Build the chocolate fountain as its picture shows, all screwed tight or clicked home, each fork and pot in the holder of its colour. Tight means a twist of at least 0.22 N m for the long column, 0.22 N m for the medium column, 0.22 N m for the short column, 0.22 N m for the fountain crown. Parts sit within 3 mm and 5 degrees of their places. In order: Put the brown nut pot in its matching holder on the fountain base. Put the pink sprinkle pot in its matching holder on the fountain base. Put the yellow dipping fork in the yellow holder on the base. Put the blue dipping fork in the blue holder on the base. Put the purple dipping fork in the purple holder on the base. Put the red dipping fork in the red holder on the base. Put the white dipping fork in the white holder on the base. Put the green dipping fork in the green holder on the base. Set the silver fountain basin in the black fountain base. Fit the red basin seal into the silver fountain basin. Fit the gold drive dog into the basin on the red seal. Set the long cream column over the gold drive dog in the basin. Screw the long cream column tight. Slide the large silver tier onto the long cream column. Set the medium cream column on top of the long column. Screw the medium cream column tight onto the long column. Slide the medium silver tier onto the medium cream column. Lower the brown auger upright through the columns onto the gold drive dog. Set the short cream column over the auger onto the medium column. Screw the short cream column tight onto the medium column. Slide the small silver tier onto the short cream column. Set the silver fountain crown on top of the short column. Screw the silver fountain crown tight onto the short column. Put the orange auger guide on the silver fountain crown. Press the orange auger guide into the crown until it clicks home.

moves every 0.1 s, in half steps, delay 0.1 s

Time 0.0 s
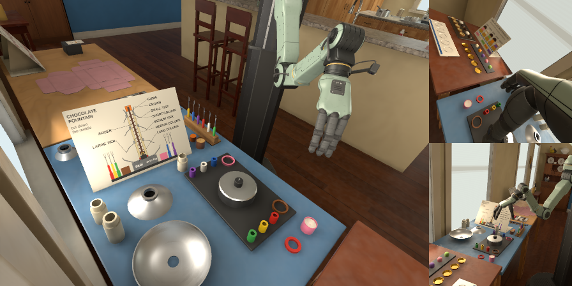C539 R589594378491599505478503403115t519487648i527625649m505626650r484626645e582591478

hold
Rm500498500
Ri497500500m500477498r500488501
Ri495500500m501448482r500451492
Ri493500499m502435455r502429465
Rm502452449r503438437
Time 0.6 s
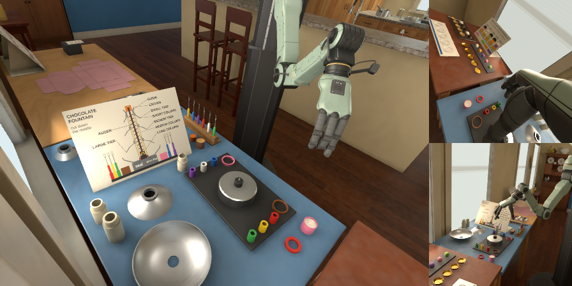C539 R589594378491599505478503403092t519487648i523624649m506574632r483578637e582591478

Rm502478463r503470443
hold
Rm501498492r500500491
Ri499500500m500500494r500500498
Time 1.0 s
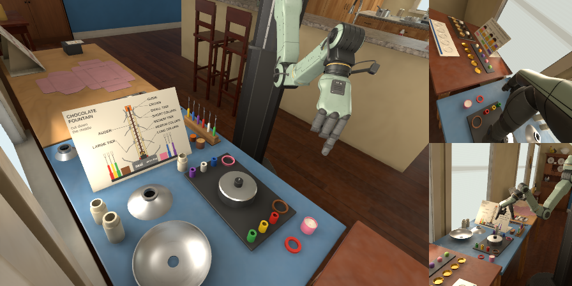C539 R589594378491599505478503403080t520487647i520621650m508552594r486548580e582591478

R495504503t500503501i500497500
R487508509500498500500t500507501i500494500
R470516520502496499500t500510501i500491500
R453528531502496499500t500511501i500491500
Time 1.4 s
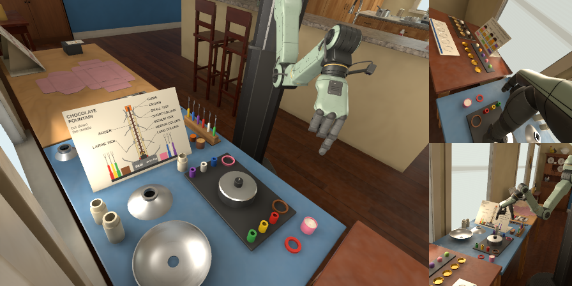C539 R586596380491599506479504402070t520494649i520614650m508553590r486548580e580593481

R434540542502494499500t500511500i500490500
R416550551502490499500t500511500i500489500
R406554558502490499500t500510500i500491500
R404554562503490498500t500510500i500496500
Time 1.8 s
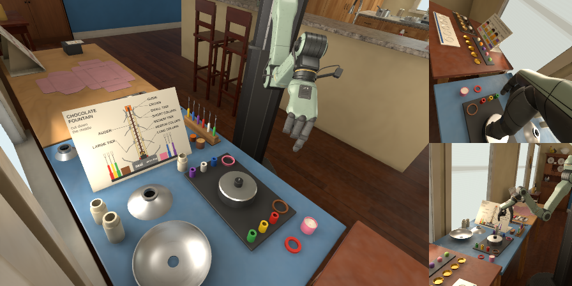C539 R569607391491599506486505401051t520507649i520601650m508553590r486548580e572601493

R402554565503490498500t500503500i500498500
R396554567502490499500t500502500
R397556569502492499500t500499500
R404556569502492499500t500506500i500493500m500500498r500500498
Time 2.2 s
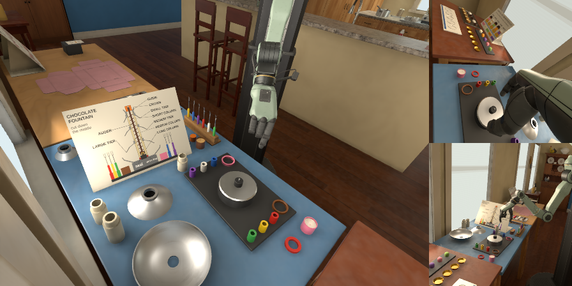C539 R547619406493600507493506400046t520511649i520599650m508553590r486548580e564607507

R410556570501492502500t499500500i500499500m500499500r501500500
R412556570501492502500t500502500i500498500
R413556572500492500500i500503500m500500501r500500501
R411556572500492500500
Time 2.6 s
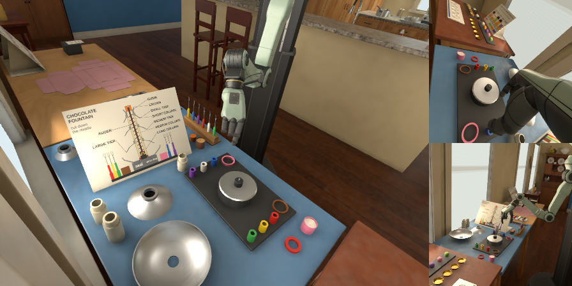C539 R527631422493600506500506400042t520513649i520597650m508552590r487548580e561610519

R411556576501494502500
R413558579499496503500
R423558580
R436554577498498504500
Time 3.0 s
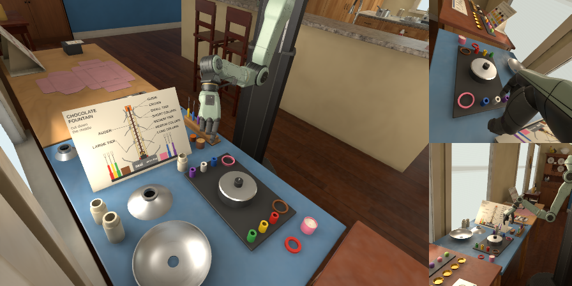C539 R508644439492600505504505400042t520514649i520598650m508553590r487548580e559611526

R452546568
R464538558499500503500
R473526542
R484518527
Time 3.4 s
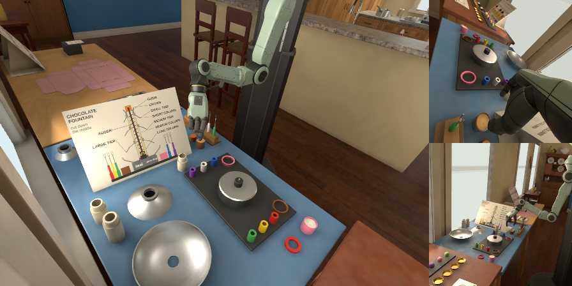C539 R499652451491600503504503400042t520514649i520598650m508553590r487548580e560612531

R493508512
R498502504
R500500500500502500500
hold
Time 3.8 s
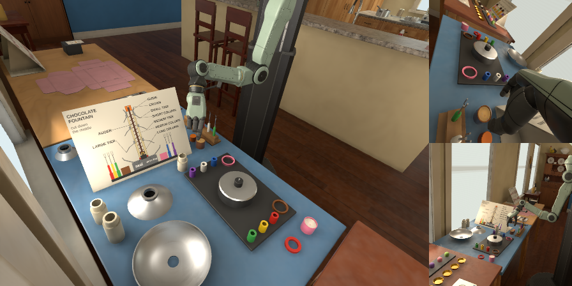C539 R498653453490600503504503400042t520514649i520598650m508553590r487548580e560612532

hold
R500500500
R501506502
R505514504
R509526506
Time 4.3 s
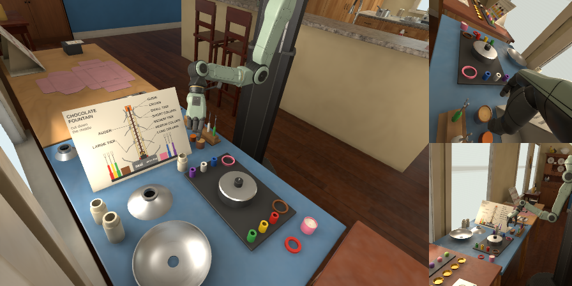C539 R499655453490599503504503400042t520514649i520598650m508553590r487548580e561612532

R510538508498498501500t500501500i500499500
R509548506t500502500i500498500
R504550502t500512499i501489499m500500498r500500498
R502540499t500502500i500498500m500499500r500501500
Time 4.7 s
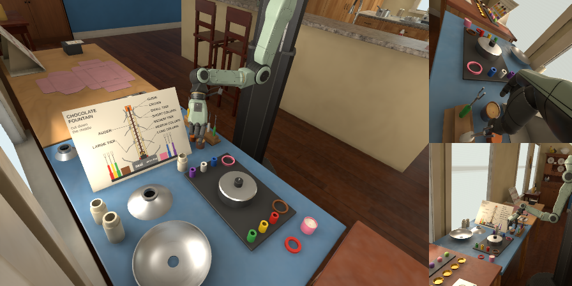C539 R500665455490599502505503400038t520517649i520595650m508553589r487548580e564612534

R502530499t500508499i500492499m500500499r500500499
R502520499t500496500i499504500m500500501r500500501
R500512500
R500504500
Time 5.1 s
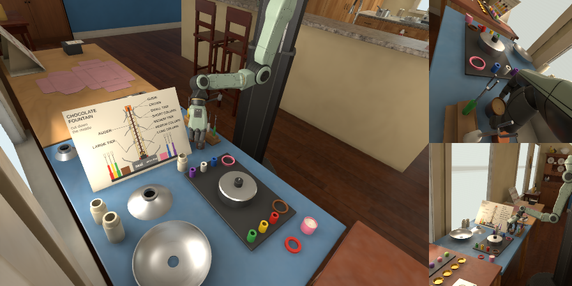C539 R501670454490599502505503400035t520519649i520593650m508552589r487548579e564612534

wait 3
Rt500505500i500497500
R498500501t500506500i500495500
R497500499
Rt500504500i500495500
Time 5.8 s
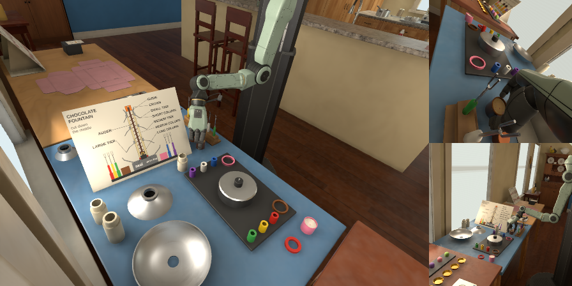C539 R500670454490599502504503400030t520522649i519591650m508552589r487548580e564612534

Rt500503500i500495500
Rt500503500
Rt500504500i500496500
Rt500504500i500496500
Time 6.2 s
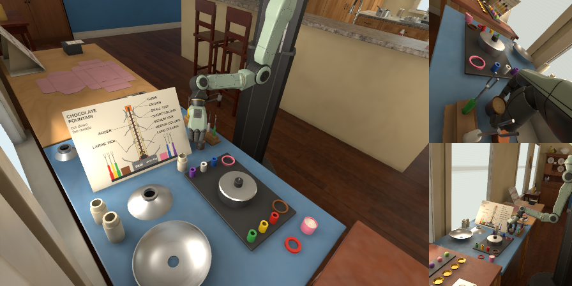C539 R500670454490599502504503400024t520525649i520586650m508552589r487548580e564612534

Rt499500500i500496500
Rt500502500i500498500
R501496502t501507499i501494499m500500498r500500498
R503490501t501512498i501490498m500500496r500500496
R502478499
R502470499t500512498i501488498m500500496r500500496
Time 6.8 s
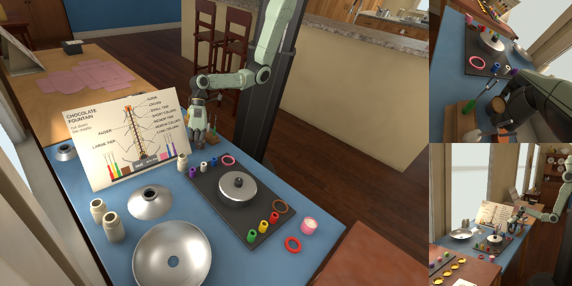C539 R501667454490599502504503400022t520527649i520585650m508552586r487548576e564612534

R502470499t501512498m500500496r500500497
R502478499m500500496r500500497
R500488500m500500496r500501497
R500496500
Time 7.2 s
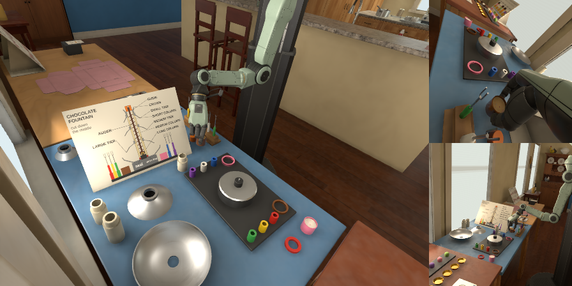C539 R501662454490599502504503400022t519527649i520585650m508553581r487549573e564612534

Rm500500496r500501497
hold
R502498499m500501497r500501497
R506494494
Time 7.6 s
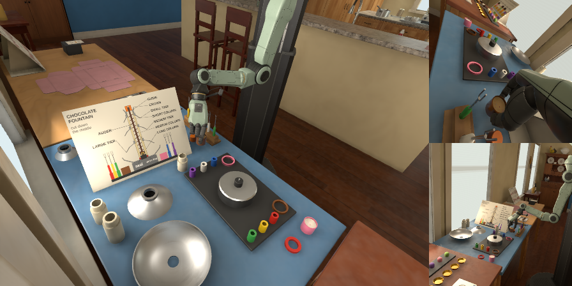C539 R501662454490599502504503400022t520527649i520585650m508553578r487550570e564612534

R514490486
R526484471501500497500m500501499r500501499
R538478456501498497500
R550472442501498497500
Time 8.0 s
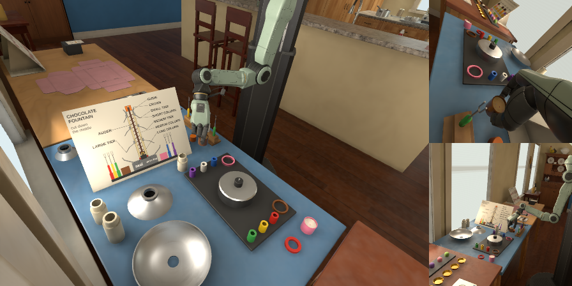C539 R505659449491600503505503400023t520527649i520585650m508554576r487551568e564612533

R561470433499498496500
R572466428
R577466427499498498500
R580472425
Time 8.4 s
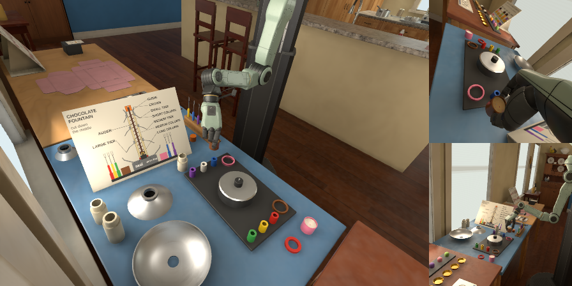C539 R522652433493600503506504400023t520527649i520585650m508554576r486551568e565612529

R582478424497498499500
R583482423
R582486421
R581490420
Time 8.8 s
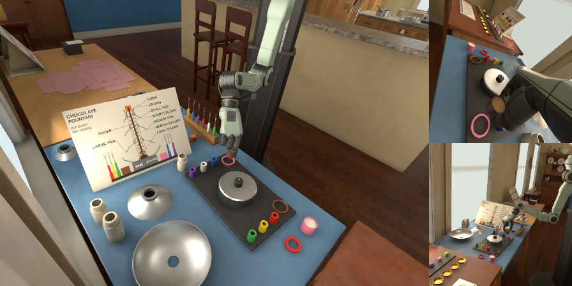C539 R538648418492600503507503400023t520527649i520585650m508554576r486551568e566611523

R579494416
R578502415
R575510414
R570518417499502498500
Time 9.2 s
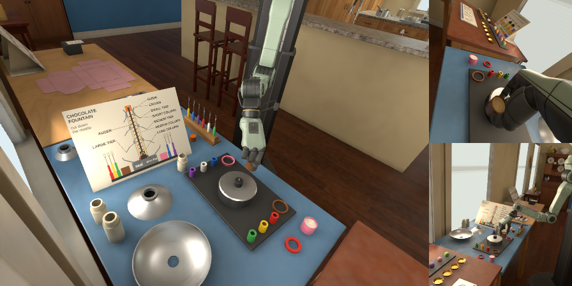C539 R558648397493600503507503400023t520527649i520585650m508554576r486551568e568608511

R568524418
R565528421497504499500
R560530428
R549526443
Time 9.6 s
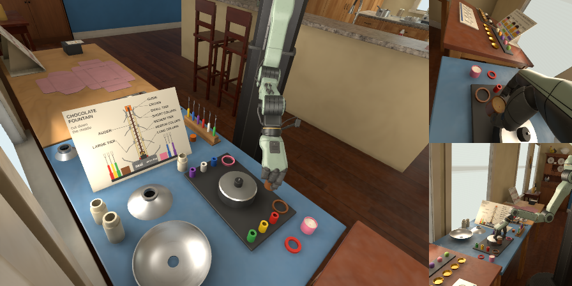C539 R571653382493600503505503400023t520527649i520585650m508554576r486551568e571604498

R534522458498502501500
R521516474
R511510488
R502504496
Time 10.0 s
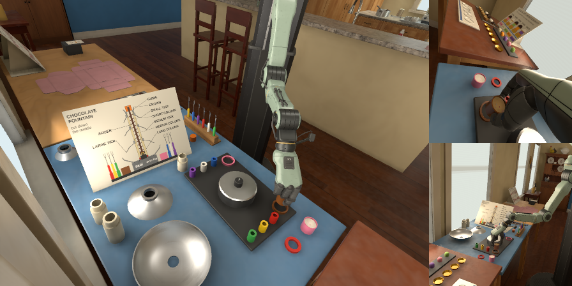C539 R578657374492600503504503400023t520527649i520585650m508554576r486551568e573601492

hold
hold
R500500500
hold
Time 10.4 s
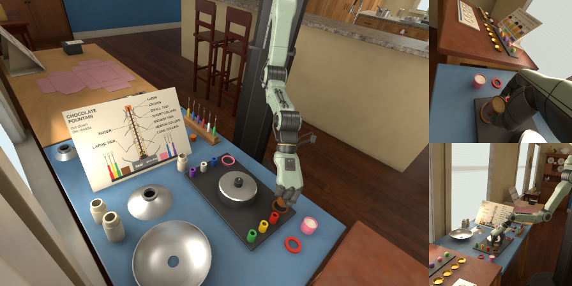C539 R579658373493600502504503400023t520527649i520585650m508554576r486551568e573601492

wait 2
R498500501
R498502501
R498506501
R498508504499500498500
R498510504
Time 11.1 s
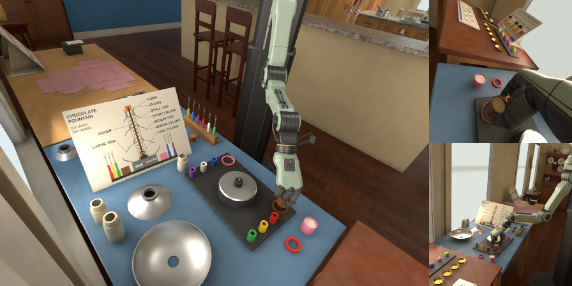C539 R578659374493600502504502400023t520527649i520585650m508554576r486551568e573601493

R497508502
R498508501
R498510501502500499500
R500510500
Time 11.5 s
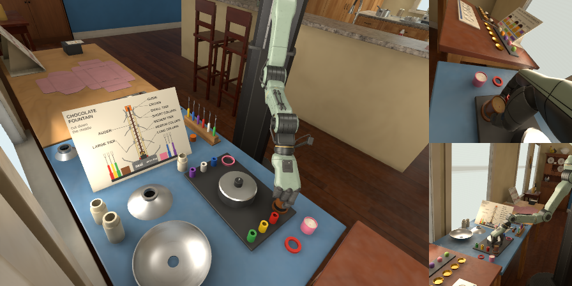C539 R578662374494600503504503400023t520527649i520585650m508554576r486551568e572601493

R499508498
R500508500
R500508500
R503508501
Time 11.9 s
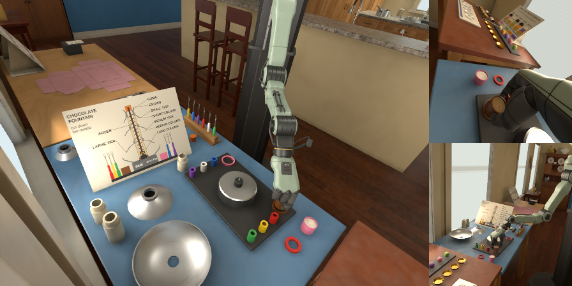C539 R578663374494600503504503400023t520527649i520585650m508554576r486551568e572601493

R503506501
R500506500
R498510501
R499510503
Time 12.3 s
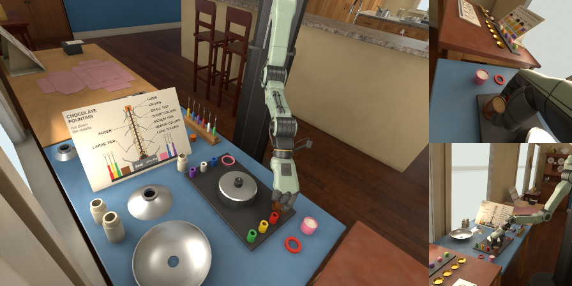C539 R578664374494600503504503400023t519527649i520585650m508554576r486551568e572601492

R500500500
R501498502
hold
hold
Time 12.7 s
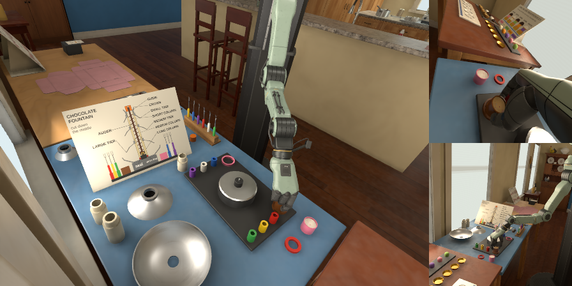C539 R578665374494600503504503400023t519527649i520585650m508554576r486551568e572601492

hold
hold
hold
R501500502
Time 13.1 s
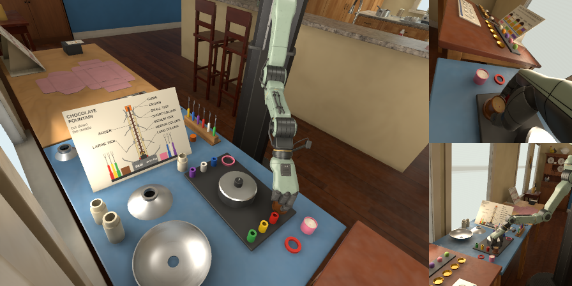C539 R578664374494600503504503400023t520527649i520585650m508554576r486551568e572601493

R501502502
R501504502
R501506502
R500506500
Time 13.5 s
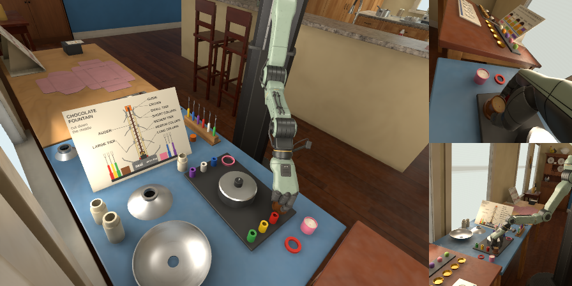C539 R578665374494600503504503400023t520528649i519585650m508554576r486551568e572601493

R500504500
R500502500
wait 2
R500502500500502500500t500507499i501492499
Rt500502500i500498500
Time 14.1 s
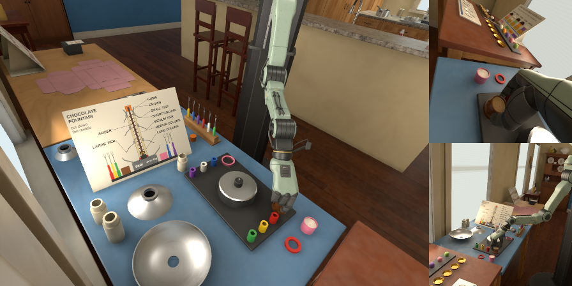C539 R578666374494600503504503400023t520527649i520585650m508554576r486551568e572601492

R502500499t500499500i500501500
hold
Rt500499500i500501500
Ri500501500
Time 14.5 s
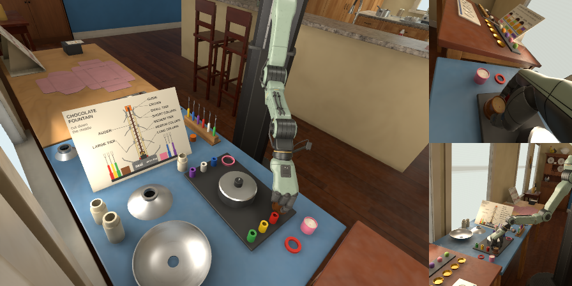C539 R578666374494600503503503400026t519525649i519587650m508554576r486551568e573601492

R500498500t501497500i500504500
R500494500t501493500i500507500m500499505r500498504
R500490500t500494500i500505500m500498509r500497507
R500484500m500498509r500497508
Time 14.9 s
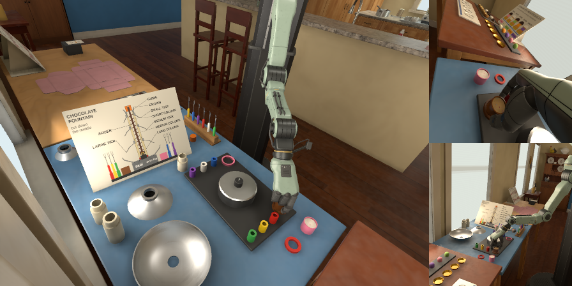C539 R578664374494600503503503400034t519519649i519593650m508553582r487549573e573601492

R502476499t500499500m500500507r500499507
R504470495m500500505r500500505
R512466489502498499500t500497500i500504500
R521468481503498501500t500495500i500506500m500500502r500500502
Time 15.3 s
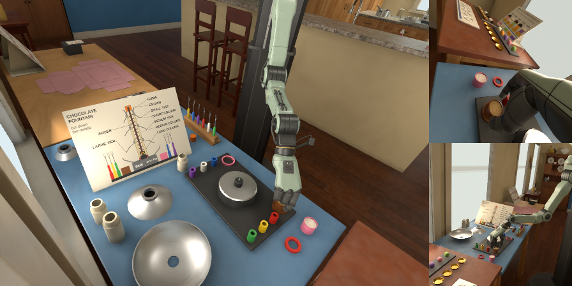C539 R579659372494600503504503400035t519519649i519594650m508552588r487548579e573600491

R535476470m500500501
R547486459501500502500
R553496453499500503500
R553504450499500503500
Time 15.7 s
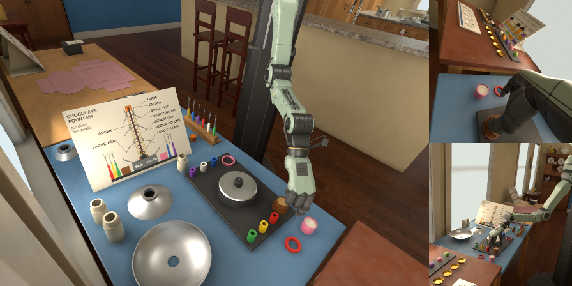C539 R590656363492600504504504400042t519514649i519599650m508552589r487548579e577595483

R550508452498500504500
R543510460
R532510472497502502500
R518506483
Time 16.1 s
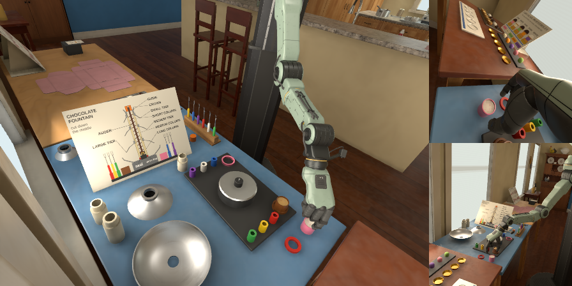C539 R598658355490599503503504400042t519514649i519599650m508552589r487548579e582587473

R510504493
hold
hold
R498500501
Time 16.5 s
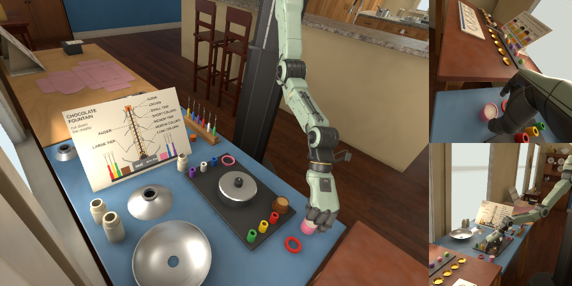C539 R599658355490599503503503400042t519514649i519599650m508552589r487548579e582586472

hold
hold
R498508501500498500500
R499516503t500503500i500499500
R499528503t500502500
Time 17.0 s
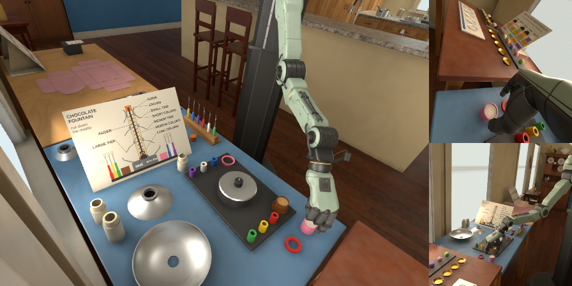C539 R599660355490599503504503400042t519514649i519599650m508552589r487548579e582586472

R499536503t500506499i500495499m500500499r500500499
R499536503t500501500i500499500m500500501r500500501
R499532503t500501500i500499500r500500501
R501522502t500498500i500499500m500500501r500500501
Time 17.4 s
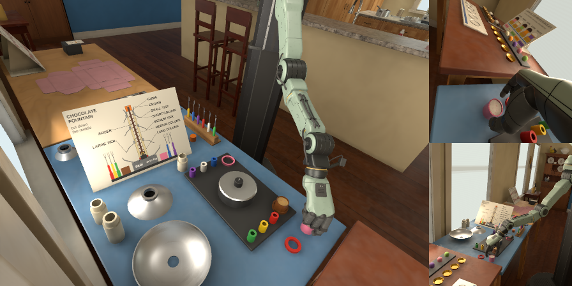C539 R599667355490599503504503400037t519518649i519596650m508552589r487548580e582584470

R501510502t500499500i500499500
Ri500499500
hold
R500500500
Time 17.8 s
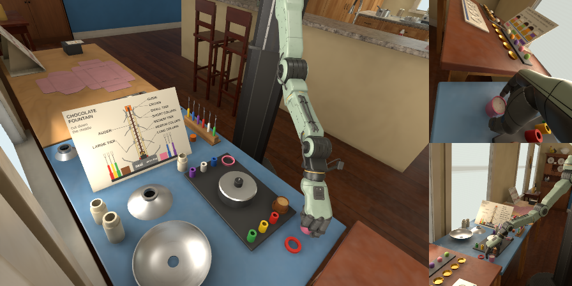C539 R599669356490599502504503400037t519517649i519595650m508552590r487548580e582584470

hold
Rt500502500i500498500
R501500497t500505500i500495500
Ri500495500
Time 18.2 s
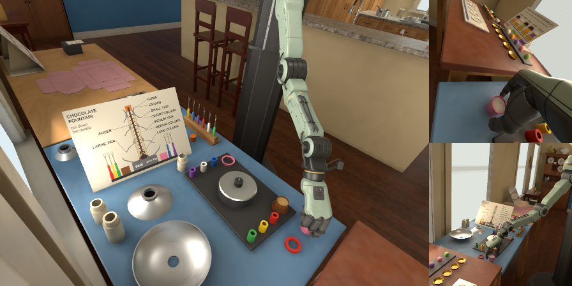C539 R599669355490599502504503400033t519520649i519592650m508552590r487548580e582584470

R502500499t500504500i500495500
R501500502501498502500t500504500i500495500
Rt500504500i500495500
R500500500500500500500t500504500i500495500
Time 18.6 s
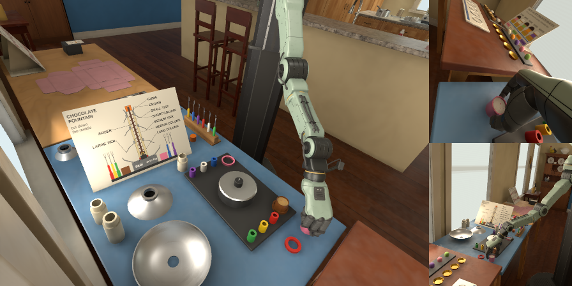C539 R599669355490599503505503400027t519524649i520587650m508552590r487548580e583583469

R500500500t500504500i500494500
Rt500499500i500494500
Rt501504499i501496499m500500499r500500499
Rt501508498i501492498m500500497r500500497
R501498502t501514498i501490498m500499496r500500496
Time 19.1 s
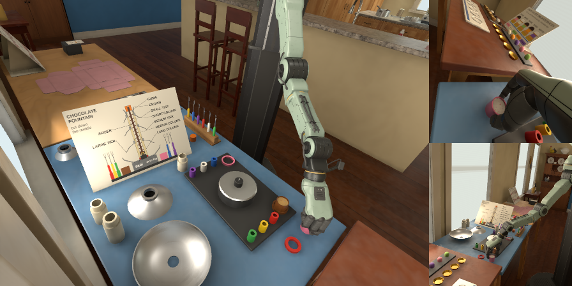C539 R599669355490599503504503400024t519525648i520584650m508552588r487548578e583583469

R501490502t501512498i501490498m500500496
R500476500t501512498i502489498m500500496r500500496
R499466498m500500496
R499468498m500500496r500500497
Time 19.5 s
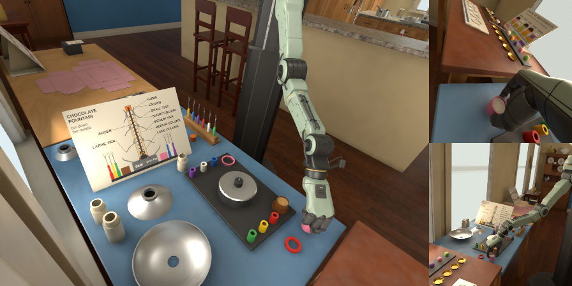C539 R599665355490599502504503400023t520526648i520584650m508552583r487548574e582585471

R498478501i501488497m500500496r500501497
R498488501
Rm500500496r500501497
hold
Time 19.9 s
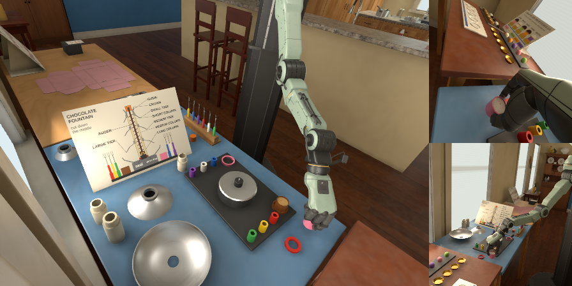C539 R599662356490599503504503400023t520526648i520584650m508552579r487549571e582586472

Rm500501497r500501497
R500498500
R496494505500502500500
R492486513500504500500m500501499r500502499
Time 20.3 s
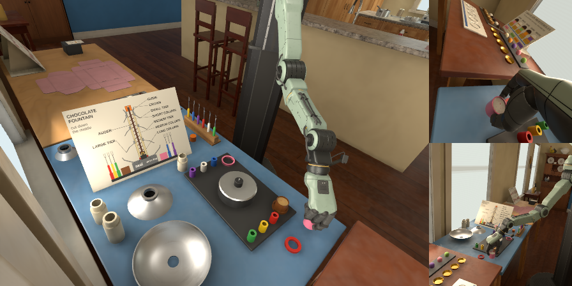C539 R599661356490599503504503400023t520526648i520584650m508553576r487550568e582587473

R481474525502506499500
R470466534502508499500
R462462547502510499500
R455462559502510499500
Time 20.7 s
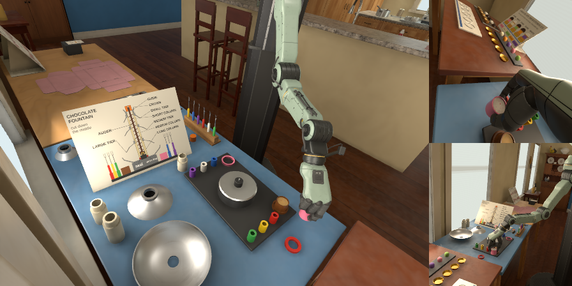C539 R593654363491600504498503400024t520526648i520584650m508554576r487552568e580594482

R446466570500512500500
R436472581500514500500
R429480588502516499500
R426490590503516501500
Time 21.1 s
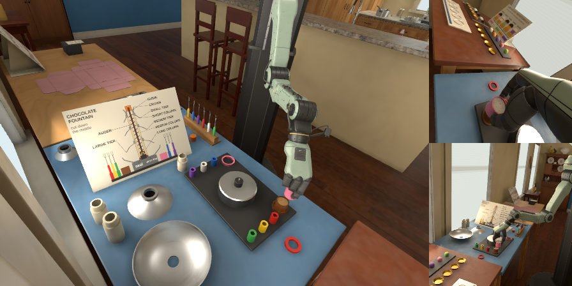C539 R579648379492600503487502401024t520526648i520584650m508554576r487552568e575604499

R424498591503516501500
R423500590503516501500
R422504588503516501500
R421508584503516501500
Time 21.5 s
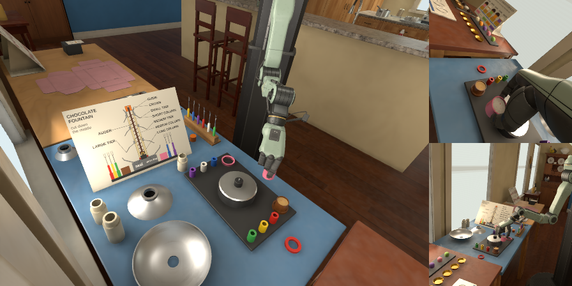C539 R561647398492600505475503403024t520526648i520584650m508554576r487552568e572610516

R420516585503518501500
R418522586503518501500
R422526581503518501500
R427528570501516502500
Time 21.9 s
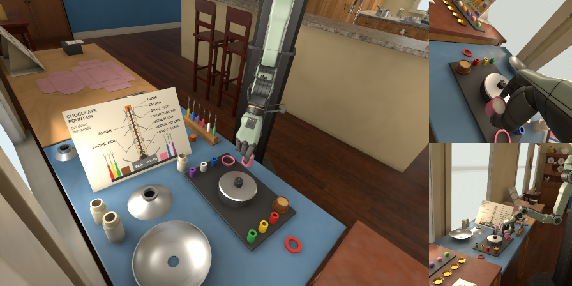C539 R543651416494600506463504407024t520526648i520584650m508554576r487552568e572613530

R436528559501514502500
R447524547501512502500
R463516532501508502500
R482512519501506502500
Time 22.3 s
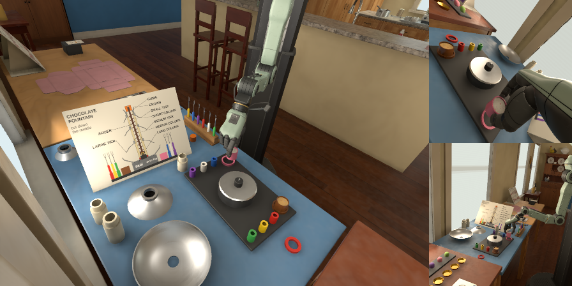C539 R531656426494600507455503411024t520526648i520584650m508554576r487552568e574613537

R492506510
hold
hold
hold
hold
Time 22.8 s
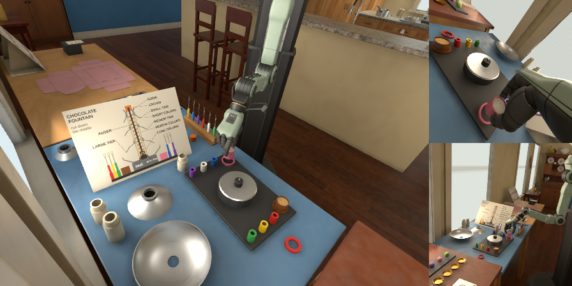C539 R530657428494600507454503411024t520526648i520584650m508554576r487552568e574613538

R500500500
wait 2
R500500500
R500504500
R503506501
R503508501
R502510499502500499500
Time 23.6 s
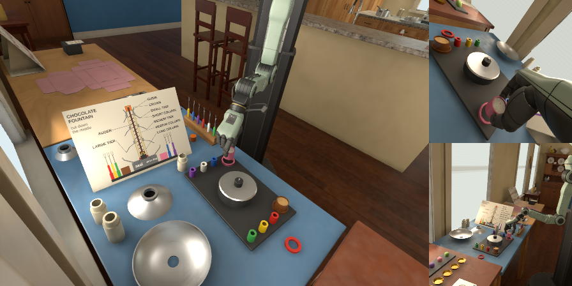C539 R530658428494600507454503411024t520526648i520584650m508554576r487552568e574613538

R500512500
R500512500
R501512502
R503510501
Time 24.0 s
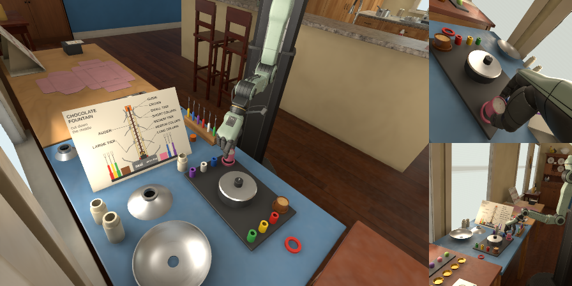C539 R530661428494600508454504411024t520526648i520584650m508554576r487552568e574613538

R503510501
R501510502
R498508501
R498508501
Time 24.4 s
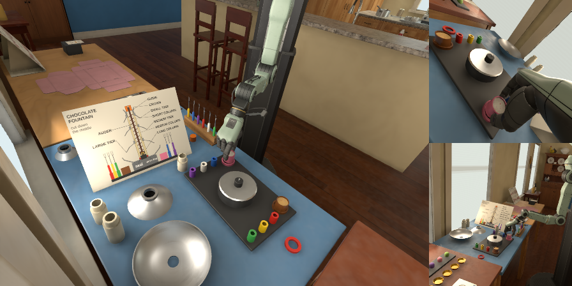C539 R531663428494600508454504411024t520526648i520584650m508554576r487552568e574613538

R500506500
R500506500
R502510499
R500500500
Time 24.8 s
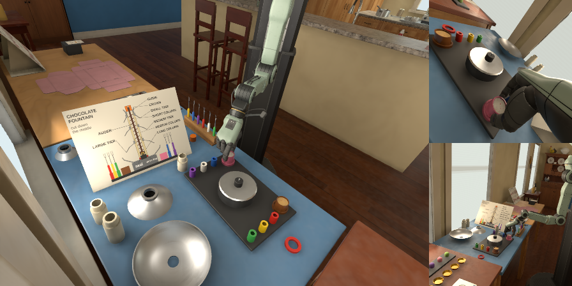C539 R530664428494600508454504411024t519525648i520583650m508554576r487552568e574613539

R502498499
hold
hold
hold
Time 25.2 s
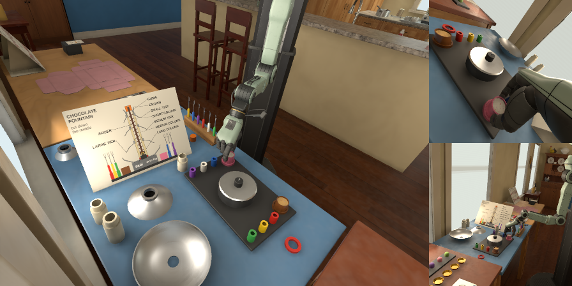C539 R530664428494600508454504411024t519525648i520583649m508554576r487552568e574613539

hold
hold
hold
R500502500
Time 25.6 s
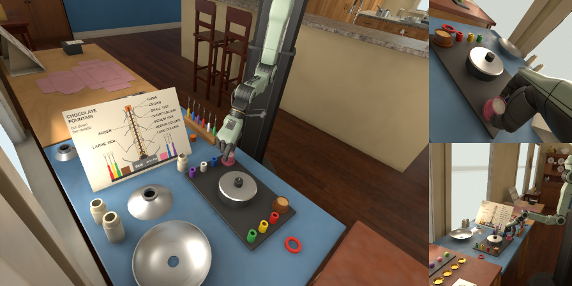C539 R530664428494600508454504411024t519525648i520583649m508554576r487552568e574613538

R500506500
R500508500
R499506503
R499504503
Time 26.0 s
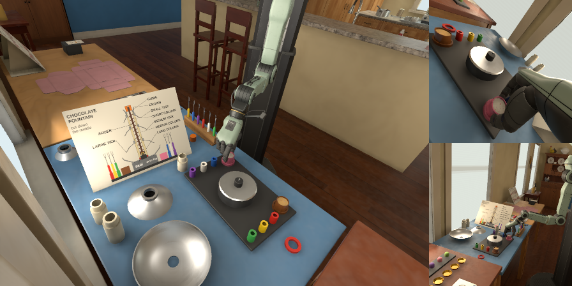C539 R530666428494600508454504411024t519525648i520583649m508554576r487552568e575613539

R500502500
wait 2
Ri501491498
Rt500505499i500496499
R500500500500502500500t500499500i500501500
hold
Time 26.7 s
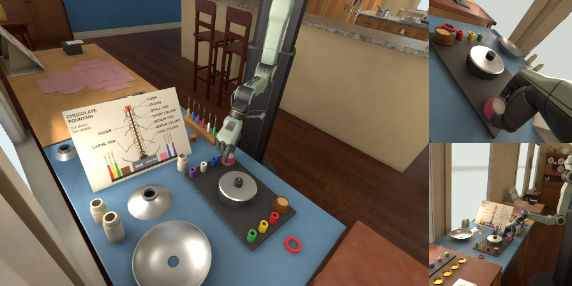C539 R530666428494600508453504412025t519524648i520584650m508554576r487552568e575613539

Rt500499500
Rt500499500i500501500
R501496502t500498500i500502500
R499488503t500494500i500507500m500499502r500499502
R497476509499500498500t500494500i500508500m500499507r500498506
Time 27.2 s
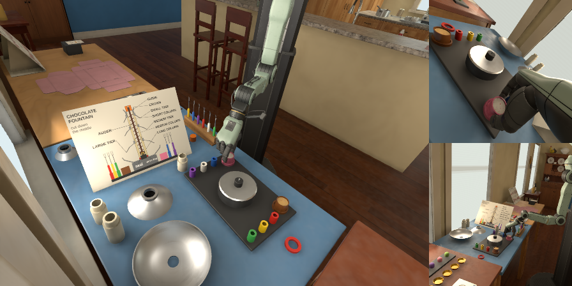C539 R530665428494600508453504412028t519522648i520587650m508554576r487552568e575613539

R493464519498502494500t501503500i500499500m500499514r500497512
R488452537496504491500t500509500i500492500
R483440554494508487500t501513500i501489500r500499506
R477434573493512483500t500508500
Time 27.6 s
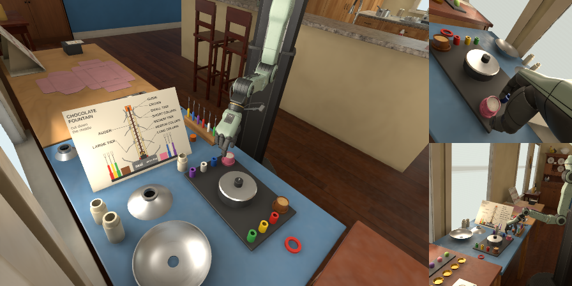C539 R528656434499600505451504413025t519525649i520586650m508552589r487549579e577613543

R469432583491512479500t500503500i500498500m500500499r500500499
R464442584491512479500t500498500m499500500r500499500
R459454580492512481500t500501500i500498500
R456462575492512484500t500504500i500497500m500500501r500500501
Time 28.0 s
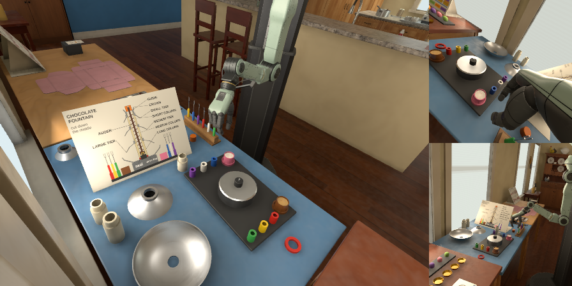C539 R521642451514599497444506417019t519529649i520582650m508552589r487548579e582613547

R451466571490512485500i500496500
R448470570491510487500t500501500i500499500
R445476568491510487500t500505499i500495499m500500498r500500498
R443484567491512487500t500501500i500499500m499500500r500500499
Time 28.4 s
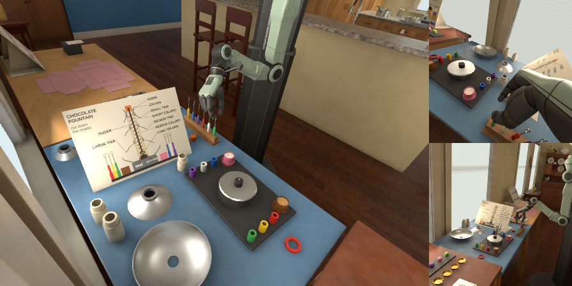C539 R511633466524596487438505422014t520533649i521579650m508552590r487548580e581613544

R443490569489512488500t500503500i500498500
R440496572488512489500t500498501i500502501m500500501r500500501
R436504577488512489500t500501500i500499500
R431510580486512490500t500499500i500501500
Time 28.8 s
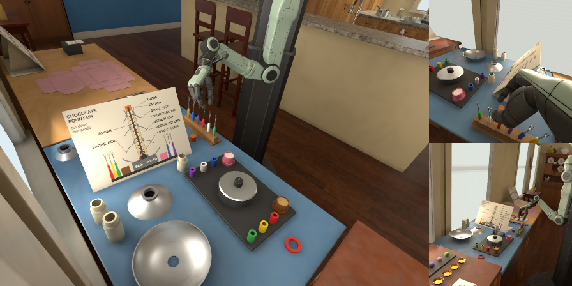C539 R496631483532591474430504428012t520534649i521578650m508552589r487548579e575613541

R424522584483516489500
R421536591482518488500
R431546587482518488500
R444554578483518489500
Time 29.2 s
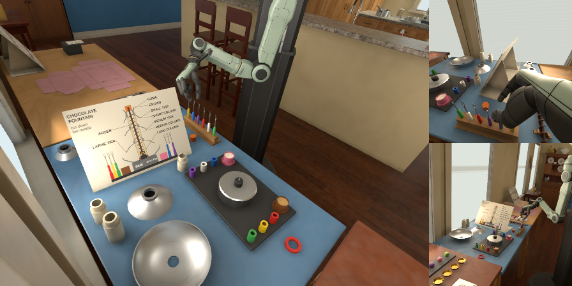C539 R480636500535584459423501436012t520534649i521578650m508552589r487548580e563612543

R458554564487516492500
R469548547491514494500
R481534529495510496500
R492520517
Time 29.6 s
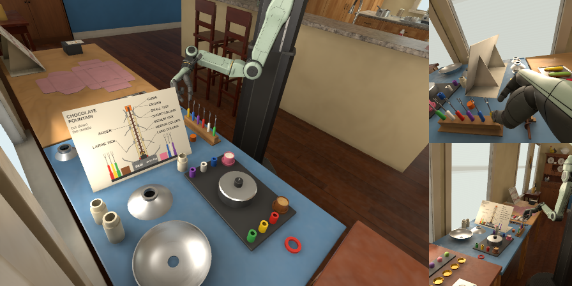C539 R471646512535577447417500445012t520534649i521578650m508552589r487548580e558612546

R498510508500502500500
hold
hold
hold
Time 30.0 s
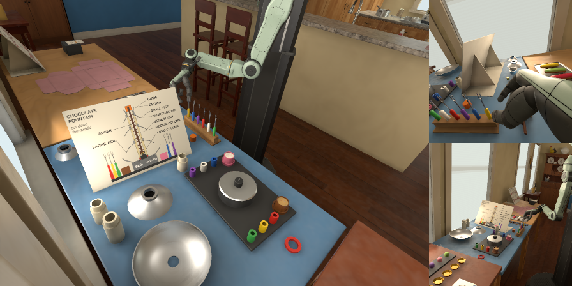C539 R471647514535576446416500446012t520534649i521578650m508552589r487548580e558611547

hold
R503506493
R509514484
R517526474
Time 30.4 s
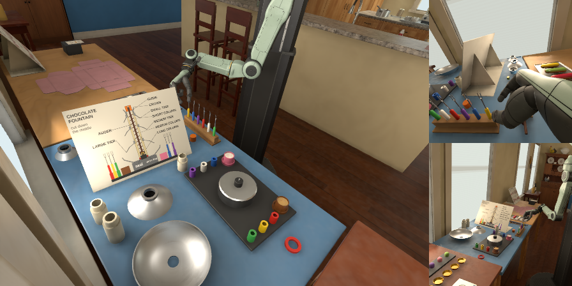C539 R471649512535576446416500446012t520534649i521578650m508552589r487548580e559612546

R519534468
R521534467
R517530472
R511520481
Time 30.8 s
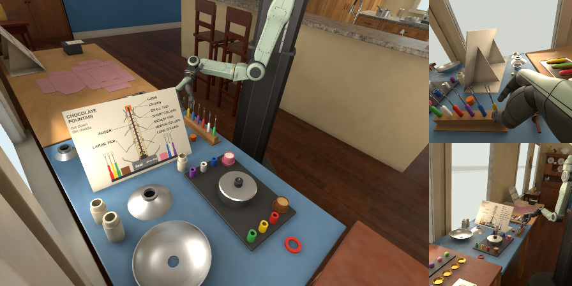C539 R475656505535577446416500446012t520534649i521578650m508552589r487548580e564612544

R507512488
hold
R502500499
hold
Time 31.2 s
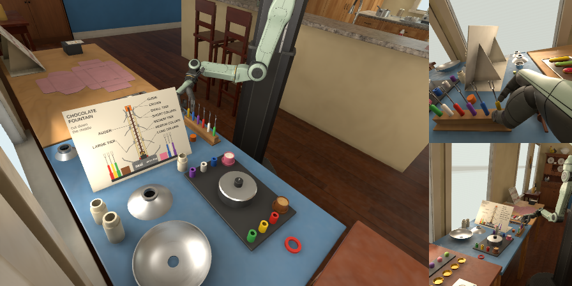C539 R476658504535577446416500446012t520534649i521578650m508552589r487548580e565613544

hold
Rt500502500i500499500
R500500500t500505500i500496500
hold
Rt500504500i500496500
R502500499t500504500i501496500
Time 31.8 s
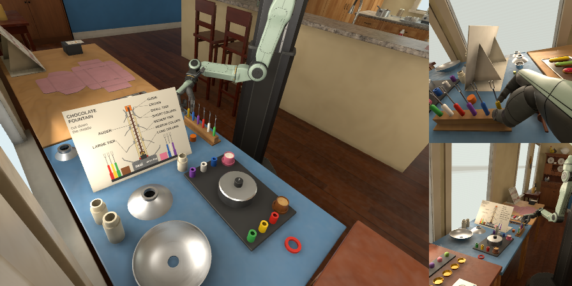C539 R477658504535577446416500446006t520538649i521575650m508552589r487548580e565613544

R503500501t500504500i501496500
Ri500496500
R500500500t500504500i500496500
Rt500504500i500496500
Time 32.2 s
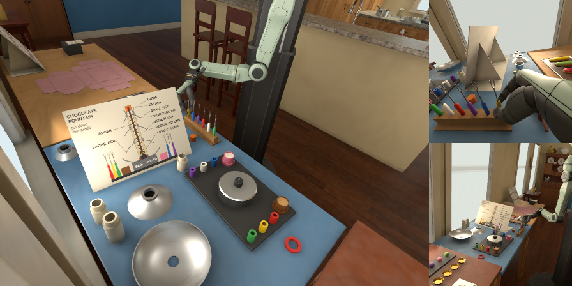C539 R477658504535577446416500446000t520542649i521571650m508552589r487548580e565613543

Rt500501500i500499500
R500496500t500505498i501495498m500500498r500500499
R500492500t500509497i501491497m500500496r500500496
R500482500t501511496i502490496
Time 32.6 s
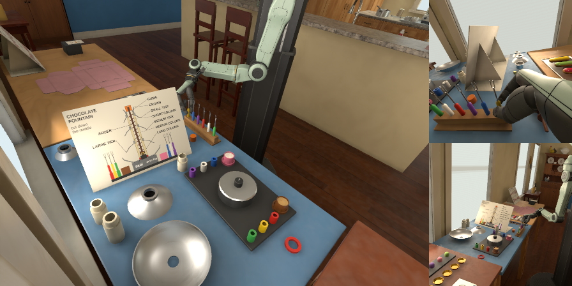C539 R477657504535577446416500446000t520543649i522569650m508552589r487548579e565613543

R500470500t501511497i502489497m500500496r500500496
R499462498m500500496r500500497
R499460498t501512496i502489496m500500496r500500497
R502468499m500500496r500501497
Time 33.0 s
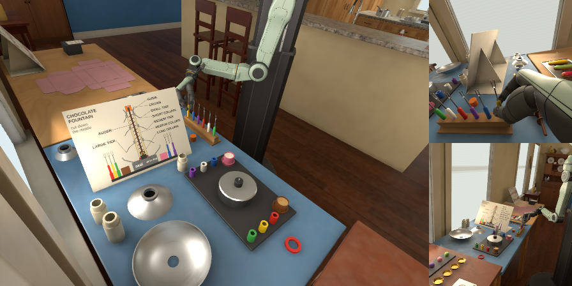C539 R477650504535577446416500446000t520544648i522569650m508553583r487548574e566613543

R503478501m500500496r500501497
Rr500501497
Rm500500497r500501497
R500500500
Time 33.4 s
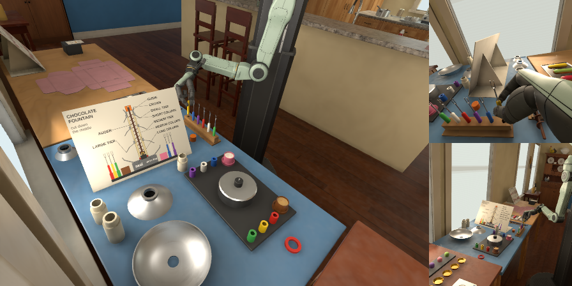C539 R477646504535577446416500446000t520545648i522569650m508553579r487550570e566613543

Rt501511497m500501497r500501498
hold
R499496498
R498492497
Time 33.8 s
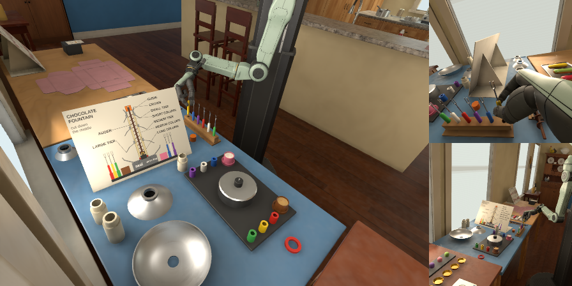C539 R477646504535577446416500446000t520544648i522569650m508554576r487551568e566613543

R494488494
R491482494
R492476491
R489472488501502502500
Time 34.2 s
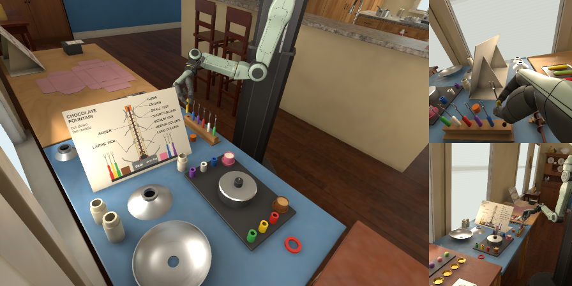C539 R475642502535577446416500446000t520544648i522569650m508554576r487551568e565613543

R492468484
R493466483
R497468481500502500500
R498472479t502512496r500501499
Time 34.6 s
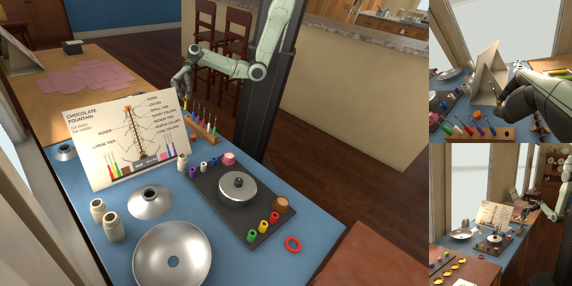C539 R474635498533577446415500447000t520544648i522569650m508554576r487551568e564613543

R504474478
R511476476
R514478471
R516482470
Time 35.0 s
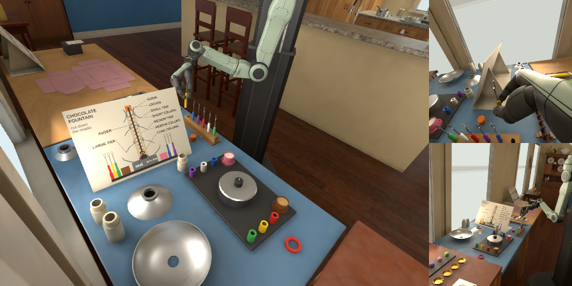C539 R476630493533577446415500447000t520545648i522569650m508554576r487552567e566613542

R520484472500502500500
R523486473
R524488474
R526492473
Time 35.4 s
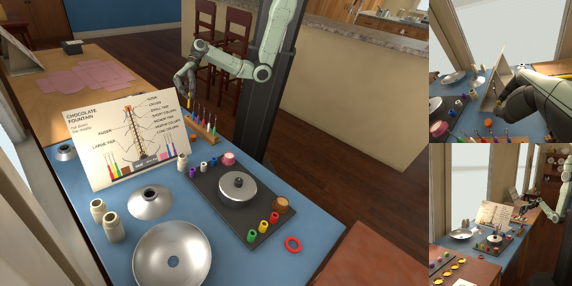C539 R480627487533578446415500448000t520545648i522569650m508554576r487552567e570613541

R524494474
R525494476
R527494475
R527494472498498501500
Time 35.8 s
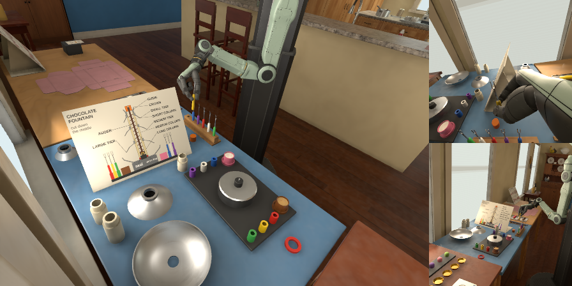C539 R486625481533578446415500448000t520545648i522569650m508554576r487552567e576613541

R528496467
R530496458499498498500
R535498448499496498500
R543500438500496500500
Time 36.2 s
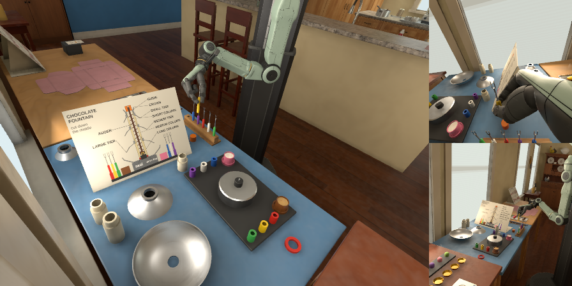C539 R493625472534577447416500446000t520545648i522569650m508554576r487552567e580613542

R548500425500494500500
R553498414500494500500
R552500405500492500500t503511496
R549504397499492498500
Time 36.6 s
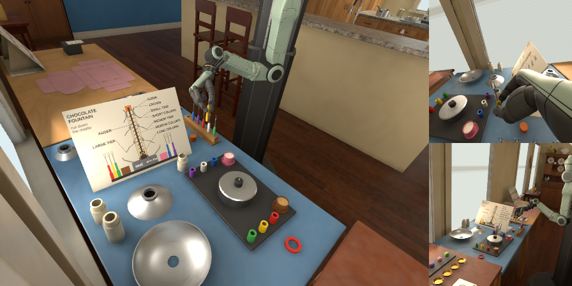C539 R505625454537578449419501442000t520545648i522569650m508554576r487552567e583613544

R549506393499492498500
R549508390498492501500
R545508391498492501500
R542508393497492499500
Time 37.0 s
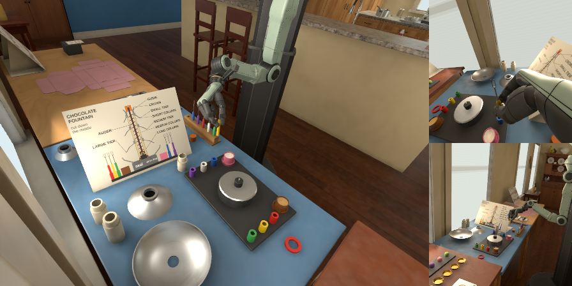C539 R516627430540578452423501436000t521544648i522569649m508554576r487552567e577613542

R541508396497492499500
R544508396498492501500
R547510397500494500500
R548512396500494500500
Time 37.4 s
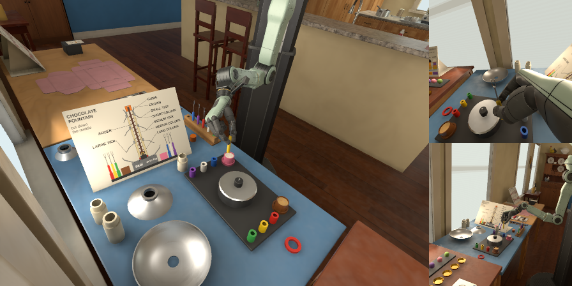C539 R528629404544578455427501431000t521544648i522569649m508554576r487552567e570613533

R550516395497494499500
R551518392497494499500
R546520392498496501500
R542520393500496500500
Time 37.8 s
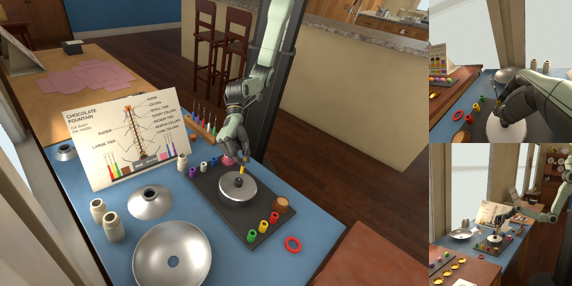C539 R538633384546577456430500428000t521544648i522569649m508554576r487552567e565610518

R541520396
R543520399498498501500
R544522408498498501500
R541524417
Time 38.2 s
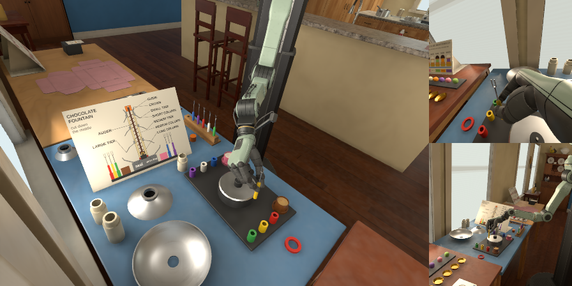C539 R548638362548577457433501426000t521544648i522569649m508554576r487552567e564604501

R535520433501500502500
R526514452
R512508471
R504508485
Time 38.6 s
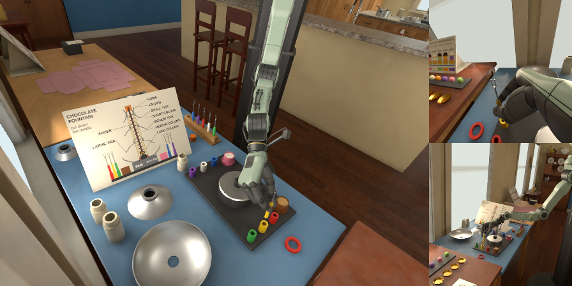C539 R555641350547577458433501426000t521545648i522569649m508554576r487552567e564599490

R501504494
R500502500500500500500
hold
hold
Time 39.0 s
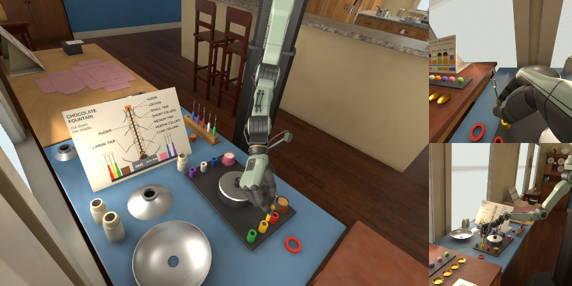C539 R555642350547577458433501426000t521545648i522569649m508554576r487552567e564599490

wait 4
R498502501
R498506501499500503500
R498510504
R498512504499500503500
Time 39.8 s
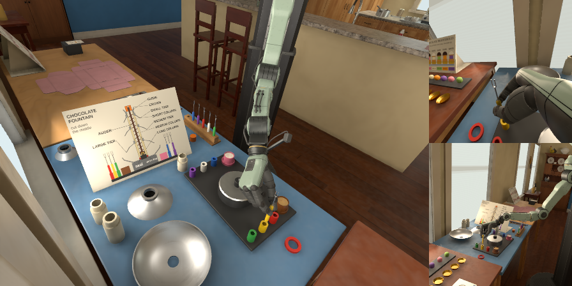C539 R555643351546578458433500426000t521545648i522569649m508554576r487552567e564599490

R498512504
R498510504498500501500
R499510503498500501500
R498510501
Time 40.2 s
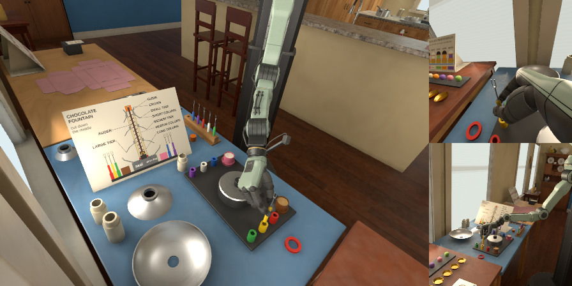C539 R554646351545578457433498426000t521545648i522569649m508554576r487552567e564599491

R500510500
R500508500
R500508500
R500508500
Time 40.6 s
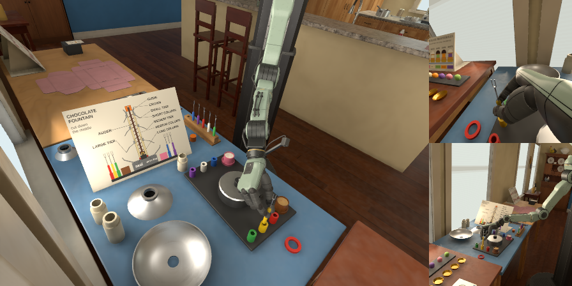C539 R554648351545578457433498426000t521545648i522569649m508554576r487552567e564599490

R500508500
R500500500
Rt500511497i501489497
hold
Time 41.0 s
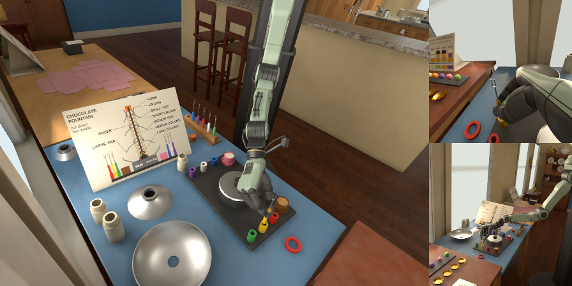C539 R554648351545578457433498426000t521544648i522569650m508554576r487552567e564599490

hold
hold
hold
R501498502
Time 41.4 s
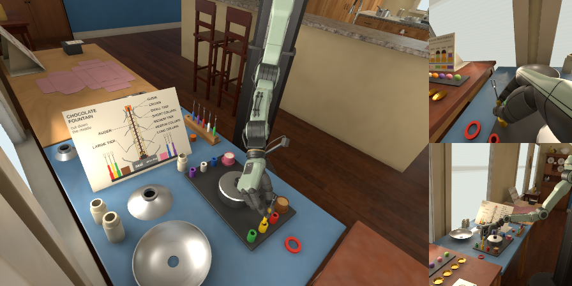C539 R554647351545578457433498426000t521544648i522568650m508554576r487552567e564599490

R501494502
R500490500
R500488500
hold
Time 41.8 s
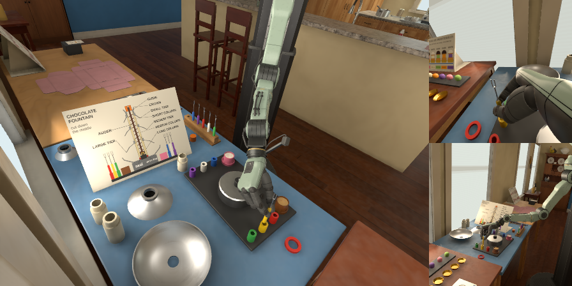C539 R554646351545578457433498426000t521544648i522569650m508554576r487552567e564599491

hold
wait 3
R499500498
R499500496
R501502494
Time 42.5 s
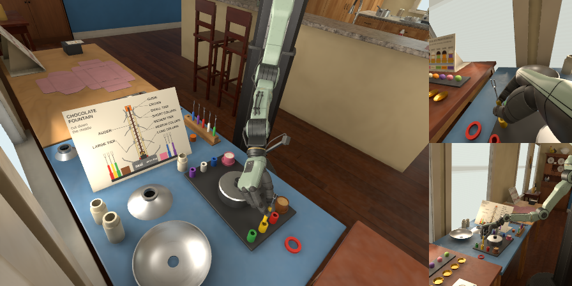C539 R554646351545578457433498426000t521544648i522569650m508554576r487552567e564599490

R501504494
R501506494
R499506496
R499506496
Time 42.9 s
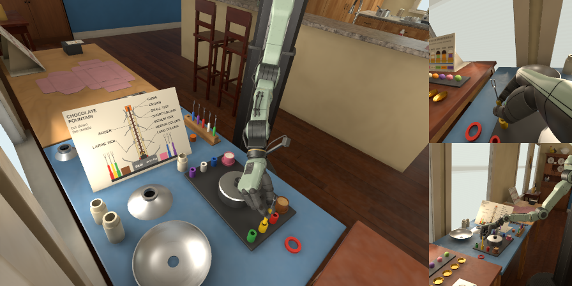C539 R554647350545578457433498426000t521544648i522569650m508554576r487552567e564598489

R499506498
R501506502
R501508504
R499510503
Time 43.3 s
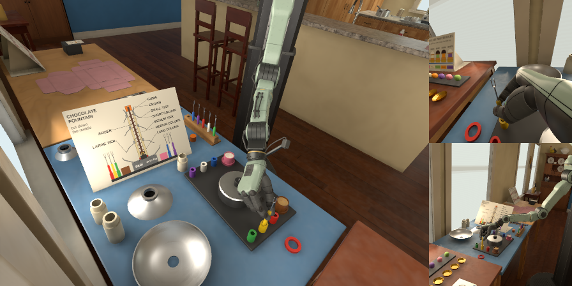C539 R554648350545578457433498426000t521544648i522569650m508554576r487552567e564598489

R500510500
R500510500
R501512502
R499510503
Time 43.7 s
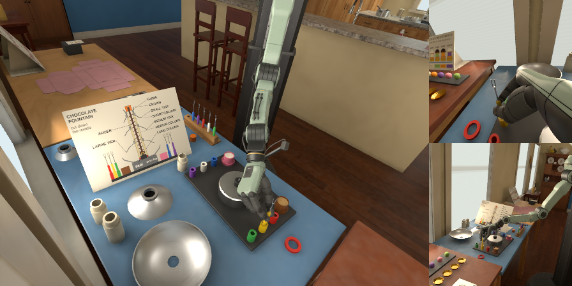C539 R554651350545578457433498426000t521544648i522569650m508554576r487552567e564598488

R499510503
R499510503
R500510500
R500510500
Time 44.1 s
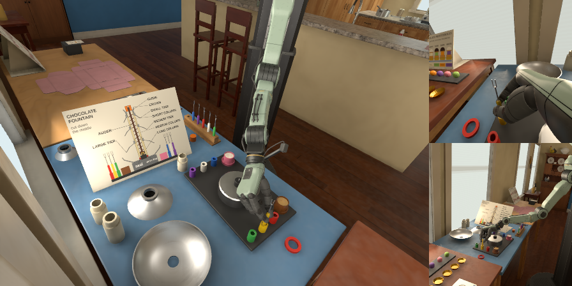C539 R554653350545578457433498426000t521544648i522569650m508554576r487552567e564598488

R500510500
R501510502
R501510502
R500510500
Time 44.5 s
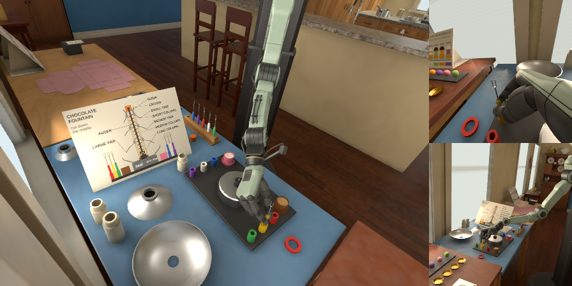C539 R554655350545578457433498426000t521544648i522569650m508554576r487552567e564597488

R499506498
R500504500
R500502500
hold
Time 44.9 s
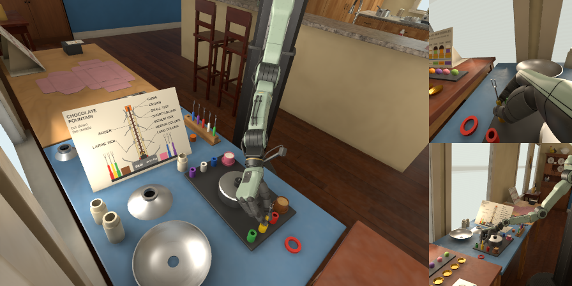C539 R554656350545578457433498426000t521544648i522569650m508554576r487552567e563597487

hold
R500500500t500506498i501494498
Rt499500500i500499500
Rt500499500i500501500
hold
R501500502t500499500i500501500
Ri500501500
R498496504t500495500i499505500m500500501r500500501
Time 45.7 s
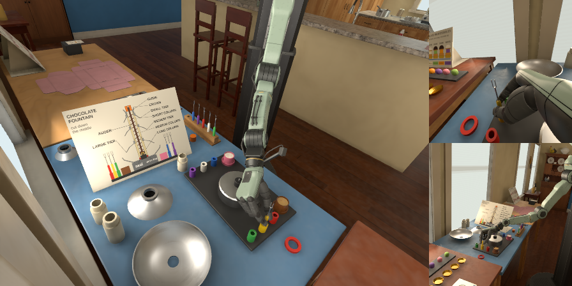C539 R554656351545578457433498426001t520542649i522571650m508554576r487552567e564597487

R493488507t500493500i499508499m500500502r500498506
R485480517i499506500m500499509r500497508
R480474528t499499500i499500500m500499506r500497508
R471468543t499498500i499501500m500497506r500499506
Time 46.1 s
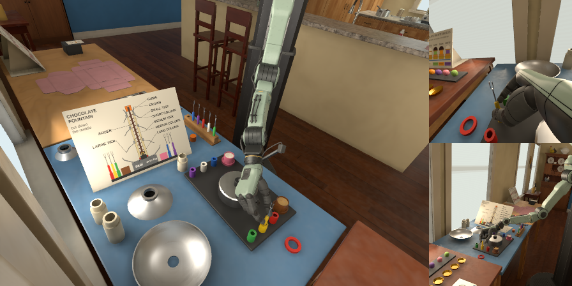C539 R552653353545578457433498426010t520536649i521578650m508553581r487549573e563600492

R462466562500498500500m500500506r500500505
R456468582i500502500m500500506
R454470598500498500500
R454474608501498502500t500499500
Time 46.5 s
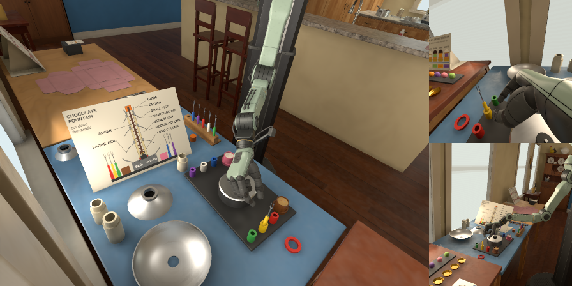C539 R543646368545578457433498426011t519535649i521578650m508552588r487549579e563607508

R453478613m500501501
R452480616503498501500
R452478616504498502500
R451476614504500502500
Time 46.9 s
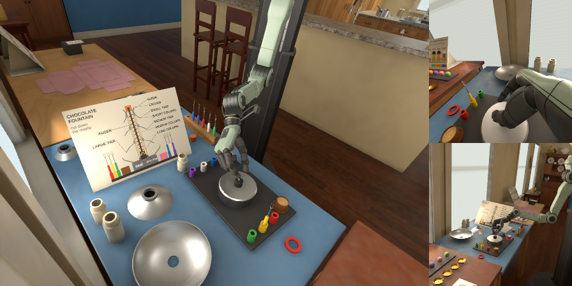C539 R531640396543580459433497425012t519534649i521578650m508553589r487549579e567612526

R449478615504500502500
R453476618504500502500
R458472621504500502500
R456472618504500502500
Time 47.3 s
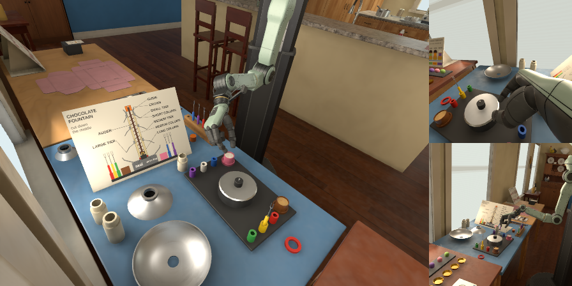C539 R522635419541582460433497426012t519534649i521578650m508553589r487549580e573613538

R449472615504502502500
R446474613505502504500
R448476614505500504500
R448480614505500504500
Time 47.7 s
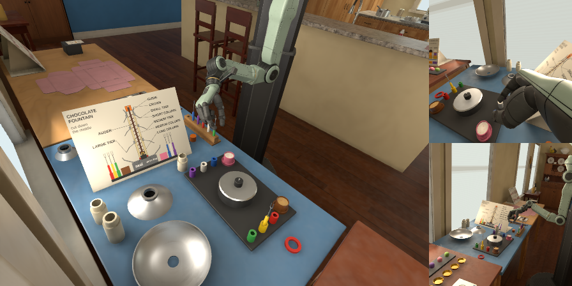C539 R511629445538584460431497428012t519534649i521578650m508553589r487549580e578613542

R448482614505500504500
R450484605507500503500
R452488594507500503500
R455494580
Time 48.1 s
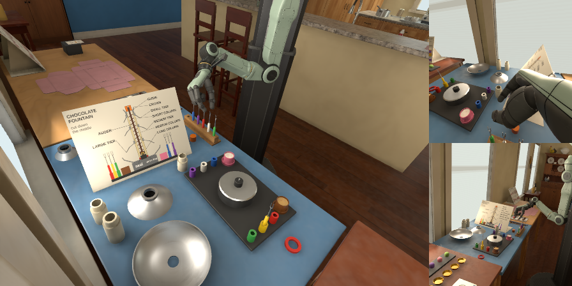C539 R498625471535586463430497428012t519534649i521578650m508553589r487549580e575613541

R460500570506498501500
R462502562
R464504555504498502500
R467504548504498502500
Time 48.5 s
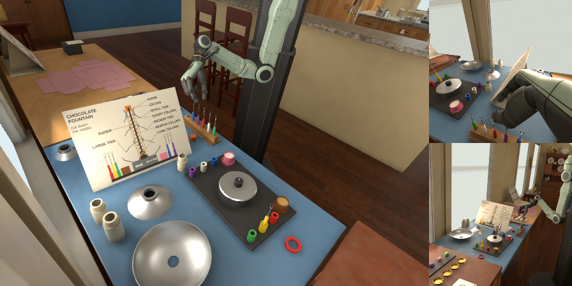C539 R491625483534587464431498428012t519534649i521578650m508553589r487549580e569613541

R470504542
R471510539506500501500
R472518538
R473524535504498502500
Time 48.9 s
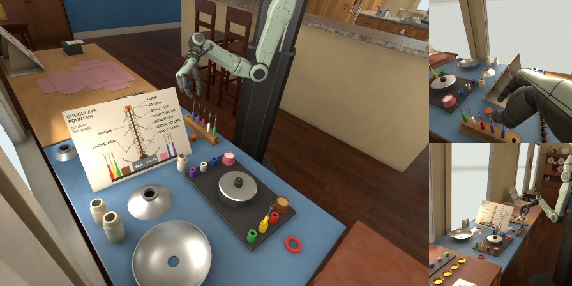C539 R484628493533588467431499427012t519534649i521578650m508553589r487549580e563612542

R475528531
R480534528503498501500
R487540523506498501500
R492540517
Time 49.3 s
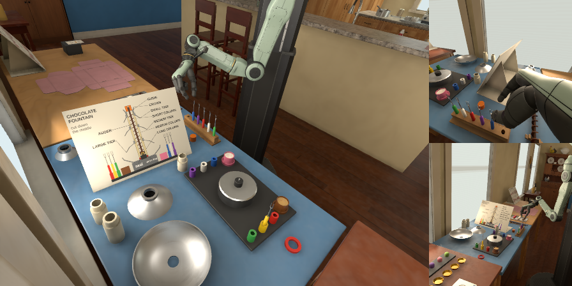C539 R479635499533589469432500426012t519534649i521578650m508553589r487549580e559612543

R498534511
R499528506501500502500
R499524503
R498518501503500501500
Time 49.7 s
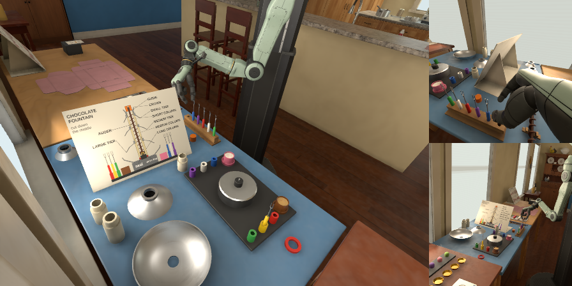C539 R479642502533590470433500426012t519534649i521578650m508553589r487549580e560612543

R498510501
R498504501
hold
hold
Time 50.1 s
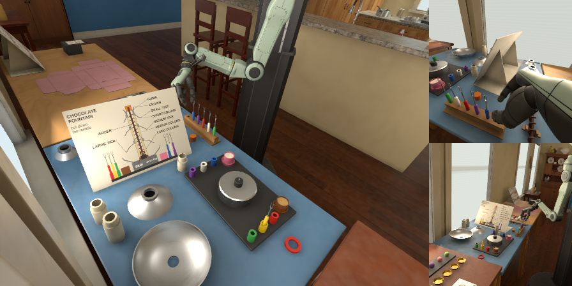C539 R478644502533590471433501426012t519534649i521578650m508553589r487549580e560612543

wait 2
R504506495
R506512491
R511524488500498500500
R514534486
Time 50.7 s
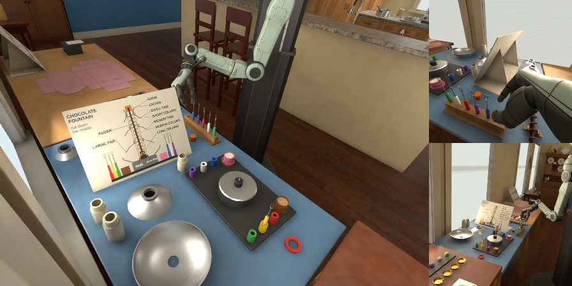C539 R479646501533590471433501426012t519534649i521578650m508553589r487549580e561612543

R517538482
R517538482
R516534484
R511526488
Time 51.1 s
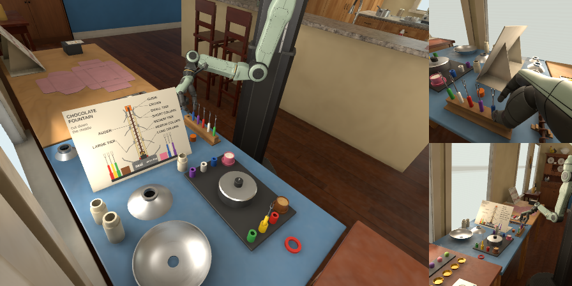C539 R483655497533590472433501425012t519534649i521578650m508553589r487549580e565613542

R507516493
R505508497
hold
hold
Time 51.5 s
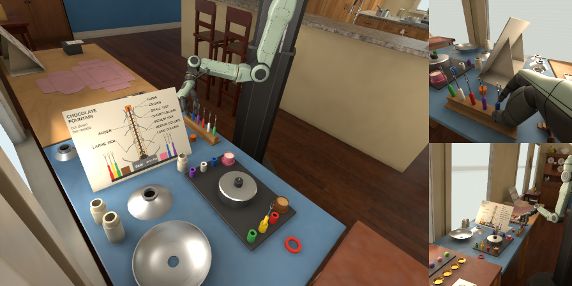C539 R484658496533590472433501425012t519534649i521578650m508553589r487549580e567613542

R500500500
hold
Rt500501500i500498500
Rt500505500i500495500
hold
Ri501495500
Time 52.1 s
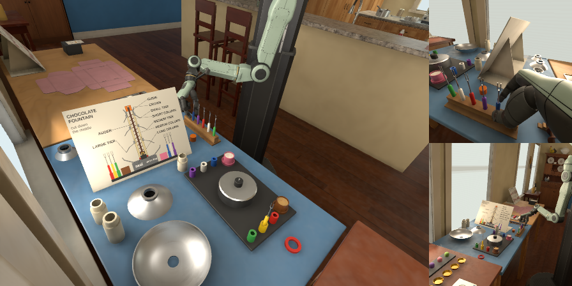C539 R484658496533590471433501426008t519537649i521576650m508553589r487549580e567613542

Rt500504500i501495500
R499500503t500504500i501495500
Rt500504500i500495500
Rt500504500i500495500
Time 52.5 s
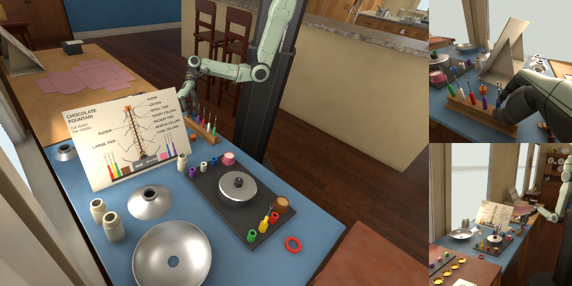C539 R484658496533590471433501426001t520541649i522570650m508553589r487549580e567613542

Rt500503499i500496499
Rt500507498i501492497m500500497r500500497
R500500500t501512496i502488495m500499496
R500496500t501513496r500500496
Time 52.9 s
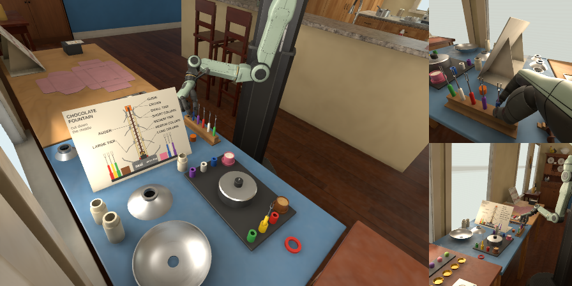C539 R484658496533590471433501426000t519542649i522568650m508553588r487549578e567613542

R500490500t501514496i502488496m500500496r500500497
R500480500m500500496r500500497
R500470500m500500496r500500497
R499462498m500500496r500501497
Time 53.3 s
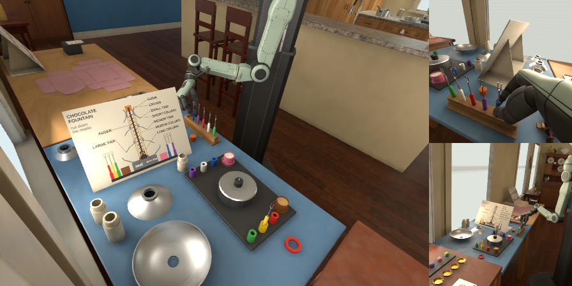C539 R484654496533590472433501426000t519543648i522568650m508552583r487549574e567613542

R499460496
R501470497t501512496i502487495m500500496r500501497
R502480499
Rm500501497r500501497
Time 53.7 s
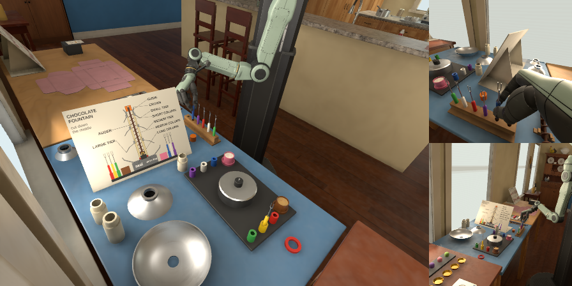C539 R484647496533590472433501426000t519543649i522568650m508553579r487550571e566613542

hold
hold
R497494499500502500500m500501499r500501499
R493486497500504500500
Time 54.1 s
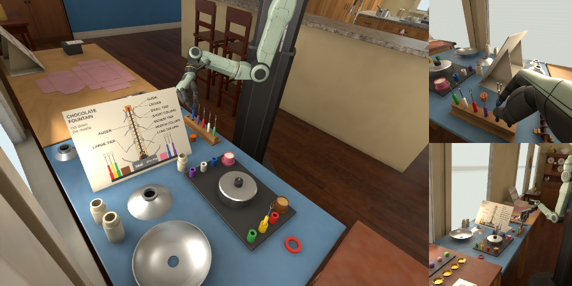C539 R484646495533590471433501426000t519543648i522568650m508554577r487551568e566613542

R491478497500508500500
R488472493502512499500
R488464489502516499500
R489456483501518502500
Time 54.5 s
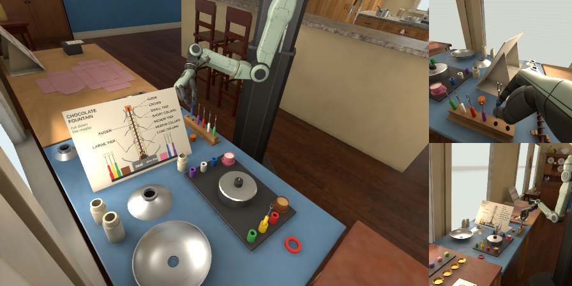C539 R482641494531590470428502431000t519543648i522568650m508554576r487552568e566613541

R497456478500518500500
R507460471498516501500
R517466467498516501500
R526472463498514501500
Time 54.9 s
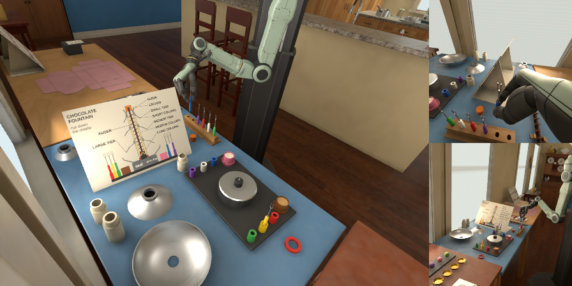C539 R481632489526590466419501441000t519543648i522568650m508554576r487552568e571613541

R533480459497510502500
R538490453498506501500
R543496445
R548498435499498498500
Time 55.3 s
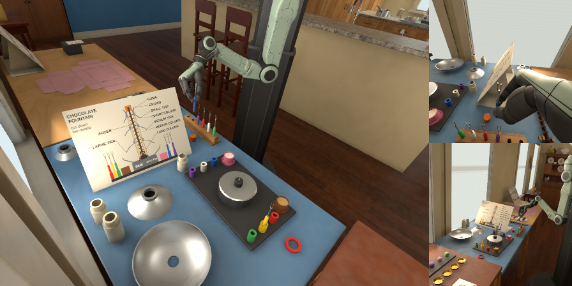C539 R488628479523590464415500447000t519543648i522568650m508554576r487552568e579613542

R547504423499494498500
R544510415500492500500
R544516408502488499500
R543520402501486497500
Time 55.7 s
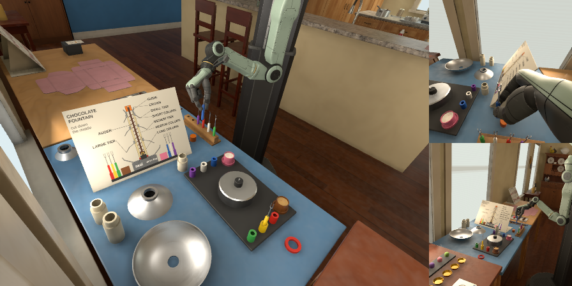C539 R499630462525591466418501443000t519543648i522568650m508554576r487552568e580613544

R539526397499484498500
R534530396500482500500
R529532399500482500500
R524532407497484499500
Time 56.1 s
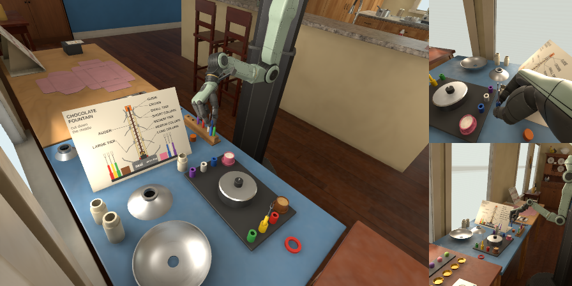C539 R509637437531591471427503431000t519543648i522568650m508554576r487552568e573613539

R517526424497488499500t502513496i502488496
R508520444498492501500
R504514463498494501500
R504510481
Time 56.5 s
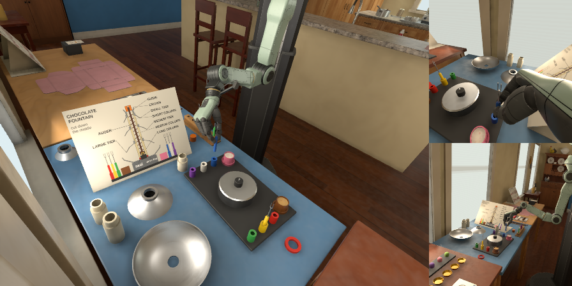C539 R512641424533591473432503427000t519543648i522568650m508554576r487552568e568613533

R502504492
hold
hold
hold
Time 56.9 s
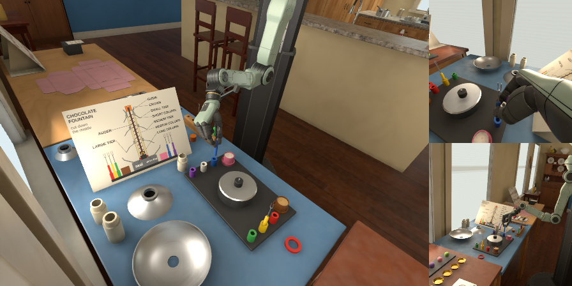C539 R513642422533590473433502426000t519543648i522568650m508554576r487552568e568613533

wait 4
R498502501
R498506501
R499510503502500499500
R499510503
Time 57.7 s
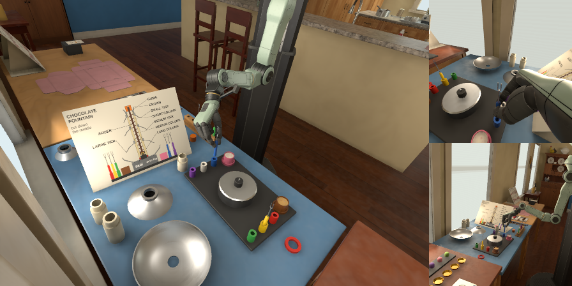C539 R513643423533590473433503426000t519543648i522568650m508554576r487552568e568613533

R498510501
R498510501
R500510500
R500510500
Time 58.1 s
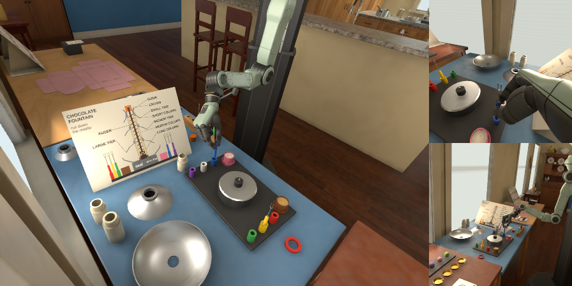C539 R512646423533590474433503426000t519543648i522568650m508554576r487552568e568613533

R498510501
R499510503
R501508502
R500506500
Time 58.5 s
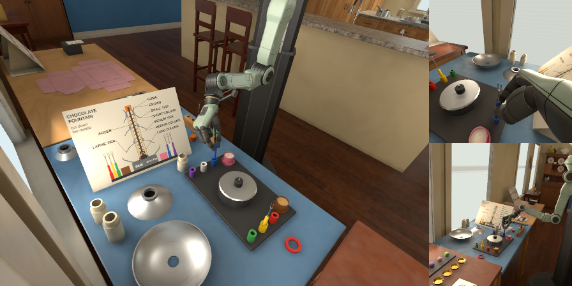C539 R512647423533590473433503426000t520543648i522568650m508554576r487552568e568613533

R500510500
R500500500
hold
hold
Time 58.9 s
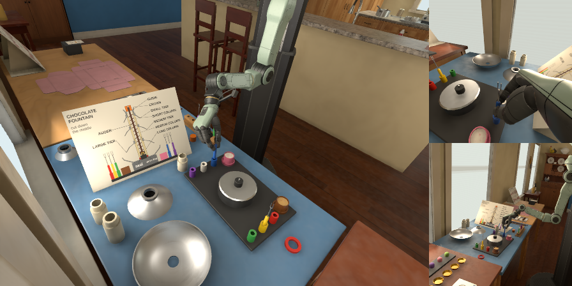C539 R512647423533590473433503426000t520543648i522568650m508554576r487552568e568613533

hold
hold
hold
hold
R500502500
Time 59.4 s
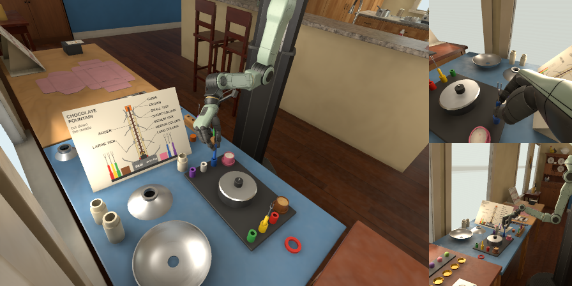C539 R512647423533590473433503426000t520543648i522568650m508554576r487552568e568613533

R500504500
R501510502
R501514502
R500500500
hold
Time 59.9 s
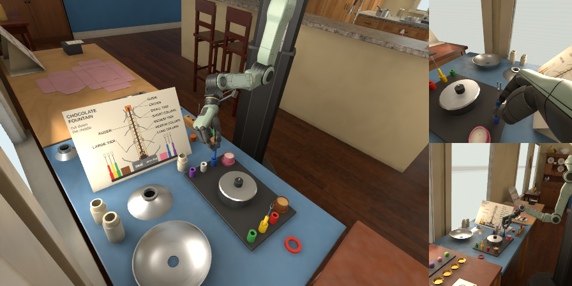C539 R512648423533590473433503426000t521543648i522568650m508554576r487552568e568613533

hold
hold
hold
hold
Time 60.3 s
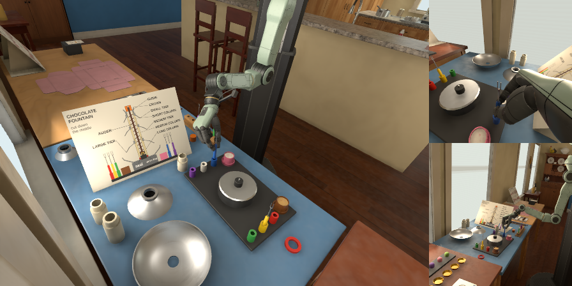C539 R512647423533590473433503426000t520543648i522568650m508554576r487552568e568613533

R500498500
R500494500
R499492498
R501492497
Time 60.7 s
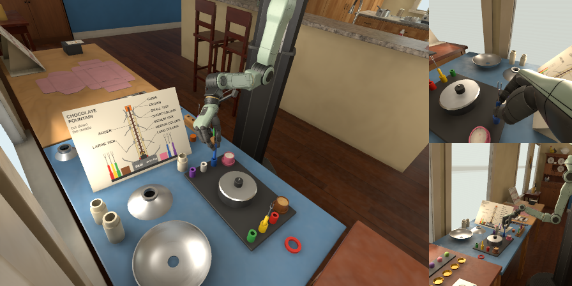C539 R512647423533590474433503426000t520543648i522568650m508554576r487552568e568613533

hold
hold
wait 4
R501502497
R499504496
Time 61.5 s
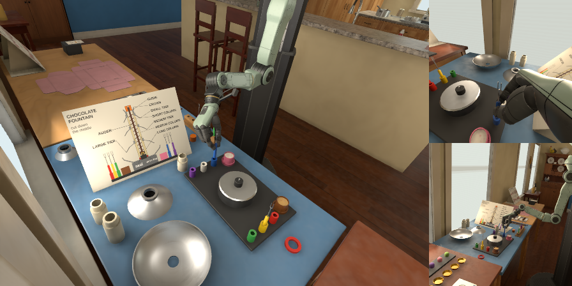C539 R512646423533590474433503426000t520543648i522568650m508554576r487552568e568613533

R498504494498500501500
R498506497
R500508500
R501508502
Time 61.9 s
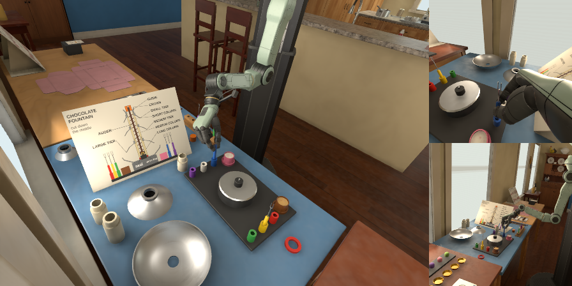C539 R512647422533590473433502426000t520543648i522568650m508554576r487552568e568613533

R501508502
R501508502
R501508502
R500510500
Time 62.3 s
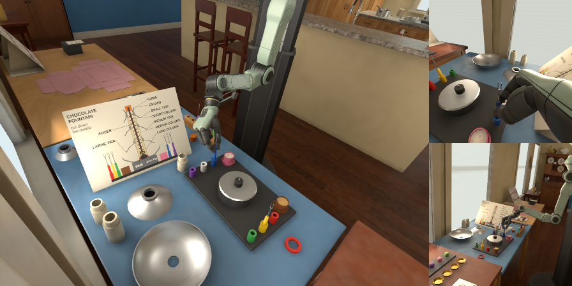C539 R512649422533590473433502426000t520543648i522568650m508554576r487552568e568613533

R500510500
R500510500
R501512502
R501512502
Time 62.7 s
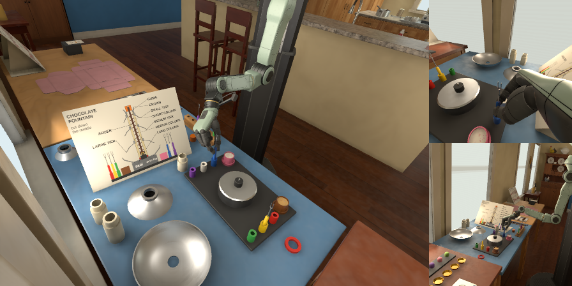C539 R512651422533590473433502426000t520543648i522568650m508554576r487552568e568613534

R501512502
R501510502
R501508502
R501510502
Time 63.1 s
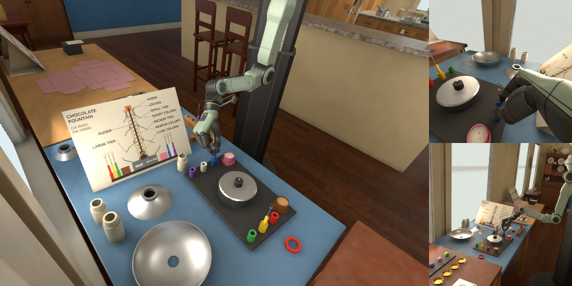C539 R512654423533590473433502426000t520543648i522568650m508554576r487552568e569613534

R502510503
R502510503
R502508503
hold
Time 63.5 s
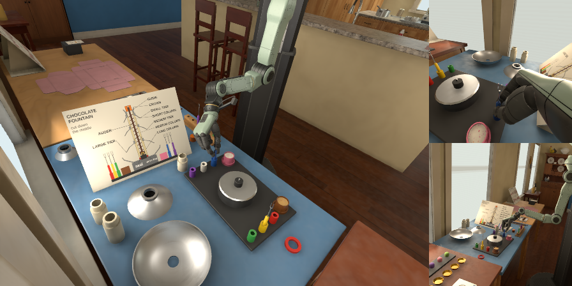C539 R513656423533590473433502426000t520543648i522568650m508554576r487552568e569613534

R500500500
hold
hold
hold
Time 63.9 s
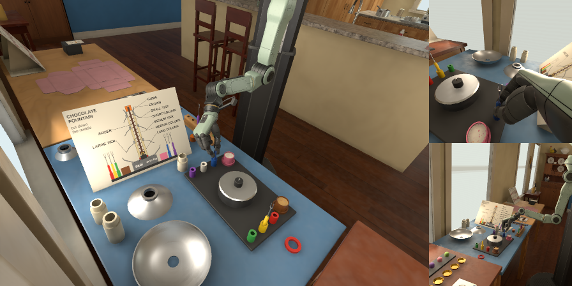C539 R513656423533590473433502426000t520543648i522568650m508554576r487552568e569613534

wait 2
Rt501512496i502488496
Rt500506498i501494498
R500500500t500499500i499500500
Ri500501500
R500500500500502500500
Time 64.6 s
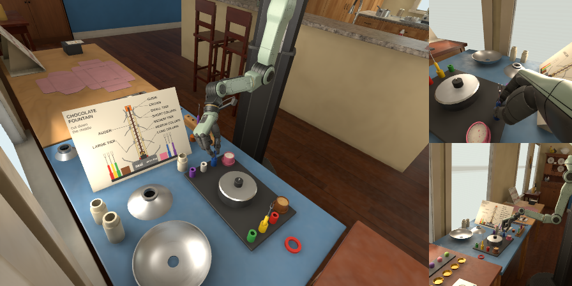C539 R513656423533590473433502426001t519541649i521570650m508554576r487552568e569613534

Rt500499500i500501500
R500498500i500501500
R497494502t500494500i499506500m500500501r500499501
R494488506500498500500t501493500i499508499m500498505r500498506
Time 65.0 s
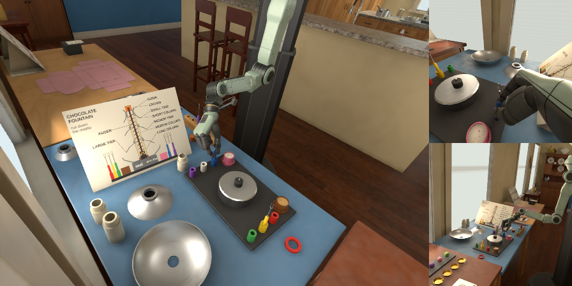C539 R512656423533590473432502427004t519540649i521572650m508554576r487551568e569613534

R494480509t500495500i499506500m500496507r500497508
R491472516m500499505r500498508
R486458529m500500503r500499506
R482448545499498503500t500499500m500500503r500500504
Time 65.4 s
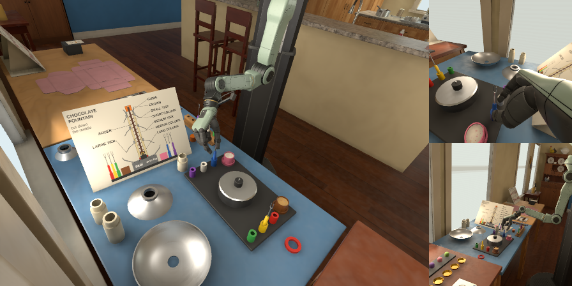C539 R510649427533590473433502426011t519535649i521578650m509552582r487548577e569613535

R478442560m499500503
R478440575498496504500
R481442594499494506500m500500503
R484446609500494507500m500500503
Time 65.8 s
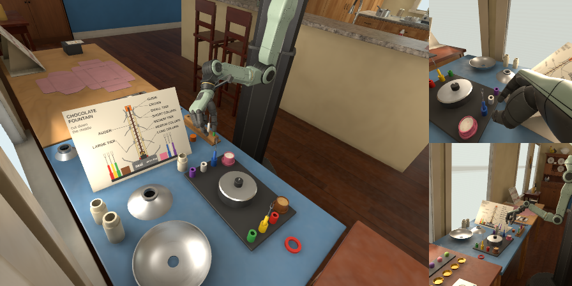C539 R505635447529591472435498424011t519534648i521578650m508552586r487549579e573613539

R480454614501494504500
R473462614502492503500m500501502
R467472606501490502500m500501502
R464482594503490501500
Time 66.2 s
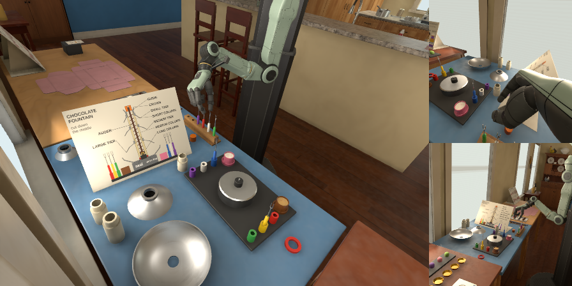C539 R500627468527592472438495422012t519534648i521578650m508552589r487549579e574613541

R462494583503490498500
R459502575502490496500
R458510564502488496500
R461518553504488495500
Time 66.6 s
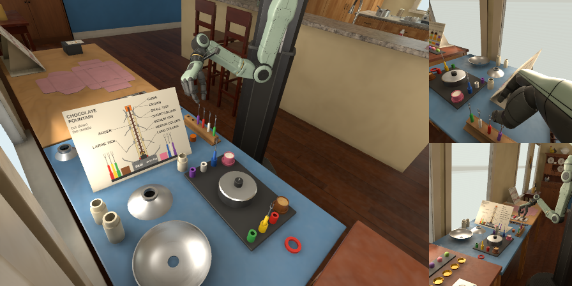C539 R492627485531592475444496417012t519534648i521578650m508553589r487549579e565613540

R463530542504490495500
R469538533502490496500
R477544523502490496500
R484546513502492496500
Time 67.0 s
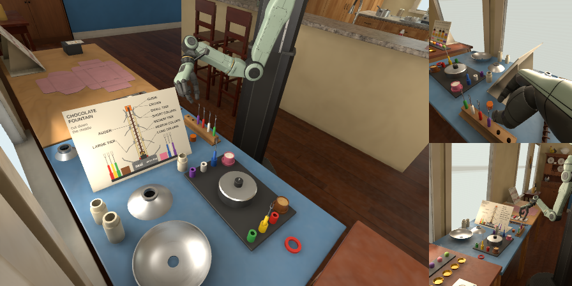C539 R485635492536591479450499413012t519534648i521578650m508553589r487549579e556611541

R493542504501494497500
R497534499501494497500
R499524498
R499514498
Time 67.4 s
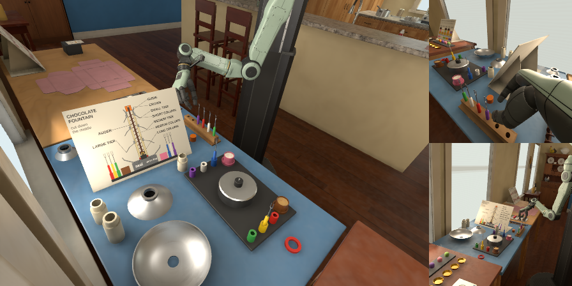C539 R485643493539590481454501411012t519534648i521578650m508553589r487549579e554611541

R502506499
hold
hold
hold
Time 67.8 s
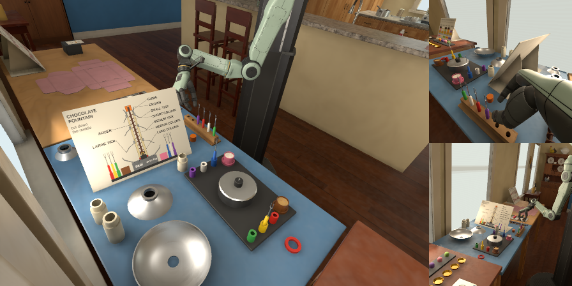C539 R485644493539590481454501411012t519534648i521578650m508553589r487549579e554611541

hold
R503504498
R507512496
R513524494500498500500
R519532492
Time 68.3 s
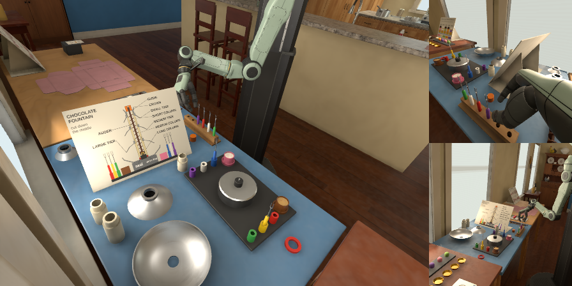C539 R486647492539590481455501411012t519534648i521578650m508553589r487549579e556611541

R523540487
R523544484
R520536487
R516526492
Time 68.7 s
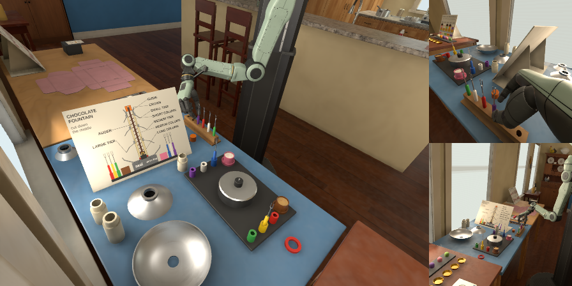C539 R491656489539590481455501411012t519534648i521578650m508553589r487549579e560612541

R509516496
R505508497
hold
hold
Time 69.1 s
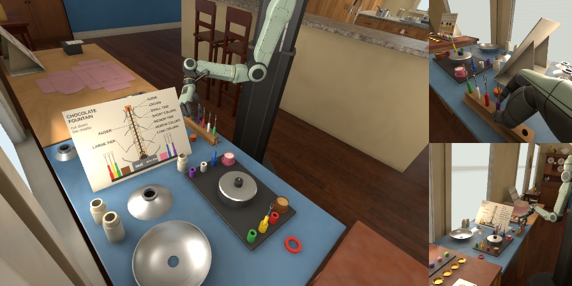C539 R492658488539590481455501411012t519534648i521578650m508553589r487549579e562612540

R500500500
hold
Rt500501500i500497500
Rt500505500i501494500
R501500502i501494500
Rt500504500i501494500
R501498502t500504500i500494500
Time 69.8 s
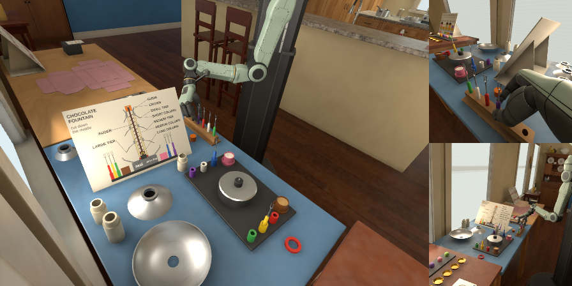C539 R492658489539590481455501411004t519539648i522572651m508553589r487549579e562612541

Rt500504500i500494500
R500500500t500504500i501494500
Rt500501500i501496499
Rt501506498i502492497m500500498r500500499
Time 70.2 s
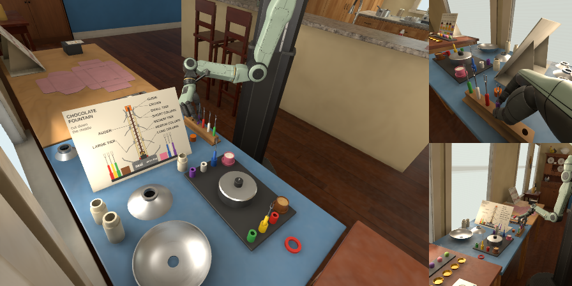C539 R492658489539590481455501411001t519540649i522568651m508553589r487549579e562612541

Rt501511496i502488495m500500496r500500496
R501500502t502513496i502487495
R501496502t502513496i502487495m500500496r500500496
R501492502m500500496r500500497
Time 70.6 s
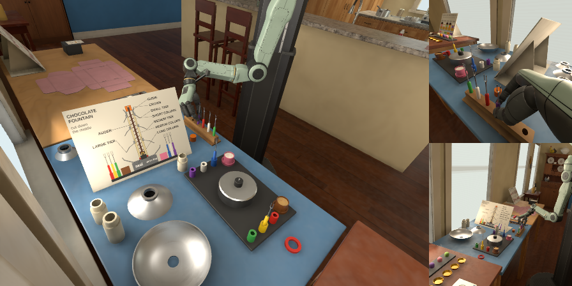C539 R493657489539590481455501411000t519541648i522566650m508553585r487549575e562612541

R501482502m500500496r500500497
R501470502m500500496r500501497
R501462502
R500458500m500500496r500501497
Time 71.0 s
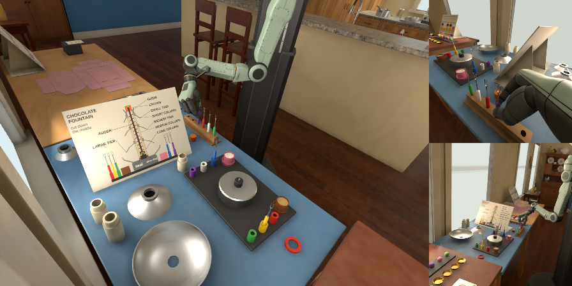C539 R493652489539590481455501411000t519541648i523566650m508553580r487549572e562612541

R499468498
R499480498m500500497r500501497
Rm500501498
hold
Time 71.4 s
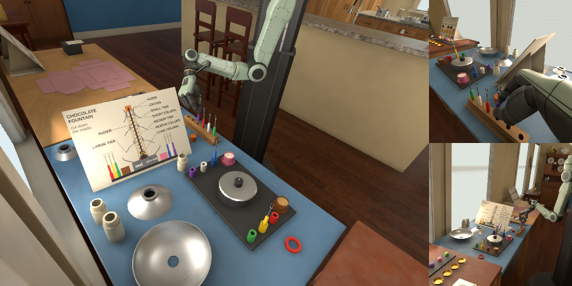C539 R493647489539590481455501411000t519541648i523566650m508554576r487551568e562612541

Rm500501499r500501499
R500498500
hold
R497492499
R497482499502502499500
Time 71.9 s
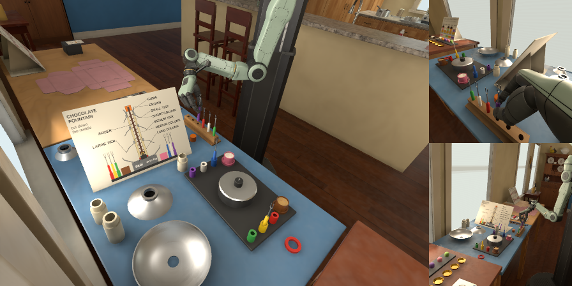C539 R493646489539590481455501411000t519541648i523566650m508554576r487551568e561612541

R494468499504504499500
R494458499504506499500
R495444496504508499500
R494434492503510498500t503513497
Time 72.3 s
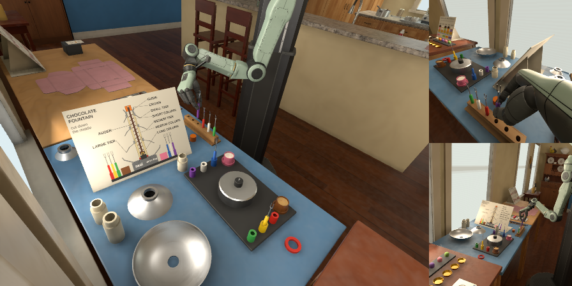C539 R491639489539590482451503413000t519541648i523566650m508554576r487551568e560612540

R497432488503510498500
R501434483503510498500
R508438476502510499500
R515444468500508500500
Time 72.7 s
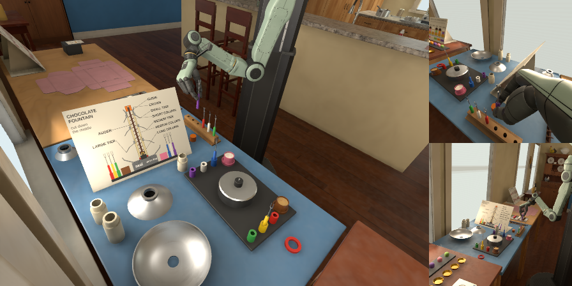C539 R490624485538591481444506417000t520542649i523567650m508554576r487551568e558612539

R524456457500506500500
R528466448500506500500
R525478440499506498500
R519490435499506498500
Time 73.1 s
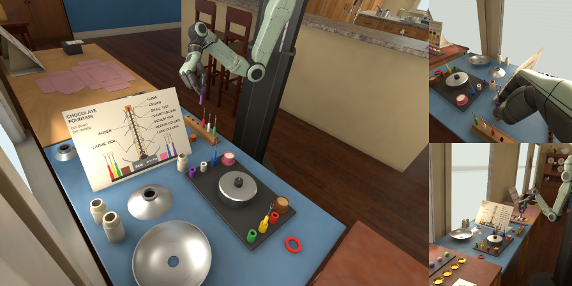C539 R495615475536591480440507420000t520542649i523567650m508554576r487551568e559612537

R513502426
R509512420497504499500
R503522418t504513496i501487496
R499528419
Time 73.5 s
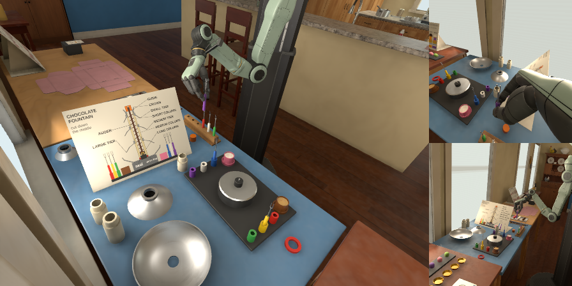C539 R498616458537590479438507422000t520542649i523567650m508554576r487551568e559612534

R493534418500504500500
R491538417
R489538416498504501500
R486540413
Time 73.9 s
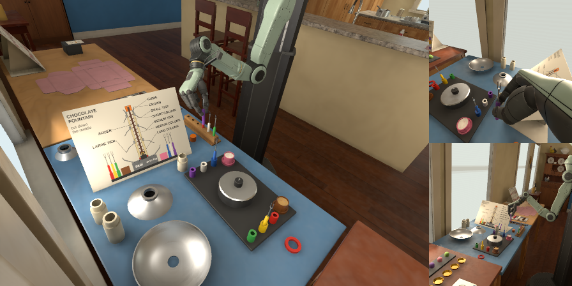C539 R497623440537590479437508423000t521542649i522567651m508554576r487551568e556610528

R484544412498504501500
R482548411498506501500
R482548416t501512496
R485544423498504501500
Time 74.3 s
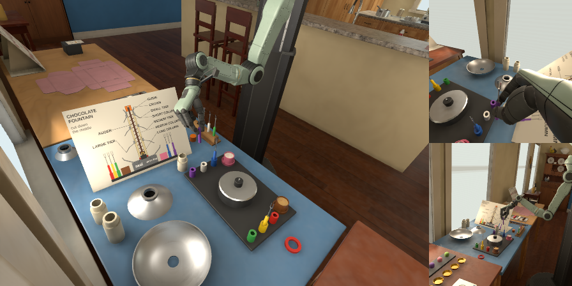C539 R494633420537590478435508424000t521542649i522567651m508554576r487551568e550608520

R489538437
R489530452499504503500
R491520468
R493512483
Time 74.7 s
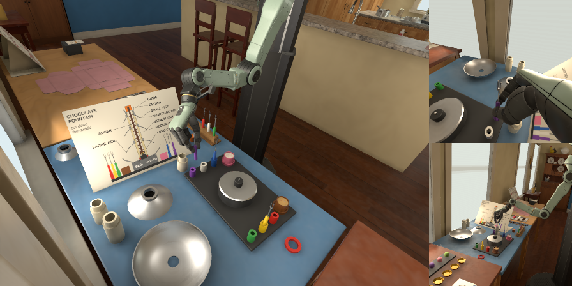C539 R492641407537590477434508425000t521542648i522567651m508554576r487551568e547605513

R497506492498502501500
R499502498
hold
hold
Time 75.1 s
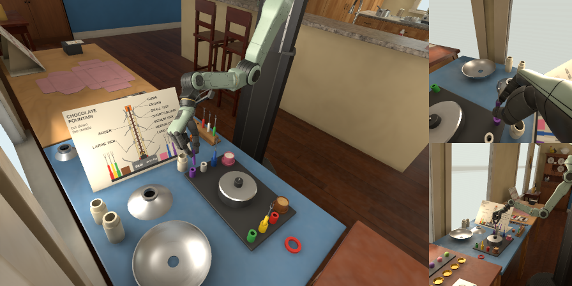C539 R491642405536590476433507426000t521542648i522567651m508554576r487551568e547605513

hold
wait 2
R500500500498500501500
R502504499
R502508499498500504500
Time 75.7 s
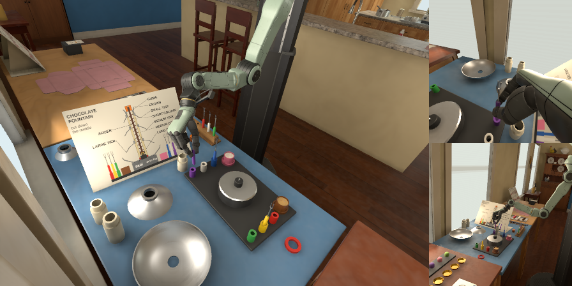C539 R491642405536590476433506426000t521542648i522567651m508554576r487551568e547605513

R502510499496500505500
R502510499496500505500
R502512499496500505500
R502512499496500505500t500512496
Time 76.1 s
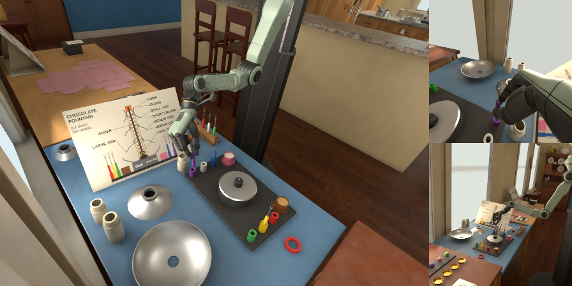C539 R491644405532591473433502426000t521542648i522567651m508554576r487551568e549606515

R500512500495500503500
R500512500497500502500
R498510501
R501508502
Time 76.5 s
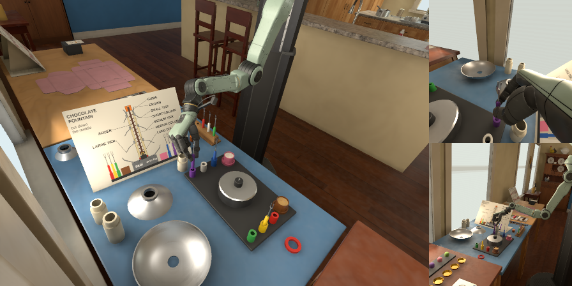C539 R491647405531591471433499426000t520542648i522567651m508554576r487551568e550607516

R501508502
R502510499
R502510499
R500508500
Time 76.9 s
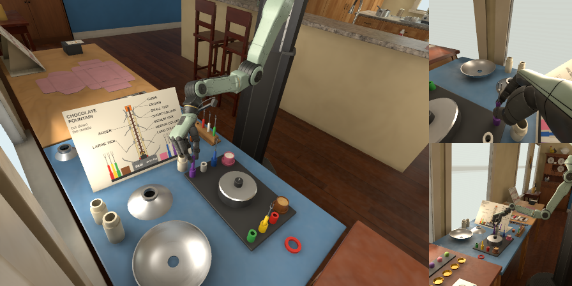C539 R491649405531591471433499426000t519542648i522567651m508554576r487551568e550607516

R500510500
R500512500
R500512500
R499512498
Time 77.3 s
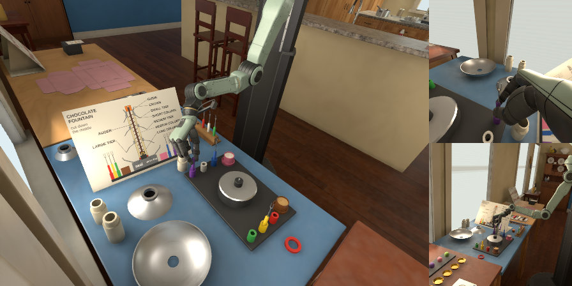C539 R491651405531591471433499426000t519542648i522567651m508554576r487551568e550607516

R499510498
R500510500
R500510500
R500510500
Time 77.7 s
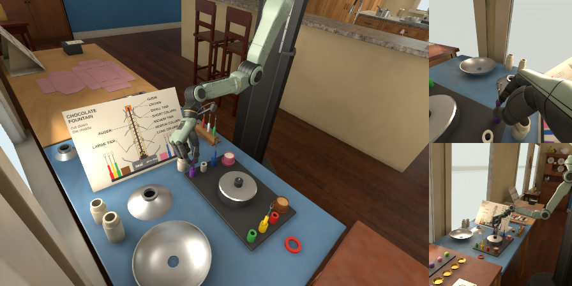C539 R491654405531591471433499426000t519542648i522567651m508554576r487551568e550607516

R500510500
R500510500
R500510500
R500510500
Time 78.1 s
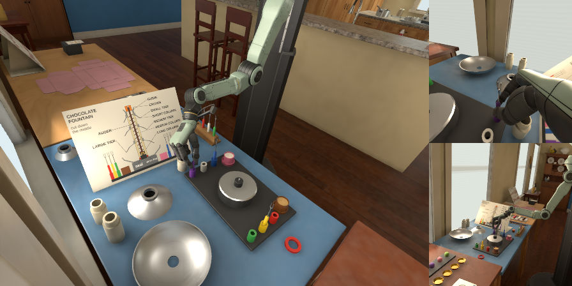C539 R491656405531591471433499426000t519542648i522567651m508554576r487551568e550606515

R500508500
R500500500
hold
hold
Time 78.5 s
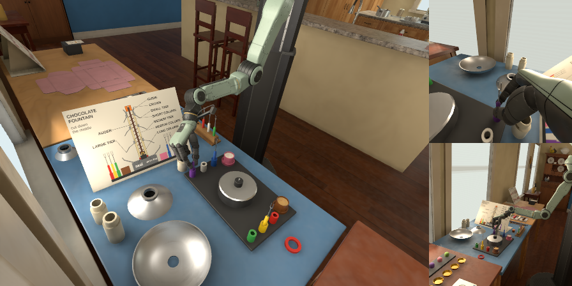C539 R491656405531591471433499426000t519542648i522567651m508554576r487551568e550606515

hold
hold
hold
Rt502511497
Rt501505499i501494498
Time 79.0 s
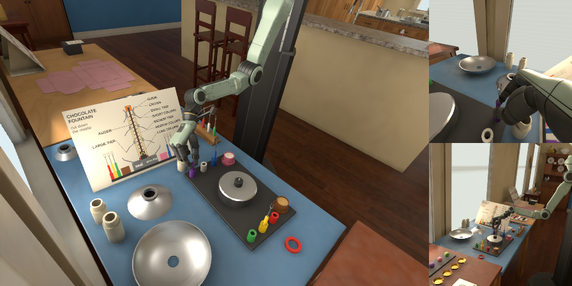C539 R491656405531591471433499426000t519542648i522567651m508554576r487551568e550606515

R500500500t500499500i500501500
hold
R500500500500502500500i500501500
Rt500499500
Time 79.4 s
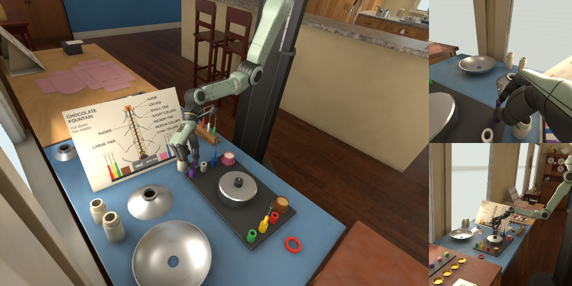C539 R491656405530591471433499426002t519540648i522569651m508554576r487551568e550607515

R502500499500500500500t500499500i500501500
R498496501t500494500i499506500m500500501r500499501
R495490503t500491500i498510499m500498505r500498506
R491480508t500494500i499508499m500499505r500497508
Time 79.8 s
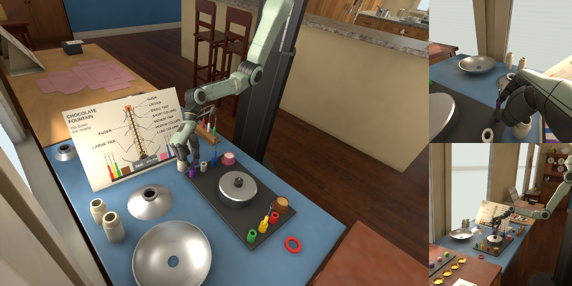C539 R491655405530591471433499426009t519535648i521573651m508553577r487550569e550607516

R488470515500498500500t500498500i499504499m500499509r500498508
R490458528501498502500t500502500m500500506r500499506
R496446544501496504500t500501500i500501500m500500503r500500504
R505440562502494506500t500501500m500500503
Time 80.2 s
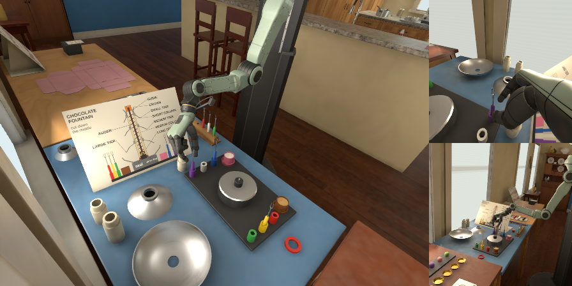C539 R489646411529591472434498425012t519534648i520578650m508552585r487548578e551608519

R514440575502494506500
R526446593500492507500r500500501
R538452607500490507500m500500503
R540458610499492506500
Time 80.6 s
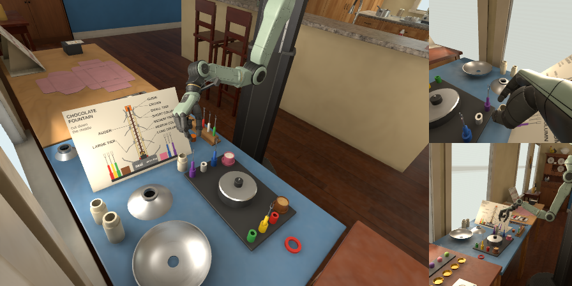C539 R494634431524593473438494422012t519534648i521579650m508552588r487548579e560611530

R533464608498492504500
R527472602
R520478595498494497500
R512486586497494495500
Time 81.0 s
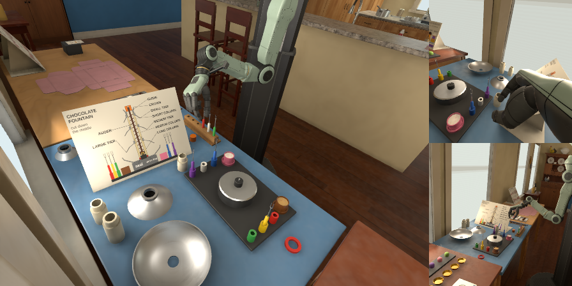C539 R500627454523593471441490420012t519534648i521579650m508552590r487548580e571613539

R503492580498494494500
R496496577497494492500
R491502573498494489500
R483512564498492487500
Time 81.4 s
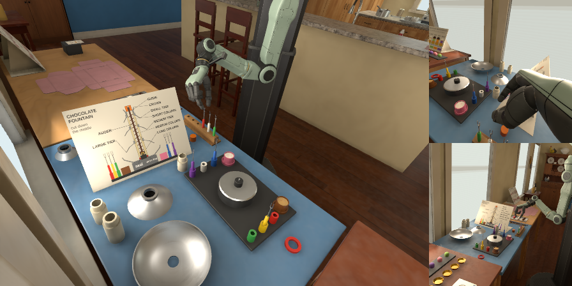C539 R499625471529591469443491419012t519534648i521579650m508552590r487548580e573613541

R476520557498492487500
R471526553497492485500
R471534546497490485500
R473542535497490485500
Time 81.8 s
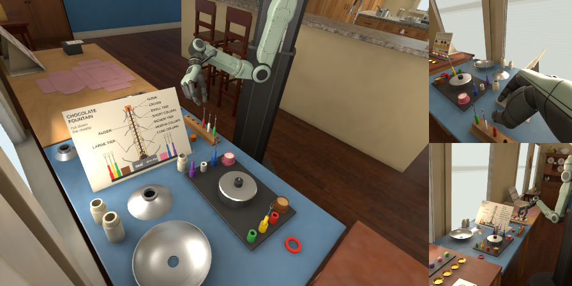C539 R494631483540586469447494415012t519534648i521579650m508552590r487548580e564613540

R475550524498492482500
R479556516499492484500
R485558510498492487500
R492548503498494489500
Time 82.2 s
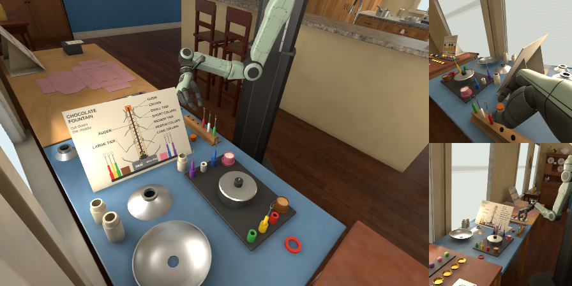C539 R490642487553579470453498412012t519534648i521579650m508552590r487548580e554611541

R496536501497496492500
R500524500499498496500
R500514500501500497500
R500508500
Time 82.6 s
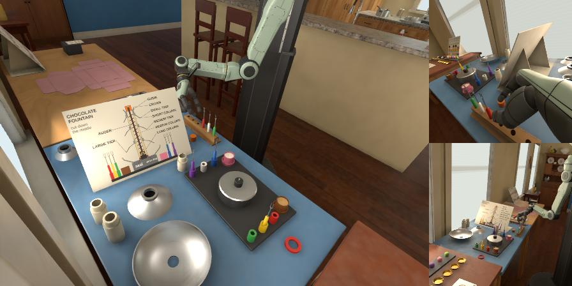C539 R490648487557576470454499411012t519534648i521579650m508552590r487548580e551610541

hold
hold
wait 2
R505506497
R513512494
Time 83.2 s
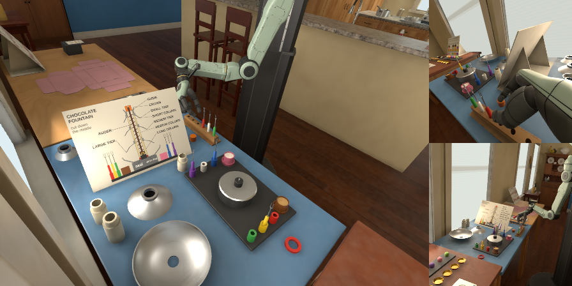C539 R490648487557576470454499411012t519534648i521579650m508552590r487548580e551610541

R526522488500498500500
R532528483
R531530482
R524528486
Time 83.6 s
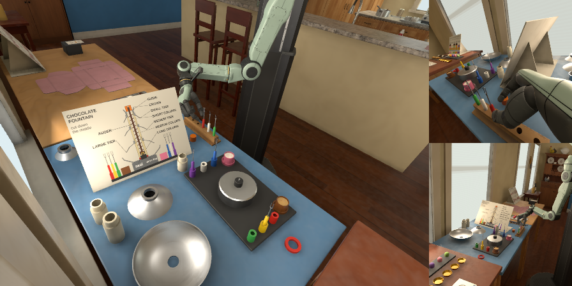C539 R495654484558576471455500411012t519534648i521579650m508552590r487548580e556611540

R515520490
R507510496
R502502499
hold
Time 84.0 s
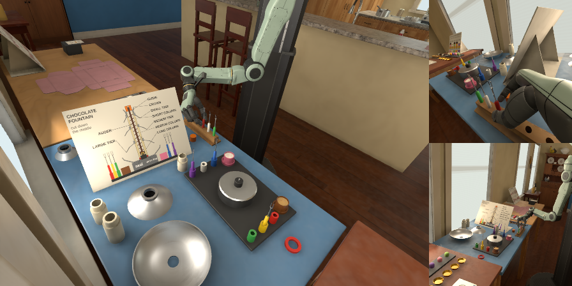C539 R498657482558576471455500411012t519534648i521579650m508552590r487548580e558612540

hold
R502500499t500503500i500497500
R501500497t500504500i500496500
Ri500495500
R497500499t500504500i500495500
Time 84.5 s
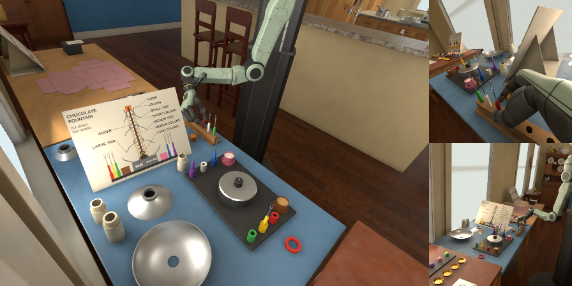C539 R498657482557576471455499411008t519537648i521576650m508552590r487548580e558612540

Rt500503500i501495500
R500500500t500503500i501495500
Rt500503500i501495500
R502498499t500503500i500495500
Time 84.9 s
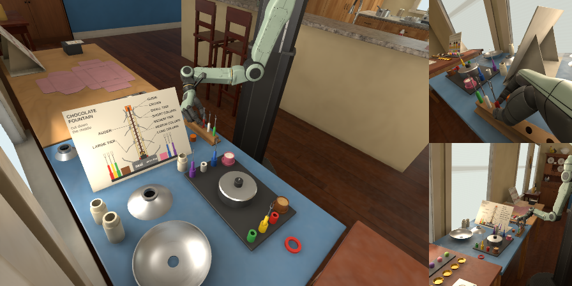C539 R498657482557576471455499411001t520540648i522570650m508552590r487548580e558612540

Rt500499500i500498500
Rt500504499i500496498m500500499r500500499
R500498500t501509497i502491496m500500496r500500497
R500492500t502513496i502489496r500500496
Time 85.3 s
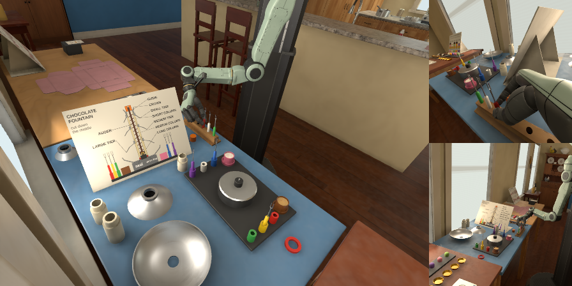C539 R498657482557576471455499411000t519540649i522568650m508552589r487548579e558612540

R499482498m500500496
R501472497m500500496r500500497
R501462497t501511497m500500496r500500497
R502458499i502489496m500500496r500500497
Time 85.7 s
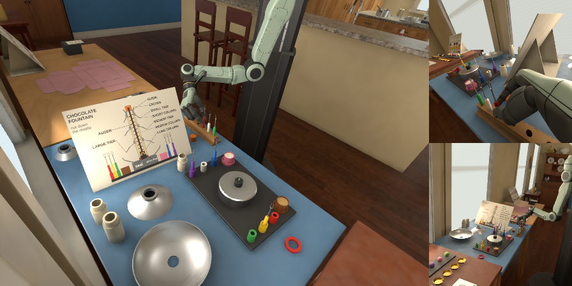C539 R498652481557577471455499411000t520542648i522568650m508552584r487548575e559612540

R503466501m500500496r500501497
R501478502m500500496r500501497
hold
R500498500m500501497r500501497
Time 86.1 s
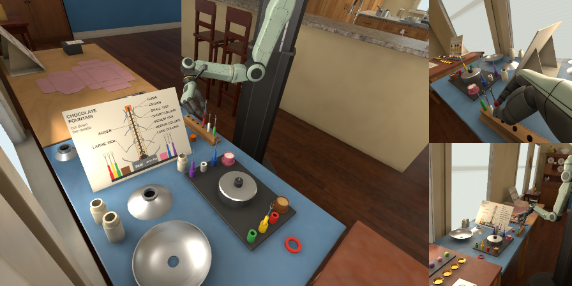C539 R498646482557577471455499411000t520542648i522567650m508552579r487549571e559612540

hold
hold
R498494501500504500500m500501499r500501498
R496488501500508500500
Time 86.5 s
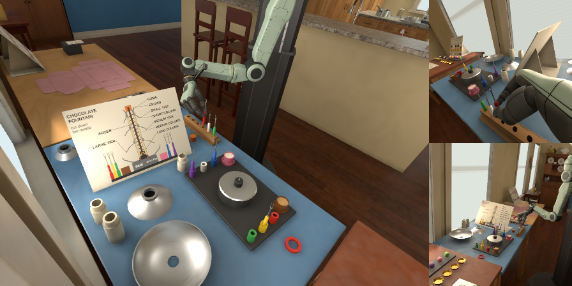C539 R498645481557576470454499411000t520542648i522567650m508554577r487550568e560612540

R493476497500514500500
R493464493502520499500
R494454487502524499500
R498448479499528498500
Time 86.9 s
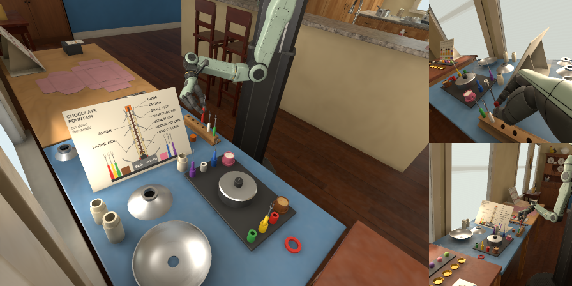C539 R496638480553577463442501419000t520542648i522567650m508554576r487551567e564613540

R508448468499530498500
R514454457499526498500
R523462448499520498500
R529472442499516498500
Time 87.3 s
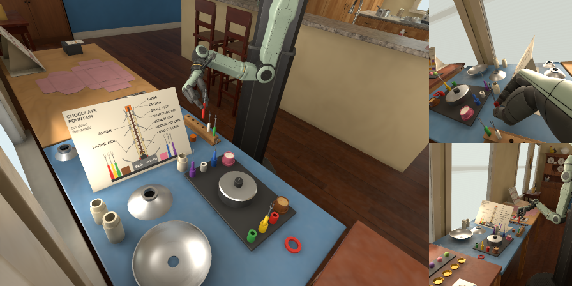C539 R497628470545576453427501432000t520542648i522567650m508554576r487551567e574613541

R534480436499512498500
R539486433499508498500
R541490425499504498500
R544496415501502497500
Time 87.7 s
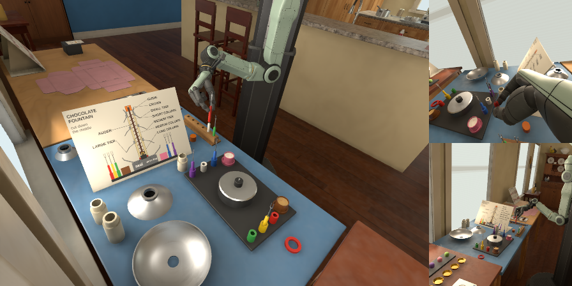C539 R505624455543576451423503436000t520542648i522567650m508554576r487551567e580613543

R548500410501498497500
R553504410
R555508406500496500500
R559512401500494500500t502512497r500501500
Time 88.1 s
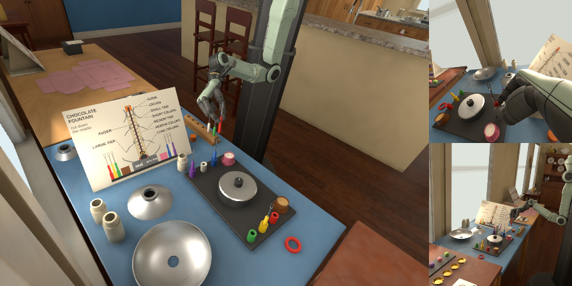C539 R517625435545576453424504435000t519542648i522567650m508554576r487551567e578613543

R559512401498494501500
R558512404497494499500
R557514402499494498500
R557516397500496500500
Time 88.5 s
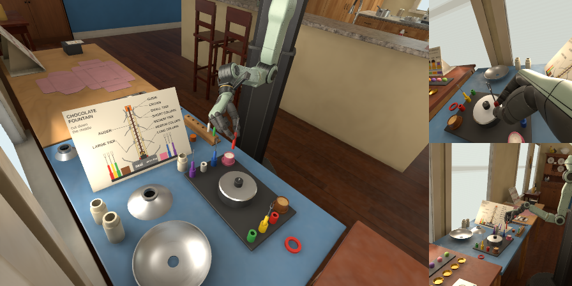C539 R532628411548575455428505431000t520542648i522567650m508554576r487552567e573613537

R555520399498496501500
R552524401498494501500
R550526402
R551526399500496500500
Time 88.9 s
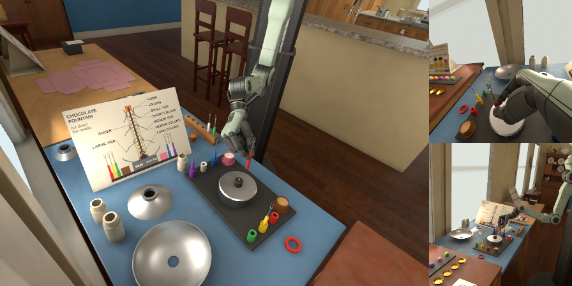C539 R543632391549575456430504429000t520542649i522567650m508554576r487552567e569612525

R556528400500496500500
R561528404500496500500
R556524415
R547520426
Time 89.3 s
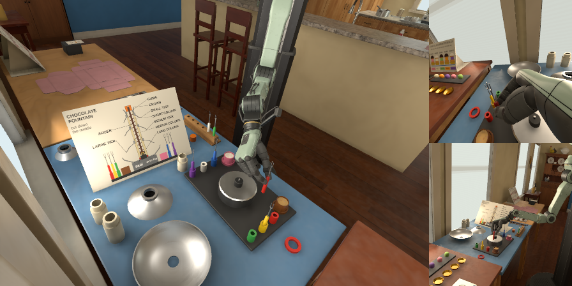C539 R556638371551575458432505426000t520542649i522567650m508554576r487552567e567608510

R537518440499498503500
R527516453
R517512467500500500500
R511508481
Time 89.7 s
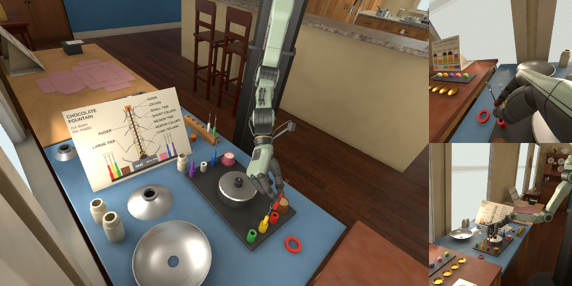C539 R563641360551575458433504426000t520542649i522567650m508554576r487552567e568604500

R504504492
hold
hold
Rt503512496i501490497
hold
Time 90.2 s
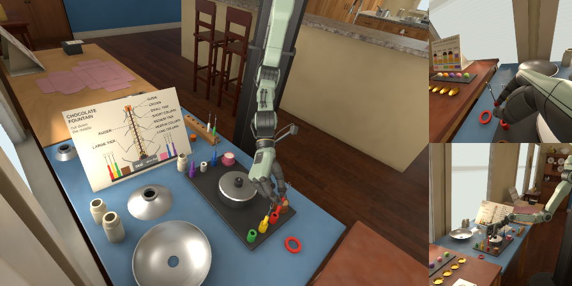C539 R563642359551575458433504426000t520542649i522567650m508554576r487552567e568604499

hold
hold
hold
R500502500
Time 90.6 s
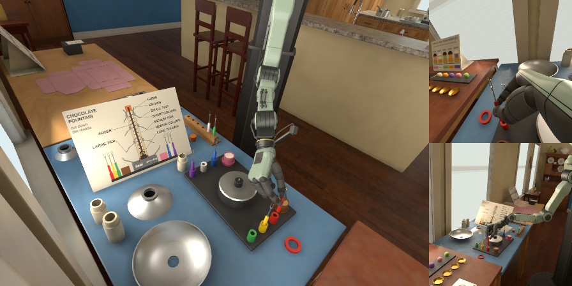C539 R563642359551575458433504426000t521543648i522569650m508554576r487552567e568604499

R500506500
R501510502
R499512503t501510497i502488496
R499512503
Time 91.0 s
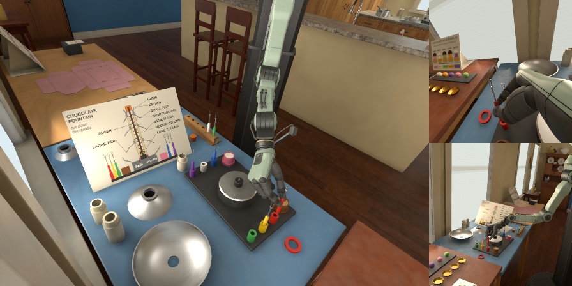C539 R563644359551575458433504426000t521543648i522568650m508554576r487552567e568604500

R499510503502500499500
R499510503
R498510501
R500510500
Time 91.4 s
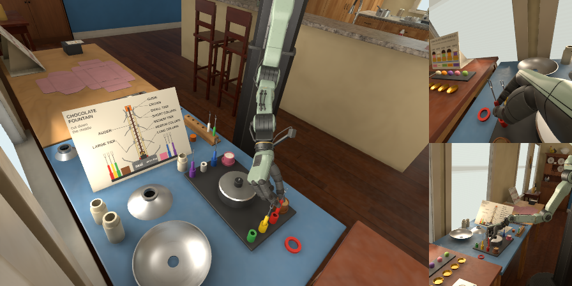C539 R563646360551575459433505426000t521543648i522568650m508554576r487552567e568604500

R500510500
R498508501
R499508503
R501512502
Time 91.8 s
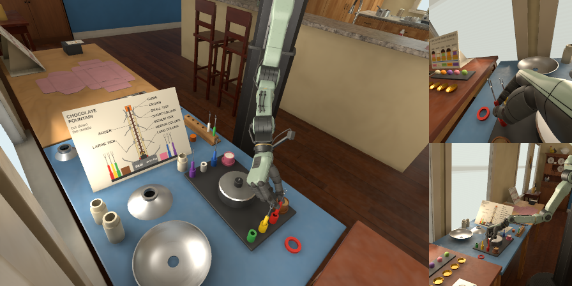C539 R563647360551575458433505426000t521543648i522568650m508554576r487552567e568604500

R500500500
Rt499511496
hold
hold
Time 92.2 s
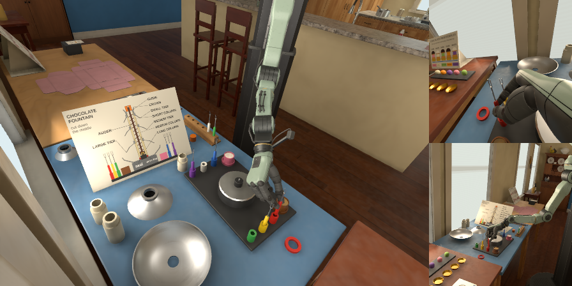C539 R563647360551575459433505426000t521543648i522568650m508554576r487552567e568604499

R501500502
hold
hold
R501498502
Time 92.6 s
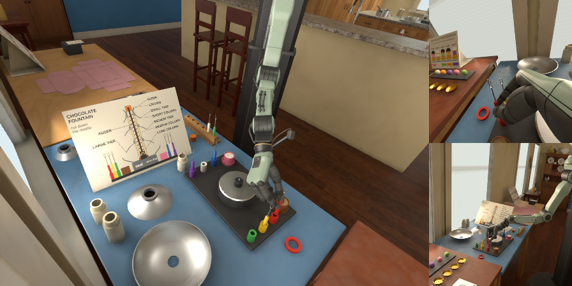C539 R563647360551575459433505426000t521543648i522568650m508554576r487552567e568604500

R501494502
R500492500
R500492500
hold
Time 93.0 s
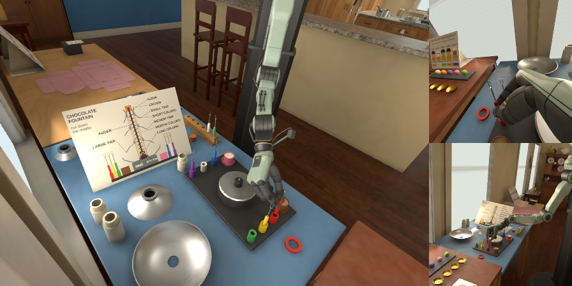C539 R563646360551575459433505426000t520543648i522568650m508554576r487552567e568604500

hold
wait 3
Rt500510497
R500500500497500502500
R502500499496500505500
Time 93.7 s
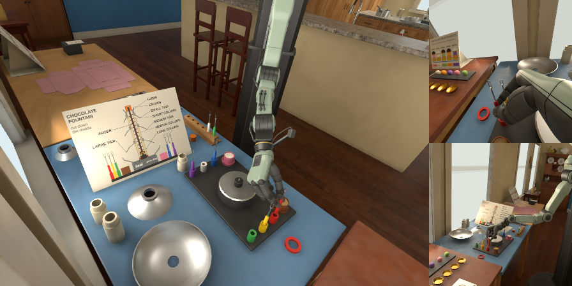C539 R563646360551575459433504426000t520543648i522568650m508554576r487552567e568604500

R502502499494500506500
R500502500492500506500
R501506502493500504500
R501508502
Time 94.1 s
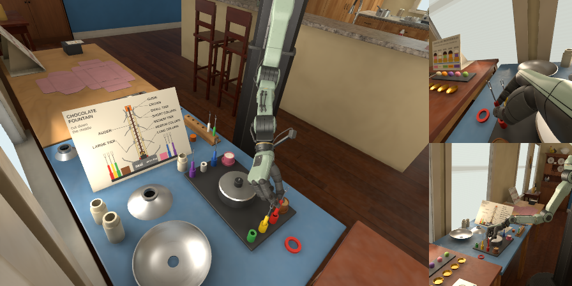C539 R563646360548575455433498426000t520543648i522568650m508554576r487552567e569605502

R500508500
R500506500
R502508499
R502510499
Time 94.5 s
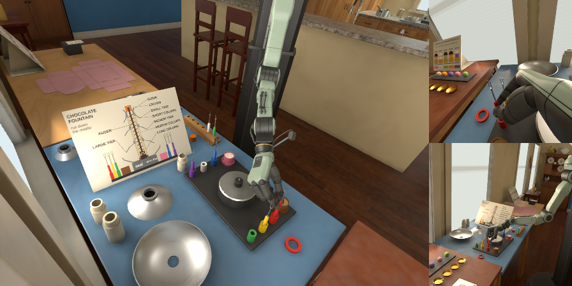C539 R563648360547575454433497426000t520543648i522568650m508554576r487552567e569605502

R502510499
R502512499
R500512500
R500512500
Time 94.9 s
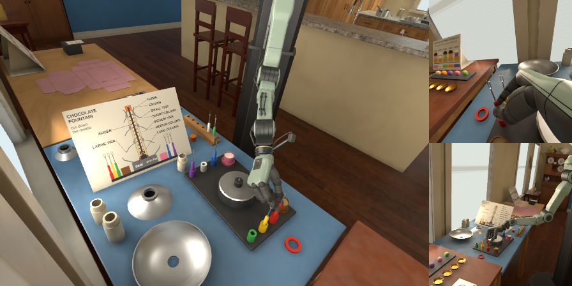C539 R564650360548575455433497426000t520543648i522568650m508554576r487552567e569605501

R498512501
R500512500
R500512500
R500510500
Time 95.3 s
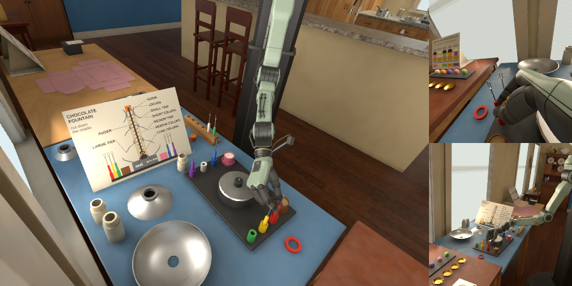C539 R564653360548575455433497426000t520543648i522568650m508554576r487552567e568604500

R500510500
R502510499
R502508499
R500504500
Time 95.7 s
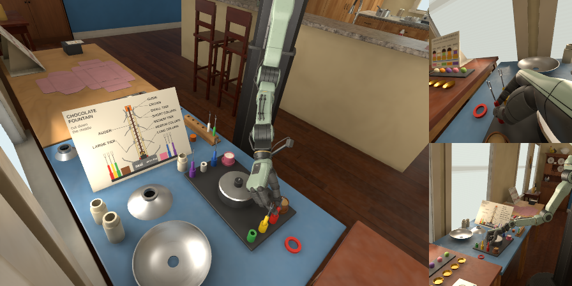C539 R564655360548575455433497426000t520543648i522568650m508554576r487552567e568604500

hold
hold
hold
Rt500507498i501492497
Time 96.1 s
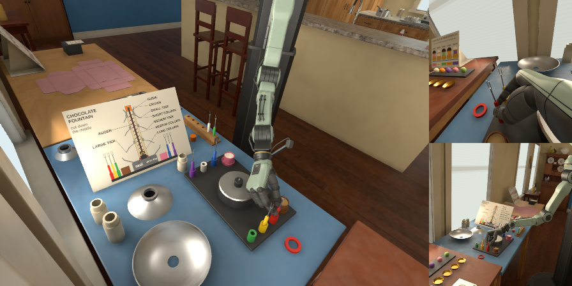C539 R564656360547575454433497426000t520543648i522568650m508554576r487552567e568604500

Rt500502499i500498499
Rt500499500i500501500
R502500499502502499500
Rt500499500i500501500
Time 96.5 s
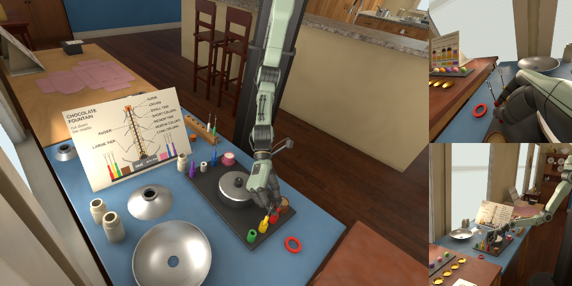C539 R564656360547575455433498426001t520541648i522569650m508554576r487552567e569604500

R500500500500500500500t500499500i500501500
R497498502t500497500i499503500
R493494507t500493500i499509500m500500502r500498504
R489486512i499508500m500498508r500498506
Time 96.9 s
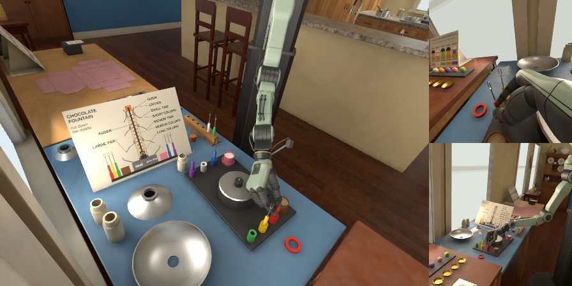C539 R563655360547575455433498426006t519538648i521573650m509554576r487552568e568605501

R482478519498498501500m500499505r500499506
R474472534499498503500t500499501m499499508r500499507
R467464551501498502500m499500506r500499506
R458460571502496503500m500500506r500498505
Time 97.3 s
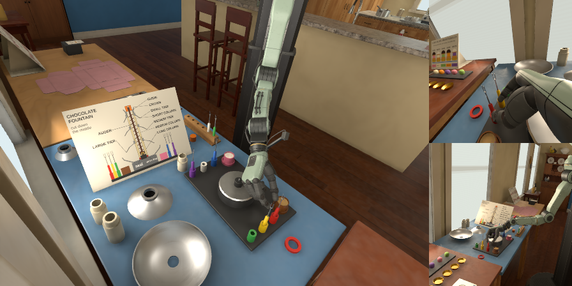C539 R558649368547576455433497426012t519534649i521579650m508552585r487549577e568607508

R451456585503494505500m500500503r500499503
R448456595503494505500m500500502
R447458598503492505500
R445460601504492507500
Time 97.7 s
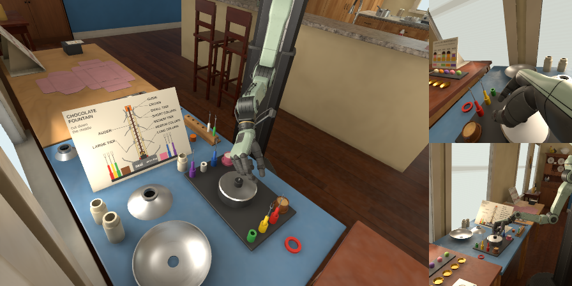C539 R547640388545579459437496423012t519534649i521579650m508552589r487548579e568611524

R444458607504492507500m500500501
R447462608506492506500
R447466605506492506500
R446470603506494506500
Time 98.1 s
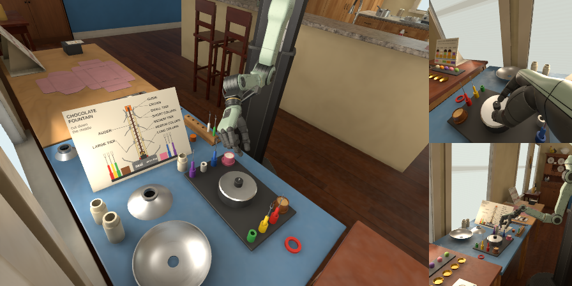C539 R533631414542583464441495419012t519534649i521579650m508552590r487548580e571613535

R444472604505494504500
R444476604505494504500
R444478604506496506500
R449484604505496504500
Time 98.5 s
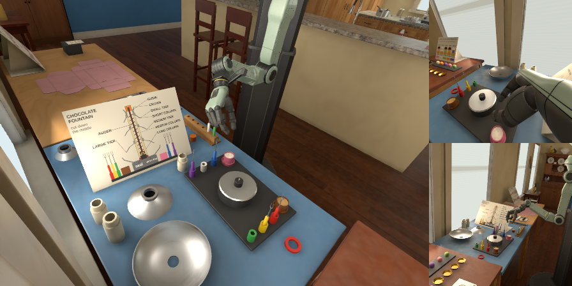C539 R522626434540585467443495418012t519534649i521579650m508552590r487548580e574613540

R449492601505496504500
R452500594507496503500
R456506589507496503500
R461506579
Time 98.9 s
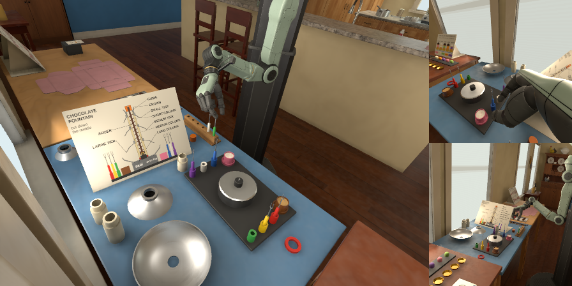C539 R512625456538587470445495417012t519534649i521579650m508552590r487548580e575613541

R465504567504496502500
R470504556
R472506548504496502500
R474512544506496501500
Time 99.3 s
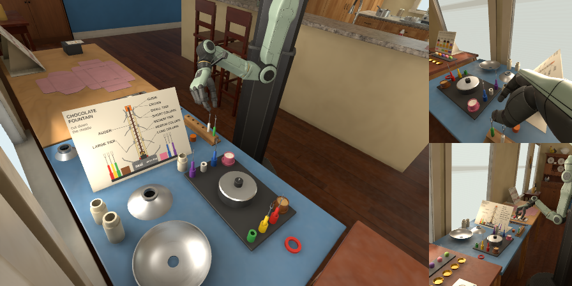C539 R505627470537589472447496415012t519534649i521579650m508552590r487548580e573613540

R477518542506496501500
R480524535
R480528528503496501500
R483532521506494501500
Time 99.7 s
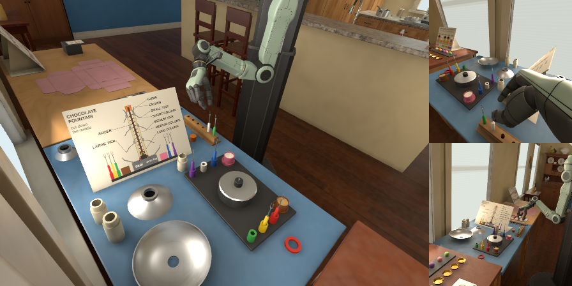C539 R501632477538589475449497414012t519534649i521579650m508552590r487548580e569613540

R487536513506494501500
R490536507503494501500
R494534502503496501500
R497530502503496501500
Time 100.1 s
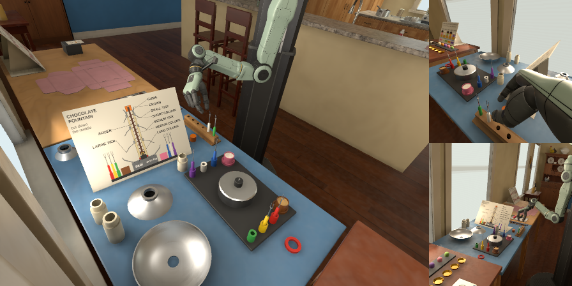C539 R499640479539590479453500412012t519534649i521579650m508552590r487548580e567613540

R498524501
R499516498
R499508498503498501500
R500504500
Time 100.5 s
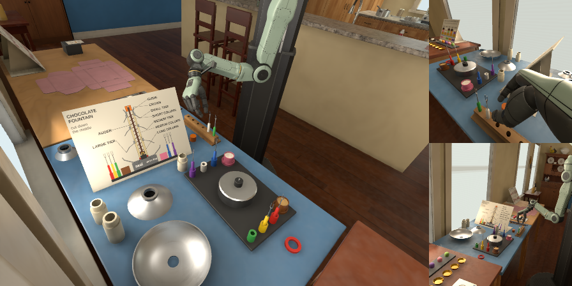C539 R499644479539590481454501411012t519534649i521579650m508552590r487548580e567613540

R500502500500500500500
hold
hold
hold
R502504496
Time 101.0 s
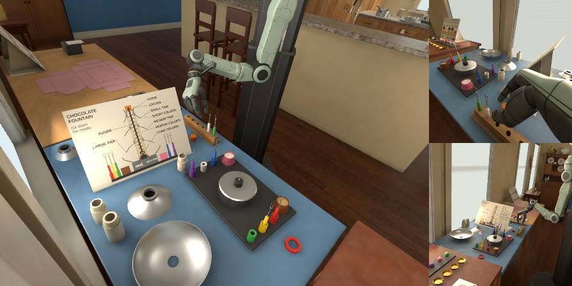C539 R499644479539590481454501411012t519534649i521579650m508552590r487548580e567613540

R506510494
R511524491
R517536489
R520540487
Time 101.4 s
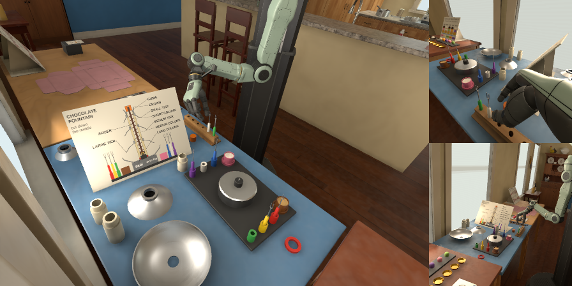C539 R501649477539590481455501411012t519534649i521579650m508552590r487548580e569613540

R523540487
R519534489
R516526492
R510516493
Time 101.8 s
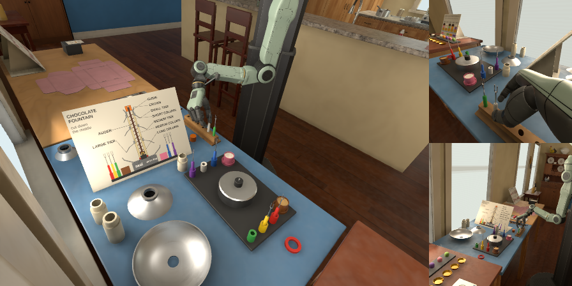C539 R505656474539590481455501411012t519534649i521579650m508552590r487548580e573613541

R505508497
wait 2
R500500500
hold
Rt500503500i500498500
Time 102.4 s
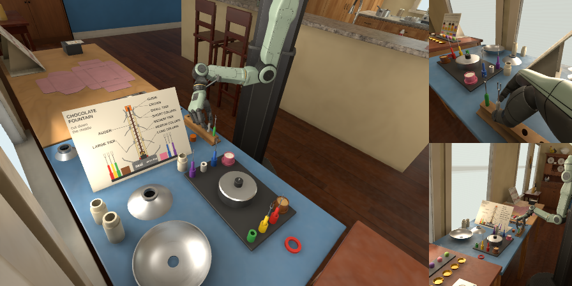C539 R506658474539590481454501411012t519534649i521579650m508552590r487548580e574613541

R498500501t500507500i500494500
R498500501500502500500
Rt500506500i501494500
R500498500500500500500t500506500i501494500
Rt500506500i501494500
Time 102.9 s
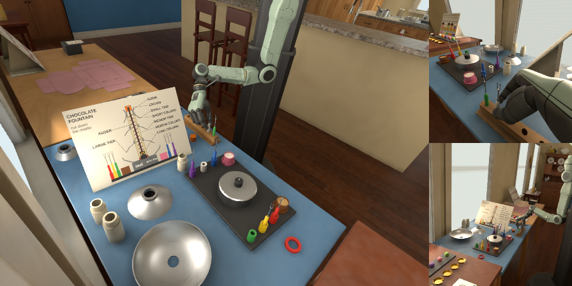C539 R506657474539590480454501411001t519542649i521572651m508552590r487548580e574613541

Rt500504500i500496500
Rt501505498i501495498m500500499
Rt501510496i501490496m500500496r500500497
Rt501514495i502487495r500500496
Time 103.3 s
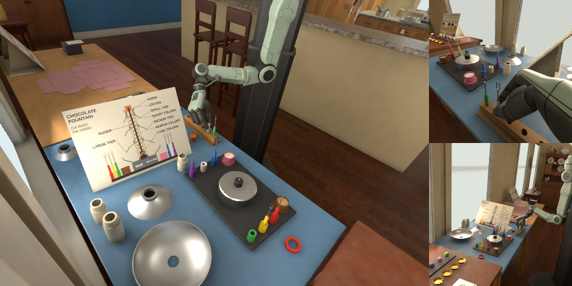C539 R506657474539590481454501411000t519543649i521570651m508552589r487548579e574613541

R499500498m500500496
R499498498i502487496m500500496r500500496
R501494497m500500496
R501482497t502514496m500500496r500500497
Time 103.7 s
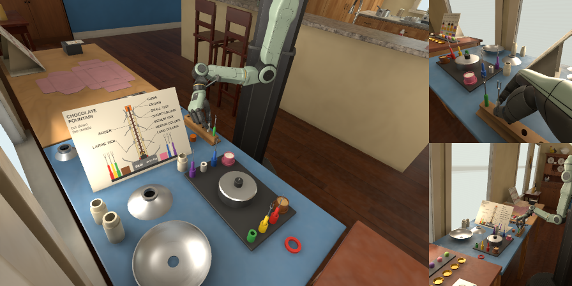C539 R506657474539590481454501411000t519544649i521569650m508552584r487548574e573613541

R499470498m500500496r500501497
R497460499
R498458501m500500496r500501497
R500468500
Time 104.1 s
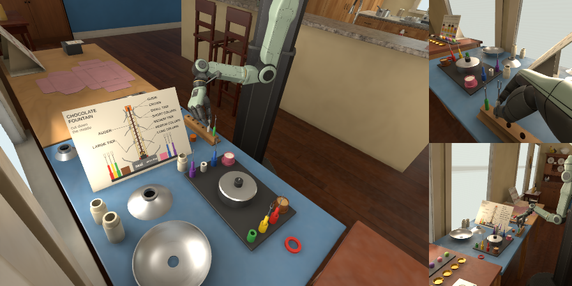C539 R505650474539590481454501411000t519545649i521570650m508553579r487549571e573613541

R500480500m500501497r500501497
R500490500
hold
Rm500501499r500502499
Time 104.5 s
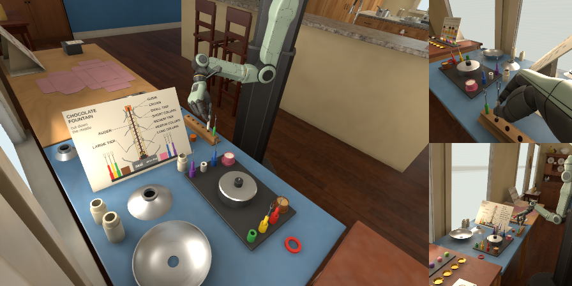C539 R505646474539590481454501411000t519545649i521570650m508554576r487550568e572613540

hold
R500498500
R497490499500504500500
R496480498498508501500
R496468491497514499500
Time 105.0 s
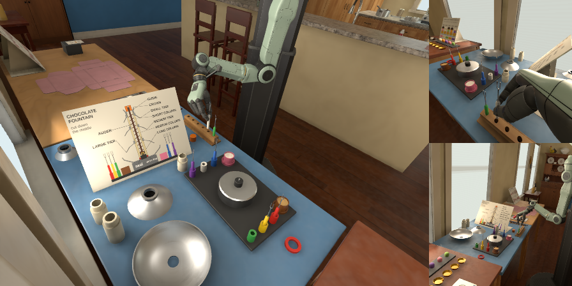C539 R504643473538590478450500413000t519545649i521570650m508554576r487552567e573613541

R494458480497520499500
R494452463498524501500
R498452446500526500500
R501460430499522498500
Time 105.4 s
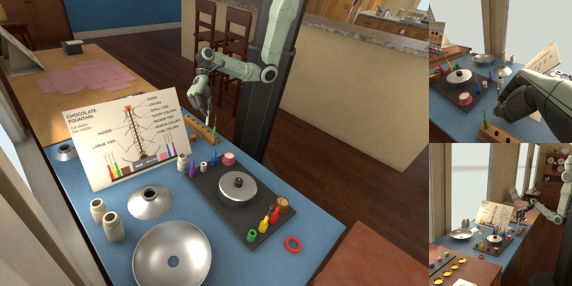C539 R503634465534590472437500422000t519545649i521570650m508554576r487552567e575613541

R502472417497516499500
R497492406498510501500
R493510399500504500500
R492524395499500498500
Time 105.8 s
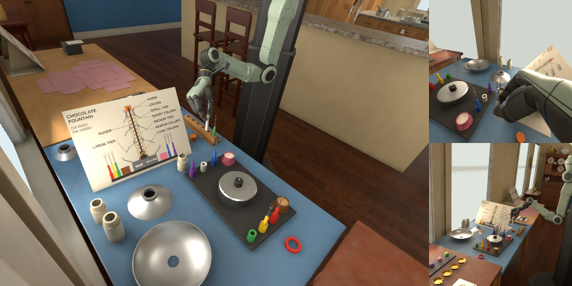C539 R502632445532590470431500428000t519545649i521570650m508554575r487552567e570613538

R493532396
R493532403498498501500
R496530414
R498526429498498501500
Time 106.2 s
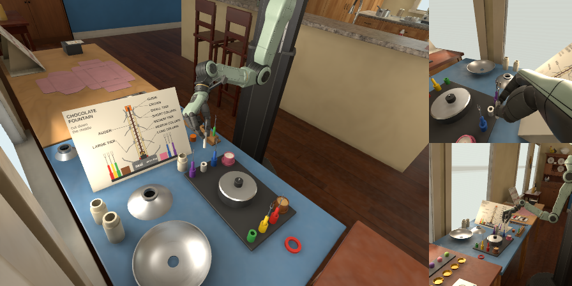C539 R501638423534589470432501426000t519545649i521570650m508554575r487552567e562611529

R502524446
R503516465
R504510481
R502504492
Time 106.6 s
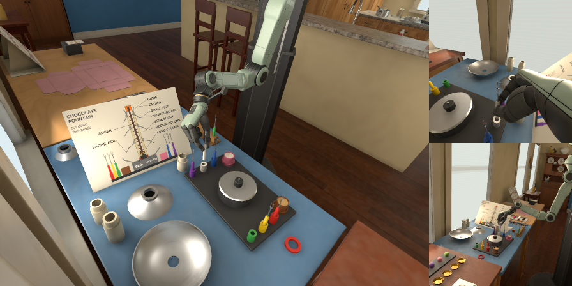C539 R502642414534589470433500426000t519545649i521570650m508554575r487552567e559610525

hold
hold
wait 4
R500502500
R501504502
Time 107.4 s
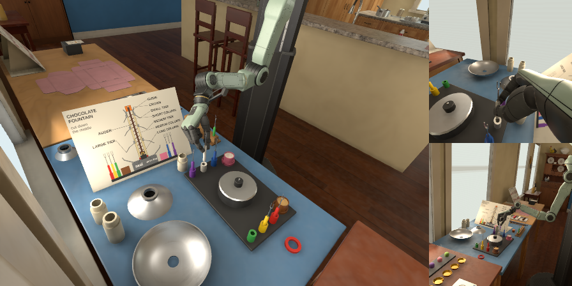C539 R502642414533589470433500426000t519545649i521570650m508554575r487552567e559611525

R501506502
R501506502
R501508502
R499510503501500502500
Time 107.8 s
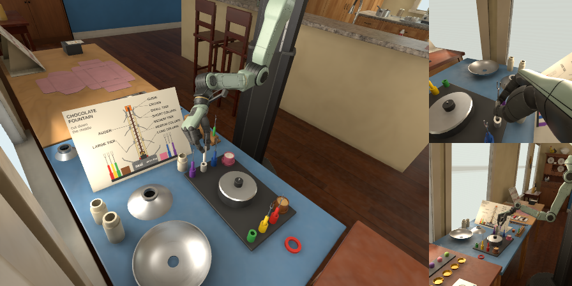C539 R502644415533589470433500426000t519545649i521570650m508554575r487552567e559611525

R499510503
R500510500
R500510500
R501508502
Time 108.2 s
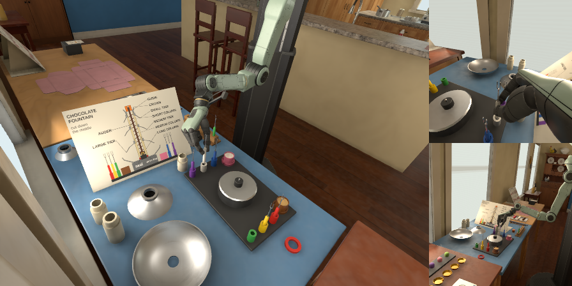C539 R502646415533590470433500426000t519545649i521570650m508554575r487552567e560611525

R501508502
R500508500
R502508499
R502508499
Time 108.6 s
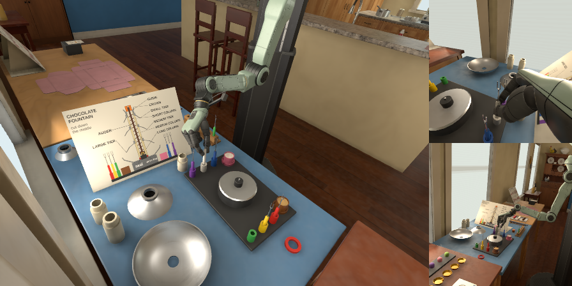C539 R502648415533590470433500426000t519545649i521570650m508554575r487552567e560611526

R500510500
R500510500
R500510500
R500510500
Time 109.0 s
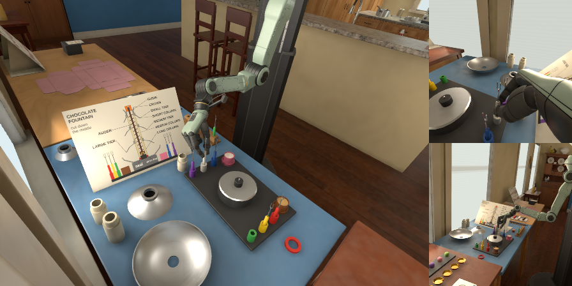C539 R502650415533590470433500426000t519545649i521570650m508554575r487552567e560611526

R500510500
R500510500
R500510500
R500510500
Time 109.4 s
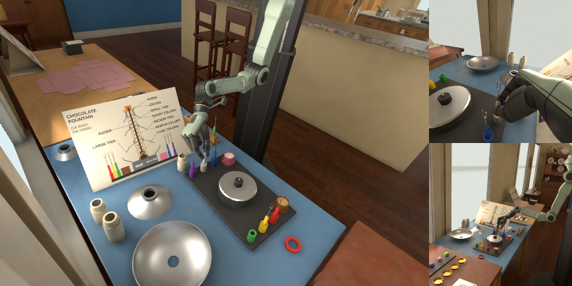C539 R502652415533590470433500426000t519545649i521570650m508554575r487552567e560611526

R500510500t503513495
R498510501
R498510501
R498510501
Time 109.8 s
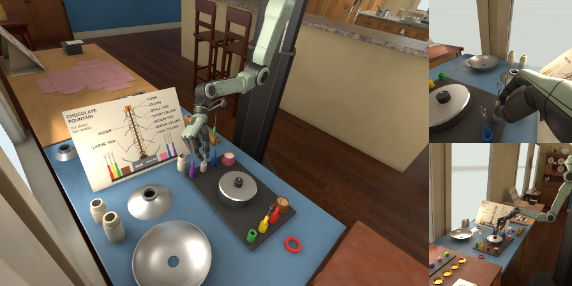C539 R502654415533590470433500426000t519544648i521570650m508554575r487552567e560611526

R500510500
R500508500
hold
R501502502
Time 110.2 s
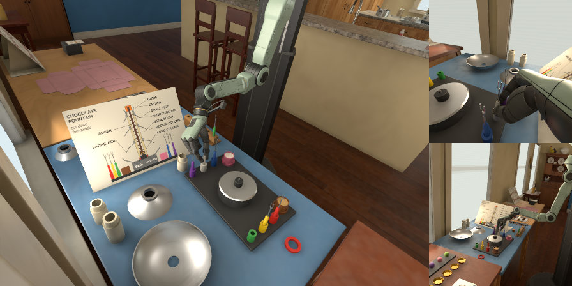C539 R502656415533590470433500426000t520544648i521570650m508554575r487552567e560611526

hold
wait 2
Rt501506498i501493498
Rt499500500i500499500
R501502502t500499500i500501500
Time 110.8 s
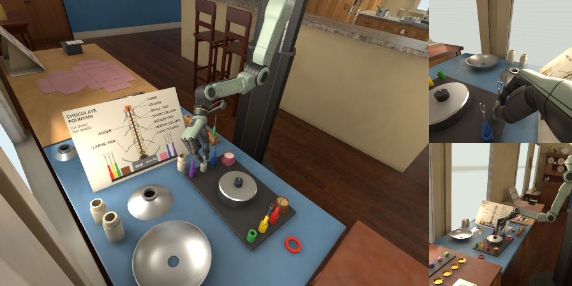C539 R502656415533590470433500426000t519544649i521570651m508554575r487552567e560611526

hold
Rt500499500i500501500
R500498500i500501500
R498494501t500495500i499505500m500500501r500500501
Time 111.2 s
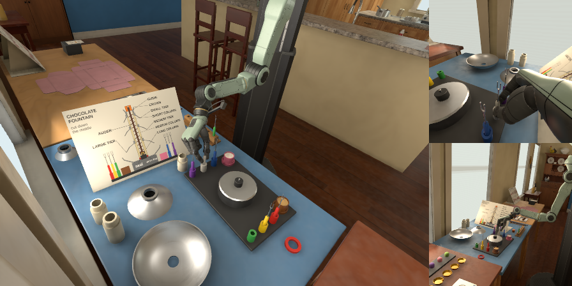C539 R502656415533590470433500426001t519542649i521572651m508554575r487552567e560611526

R495488503t500493500i499507499m500500502r500498505
R491478508i499505499m500499505r500499506
R488468518m500498509r500499506
R491458530498498501500m500499505r500499506
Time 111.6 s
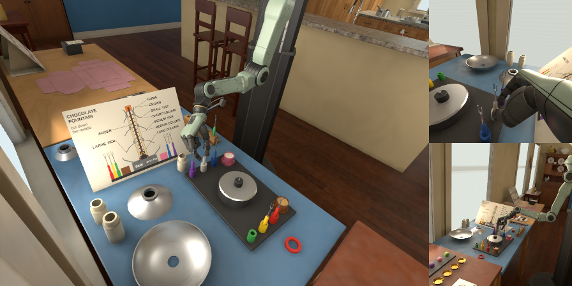C539 R500652417533590470433500426010t519536649i520578650m508553580r487551573e560611527

R496450544498496501500t500498500m500498506r500498505
R503448563498496501500m500499505r500498505
R510448580498494501500
R519448593498492501500
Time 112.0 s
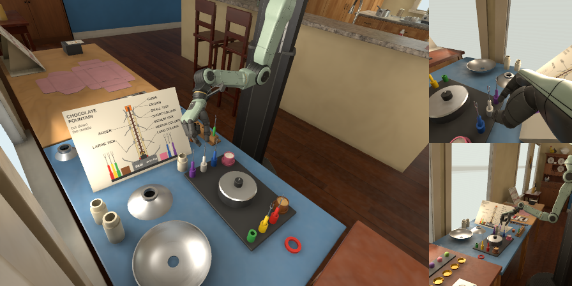C539 R500640430532590469435497424011t519534649i520578650m508551588r487548579e565612533

R522452601497490499500m499501502
R519458600498490497500
R514466594497490495500
R509474585496490493500
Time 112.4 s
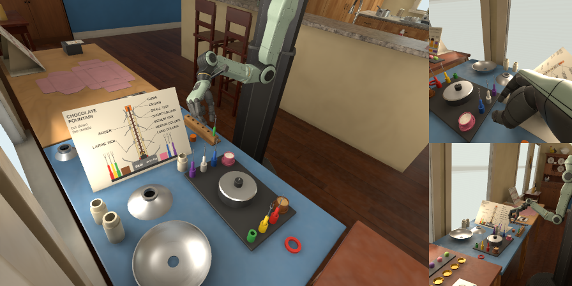C539 R505631452534588468439495421012t519534649i520578650m508552589r487548579e572613540

R502482578496490493500
R497500567496490491500
R494518557497490488500
R493534543497490488500
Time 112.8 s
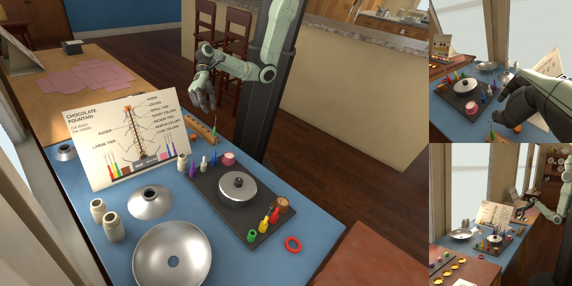C539 R505630467542585467444496417012t519534649i520578650m508552589r487548579e573613540

R492546534497490488500
R490556521497490488500
R489558509497490488500
R493552500498490489500
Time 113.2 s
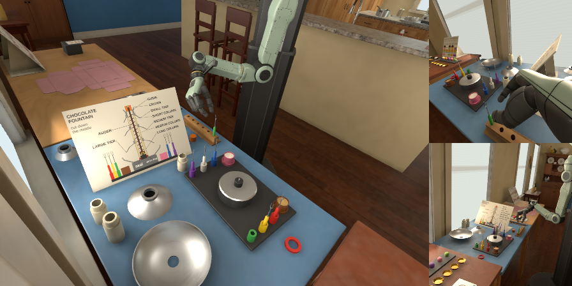C539 R503641473552579468450498413012t519534649i520578650m508552589r487548579e568613540

R495542496500492493500
R496530498501494494500
R498518501
hold
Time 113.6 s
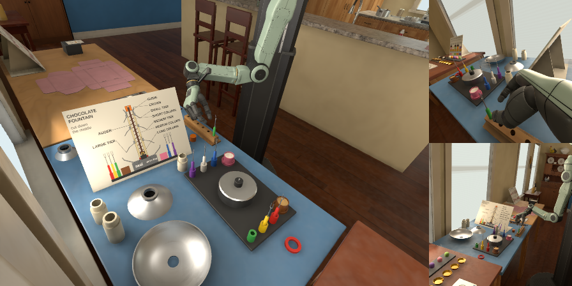C539 R503647472557576470454500411012t519534649i520578650m508552589r487548579e563612539

R500502500500500500500
hold
hold
hold
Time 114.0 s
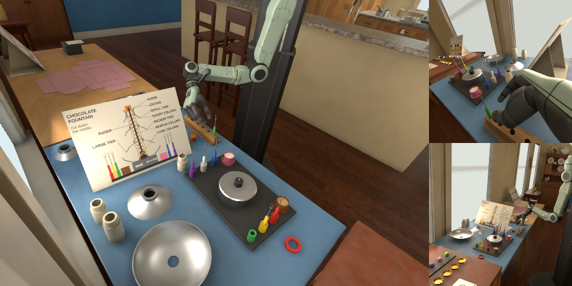C539 R503648472557576470455500411012t519534649i520578650m508552589r487548579e563612539

R508506497
R516514494
R523522487
R528530481
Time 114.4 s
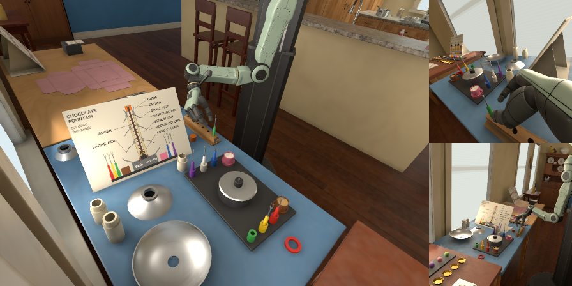C539 R506651470557576470455500411012t519534649i520578650m508552589r487548579e565613539

R528532481
R524530486
R518520491
R513510494
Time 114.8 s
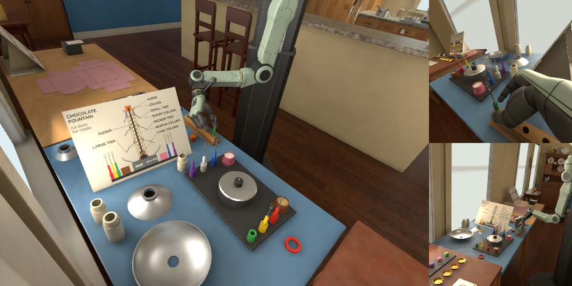C539 R511657468557576471455500411012t519534649i520578650m508552589r487548579e569613540

hold
R502502499
hold
hold
Rt500502500
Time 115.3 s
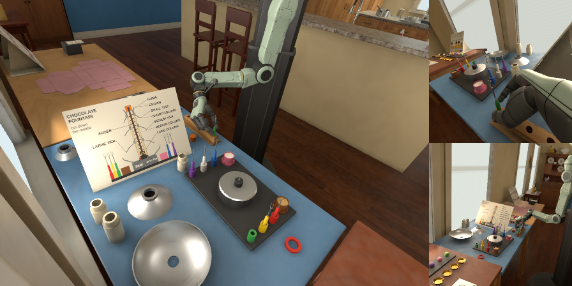C539 R512657467557576470454500411011t519535649i520578650m508552589r487548579e570613540

R500498500t500505500i500496500
hold
Rt500505500
Rt500504500i500496500
Rt500504500i500496500
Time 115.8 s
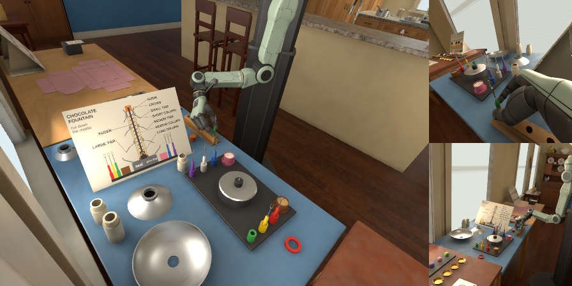C539 R512657467557576470454500411003t519541649i521573650m508552589r487548579e570613540

Rt500504500i500496500
Rt500504500i500495500
Rt500502500i500497500
Rt501504499i501496499m500500499
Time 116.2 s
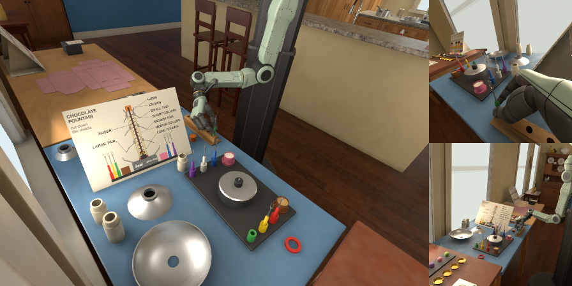C539 R512657467557576470454500411000t519543649i521570651m507552589r487548579e570613540

R501496502t501509497i502492497m501500497r500500497
R501492502t501513495i502488495m501500496r500500496
R500482500t501512496m500500496
R498470501t501512496i501488496m500500496r500500497
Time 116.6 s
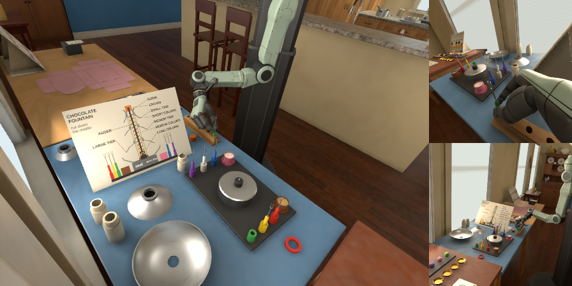C539 R512655467557576470454500411000t519544648i522569650m508552586r487548576e571613540

R500462500m500500496r500500497
R501460497m500500496r500500497
R501468497i502488496m500500496r500501497
R502478499m500500496r500501497
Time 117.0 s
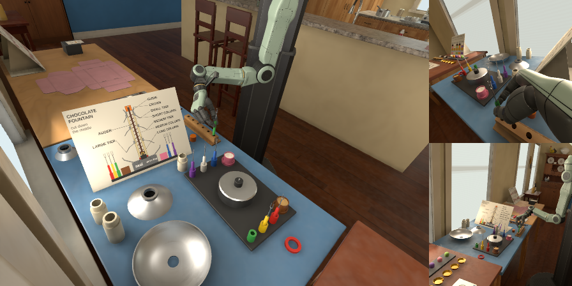C539 R512647467557577470454500411000t519544648i522569650m508553581r487549572e571613540

hold
R500496500m500500497r500501497
hold
Rt502512496m500501498r500501498
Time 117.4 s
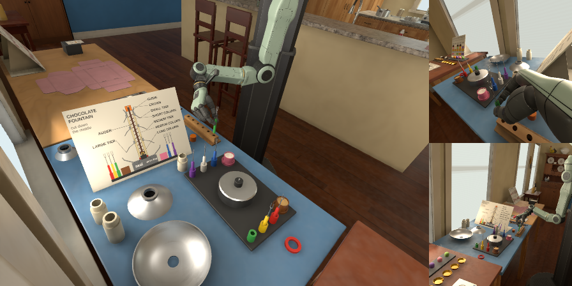C539 R512646467557576470454500411000t519544648i522569650m508553577r487550569e571613540

hold
R503498491m500501499r500501499
R506494479
R511486466502504499500
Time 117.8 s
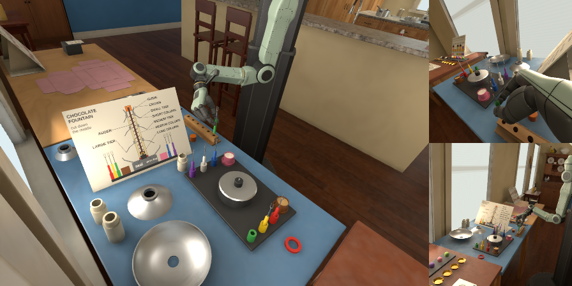C539 R513645465557576470455500411000t519544648i522569650m508554576r487551568e571613540

R517476453502506499500
R525466433500508500500
R531460417499508498500
R533456408501510497500
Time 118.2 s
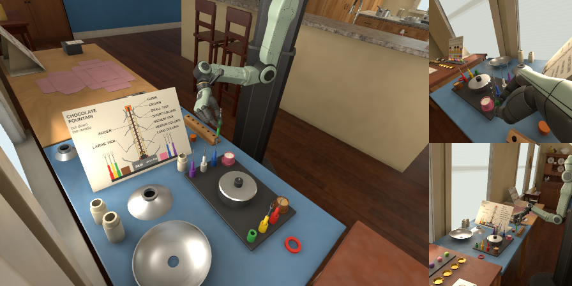C539 R518637448557576468450502414000t519544648i522569650m508554576r487551568e573613540

R533454406500512500500
R529462403498512501500
R524472402497512499500
R523476398497514499500
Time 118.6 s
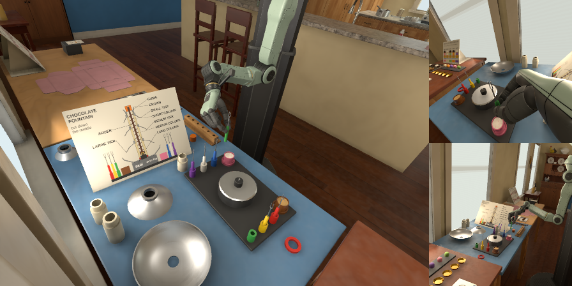C539 R524630429554576465443502418000t519544648i522569650m508554576r487551568e571613537

R524480395498514501500
R520492393498514501500
R516502394500516500500
R514506395499516498500
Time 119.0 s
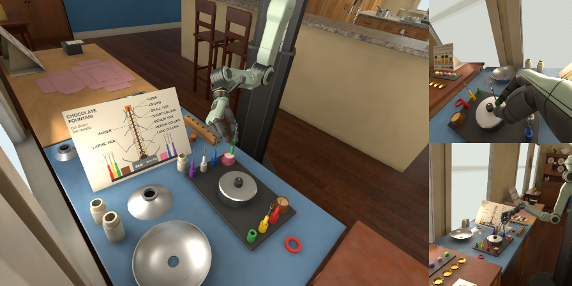C539 R528628406550576460435502424000t519544648i522569650m508554576r487551568e566612529

R515510396498516501500
R521516397498516501500
R527518396498516501500
R527522396498516501500
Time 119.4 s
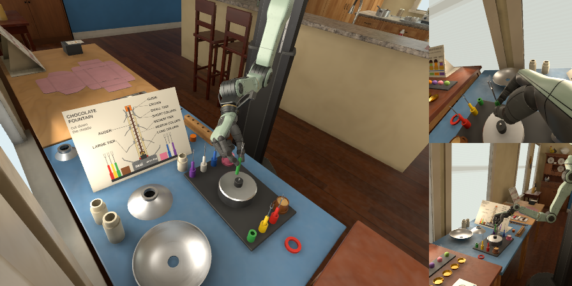C539 R532631383546576454428502431000t519544648i522569650m508554576r487551568e563609516

R526524398498516501500
R527526400499516503500
R528524405501514502500
R525524411500514500500
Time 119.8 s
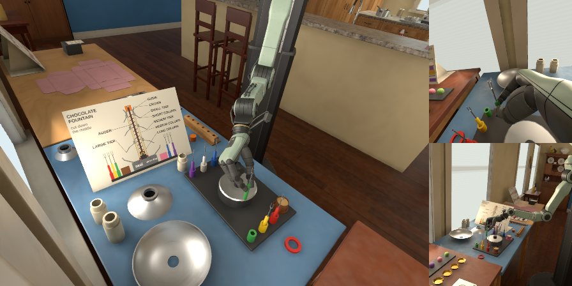C539 R538637361541576450421502439000t519544648i522569650m508554576r487551568e563604500

R521522419498512501500
R518520433499510503500
R516516448501508502500t503512497
R512512468
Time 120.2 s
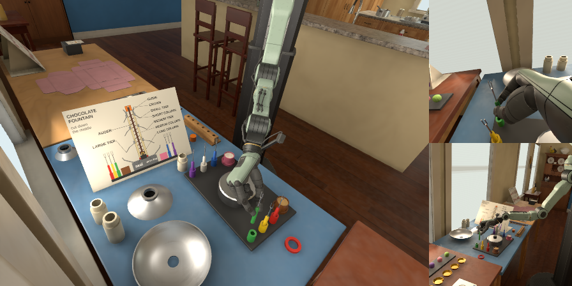C539 R542641345537576447417502444000t519544648i522569650m508554576r487551568e564596486

R505506482500504500500
hold
hold
hold
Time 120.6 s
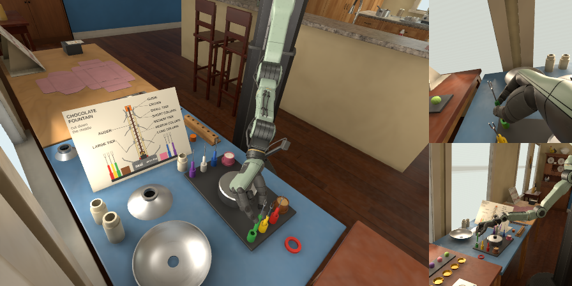C539 R543642343537576446416502446000t520544649i522569650m508554576r487551568e564595483

R500500500
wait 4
R498504501
R497506499
R496508498
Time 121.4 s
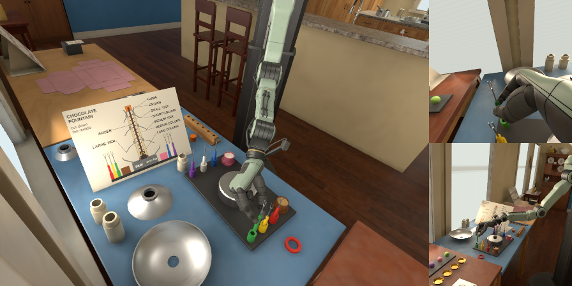C539 R542642343536576446416502446000t520544649i522569650m508554576r487551568e564594483

R497510499
R498510501
R498508501
R500508500
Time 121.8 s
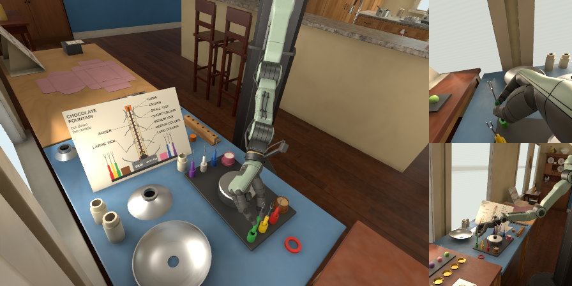C539 R542644343537576446416502446000t520544649i522569650m508554576r487551568e564594483

R501510502
R501510502
R500510500
R500508500
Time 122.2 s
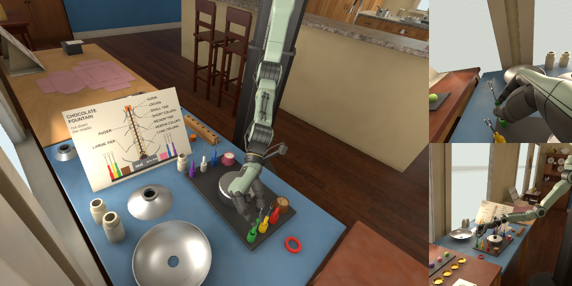C539 R542647343536576446416502446000t520544649i522569650m508554576r487551568e563594482

R498508501
R498508501
R497508499
R500510500
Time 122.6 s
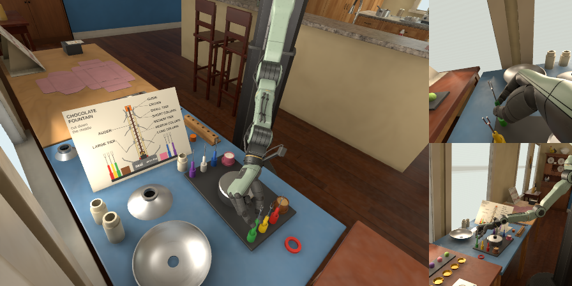C539 R542649343537576446416502446000t520544649i522569650m508554576r487551568e563593482

R500510500
R502510499
R499510498
R499510498
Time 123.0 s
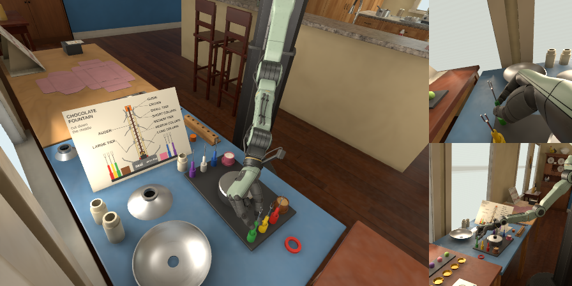C539 R542651343537576446416502446000t520544649i522569650m508554576r487551568e563592481

R498510501
R500510500
R498510501
R499510503
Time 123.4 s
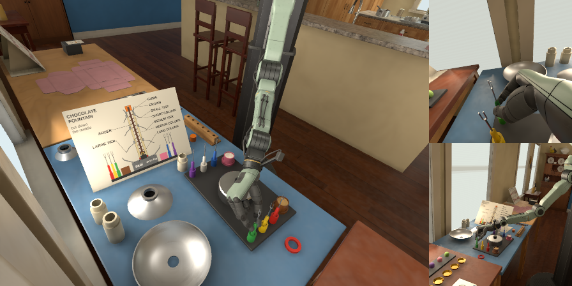C539 R542653343537576446416502446000t520544649i522569650m508554576r487551568e563591480

R500510500
R500512500
R500510500
R500508500
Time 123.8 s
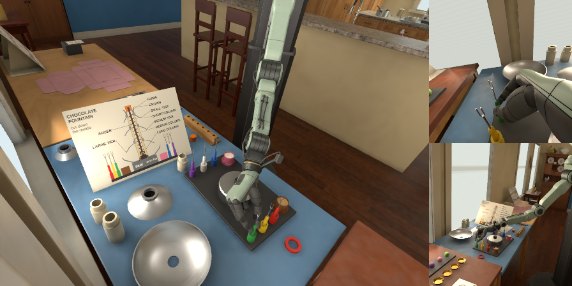C539 R542656343537576446416502446000t520544649i522569650m508554576r487551568e563591478

hold
hold
hold
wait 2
R501502502t501509497i501491497
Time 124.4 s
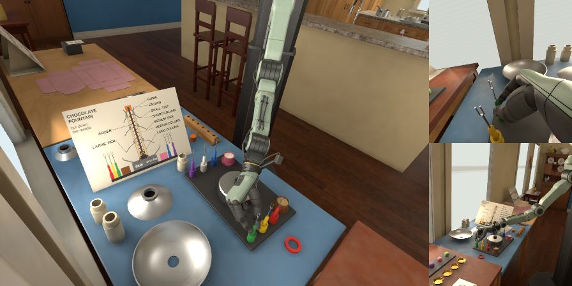C539 R542656343536576446416502446000t520544649i522569650m508554576r487551568e563590478

Rt500503499i500497499
Rt500499500i500501500
R502502499
Rt500499500i500501500
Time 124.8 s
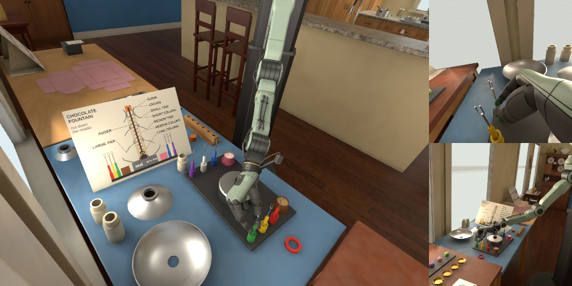C539 R542656343536576446416502446001t520543649i521571650m508554576r487551568e563591478

Rt500499500i500501500
R498498501t500497500i499503500
R497494502t500492500i499507500m500499503r500499503
R494488509m500500505r500498507
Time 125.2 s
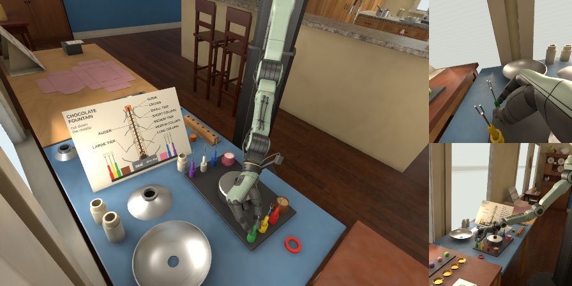C539 R542656343536576446416502446005t520539649i521574650m508554576r487551568e563591479

R491482516i500504500m500499509r500497508
R485478524502504496500i500501500m500499508r500498508
R475472531503510491500m500501505
R467474541506516487500m500500503r500500503
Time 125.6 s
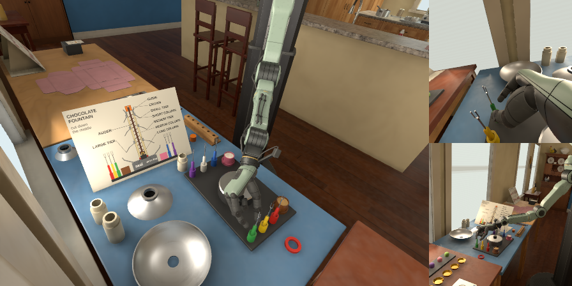C539 R538651348537576446414505449012t520534649i521578650m508553586r487548578e563596486

R463480546507524481500m499500503r500500502
R459488547508530476500m499499504
R456494546508534473500m500500502
R463500539508532476500m500500501
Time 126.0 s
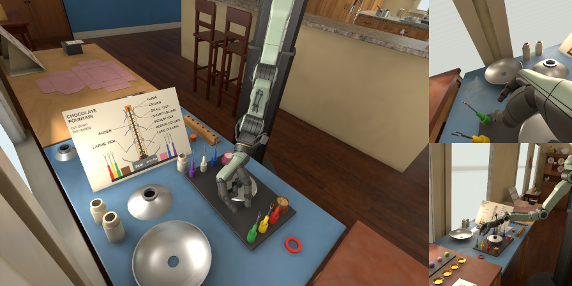C539 R528648359537572442408523469012t520534649i521578650m508552589r487548580e562600493

R471502529508526480500
R479502519507518486500
R488502511503512491500
R494502506
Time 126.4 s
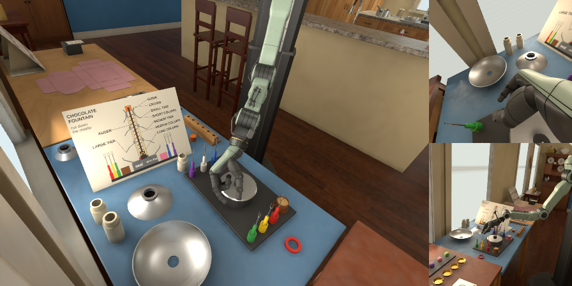C539 R522649364537570439408535484012t520534649i521578650m508552589r487548580e561601494

hold
hold
hold
B503500500
B512500500
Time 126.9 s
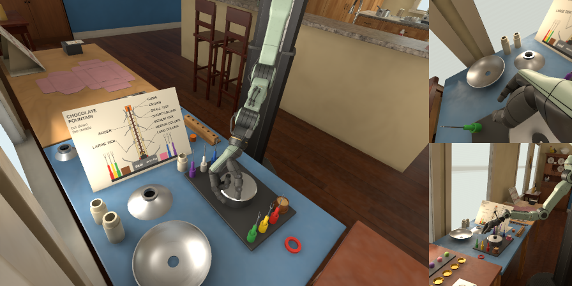C539 R522649364537570439408535485012t520534649i521578650m508552589r487548580e561601494

B525500500
B536500499
B545500499
B551500499
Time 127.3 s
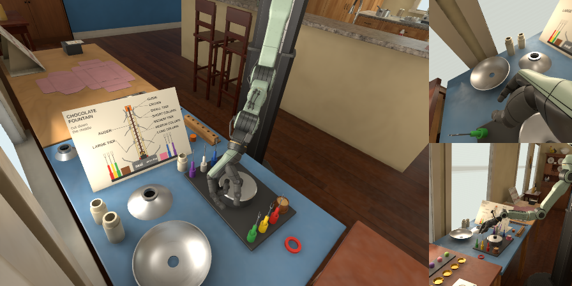C539 R518649349537570439408535485012t520534649i521578650m508552589r487548580e557601480

B553500499
B551500499
B546500500
B538500500
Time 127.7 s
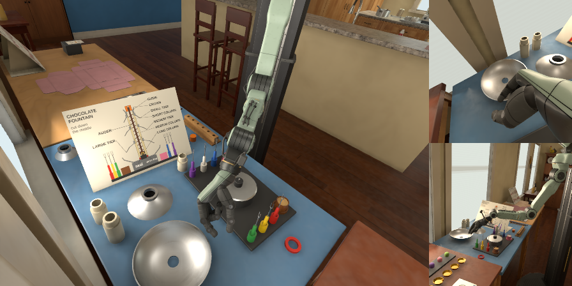C539 R512649328537570439408535485012t520534649i521578650m508552589r487548580e552601459

B528500500
B516500500
hold
hold
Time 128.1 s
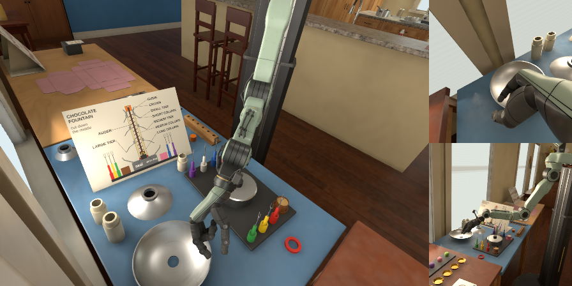C539 R510650320537571439408535485012t520534649i521578650m508552589r487548580e549601451

hold
hold
hold
hold
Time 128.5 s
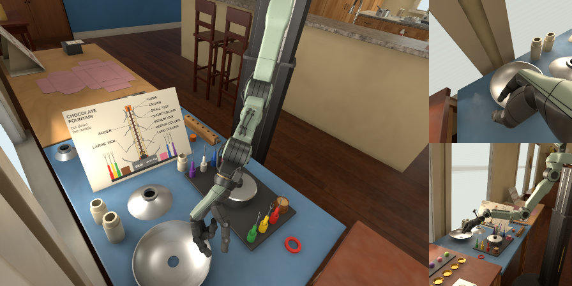C539 R510649321537570439408535485012t520534649i521578650m508552589r487548580e550601451

hold
hold
Rt500499500i500502500m500500501
Rt499489502i500514502m500499511r500499506
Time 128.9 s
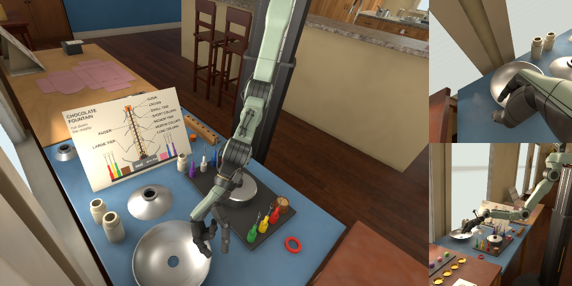C539 R510649321537570439408535485012t520534649i521578650m508552589r487548580e550601451

Rt499473502i501528502m498515539r499503531
Rt500460500i502539500m497551557r498526557
Rt501466498i504530498m496568547r496566558
Rt501477496i506520496m499560521r498568535
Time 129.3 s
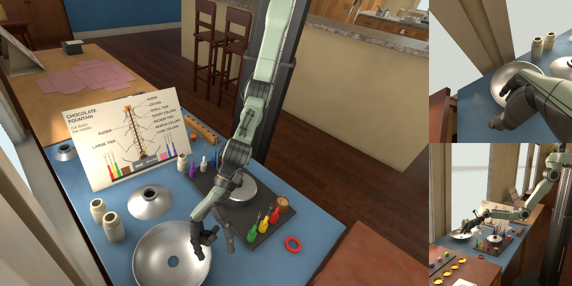C539 R510649320537570439408535485074t519503651i522613652m505579640r485558625e550601451

Rm501527502r500548510
Rm501511500r501520499
Rm500504500r500512499
hold
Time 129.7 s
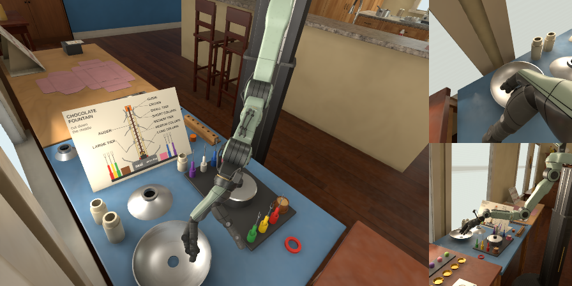C539 R510649320537570439408535485115t520488647i527620651m505624650r484620646e550601451

hold
hold
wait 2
R495498503502504496500t500504501i500503499m500499500r500499500
R488494511503508493500t500509501i500499499m500496500r500496500
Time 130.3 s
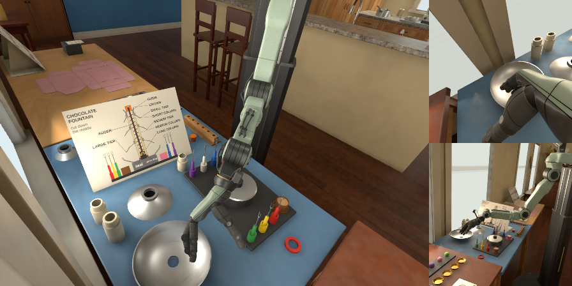C539 R510649321537570439408536485115t520487647i527620651m505626650r484626646e549601451

R478486517506516487500t500512501i500496499m500493500r500492500
R469484526509524482500t500513501i500493499m500490500r500490500
R463480534512532475500t499512500m500489500r500489500
R458478542516538470500t499511500i500494499m500489500r500489500
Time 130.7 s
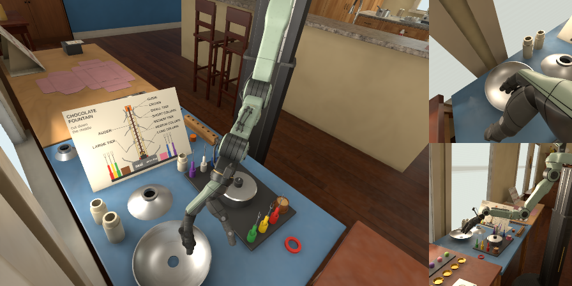C539 R504647326536570438411546501095t520501649i527613650m505617650r484617646e547600450

R455478547517542467500t500511500i500492500m500489500r500489500
R454482550517546467500t500511500i500490500m500489500r500489500
R455492552517548467500t500512500i500489500m500489500r500489500
R456502553515550468500t500510500i500489500m500489500r500489500
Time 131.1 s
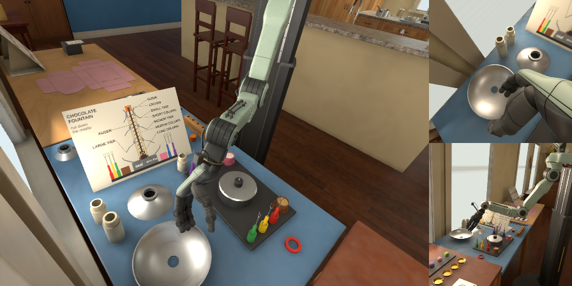C539 R493644338531569434431564534069t519514649i527603650m505603650r484603646e542598448

R456516553513550469500t500508500i500489500m500489500r500489500
R458526552513550469500t500508500i500489500m500489500r500489500
R462534552511548473500t500508500i500489500m500488500r500489500
R468538550509546477500t500498500i500499500m501500500r500495500
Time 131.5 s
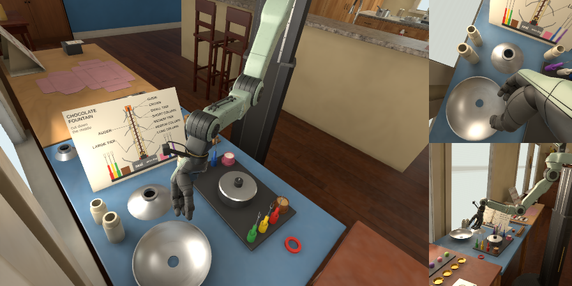C539 R483649351521569431466572561045t519525649i527590650m505589650r484589646e536595447

R476536543508538480500t500503499i500497499m500499499r500495500
R481526532507528486500t500499500i500498500m500498500
R487518521504518492500t500504500i500495500
R492510513502512496500t500503500m500496500
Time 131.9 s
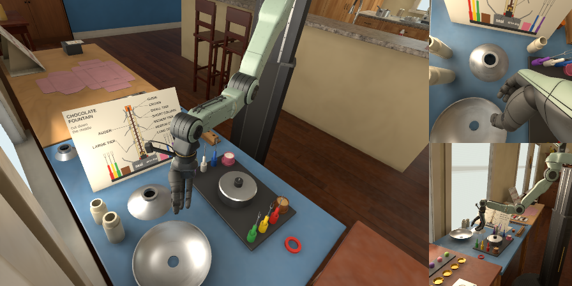C539 R478657361512570430492571570039t519527648i527585650m505586650r484583646e533595448

R496504505i500499500m500499500
Rt501507499i500497499m500498499
Rt500501500i500498500m500498500
Rt500502500i500498500m500499500
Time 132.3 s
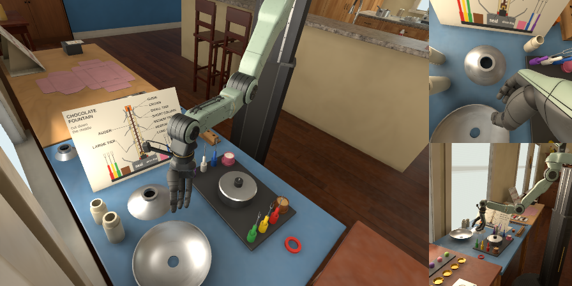C539 R477658362510571430496571571030t520532648i527581650m505582649r484583646e533595448

Rt499498501i500501501
Ri501500500
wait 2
R499508496
R499520491i499500500
R499534484
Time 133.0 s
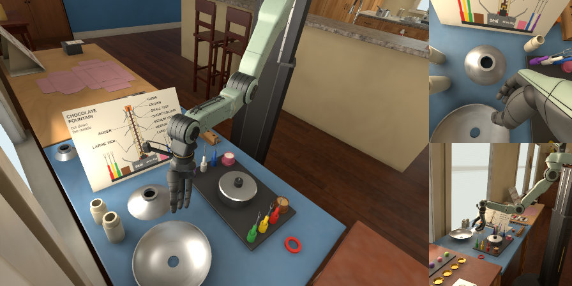C539 R477659361510571430496571571032t519531649i528581650m505582650r484583646e532594448

R499542477501500497500
R499542474
R499536477
R500524486
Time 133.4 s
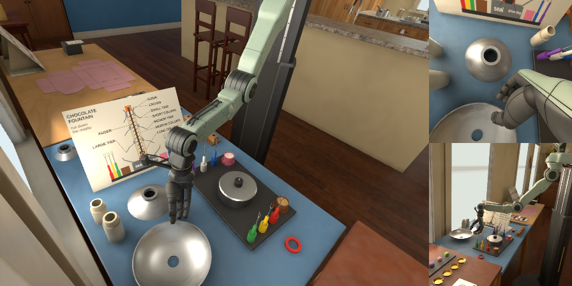C539 R477668356511571430497570571032t519531649i527581650m505582650r484583646e529589442

R499512496
R499504498
hold
hold
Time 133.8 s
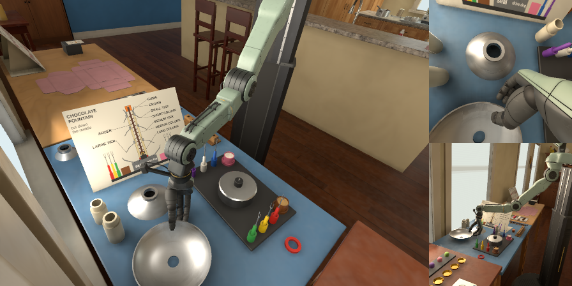C539 R477671355511571430497571571032t519531649i527581650m505582650r484583646e529588440

hold
Rt500505500i500497500m500497500r500495500
Rt500506500i500496500m500496500r500494500
R498498501t500506500i500496500m500496500r500494500
Rt500505500i500496500m500495500r500494499
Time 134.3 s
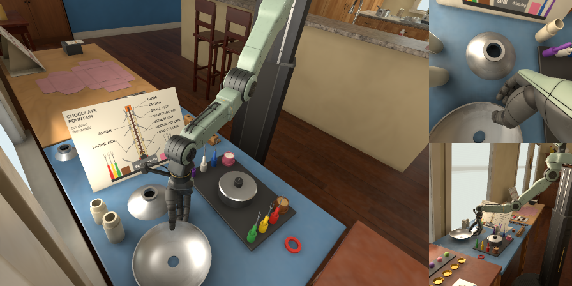C539 R477671355511571430497570571023t519536649i527578650m505579650r484577646e529588440

R500500500t500505500i500496500m500496500r500494500
Rt500505500i500496500m500495500r500494500
Rt500505500i500496500m500495500r500495500
Rt500505500i500496500m500495500r500494500
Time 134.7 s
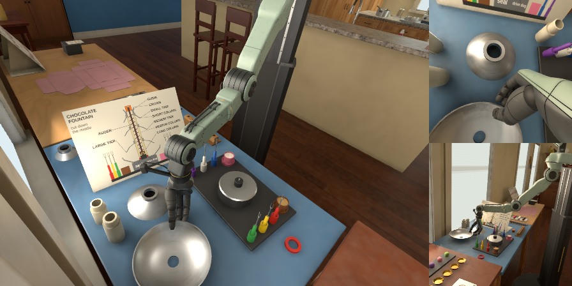C539 R477671355511571430497570571014t519541649i527574650m505574650r484571646e529588440

Rt500505500i500495500m500495500r500494500
Rt500505500i500495500m500495500r500495500
Rt500501499i500495500m500495500r500496500
R503500501t500500499i500495500m500495500
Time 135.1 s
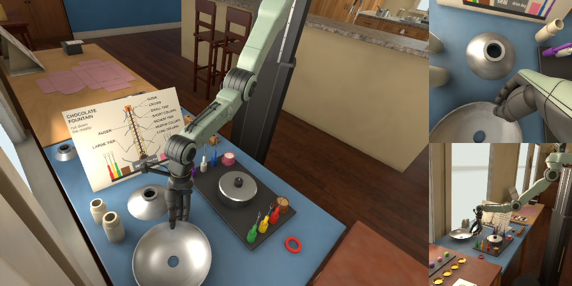C539 R477671355511571430497571571004t519545649i527568650m505568650r484565646e529588440

R502498499i500495500m500500499r500499500
Rt501508498i500497499m500498499r500498499
R499498498t502524492i500490495m501495497r500496498
Rt504536484i499483491m501490495r501495498
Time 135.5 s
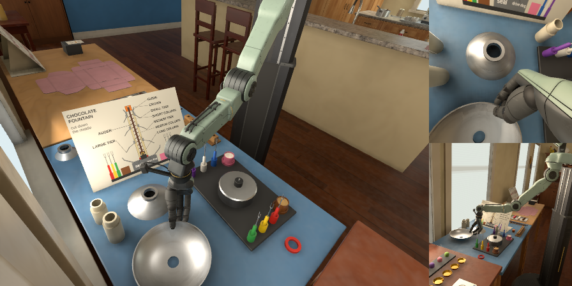C539 R477671354511571430497570571002t519545649i527565650m505567650r484563646e529588440

R499496503t505538482i499480491m501489495r501494497
R499490503i499480491
R500474500
R502458499i502479490r501497499
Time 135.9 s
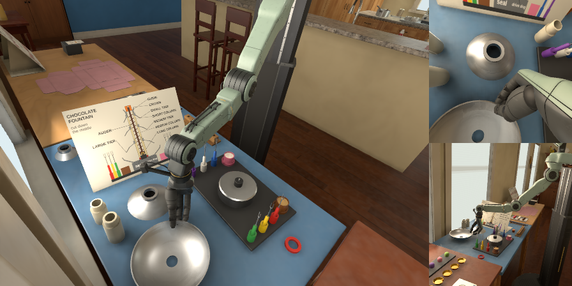C539 R477669355511571431496570571000t519548648i523566649m506565649r484560644e529588441

R500446500i504478490r500499500
R501442502
R499452503
R498468501
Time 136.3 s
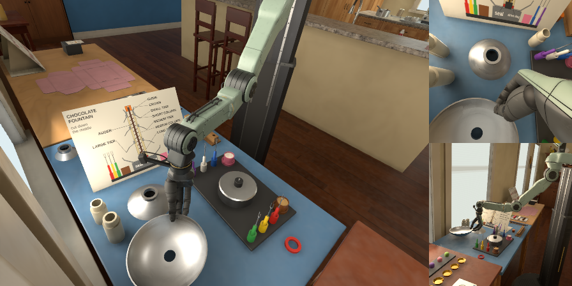C539 R477658355511572431496570572000t520548648i524566649m506564649r484559644e530590442

R499484498
R500494500
hold
hold
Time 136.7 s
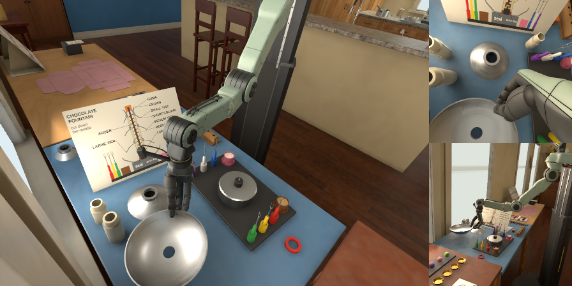C539 R477655355511572431497570572000t520548648i524566649m506564649r484559644e530589442

R500494500496498501500
R500492500494494502500
R499490503494486502500
R499486506494480502500
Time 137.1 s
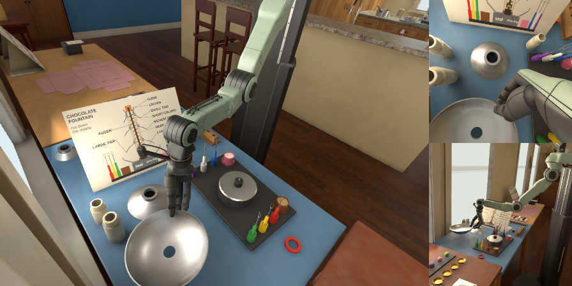C539 R477654355513571430494571570000t520548648i524566649m506564649r484559644e530590443

R500480507492474503500
R502474506491470501500
R503472508491468501500t503536482i502477489r500501501
R502470506492466503500
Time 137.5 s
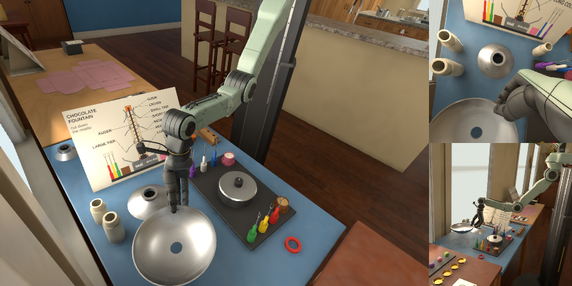C539 R477650355526568432479573565000t520548648i524566649m506564649r484559644e530592446

R504470507494464502500
R506470508494464499500
R506472508496464498500
R504472507497464499500
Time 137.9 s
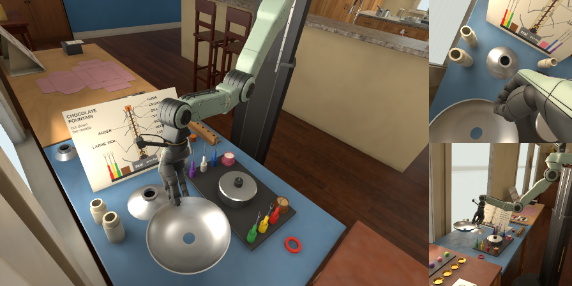C539 R479643356546567441460574553000t520547648i525565649m506565649r484560645e528592446

R504472507497464499500
R506472508496464498500
R506472508496464498500
R506474506497464499500
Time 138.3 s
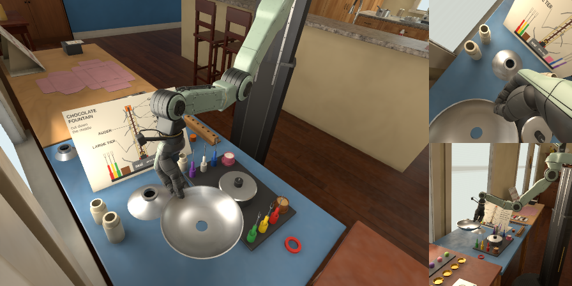C539 R481638356558566453448575541000t520547648i525565649m506565649r484560645e525590445

R508478504499464498500
R511480505498464497500
R512480507498464497500
R514484507498466497500
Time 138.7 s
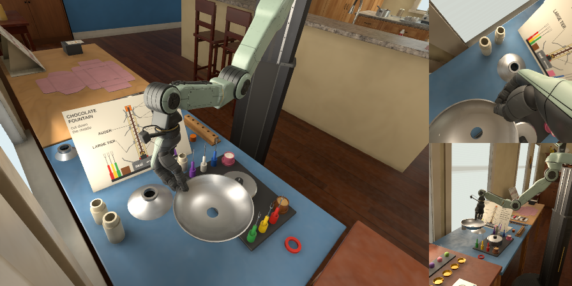C539 R484633357570566473438575523000t520547648i525565649m506565649r484560645e523587443

R516486506498464497500
R519488504498464497500
R521490503499464498500
R522494504501464497500
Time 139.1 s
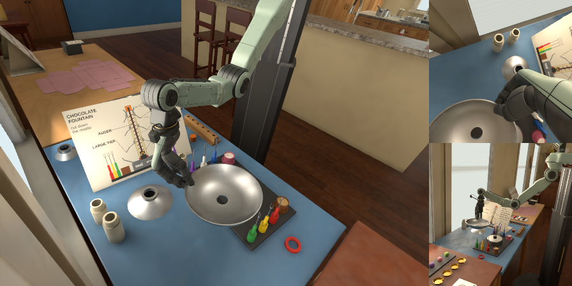C539 R490631358575566493434575505000t520547648i525565649m506564649r484560645e523585441

R523498506501464497500
R523500506499464498500
R523502506499466498500
R524504503501466497500t502536481m500492496
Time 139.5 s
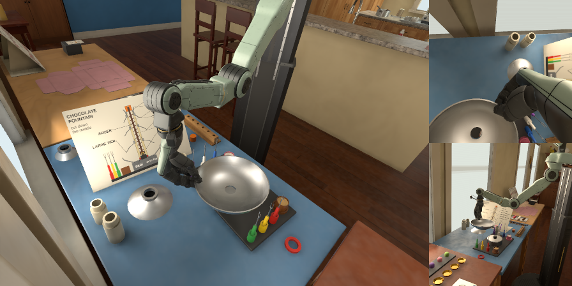C539 R495631359574566512435575489000t520547648i525565649m506565649r484560645e524584439

R526506502501464497500
R527510504499464498500
R529512504499464498500
R533514502501464497500
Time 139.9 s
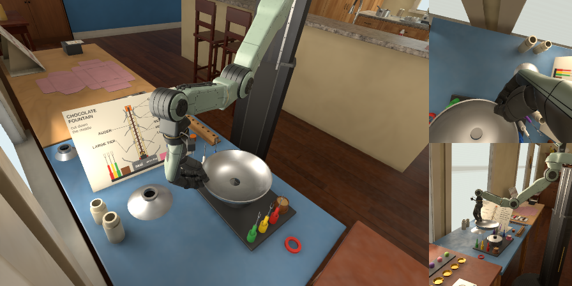C539 R502634361568566531440575472000t519547648i525565649m505565649r484560645e526584437

R533516499501466497500
R535518498501466497500
R534520501502464499500
R536520500502464499500
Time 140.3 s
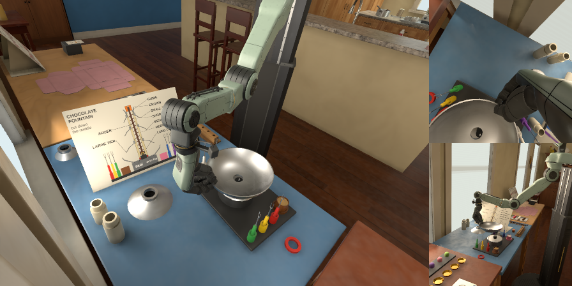C539 R511638361557566548450575457000t519547648i525565649m505565649r484560645e530584434

R535518498501466497500
R535518498501468497500
R533518499500470500500
R532516501502472499500
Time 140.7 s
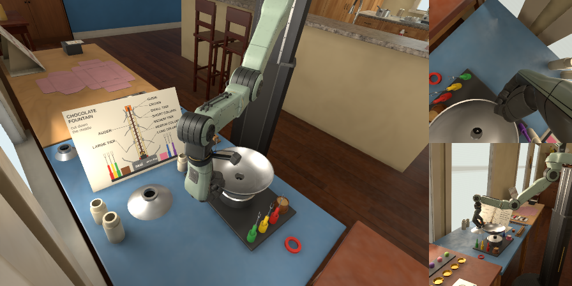C539 R519642362542566562463575445000t519547648i525565649m505565649r484560645e535584433

R523512502502478499500
R516508502502484499500
R508504502502490499500
R506502501502494499500
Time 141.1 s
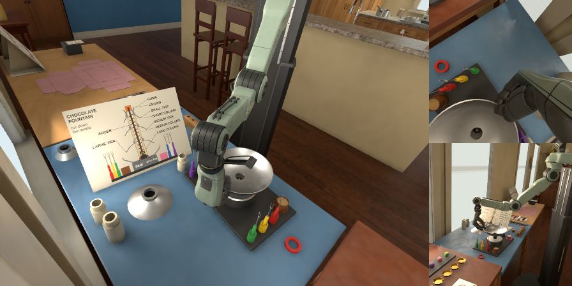C539 R524645363532567567471575440000t519547648i525565649m505565649r484560645e537585432

R504500499
hold
hold
hold
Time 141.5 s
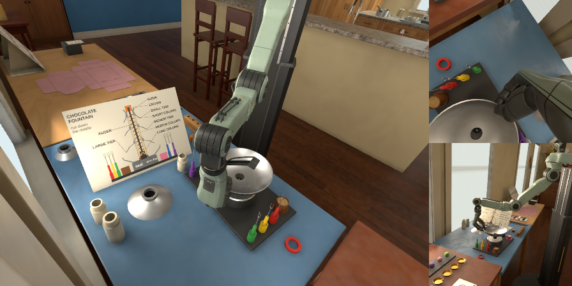C539 R524646363531567568472574439000t519547648i525565649m505565649r484560645e538585432

hold
hold
Rt502536482m501493497
hold
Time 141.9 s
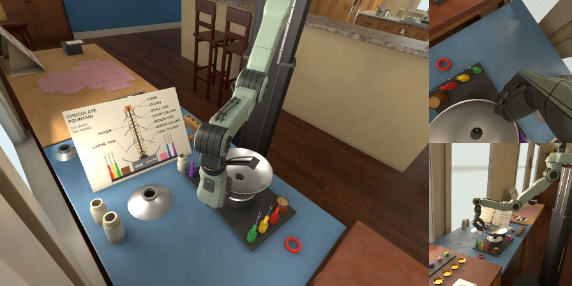C539 R524646363531567568472574439000t519547648i525565649m505565649r484560645e538585432

hold
hold
R500500500504500499500
R502504499506500501500
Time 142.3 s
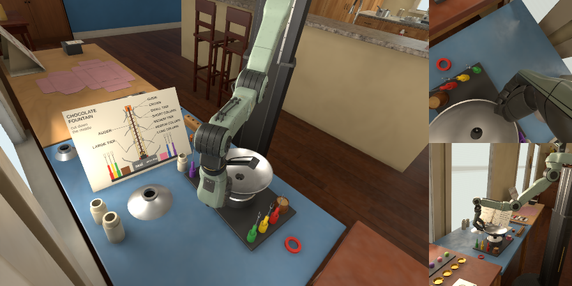C539 R524646363530566568472575440000t519547648i525565649m506565649r484561645e538585432

R503506498505500504500
R503508498505500504500
R503510501505500504500
R503508501
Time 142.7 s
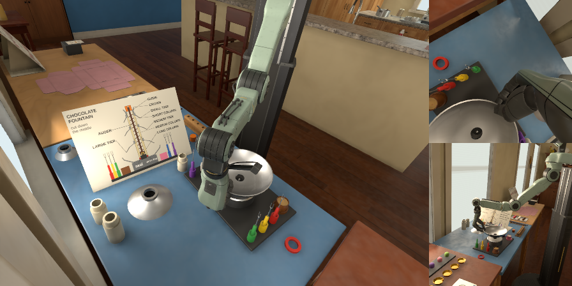C539 R525648363528566570470575441000t519547648i525565649m506565649r484561645e539584431

R501508502
R500508500
R500506500
R500506500
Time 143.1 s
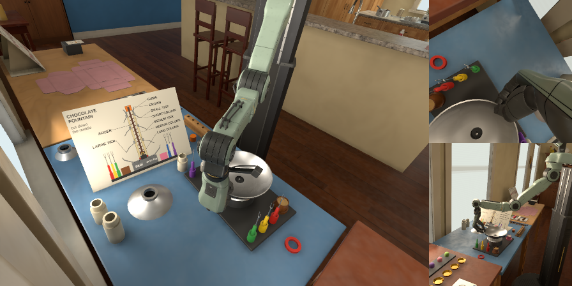C539 R525650363528566570469575442000t519547648i525565649m506565649r484561645e539584430

R501506502
R501506502
R500506500
R500506500
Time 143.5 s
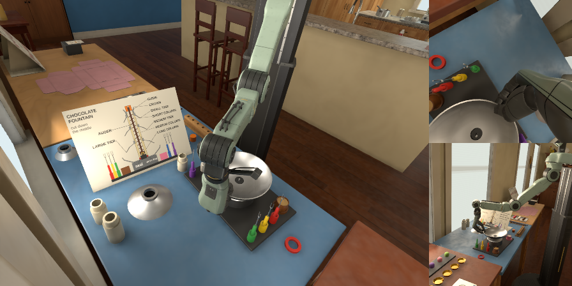C539 R525652363528566570469575442000t519547648i525565649m506565649r484561645e539584430

R500508500
R501510502
R501508502
R501508502
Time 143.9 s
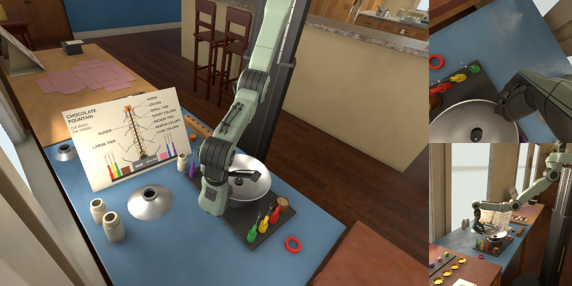C539 R525655363528566570469575442000t519547648i525565649m506565649r484561645e539584430

R501508502
R498506501
R498504501
hold
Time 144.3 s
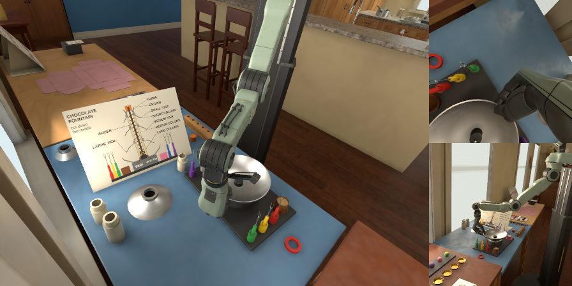C539 R525656363528566570469575441000t519548648i525565649m506565649r484561645e539584430

R501500502
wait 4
R502502503501500502500t500519493i501489496m500496499
Rt501500500i500499500m500499500r500499500
Rt500499500i500501500m500501500r500501500
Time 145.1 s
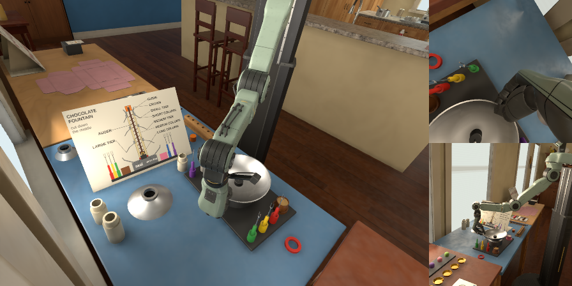C539 R525656363527566570469575441000t519546648i526565649m506565649r484561645e539584431

hold
Rt500502499i500502500m500502500r500502500
Rt500501499m500502500r500502500
Rt500497499i499506500m500506500r500506500
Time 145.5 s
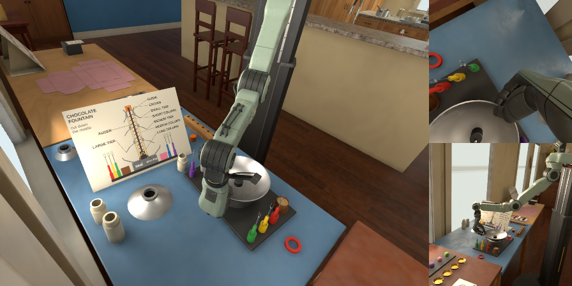C539 R525657363528566570469575442004t519543649i525567649m506567649r484562645e539584431

R499498498t500492499i500509500m500509500r500512500
R498494497t500488500i501511501m500510501r500510499
R497490495t500491501i502507501r500511500
R495482489t500496501r500508500
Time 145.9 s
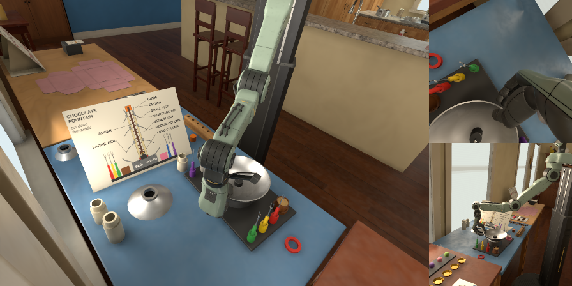C539 R525655363528566570469575442025t519533648i526578650m506577650r484574645e539583430

R494472480497500499500m500502500
R502460467494498502500t500501500
R514452457491498504500t500501500
R535450448484498508500
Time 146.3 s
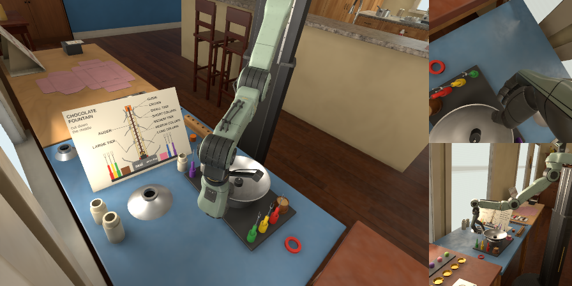C539 R526647356526569568469572438026t519533649i527578650m506579650r484580645e539580427

R553450443477498513500
R577452442472498516500
R595458444466498518500
R607466448464498519500
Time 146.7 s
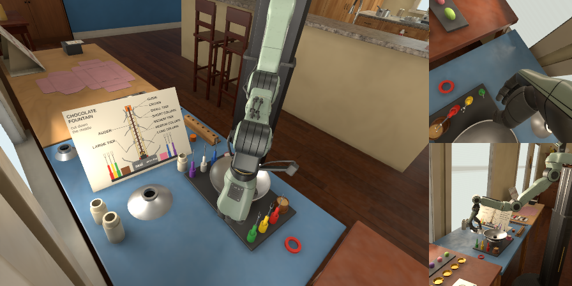C539 R543636340514586548461550422026t519533649i527578650m506579650r484580645e550585429

R613474456464498519500
R600482470468498517500
R578488484474500515500
R553494493482500509500
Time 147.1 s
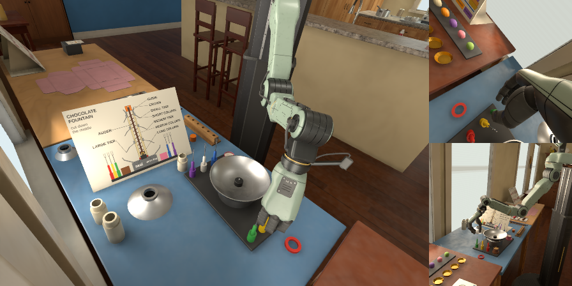C539 R563632334503596528457526414026t519533649i527578650m506579650r484580645e563592436

R536500500489500505500
R517502501
hold
hold
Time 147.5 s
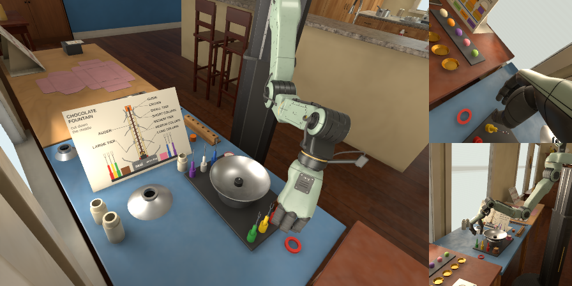C539 R566632334501597525457523413026t519533649i527578650m506579650r484580645e566594438

hold
hold
hold
R500508500e500508500
R500520500e500522500
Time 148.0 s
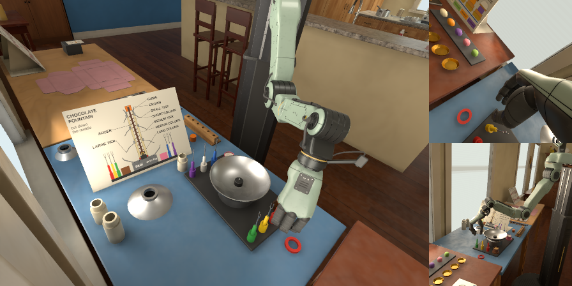C539 R566632334501597525457523413026t519533649i527578650m506579650r484580645e566595438

R500534500e500536500
R500544500e501542502
R500554500e501544504
R500550500e499542503
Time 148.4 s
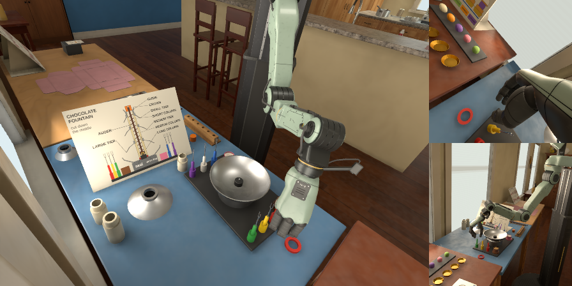C539 R566640334501597525457523413026t519533649i527578650m506579650r484580645e566603438

R500540500e501540502
R500536500e500540500
R500540500e500542500
R500542500e500542500
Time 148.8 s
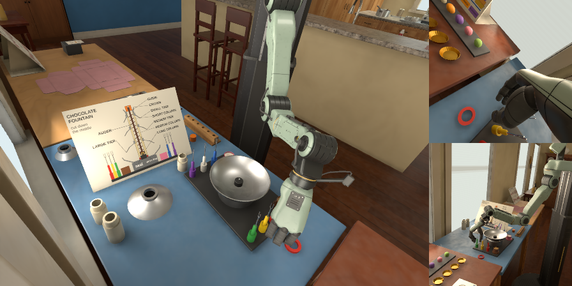C539 R566650334501597525457523413026t519533649i527578650m506579650r484580645e566612439

R500540500e500540500
R500538500e500540500
R500536500e500540500
R500530500e501540497
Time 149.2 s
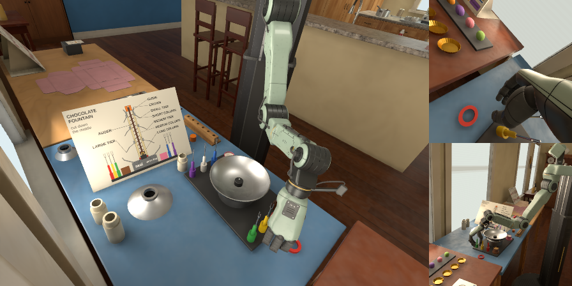C539 R566659334501597525457523413026t519533649i527578650m506579650r484580645e566621439

R500518500e501528497
hold
hold
hold
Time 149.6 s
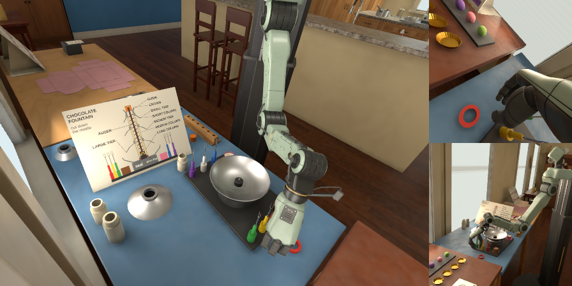C539 R566662333501597525457523413026t519533649i527578650m506579650r484580645e566625438

hold
hold
Rt500496501i501506502m500502501r500499500
Rt500483502i502520503m500513502r501488493
Rt500467502i503534502m501529503r502473474
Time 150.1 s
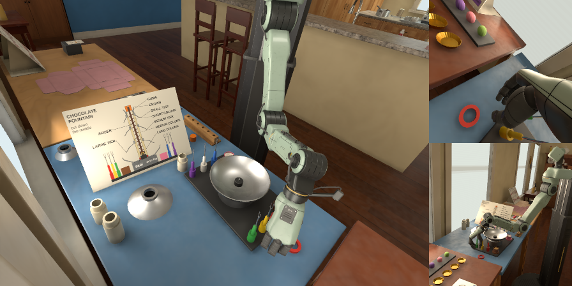C539 R566662334501597525457523413036t519529650i528585652m506582651r484577644e566625438

Rt500461498i503535498m502538500r503469449
Rt500469496i502528496m502531499r503482447
Rm502520497r502496463
Rr499500487
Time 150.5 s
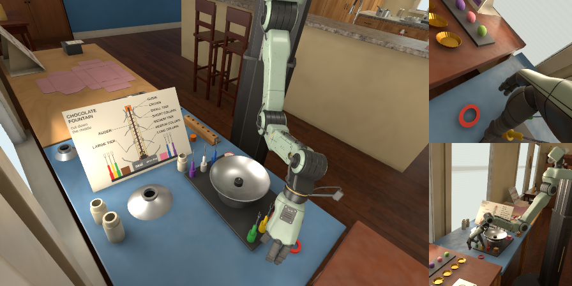C539 R566662334501597525457523413114t519489648i531624650m508622651r487548586e566625438

Rr500501494
hold
hold
hold
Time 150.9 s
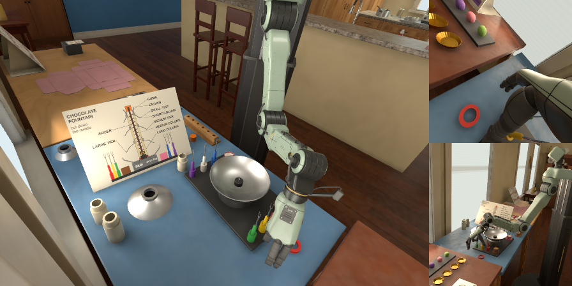C539 R566662334501597525457523413115t519487647i531625649m508625650r487549580e566625438

hold
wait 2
R508500502497500502500t500508501i500494501m500497500
R521502506493502504500t500511501i500490501m500493500
R535506510490502507500t500513501i500488501m500490500
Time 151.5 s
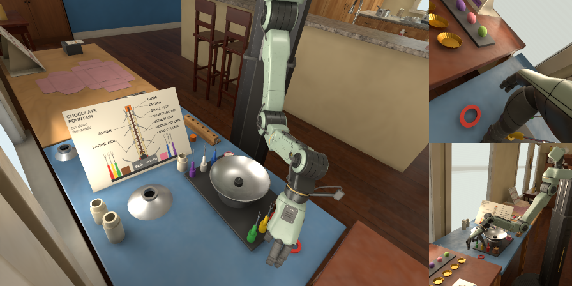C539 R568663334500597523456520413108t519494649i531619650m508622650r487549580e567626440

R548510514486502507500t500511500i500489500m500489500
R551512519484502508500t500511500i500490500m500489500
R547510519484502508500t500511500i500490500m500489500
R536506514487502506500t500507500i500490500m500489500
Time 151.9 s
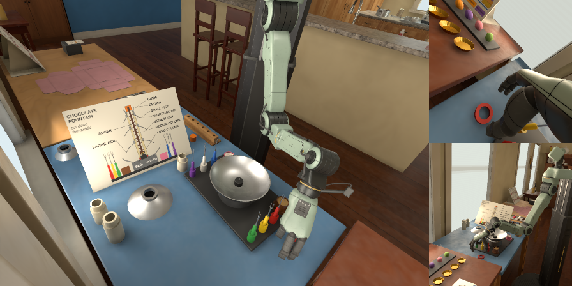C539 R578664337494599511454507412080t519507649i531606650m508609650r487549580e572631449

R524506508491500504500t500505500i500497500m500495500
R512504504t500504500i500497500m500495500
R503502501500500500500t500502500m500498500
R500500500t501511499i500493499m500493499r500500498
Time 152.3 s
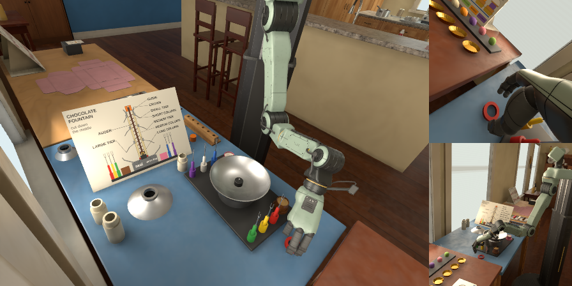C539 R581665338492599507454503411068t519513649i531600650m508601650r487549580e574633452

Rt500501500i500499500m500498500r500499500
Rt500507500i500497500m500496500r500500499
Rt500495500i500502500m500501500r500500501
hold
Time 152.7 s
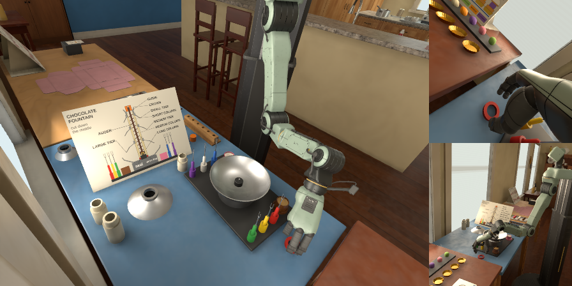C539 R581665338492599507454503412059t520518649i531597650m508597650r487548579e574633452

hold
R498510501t500498500
R498522504
R498532504
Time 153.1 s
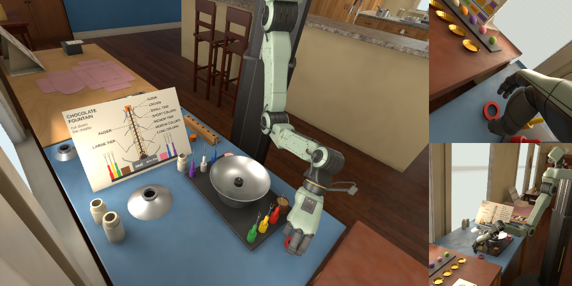C539 R581667338493599507454503412066t520513648i531598650m508599649r487549580e573633453

R498536501
R500528500
R501516502
R501506502
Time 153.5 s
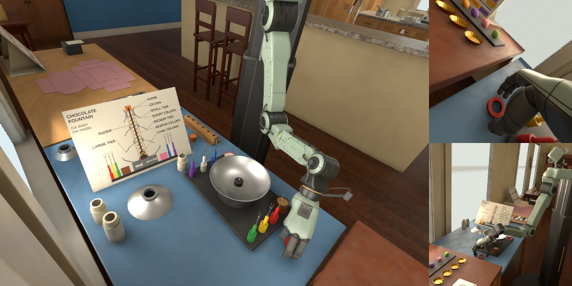C539 R581673339493599508454503412066t520513648i531598650m508599649r487549580e573634454

hold
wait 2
R500502500
R500504500
R500504500
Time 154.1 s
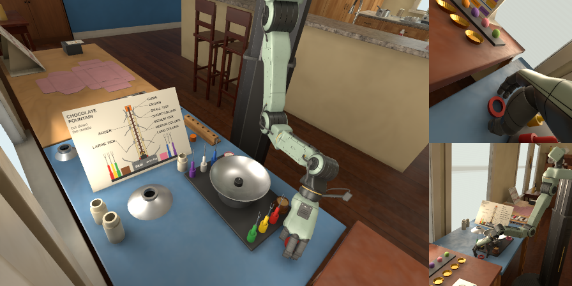C539 R581674339493599507454503412066t520513648i531598650m508599649r487549580e573634454

R500504500t500503500i500498500m500499500
Rt500506500i500495500m500495500
R500504500
Ri500495500m500495500
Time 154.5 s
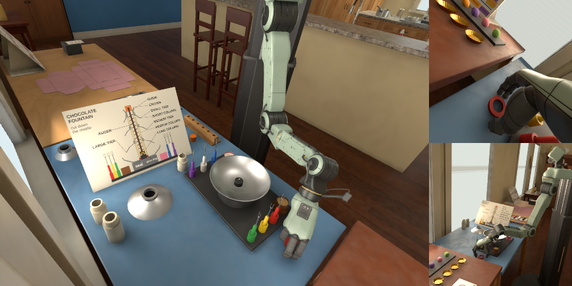C539 R581674339493599507454503412059t519516648i531595650m508595649r487549580e573634454

R500506500t500505500i500495500m500496500
Ri500495500m500496500
Ri500495500m500496500
Rt500505500i500495500m500496500
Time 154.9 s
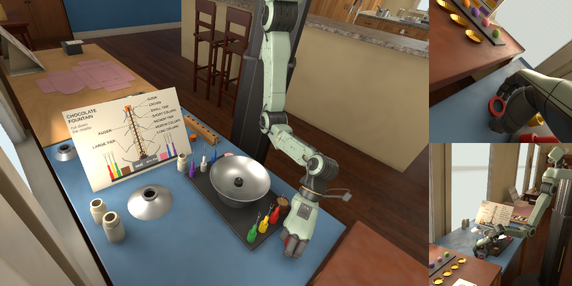C539 R581674339493599507454503412053t519518649i531591650m508590649r487549580e573634454

R498506501i500495500m500496500
Rt500505500i500495500m500496500
Rt500505500i500495500m500496500
R500504500t500505500i500495500m500496500
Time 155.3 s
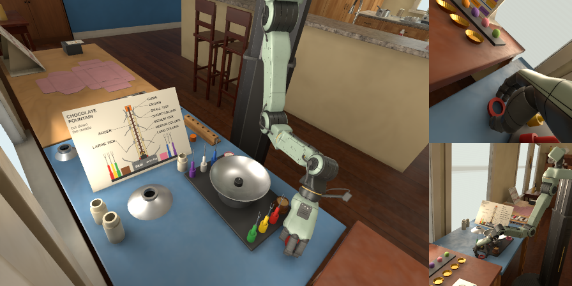C539 R581674339493599507453503412046t519520649i531585650m508585650r487549580e573634454

Rt500501500i500498500m500501500
R500506500500500500500t500505500m500499500
Rt501509499i500497499m500498499r500500497
Rt501511499i499496499m500496499r500500496
Rt501512498i499495499m500495499
R500504500i499495499r500500497
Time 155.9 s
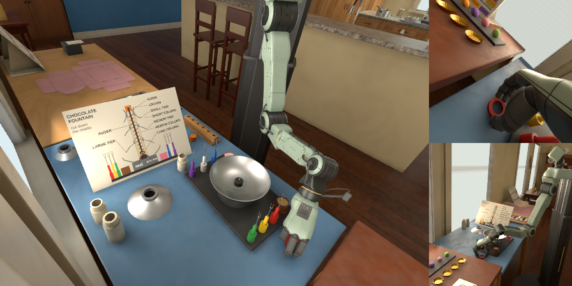C539 R581674339493599507453503412045t519521649i531585650m508585649r487549576e573634454

R498500501r500500497
R497494499r500500497
R499482498t501510499r500500497
R499468498r500501497
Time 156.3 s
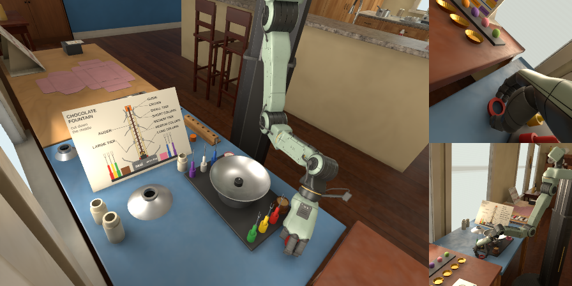C539 R581673339493599507453503412044t519522649i531585650m508585650r487549573e573634454

R500470500
R500478500r500501497
R500488500
hold
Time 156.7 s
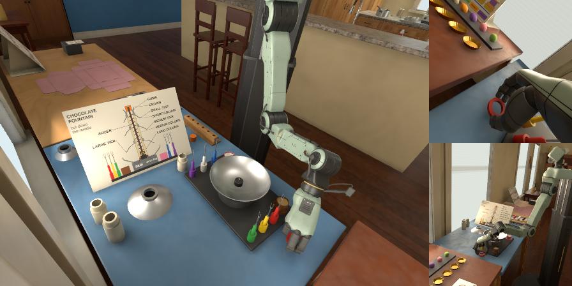C539 R581667339493599507453503412044t519522649i531585650m508585650r487550570e573633453

Rr499501498
hold
R500498500
R500490500
R498478501
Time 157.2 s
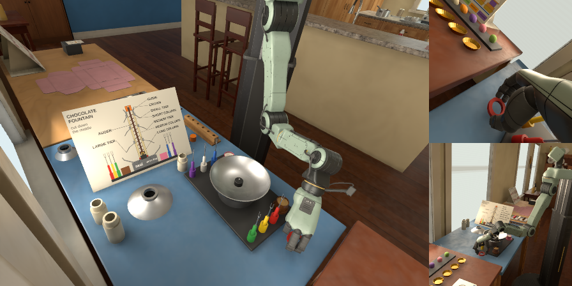C539 R581666339493599507454503412044t519522649i531585650m508585650r486551567e573633453

R493462504501498502500
R489446505503496501500
R485430503503494501500
R479418502503494501500
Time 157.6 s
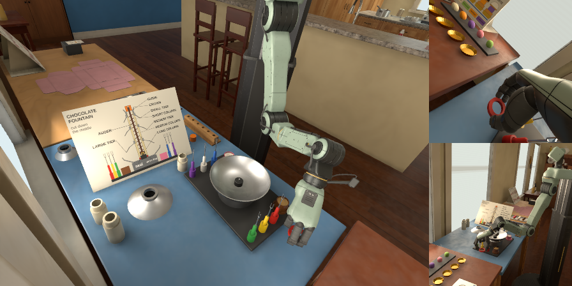C539 R579655340492599508456504410044t520522649i531585650m508585650r486551567e573632450

R476416507500494500500
R473422513500492500500
R470430520502492499500
R469438523503494501500
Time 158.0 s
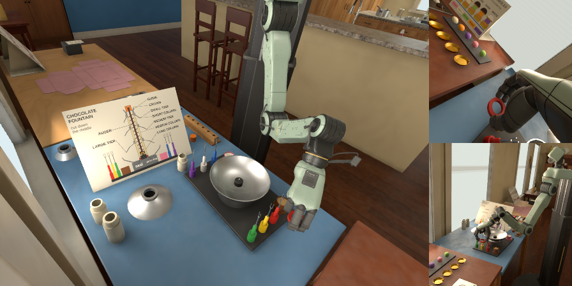C539 R573638342492599507461503408044t520522649i531585650m508585650r486551567e571629446

R467450529501494502500
R466458535500494500500
R462470544502494499500
R458482549503494501500
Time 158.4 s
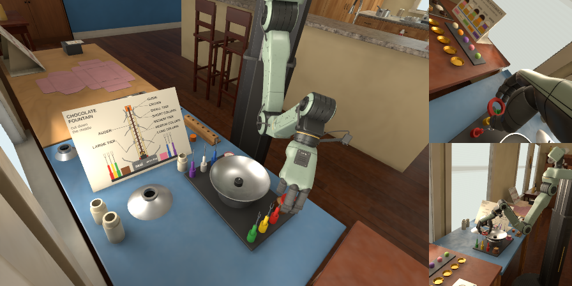C539 R566628350491599507465503406044t520522649i531585650m508585650r486551567e567630446

R456496553503492501500
R456506556500492500500
R455518559500494500500
R455528562503494501500
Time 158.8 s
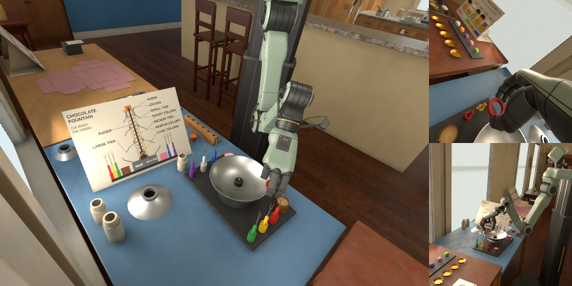C539 R555630364491599506471503404044t520522649i531585650m508585650r486551567e562635455

R455538566503494501500
R453546567502494499500
R453550563500494500500
R455552559501496502500
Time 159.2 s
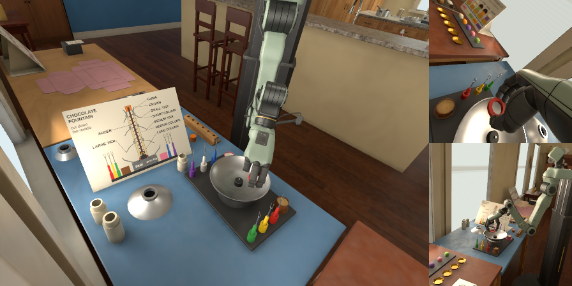C539 R546639377491599506475503403044t520522649i531585650m508585650r486551567e559641472

R461546550503498501500
R469538540500498500500
R479524526500498500500
R488512515501498502500
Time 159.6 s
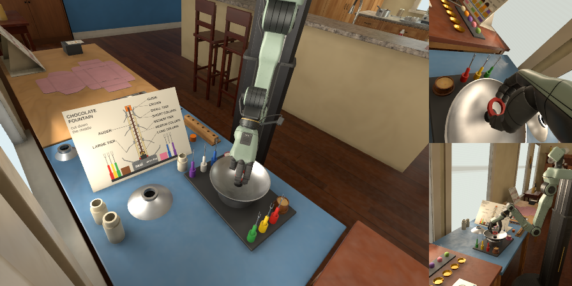C539 R539647386491599506477504403044t520522649i531585650m508585650r486551567e560643484

R494504506
hold
hold
hold
hold
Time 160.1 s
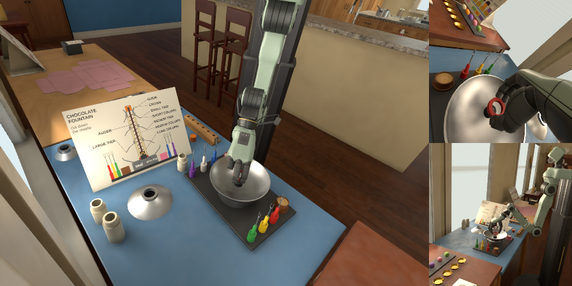C539 R538648387490599506478504403044t520522649i531585650m508585650r486551567e560643485

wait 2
R500502500
hold
R500506500
R500510500499500498500
R500512500
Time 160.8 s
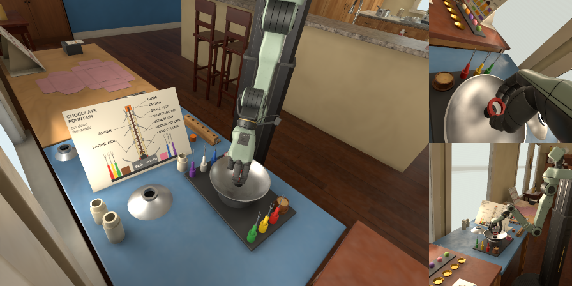C539 R538649387490599506478504403044t520522649i531585650m508585650r486551567e560643485

R501510502
R501510502
R501512502
R502510499
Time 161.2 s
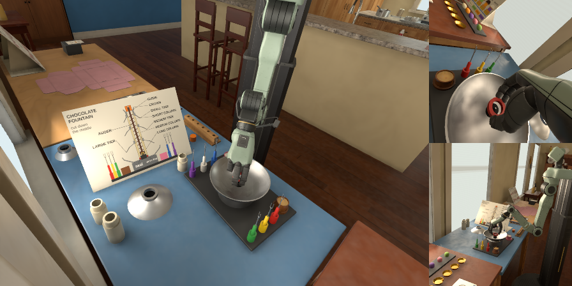C539 R538651387491599506478504403044t520522649i531585650m508585650r486551567e561643487

R502508499
R500508500
R499510503
R499510503
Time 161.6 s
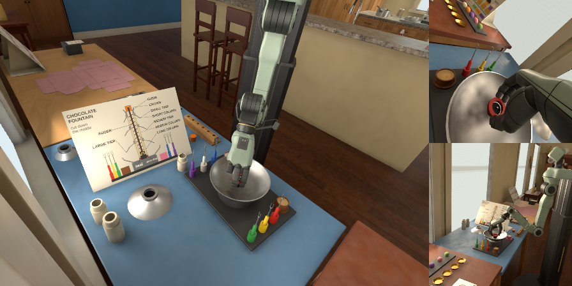C539 R538653387491599506478504403044t520522649i531585650m508585650r486551567e561643489

R501508502
R501510502
R500500500500500500500
hold
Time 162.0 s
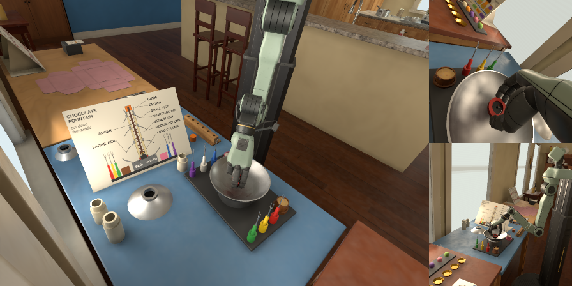C539 R538655387490599506478504403044t520522649i531585650m508585650r486551567e561644490

hold
hold
hold
hold
hold
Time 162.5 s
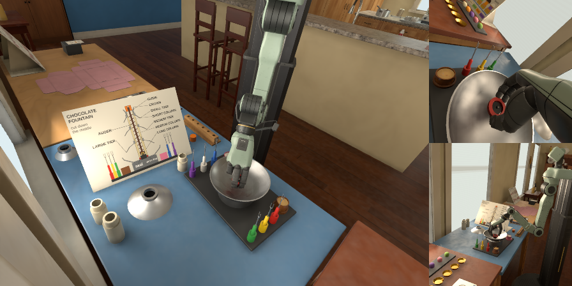C539 R538654387490599506478503403044t520522649i531585650m508585650r486551567e561644489

R501502502
R501504502
R502506499
R502508499
R500510500
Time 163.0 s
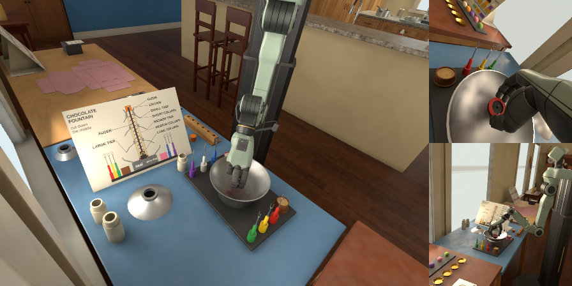C539 R538655387490599506478503403044t519522649i531585650m508585650r486551567e562644490

R500510500
R500510500
R500510500
R500508500
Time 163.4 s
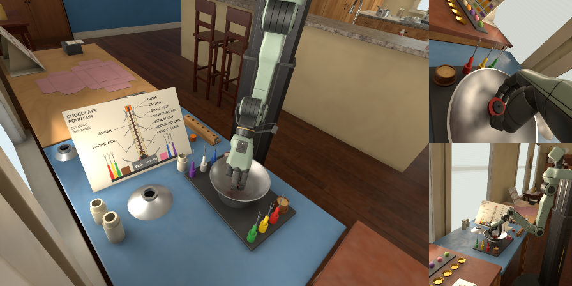C539 R538657387490599506478503403044t519522649i531585650m508585650r486551567e562644491

R500506500
hold
hold
hold
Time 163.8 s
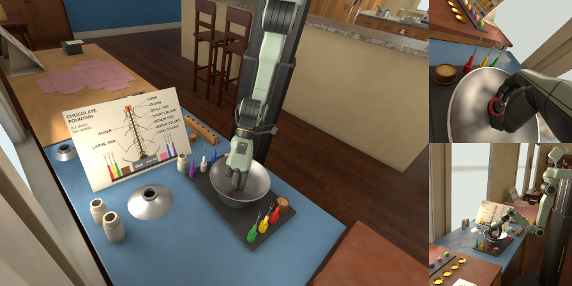C539 R538658387491599506478503403044t519522649i531585650m508585650r486551567e562644491

R500504500t500506499i500497499m500497499
Rt500501500i500499500m500499500
R498504501500502500500t500499500i500501500m500501500
hold
Rt500499500i500501500m500501500
Rt500499500i500502500m500502500
R501498502t500495500i500505500m500505500
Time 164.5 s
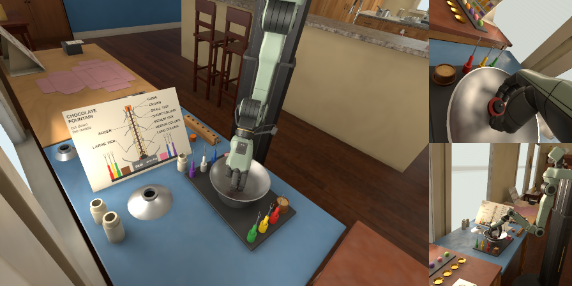C539 R538658387491599506477503403047t520520649i531587650m508586650r486551567e562644491

R499490503t500492500i499511500m500511500r500498505
R498476501t500494500i499509500m500509500r501497507
R495464503t500505500i500497500m500497500r501498512
R480452513498500501500t500511500i500489500m500489500
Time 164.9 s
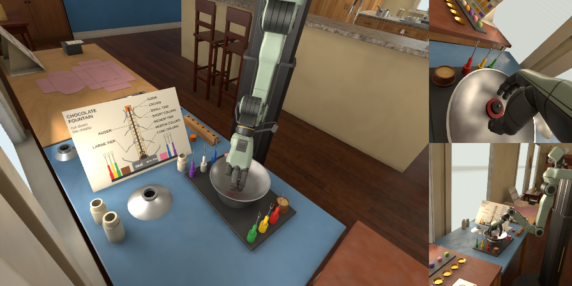C539 R538653387491599505477503403061t519515649i530595650m508595650r487548574e561644490

R463442524496502501500t500514500i500488500m500488500
R445436537493504500500t500503500i500499500m500499500
R432434545493506500500t500506499i500499500m500498499r500500498
R422434552492506503500t500500499i500497500m500497500r499500500
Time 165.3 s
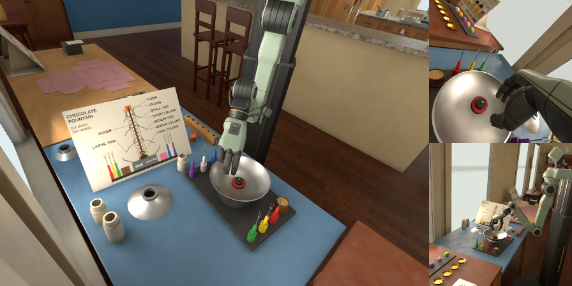C539 R524638396490600499474497404040t519527648i531586650m508586650r487548579e558643487

R414438555492508503500t500504500
R412440559489508502500t500499500i500499500m500501500r500500501
R411440562489508502500t500504500i500499500m500499499r500500499
R411442562491510504500t500501500m500499500r501500500
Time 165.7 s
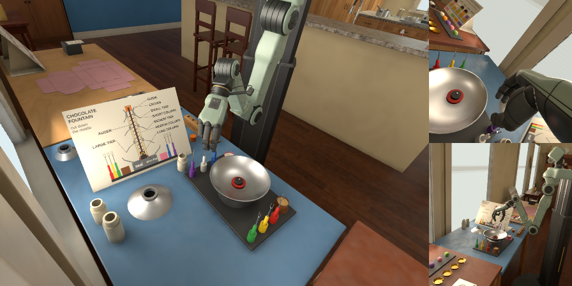C539 R507625407489599492469489406036t520528648i531583650m508584650r486548579e550642484

R411446562492510506500m500499500
R409444565492510506500t500504500i500497500m500497500r500500499
R408442568490510507500t500499500i500499500m501500500r500500501
R410442567489510505500t500503500i500498500m500498500r500500499
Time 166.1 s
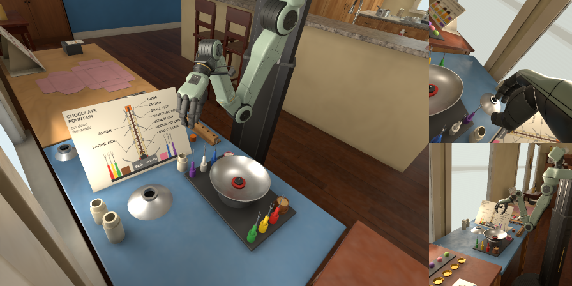C539 R487613420484598485463480409030t520531648i530581650m508581649r487548579e536639484

R415446567491508504500t500499500i500501500m500501500r500500501
R421450562493508504500
R430452557496508505500
R437458554495508503500i500501500
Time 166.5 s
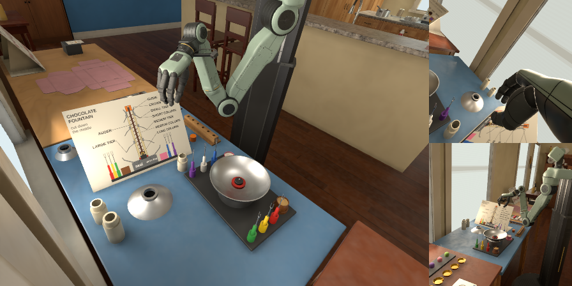C539 R467600435480596479458473413032t520530648i530582650m508582650r487548580e520633489

R445468554497508502500
R446476555498506501500
R446480553498506501500
R446484553
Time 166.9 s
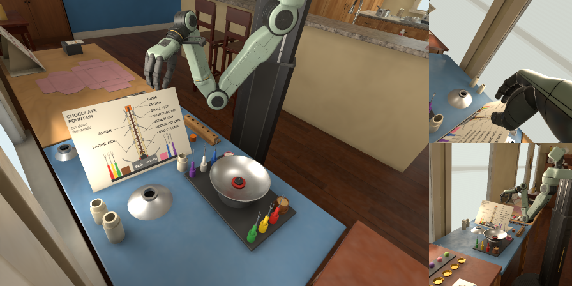C539 R456595445478595478455470416032t520530648i530582650m508582650r487548580e510629495

R446490553502504499500
R449498553502504499500
R452506551504504499500
R456514549504504499500
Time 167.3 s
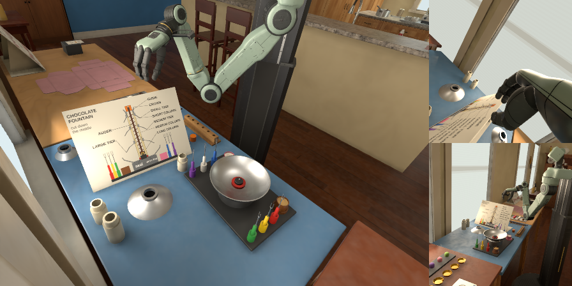C539 R445594457479596480453472417032t520530648i530582650m508582650r487548580e504625502

R458522545503504498500
R462530540505504497500
R463536534505502497500
R467542529505500497500
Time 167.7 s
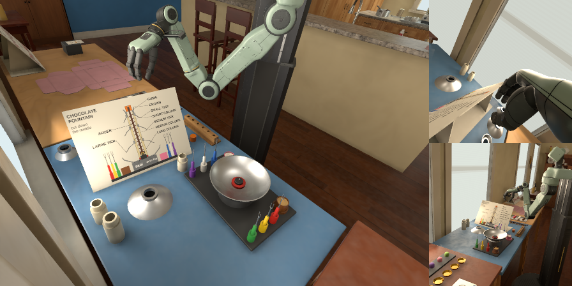C539 R436601466481597483450476417032t520530648i530582650m508582650r487548580e503624505

R472548526506502498500
R476554521506502498500
R478556517508500497500
R482560512508498497500
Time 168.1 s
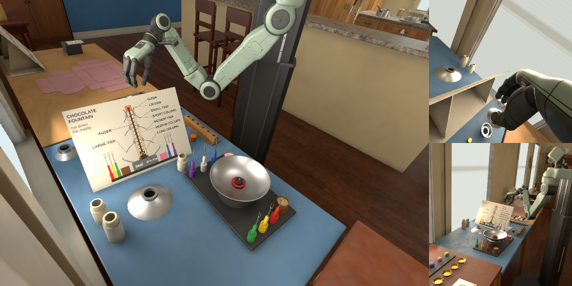C539 R429614471484598488450482416032t520530648i530582650m508582650r487548580e505625506

R484562506508498497500
R487562502508500497500
R491562501508500497500
R493564500508498497500
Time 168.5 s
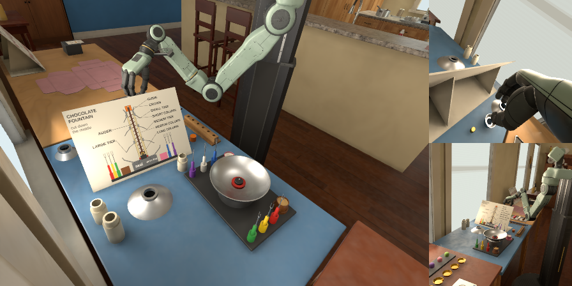C539 R427627472487599493450487414032t520530648i530582650m508582650r487548580e509627505

R492568498508498497500
R492574498508498497500
R492578498509496496500
R493578497511498498500
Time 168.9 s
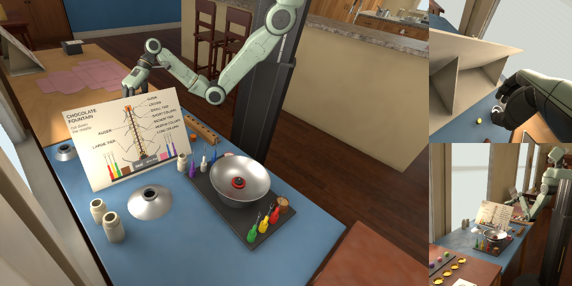C539 R425643472490600499452494413032t520530648i530582650m508582650r487548580e512629503

R497578495511498498500
R498570494511498498500
R496556493509498499500
R494542494
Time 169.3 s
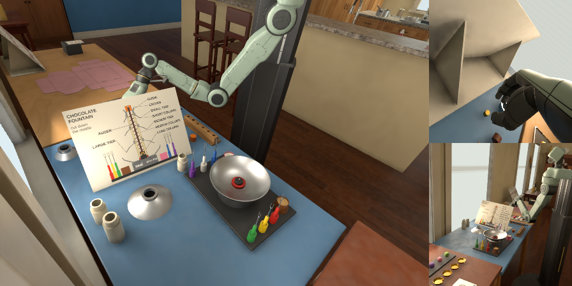C539 R424659471492600506453502412032t520530648i530582650m508582650r487548580e514631501

R496530498503500501500
R500516500
hold
hold
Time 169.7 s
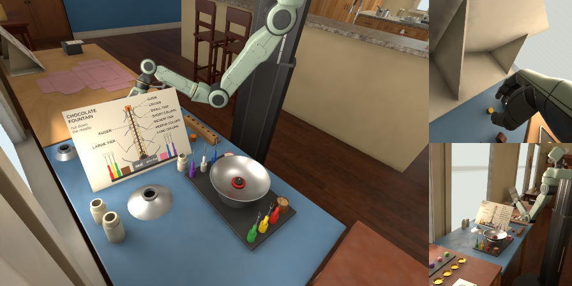C539 R424664471492599507453503412032t520530648i530582650m508582650r487548580e515631500

R500500500502500499500
R500500500
hold
hold
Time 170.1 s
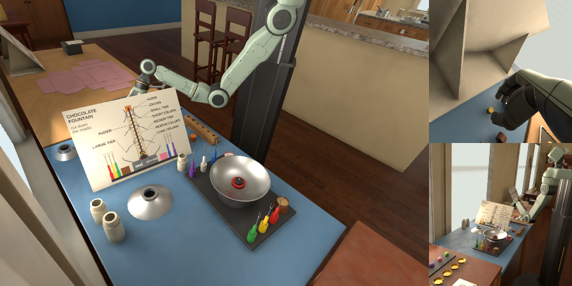C539 R424664471493599508453504412032t520530648i530582650m508582650r487548580e515631500

R504506499
R506514498498500501500
R507524500
R505530504
R505532504
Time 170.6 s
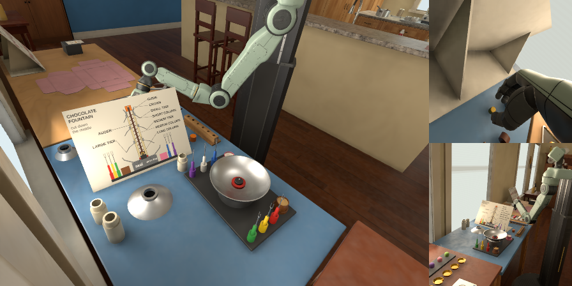C539 R425667471493599507453503412032t520530648i530582650m508582650r487548580e517632500

R504528502
R503520501
R500510500
hold
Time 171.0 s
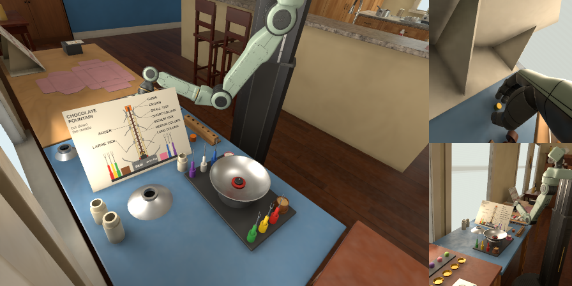C539 R425673471493599507453503412032t520530648i530582650m508582650r487548580e518633500

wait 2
Rt500502500i500496500m500497500
Rt500504500i500495500m500496500
Ri500495500m500496500
Rt500503500i500495500m500496500
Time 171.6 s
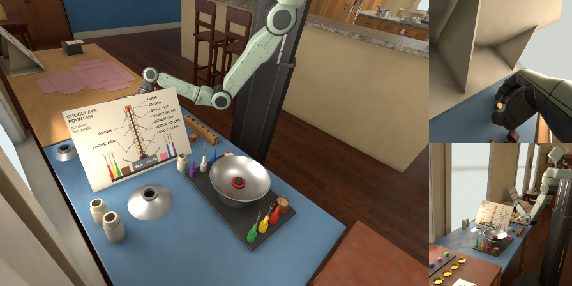C539 R425673471492599507453503412027t520533648i530578650m508579650r487548580e518633500

Rt500503500i500495500m500496500
Rt500503500i500495500m500496500
Rt500503500i500495500m500495500
R499500498t500503500i500495500m500495500
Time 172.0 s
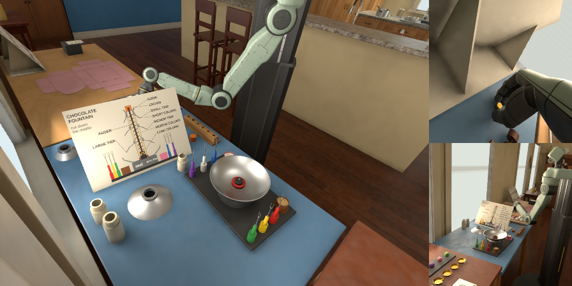C539 R425673471492599507453503412018t520536648i531573650m508574650r487548580e518633500

Rt500503500i500494500m500495500
Rt499504500i500494500m500495500
R502498499i500494500m500495500
Rt500501499i500498499m500499499
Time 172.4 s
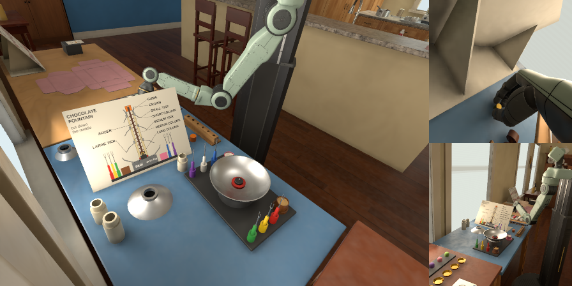C539 R425673471492599507453503412010t520539649i531566651m508569650r487548580e518633500

Rt501507498i499497498m500497498r500500498
Rt502514496i499496498m499495497r500500496
Rt502515496i499495498
R500500500500498500500t501512497r500500496
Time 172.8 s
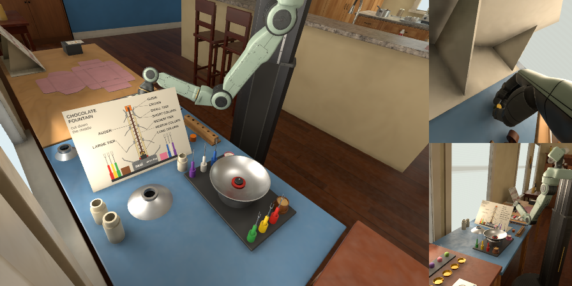C539 R425673471492599507453503412007t520541648i531565650m508569649r487548577e518633500

R500496500i498494498m500493498r500500497
R500490500500500500500m500493497r500500497
R500478500r500501497
R500470500t500509497i499495498m500495497r500501497
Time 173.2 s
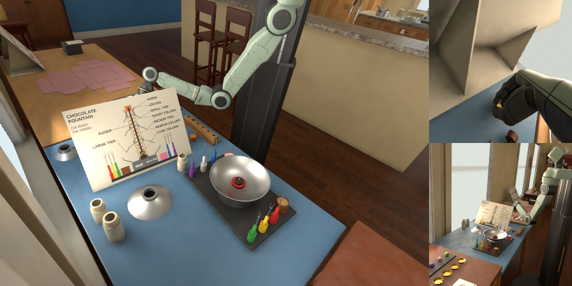C539 R425671471492599507454503411006t520541648i530565650m508568650r487548573e518633500

R499472503m500495498r500501497
R501478502r500501497
R500488500r500501497
hold
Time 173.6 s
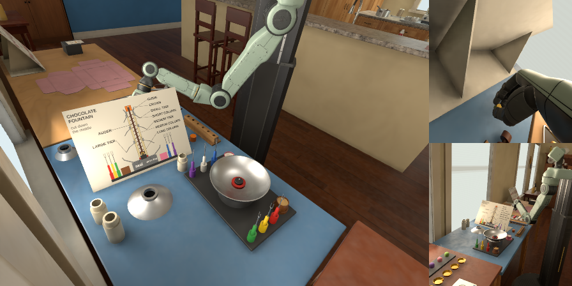C539 R425666471492599507454503411006t520541648i530564650m508568650r487550569e517632500

R500498500i499496499r500502499
hold
hold
hold
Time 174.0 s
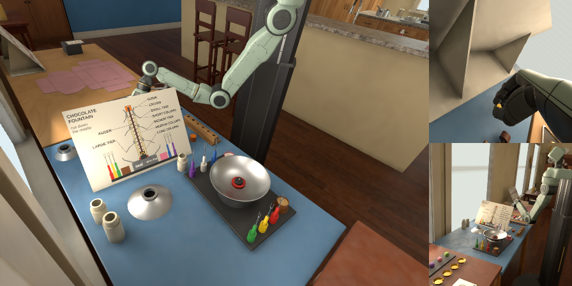C539 R425665471492599507454503411006t520541648i530565650m508568650r487552568e517632500

R511498505
R521496510
R535496517498500501500
R553494525
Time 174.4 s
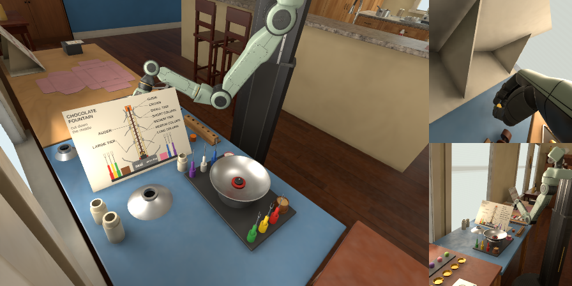C539 R428665473492599507454503411006t520541648i530565650m508568650r487552568e520634501

R569492531497500499500
R580490533496500501500t500511497i499495498m500493497
R584490533t500513496i499494497
R586490532497498499500
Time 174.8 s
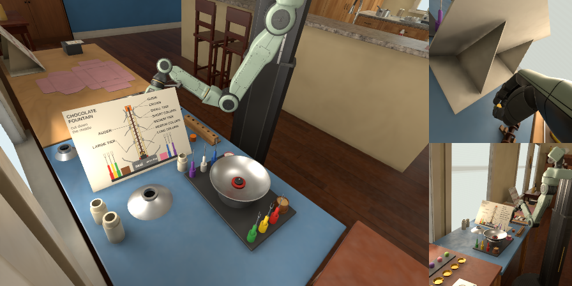C539 R446663481490599504454499411006t520541648i531564650m508568650r487552568e535639503

R585492527t500514496i499494498m499492497
R585494520499498498500
R582492515499498498500
R577488511499496498500
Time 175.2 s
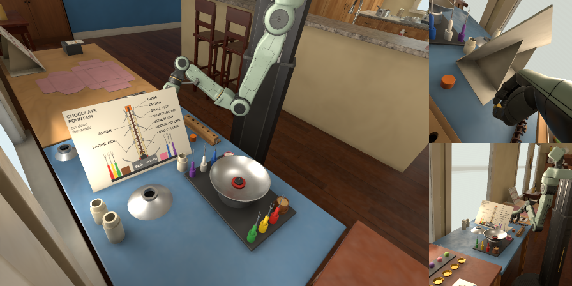C539 R463661485490599503455498411005t520541648i531564650m507568650r487552568e549643502

R572484503500496500500
R568484493
R563484489500496500500
R558484486
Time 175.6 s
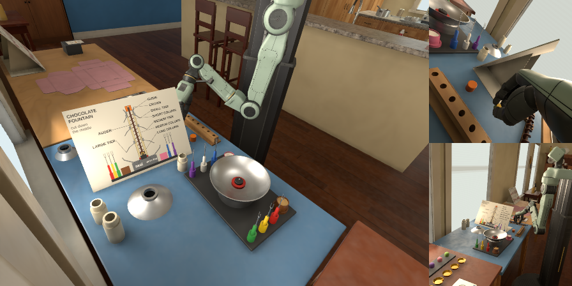C539 R478657485488599502456497410005t520541648i531564650m507568650r487552568e561644499

R554486481500494500500
R551488476500494500500
R545486467497494499500
R540482459497492499500
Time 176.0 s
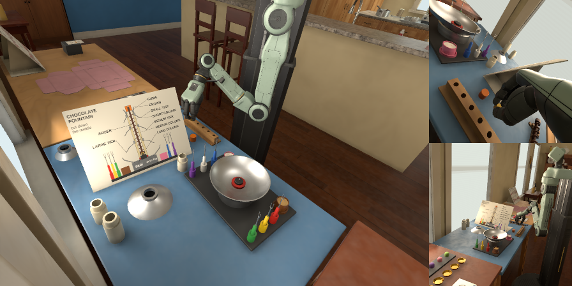C539 R490654481487599502460497409005t520541648i531564650m507568650r487552568e570644496

R533482456500492500500
R529484454500492500500
R527484451499492498500
R523484448498490497500
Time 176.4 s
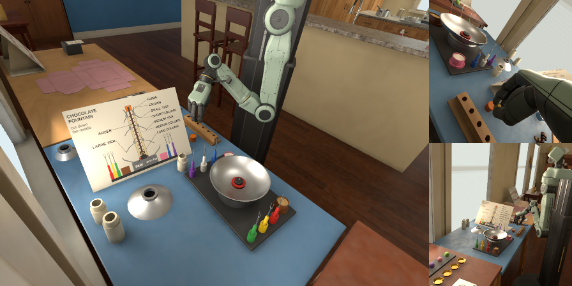C539 R498650471487599501465497406005t520542648i531564650m507568650r487552568e575643496

R515482447496490498500
R508482447496490498500t499513496m500492496
R503482447496492498500
R503482447498492497500
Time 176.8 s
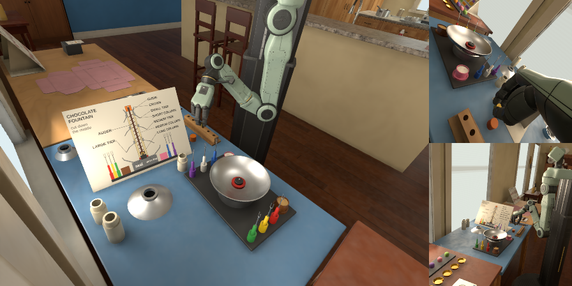C539 R502646458489599499473496404005t520541648i531564650m508568650r487552568e573644498

R502480446499492498500
R499478445497492499500
R502478446494494499500
R505476446496494498500
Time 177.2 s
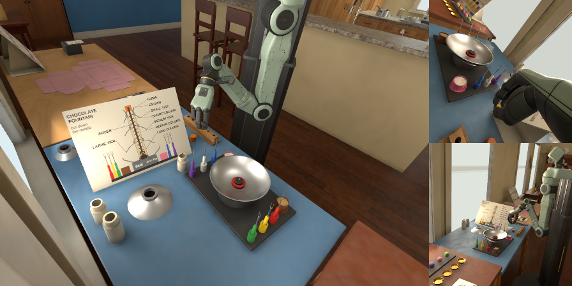C539 R503642446490599498479496402005t520541648i531564650m508568650r487552568e566644498

R507472445497494499500
R508470444496494501500
R512470439496494501500
R516472434497494499500
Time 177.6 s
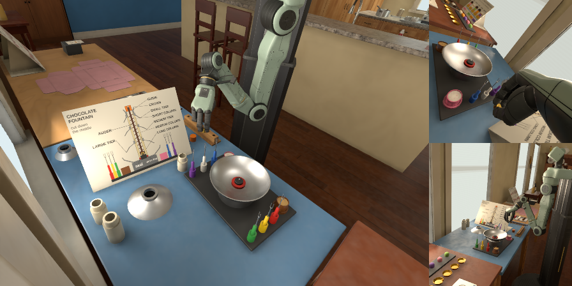C539 R505636436490599496482495402005t520541648i531564650m508568650r487552568e558644495

R522474428497496499500
R529476425497498499500
R539482426500498500500
R545490427
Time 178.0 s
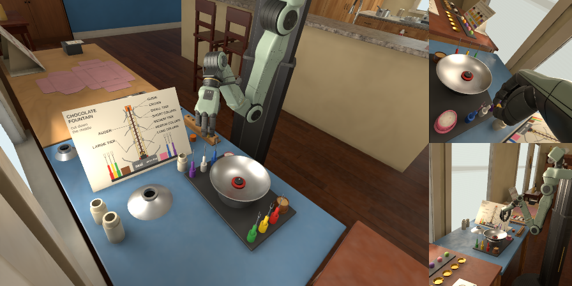C539 R512630418491599496485495401005t520541648i531563650m508568650r487552568e552643489

R549502429502502499500
R553514431504504499500
R555524435503504501500
R557532438503504501500
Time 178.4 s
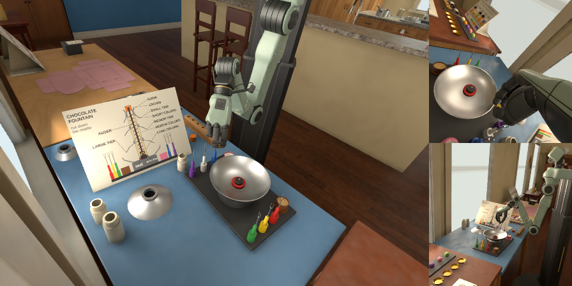C539 R522632404490600500484498401005t520541648i531563650m508568650r487552568e555643485

R558538442503506501500
R555540449500506500500
R547536459500504500500
R537530468500504500500m500491495
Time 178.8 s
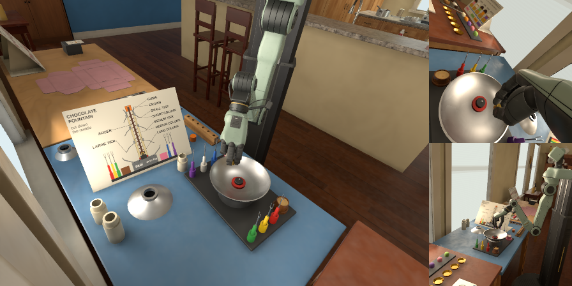C539 R534640392490599502480500402005t520541648i531563650m508568650r487552568e559643485

R524520479
R516510487
R506504494
hold
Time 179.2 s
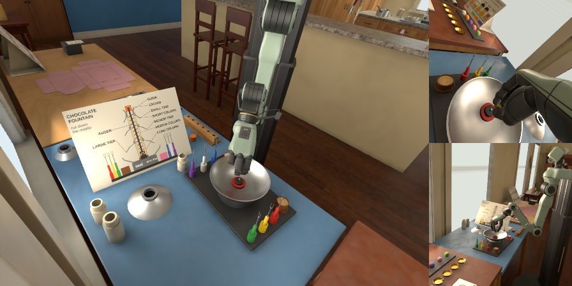C539 R539644388490599503478500402005t520541648i531563650m508568650r487552568e560643486

R500500500
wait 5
R500502500
R500506500
R502510499
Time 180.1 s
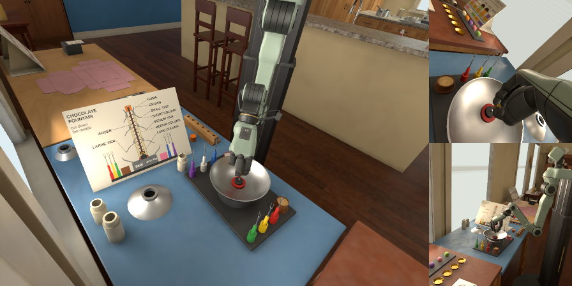C539 R539644388490599502479500402005t520541648i531563650m508568650r487552568e560643486

R499510498
R499508498
R499508498
R500510500
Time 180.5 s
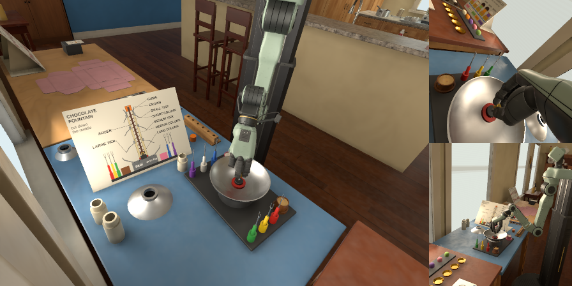C539 R539646388490599502479500402005t520541648i531563650m508568650r487552568e561643487

R501510502
R500510500
R499510498
R500508500
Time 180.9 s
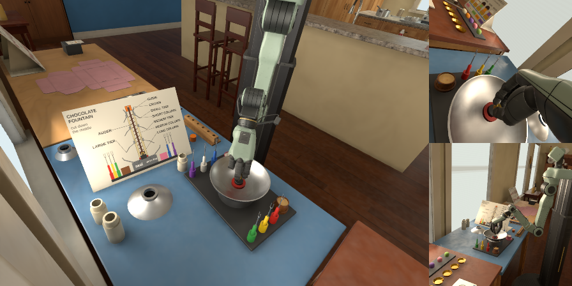C539 R539649387490599502479500402005t520541648i531563650m508568650r487552568e561643489

R502506499
R500506500
R500508500
R500510500
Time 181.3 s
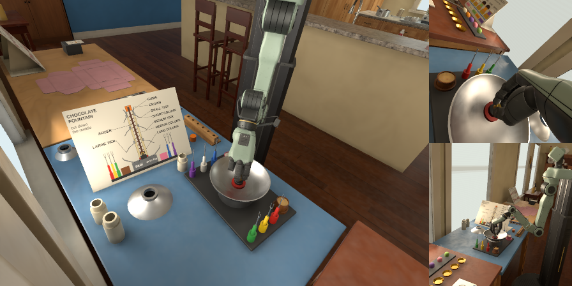C539 R539650387490599502478500402005t520541648i531563650m508568650r487552568e562644490

R500510500t501514495
R500508500
hold
hold
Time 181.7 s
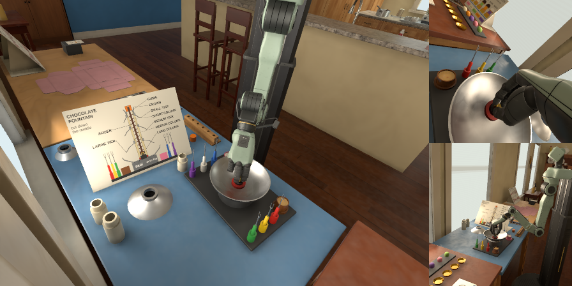C539 R539652387490599502479500402005t520541648i531563650m508568650r487552568e562644491

hold
R502502499
hold
hold
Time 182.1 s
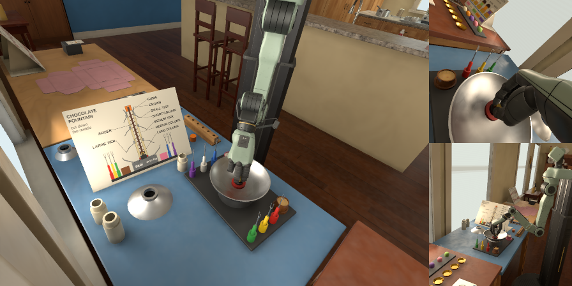C539 R539652387490599502478500402005t520541648i531563650m508568649r487552568e562644491

R500504500t501515496i498495498m499490495
Rt501516495i498494498m499489495
R500506500
Rt502516495
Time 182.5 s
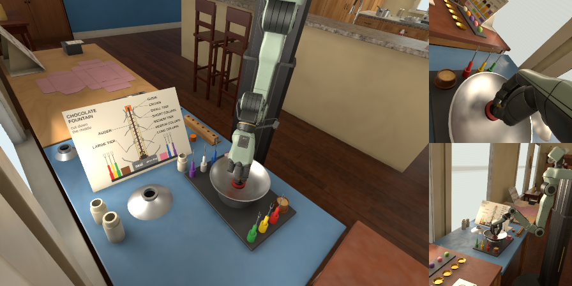C539 R539652387490599502479500402005t519542648i531564650m508568650r487552568e562644491

R500506500500502500500
hold
R500506500500500500500
hold
hold
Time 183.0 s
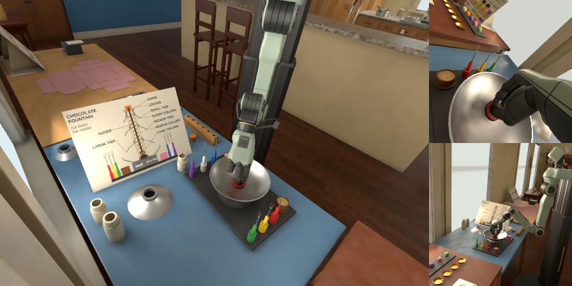C539 R539652387490599502478500402005t520542648i531563650m508568650r487552568e562644491

R500500500
hold
hold
hold
R500500500
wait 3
R500504500t501511497i499495498m500492496
R500506500t500503499i500499499m500497499
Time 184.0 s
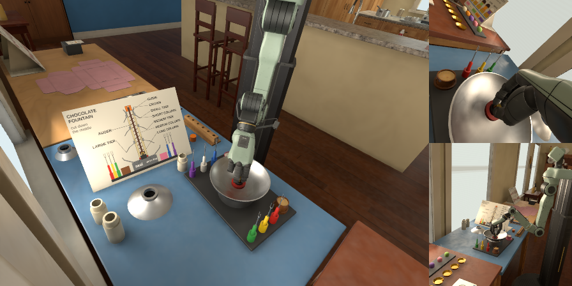C539 R539652387490599502478500402005t520542648i531564650m508568650r487552568e562644491

R500506500500502500500t500499500i500501500m500501500
hold
Ri500501500m500501500
Rt500499500i500501500m500501500
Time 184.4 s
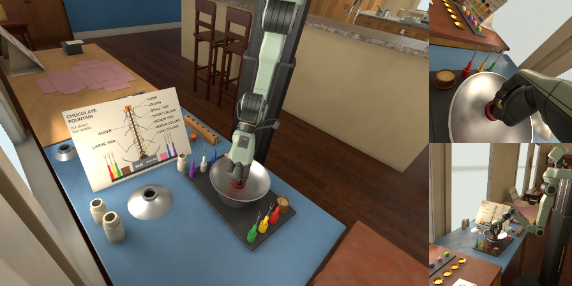C539 R539652387490599502477500403008t519540648i531565650m508570650r487552568e562644492

R500498500t500497500i500504500m500503500
R498492501t500492500i500511500m500508500r500498504
R493482497i501516500m500509499r500497507
R484472491t500499500i499507500m500501500r500497508
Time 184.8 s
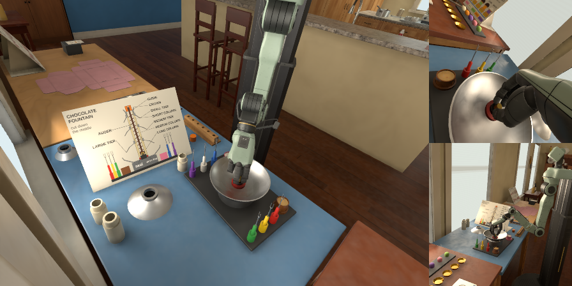C539 R539652387490599502477500403019t519535648i531572650m508575650r487551570e562644490

R467462483498504501500t500499500i499503500m500501500r500499506
R450458478498508501500t500496500i499502500m500503500r500499505
R428462468498512501500t500491500i500507500m500508500
R412468458498514501500t500489500i500510500m500510500
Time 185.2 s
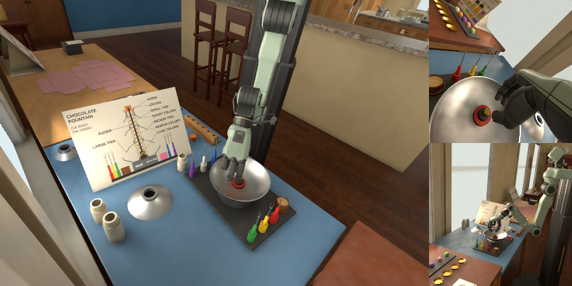C539 R530643383490599501473499404028t519532648i530579650m508579650r487548578e556642479

R402478450498516501500t500489500i500511500m500511500r500500501
R397488446498518501500t500489500i500511500m500511500
R391492445501518502500t500488500i500511500m500511500
R387490446501516502500t500489500i500511500m500511500
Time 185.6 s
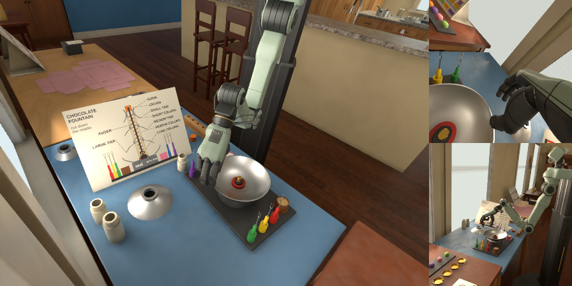C539 R508639372491600502462499408055t519518648i531592650m508593650r487548579e545636464

R384488445500516500500
R382490446500518500500t500498500
R384494445499518503500
R388498447499518503500
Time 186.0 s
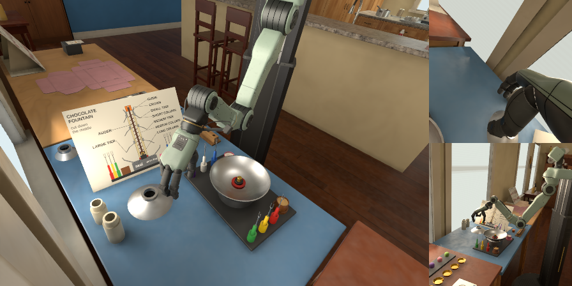C539 R481637359492600505450501413072t519510648i531601650m508602650r487548579e531626451

R393502448498516501500
R398506448498516501500
R406510452501516502500
R412512458501514502500
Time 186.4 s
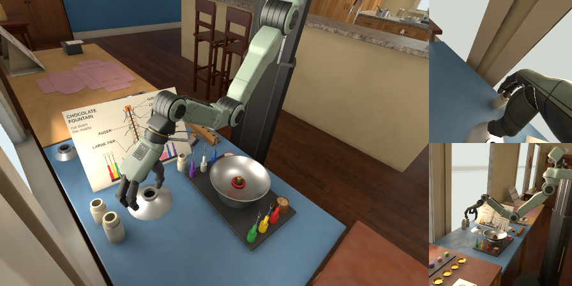C539 R458638347494600508440502420072t519511648i531602650m508602650r487548579e519613440

R423512464498512501500
R435508471498510501500
R451506480499508503500
R469506487498506504500
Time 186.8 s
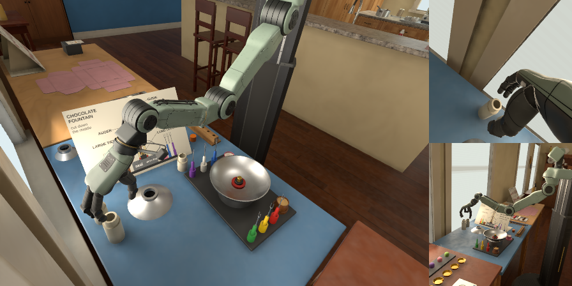C539 R441640340496599509434504425072t519511648i531602650m508602650r487548579e510601434

R487506492
R497504495498502501500
hold
hold
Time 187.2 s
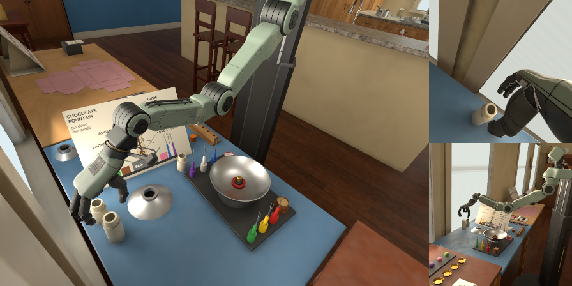C539 R438641339495599509432503427072t519511648i531602650m508602650r487548579e510599433

hold
hold
R500508500
R500518500
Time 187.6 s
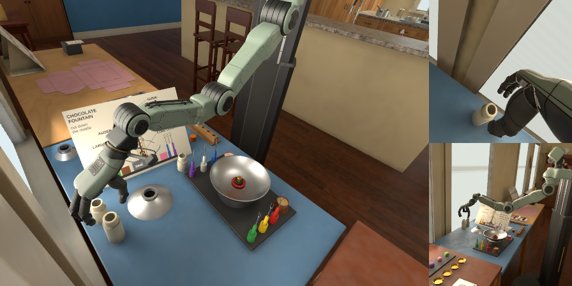C539 R438641339495600509432503427072t519511648i531602650m508602650r487548579e510600433

R503532501
R504542499500498500500t500504500i500498500m500498500
R504548499t500506500i500495500m500495500
R502546499
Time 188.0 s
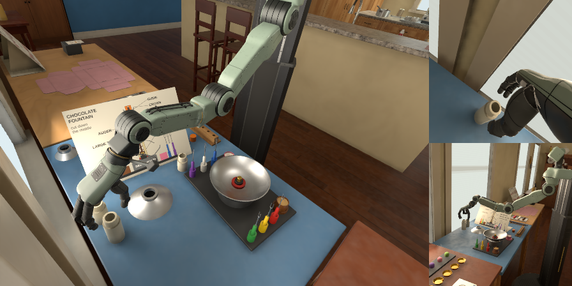C539 R439650339495599509432503426067t519513648i531600650m508600650r487548579e511601434

R503542501t500502500i500499500m501500500
R503534501t501506500i500498500m500498500r500500499
R503524501t500500501r500500501
R500514500t500503500i500497500m500497500r500501500
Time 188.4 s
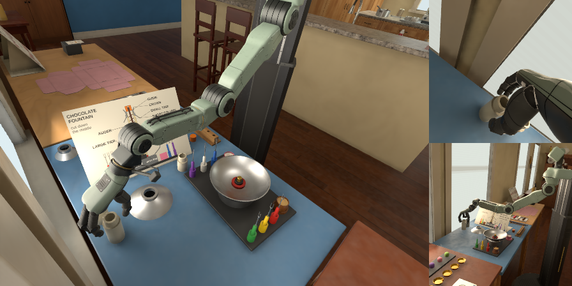C539 R439658339495599509432503426060t519518648i531597650m508598650r487548579e511602434

Rt500498500i500499500m500499500r500500501
hold
hold
hold
Rt500503500i500497500m500497500
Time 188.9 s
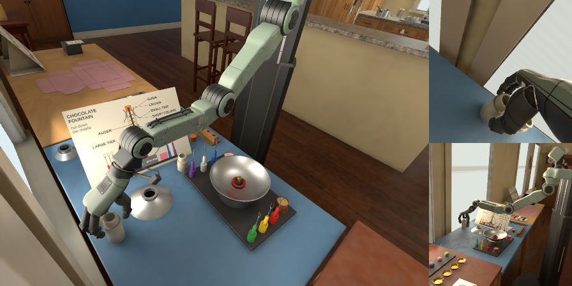C539 R439659339495599509432503426059t519517648i531595650m508596650r487548580e511602434

Rt500505500i500495500m500495500
hold
R502500499t500504500i500495500m500495500
Rt500503500i500495500m500495500
R500502500t500503500i500495500m500495500
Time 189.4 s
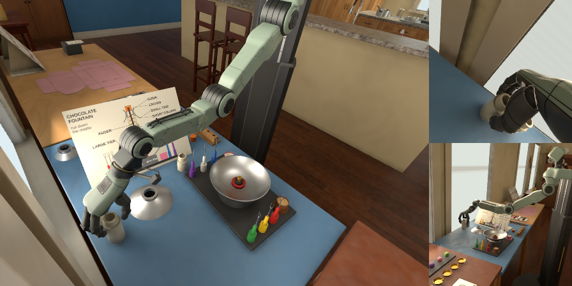C539 R439659338495599509432503426047t520522648i531589650m508589650r487548580e511602434

Rt500503500i500495500m500501500
R500500500t500504500i500495500
Rt500501500i500499500m500499500
Rt500506499i500497499m500495499r500500498
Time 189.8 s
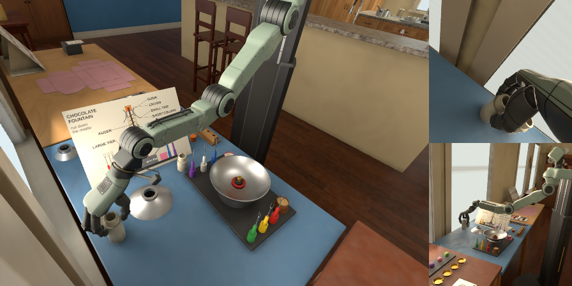C539 R439659338495599509432503426044t520524649i531585650m508590650r487548580e511602434

R500498500t501510498i499495498m500492498r500500496
R499492498t501512498i499494499
R499476498t501512498i499493499m500493499r500500496
R500464500m500494499r500500497
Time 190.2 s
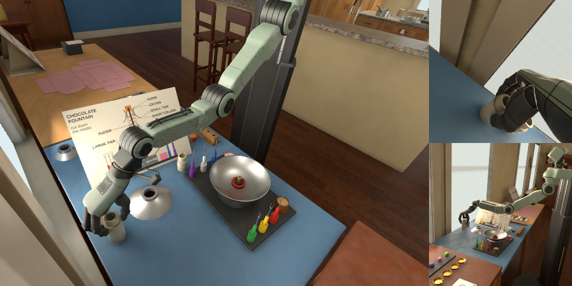C539 R439658338495599509432503426041t520525648i531585650m508586649r487548576e511602434

R501466502t501512498r500500497
R501476502r500500497
R501486502
Rr500501497
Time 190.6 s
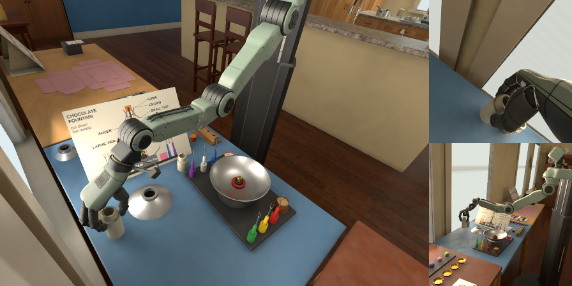C539 R439652338495600509432503426041t520525648i531584650m508586650r487548573e511602434

hold
Rr500501497
hold
R500494500r500501498
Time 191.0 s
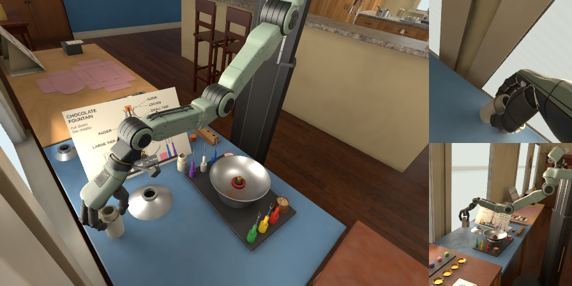C539 R439652339495599509432503426041t520525648i531584650m508586650r487550569e511602434

R500484500e502484499
R500472500e502470499
R500462500r499502499e502460499
R501456502e502458499
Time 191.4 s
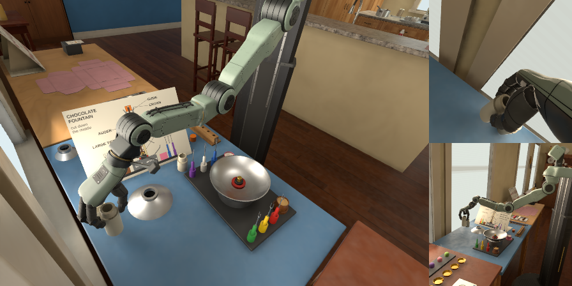C539 R439645338495599509432503426041t520525648i531584650m508586650r486551568e511596434

R500446500e500456500
R500446500e499458498
R500456500e501460497
R500462500e502460499
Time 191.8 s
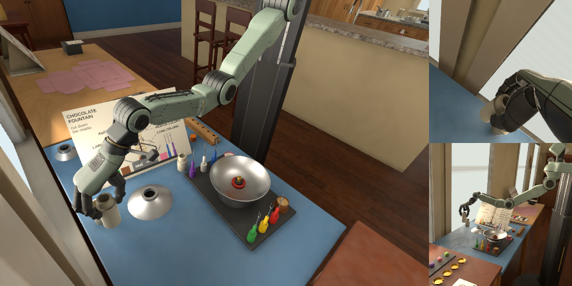C539 R439635338495599509432503426041t520525648i531584650m508586650r486552567e511587434

R500460500e502460499
R500458500e502460499
R501458502e502460499
R501456502e502458499
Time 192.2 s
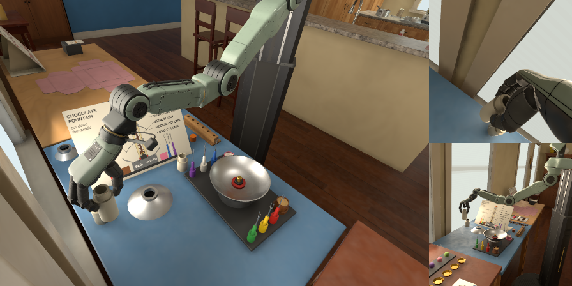C539 R439626338495599509432503426041t520525648i531584650m508586650r486552567e511578434

R500456500e502458499
R500460500e502460499
R502460499e502460499
R502460499e502460499
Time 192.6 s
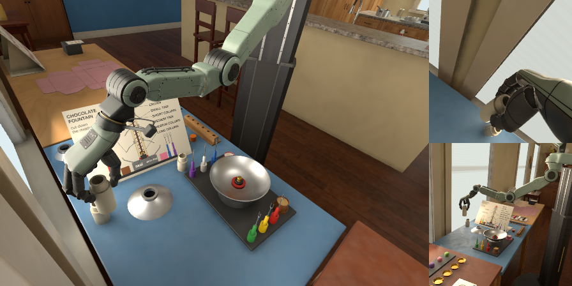C539 R439617338495599509432503426041t520525648i531584650m508586650r486552567e511569434

R500458500e500460500
R501460502e500460500
R501458502e500458500
R500458500e500458500
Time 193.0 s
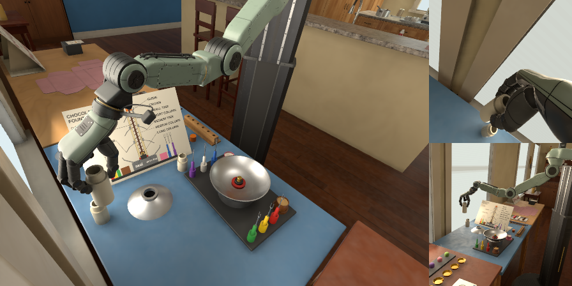C539 R439607338495599509432503426041t520525648i531584650m508586650r486552567e511560434

R500460500e500460500
R500462500e500460500
R500466500e500460500
R500476500e500468500
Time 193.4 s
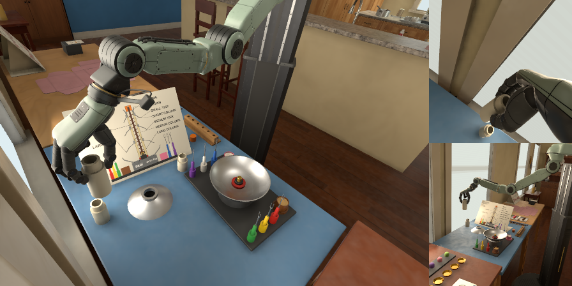C539 R439600338495599509432503426041t520525648i531584650m508586650r486552567e511551434

R501488502e500484500
hold
R500498500
hold
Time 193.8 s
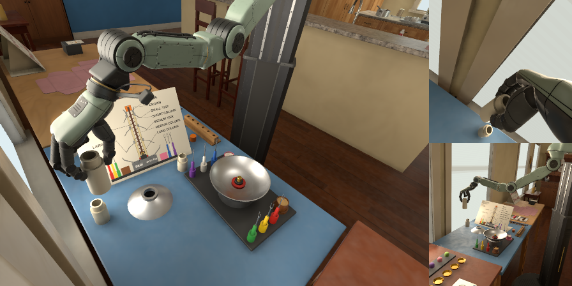C539 R439599338495599509432503426041t520525648i531584650m508586650r486552567e511549434

hold
hold
R509498503501496502500
R521502510501490502500
R537512516500480500500
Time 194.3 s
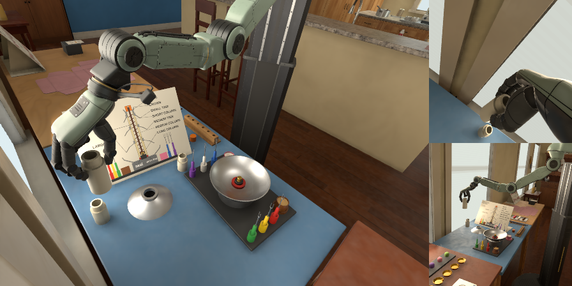C539 R441600339494599509435503424041t520525648i531584650m508586650r486552567e512552435

R550518524500472500500
R568524534500462500500
R583530541500454500500
R594534543502450499500
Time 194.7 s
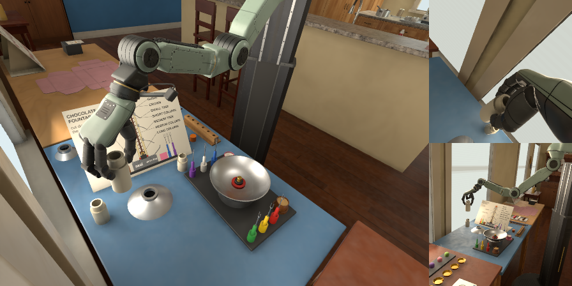C539 R457605347491599507458502409041t520525648i531584650m508586650r486552567e519565445

R598534543502450499500
R597532541502448499500
R598530543501448497500
R598526545501448497500
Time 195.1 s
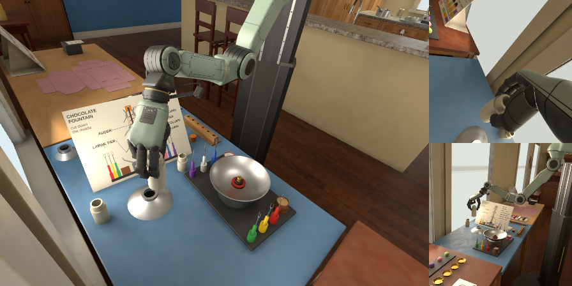C539 R479612358488599503496503400041t520525648i531584650m508586650r486552567e528575456

R600526549501448497500
R602530548502448496500
R600532546502448496500
R598530545503446498500
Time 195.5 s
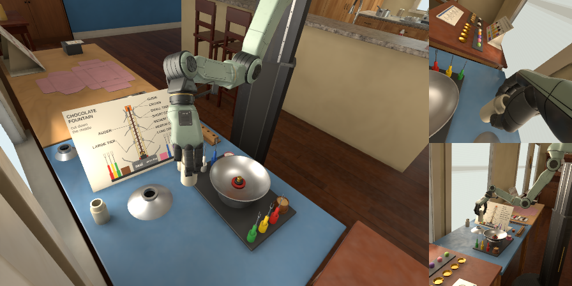C539 R502619370488599499534503406041t520525648i531584650m508586650r486552567e537582464

R597530548502446499500
R598530545501448497500
R597530544502448496500
R591526543503450498500
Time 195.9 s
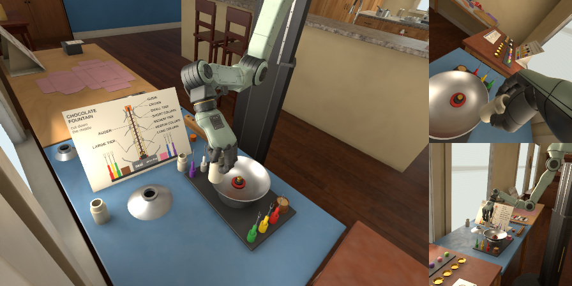C539 R523625382489599494568503427041t520525648i531584650m508586650r486552567e544586470

R584522543502456499500
R568518537501464497500
R549516527502472496500
R533510517503480498500
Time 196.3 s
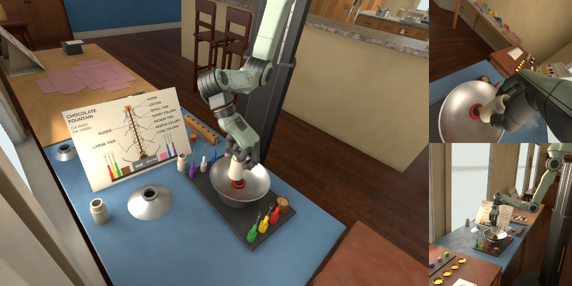C539 R538630392491599492586503449041t520525648i531584650m508586650r486552567e550588475

R520504508502488499500
R509500503
hold
hold
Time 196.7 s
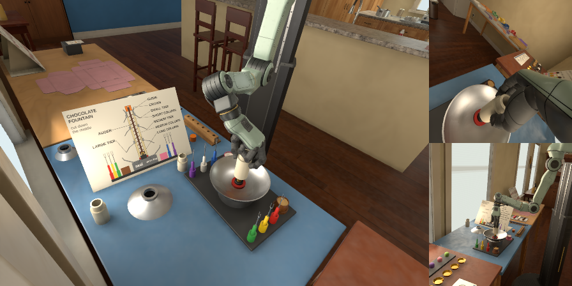C539 R541630393492599492588504453041t520525648i531584650m508586650r486552567e551588475

hold
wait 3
R501500502
R501502502
R501504502
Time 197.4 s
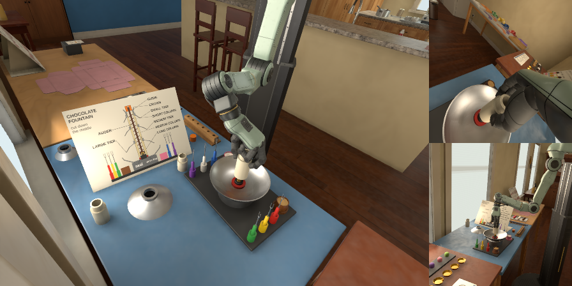C539 R541630393492599492588503453041t520525648i531584650m508586650r486552567e551588475

R500508500
R498510501
R498508501499500498500
R500508500
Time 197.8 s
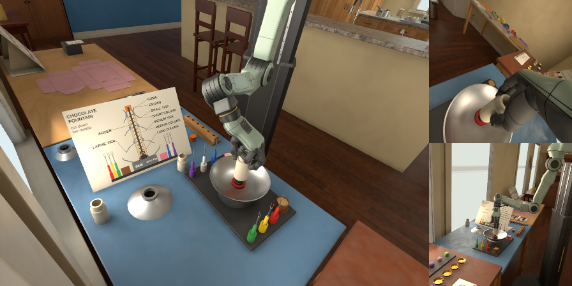C539 R540633393493599492588503453041t520525648i531584650m508586650r486552567e551588475

R498510501
R498510501
R499510503
R501510502
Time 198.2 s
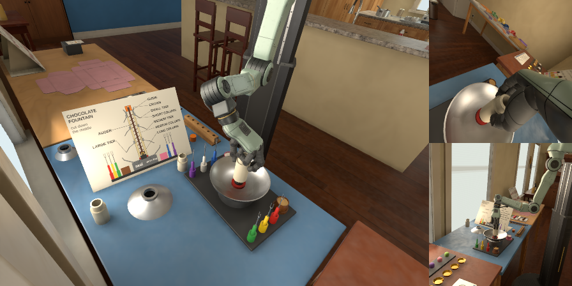C539 R540635394493599492588503453041t520525648i531584650m508586650r486552567e551588476

R500510500
R500510500
R500508500
R500508500
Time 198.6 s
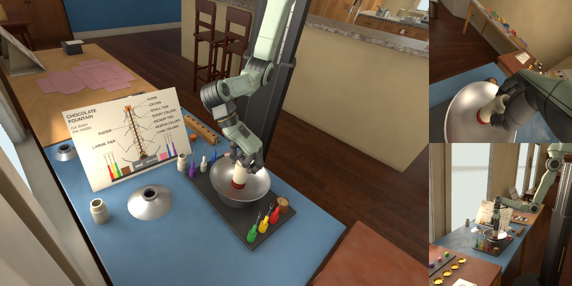C539 R540637393493599492588503453041t520525648i531584650m508586650r486552567e551588476

R500508500
R500506500
R500506500
hold
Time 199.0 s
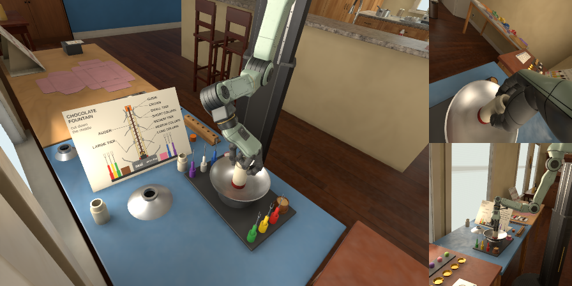C539 R540639393493599492588503453041t520525648i531584650m508586650r486552567e551588476

hold
R501502502
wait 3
R501502502500512500500t502518496i499492498m499491497
R500502500500534500500t502520496i499491498m499490497
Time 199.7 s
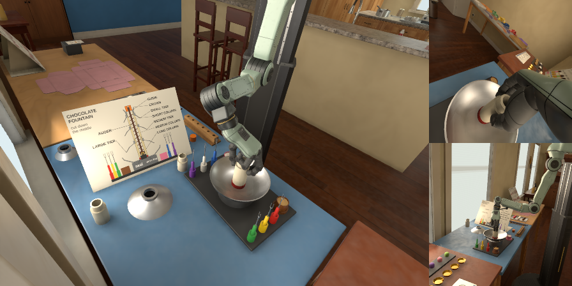C539 R540639393492599492587503450040t519525648i531584650m508586650r486552567e551589477

R500500500503548501500t502521496i499490498m500489497
R500500500503554501500
R499500498500554500500
R498500501498554501500
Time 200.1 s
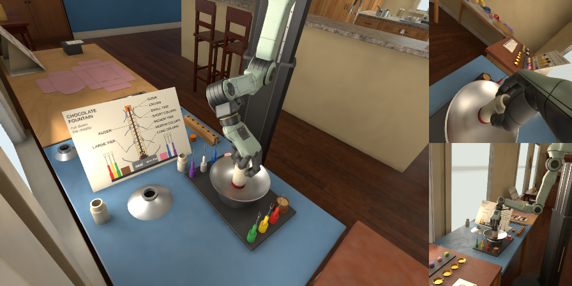C539 R541639391491599497565504424040t519526649i531584650m508586650r486552567e557591486

R498502501498554501500
R500502500500554500500
R500500500500554500500
R498500501498554501500
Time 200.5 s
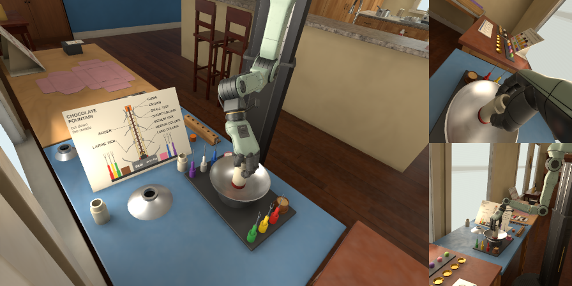C539 R540639389490600501525503403040t519526649i531584650m508586650r486552567e563591495

R498502501498554501500
R498502501501554502500
R498500501501554502500
R498502501500554500500
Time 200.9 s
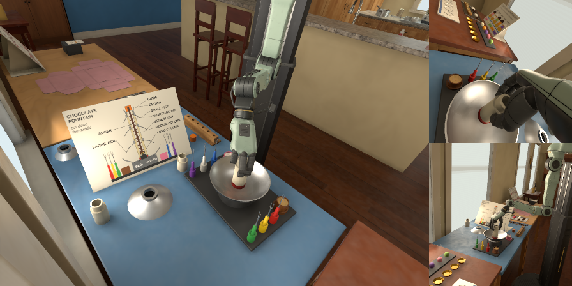C539 R539639388491599505490504401040t520526649i531584650m508586650r486552567e566591502

R498502501500554500500
R498502501501554502500
R498502501501554502500
R498500501500552500500
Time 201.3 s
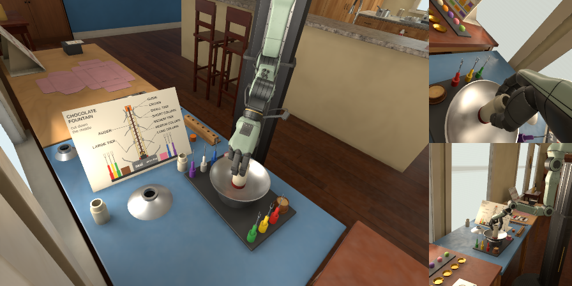C539 R537639386493599508450503413040t520526649i531584650m508586650r486552567e565591502

R498502501500552500500
R498502501500554500500
R499500503501554502500
R498502501503552501500
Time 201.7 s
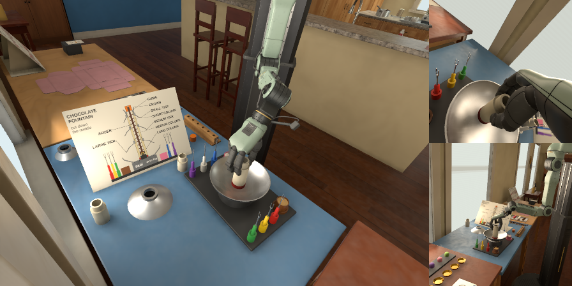C539 R535639386497600509420503440040t521526649i531584650m509586650r486552567e564591497

R498502501502552499500
R499500503500554500500
R499502503502554499500
R498502501502552499500
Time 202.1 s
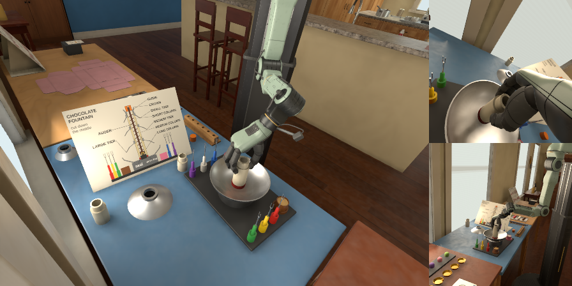C539 R533639387501600509403503477040t521526649i531584650m509585650r486552567e564591486

R499500503502552499500
R499500503502554499500
R499502503502554499500
R499500503502540499500
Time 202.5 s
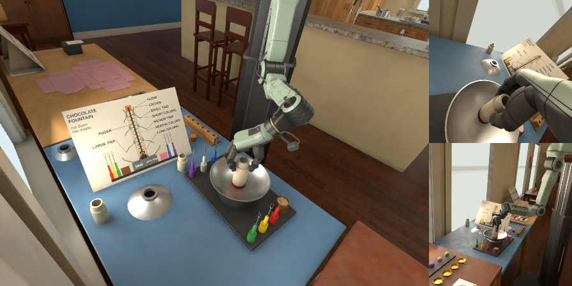C539 R532639388505600508402503518040t521525649i531584650m509585650r486552567e565589474

R499500503502518499500
hold
hold
R499498503500500500500
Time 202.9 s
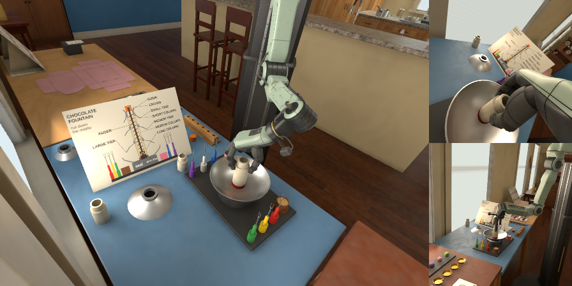C539 R531639388506599508405503531040t521525649i531584650m509585650r486552567e564588471

hold
Rt499521495
hold
Rt499518496i499492498m499492497
R499500503t499507499i500497499m500497499
R499502503500496500500t500499500i500501500m500501500
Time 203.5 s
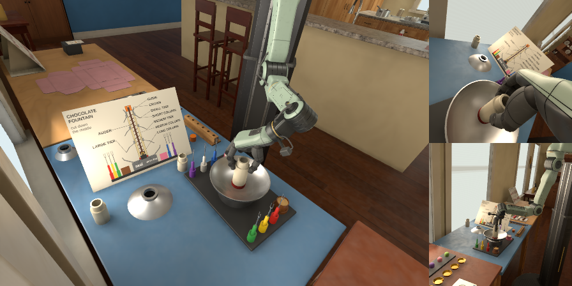C539 R531639388506600508405503532040t521525649i531584650m508585650r486552567e564588471

hold
R500500500502494499500i500501500m500501500
R499500498502470499500t499500500i500501500m500501500
R499500498500440500500t499499500i500502500m500503500
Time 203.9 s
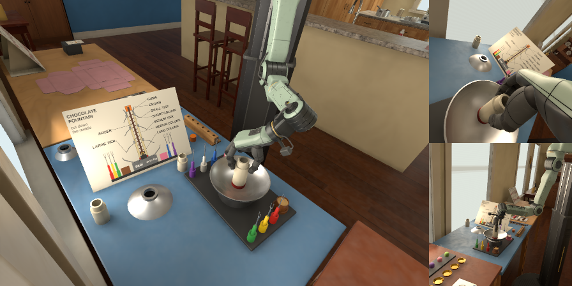C539 R531639388506599509404503527044t522523649i531585650m508586650r486552567e564588473

R501500502498424501500t499495500i500507500m500506500r500499502
R501498502497420499500t498496499r501497507
R500498500497420499500t498498500r501497508
R501498497498422501500i499501500r501497508
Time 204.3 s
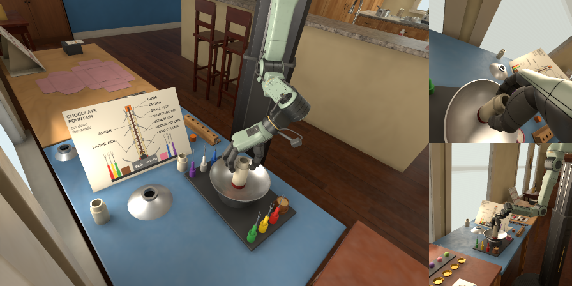C539 R533639387501599511404504472054t521518649i531592650m508592650r486550571e564591490

R503500498498426501500t499501500r500499506
R503500498497434499500
R502498499497438499500t500501500
R500498500497442499500r500500501
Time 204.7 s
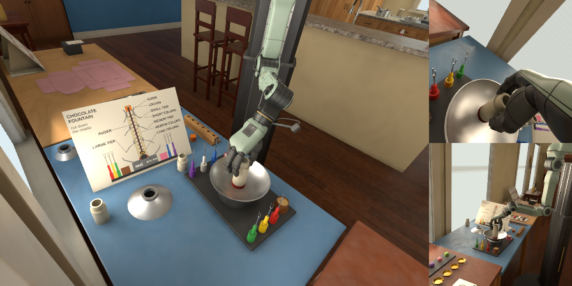C539 R536640386495599511431504427053t520519649i530592650m508592650r487548579e564591501

R500498500497444499500
R499498498497446499500
R499498498497448499500
R499498498497448499500
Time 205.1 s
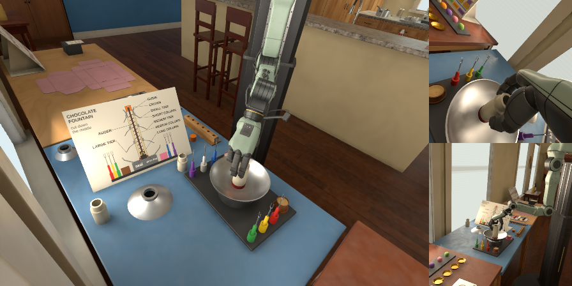C539 R538640387492599507467504406053t520520649i530592650m508592650r487548579e566591503

R499500498497448499500
R500500500500446500500
R500500500500444500500
R500500500500442500500
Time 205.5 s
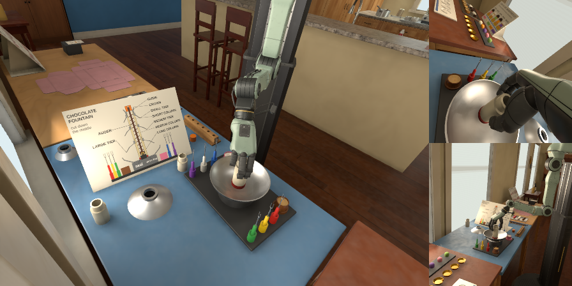C539 R540640388490599502508503400053t520520649i530592650m508592650r487548579e564591498

R500500500500438500500
R500500500502432499500
R497500499502426499500
R497500499502422499500
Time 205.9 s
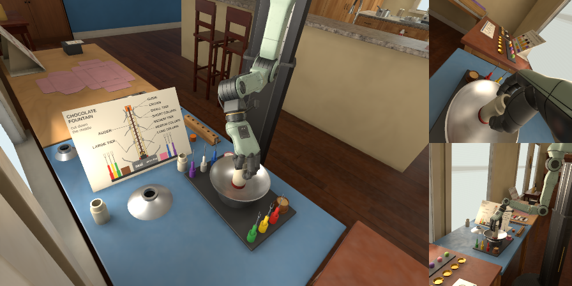C539 R541640391489599497555503416053t520520649i530592650m508592650r487548579e558591487

R499498498502422499500
R500498500502422499500t500502500i500498500m500498500
R501500502503422501500t500505500i500495500m500495500
R501500502503426501500
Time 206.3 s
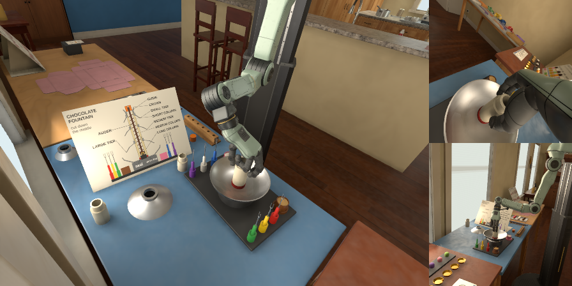C539 R540640394493599491592503462051t520521649i530591650m508591650r487548579e549587472

R500498500502454499500t500505500i500495500m500495500
Rt499499500i500495500m500495500
R501498502503500501500i500495500m500495500
R501498502503508501500t499504499i500499500m500499500
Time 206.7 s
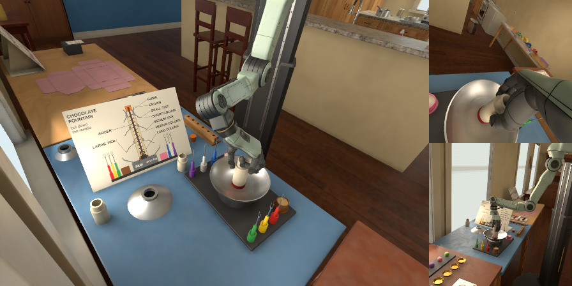C539 R539639395496599490599503488044t520522649i530586650m508586650r487548579e546585466

R500500500501534502500t501514498i500496499m500497499r500501498
R497500499500560500500t502522496i499493498m499493497r500500496
R499500503500572500500t503523495i499491498m499491497
R501498502500576500500t503522495i499489498m499489497r500500497
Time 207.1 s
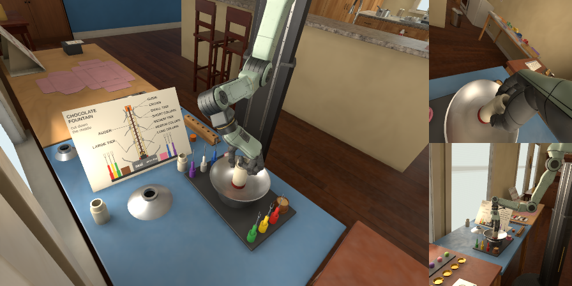C539 R540639393493600493588503452041t519526649i531586650m508586650r487548576e551588476

R503498501498576501500r500500497
R503498501498576501500r500500497
R501498502498576501500r500500497
R501498502498572501500r500501497
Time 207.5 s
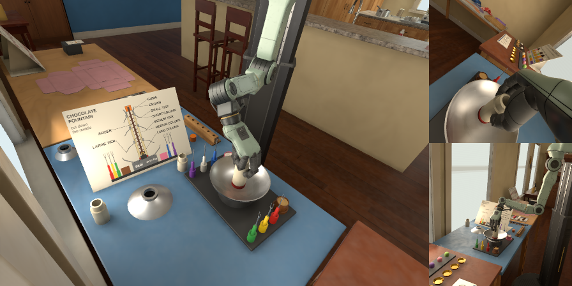C539 R540639391490600498553503416040t519525649i531585650m508585650r487548573e560591490

R501498502498568501500
R500500500500564500500r500501497
R500500500500560500500
R501498502499556503500
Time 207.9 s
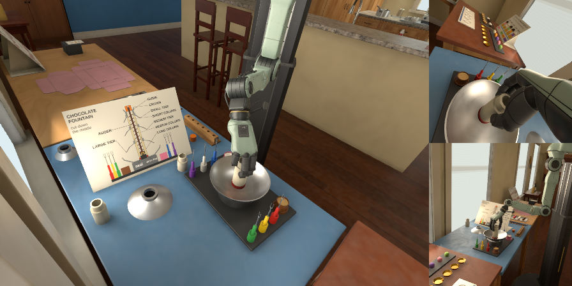C539 R539639388491600503500503400040t520526649i531585650m508585650r487550569e565591500

R501498502499552503500r500501498
R501500502500552500500
R500500500500552500500
R500500500501552502500
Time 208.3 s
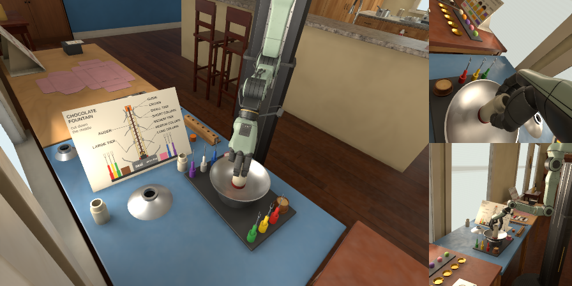C539 R538639387493600506466503406040t520526649i531585650m508585650r487551567e566591503

R502500499501554502500
R502500499500556500500
R500500500500558500500
R500500500502562499500
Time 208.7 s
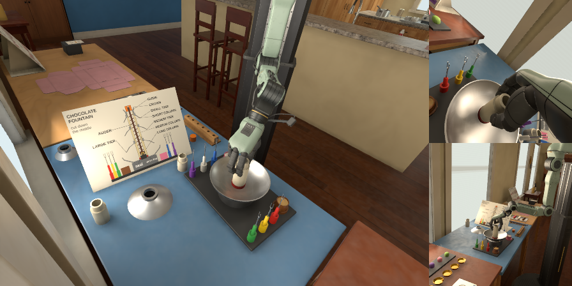C539 R536640386495600508431503428040t520526649i531585650m508585650r487551567e564591500

R500500500503566501500
R500500500503570501500
R498500501502570499500i498488497r500501500
R498498501500548500500
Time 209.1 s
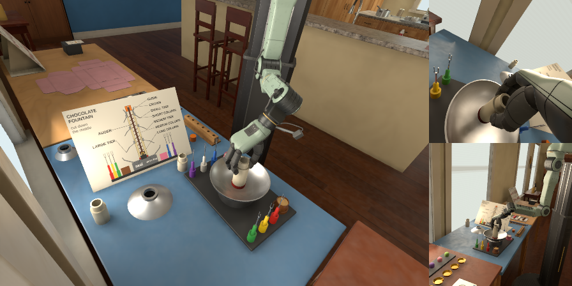C539 R534640387500600510404503472040t520525649i531585650m508585650r487551567e564591487

R498498501503520501500
R498498501502504499500
hold
Rt502519496i499490498m500492497
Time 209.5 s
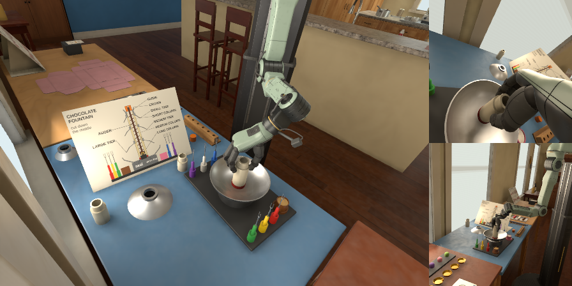C539 R533640387502600510401503487040t520525649i531585650m508584650r487552567e564591484

R500498500t501508499i499496499m500497499
R500496500t499500500i500501500m500501500
R500496500502498499500t500499500
R500498500500496500500i500501500m500501500
R500498500500472500500t500499500m500501500
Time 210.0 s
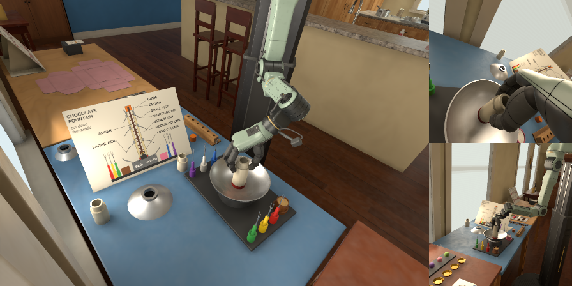C539 R533639387502599510401504486044t520523649i531587650m508586650r487552567e564591485

R503500501500440500500t500498500i500502500m500502500
R503500501500426500500t500495500i500506500m500507500r500499502
R501498502499428498500t499496500r500499506
R500498500497434499500t499499500i500504500r500499506
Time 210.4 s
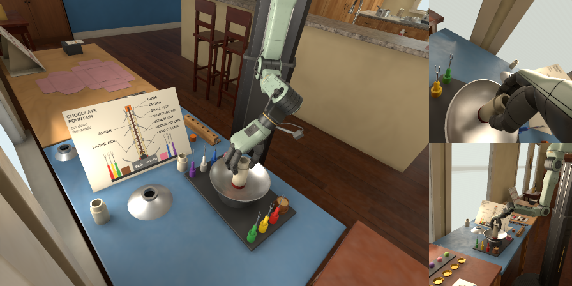C539 R535639386497599511420504440053t520519649i531592650m508592650r487551569e564591496

R499500498497440499500i500501500r500499506
R500502500497444499500m501500500r500499506
R500500500497446499500r500499505
R501500502500448500500r500499504
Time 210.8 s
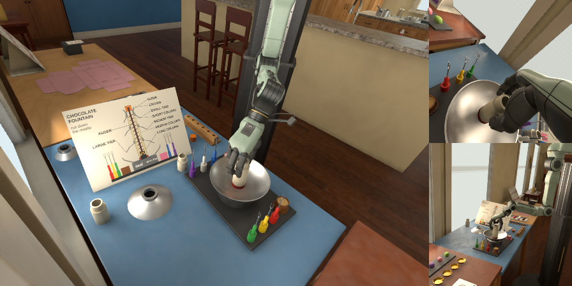C539 R537639386493599508449504414054t520520649i531593650m508593650r487549576e565591503

R498498501500448500500
R498500501497448499500
R500500500499446498500
R500500500500446500500
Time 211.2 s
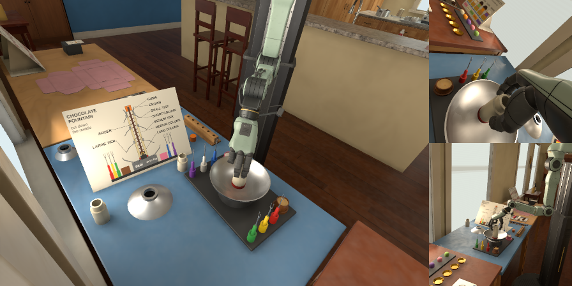C539 R539639388491599505487503401054t520520649i531593650m509593650r487549579e566591501

R499500498500444500500
R500502500501440497500
R500500500501436497500
R500500500500432500500
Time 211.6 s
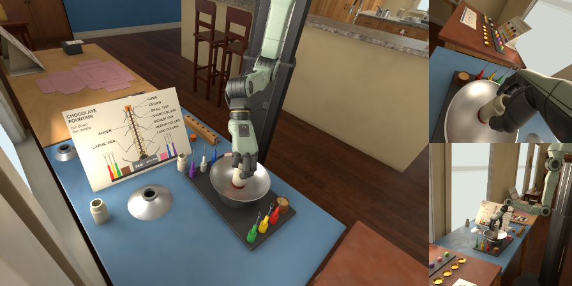C539 R540639390490599500531503405054t520520649i531593650m509593650r487549579e562591493

R500500500502426499500
R500500500502422499500
R499498498502418499500
R500500500503416501500t500503500i500497500m500496500
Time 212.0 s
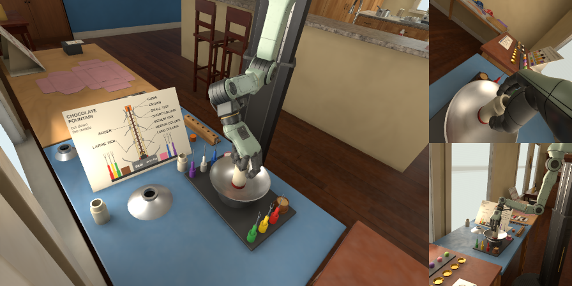C539 R540639392491599493578503437054t520520649i531593650m509593650r487549579e553589479

R499500498503416501500t500505500i500494500m500494500
R500500500502430499500t500505500
R500498500503464498500t500505500i500494500m500494500
Rt500500499i500494500m500494500
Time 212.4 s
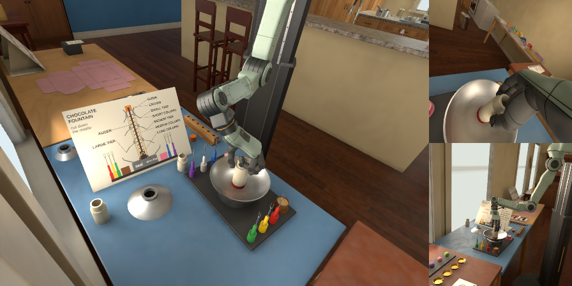C539 R539639394496599490599503487044t520524649i531587650m509587650r487549579e546585466

R501498502i500494500m500499500
R501500502501514502500t500507499i500497499m499497499
R499500503501542502500t501516497i499495498m499494497r500500497
R498500501500566500500t502523495i499492497m499490496
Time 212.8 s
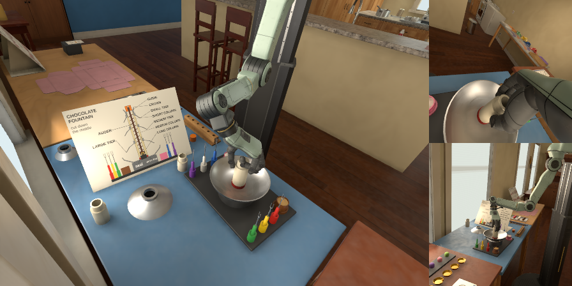C539 R539639394495599491598503480042t519523648i531584650m508585650r487549579e548586469

R501500502500574500500t502522496i498491498r500500496
R503500501498576501500i499490498m500490497r500500497
R502500499498576501500r500500497
R502500499500576500500r500500497
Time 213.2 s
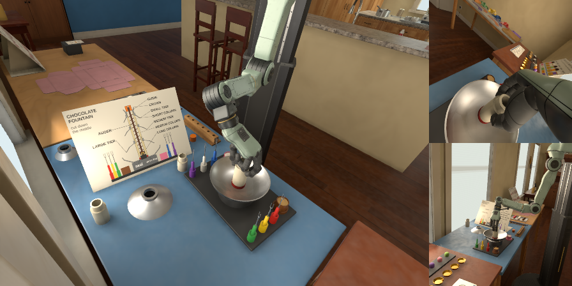C539 R540639392491599496572504431039t519526648i531584650m508585650r487549575e556590484

R503500501500574500500i498490498r500501497
R501500502498572501500
R501500502498566501500t504520496r500501497
R500500500498562501500
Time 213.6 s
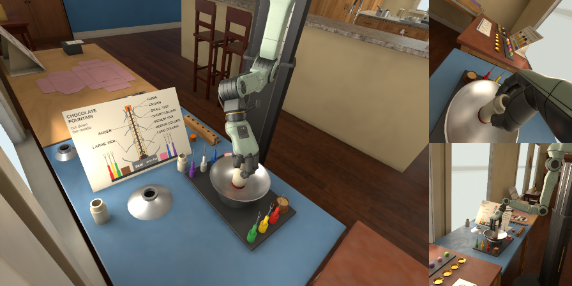C539 R540639389490600502525504403039t519526649i531585650m508585650r487550571e563591496

R500500500498558501500r500501497
R501500502499556503500
R501500502499554503500
R500500500498554501500r500501499
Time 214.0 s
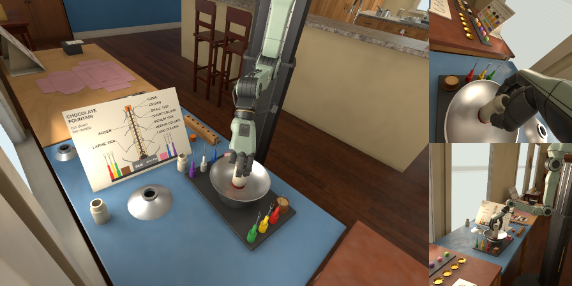C539 R539639387491599505482504402039t520526649i531585650m508585650r487551568e566591502

R500500500500554500500
R501500502501554502500
R500500500501556502500
R500500500500558500500
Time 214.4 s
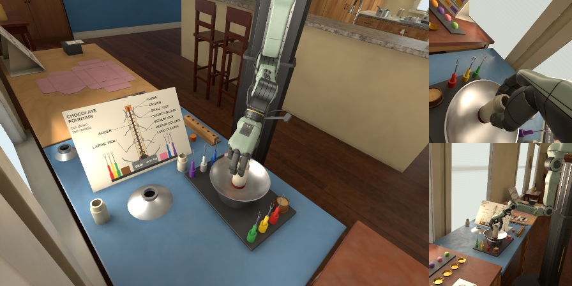C539 R537639386494599508444504417039t520526649i531585650m508585650r487552567e565591502

R501498502500560500500
R501500502501564502500
R502500499501568502500
R500500500502572499500
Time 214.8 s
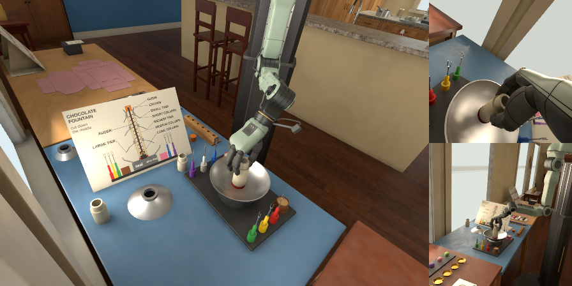C539 R535639386498600510412503453039t521526649i531585650m508585650r487552567e564591493

R500502500502562499500t500512498i499493499m500494499
R499500498503532501500t500502500i500499500m500499500
Rt500499500i500501500m500501500
hold
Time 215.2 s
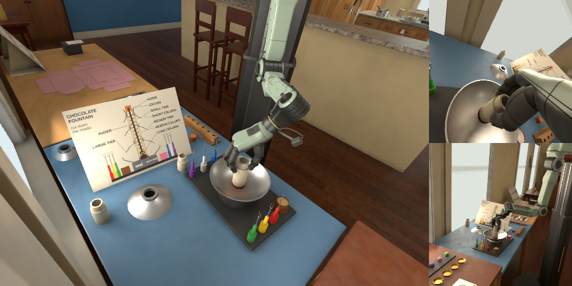C539 R533639387502599510401503486041t520525649i531585650m507586650r487552567e564591484

R500500500500486500500t501500500i500501500m500501500
R499502498500454500500t501500500i500501500m500501500
R500502500500430500500t501497500i500505500m500504500
R501500502499428498500t499495500i500506500m500506500r500498505
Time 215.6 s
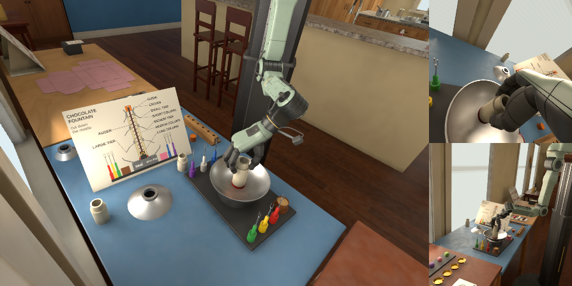C539 R534640386500599511407504464044t521523649i531587650m507587650r487552567e564591492

R499498503497432499500r500497507
R500498500497436499500t498498500m501502500r500498509
R502500499497440499500r500499507
R501500497497442499500t499501500r500500505
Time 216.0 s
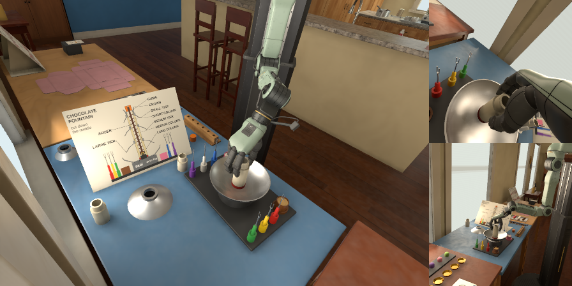C539 R536640386495599510436504423054t520519649i531592650m508593650r487549575e565591501

R500498500498444501500
R500498500498448501500
R500500500499448498500r500500501
R500500500499448498500
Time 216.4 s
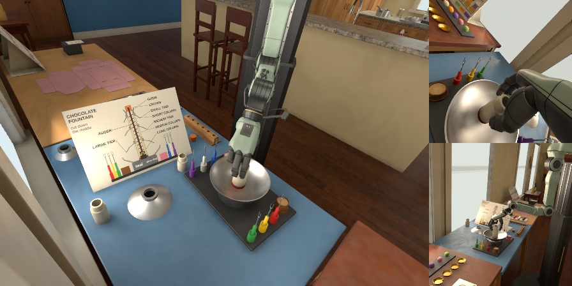C539 R539639387491599506473503404053t519520649i531593650m508592650r487549579e566591502

R499500498499446498500
R499500498500446500500
R500500500500442500500
R500500500502438499500
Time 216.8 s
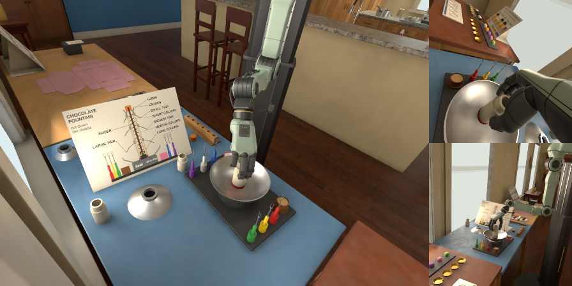C539 R540640389489599501520503402053t519520649i531593650m508592650r487549580e564591497

R498500501502434499500
R498500501502428499500
R498500501502422499500
R500500500502420499500
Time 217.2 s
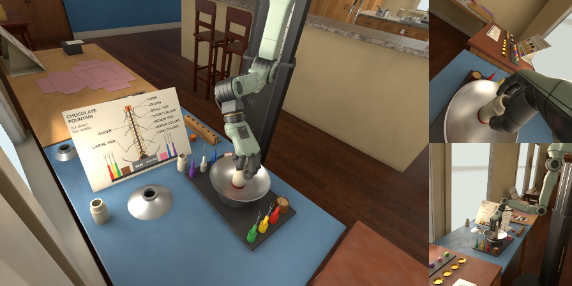C539 R541640391490599496562503422053t519520649i531593650m508592650r487549580e556590484

R500500500502418499500t500502500i499497500m500498500
R500500500502416499500t500506500i499494500m500494500
R500498500502420499500
R500498500503448501500t500505500i500494500m500494500
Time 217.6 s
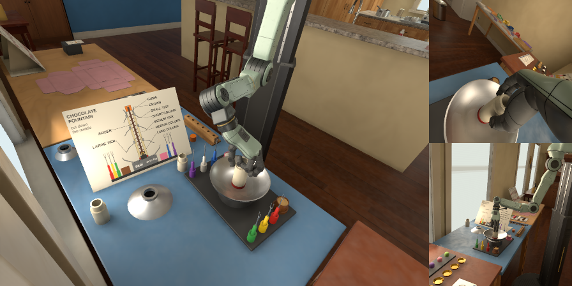C539 R540640394494599490596503474047t519523649i530589650m508589650r487549580e547586468

Rt500500499i500494500m500494500
Rt500501499i500498499m500499499
R501500502502502499500t500509499i500496499m500497499r500500499
R499500503t501518497i500494498m499494497r500500496
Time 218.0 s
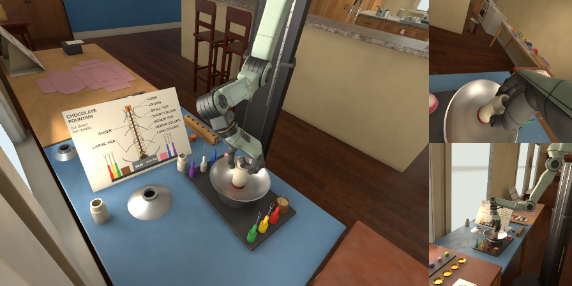C539 R539639394496599490599503488044t520522649i530585650m508585650r487549580e546585466

Rt502524495i499491498m499491497
Rr500500496
Ri499490498m500490497r500500497
R503500501500504500500r500500497
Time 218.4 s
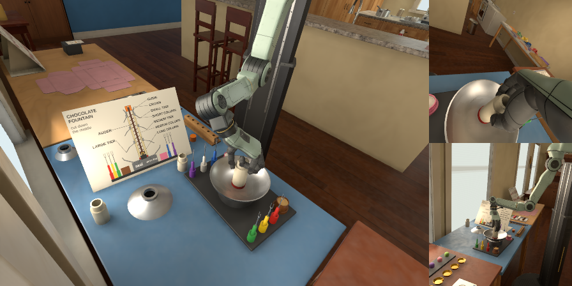C539 R539640395496599491599503488040t519525649i531585650m508585650r487549575e546585466

R503500501501530502500r500500497
R503500501501560502500r500501497
R503500501498574501500
R503500501498576501500r500501497
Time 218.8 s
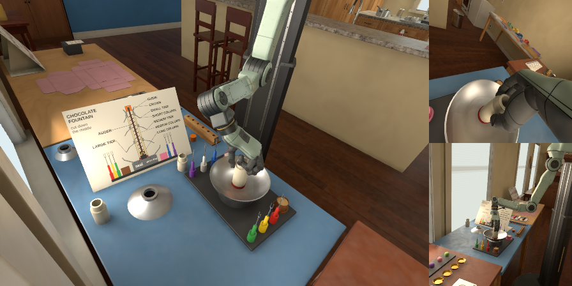C539 R540640393493600493591504459040t519525649i531584650m508585650r487549571e551588475

R503500501498576501500
R503502501498576501500t503522495r500501497
R502502499498574501500
R502500499498572501500
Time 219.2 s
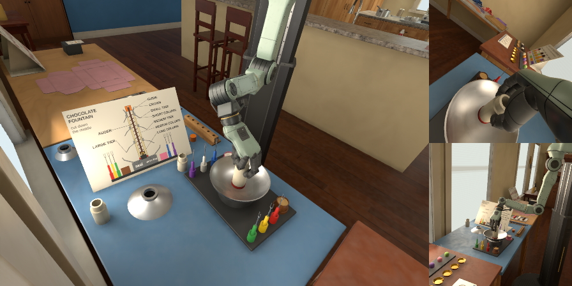C539 R540640391490599498554504416040t519525649i531584650m508585650r487550568e560591490

R502500499498568501500
R502500499498562501500
R503500501498560501500
R502500499498556501500
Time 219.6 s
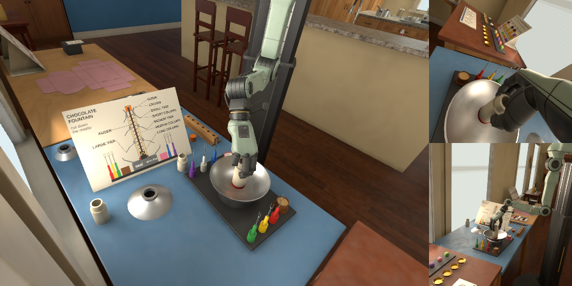C539 R540640388490599503508504400040t519525649i531584650m508585650r487551568e565591500

R500500500500554500500
R500500500500554500500
R500500500498554501500t504522495i498490498r500501500
R500498500499554503500
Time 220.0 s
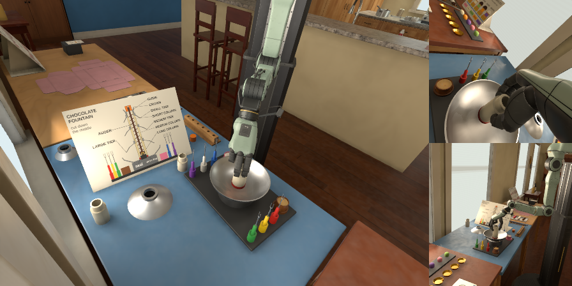C539 R538640387492599506467503406040t519525649i531584650m508585650r487551568e566591503

R500498500501554502500
R500500500500556500500
R500498500500558500500
R500498500500560500500
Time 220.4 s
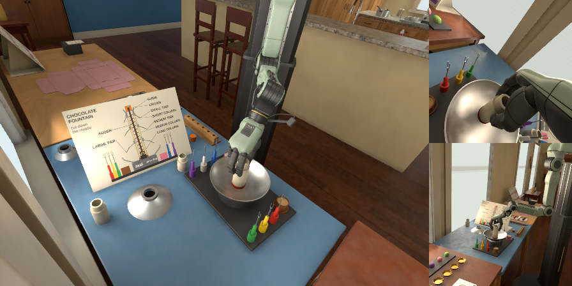C539 R536640386495600509431503428040t520525649i530585650m508585650r487552568e564591500

R502498499500564500500
R502498499503570501500
R501500497503574501500t502519496i499490498m500491497
R502498499502552499500t501509499i499495499m500496499
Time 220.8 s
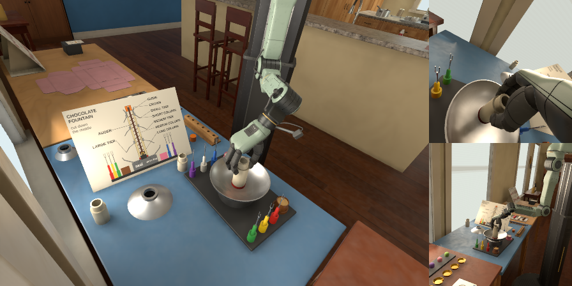C539 R534640387500600510404503471040t521525649i530585650m508585650r487552568e564591487

R502498499502520499500t501500500i500501500m500501500
Rt500499500
R500498500502496499500i500501500
R500500500500474500500t501499500i500501500m500501500
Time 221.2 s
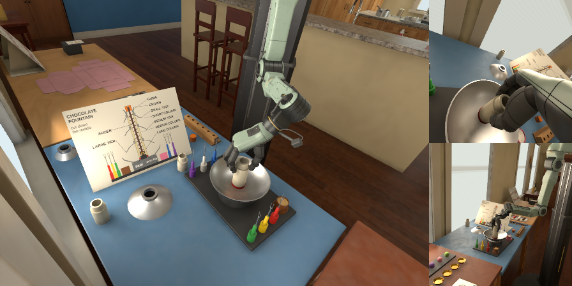C539 R533639387502599510401503486044t520523649i531587650m508587650r487552568e564591484

R502500499500442500500t500498500i500502500m500502500
R501500502500428500500t500495500i500506500m500506500r500499502
R499500503500428500500t499496500m500506500r500498506
R499500503500432500500t499498500i500503500m500504500r500497508
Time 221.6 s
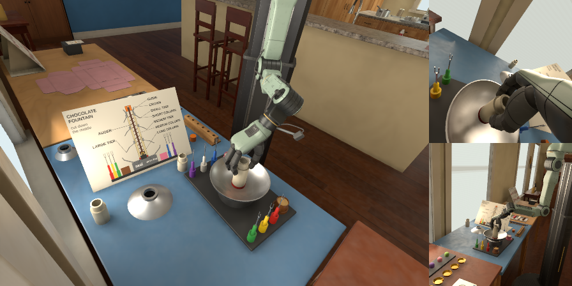C539 R535640386497599511415503447051t520520649i531591650m508591650r487551569e564591496

R500500500497438499500m500501500r500498508
R500500500497444499500m500499500r500499506
R500500500497446499500t500501500
R498498501499448498500r500500502
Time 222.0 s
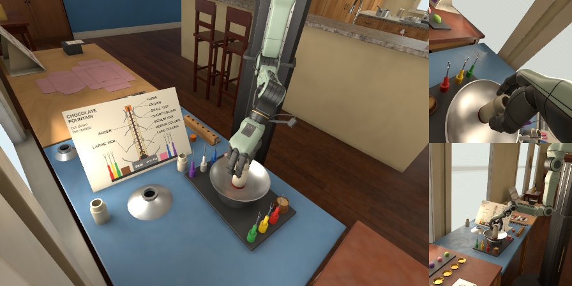C539 R537640386493599508448503415054t520519649i531592650m508593650r487548578e565591503

R498500501500448500500
R500500500500448500500r500500501
R501500502499448498500
R500500500499448498500
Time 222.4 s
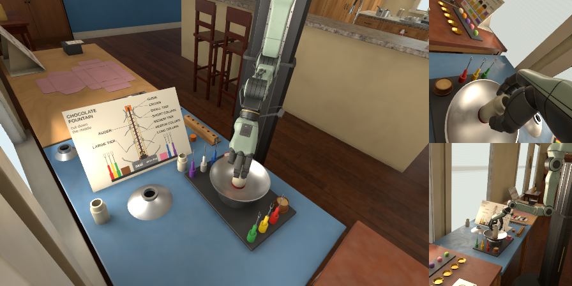C539 R539640388490599505485504401053t520520649i531592650m508592650r487548579e566591502

R500500500500446500500
R501500502500442500500
R500500500500438500500
R500500500502432499500
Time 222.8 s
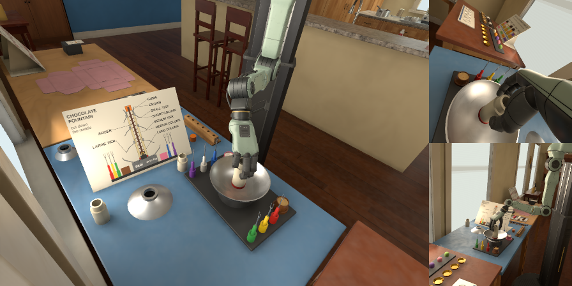C539 R541640389489599500528503404053t520520649i531592650m508592650r487548580e562591494

R498500501502426499500
R497500499502422499500
R497500499502420499500
R500500500503418501500t500502500i500497500m500498500
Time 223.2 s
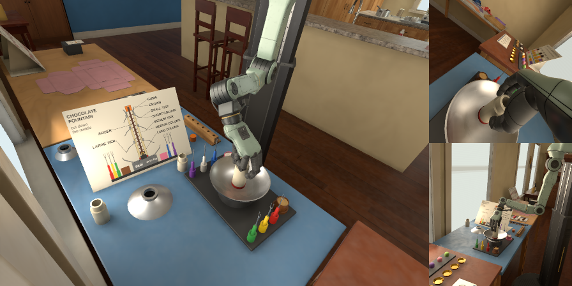C539 R541640392491599494576503435053t520520649i531592650m508592650r487548580e553589480

R500500500503416501500t500505500i500494500m500495500
R500498500504424499500m500495500
R500498500504456499500t500505500i500494500m500495500
Rt500499500i500494500m500495500
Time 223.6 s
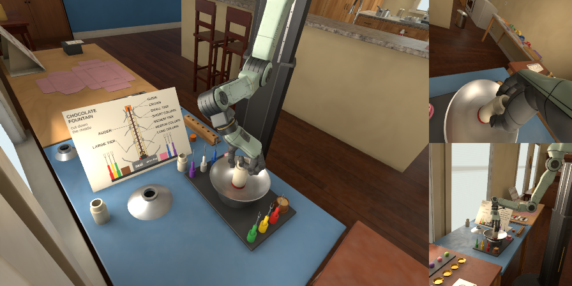C539 R539639394495599490599503486045t520523649i531587650m508588650r487548580e546585466

R501502502i500494500m500495500
R501502502500502500500t500504499i500497499m500498499
Rt501514497i499496498m500496498r500500497
Rt501522496i499493498m500493497r500500496
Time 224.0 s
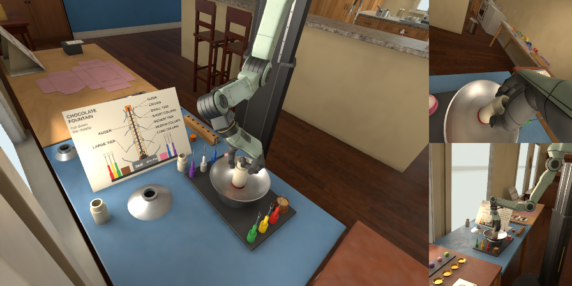C539 R540640395496599490599503487042t520522649i531583650m508585650r487548580e546585466

Rt502523495i499491498m500492497
Ri499490498m500491497r500500496
R503500501500506500500
R503500501500528500500r500500497
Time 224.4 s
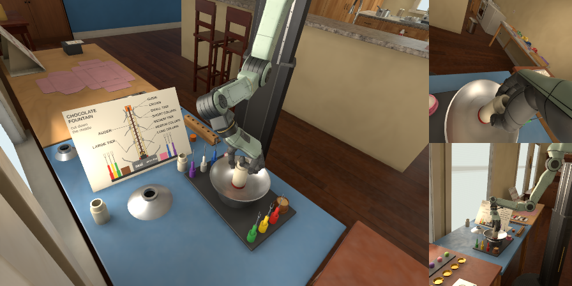C539 R539640395495599491599503487040t520525648i531583650m508585649r487549575e547585467

R503500501500548500500t502521496r500501497
R504500499500556500500
R504500499500560500500r500501497
R503500501500560500500
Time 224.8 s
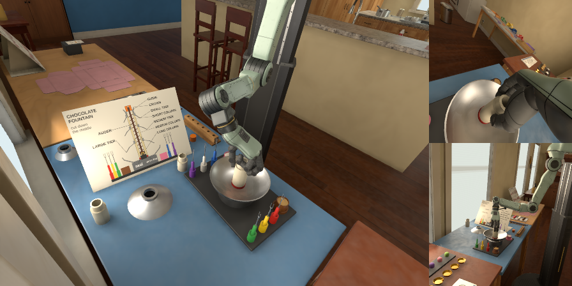C539 R540640393492599493588504453040t519525649i531583650m508585649r487549571e552589477

R502500499498558501500r500501497
R502500499498558501500
R502500499498560501500
R502500499498560501500r500501499
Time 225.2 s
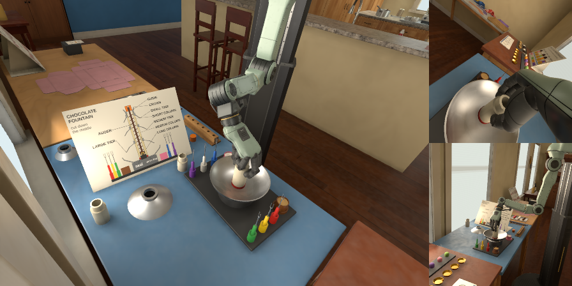C539 R541640391490599497559504420040t519525649i531583650m508585649r487550568e559591488

R502500499498560501500
R500500500498560501500
R500500500498558501500
R501500502498558501500t504521496
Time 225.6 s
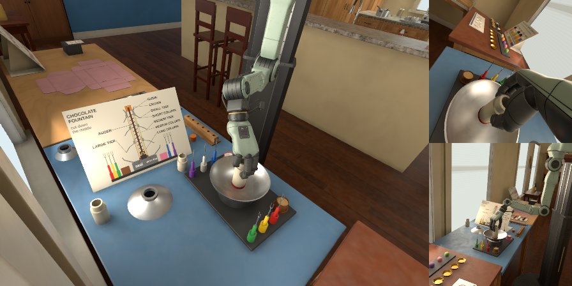C539 R540640389490599502518504402039t518525649i531583650m508585649r487551567e564591498

R501500502498558501500
R500500500500556500500
R500500500500554500500t507521496
R500500500498554501500
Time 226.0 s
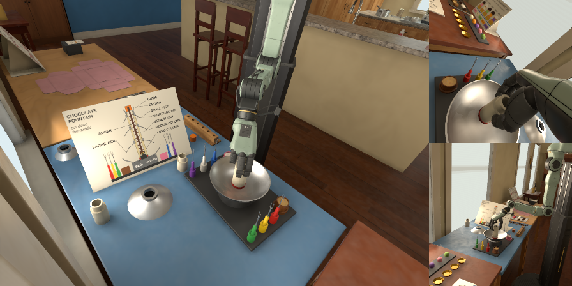C539 R539640387492599506476504403039t515526648i532583650m508586649r487551567e566591503

R498500501498554501500t511520496m499489497
R500500500500488500500t514520496
hold
hold
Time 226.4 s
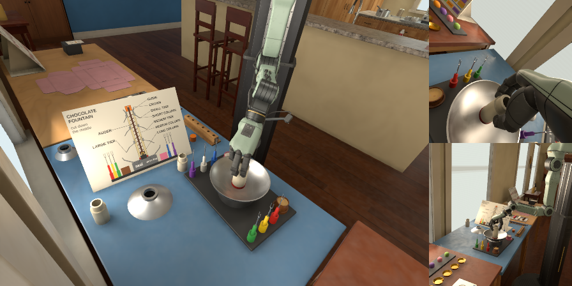C539 R538640387492599507463503407039t516526648i532583650m508586650r487551567e566591503

hold
hold
R500500500500510500500
R500500500500518500500
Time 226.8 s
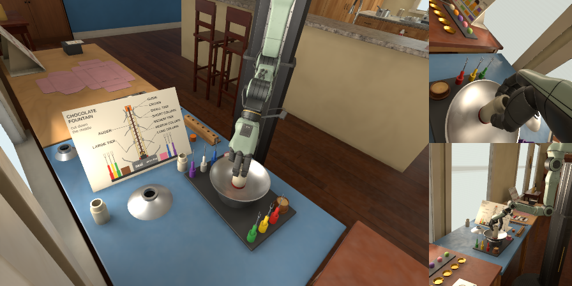C539 R538640387492599506466503406039t518525649i532583650m508585650r487551567e566591503

R500500500500520500500t510521495i497489497m500490497
R498500501500520500500
R498500501500514500500t513521495
hold
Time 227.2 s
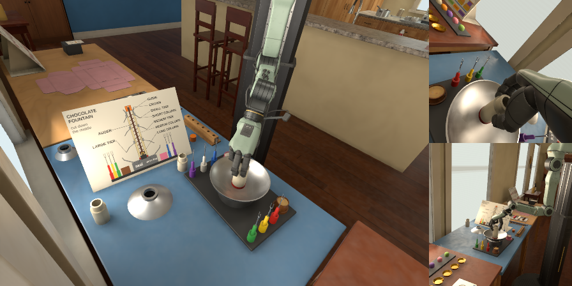C539 R538640386493599507456503410039t515526648i532583650m508586650r487551567e565591503

Rt515521496
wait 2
Rt508511499i498495499m500494499
R498502501500506500500t499500500i500499500m500499500
Rt500499500i500501500m500501500
Ri500501500
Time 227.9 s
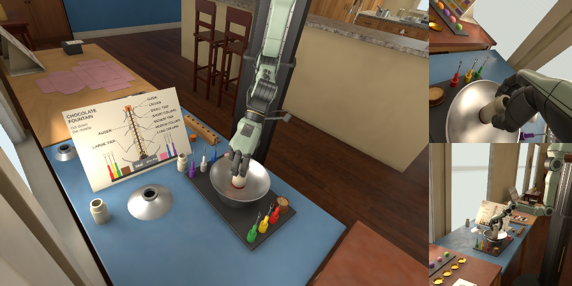C539 R538640386493600507456503410042t515524649i532583650m508586650r487551567e565591503

Rt501500500i500501500m500501500
R498500501t500499500i500501500m500501500
R500498500t501496500i500505500m500505500r500500501
R500494500t503493500i499509500m500507500r500498506
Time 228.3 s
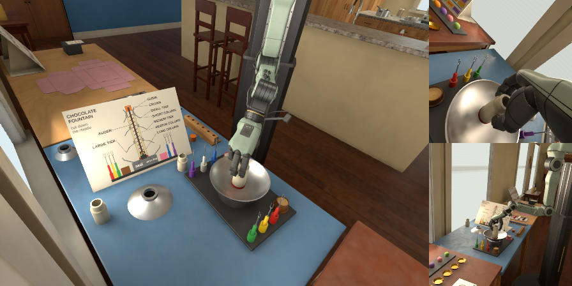C539 R538640386493599507454503411046t515522648i533587650m508589650r487551568e565591503

R500488500t503496500i498508500m500505500r500499506
R500482500t503498500i499504500r500499506
R499476498t502501500r500499506
R498468497r500499506
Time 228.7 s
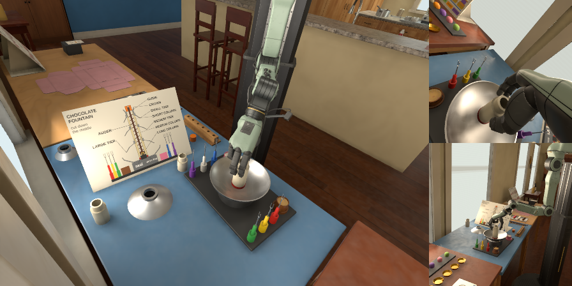C539 R538636386493599507454503411056t519518648i531594650m508594650r487550575e565591503

R494464499r500499504
R488464503502500499500t500498500i499501500m500501500
R476470504503502501500t500495500i499505500m500505500r500500501
R464476504503504501500t500492500i500507500m500507500r500500501
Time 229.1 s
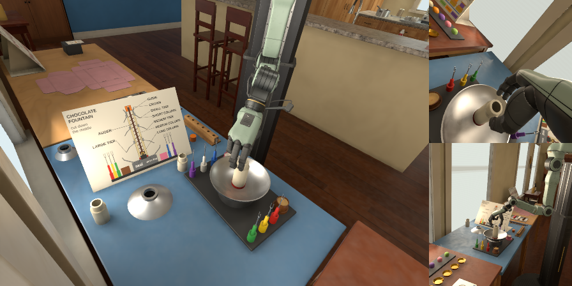C539 R535629387493599508454504412059t519517648i531595650m508595650r487549579e565591500

R449488503503504498500i500506500
R432498499503506498500
R418514497503510501500
R412526494501510502500
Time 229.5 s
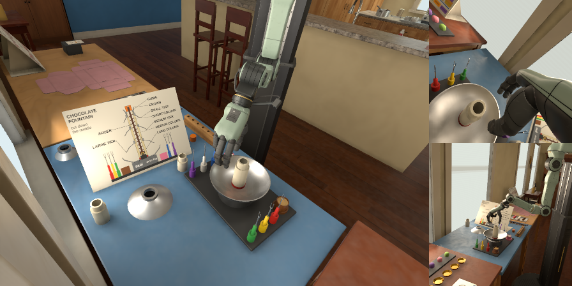C539 R520629387495599510449506414070t519511648i531601650m508601650r487549580e563591494

R403532488501510502500
R393536484499512503500
R390546482499512503500
R390554482499512503500
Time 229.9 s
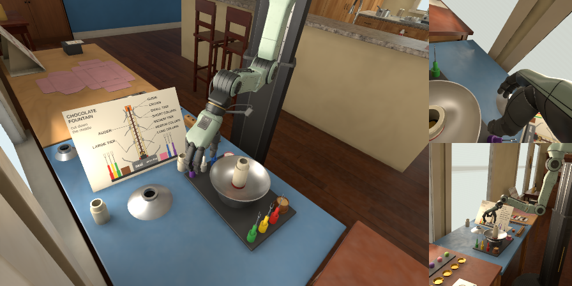C539 R497637383496599511443507418070t519511648i531601650m508601650r487549580e556590485

R392556483498514504500
R396556481498512504500
R402554479498510504500
R407548480495510503500
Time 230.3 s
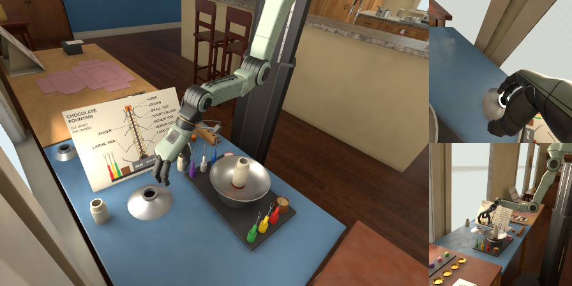C539 R474649379496599511436506424071t519511648i531601650m508601650r487549580e544587474

R421540483497510502500
R439530488498508504500
R460518491
R475508495
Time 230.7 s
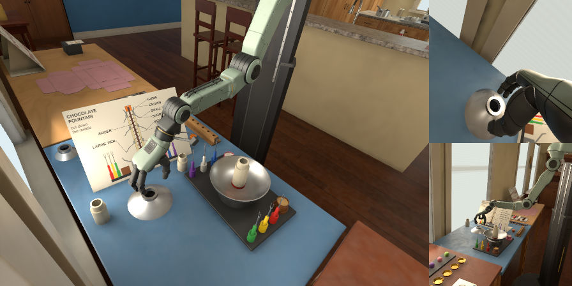C539 R459656376496599510432504427071t519511648i531601650m508601650r487549580e534582466

R488502496498502501500
hold
hold
hold
hold
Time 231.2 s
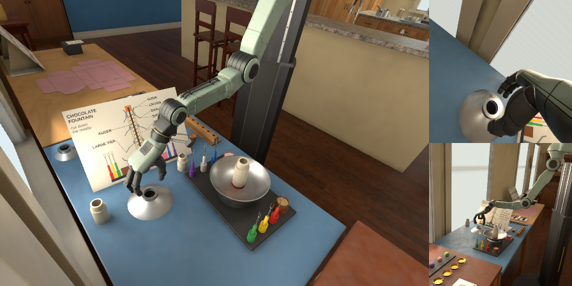C539 R458656375496599509431504428071t519511648i531601650m508601650r487549580e533581465

R498504497
R496510493501498502500t500502500i500498500m500498500
R494520492
R496530493498498501500
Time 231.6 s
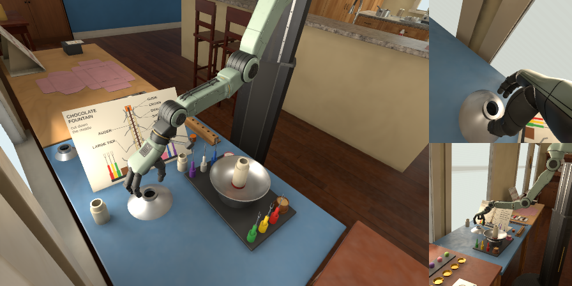C539 R457659374495599510432504427068t519512648i531600650m508600650r487549580e532580464

R498532497
R501528497
R501518497
R500508500
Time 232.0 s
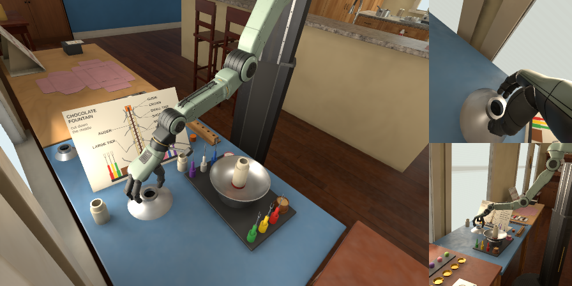C539 R457665373495599509432503427067t519513648i531599650m508599650r487549580e530579462

R500502500
hold
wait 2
Rt500504500i500497500m500496500
Rt500505500i500495500m500495500
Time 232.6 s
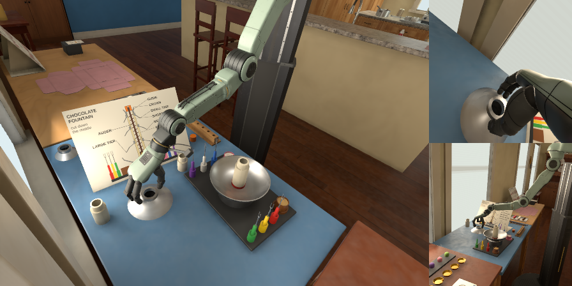C539 R457665373495599509432503427066t519513648i531599650m508598650r487549580e530579462

R500502500i500495500m500495500
Rt500504500i500495500m500494500
Rt500504500i500495500m500495500
R498498501t500499500i500495500m500494500
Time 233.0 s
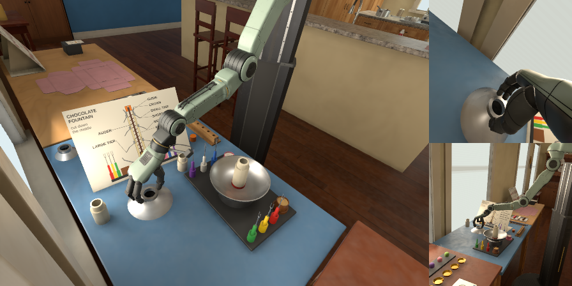C539 R457665373495599509432503427054t519518649i531592650m508591650r487549580e530578461

Ri500495500m500494500
Ri500495500m500499500
Ri500495500
Ri500498500
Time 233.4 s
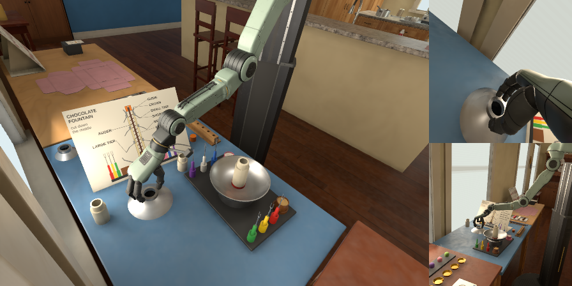C539 R457665373495599509432503427053t519515649i531587650m508589650r487549580e530579462

Rt501508500i500497500m500495499r500500499
Rt501516499i499495499m500491498r500500496
R500496500t502521497i499492498m500489497
R500490500t501519497i499491498r500500496
R500478500t501520497i499489498m499489497r500500497
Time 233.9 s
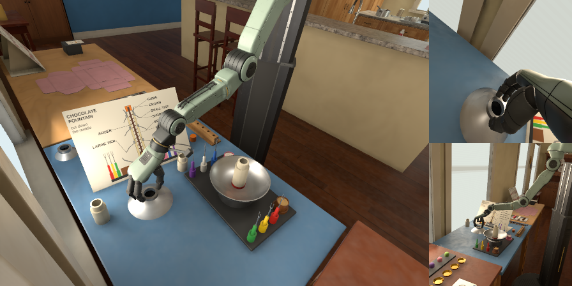C539 R457664373495599509432503427049t520519649i531587650m508586650r487549576e530579462

R500468500r500500497
R500466500r500500497
R502474499r500501497
R502486499
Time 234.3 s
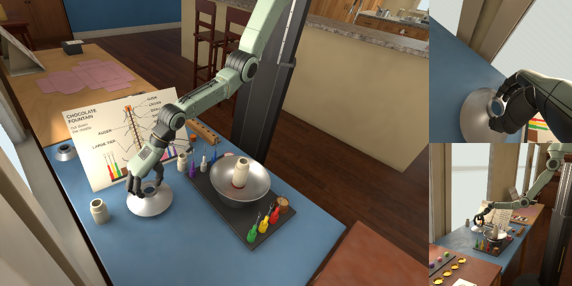C539 R457658373494599509432503427048t520518649i531586650m508586650r487549573e532580464

Rm500490497r500501497
hold
Rr500501497
hold
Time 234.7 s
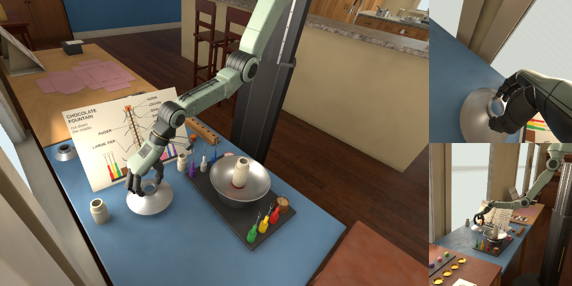C539 R457658373495599509432503427048t520518649i531586650m508586650r487550569e532580464

R507492500500496500500
R516486499500492500500
R529476500500488500500
R543464500500484500500
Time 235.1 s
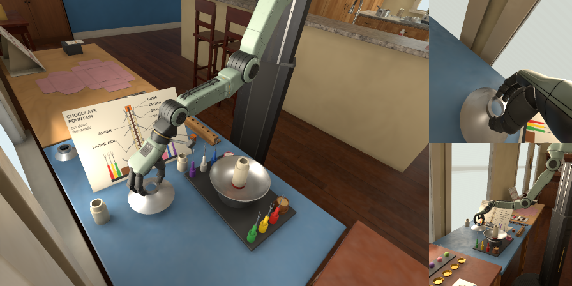C539 R461655373494599508436503423048t520518649i531586650m508586650r487551568e534582466

R556446501501478502500
R568434501500472500500
R578432501500468500500
R583432502502466499500
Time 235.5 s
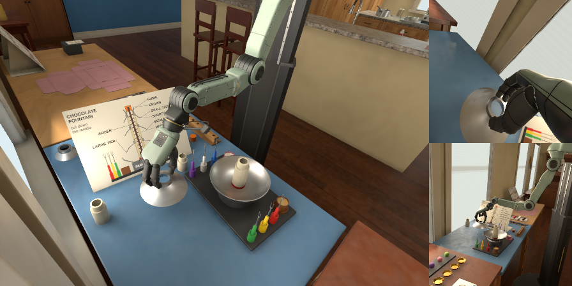C539 R476641374491599507453502412048t520518649i531586650m508586650r487551568e542586472

R584432507501466497500
R583432509501466497500
R584434511501466497500
R585438513502464496500
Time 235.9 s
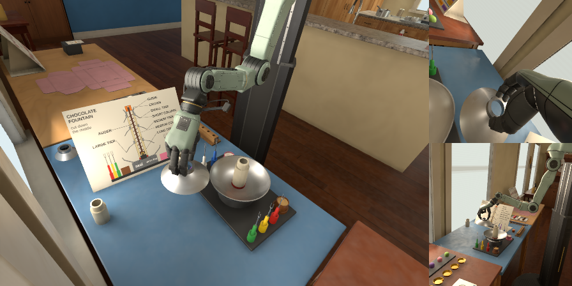C539 R495627376489599504476502403048t520518649i531586650m508586650r487551568e548588478

R588444516502464496500t500520497r500501499
R590450519501464497500
R596464518501464497500
R599478518502466496500
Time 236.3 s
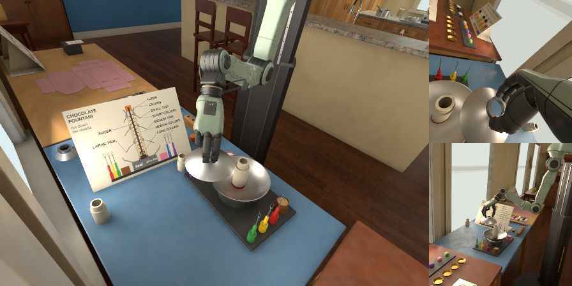C539 R516616381489599501503502400048t519518649i531586650m508586650r487552567e553590482

R595492521502468496500
R585500520502472499500
R570508518502478499500
R552512513501482497500
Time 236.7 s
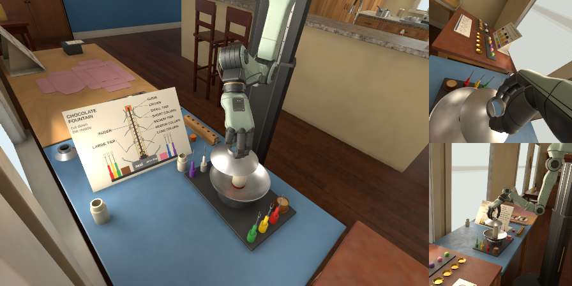C539 R536616387488599500526503403048t519518649i531586650m508586650r487552567e558591488

R534512508501488497500
R519508504499494498500
R508504502
hold
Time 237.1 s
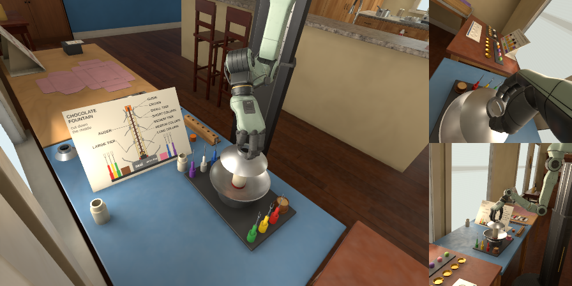C539 R540617388489599499530502405048t519518649i531586650m508586650r487552567e560591490

R500500500502500499500
hold
hold
hold
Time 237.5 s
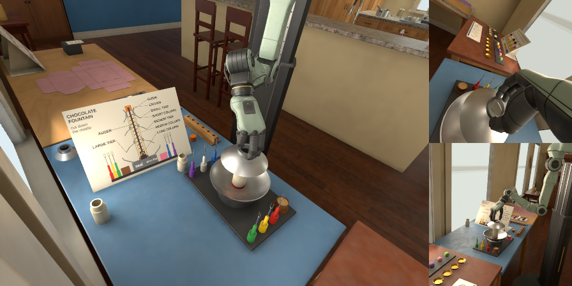C539 R540618388490599500530503405048t519518649i531586650m508586650r487552567e560591490

hold
R499504503
R499510503
R499520503
R499528503
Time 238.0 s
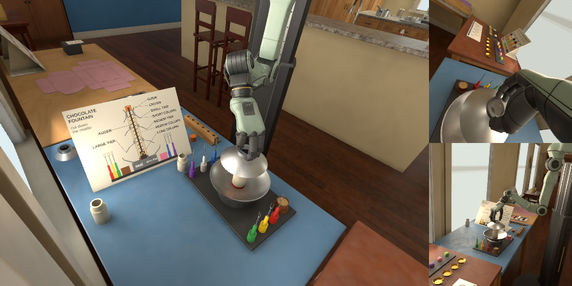C539 R540620389490599500530503405048t519518649i531586650m508586650r487552567e560591491

R499532503
R501532502
R500526500
R500520500
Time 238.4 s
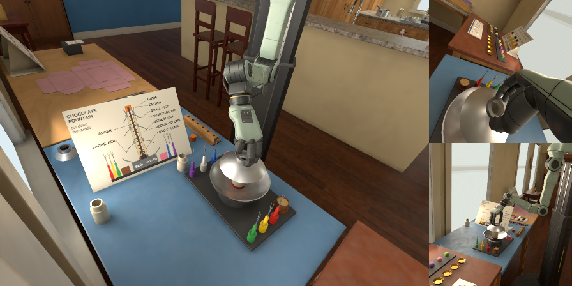C539 R540627389490599500530503405048t519518649i531586650m508586650r487552567e561591493

R499518498
R500520500
R498522501
R498518501
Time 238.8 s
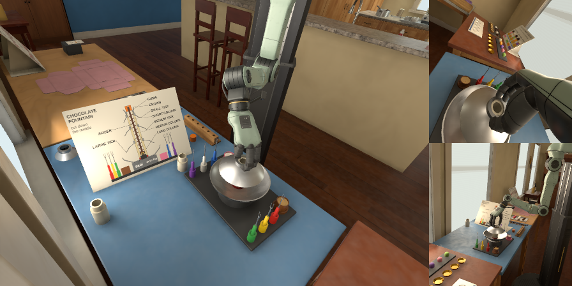C539 R540631389490599500530503405048t519518649i531586650m508586650r487552567e562591493

R499512503
R499508503
hold
hold
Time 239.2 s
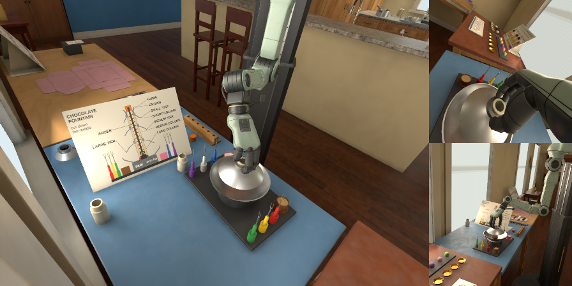C539 R540633389490599499530503405048t519518649i531586650m508586650r487552567e562591494

hold
R498500501t500510499i499495499m500495499
Rt500499500i500499500m500499500
Ri500501500m500501500
Rt500499500
Ri500501500m500501500
Rt500499500i500501500
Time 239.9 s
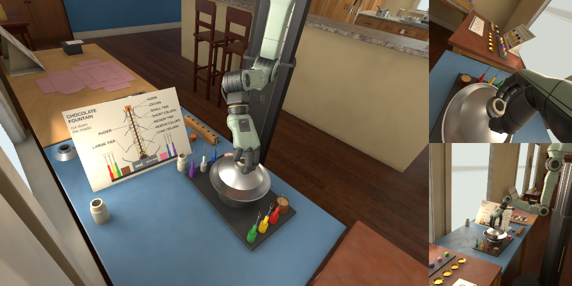C539 R540633389490599500530503405052t519517649i531589650m508588650r487552567e562591494

R500496500t500495500i500505500m500505500r500500501
R498490501i499510499m500510499r500498506
R493484500500502500500t500497500m500510499
R483480499500506500500t500502500i500502500m500503500r500499506
R466478499500510500500t501500500i500501500m500502500r500499507
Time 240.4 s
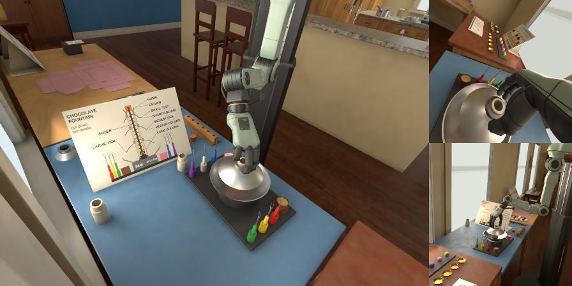C539 R539631389490599500529503404066t519512649i530598650m508598650r487550572e561591493

R446480498499516498500t500497500i500503500m500503500r500499506
R426488497499522498500t500497500i500504500r500499505
R414496497500526500500t500499500
R419502501500524500500
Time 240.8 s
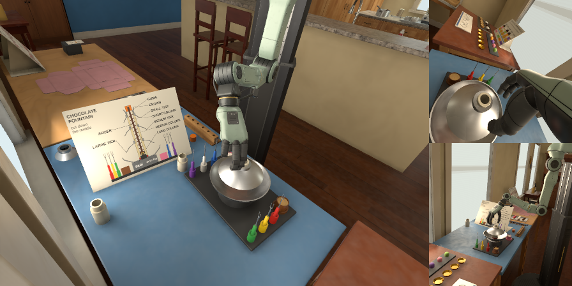C539 R525628388491600500515502401070t519511649i530600650m508601650r487549579e558591489

R432506502500520500500
R452506503499516503500
R471502503499510503500
R488500501
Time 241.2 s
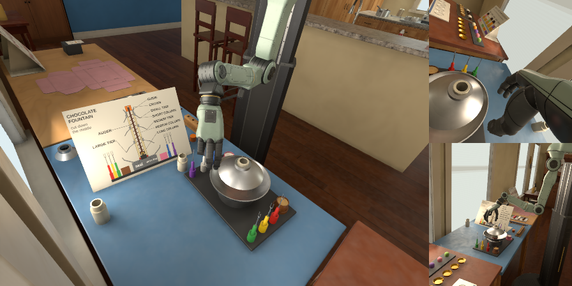C539 R511629387491600501501501400070t519511649i530601650m508601650r487549580e555591487

R497500499
hold
hold
hold
B507500500
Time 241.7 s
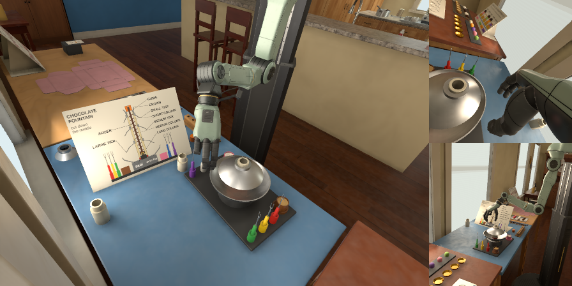C539 R510629387491600501500501400070t519511649i530601650m508601650r487549580e555591487

B519500500
B531500501
B541500501
B549500500
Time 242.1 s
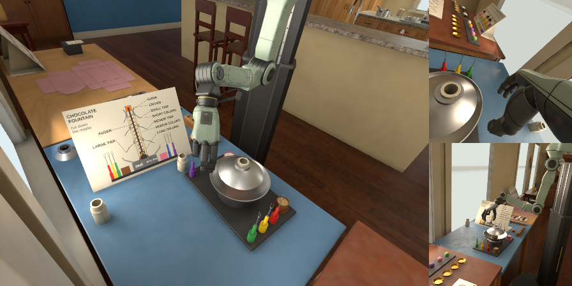C539 R508628379490600501501501400070t519511649i530601650m508601650r487549580e552591475

B552500500
B552500501
B549500501
B542500500
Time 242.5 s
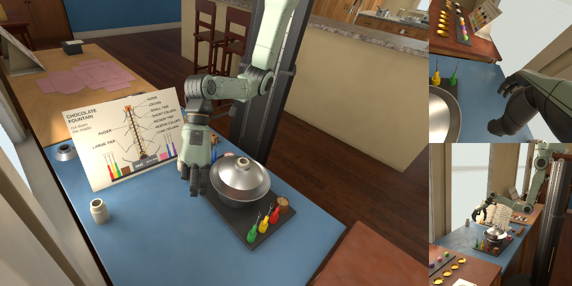C539 R502629356491600501501502400070t519511649i530601650m508601650r487549580e546591453

B532500500
B521500500
hold
hold
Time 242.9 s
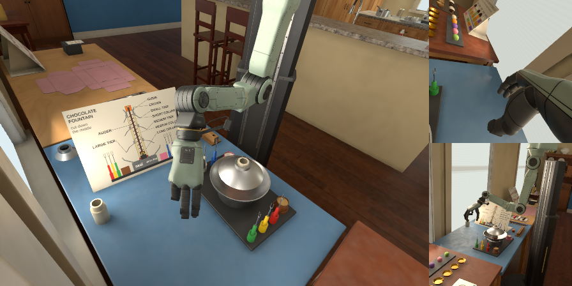C539 R499629343491600502501502400070t519512649i530601650m508601650r487549580e544591443

R499496506 B500500500
R489500502500504500500
R474508498500508500500
R451514499500514500500
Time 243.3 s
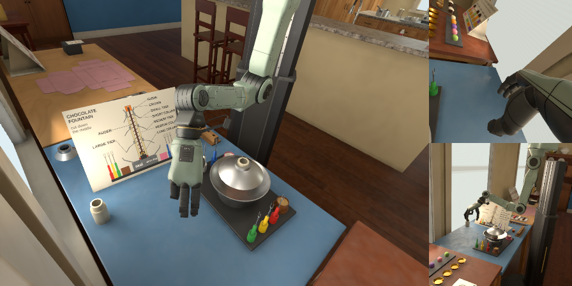C539 R498629344491600502499502400070t519512649i530601650m508601650r487549580e543590443

R432516506500520500500
R411520514502528499500
R392526514501534502500
R376530515501536502500
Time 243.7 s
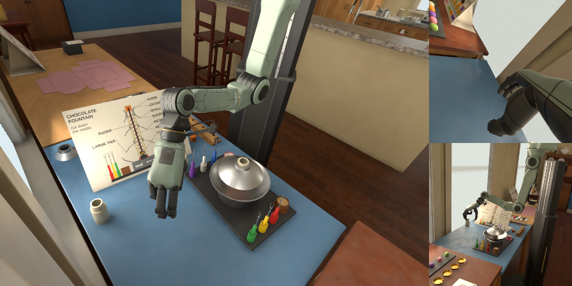C539 R477634345492600504478502402070t519512649i531601650m508601650r487549580e537589439

R368532518501536502500
R371532523501536502500
R378532526499536503500
R384532524501536504500
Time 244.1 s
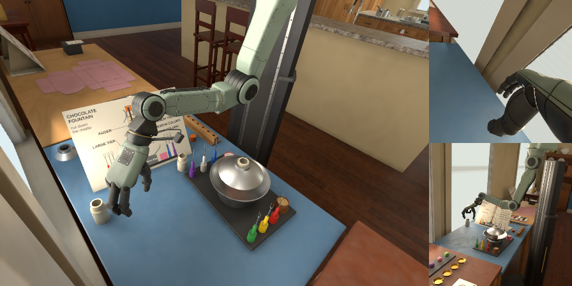C539 R451640348494600507456503410070t519512649i531601650m508601650r487549580e525585434

R392530521501534504500
R410524516499528503500
R431518515501522502500
R454510511501514502500
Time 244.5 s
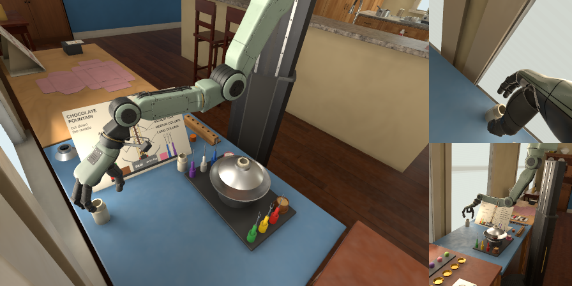C539 R428646352496600508436504423070t519512649i531601650m508601650r487549580e514580429

R473502506499508503500
R489498502
R497498499
hold
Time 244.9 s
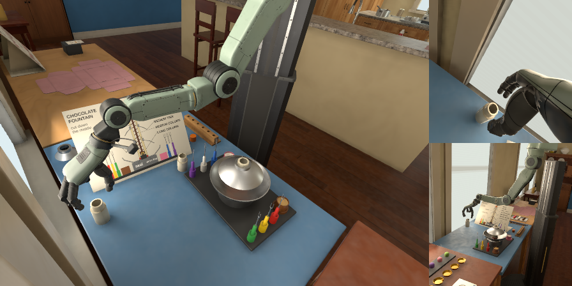C539 R422647353495600508432503427070t519512649i531601650m508601650r487549580e511579429

hold
hold
R500506500
R500512500t500502500i500498500m500498500
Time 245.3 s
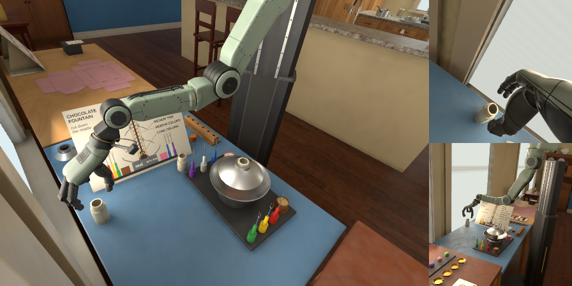C539 R422647353495600508432503427070t519512649i531601650m508601650r487549580e511579428

R500524500501500502500t500505500i500495500m500495500
R500536500
R501546502t500505500i500495500m500495500
R501546502i500499500m500499500
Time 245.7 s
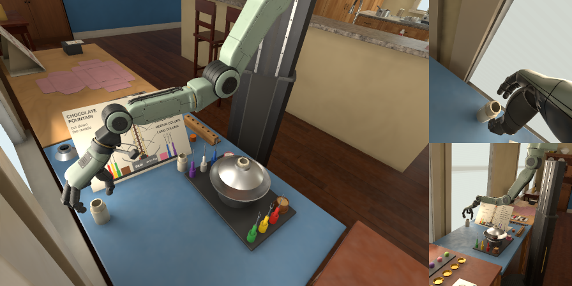C539 R422655353495599509432503426060t520516649i530596650m508596650r487549580e510578428

R501540502t500508499i500496499m500496499r500500498
R500530500t500501500i500499500m500499500r500499500
R500520500t500504500i500497500m500497500r500500499
R500512500t500497501i500501501m500501501r500500501
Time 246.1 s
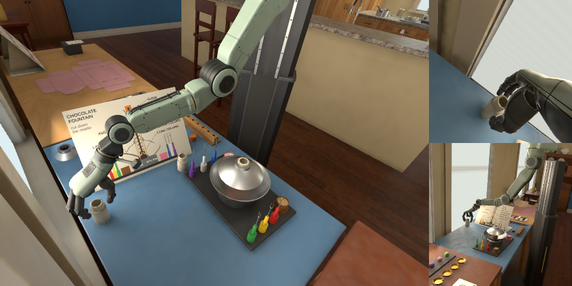C539 R422662353495599509432503427053t520521648i530593650m508594649r487548579e508577426

Rt500498500i500501500
hold
hold
hold
Rt500502500i500498500m500498500
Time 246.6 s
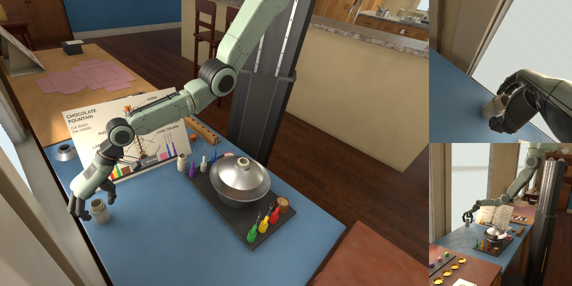C539 R422663353494599509432503427056t519519649i531594650m508594650r487549579e508577426

Rt500505500i500495500m500495500
R499500498m500495500
Rt500505500i500495500m500495500
R499498498t500504500i500495500m500495500
Rt500504500i500495500m500495500
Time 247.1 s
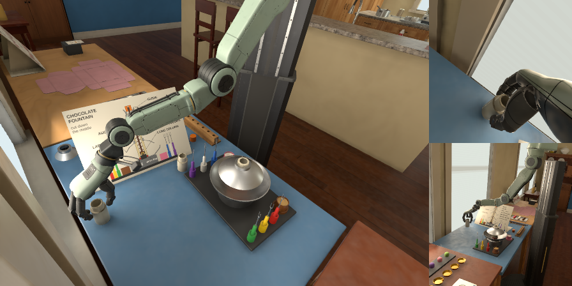C539 R422663353494599509432503427044t520524649i530588650m508588650r487549579e508577426

Rt500504500i500495500m500495500
Rt500504500i501500500m500495500
Rt500499500i500501500m500495500
Rt500503499i500498499m500499499
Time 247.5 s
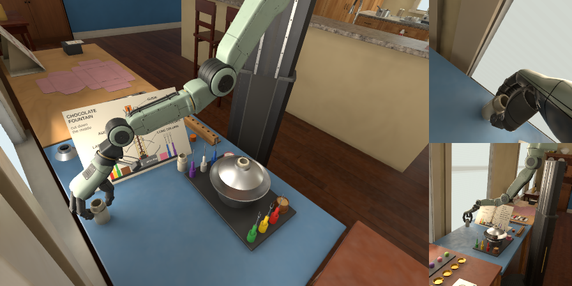C539 R422663353494599509432503427040t519526649i531586650m508583651r487549579e508577426

R502496499t501508498i499495499m500497498r500500498
R502490499t501511498i499494499m500497498r500500496
R499476498t500508499i500496500
R500466500t500509499i500495500m500496499r500500496
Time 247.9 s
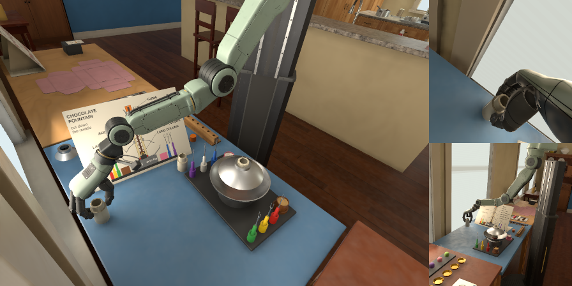C539 R422660353494599509432503426038t520527648i531585650m508583650r487549576e509577426

R500466500r500500497
R501476502t501510498i499494499r500500497
R498486501t501512498m500495499r500501497
Ri499493498m500494498r500501497
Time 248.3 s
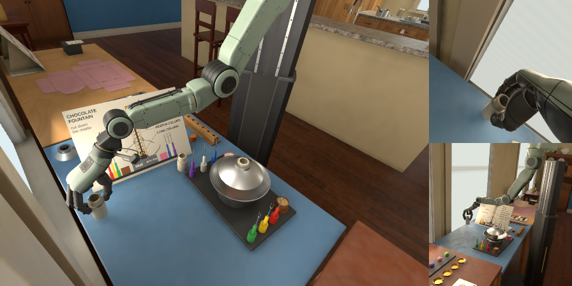C539 R422655353494599509432503427038t519527649i531585650m508583650r487549572e510578428

Rr500501497
Rr500501497
R502498499t501513498i499494499
R508496494499496498500
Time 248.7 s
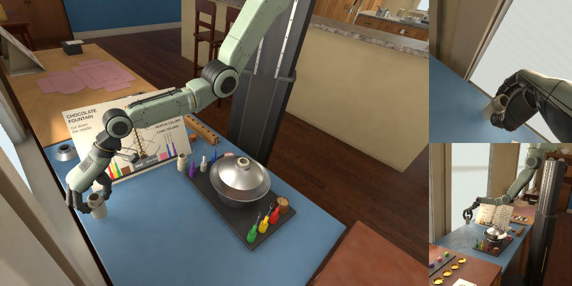C539 R422655353494599509432503427037t519527649i531584650m508583649r487550569e510578427

R517492489499490498500r499501499
R530482480498480497500
R545474470497470495500
R562466459497460495500
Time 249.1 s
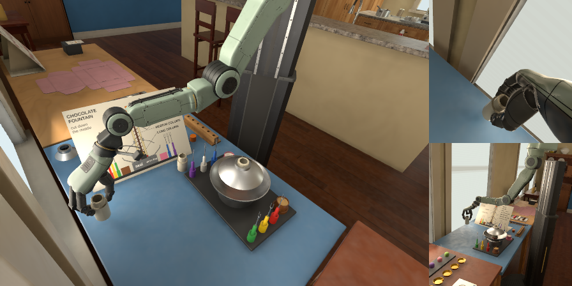C539 R429651349495600507444503417037t519527649i531585650m508583650r486551568e512579428

R575460450497450495500
R580458447497446495500
R582458446497444495500
R582456443498442497500
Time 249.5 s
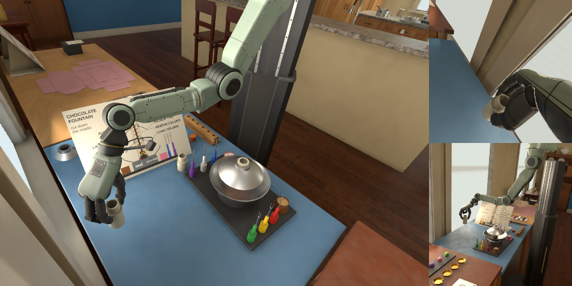C539 R450641337495600503485502401037t519527649i531585650m508583650r486551568e513579425

R581454441501440497500
R584454442501440497500
R587452443499442496500
R587450447499442496500
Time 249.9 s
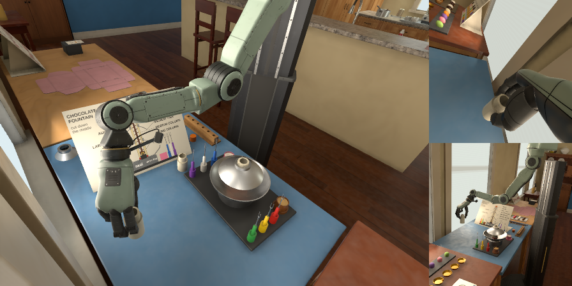C539 R468632328495600501524502403037t519527649i531585650m508583650r486551568e512575417

R584448449501442497500
R579448450501444497500
R579450453501446497500
R569458459499454498500
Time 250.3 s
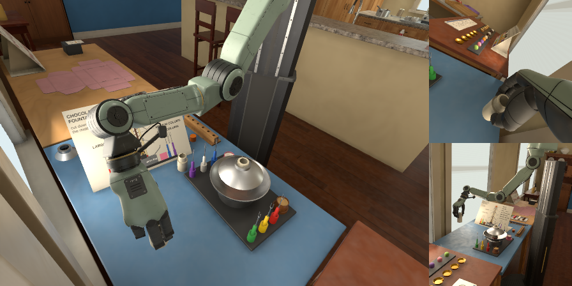C539 R486621320496600499562502422037t519527649i531585650m508583650r486551568e511569405

R553468467501464497500
R537476480501476497500
R524484489500486500500
R512492497500492500500
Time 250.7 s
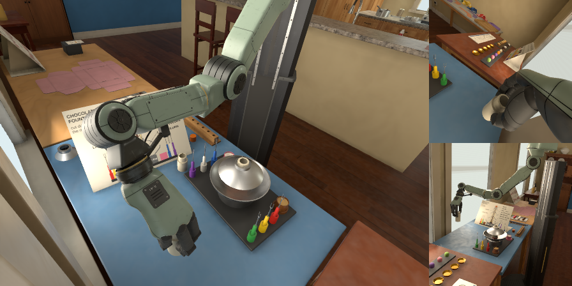C539 R495616316496600498577502436037t519527649i531585650m508583650r486551568e512565399

hold
hold
hold
B498500500
B492500500
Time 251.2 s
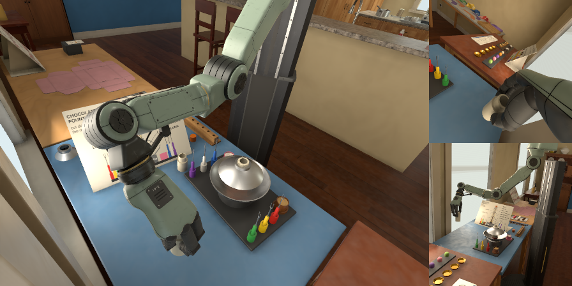C539 R495616316496600498578502437037t519527649i531585650m508583650r486551568e512564398

B483500500
Rt502512497m500495499 B474500500
B466500500
B459500500
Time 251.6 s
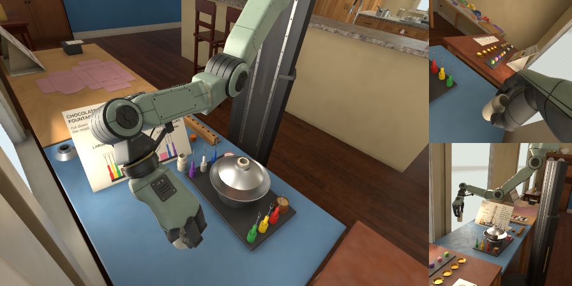C539 R497616324496600499578502437037t520527649i531585650m508583650r486551568e514564408

B452500500
B447500500
B443500500
B441500500
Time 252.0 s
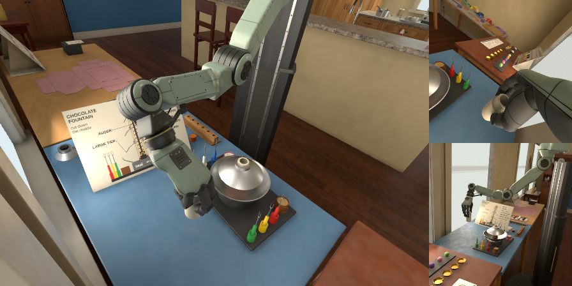C539 R503616345496600499578502437037t520527648i531585650m508583650r486551568e520564431

B439500500
B439500500
B441500500
B444500500
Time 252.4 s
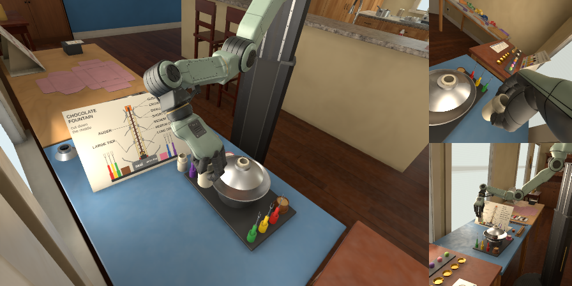C539 R510616371496600498578502437037t520527648i531585650m508583650r486551568e527564456

B448500501
B453500501
B460500500
B467500500
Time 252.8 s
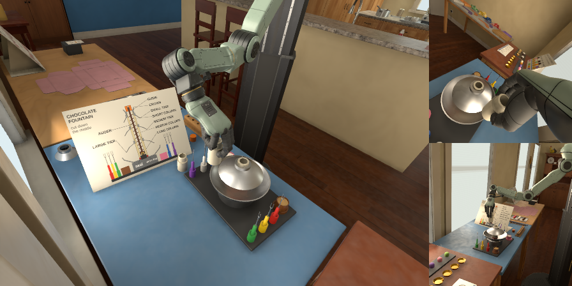C539 R516615395496600498578502437037t520527648i531585650m508583650r486551568e532564477

B475500500
B484500500
B493500500
Rt500512498i499493498
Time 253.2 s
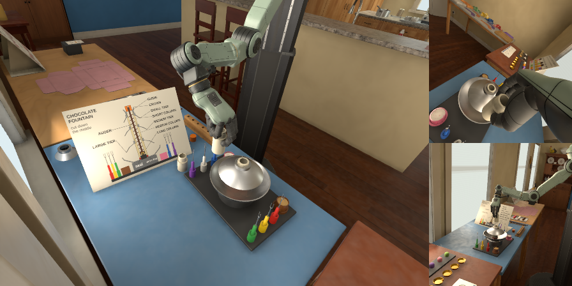C539 R518615402496600498578502437037t520527648i531585650m508583650r486551568e534564484

hold
hold
hold
hold
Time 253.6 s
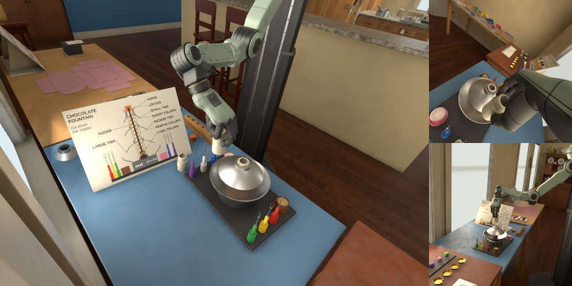C539 R518616401496600498578502437037t519527648i531585650m508583650r486551568e534564484

R508496497500496500500
R518494491500488500500
R535488484500480500500
R547482481500472500500
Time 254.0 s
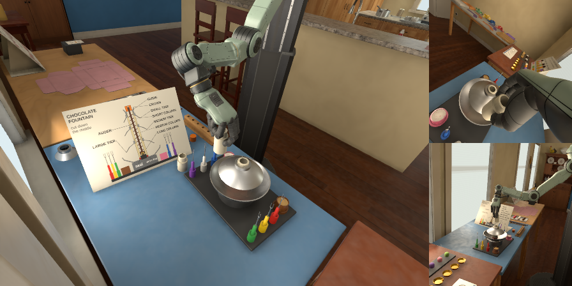C539 R521615401496600498581502442037t519527648i531585650m508583650r486551568e535563481

R558476476500464500500
R563476473500462500500
R559482473500466500500
R548488478502472499500
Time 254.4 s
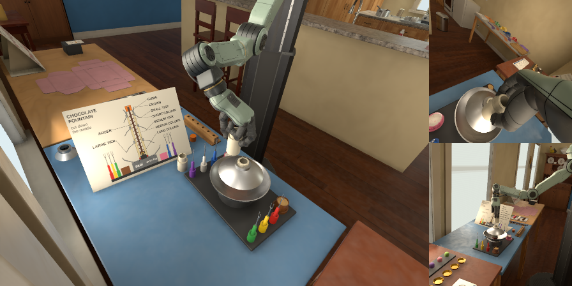C539 R533610396497600497594502465037t519527648i531585650m508583650r486551568e539556472

R533492485501480497500
R519494492499488498500
R508496497
hold
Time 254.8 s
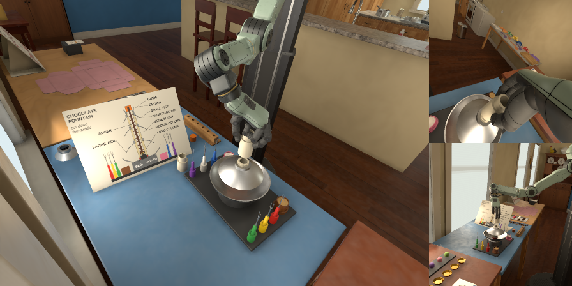C539 R539609394498600497598502478037t519527648i531585650m508583650r486551568e540552468

R500500500
hold
hold
hold
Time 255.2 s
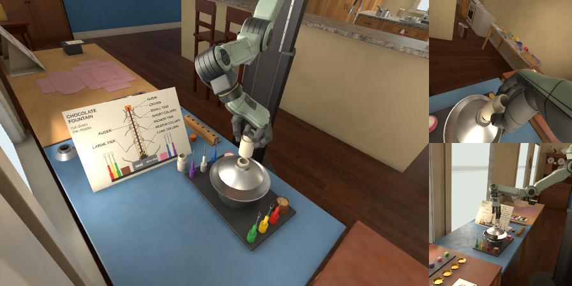C539 R539609394498600497598501478037t519527648i531585650m508583650r486551568e540552468

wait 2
R500502500
R500504500498500501500
R502506499
R502508499498500501500
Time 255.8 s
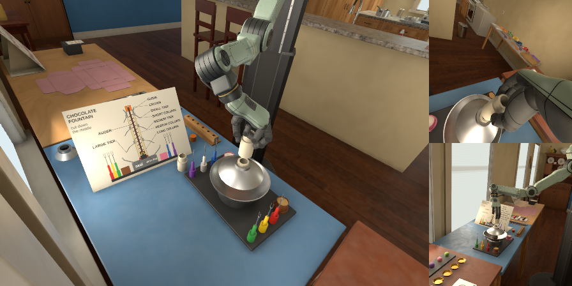C539 R539610394497600496597502478037t519527648i531585650m508583650r486551568e540553468

R500508500
R500508500498500501500
R500510500497500502500
R500510500
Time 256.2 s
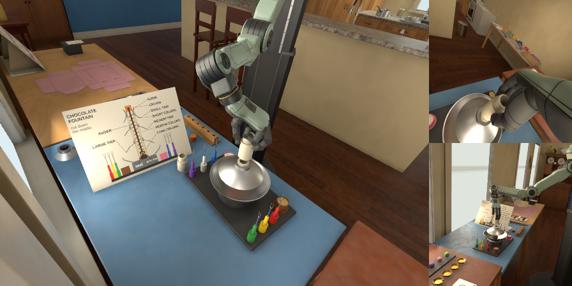C539 R539612394496600494597502478037t519527648i531585650m508583650r486551568e541554469

R500510500498500501500
R500510500
R500510500
R500508500
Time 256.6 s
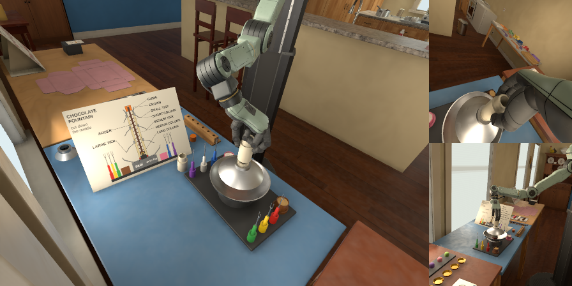C539 R539615394496600494597502478037t519527648i531585650m508583650r486551568e541554469

R499508498
R500510500
R498508501
R499508503
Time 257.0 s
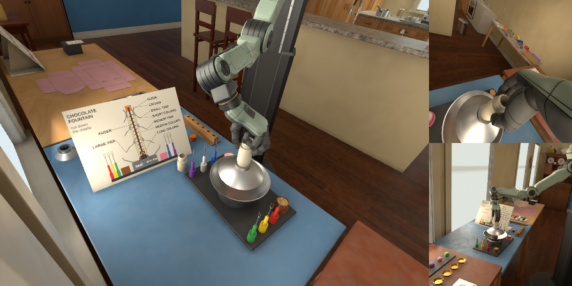C539 R539617394496600494597503478037t519527648i531585650m508583650r486551568e541554469

R500506500
R502506499
hold
R501502502
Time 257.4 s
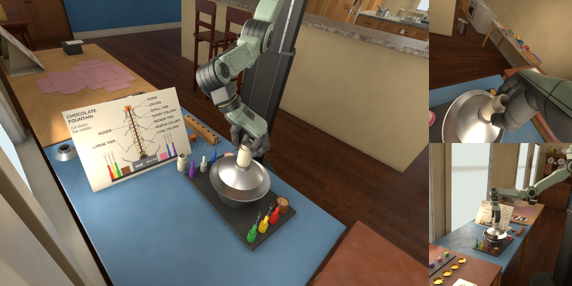C539 R539618394496600494597503478037t519527649i531585650m508583650r486551568e541554469

hold
hold
R500502500
hold
Rt502512498i500493499m499495499
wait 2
R501502502498512501500t503518496i499491498m500493497
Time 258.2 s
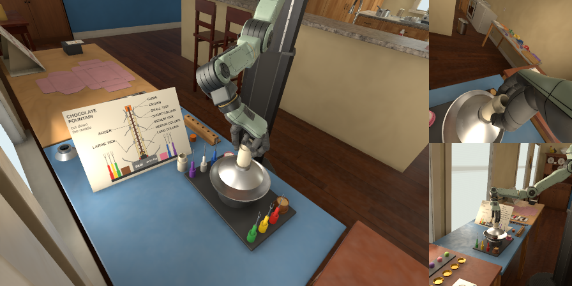C539 R539618394496600494597502478037t519527649i531585650m507583650r486551568e541554469

R501502502497534502500t503520496i499490498m500492497
R501502504497548502500t503521495i498489497m500491497
R501500504497552502500i498489498
R502502503498554501500
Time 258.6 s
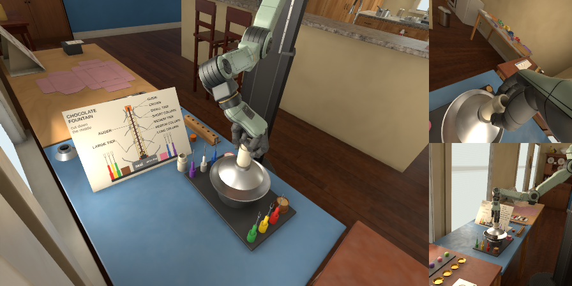C539 R540618392492599493586503449036t519527648i531584649m508582650r486551568e545566480

R501502502500554500500
R501502502500554500500
R501502502500554500500
R501502502500554500500
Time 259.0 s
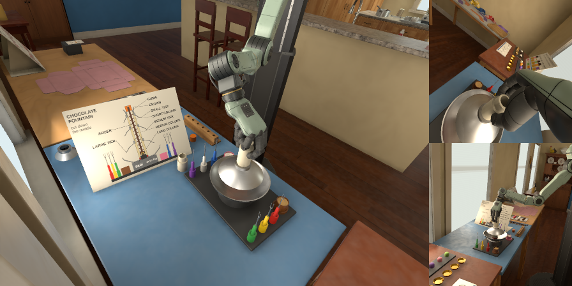C539 R540618391490599497562503422036t519527648i531584650m508582650r486551568e551575489

R503502501500554500500
R503502501499554503500
R503502501499554503500
R503502501500554500500
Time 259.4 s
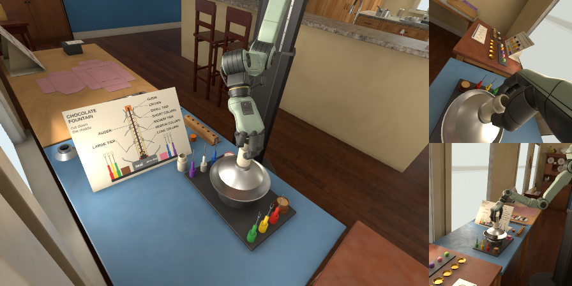C539 R539618389489599501526503404036t519527648i531584650m508582650r486551568e557580497

R503502501500554500500
R503500501500554500500
R503502501500554500500
R503502501501554502500
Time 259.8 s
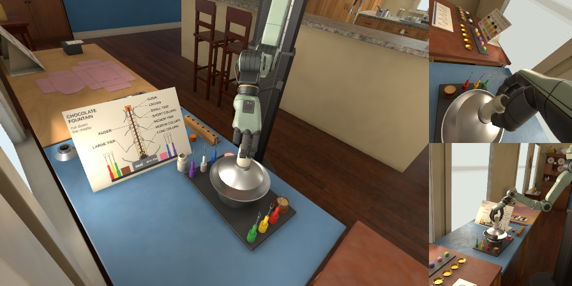C539 R538618388491600504486503401036t519527648i531584650m508582650r486551568e562583501

R502502499501554502500
R502502499501554502500
R502502499501554502500
R502502499500554500500
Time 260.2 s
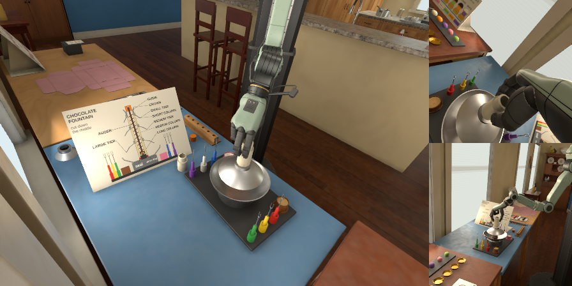C539 R537618387493599508448503415036t519527648i531584650m508582650r486551568e567583500

R502500499500554500500
R502502499501554502500
R502502499501554502500
R501500497500554500500
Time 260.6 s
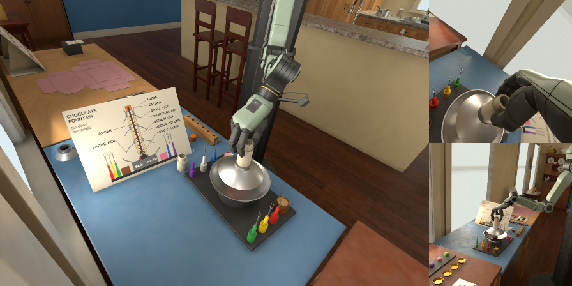C539 R535618387497600509418503443036t519527648i531584650m508582650r486551568e570580494

R501502497502554499500
R501500497502554499500
R501500497501554502500
R501502497501554502500
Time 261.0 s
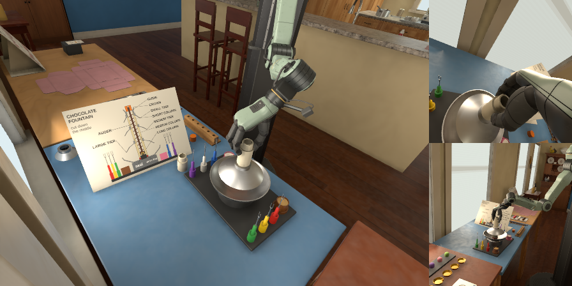C539 R533618387501600510402503480036t519527648i531584650m508582650r486551568e571575484

R501502497502554499500
R501500497502554499500
R499500498500554500500
R499500498500554500500
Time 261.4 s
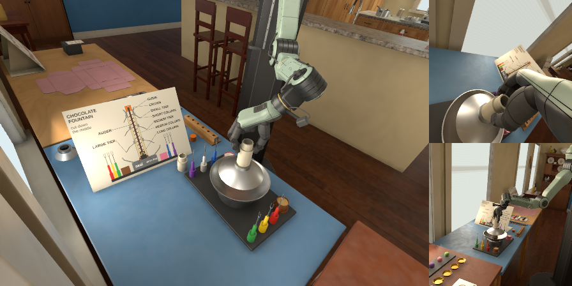C539 R532618388505600509402503520036t519527648i531584650m508582650r486551568e571566473

R499500498502554499500
R498500497502554499500
R498500497500554500500
R499500498500542500500
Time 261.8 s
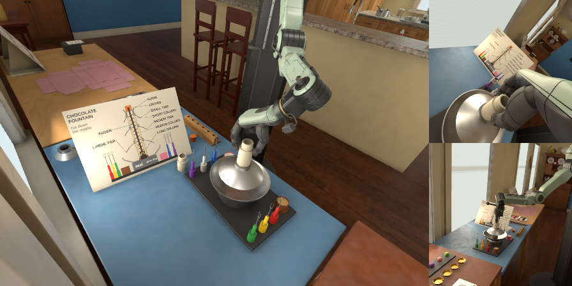C539 R531618390508600506418503557036t519527648i531584650m508582650r486551568e569553460

R497500499501520497500
R497500499501506497500
hold
Rt505521495i499488497
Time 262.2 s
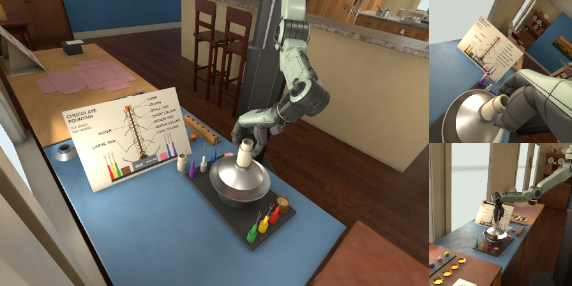C539 R531618391509599505427503568036t519527648i531584650m508582650r486551568e568549457

Rt502511498i499494499m500496499
Rt499500500i499500500m500499500
R497500499500498500500t500499500i500501500m500501500
Ri500501500
R499502498500486500500t501500500i500501500m500501500
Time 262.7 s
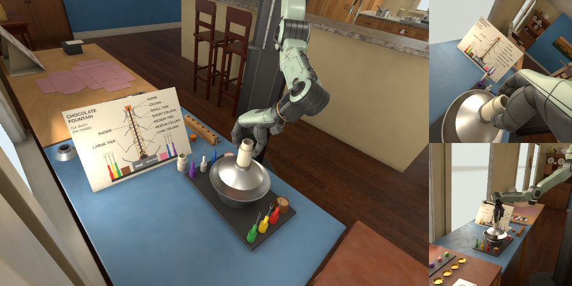C539 R531618391509599505426503567040t518525649i531585650m507583650r486551568e568549458

R499502498500466500500i500502500m500502500
R500504500500452500500t501496500i500505500m500506500r500500501
R501504502498446501500t500495500m500508500r500498505
R501502502498438501500m501506500r501499506
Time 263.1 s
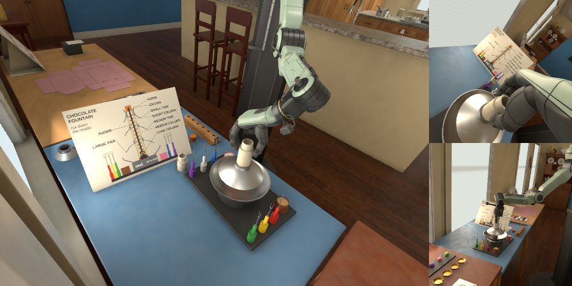C539 R531619389507599508409503540048t519522649i531589650m507589650r486551569e570561467

R500502500500430500500t500499500m501502500r501499506
R500502500500426500500t501501500r501499506
R500502500498422501500r500499506
R500500500498422501500r500499504
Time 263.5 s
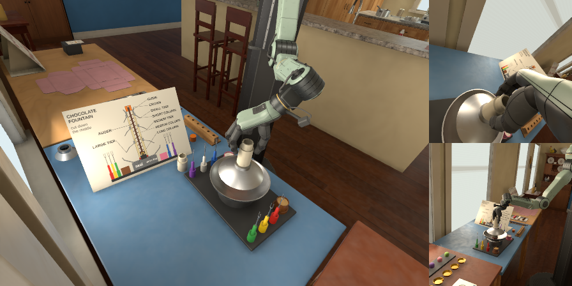C539 R533619387502599511401503486050t519521649i531590650m508591650r487549577e571574483

R500500500498422501500t500501500
R500500500499424498500
R500500500499428498500r500500501
R500500500497430499500
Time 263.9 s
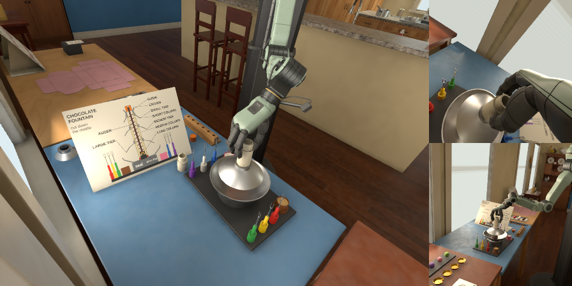C539 R536619386495599510430503429049t520522649i531590650m508591650r487549580e569581496

R500500500497434499500
R499500498499436498500
R499500498499434498500
R497502499499434498500
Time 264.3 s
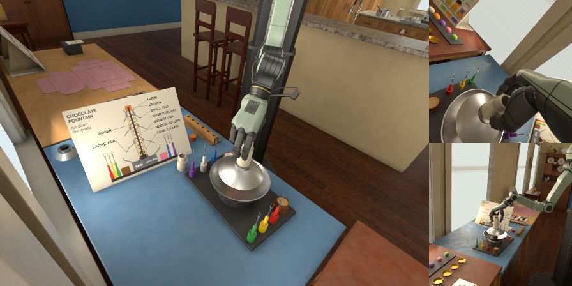C539 R538619387490599506473503404049t520522649i531590650m508591650r487549580e564583501

R497502499499436498500
R500500500501436497500
R502500499501434497500
R501500497501430497500
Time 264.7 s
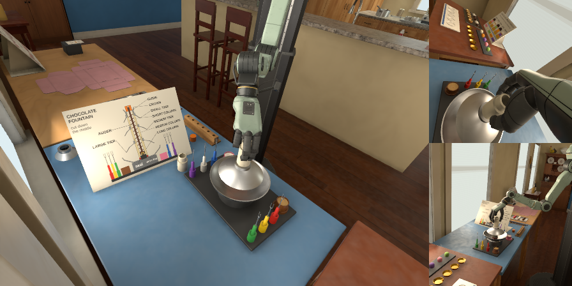C539 R539620389488599501522504403049t520522649i531590650m508591650r487549580e558581498

R501500497501428497500
R500500500501426497500
R500500500501424497500
R500498500501422497500
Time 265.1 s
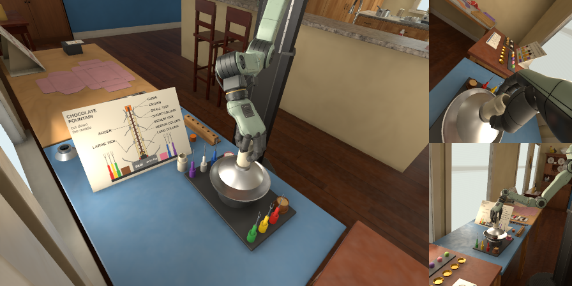C539 R540620392490599495571504430049t520522649i531590650m508591650r487549580e550573488

R502496499501424497500
R502496499502428499500i500499500m500499500
R503496501502436499500t500504500i500496500m500495500
R503498501502446499500t500505500i500495500
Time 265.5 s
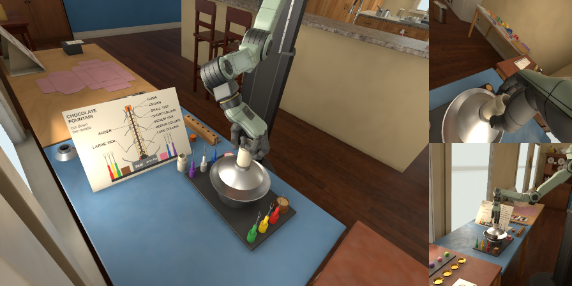C539 R539620394494599491597504475045t520523649i531588650m508588650r487549580e543560474

R500498500502452499500t500505500i500495500m500495500
R500498500502458499500t500504500i500495500m500495500
Rt499500500i500499500m500499500
R501498502t500508498i499496499m500496498r500500498
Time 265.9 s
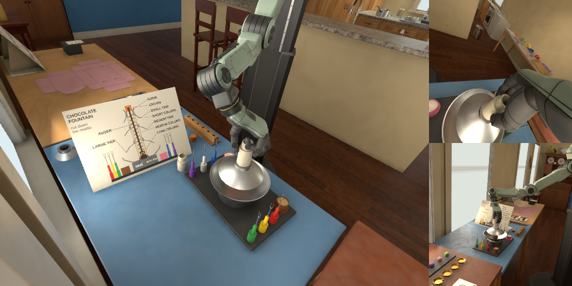C539 R539620395497599490600503498040t520525649i531585650m508585650r487549580e540548464

R501498502t501516496i499493498m500494497r500500496
R500498500500508500500t501521495i499491498m499491497
R500498500500526500500r500500496
R500498500500542500500t502520495i499491498m499490497r500500497
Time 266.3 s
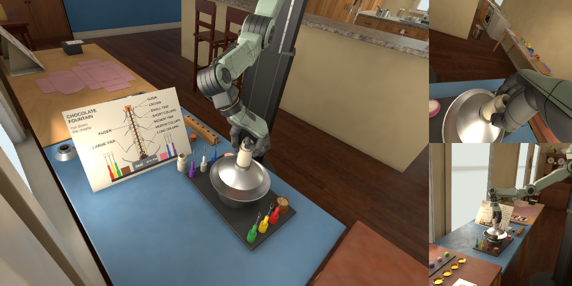C539 R539620395496599491599503489037t519528648i531584650m508584649r487549576e541552467

R502496499500550500500i499490498r500500497
R502498499498558501500t502520496r500500497
R500498500498564501500r500501497
R500498500498570501500
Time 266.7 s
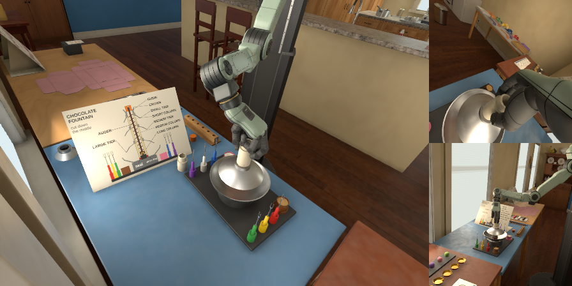C539 R540620393492599494585504448036t520528649i531583650m507583649r487549572e545566480

R499498498500576500500r500501497
R499498498500576500500
R499500498498574501500t501520495r500501497
R500498500498572501500
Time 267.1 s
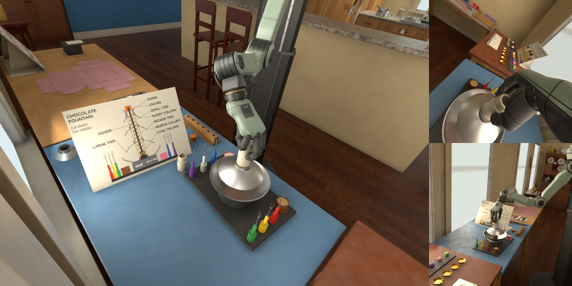C539 R540620390490599499544504410036t520527649i531583650m507583649r487550569e554577493

R500498500498570501500
R500498500498566501500
R500498500500564500500
R499498498500564500500
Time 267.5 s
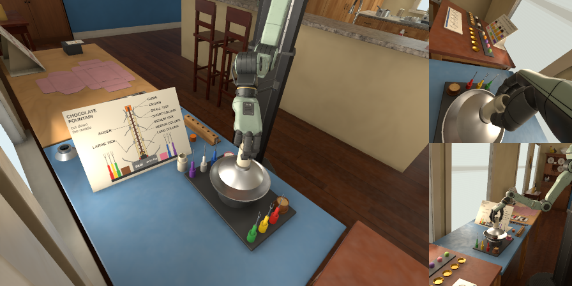C539 R539620388491600504493503400036t520528649i531583650m507583649r487551568e561582500

R497498499499564503500
R498498501499564503500i498491498m501492498r500501500
R498498501500566500500
R497498499500566500500
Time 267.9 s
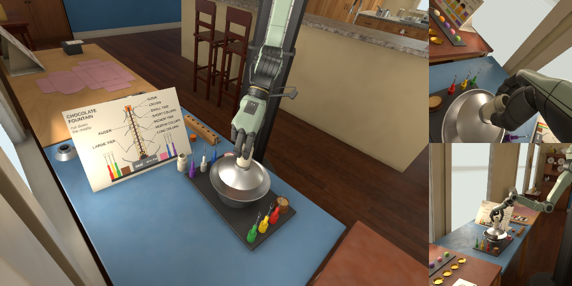C539 R537620387494600508447503416036t520527649i531583650m508583650r487551568e566583501

R497498499501568502500
R498498501501572502500
R499498498503574501500
R499498498502576499500
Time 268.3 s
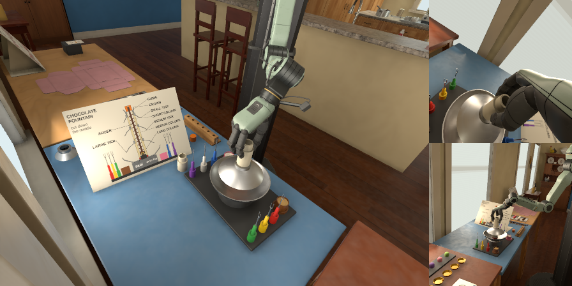C539 R534620386498600510411503455036t519527649i531583650m508583650r487552568e570579492

R498500501500576500500
R498500501503576501500
R500500500503576501500
R500500500502574499500
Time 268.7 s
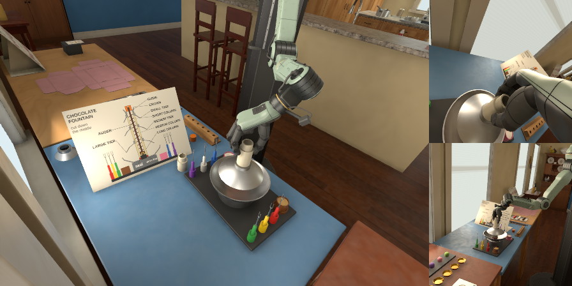C539 R532620388503600508401502511036t518527649i531583650m508583650r487552568e572570477

R500500500502566499500
R499500503503542498500t504521495
hold
hold
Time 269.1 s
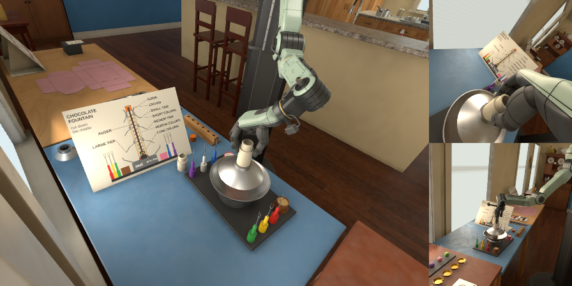C539 R531620389506600507410502543036t518527649i531583650m508583650r487552568e571561467

Rt504517496i498493498m500493497
R498500501t501506499i499497499m500497499
Rt499500500i501500500m500501500
R498498501500494500500t499500500i500501500
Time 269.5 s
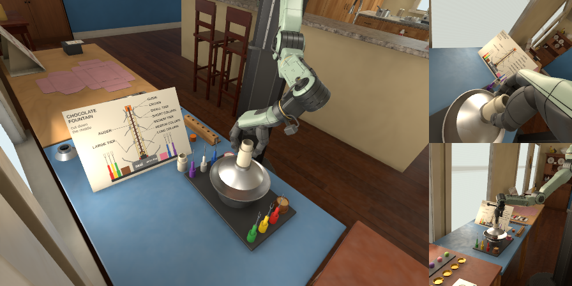C539 R531620389507599508409503542039t519525649i532584650m508584650r487552568e571560467

R499498503500470500500t499500500i500501500m500501500
R499500503500444500500t499500500i500501500m500501500
R499500503500430500500t499498499i500503500m500503500
R499502503500424500500t499496499i500506500m500506500r500499503
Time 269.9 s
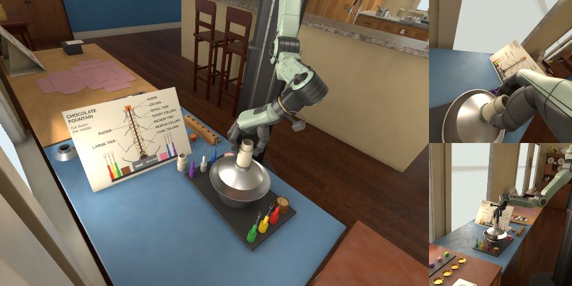C539 R532619387504599510400503508042t519524649i531585650m508586650r487552568e571570477

R499502503500422500500t500496499r500499506
R500502500500422500500t501498500m500503500r500499506
R500502500499422498500t501500501r500499507
R500502500497426499500t501501501r500499506
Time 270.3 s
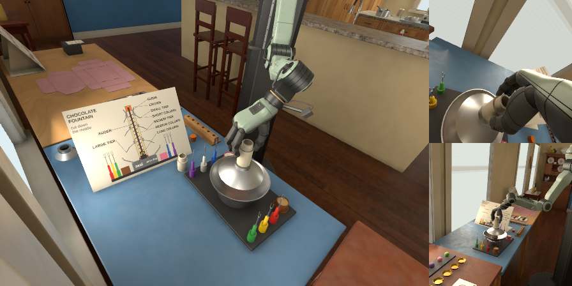C539 R534620386498599511413504450051t519521648i531590650m508591650r487550574e570579492

R500500500497430499500r500498505
R500500500499432498500
R500500500499432498500t500501500
R500502500499434498500
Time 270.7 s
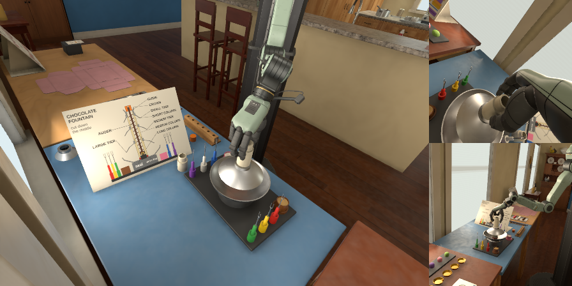C539 R537619387493599508450504413050t519521649i531590650m508591650r487548579e566583500

R500502500499436498500
R501502502499436498500
R502500499499434498500
R502500499499434498500
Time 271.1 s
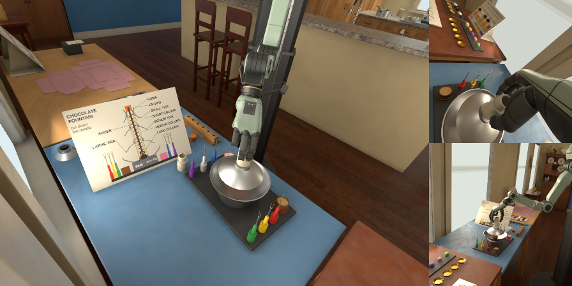C539 R539620388489599504497503400049t519522649i531590650m508591650r487548579e561582500

R499500498501434497500
R500500500501432497500
R502498499501428497500
R500500500502426499500
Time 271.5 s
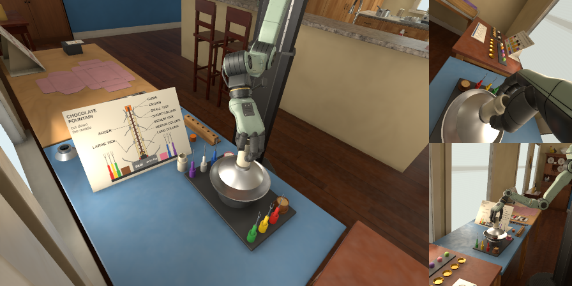C539 R540620390489599498548503412049t519522649i531590650m508591650r487548579e553577493

R500500500502424499500
R500500500501424497500
R500498500501426497500
R500498500502432499500t500503500i500498500m500498500
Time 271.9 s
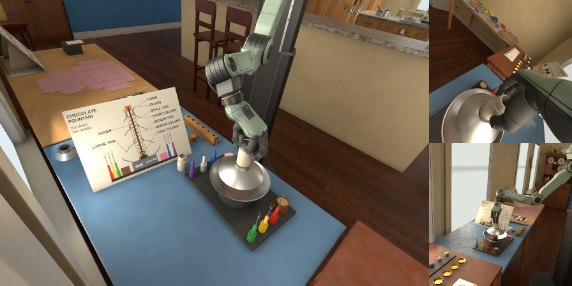C539 R540620393492599492591503458049t519522649i531590650m508591650r487548579e545566479

R500498500502440499500t500506500i500495500m500495500
R500498500502448499500m500495500
R502498499502452499500t500505500i500495500m500495500
R503498501500466500500t500500499i500495500m500495500
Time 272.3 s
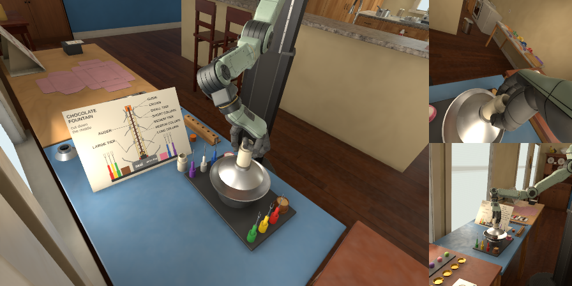C539 R539620395496599490600503492041t520526649i531586650m508586650r487548579e540551466

Rt500505499i499498500m500498500
Rt501513497i499496499m500496498r500501497
Rt501522495i499493498m500494497r500500496
R500500500502514499500t501519496
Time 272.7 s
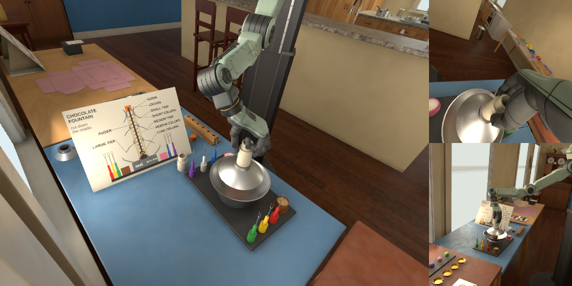C539 R538620395496599490600503498038t519527648i531585650m508584649r487549577e540549465

R500498500502534499500t502520496m500493498r500500497
R503498501500548500500t502517496m500494498r500500497
R503500501498554501500t502513498i499494499m500495499r500500497
R503500501498560501500t502516497i499493499m499494498r500501497
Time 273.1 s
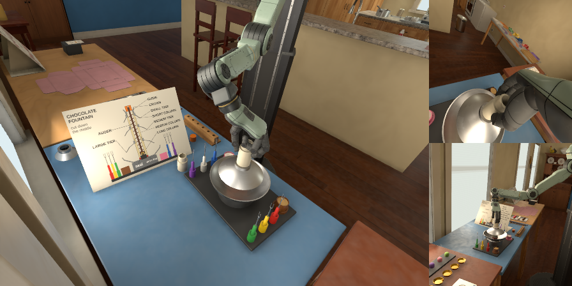C539 R539620393493599492592503461038t519528649i531585650m508584649r487549573e543561475

R502500499500568500500t503518496i499492499m499492498r500501497
R502500499500574500500t503520495i499491498r500501497
R502500499498576501500r500501497
R501500502498576501500
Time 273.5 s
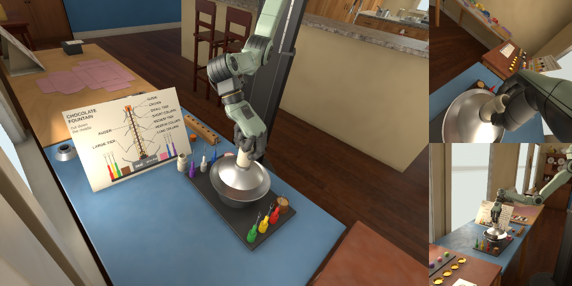C539 R540620391490599497563504422037t519528649i531584650m508584649r487550570e550574489

R500500500498574501500r500501498
R500500500500570500500
R500500500500568500500
R500500500498568501500
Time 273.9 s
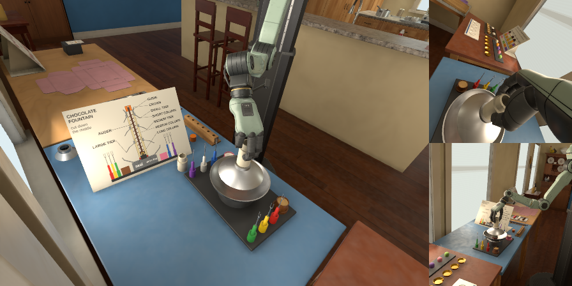C539 R539620389491600503508503400037t519528648i531585650m508584650r487551568e558581498

R502500499499566503500
R502500499501564502500
R499500498501564502500
R500500500499566503500
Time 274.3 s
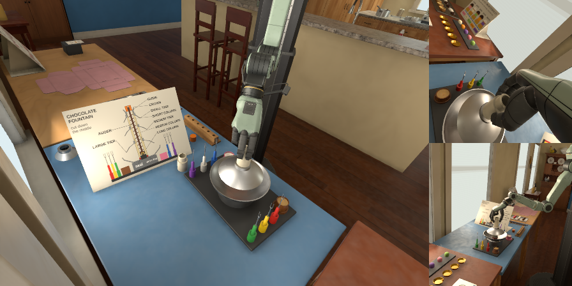C539 R537620387493600507459503409037t520528648i531585650m508584650r487551568e564583501

R500500500499566503500
R499500498501568502500
R499498498501570502500
R499500498501572502500
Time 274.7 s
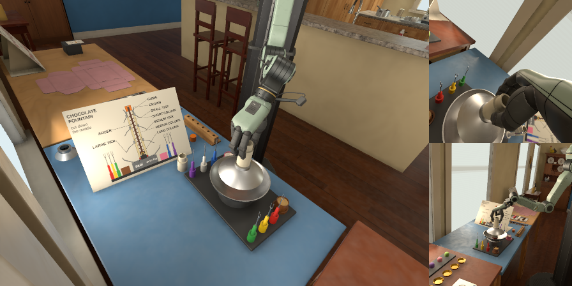C539 R536620387496600509423503436037t520528648i531585650m508584650r487551568e569582497

R498500497500574500500
R498498497502576499500
R498498497503578501500
R498500497503578501500
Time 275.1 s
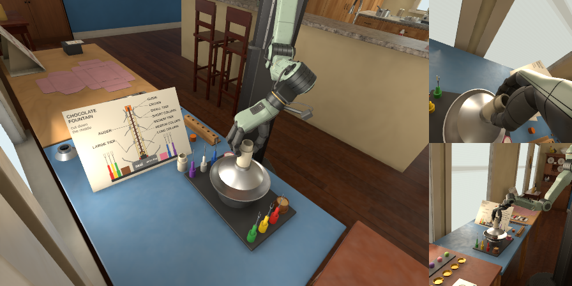C539 R533620387502600509401504489037t519528648i531585650m508583649r487551568e571574483

R498500497503574501500
R496500498503570501500
R497498499503558501500
R497498499502532499500
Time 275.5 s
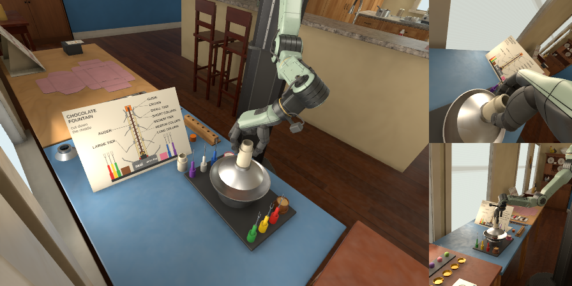C539 R531620389506600508408503539037t519528648i531585650m508584650r487551568e571562468

hold
R496498501500500500500
hold
hold
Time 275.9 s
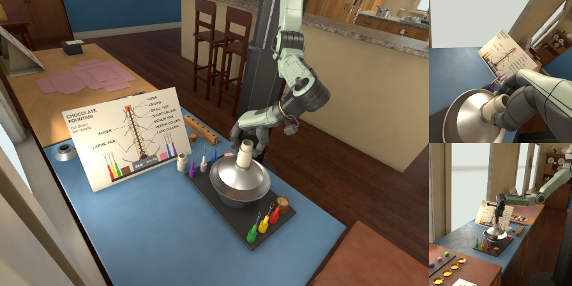C539 R531620389507600507410503543037t519528648i531584650m507584650r487551568e571560467

R500500500500500500500
hold
hold
hold
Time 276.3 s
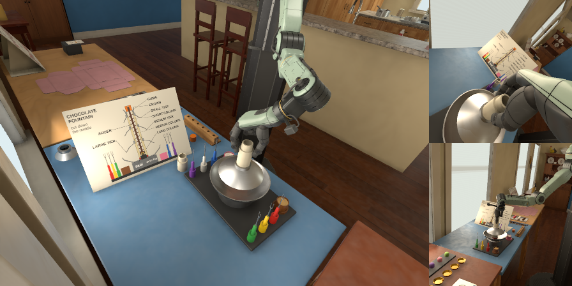C539 R531620389507600507410503543037t519528648i531585650m508584650r487551568e571560467

R500500500
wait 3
R498500501t503516497i498492498m500494498r500501500
R497498499500498500500t501506499i499497499m500498499
Rt500499500i500501500m500501500r500499500
R497498499500494500500r500499500
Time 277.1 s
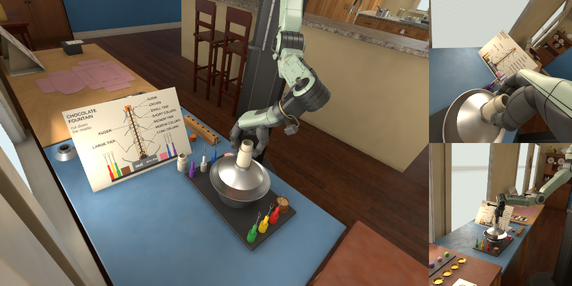C539 R531620389507600507409503542038t519527649i531585650m507584650r487552568e571561467

R497500499500470500500i501501500m500501500
R500500500500446500500t500500499i500501500m500501500
R501500502500432500500t500498500i500503500m500503500
R499500503500424500500t500496500i500504500m500505500
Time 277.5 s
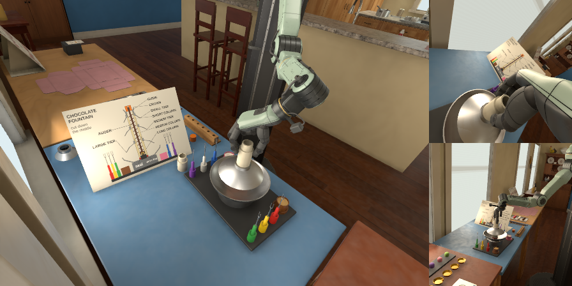C539 R532620387505599509401503515042t519525648i531586650m507586650r487551568e572570477

R499502503500420500500t500496500i500503500
R500502500500422500500i500501500r500500501
R500502500498424501500t500499500r500499506
R500500500497426499500m501500500r500499508
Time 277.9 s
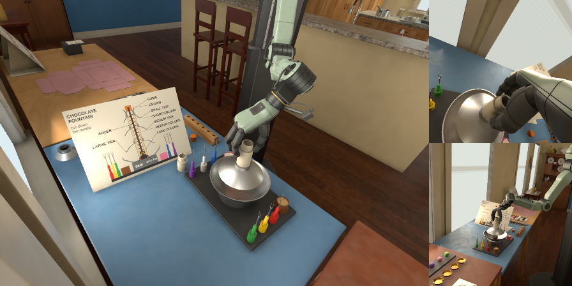C539 R534620386498599511410503457050t519521648i531590650m507590650r487550568e570579492

R500500500499430498500t500501500i500501500
R500502500499432498500r500499506
R500502500499434498500r500499504
R499500498499436498500r500499504
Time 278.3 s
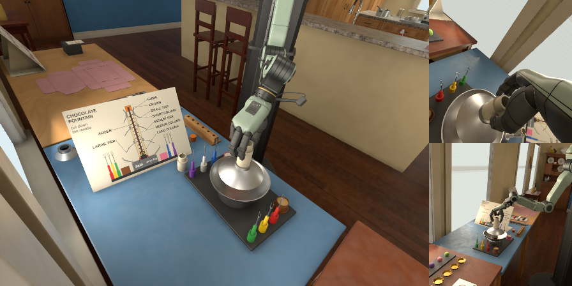C539 R537620386493599509445503417049t519522648i531590650m508590650r487549577e566583500

R499500498499436498500
R502502499499434498500
R502502499499434498500
R500502500501436497500
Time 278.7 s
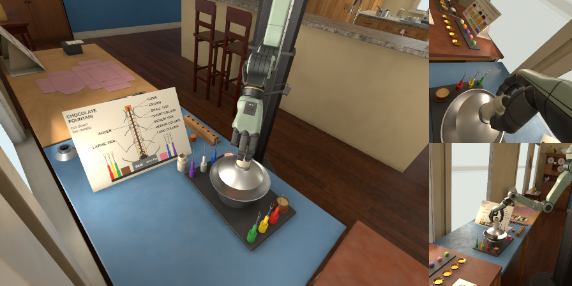C539 R539620388489599503498503400049t519522648i531591650m508590650r487548580e561582500

R500500500501436497500
R500500500501432497500
R500500500501428497500
R500500500501426497500
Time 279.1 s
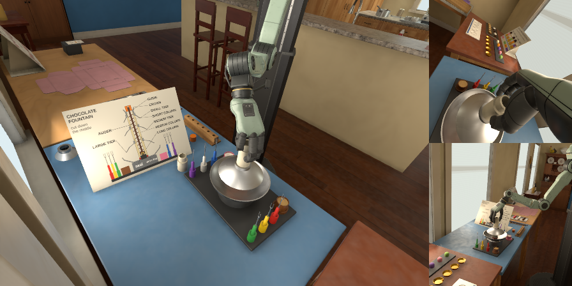C539 R540620390488599499541504409049t519522648i531591650m508590650r487548580e553577493

R500498500501424497500
R500498500503424498500
R500498500503428498500
R500498500502434499500t500501500i499499500m500498500
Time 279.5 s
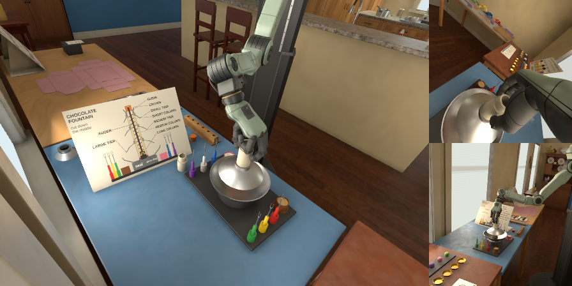C539 R540620392491599493584504446049t519522648i531591650m508590650r487548580e545566479

R503498501502442499500t500504500i499496500m500495500
R503498501502450499500
R500498500502452499500t500504500i500496500m500495500
R500498500502462499500t500503500i500496500m500495500
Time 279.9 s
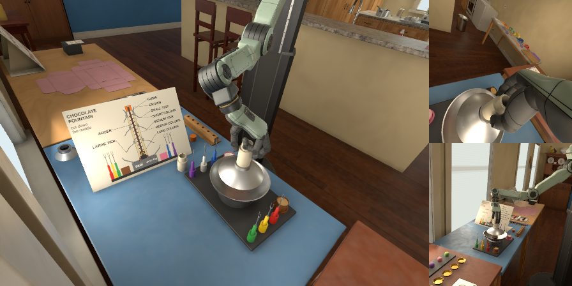C539 R539620394495599490599504486042t519525648i530587650m508586650r487548580e541551467

Rt500498500i500496500m499500500
R501500502i500496500m500501500
Rt500506499i500499500m500497499r500500499
Rt501515498i500495499m500492498r500500497
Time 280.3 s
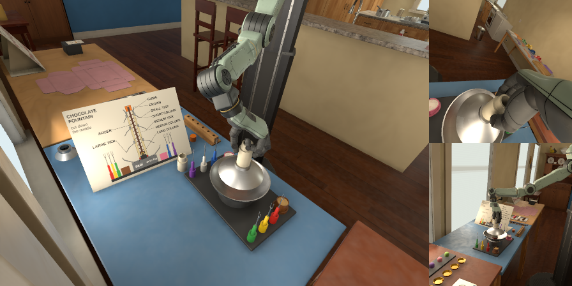C539 R539620395497599490600503498042t519523648i530584650m508585650r487548580e540548464

Rt502522496i499492498m500489497r500500496
Ri499491498
Rt502520496i499490498m500489497r500500496
hold
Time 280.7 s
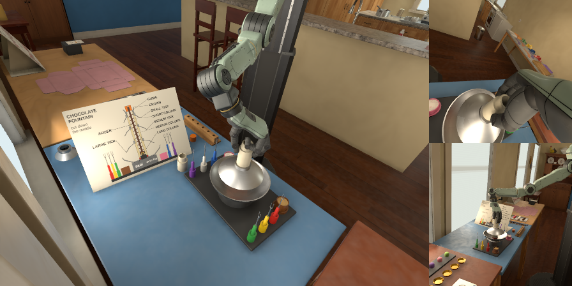C539 R538620395497599491600503498038t519526648i531584650m508584650r487548576e540548464

R500500500500510500500r500500497
R501500502500528500500r500501497
R501500502498542501500
R501500502497552499500r500501497
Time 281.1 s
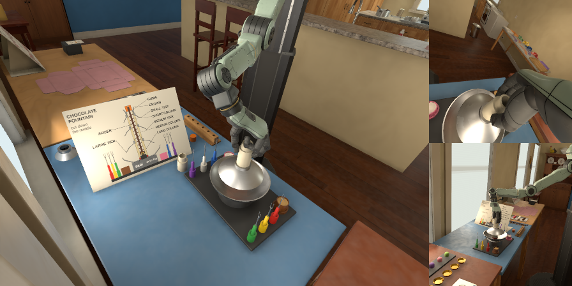C539 R539620394495599491599504484037t519526649i531583650m509583650r487549572e542556471

R500500500499558498500
R500502500500560500500r500501497
R500502500500560500500
R500502500500560500500
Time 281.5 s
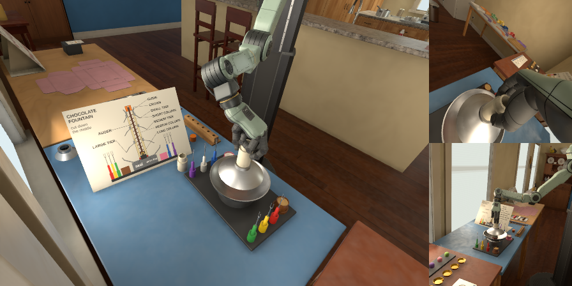C539 R540620392492599494583503444037t519526649i531583650m509583650r487550569e547569483

R500502500500560500500r499502499
R498502501498560501500
R498502501498560501500
R500502500500558500500
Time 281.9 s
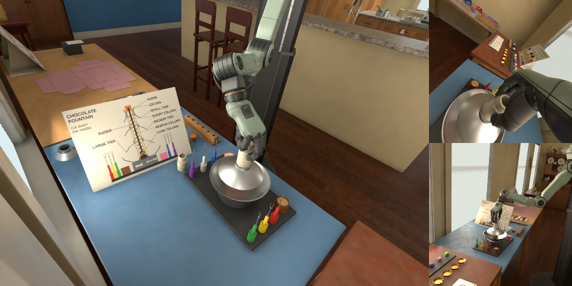C539 R540620390490599498549503413037t519526649i531583650m509583650r486552567e554578494

R500502500500558500500
R498502501498560501500t503521495m499489496
R498502501498560501500
R500502500501560502500
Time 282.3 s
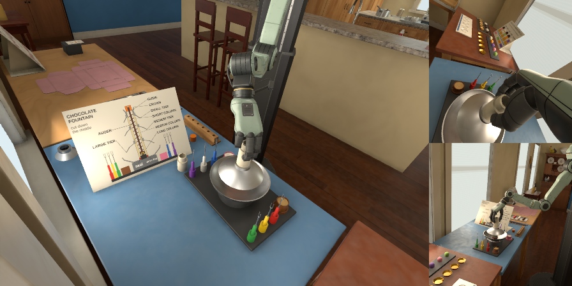C539 R539620388490600502505503400037t520526649i531583650m508583650r486552567e560582500

R500502500501560502500
R500502500500560500500
R501502502500560500500
R501502502500560500500
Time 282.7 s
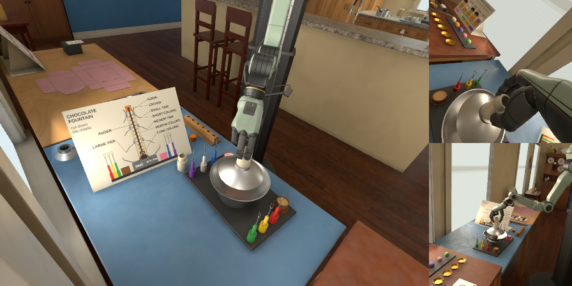C539 R537620387493600506460503408037t520526649i531583650m508583650r486552567e566583501

R501500502501560502500
R501500502501560502500
R500500500500560500500
R498500501500560500500
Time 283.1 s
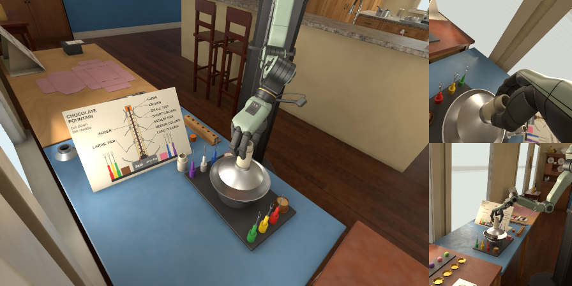C539 R536620386496600509424503435037t517527648i531583650m509584650r486552567e569581496

R498500504502560499500
R498500501502548499500t509519496
R500500500501532502500t511519496
R501498502501522502500
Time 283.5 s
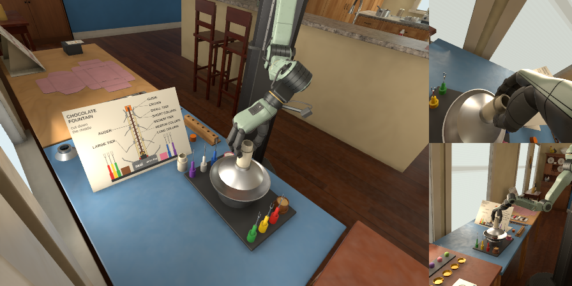C539 R533620387500600510405503468035t513528648i532583650m508582649r486552567e571578489

R502498499500520500500t513520496i497490497m499491497
R502500496500520500500
R501500494502520499500t513520496m500494498
R501498494502522499500
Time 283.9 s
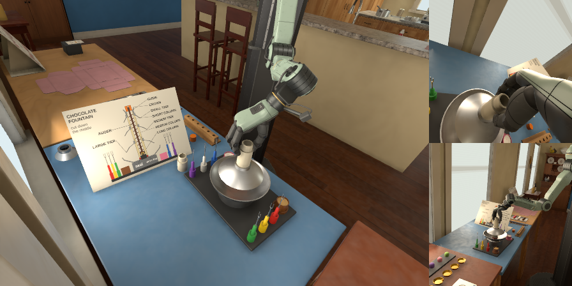C539 R533620388501600510402503483033t513528648i531583650m507579648r486552567e571575485

R501500497500496500500t515519496i498489498
R501502497
Rt516519496i498488497
hold
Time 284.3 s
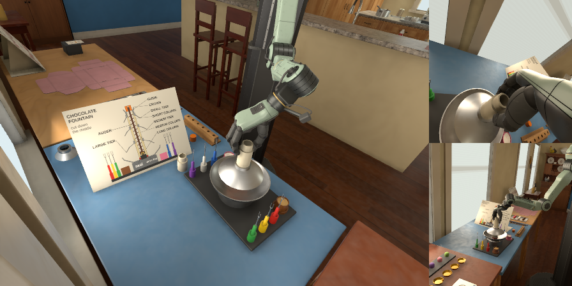C539 R533620389501599510402503483033t516529648i531584650m508578648r486552567e571576486

hold
R502500489500514500500
R502500484499524498500
R502500484499516498500
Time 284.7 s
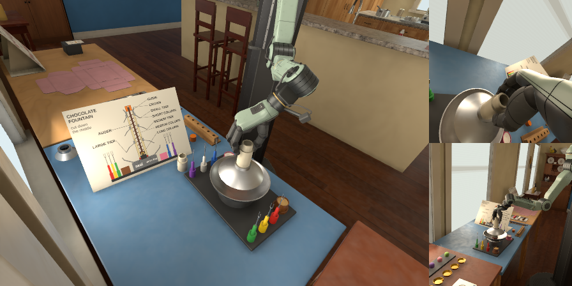C539 R532620388501599510401503489033t515528648i531584650m508578648r486552567e571574483

hold
hold
R501502497500500500500
hold
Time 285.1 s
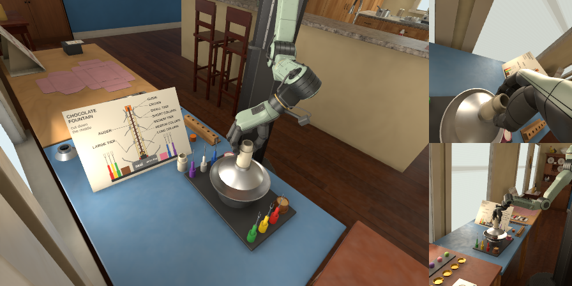C539 R532620388502599511400503492033t513528648i531584650m508579648r486552567e571574483

hold
R500502493i497487497m499497500
Rt513518496i497488497
R500502488t506508499i499495499m500499500
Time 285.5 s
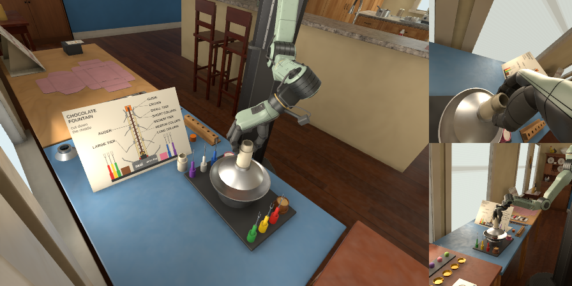C539 R532620389502599511400503493033t516528648i530584650m507577649r486552567e571574483

R501502483499504498500t499500500i501500500m501501500
R500500481t500499500i501501500
Ri501501500m500502500
Rt503500500i500501500
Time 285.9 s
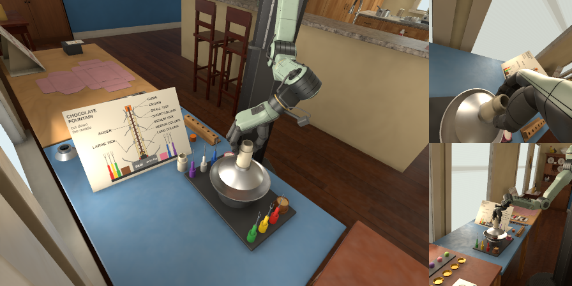C539 R532621388503599511400503495038t512525648i531585650m508580649r486552567e571573481

Rt503500500i500503500m500502499
Rt505497500i500506500m501507499r500499502
R501496494t507495500i500507500m501512500r500498506
R499492496t508496500i500504500m501513501
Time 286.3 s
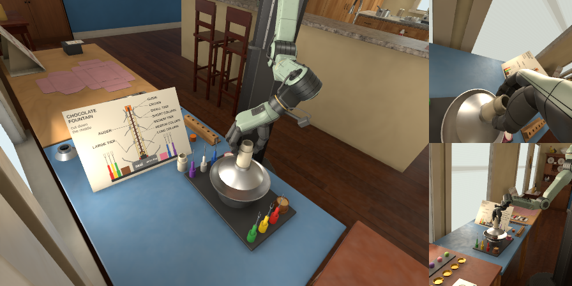C539 R532620387503599510400503495047t516522648i531590650m508587648r486551569e571572481

R500486500t504498500m500506501r501499506
R501478502t501500500m500500501r501499506
R501472502500498500500r501499506
R500468500r500499504
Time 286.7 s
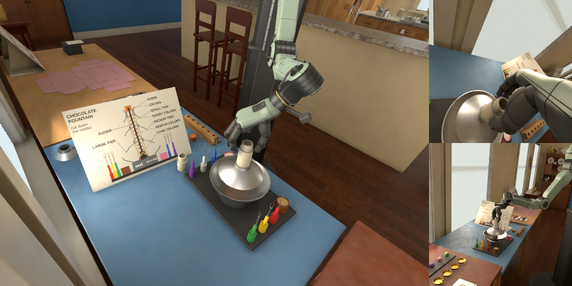C539 R532616387503599510400503494053t520520648i531592650m508592650r487549578e571572481

R498468501t499499500i500501500m500501500
R492468506t499496500i500505500m500505500
R486470512499498498500t499493500i500508500m500508500
R477474520501494497500
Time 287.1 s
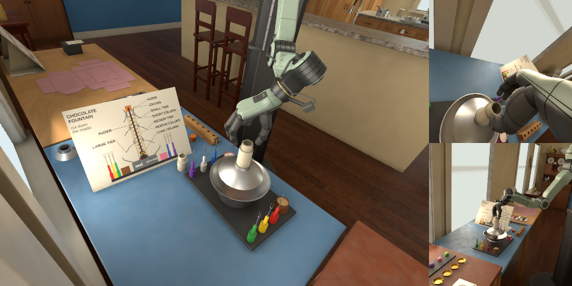C539 R530609388503599510400504493060t519517648i531596650m508596650r487549579e570572481

R469478525501492497500
R459482532501492497500
R453486538501492497500
R452486539501492497500
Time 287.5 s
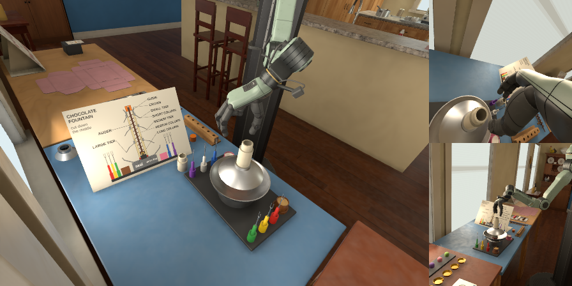C539 R522605395505599510401506487067t519513648i531600650m508600650r487549579e566576486

R449486539502490499500
R450488540502490499500
R451490542501490497500
R451494542501490497500
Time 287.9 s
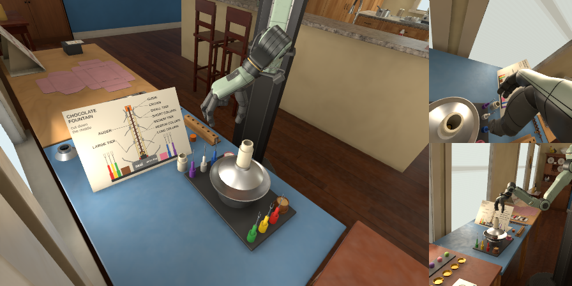C539 R512602403506599511403508479067t519513648i531600650m508600650r487549579e562579492

R448494541501490497500
R444494546501490497500
R440492551500488500500
R432490557500486500500
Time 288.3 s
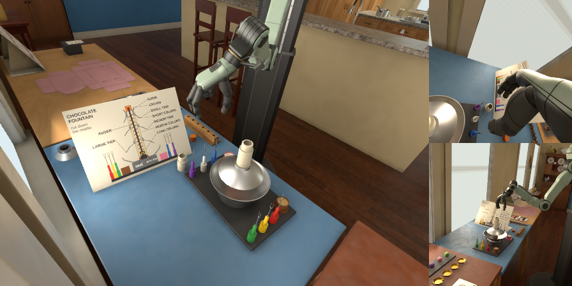C539 R500600413506599512405509471067t519513648i531600650m508600650r487549579e557581499

R421490562499486498500
R410490567499484498500
R404492573499482498500
R405492577497482499500
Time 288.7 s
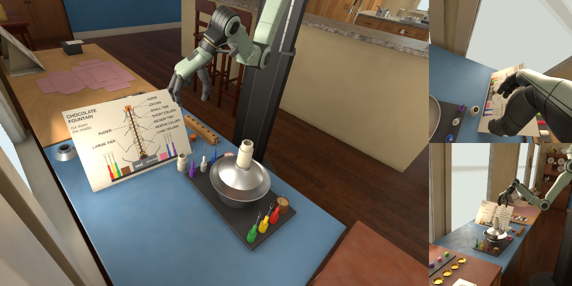C539 R481598427506599512410511459067t519513648i531600650m508600650r487549579e549582506

R410492581498480501500
R413488582498480501500
R412486577497482502500
R420490567497486502500
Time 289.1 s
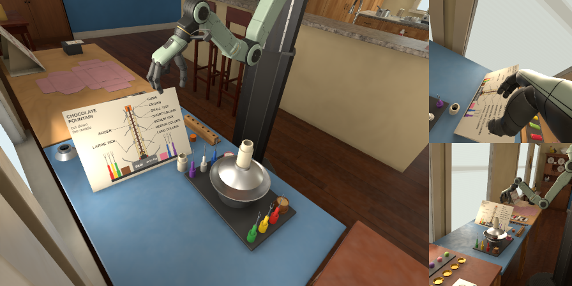C539 R462596445504599511417510445067t519513648i531600650m508600650r487549579e540581513

R432494557498488501500
R452496539498492501500
R470498524500496500500
R487498513500498500500
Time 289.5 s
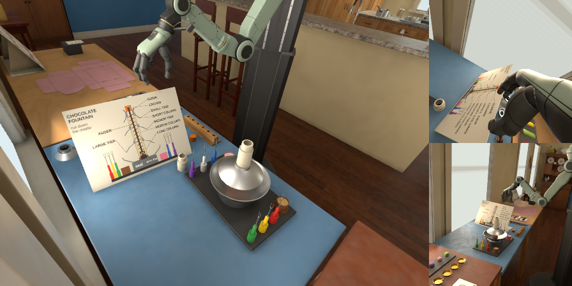C539 R451595454504599510421509439067t519513648i531600650m508600650r487549579e533579517

hold
hold
hold
hold
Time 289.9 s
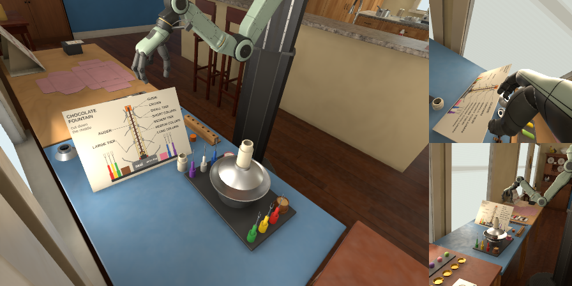C539 R450595455504599509421509439067t519513648i531600650m508600650r487549579e533579517

B500500495
B500500483
R500500500 B500500468
R497500502 B500500456
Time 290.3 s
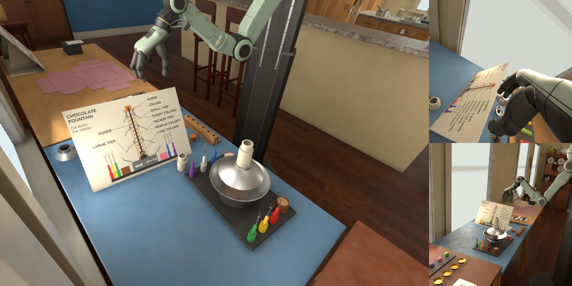C539 R445595461504599509418509443067t519513648i531600650m508600650r487549579e531579519

B500500449
R498500504 B500500448
B500500452
B500500460
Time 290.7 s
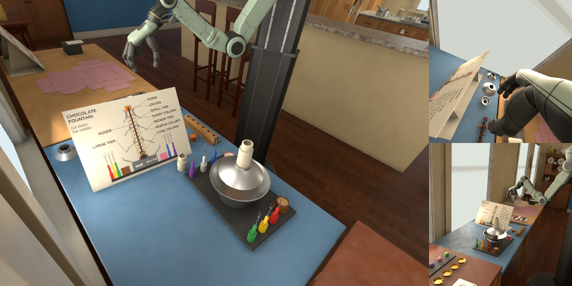C539 R431595484506599508411509456067t519513648i531600650m508600650r487549579e525579528

B500500471
R501500496 B500500486
R501500496 B504500497
B512500501
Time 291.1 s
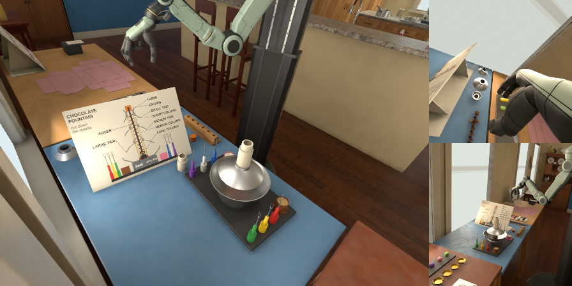C539 R427595491506600508408509461067t519513648i531600650m508600650r487549579e523579530

B522500501
B532500501
B540500501
B547500501
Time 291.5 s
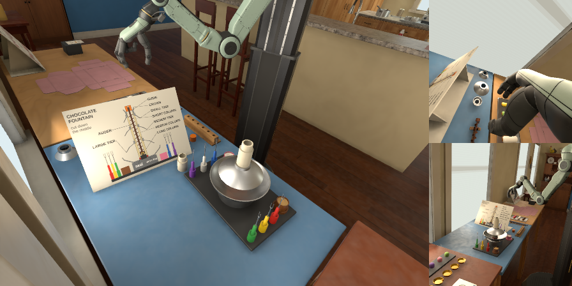C539 R420595477506600508408509461067t519513648i531600650m508600650r487549579e517579518

B553500500
B557500500
B559500500
B559500500
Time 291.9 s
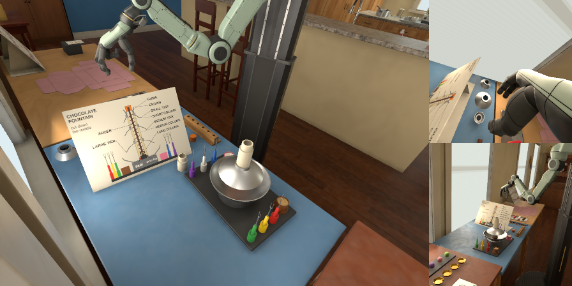C539 R408595455506599508408509461067t519513648i531600650m508600650r487549579e505579497

B557500500
B554500500
B549500501
B542500501
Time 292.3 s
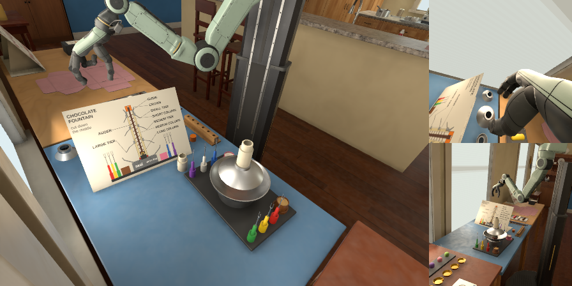C539 R397595436506599508408509461067t519513648i531600650m508600650r487549579e493579476

B534500500
R503498503 B526500500
B516500500
hold
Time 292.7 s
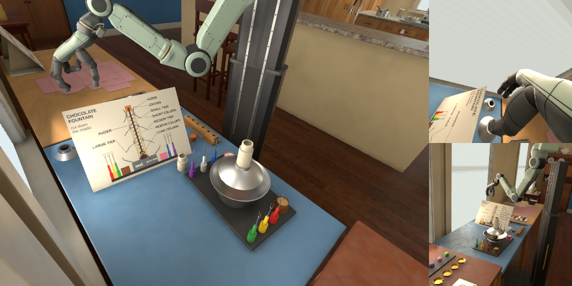C539 R392595426506599509408509461067t519513648i531600650m508600650r487549579e488579466

hold
R503498506 B500500500
R496506507500498500500
R489518509500494500500
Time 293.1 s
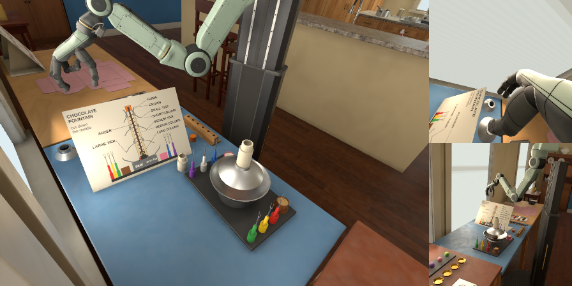C539 R391596427506599508409509460067t519513648i531600650m508600650r487549579e487579466

R480532519500490500500
R476546532499488501500
R471566547497484500500
R469584553497480500500
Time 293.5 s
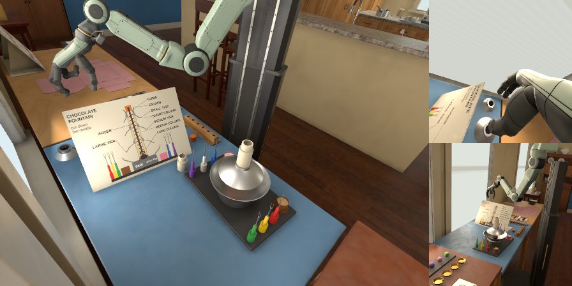C539 R387606433506600508413509451067t519513648i531600650m508600650r487549579e487579470

R466602553497478503500
R467614548499478504500
R472616543500478506500
R479612538499480507500
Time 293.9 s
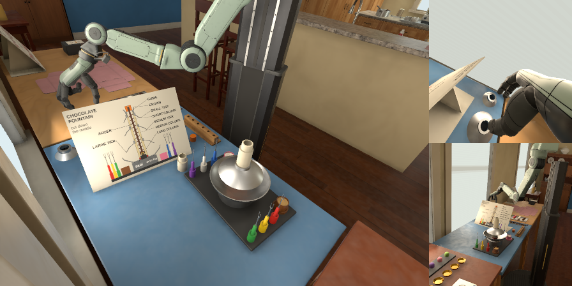C539 R380633444502600508424507436067t519513648i531600650m508600650r487549579e484578475

R490606532500482508500
R497598527500486508500
R500584518502490507500
R499564510502492507500
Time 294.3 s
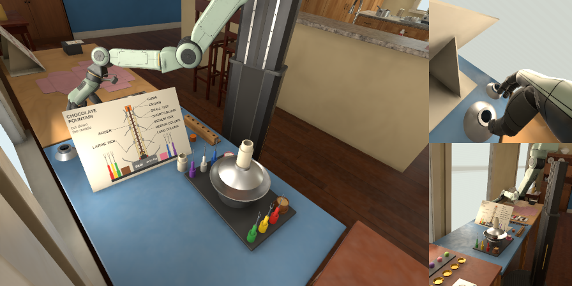C539 R379651449498600508430504429067t519513648i531600650m508600650r487549579e480576478

R499542504502494507500
R500524503
hold
R500502500
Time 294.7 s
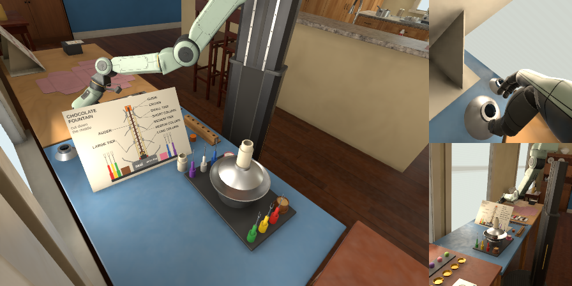C539 R379657450495599509432503427067t519513648i531600650m508600650r487549579e479575479

R500500500
hold
hold
hold
R503508500
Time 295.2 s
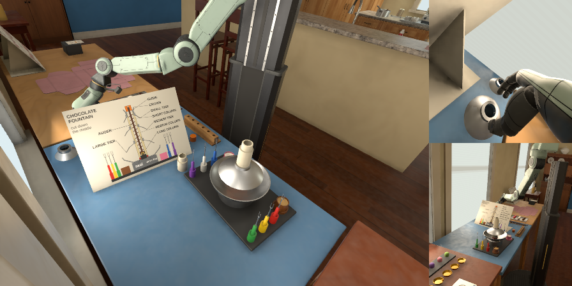C539 R379657450495599509432503427067t519513648i531600650m508600650r487549579e479575479

R504516501t501502500i500498500m500498500
R504526501
R504530504500498500500
R504532504
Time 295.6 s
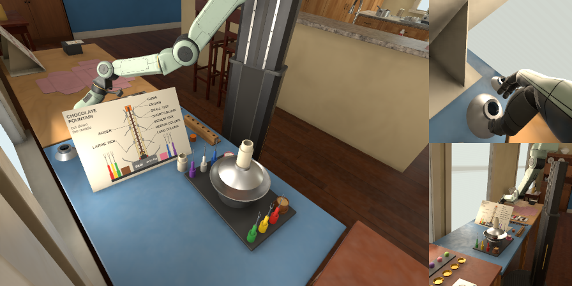C539 R380662451495599509432503427064t520514648i531598650m508598650r487549579e477574479

R500528503
R500518500
R499508499
hold
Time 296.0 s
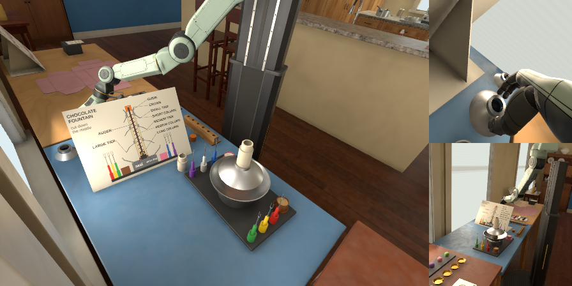C539 R380667451495599509432503426064t520515648i531598650m508598650r487549579e474572479

hold
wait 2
Rt500503500i500496500m500497500
R499500501t500505500i500495500m500495500
Ri500495500m500495500
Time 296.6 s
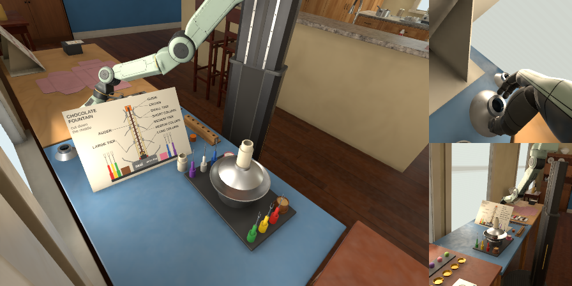C539 R380667451495599509432503426061t520516648i531596650m508596650r487549579e474572479

Rt500504500i500495500m500495500
Rt500503500i500495500m500495500
Rt500503500m500495500
Rt499503500i500496500m500495500
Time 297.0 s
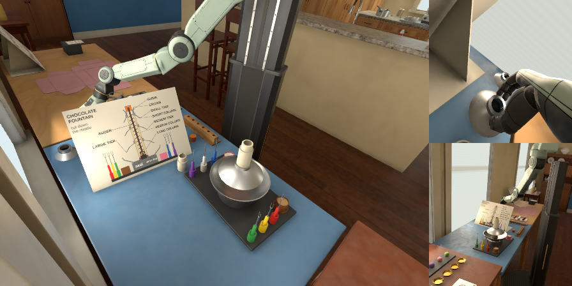C539 R380667451495599509432503426049t520521648i531590650m508589650r487549579e474572479

Rt499499500i500501500m500495500
Rm500495500
Rt500504500i500499500m500499500
Rt501512499i500494500m500497499r500500498
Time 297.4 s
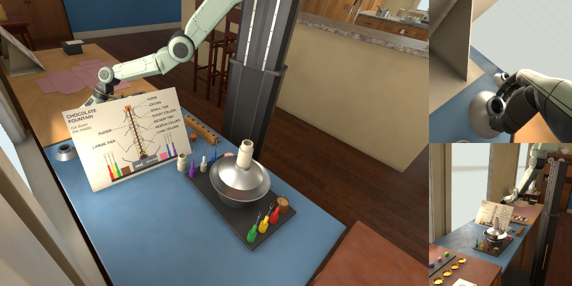C539 R380667451495599509432503426049t519519648i531590650m508585650r487549579e474572479

Rt502519498i499491499m500495498r500500496
R500496500t501518497m499493497
R500490500t501519497i499490498m499490497r500500497
R499478499r500500497
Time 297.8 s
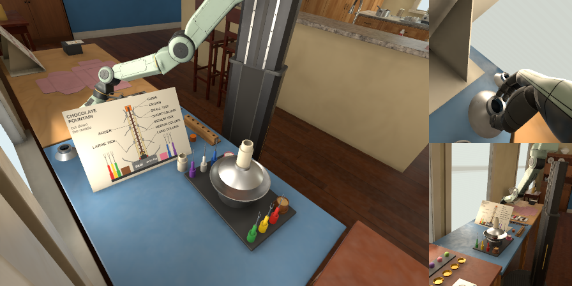C539 R380666451495599509432503426045t520523649i531588650m508586650r487549576e475572479

R501468499r500500497
R501468499m500491498r500500497
R501476499r500501497
R500488500501500499500
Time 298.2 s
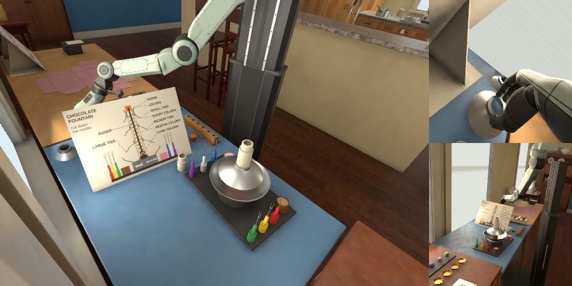C539 R380660451495599509432503426044t520523649i531588650m508585650r487549572e478575479

Rr500501497
hold
hold
R501488499r500501498
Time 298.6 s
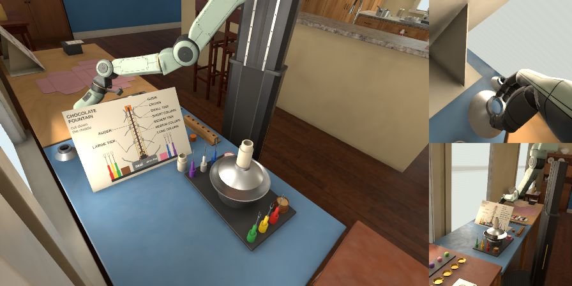C539 R380660451495599509432504427044t520523649i531588650m508585650r487550569e478575479

R504476496500498500500
R505458494500494500500
R508440494500490500500
R514420491500490500500
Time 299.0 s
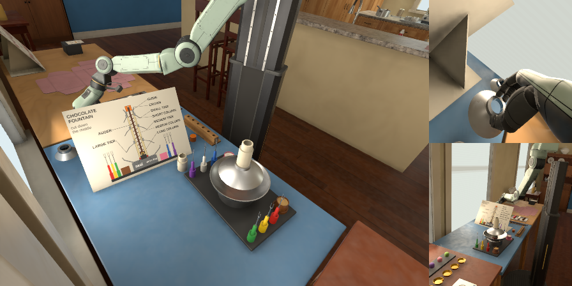C539 R381651450494599509435503424044t520523649i531588650m508585650r487551567e481577479

R519406488499488499500
R521400486500488497500
R518400486501488499500
R516414485501490499500
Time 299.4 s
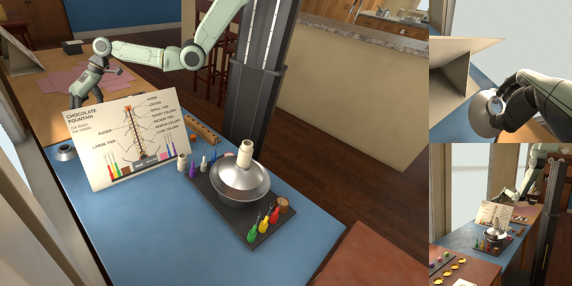C539 R385632448493599509441503419044t520523649i531588650m508585650r487551567e485579478

R516432488500492500500
R514452491500494500500
R510468492
R504484496500498497500
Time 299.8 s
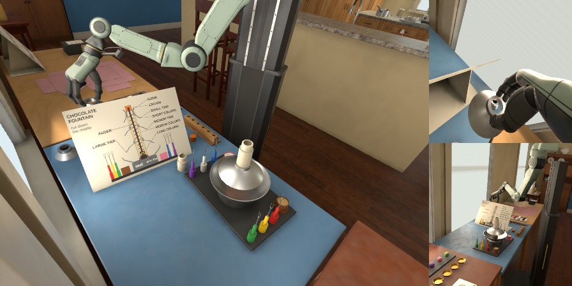C539 R389619445492599509445503416044t520523649i531588650m508585650r487551567e485579477

hold
hold
hold
hold
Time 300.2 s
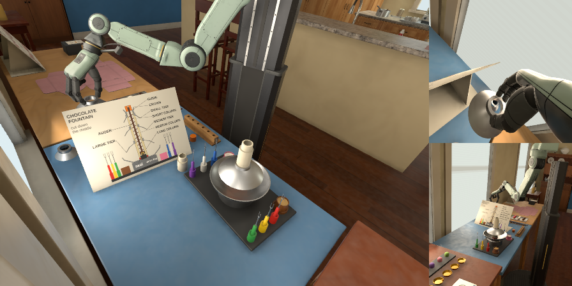C539 R389618445493599509446504416044t520523649i531588650m508585650r487551567e485579477

B495500500
B487500500
B477500499
B468500499
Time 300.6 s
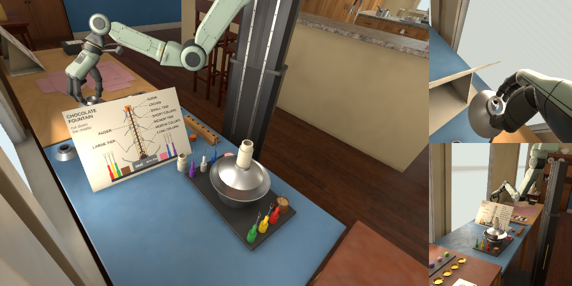C539 R390618448493599510446504416044t520523649i531588650m508585650r487551567e487579482

B459500499
B452500499
B447500499
B444500499
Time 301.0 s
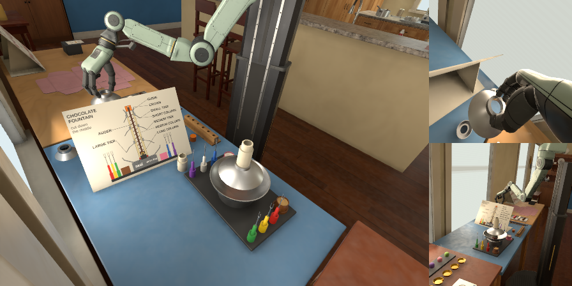C539 R400618465493599509446504416044t520523649i531588650m508585650r487551567e497579500

B441500499
B440500498
B442500498
B446500498
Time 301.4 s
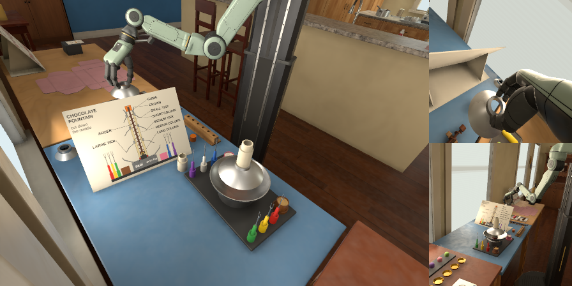C539 R414617491493599509445504416044t520523649i531588650m508585650r487551567e510579523

B451500499
R498500496 B457500499
B465500499
B474500499
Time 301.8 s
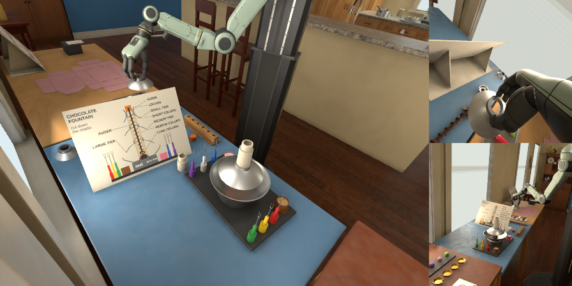C539 R422617507493599509445504417044t520523649i531588650m508585650r487551567e519579540

B484500500
hold
hold
hold
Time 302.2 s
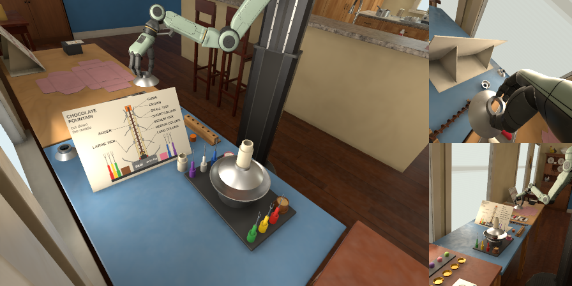C539 R425617512493599509445504417044t520523649i531588650m508585650r487551567e521579543

hold
hold
hold
hold
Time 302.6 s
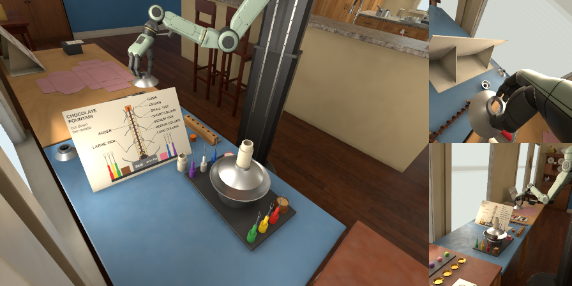C539 R425617512493599509445504417044t520523649i531588650m508585650r487551567e521579543

hold
R504492493
R512482486500498500500
R522472474500496500500
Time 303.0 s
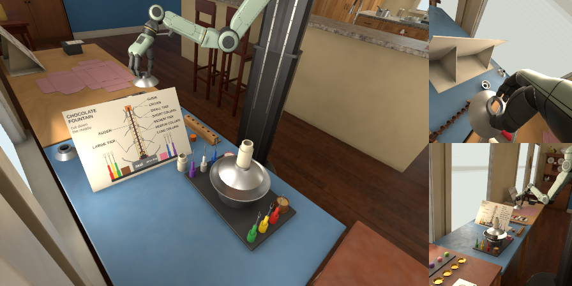C539 R426616511493599509445504417044t520523649i531588650m508585650r487551567e522579543

R530460463498496499500
R542444449498494499500
R552434441498494499500
R555432431498492499500
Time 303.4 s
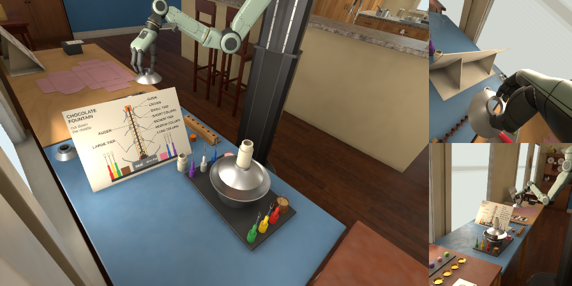C539 R434606502493599508448503414044t520523649i531588650m508585650r487551567e525580539

R556436424497492497500
R559442424498492496500
R563450422500492497500
R567458418498492499500
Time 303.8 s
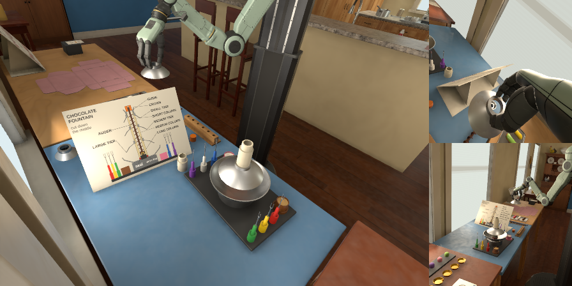C539 R447593486493599507453503412044t520523649i531588650m508585650r487551567e527581533

R568466413498492499500
R571476410501492498500
R572484409501492498500
R574490410498492499500
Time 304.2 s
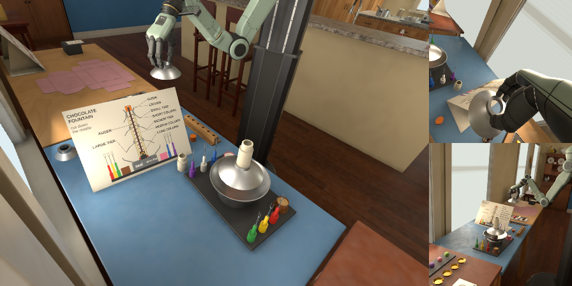C539 R463586467493599508458504409044t520523649i531588650m508585650r487551567e532582525

R572496412498492499500
R575498414498492499500
R580496418498494499500
R580498416500494500500
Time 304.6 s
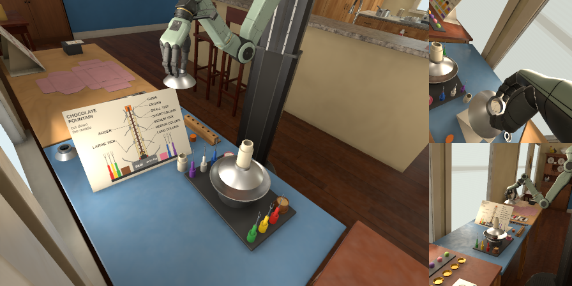C539 R480585448493599507464504407044t520523649i531588650m508585650r487551567e539583519

R578500411500492500500
R575506409498492499500
R572512409498494499500
R575516414497494500500
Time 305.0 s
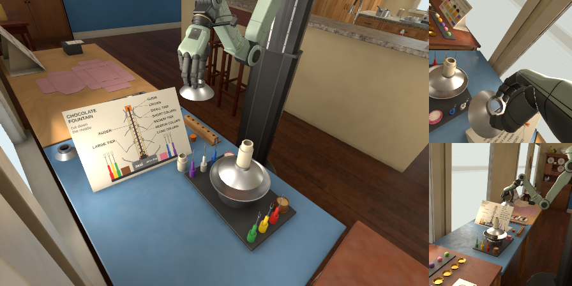C539 R497586429492599507468504405044t520523649i531588650m508585650r487551567e545583511

R580516416497494500500
R578520417498494499500
R574526419498494499500
R569528422497494500500
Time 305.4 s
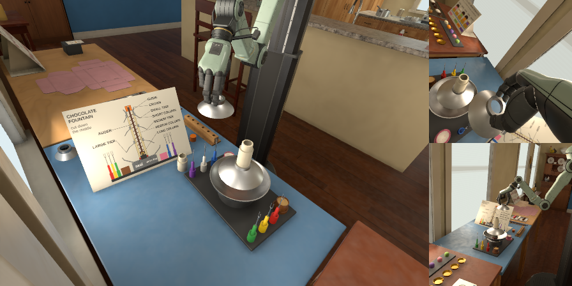C539 R515590410492599507472505404044t520523649i531588650m508585650r487551567e551582505

R566526425497494500500
R561524431
R556520440497496500500
R545516452
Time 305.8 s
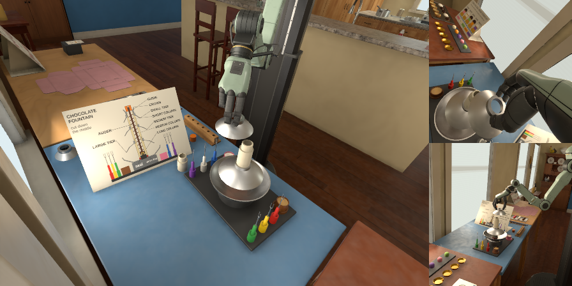C539 R529596395492599506476504403044t520523649i531588650m508585650r487551567e556580498

R532514464499498502500
R520510475
R510506485
R505502494
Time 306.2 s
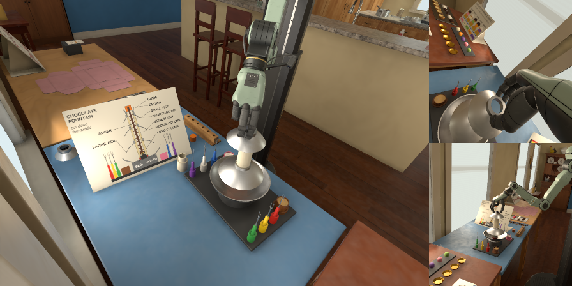C539 R536599387491599506477504403044t520523649i531588650m508585650r487551567e558579496

hold
hold
hold
hold
hold
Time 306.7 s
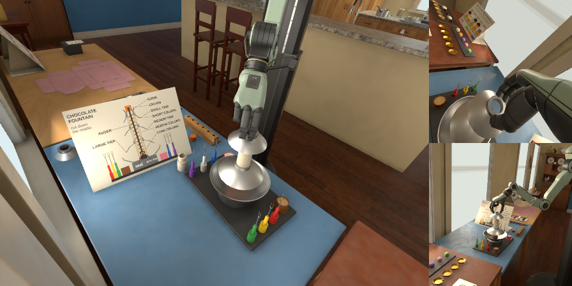C539 R537599387491599506477503403044t520523649i531588650m508585650r487551567e558579496

hold
R502506501
R506512502
R506524505
R505532504
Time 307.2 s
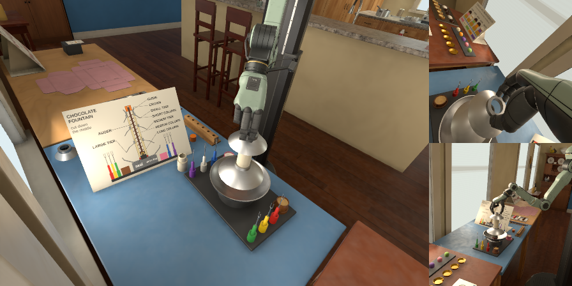C539 R537602387491599506477503403044t520523649i531588650m508585650r487551567e558580497

R502532504500498497500
R500526503
R499524502500500500500
R500522500
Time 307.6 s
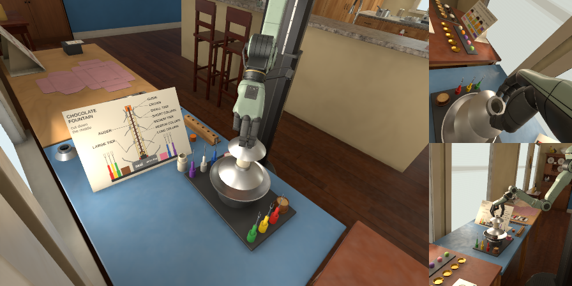C539 R538609388492600505478504402044t520523649i531588650m508585650r487551567e559581500

R502522501
R502522501
R502516501
R501510498
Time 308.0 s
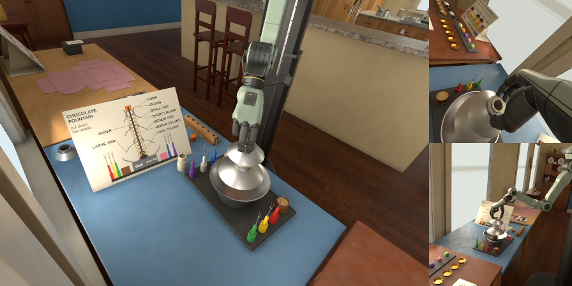C539 R538613388492599506478504403044t519523649i531588650m508585650r487551567e559582501

hold
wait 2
Rt501514497i498492499m501494498r500501500
R500498500500502500500t500505500i499497500m500498500r500501500
Rt500499500i500501500m500501500r500499500
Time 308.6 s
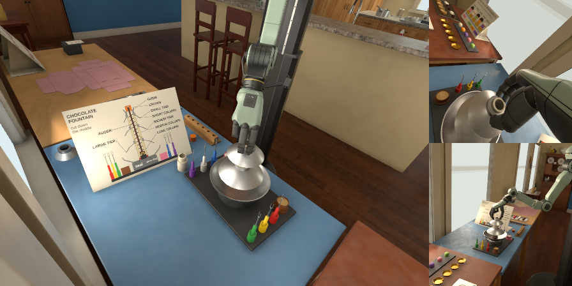C539 R538614387492599506478504403045t519523649i531588650m508586650r487551567e559582501

Rr500499500
R502500501i500501500m500501500
Rt500499500i500501500m500501500
R502496501t500497500i500503500m500503500
R502492501t500494500i500507500m500509500r500499504
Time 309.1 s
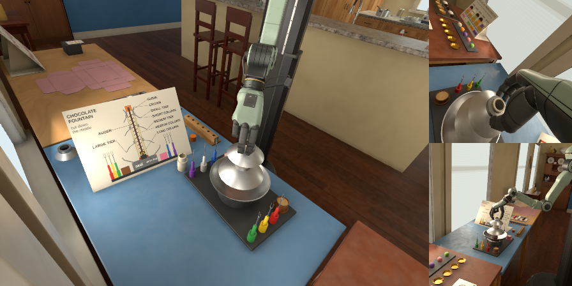C539 R538613388492599506477504403050t519520649i531591650m508588650r487551567e559582501

R500484500t500495500m500509499r500499506
R500478500500498500500t500498500i500503500m500506500r500498509
R500476500m500501500r500499507
R497476500m500499500r500499506
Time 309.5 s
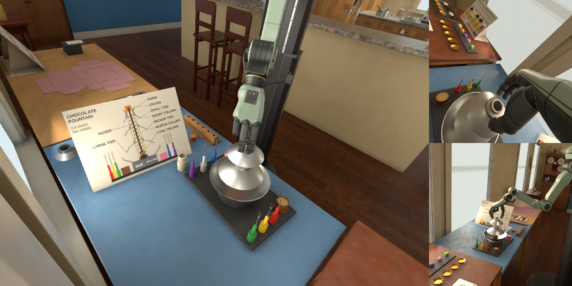C539 R538610388492599506478504403061t519516649i531596650m508597650r487549575e559581500

R498480499
R500484500r500500502
Rr500500501
hold
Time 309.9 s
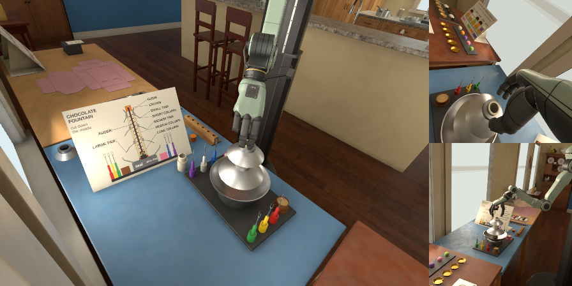C539 R538606388492600505478504403060t519516649i531596650m508596650r487548579e559581499

R500500500
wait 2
Rt501497501i499504501m500494498
Rt501488501i496514501m499475486
Rt500478500i492523500m499461463
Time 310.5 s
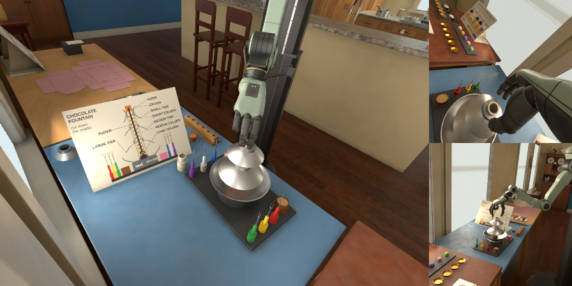C539 R538606388492599506478504403062t520513650i530601651m508587646r487548579e559581498

Rt500476498i492520498m500465452
Rt500481498i493515497m501481459
Rm501497478
Rm500498491
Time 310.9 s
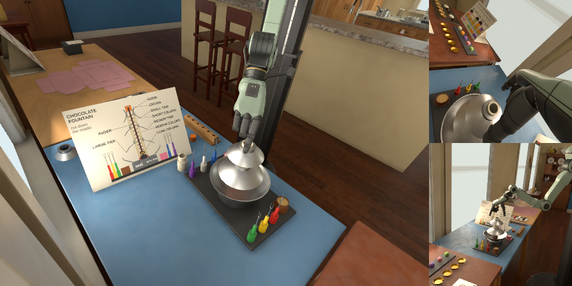C539 R538606388492599506478504403081t520488648i521624649m508553595r487548579e559581498

Rm500500494
R499500502t500507501i499499500
R494498510499504502500t500510501i499495501
R486496522497510500500t500512501i500492501
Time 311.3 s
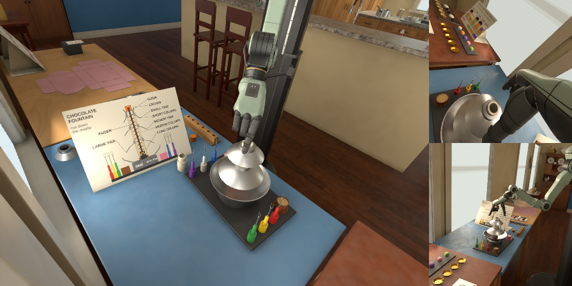C539 R537606388491599505477503403076t520493648i519623649m508553590r487548579e559581499

R476494543496518502500t500511500i500491501
R466492563495526503500t500511500i500490500
R454490585493534502500t500511500i500490500
R445488598492540503500t500511500i500489500
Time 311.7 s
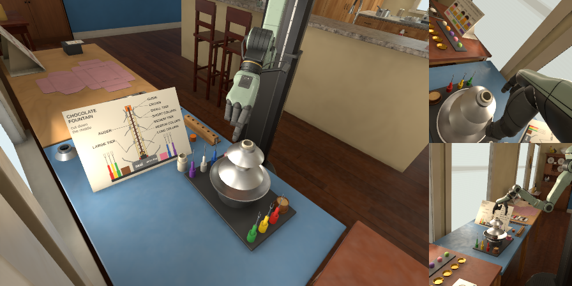C539 R529604401491600502459499409055t520506649i520610650m508553589r487548579e560586510

R436488609490544505500t500512500i500490500
R432486616490546505500t500512500i500489500
R432484616490546505500t500510500i500489500
R435484613492546506500t500509500i500489500
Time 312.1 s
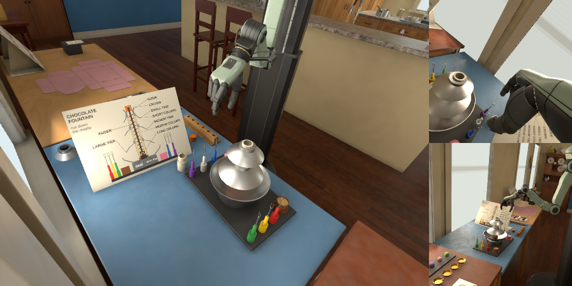C539 R513600424488599497431490428035t520520649i520597650m508553589r487548579e565590529

R436486609493546505500t500498500i500499500
R440488604493544505500t500503500i500495500m500500499r500500499
R445492596493542505500t500498500i500499500m500500501r500500501
R450496590493540505500t500503500i500495500
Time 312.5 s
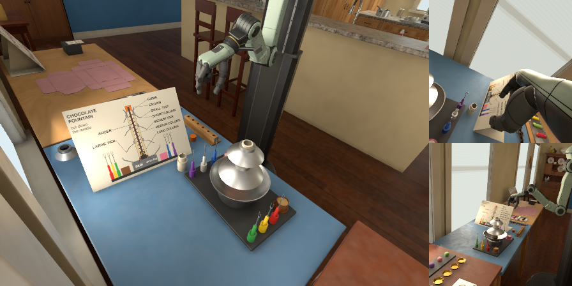C539 R498597447485599494412484455029t520523649i520591650m508552589r487548579e570591541

R456502584495536503500i500498500m500500501r500500501
R458506578495534503500t501509499i501491499m500500497r500500498
R458510572495534503500t500502500i500498500m500500499r500500499
R459514571496534502500t500503500i500496500
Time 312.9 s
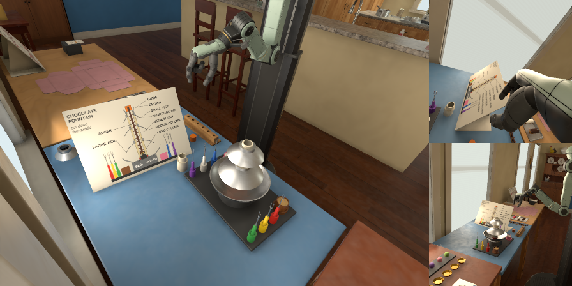C539 R487597465482598493404481481021t520528648i520585649m508552588r487548579e575591547

R460518569497532500500t499497500i499502500m500500502r500500501
R462526568496532499500t499498500i499501500
R461536562496532499500
R461546559496532499500
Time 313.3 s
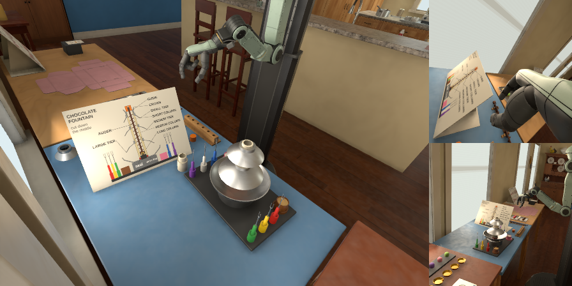C539 R477603480482598494402482505024t519526648i520587650m508552589r487548580e578591550

R461552556494530498500
R464558556495530496500
R465564557495530496500
R467570556494532495500
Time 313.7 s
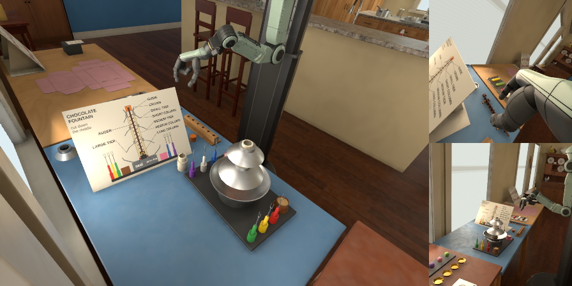C539 R468615493484598493405486528024t519526648i520587650m508552590r487548580e580591550

R465578557491534495500
R461586559491534495500
R461594562492536493500
R462598565492536493500
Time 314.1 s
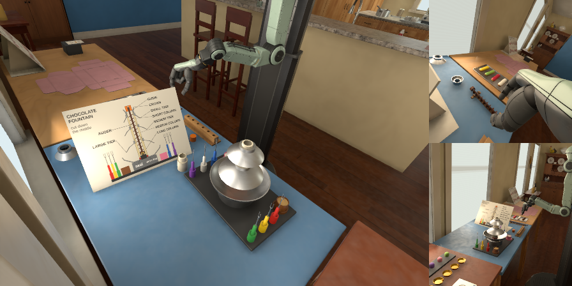C539 R460634507487599490415494552024t519526648i520587650m508552590r487548580e578591547

R464598562493534496500
R468594554493532496500
R474578541495526496500
R478558528497520497500
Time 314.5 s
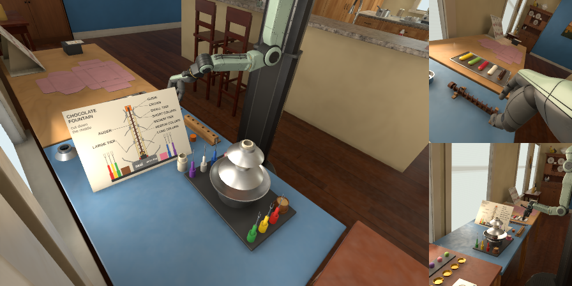C539 R452654520488598487428501570024t519526648i520587650m508552590r487548580e572591543

R484536518498514499500
R492520512500508497500
R496508505
hold
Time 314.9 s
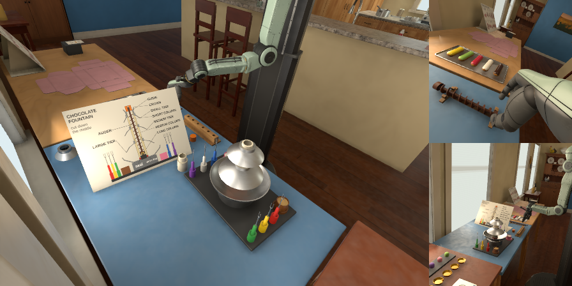C539 R450659523489599487433503575024t519526648i520587650m508552590r487548580e568591542

hold
hold
hold
R500508497
R500518494
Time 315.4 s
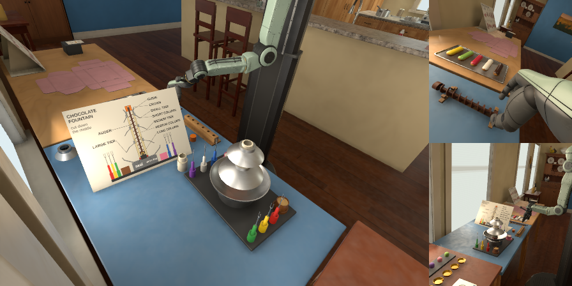C539 R450660523489599487433502575024t519526648i520587650m508552590r487548580e568591542

R496530489499500502500
R492538488
R492540491
R494534492
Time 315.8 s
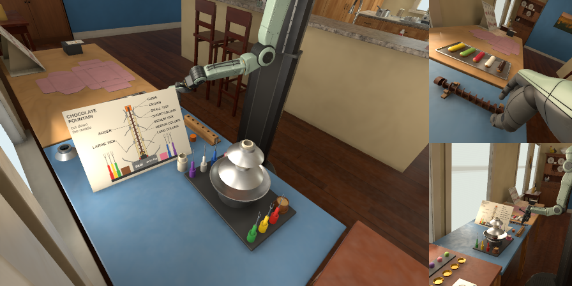C539 R448668521489598487433502575024t519526648i520587650m508552590r487548580e565591540

R498524496
R498512499
R500504500
hold
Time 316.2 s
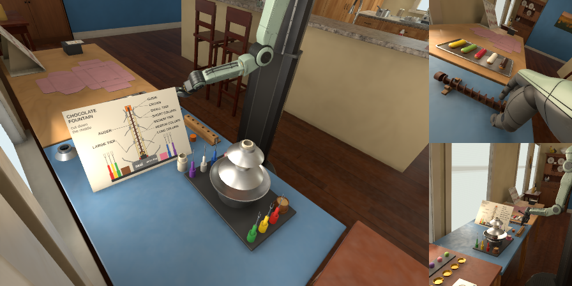C539 R448671520488598486433502574024t519526648i520587650m508552590r487548580e563591539

hold
hold
R500500500502502501500t500503500i500497500
Rt500505500i500496500
R500500500500500500500i500496500
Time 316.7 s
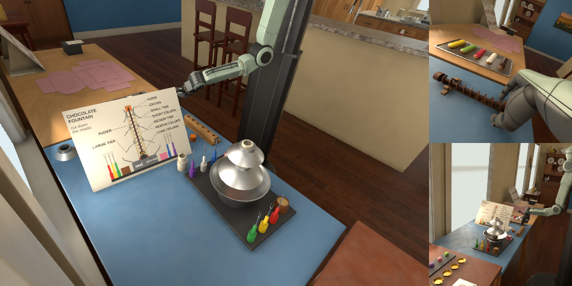C539 R448671520488598487434501575021t519528648i520585650m508552590r487548580e563591539

Rt500504500i500495500
Rt500503500i501495500
Rt500503500
Rt500503500i501495500
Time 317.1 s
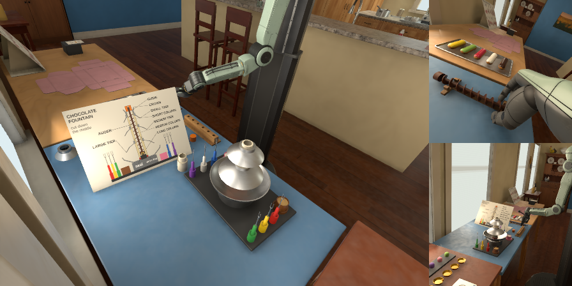C539 R448671520488598487434502575015t520532648i521580650m508552590r487548580e563591539

Rt500503500i500496500
Rt500504500i500496500
R499500502t500504500i500495500
Ri500495500
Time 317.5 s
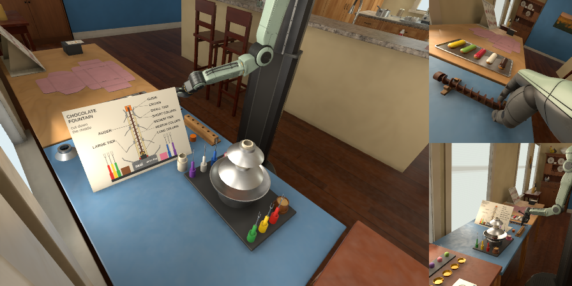C539 R448671520488598487434502575009t520535649i521576650m508552590r487548580e563591539

Rt500505498i501494498
Rt502520494i503481493m500500497r500500497
Rt504534487i506469486m500500496r500500496
R501496498t504537485i506466484
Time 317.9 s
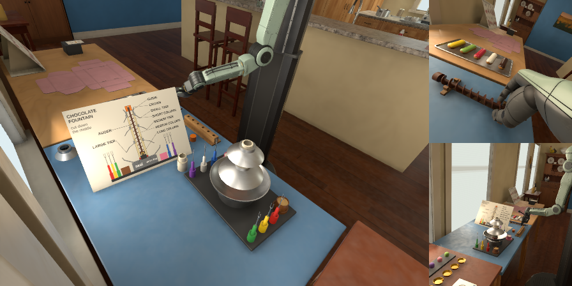C539 R448671520488598487434502575006t520537648i521574650m508552587r487548577e563591539

R501492498t504537485i507465484m500500496r500500496
R502484501m500500496
R500474503m500500496r500500497
R499464502m500500496r500501497
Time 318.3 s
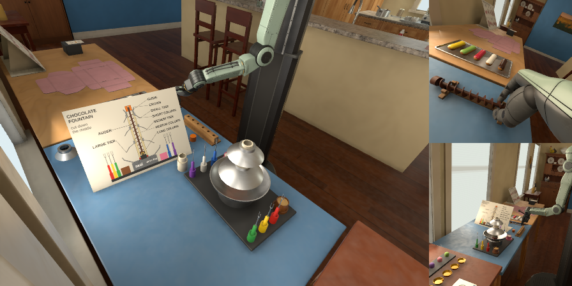C539 R448668520488598487434502575006t518538648i521574650m508552583r487548573e564591540

R498462499
R500470497t506536484m500500496r500501497
R501482498
R500492500m500500497r500501497
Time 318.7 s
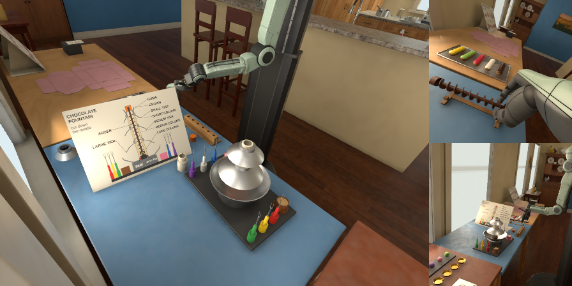C539 R448661520488598487434502575005t518538648i521574650m508553578r487550570e566591540

Rm500501498
hold
Rt506535485i507464483m500501499r500502499
R501498498
R503492497500498503500
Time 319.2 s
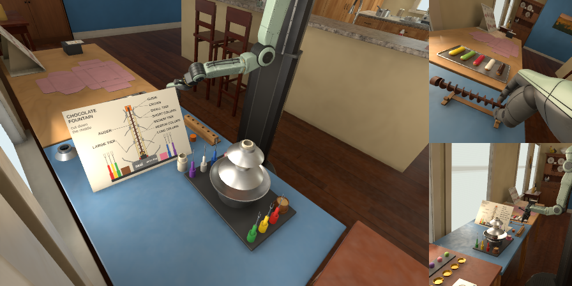C539 R448661520488598487434502575006t519539648i521574650m508554576r487551568e566591540

R504484495499498504500
R505468494499498507500
R506452490501498511500
R510440485501496514500
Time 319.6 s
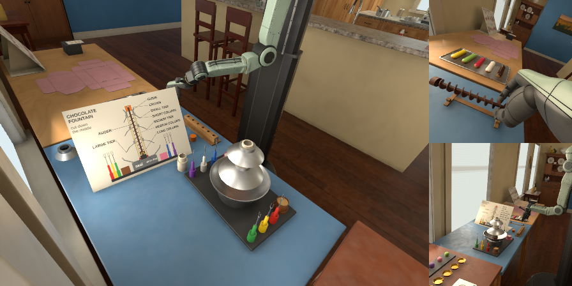C539 R449655519484598487433499574006t519539648i521574650m508554576r487552567e570591542

R512428481501494517500
R513420479501494517500
R511418478503492518500
R509418478503492518500
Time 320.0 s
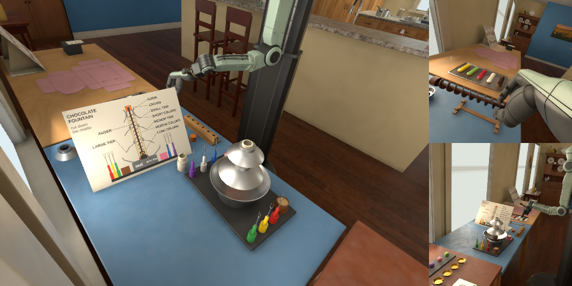C539 R452636514471595487430488570006t519539648i521574650m508554576r487552567e576591546

R506416476503492518500t507535485
R504420471505490518500
R506424466507490517500
R509424463510488516500
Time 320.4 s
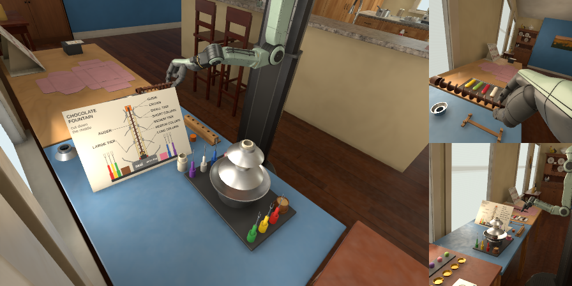C539 R453620508460591488428477565006t519538648i521574650m508554576r487552567e579591548

R513422461511486518500
R519426458512484516500
R525430453515482513500
R529436449518480513500
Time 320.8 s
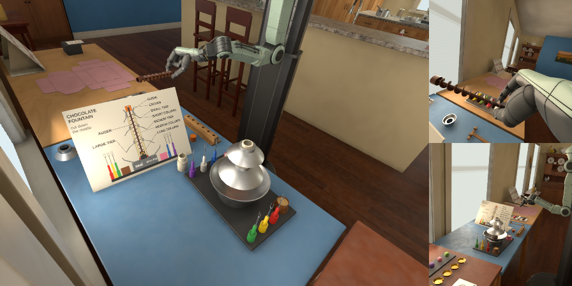C539 R456602499451587492425462555006t519538648i521574650m508554576r487552567e579591550

R530442444521478513500
R533450441525478511500
R537456437526478510500
R537462434526478510500
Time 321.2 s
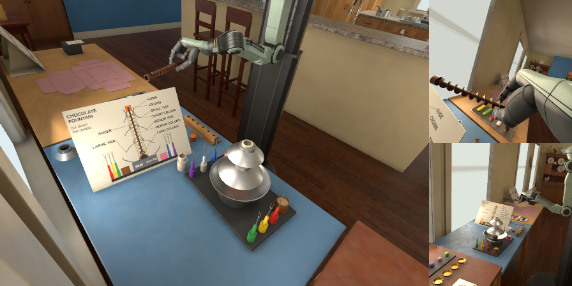C539 R464590486444583499422447534006t519538648i521574650m508554576r487552567e577591550

R534466434526478510500
R536468435527478508500
R538468435529476507500
R540472437529478507500
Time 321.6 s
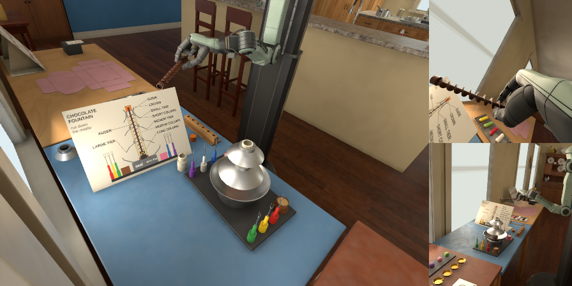C539 R473582471437578506423437509006t519538648i521574650m508554576r487552567e574591548

R541476438527478508500
R543478436529478510500t508536485
R543480436530478508500
R543480436529480507500
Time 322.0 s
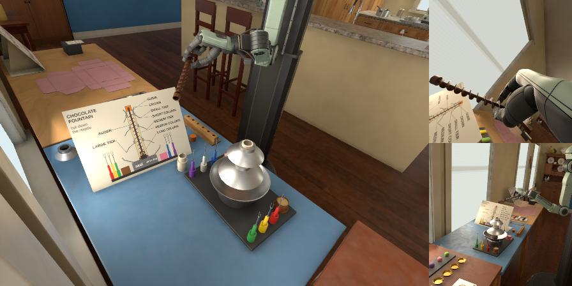C539 R483577456431571513428433483006t520538648i521574650m508554576r487552567e571591543

R540480437529480507500
R539480438530480508500
R537480440530480508500
R540482437529480507500
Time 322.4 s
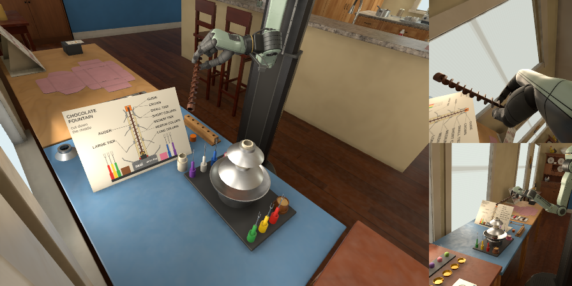C539 R493573443424563518437435457006t521538648i521574650m508554576r487552567e570591535

R544482432529480507500
R544482432529480510500
R544484432529480509500
R541488435529480507500
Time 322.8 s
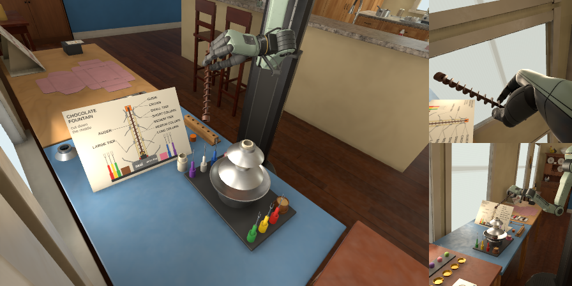C539 R503570428417553519449444435006t521538648i521574650m508554576r487552567e570590526

R540488437529480507500
R541486438530480508500
R546486439529480510500t505536484
R547488440527480508500
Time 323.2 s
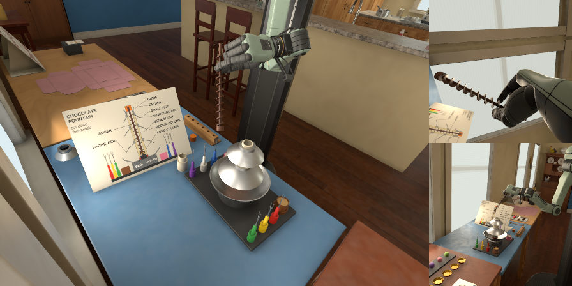C539 R513568414411542518463458417006t521538648i521574650m508554576r487552567e571588516

R547490440529480507500
R549490442530480508500
R550492443527480508500
R547494443526482507500
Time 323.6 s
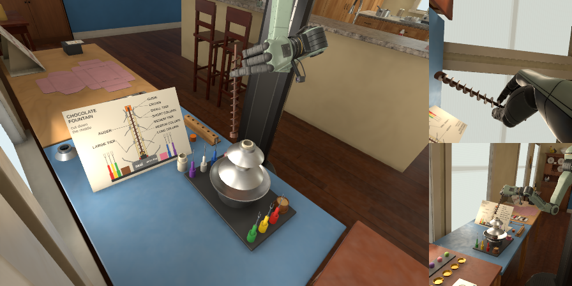C539 R524566402406532513478477405006t521538648i521574650m508554576r487552567e574585506

R543496445526482507500
R539498449524484506500
R534500455522486506500
R526500467517488505500t504535485
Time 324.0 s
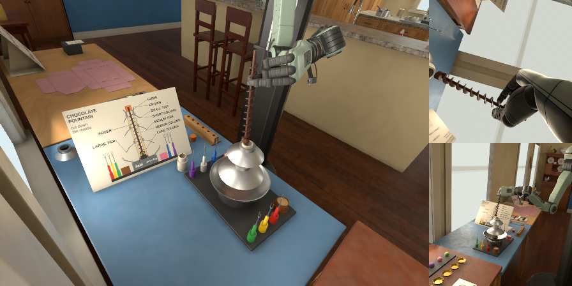C539 R534566390403525508491495401006t521538648i521574650m508554576r487552567e577581497

R520500475511490502500
R512502484507492501500
R505500491504496501500
R501502496503498500500
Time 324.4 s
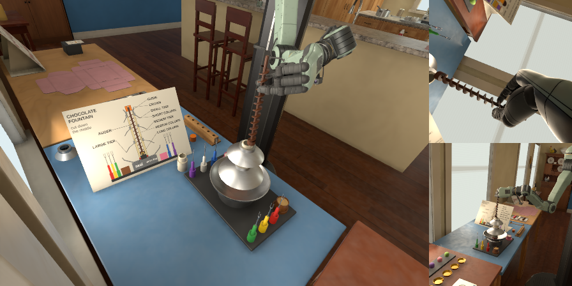C539 R538567386402522503497504400006t521538648i521574650m508554576r487552567e578579495

hold
hold
hold
hold
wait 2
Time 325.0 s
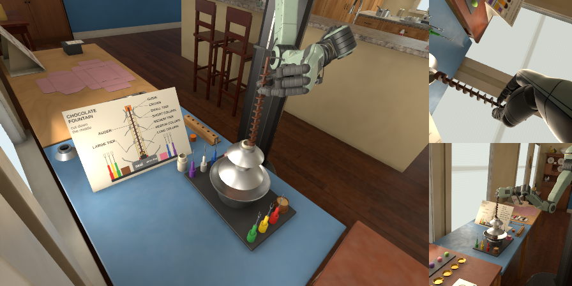C539 R538567385402522503498504400006t521538648i521574650m508554576r487552567e578579494

R500500503
R500500506
R501502508500500503500
R499502510500500506500
R501502511
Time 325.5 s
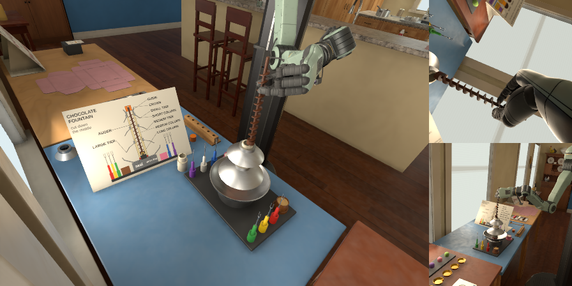C539 R538567387402520503498504400006t521538648i521574650m508554576r487552567e578580496

R501502511500500503500
R501502508500500503500
R500500506500500503500
hold
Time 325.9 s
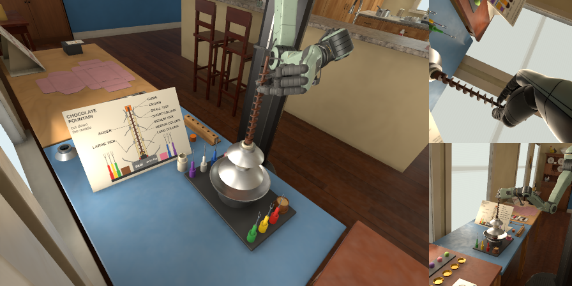C539 R538568389402518503498504400006t521538648i521574650m508554576r487552567e578581498

hold
R500500500
hold
hold
Rt503535485
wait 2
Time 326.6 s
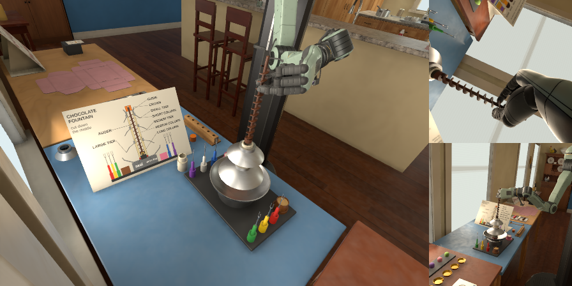C539 R538568389402518503498504400006t521538648i521574650m508554576r487552567e578581498

hold
hold
R500502500
R500506500
R498508499
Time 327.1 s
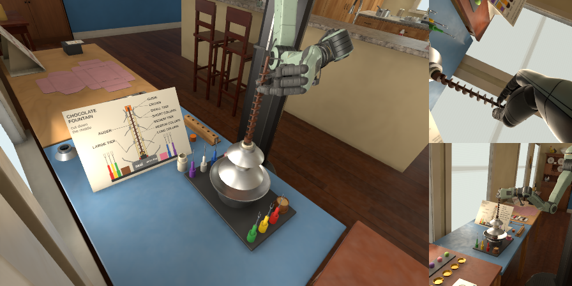C539 R538569389402518503498505400006t520538648i521574650m508554576r487552567e578581498

R497508500
R497508500
R500506500
R500506500
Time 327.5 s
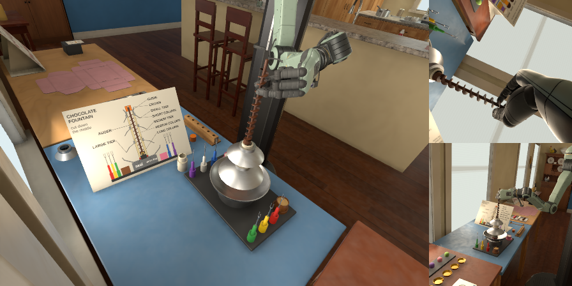C539 R538570389402518503498504400006t520539648i521574650m508554576r487552567e578581499

R500500500
hold
hold
hold
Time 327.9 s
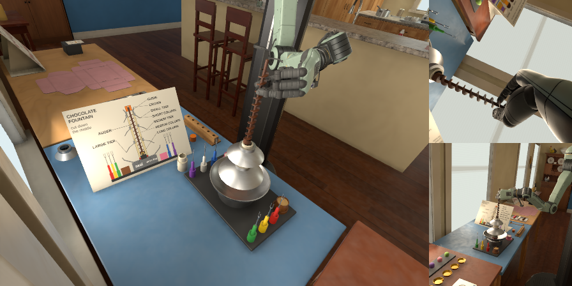C539 R538570389402518503498504400006t520539648i521574650m508554576r487552567e578581499

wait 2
R500496500
R498492499
R500490500
R499490502
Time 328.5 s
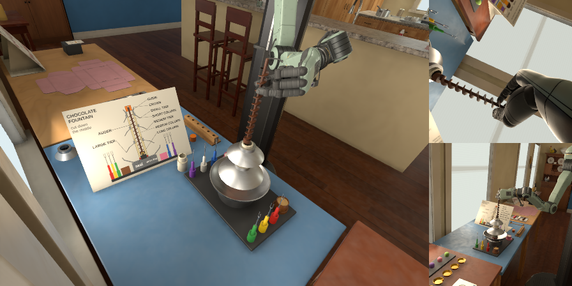C539 R538568389402518503498505400006t520539648i521574650m508554576r487552567e578581498

hold
R500498500
hold
hold
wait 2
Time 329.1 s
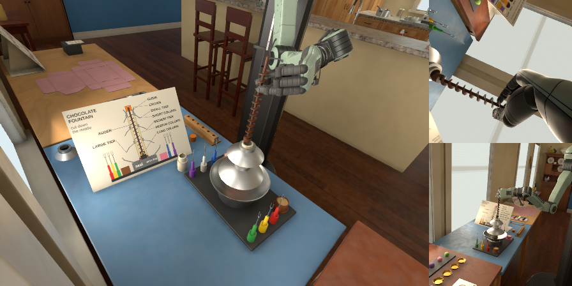C539 R537568389402518503498505400006t520539648i521574650m508554576r487552567e578581498

R501502498
R501504496
R501504493
R501504493
R500506497
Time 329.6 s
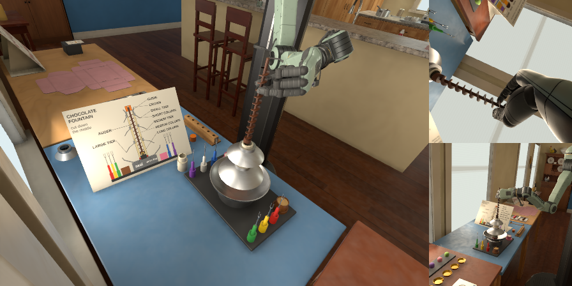C539 R538569387402518503498505400006t520539648i521574650m508554576r487552567e578581497

R500508500
R502508501
R502508501
R500500500
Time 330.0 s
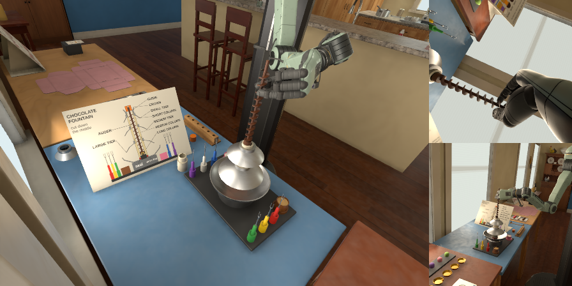C539 R538570387402518503498504400006t520539648i521574650m508554576r487552567e578581498

R498498499
hold
hold
hold
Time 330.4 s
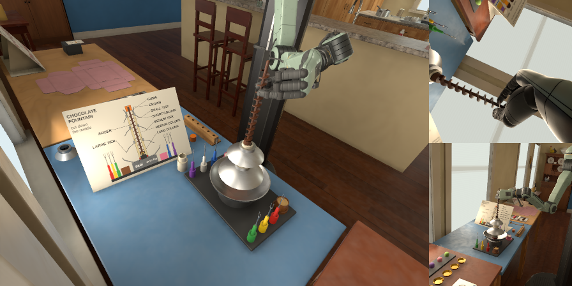C539 R538570387402518503498505400006t520539648i521574650m508554576r487552567e578581498

hold
hold
R500502500
R500504500
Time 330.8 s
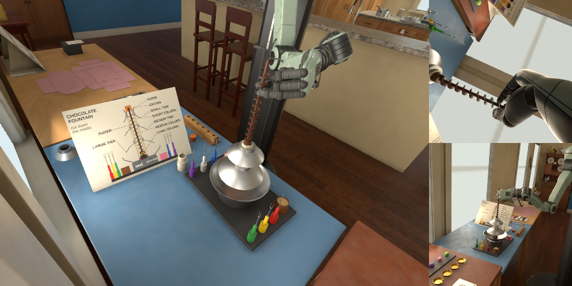C539 R538570387402518503498504400006t520539648i521574650m508554576r487552567e578581498

R500506500
R500500500
hold
hold
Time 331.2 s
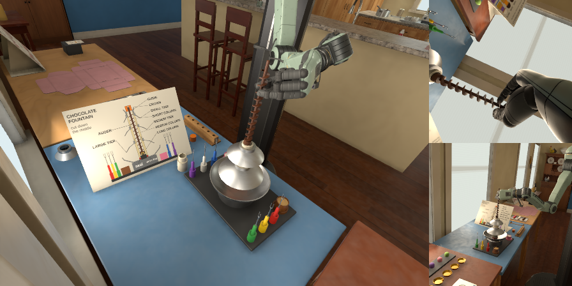C539 R538570387402518503498504400006t520539648i521574650m508554576r487552567e578581498

hold
hold
hold
hold
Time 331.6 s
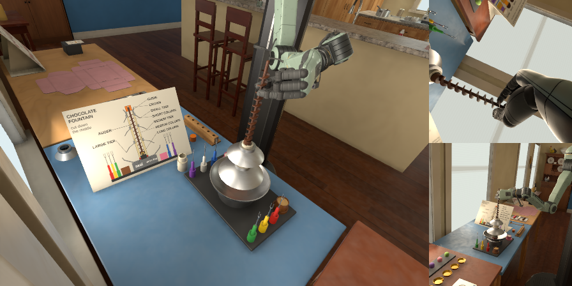C539 R538570387402518503498504400006t520539648i521574650m508554576r487552567e578581498

R498496499
R498492499
R500490500
R502490501
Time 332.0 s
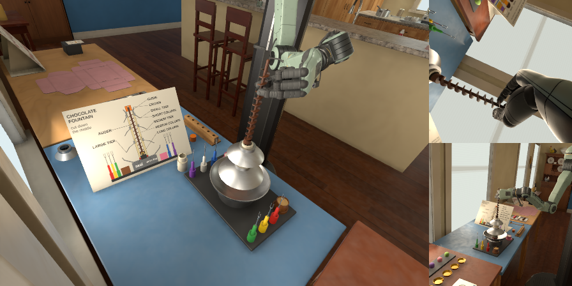C539 R538569387402518503498505400006t520539648i521574650m508554576r487552567e578580497

hold
hold
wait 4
R499502502
R497506500500500497500
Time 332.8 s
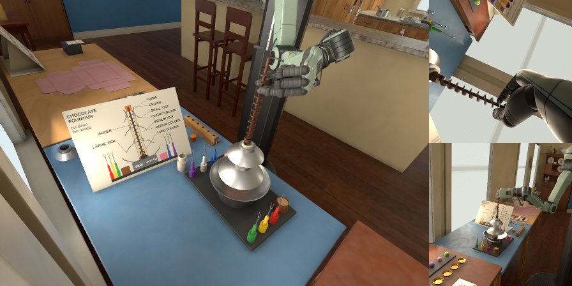C539 R538568387402518503498504400006t520539648i521574650m508554576r487552567e578580497

R498508499t506535485
R498508499
R498508499
R497508500
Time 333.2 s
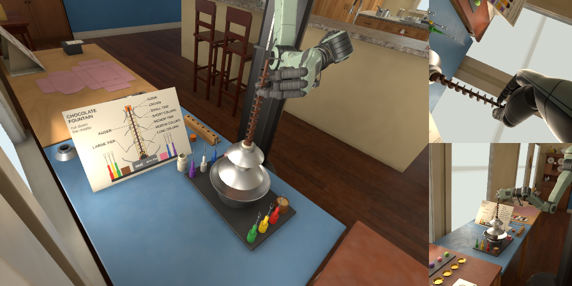C539 R538570387402519503498504400006t520538648i521574650m508554576r487552567e578581497

R500500500
R500498500
hold
hold
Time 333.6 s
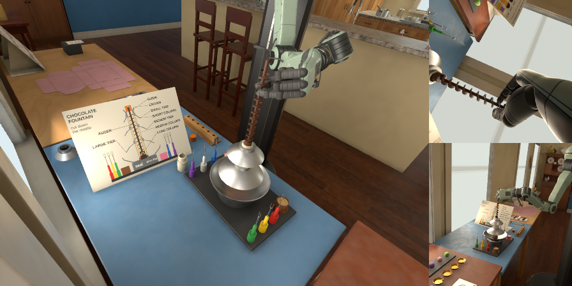C539 R538570387402519503498504400006t520538648i521574650m508554576r487552567e578581497

hold
hold
R500496500
R501494498
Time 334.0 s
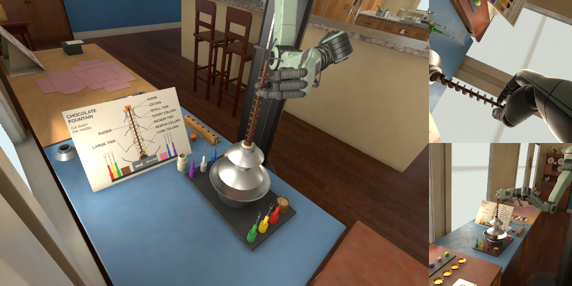C539 R538569387402519503498505400006t520538648i521574650m508554576r487552567e578580497

R501492498
R500492500
hold
hold
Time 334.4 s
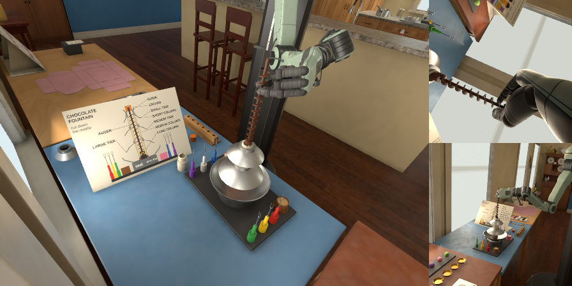C539 R538568387402519503498505400006t520538648i521574650m508554576r487552567e578580496

R500498500
hold
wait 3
R500502503
R499504504
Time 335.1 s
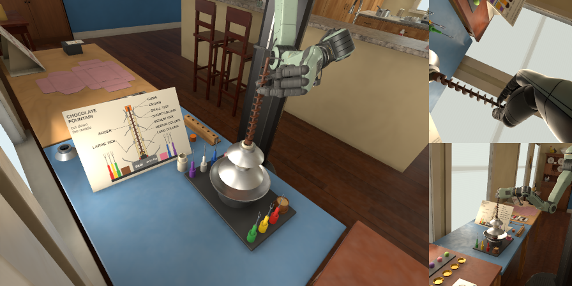C539 R538568387402519503498505400006t520538648i521574650m508554576r487552567e578580496

R499506504
R499506504
R502508504
R500508503
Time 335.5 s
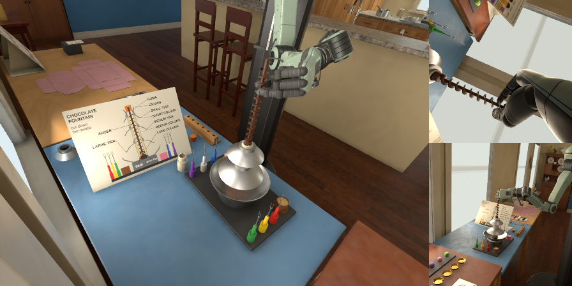C539 R538569388402519503498504400006t520538648i521574650m508554576r487552567e578581498

R502508501
R502508501
R502508501
R500508500
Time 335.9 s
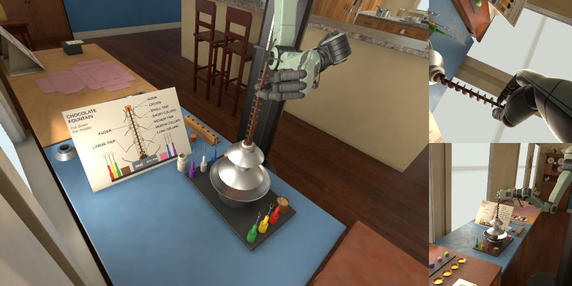C539 R538571388402519503498504400006t520538648i521574650m508554576r487552567e578581499

R500506500
hold
hold
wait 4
R499504502
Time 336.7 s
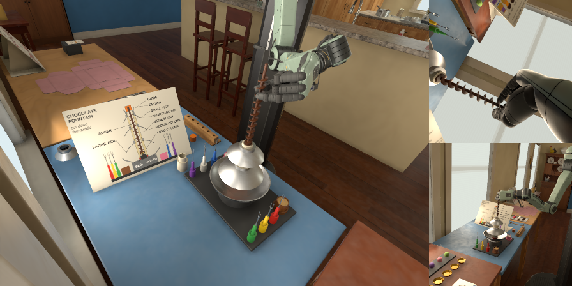C539 R538572388402519503498504400006t520538648i521574650m508554576r487552567e578581499

R500508503
R500514503
R502522501
R500530500
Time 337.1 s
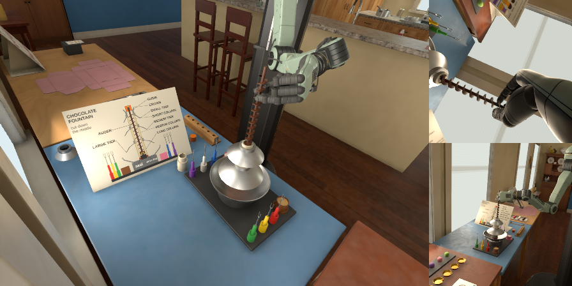C539 R538575388402519503498505400006t520538648i521574650m508554576r487552567e578582500

R500538500
R498544499
R498546499
R499552502
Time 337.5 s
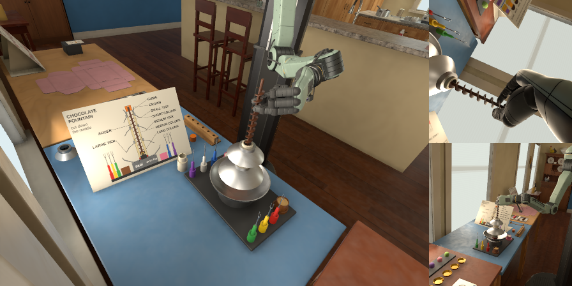C539 R538586388402519503498504400006t520538648i521574650m508554576r487552567e577583503

R499556504
R499558502
R499558502
R499558502
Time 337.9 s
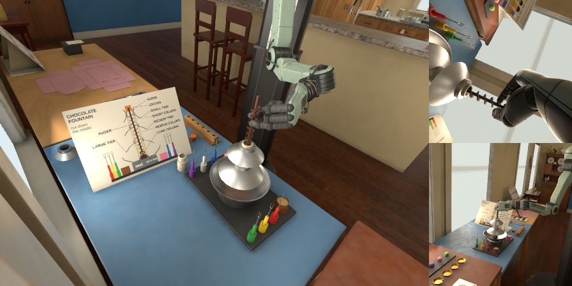C539 R537597388402519503498504400006t521538648i521574650m508554576r487552567e577584506

R502556501
R502544501
R500532500
R500520500
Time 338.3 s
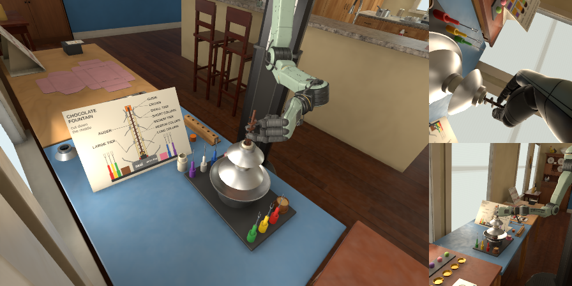C539 R538607388402519503498504400006t521538648i521574650m508554576r487552567e577585507

R500510500
R501504498t504535485i507463482
hold
hold
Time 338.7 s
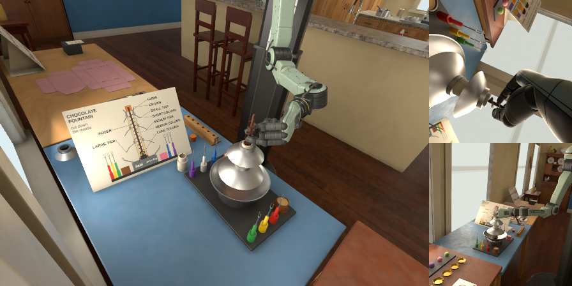C539 R538609388402519503498504400006t520538648i521574650m508554576r487552567e577585506

hold
R499500502
R499502502
R499504502
R500508500
R500510500
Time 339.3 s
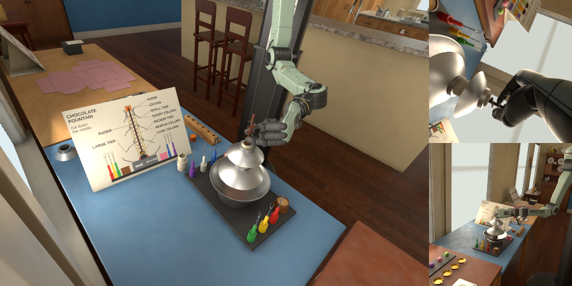C539 R537610388402519503498504400006t520538648i521574650m508554576r487552567e577585507

R500510500
R500508500
R500506500
hold
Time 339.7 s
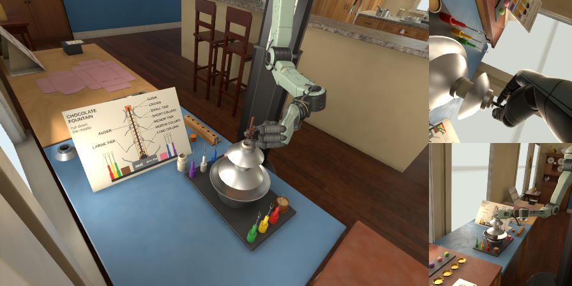C539 R538612388402519503498504400006t520538648i521574650m508554576r487552567e577585506

hold
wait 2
R502500501499500502500t502518494i503480493
Rt501500500i500499500
Rt500499500i500501500
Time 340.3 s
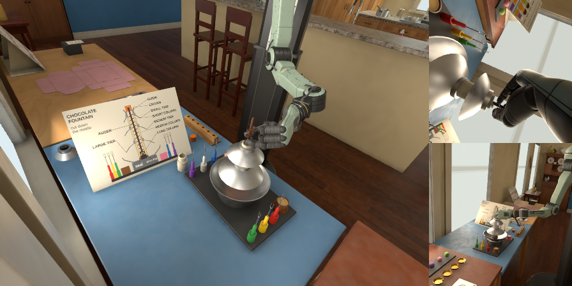C539 R538612388402518503498504400007t520538648i521574650m508554576r487552567e577585507

hold
Rt500500499i500501500
hold
R499500502t500496500i500504500m500500501r500500501
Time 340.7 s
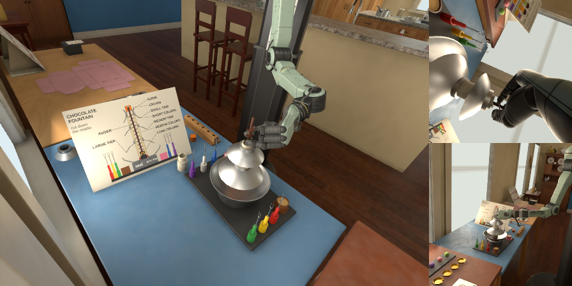C539 R538612388402518503498504400010t521536648i521577650m508554576r487552567e577585507

Rt499492500i499508499m500501504r500498505
R504500501t499493501m500500506r500499506
R510498501t499496501i499503500m500498509r500499506
R518494500t500500501m500498509r500499506
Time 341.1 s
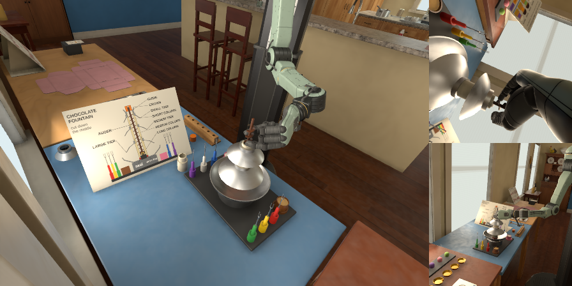C539 R538612389402518503498504400021t520529648i520584649m508554581r487551572e577585507

R527492500t500501500m500498505r500498505
R530490500m500500503r500498505
R528490498m500501502
R524494497
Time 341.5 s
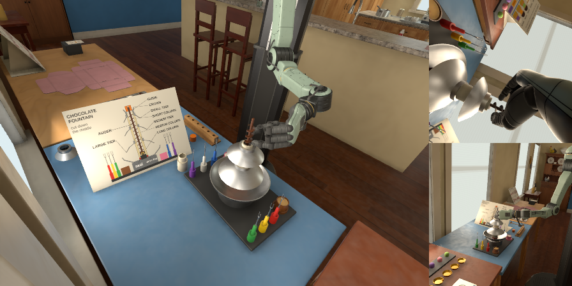C539 R544610389402518503498504400019t520529649i520583650m508552588r487549579e579584506

R516496500
R507498501
R503500500
hold
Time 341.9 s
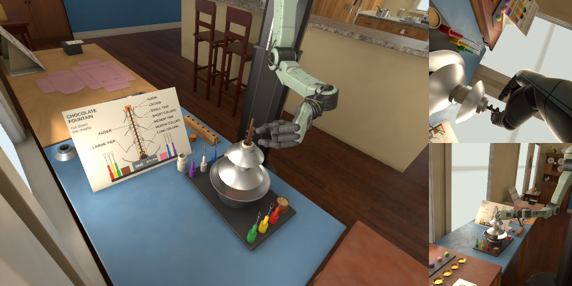C539 R547609388402518503498504400019t520529649i520583650m508553589r487548580e580584506

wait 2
Rt500496501i500506501m499500505
Rt499483503i502516503m498506527
Rt500470502i505532502m497533552
Rt500466498i508530499m500561553
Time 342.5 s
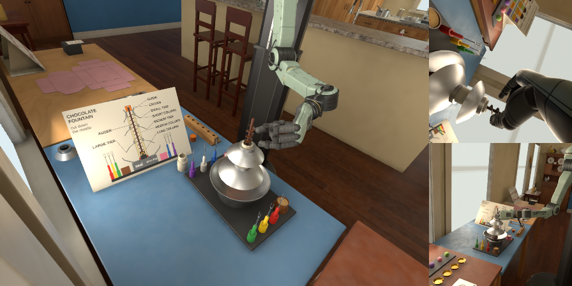C539 R547609388402518503498504400046t519514652i522601653m506558617r487548580e580584505

Rt501473496i505523497m502565533
Ri506512497m502544510
Rm501520500
hold
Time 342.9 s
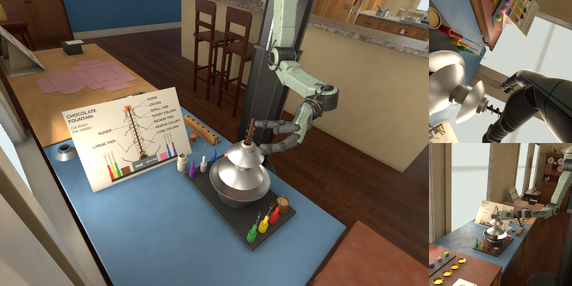C539 R547609388402518503498504400115t520487648i530624650m508623650r487548580e580584505

hold
R496492502500502497500t500501500i500498500m500498500
R489482504498502490500t500505501i500494501m500494500
R480472504493504483500t500508501i500492500m500491500
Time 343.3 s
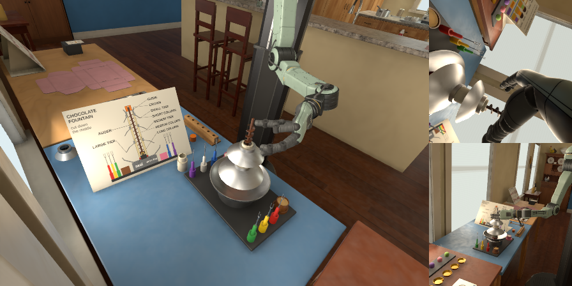C539 R546608389402522503497503400114t520489648i530622650m508623650r487548580e579584506

R472466510491508476500t499510501i500491500m500489500
R460458515490510469500t499511500i500490500m500489500
R450456517486510464500t499511500i500490500m500489500
R442464518485512463500t500511500i500489500m500489500
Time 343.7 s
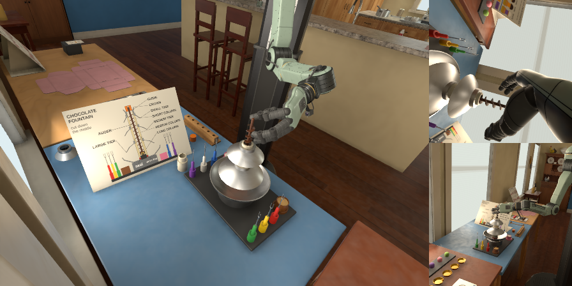C539 R539600391410543507491497400088t519502649i530610650m508610650r487548580e576585507

R437476520488512463500t500511500i500489500m500489500
R436492521488512463500t500505500i500498500m500498500
R436504521488510465500t501517499i500493500m500493499r500500497
R435520523489510467500t500499500i500498500m500498500r500500501
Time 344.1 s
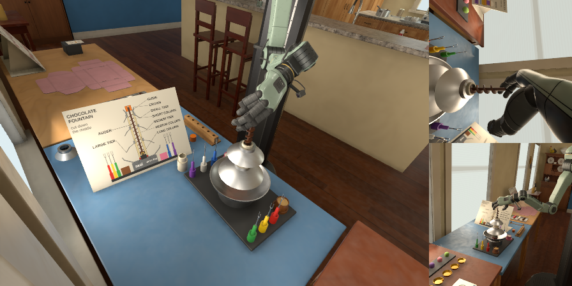C539 R525598396429570508480491402063t520517649i530600650m508600649r487548578e569585507

R435530525491510468500t500501500r500500501
R440540529494510471500
R445548529494510473500
R445558529496508475500
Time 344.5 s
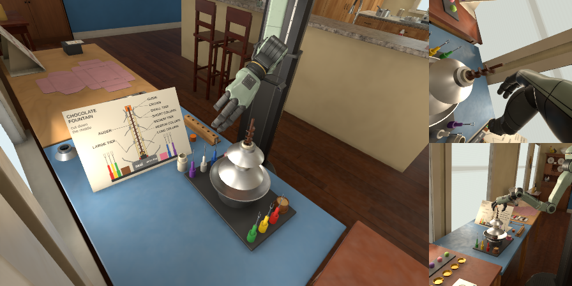C539 R512607401447584509471492405065t519514649i530599650m508599650r487548580e563586511

R441566531496508475500
R438576531496510475500
R437584530494510473500
R434590533494510473500
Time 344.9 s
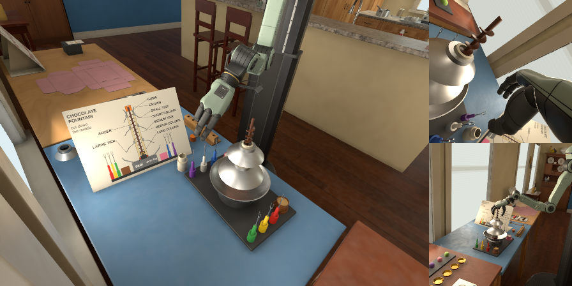C539 R501622407464593510464496407065t519514649i530599650m508599650r487548580e558587515

R431594536494510473500
R434592535494510473500
R441586533494510476500
R454572528497508482500
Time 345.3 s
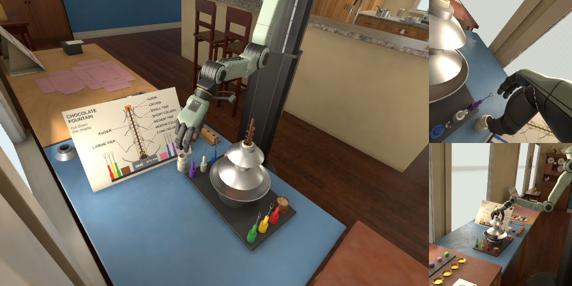C539 R487642414484598508456501410065t519514649i530599650m508599650r487548580e551586516

R467556522498506487500
R480536514497504492500
R488520508498502496500
R495506503500502497500
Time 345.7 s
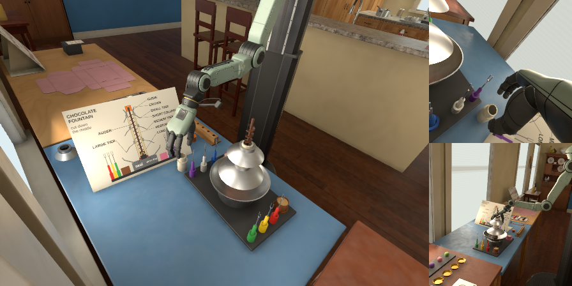C539 R482651417493599507454503412065t519514649i530599650m508599650r487548580e547585515

hold
R500500500
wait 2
R500508500
R500516500t500501500i500498500m500498500
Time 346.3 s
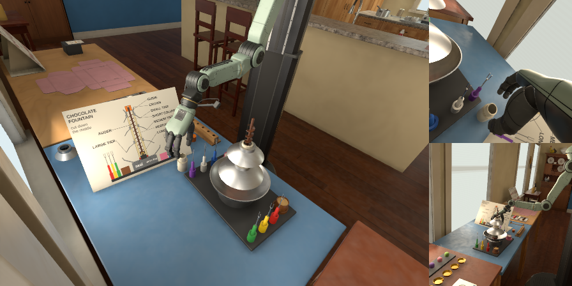C539 R482651418493599507453503412065t519514649i530599650m508599650r487548580e547585515

R501526498t500504500i500495500m500495500
R503536497499500502500
R503544497t500504500i500496500m500496500
R500546497t500503500r500500499
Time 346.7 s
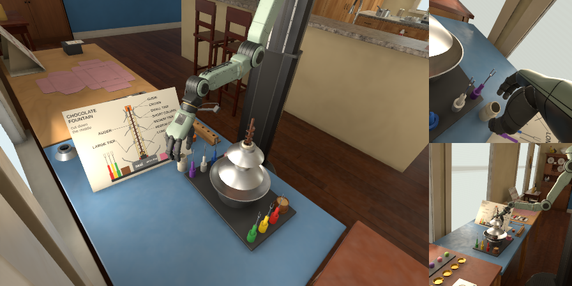C539 R482658417493599507453503412058t519517649i530594650m508595650r487548580e546584514

R498540499t501511499i500495499m500495499r500500497
R497530500t500501500i500499500m500499500r500500499
R499518502r500500501
R499510502
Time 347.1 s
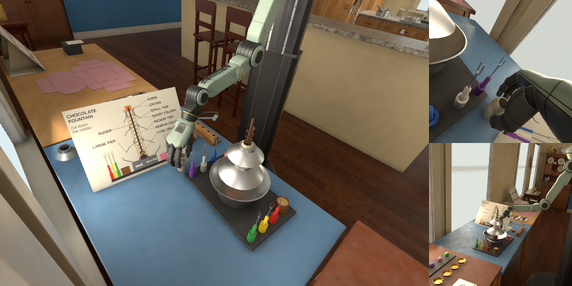C539 R482666417493599507453503412049t520523648i530591650m508591649r487548578e545583512

hold
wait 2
Rt500504500i500497500m500497500
R502500501t500505500i500495500m500495500
Rt500505500
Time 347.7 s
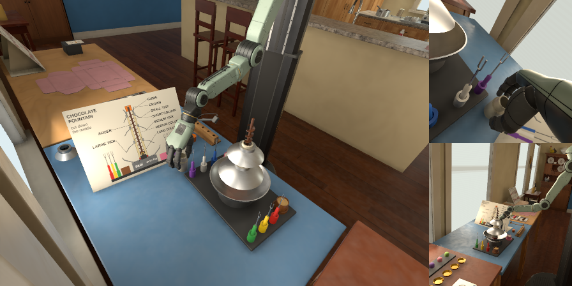C539 R482667417492599507453503412048t519522649i530590650m508590650r487548580e545583512

Rt500504500i500495500m500495500
Rt500504500i500495500m500495500
R501500498t500504500i500495500
Rt500504500i500495500m500495500
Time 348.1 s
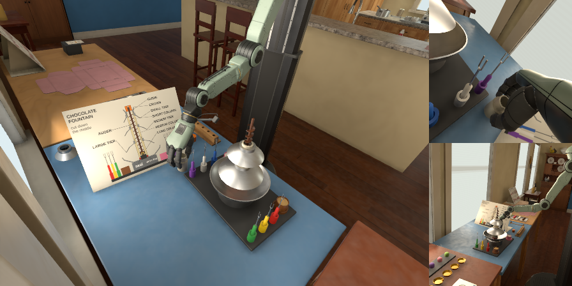C539 R482667417492599507453503412039t520526649i530584650m508584650r487548580e545583512

Rt500499500i501500500m500495500
hold
Rt500504499i500497499m500500499
R500498500t501511498i499495499m500499499r500500498
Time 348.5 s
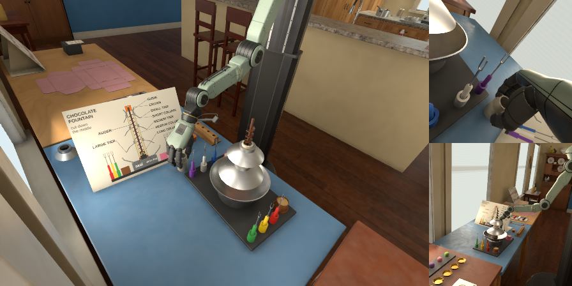C539 R482667417492599507453503412037t519525649i531583650m508581650r487548580e545583512

R500492500r500500496
R500478500i499495499m500497499
R500468500t501509499i499494499m500496499r500500496
R500468500r500500497
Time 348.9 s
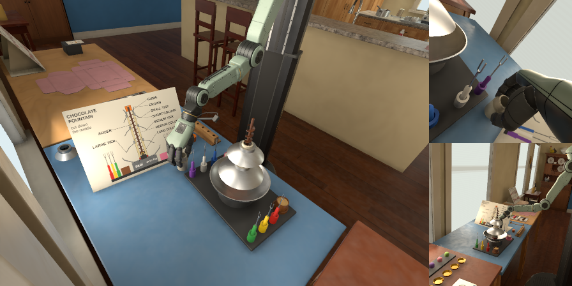C539 R482663417492599507453503412035t520528648i531583650m508582650r487549576e546584513

R500476500r500500497
R500488500t500510498r500500497
Rt501511498i499494499m500496499r500501497
Rt501513497i499493498m500495498r500501497
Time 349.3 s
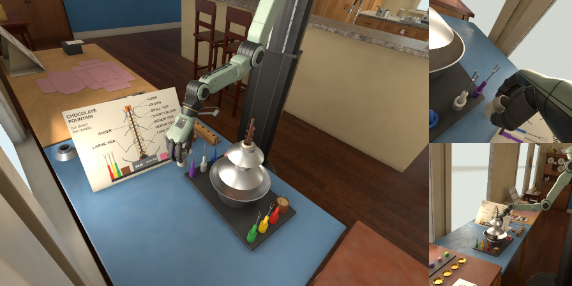C539 R482659417492599507453503412035t519528649i531583650m508581650r487549572e546584514

Rr500501497
R500498500r500501497
R501488498500496500500
R501476498500494500500
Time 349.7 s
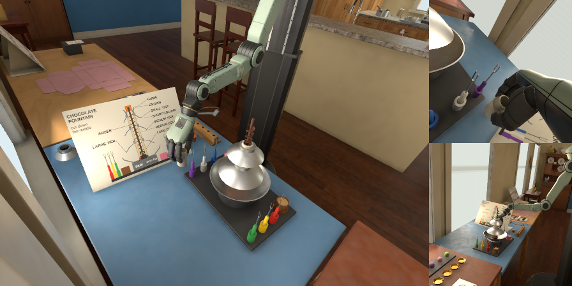C539 R482658417492599507454503411034t519528649i531582650m508581649r487550568e546584514

R503458500500488500500r500502499
R507440501500482497500
R508418499500476497500
R510402498500472497500
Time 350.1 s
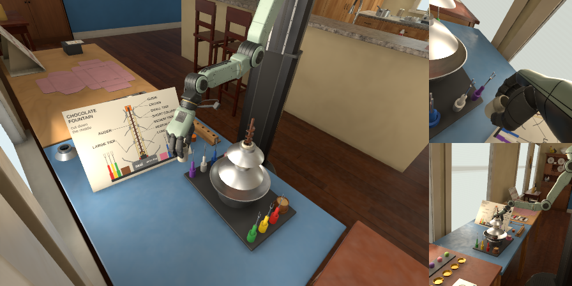C539 R484648417492600506463503407034t519528649i531582650m508581649r487552567e546585515

R516392490500466497500
R525390484500462497500
R537392479501462498500
R547400474501462498500
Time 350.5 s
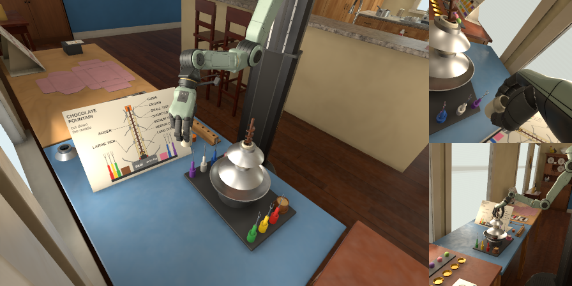C539 R489625416491600503489502401034t519528649i531582650m508581649r487552567e542582512

R554406465501460498500
R557410460503460497500
R558412458501460496500
R561418461500460497500
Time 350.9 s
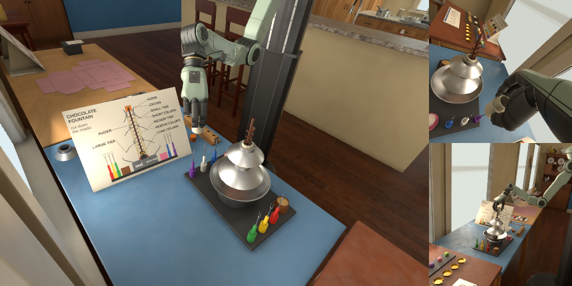C539 R502605410491600501518503402034t519528649i531582650m508581649r487552567e538577502

R567420460501460498500
R571422459501460498500
R574426456500460497500
R577434455501462498500
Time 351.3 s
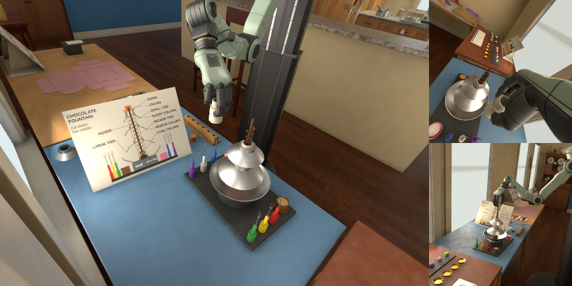C539 R518588402491600499547503412034t519528649i531582650m508581649r487552567e536570490

R577446455501464498500
R574460458500468497500
R562472466498476499500
R548480476500482500500
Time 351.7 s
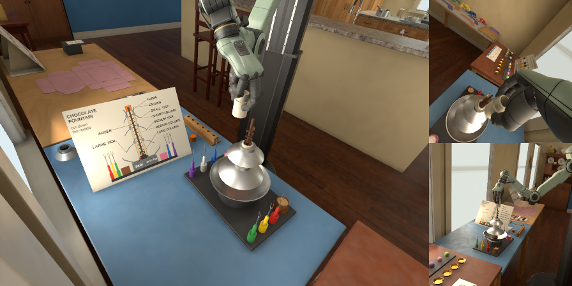C539 R534577395492600497568503426034t519528649i531582650m508581649r487552567e539562479

R533488484500488497500
R518494489500494497500
R505498494
R501498498
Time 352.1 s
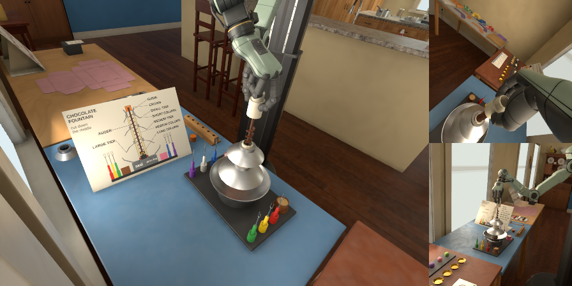C539 R540575392493600497573503432034t519528649i531582650m508581649r487552567e540560476

hold
hold
hold
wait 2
R501506498
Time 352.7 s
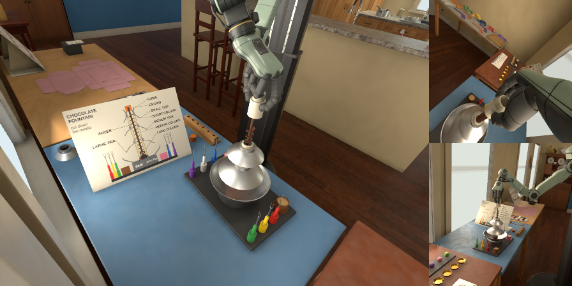C539 R540575392493600496573503432034t519528649i531582650m508581649r487552567e540560476

R501516498499500502500
R501526498
R503534500
R503538500
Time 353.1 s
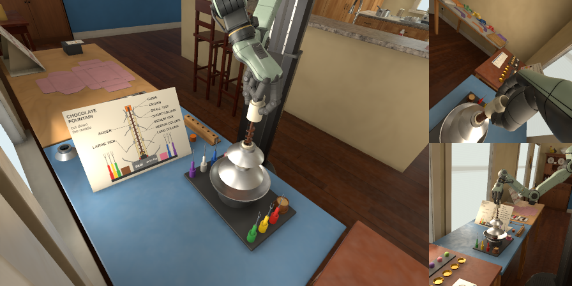C539 R540579391492600496573503432034t519528649i531582650m508581649r487552567e541562478

R501538498
R500532500
R500524500
R499520502
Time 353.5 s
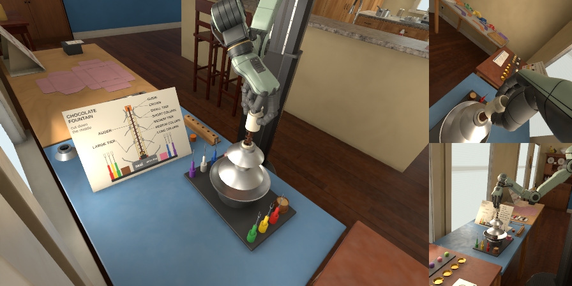C539 R541586391492600496573503432034t519529648i531582650m508581649r487552567e542564479

R500526503t500512498m500495499
R499524502
R497512497
R498502499
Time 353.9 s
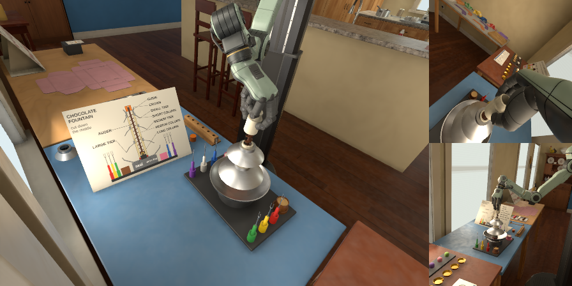C539 R541591391492600496573503432034t519528649i531583650m508582649r487552567e543565481

hold
hold
hold
hold
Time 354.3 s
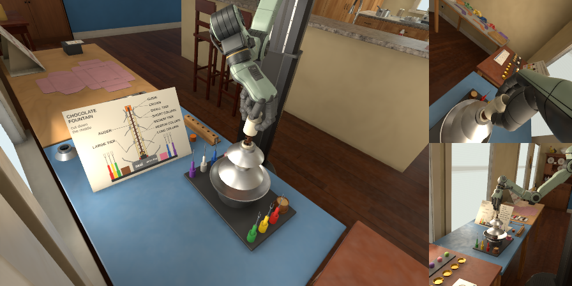C539 R541591391492600496573503432034t519528649i531583650m508582649r487552567e543565481

R500504500
R499510502
R499518502
R499524502
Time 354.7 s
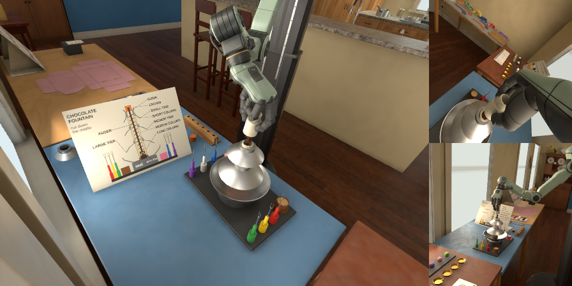C539 R540593391492600496573503432034t519528649i531583650m508582649r487552567e543566481

R499528502
R499528502
R500522500
R500514500
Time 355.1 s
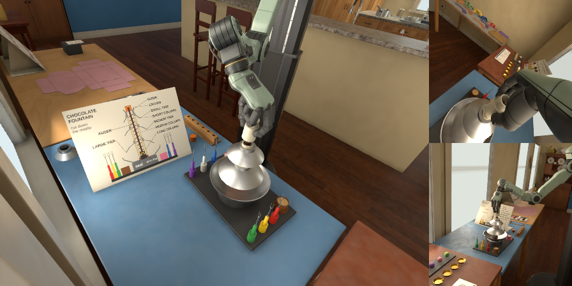C539 R540598391493600496573503432034t519528649i531582649m508581649r487552567e543567483

R500506500
hold
hold
hold
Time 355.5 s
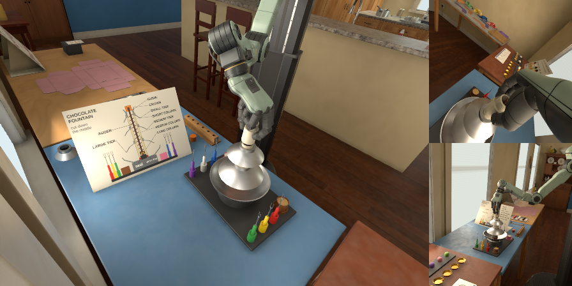C539 R540599391493600496573503432034t519528649i531582649m508581649r487552567e543567483

hold
hold
R500502500500500500500
R500504500498500499500
R499506502495500496500
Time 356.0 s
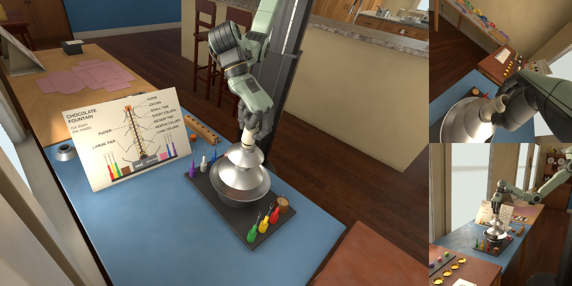C539 R540599391493600495573502432034t519528649i531582649m508581649r487552567e543568483

R497508503494500495500
R497510503494500498500
R499508502496500499500
R500506500
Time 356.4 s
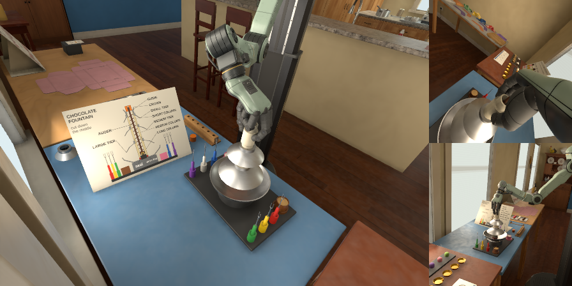C539 R540601392495600491573497432034t519528649i531582649m508581649r487552567e543569485

R500506500t502513497i500494499
R499506502
R499504502
R500504500
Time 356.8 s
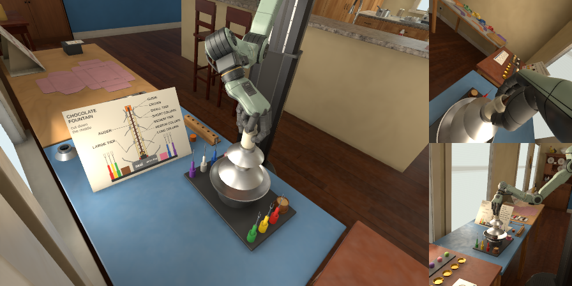C539 R540602392496599491573497432034t519528649i532582650m508581649r487552567e543570486

hold
hold
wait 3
R500504500503512503500t502519496i498491498m500493498
R501502498506532505500t502521495i498490498
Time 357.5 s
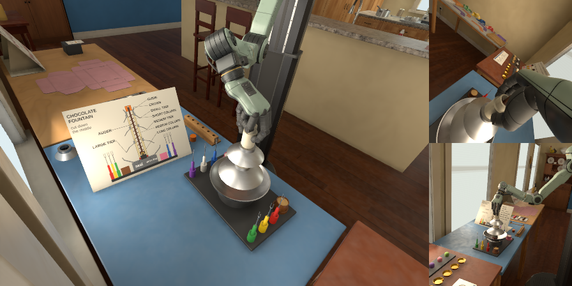C539 R540602391495599491571497429034t519528649i532582649m508581649r487552567e544570486

R503502500509548508500i498489498m500492498
R503502500508554507500t502521495
R501502498505554504500
R500504500502554501500t503522495
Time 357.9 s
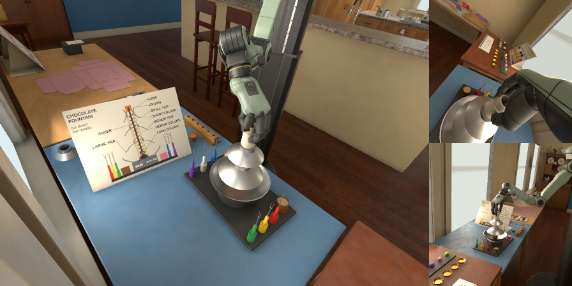C539 R540603389490599499534503406033t519528649i532581650m508580649r487552567e550575492

R500502500502554501500i498491498
R500502500502554501500
R502504501502554501500
R502504501502554501500
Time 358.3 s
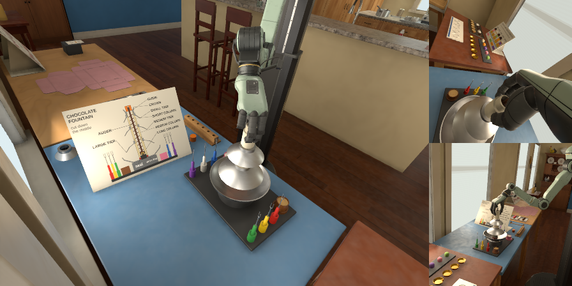C539 R539603388491600502499502400033t519528649i531581650m508580649r487552567e556579497

R500502500502554501500
R500502500502554501500
R501504498503554500500
R501502498503556500500
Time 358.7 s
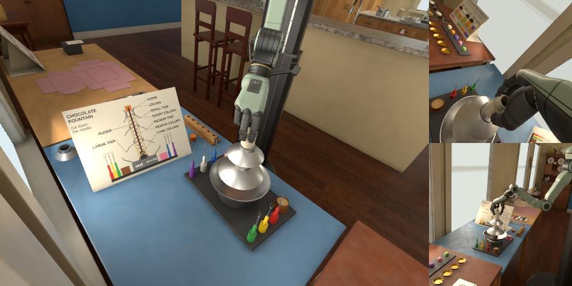C539 R537603387493600506459502409033t519528649i531581650m508580649r487552567e561580497

R500502500502554501500
R501504498502554501500
R501504498503554500500
R501502498503554500500
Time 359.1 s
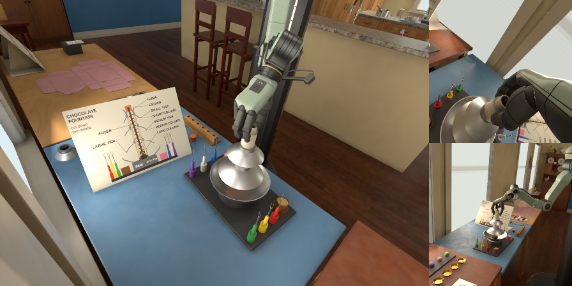C539 R535603386496600508425502434033t519528649i531581650m508580649r487552567e565579493

R501502498503554500500
R501502498503554500500
R501502498501554498500
R498502499501554498500
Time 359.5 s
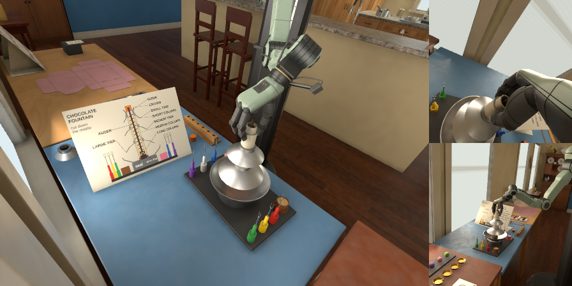C539 R533603387499600509405502470033t519528649i531581650m508580649r487552567e568574485

R500502497501554498500
R500502497501554498500
R500502497503554497500
R500502497503548497500
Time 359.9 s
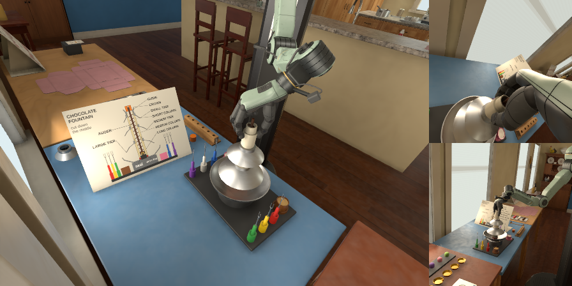C539 R532603388503600508401502510033t518528649i531581650m508580649r487552567e569566475

R500502497501528498500t505522495
R498502499501508498500
hold
hold
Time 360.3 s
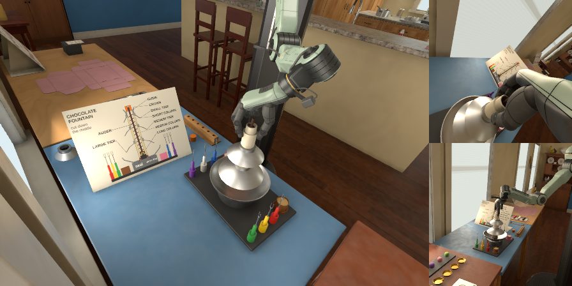C539 R531603388504600509403502523033t519528649i531581650m508580649r487552567e569563472

R500502497t502515497i499494499m500495499
Rt500504500i500498500m500499500
R498502499500498497500t500499500i500501500m500501500
R500502497500492497500
R500502497501464498500t500500499i500501500m500501500
R501500498501436498500t500499500i500501500m500501500
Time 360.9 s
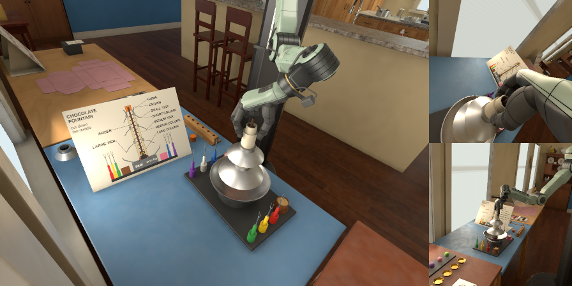C539 R532603387504599510401503511037t519526649i531582650m507582650r487552567e569565475

R500498500500422500500t500497500i500504500m500503500
R499498502499420502500t500495500i500506500m501507500r500498504
R499500502500420500500t500497500m501507500r500497508
R500502500498418499500t500499500m501504500r500497508
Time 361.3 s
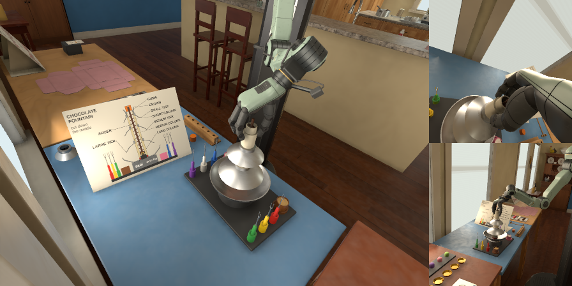C539 R534603386498599511408503460045t519522649i531587650m508587650r487551569e567576488

R500502500498420499500t500501500m500501500r500498508
R500502500498424499500
R500500500498428499500i499500500
R500502500498430499500r500500502
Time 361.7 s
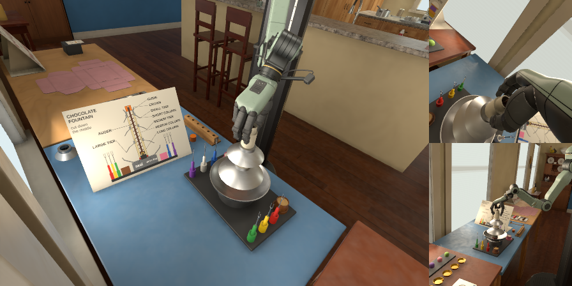C539 R537603386492599508453503412047t519522649i531589650m508589650r487548579e562580497

R500502500498430499500
R497502500500430497500
R498500499501428498500
R498498499501428498500
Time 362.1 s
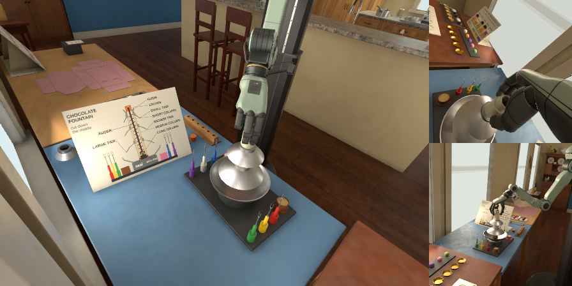C539 R539603388489599504498503400047t519523649i530589650m508589650r487548580e556579496

R500498500500426497500
R501500498500422497500
R501500498501420498500
R500498500501420498500
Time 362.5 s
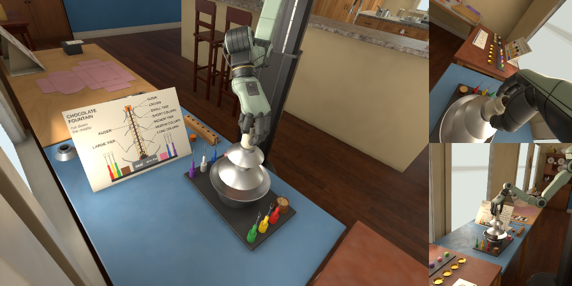C539 R540603390489599497553504415047t519523649i530589650m508589650r487548580e547572488

R499498502501420498500
R499498502503420497500
R500498500503424497500t500502500i500499500m500499500
R500496500501430498500t500505500i500496500m500496500
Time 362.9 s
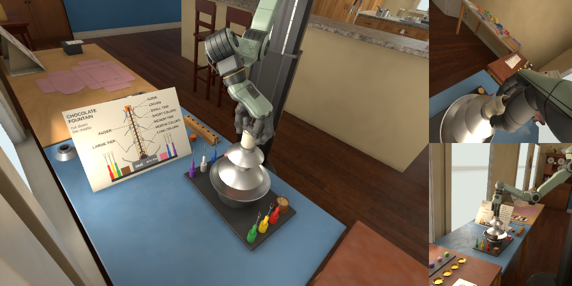C539 R539603393493599492592504461047t519523649i530589650m508589650r487548580e540559475

R500496500500436500500t500506500i500495500m500495500
R502496501500444500500t500506500i500495500m500495500
R502498501503466500500t500505500i500499500m500495500
Rt500500499m500495500
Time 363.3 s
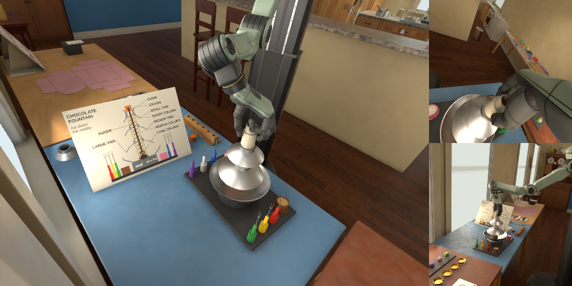C539 R538603395497599489600503505037t519527649i530584650m508584650r487548580e538546464

R500500500500500500500t500502499i500499500m500499500
R500500500500508500500t500510498i500495499m500497499r500500498
R500498500500528500500t501517497i500492499m500495498r500500496
R500500500500548500500t501515497
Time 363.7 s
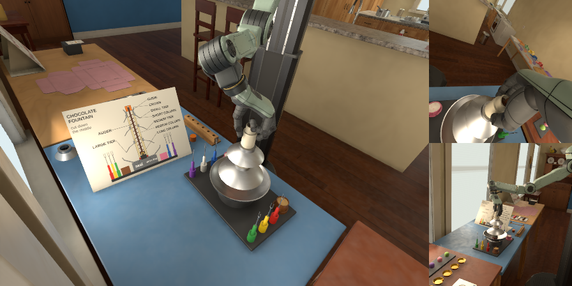C539 R538603395497599490600503502036t519528649i531583650m508583650r487548579e538549466

R502500501500560500500t502517496i499492498m500494497r500500496
R502500501500568500500t502518496i498491498m500493498r500500497
R503500500499574502500t503521495i498490497m500491497r500500497
R503500500499576502500r500500497
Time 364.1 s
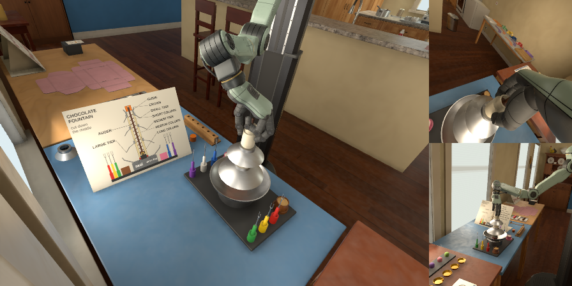C539 R540603393493599493590504456034t519529649i531583650m508582649r487548574e542564479

R502500501498576499500r500501497
R502500501498578499500r500501497
R500500500499578502500
R501502498499578502500r500501497
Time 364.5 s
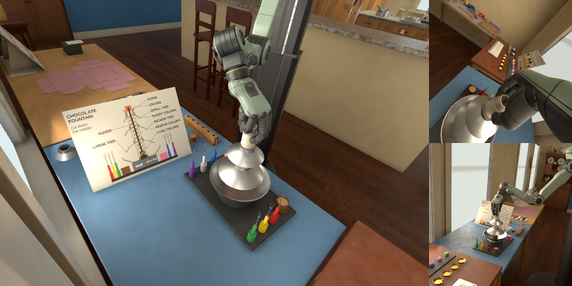C539 R540603390490599499543503410033t519529649i531582650m508582649r487549570e549575491

R501502498499576502500
R501500498500574500500
R501502498502574501500t504521495r500502499
R501502498500574503500
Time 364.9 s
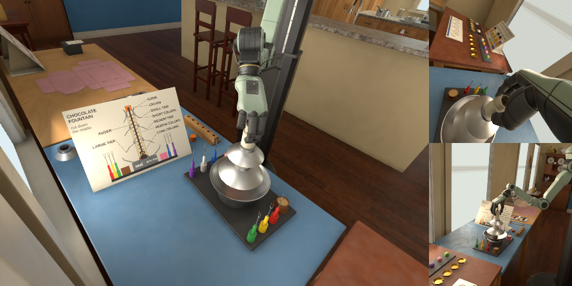C539 R539603388491600504494503400033t519529649i531582650m508582649r487550568e557580497

R501500498500574503500
R501502498500574503500
R500502497502574501500
R500502497502576501500
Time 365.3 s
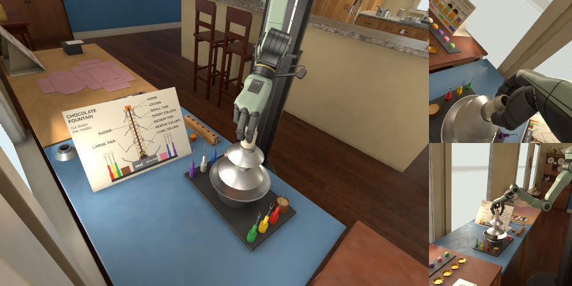C539 R537603387494600508441503419033t519529649i531582650m508582649r487552567e564579495

R500502497502578501500
R500502497502578501500
R498500499502572501500
R498500499503544503500
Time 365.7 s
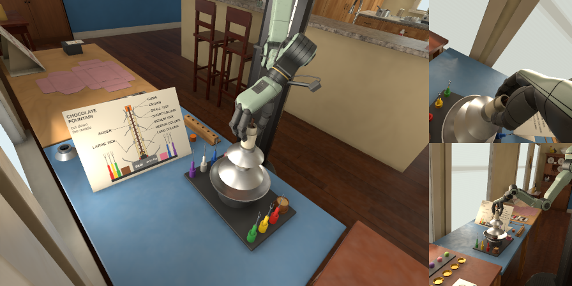C539 R534603387500600509406504465033t519529649i531582650m508582649r487552567e568574485

R497500497503514503500
R498500499502502501500t505522494
hold
R497500497t504516496i499493498m500494498
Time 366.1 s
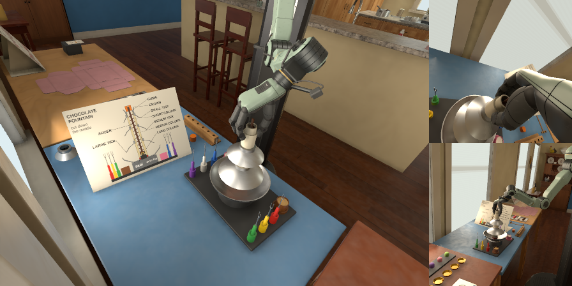C539 R533603387501600510403503477033t520529649i531582650m508582649r487552567e568573483

Rt500505499i500497499m500498499
Rt499500500i500501500m500501500
R497500497500498500500t499500500
R498500499500492500500t499500500i500501500m500501500
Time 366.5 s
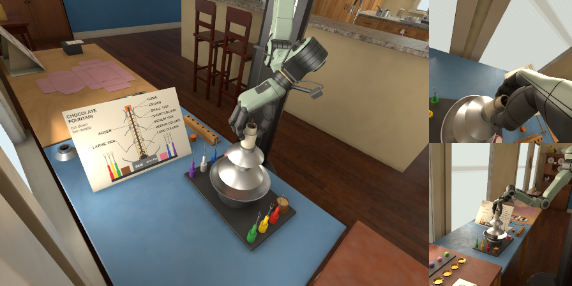C539 R533603387501600510403503477037t519527649i531583650m508583649r487552567e568573483

R498500499502464501500t500500499i500501500m500501500
R498500499502434501500t500498500i500503500m500504500
R499500502500422500500t500496500i500505500m500506500r500499503
R497500503500422500500m500505500r500499506
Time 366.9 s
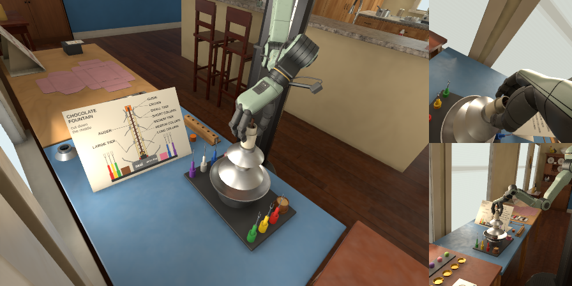C539 R535603386496599510425503434044t519523649i531587650m508588649r487551569e566577491

R497500503500424500500t500498500r500499506
R500500500498426499500t500500499r500499507
R501502498498428499500t500501499r500499506
R500500500500428500500t500501500r500498505
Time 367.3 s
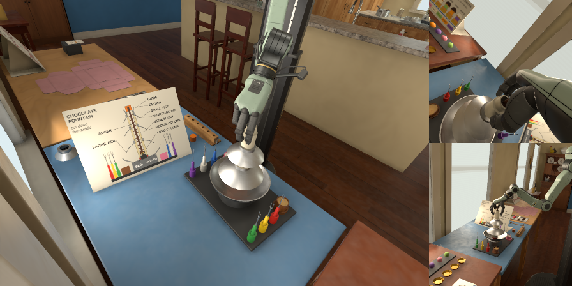C539 R538603386491599506464503407046t519523648i531589650m508589649r487550577e561580497

R499500502501426498500
R500500500500426497500
R500500500500426497500r500500501
R500502500501424498500
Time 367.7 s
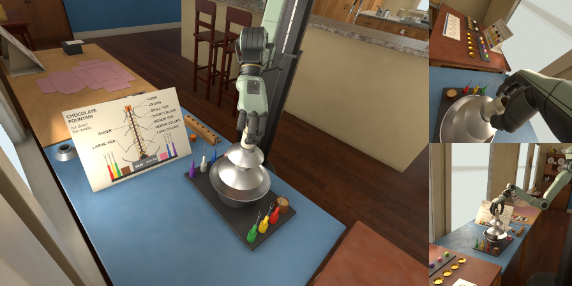C539 R540603389489599501519503402046t519523649i531589650m508589649r487549579e553578495

R500500500500422500500
R502500501500420497500
R502500501501418498500
R500500500501418498500
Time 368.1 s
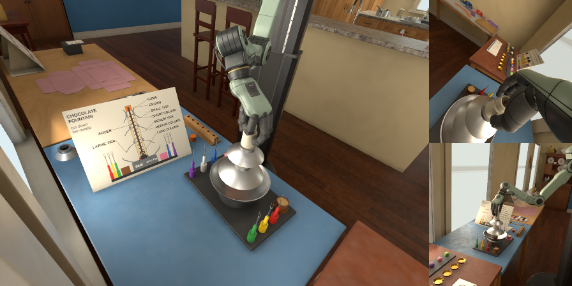C539 R540603392490599495572504430046t519523649i531589650m508589649r487549580e545570485

R500500500501422498500
R500498500501424498500t500502500m500499500
R501498498501430498500t500505500i500496500m500496500
R501496498501438498500
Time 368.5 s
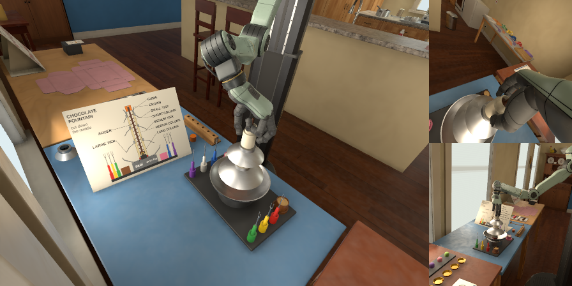C539 R539603394495599491598503480044t519525649i531588650m508588649r487549580e539555471

R500498500500446500500t500501500m500496500
R500498500500466500500t500499500i500496501m500496501
Rt500499500m500496501
R500500500i500495500m500495500
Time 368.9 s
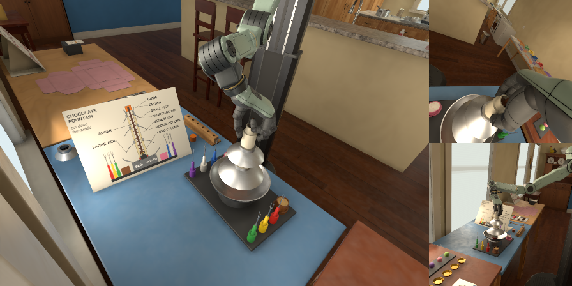C539 R538603395498599490600503507039t519525649i531583650m508583650r487549580e538546464

R498500499500508500500i499499500m500494500
R498500499500528500500t500502499i499497499m500498499
R497500500500546500500t501510498i499494498m500496498r500500498
R496500502500558500500t501517497i499490498m500493497r500500496
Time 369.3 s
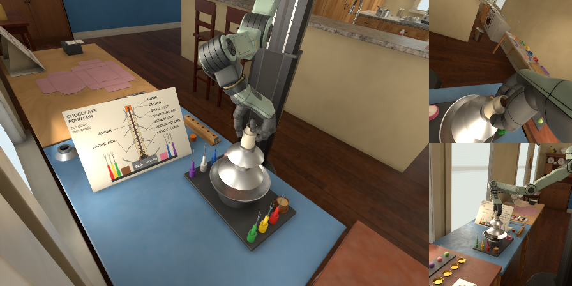C539 R539603394496599491599503488036t519526648i531582650m508581650r487549580e539552469

R497500503500568500500t502522495i499488497m499490496
R499500502500574500500r500500496
R499500502500576500500m499489496r500500497
R502500501499578502500i498488497r500500497
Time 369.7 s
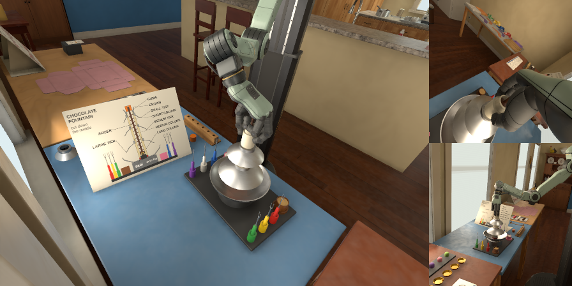C539 R540603391491599495574504433033t518528648i531581650m508580650r487549574e543567482

R502500501499578502500r500500497
R502500501500576500500r500501497
R502500501500576500500
R502502501499574502500t504520495r500501497
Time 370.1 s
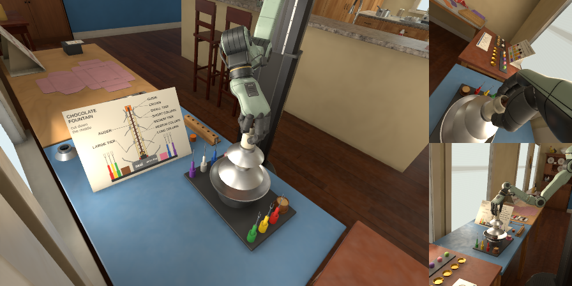C539 R540603389490600501531504405033t518527648i531581650m508580650r487550571e551576493

R502500501499574502500
R502500501499574502500
R503500500499574502500r500501498
R503500500502574501500
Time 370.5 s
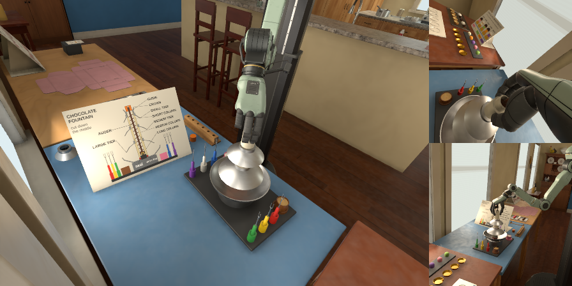C539 R538603387492600506469503405033t518527648i531581650m508579650r487551568e559580498

R503502500502574501500
R503502500500574503500
R503502500502576501500
R503502500502578501500
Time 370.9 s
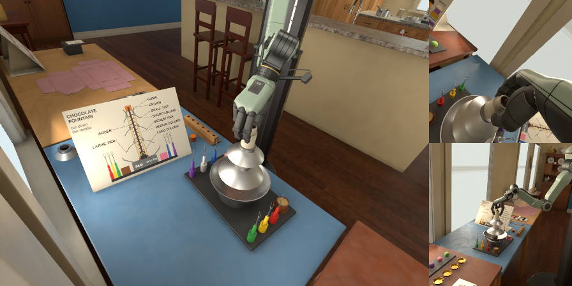C539 R535603386497600509422503437033t518527648i531581650m508579650r487551567e565579494

R503502500502578501500
R503500497502574501500t503518497i499490498m500492498r500501500
R503500497502550501500t501507499i500496499m500497499
Rt501500500i500501500m500501500r500499500
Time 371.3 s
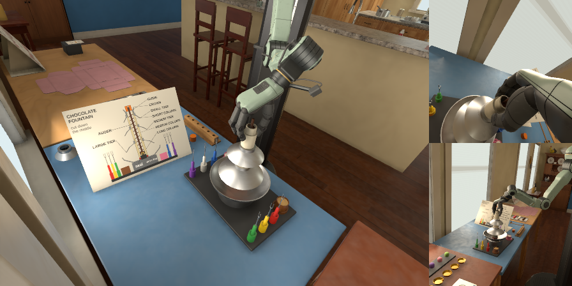C539 R533603387501600509403503477034t517527648i531581650m508580650r487552567e568573484

Rt501500500r500499500
R501500498502496501500t501499500i500501500
R501500498502470501500i500501500m500501500
R501502498501438498500t501498500i500502500m500502500
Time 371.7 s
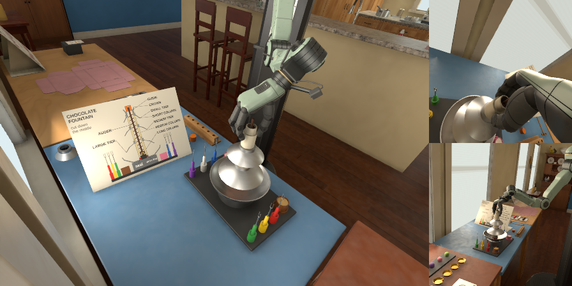C539 R533603386499599510405503467038t518525648i531583650m508582650r487551567e568574485

R500502500501424498500t501495500i500507500m500507500r500499502
R499500502500424500500t501496500i500506500m500508499r500499506
R499500502498426499500t501498500r500499506
R500500500498426499500t501501500m501502500r500499507
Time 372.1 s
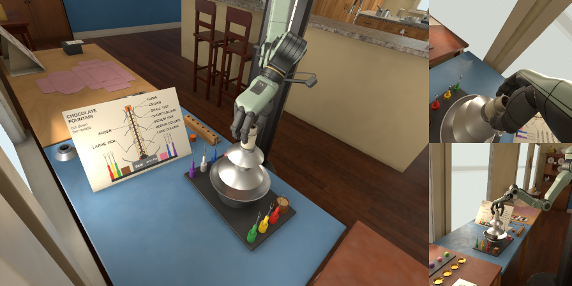C539 R536603386494599509438503422048t519521648i531589650m508590649r487549572e564579495

R501502498498428499500r500499506
R501502498498428499500r500499505
R499502502498428499500t500501500r500500503
R497500500498428499500r500500502
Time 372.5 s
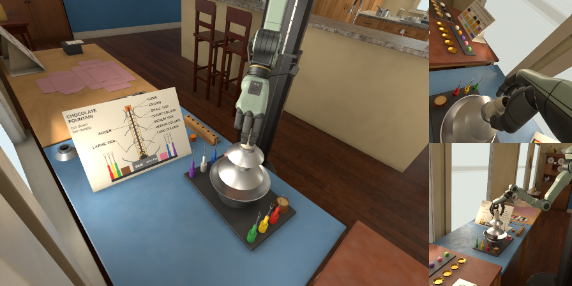C539 R539604387490599504489503401047t519523648i531589650m509589650r487548579e558580497

R498500499501426498500
R500500500501424498500
R500500500501422498500
R499498502501422498500
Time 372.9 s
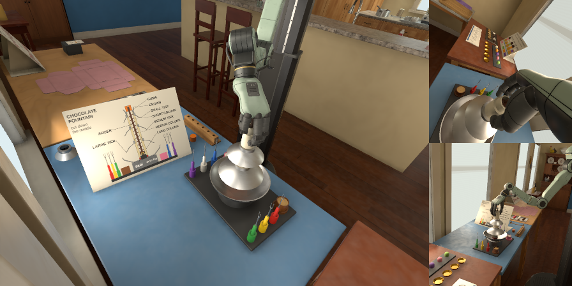C539 R540604390488599498545504411047t519523648i531589650m509589650r487548580e550575491

R497498500500420497500
R498500499500418497500
R500500500501420498500
R502500501503424500500i500498500m500499500
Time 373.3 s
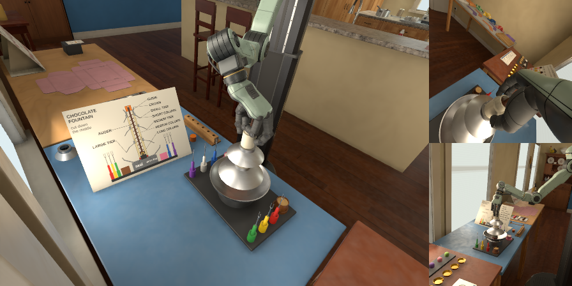C539 R540604393492599492588503452047t519523648i531589650m509589650r487548580e542563479

R502498501503430500500t500504500i500495500m500496500
R502498501501436498500i500494500m500495500
R499498502501442498500t500504500i500494500m500495500
R499498502500462500500t500504500i500494500m500495500
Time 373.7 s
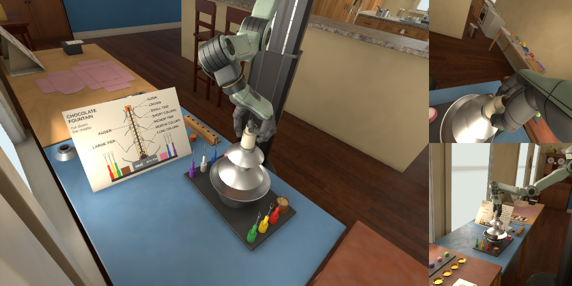C539 R538604395497599490600503500039t519526648i531584650m509585650r487548580e538548466

Ri500499500m500495500
R499500502502500501500t500501500i499497499m500499500
R499498502t501508498i499494498m500497498r500500498
Rt501515497i499490498m499494498r500500496
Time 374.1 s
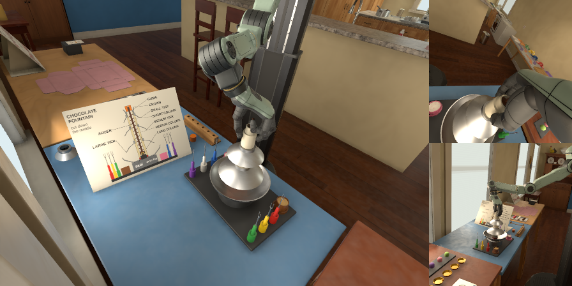C539 R538604395497599490600504506036t519527649i531583650m508583650r487548579e538546464

Rt501518496i499490498m499492497
Rt501513497i499492498m500494498r500500496
Rr500500497
Rr500500497
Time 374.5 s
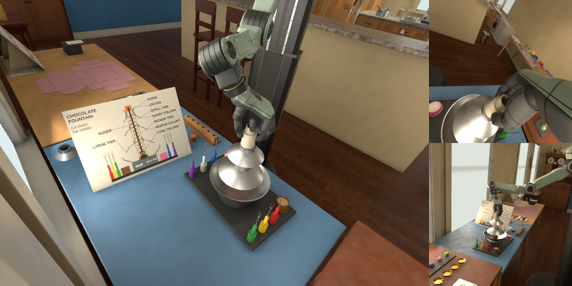C539 R538604395497599490600504506034t519528648i531582650m508582649r487549574e538546464

Rr500500497
hold
R499496502r500501497
hold
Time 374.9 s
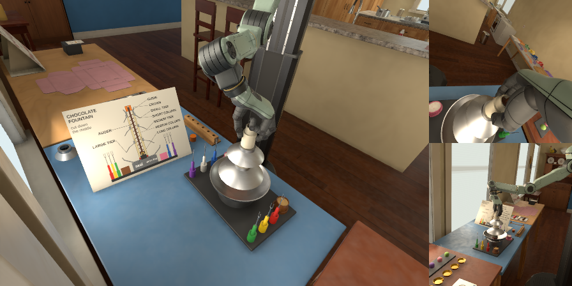C539 R538604395497599490600504506034t519528648i531582650m508582649r487549571e538546464

Rt501513497i499491498r500501497
Rt501515497i499490498m500493498r500501498
Rt501517496m499492497
R499496502500510500500t502518496i498489497r499502499
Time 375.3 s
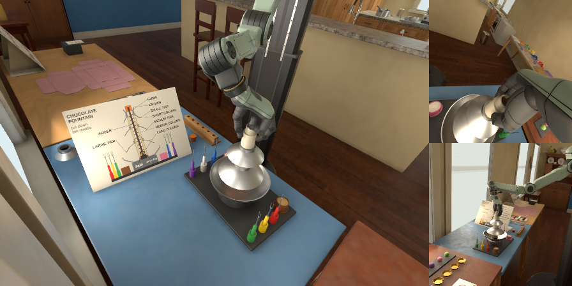C539 R538604395497599490600504506034t519529648i531582650m508582650r487550568e538546464

R499496502500534500500
R500496500500552500500t502519495i498487497m500490497
R500498500498562499500
R500498500497570500500
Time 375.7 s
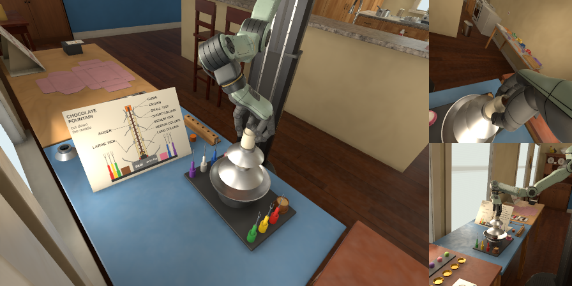C539 R539604394494600492596503471033t519529648i532582650m508581649r486552568e540557473

R499498502499574502500
R499498502500576500500
R500498500500578500500
R500498500499576502500
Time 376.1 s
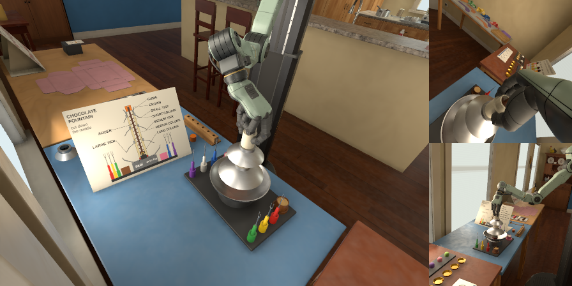C539 R540604391490599497558504419033t519528648i532581650m508581649r486552568e546571487

R499498502499576502500
R499498502500574500500
R499498502500574500500
R500498500499574502500
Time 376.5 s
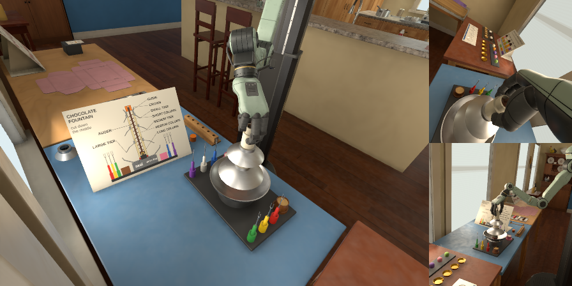C539 R539604388490600503505503400033t519528648i532581650m508581649r486552568e554579496

R500498500499572502500t503520495m500492497
R502498501500572500500
R502498501502572501500
R500498500502572501500
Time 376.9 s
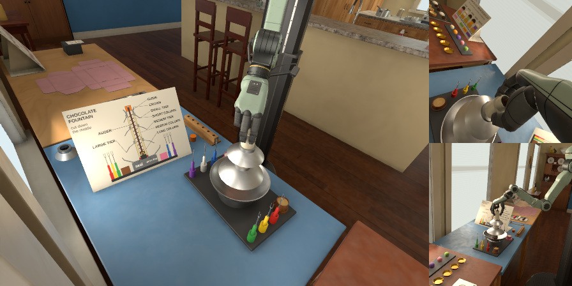C539 R537604387493600507458503409033t519528648i532581650m508581649r486552568e561581498

R499498502502572501500
R500498500502574501500
R500498500502576501500
R500498500500578500500
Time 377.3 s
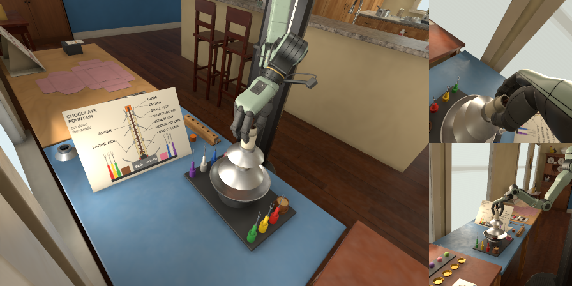C539 R535604386497600510416503446033t519528648i532581650m508581649r486552568e566577491

R498498499500570500500t502515497i498492498m500495498
R498498499502540501500t501504500i499498500m500498500
Rt501500500i500501500m500501500
Rt501500500
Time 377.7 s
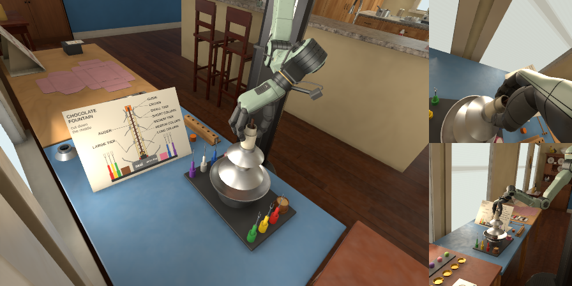C539 R533604387500600510403502477035t518526649i531581651m508581650r486552568e568573484

R498498499501490498500t501500500i500501500m500501500
R500500500501460498500t501500500i500501500m500501500
R502500501501432498500t501498500i500504500m500504500
R500502503500422500500t500496500i500507500m500507500r500498504
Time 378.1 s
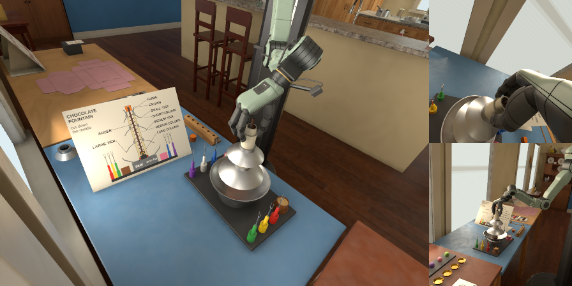C539 R534603386498599510413503451039t519525649i532583650m508584650r486552568e567576489

R499502502500422500500t500496500r501497507
R500502503500426500500t500498500m500503500r501497508
R502502501498428499500t501501500i499501500r500499507
R503504500498426499500r500500505
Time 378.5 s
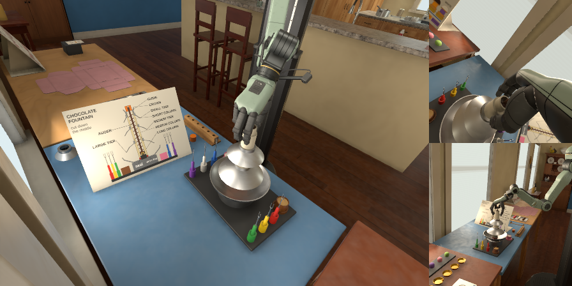C539 R537604386492599508453503412048t519522649i531589650m508589650r487548576e562580497

R500502500498426499500
R499500502500428497500t500501500r500500502
R499500502500428497500
R500502500501428498500
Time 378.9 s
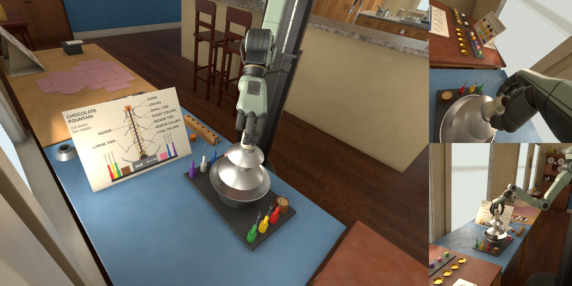C539 R539603388489599502506503400047t520523649i531589650m508589650r486549579e555579496

R500502500501426498500
R500500500500422497500
R500500500500420497500
R500500500501420498500
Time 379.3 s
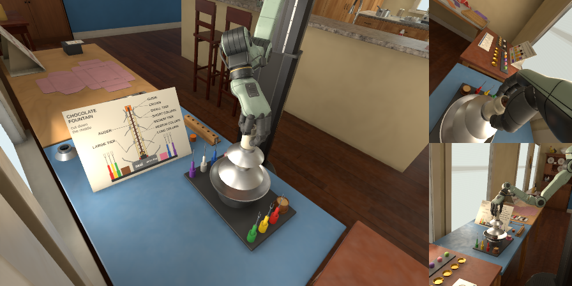C539 R540604391489599496566504425046t520523649i531589650m508589650r486549579e547572488

R502498501501418498500
R502498501500418497500
R502498501501422498500t500502500i500497499m500499500
R502498504501428498500t500505500i500493499m500496500
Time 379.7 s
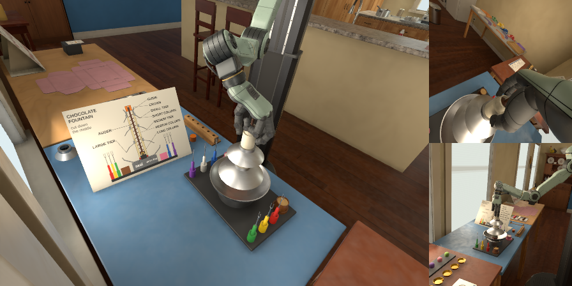C539 R539604394493599491595504469046t520523649i530589650m508589650r486549579e540559474

R503498503501434498500i500494500m500496500
R502498501501446498500t500505500m500496500
R500498500500472500500t500499500i500496500m500496500
Ri500499500m500496501
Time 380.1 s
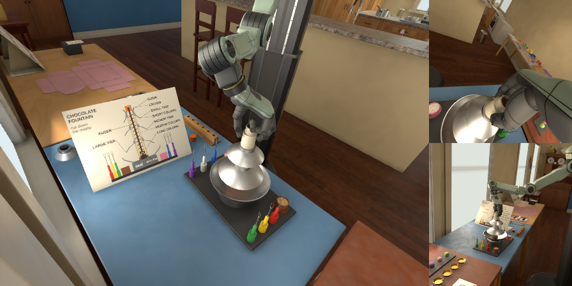C539 R538604395498599489600503506038t520527649i531584650m508584650r486549579e538546465

R500500500m500496501
Rt500502500i500498500m501500500
Rt500510498i500494499m500497498r500500499
Rt501514497i499492498m500495497r500500496
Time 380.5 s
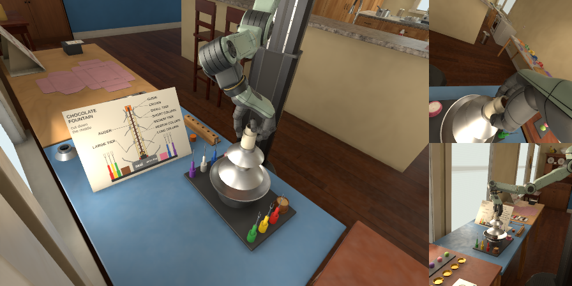C539 R538604395497599489600503506037t520526649i531583650m508583650r486549579e538546464

Rm499494498
R500500500t501513497i499492498m500493498r500500496
R500500500500508500500m500494498r500500497
R500500500500532500500r500500497
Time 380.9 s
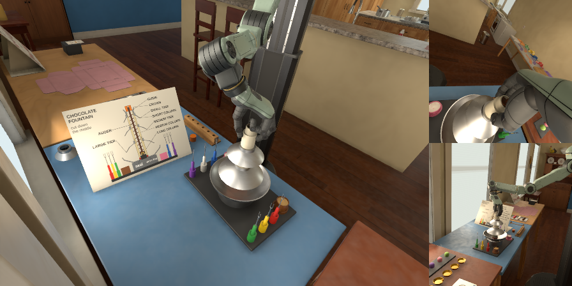C539 R538604395497599490600503504035t520528648i531582650m508582649r486549574e538547465

R499502502500552500500r500501497
R499502502500560500500t501515497i498491498m499493498r500501497
R499500502500562500500t501517497i498490498r500501497
R497500500500562500500t502519496i498489497m499491497r500501497
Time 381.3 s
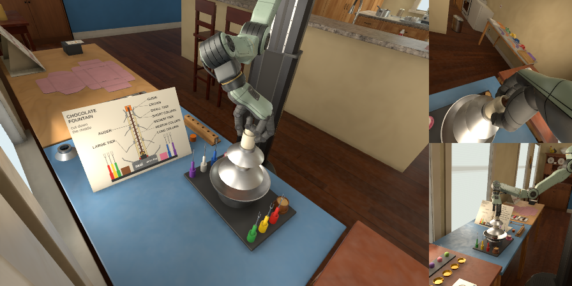C539 R540604393493599492592504462034t519528648i531582650m508582649r486550571e541561476

R497500500500560500500m500491497r500501497
R499498502500560500500r500501498
R500498500500560500500r500501498
R500498500499560502500
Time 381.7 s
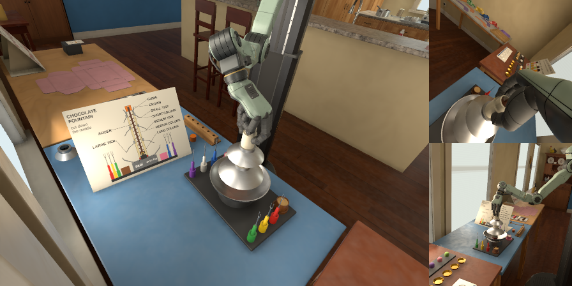C539 R540604391491600497566504425034t519528648i531582650m508582649r486551568e546571486

R499498502499560502500
R499498502499560502500
R499498502500560500500
R499498502500560500500
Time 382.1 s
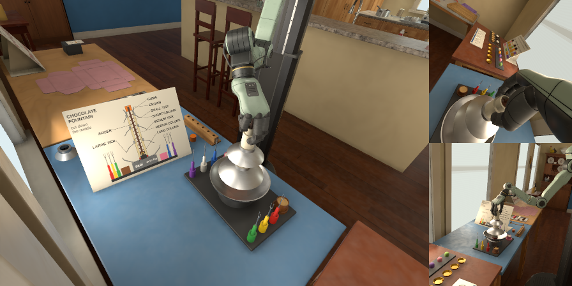C539 R540604389490600501525504403034t520529648i531582650m508582649r486551567e552577494

R499498502499560502500
R499498502499560502500
R499498502502560501500
R500500500502560501500t502518496m500492497
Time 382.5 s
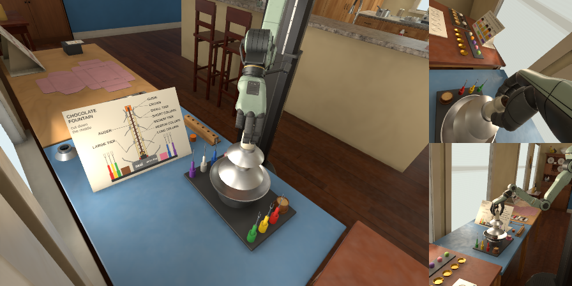C539 R538604387491599506479504402034t518529648i531582650m508582650r486551567e559580498

R499500502499560502500
R499500502499560502500t506519495m499491497
R499500502502556501500t509519496m499490497
R500500500502542501500
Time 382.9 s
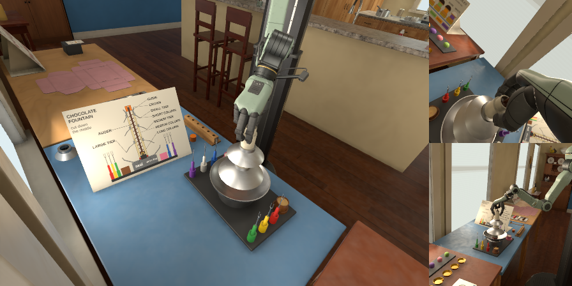C539 R536604386494600508440503420033t514529648i532581650m508581649r486551567e563580496

R500500500502528501500t511519496
R499500502500522500500
R499500502500494500500t512519495
hold
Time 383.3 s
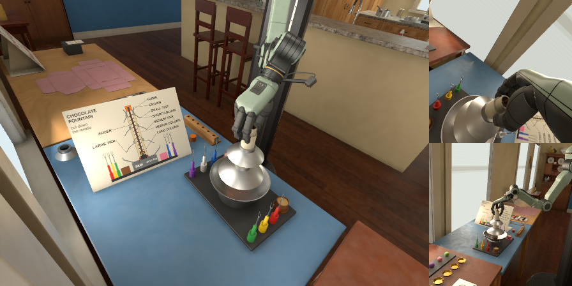C539 R536604386495599509432503426033t515529648i532581650m508582649r486551567e564579495

hold
hold
hold
R500498500500510500500t511520495i497489497
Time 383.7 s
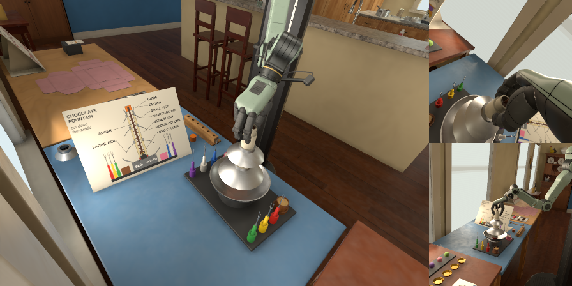C539 R536604386494599509434503425033t517529648i532581650m508581649r486551567e564580495

R498498499500516497500
R498498499500518497500
R500498500500518500500
hold
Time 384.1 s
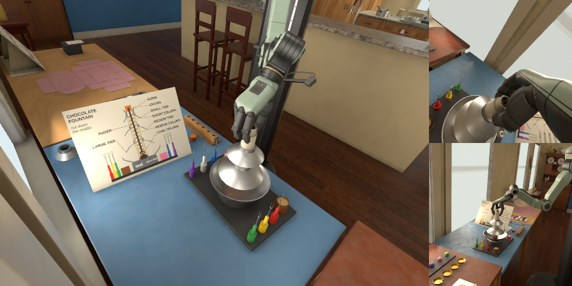C539 R536604386496600509427503432033t516528648i531580650m508582650r486551567e565579494

R499498502500506500500t513520495
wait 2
R498498499t507510499i499495499m500495499
Rt499500500i500499500m500499500
R497500500500506500500t500499500i500501500m500501500
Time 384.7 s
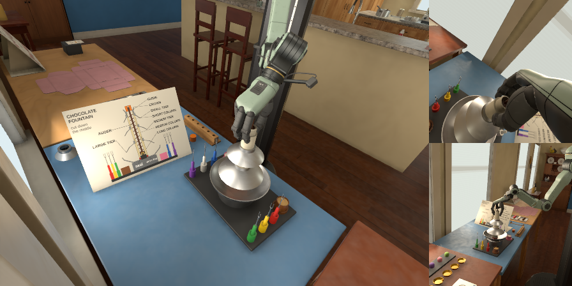C539 R536604386496600509426503433035t516527648i532581650m508582650r486551567e565578493

Ri500501500
Rt501501500i500501500m500502500
Rt501500500i500502500m500502500
R502496501t501497500i500506500m500505500r500500501
R502492501t502494500i499509500m500507500r500498506
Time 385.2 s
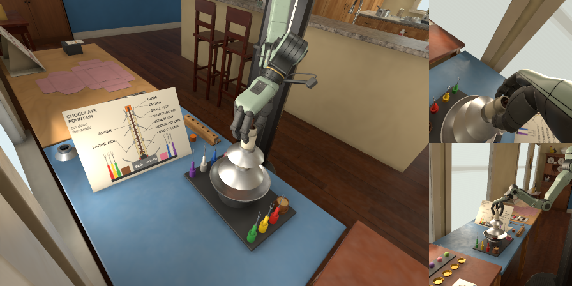C539 R535604386496600509424503435039t516525648i532583650m508584650r486551567e565578493

R502482501500498500500t503494500r500497509
R500470500t502498500m500504500r500498509
R500456500r500499507
R499446502
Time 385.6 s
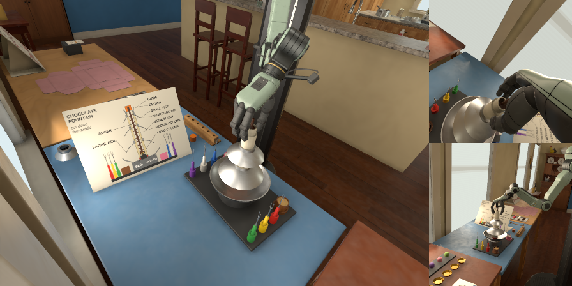C539 R535597386496600509425503434051t519520648i531591650m508591650r486548577e565577491

R488444511
R474448520503500500500t501498500i500502500m500502500r500500501
R454452531503498497500t501495500i500505500m500505500
R435456544504498495500t500493500i500507500m500507500
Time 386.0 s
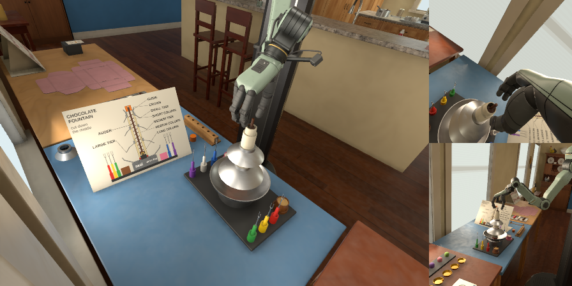C539 R532587389496599509425504434053t519520648i531592650m508592650r486548579e562575488

R419468556505496494500i500505500m500505500
R408478563505496494500
R402484569505496494500
R401484570504496495500
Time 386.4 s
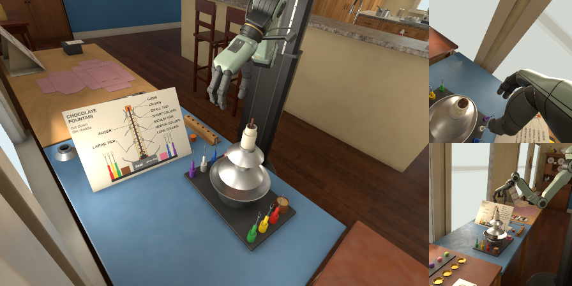C539 R514580402500599512427509432065t519514648i531598650m508598650r486548579e551576492

R400484574504496495500
R400486577505496497500
R399484576505496497500
R397482575504496495500
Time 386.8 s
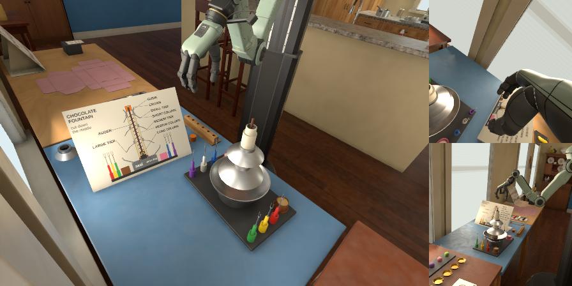C539 R492577418503599515430513430065t519514648i531598650m508598650r486548579e538575497

R397478575504496495500
R399478576503496497500
R400478577503496497500
R400478577503496497500
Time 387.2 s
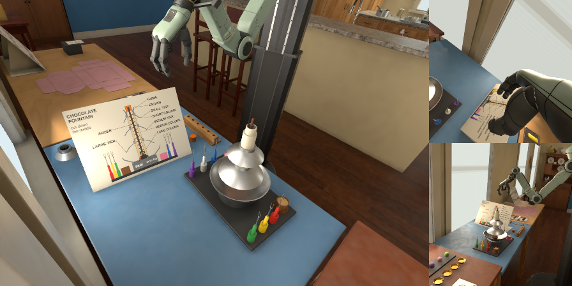C539 R466572437507598518433518428065t519514648i531598650m508598650r486548579e524570502

R403476574503496497500
R404476573503496497500
R407476573500496497500
R415478569500496497500
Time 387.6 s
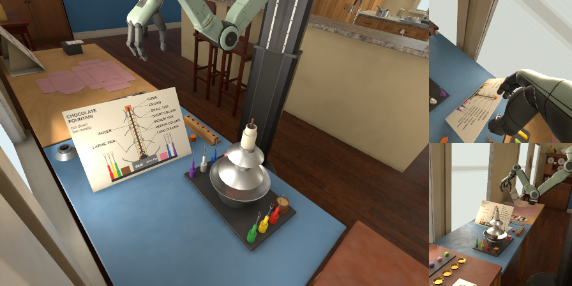C539 R448568451509598519436520426065t519514648i531598650m508598650r486548579e508562508

R427482561
R439488548500498500500
R458494532
R474496520502500501500
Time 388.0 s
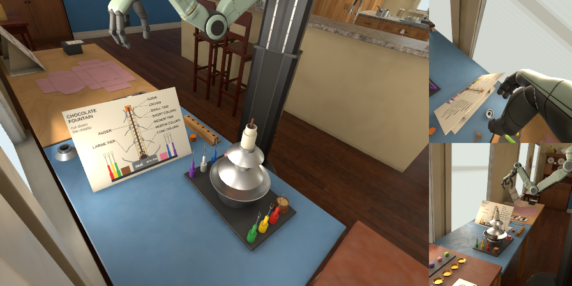C539 R432564463510598519438521424065t519514648i531598650m508598650r486548579e499556514

R489498509
hold
R500500500500500500500
hold
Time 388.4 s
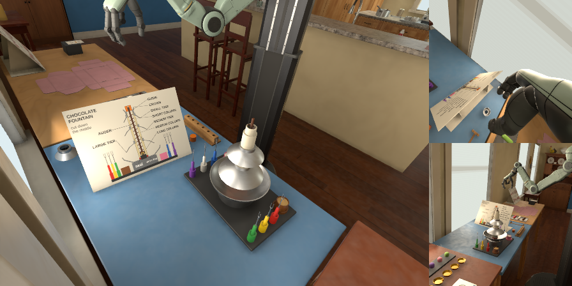C539 R430564465510597520438522424065t519514648i531598650m508598650r486548579e498555514

hold
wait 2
R501500498
hold
R501500498
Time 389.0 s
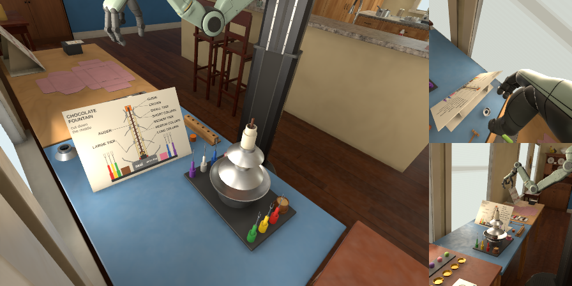C539 R430564465510597520438522424065t519514648i531598650m508598650r486548579e498555514

hold
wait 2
B505500500
B514500500
B524500500
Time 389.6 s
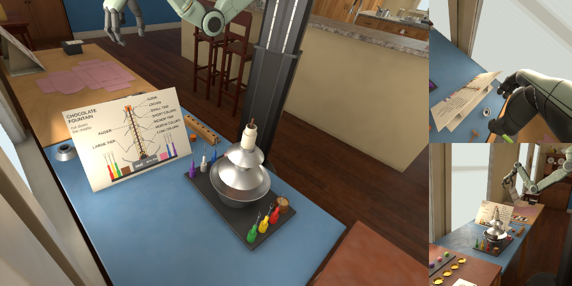C539 R430564464510598520438521424065t519514648i531598650m508598650r486548579e497555512

B532500500
B540500500
B548500500
B553500500
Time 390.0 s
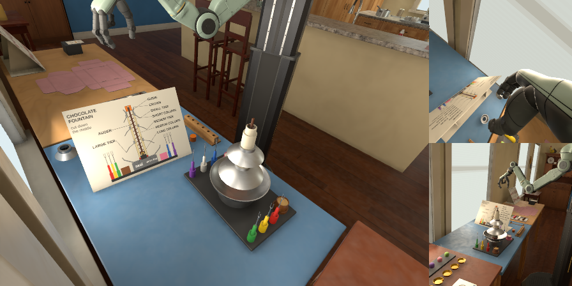C539 R422564451510598520438522424065t519514648i531598650m508598650r486548579e489555497

B557500499
B559500499
B559500500
B558500500
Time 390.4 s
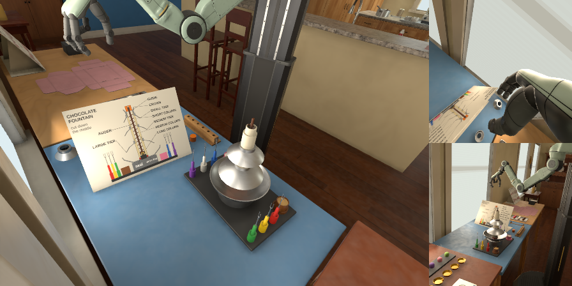C539 R407564426510597520438522424065t519514648i531598650m508598650r486548579e476555475

B555500499
B551500499
B545500500
B537500500
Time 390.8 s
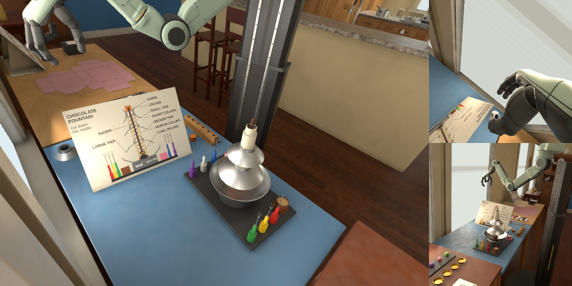C539 R397564408510597520438522425065t519514648i531598650m508598650r486548579e464555455

B529500500
B520500500
B510500500
hold
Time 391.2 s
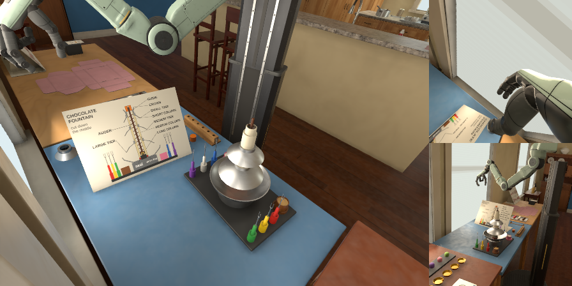C539 R391564398510597520438522425065t519514648i531598650m508598650r486548579e460555447

hold
hold
hold
hold
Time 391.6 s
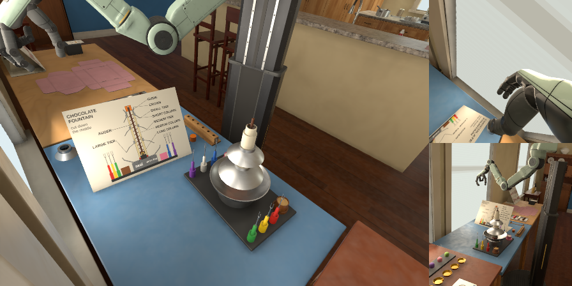C539 R391564399510598520438522425065t519514648i531598650m508598650r486548579e460555447

hold
R502508501e500508500
R502522501e500524500
R502536501e500538500
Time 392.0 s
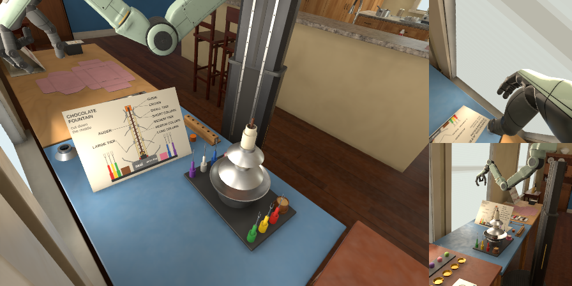C539 R391566399510597520438522425065t519514648i531598650m508598650r486548579e460558447

R498548499e502544501
R498554499e504546501
R500548500e503544500
R502538501e500540500
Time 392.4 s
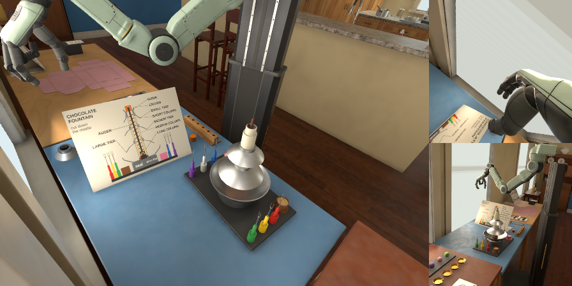C539 R391577399510597520438522425065t519514648i531598650m508598650r486548579e461568448

R502536501e500538500
R500536500e500538500
R500538500e500540500
R500540500e500540500
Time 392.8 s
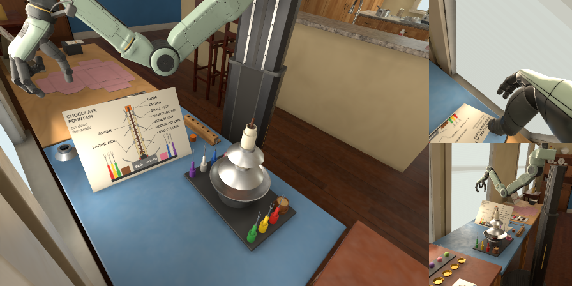C539 R391585399510598520438522425065t519514648i531598650m508598650r486548579e460576448

R500540500e500540500
R500534500e498538499
R501522498e494530498
R501508498
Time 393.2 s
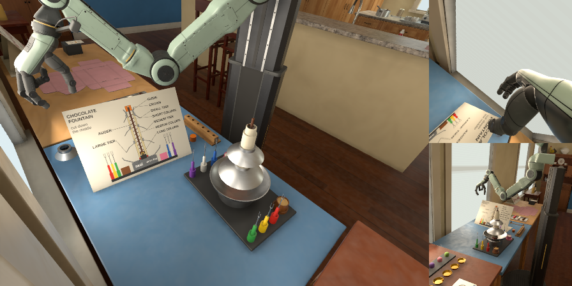C539 R391593399510597520438522425065t519514648i531598650m508598650r486548579e460584447

hold
hold
hold
hold
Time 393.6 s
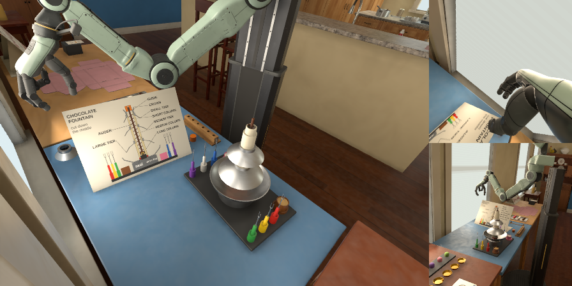C539 R391593399510597520438522425065t519514648i531598650m508598650r486548579e460584447

R493502505
R486504509
R476510519
R466518526498498499500
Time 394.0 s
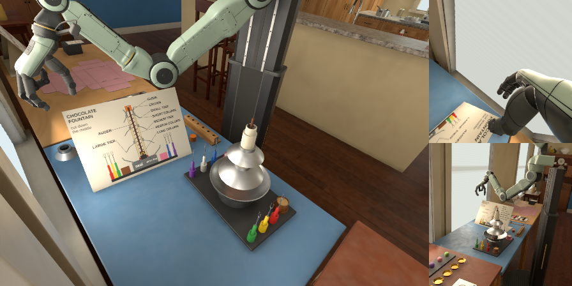C539 R389594400510597520438522424065t519514648i531598650m508598650r486548579e459584449

R456524536497498500500
R446528540
R445536542497498503500
R449546543497498503500
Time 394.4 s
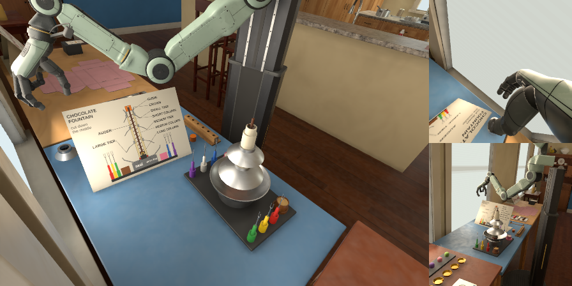C539 R379599408510598519439521423065t519514648i531598650m508598650r486548579e455581454

R454556540497500503500
R458562533496500505500
R462566531496500505500
R468570530496502505500
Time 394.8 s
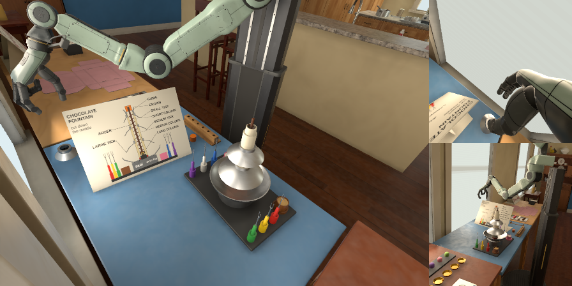C539 R368612416509598516440518422065t519514648i531598650m508598650r486548579e453581460

R473576527496502507500
R477584523495502509500
R479594521495504509500
R479602518496506510500
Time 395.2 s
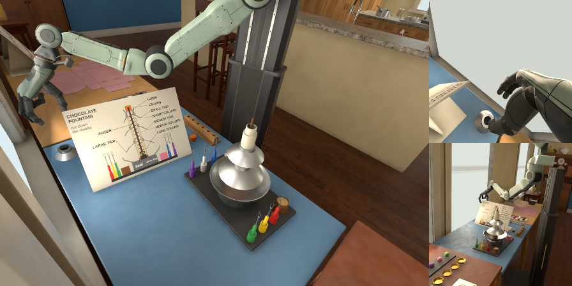C539 R362629422505599513438514423065t519514648i531598650m508598650r486548579e455584464

R484604515495506512500
R487598515495506512500
R491582513498506511500
R496564510498504509500
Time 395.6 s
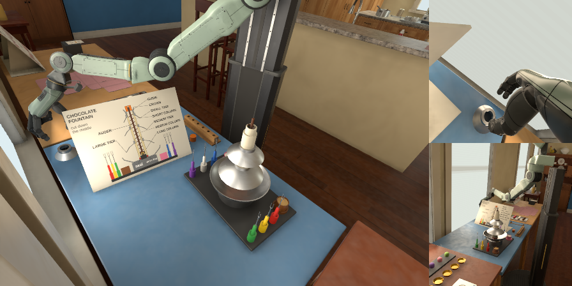C539 R358653425499599510433506426065t519514648i531598650m508598650r486548579e457587466

R499544507499502507500
R498526506
R500512503499502504500
R500502500
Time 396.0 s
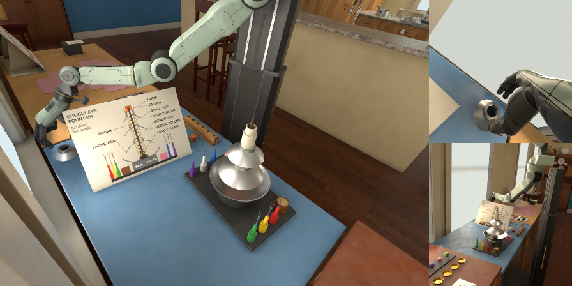C539 R357659427496599509432504426065t519514648i531598650m508598650r486548579e458588467

R500500500500500500500
R500500500
hold
hold
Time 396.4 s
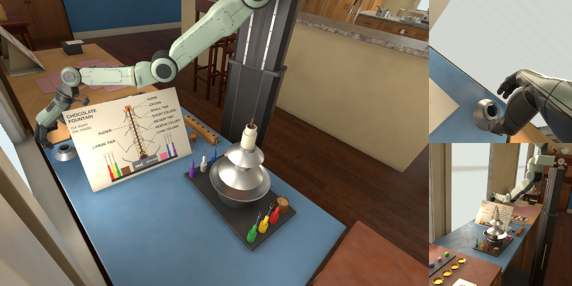C539 R357659427495599509432503427065t519514648i531598650m508598650r486548579e458588467

hold
R500506500
R498514499t500502500i500498500m500498500
R498524499t501506500
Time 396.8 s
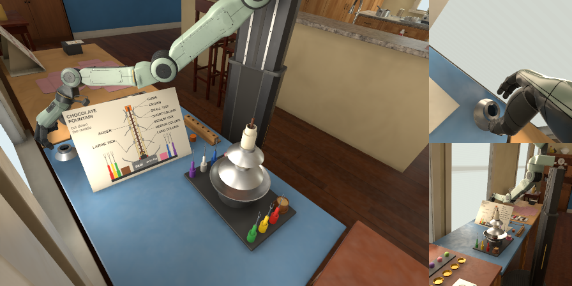C539 R357662426495599509432504427063t519515648i531597650m508597650r486548579e457587467

R497530500t500502500m500499500
R497530500
R497526500500500503500
R497516500
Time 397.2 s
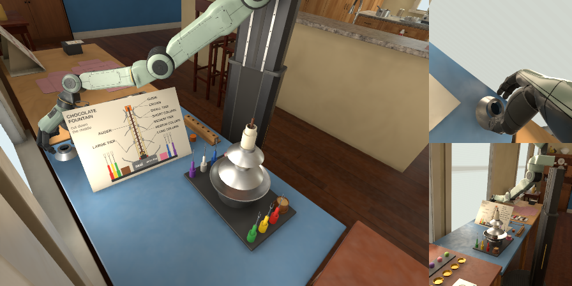C539 R356667427495599509432503427061t519516648i531596650m508597650r486548579e455584466

R500510500
hold
hold
hold
Rt500501500i500498500m500498500
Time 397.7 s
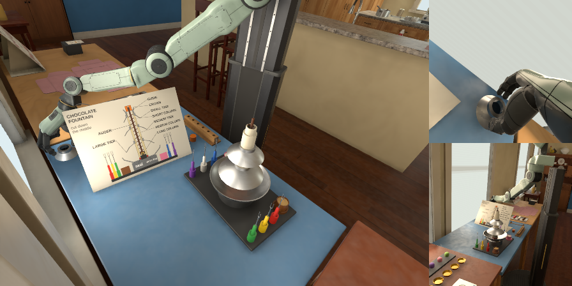C539 R356669427494599509432503427060t519516648i531596650m508597650r486548579e454583466

Rt500505500i500495500m500495500
Ri500495500
Ri500495500m500495500
Rt500504500i500495500m500495500
Ri500495500m500495500
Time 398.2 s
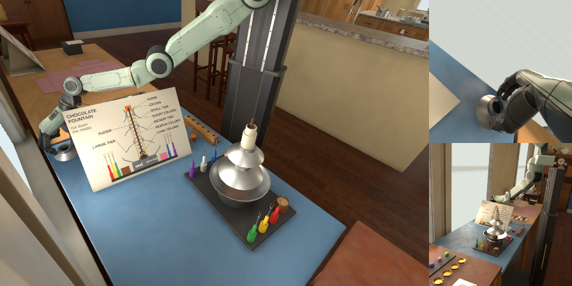C539 R356669427494599509432503427051t519521648i531590650m508591650r486548579e454583466

Rt500503500i500495500m500495500
R501500498t500499500i499500500m500495500
Ri500501500m500495500
Rt500503500i500498500m500499500
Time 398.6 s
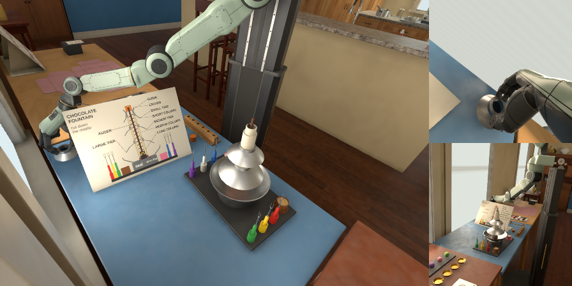C539 R356669426494599509432503427046t519521649i530587650m508586650r486548579e454584466

R500502500t501512499i500494499m500497499r500500498
R500500500t501519497i499491498m500495497r500500496
R500496500t501519496i499491498m500493497
R500490500t501519496i499490498m500491497r500500496
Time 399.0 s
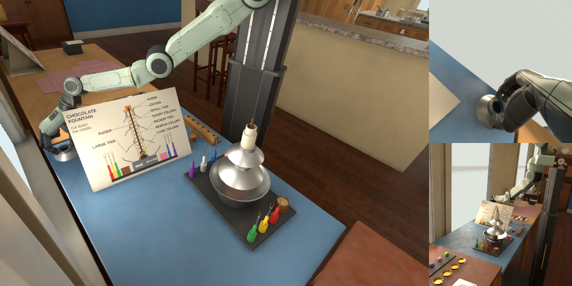C539 R356669426494599509432503427042t519524649i531586650m508585649r486548577e454584466

R500478500r500500497
R502468501r500500497
R502468501r500501497
R500476500
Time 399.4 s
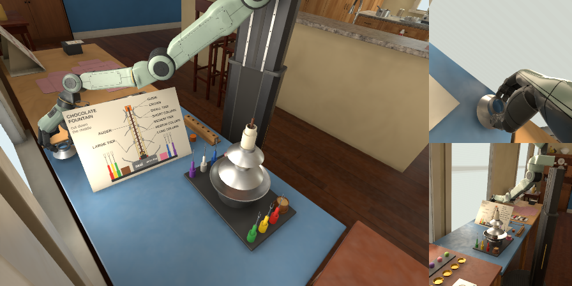C539 R356663427494599509432503427042t519524648i531586650m509585649r486548573e457587467

R500488500r500501497
hold
Rr500501497
hold
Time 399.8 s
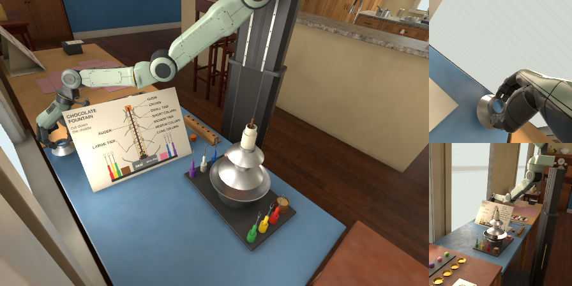C539 R356661427494599509432503427042t519524648i531586650m509585649r486550570e457587467

R500498500
R500490500r500502499e500492500
R500478500e500478500
R500464500e500464500
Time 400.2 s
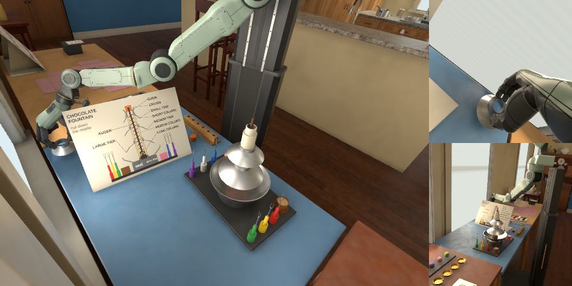C539 R356660427494599509432503427042t519524648i531586650m509585649r486551568e457585467

R503452500e500460500
R503444500e503458500
R500448500e500456500
R500456500e497456500
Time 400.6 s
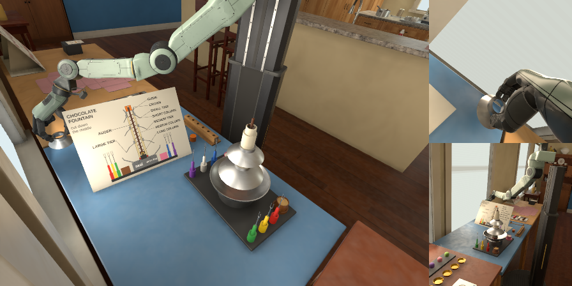C539 R356649427494599509432503427042t519524648i531586650m509585649r486552567e458576467

R500458500e497456500
R500458500e498456499
R500456500e500456500
R500456500e500456500
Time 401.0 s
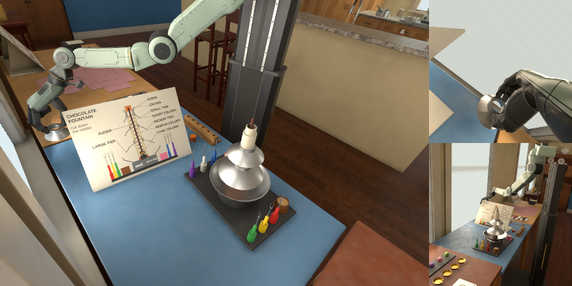C539 R356640427494599509432503427042t519524648i531586650m509585649r486552567e458566467

R500460500e497456500
R500472500e497456500
R500486500e497472500
hold
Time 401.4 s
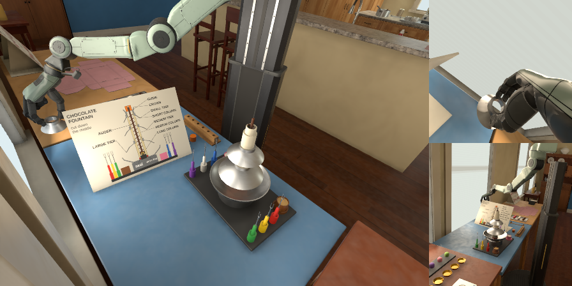C539 R356632427494599509432503427042t519524648i531586650m509585649r486552567e457558467

hold
hold
hold
hold
B495500500
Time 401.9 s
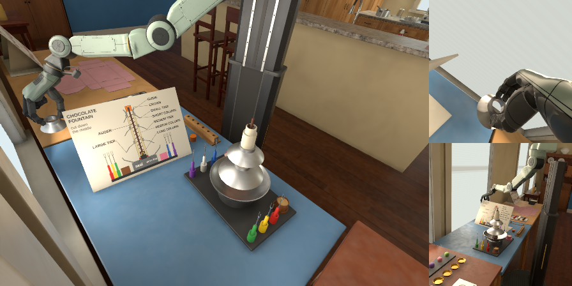C539 R356632427494599509432503427042t519524648i531586650m509585649r486552567e457558467

B483500500
R503496503 B470500500
B459500499
B453500499
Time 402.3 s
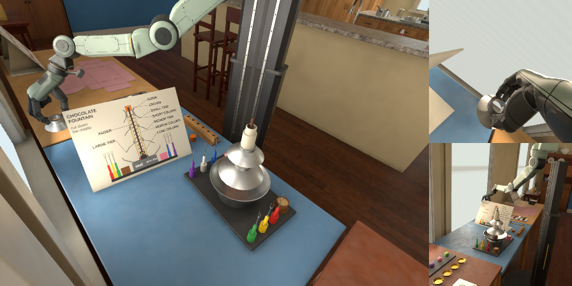C539 R360633434495599510432504427042t519524648i531586650m509585649r486552567e463558477

B453500499
B459500500
B469500500
Rt502518497m499492498 B482500500
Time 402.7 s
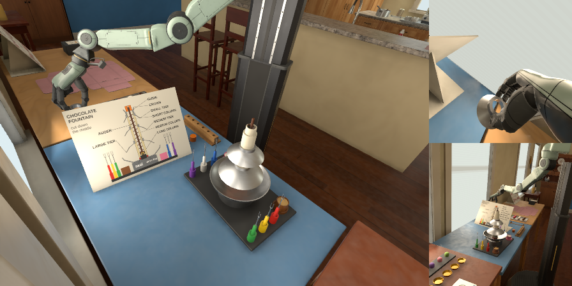C539 R371632452494599509432502427042t519524648i531586650m509585649r486552567e472558493

hold
hold
hold
hold
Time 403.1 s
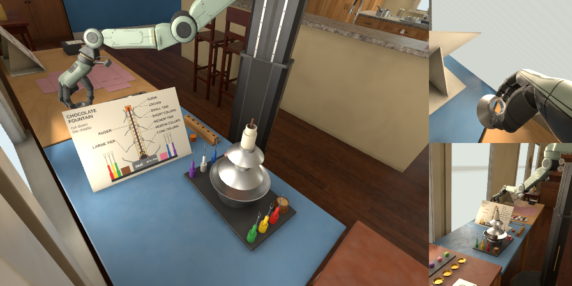C539 R372632454494599509432503427042t520524649i531586650m508585650r486552567e473558494

hold
hold
hold
hold
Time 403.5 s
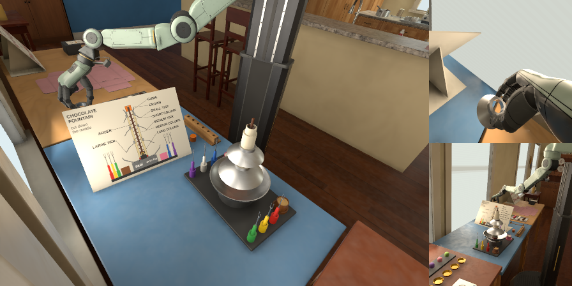C539 R372632454494599509432503427042t520524649i531586650m508585650r486552567e473558494

R505492497500498500500
R511480496
R521464497498496499500
R531450495498492499500
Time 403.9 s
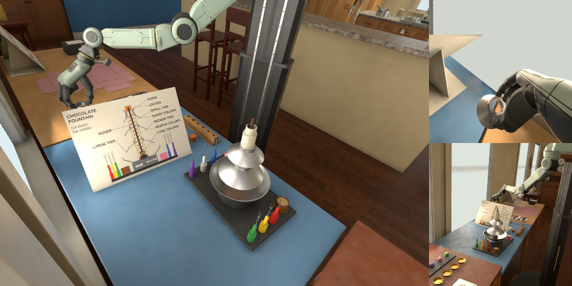C539 R373629453494599509433503426042t520524649i531586650m508585650r486552567e476561494

R538434493498490499500
R548426491500488497500
R556420488500488497500
R563416483500488497500
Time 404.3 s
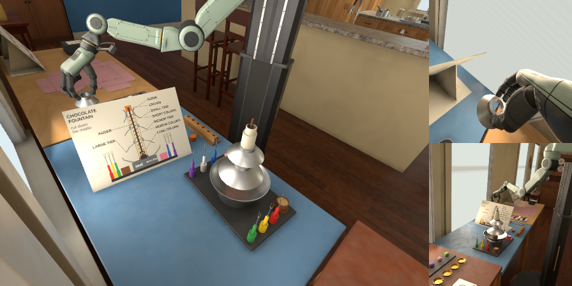C539 R385612452493599508440502420042t520524649i531586650m508585650r486552567e483568495

R569418478500486497500
R576424473500486497500
R583432472500488497500
R587438470500488497500
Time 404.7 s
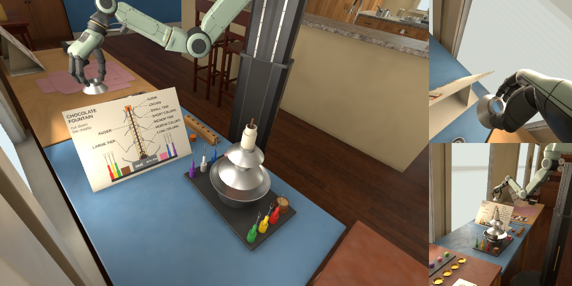C539 R402595447492599507447502415042t520524649i531586650m508585650r486552567e491573493

R594448462500486497500
R599458453501486496500
R598466448501488496500
R595468445500488497500
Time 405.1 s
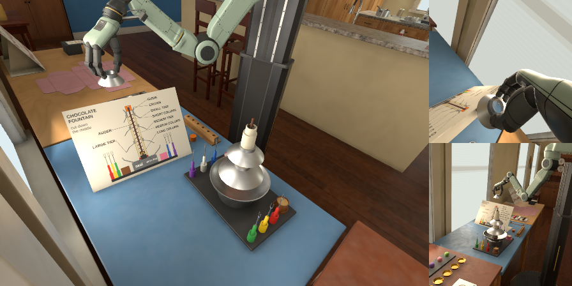C539 R420586439492599507454503411042t520524649i531586650m508585650r486552567e499578490

R597474447500486497500
R597480449500486497500
R600486449500488497500
R603488449500488497500
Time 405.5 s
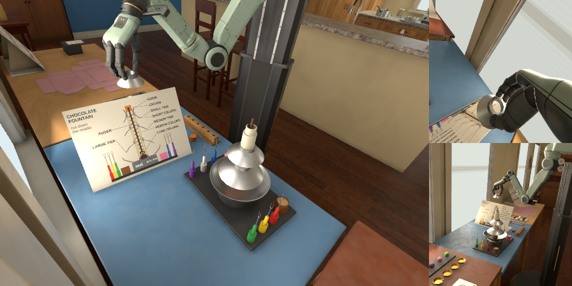C539 R442581429491599506463503407042t520524649i531586650m508585650r486552567e508582486

R604488447500488497500
R605492446500488497500
R603492446498486499500
R598490448497486497500
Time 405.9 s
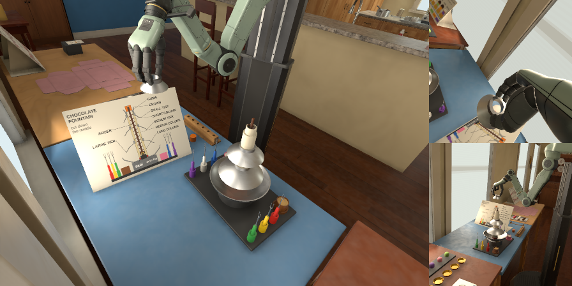C539 R465579418491599506471503404042t520524649i531586650m508584650r486552567e518585483

R600492449497486497500
R604494450497488497500
R606494452497488497500t500518496
R603492452498486499500
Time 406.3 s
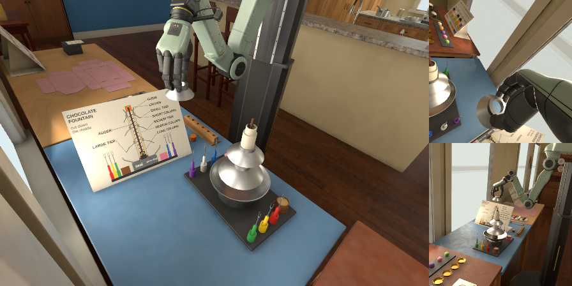C539 R488577407491600503480501402042t520524649i531586650m508584650r486552567e527587481

R602494453498486499500
R602498453497486497500
R603500457498486499500
R602498462500486497500
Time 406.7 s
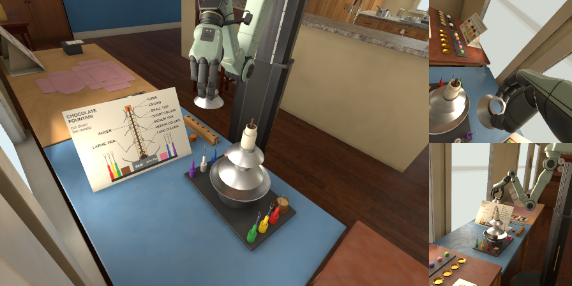C539 R511576398491600502490501400042t519524648i531586650m508585650r486552567e534587478

R595500466500486497500
R584504470501486498500
R570508474501490498500
R554508478501492498500
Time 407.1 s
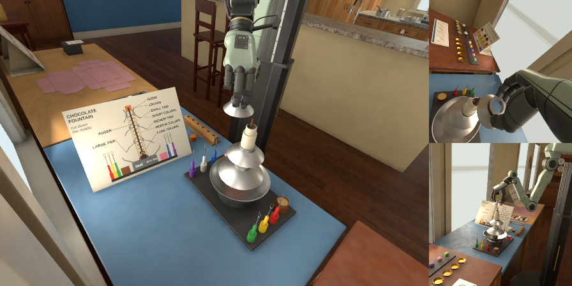C539 R531577391491600502500502400042t519524648i531586650m508585650r486552567e540587475

R536506486501494498500
R523504491
R512502495
hold
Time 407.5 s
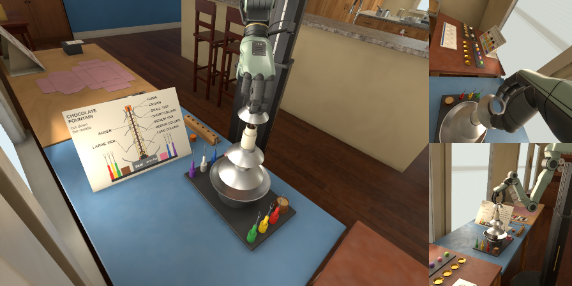C539 R539578388491600503503503400042t519524648i531586650m508585650r486552567e542587474

hold
hold
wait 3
R500504500
R498508499
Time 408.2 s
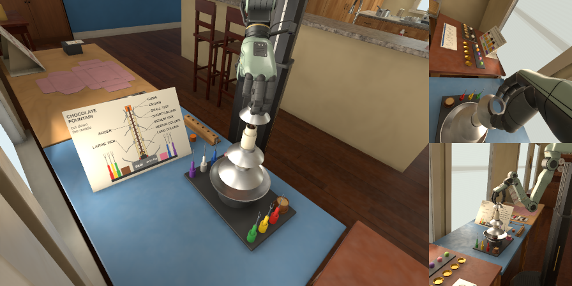C539 R539578388491600503503503400042t519524648i531586650m508585650r486552567e542587475

R497518500499498502500t502518496i498489498
R497528500
R499536502
R499538502
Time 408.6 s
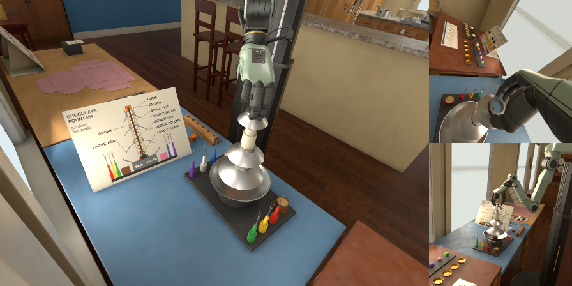C539 R539584388491600502504503400042t519524648i530586650m508585650r486552567e543589480

R499534502
R498530499
R498524499
R500520500
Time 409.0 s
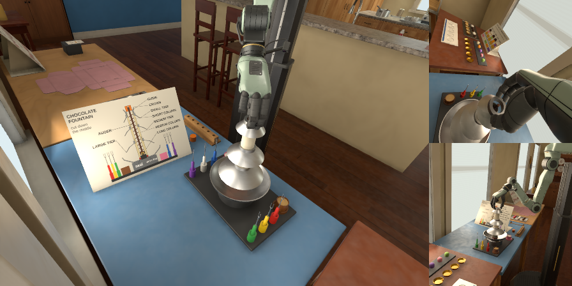C539 R538592388491600502504503400042t519524648i530586650m508585650r486552567e544590485

R503518500
R503520500
R502520501
R503518503
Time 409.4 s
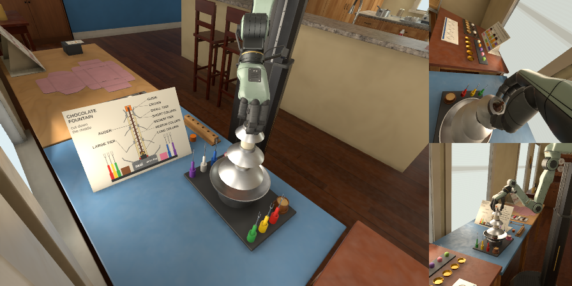C539 R539595388490600502504503400042t519524648i530586650m508585650r486552567e545590488

R502514501
R500508500
hold
hold
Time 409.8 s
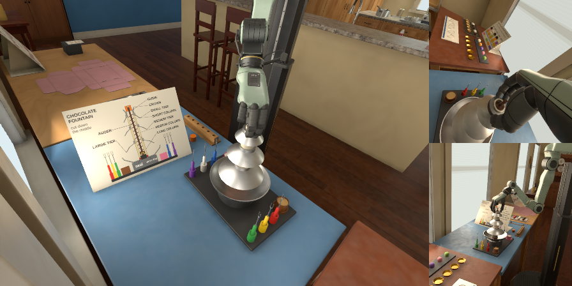C539 R539597388490600502504503400042t519524648i530586650m508585650r486552567e545591490

hold
R500500500500502500500t501509499i499495499m500496499
Rt499500500i500499500m500499500
Rt500499500i500501500m500501500
hold
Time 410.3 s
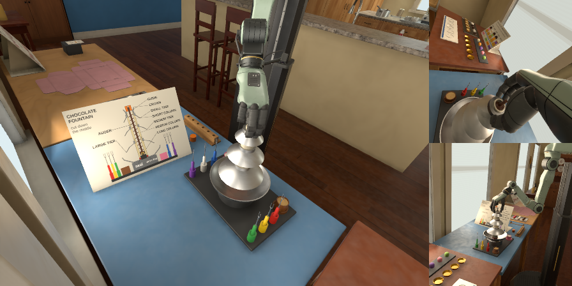C539 R539598388490600502503503400045t519522648i530587650m507586650r486552567e545591490

R499500502t501500500i500501500m500501500
R499498502t500499500i500501500m500501500
R499494502t500496500i500505500m500506500r500500501
R500488500t500494500i500509500m500511500r500498505
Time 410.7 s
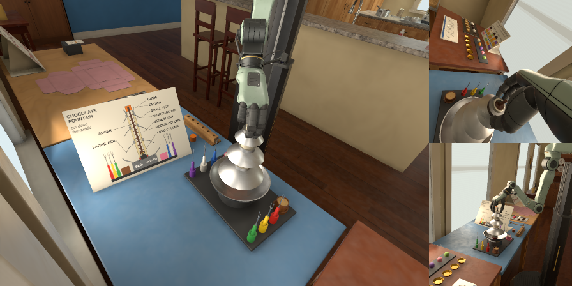C539 R539597388490600502503502400048t519521648i530589650m507588650r486552567e545591490

R500478500i500507500m500508500r500499506
R497468500t501498500i500503500r500499506
R486460507m501500500r500499506
R473458516498504499500t500499500i500501500m501501500r500498505
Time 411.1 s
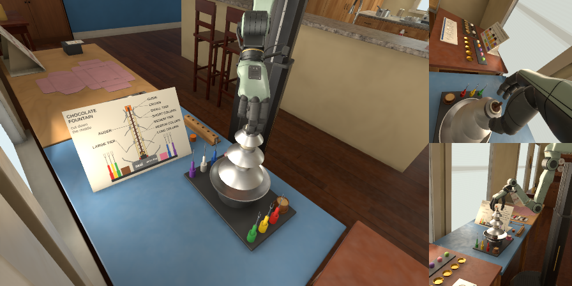C539 R538590389490600502503502400060t519517648i530596650m508596650r486550575e544590486

R454462526498508499500t500496500i500504500m500504500r500498505
R437470538498510499500t500492500i500508500m500508500
R418480551496514499500t500492500i500508500m500508500
R406488562496516499500
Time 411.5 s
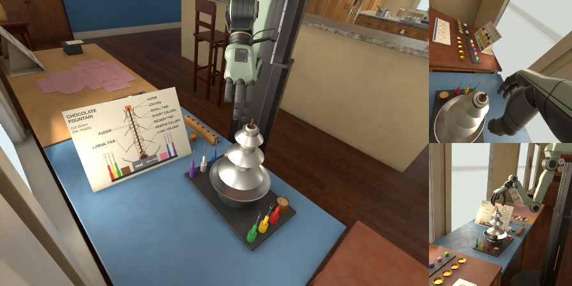C539 R524584396492600500495499400073t519510648i531603650m508603650r486548580e541590487

R404496568497516500500
R407504567497516500500
R408508566497516500500
R407510567497518503500
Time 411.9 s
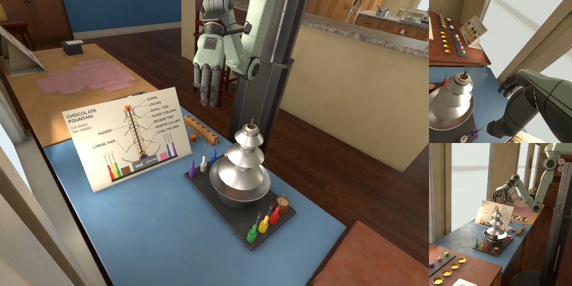C539 R503583410493600497483496401077t519508648i531605650m508605650r486548580e539591493

R406512569497518503500
R404512570496518502500
R402510573496520502500
R399512574497520500500
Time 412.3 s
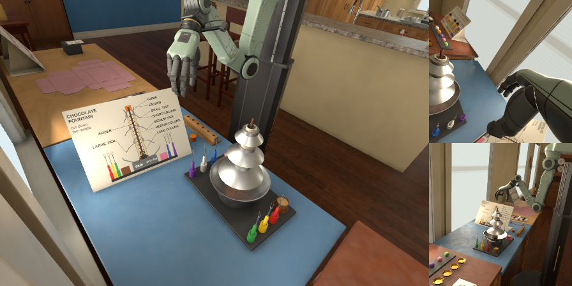C539 R481585425492599494470492405077t519508648i531605650m508605650r486548580e538591497

R400512572499518502500
R408516569497518503500
R414520565497516503500
R416520562497514503500
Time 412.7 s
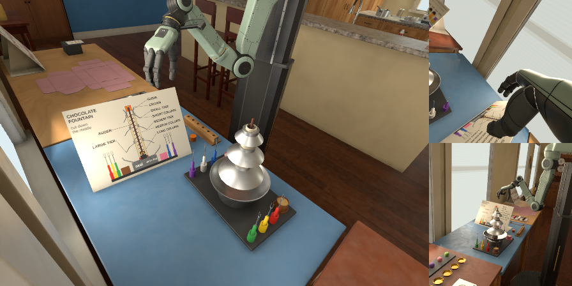C539 R460589440491599492458489410077t519508648i531605650m508605650r486548580e533590499

R419520559499514502500
R426522555499514502500
R433524550499514502500
R438528544499512502500
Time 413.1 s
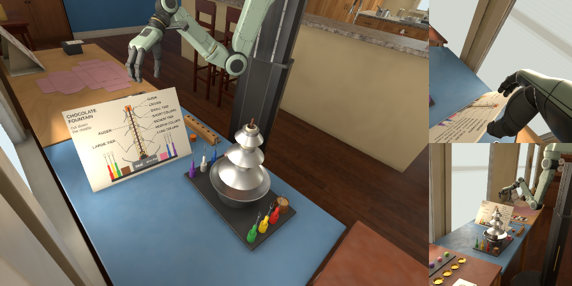C539 R443593452490599490449486415077t519508648i531605650m508605650r486548580e527589501

R439532542499510502500
R442538542500510500500
R446544538501510498500
R448550529503510500500
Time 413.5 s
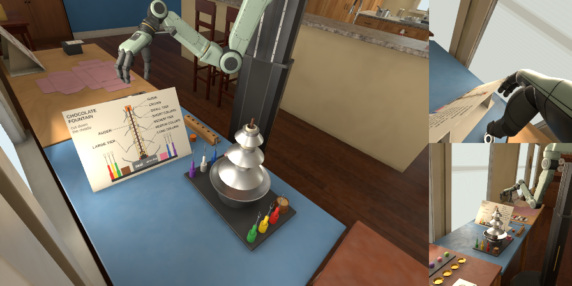C539 R428602462490599491442487419077t519508648i531605650m508605650r486548580e522588503

R452558522503508500500
R456566517504508498500
R460572513506506500500
R462574510506506500500
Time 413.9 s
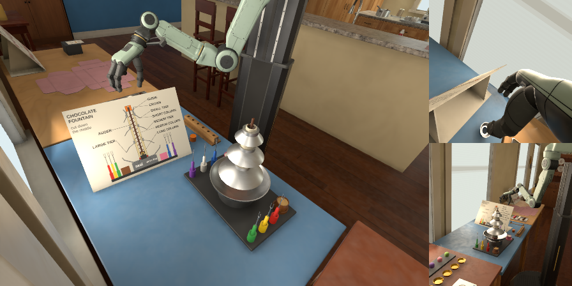C539 R419615465491599493439489422077t519508648i531605650m508605650r486548580e518587503

R465576507506506500500
R469580505507504498500
R473584503508504499500
R475588502508504499500
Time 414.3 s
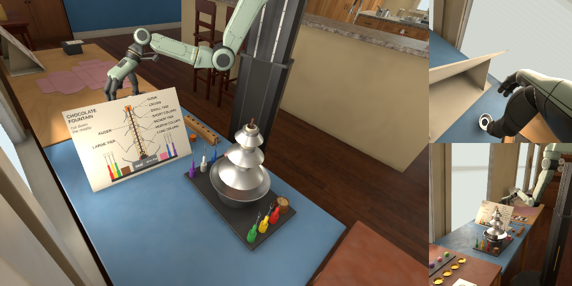C539 R412633467493600498436494424077t519508648i531605650m508605650r486548580e514586503

R477590499510504498500
R478592494511506499500
R480584493510504501500
R484572494507504501500
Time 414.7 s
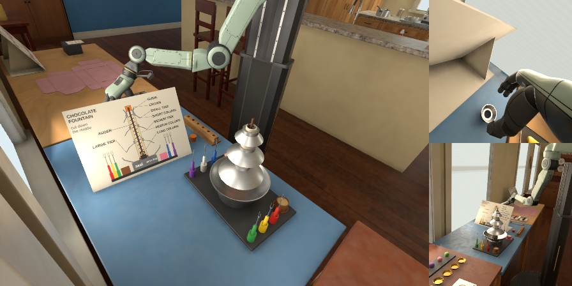C539 R407653467496600505433501425077t519508648i531605650m508605650r486548580e508583502

R488554495506504502500
R494536498504502501500
R497518497504500501500
R498506499
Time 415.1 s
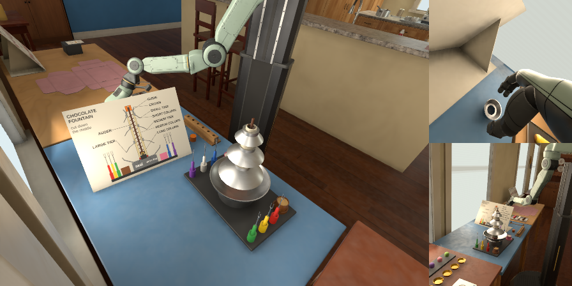C539 R405661466495600509432503427077t519508648i531605650m508605650r486548580e505582501

hold
hold
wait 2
R498508499
R497518497
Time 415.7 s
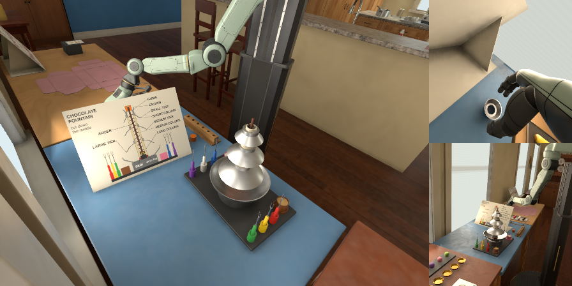C539 R405662466495599509432503427077t519508648i531605650m508605650r486548580e504582501

R495528496
R494538498
R495538496499500502500
R500532497
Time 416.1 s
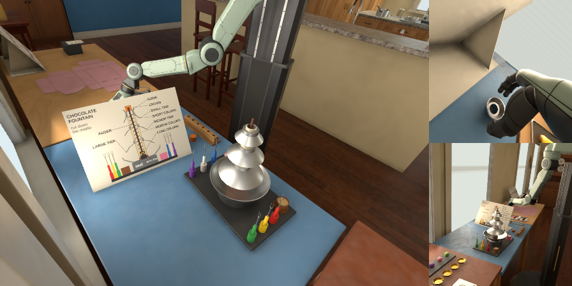C539 R404669466495599509432503427077t519508648i531605650m508605650r486548580e500579500

R500520500
R500512500
R500506500
R500502500
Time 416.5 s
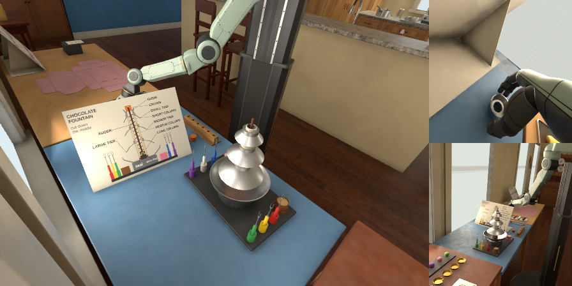C539 R404673465495599509432503427077t519508648i531605650m508605650r486548580e498578500

hold
hold
Rt500506500i500497500m500496500
R502502501t500507500i500496500m500495500
Rt500507500i500496500m500495500
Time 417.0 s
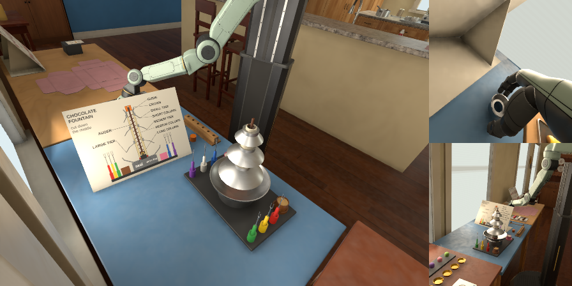C539 R404673466495599509432503427071t519512648i531602650m508602650r486548580e498578500

Rt500505500i500496500m500495500
R498500499t500504500i500496500m500495500
Ri500495500m500495500
Rt500503500i500495500m500495500
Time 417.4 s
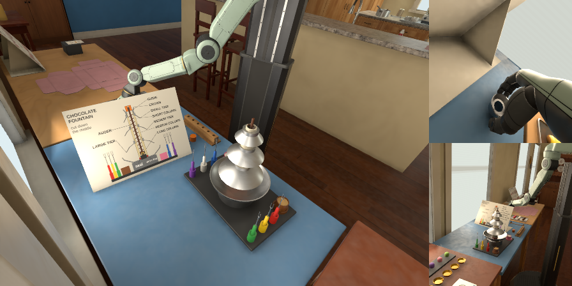C539 R404673466495599509432503427060t519517648i530598650m508596650r486548580e498578500

Rt500503500i500495500m500495500
Rt500504500i500495500m500495500
R500502500i500495500m500495500
R500500500t500504500i500495500m500495500
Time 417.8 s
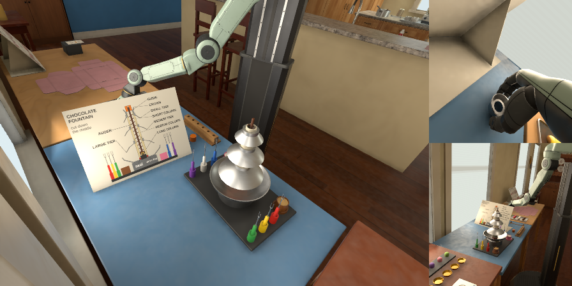C539 R404674465495599509432503427050t519521649i530591650m508590650r486548580e498578500

Ri500494500m500495500
Rt500504500i500494500m500495500
R502500501t500504500i500494500m500495500
Rt500504500i500494500m500495500
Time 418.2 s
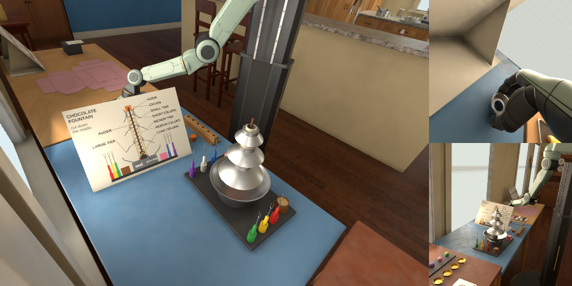C539 R404673466495599509432503427041t519524649i530585650m508584650r486548580e498578500

Rt500501500i500499500m500499500
R501496498t500506499i500498499m500497499r500500499
R501490498t501512498i499496499m500495498r500500496
R502478501t501515497i499493498m500493497
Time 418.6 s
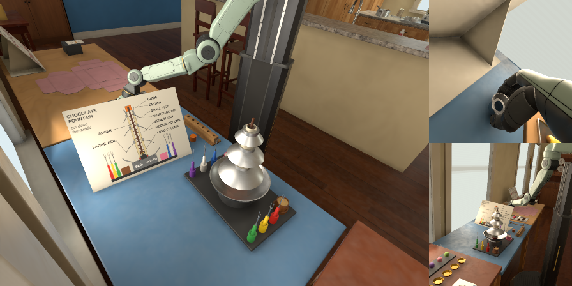C539 R404672465495599509432503427039t520525648i531584650m508583650r486548578e499579500

R500468503r500500496
R502470501t501513498i500491499m500492498r500500497
R500476500i500492499r500500497
R500488500r500501497
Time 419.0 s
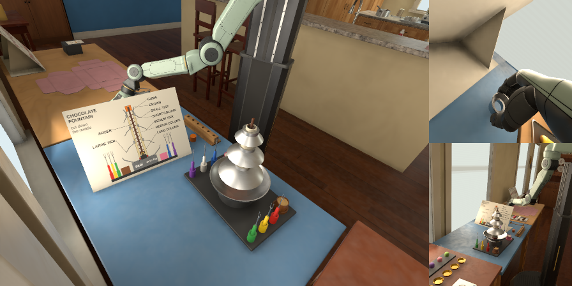C539 R404666466494599509432502427036t520526648i531582650m509582650r486549574e502581500

Rt501514497i499493498r500501497
hold
Rr500501497
R500498500
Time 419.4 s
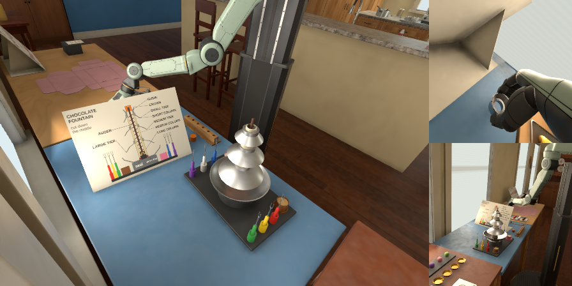C539 R404666466495599509432503427036t520526648i531582650m509582650r486550570e502581500

R498490499500498500500
R498478499500496500500r500501498
R497460497498490499500
R497442495497486500500
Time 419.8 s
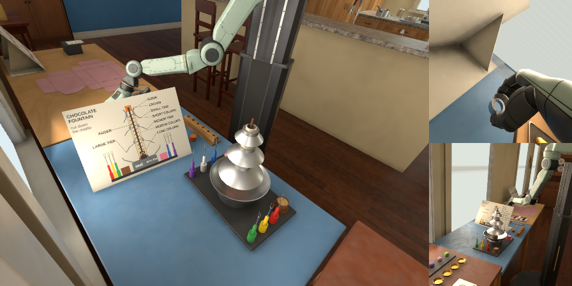C539 R403659465494600508436502423036t520526648i531582650m509582650r486551568e502581501

R494420492497482500500
R499410489497478500500
R501406487497476500500
R502410486498476499500
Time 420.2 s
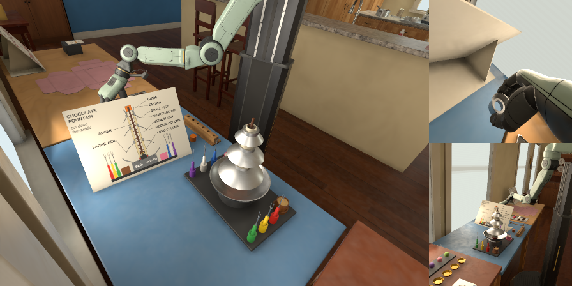C539 R404642463492600505448500415036t520526648i531582650m509582650r486551567e501580501

R500414484498478499500
R500420484498480499500
R500428482498482499500
R503432479498482499500
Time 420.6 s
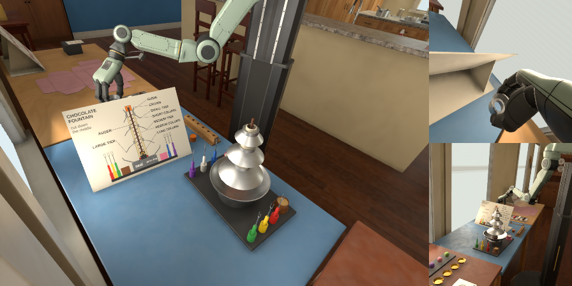C539 R405625460491600503461499408036t520526648i531582650m509582650r486551567e497578500

R507432474498482499500
R511434472498480499500
R515434471498480499500
R518434468500480500500
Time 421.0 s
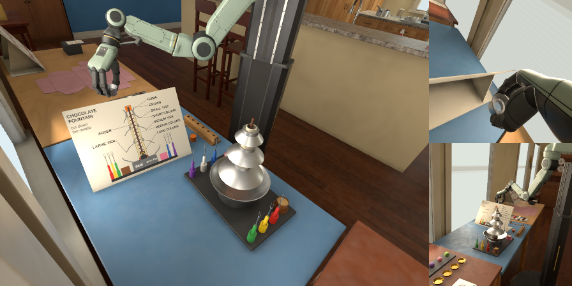C539 R408610455491600501475499403036t520526648i531582650m509582650r486551567e492575499

R520440465501480498500
R526446461500478497500
R531454455498478499500
R532460451500478500500
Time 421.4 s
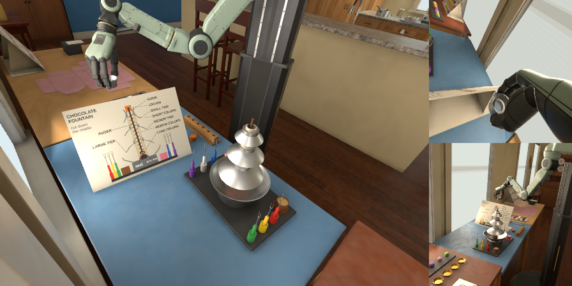C539 R414598447491600500491499400036t520526648i531582650m509582650r486551567e489573495

R535466448501478498500
R536470446500480497500
R536474444498480499500
R536474441500480500500
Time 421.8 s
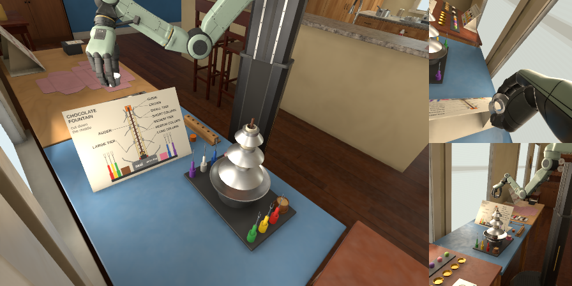C539 R424591434491600499509499400036t520526648i531582650m509582650r486551567e488571489

R538478441500480500500
R541482440498478499500
R545484433498476499500
R546484423500476500500
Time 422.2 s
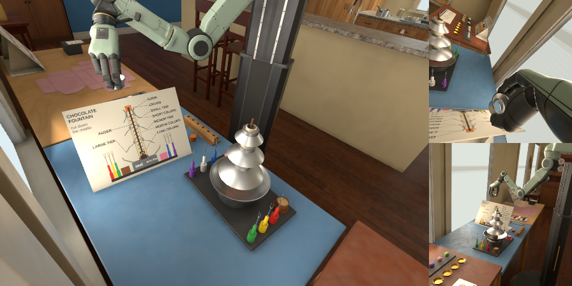C539 R432587423491600497524499403036t520526648i531582650m509582650r486551567e488570482

R552486418500476500500
R561488415498474499500
R569490412498472499500
R572492411498470499500
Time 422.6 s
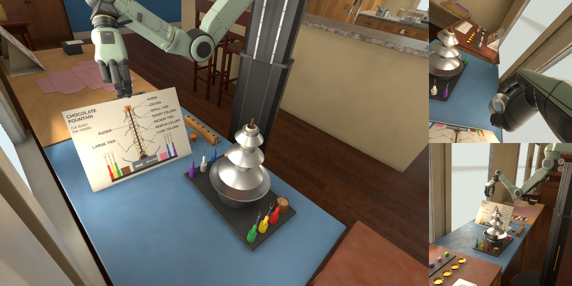C539 R446585405492600496542500409036t520526648i531582650m509582650r486551567e490567471

R569494414498470499500
R564494415500472500500
R561490418500472500500
R560484422498472499500
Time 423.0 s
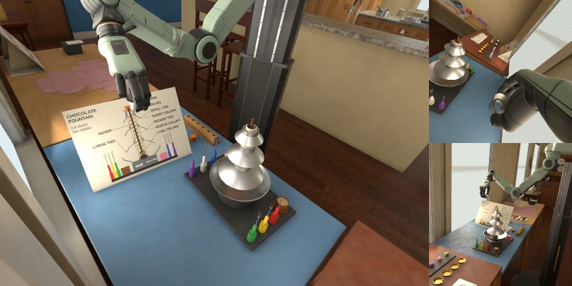C539 R461583387493600494562500421036t520526648i531582650m509582650r486551567e493563459

R553486433497476500500
R544492446497482500500
R530496462498488499500
R517498478498492499500
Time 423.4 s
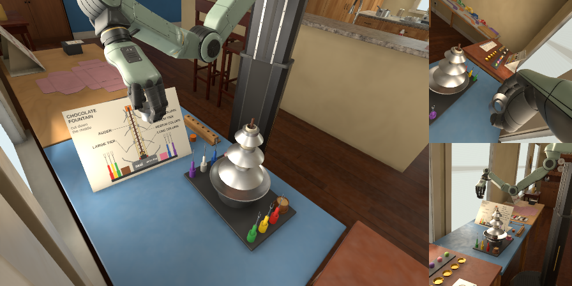C539 R471581376494600493573499431036t520526648i531582650m509582650r486551567e495559450

R506500490
hold
hold
hold
hold
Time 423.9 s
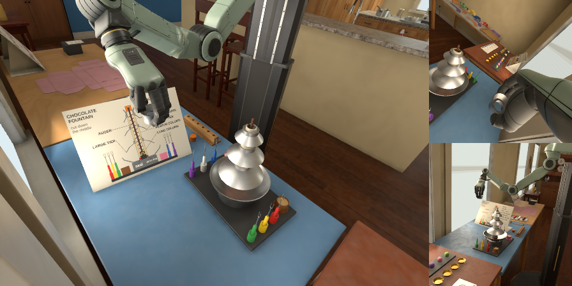C539 R471581375494600492574499432036t520526648i531582650m509582650r486551567e495558449

hold
B494500500
B484500500
B473500500
B463500500
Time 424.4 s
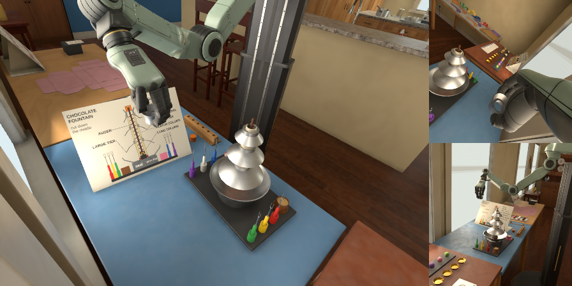C539 R473582378495600493574499432036t520526648i531582650m509582650r486551567e498558455

B455500500
B449500500
R502498501 B445500500
B443500500
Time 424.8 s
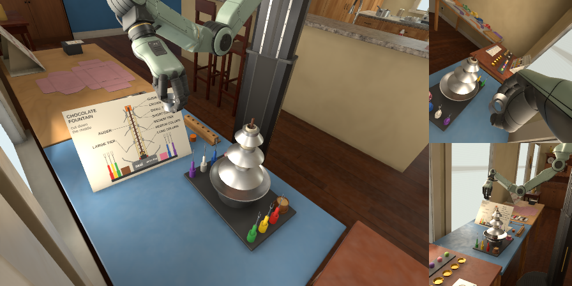C539 R486581399495600492574499432036t520526648i531582650m509582650r486551567e509559474

B444500500
B447500500
B453500500
B461500501
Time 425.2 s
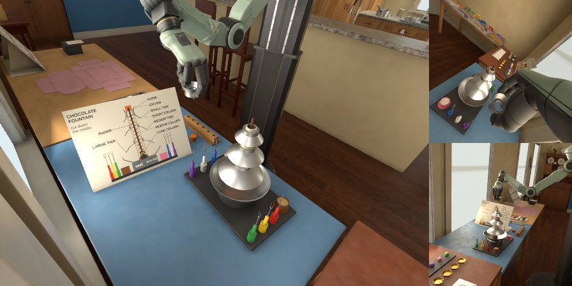C539 R496581418494600492574499432036t520526648i531582650m509582650r486551567e521559494

B470500501
B480500500
hold
hold
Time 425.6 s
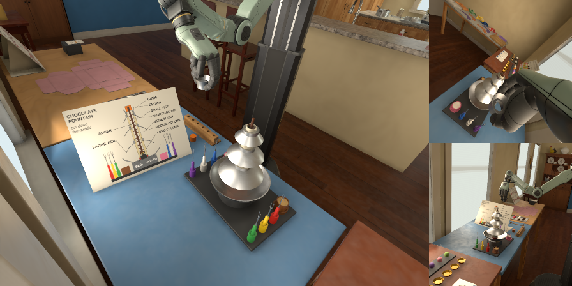C539 R502581427494600492574499432036t520526648i531582650m509582650r486551567e526559502

hold
hold
hold
hold
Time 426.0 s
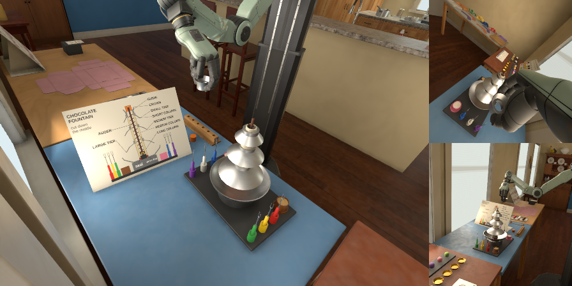C539 R502582426495600492574499432036t520526648i531582650m509582650r486551567e525559502

R510498495500496500500
R519500482500492500500
R532500467500488500500
R545496454500482500500
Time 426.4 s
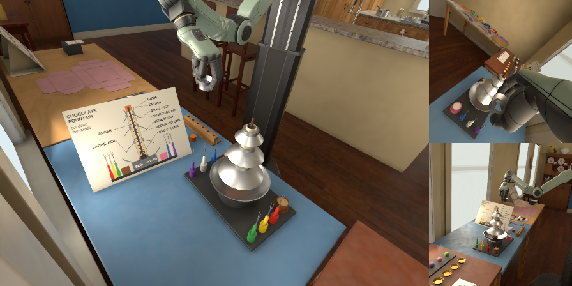C539 R505581425495600492576499436036t520526648i531582650m509582650r486551567e527557499

R565494440500474500500
R579496431500470500500
R583500426500470500500
R582502428500470500500
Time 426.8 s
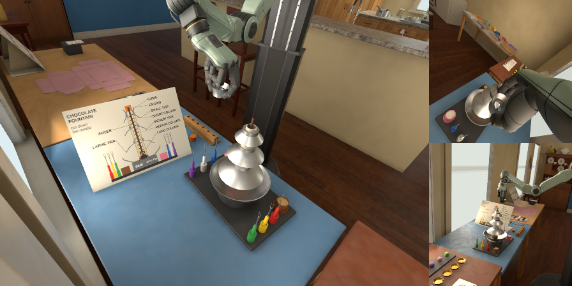C539 R519581412497600492588499452036t520526648i531582650m509582650r486551567e532550487

R576502434500472500500
R568500443499474502500
R557500456499480502500
R540498469497486500500
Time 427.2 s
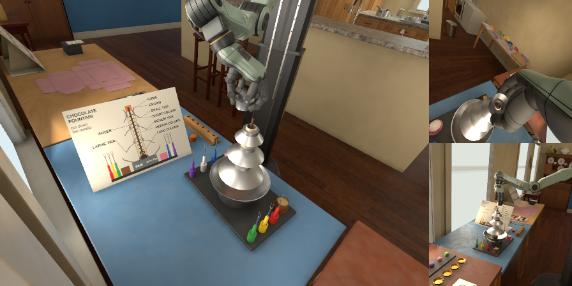C539 R537581398498600492596500473036t520526648i531582650m509582650r486551567e538539475

R525498477497490500500
R515500486
R505500494t502514498r500501500
R501500498
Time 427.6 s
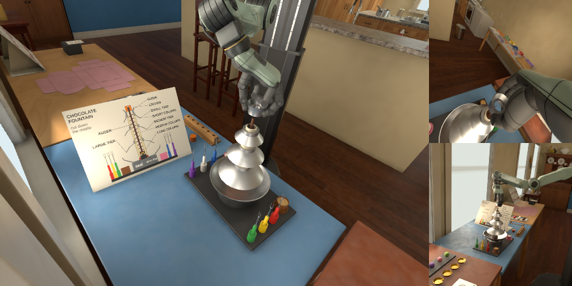C539 R540581395498600491597500477036t520526648i531582650m509582650r486551567e540535472

hold
hold
hold
hold
R500500500500498500500
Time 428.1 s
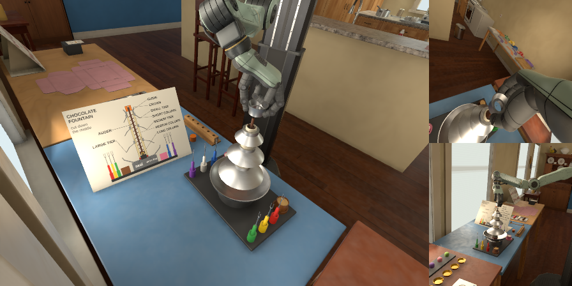C539 R540581395498600491597500477036t521526649i531582650m509582650r486552567e540535472

hold
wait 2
R500500500
R498502499
R497506497
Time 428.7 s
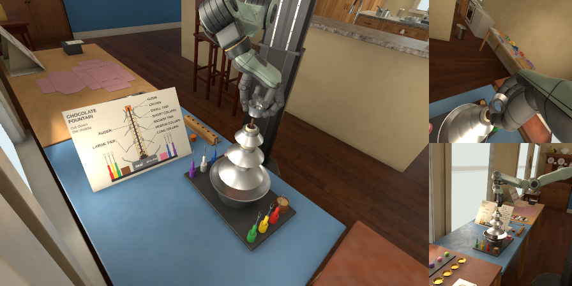C539 R540582395498600491598500478036t521526649i531582650m509582650r486552567e540535472

R497508497
R497510497
R497510497
R497510497
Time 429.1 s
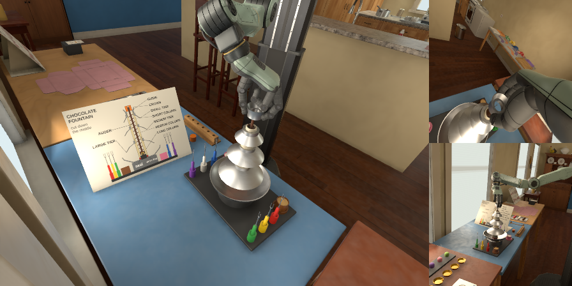C539 R540584394498600491598500478036t521526649i531582650m509582650r486552567e539533472

R497508497
R498508499498500499500
R497508500
R497510500t500514497
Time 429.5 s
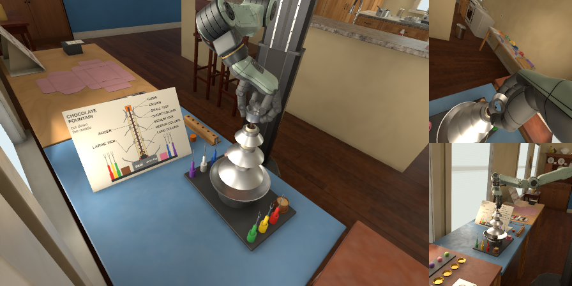C539 R539586394499600490598499478036t521526649i531582650m509582650r486552567e539533472

R497510497
R498510499
R500510500
R500512500
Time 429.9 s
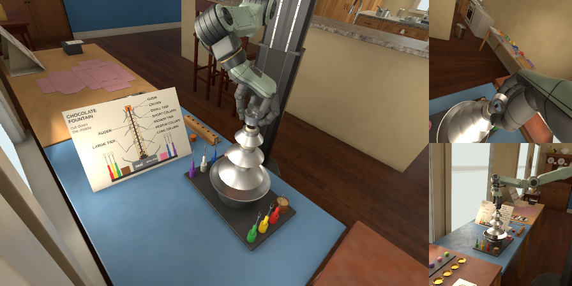C539 R539589393499600490598499478036t520526648i531582650m509582650r486552567e538532471

R500510500
R500510500
R500510500
R500510500
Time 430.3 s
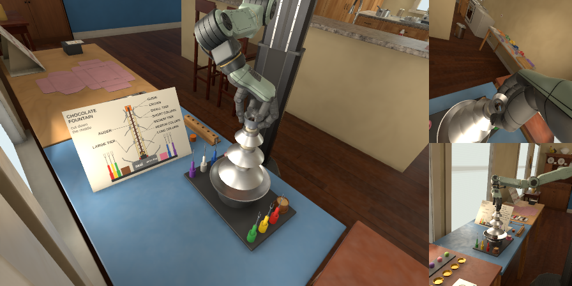C539 R539591393499600490598499478036t520526648i531582650m509582650r486552567e538532471

R502508501
R502508501
R500508500
hold
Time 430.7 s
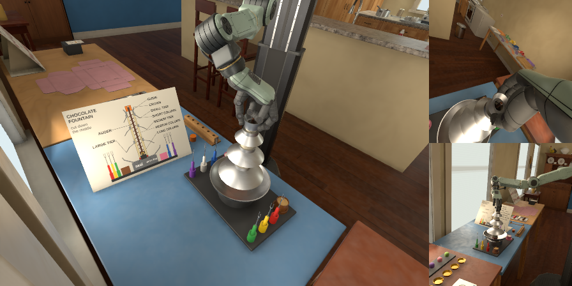C539 R539593393499600490598499478036t520527648i531583650m509581650r486552567e538532471

R499502502
hold
Rt500508499i499494499m500496499
Rt501510498m499495498
Rt501511498i499493499m499494498
Rt501513497i499492498
hold
Rt501513498
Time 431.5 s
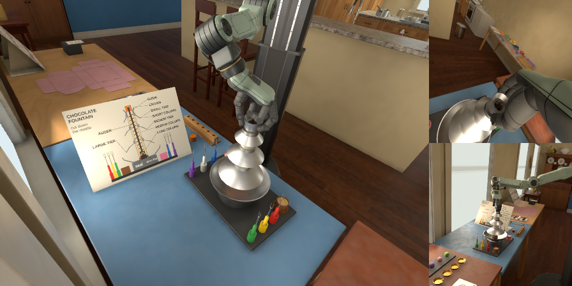C539 R539593394499600490598499478035t520527648i531583650m508581650r486552567e538532471

hold
R499500502500504500500t501515497i498490498m500492497
R499502502502524504500t502518496i498489498m500491497
R500502500502544507500t502519496
R502502501502552507500i499488497
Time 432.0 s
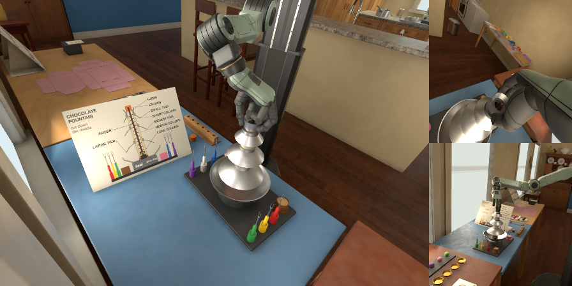C539 R539593393495600491592501462035t520527648i530583650m508581650r486552567e541543476

R500502503502554504500m500491497
R499502502502556501500
R499502502502556501500
R500504503502554501500
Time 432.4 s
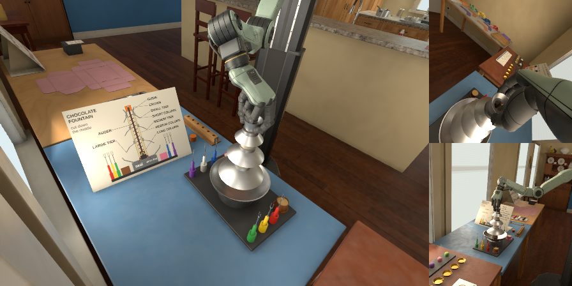C539 R540593391491600495569503428035t519527648i531582650m508581649r486552567e546557486

R500504503502554501500
R502502501502554501500
R502504501500554503500
R502504501500554503500
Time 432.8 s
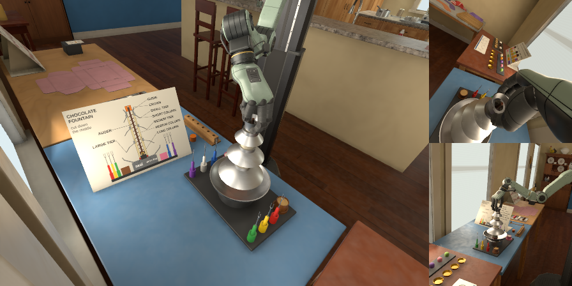C539 R539594389490600499530502404035t519527648i531582650m508581649r486552567e552566493

R502502501502554501500
R500502500503554500500
R500504500502554501500
R502504501502554501500
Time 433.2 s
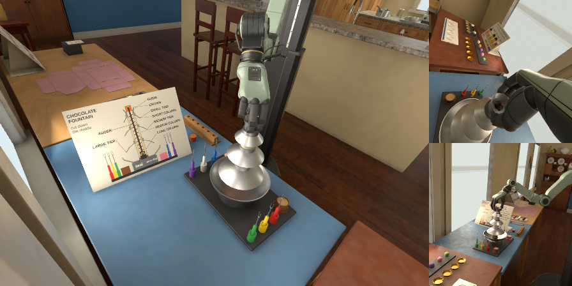C539 R538594388491600503494502400035t519527649i531582650m508581649r486552567e558571497

R503502500502554501500t503520495
R501504498503554500500
R501504498503554500500
R503502500503554503500
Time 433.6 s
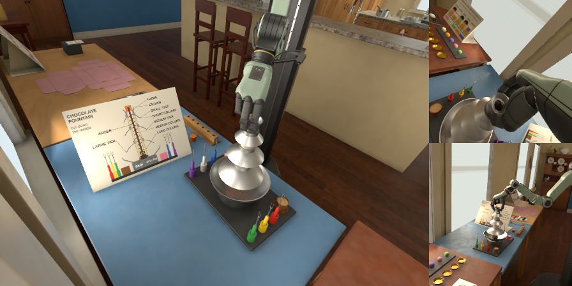C539 R537594387493600506455503411035t519527648i531582650m508580649r486552567e564572496

R501502498503554503500
R503504497503554500500
R501502498501556498500
R501502498503556500500
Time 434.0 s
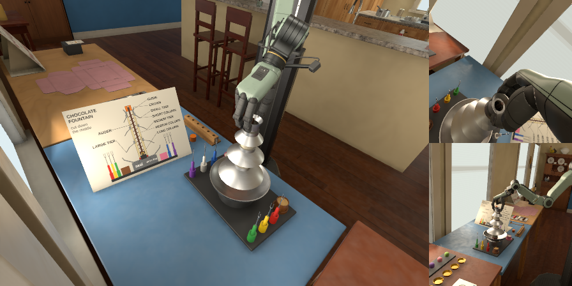C539 R535594386497600508422503437035t519526648i531581650m508580649r486552567e568569492

R503502497503554500500
R503504497503554500500
R501502496501554498500
R501502496501554498500
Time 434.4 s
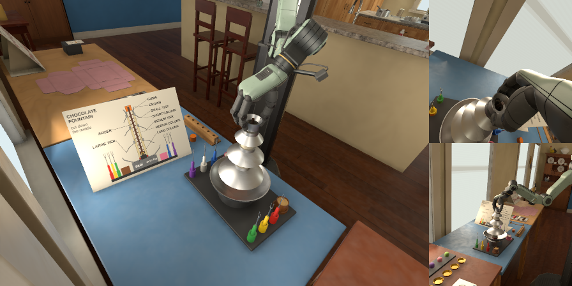C539 R533594387500600509404503473035t519526648i531581650m508580649r486552567e572563485

R501502496503554500500
R501502496503554500500
R501502496501554498500
R501502496501554498500
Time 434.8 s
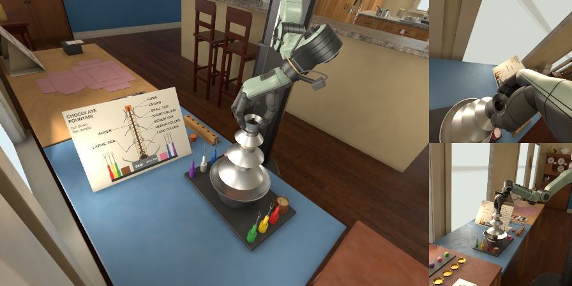C539 R532594388504600509401503514035t518527648i531581650m508580649r486552567e573552475

R500502494501554498500t505521496i498490498m500493498
R498502496500554497500
R498502496500544497500
R498502496501524498500
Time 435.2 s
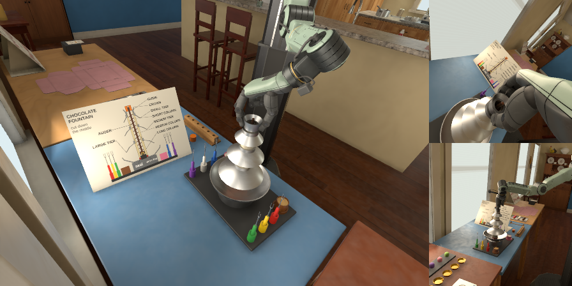C539 R531594390507600507413503550035t519527648i530582650m508581649r486552567e571536464

hold
hold
R498500499500500500500
hold
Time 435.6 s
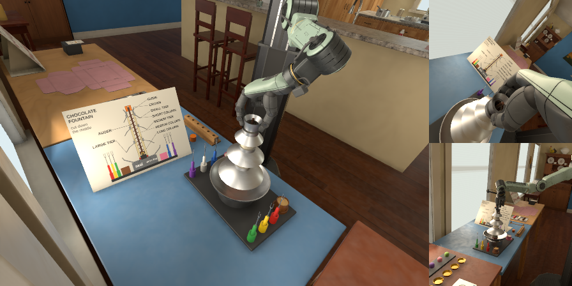C539 R531594390507600507415502553035t519527648i530582650m508581650r486552567e571533463

hold
hold
R497502497t504518496i499490498
R495502496498498496500t502508499i499495499m500497499
Rt500499500i500501500m500501500
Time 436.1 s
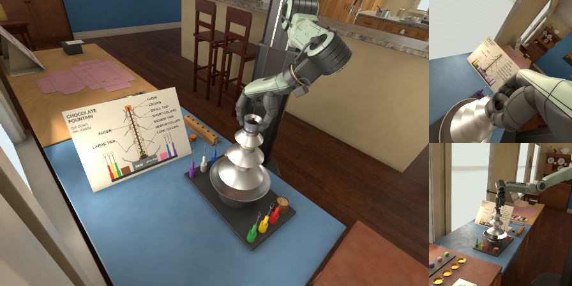C539 R531594390507600507415502553035t519527648i530582650m508581650r486552567e571534463

R497502497498494499500
R498500496500480500500i500501500m500501500
R500498497500466500500t501500500i500501500m500501500
R500498500500460500500t501499500i500502500m500502500
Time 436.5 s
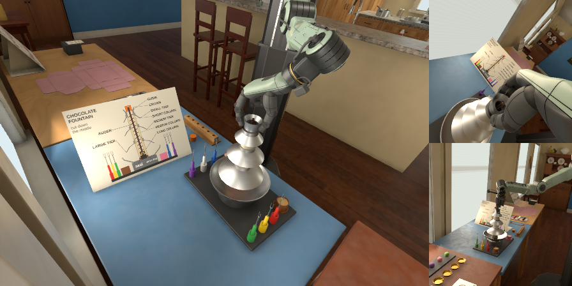C539 R531594389507599508410503543039t519525649i530584650m508583650r486552567e572541467

R500498503500458500500t500495500i500506500m500507500r500499502
R499498502500450500500t500492500i500508500m500511500r500498506
R500498500500440500500t500494500m500508500
R500498500500434500500t500498500r500499506
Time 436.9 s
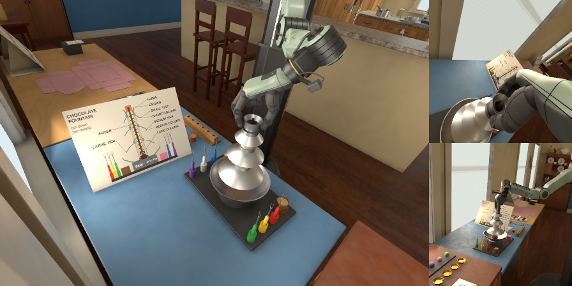C539 R532593388504599510400503508052t519519649i530590650m508591650r486550571e572555477

R500498500500426500500t500502500r500499506
R499498502498422499500r500499506
R499500502498422499500r500499504
R499502502498422499500
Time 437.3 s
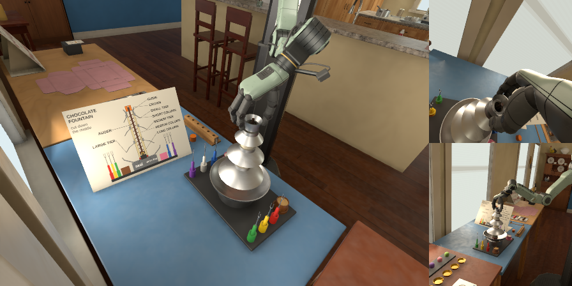C539 R534593386497599511416503447053t520520649i530592650m508593650r486549579e570567489

R500502500498424499500
R498502499498426499500
R500500497498426499500
R501500498498426499500
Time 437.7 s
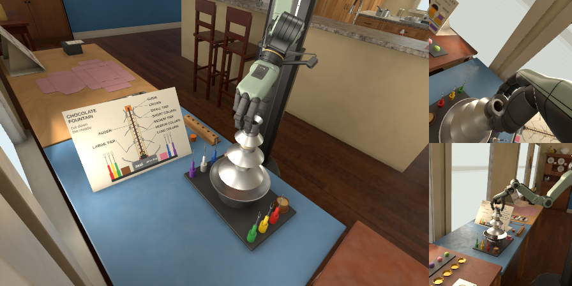C539 R537593387492599508452503412053t520520649i530592650m508593650r486549579e564571496

R500500500500426497500
R498502499500426497500
R500500497500426497500
R501500498501424498500
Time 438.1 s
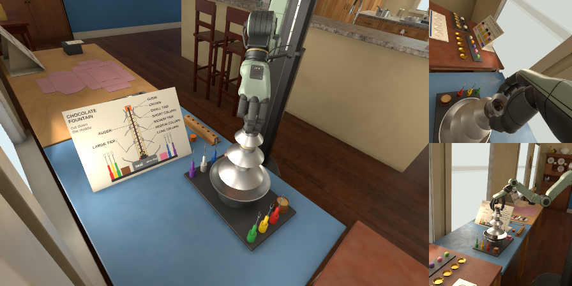C539 R539593388489599502514503401053t520520649i530592650m508593650r486549579e556569495

R500500497501424498500
R500502500501422496500
R499500502501422496500t500501500i501499500m500499500
R500498500501430498500t500504500i501496500m500496500
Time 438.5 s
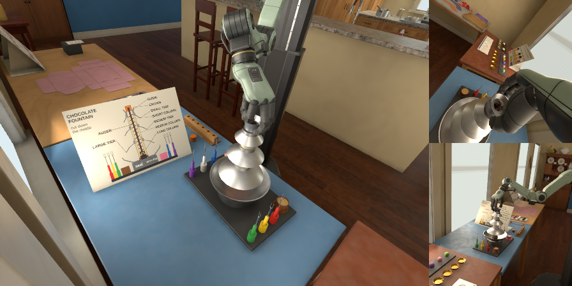C539 R540593391489599496561503421053t520520649i530592650m508593650r486549579e547558486

R500498500501438498500t500505500i500495500m500495500
R503498500501442498500t500505500i500494500m500495500
R503498500501462498500t500504500i500494500m500495500
R502498501501486498500t500504500i500494500m500495500
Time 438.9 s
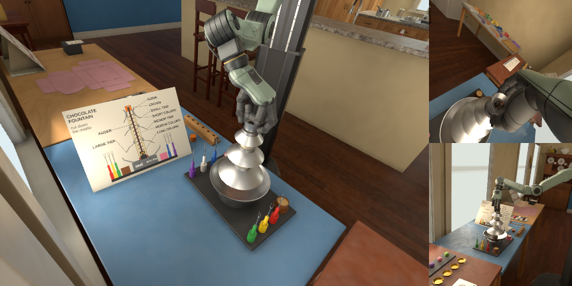C539 R540593393492599492590503457043t520524649i531587650m508588650r486549579e542545477

Rt500499500i500499500m500495500
R499498502500502500500m500495500
R500500500500520500500t500502500i500497500m500499500
R500500500500542500500t500511498i499493498m500496498r500500499
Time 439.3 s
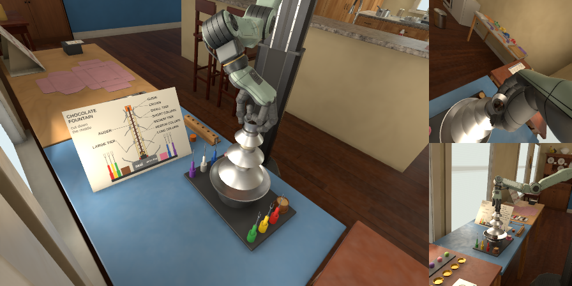C539 R540593393493599493590503457041t520524649i531586650m508583650r486549579e542546478

R499500502500554500500t501519496i499489498m500493497r500500496
R499500502500564500500t502522495i499489497m500491496
R500500500500572500500r500500496
R502498501499576502500t503520496i498488497m499490497r500500497
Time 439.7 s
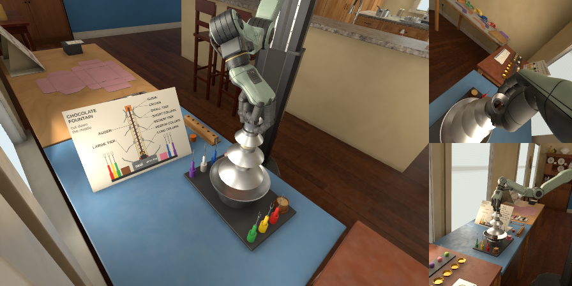C539 R540593391491600497563503422036t519527648i531583650m509582649r486549576e548560488

R502498501499576502500r500500497
R500498500500576500500r500501497
R500498500502576501500
R500498500500576503500m500492497r500501497
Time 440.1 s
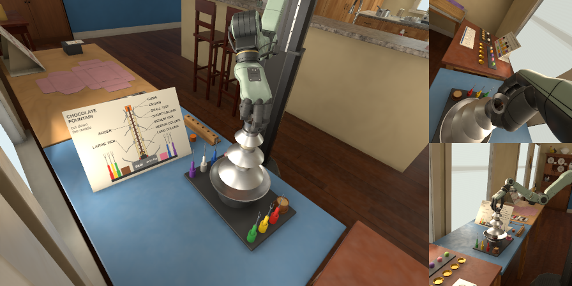C539 R539593388491600502510503401036t519527648i531583650m508582649r486549572e557570496

R500498500500576503500
R500498500502576501500r500501497
R500498497502576501500
R500498497500576503500
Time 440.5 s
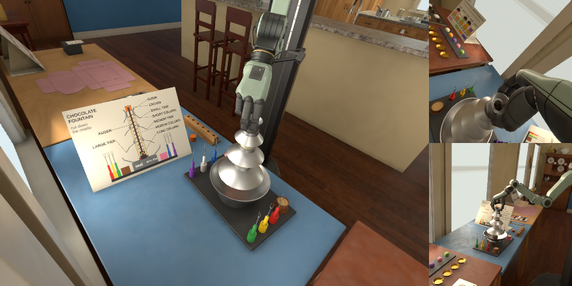C539 R537593387494600507453504412036t519527648i531583650m508582649r486550569e565571496

R498498499502576501500t503521495r500501499
R500498497502576501500
R498498496503578503500
R498498496502578501500
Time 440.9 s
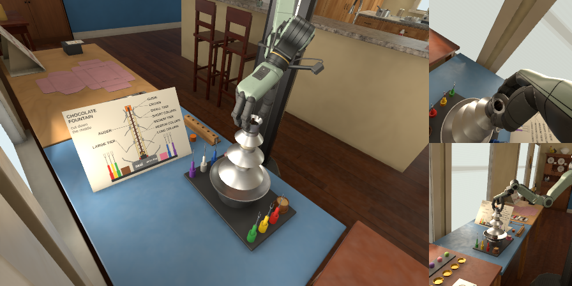C539 R534594387499600509412503452036t518527648i531583650m508581649r486552568e571566488

R498498496502578501500
R498496496503568500500t503514498i499493499m500495499
R498496496503538500500t501503500i500498500m500499500
Rt501500500i500501500m500501500
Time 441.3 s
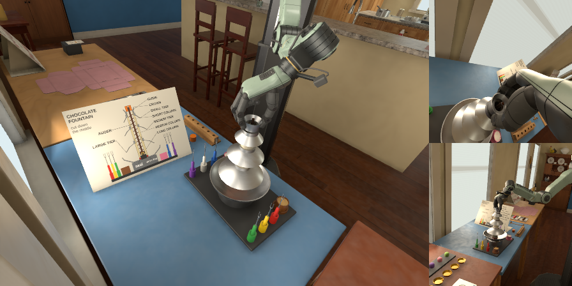C539 R532594388503600509400503502037t517526648i531583650m508582649r486552568e572556478

Rt501500500
R498498499503488500500t502500500i500501500
R498498499503458500500t502500500i500501500m500501500
R498498499501434498500t502498500i500504500m500504500
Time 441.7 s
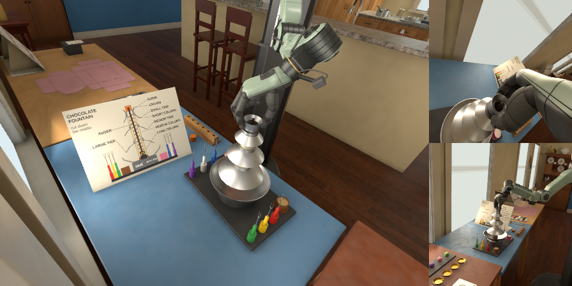C539 R532593387503599510400503496041t518523649i531584650m508583649r486552568e572559480

R499500502500424500500t501494500i500508500m500510500r500498504
R500500503500420500500m500510500r500499506
R499502502500420500500t501495500m500506500r500499506
R500502500498422499500t501500500m500501500r500499507
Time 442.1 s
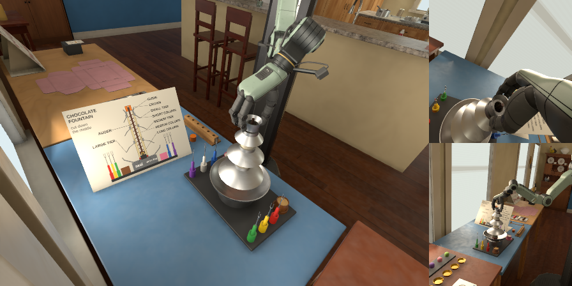C539 R535593386496599510418503442055t519518649i531591650m508593650r486550572e569569491

R500504500500424497500t500502500r500499506
R500502500501424498500r500499505
R500500500500424500500
R501500498498426499500
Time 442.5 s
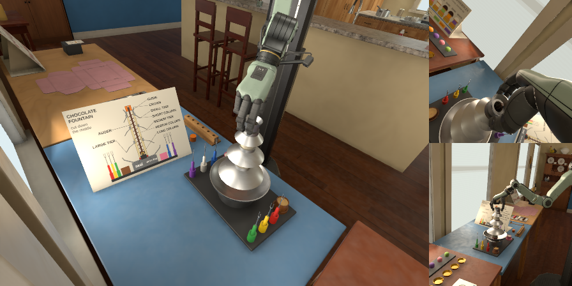C539 R538593387490599506470503405054t519519649i531592650m508593650r486549579e562571496

R500502500500426497500
R500502500500424497500
R500500500500422497500
R498500499501422498500
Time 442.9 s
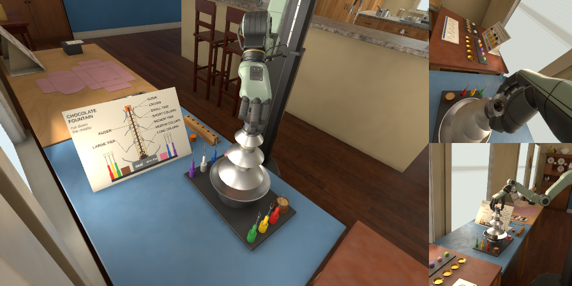C539 R540593388489599501519503402054t519519649i531592650m508593650r486549579e554567494

R499500502501422498500
R499500502501424498500
R500500500501428498500t500503500i500496500m500497500
R500500500501434498500t500505500i500495500m500495500
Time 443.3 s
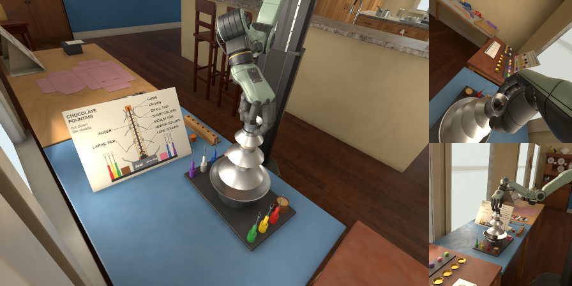C539 R540593391489599495570504429054t519519649i531592650m508593650r486549579e545555484

R502498501501440498500t500505500i500495500
R502498501500458497500t500505500i500494500m500495500
Rt500504500i500494500m500495500
Rt500504500i500498500
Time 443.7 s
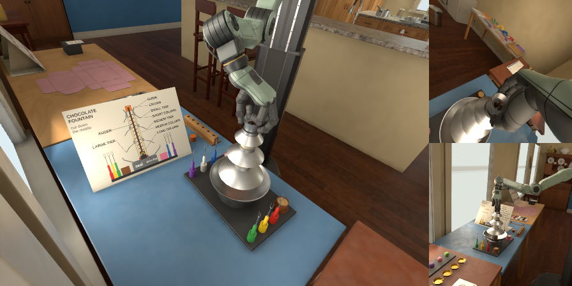C539 R539593393493599492591503459042t520525649i531586650m508587650r486549579e542544477

Rt500499500i500500499m500495501
Rm500495500
Rt500505499i500495499m500499499
Rt501514498i499492499m500496498r500500498
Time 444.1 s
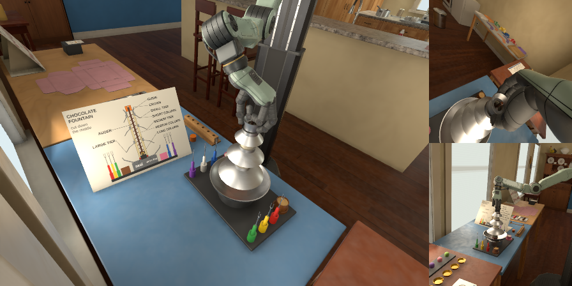C539 R540593393493599492591503459040t519525649i531586650m508583650r486549579e542544477

Rt501517497i499490499m500495498r500500496
Rt501515497m500494498
Rt501515497i499490498m500493498r500500497
R502498501r500500497
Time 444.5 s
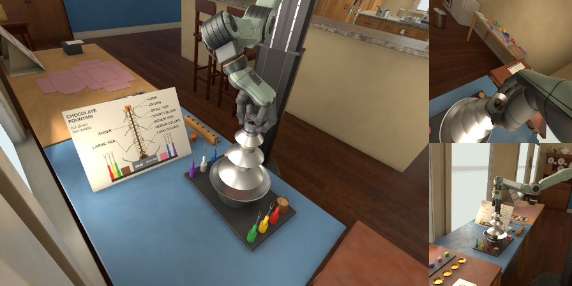C539 R539594393493599492591503459036t519528649i531585650m508583650r487549575e542544477

R502496501r500500497
R500496503t502515497r500500497
Rt502516497r500501497
Rt502518496i498489498m500492497r500501497
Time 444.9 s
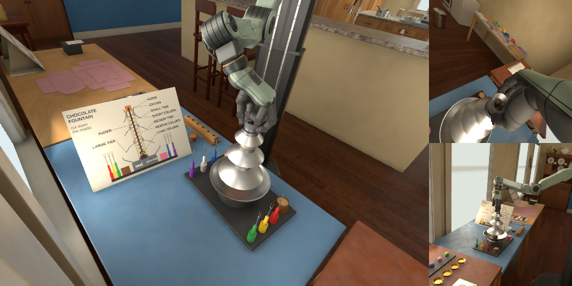C539 R539594393493599492591503459036t519528649i531584650m508583650r487549572e542545477

Rt502520495i498488497m500491497r500501497
R502496501502506501500r500501497
R502496501502526501500
R502496501500546500500r500502498
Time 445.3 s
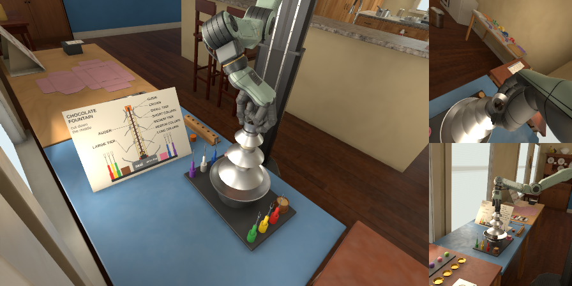C539 R540594393492600493587503451036t519528649i531584650m508582650r486551568e543548479

R500496503499558502500
R502496501499568502500
R502496501500576500500
R502496501500578500500
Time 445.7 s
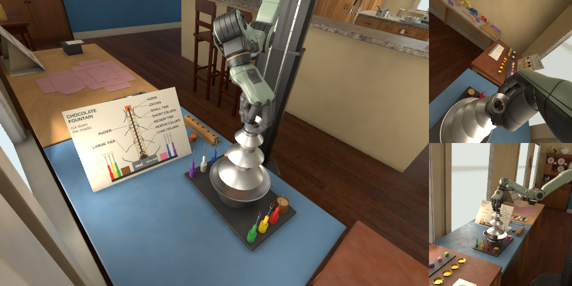C539 R540594390491600498553503415036t518528648i531584650m508582650r486552567e549562490

R502496501499576502500
R500496500500576503500
R500496500502576501500t504520495
R501496498500574503500
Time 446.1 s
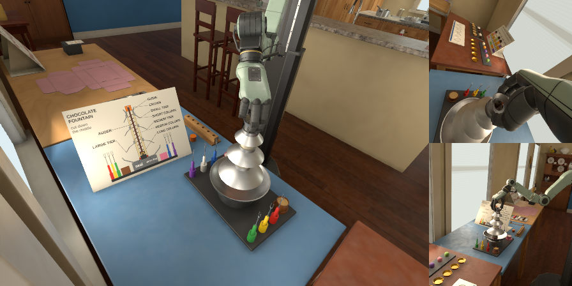C539 R539594388491600504497503400036t518528648i531584650m508582650r486552567e558570496

R501496498500574503500
R501496498502574501500
R501496498502576501500
R501496498500576503500
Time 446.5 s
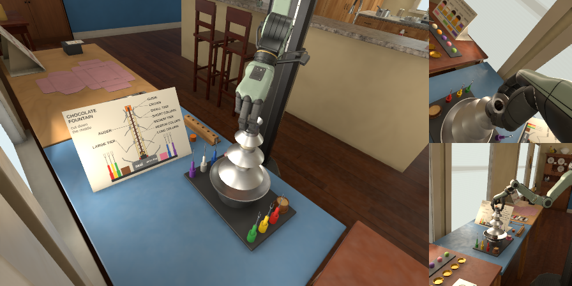C539 R536594387495600508444504418036t519528648i531584650m508582649r486552567e565571495

R501496498500576503500
R500496497502578501500
R498498499503578500500
R498498499503578500500
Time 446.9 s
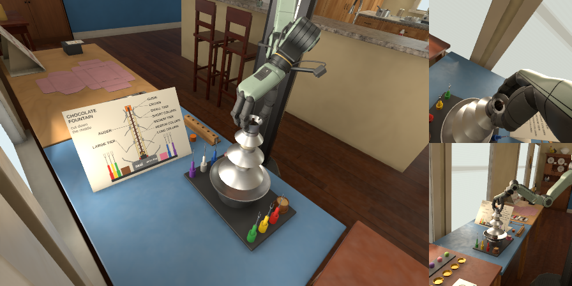C539 R534594387500600509407504463036t519527648i531584650m508582649r486552567e571565487

R498498499503578503500
R497496497503560503500t502511498i499494499m500496499
R497496497503528500500t501500500i500501500m500500501
Rt501500500m500501500
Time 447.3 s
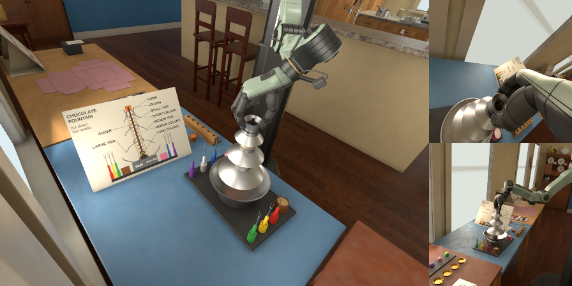C539 R532594388503600509400503504037t518526648i531584650m508582650r486552567e573556478

R497496497t501500500i500501500
R498496499500480500500t501500500i500501500m500501499
R498498499500450500500t501500500i500502500m500501500
R499500502502430501500t501497500i500505500m500505500r500500501
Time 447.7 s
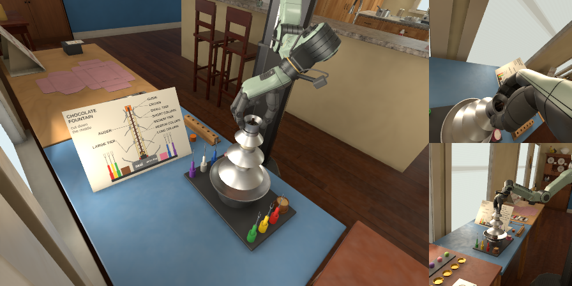C539 R533594387502600510401503486042t519524649i531586650m508584650r486552567e572560481

R500500503500422500500t500494500i500507500m500510500r500498505
R500500503500420500500r500498506
R499502502500422500500t500497500m500505500r500499506
R498502499501422498500t500501500m501500500r500499507
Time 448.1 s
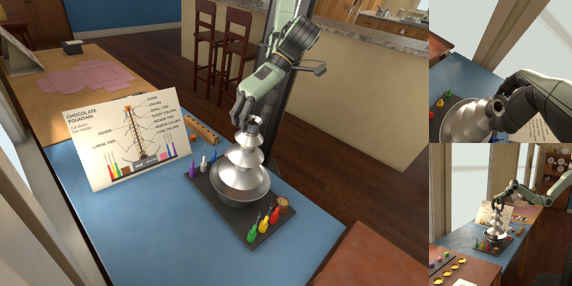C539 R535593386495599510426503433055t519518649i531592650m508594650r487550573e568569492

R498502499500424497500m500499500r500499506
R500502500498424499500r500498505
R500502503498424499500
R500502503500426497500
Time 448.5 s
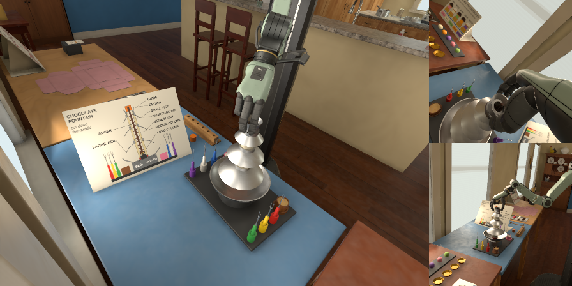C539 R538593387490599505482503402053t519520649i531592650m508593650r487548579e561571497

R500502500500426497500
R501502498501424498500
R501502498501424498500
R500500500500424497500
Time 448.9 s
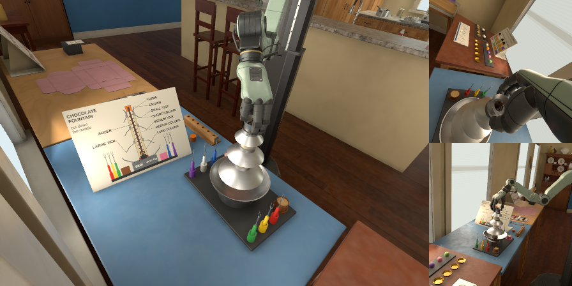C539 R540594389488599500531504405053t519520649i531592650m508593650r487548579e553567493

R500500500500422497500
R500498500501420498500t500501500i500499500m500499500
R500498500501428498500t500505500i500495500m500496500
R502500501501438498500m500495500
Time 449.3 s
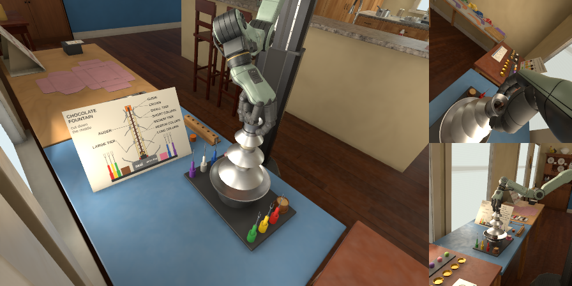C539 R540593392490599494578504437051t519521649i531591650m508592650r487548579e545554483

R502500501501446498500t500505500i500495500m500495500
R502496501501468498500t500504500i500495500m500495500
Rt500499500i500495500m500495500
R499500502i500495500m500495500
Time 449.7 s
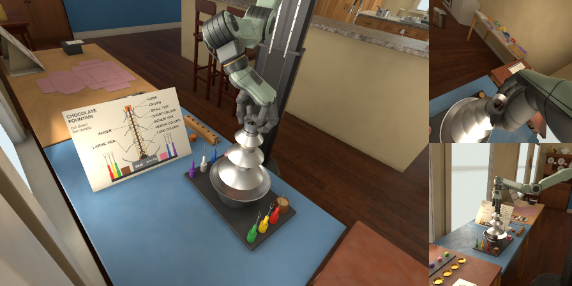C539 R540593393493599492591503459042t519524649i531586650m508585650r487548579e542545477

R499500502500506500500i500501500m500499500
R497500500500526500500t501509499i499496499m500497499r500500499
R497500500500546500500t501517497i499493498m500494498r500500497
R499500502500558500500t502523495i499489497m500491496r500500496
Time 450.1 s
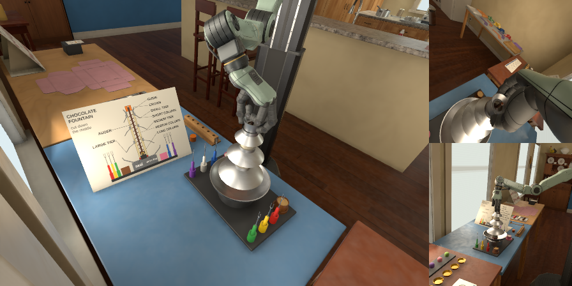C539 R540593392492599494582503443039t519526649i531585650m508584650r487548578e544551481

R502500501500570500500t502520496m500491497
R503500500500576500500i498488498m500490497r500500497
R503498500499578502500t502519496r500500497
R502498501499576502500r500500497
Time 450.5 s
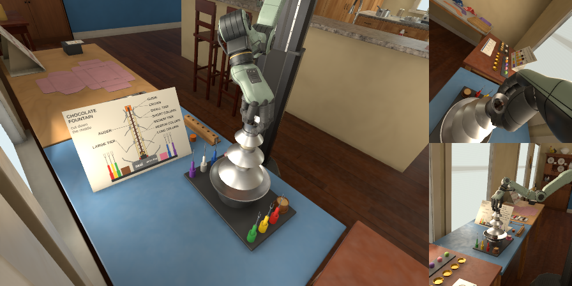C539 R540594390490599499539503408037t519527648i531584650m508583649r487548574e551565492

R500498500500576500500m499491497r500501497
R501498498500576500500r500501497
R501500498500574503500
R501500498500572503500r500501497
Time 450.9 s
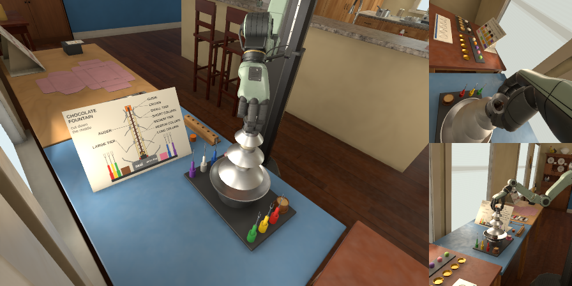C539 R538594387492600505476503403037t519527648i531584650m508583649r487549570e560571497

R501500498502574501500
R501500498502576501500
R500498497502576501500t503520495i499489497r500502499
R500498497502576501500
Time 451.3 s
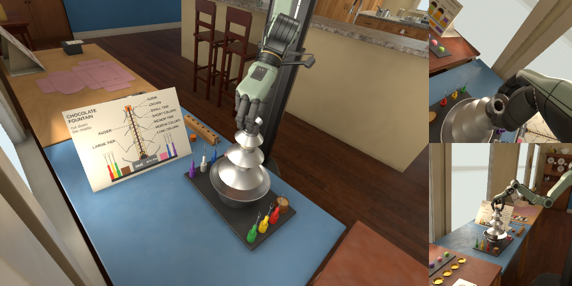C539 R536594386496600508432503427037t518527648i531584650m508583649r486550568e567571494

R500498497503576503500
R500498497503578503500
R500498497502580501500
R500498497502578501500
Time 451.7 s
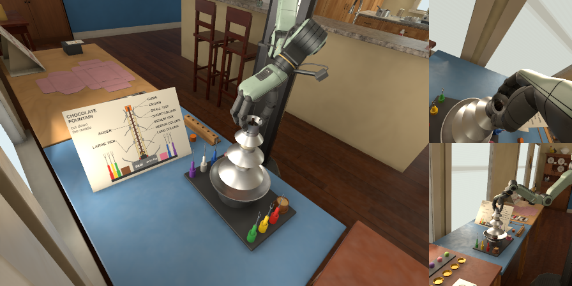C539 R533594387501600509403503477037t518527648i531583650m508582649r486552568e572562484

R498496499503558500500
R498496499503528500500
hold
Rt505521496
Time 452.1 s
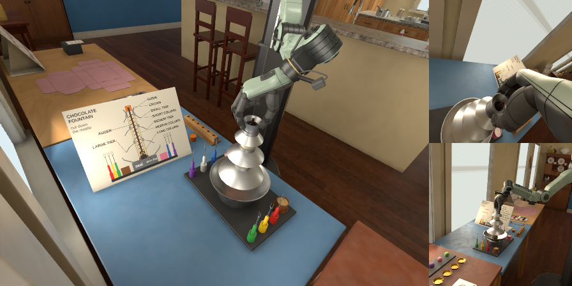C539 R532594388504600509400503505037t518527648i531583650m508582649r486552568e573555477

hold
Rt502511498i499495499m500496499
R497498497t499500500i500499500m500499500
R497498497500498500500t499499500i500501500m500501500
hold
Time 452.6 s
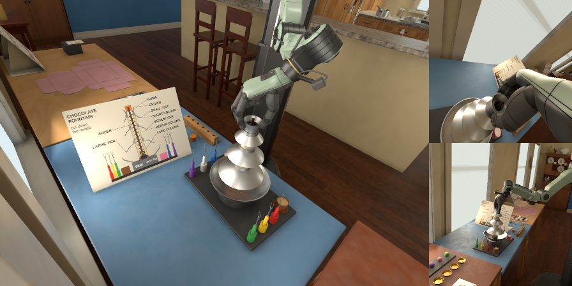C539 R532594388503600509400503504039t517525648i531584650m507583649r486552568e572555477

R498498499503480500500t500501500i500501500m500501500
R500498500503450500500t501500500i500501500m500501500
R500500503500430500500t501497500i500505500m500506500r500500501
R499500504498422499500t501495500i500507500m500509500r500498505
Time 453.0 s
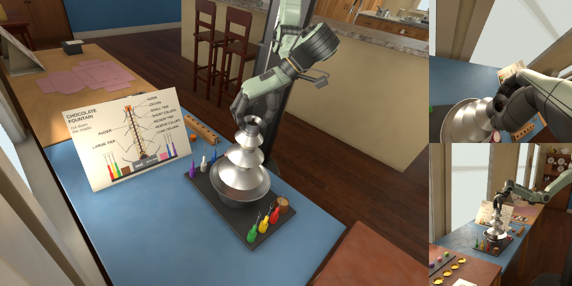C539 R533594386501599511402503479043t518523649i531585650m507585650r486552568e572563484

R499500502500420500500t501494500m501508500r500497508
R498502499500422500500t501497500m501504500r500497508
R501502498500422500500t501501500r500499506
R501502498498422499500m500499500r500500504
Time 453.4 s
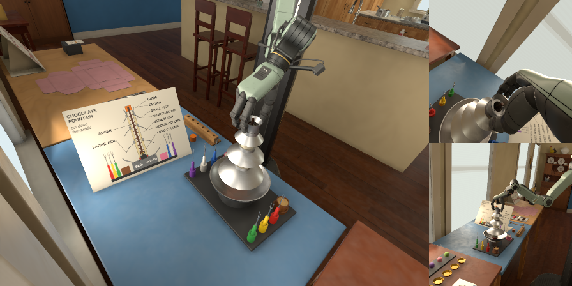C539 R536594386494599509431503428055t519518649i531592650m508593650r487549576e567570494

R502500501500424497500
R500500503500426497500
R499502502500426497500
R498504499501424498500
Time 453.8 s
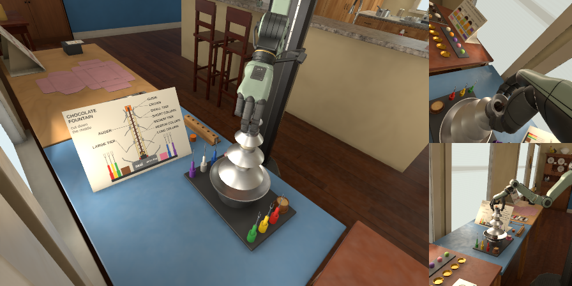C539 R539594388490599505488503401053t519520649i531592650m508592650r487549579e559571496

R498502499500424500500
R500502500500424497500
R500500503500424497500
R500500503500424497500
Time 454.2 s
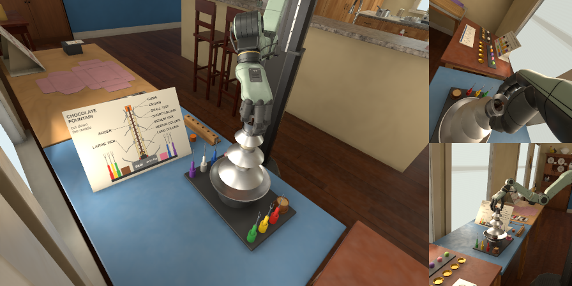C539 R540594389489599499538504407053t519520649i531592650m508592650r487549579e551564491

R500500500501424498500i500499500
R501498498501428498500t500504500i500496500m500496500
R503496500501436498500t500505500i500495500m500495500
R502498501501444498500i500495500
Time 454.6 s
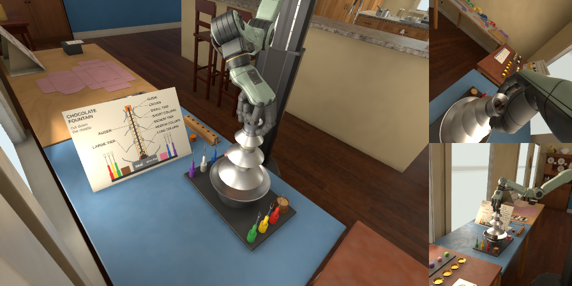C539 R540594392491599493584504446047t520523649i531589650m508589650r487549579e544551481

R502498501501466498500t500504500i500495500m500495500
R500498500t500504500i500495500m500495500
Rt500499500i500495500
R500500500t500500499i500499500m500500501
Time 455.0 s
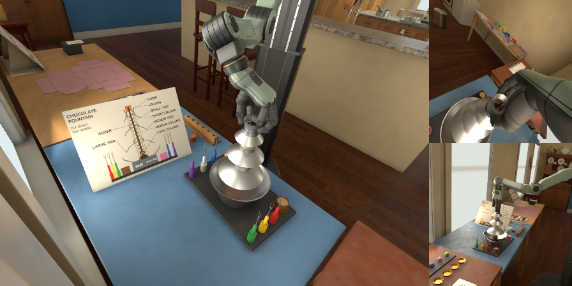C539 R540594393493599492591503459041t520525649i531585650m508585650r487549579e542545477

Rt500507499i499496499m500497499
Rt501516497i499493498m500494498r500500496
Rt502522496i499490498m500491497
hold
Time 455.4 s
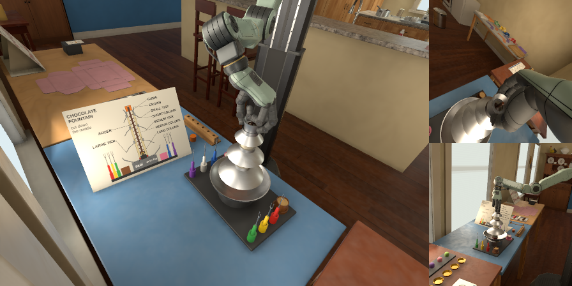C539 R540594393493599492591503459037t520527648i531584650m508584650r487549576e542545477

R500498500500504500500i499489498m499490497r500500497
R500498500500522500500t501519496r500500497
R500498500500544500500r500500497
R500498500500556500500m500491497r500501497
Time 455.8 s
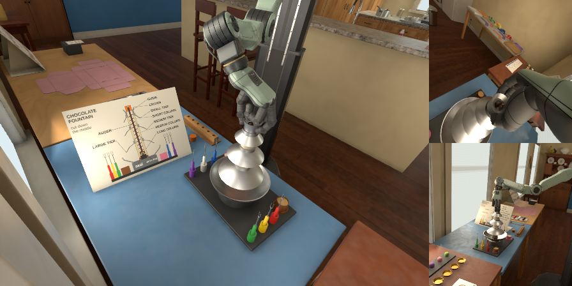C539 R540594392492599494583504444036t520528648i532584650m508583650r487549573e544551481

R501498498498560499500
R501496498497562500500i498489497r500501497
R501496498499562502500
R501496498500560500500r500501497
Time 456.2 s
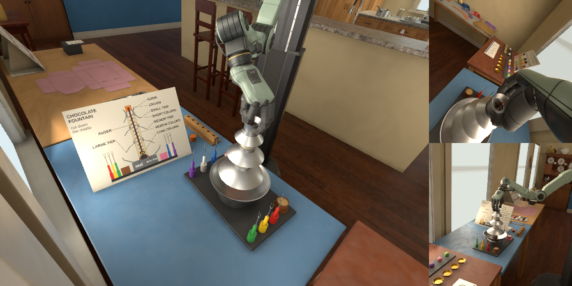C539 R540594390490599498548503412036t519527648i531583650m508583650r487550569e550563491

R500496500500560500500
R500498500499562502500
R500498500499562502500
R500496500500562500500
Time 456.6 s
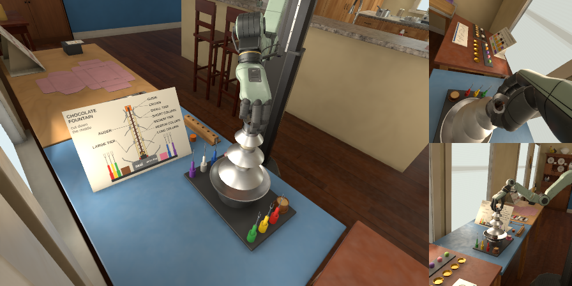C539 R539594388491600503503503400036t519527648i531583650m508583650r487551567e557570496

R498496499502562501500
R498496499500562503500t503520495r500501500
R500496500500562503500
R498496499502562501500
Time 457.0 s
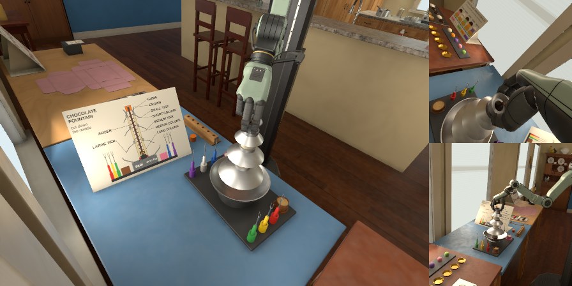C539 R537594387494600507452503412036t516528648i532583650m508583650r486552567e564572497

R498496499502562501500
R497496500500562503500t508520496
R500494500500562503500
R503494497502550501500t512520496m500493498
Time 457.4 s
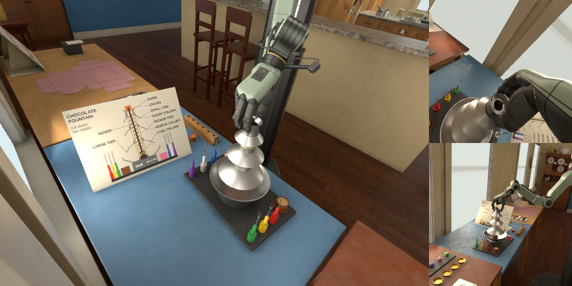C539 R535594387497600509422503438034t513528648i532583650m508581649r486552567e569570492

R502494494502534501500
R501500498500484500500t516519496i497489497m500495498
hold
hold
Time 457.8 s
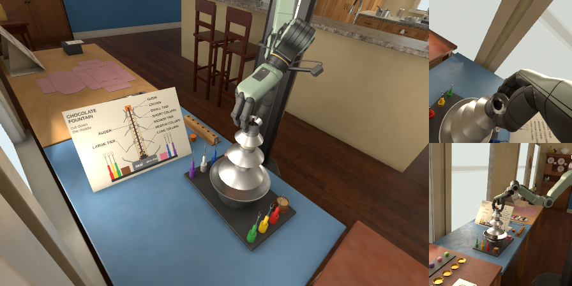C539 R534595388496600508421502438034t517529648i531585650m508579649r486552567e569570493

Ri497486497
hold
R507500492503506500500
R508500488504512498500
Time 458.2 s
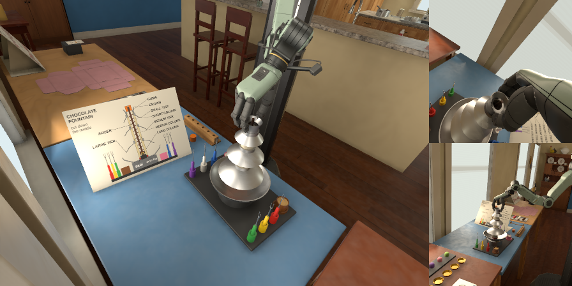C539 R534595387496600509420502440034t516529648i530585650m508580649r486552567e569570493

R511500488504516498500
R509500489503518500500t514519496
R509498489503516500500
R509498489
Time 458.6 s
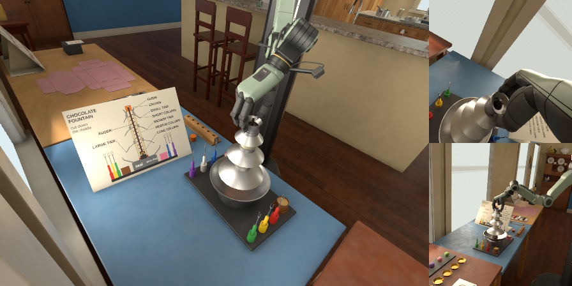C539 R534595387498599510414503449034t516529648i530584650m508580649r486552567e570568490

hold
hold
R508498491501524498500
R508498488501548498500
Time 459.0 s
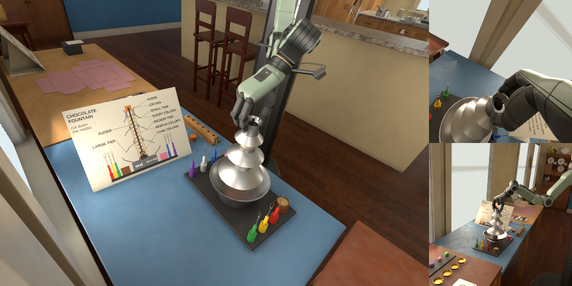C539 R534595387499599510410503457035t521528648i530583650m508581649r486552567e571566488

R506498490503558500500
R505498491503560500500t508520495i499489497m499493498
R505498497501560498500t502519496m499491498
R503498503501558498500
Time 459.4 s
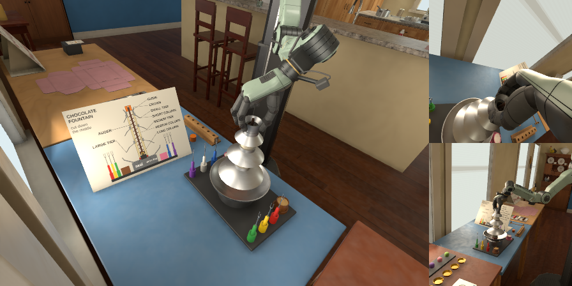C539 R533595386503599510400503499031t528532648i530580649m507585650r486552567e573556477

R503498505503556500500t497514497m500487497
R505498507503552500500
R505498510503536497500
R506498511503518497500i499494498m499488496
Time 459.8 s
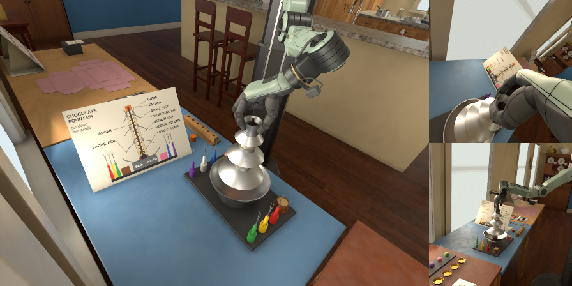C539 R531595386506600508406502534030t523532648i530578649m508586651r486552567e572543468

Ri499495499m499485495
Rt499514496
hold
hold
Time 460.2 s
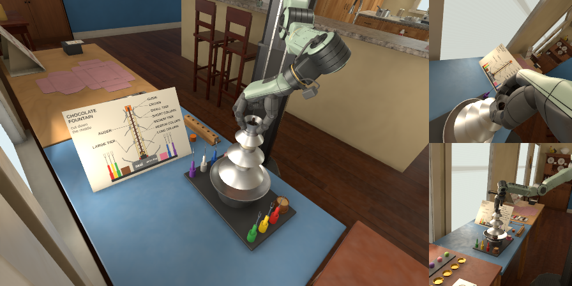C539 R531595387505600508407502536030t524533648i531577649m508586650r486552567e572541467

R505500510503510497500t497513496
R506500508503518497500
R506498508500522497500
R508498509500522497500
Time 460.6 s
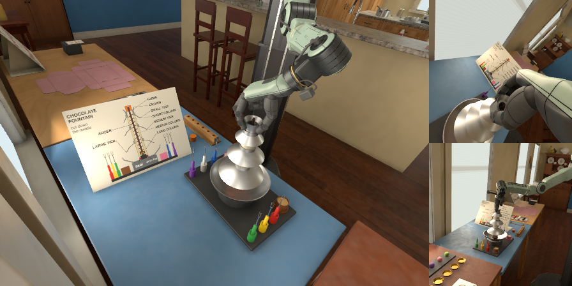C539 R530595387506600507411502545029t522532648i530576648m508586650r486552567e572535464

R509498511503514497500
Rt500513497i499499500m499484495
hold
hold
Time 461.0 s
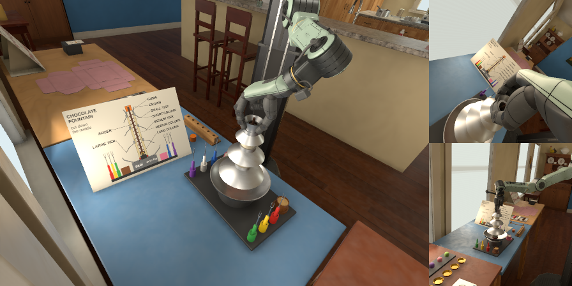C539 R530595387506600507413502550029t521533648i530576649m509587651r486552567e571531462

R508500512t500507499i500499500m499492498
Rt500500499m499500500
R508502512501500496500t500499500i500500499m500501500
R508502512501496496500i499500500m500501500
R508500512501484498500t499500500i499500499
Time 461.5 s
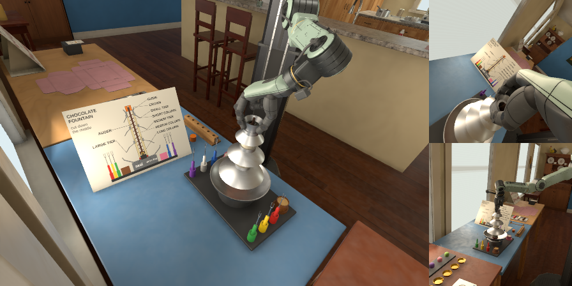C539 R531595387507599507413503548035t523530648i532581649m509589651r486552567e571534463

R508498509501470498500t498500500m500501500
R506500508501462498500t498497500i499501499m500505500r500500501
R503498505503460500500t497491500i499508500m500508499r500498505
R502498504503452500500t497489500i499510500m500505499r500497508
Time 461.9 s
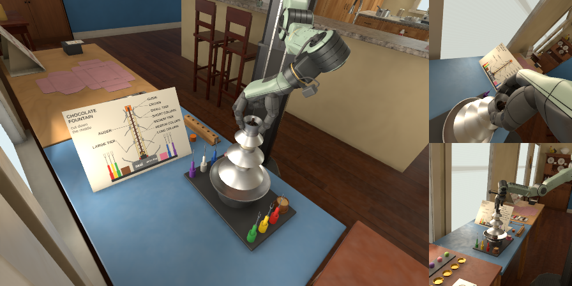C539 R532594387505599509403503525044t521526648i531586649m509593651r487551569e573547471

R502498501501440498500t498493500i499510500m500500499r500497508
R500500503501434498500t499505500i500502500m500494499r500499508
R499502502500426500500t500506501i500501501
R499502502500434500500i501501500m500495500r500500503
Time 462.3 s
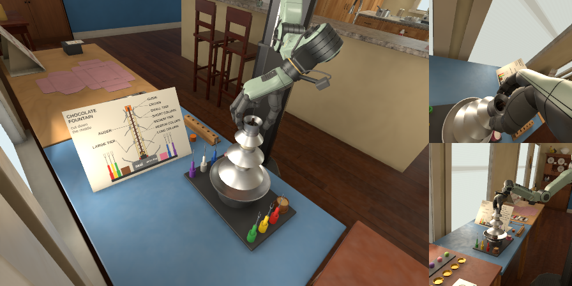C539 R534594386501599511403503475048t519524648i530593650m509591649r487549579e572561483

R500502503500464500500t500504500m500496500
R500502500498492499500t500499500i500501500m500496501
Rm500495500
Rt500506499i500497500m499498499r500500499
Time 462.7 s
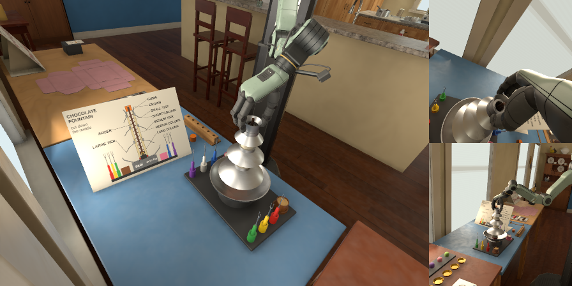C539 R535594386499599511408504461047t519524649i531595650m509587650r487549580e571564486

Rt501515497i499493499m499495498r500500497
R502498501t502522495i499490499m499493497r500500496
Rm500492498
Ri500494499m500489497r500500497
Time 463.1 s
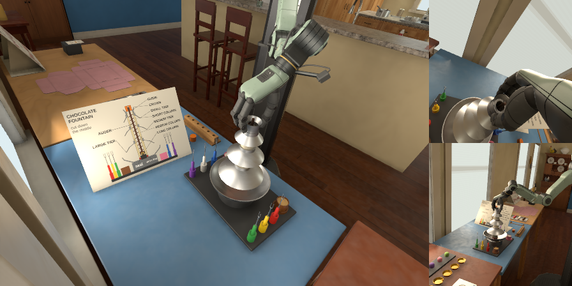C539 R535594386499599511408504461038t520530648i530587649m508587649r487549576e571565486

R496496499500508500500t501518496i500495499m500487497r500500497
R496496499500528500500r500500497
R496498499500546500500r500501497
R498496499500552500500r500501497
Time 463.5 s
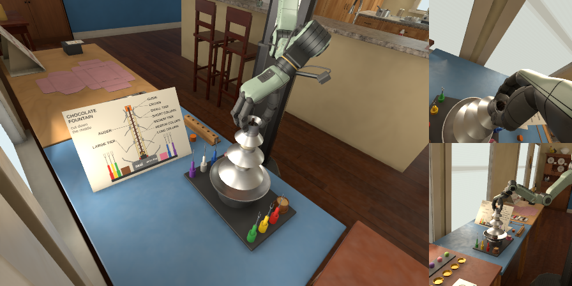C539 R534595386501599511404504473037t518529648i530585649m508586650r487549573e572561482

R499496502502552501500
R499496502502550501500t506518496m499487496r500501497
R497496500500546500500
R497494500500534500500
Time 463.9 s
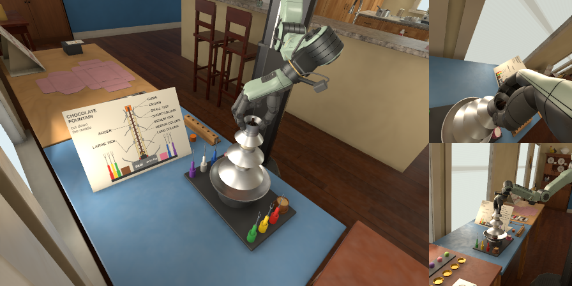C539 R533595387504599510401503511036t515530648i531585649m508585650r487550570e573551474

R498494499500522500500t509518496m499489496r500501498
R498494499500518500500
R498494499500518500500
R498494496500518500500t511518496i499495499m500490497
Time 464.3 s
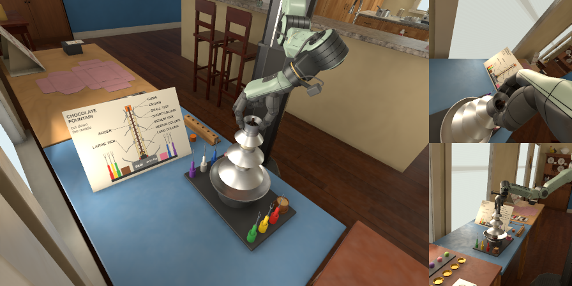C539 R532595389505599510404503527035t515531648i531586649m507584649r487551567e573546470

R497494495498516499500
R497494495498510499500
hold
R498500499500500500500
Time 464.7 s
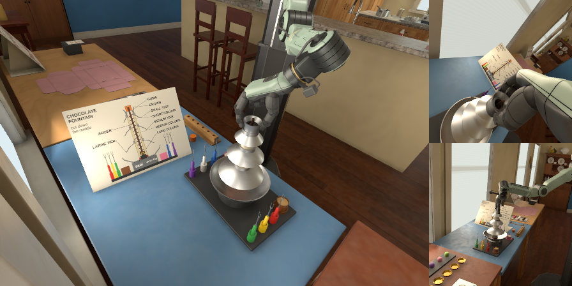C539 R532595389506599509406503535034t515531648i531586649m508583649r487551567e573544469

Rt513517496i498494499m500492497
hold
hold
hold
R493500496498514499500
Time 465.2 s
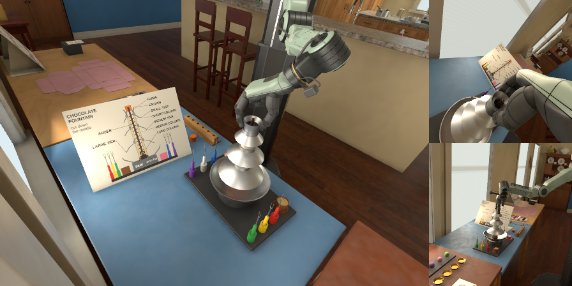C539 R532595389506599509406502534034t516532648i530587649m508582649r487551567e573544469

R488500495497524497500
R488498495498518499500
Rt513517496i498492499m500494499
hold
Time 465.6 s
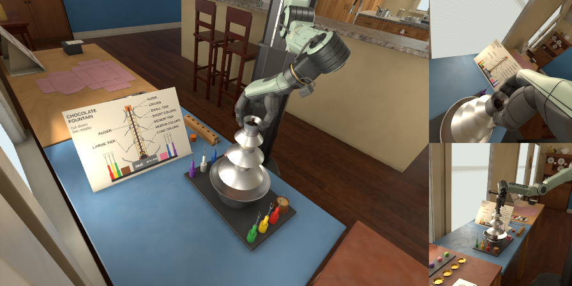C539 R532595390507599508410503544033t516531648i530587649m508581648r487551567e572540467

hold
R491498492t507509498i500496499m500497499
R489498491498500499500t500501500i501500500m500500499
Rt500499500i501501500m500501500
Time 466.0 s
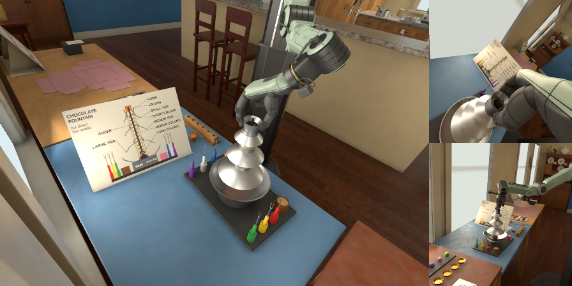C539 R532595390507599508410503544034t515530648i529587649m508581649r487551567e572540466

R491498492498496499500i500502500m500501500
R494498495500480497500t502502500m500501500
R496496499500462500500t502502500i500502500
R496496502500454500500t502499499i500505500m500504499r500500501
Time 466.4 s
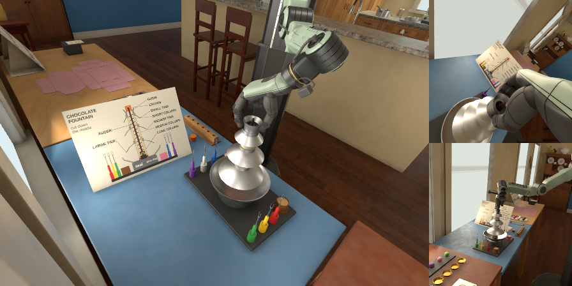C539 R531595388507599508406504534042t515525648i529588649m508584649r487551567e572546470

R497496503500446500500t503496499i501506500m500508500r500498506
R497498503498436499500t503499500i501501501m500506501r500497510
R497500503498430499500t503500501i501496501m500498502r500498511
R499500502500426500500t501500501i501496500m500497501
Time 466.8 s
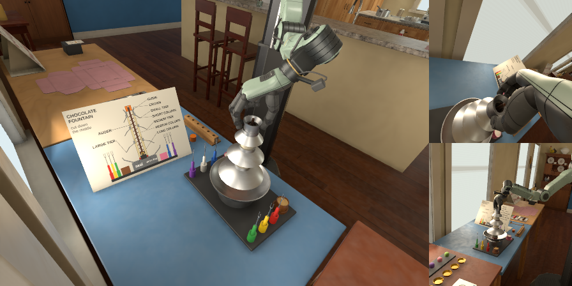C539 R532594387503599510401504491051t519522648i530593650m508591649r487549575e572560481

R500500500499444502500i500495500m500495500
Ri500494500m500494500r500500501
R500502500
R500502500i500494500m500495500
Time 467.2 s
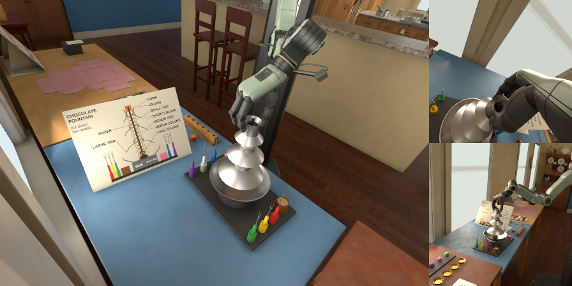C539 R533594386499599510408503460044t519521649i531585650m508584650r487549580e571565487

R500502500i500494500m500494500
Ri500494500m500494500
Rt500502500i500499500m500499500
Rt501511499i499496499m500497498r500500498
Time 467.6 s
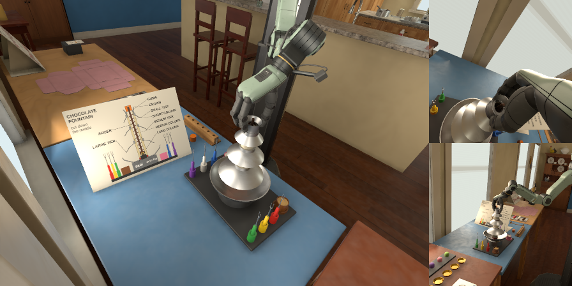C539 R533594386499599510408503461040t519520649i531580651m508579651r487548580e571565487

Rt501519497i499493498m500494497r500500496
Rt502523495i499490497m500490496
R500500500500506500500r500500496
R502498501500524500500t502522496i498487497m500488496r500500497
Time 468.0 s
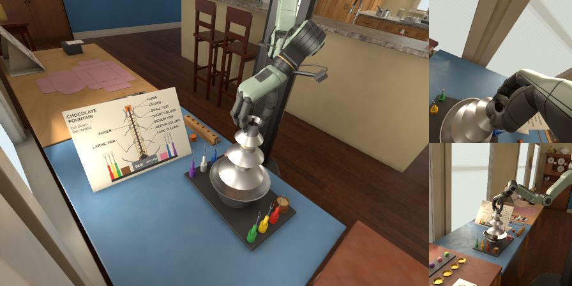C539 R533595386499599510407503462036t519525648i531580650m508580650r487549576e571565487

R503498500501542498500t502521496r500500497
R503498500501550498500t504521496r500501497
R503498503501548498500t508521496i498489497m499486495r500501497
R503496503501536498500t511521496r500501497
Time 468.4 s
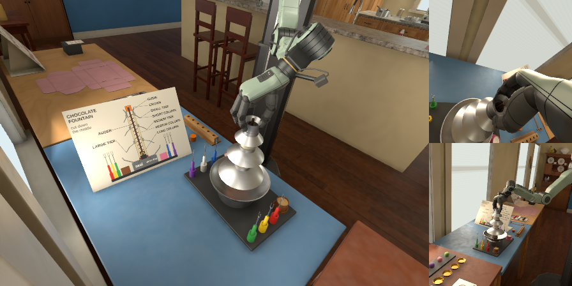C539 R532595387502600509401503490035t513525648i531579650m509581651r487549572e572558480

R500498503500484500500
Rt510521496r500501497
R502498504
Rt503521496r500501498
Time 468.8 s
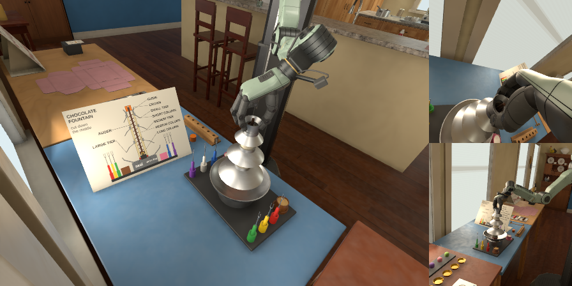C539 R532595387501600509401502486035t521525649i531578650m509580650r487550569e572560482

R503498500501500498500
R502498501501506498500
R503498503501516496500
R504498501501524496500
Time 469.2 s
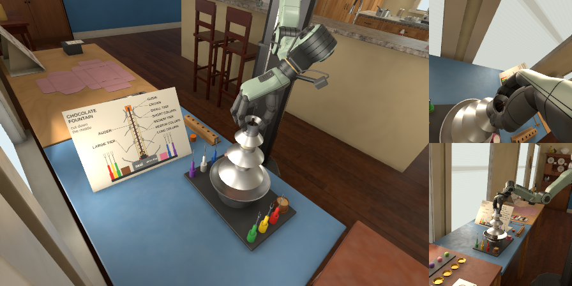C539 R532595387501600510401502490035t520525649i531578650m509581650r487551568e572559480

R504498501503526497500
R503500503503520497500
R503498503500512497500t508521496r500501500
hold
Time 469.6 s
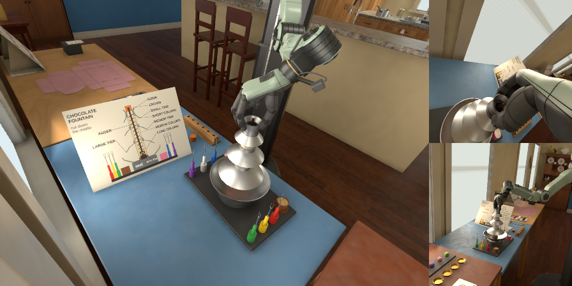C539 R532595387504599510400503505035t516525648i531578650m509580650r487551568e572555477

hold
R502498501500500500500t510521496m498486495
hold
hold
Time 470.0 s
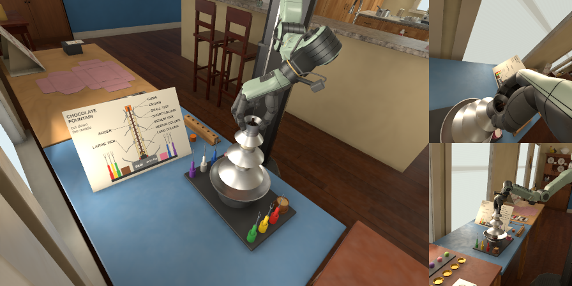C539 R532595387502600509400502504034t517525648i531578650m508580650r487552568e573555477

hold
R500500500500500500500
hold
hold
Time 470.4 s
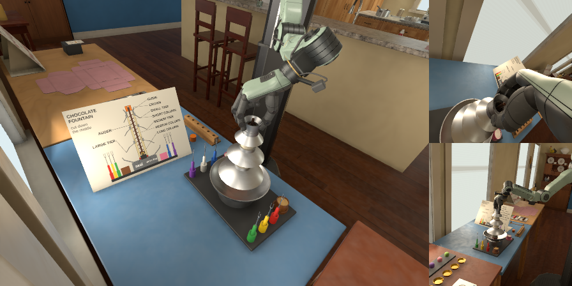C539 R532595387502600509400502503034t518526648i531579650m507580650r487552568e573556477

hold
Rt508519496m500488496
R503498500501506496500t504509499i499495499m500494498
R504498501501508496500t500501500i500501500m500500501
R504498501501506496500t500499500m500501500
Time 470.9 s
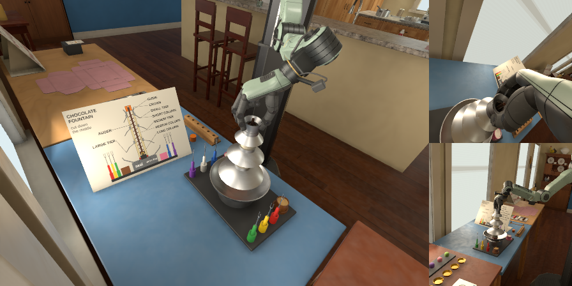C539 R532595387503599510400503505035t518525649i532579650m507580650r487552568e573555477

Ri500501500
Rt500499500m500500499
R502502501t500498500i499500500m500500499
R502498501t500495500i499505499m500504499r500499501
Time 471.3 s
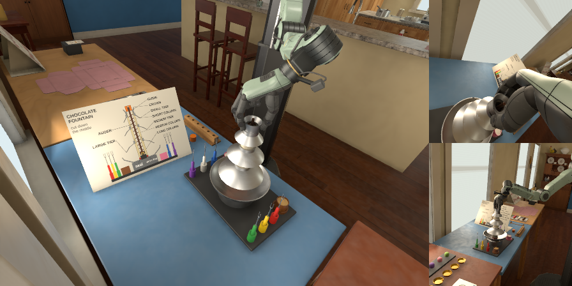C539 R532595387505599510400504506040t518523649i532582651m507583651r487552568e572554476

R502494501t501493500i499512499m500510499r500498506
R500488500500498500500t501491500i499517499m501515499
R499482502t501490500i499515500m501513500r500499506
R499476502t501494500i500507500m501507500r500499506
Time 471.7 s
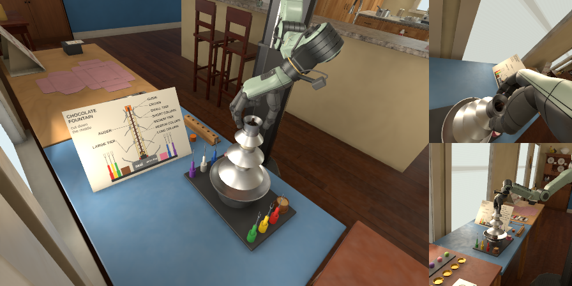C539 R532592387505599510400504505064t519514649i531598650m508597650r487550574e572554476

R500474500t500498500i500501500r500499506
R499476502t500501500
R500480506t500505500i500498500m500498500
R501484511500502500500t500506500i500495500m500495500
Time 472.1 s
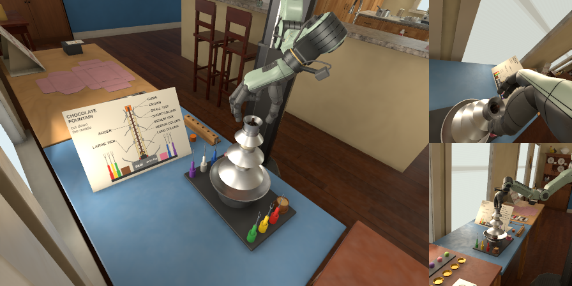C539 R532587388505599510400504505067t519513649i531599650m508599650r487549579e572553475

R500488516499502502500i500495500
R499494523t500504500i500495500m500495500
R498500527497502500500t500499500i500500501m500499500
R495504530t500505500i500498500m500498500r500500499
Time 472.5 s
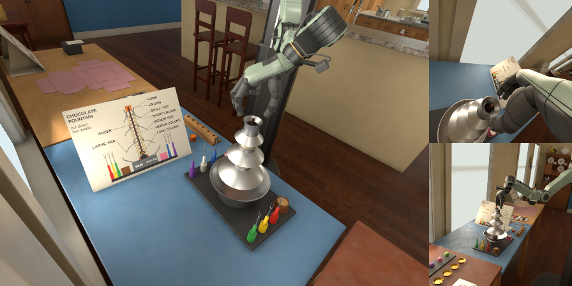C539 R532585392504600508400504507056t519518649i531594650m508593650r487549579e572557479

R492506533497502500500t500501500r500499500
R492510533499502502500t500501500i500499500m500499500
R492514533499504502500t500508499i500495499m500495499r500500499
R494514532499504502500t500501500i500499500m500499500r500500501
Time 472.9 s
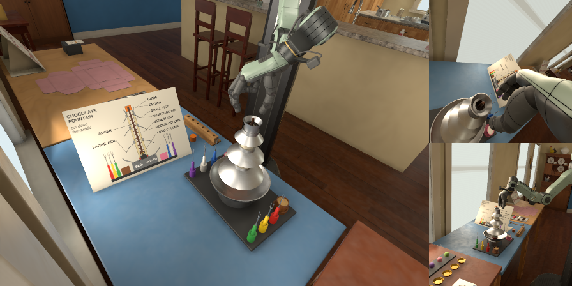C539 R530587400504600506400503509052t519520649i531592650m508592650r487548579e572563485

R495514530499504502500t500505500i500497500m500498500r500501500
R492516530499504502500t500497500i500501500m500502500r500500501
R491518529499504502500i500501500m500501500
R491520529499506502500t500497500
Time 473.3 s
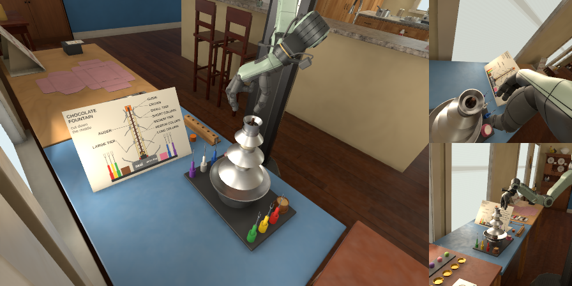C539 R528591406503600504401502511050t519522648i531591650m508591649r487548580e572568491

R491524529499508502500
R487528536499510502500
R482538545500514500500
R474550554500520500500
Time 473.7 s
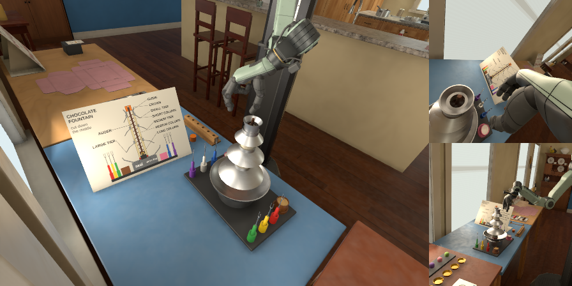C539 R525597414502600503402502519051t519521649i531592650m508591649r487548580e571573497

R467562562501524498500
R461574569501528498500
R458580575501532498500
R453584581504536498500
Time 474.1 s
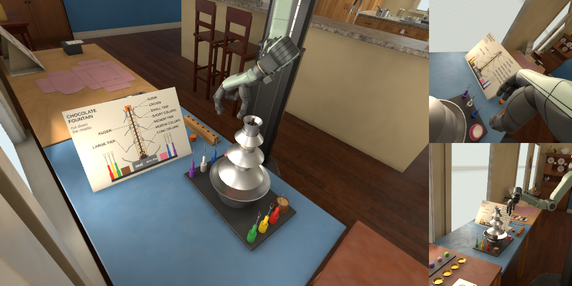C539 R516613430504600502408503540051t519521649i531592650m508591649r487548580e568579507

R450586581504536498500
R446590580504536498500
R443594578504534498500
R443594575503534497500
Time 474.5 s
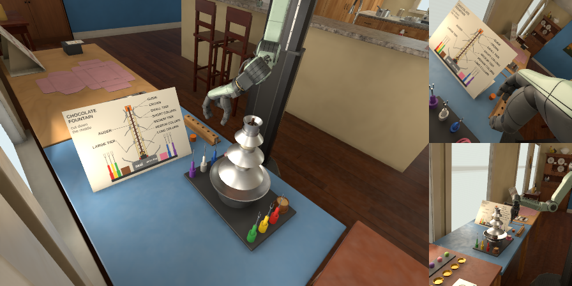C539 R503633449507600504423503563051t519521649i531592650m508591649r487548580e564582515

R447590570501534498500
R443586562501530498500
R441582552501526498500
R446566541501520498500
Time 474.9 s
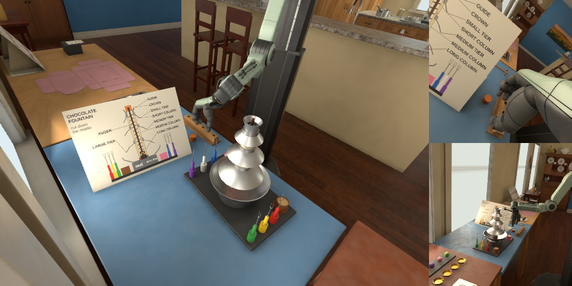C539 R491653464510599503440504580051t519521649i531592650m508591649r487548580e557582516

R455548533503516500500
R470528519500510500500
R484514510500504500500
R495504503
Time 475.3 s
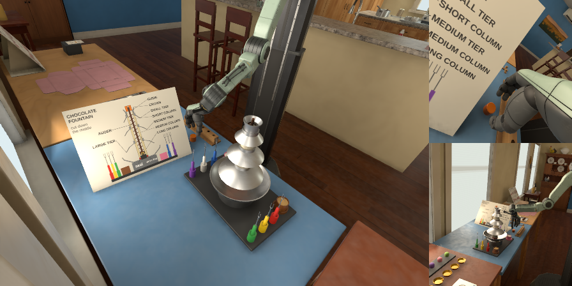C539 R484661470512599503446504584051t519521649i531592650m508591649r487548580e552579514

R499500502
hold
hold
hold
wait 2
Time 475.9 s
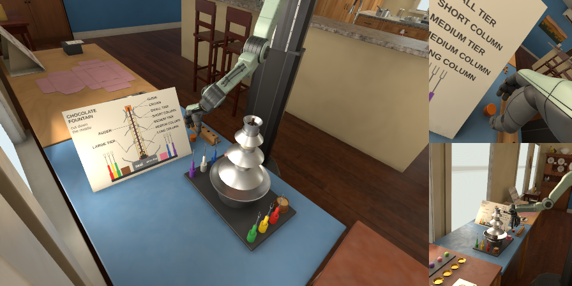C539 R483661470511599503446504584051t519521649i531592650m508591649r487548580e552579514

R498502499
hold
hold
hold
R500506500
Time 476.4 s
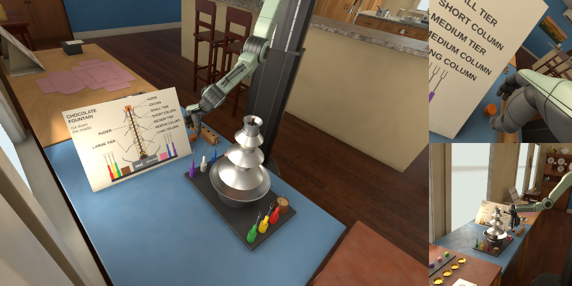C539 R483661470511599503446504584051t519521649i531592650m508591649r487548580e552579514

R500514500t500502500i500499500m500499500
R498522499499502502500t500504500i500495500m500496500
R498530499t500505500i500498500m500498500r500500499
R500530500t500501500r500500501
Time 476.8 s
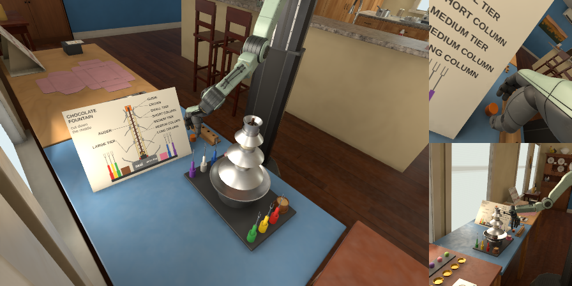C539 R483665470511599502447504585047t520523649i531589650m508589649r487548580e550578512

R502526501i500500501r500500501
R503518500t500506499i500496500m500497500r500500499
R501510498t500501500i500499500m500499500r500500499
Rt500503500i500497499m500498500
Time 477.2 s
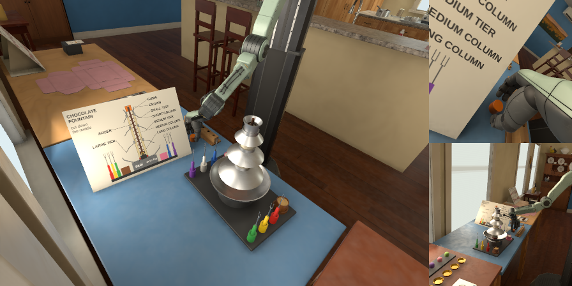C539 R483670470511599502447504585042t520526648i531587650m508588649r487548580e549576510

Rt500498501i500501500r500500501
hold
Ri500501500
Rt500502500i500498500m500499500
Rt500506500i500495500m500496501
Rm500496500
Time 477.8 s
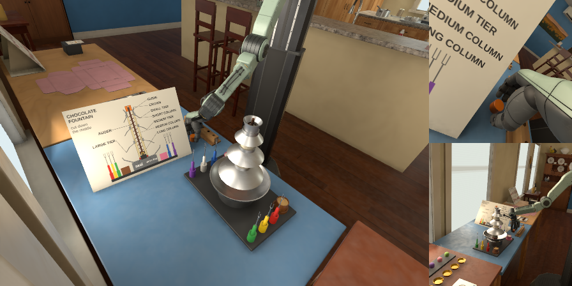C539 R483670470510599502447504585039t520527649i531585650m508586650r487548580e549576510

R497500500t500506500i500495500m500495500
Rt500505500i500495500m500495500
Rt500505500i500495500m500495500
Rt500505500i500495500m500495500
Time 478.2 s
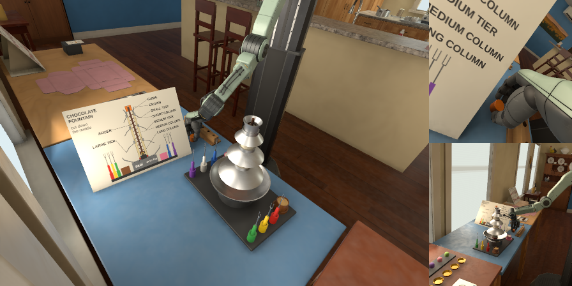C539 R483670470510599502447504585027t520533649i531580650m508580650r487548580e549576510

Rt500500499i500495500m500498500
Rt500504499i500499500
Rt500510497i499497498m500497498r500500497
Rt501516496i499496498m500494497r500500496
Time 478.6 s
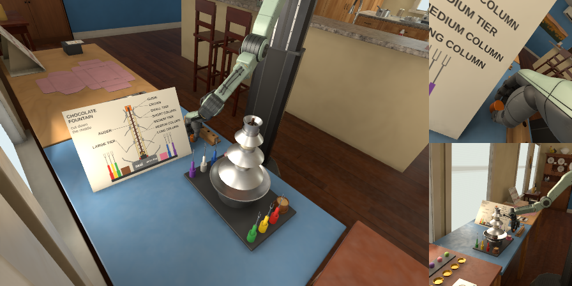C539 R483670470510599502447504585024t520535649i531577650m508578650r487548580e549576510

R500496500i499494498
R500488500m500493498r500500496
R500476500
R500468500r500500497
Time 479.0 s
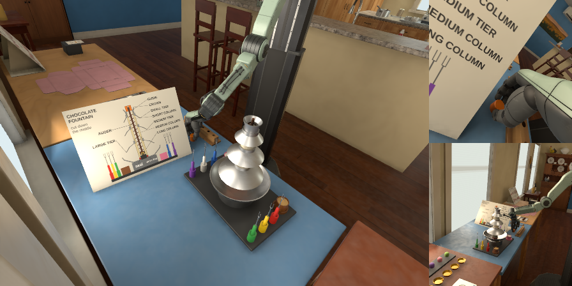C539 R483669470511599502447504585022t520536648i531577650m508578650r487548575e550577511

R502470501r500501497
R502478501
R500488500r500501497
hold
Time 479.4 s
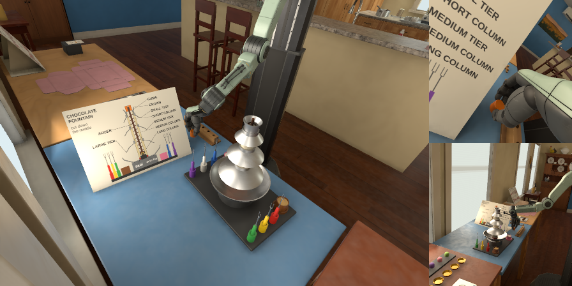C539 R483663470510599502447504585022t520536648i531577650m508578650r487549572e551579513

Rr500501497
hold
R501498498
R507492495502496501500r500501499
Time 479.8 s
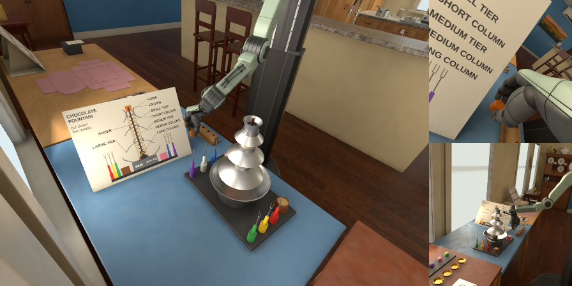C539 R483663470511599502447504585022t520536648i531577650m508578650r487550568e551579513

R514482493502492501500
R525468487500484500500
R534454479498476499500
R545438470500468500500
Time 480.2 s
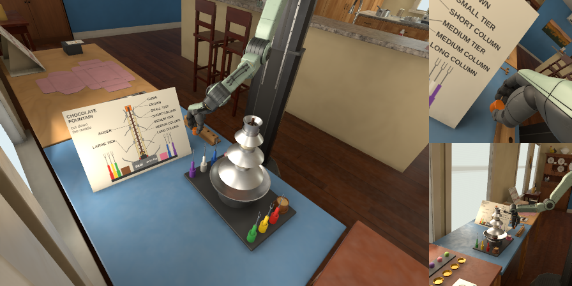C539 R489654465510599504435504576022t520536648i531577650m508578650r487551568e557582517

R554424459500460500500
R552416450500454500500
R544410443500450500500
R540410436501448498500
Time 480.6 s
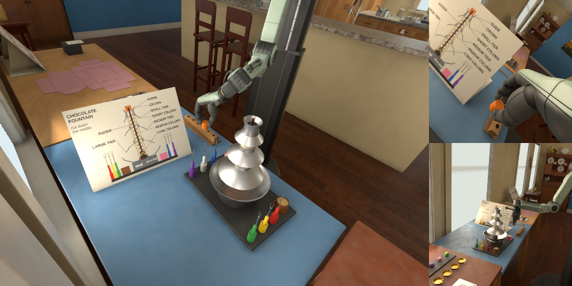C539 R499637454508600506415503553022t520536648i531577650m508578650r487551568e565585522

R536412428501448498500
R533414425500448497500
R532414427498446499500
R532414430500446500500
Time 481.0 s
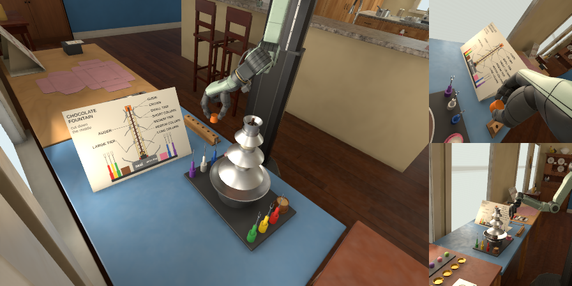C539 R508618437505599510401504515022t520536648i531577650m508578650r487551568e567584518

R534414431500446500500
R535416430498446499500
R536420425498446499500
R536422422498446499500
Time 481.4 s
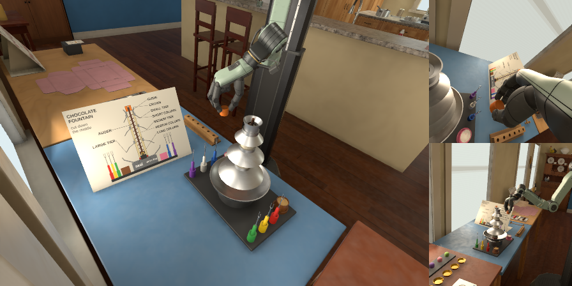C539 R519598418500599511405504469022t520536648i531577650m508578650r487551568e567580510

R536424422498444499500
R534428421500442500500
R533434420498442499500
R533448423498446499500
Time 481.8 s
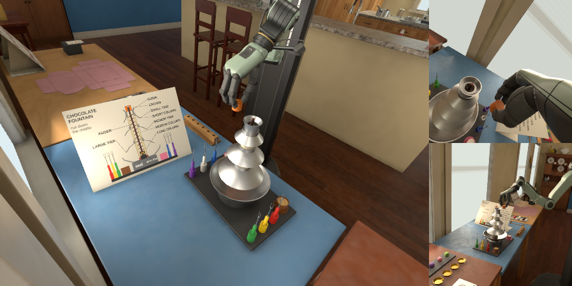C539 R528584402496599511424504435022t520536648i531577650m508578650r487551568e565573499

R536462428498450499500
R534474440498458499500
R528480453498468499500
R518490468498480499500
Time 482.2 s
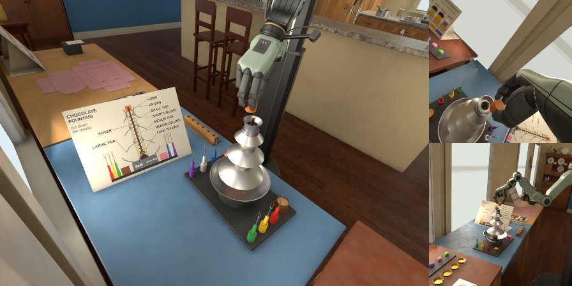C539 R537577389492599509449504414022t520536648i531577650m508578650r487551568e564567490

R509498481498490499500
R502500491498496499500
hold
R499500502498500499500
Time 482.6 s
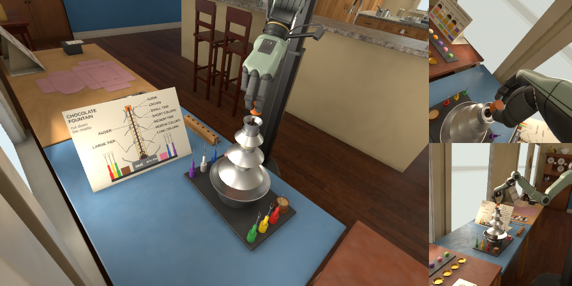C539 R538576386492599509453504412022t520536648i531577650m508578650r487551568e563566489

hold
hold
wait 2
R500502500
R500504500
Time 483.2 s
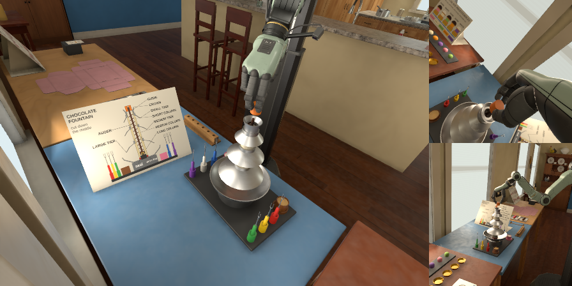C539 R538577386493599508453504412022t520536648i531577650m508578650r487551568e563566489

R499506502
R499510502
R497512503
R497510503500500497500
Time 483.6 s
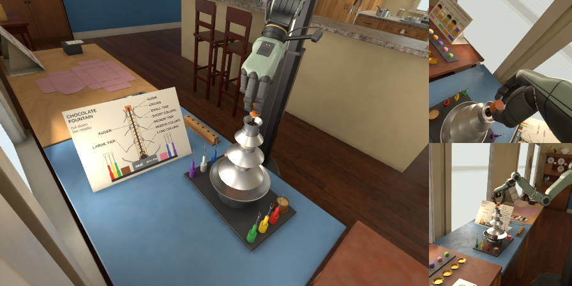C539 R538579387493599508453504412022t520536648i531577650m508578650r487551568e563567490

R499510502
R499510502
R500510500
R500510500
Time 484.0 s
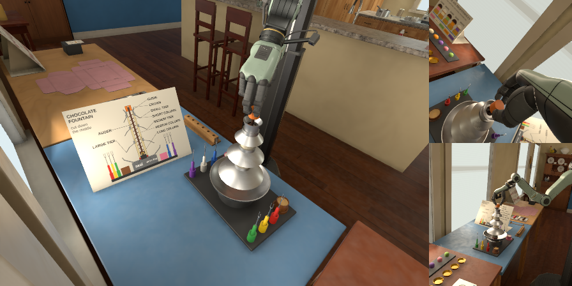C539 R538581387494599508453504412022t520536648i531577650m508578650r487551568e563568491

R499508502
R499506502
R499506502
R500508503
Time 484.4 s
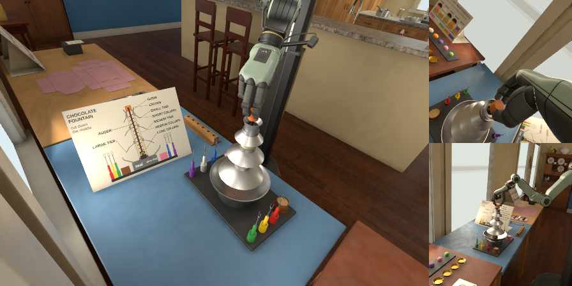C539 R537582387494599508453504412022t520536648i531577650m508578650r487551568e563568492

R502508501
R501510498
R501510498
R500510500
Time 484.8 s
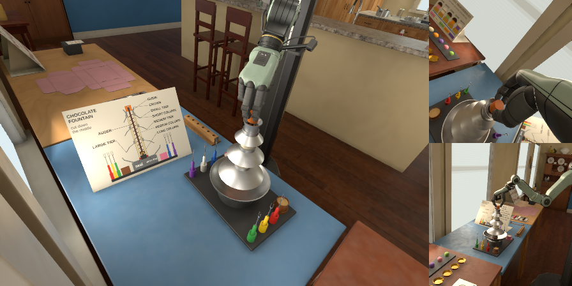C539 R538585387494599508453505412022t520536648i531577650m508578650r487551568e563569493

R500508500
R500510500
R500510500
R500508500t502512497m499492497
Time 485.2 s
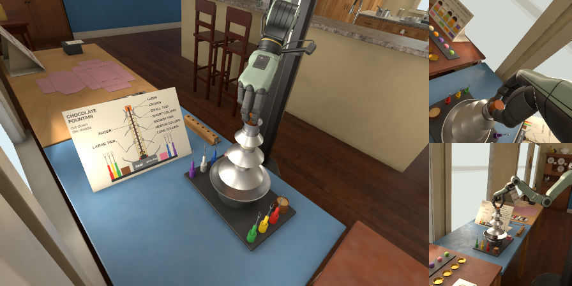C539 R538587387494599508453504412022t520536648i531577650m508578650r487551568e564570494

hold
hold
hold
hold
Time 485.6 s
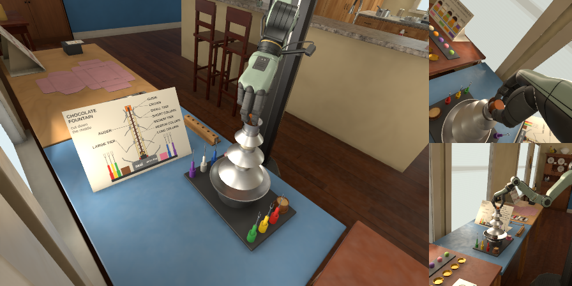C539 R538587387494599508453504412022t521536649i531577650m507577649r487551568e564570494

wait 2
Rt500506499i499497500m500497499
R499502502500502500500t499500500i500499500m500499500
R499500502t500499500i500501500m500501500
hold
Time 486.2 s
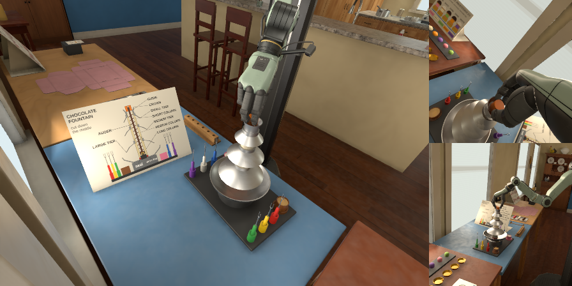C539 R537587387494600508453504412024t521534649i531578650m507578650r487551568e564570494

Rt500499500i500501500m500501500
Ri500501500m500501500
R500496500499498502500t500495500i500505500m500505500r500500501
R500488500496498502500t499494500i500507500m500506500r500498505
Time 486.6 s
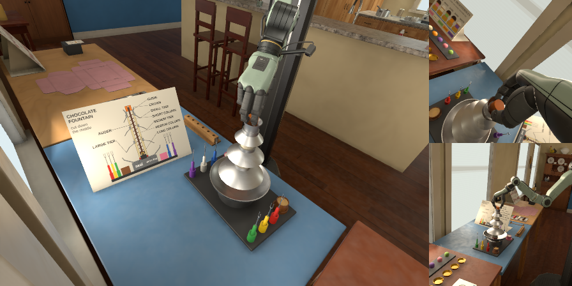C539 R537587387494599508453504412028t521533649i531580650m507580650r487551568e564570494

R502478501493500505500m501504500r500499506
R503474503492500506500t498504500i500498500m501498500r500498511
R503476503493500505500t499507500i500495500m501496500
R502482501495500503500m500496500
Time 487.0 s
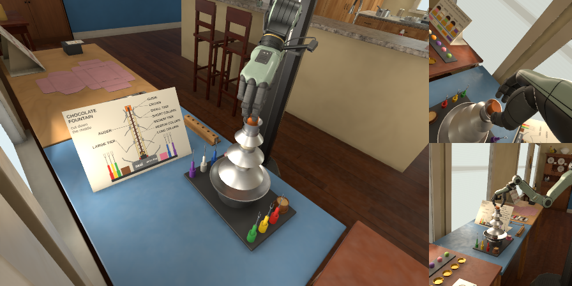C539 R538582387490599502453497412030t519532649i531582650m508582650r487549578e565571495

Rt500505500i500495500m500496500
R500498500t500504500i500495500m500496500
Rt500504500i500495500m500496500
Rt500505500i500495500m500496500
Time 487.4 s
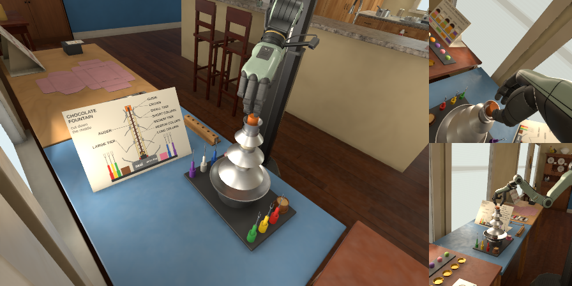C539 R538581387489599501453496412019t520538649i531576650m508577650r487549580e565571495

Rt500505500i500495500m500496500
R499500502t500505500i500495500m500496500
R499504502t500504500i500495500m500495500
R497508500i500495500m500495500
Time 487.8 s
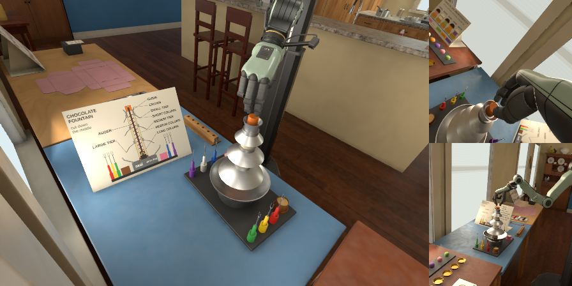C539 R538581388489599501453496412008t520544649i531570650m508572650r487549580e565571496

R498512499m500495500
R501514498t500504499m500499500r500500499
R501516498t499500500m500499500r500499500
R500514500m500499500
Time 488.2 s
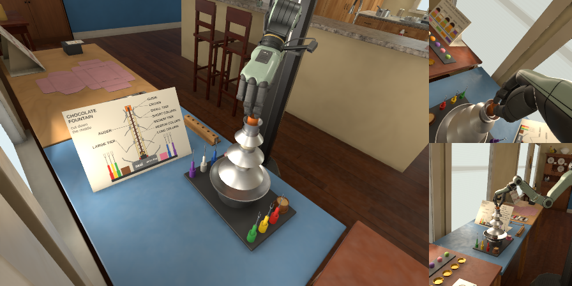C539 R538583387489599501453496412002t520546649i531567650m508568650r487548580e565572496

R499512502
hold
R498514499i500501500
hold
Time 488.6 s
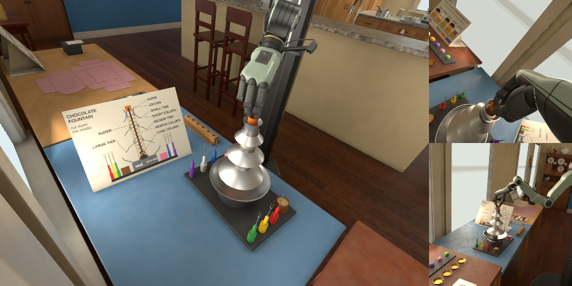C539 R537584387489599500453495412002t520545649i531566650m508567650r487548580e565572497

hold
Rt500499500
hold
Ri500502501
R499510502
R500506500m500501501
R500502500
R501492508
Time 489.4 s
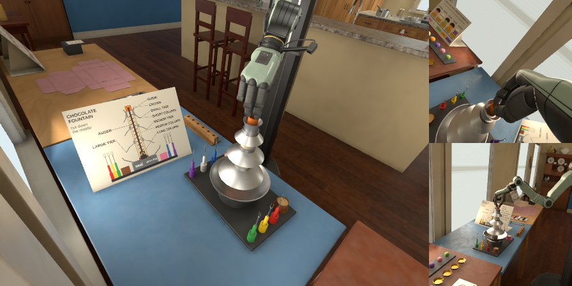C539 R538584387489599501453496412002t519545649i531566650m508567650r487548580e565572496

R504480520t500497500i500504500m500503500
R509470535t500495500i500505500m500505500
R515464550t500492500i500508500m500508500
R519468564t500490500i500509500m500510500
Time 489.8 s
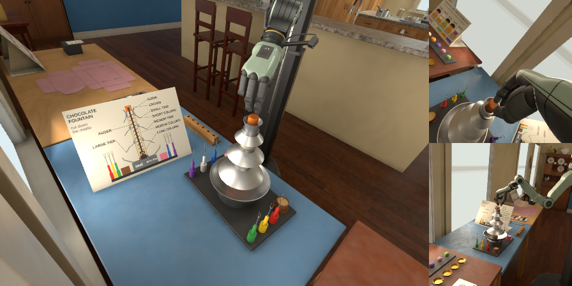C539 R539579393489599501453496412010t519542649i531571650m508571650r487548580e566574499

R523476574t500489500i500510500m500511500
R525484580t500488500i500511500m500511500
R525488580t500488500i500512500m500511500
R523490571m500508500
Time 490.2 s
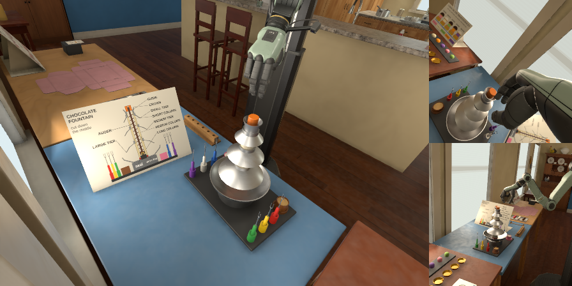C539 R544574409489599500453495412036t519529649i531584650m508584650r487548580e568580508

R522492557
R512496537m500502500
R506498521
R501500508
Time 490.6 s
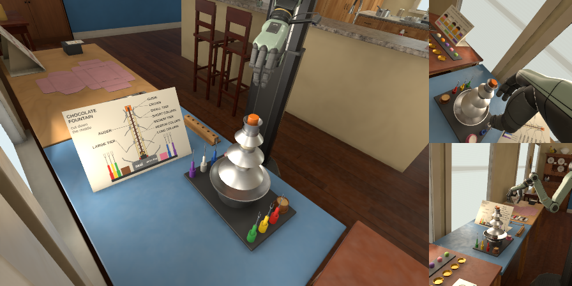C539 R548572420489599500453495412049t519522649i531590650m508590650r487548580e570582513

hold
R500500500
hold
hold
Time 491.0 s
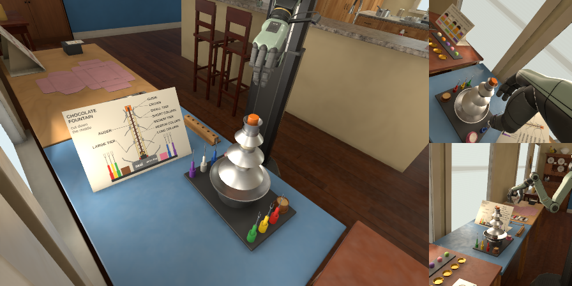C539 R548572421489599501453496412049t519522649i531590650m508591650r487548580e570582513

hold
hold
hold
hold
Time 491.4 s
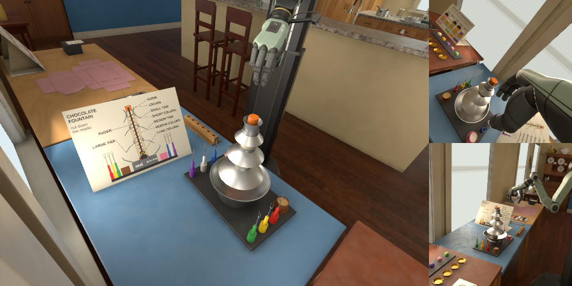C539 R548573421489599501453496412049t519522649i531590650m508591650r487548580e570582513

hold
hold
hold
hold
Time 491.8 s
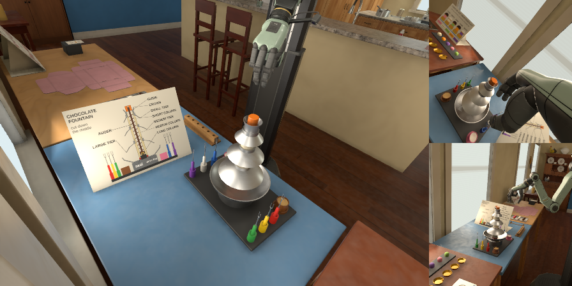C539 R548573421489599501453496412049t519522649i531590650m508591650r487548580e570582513

done
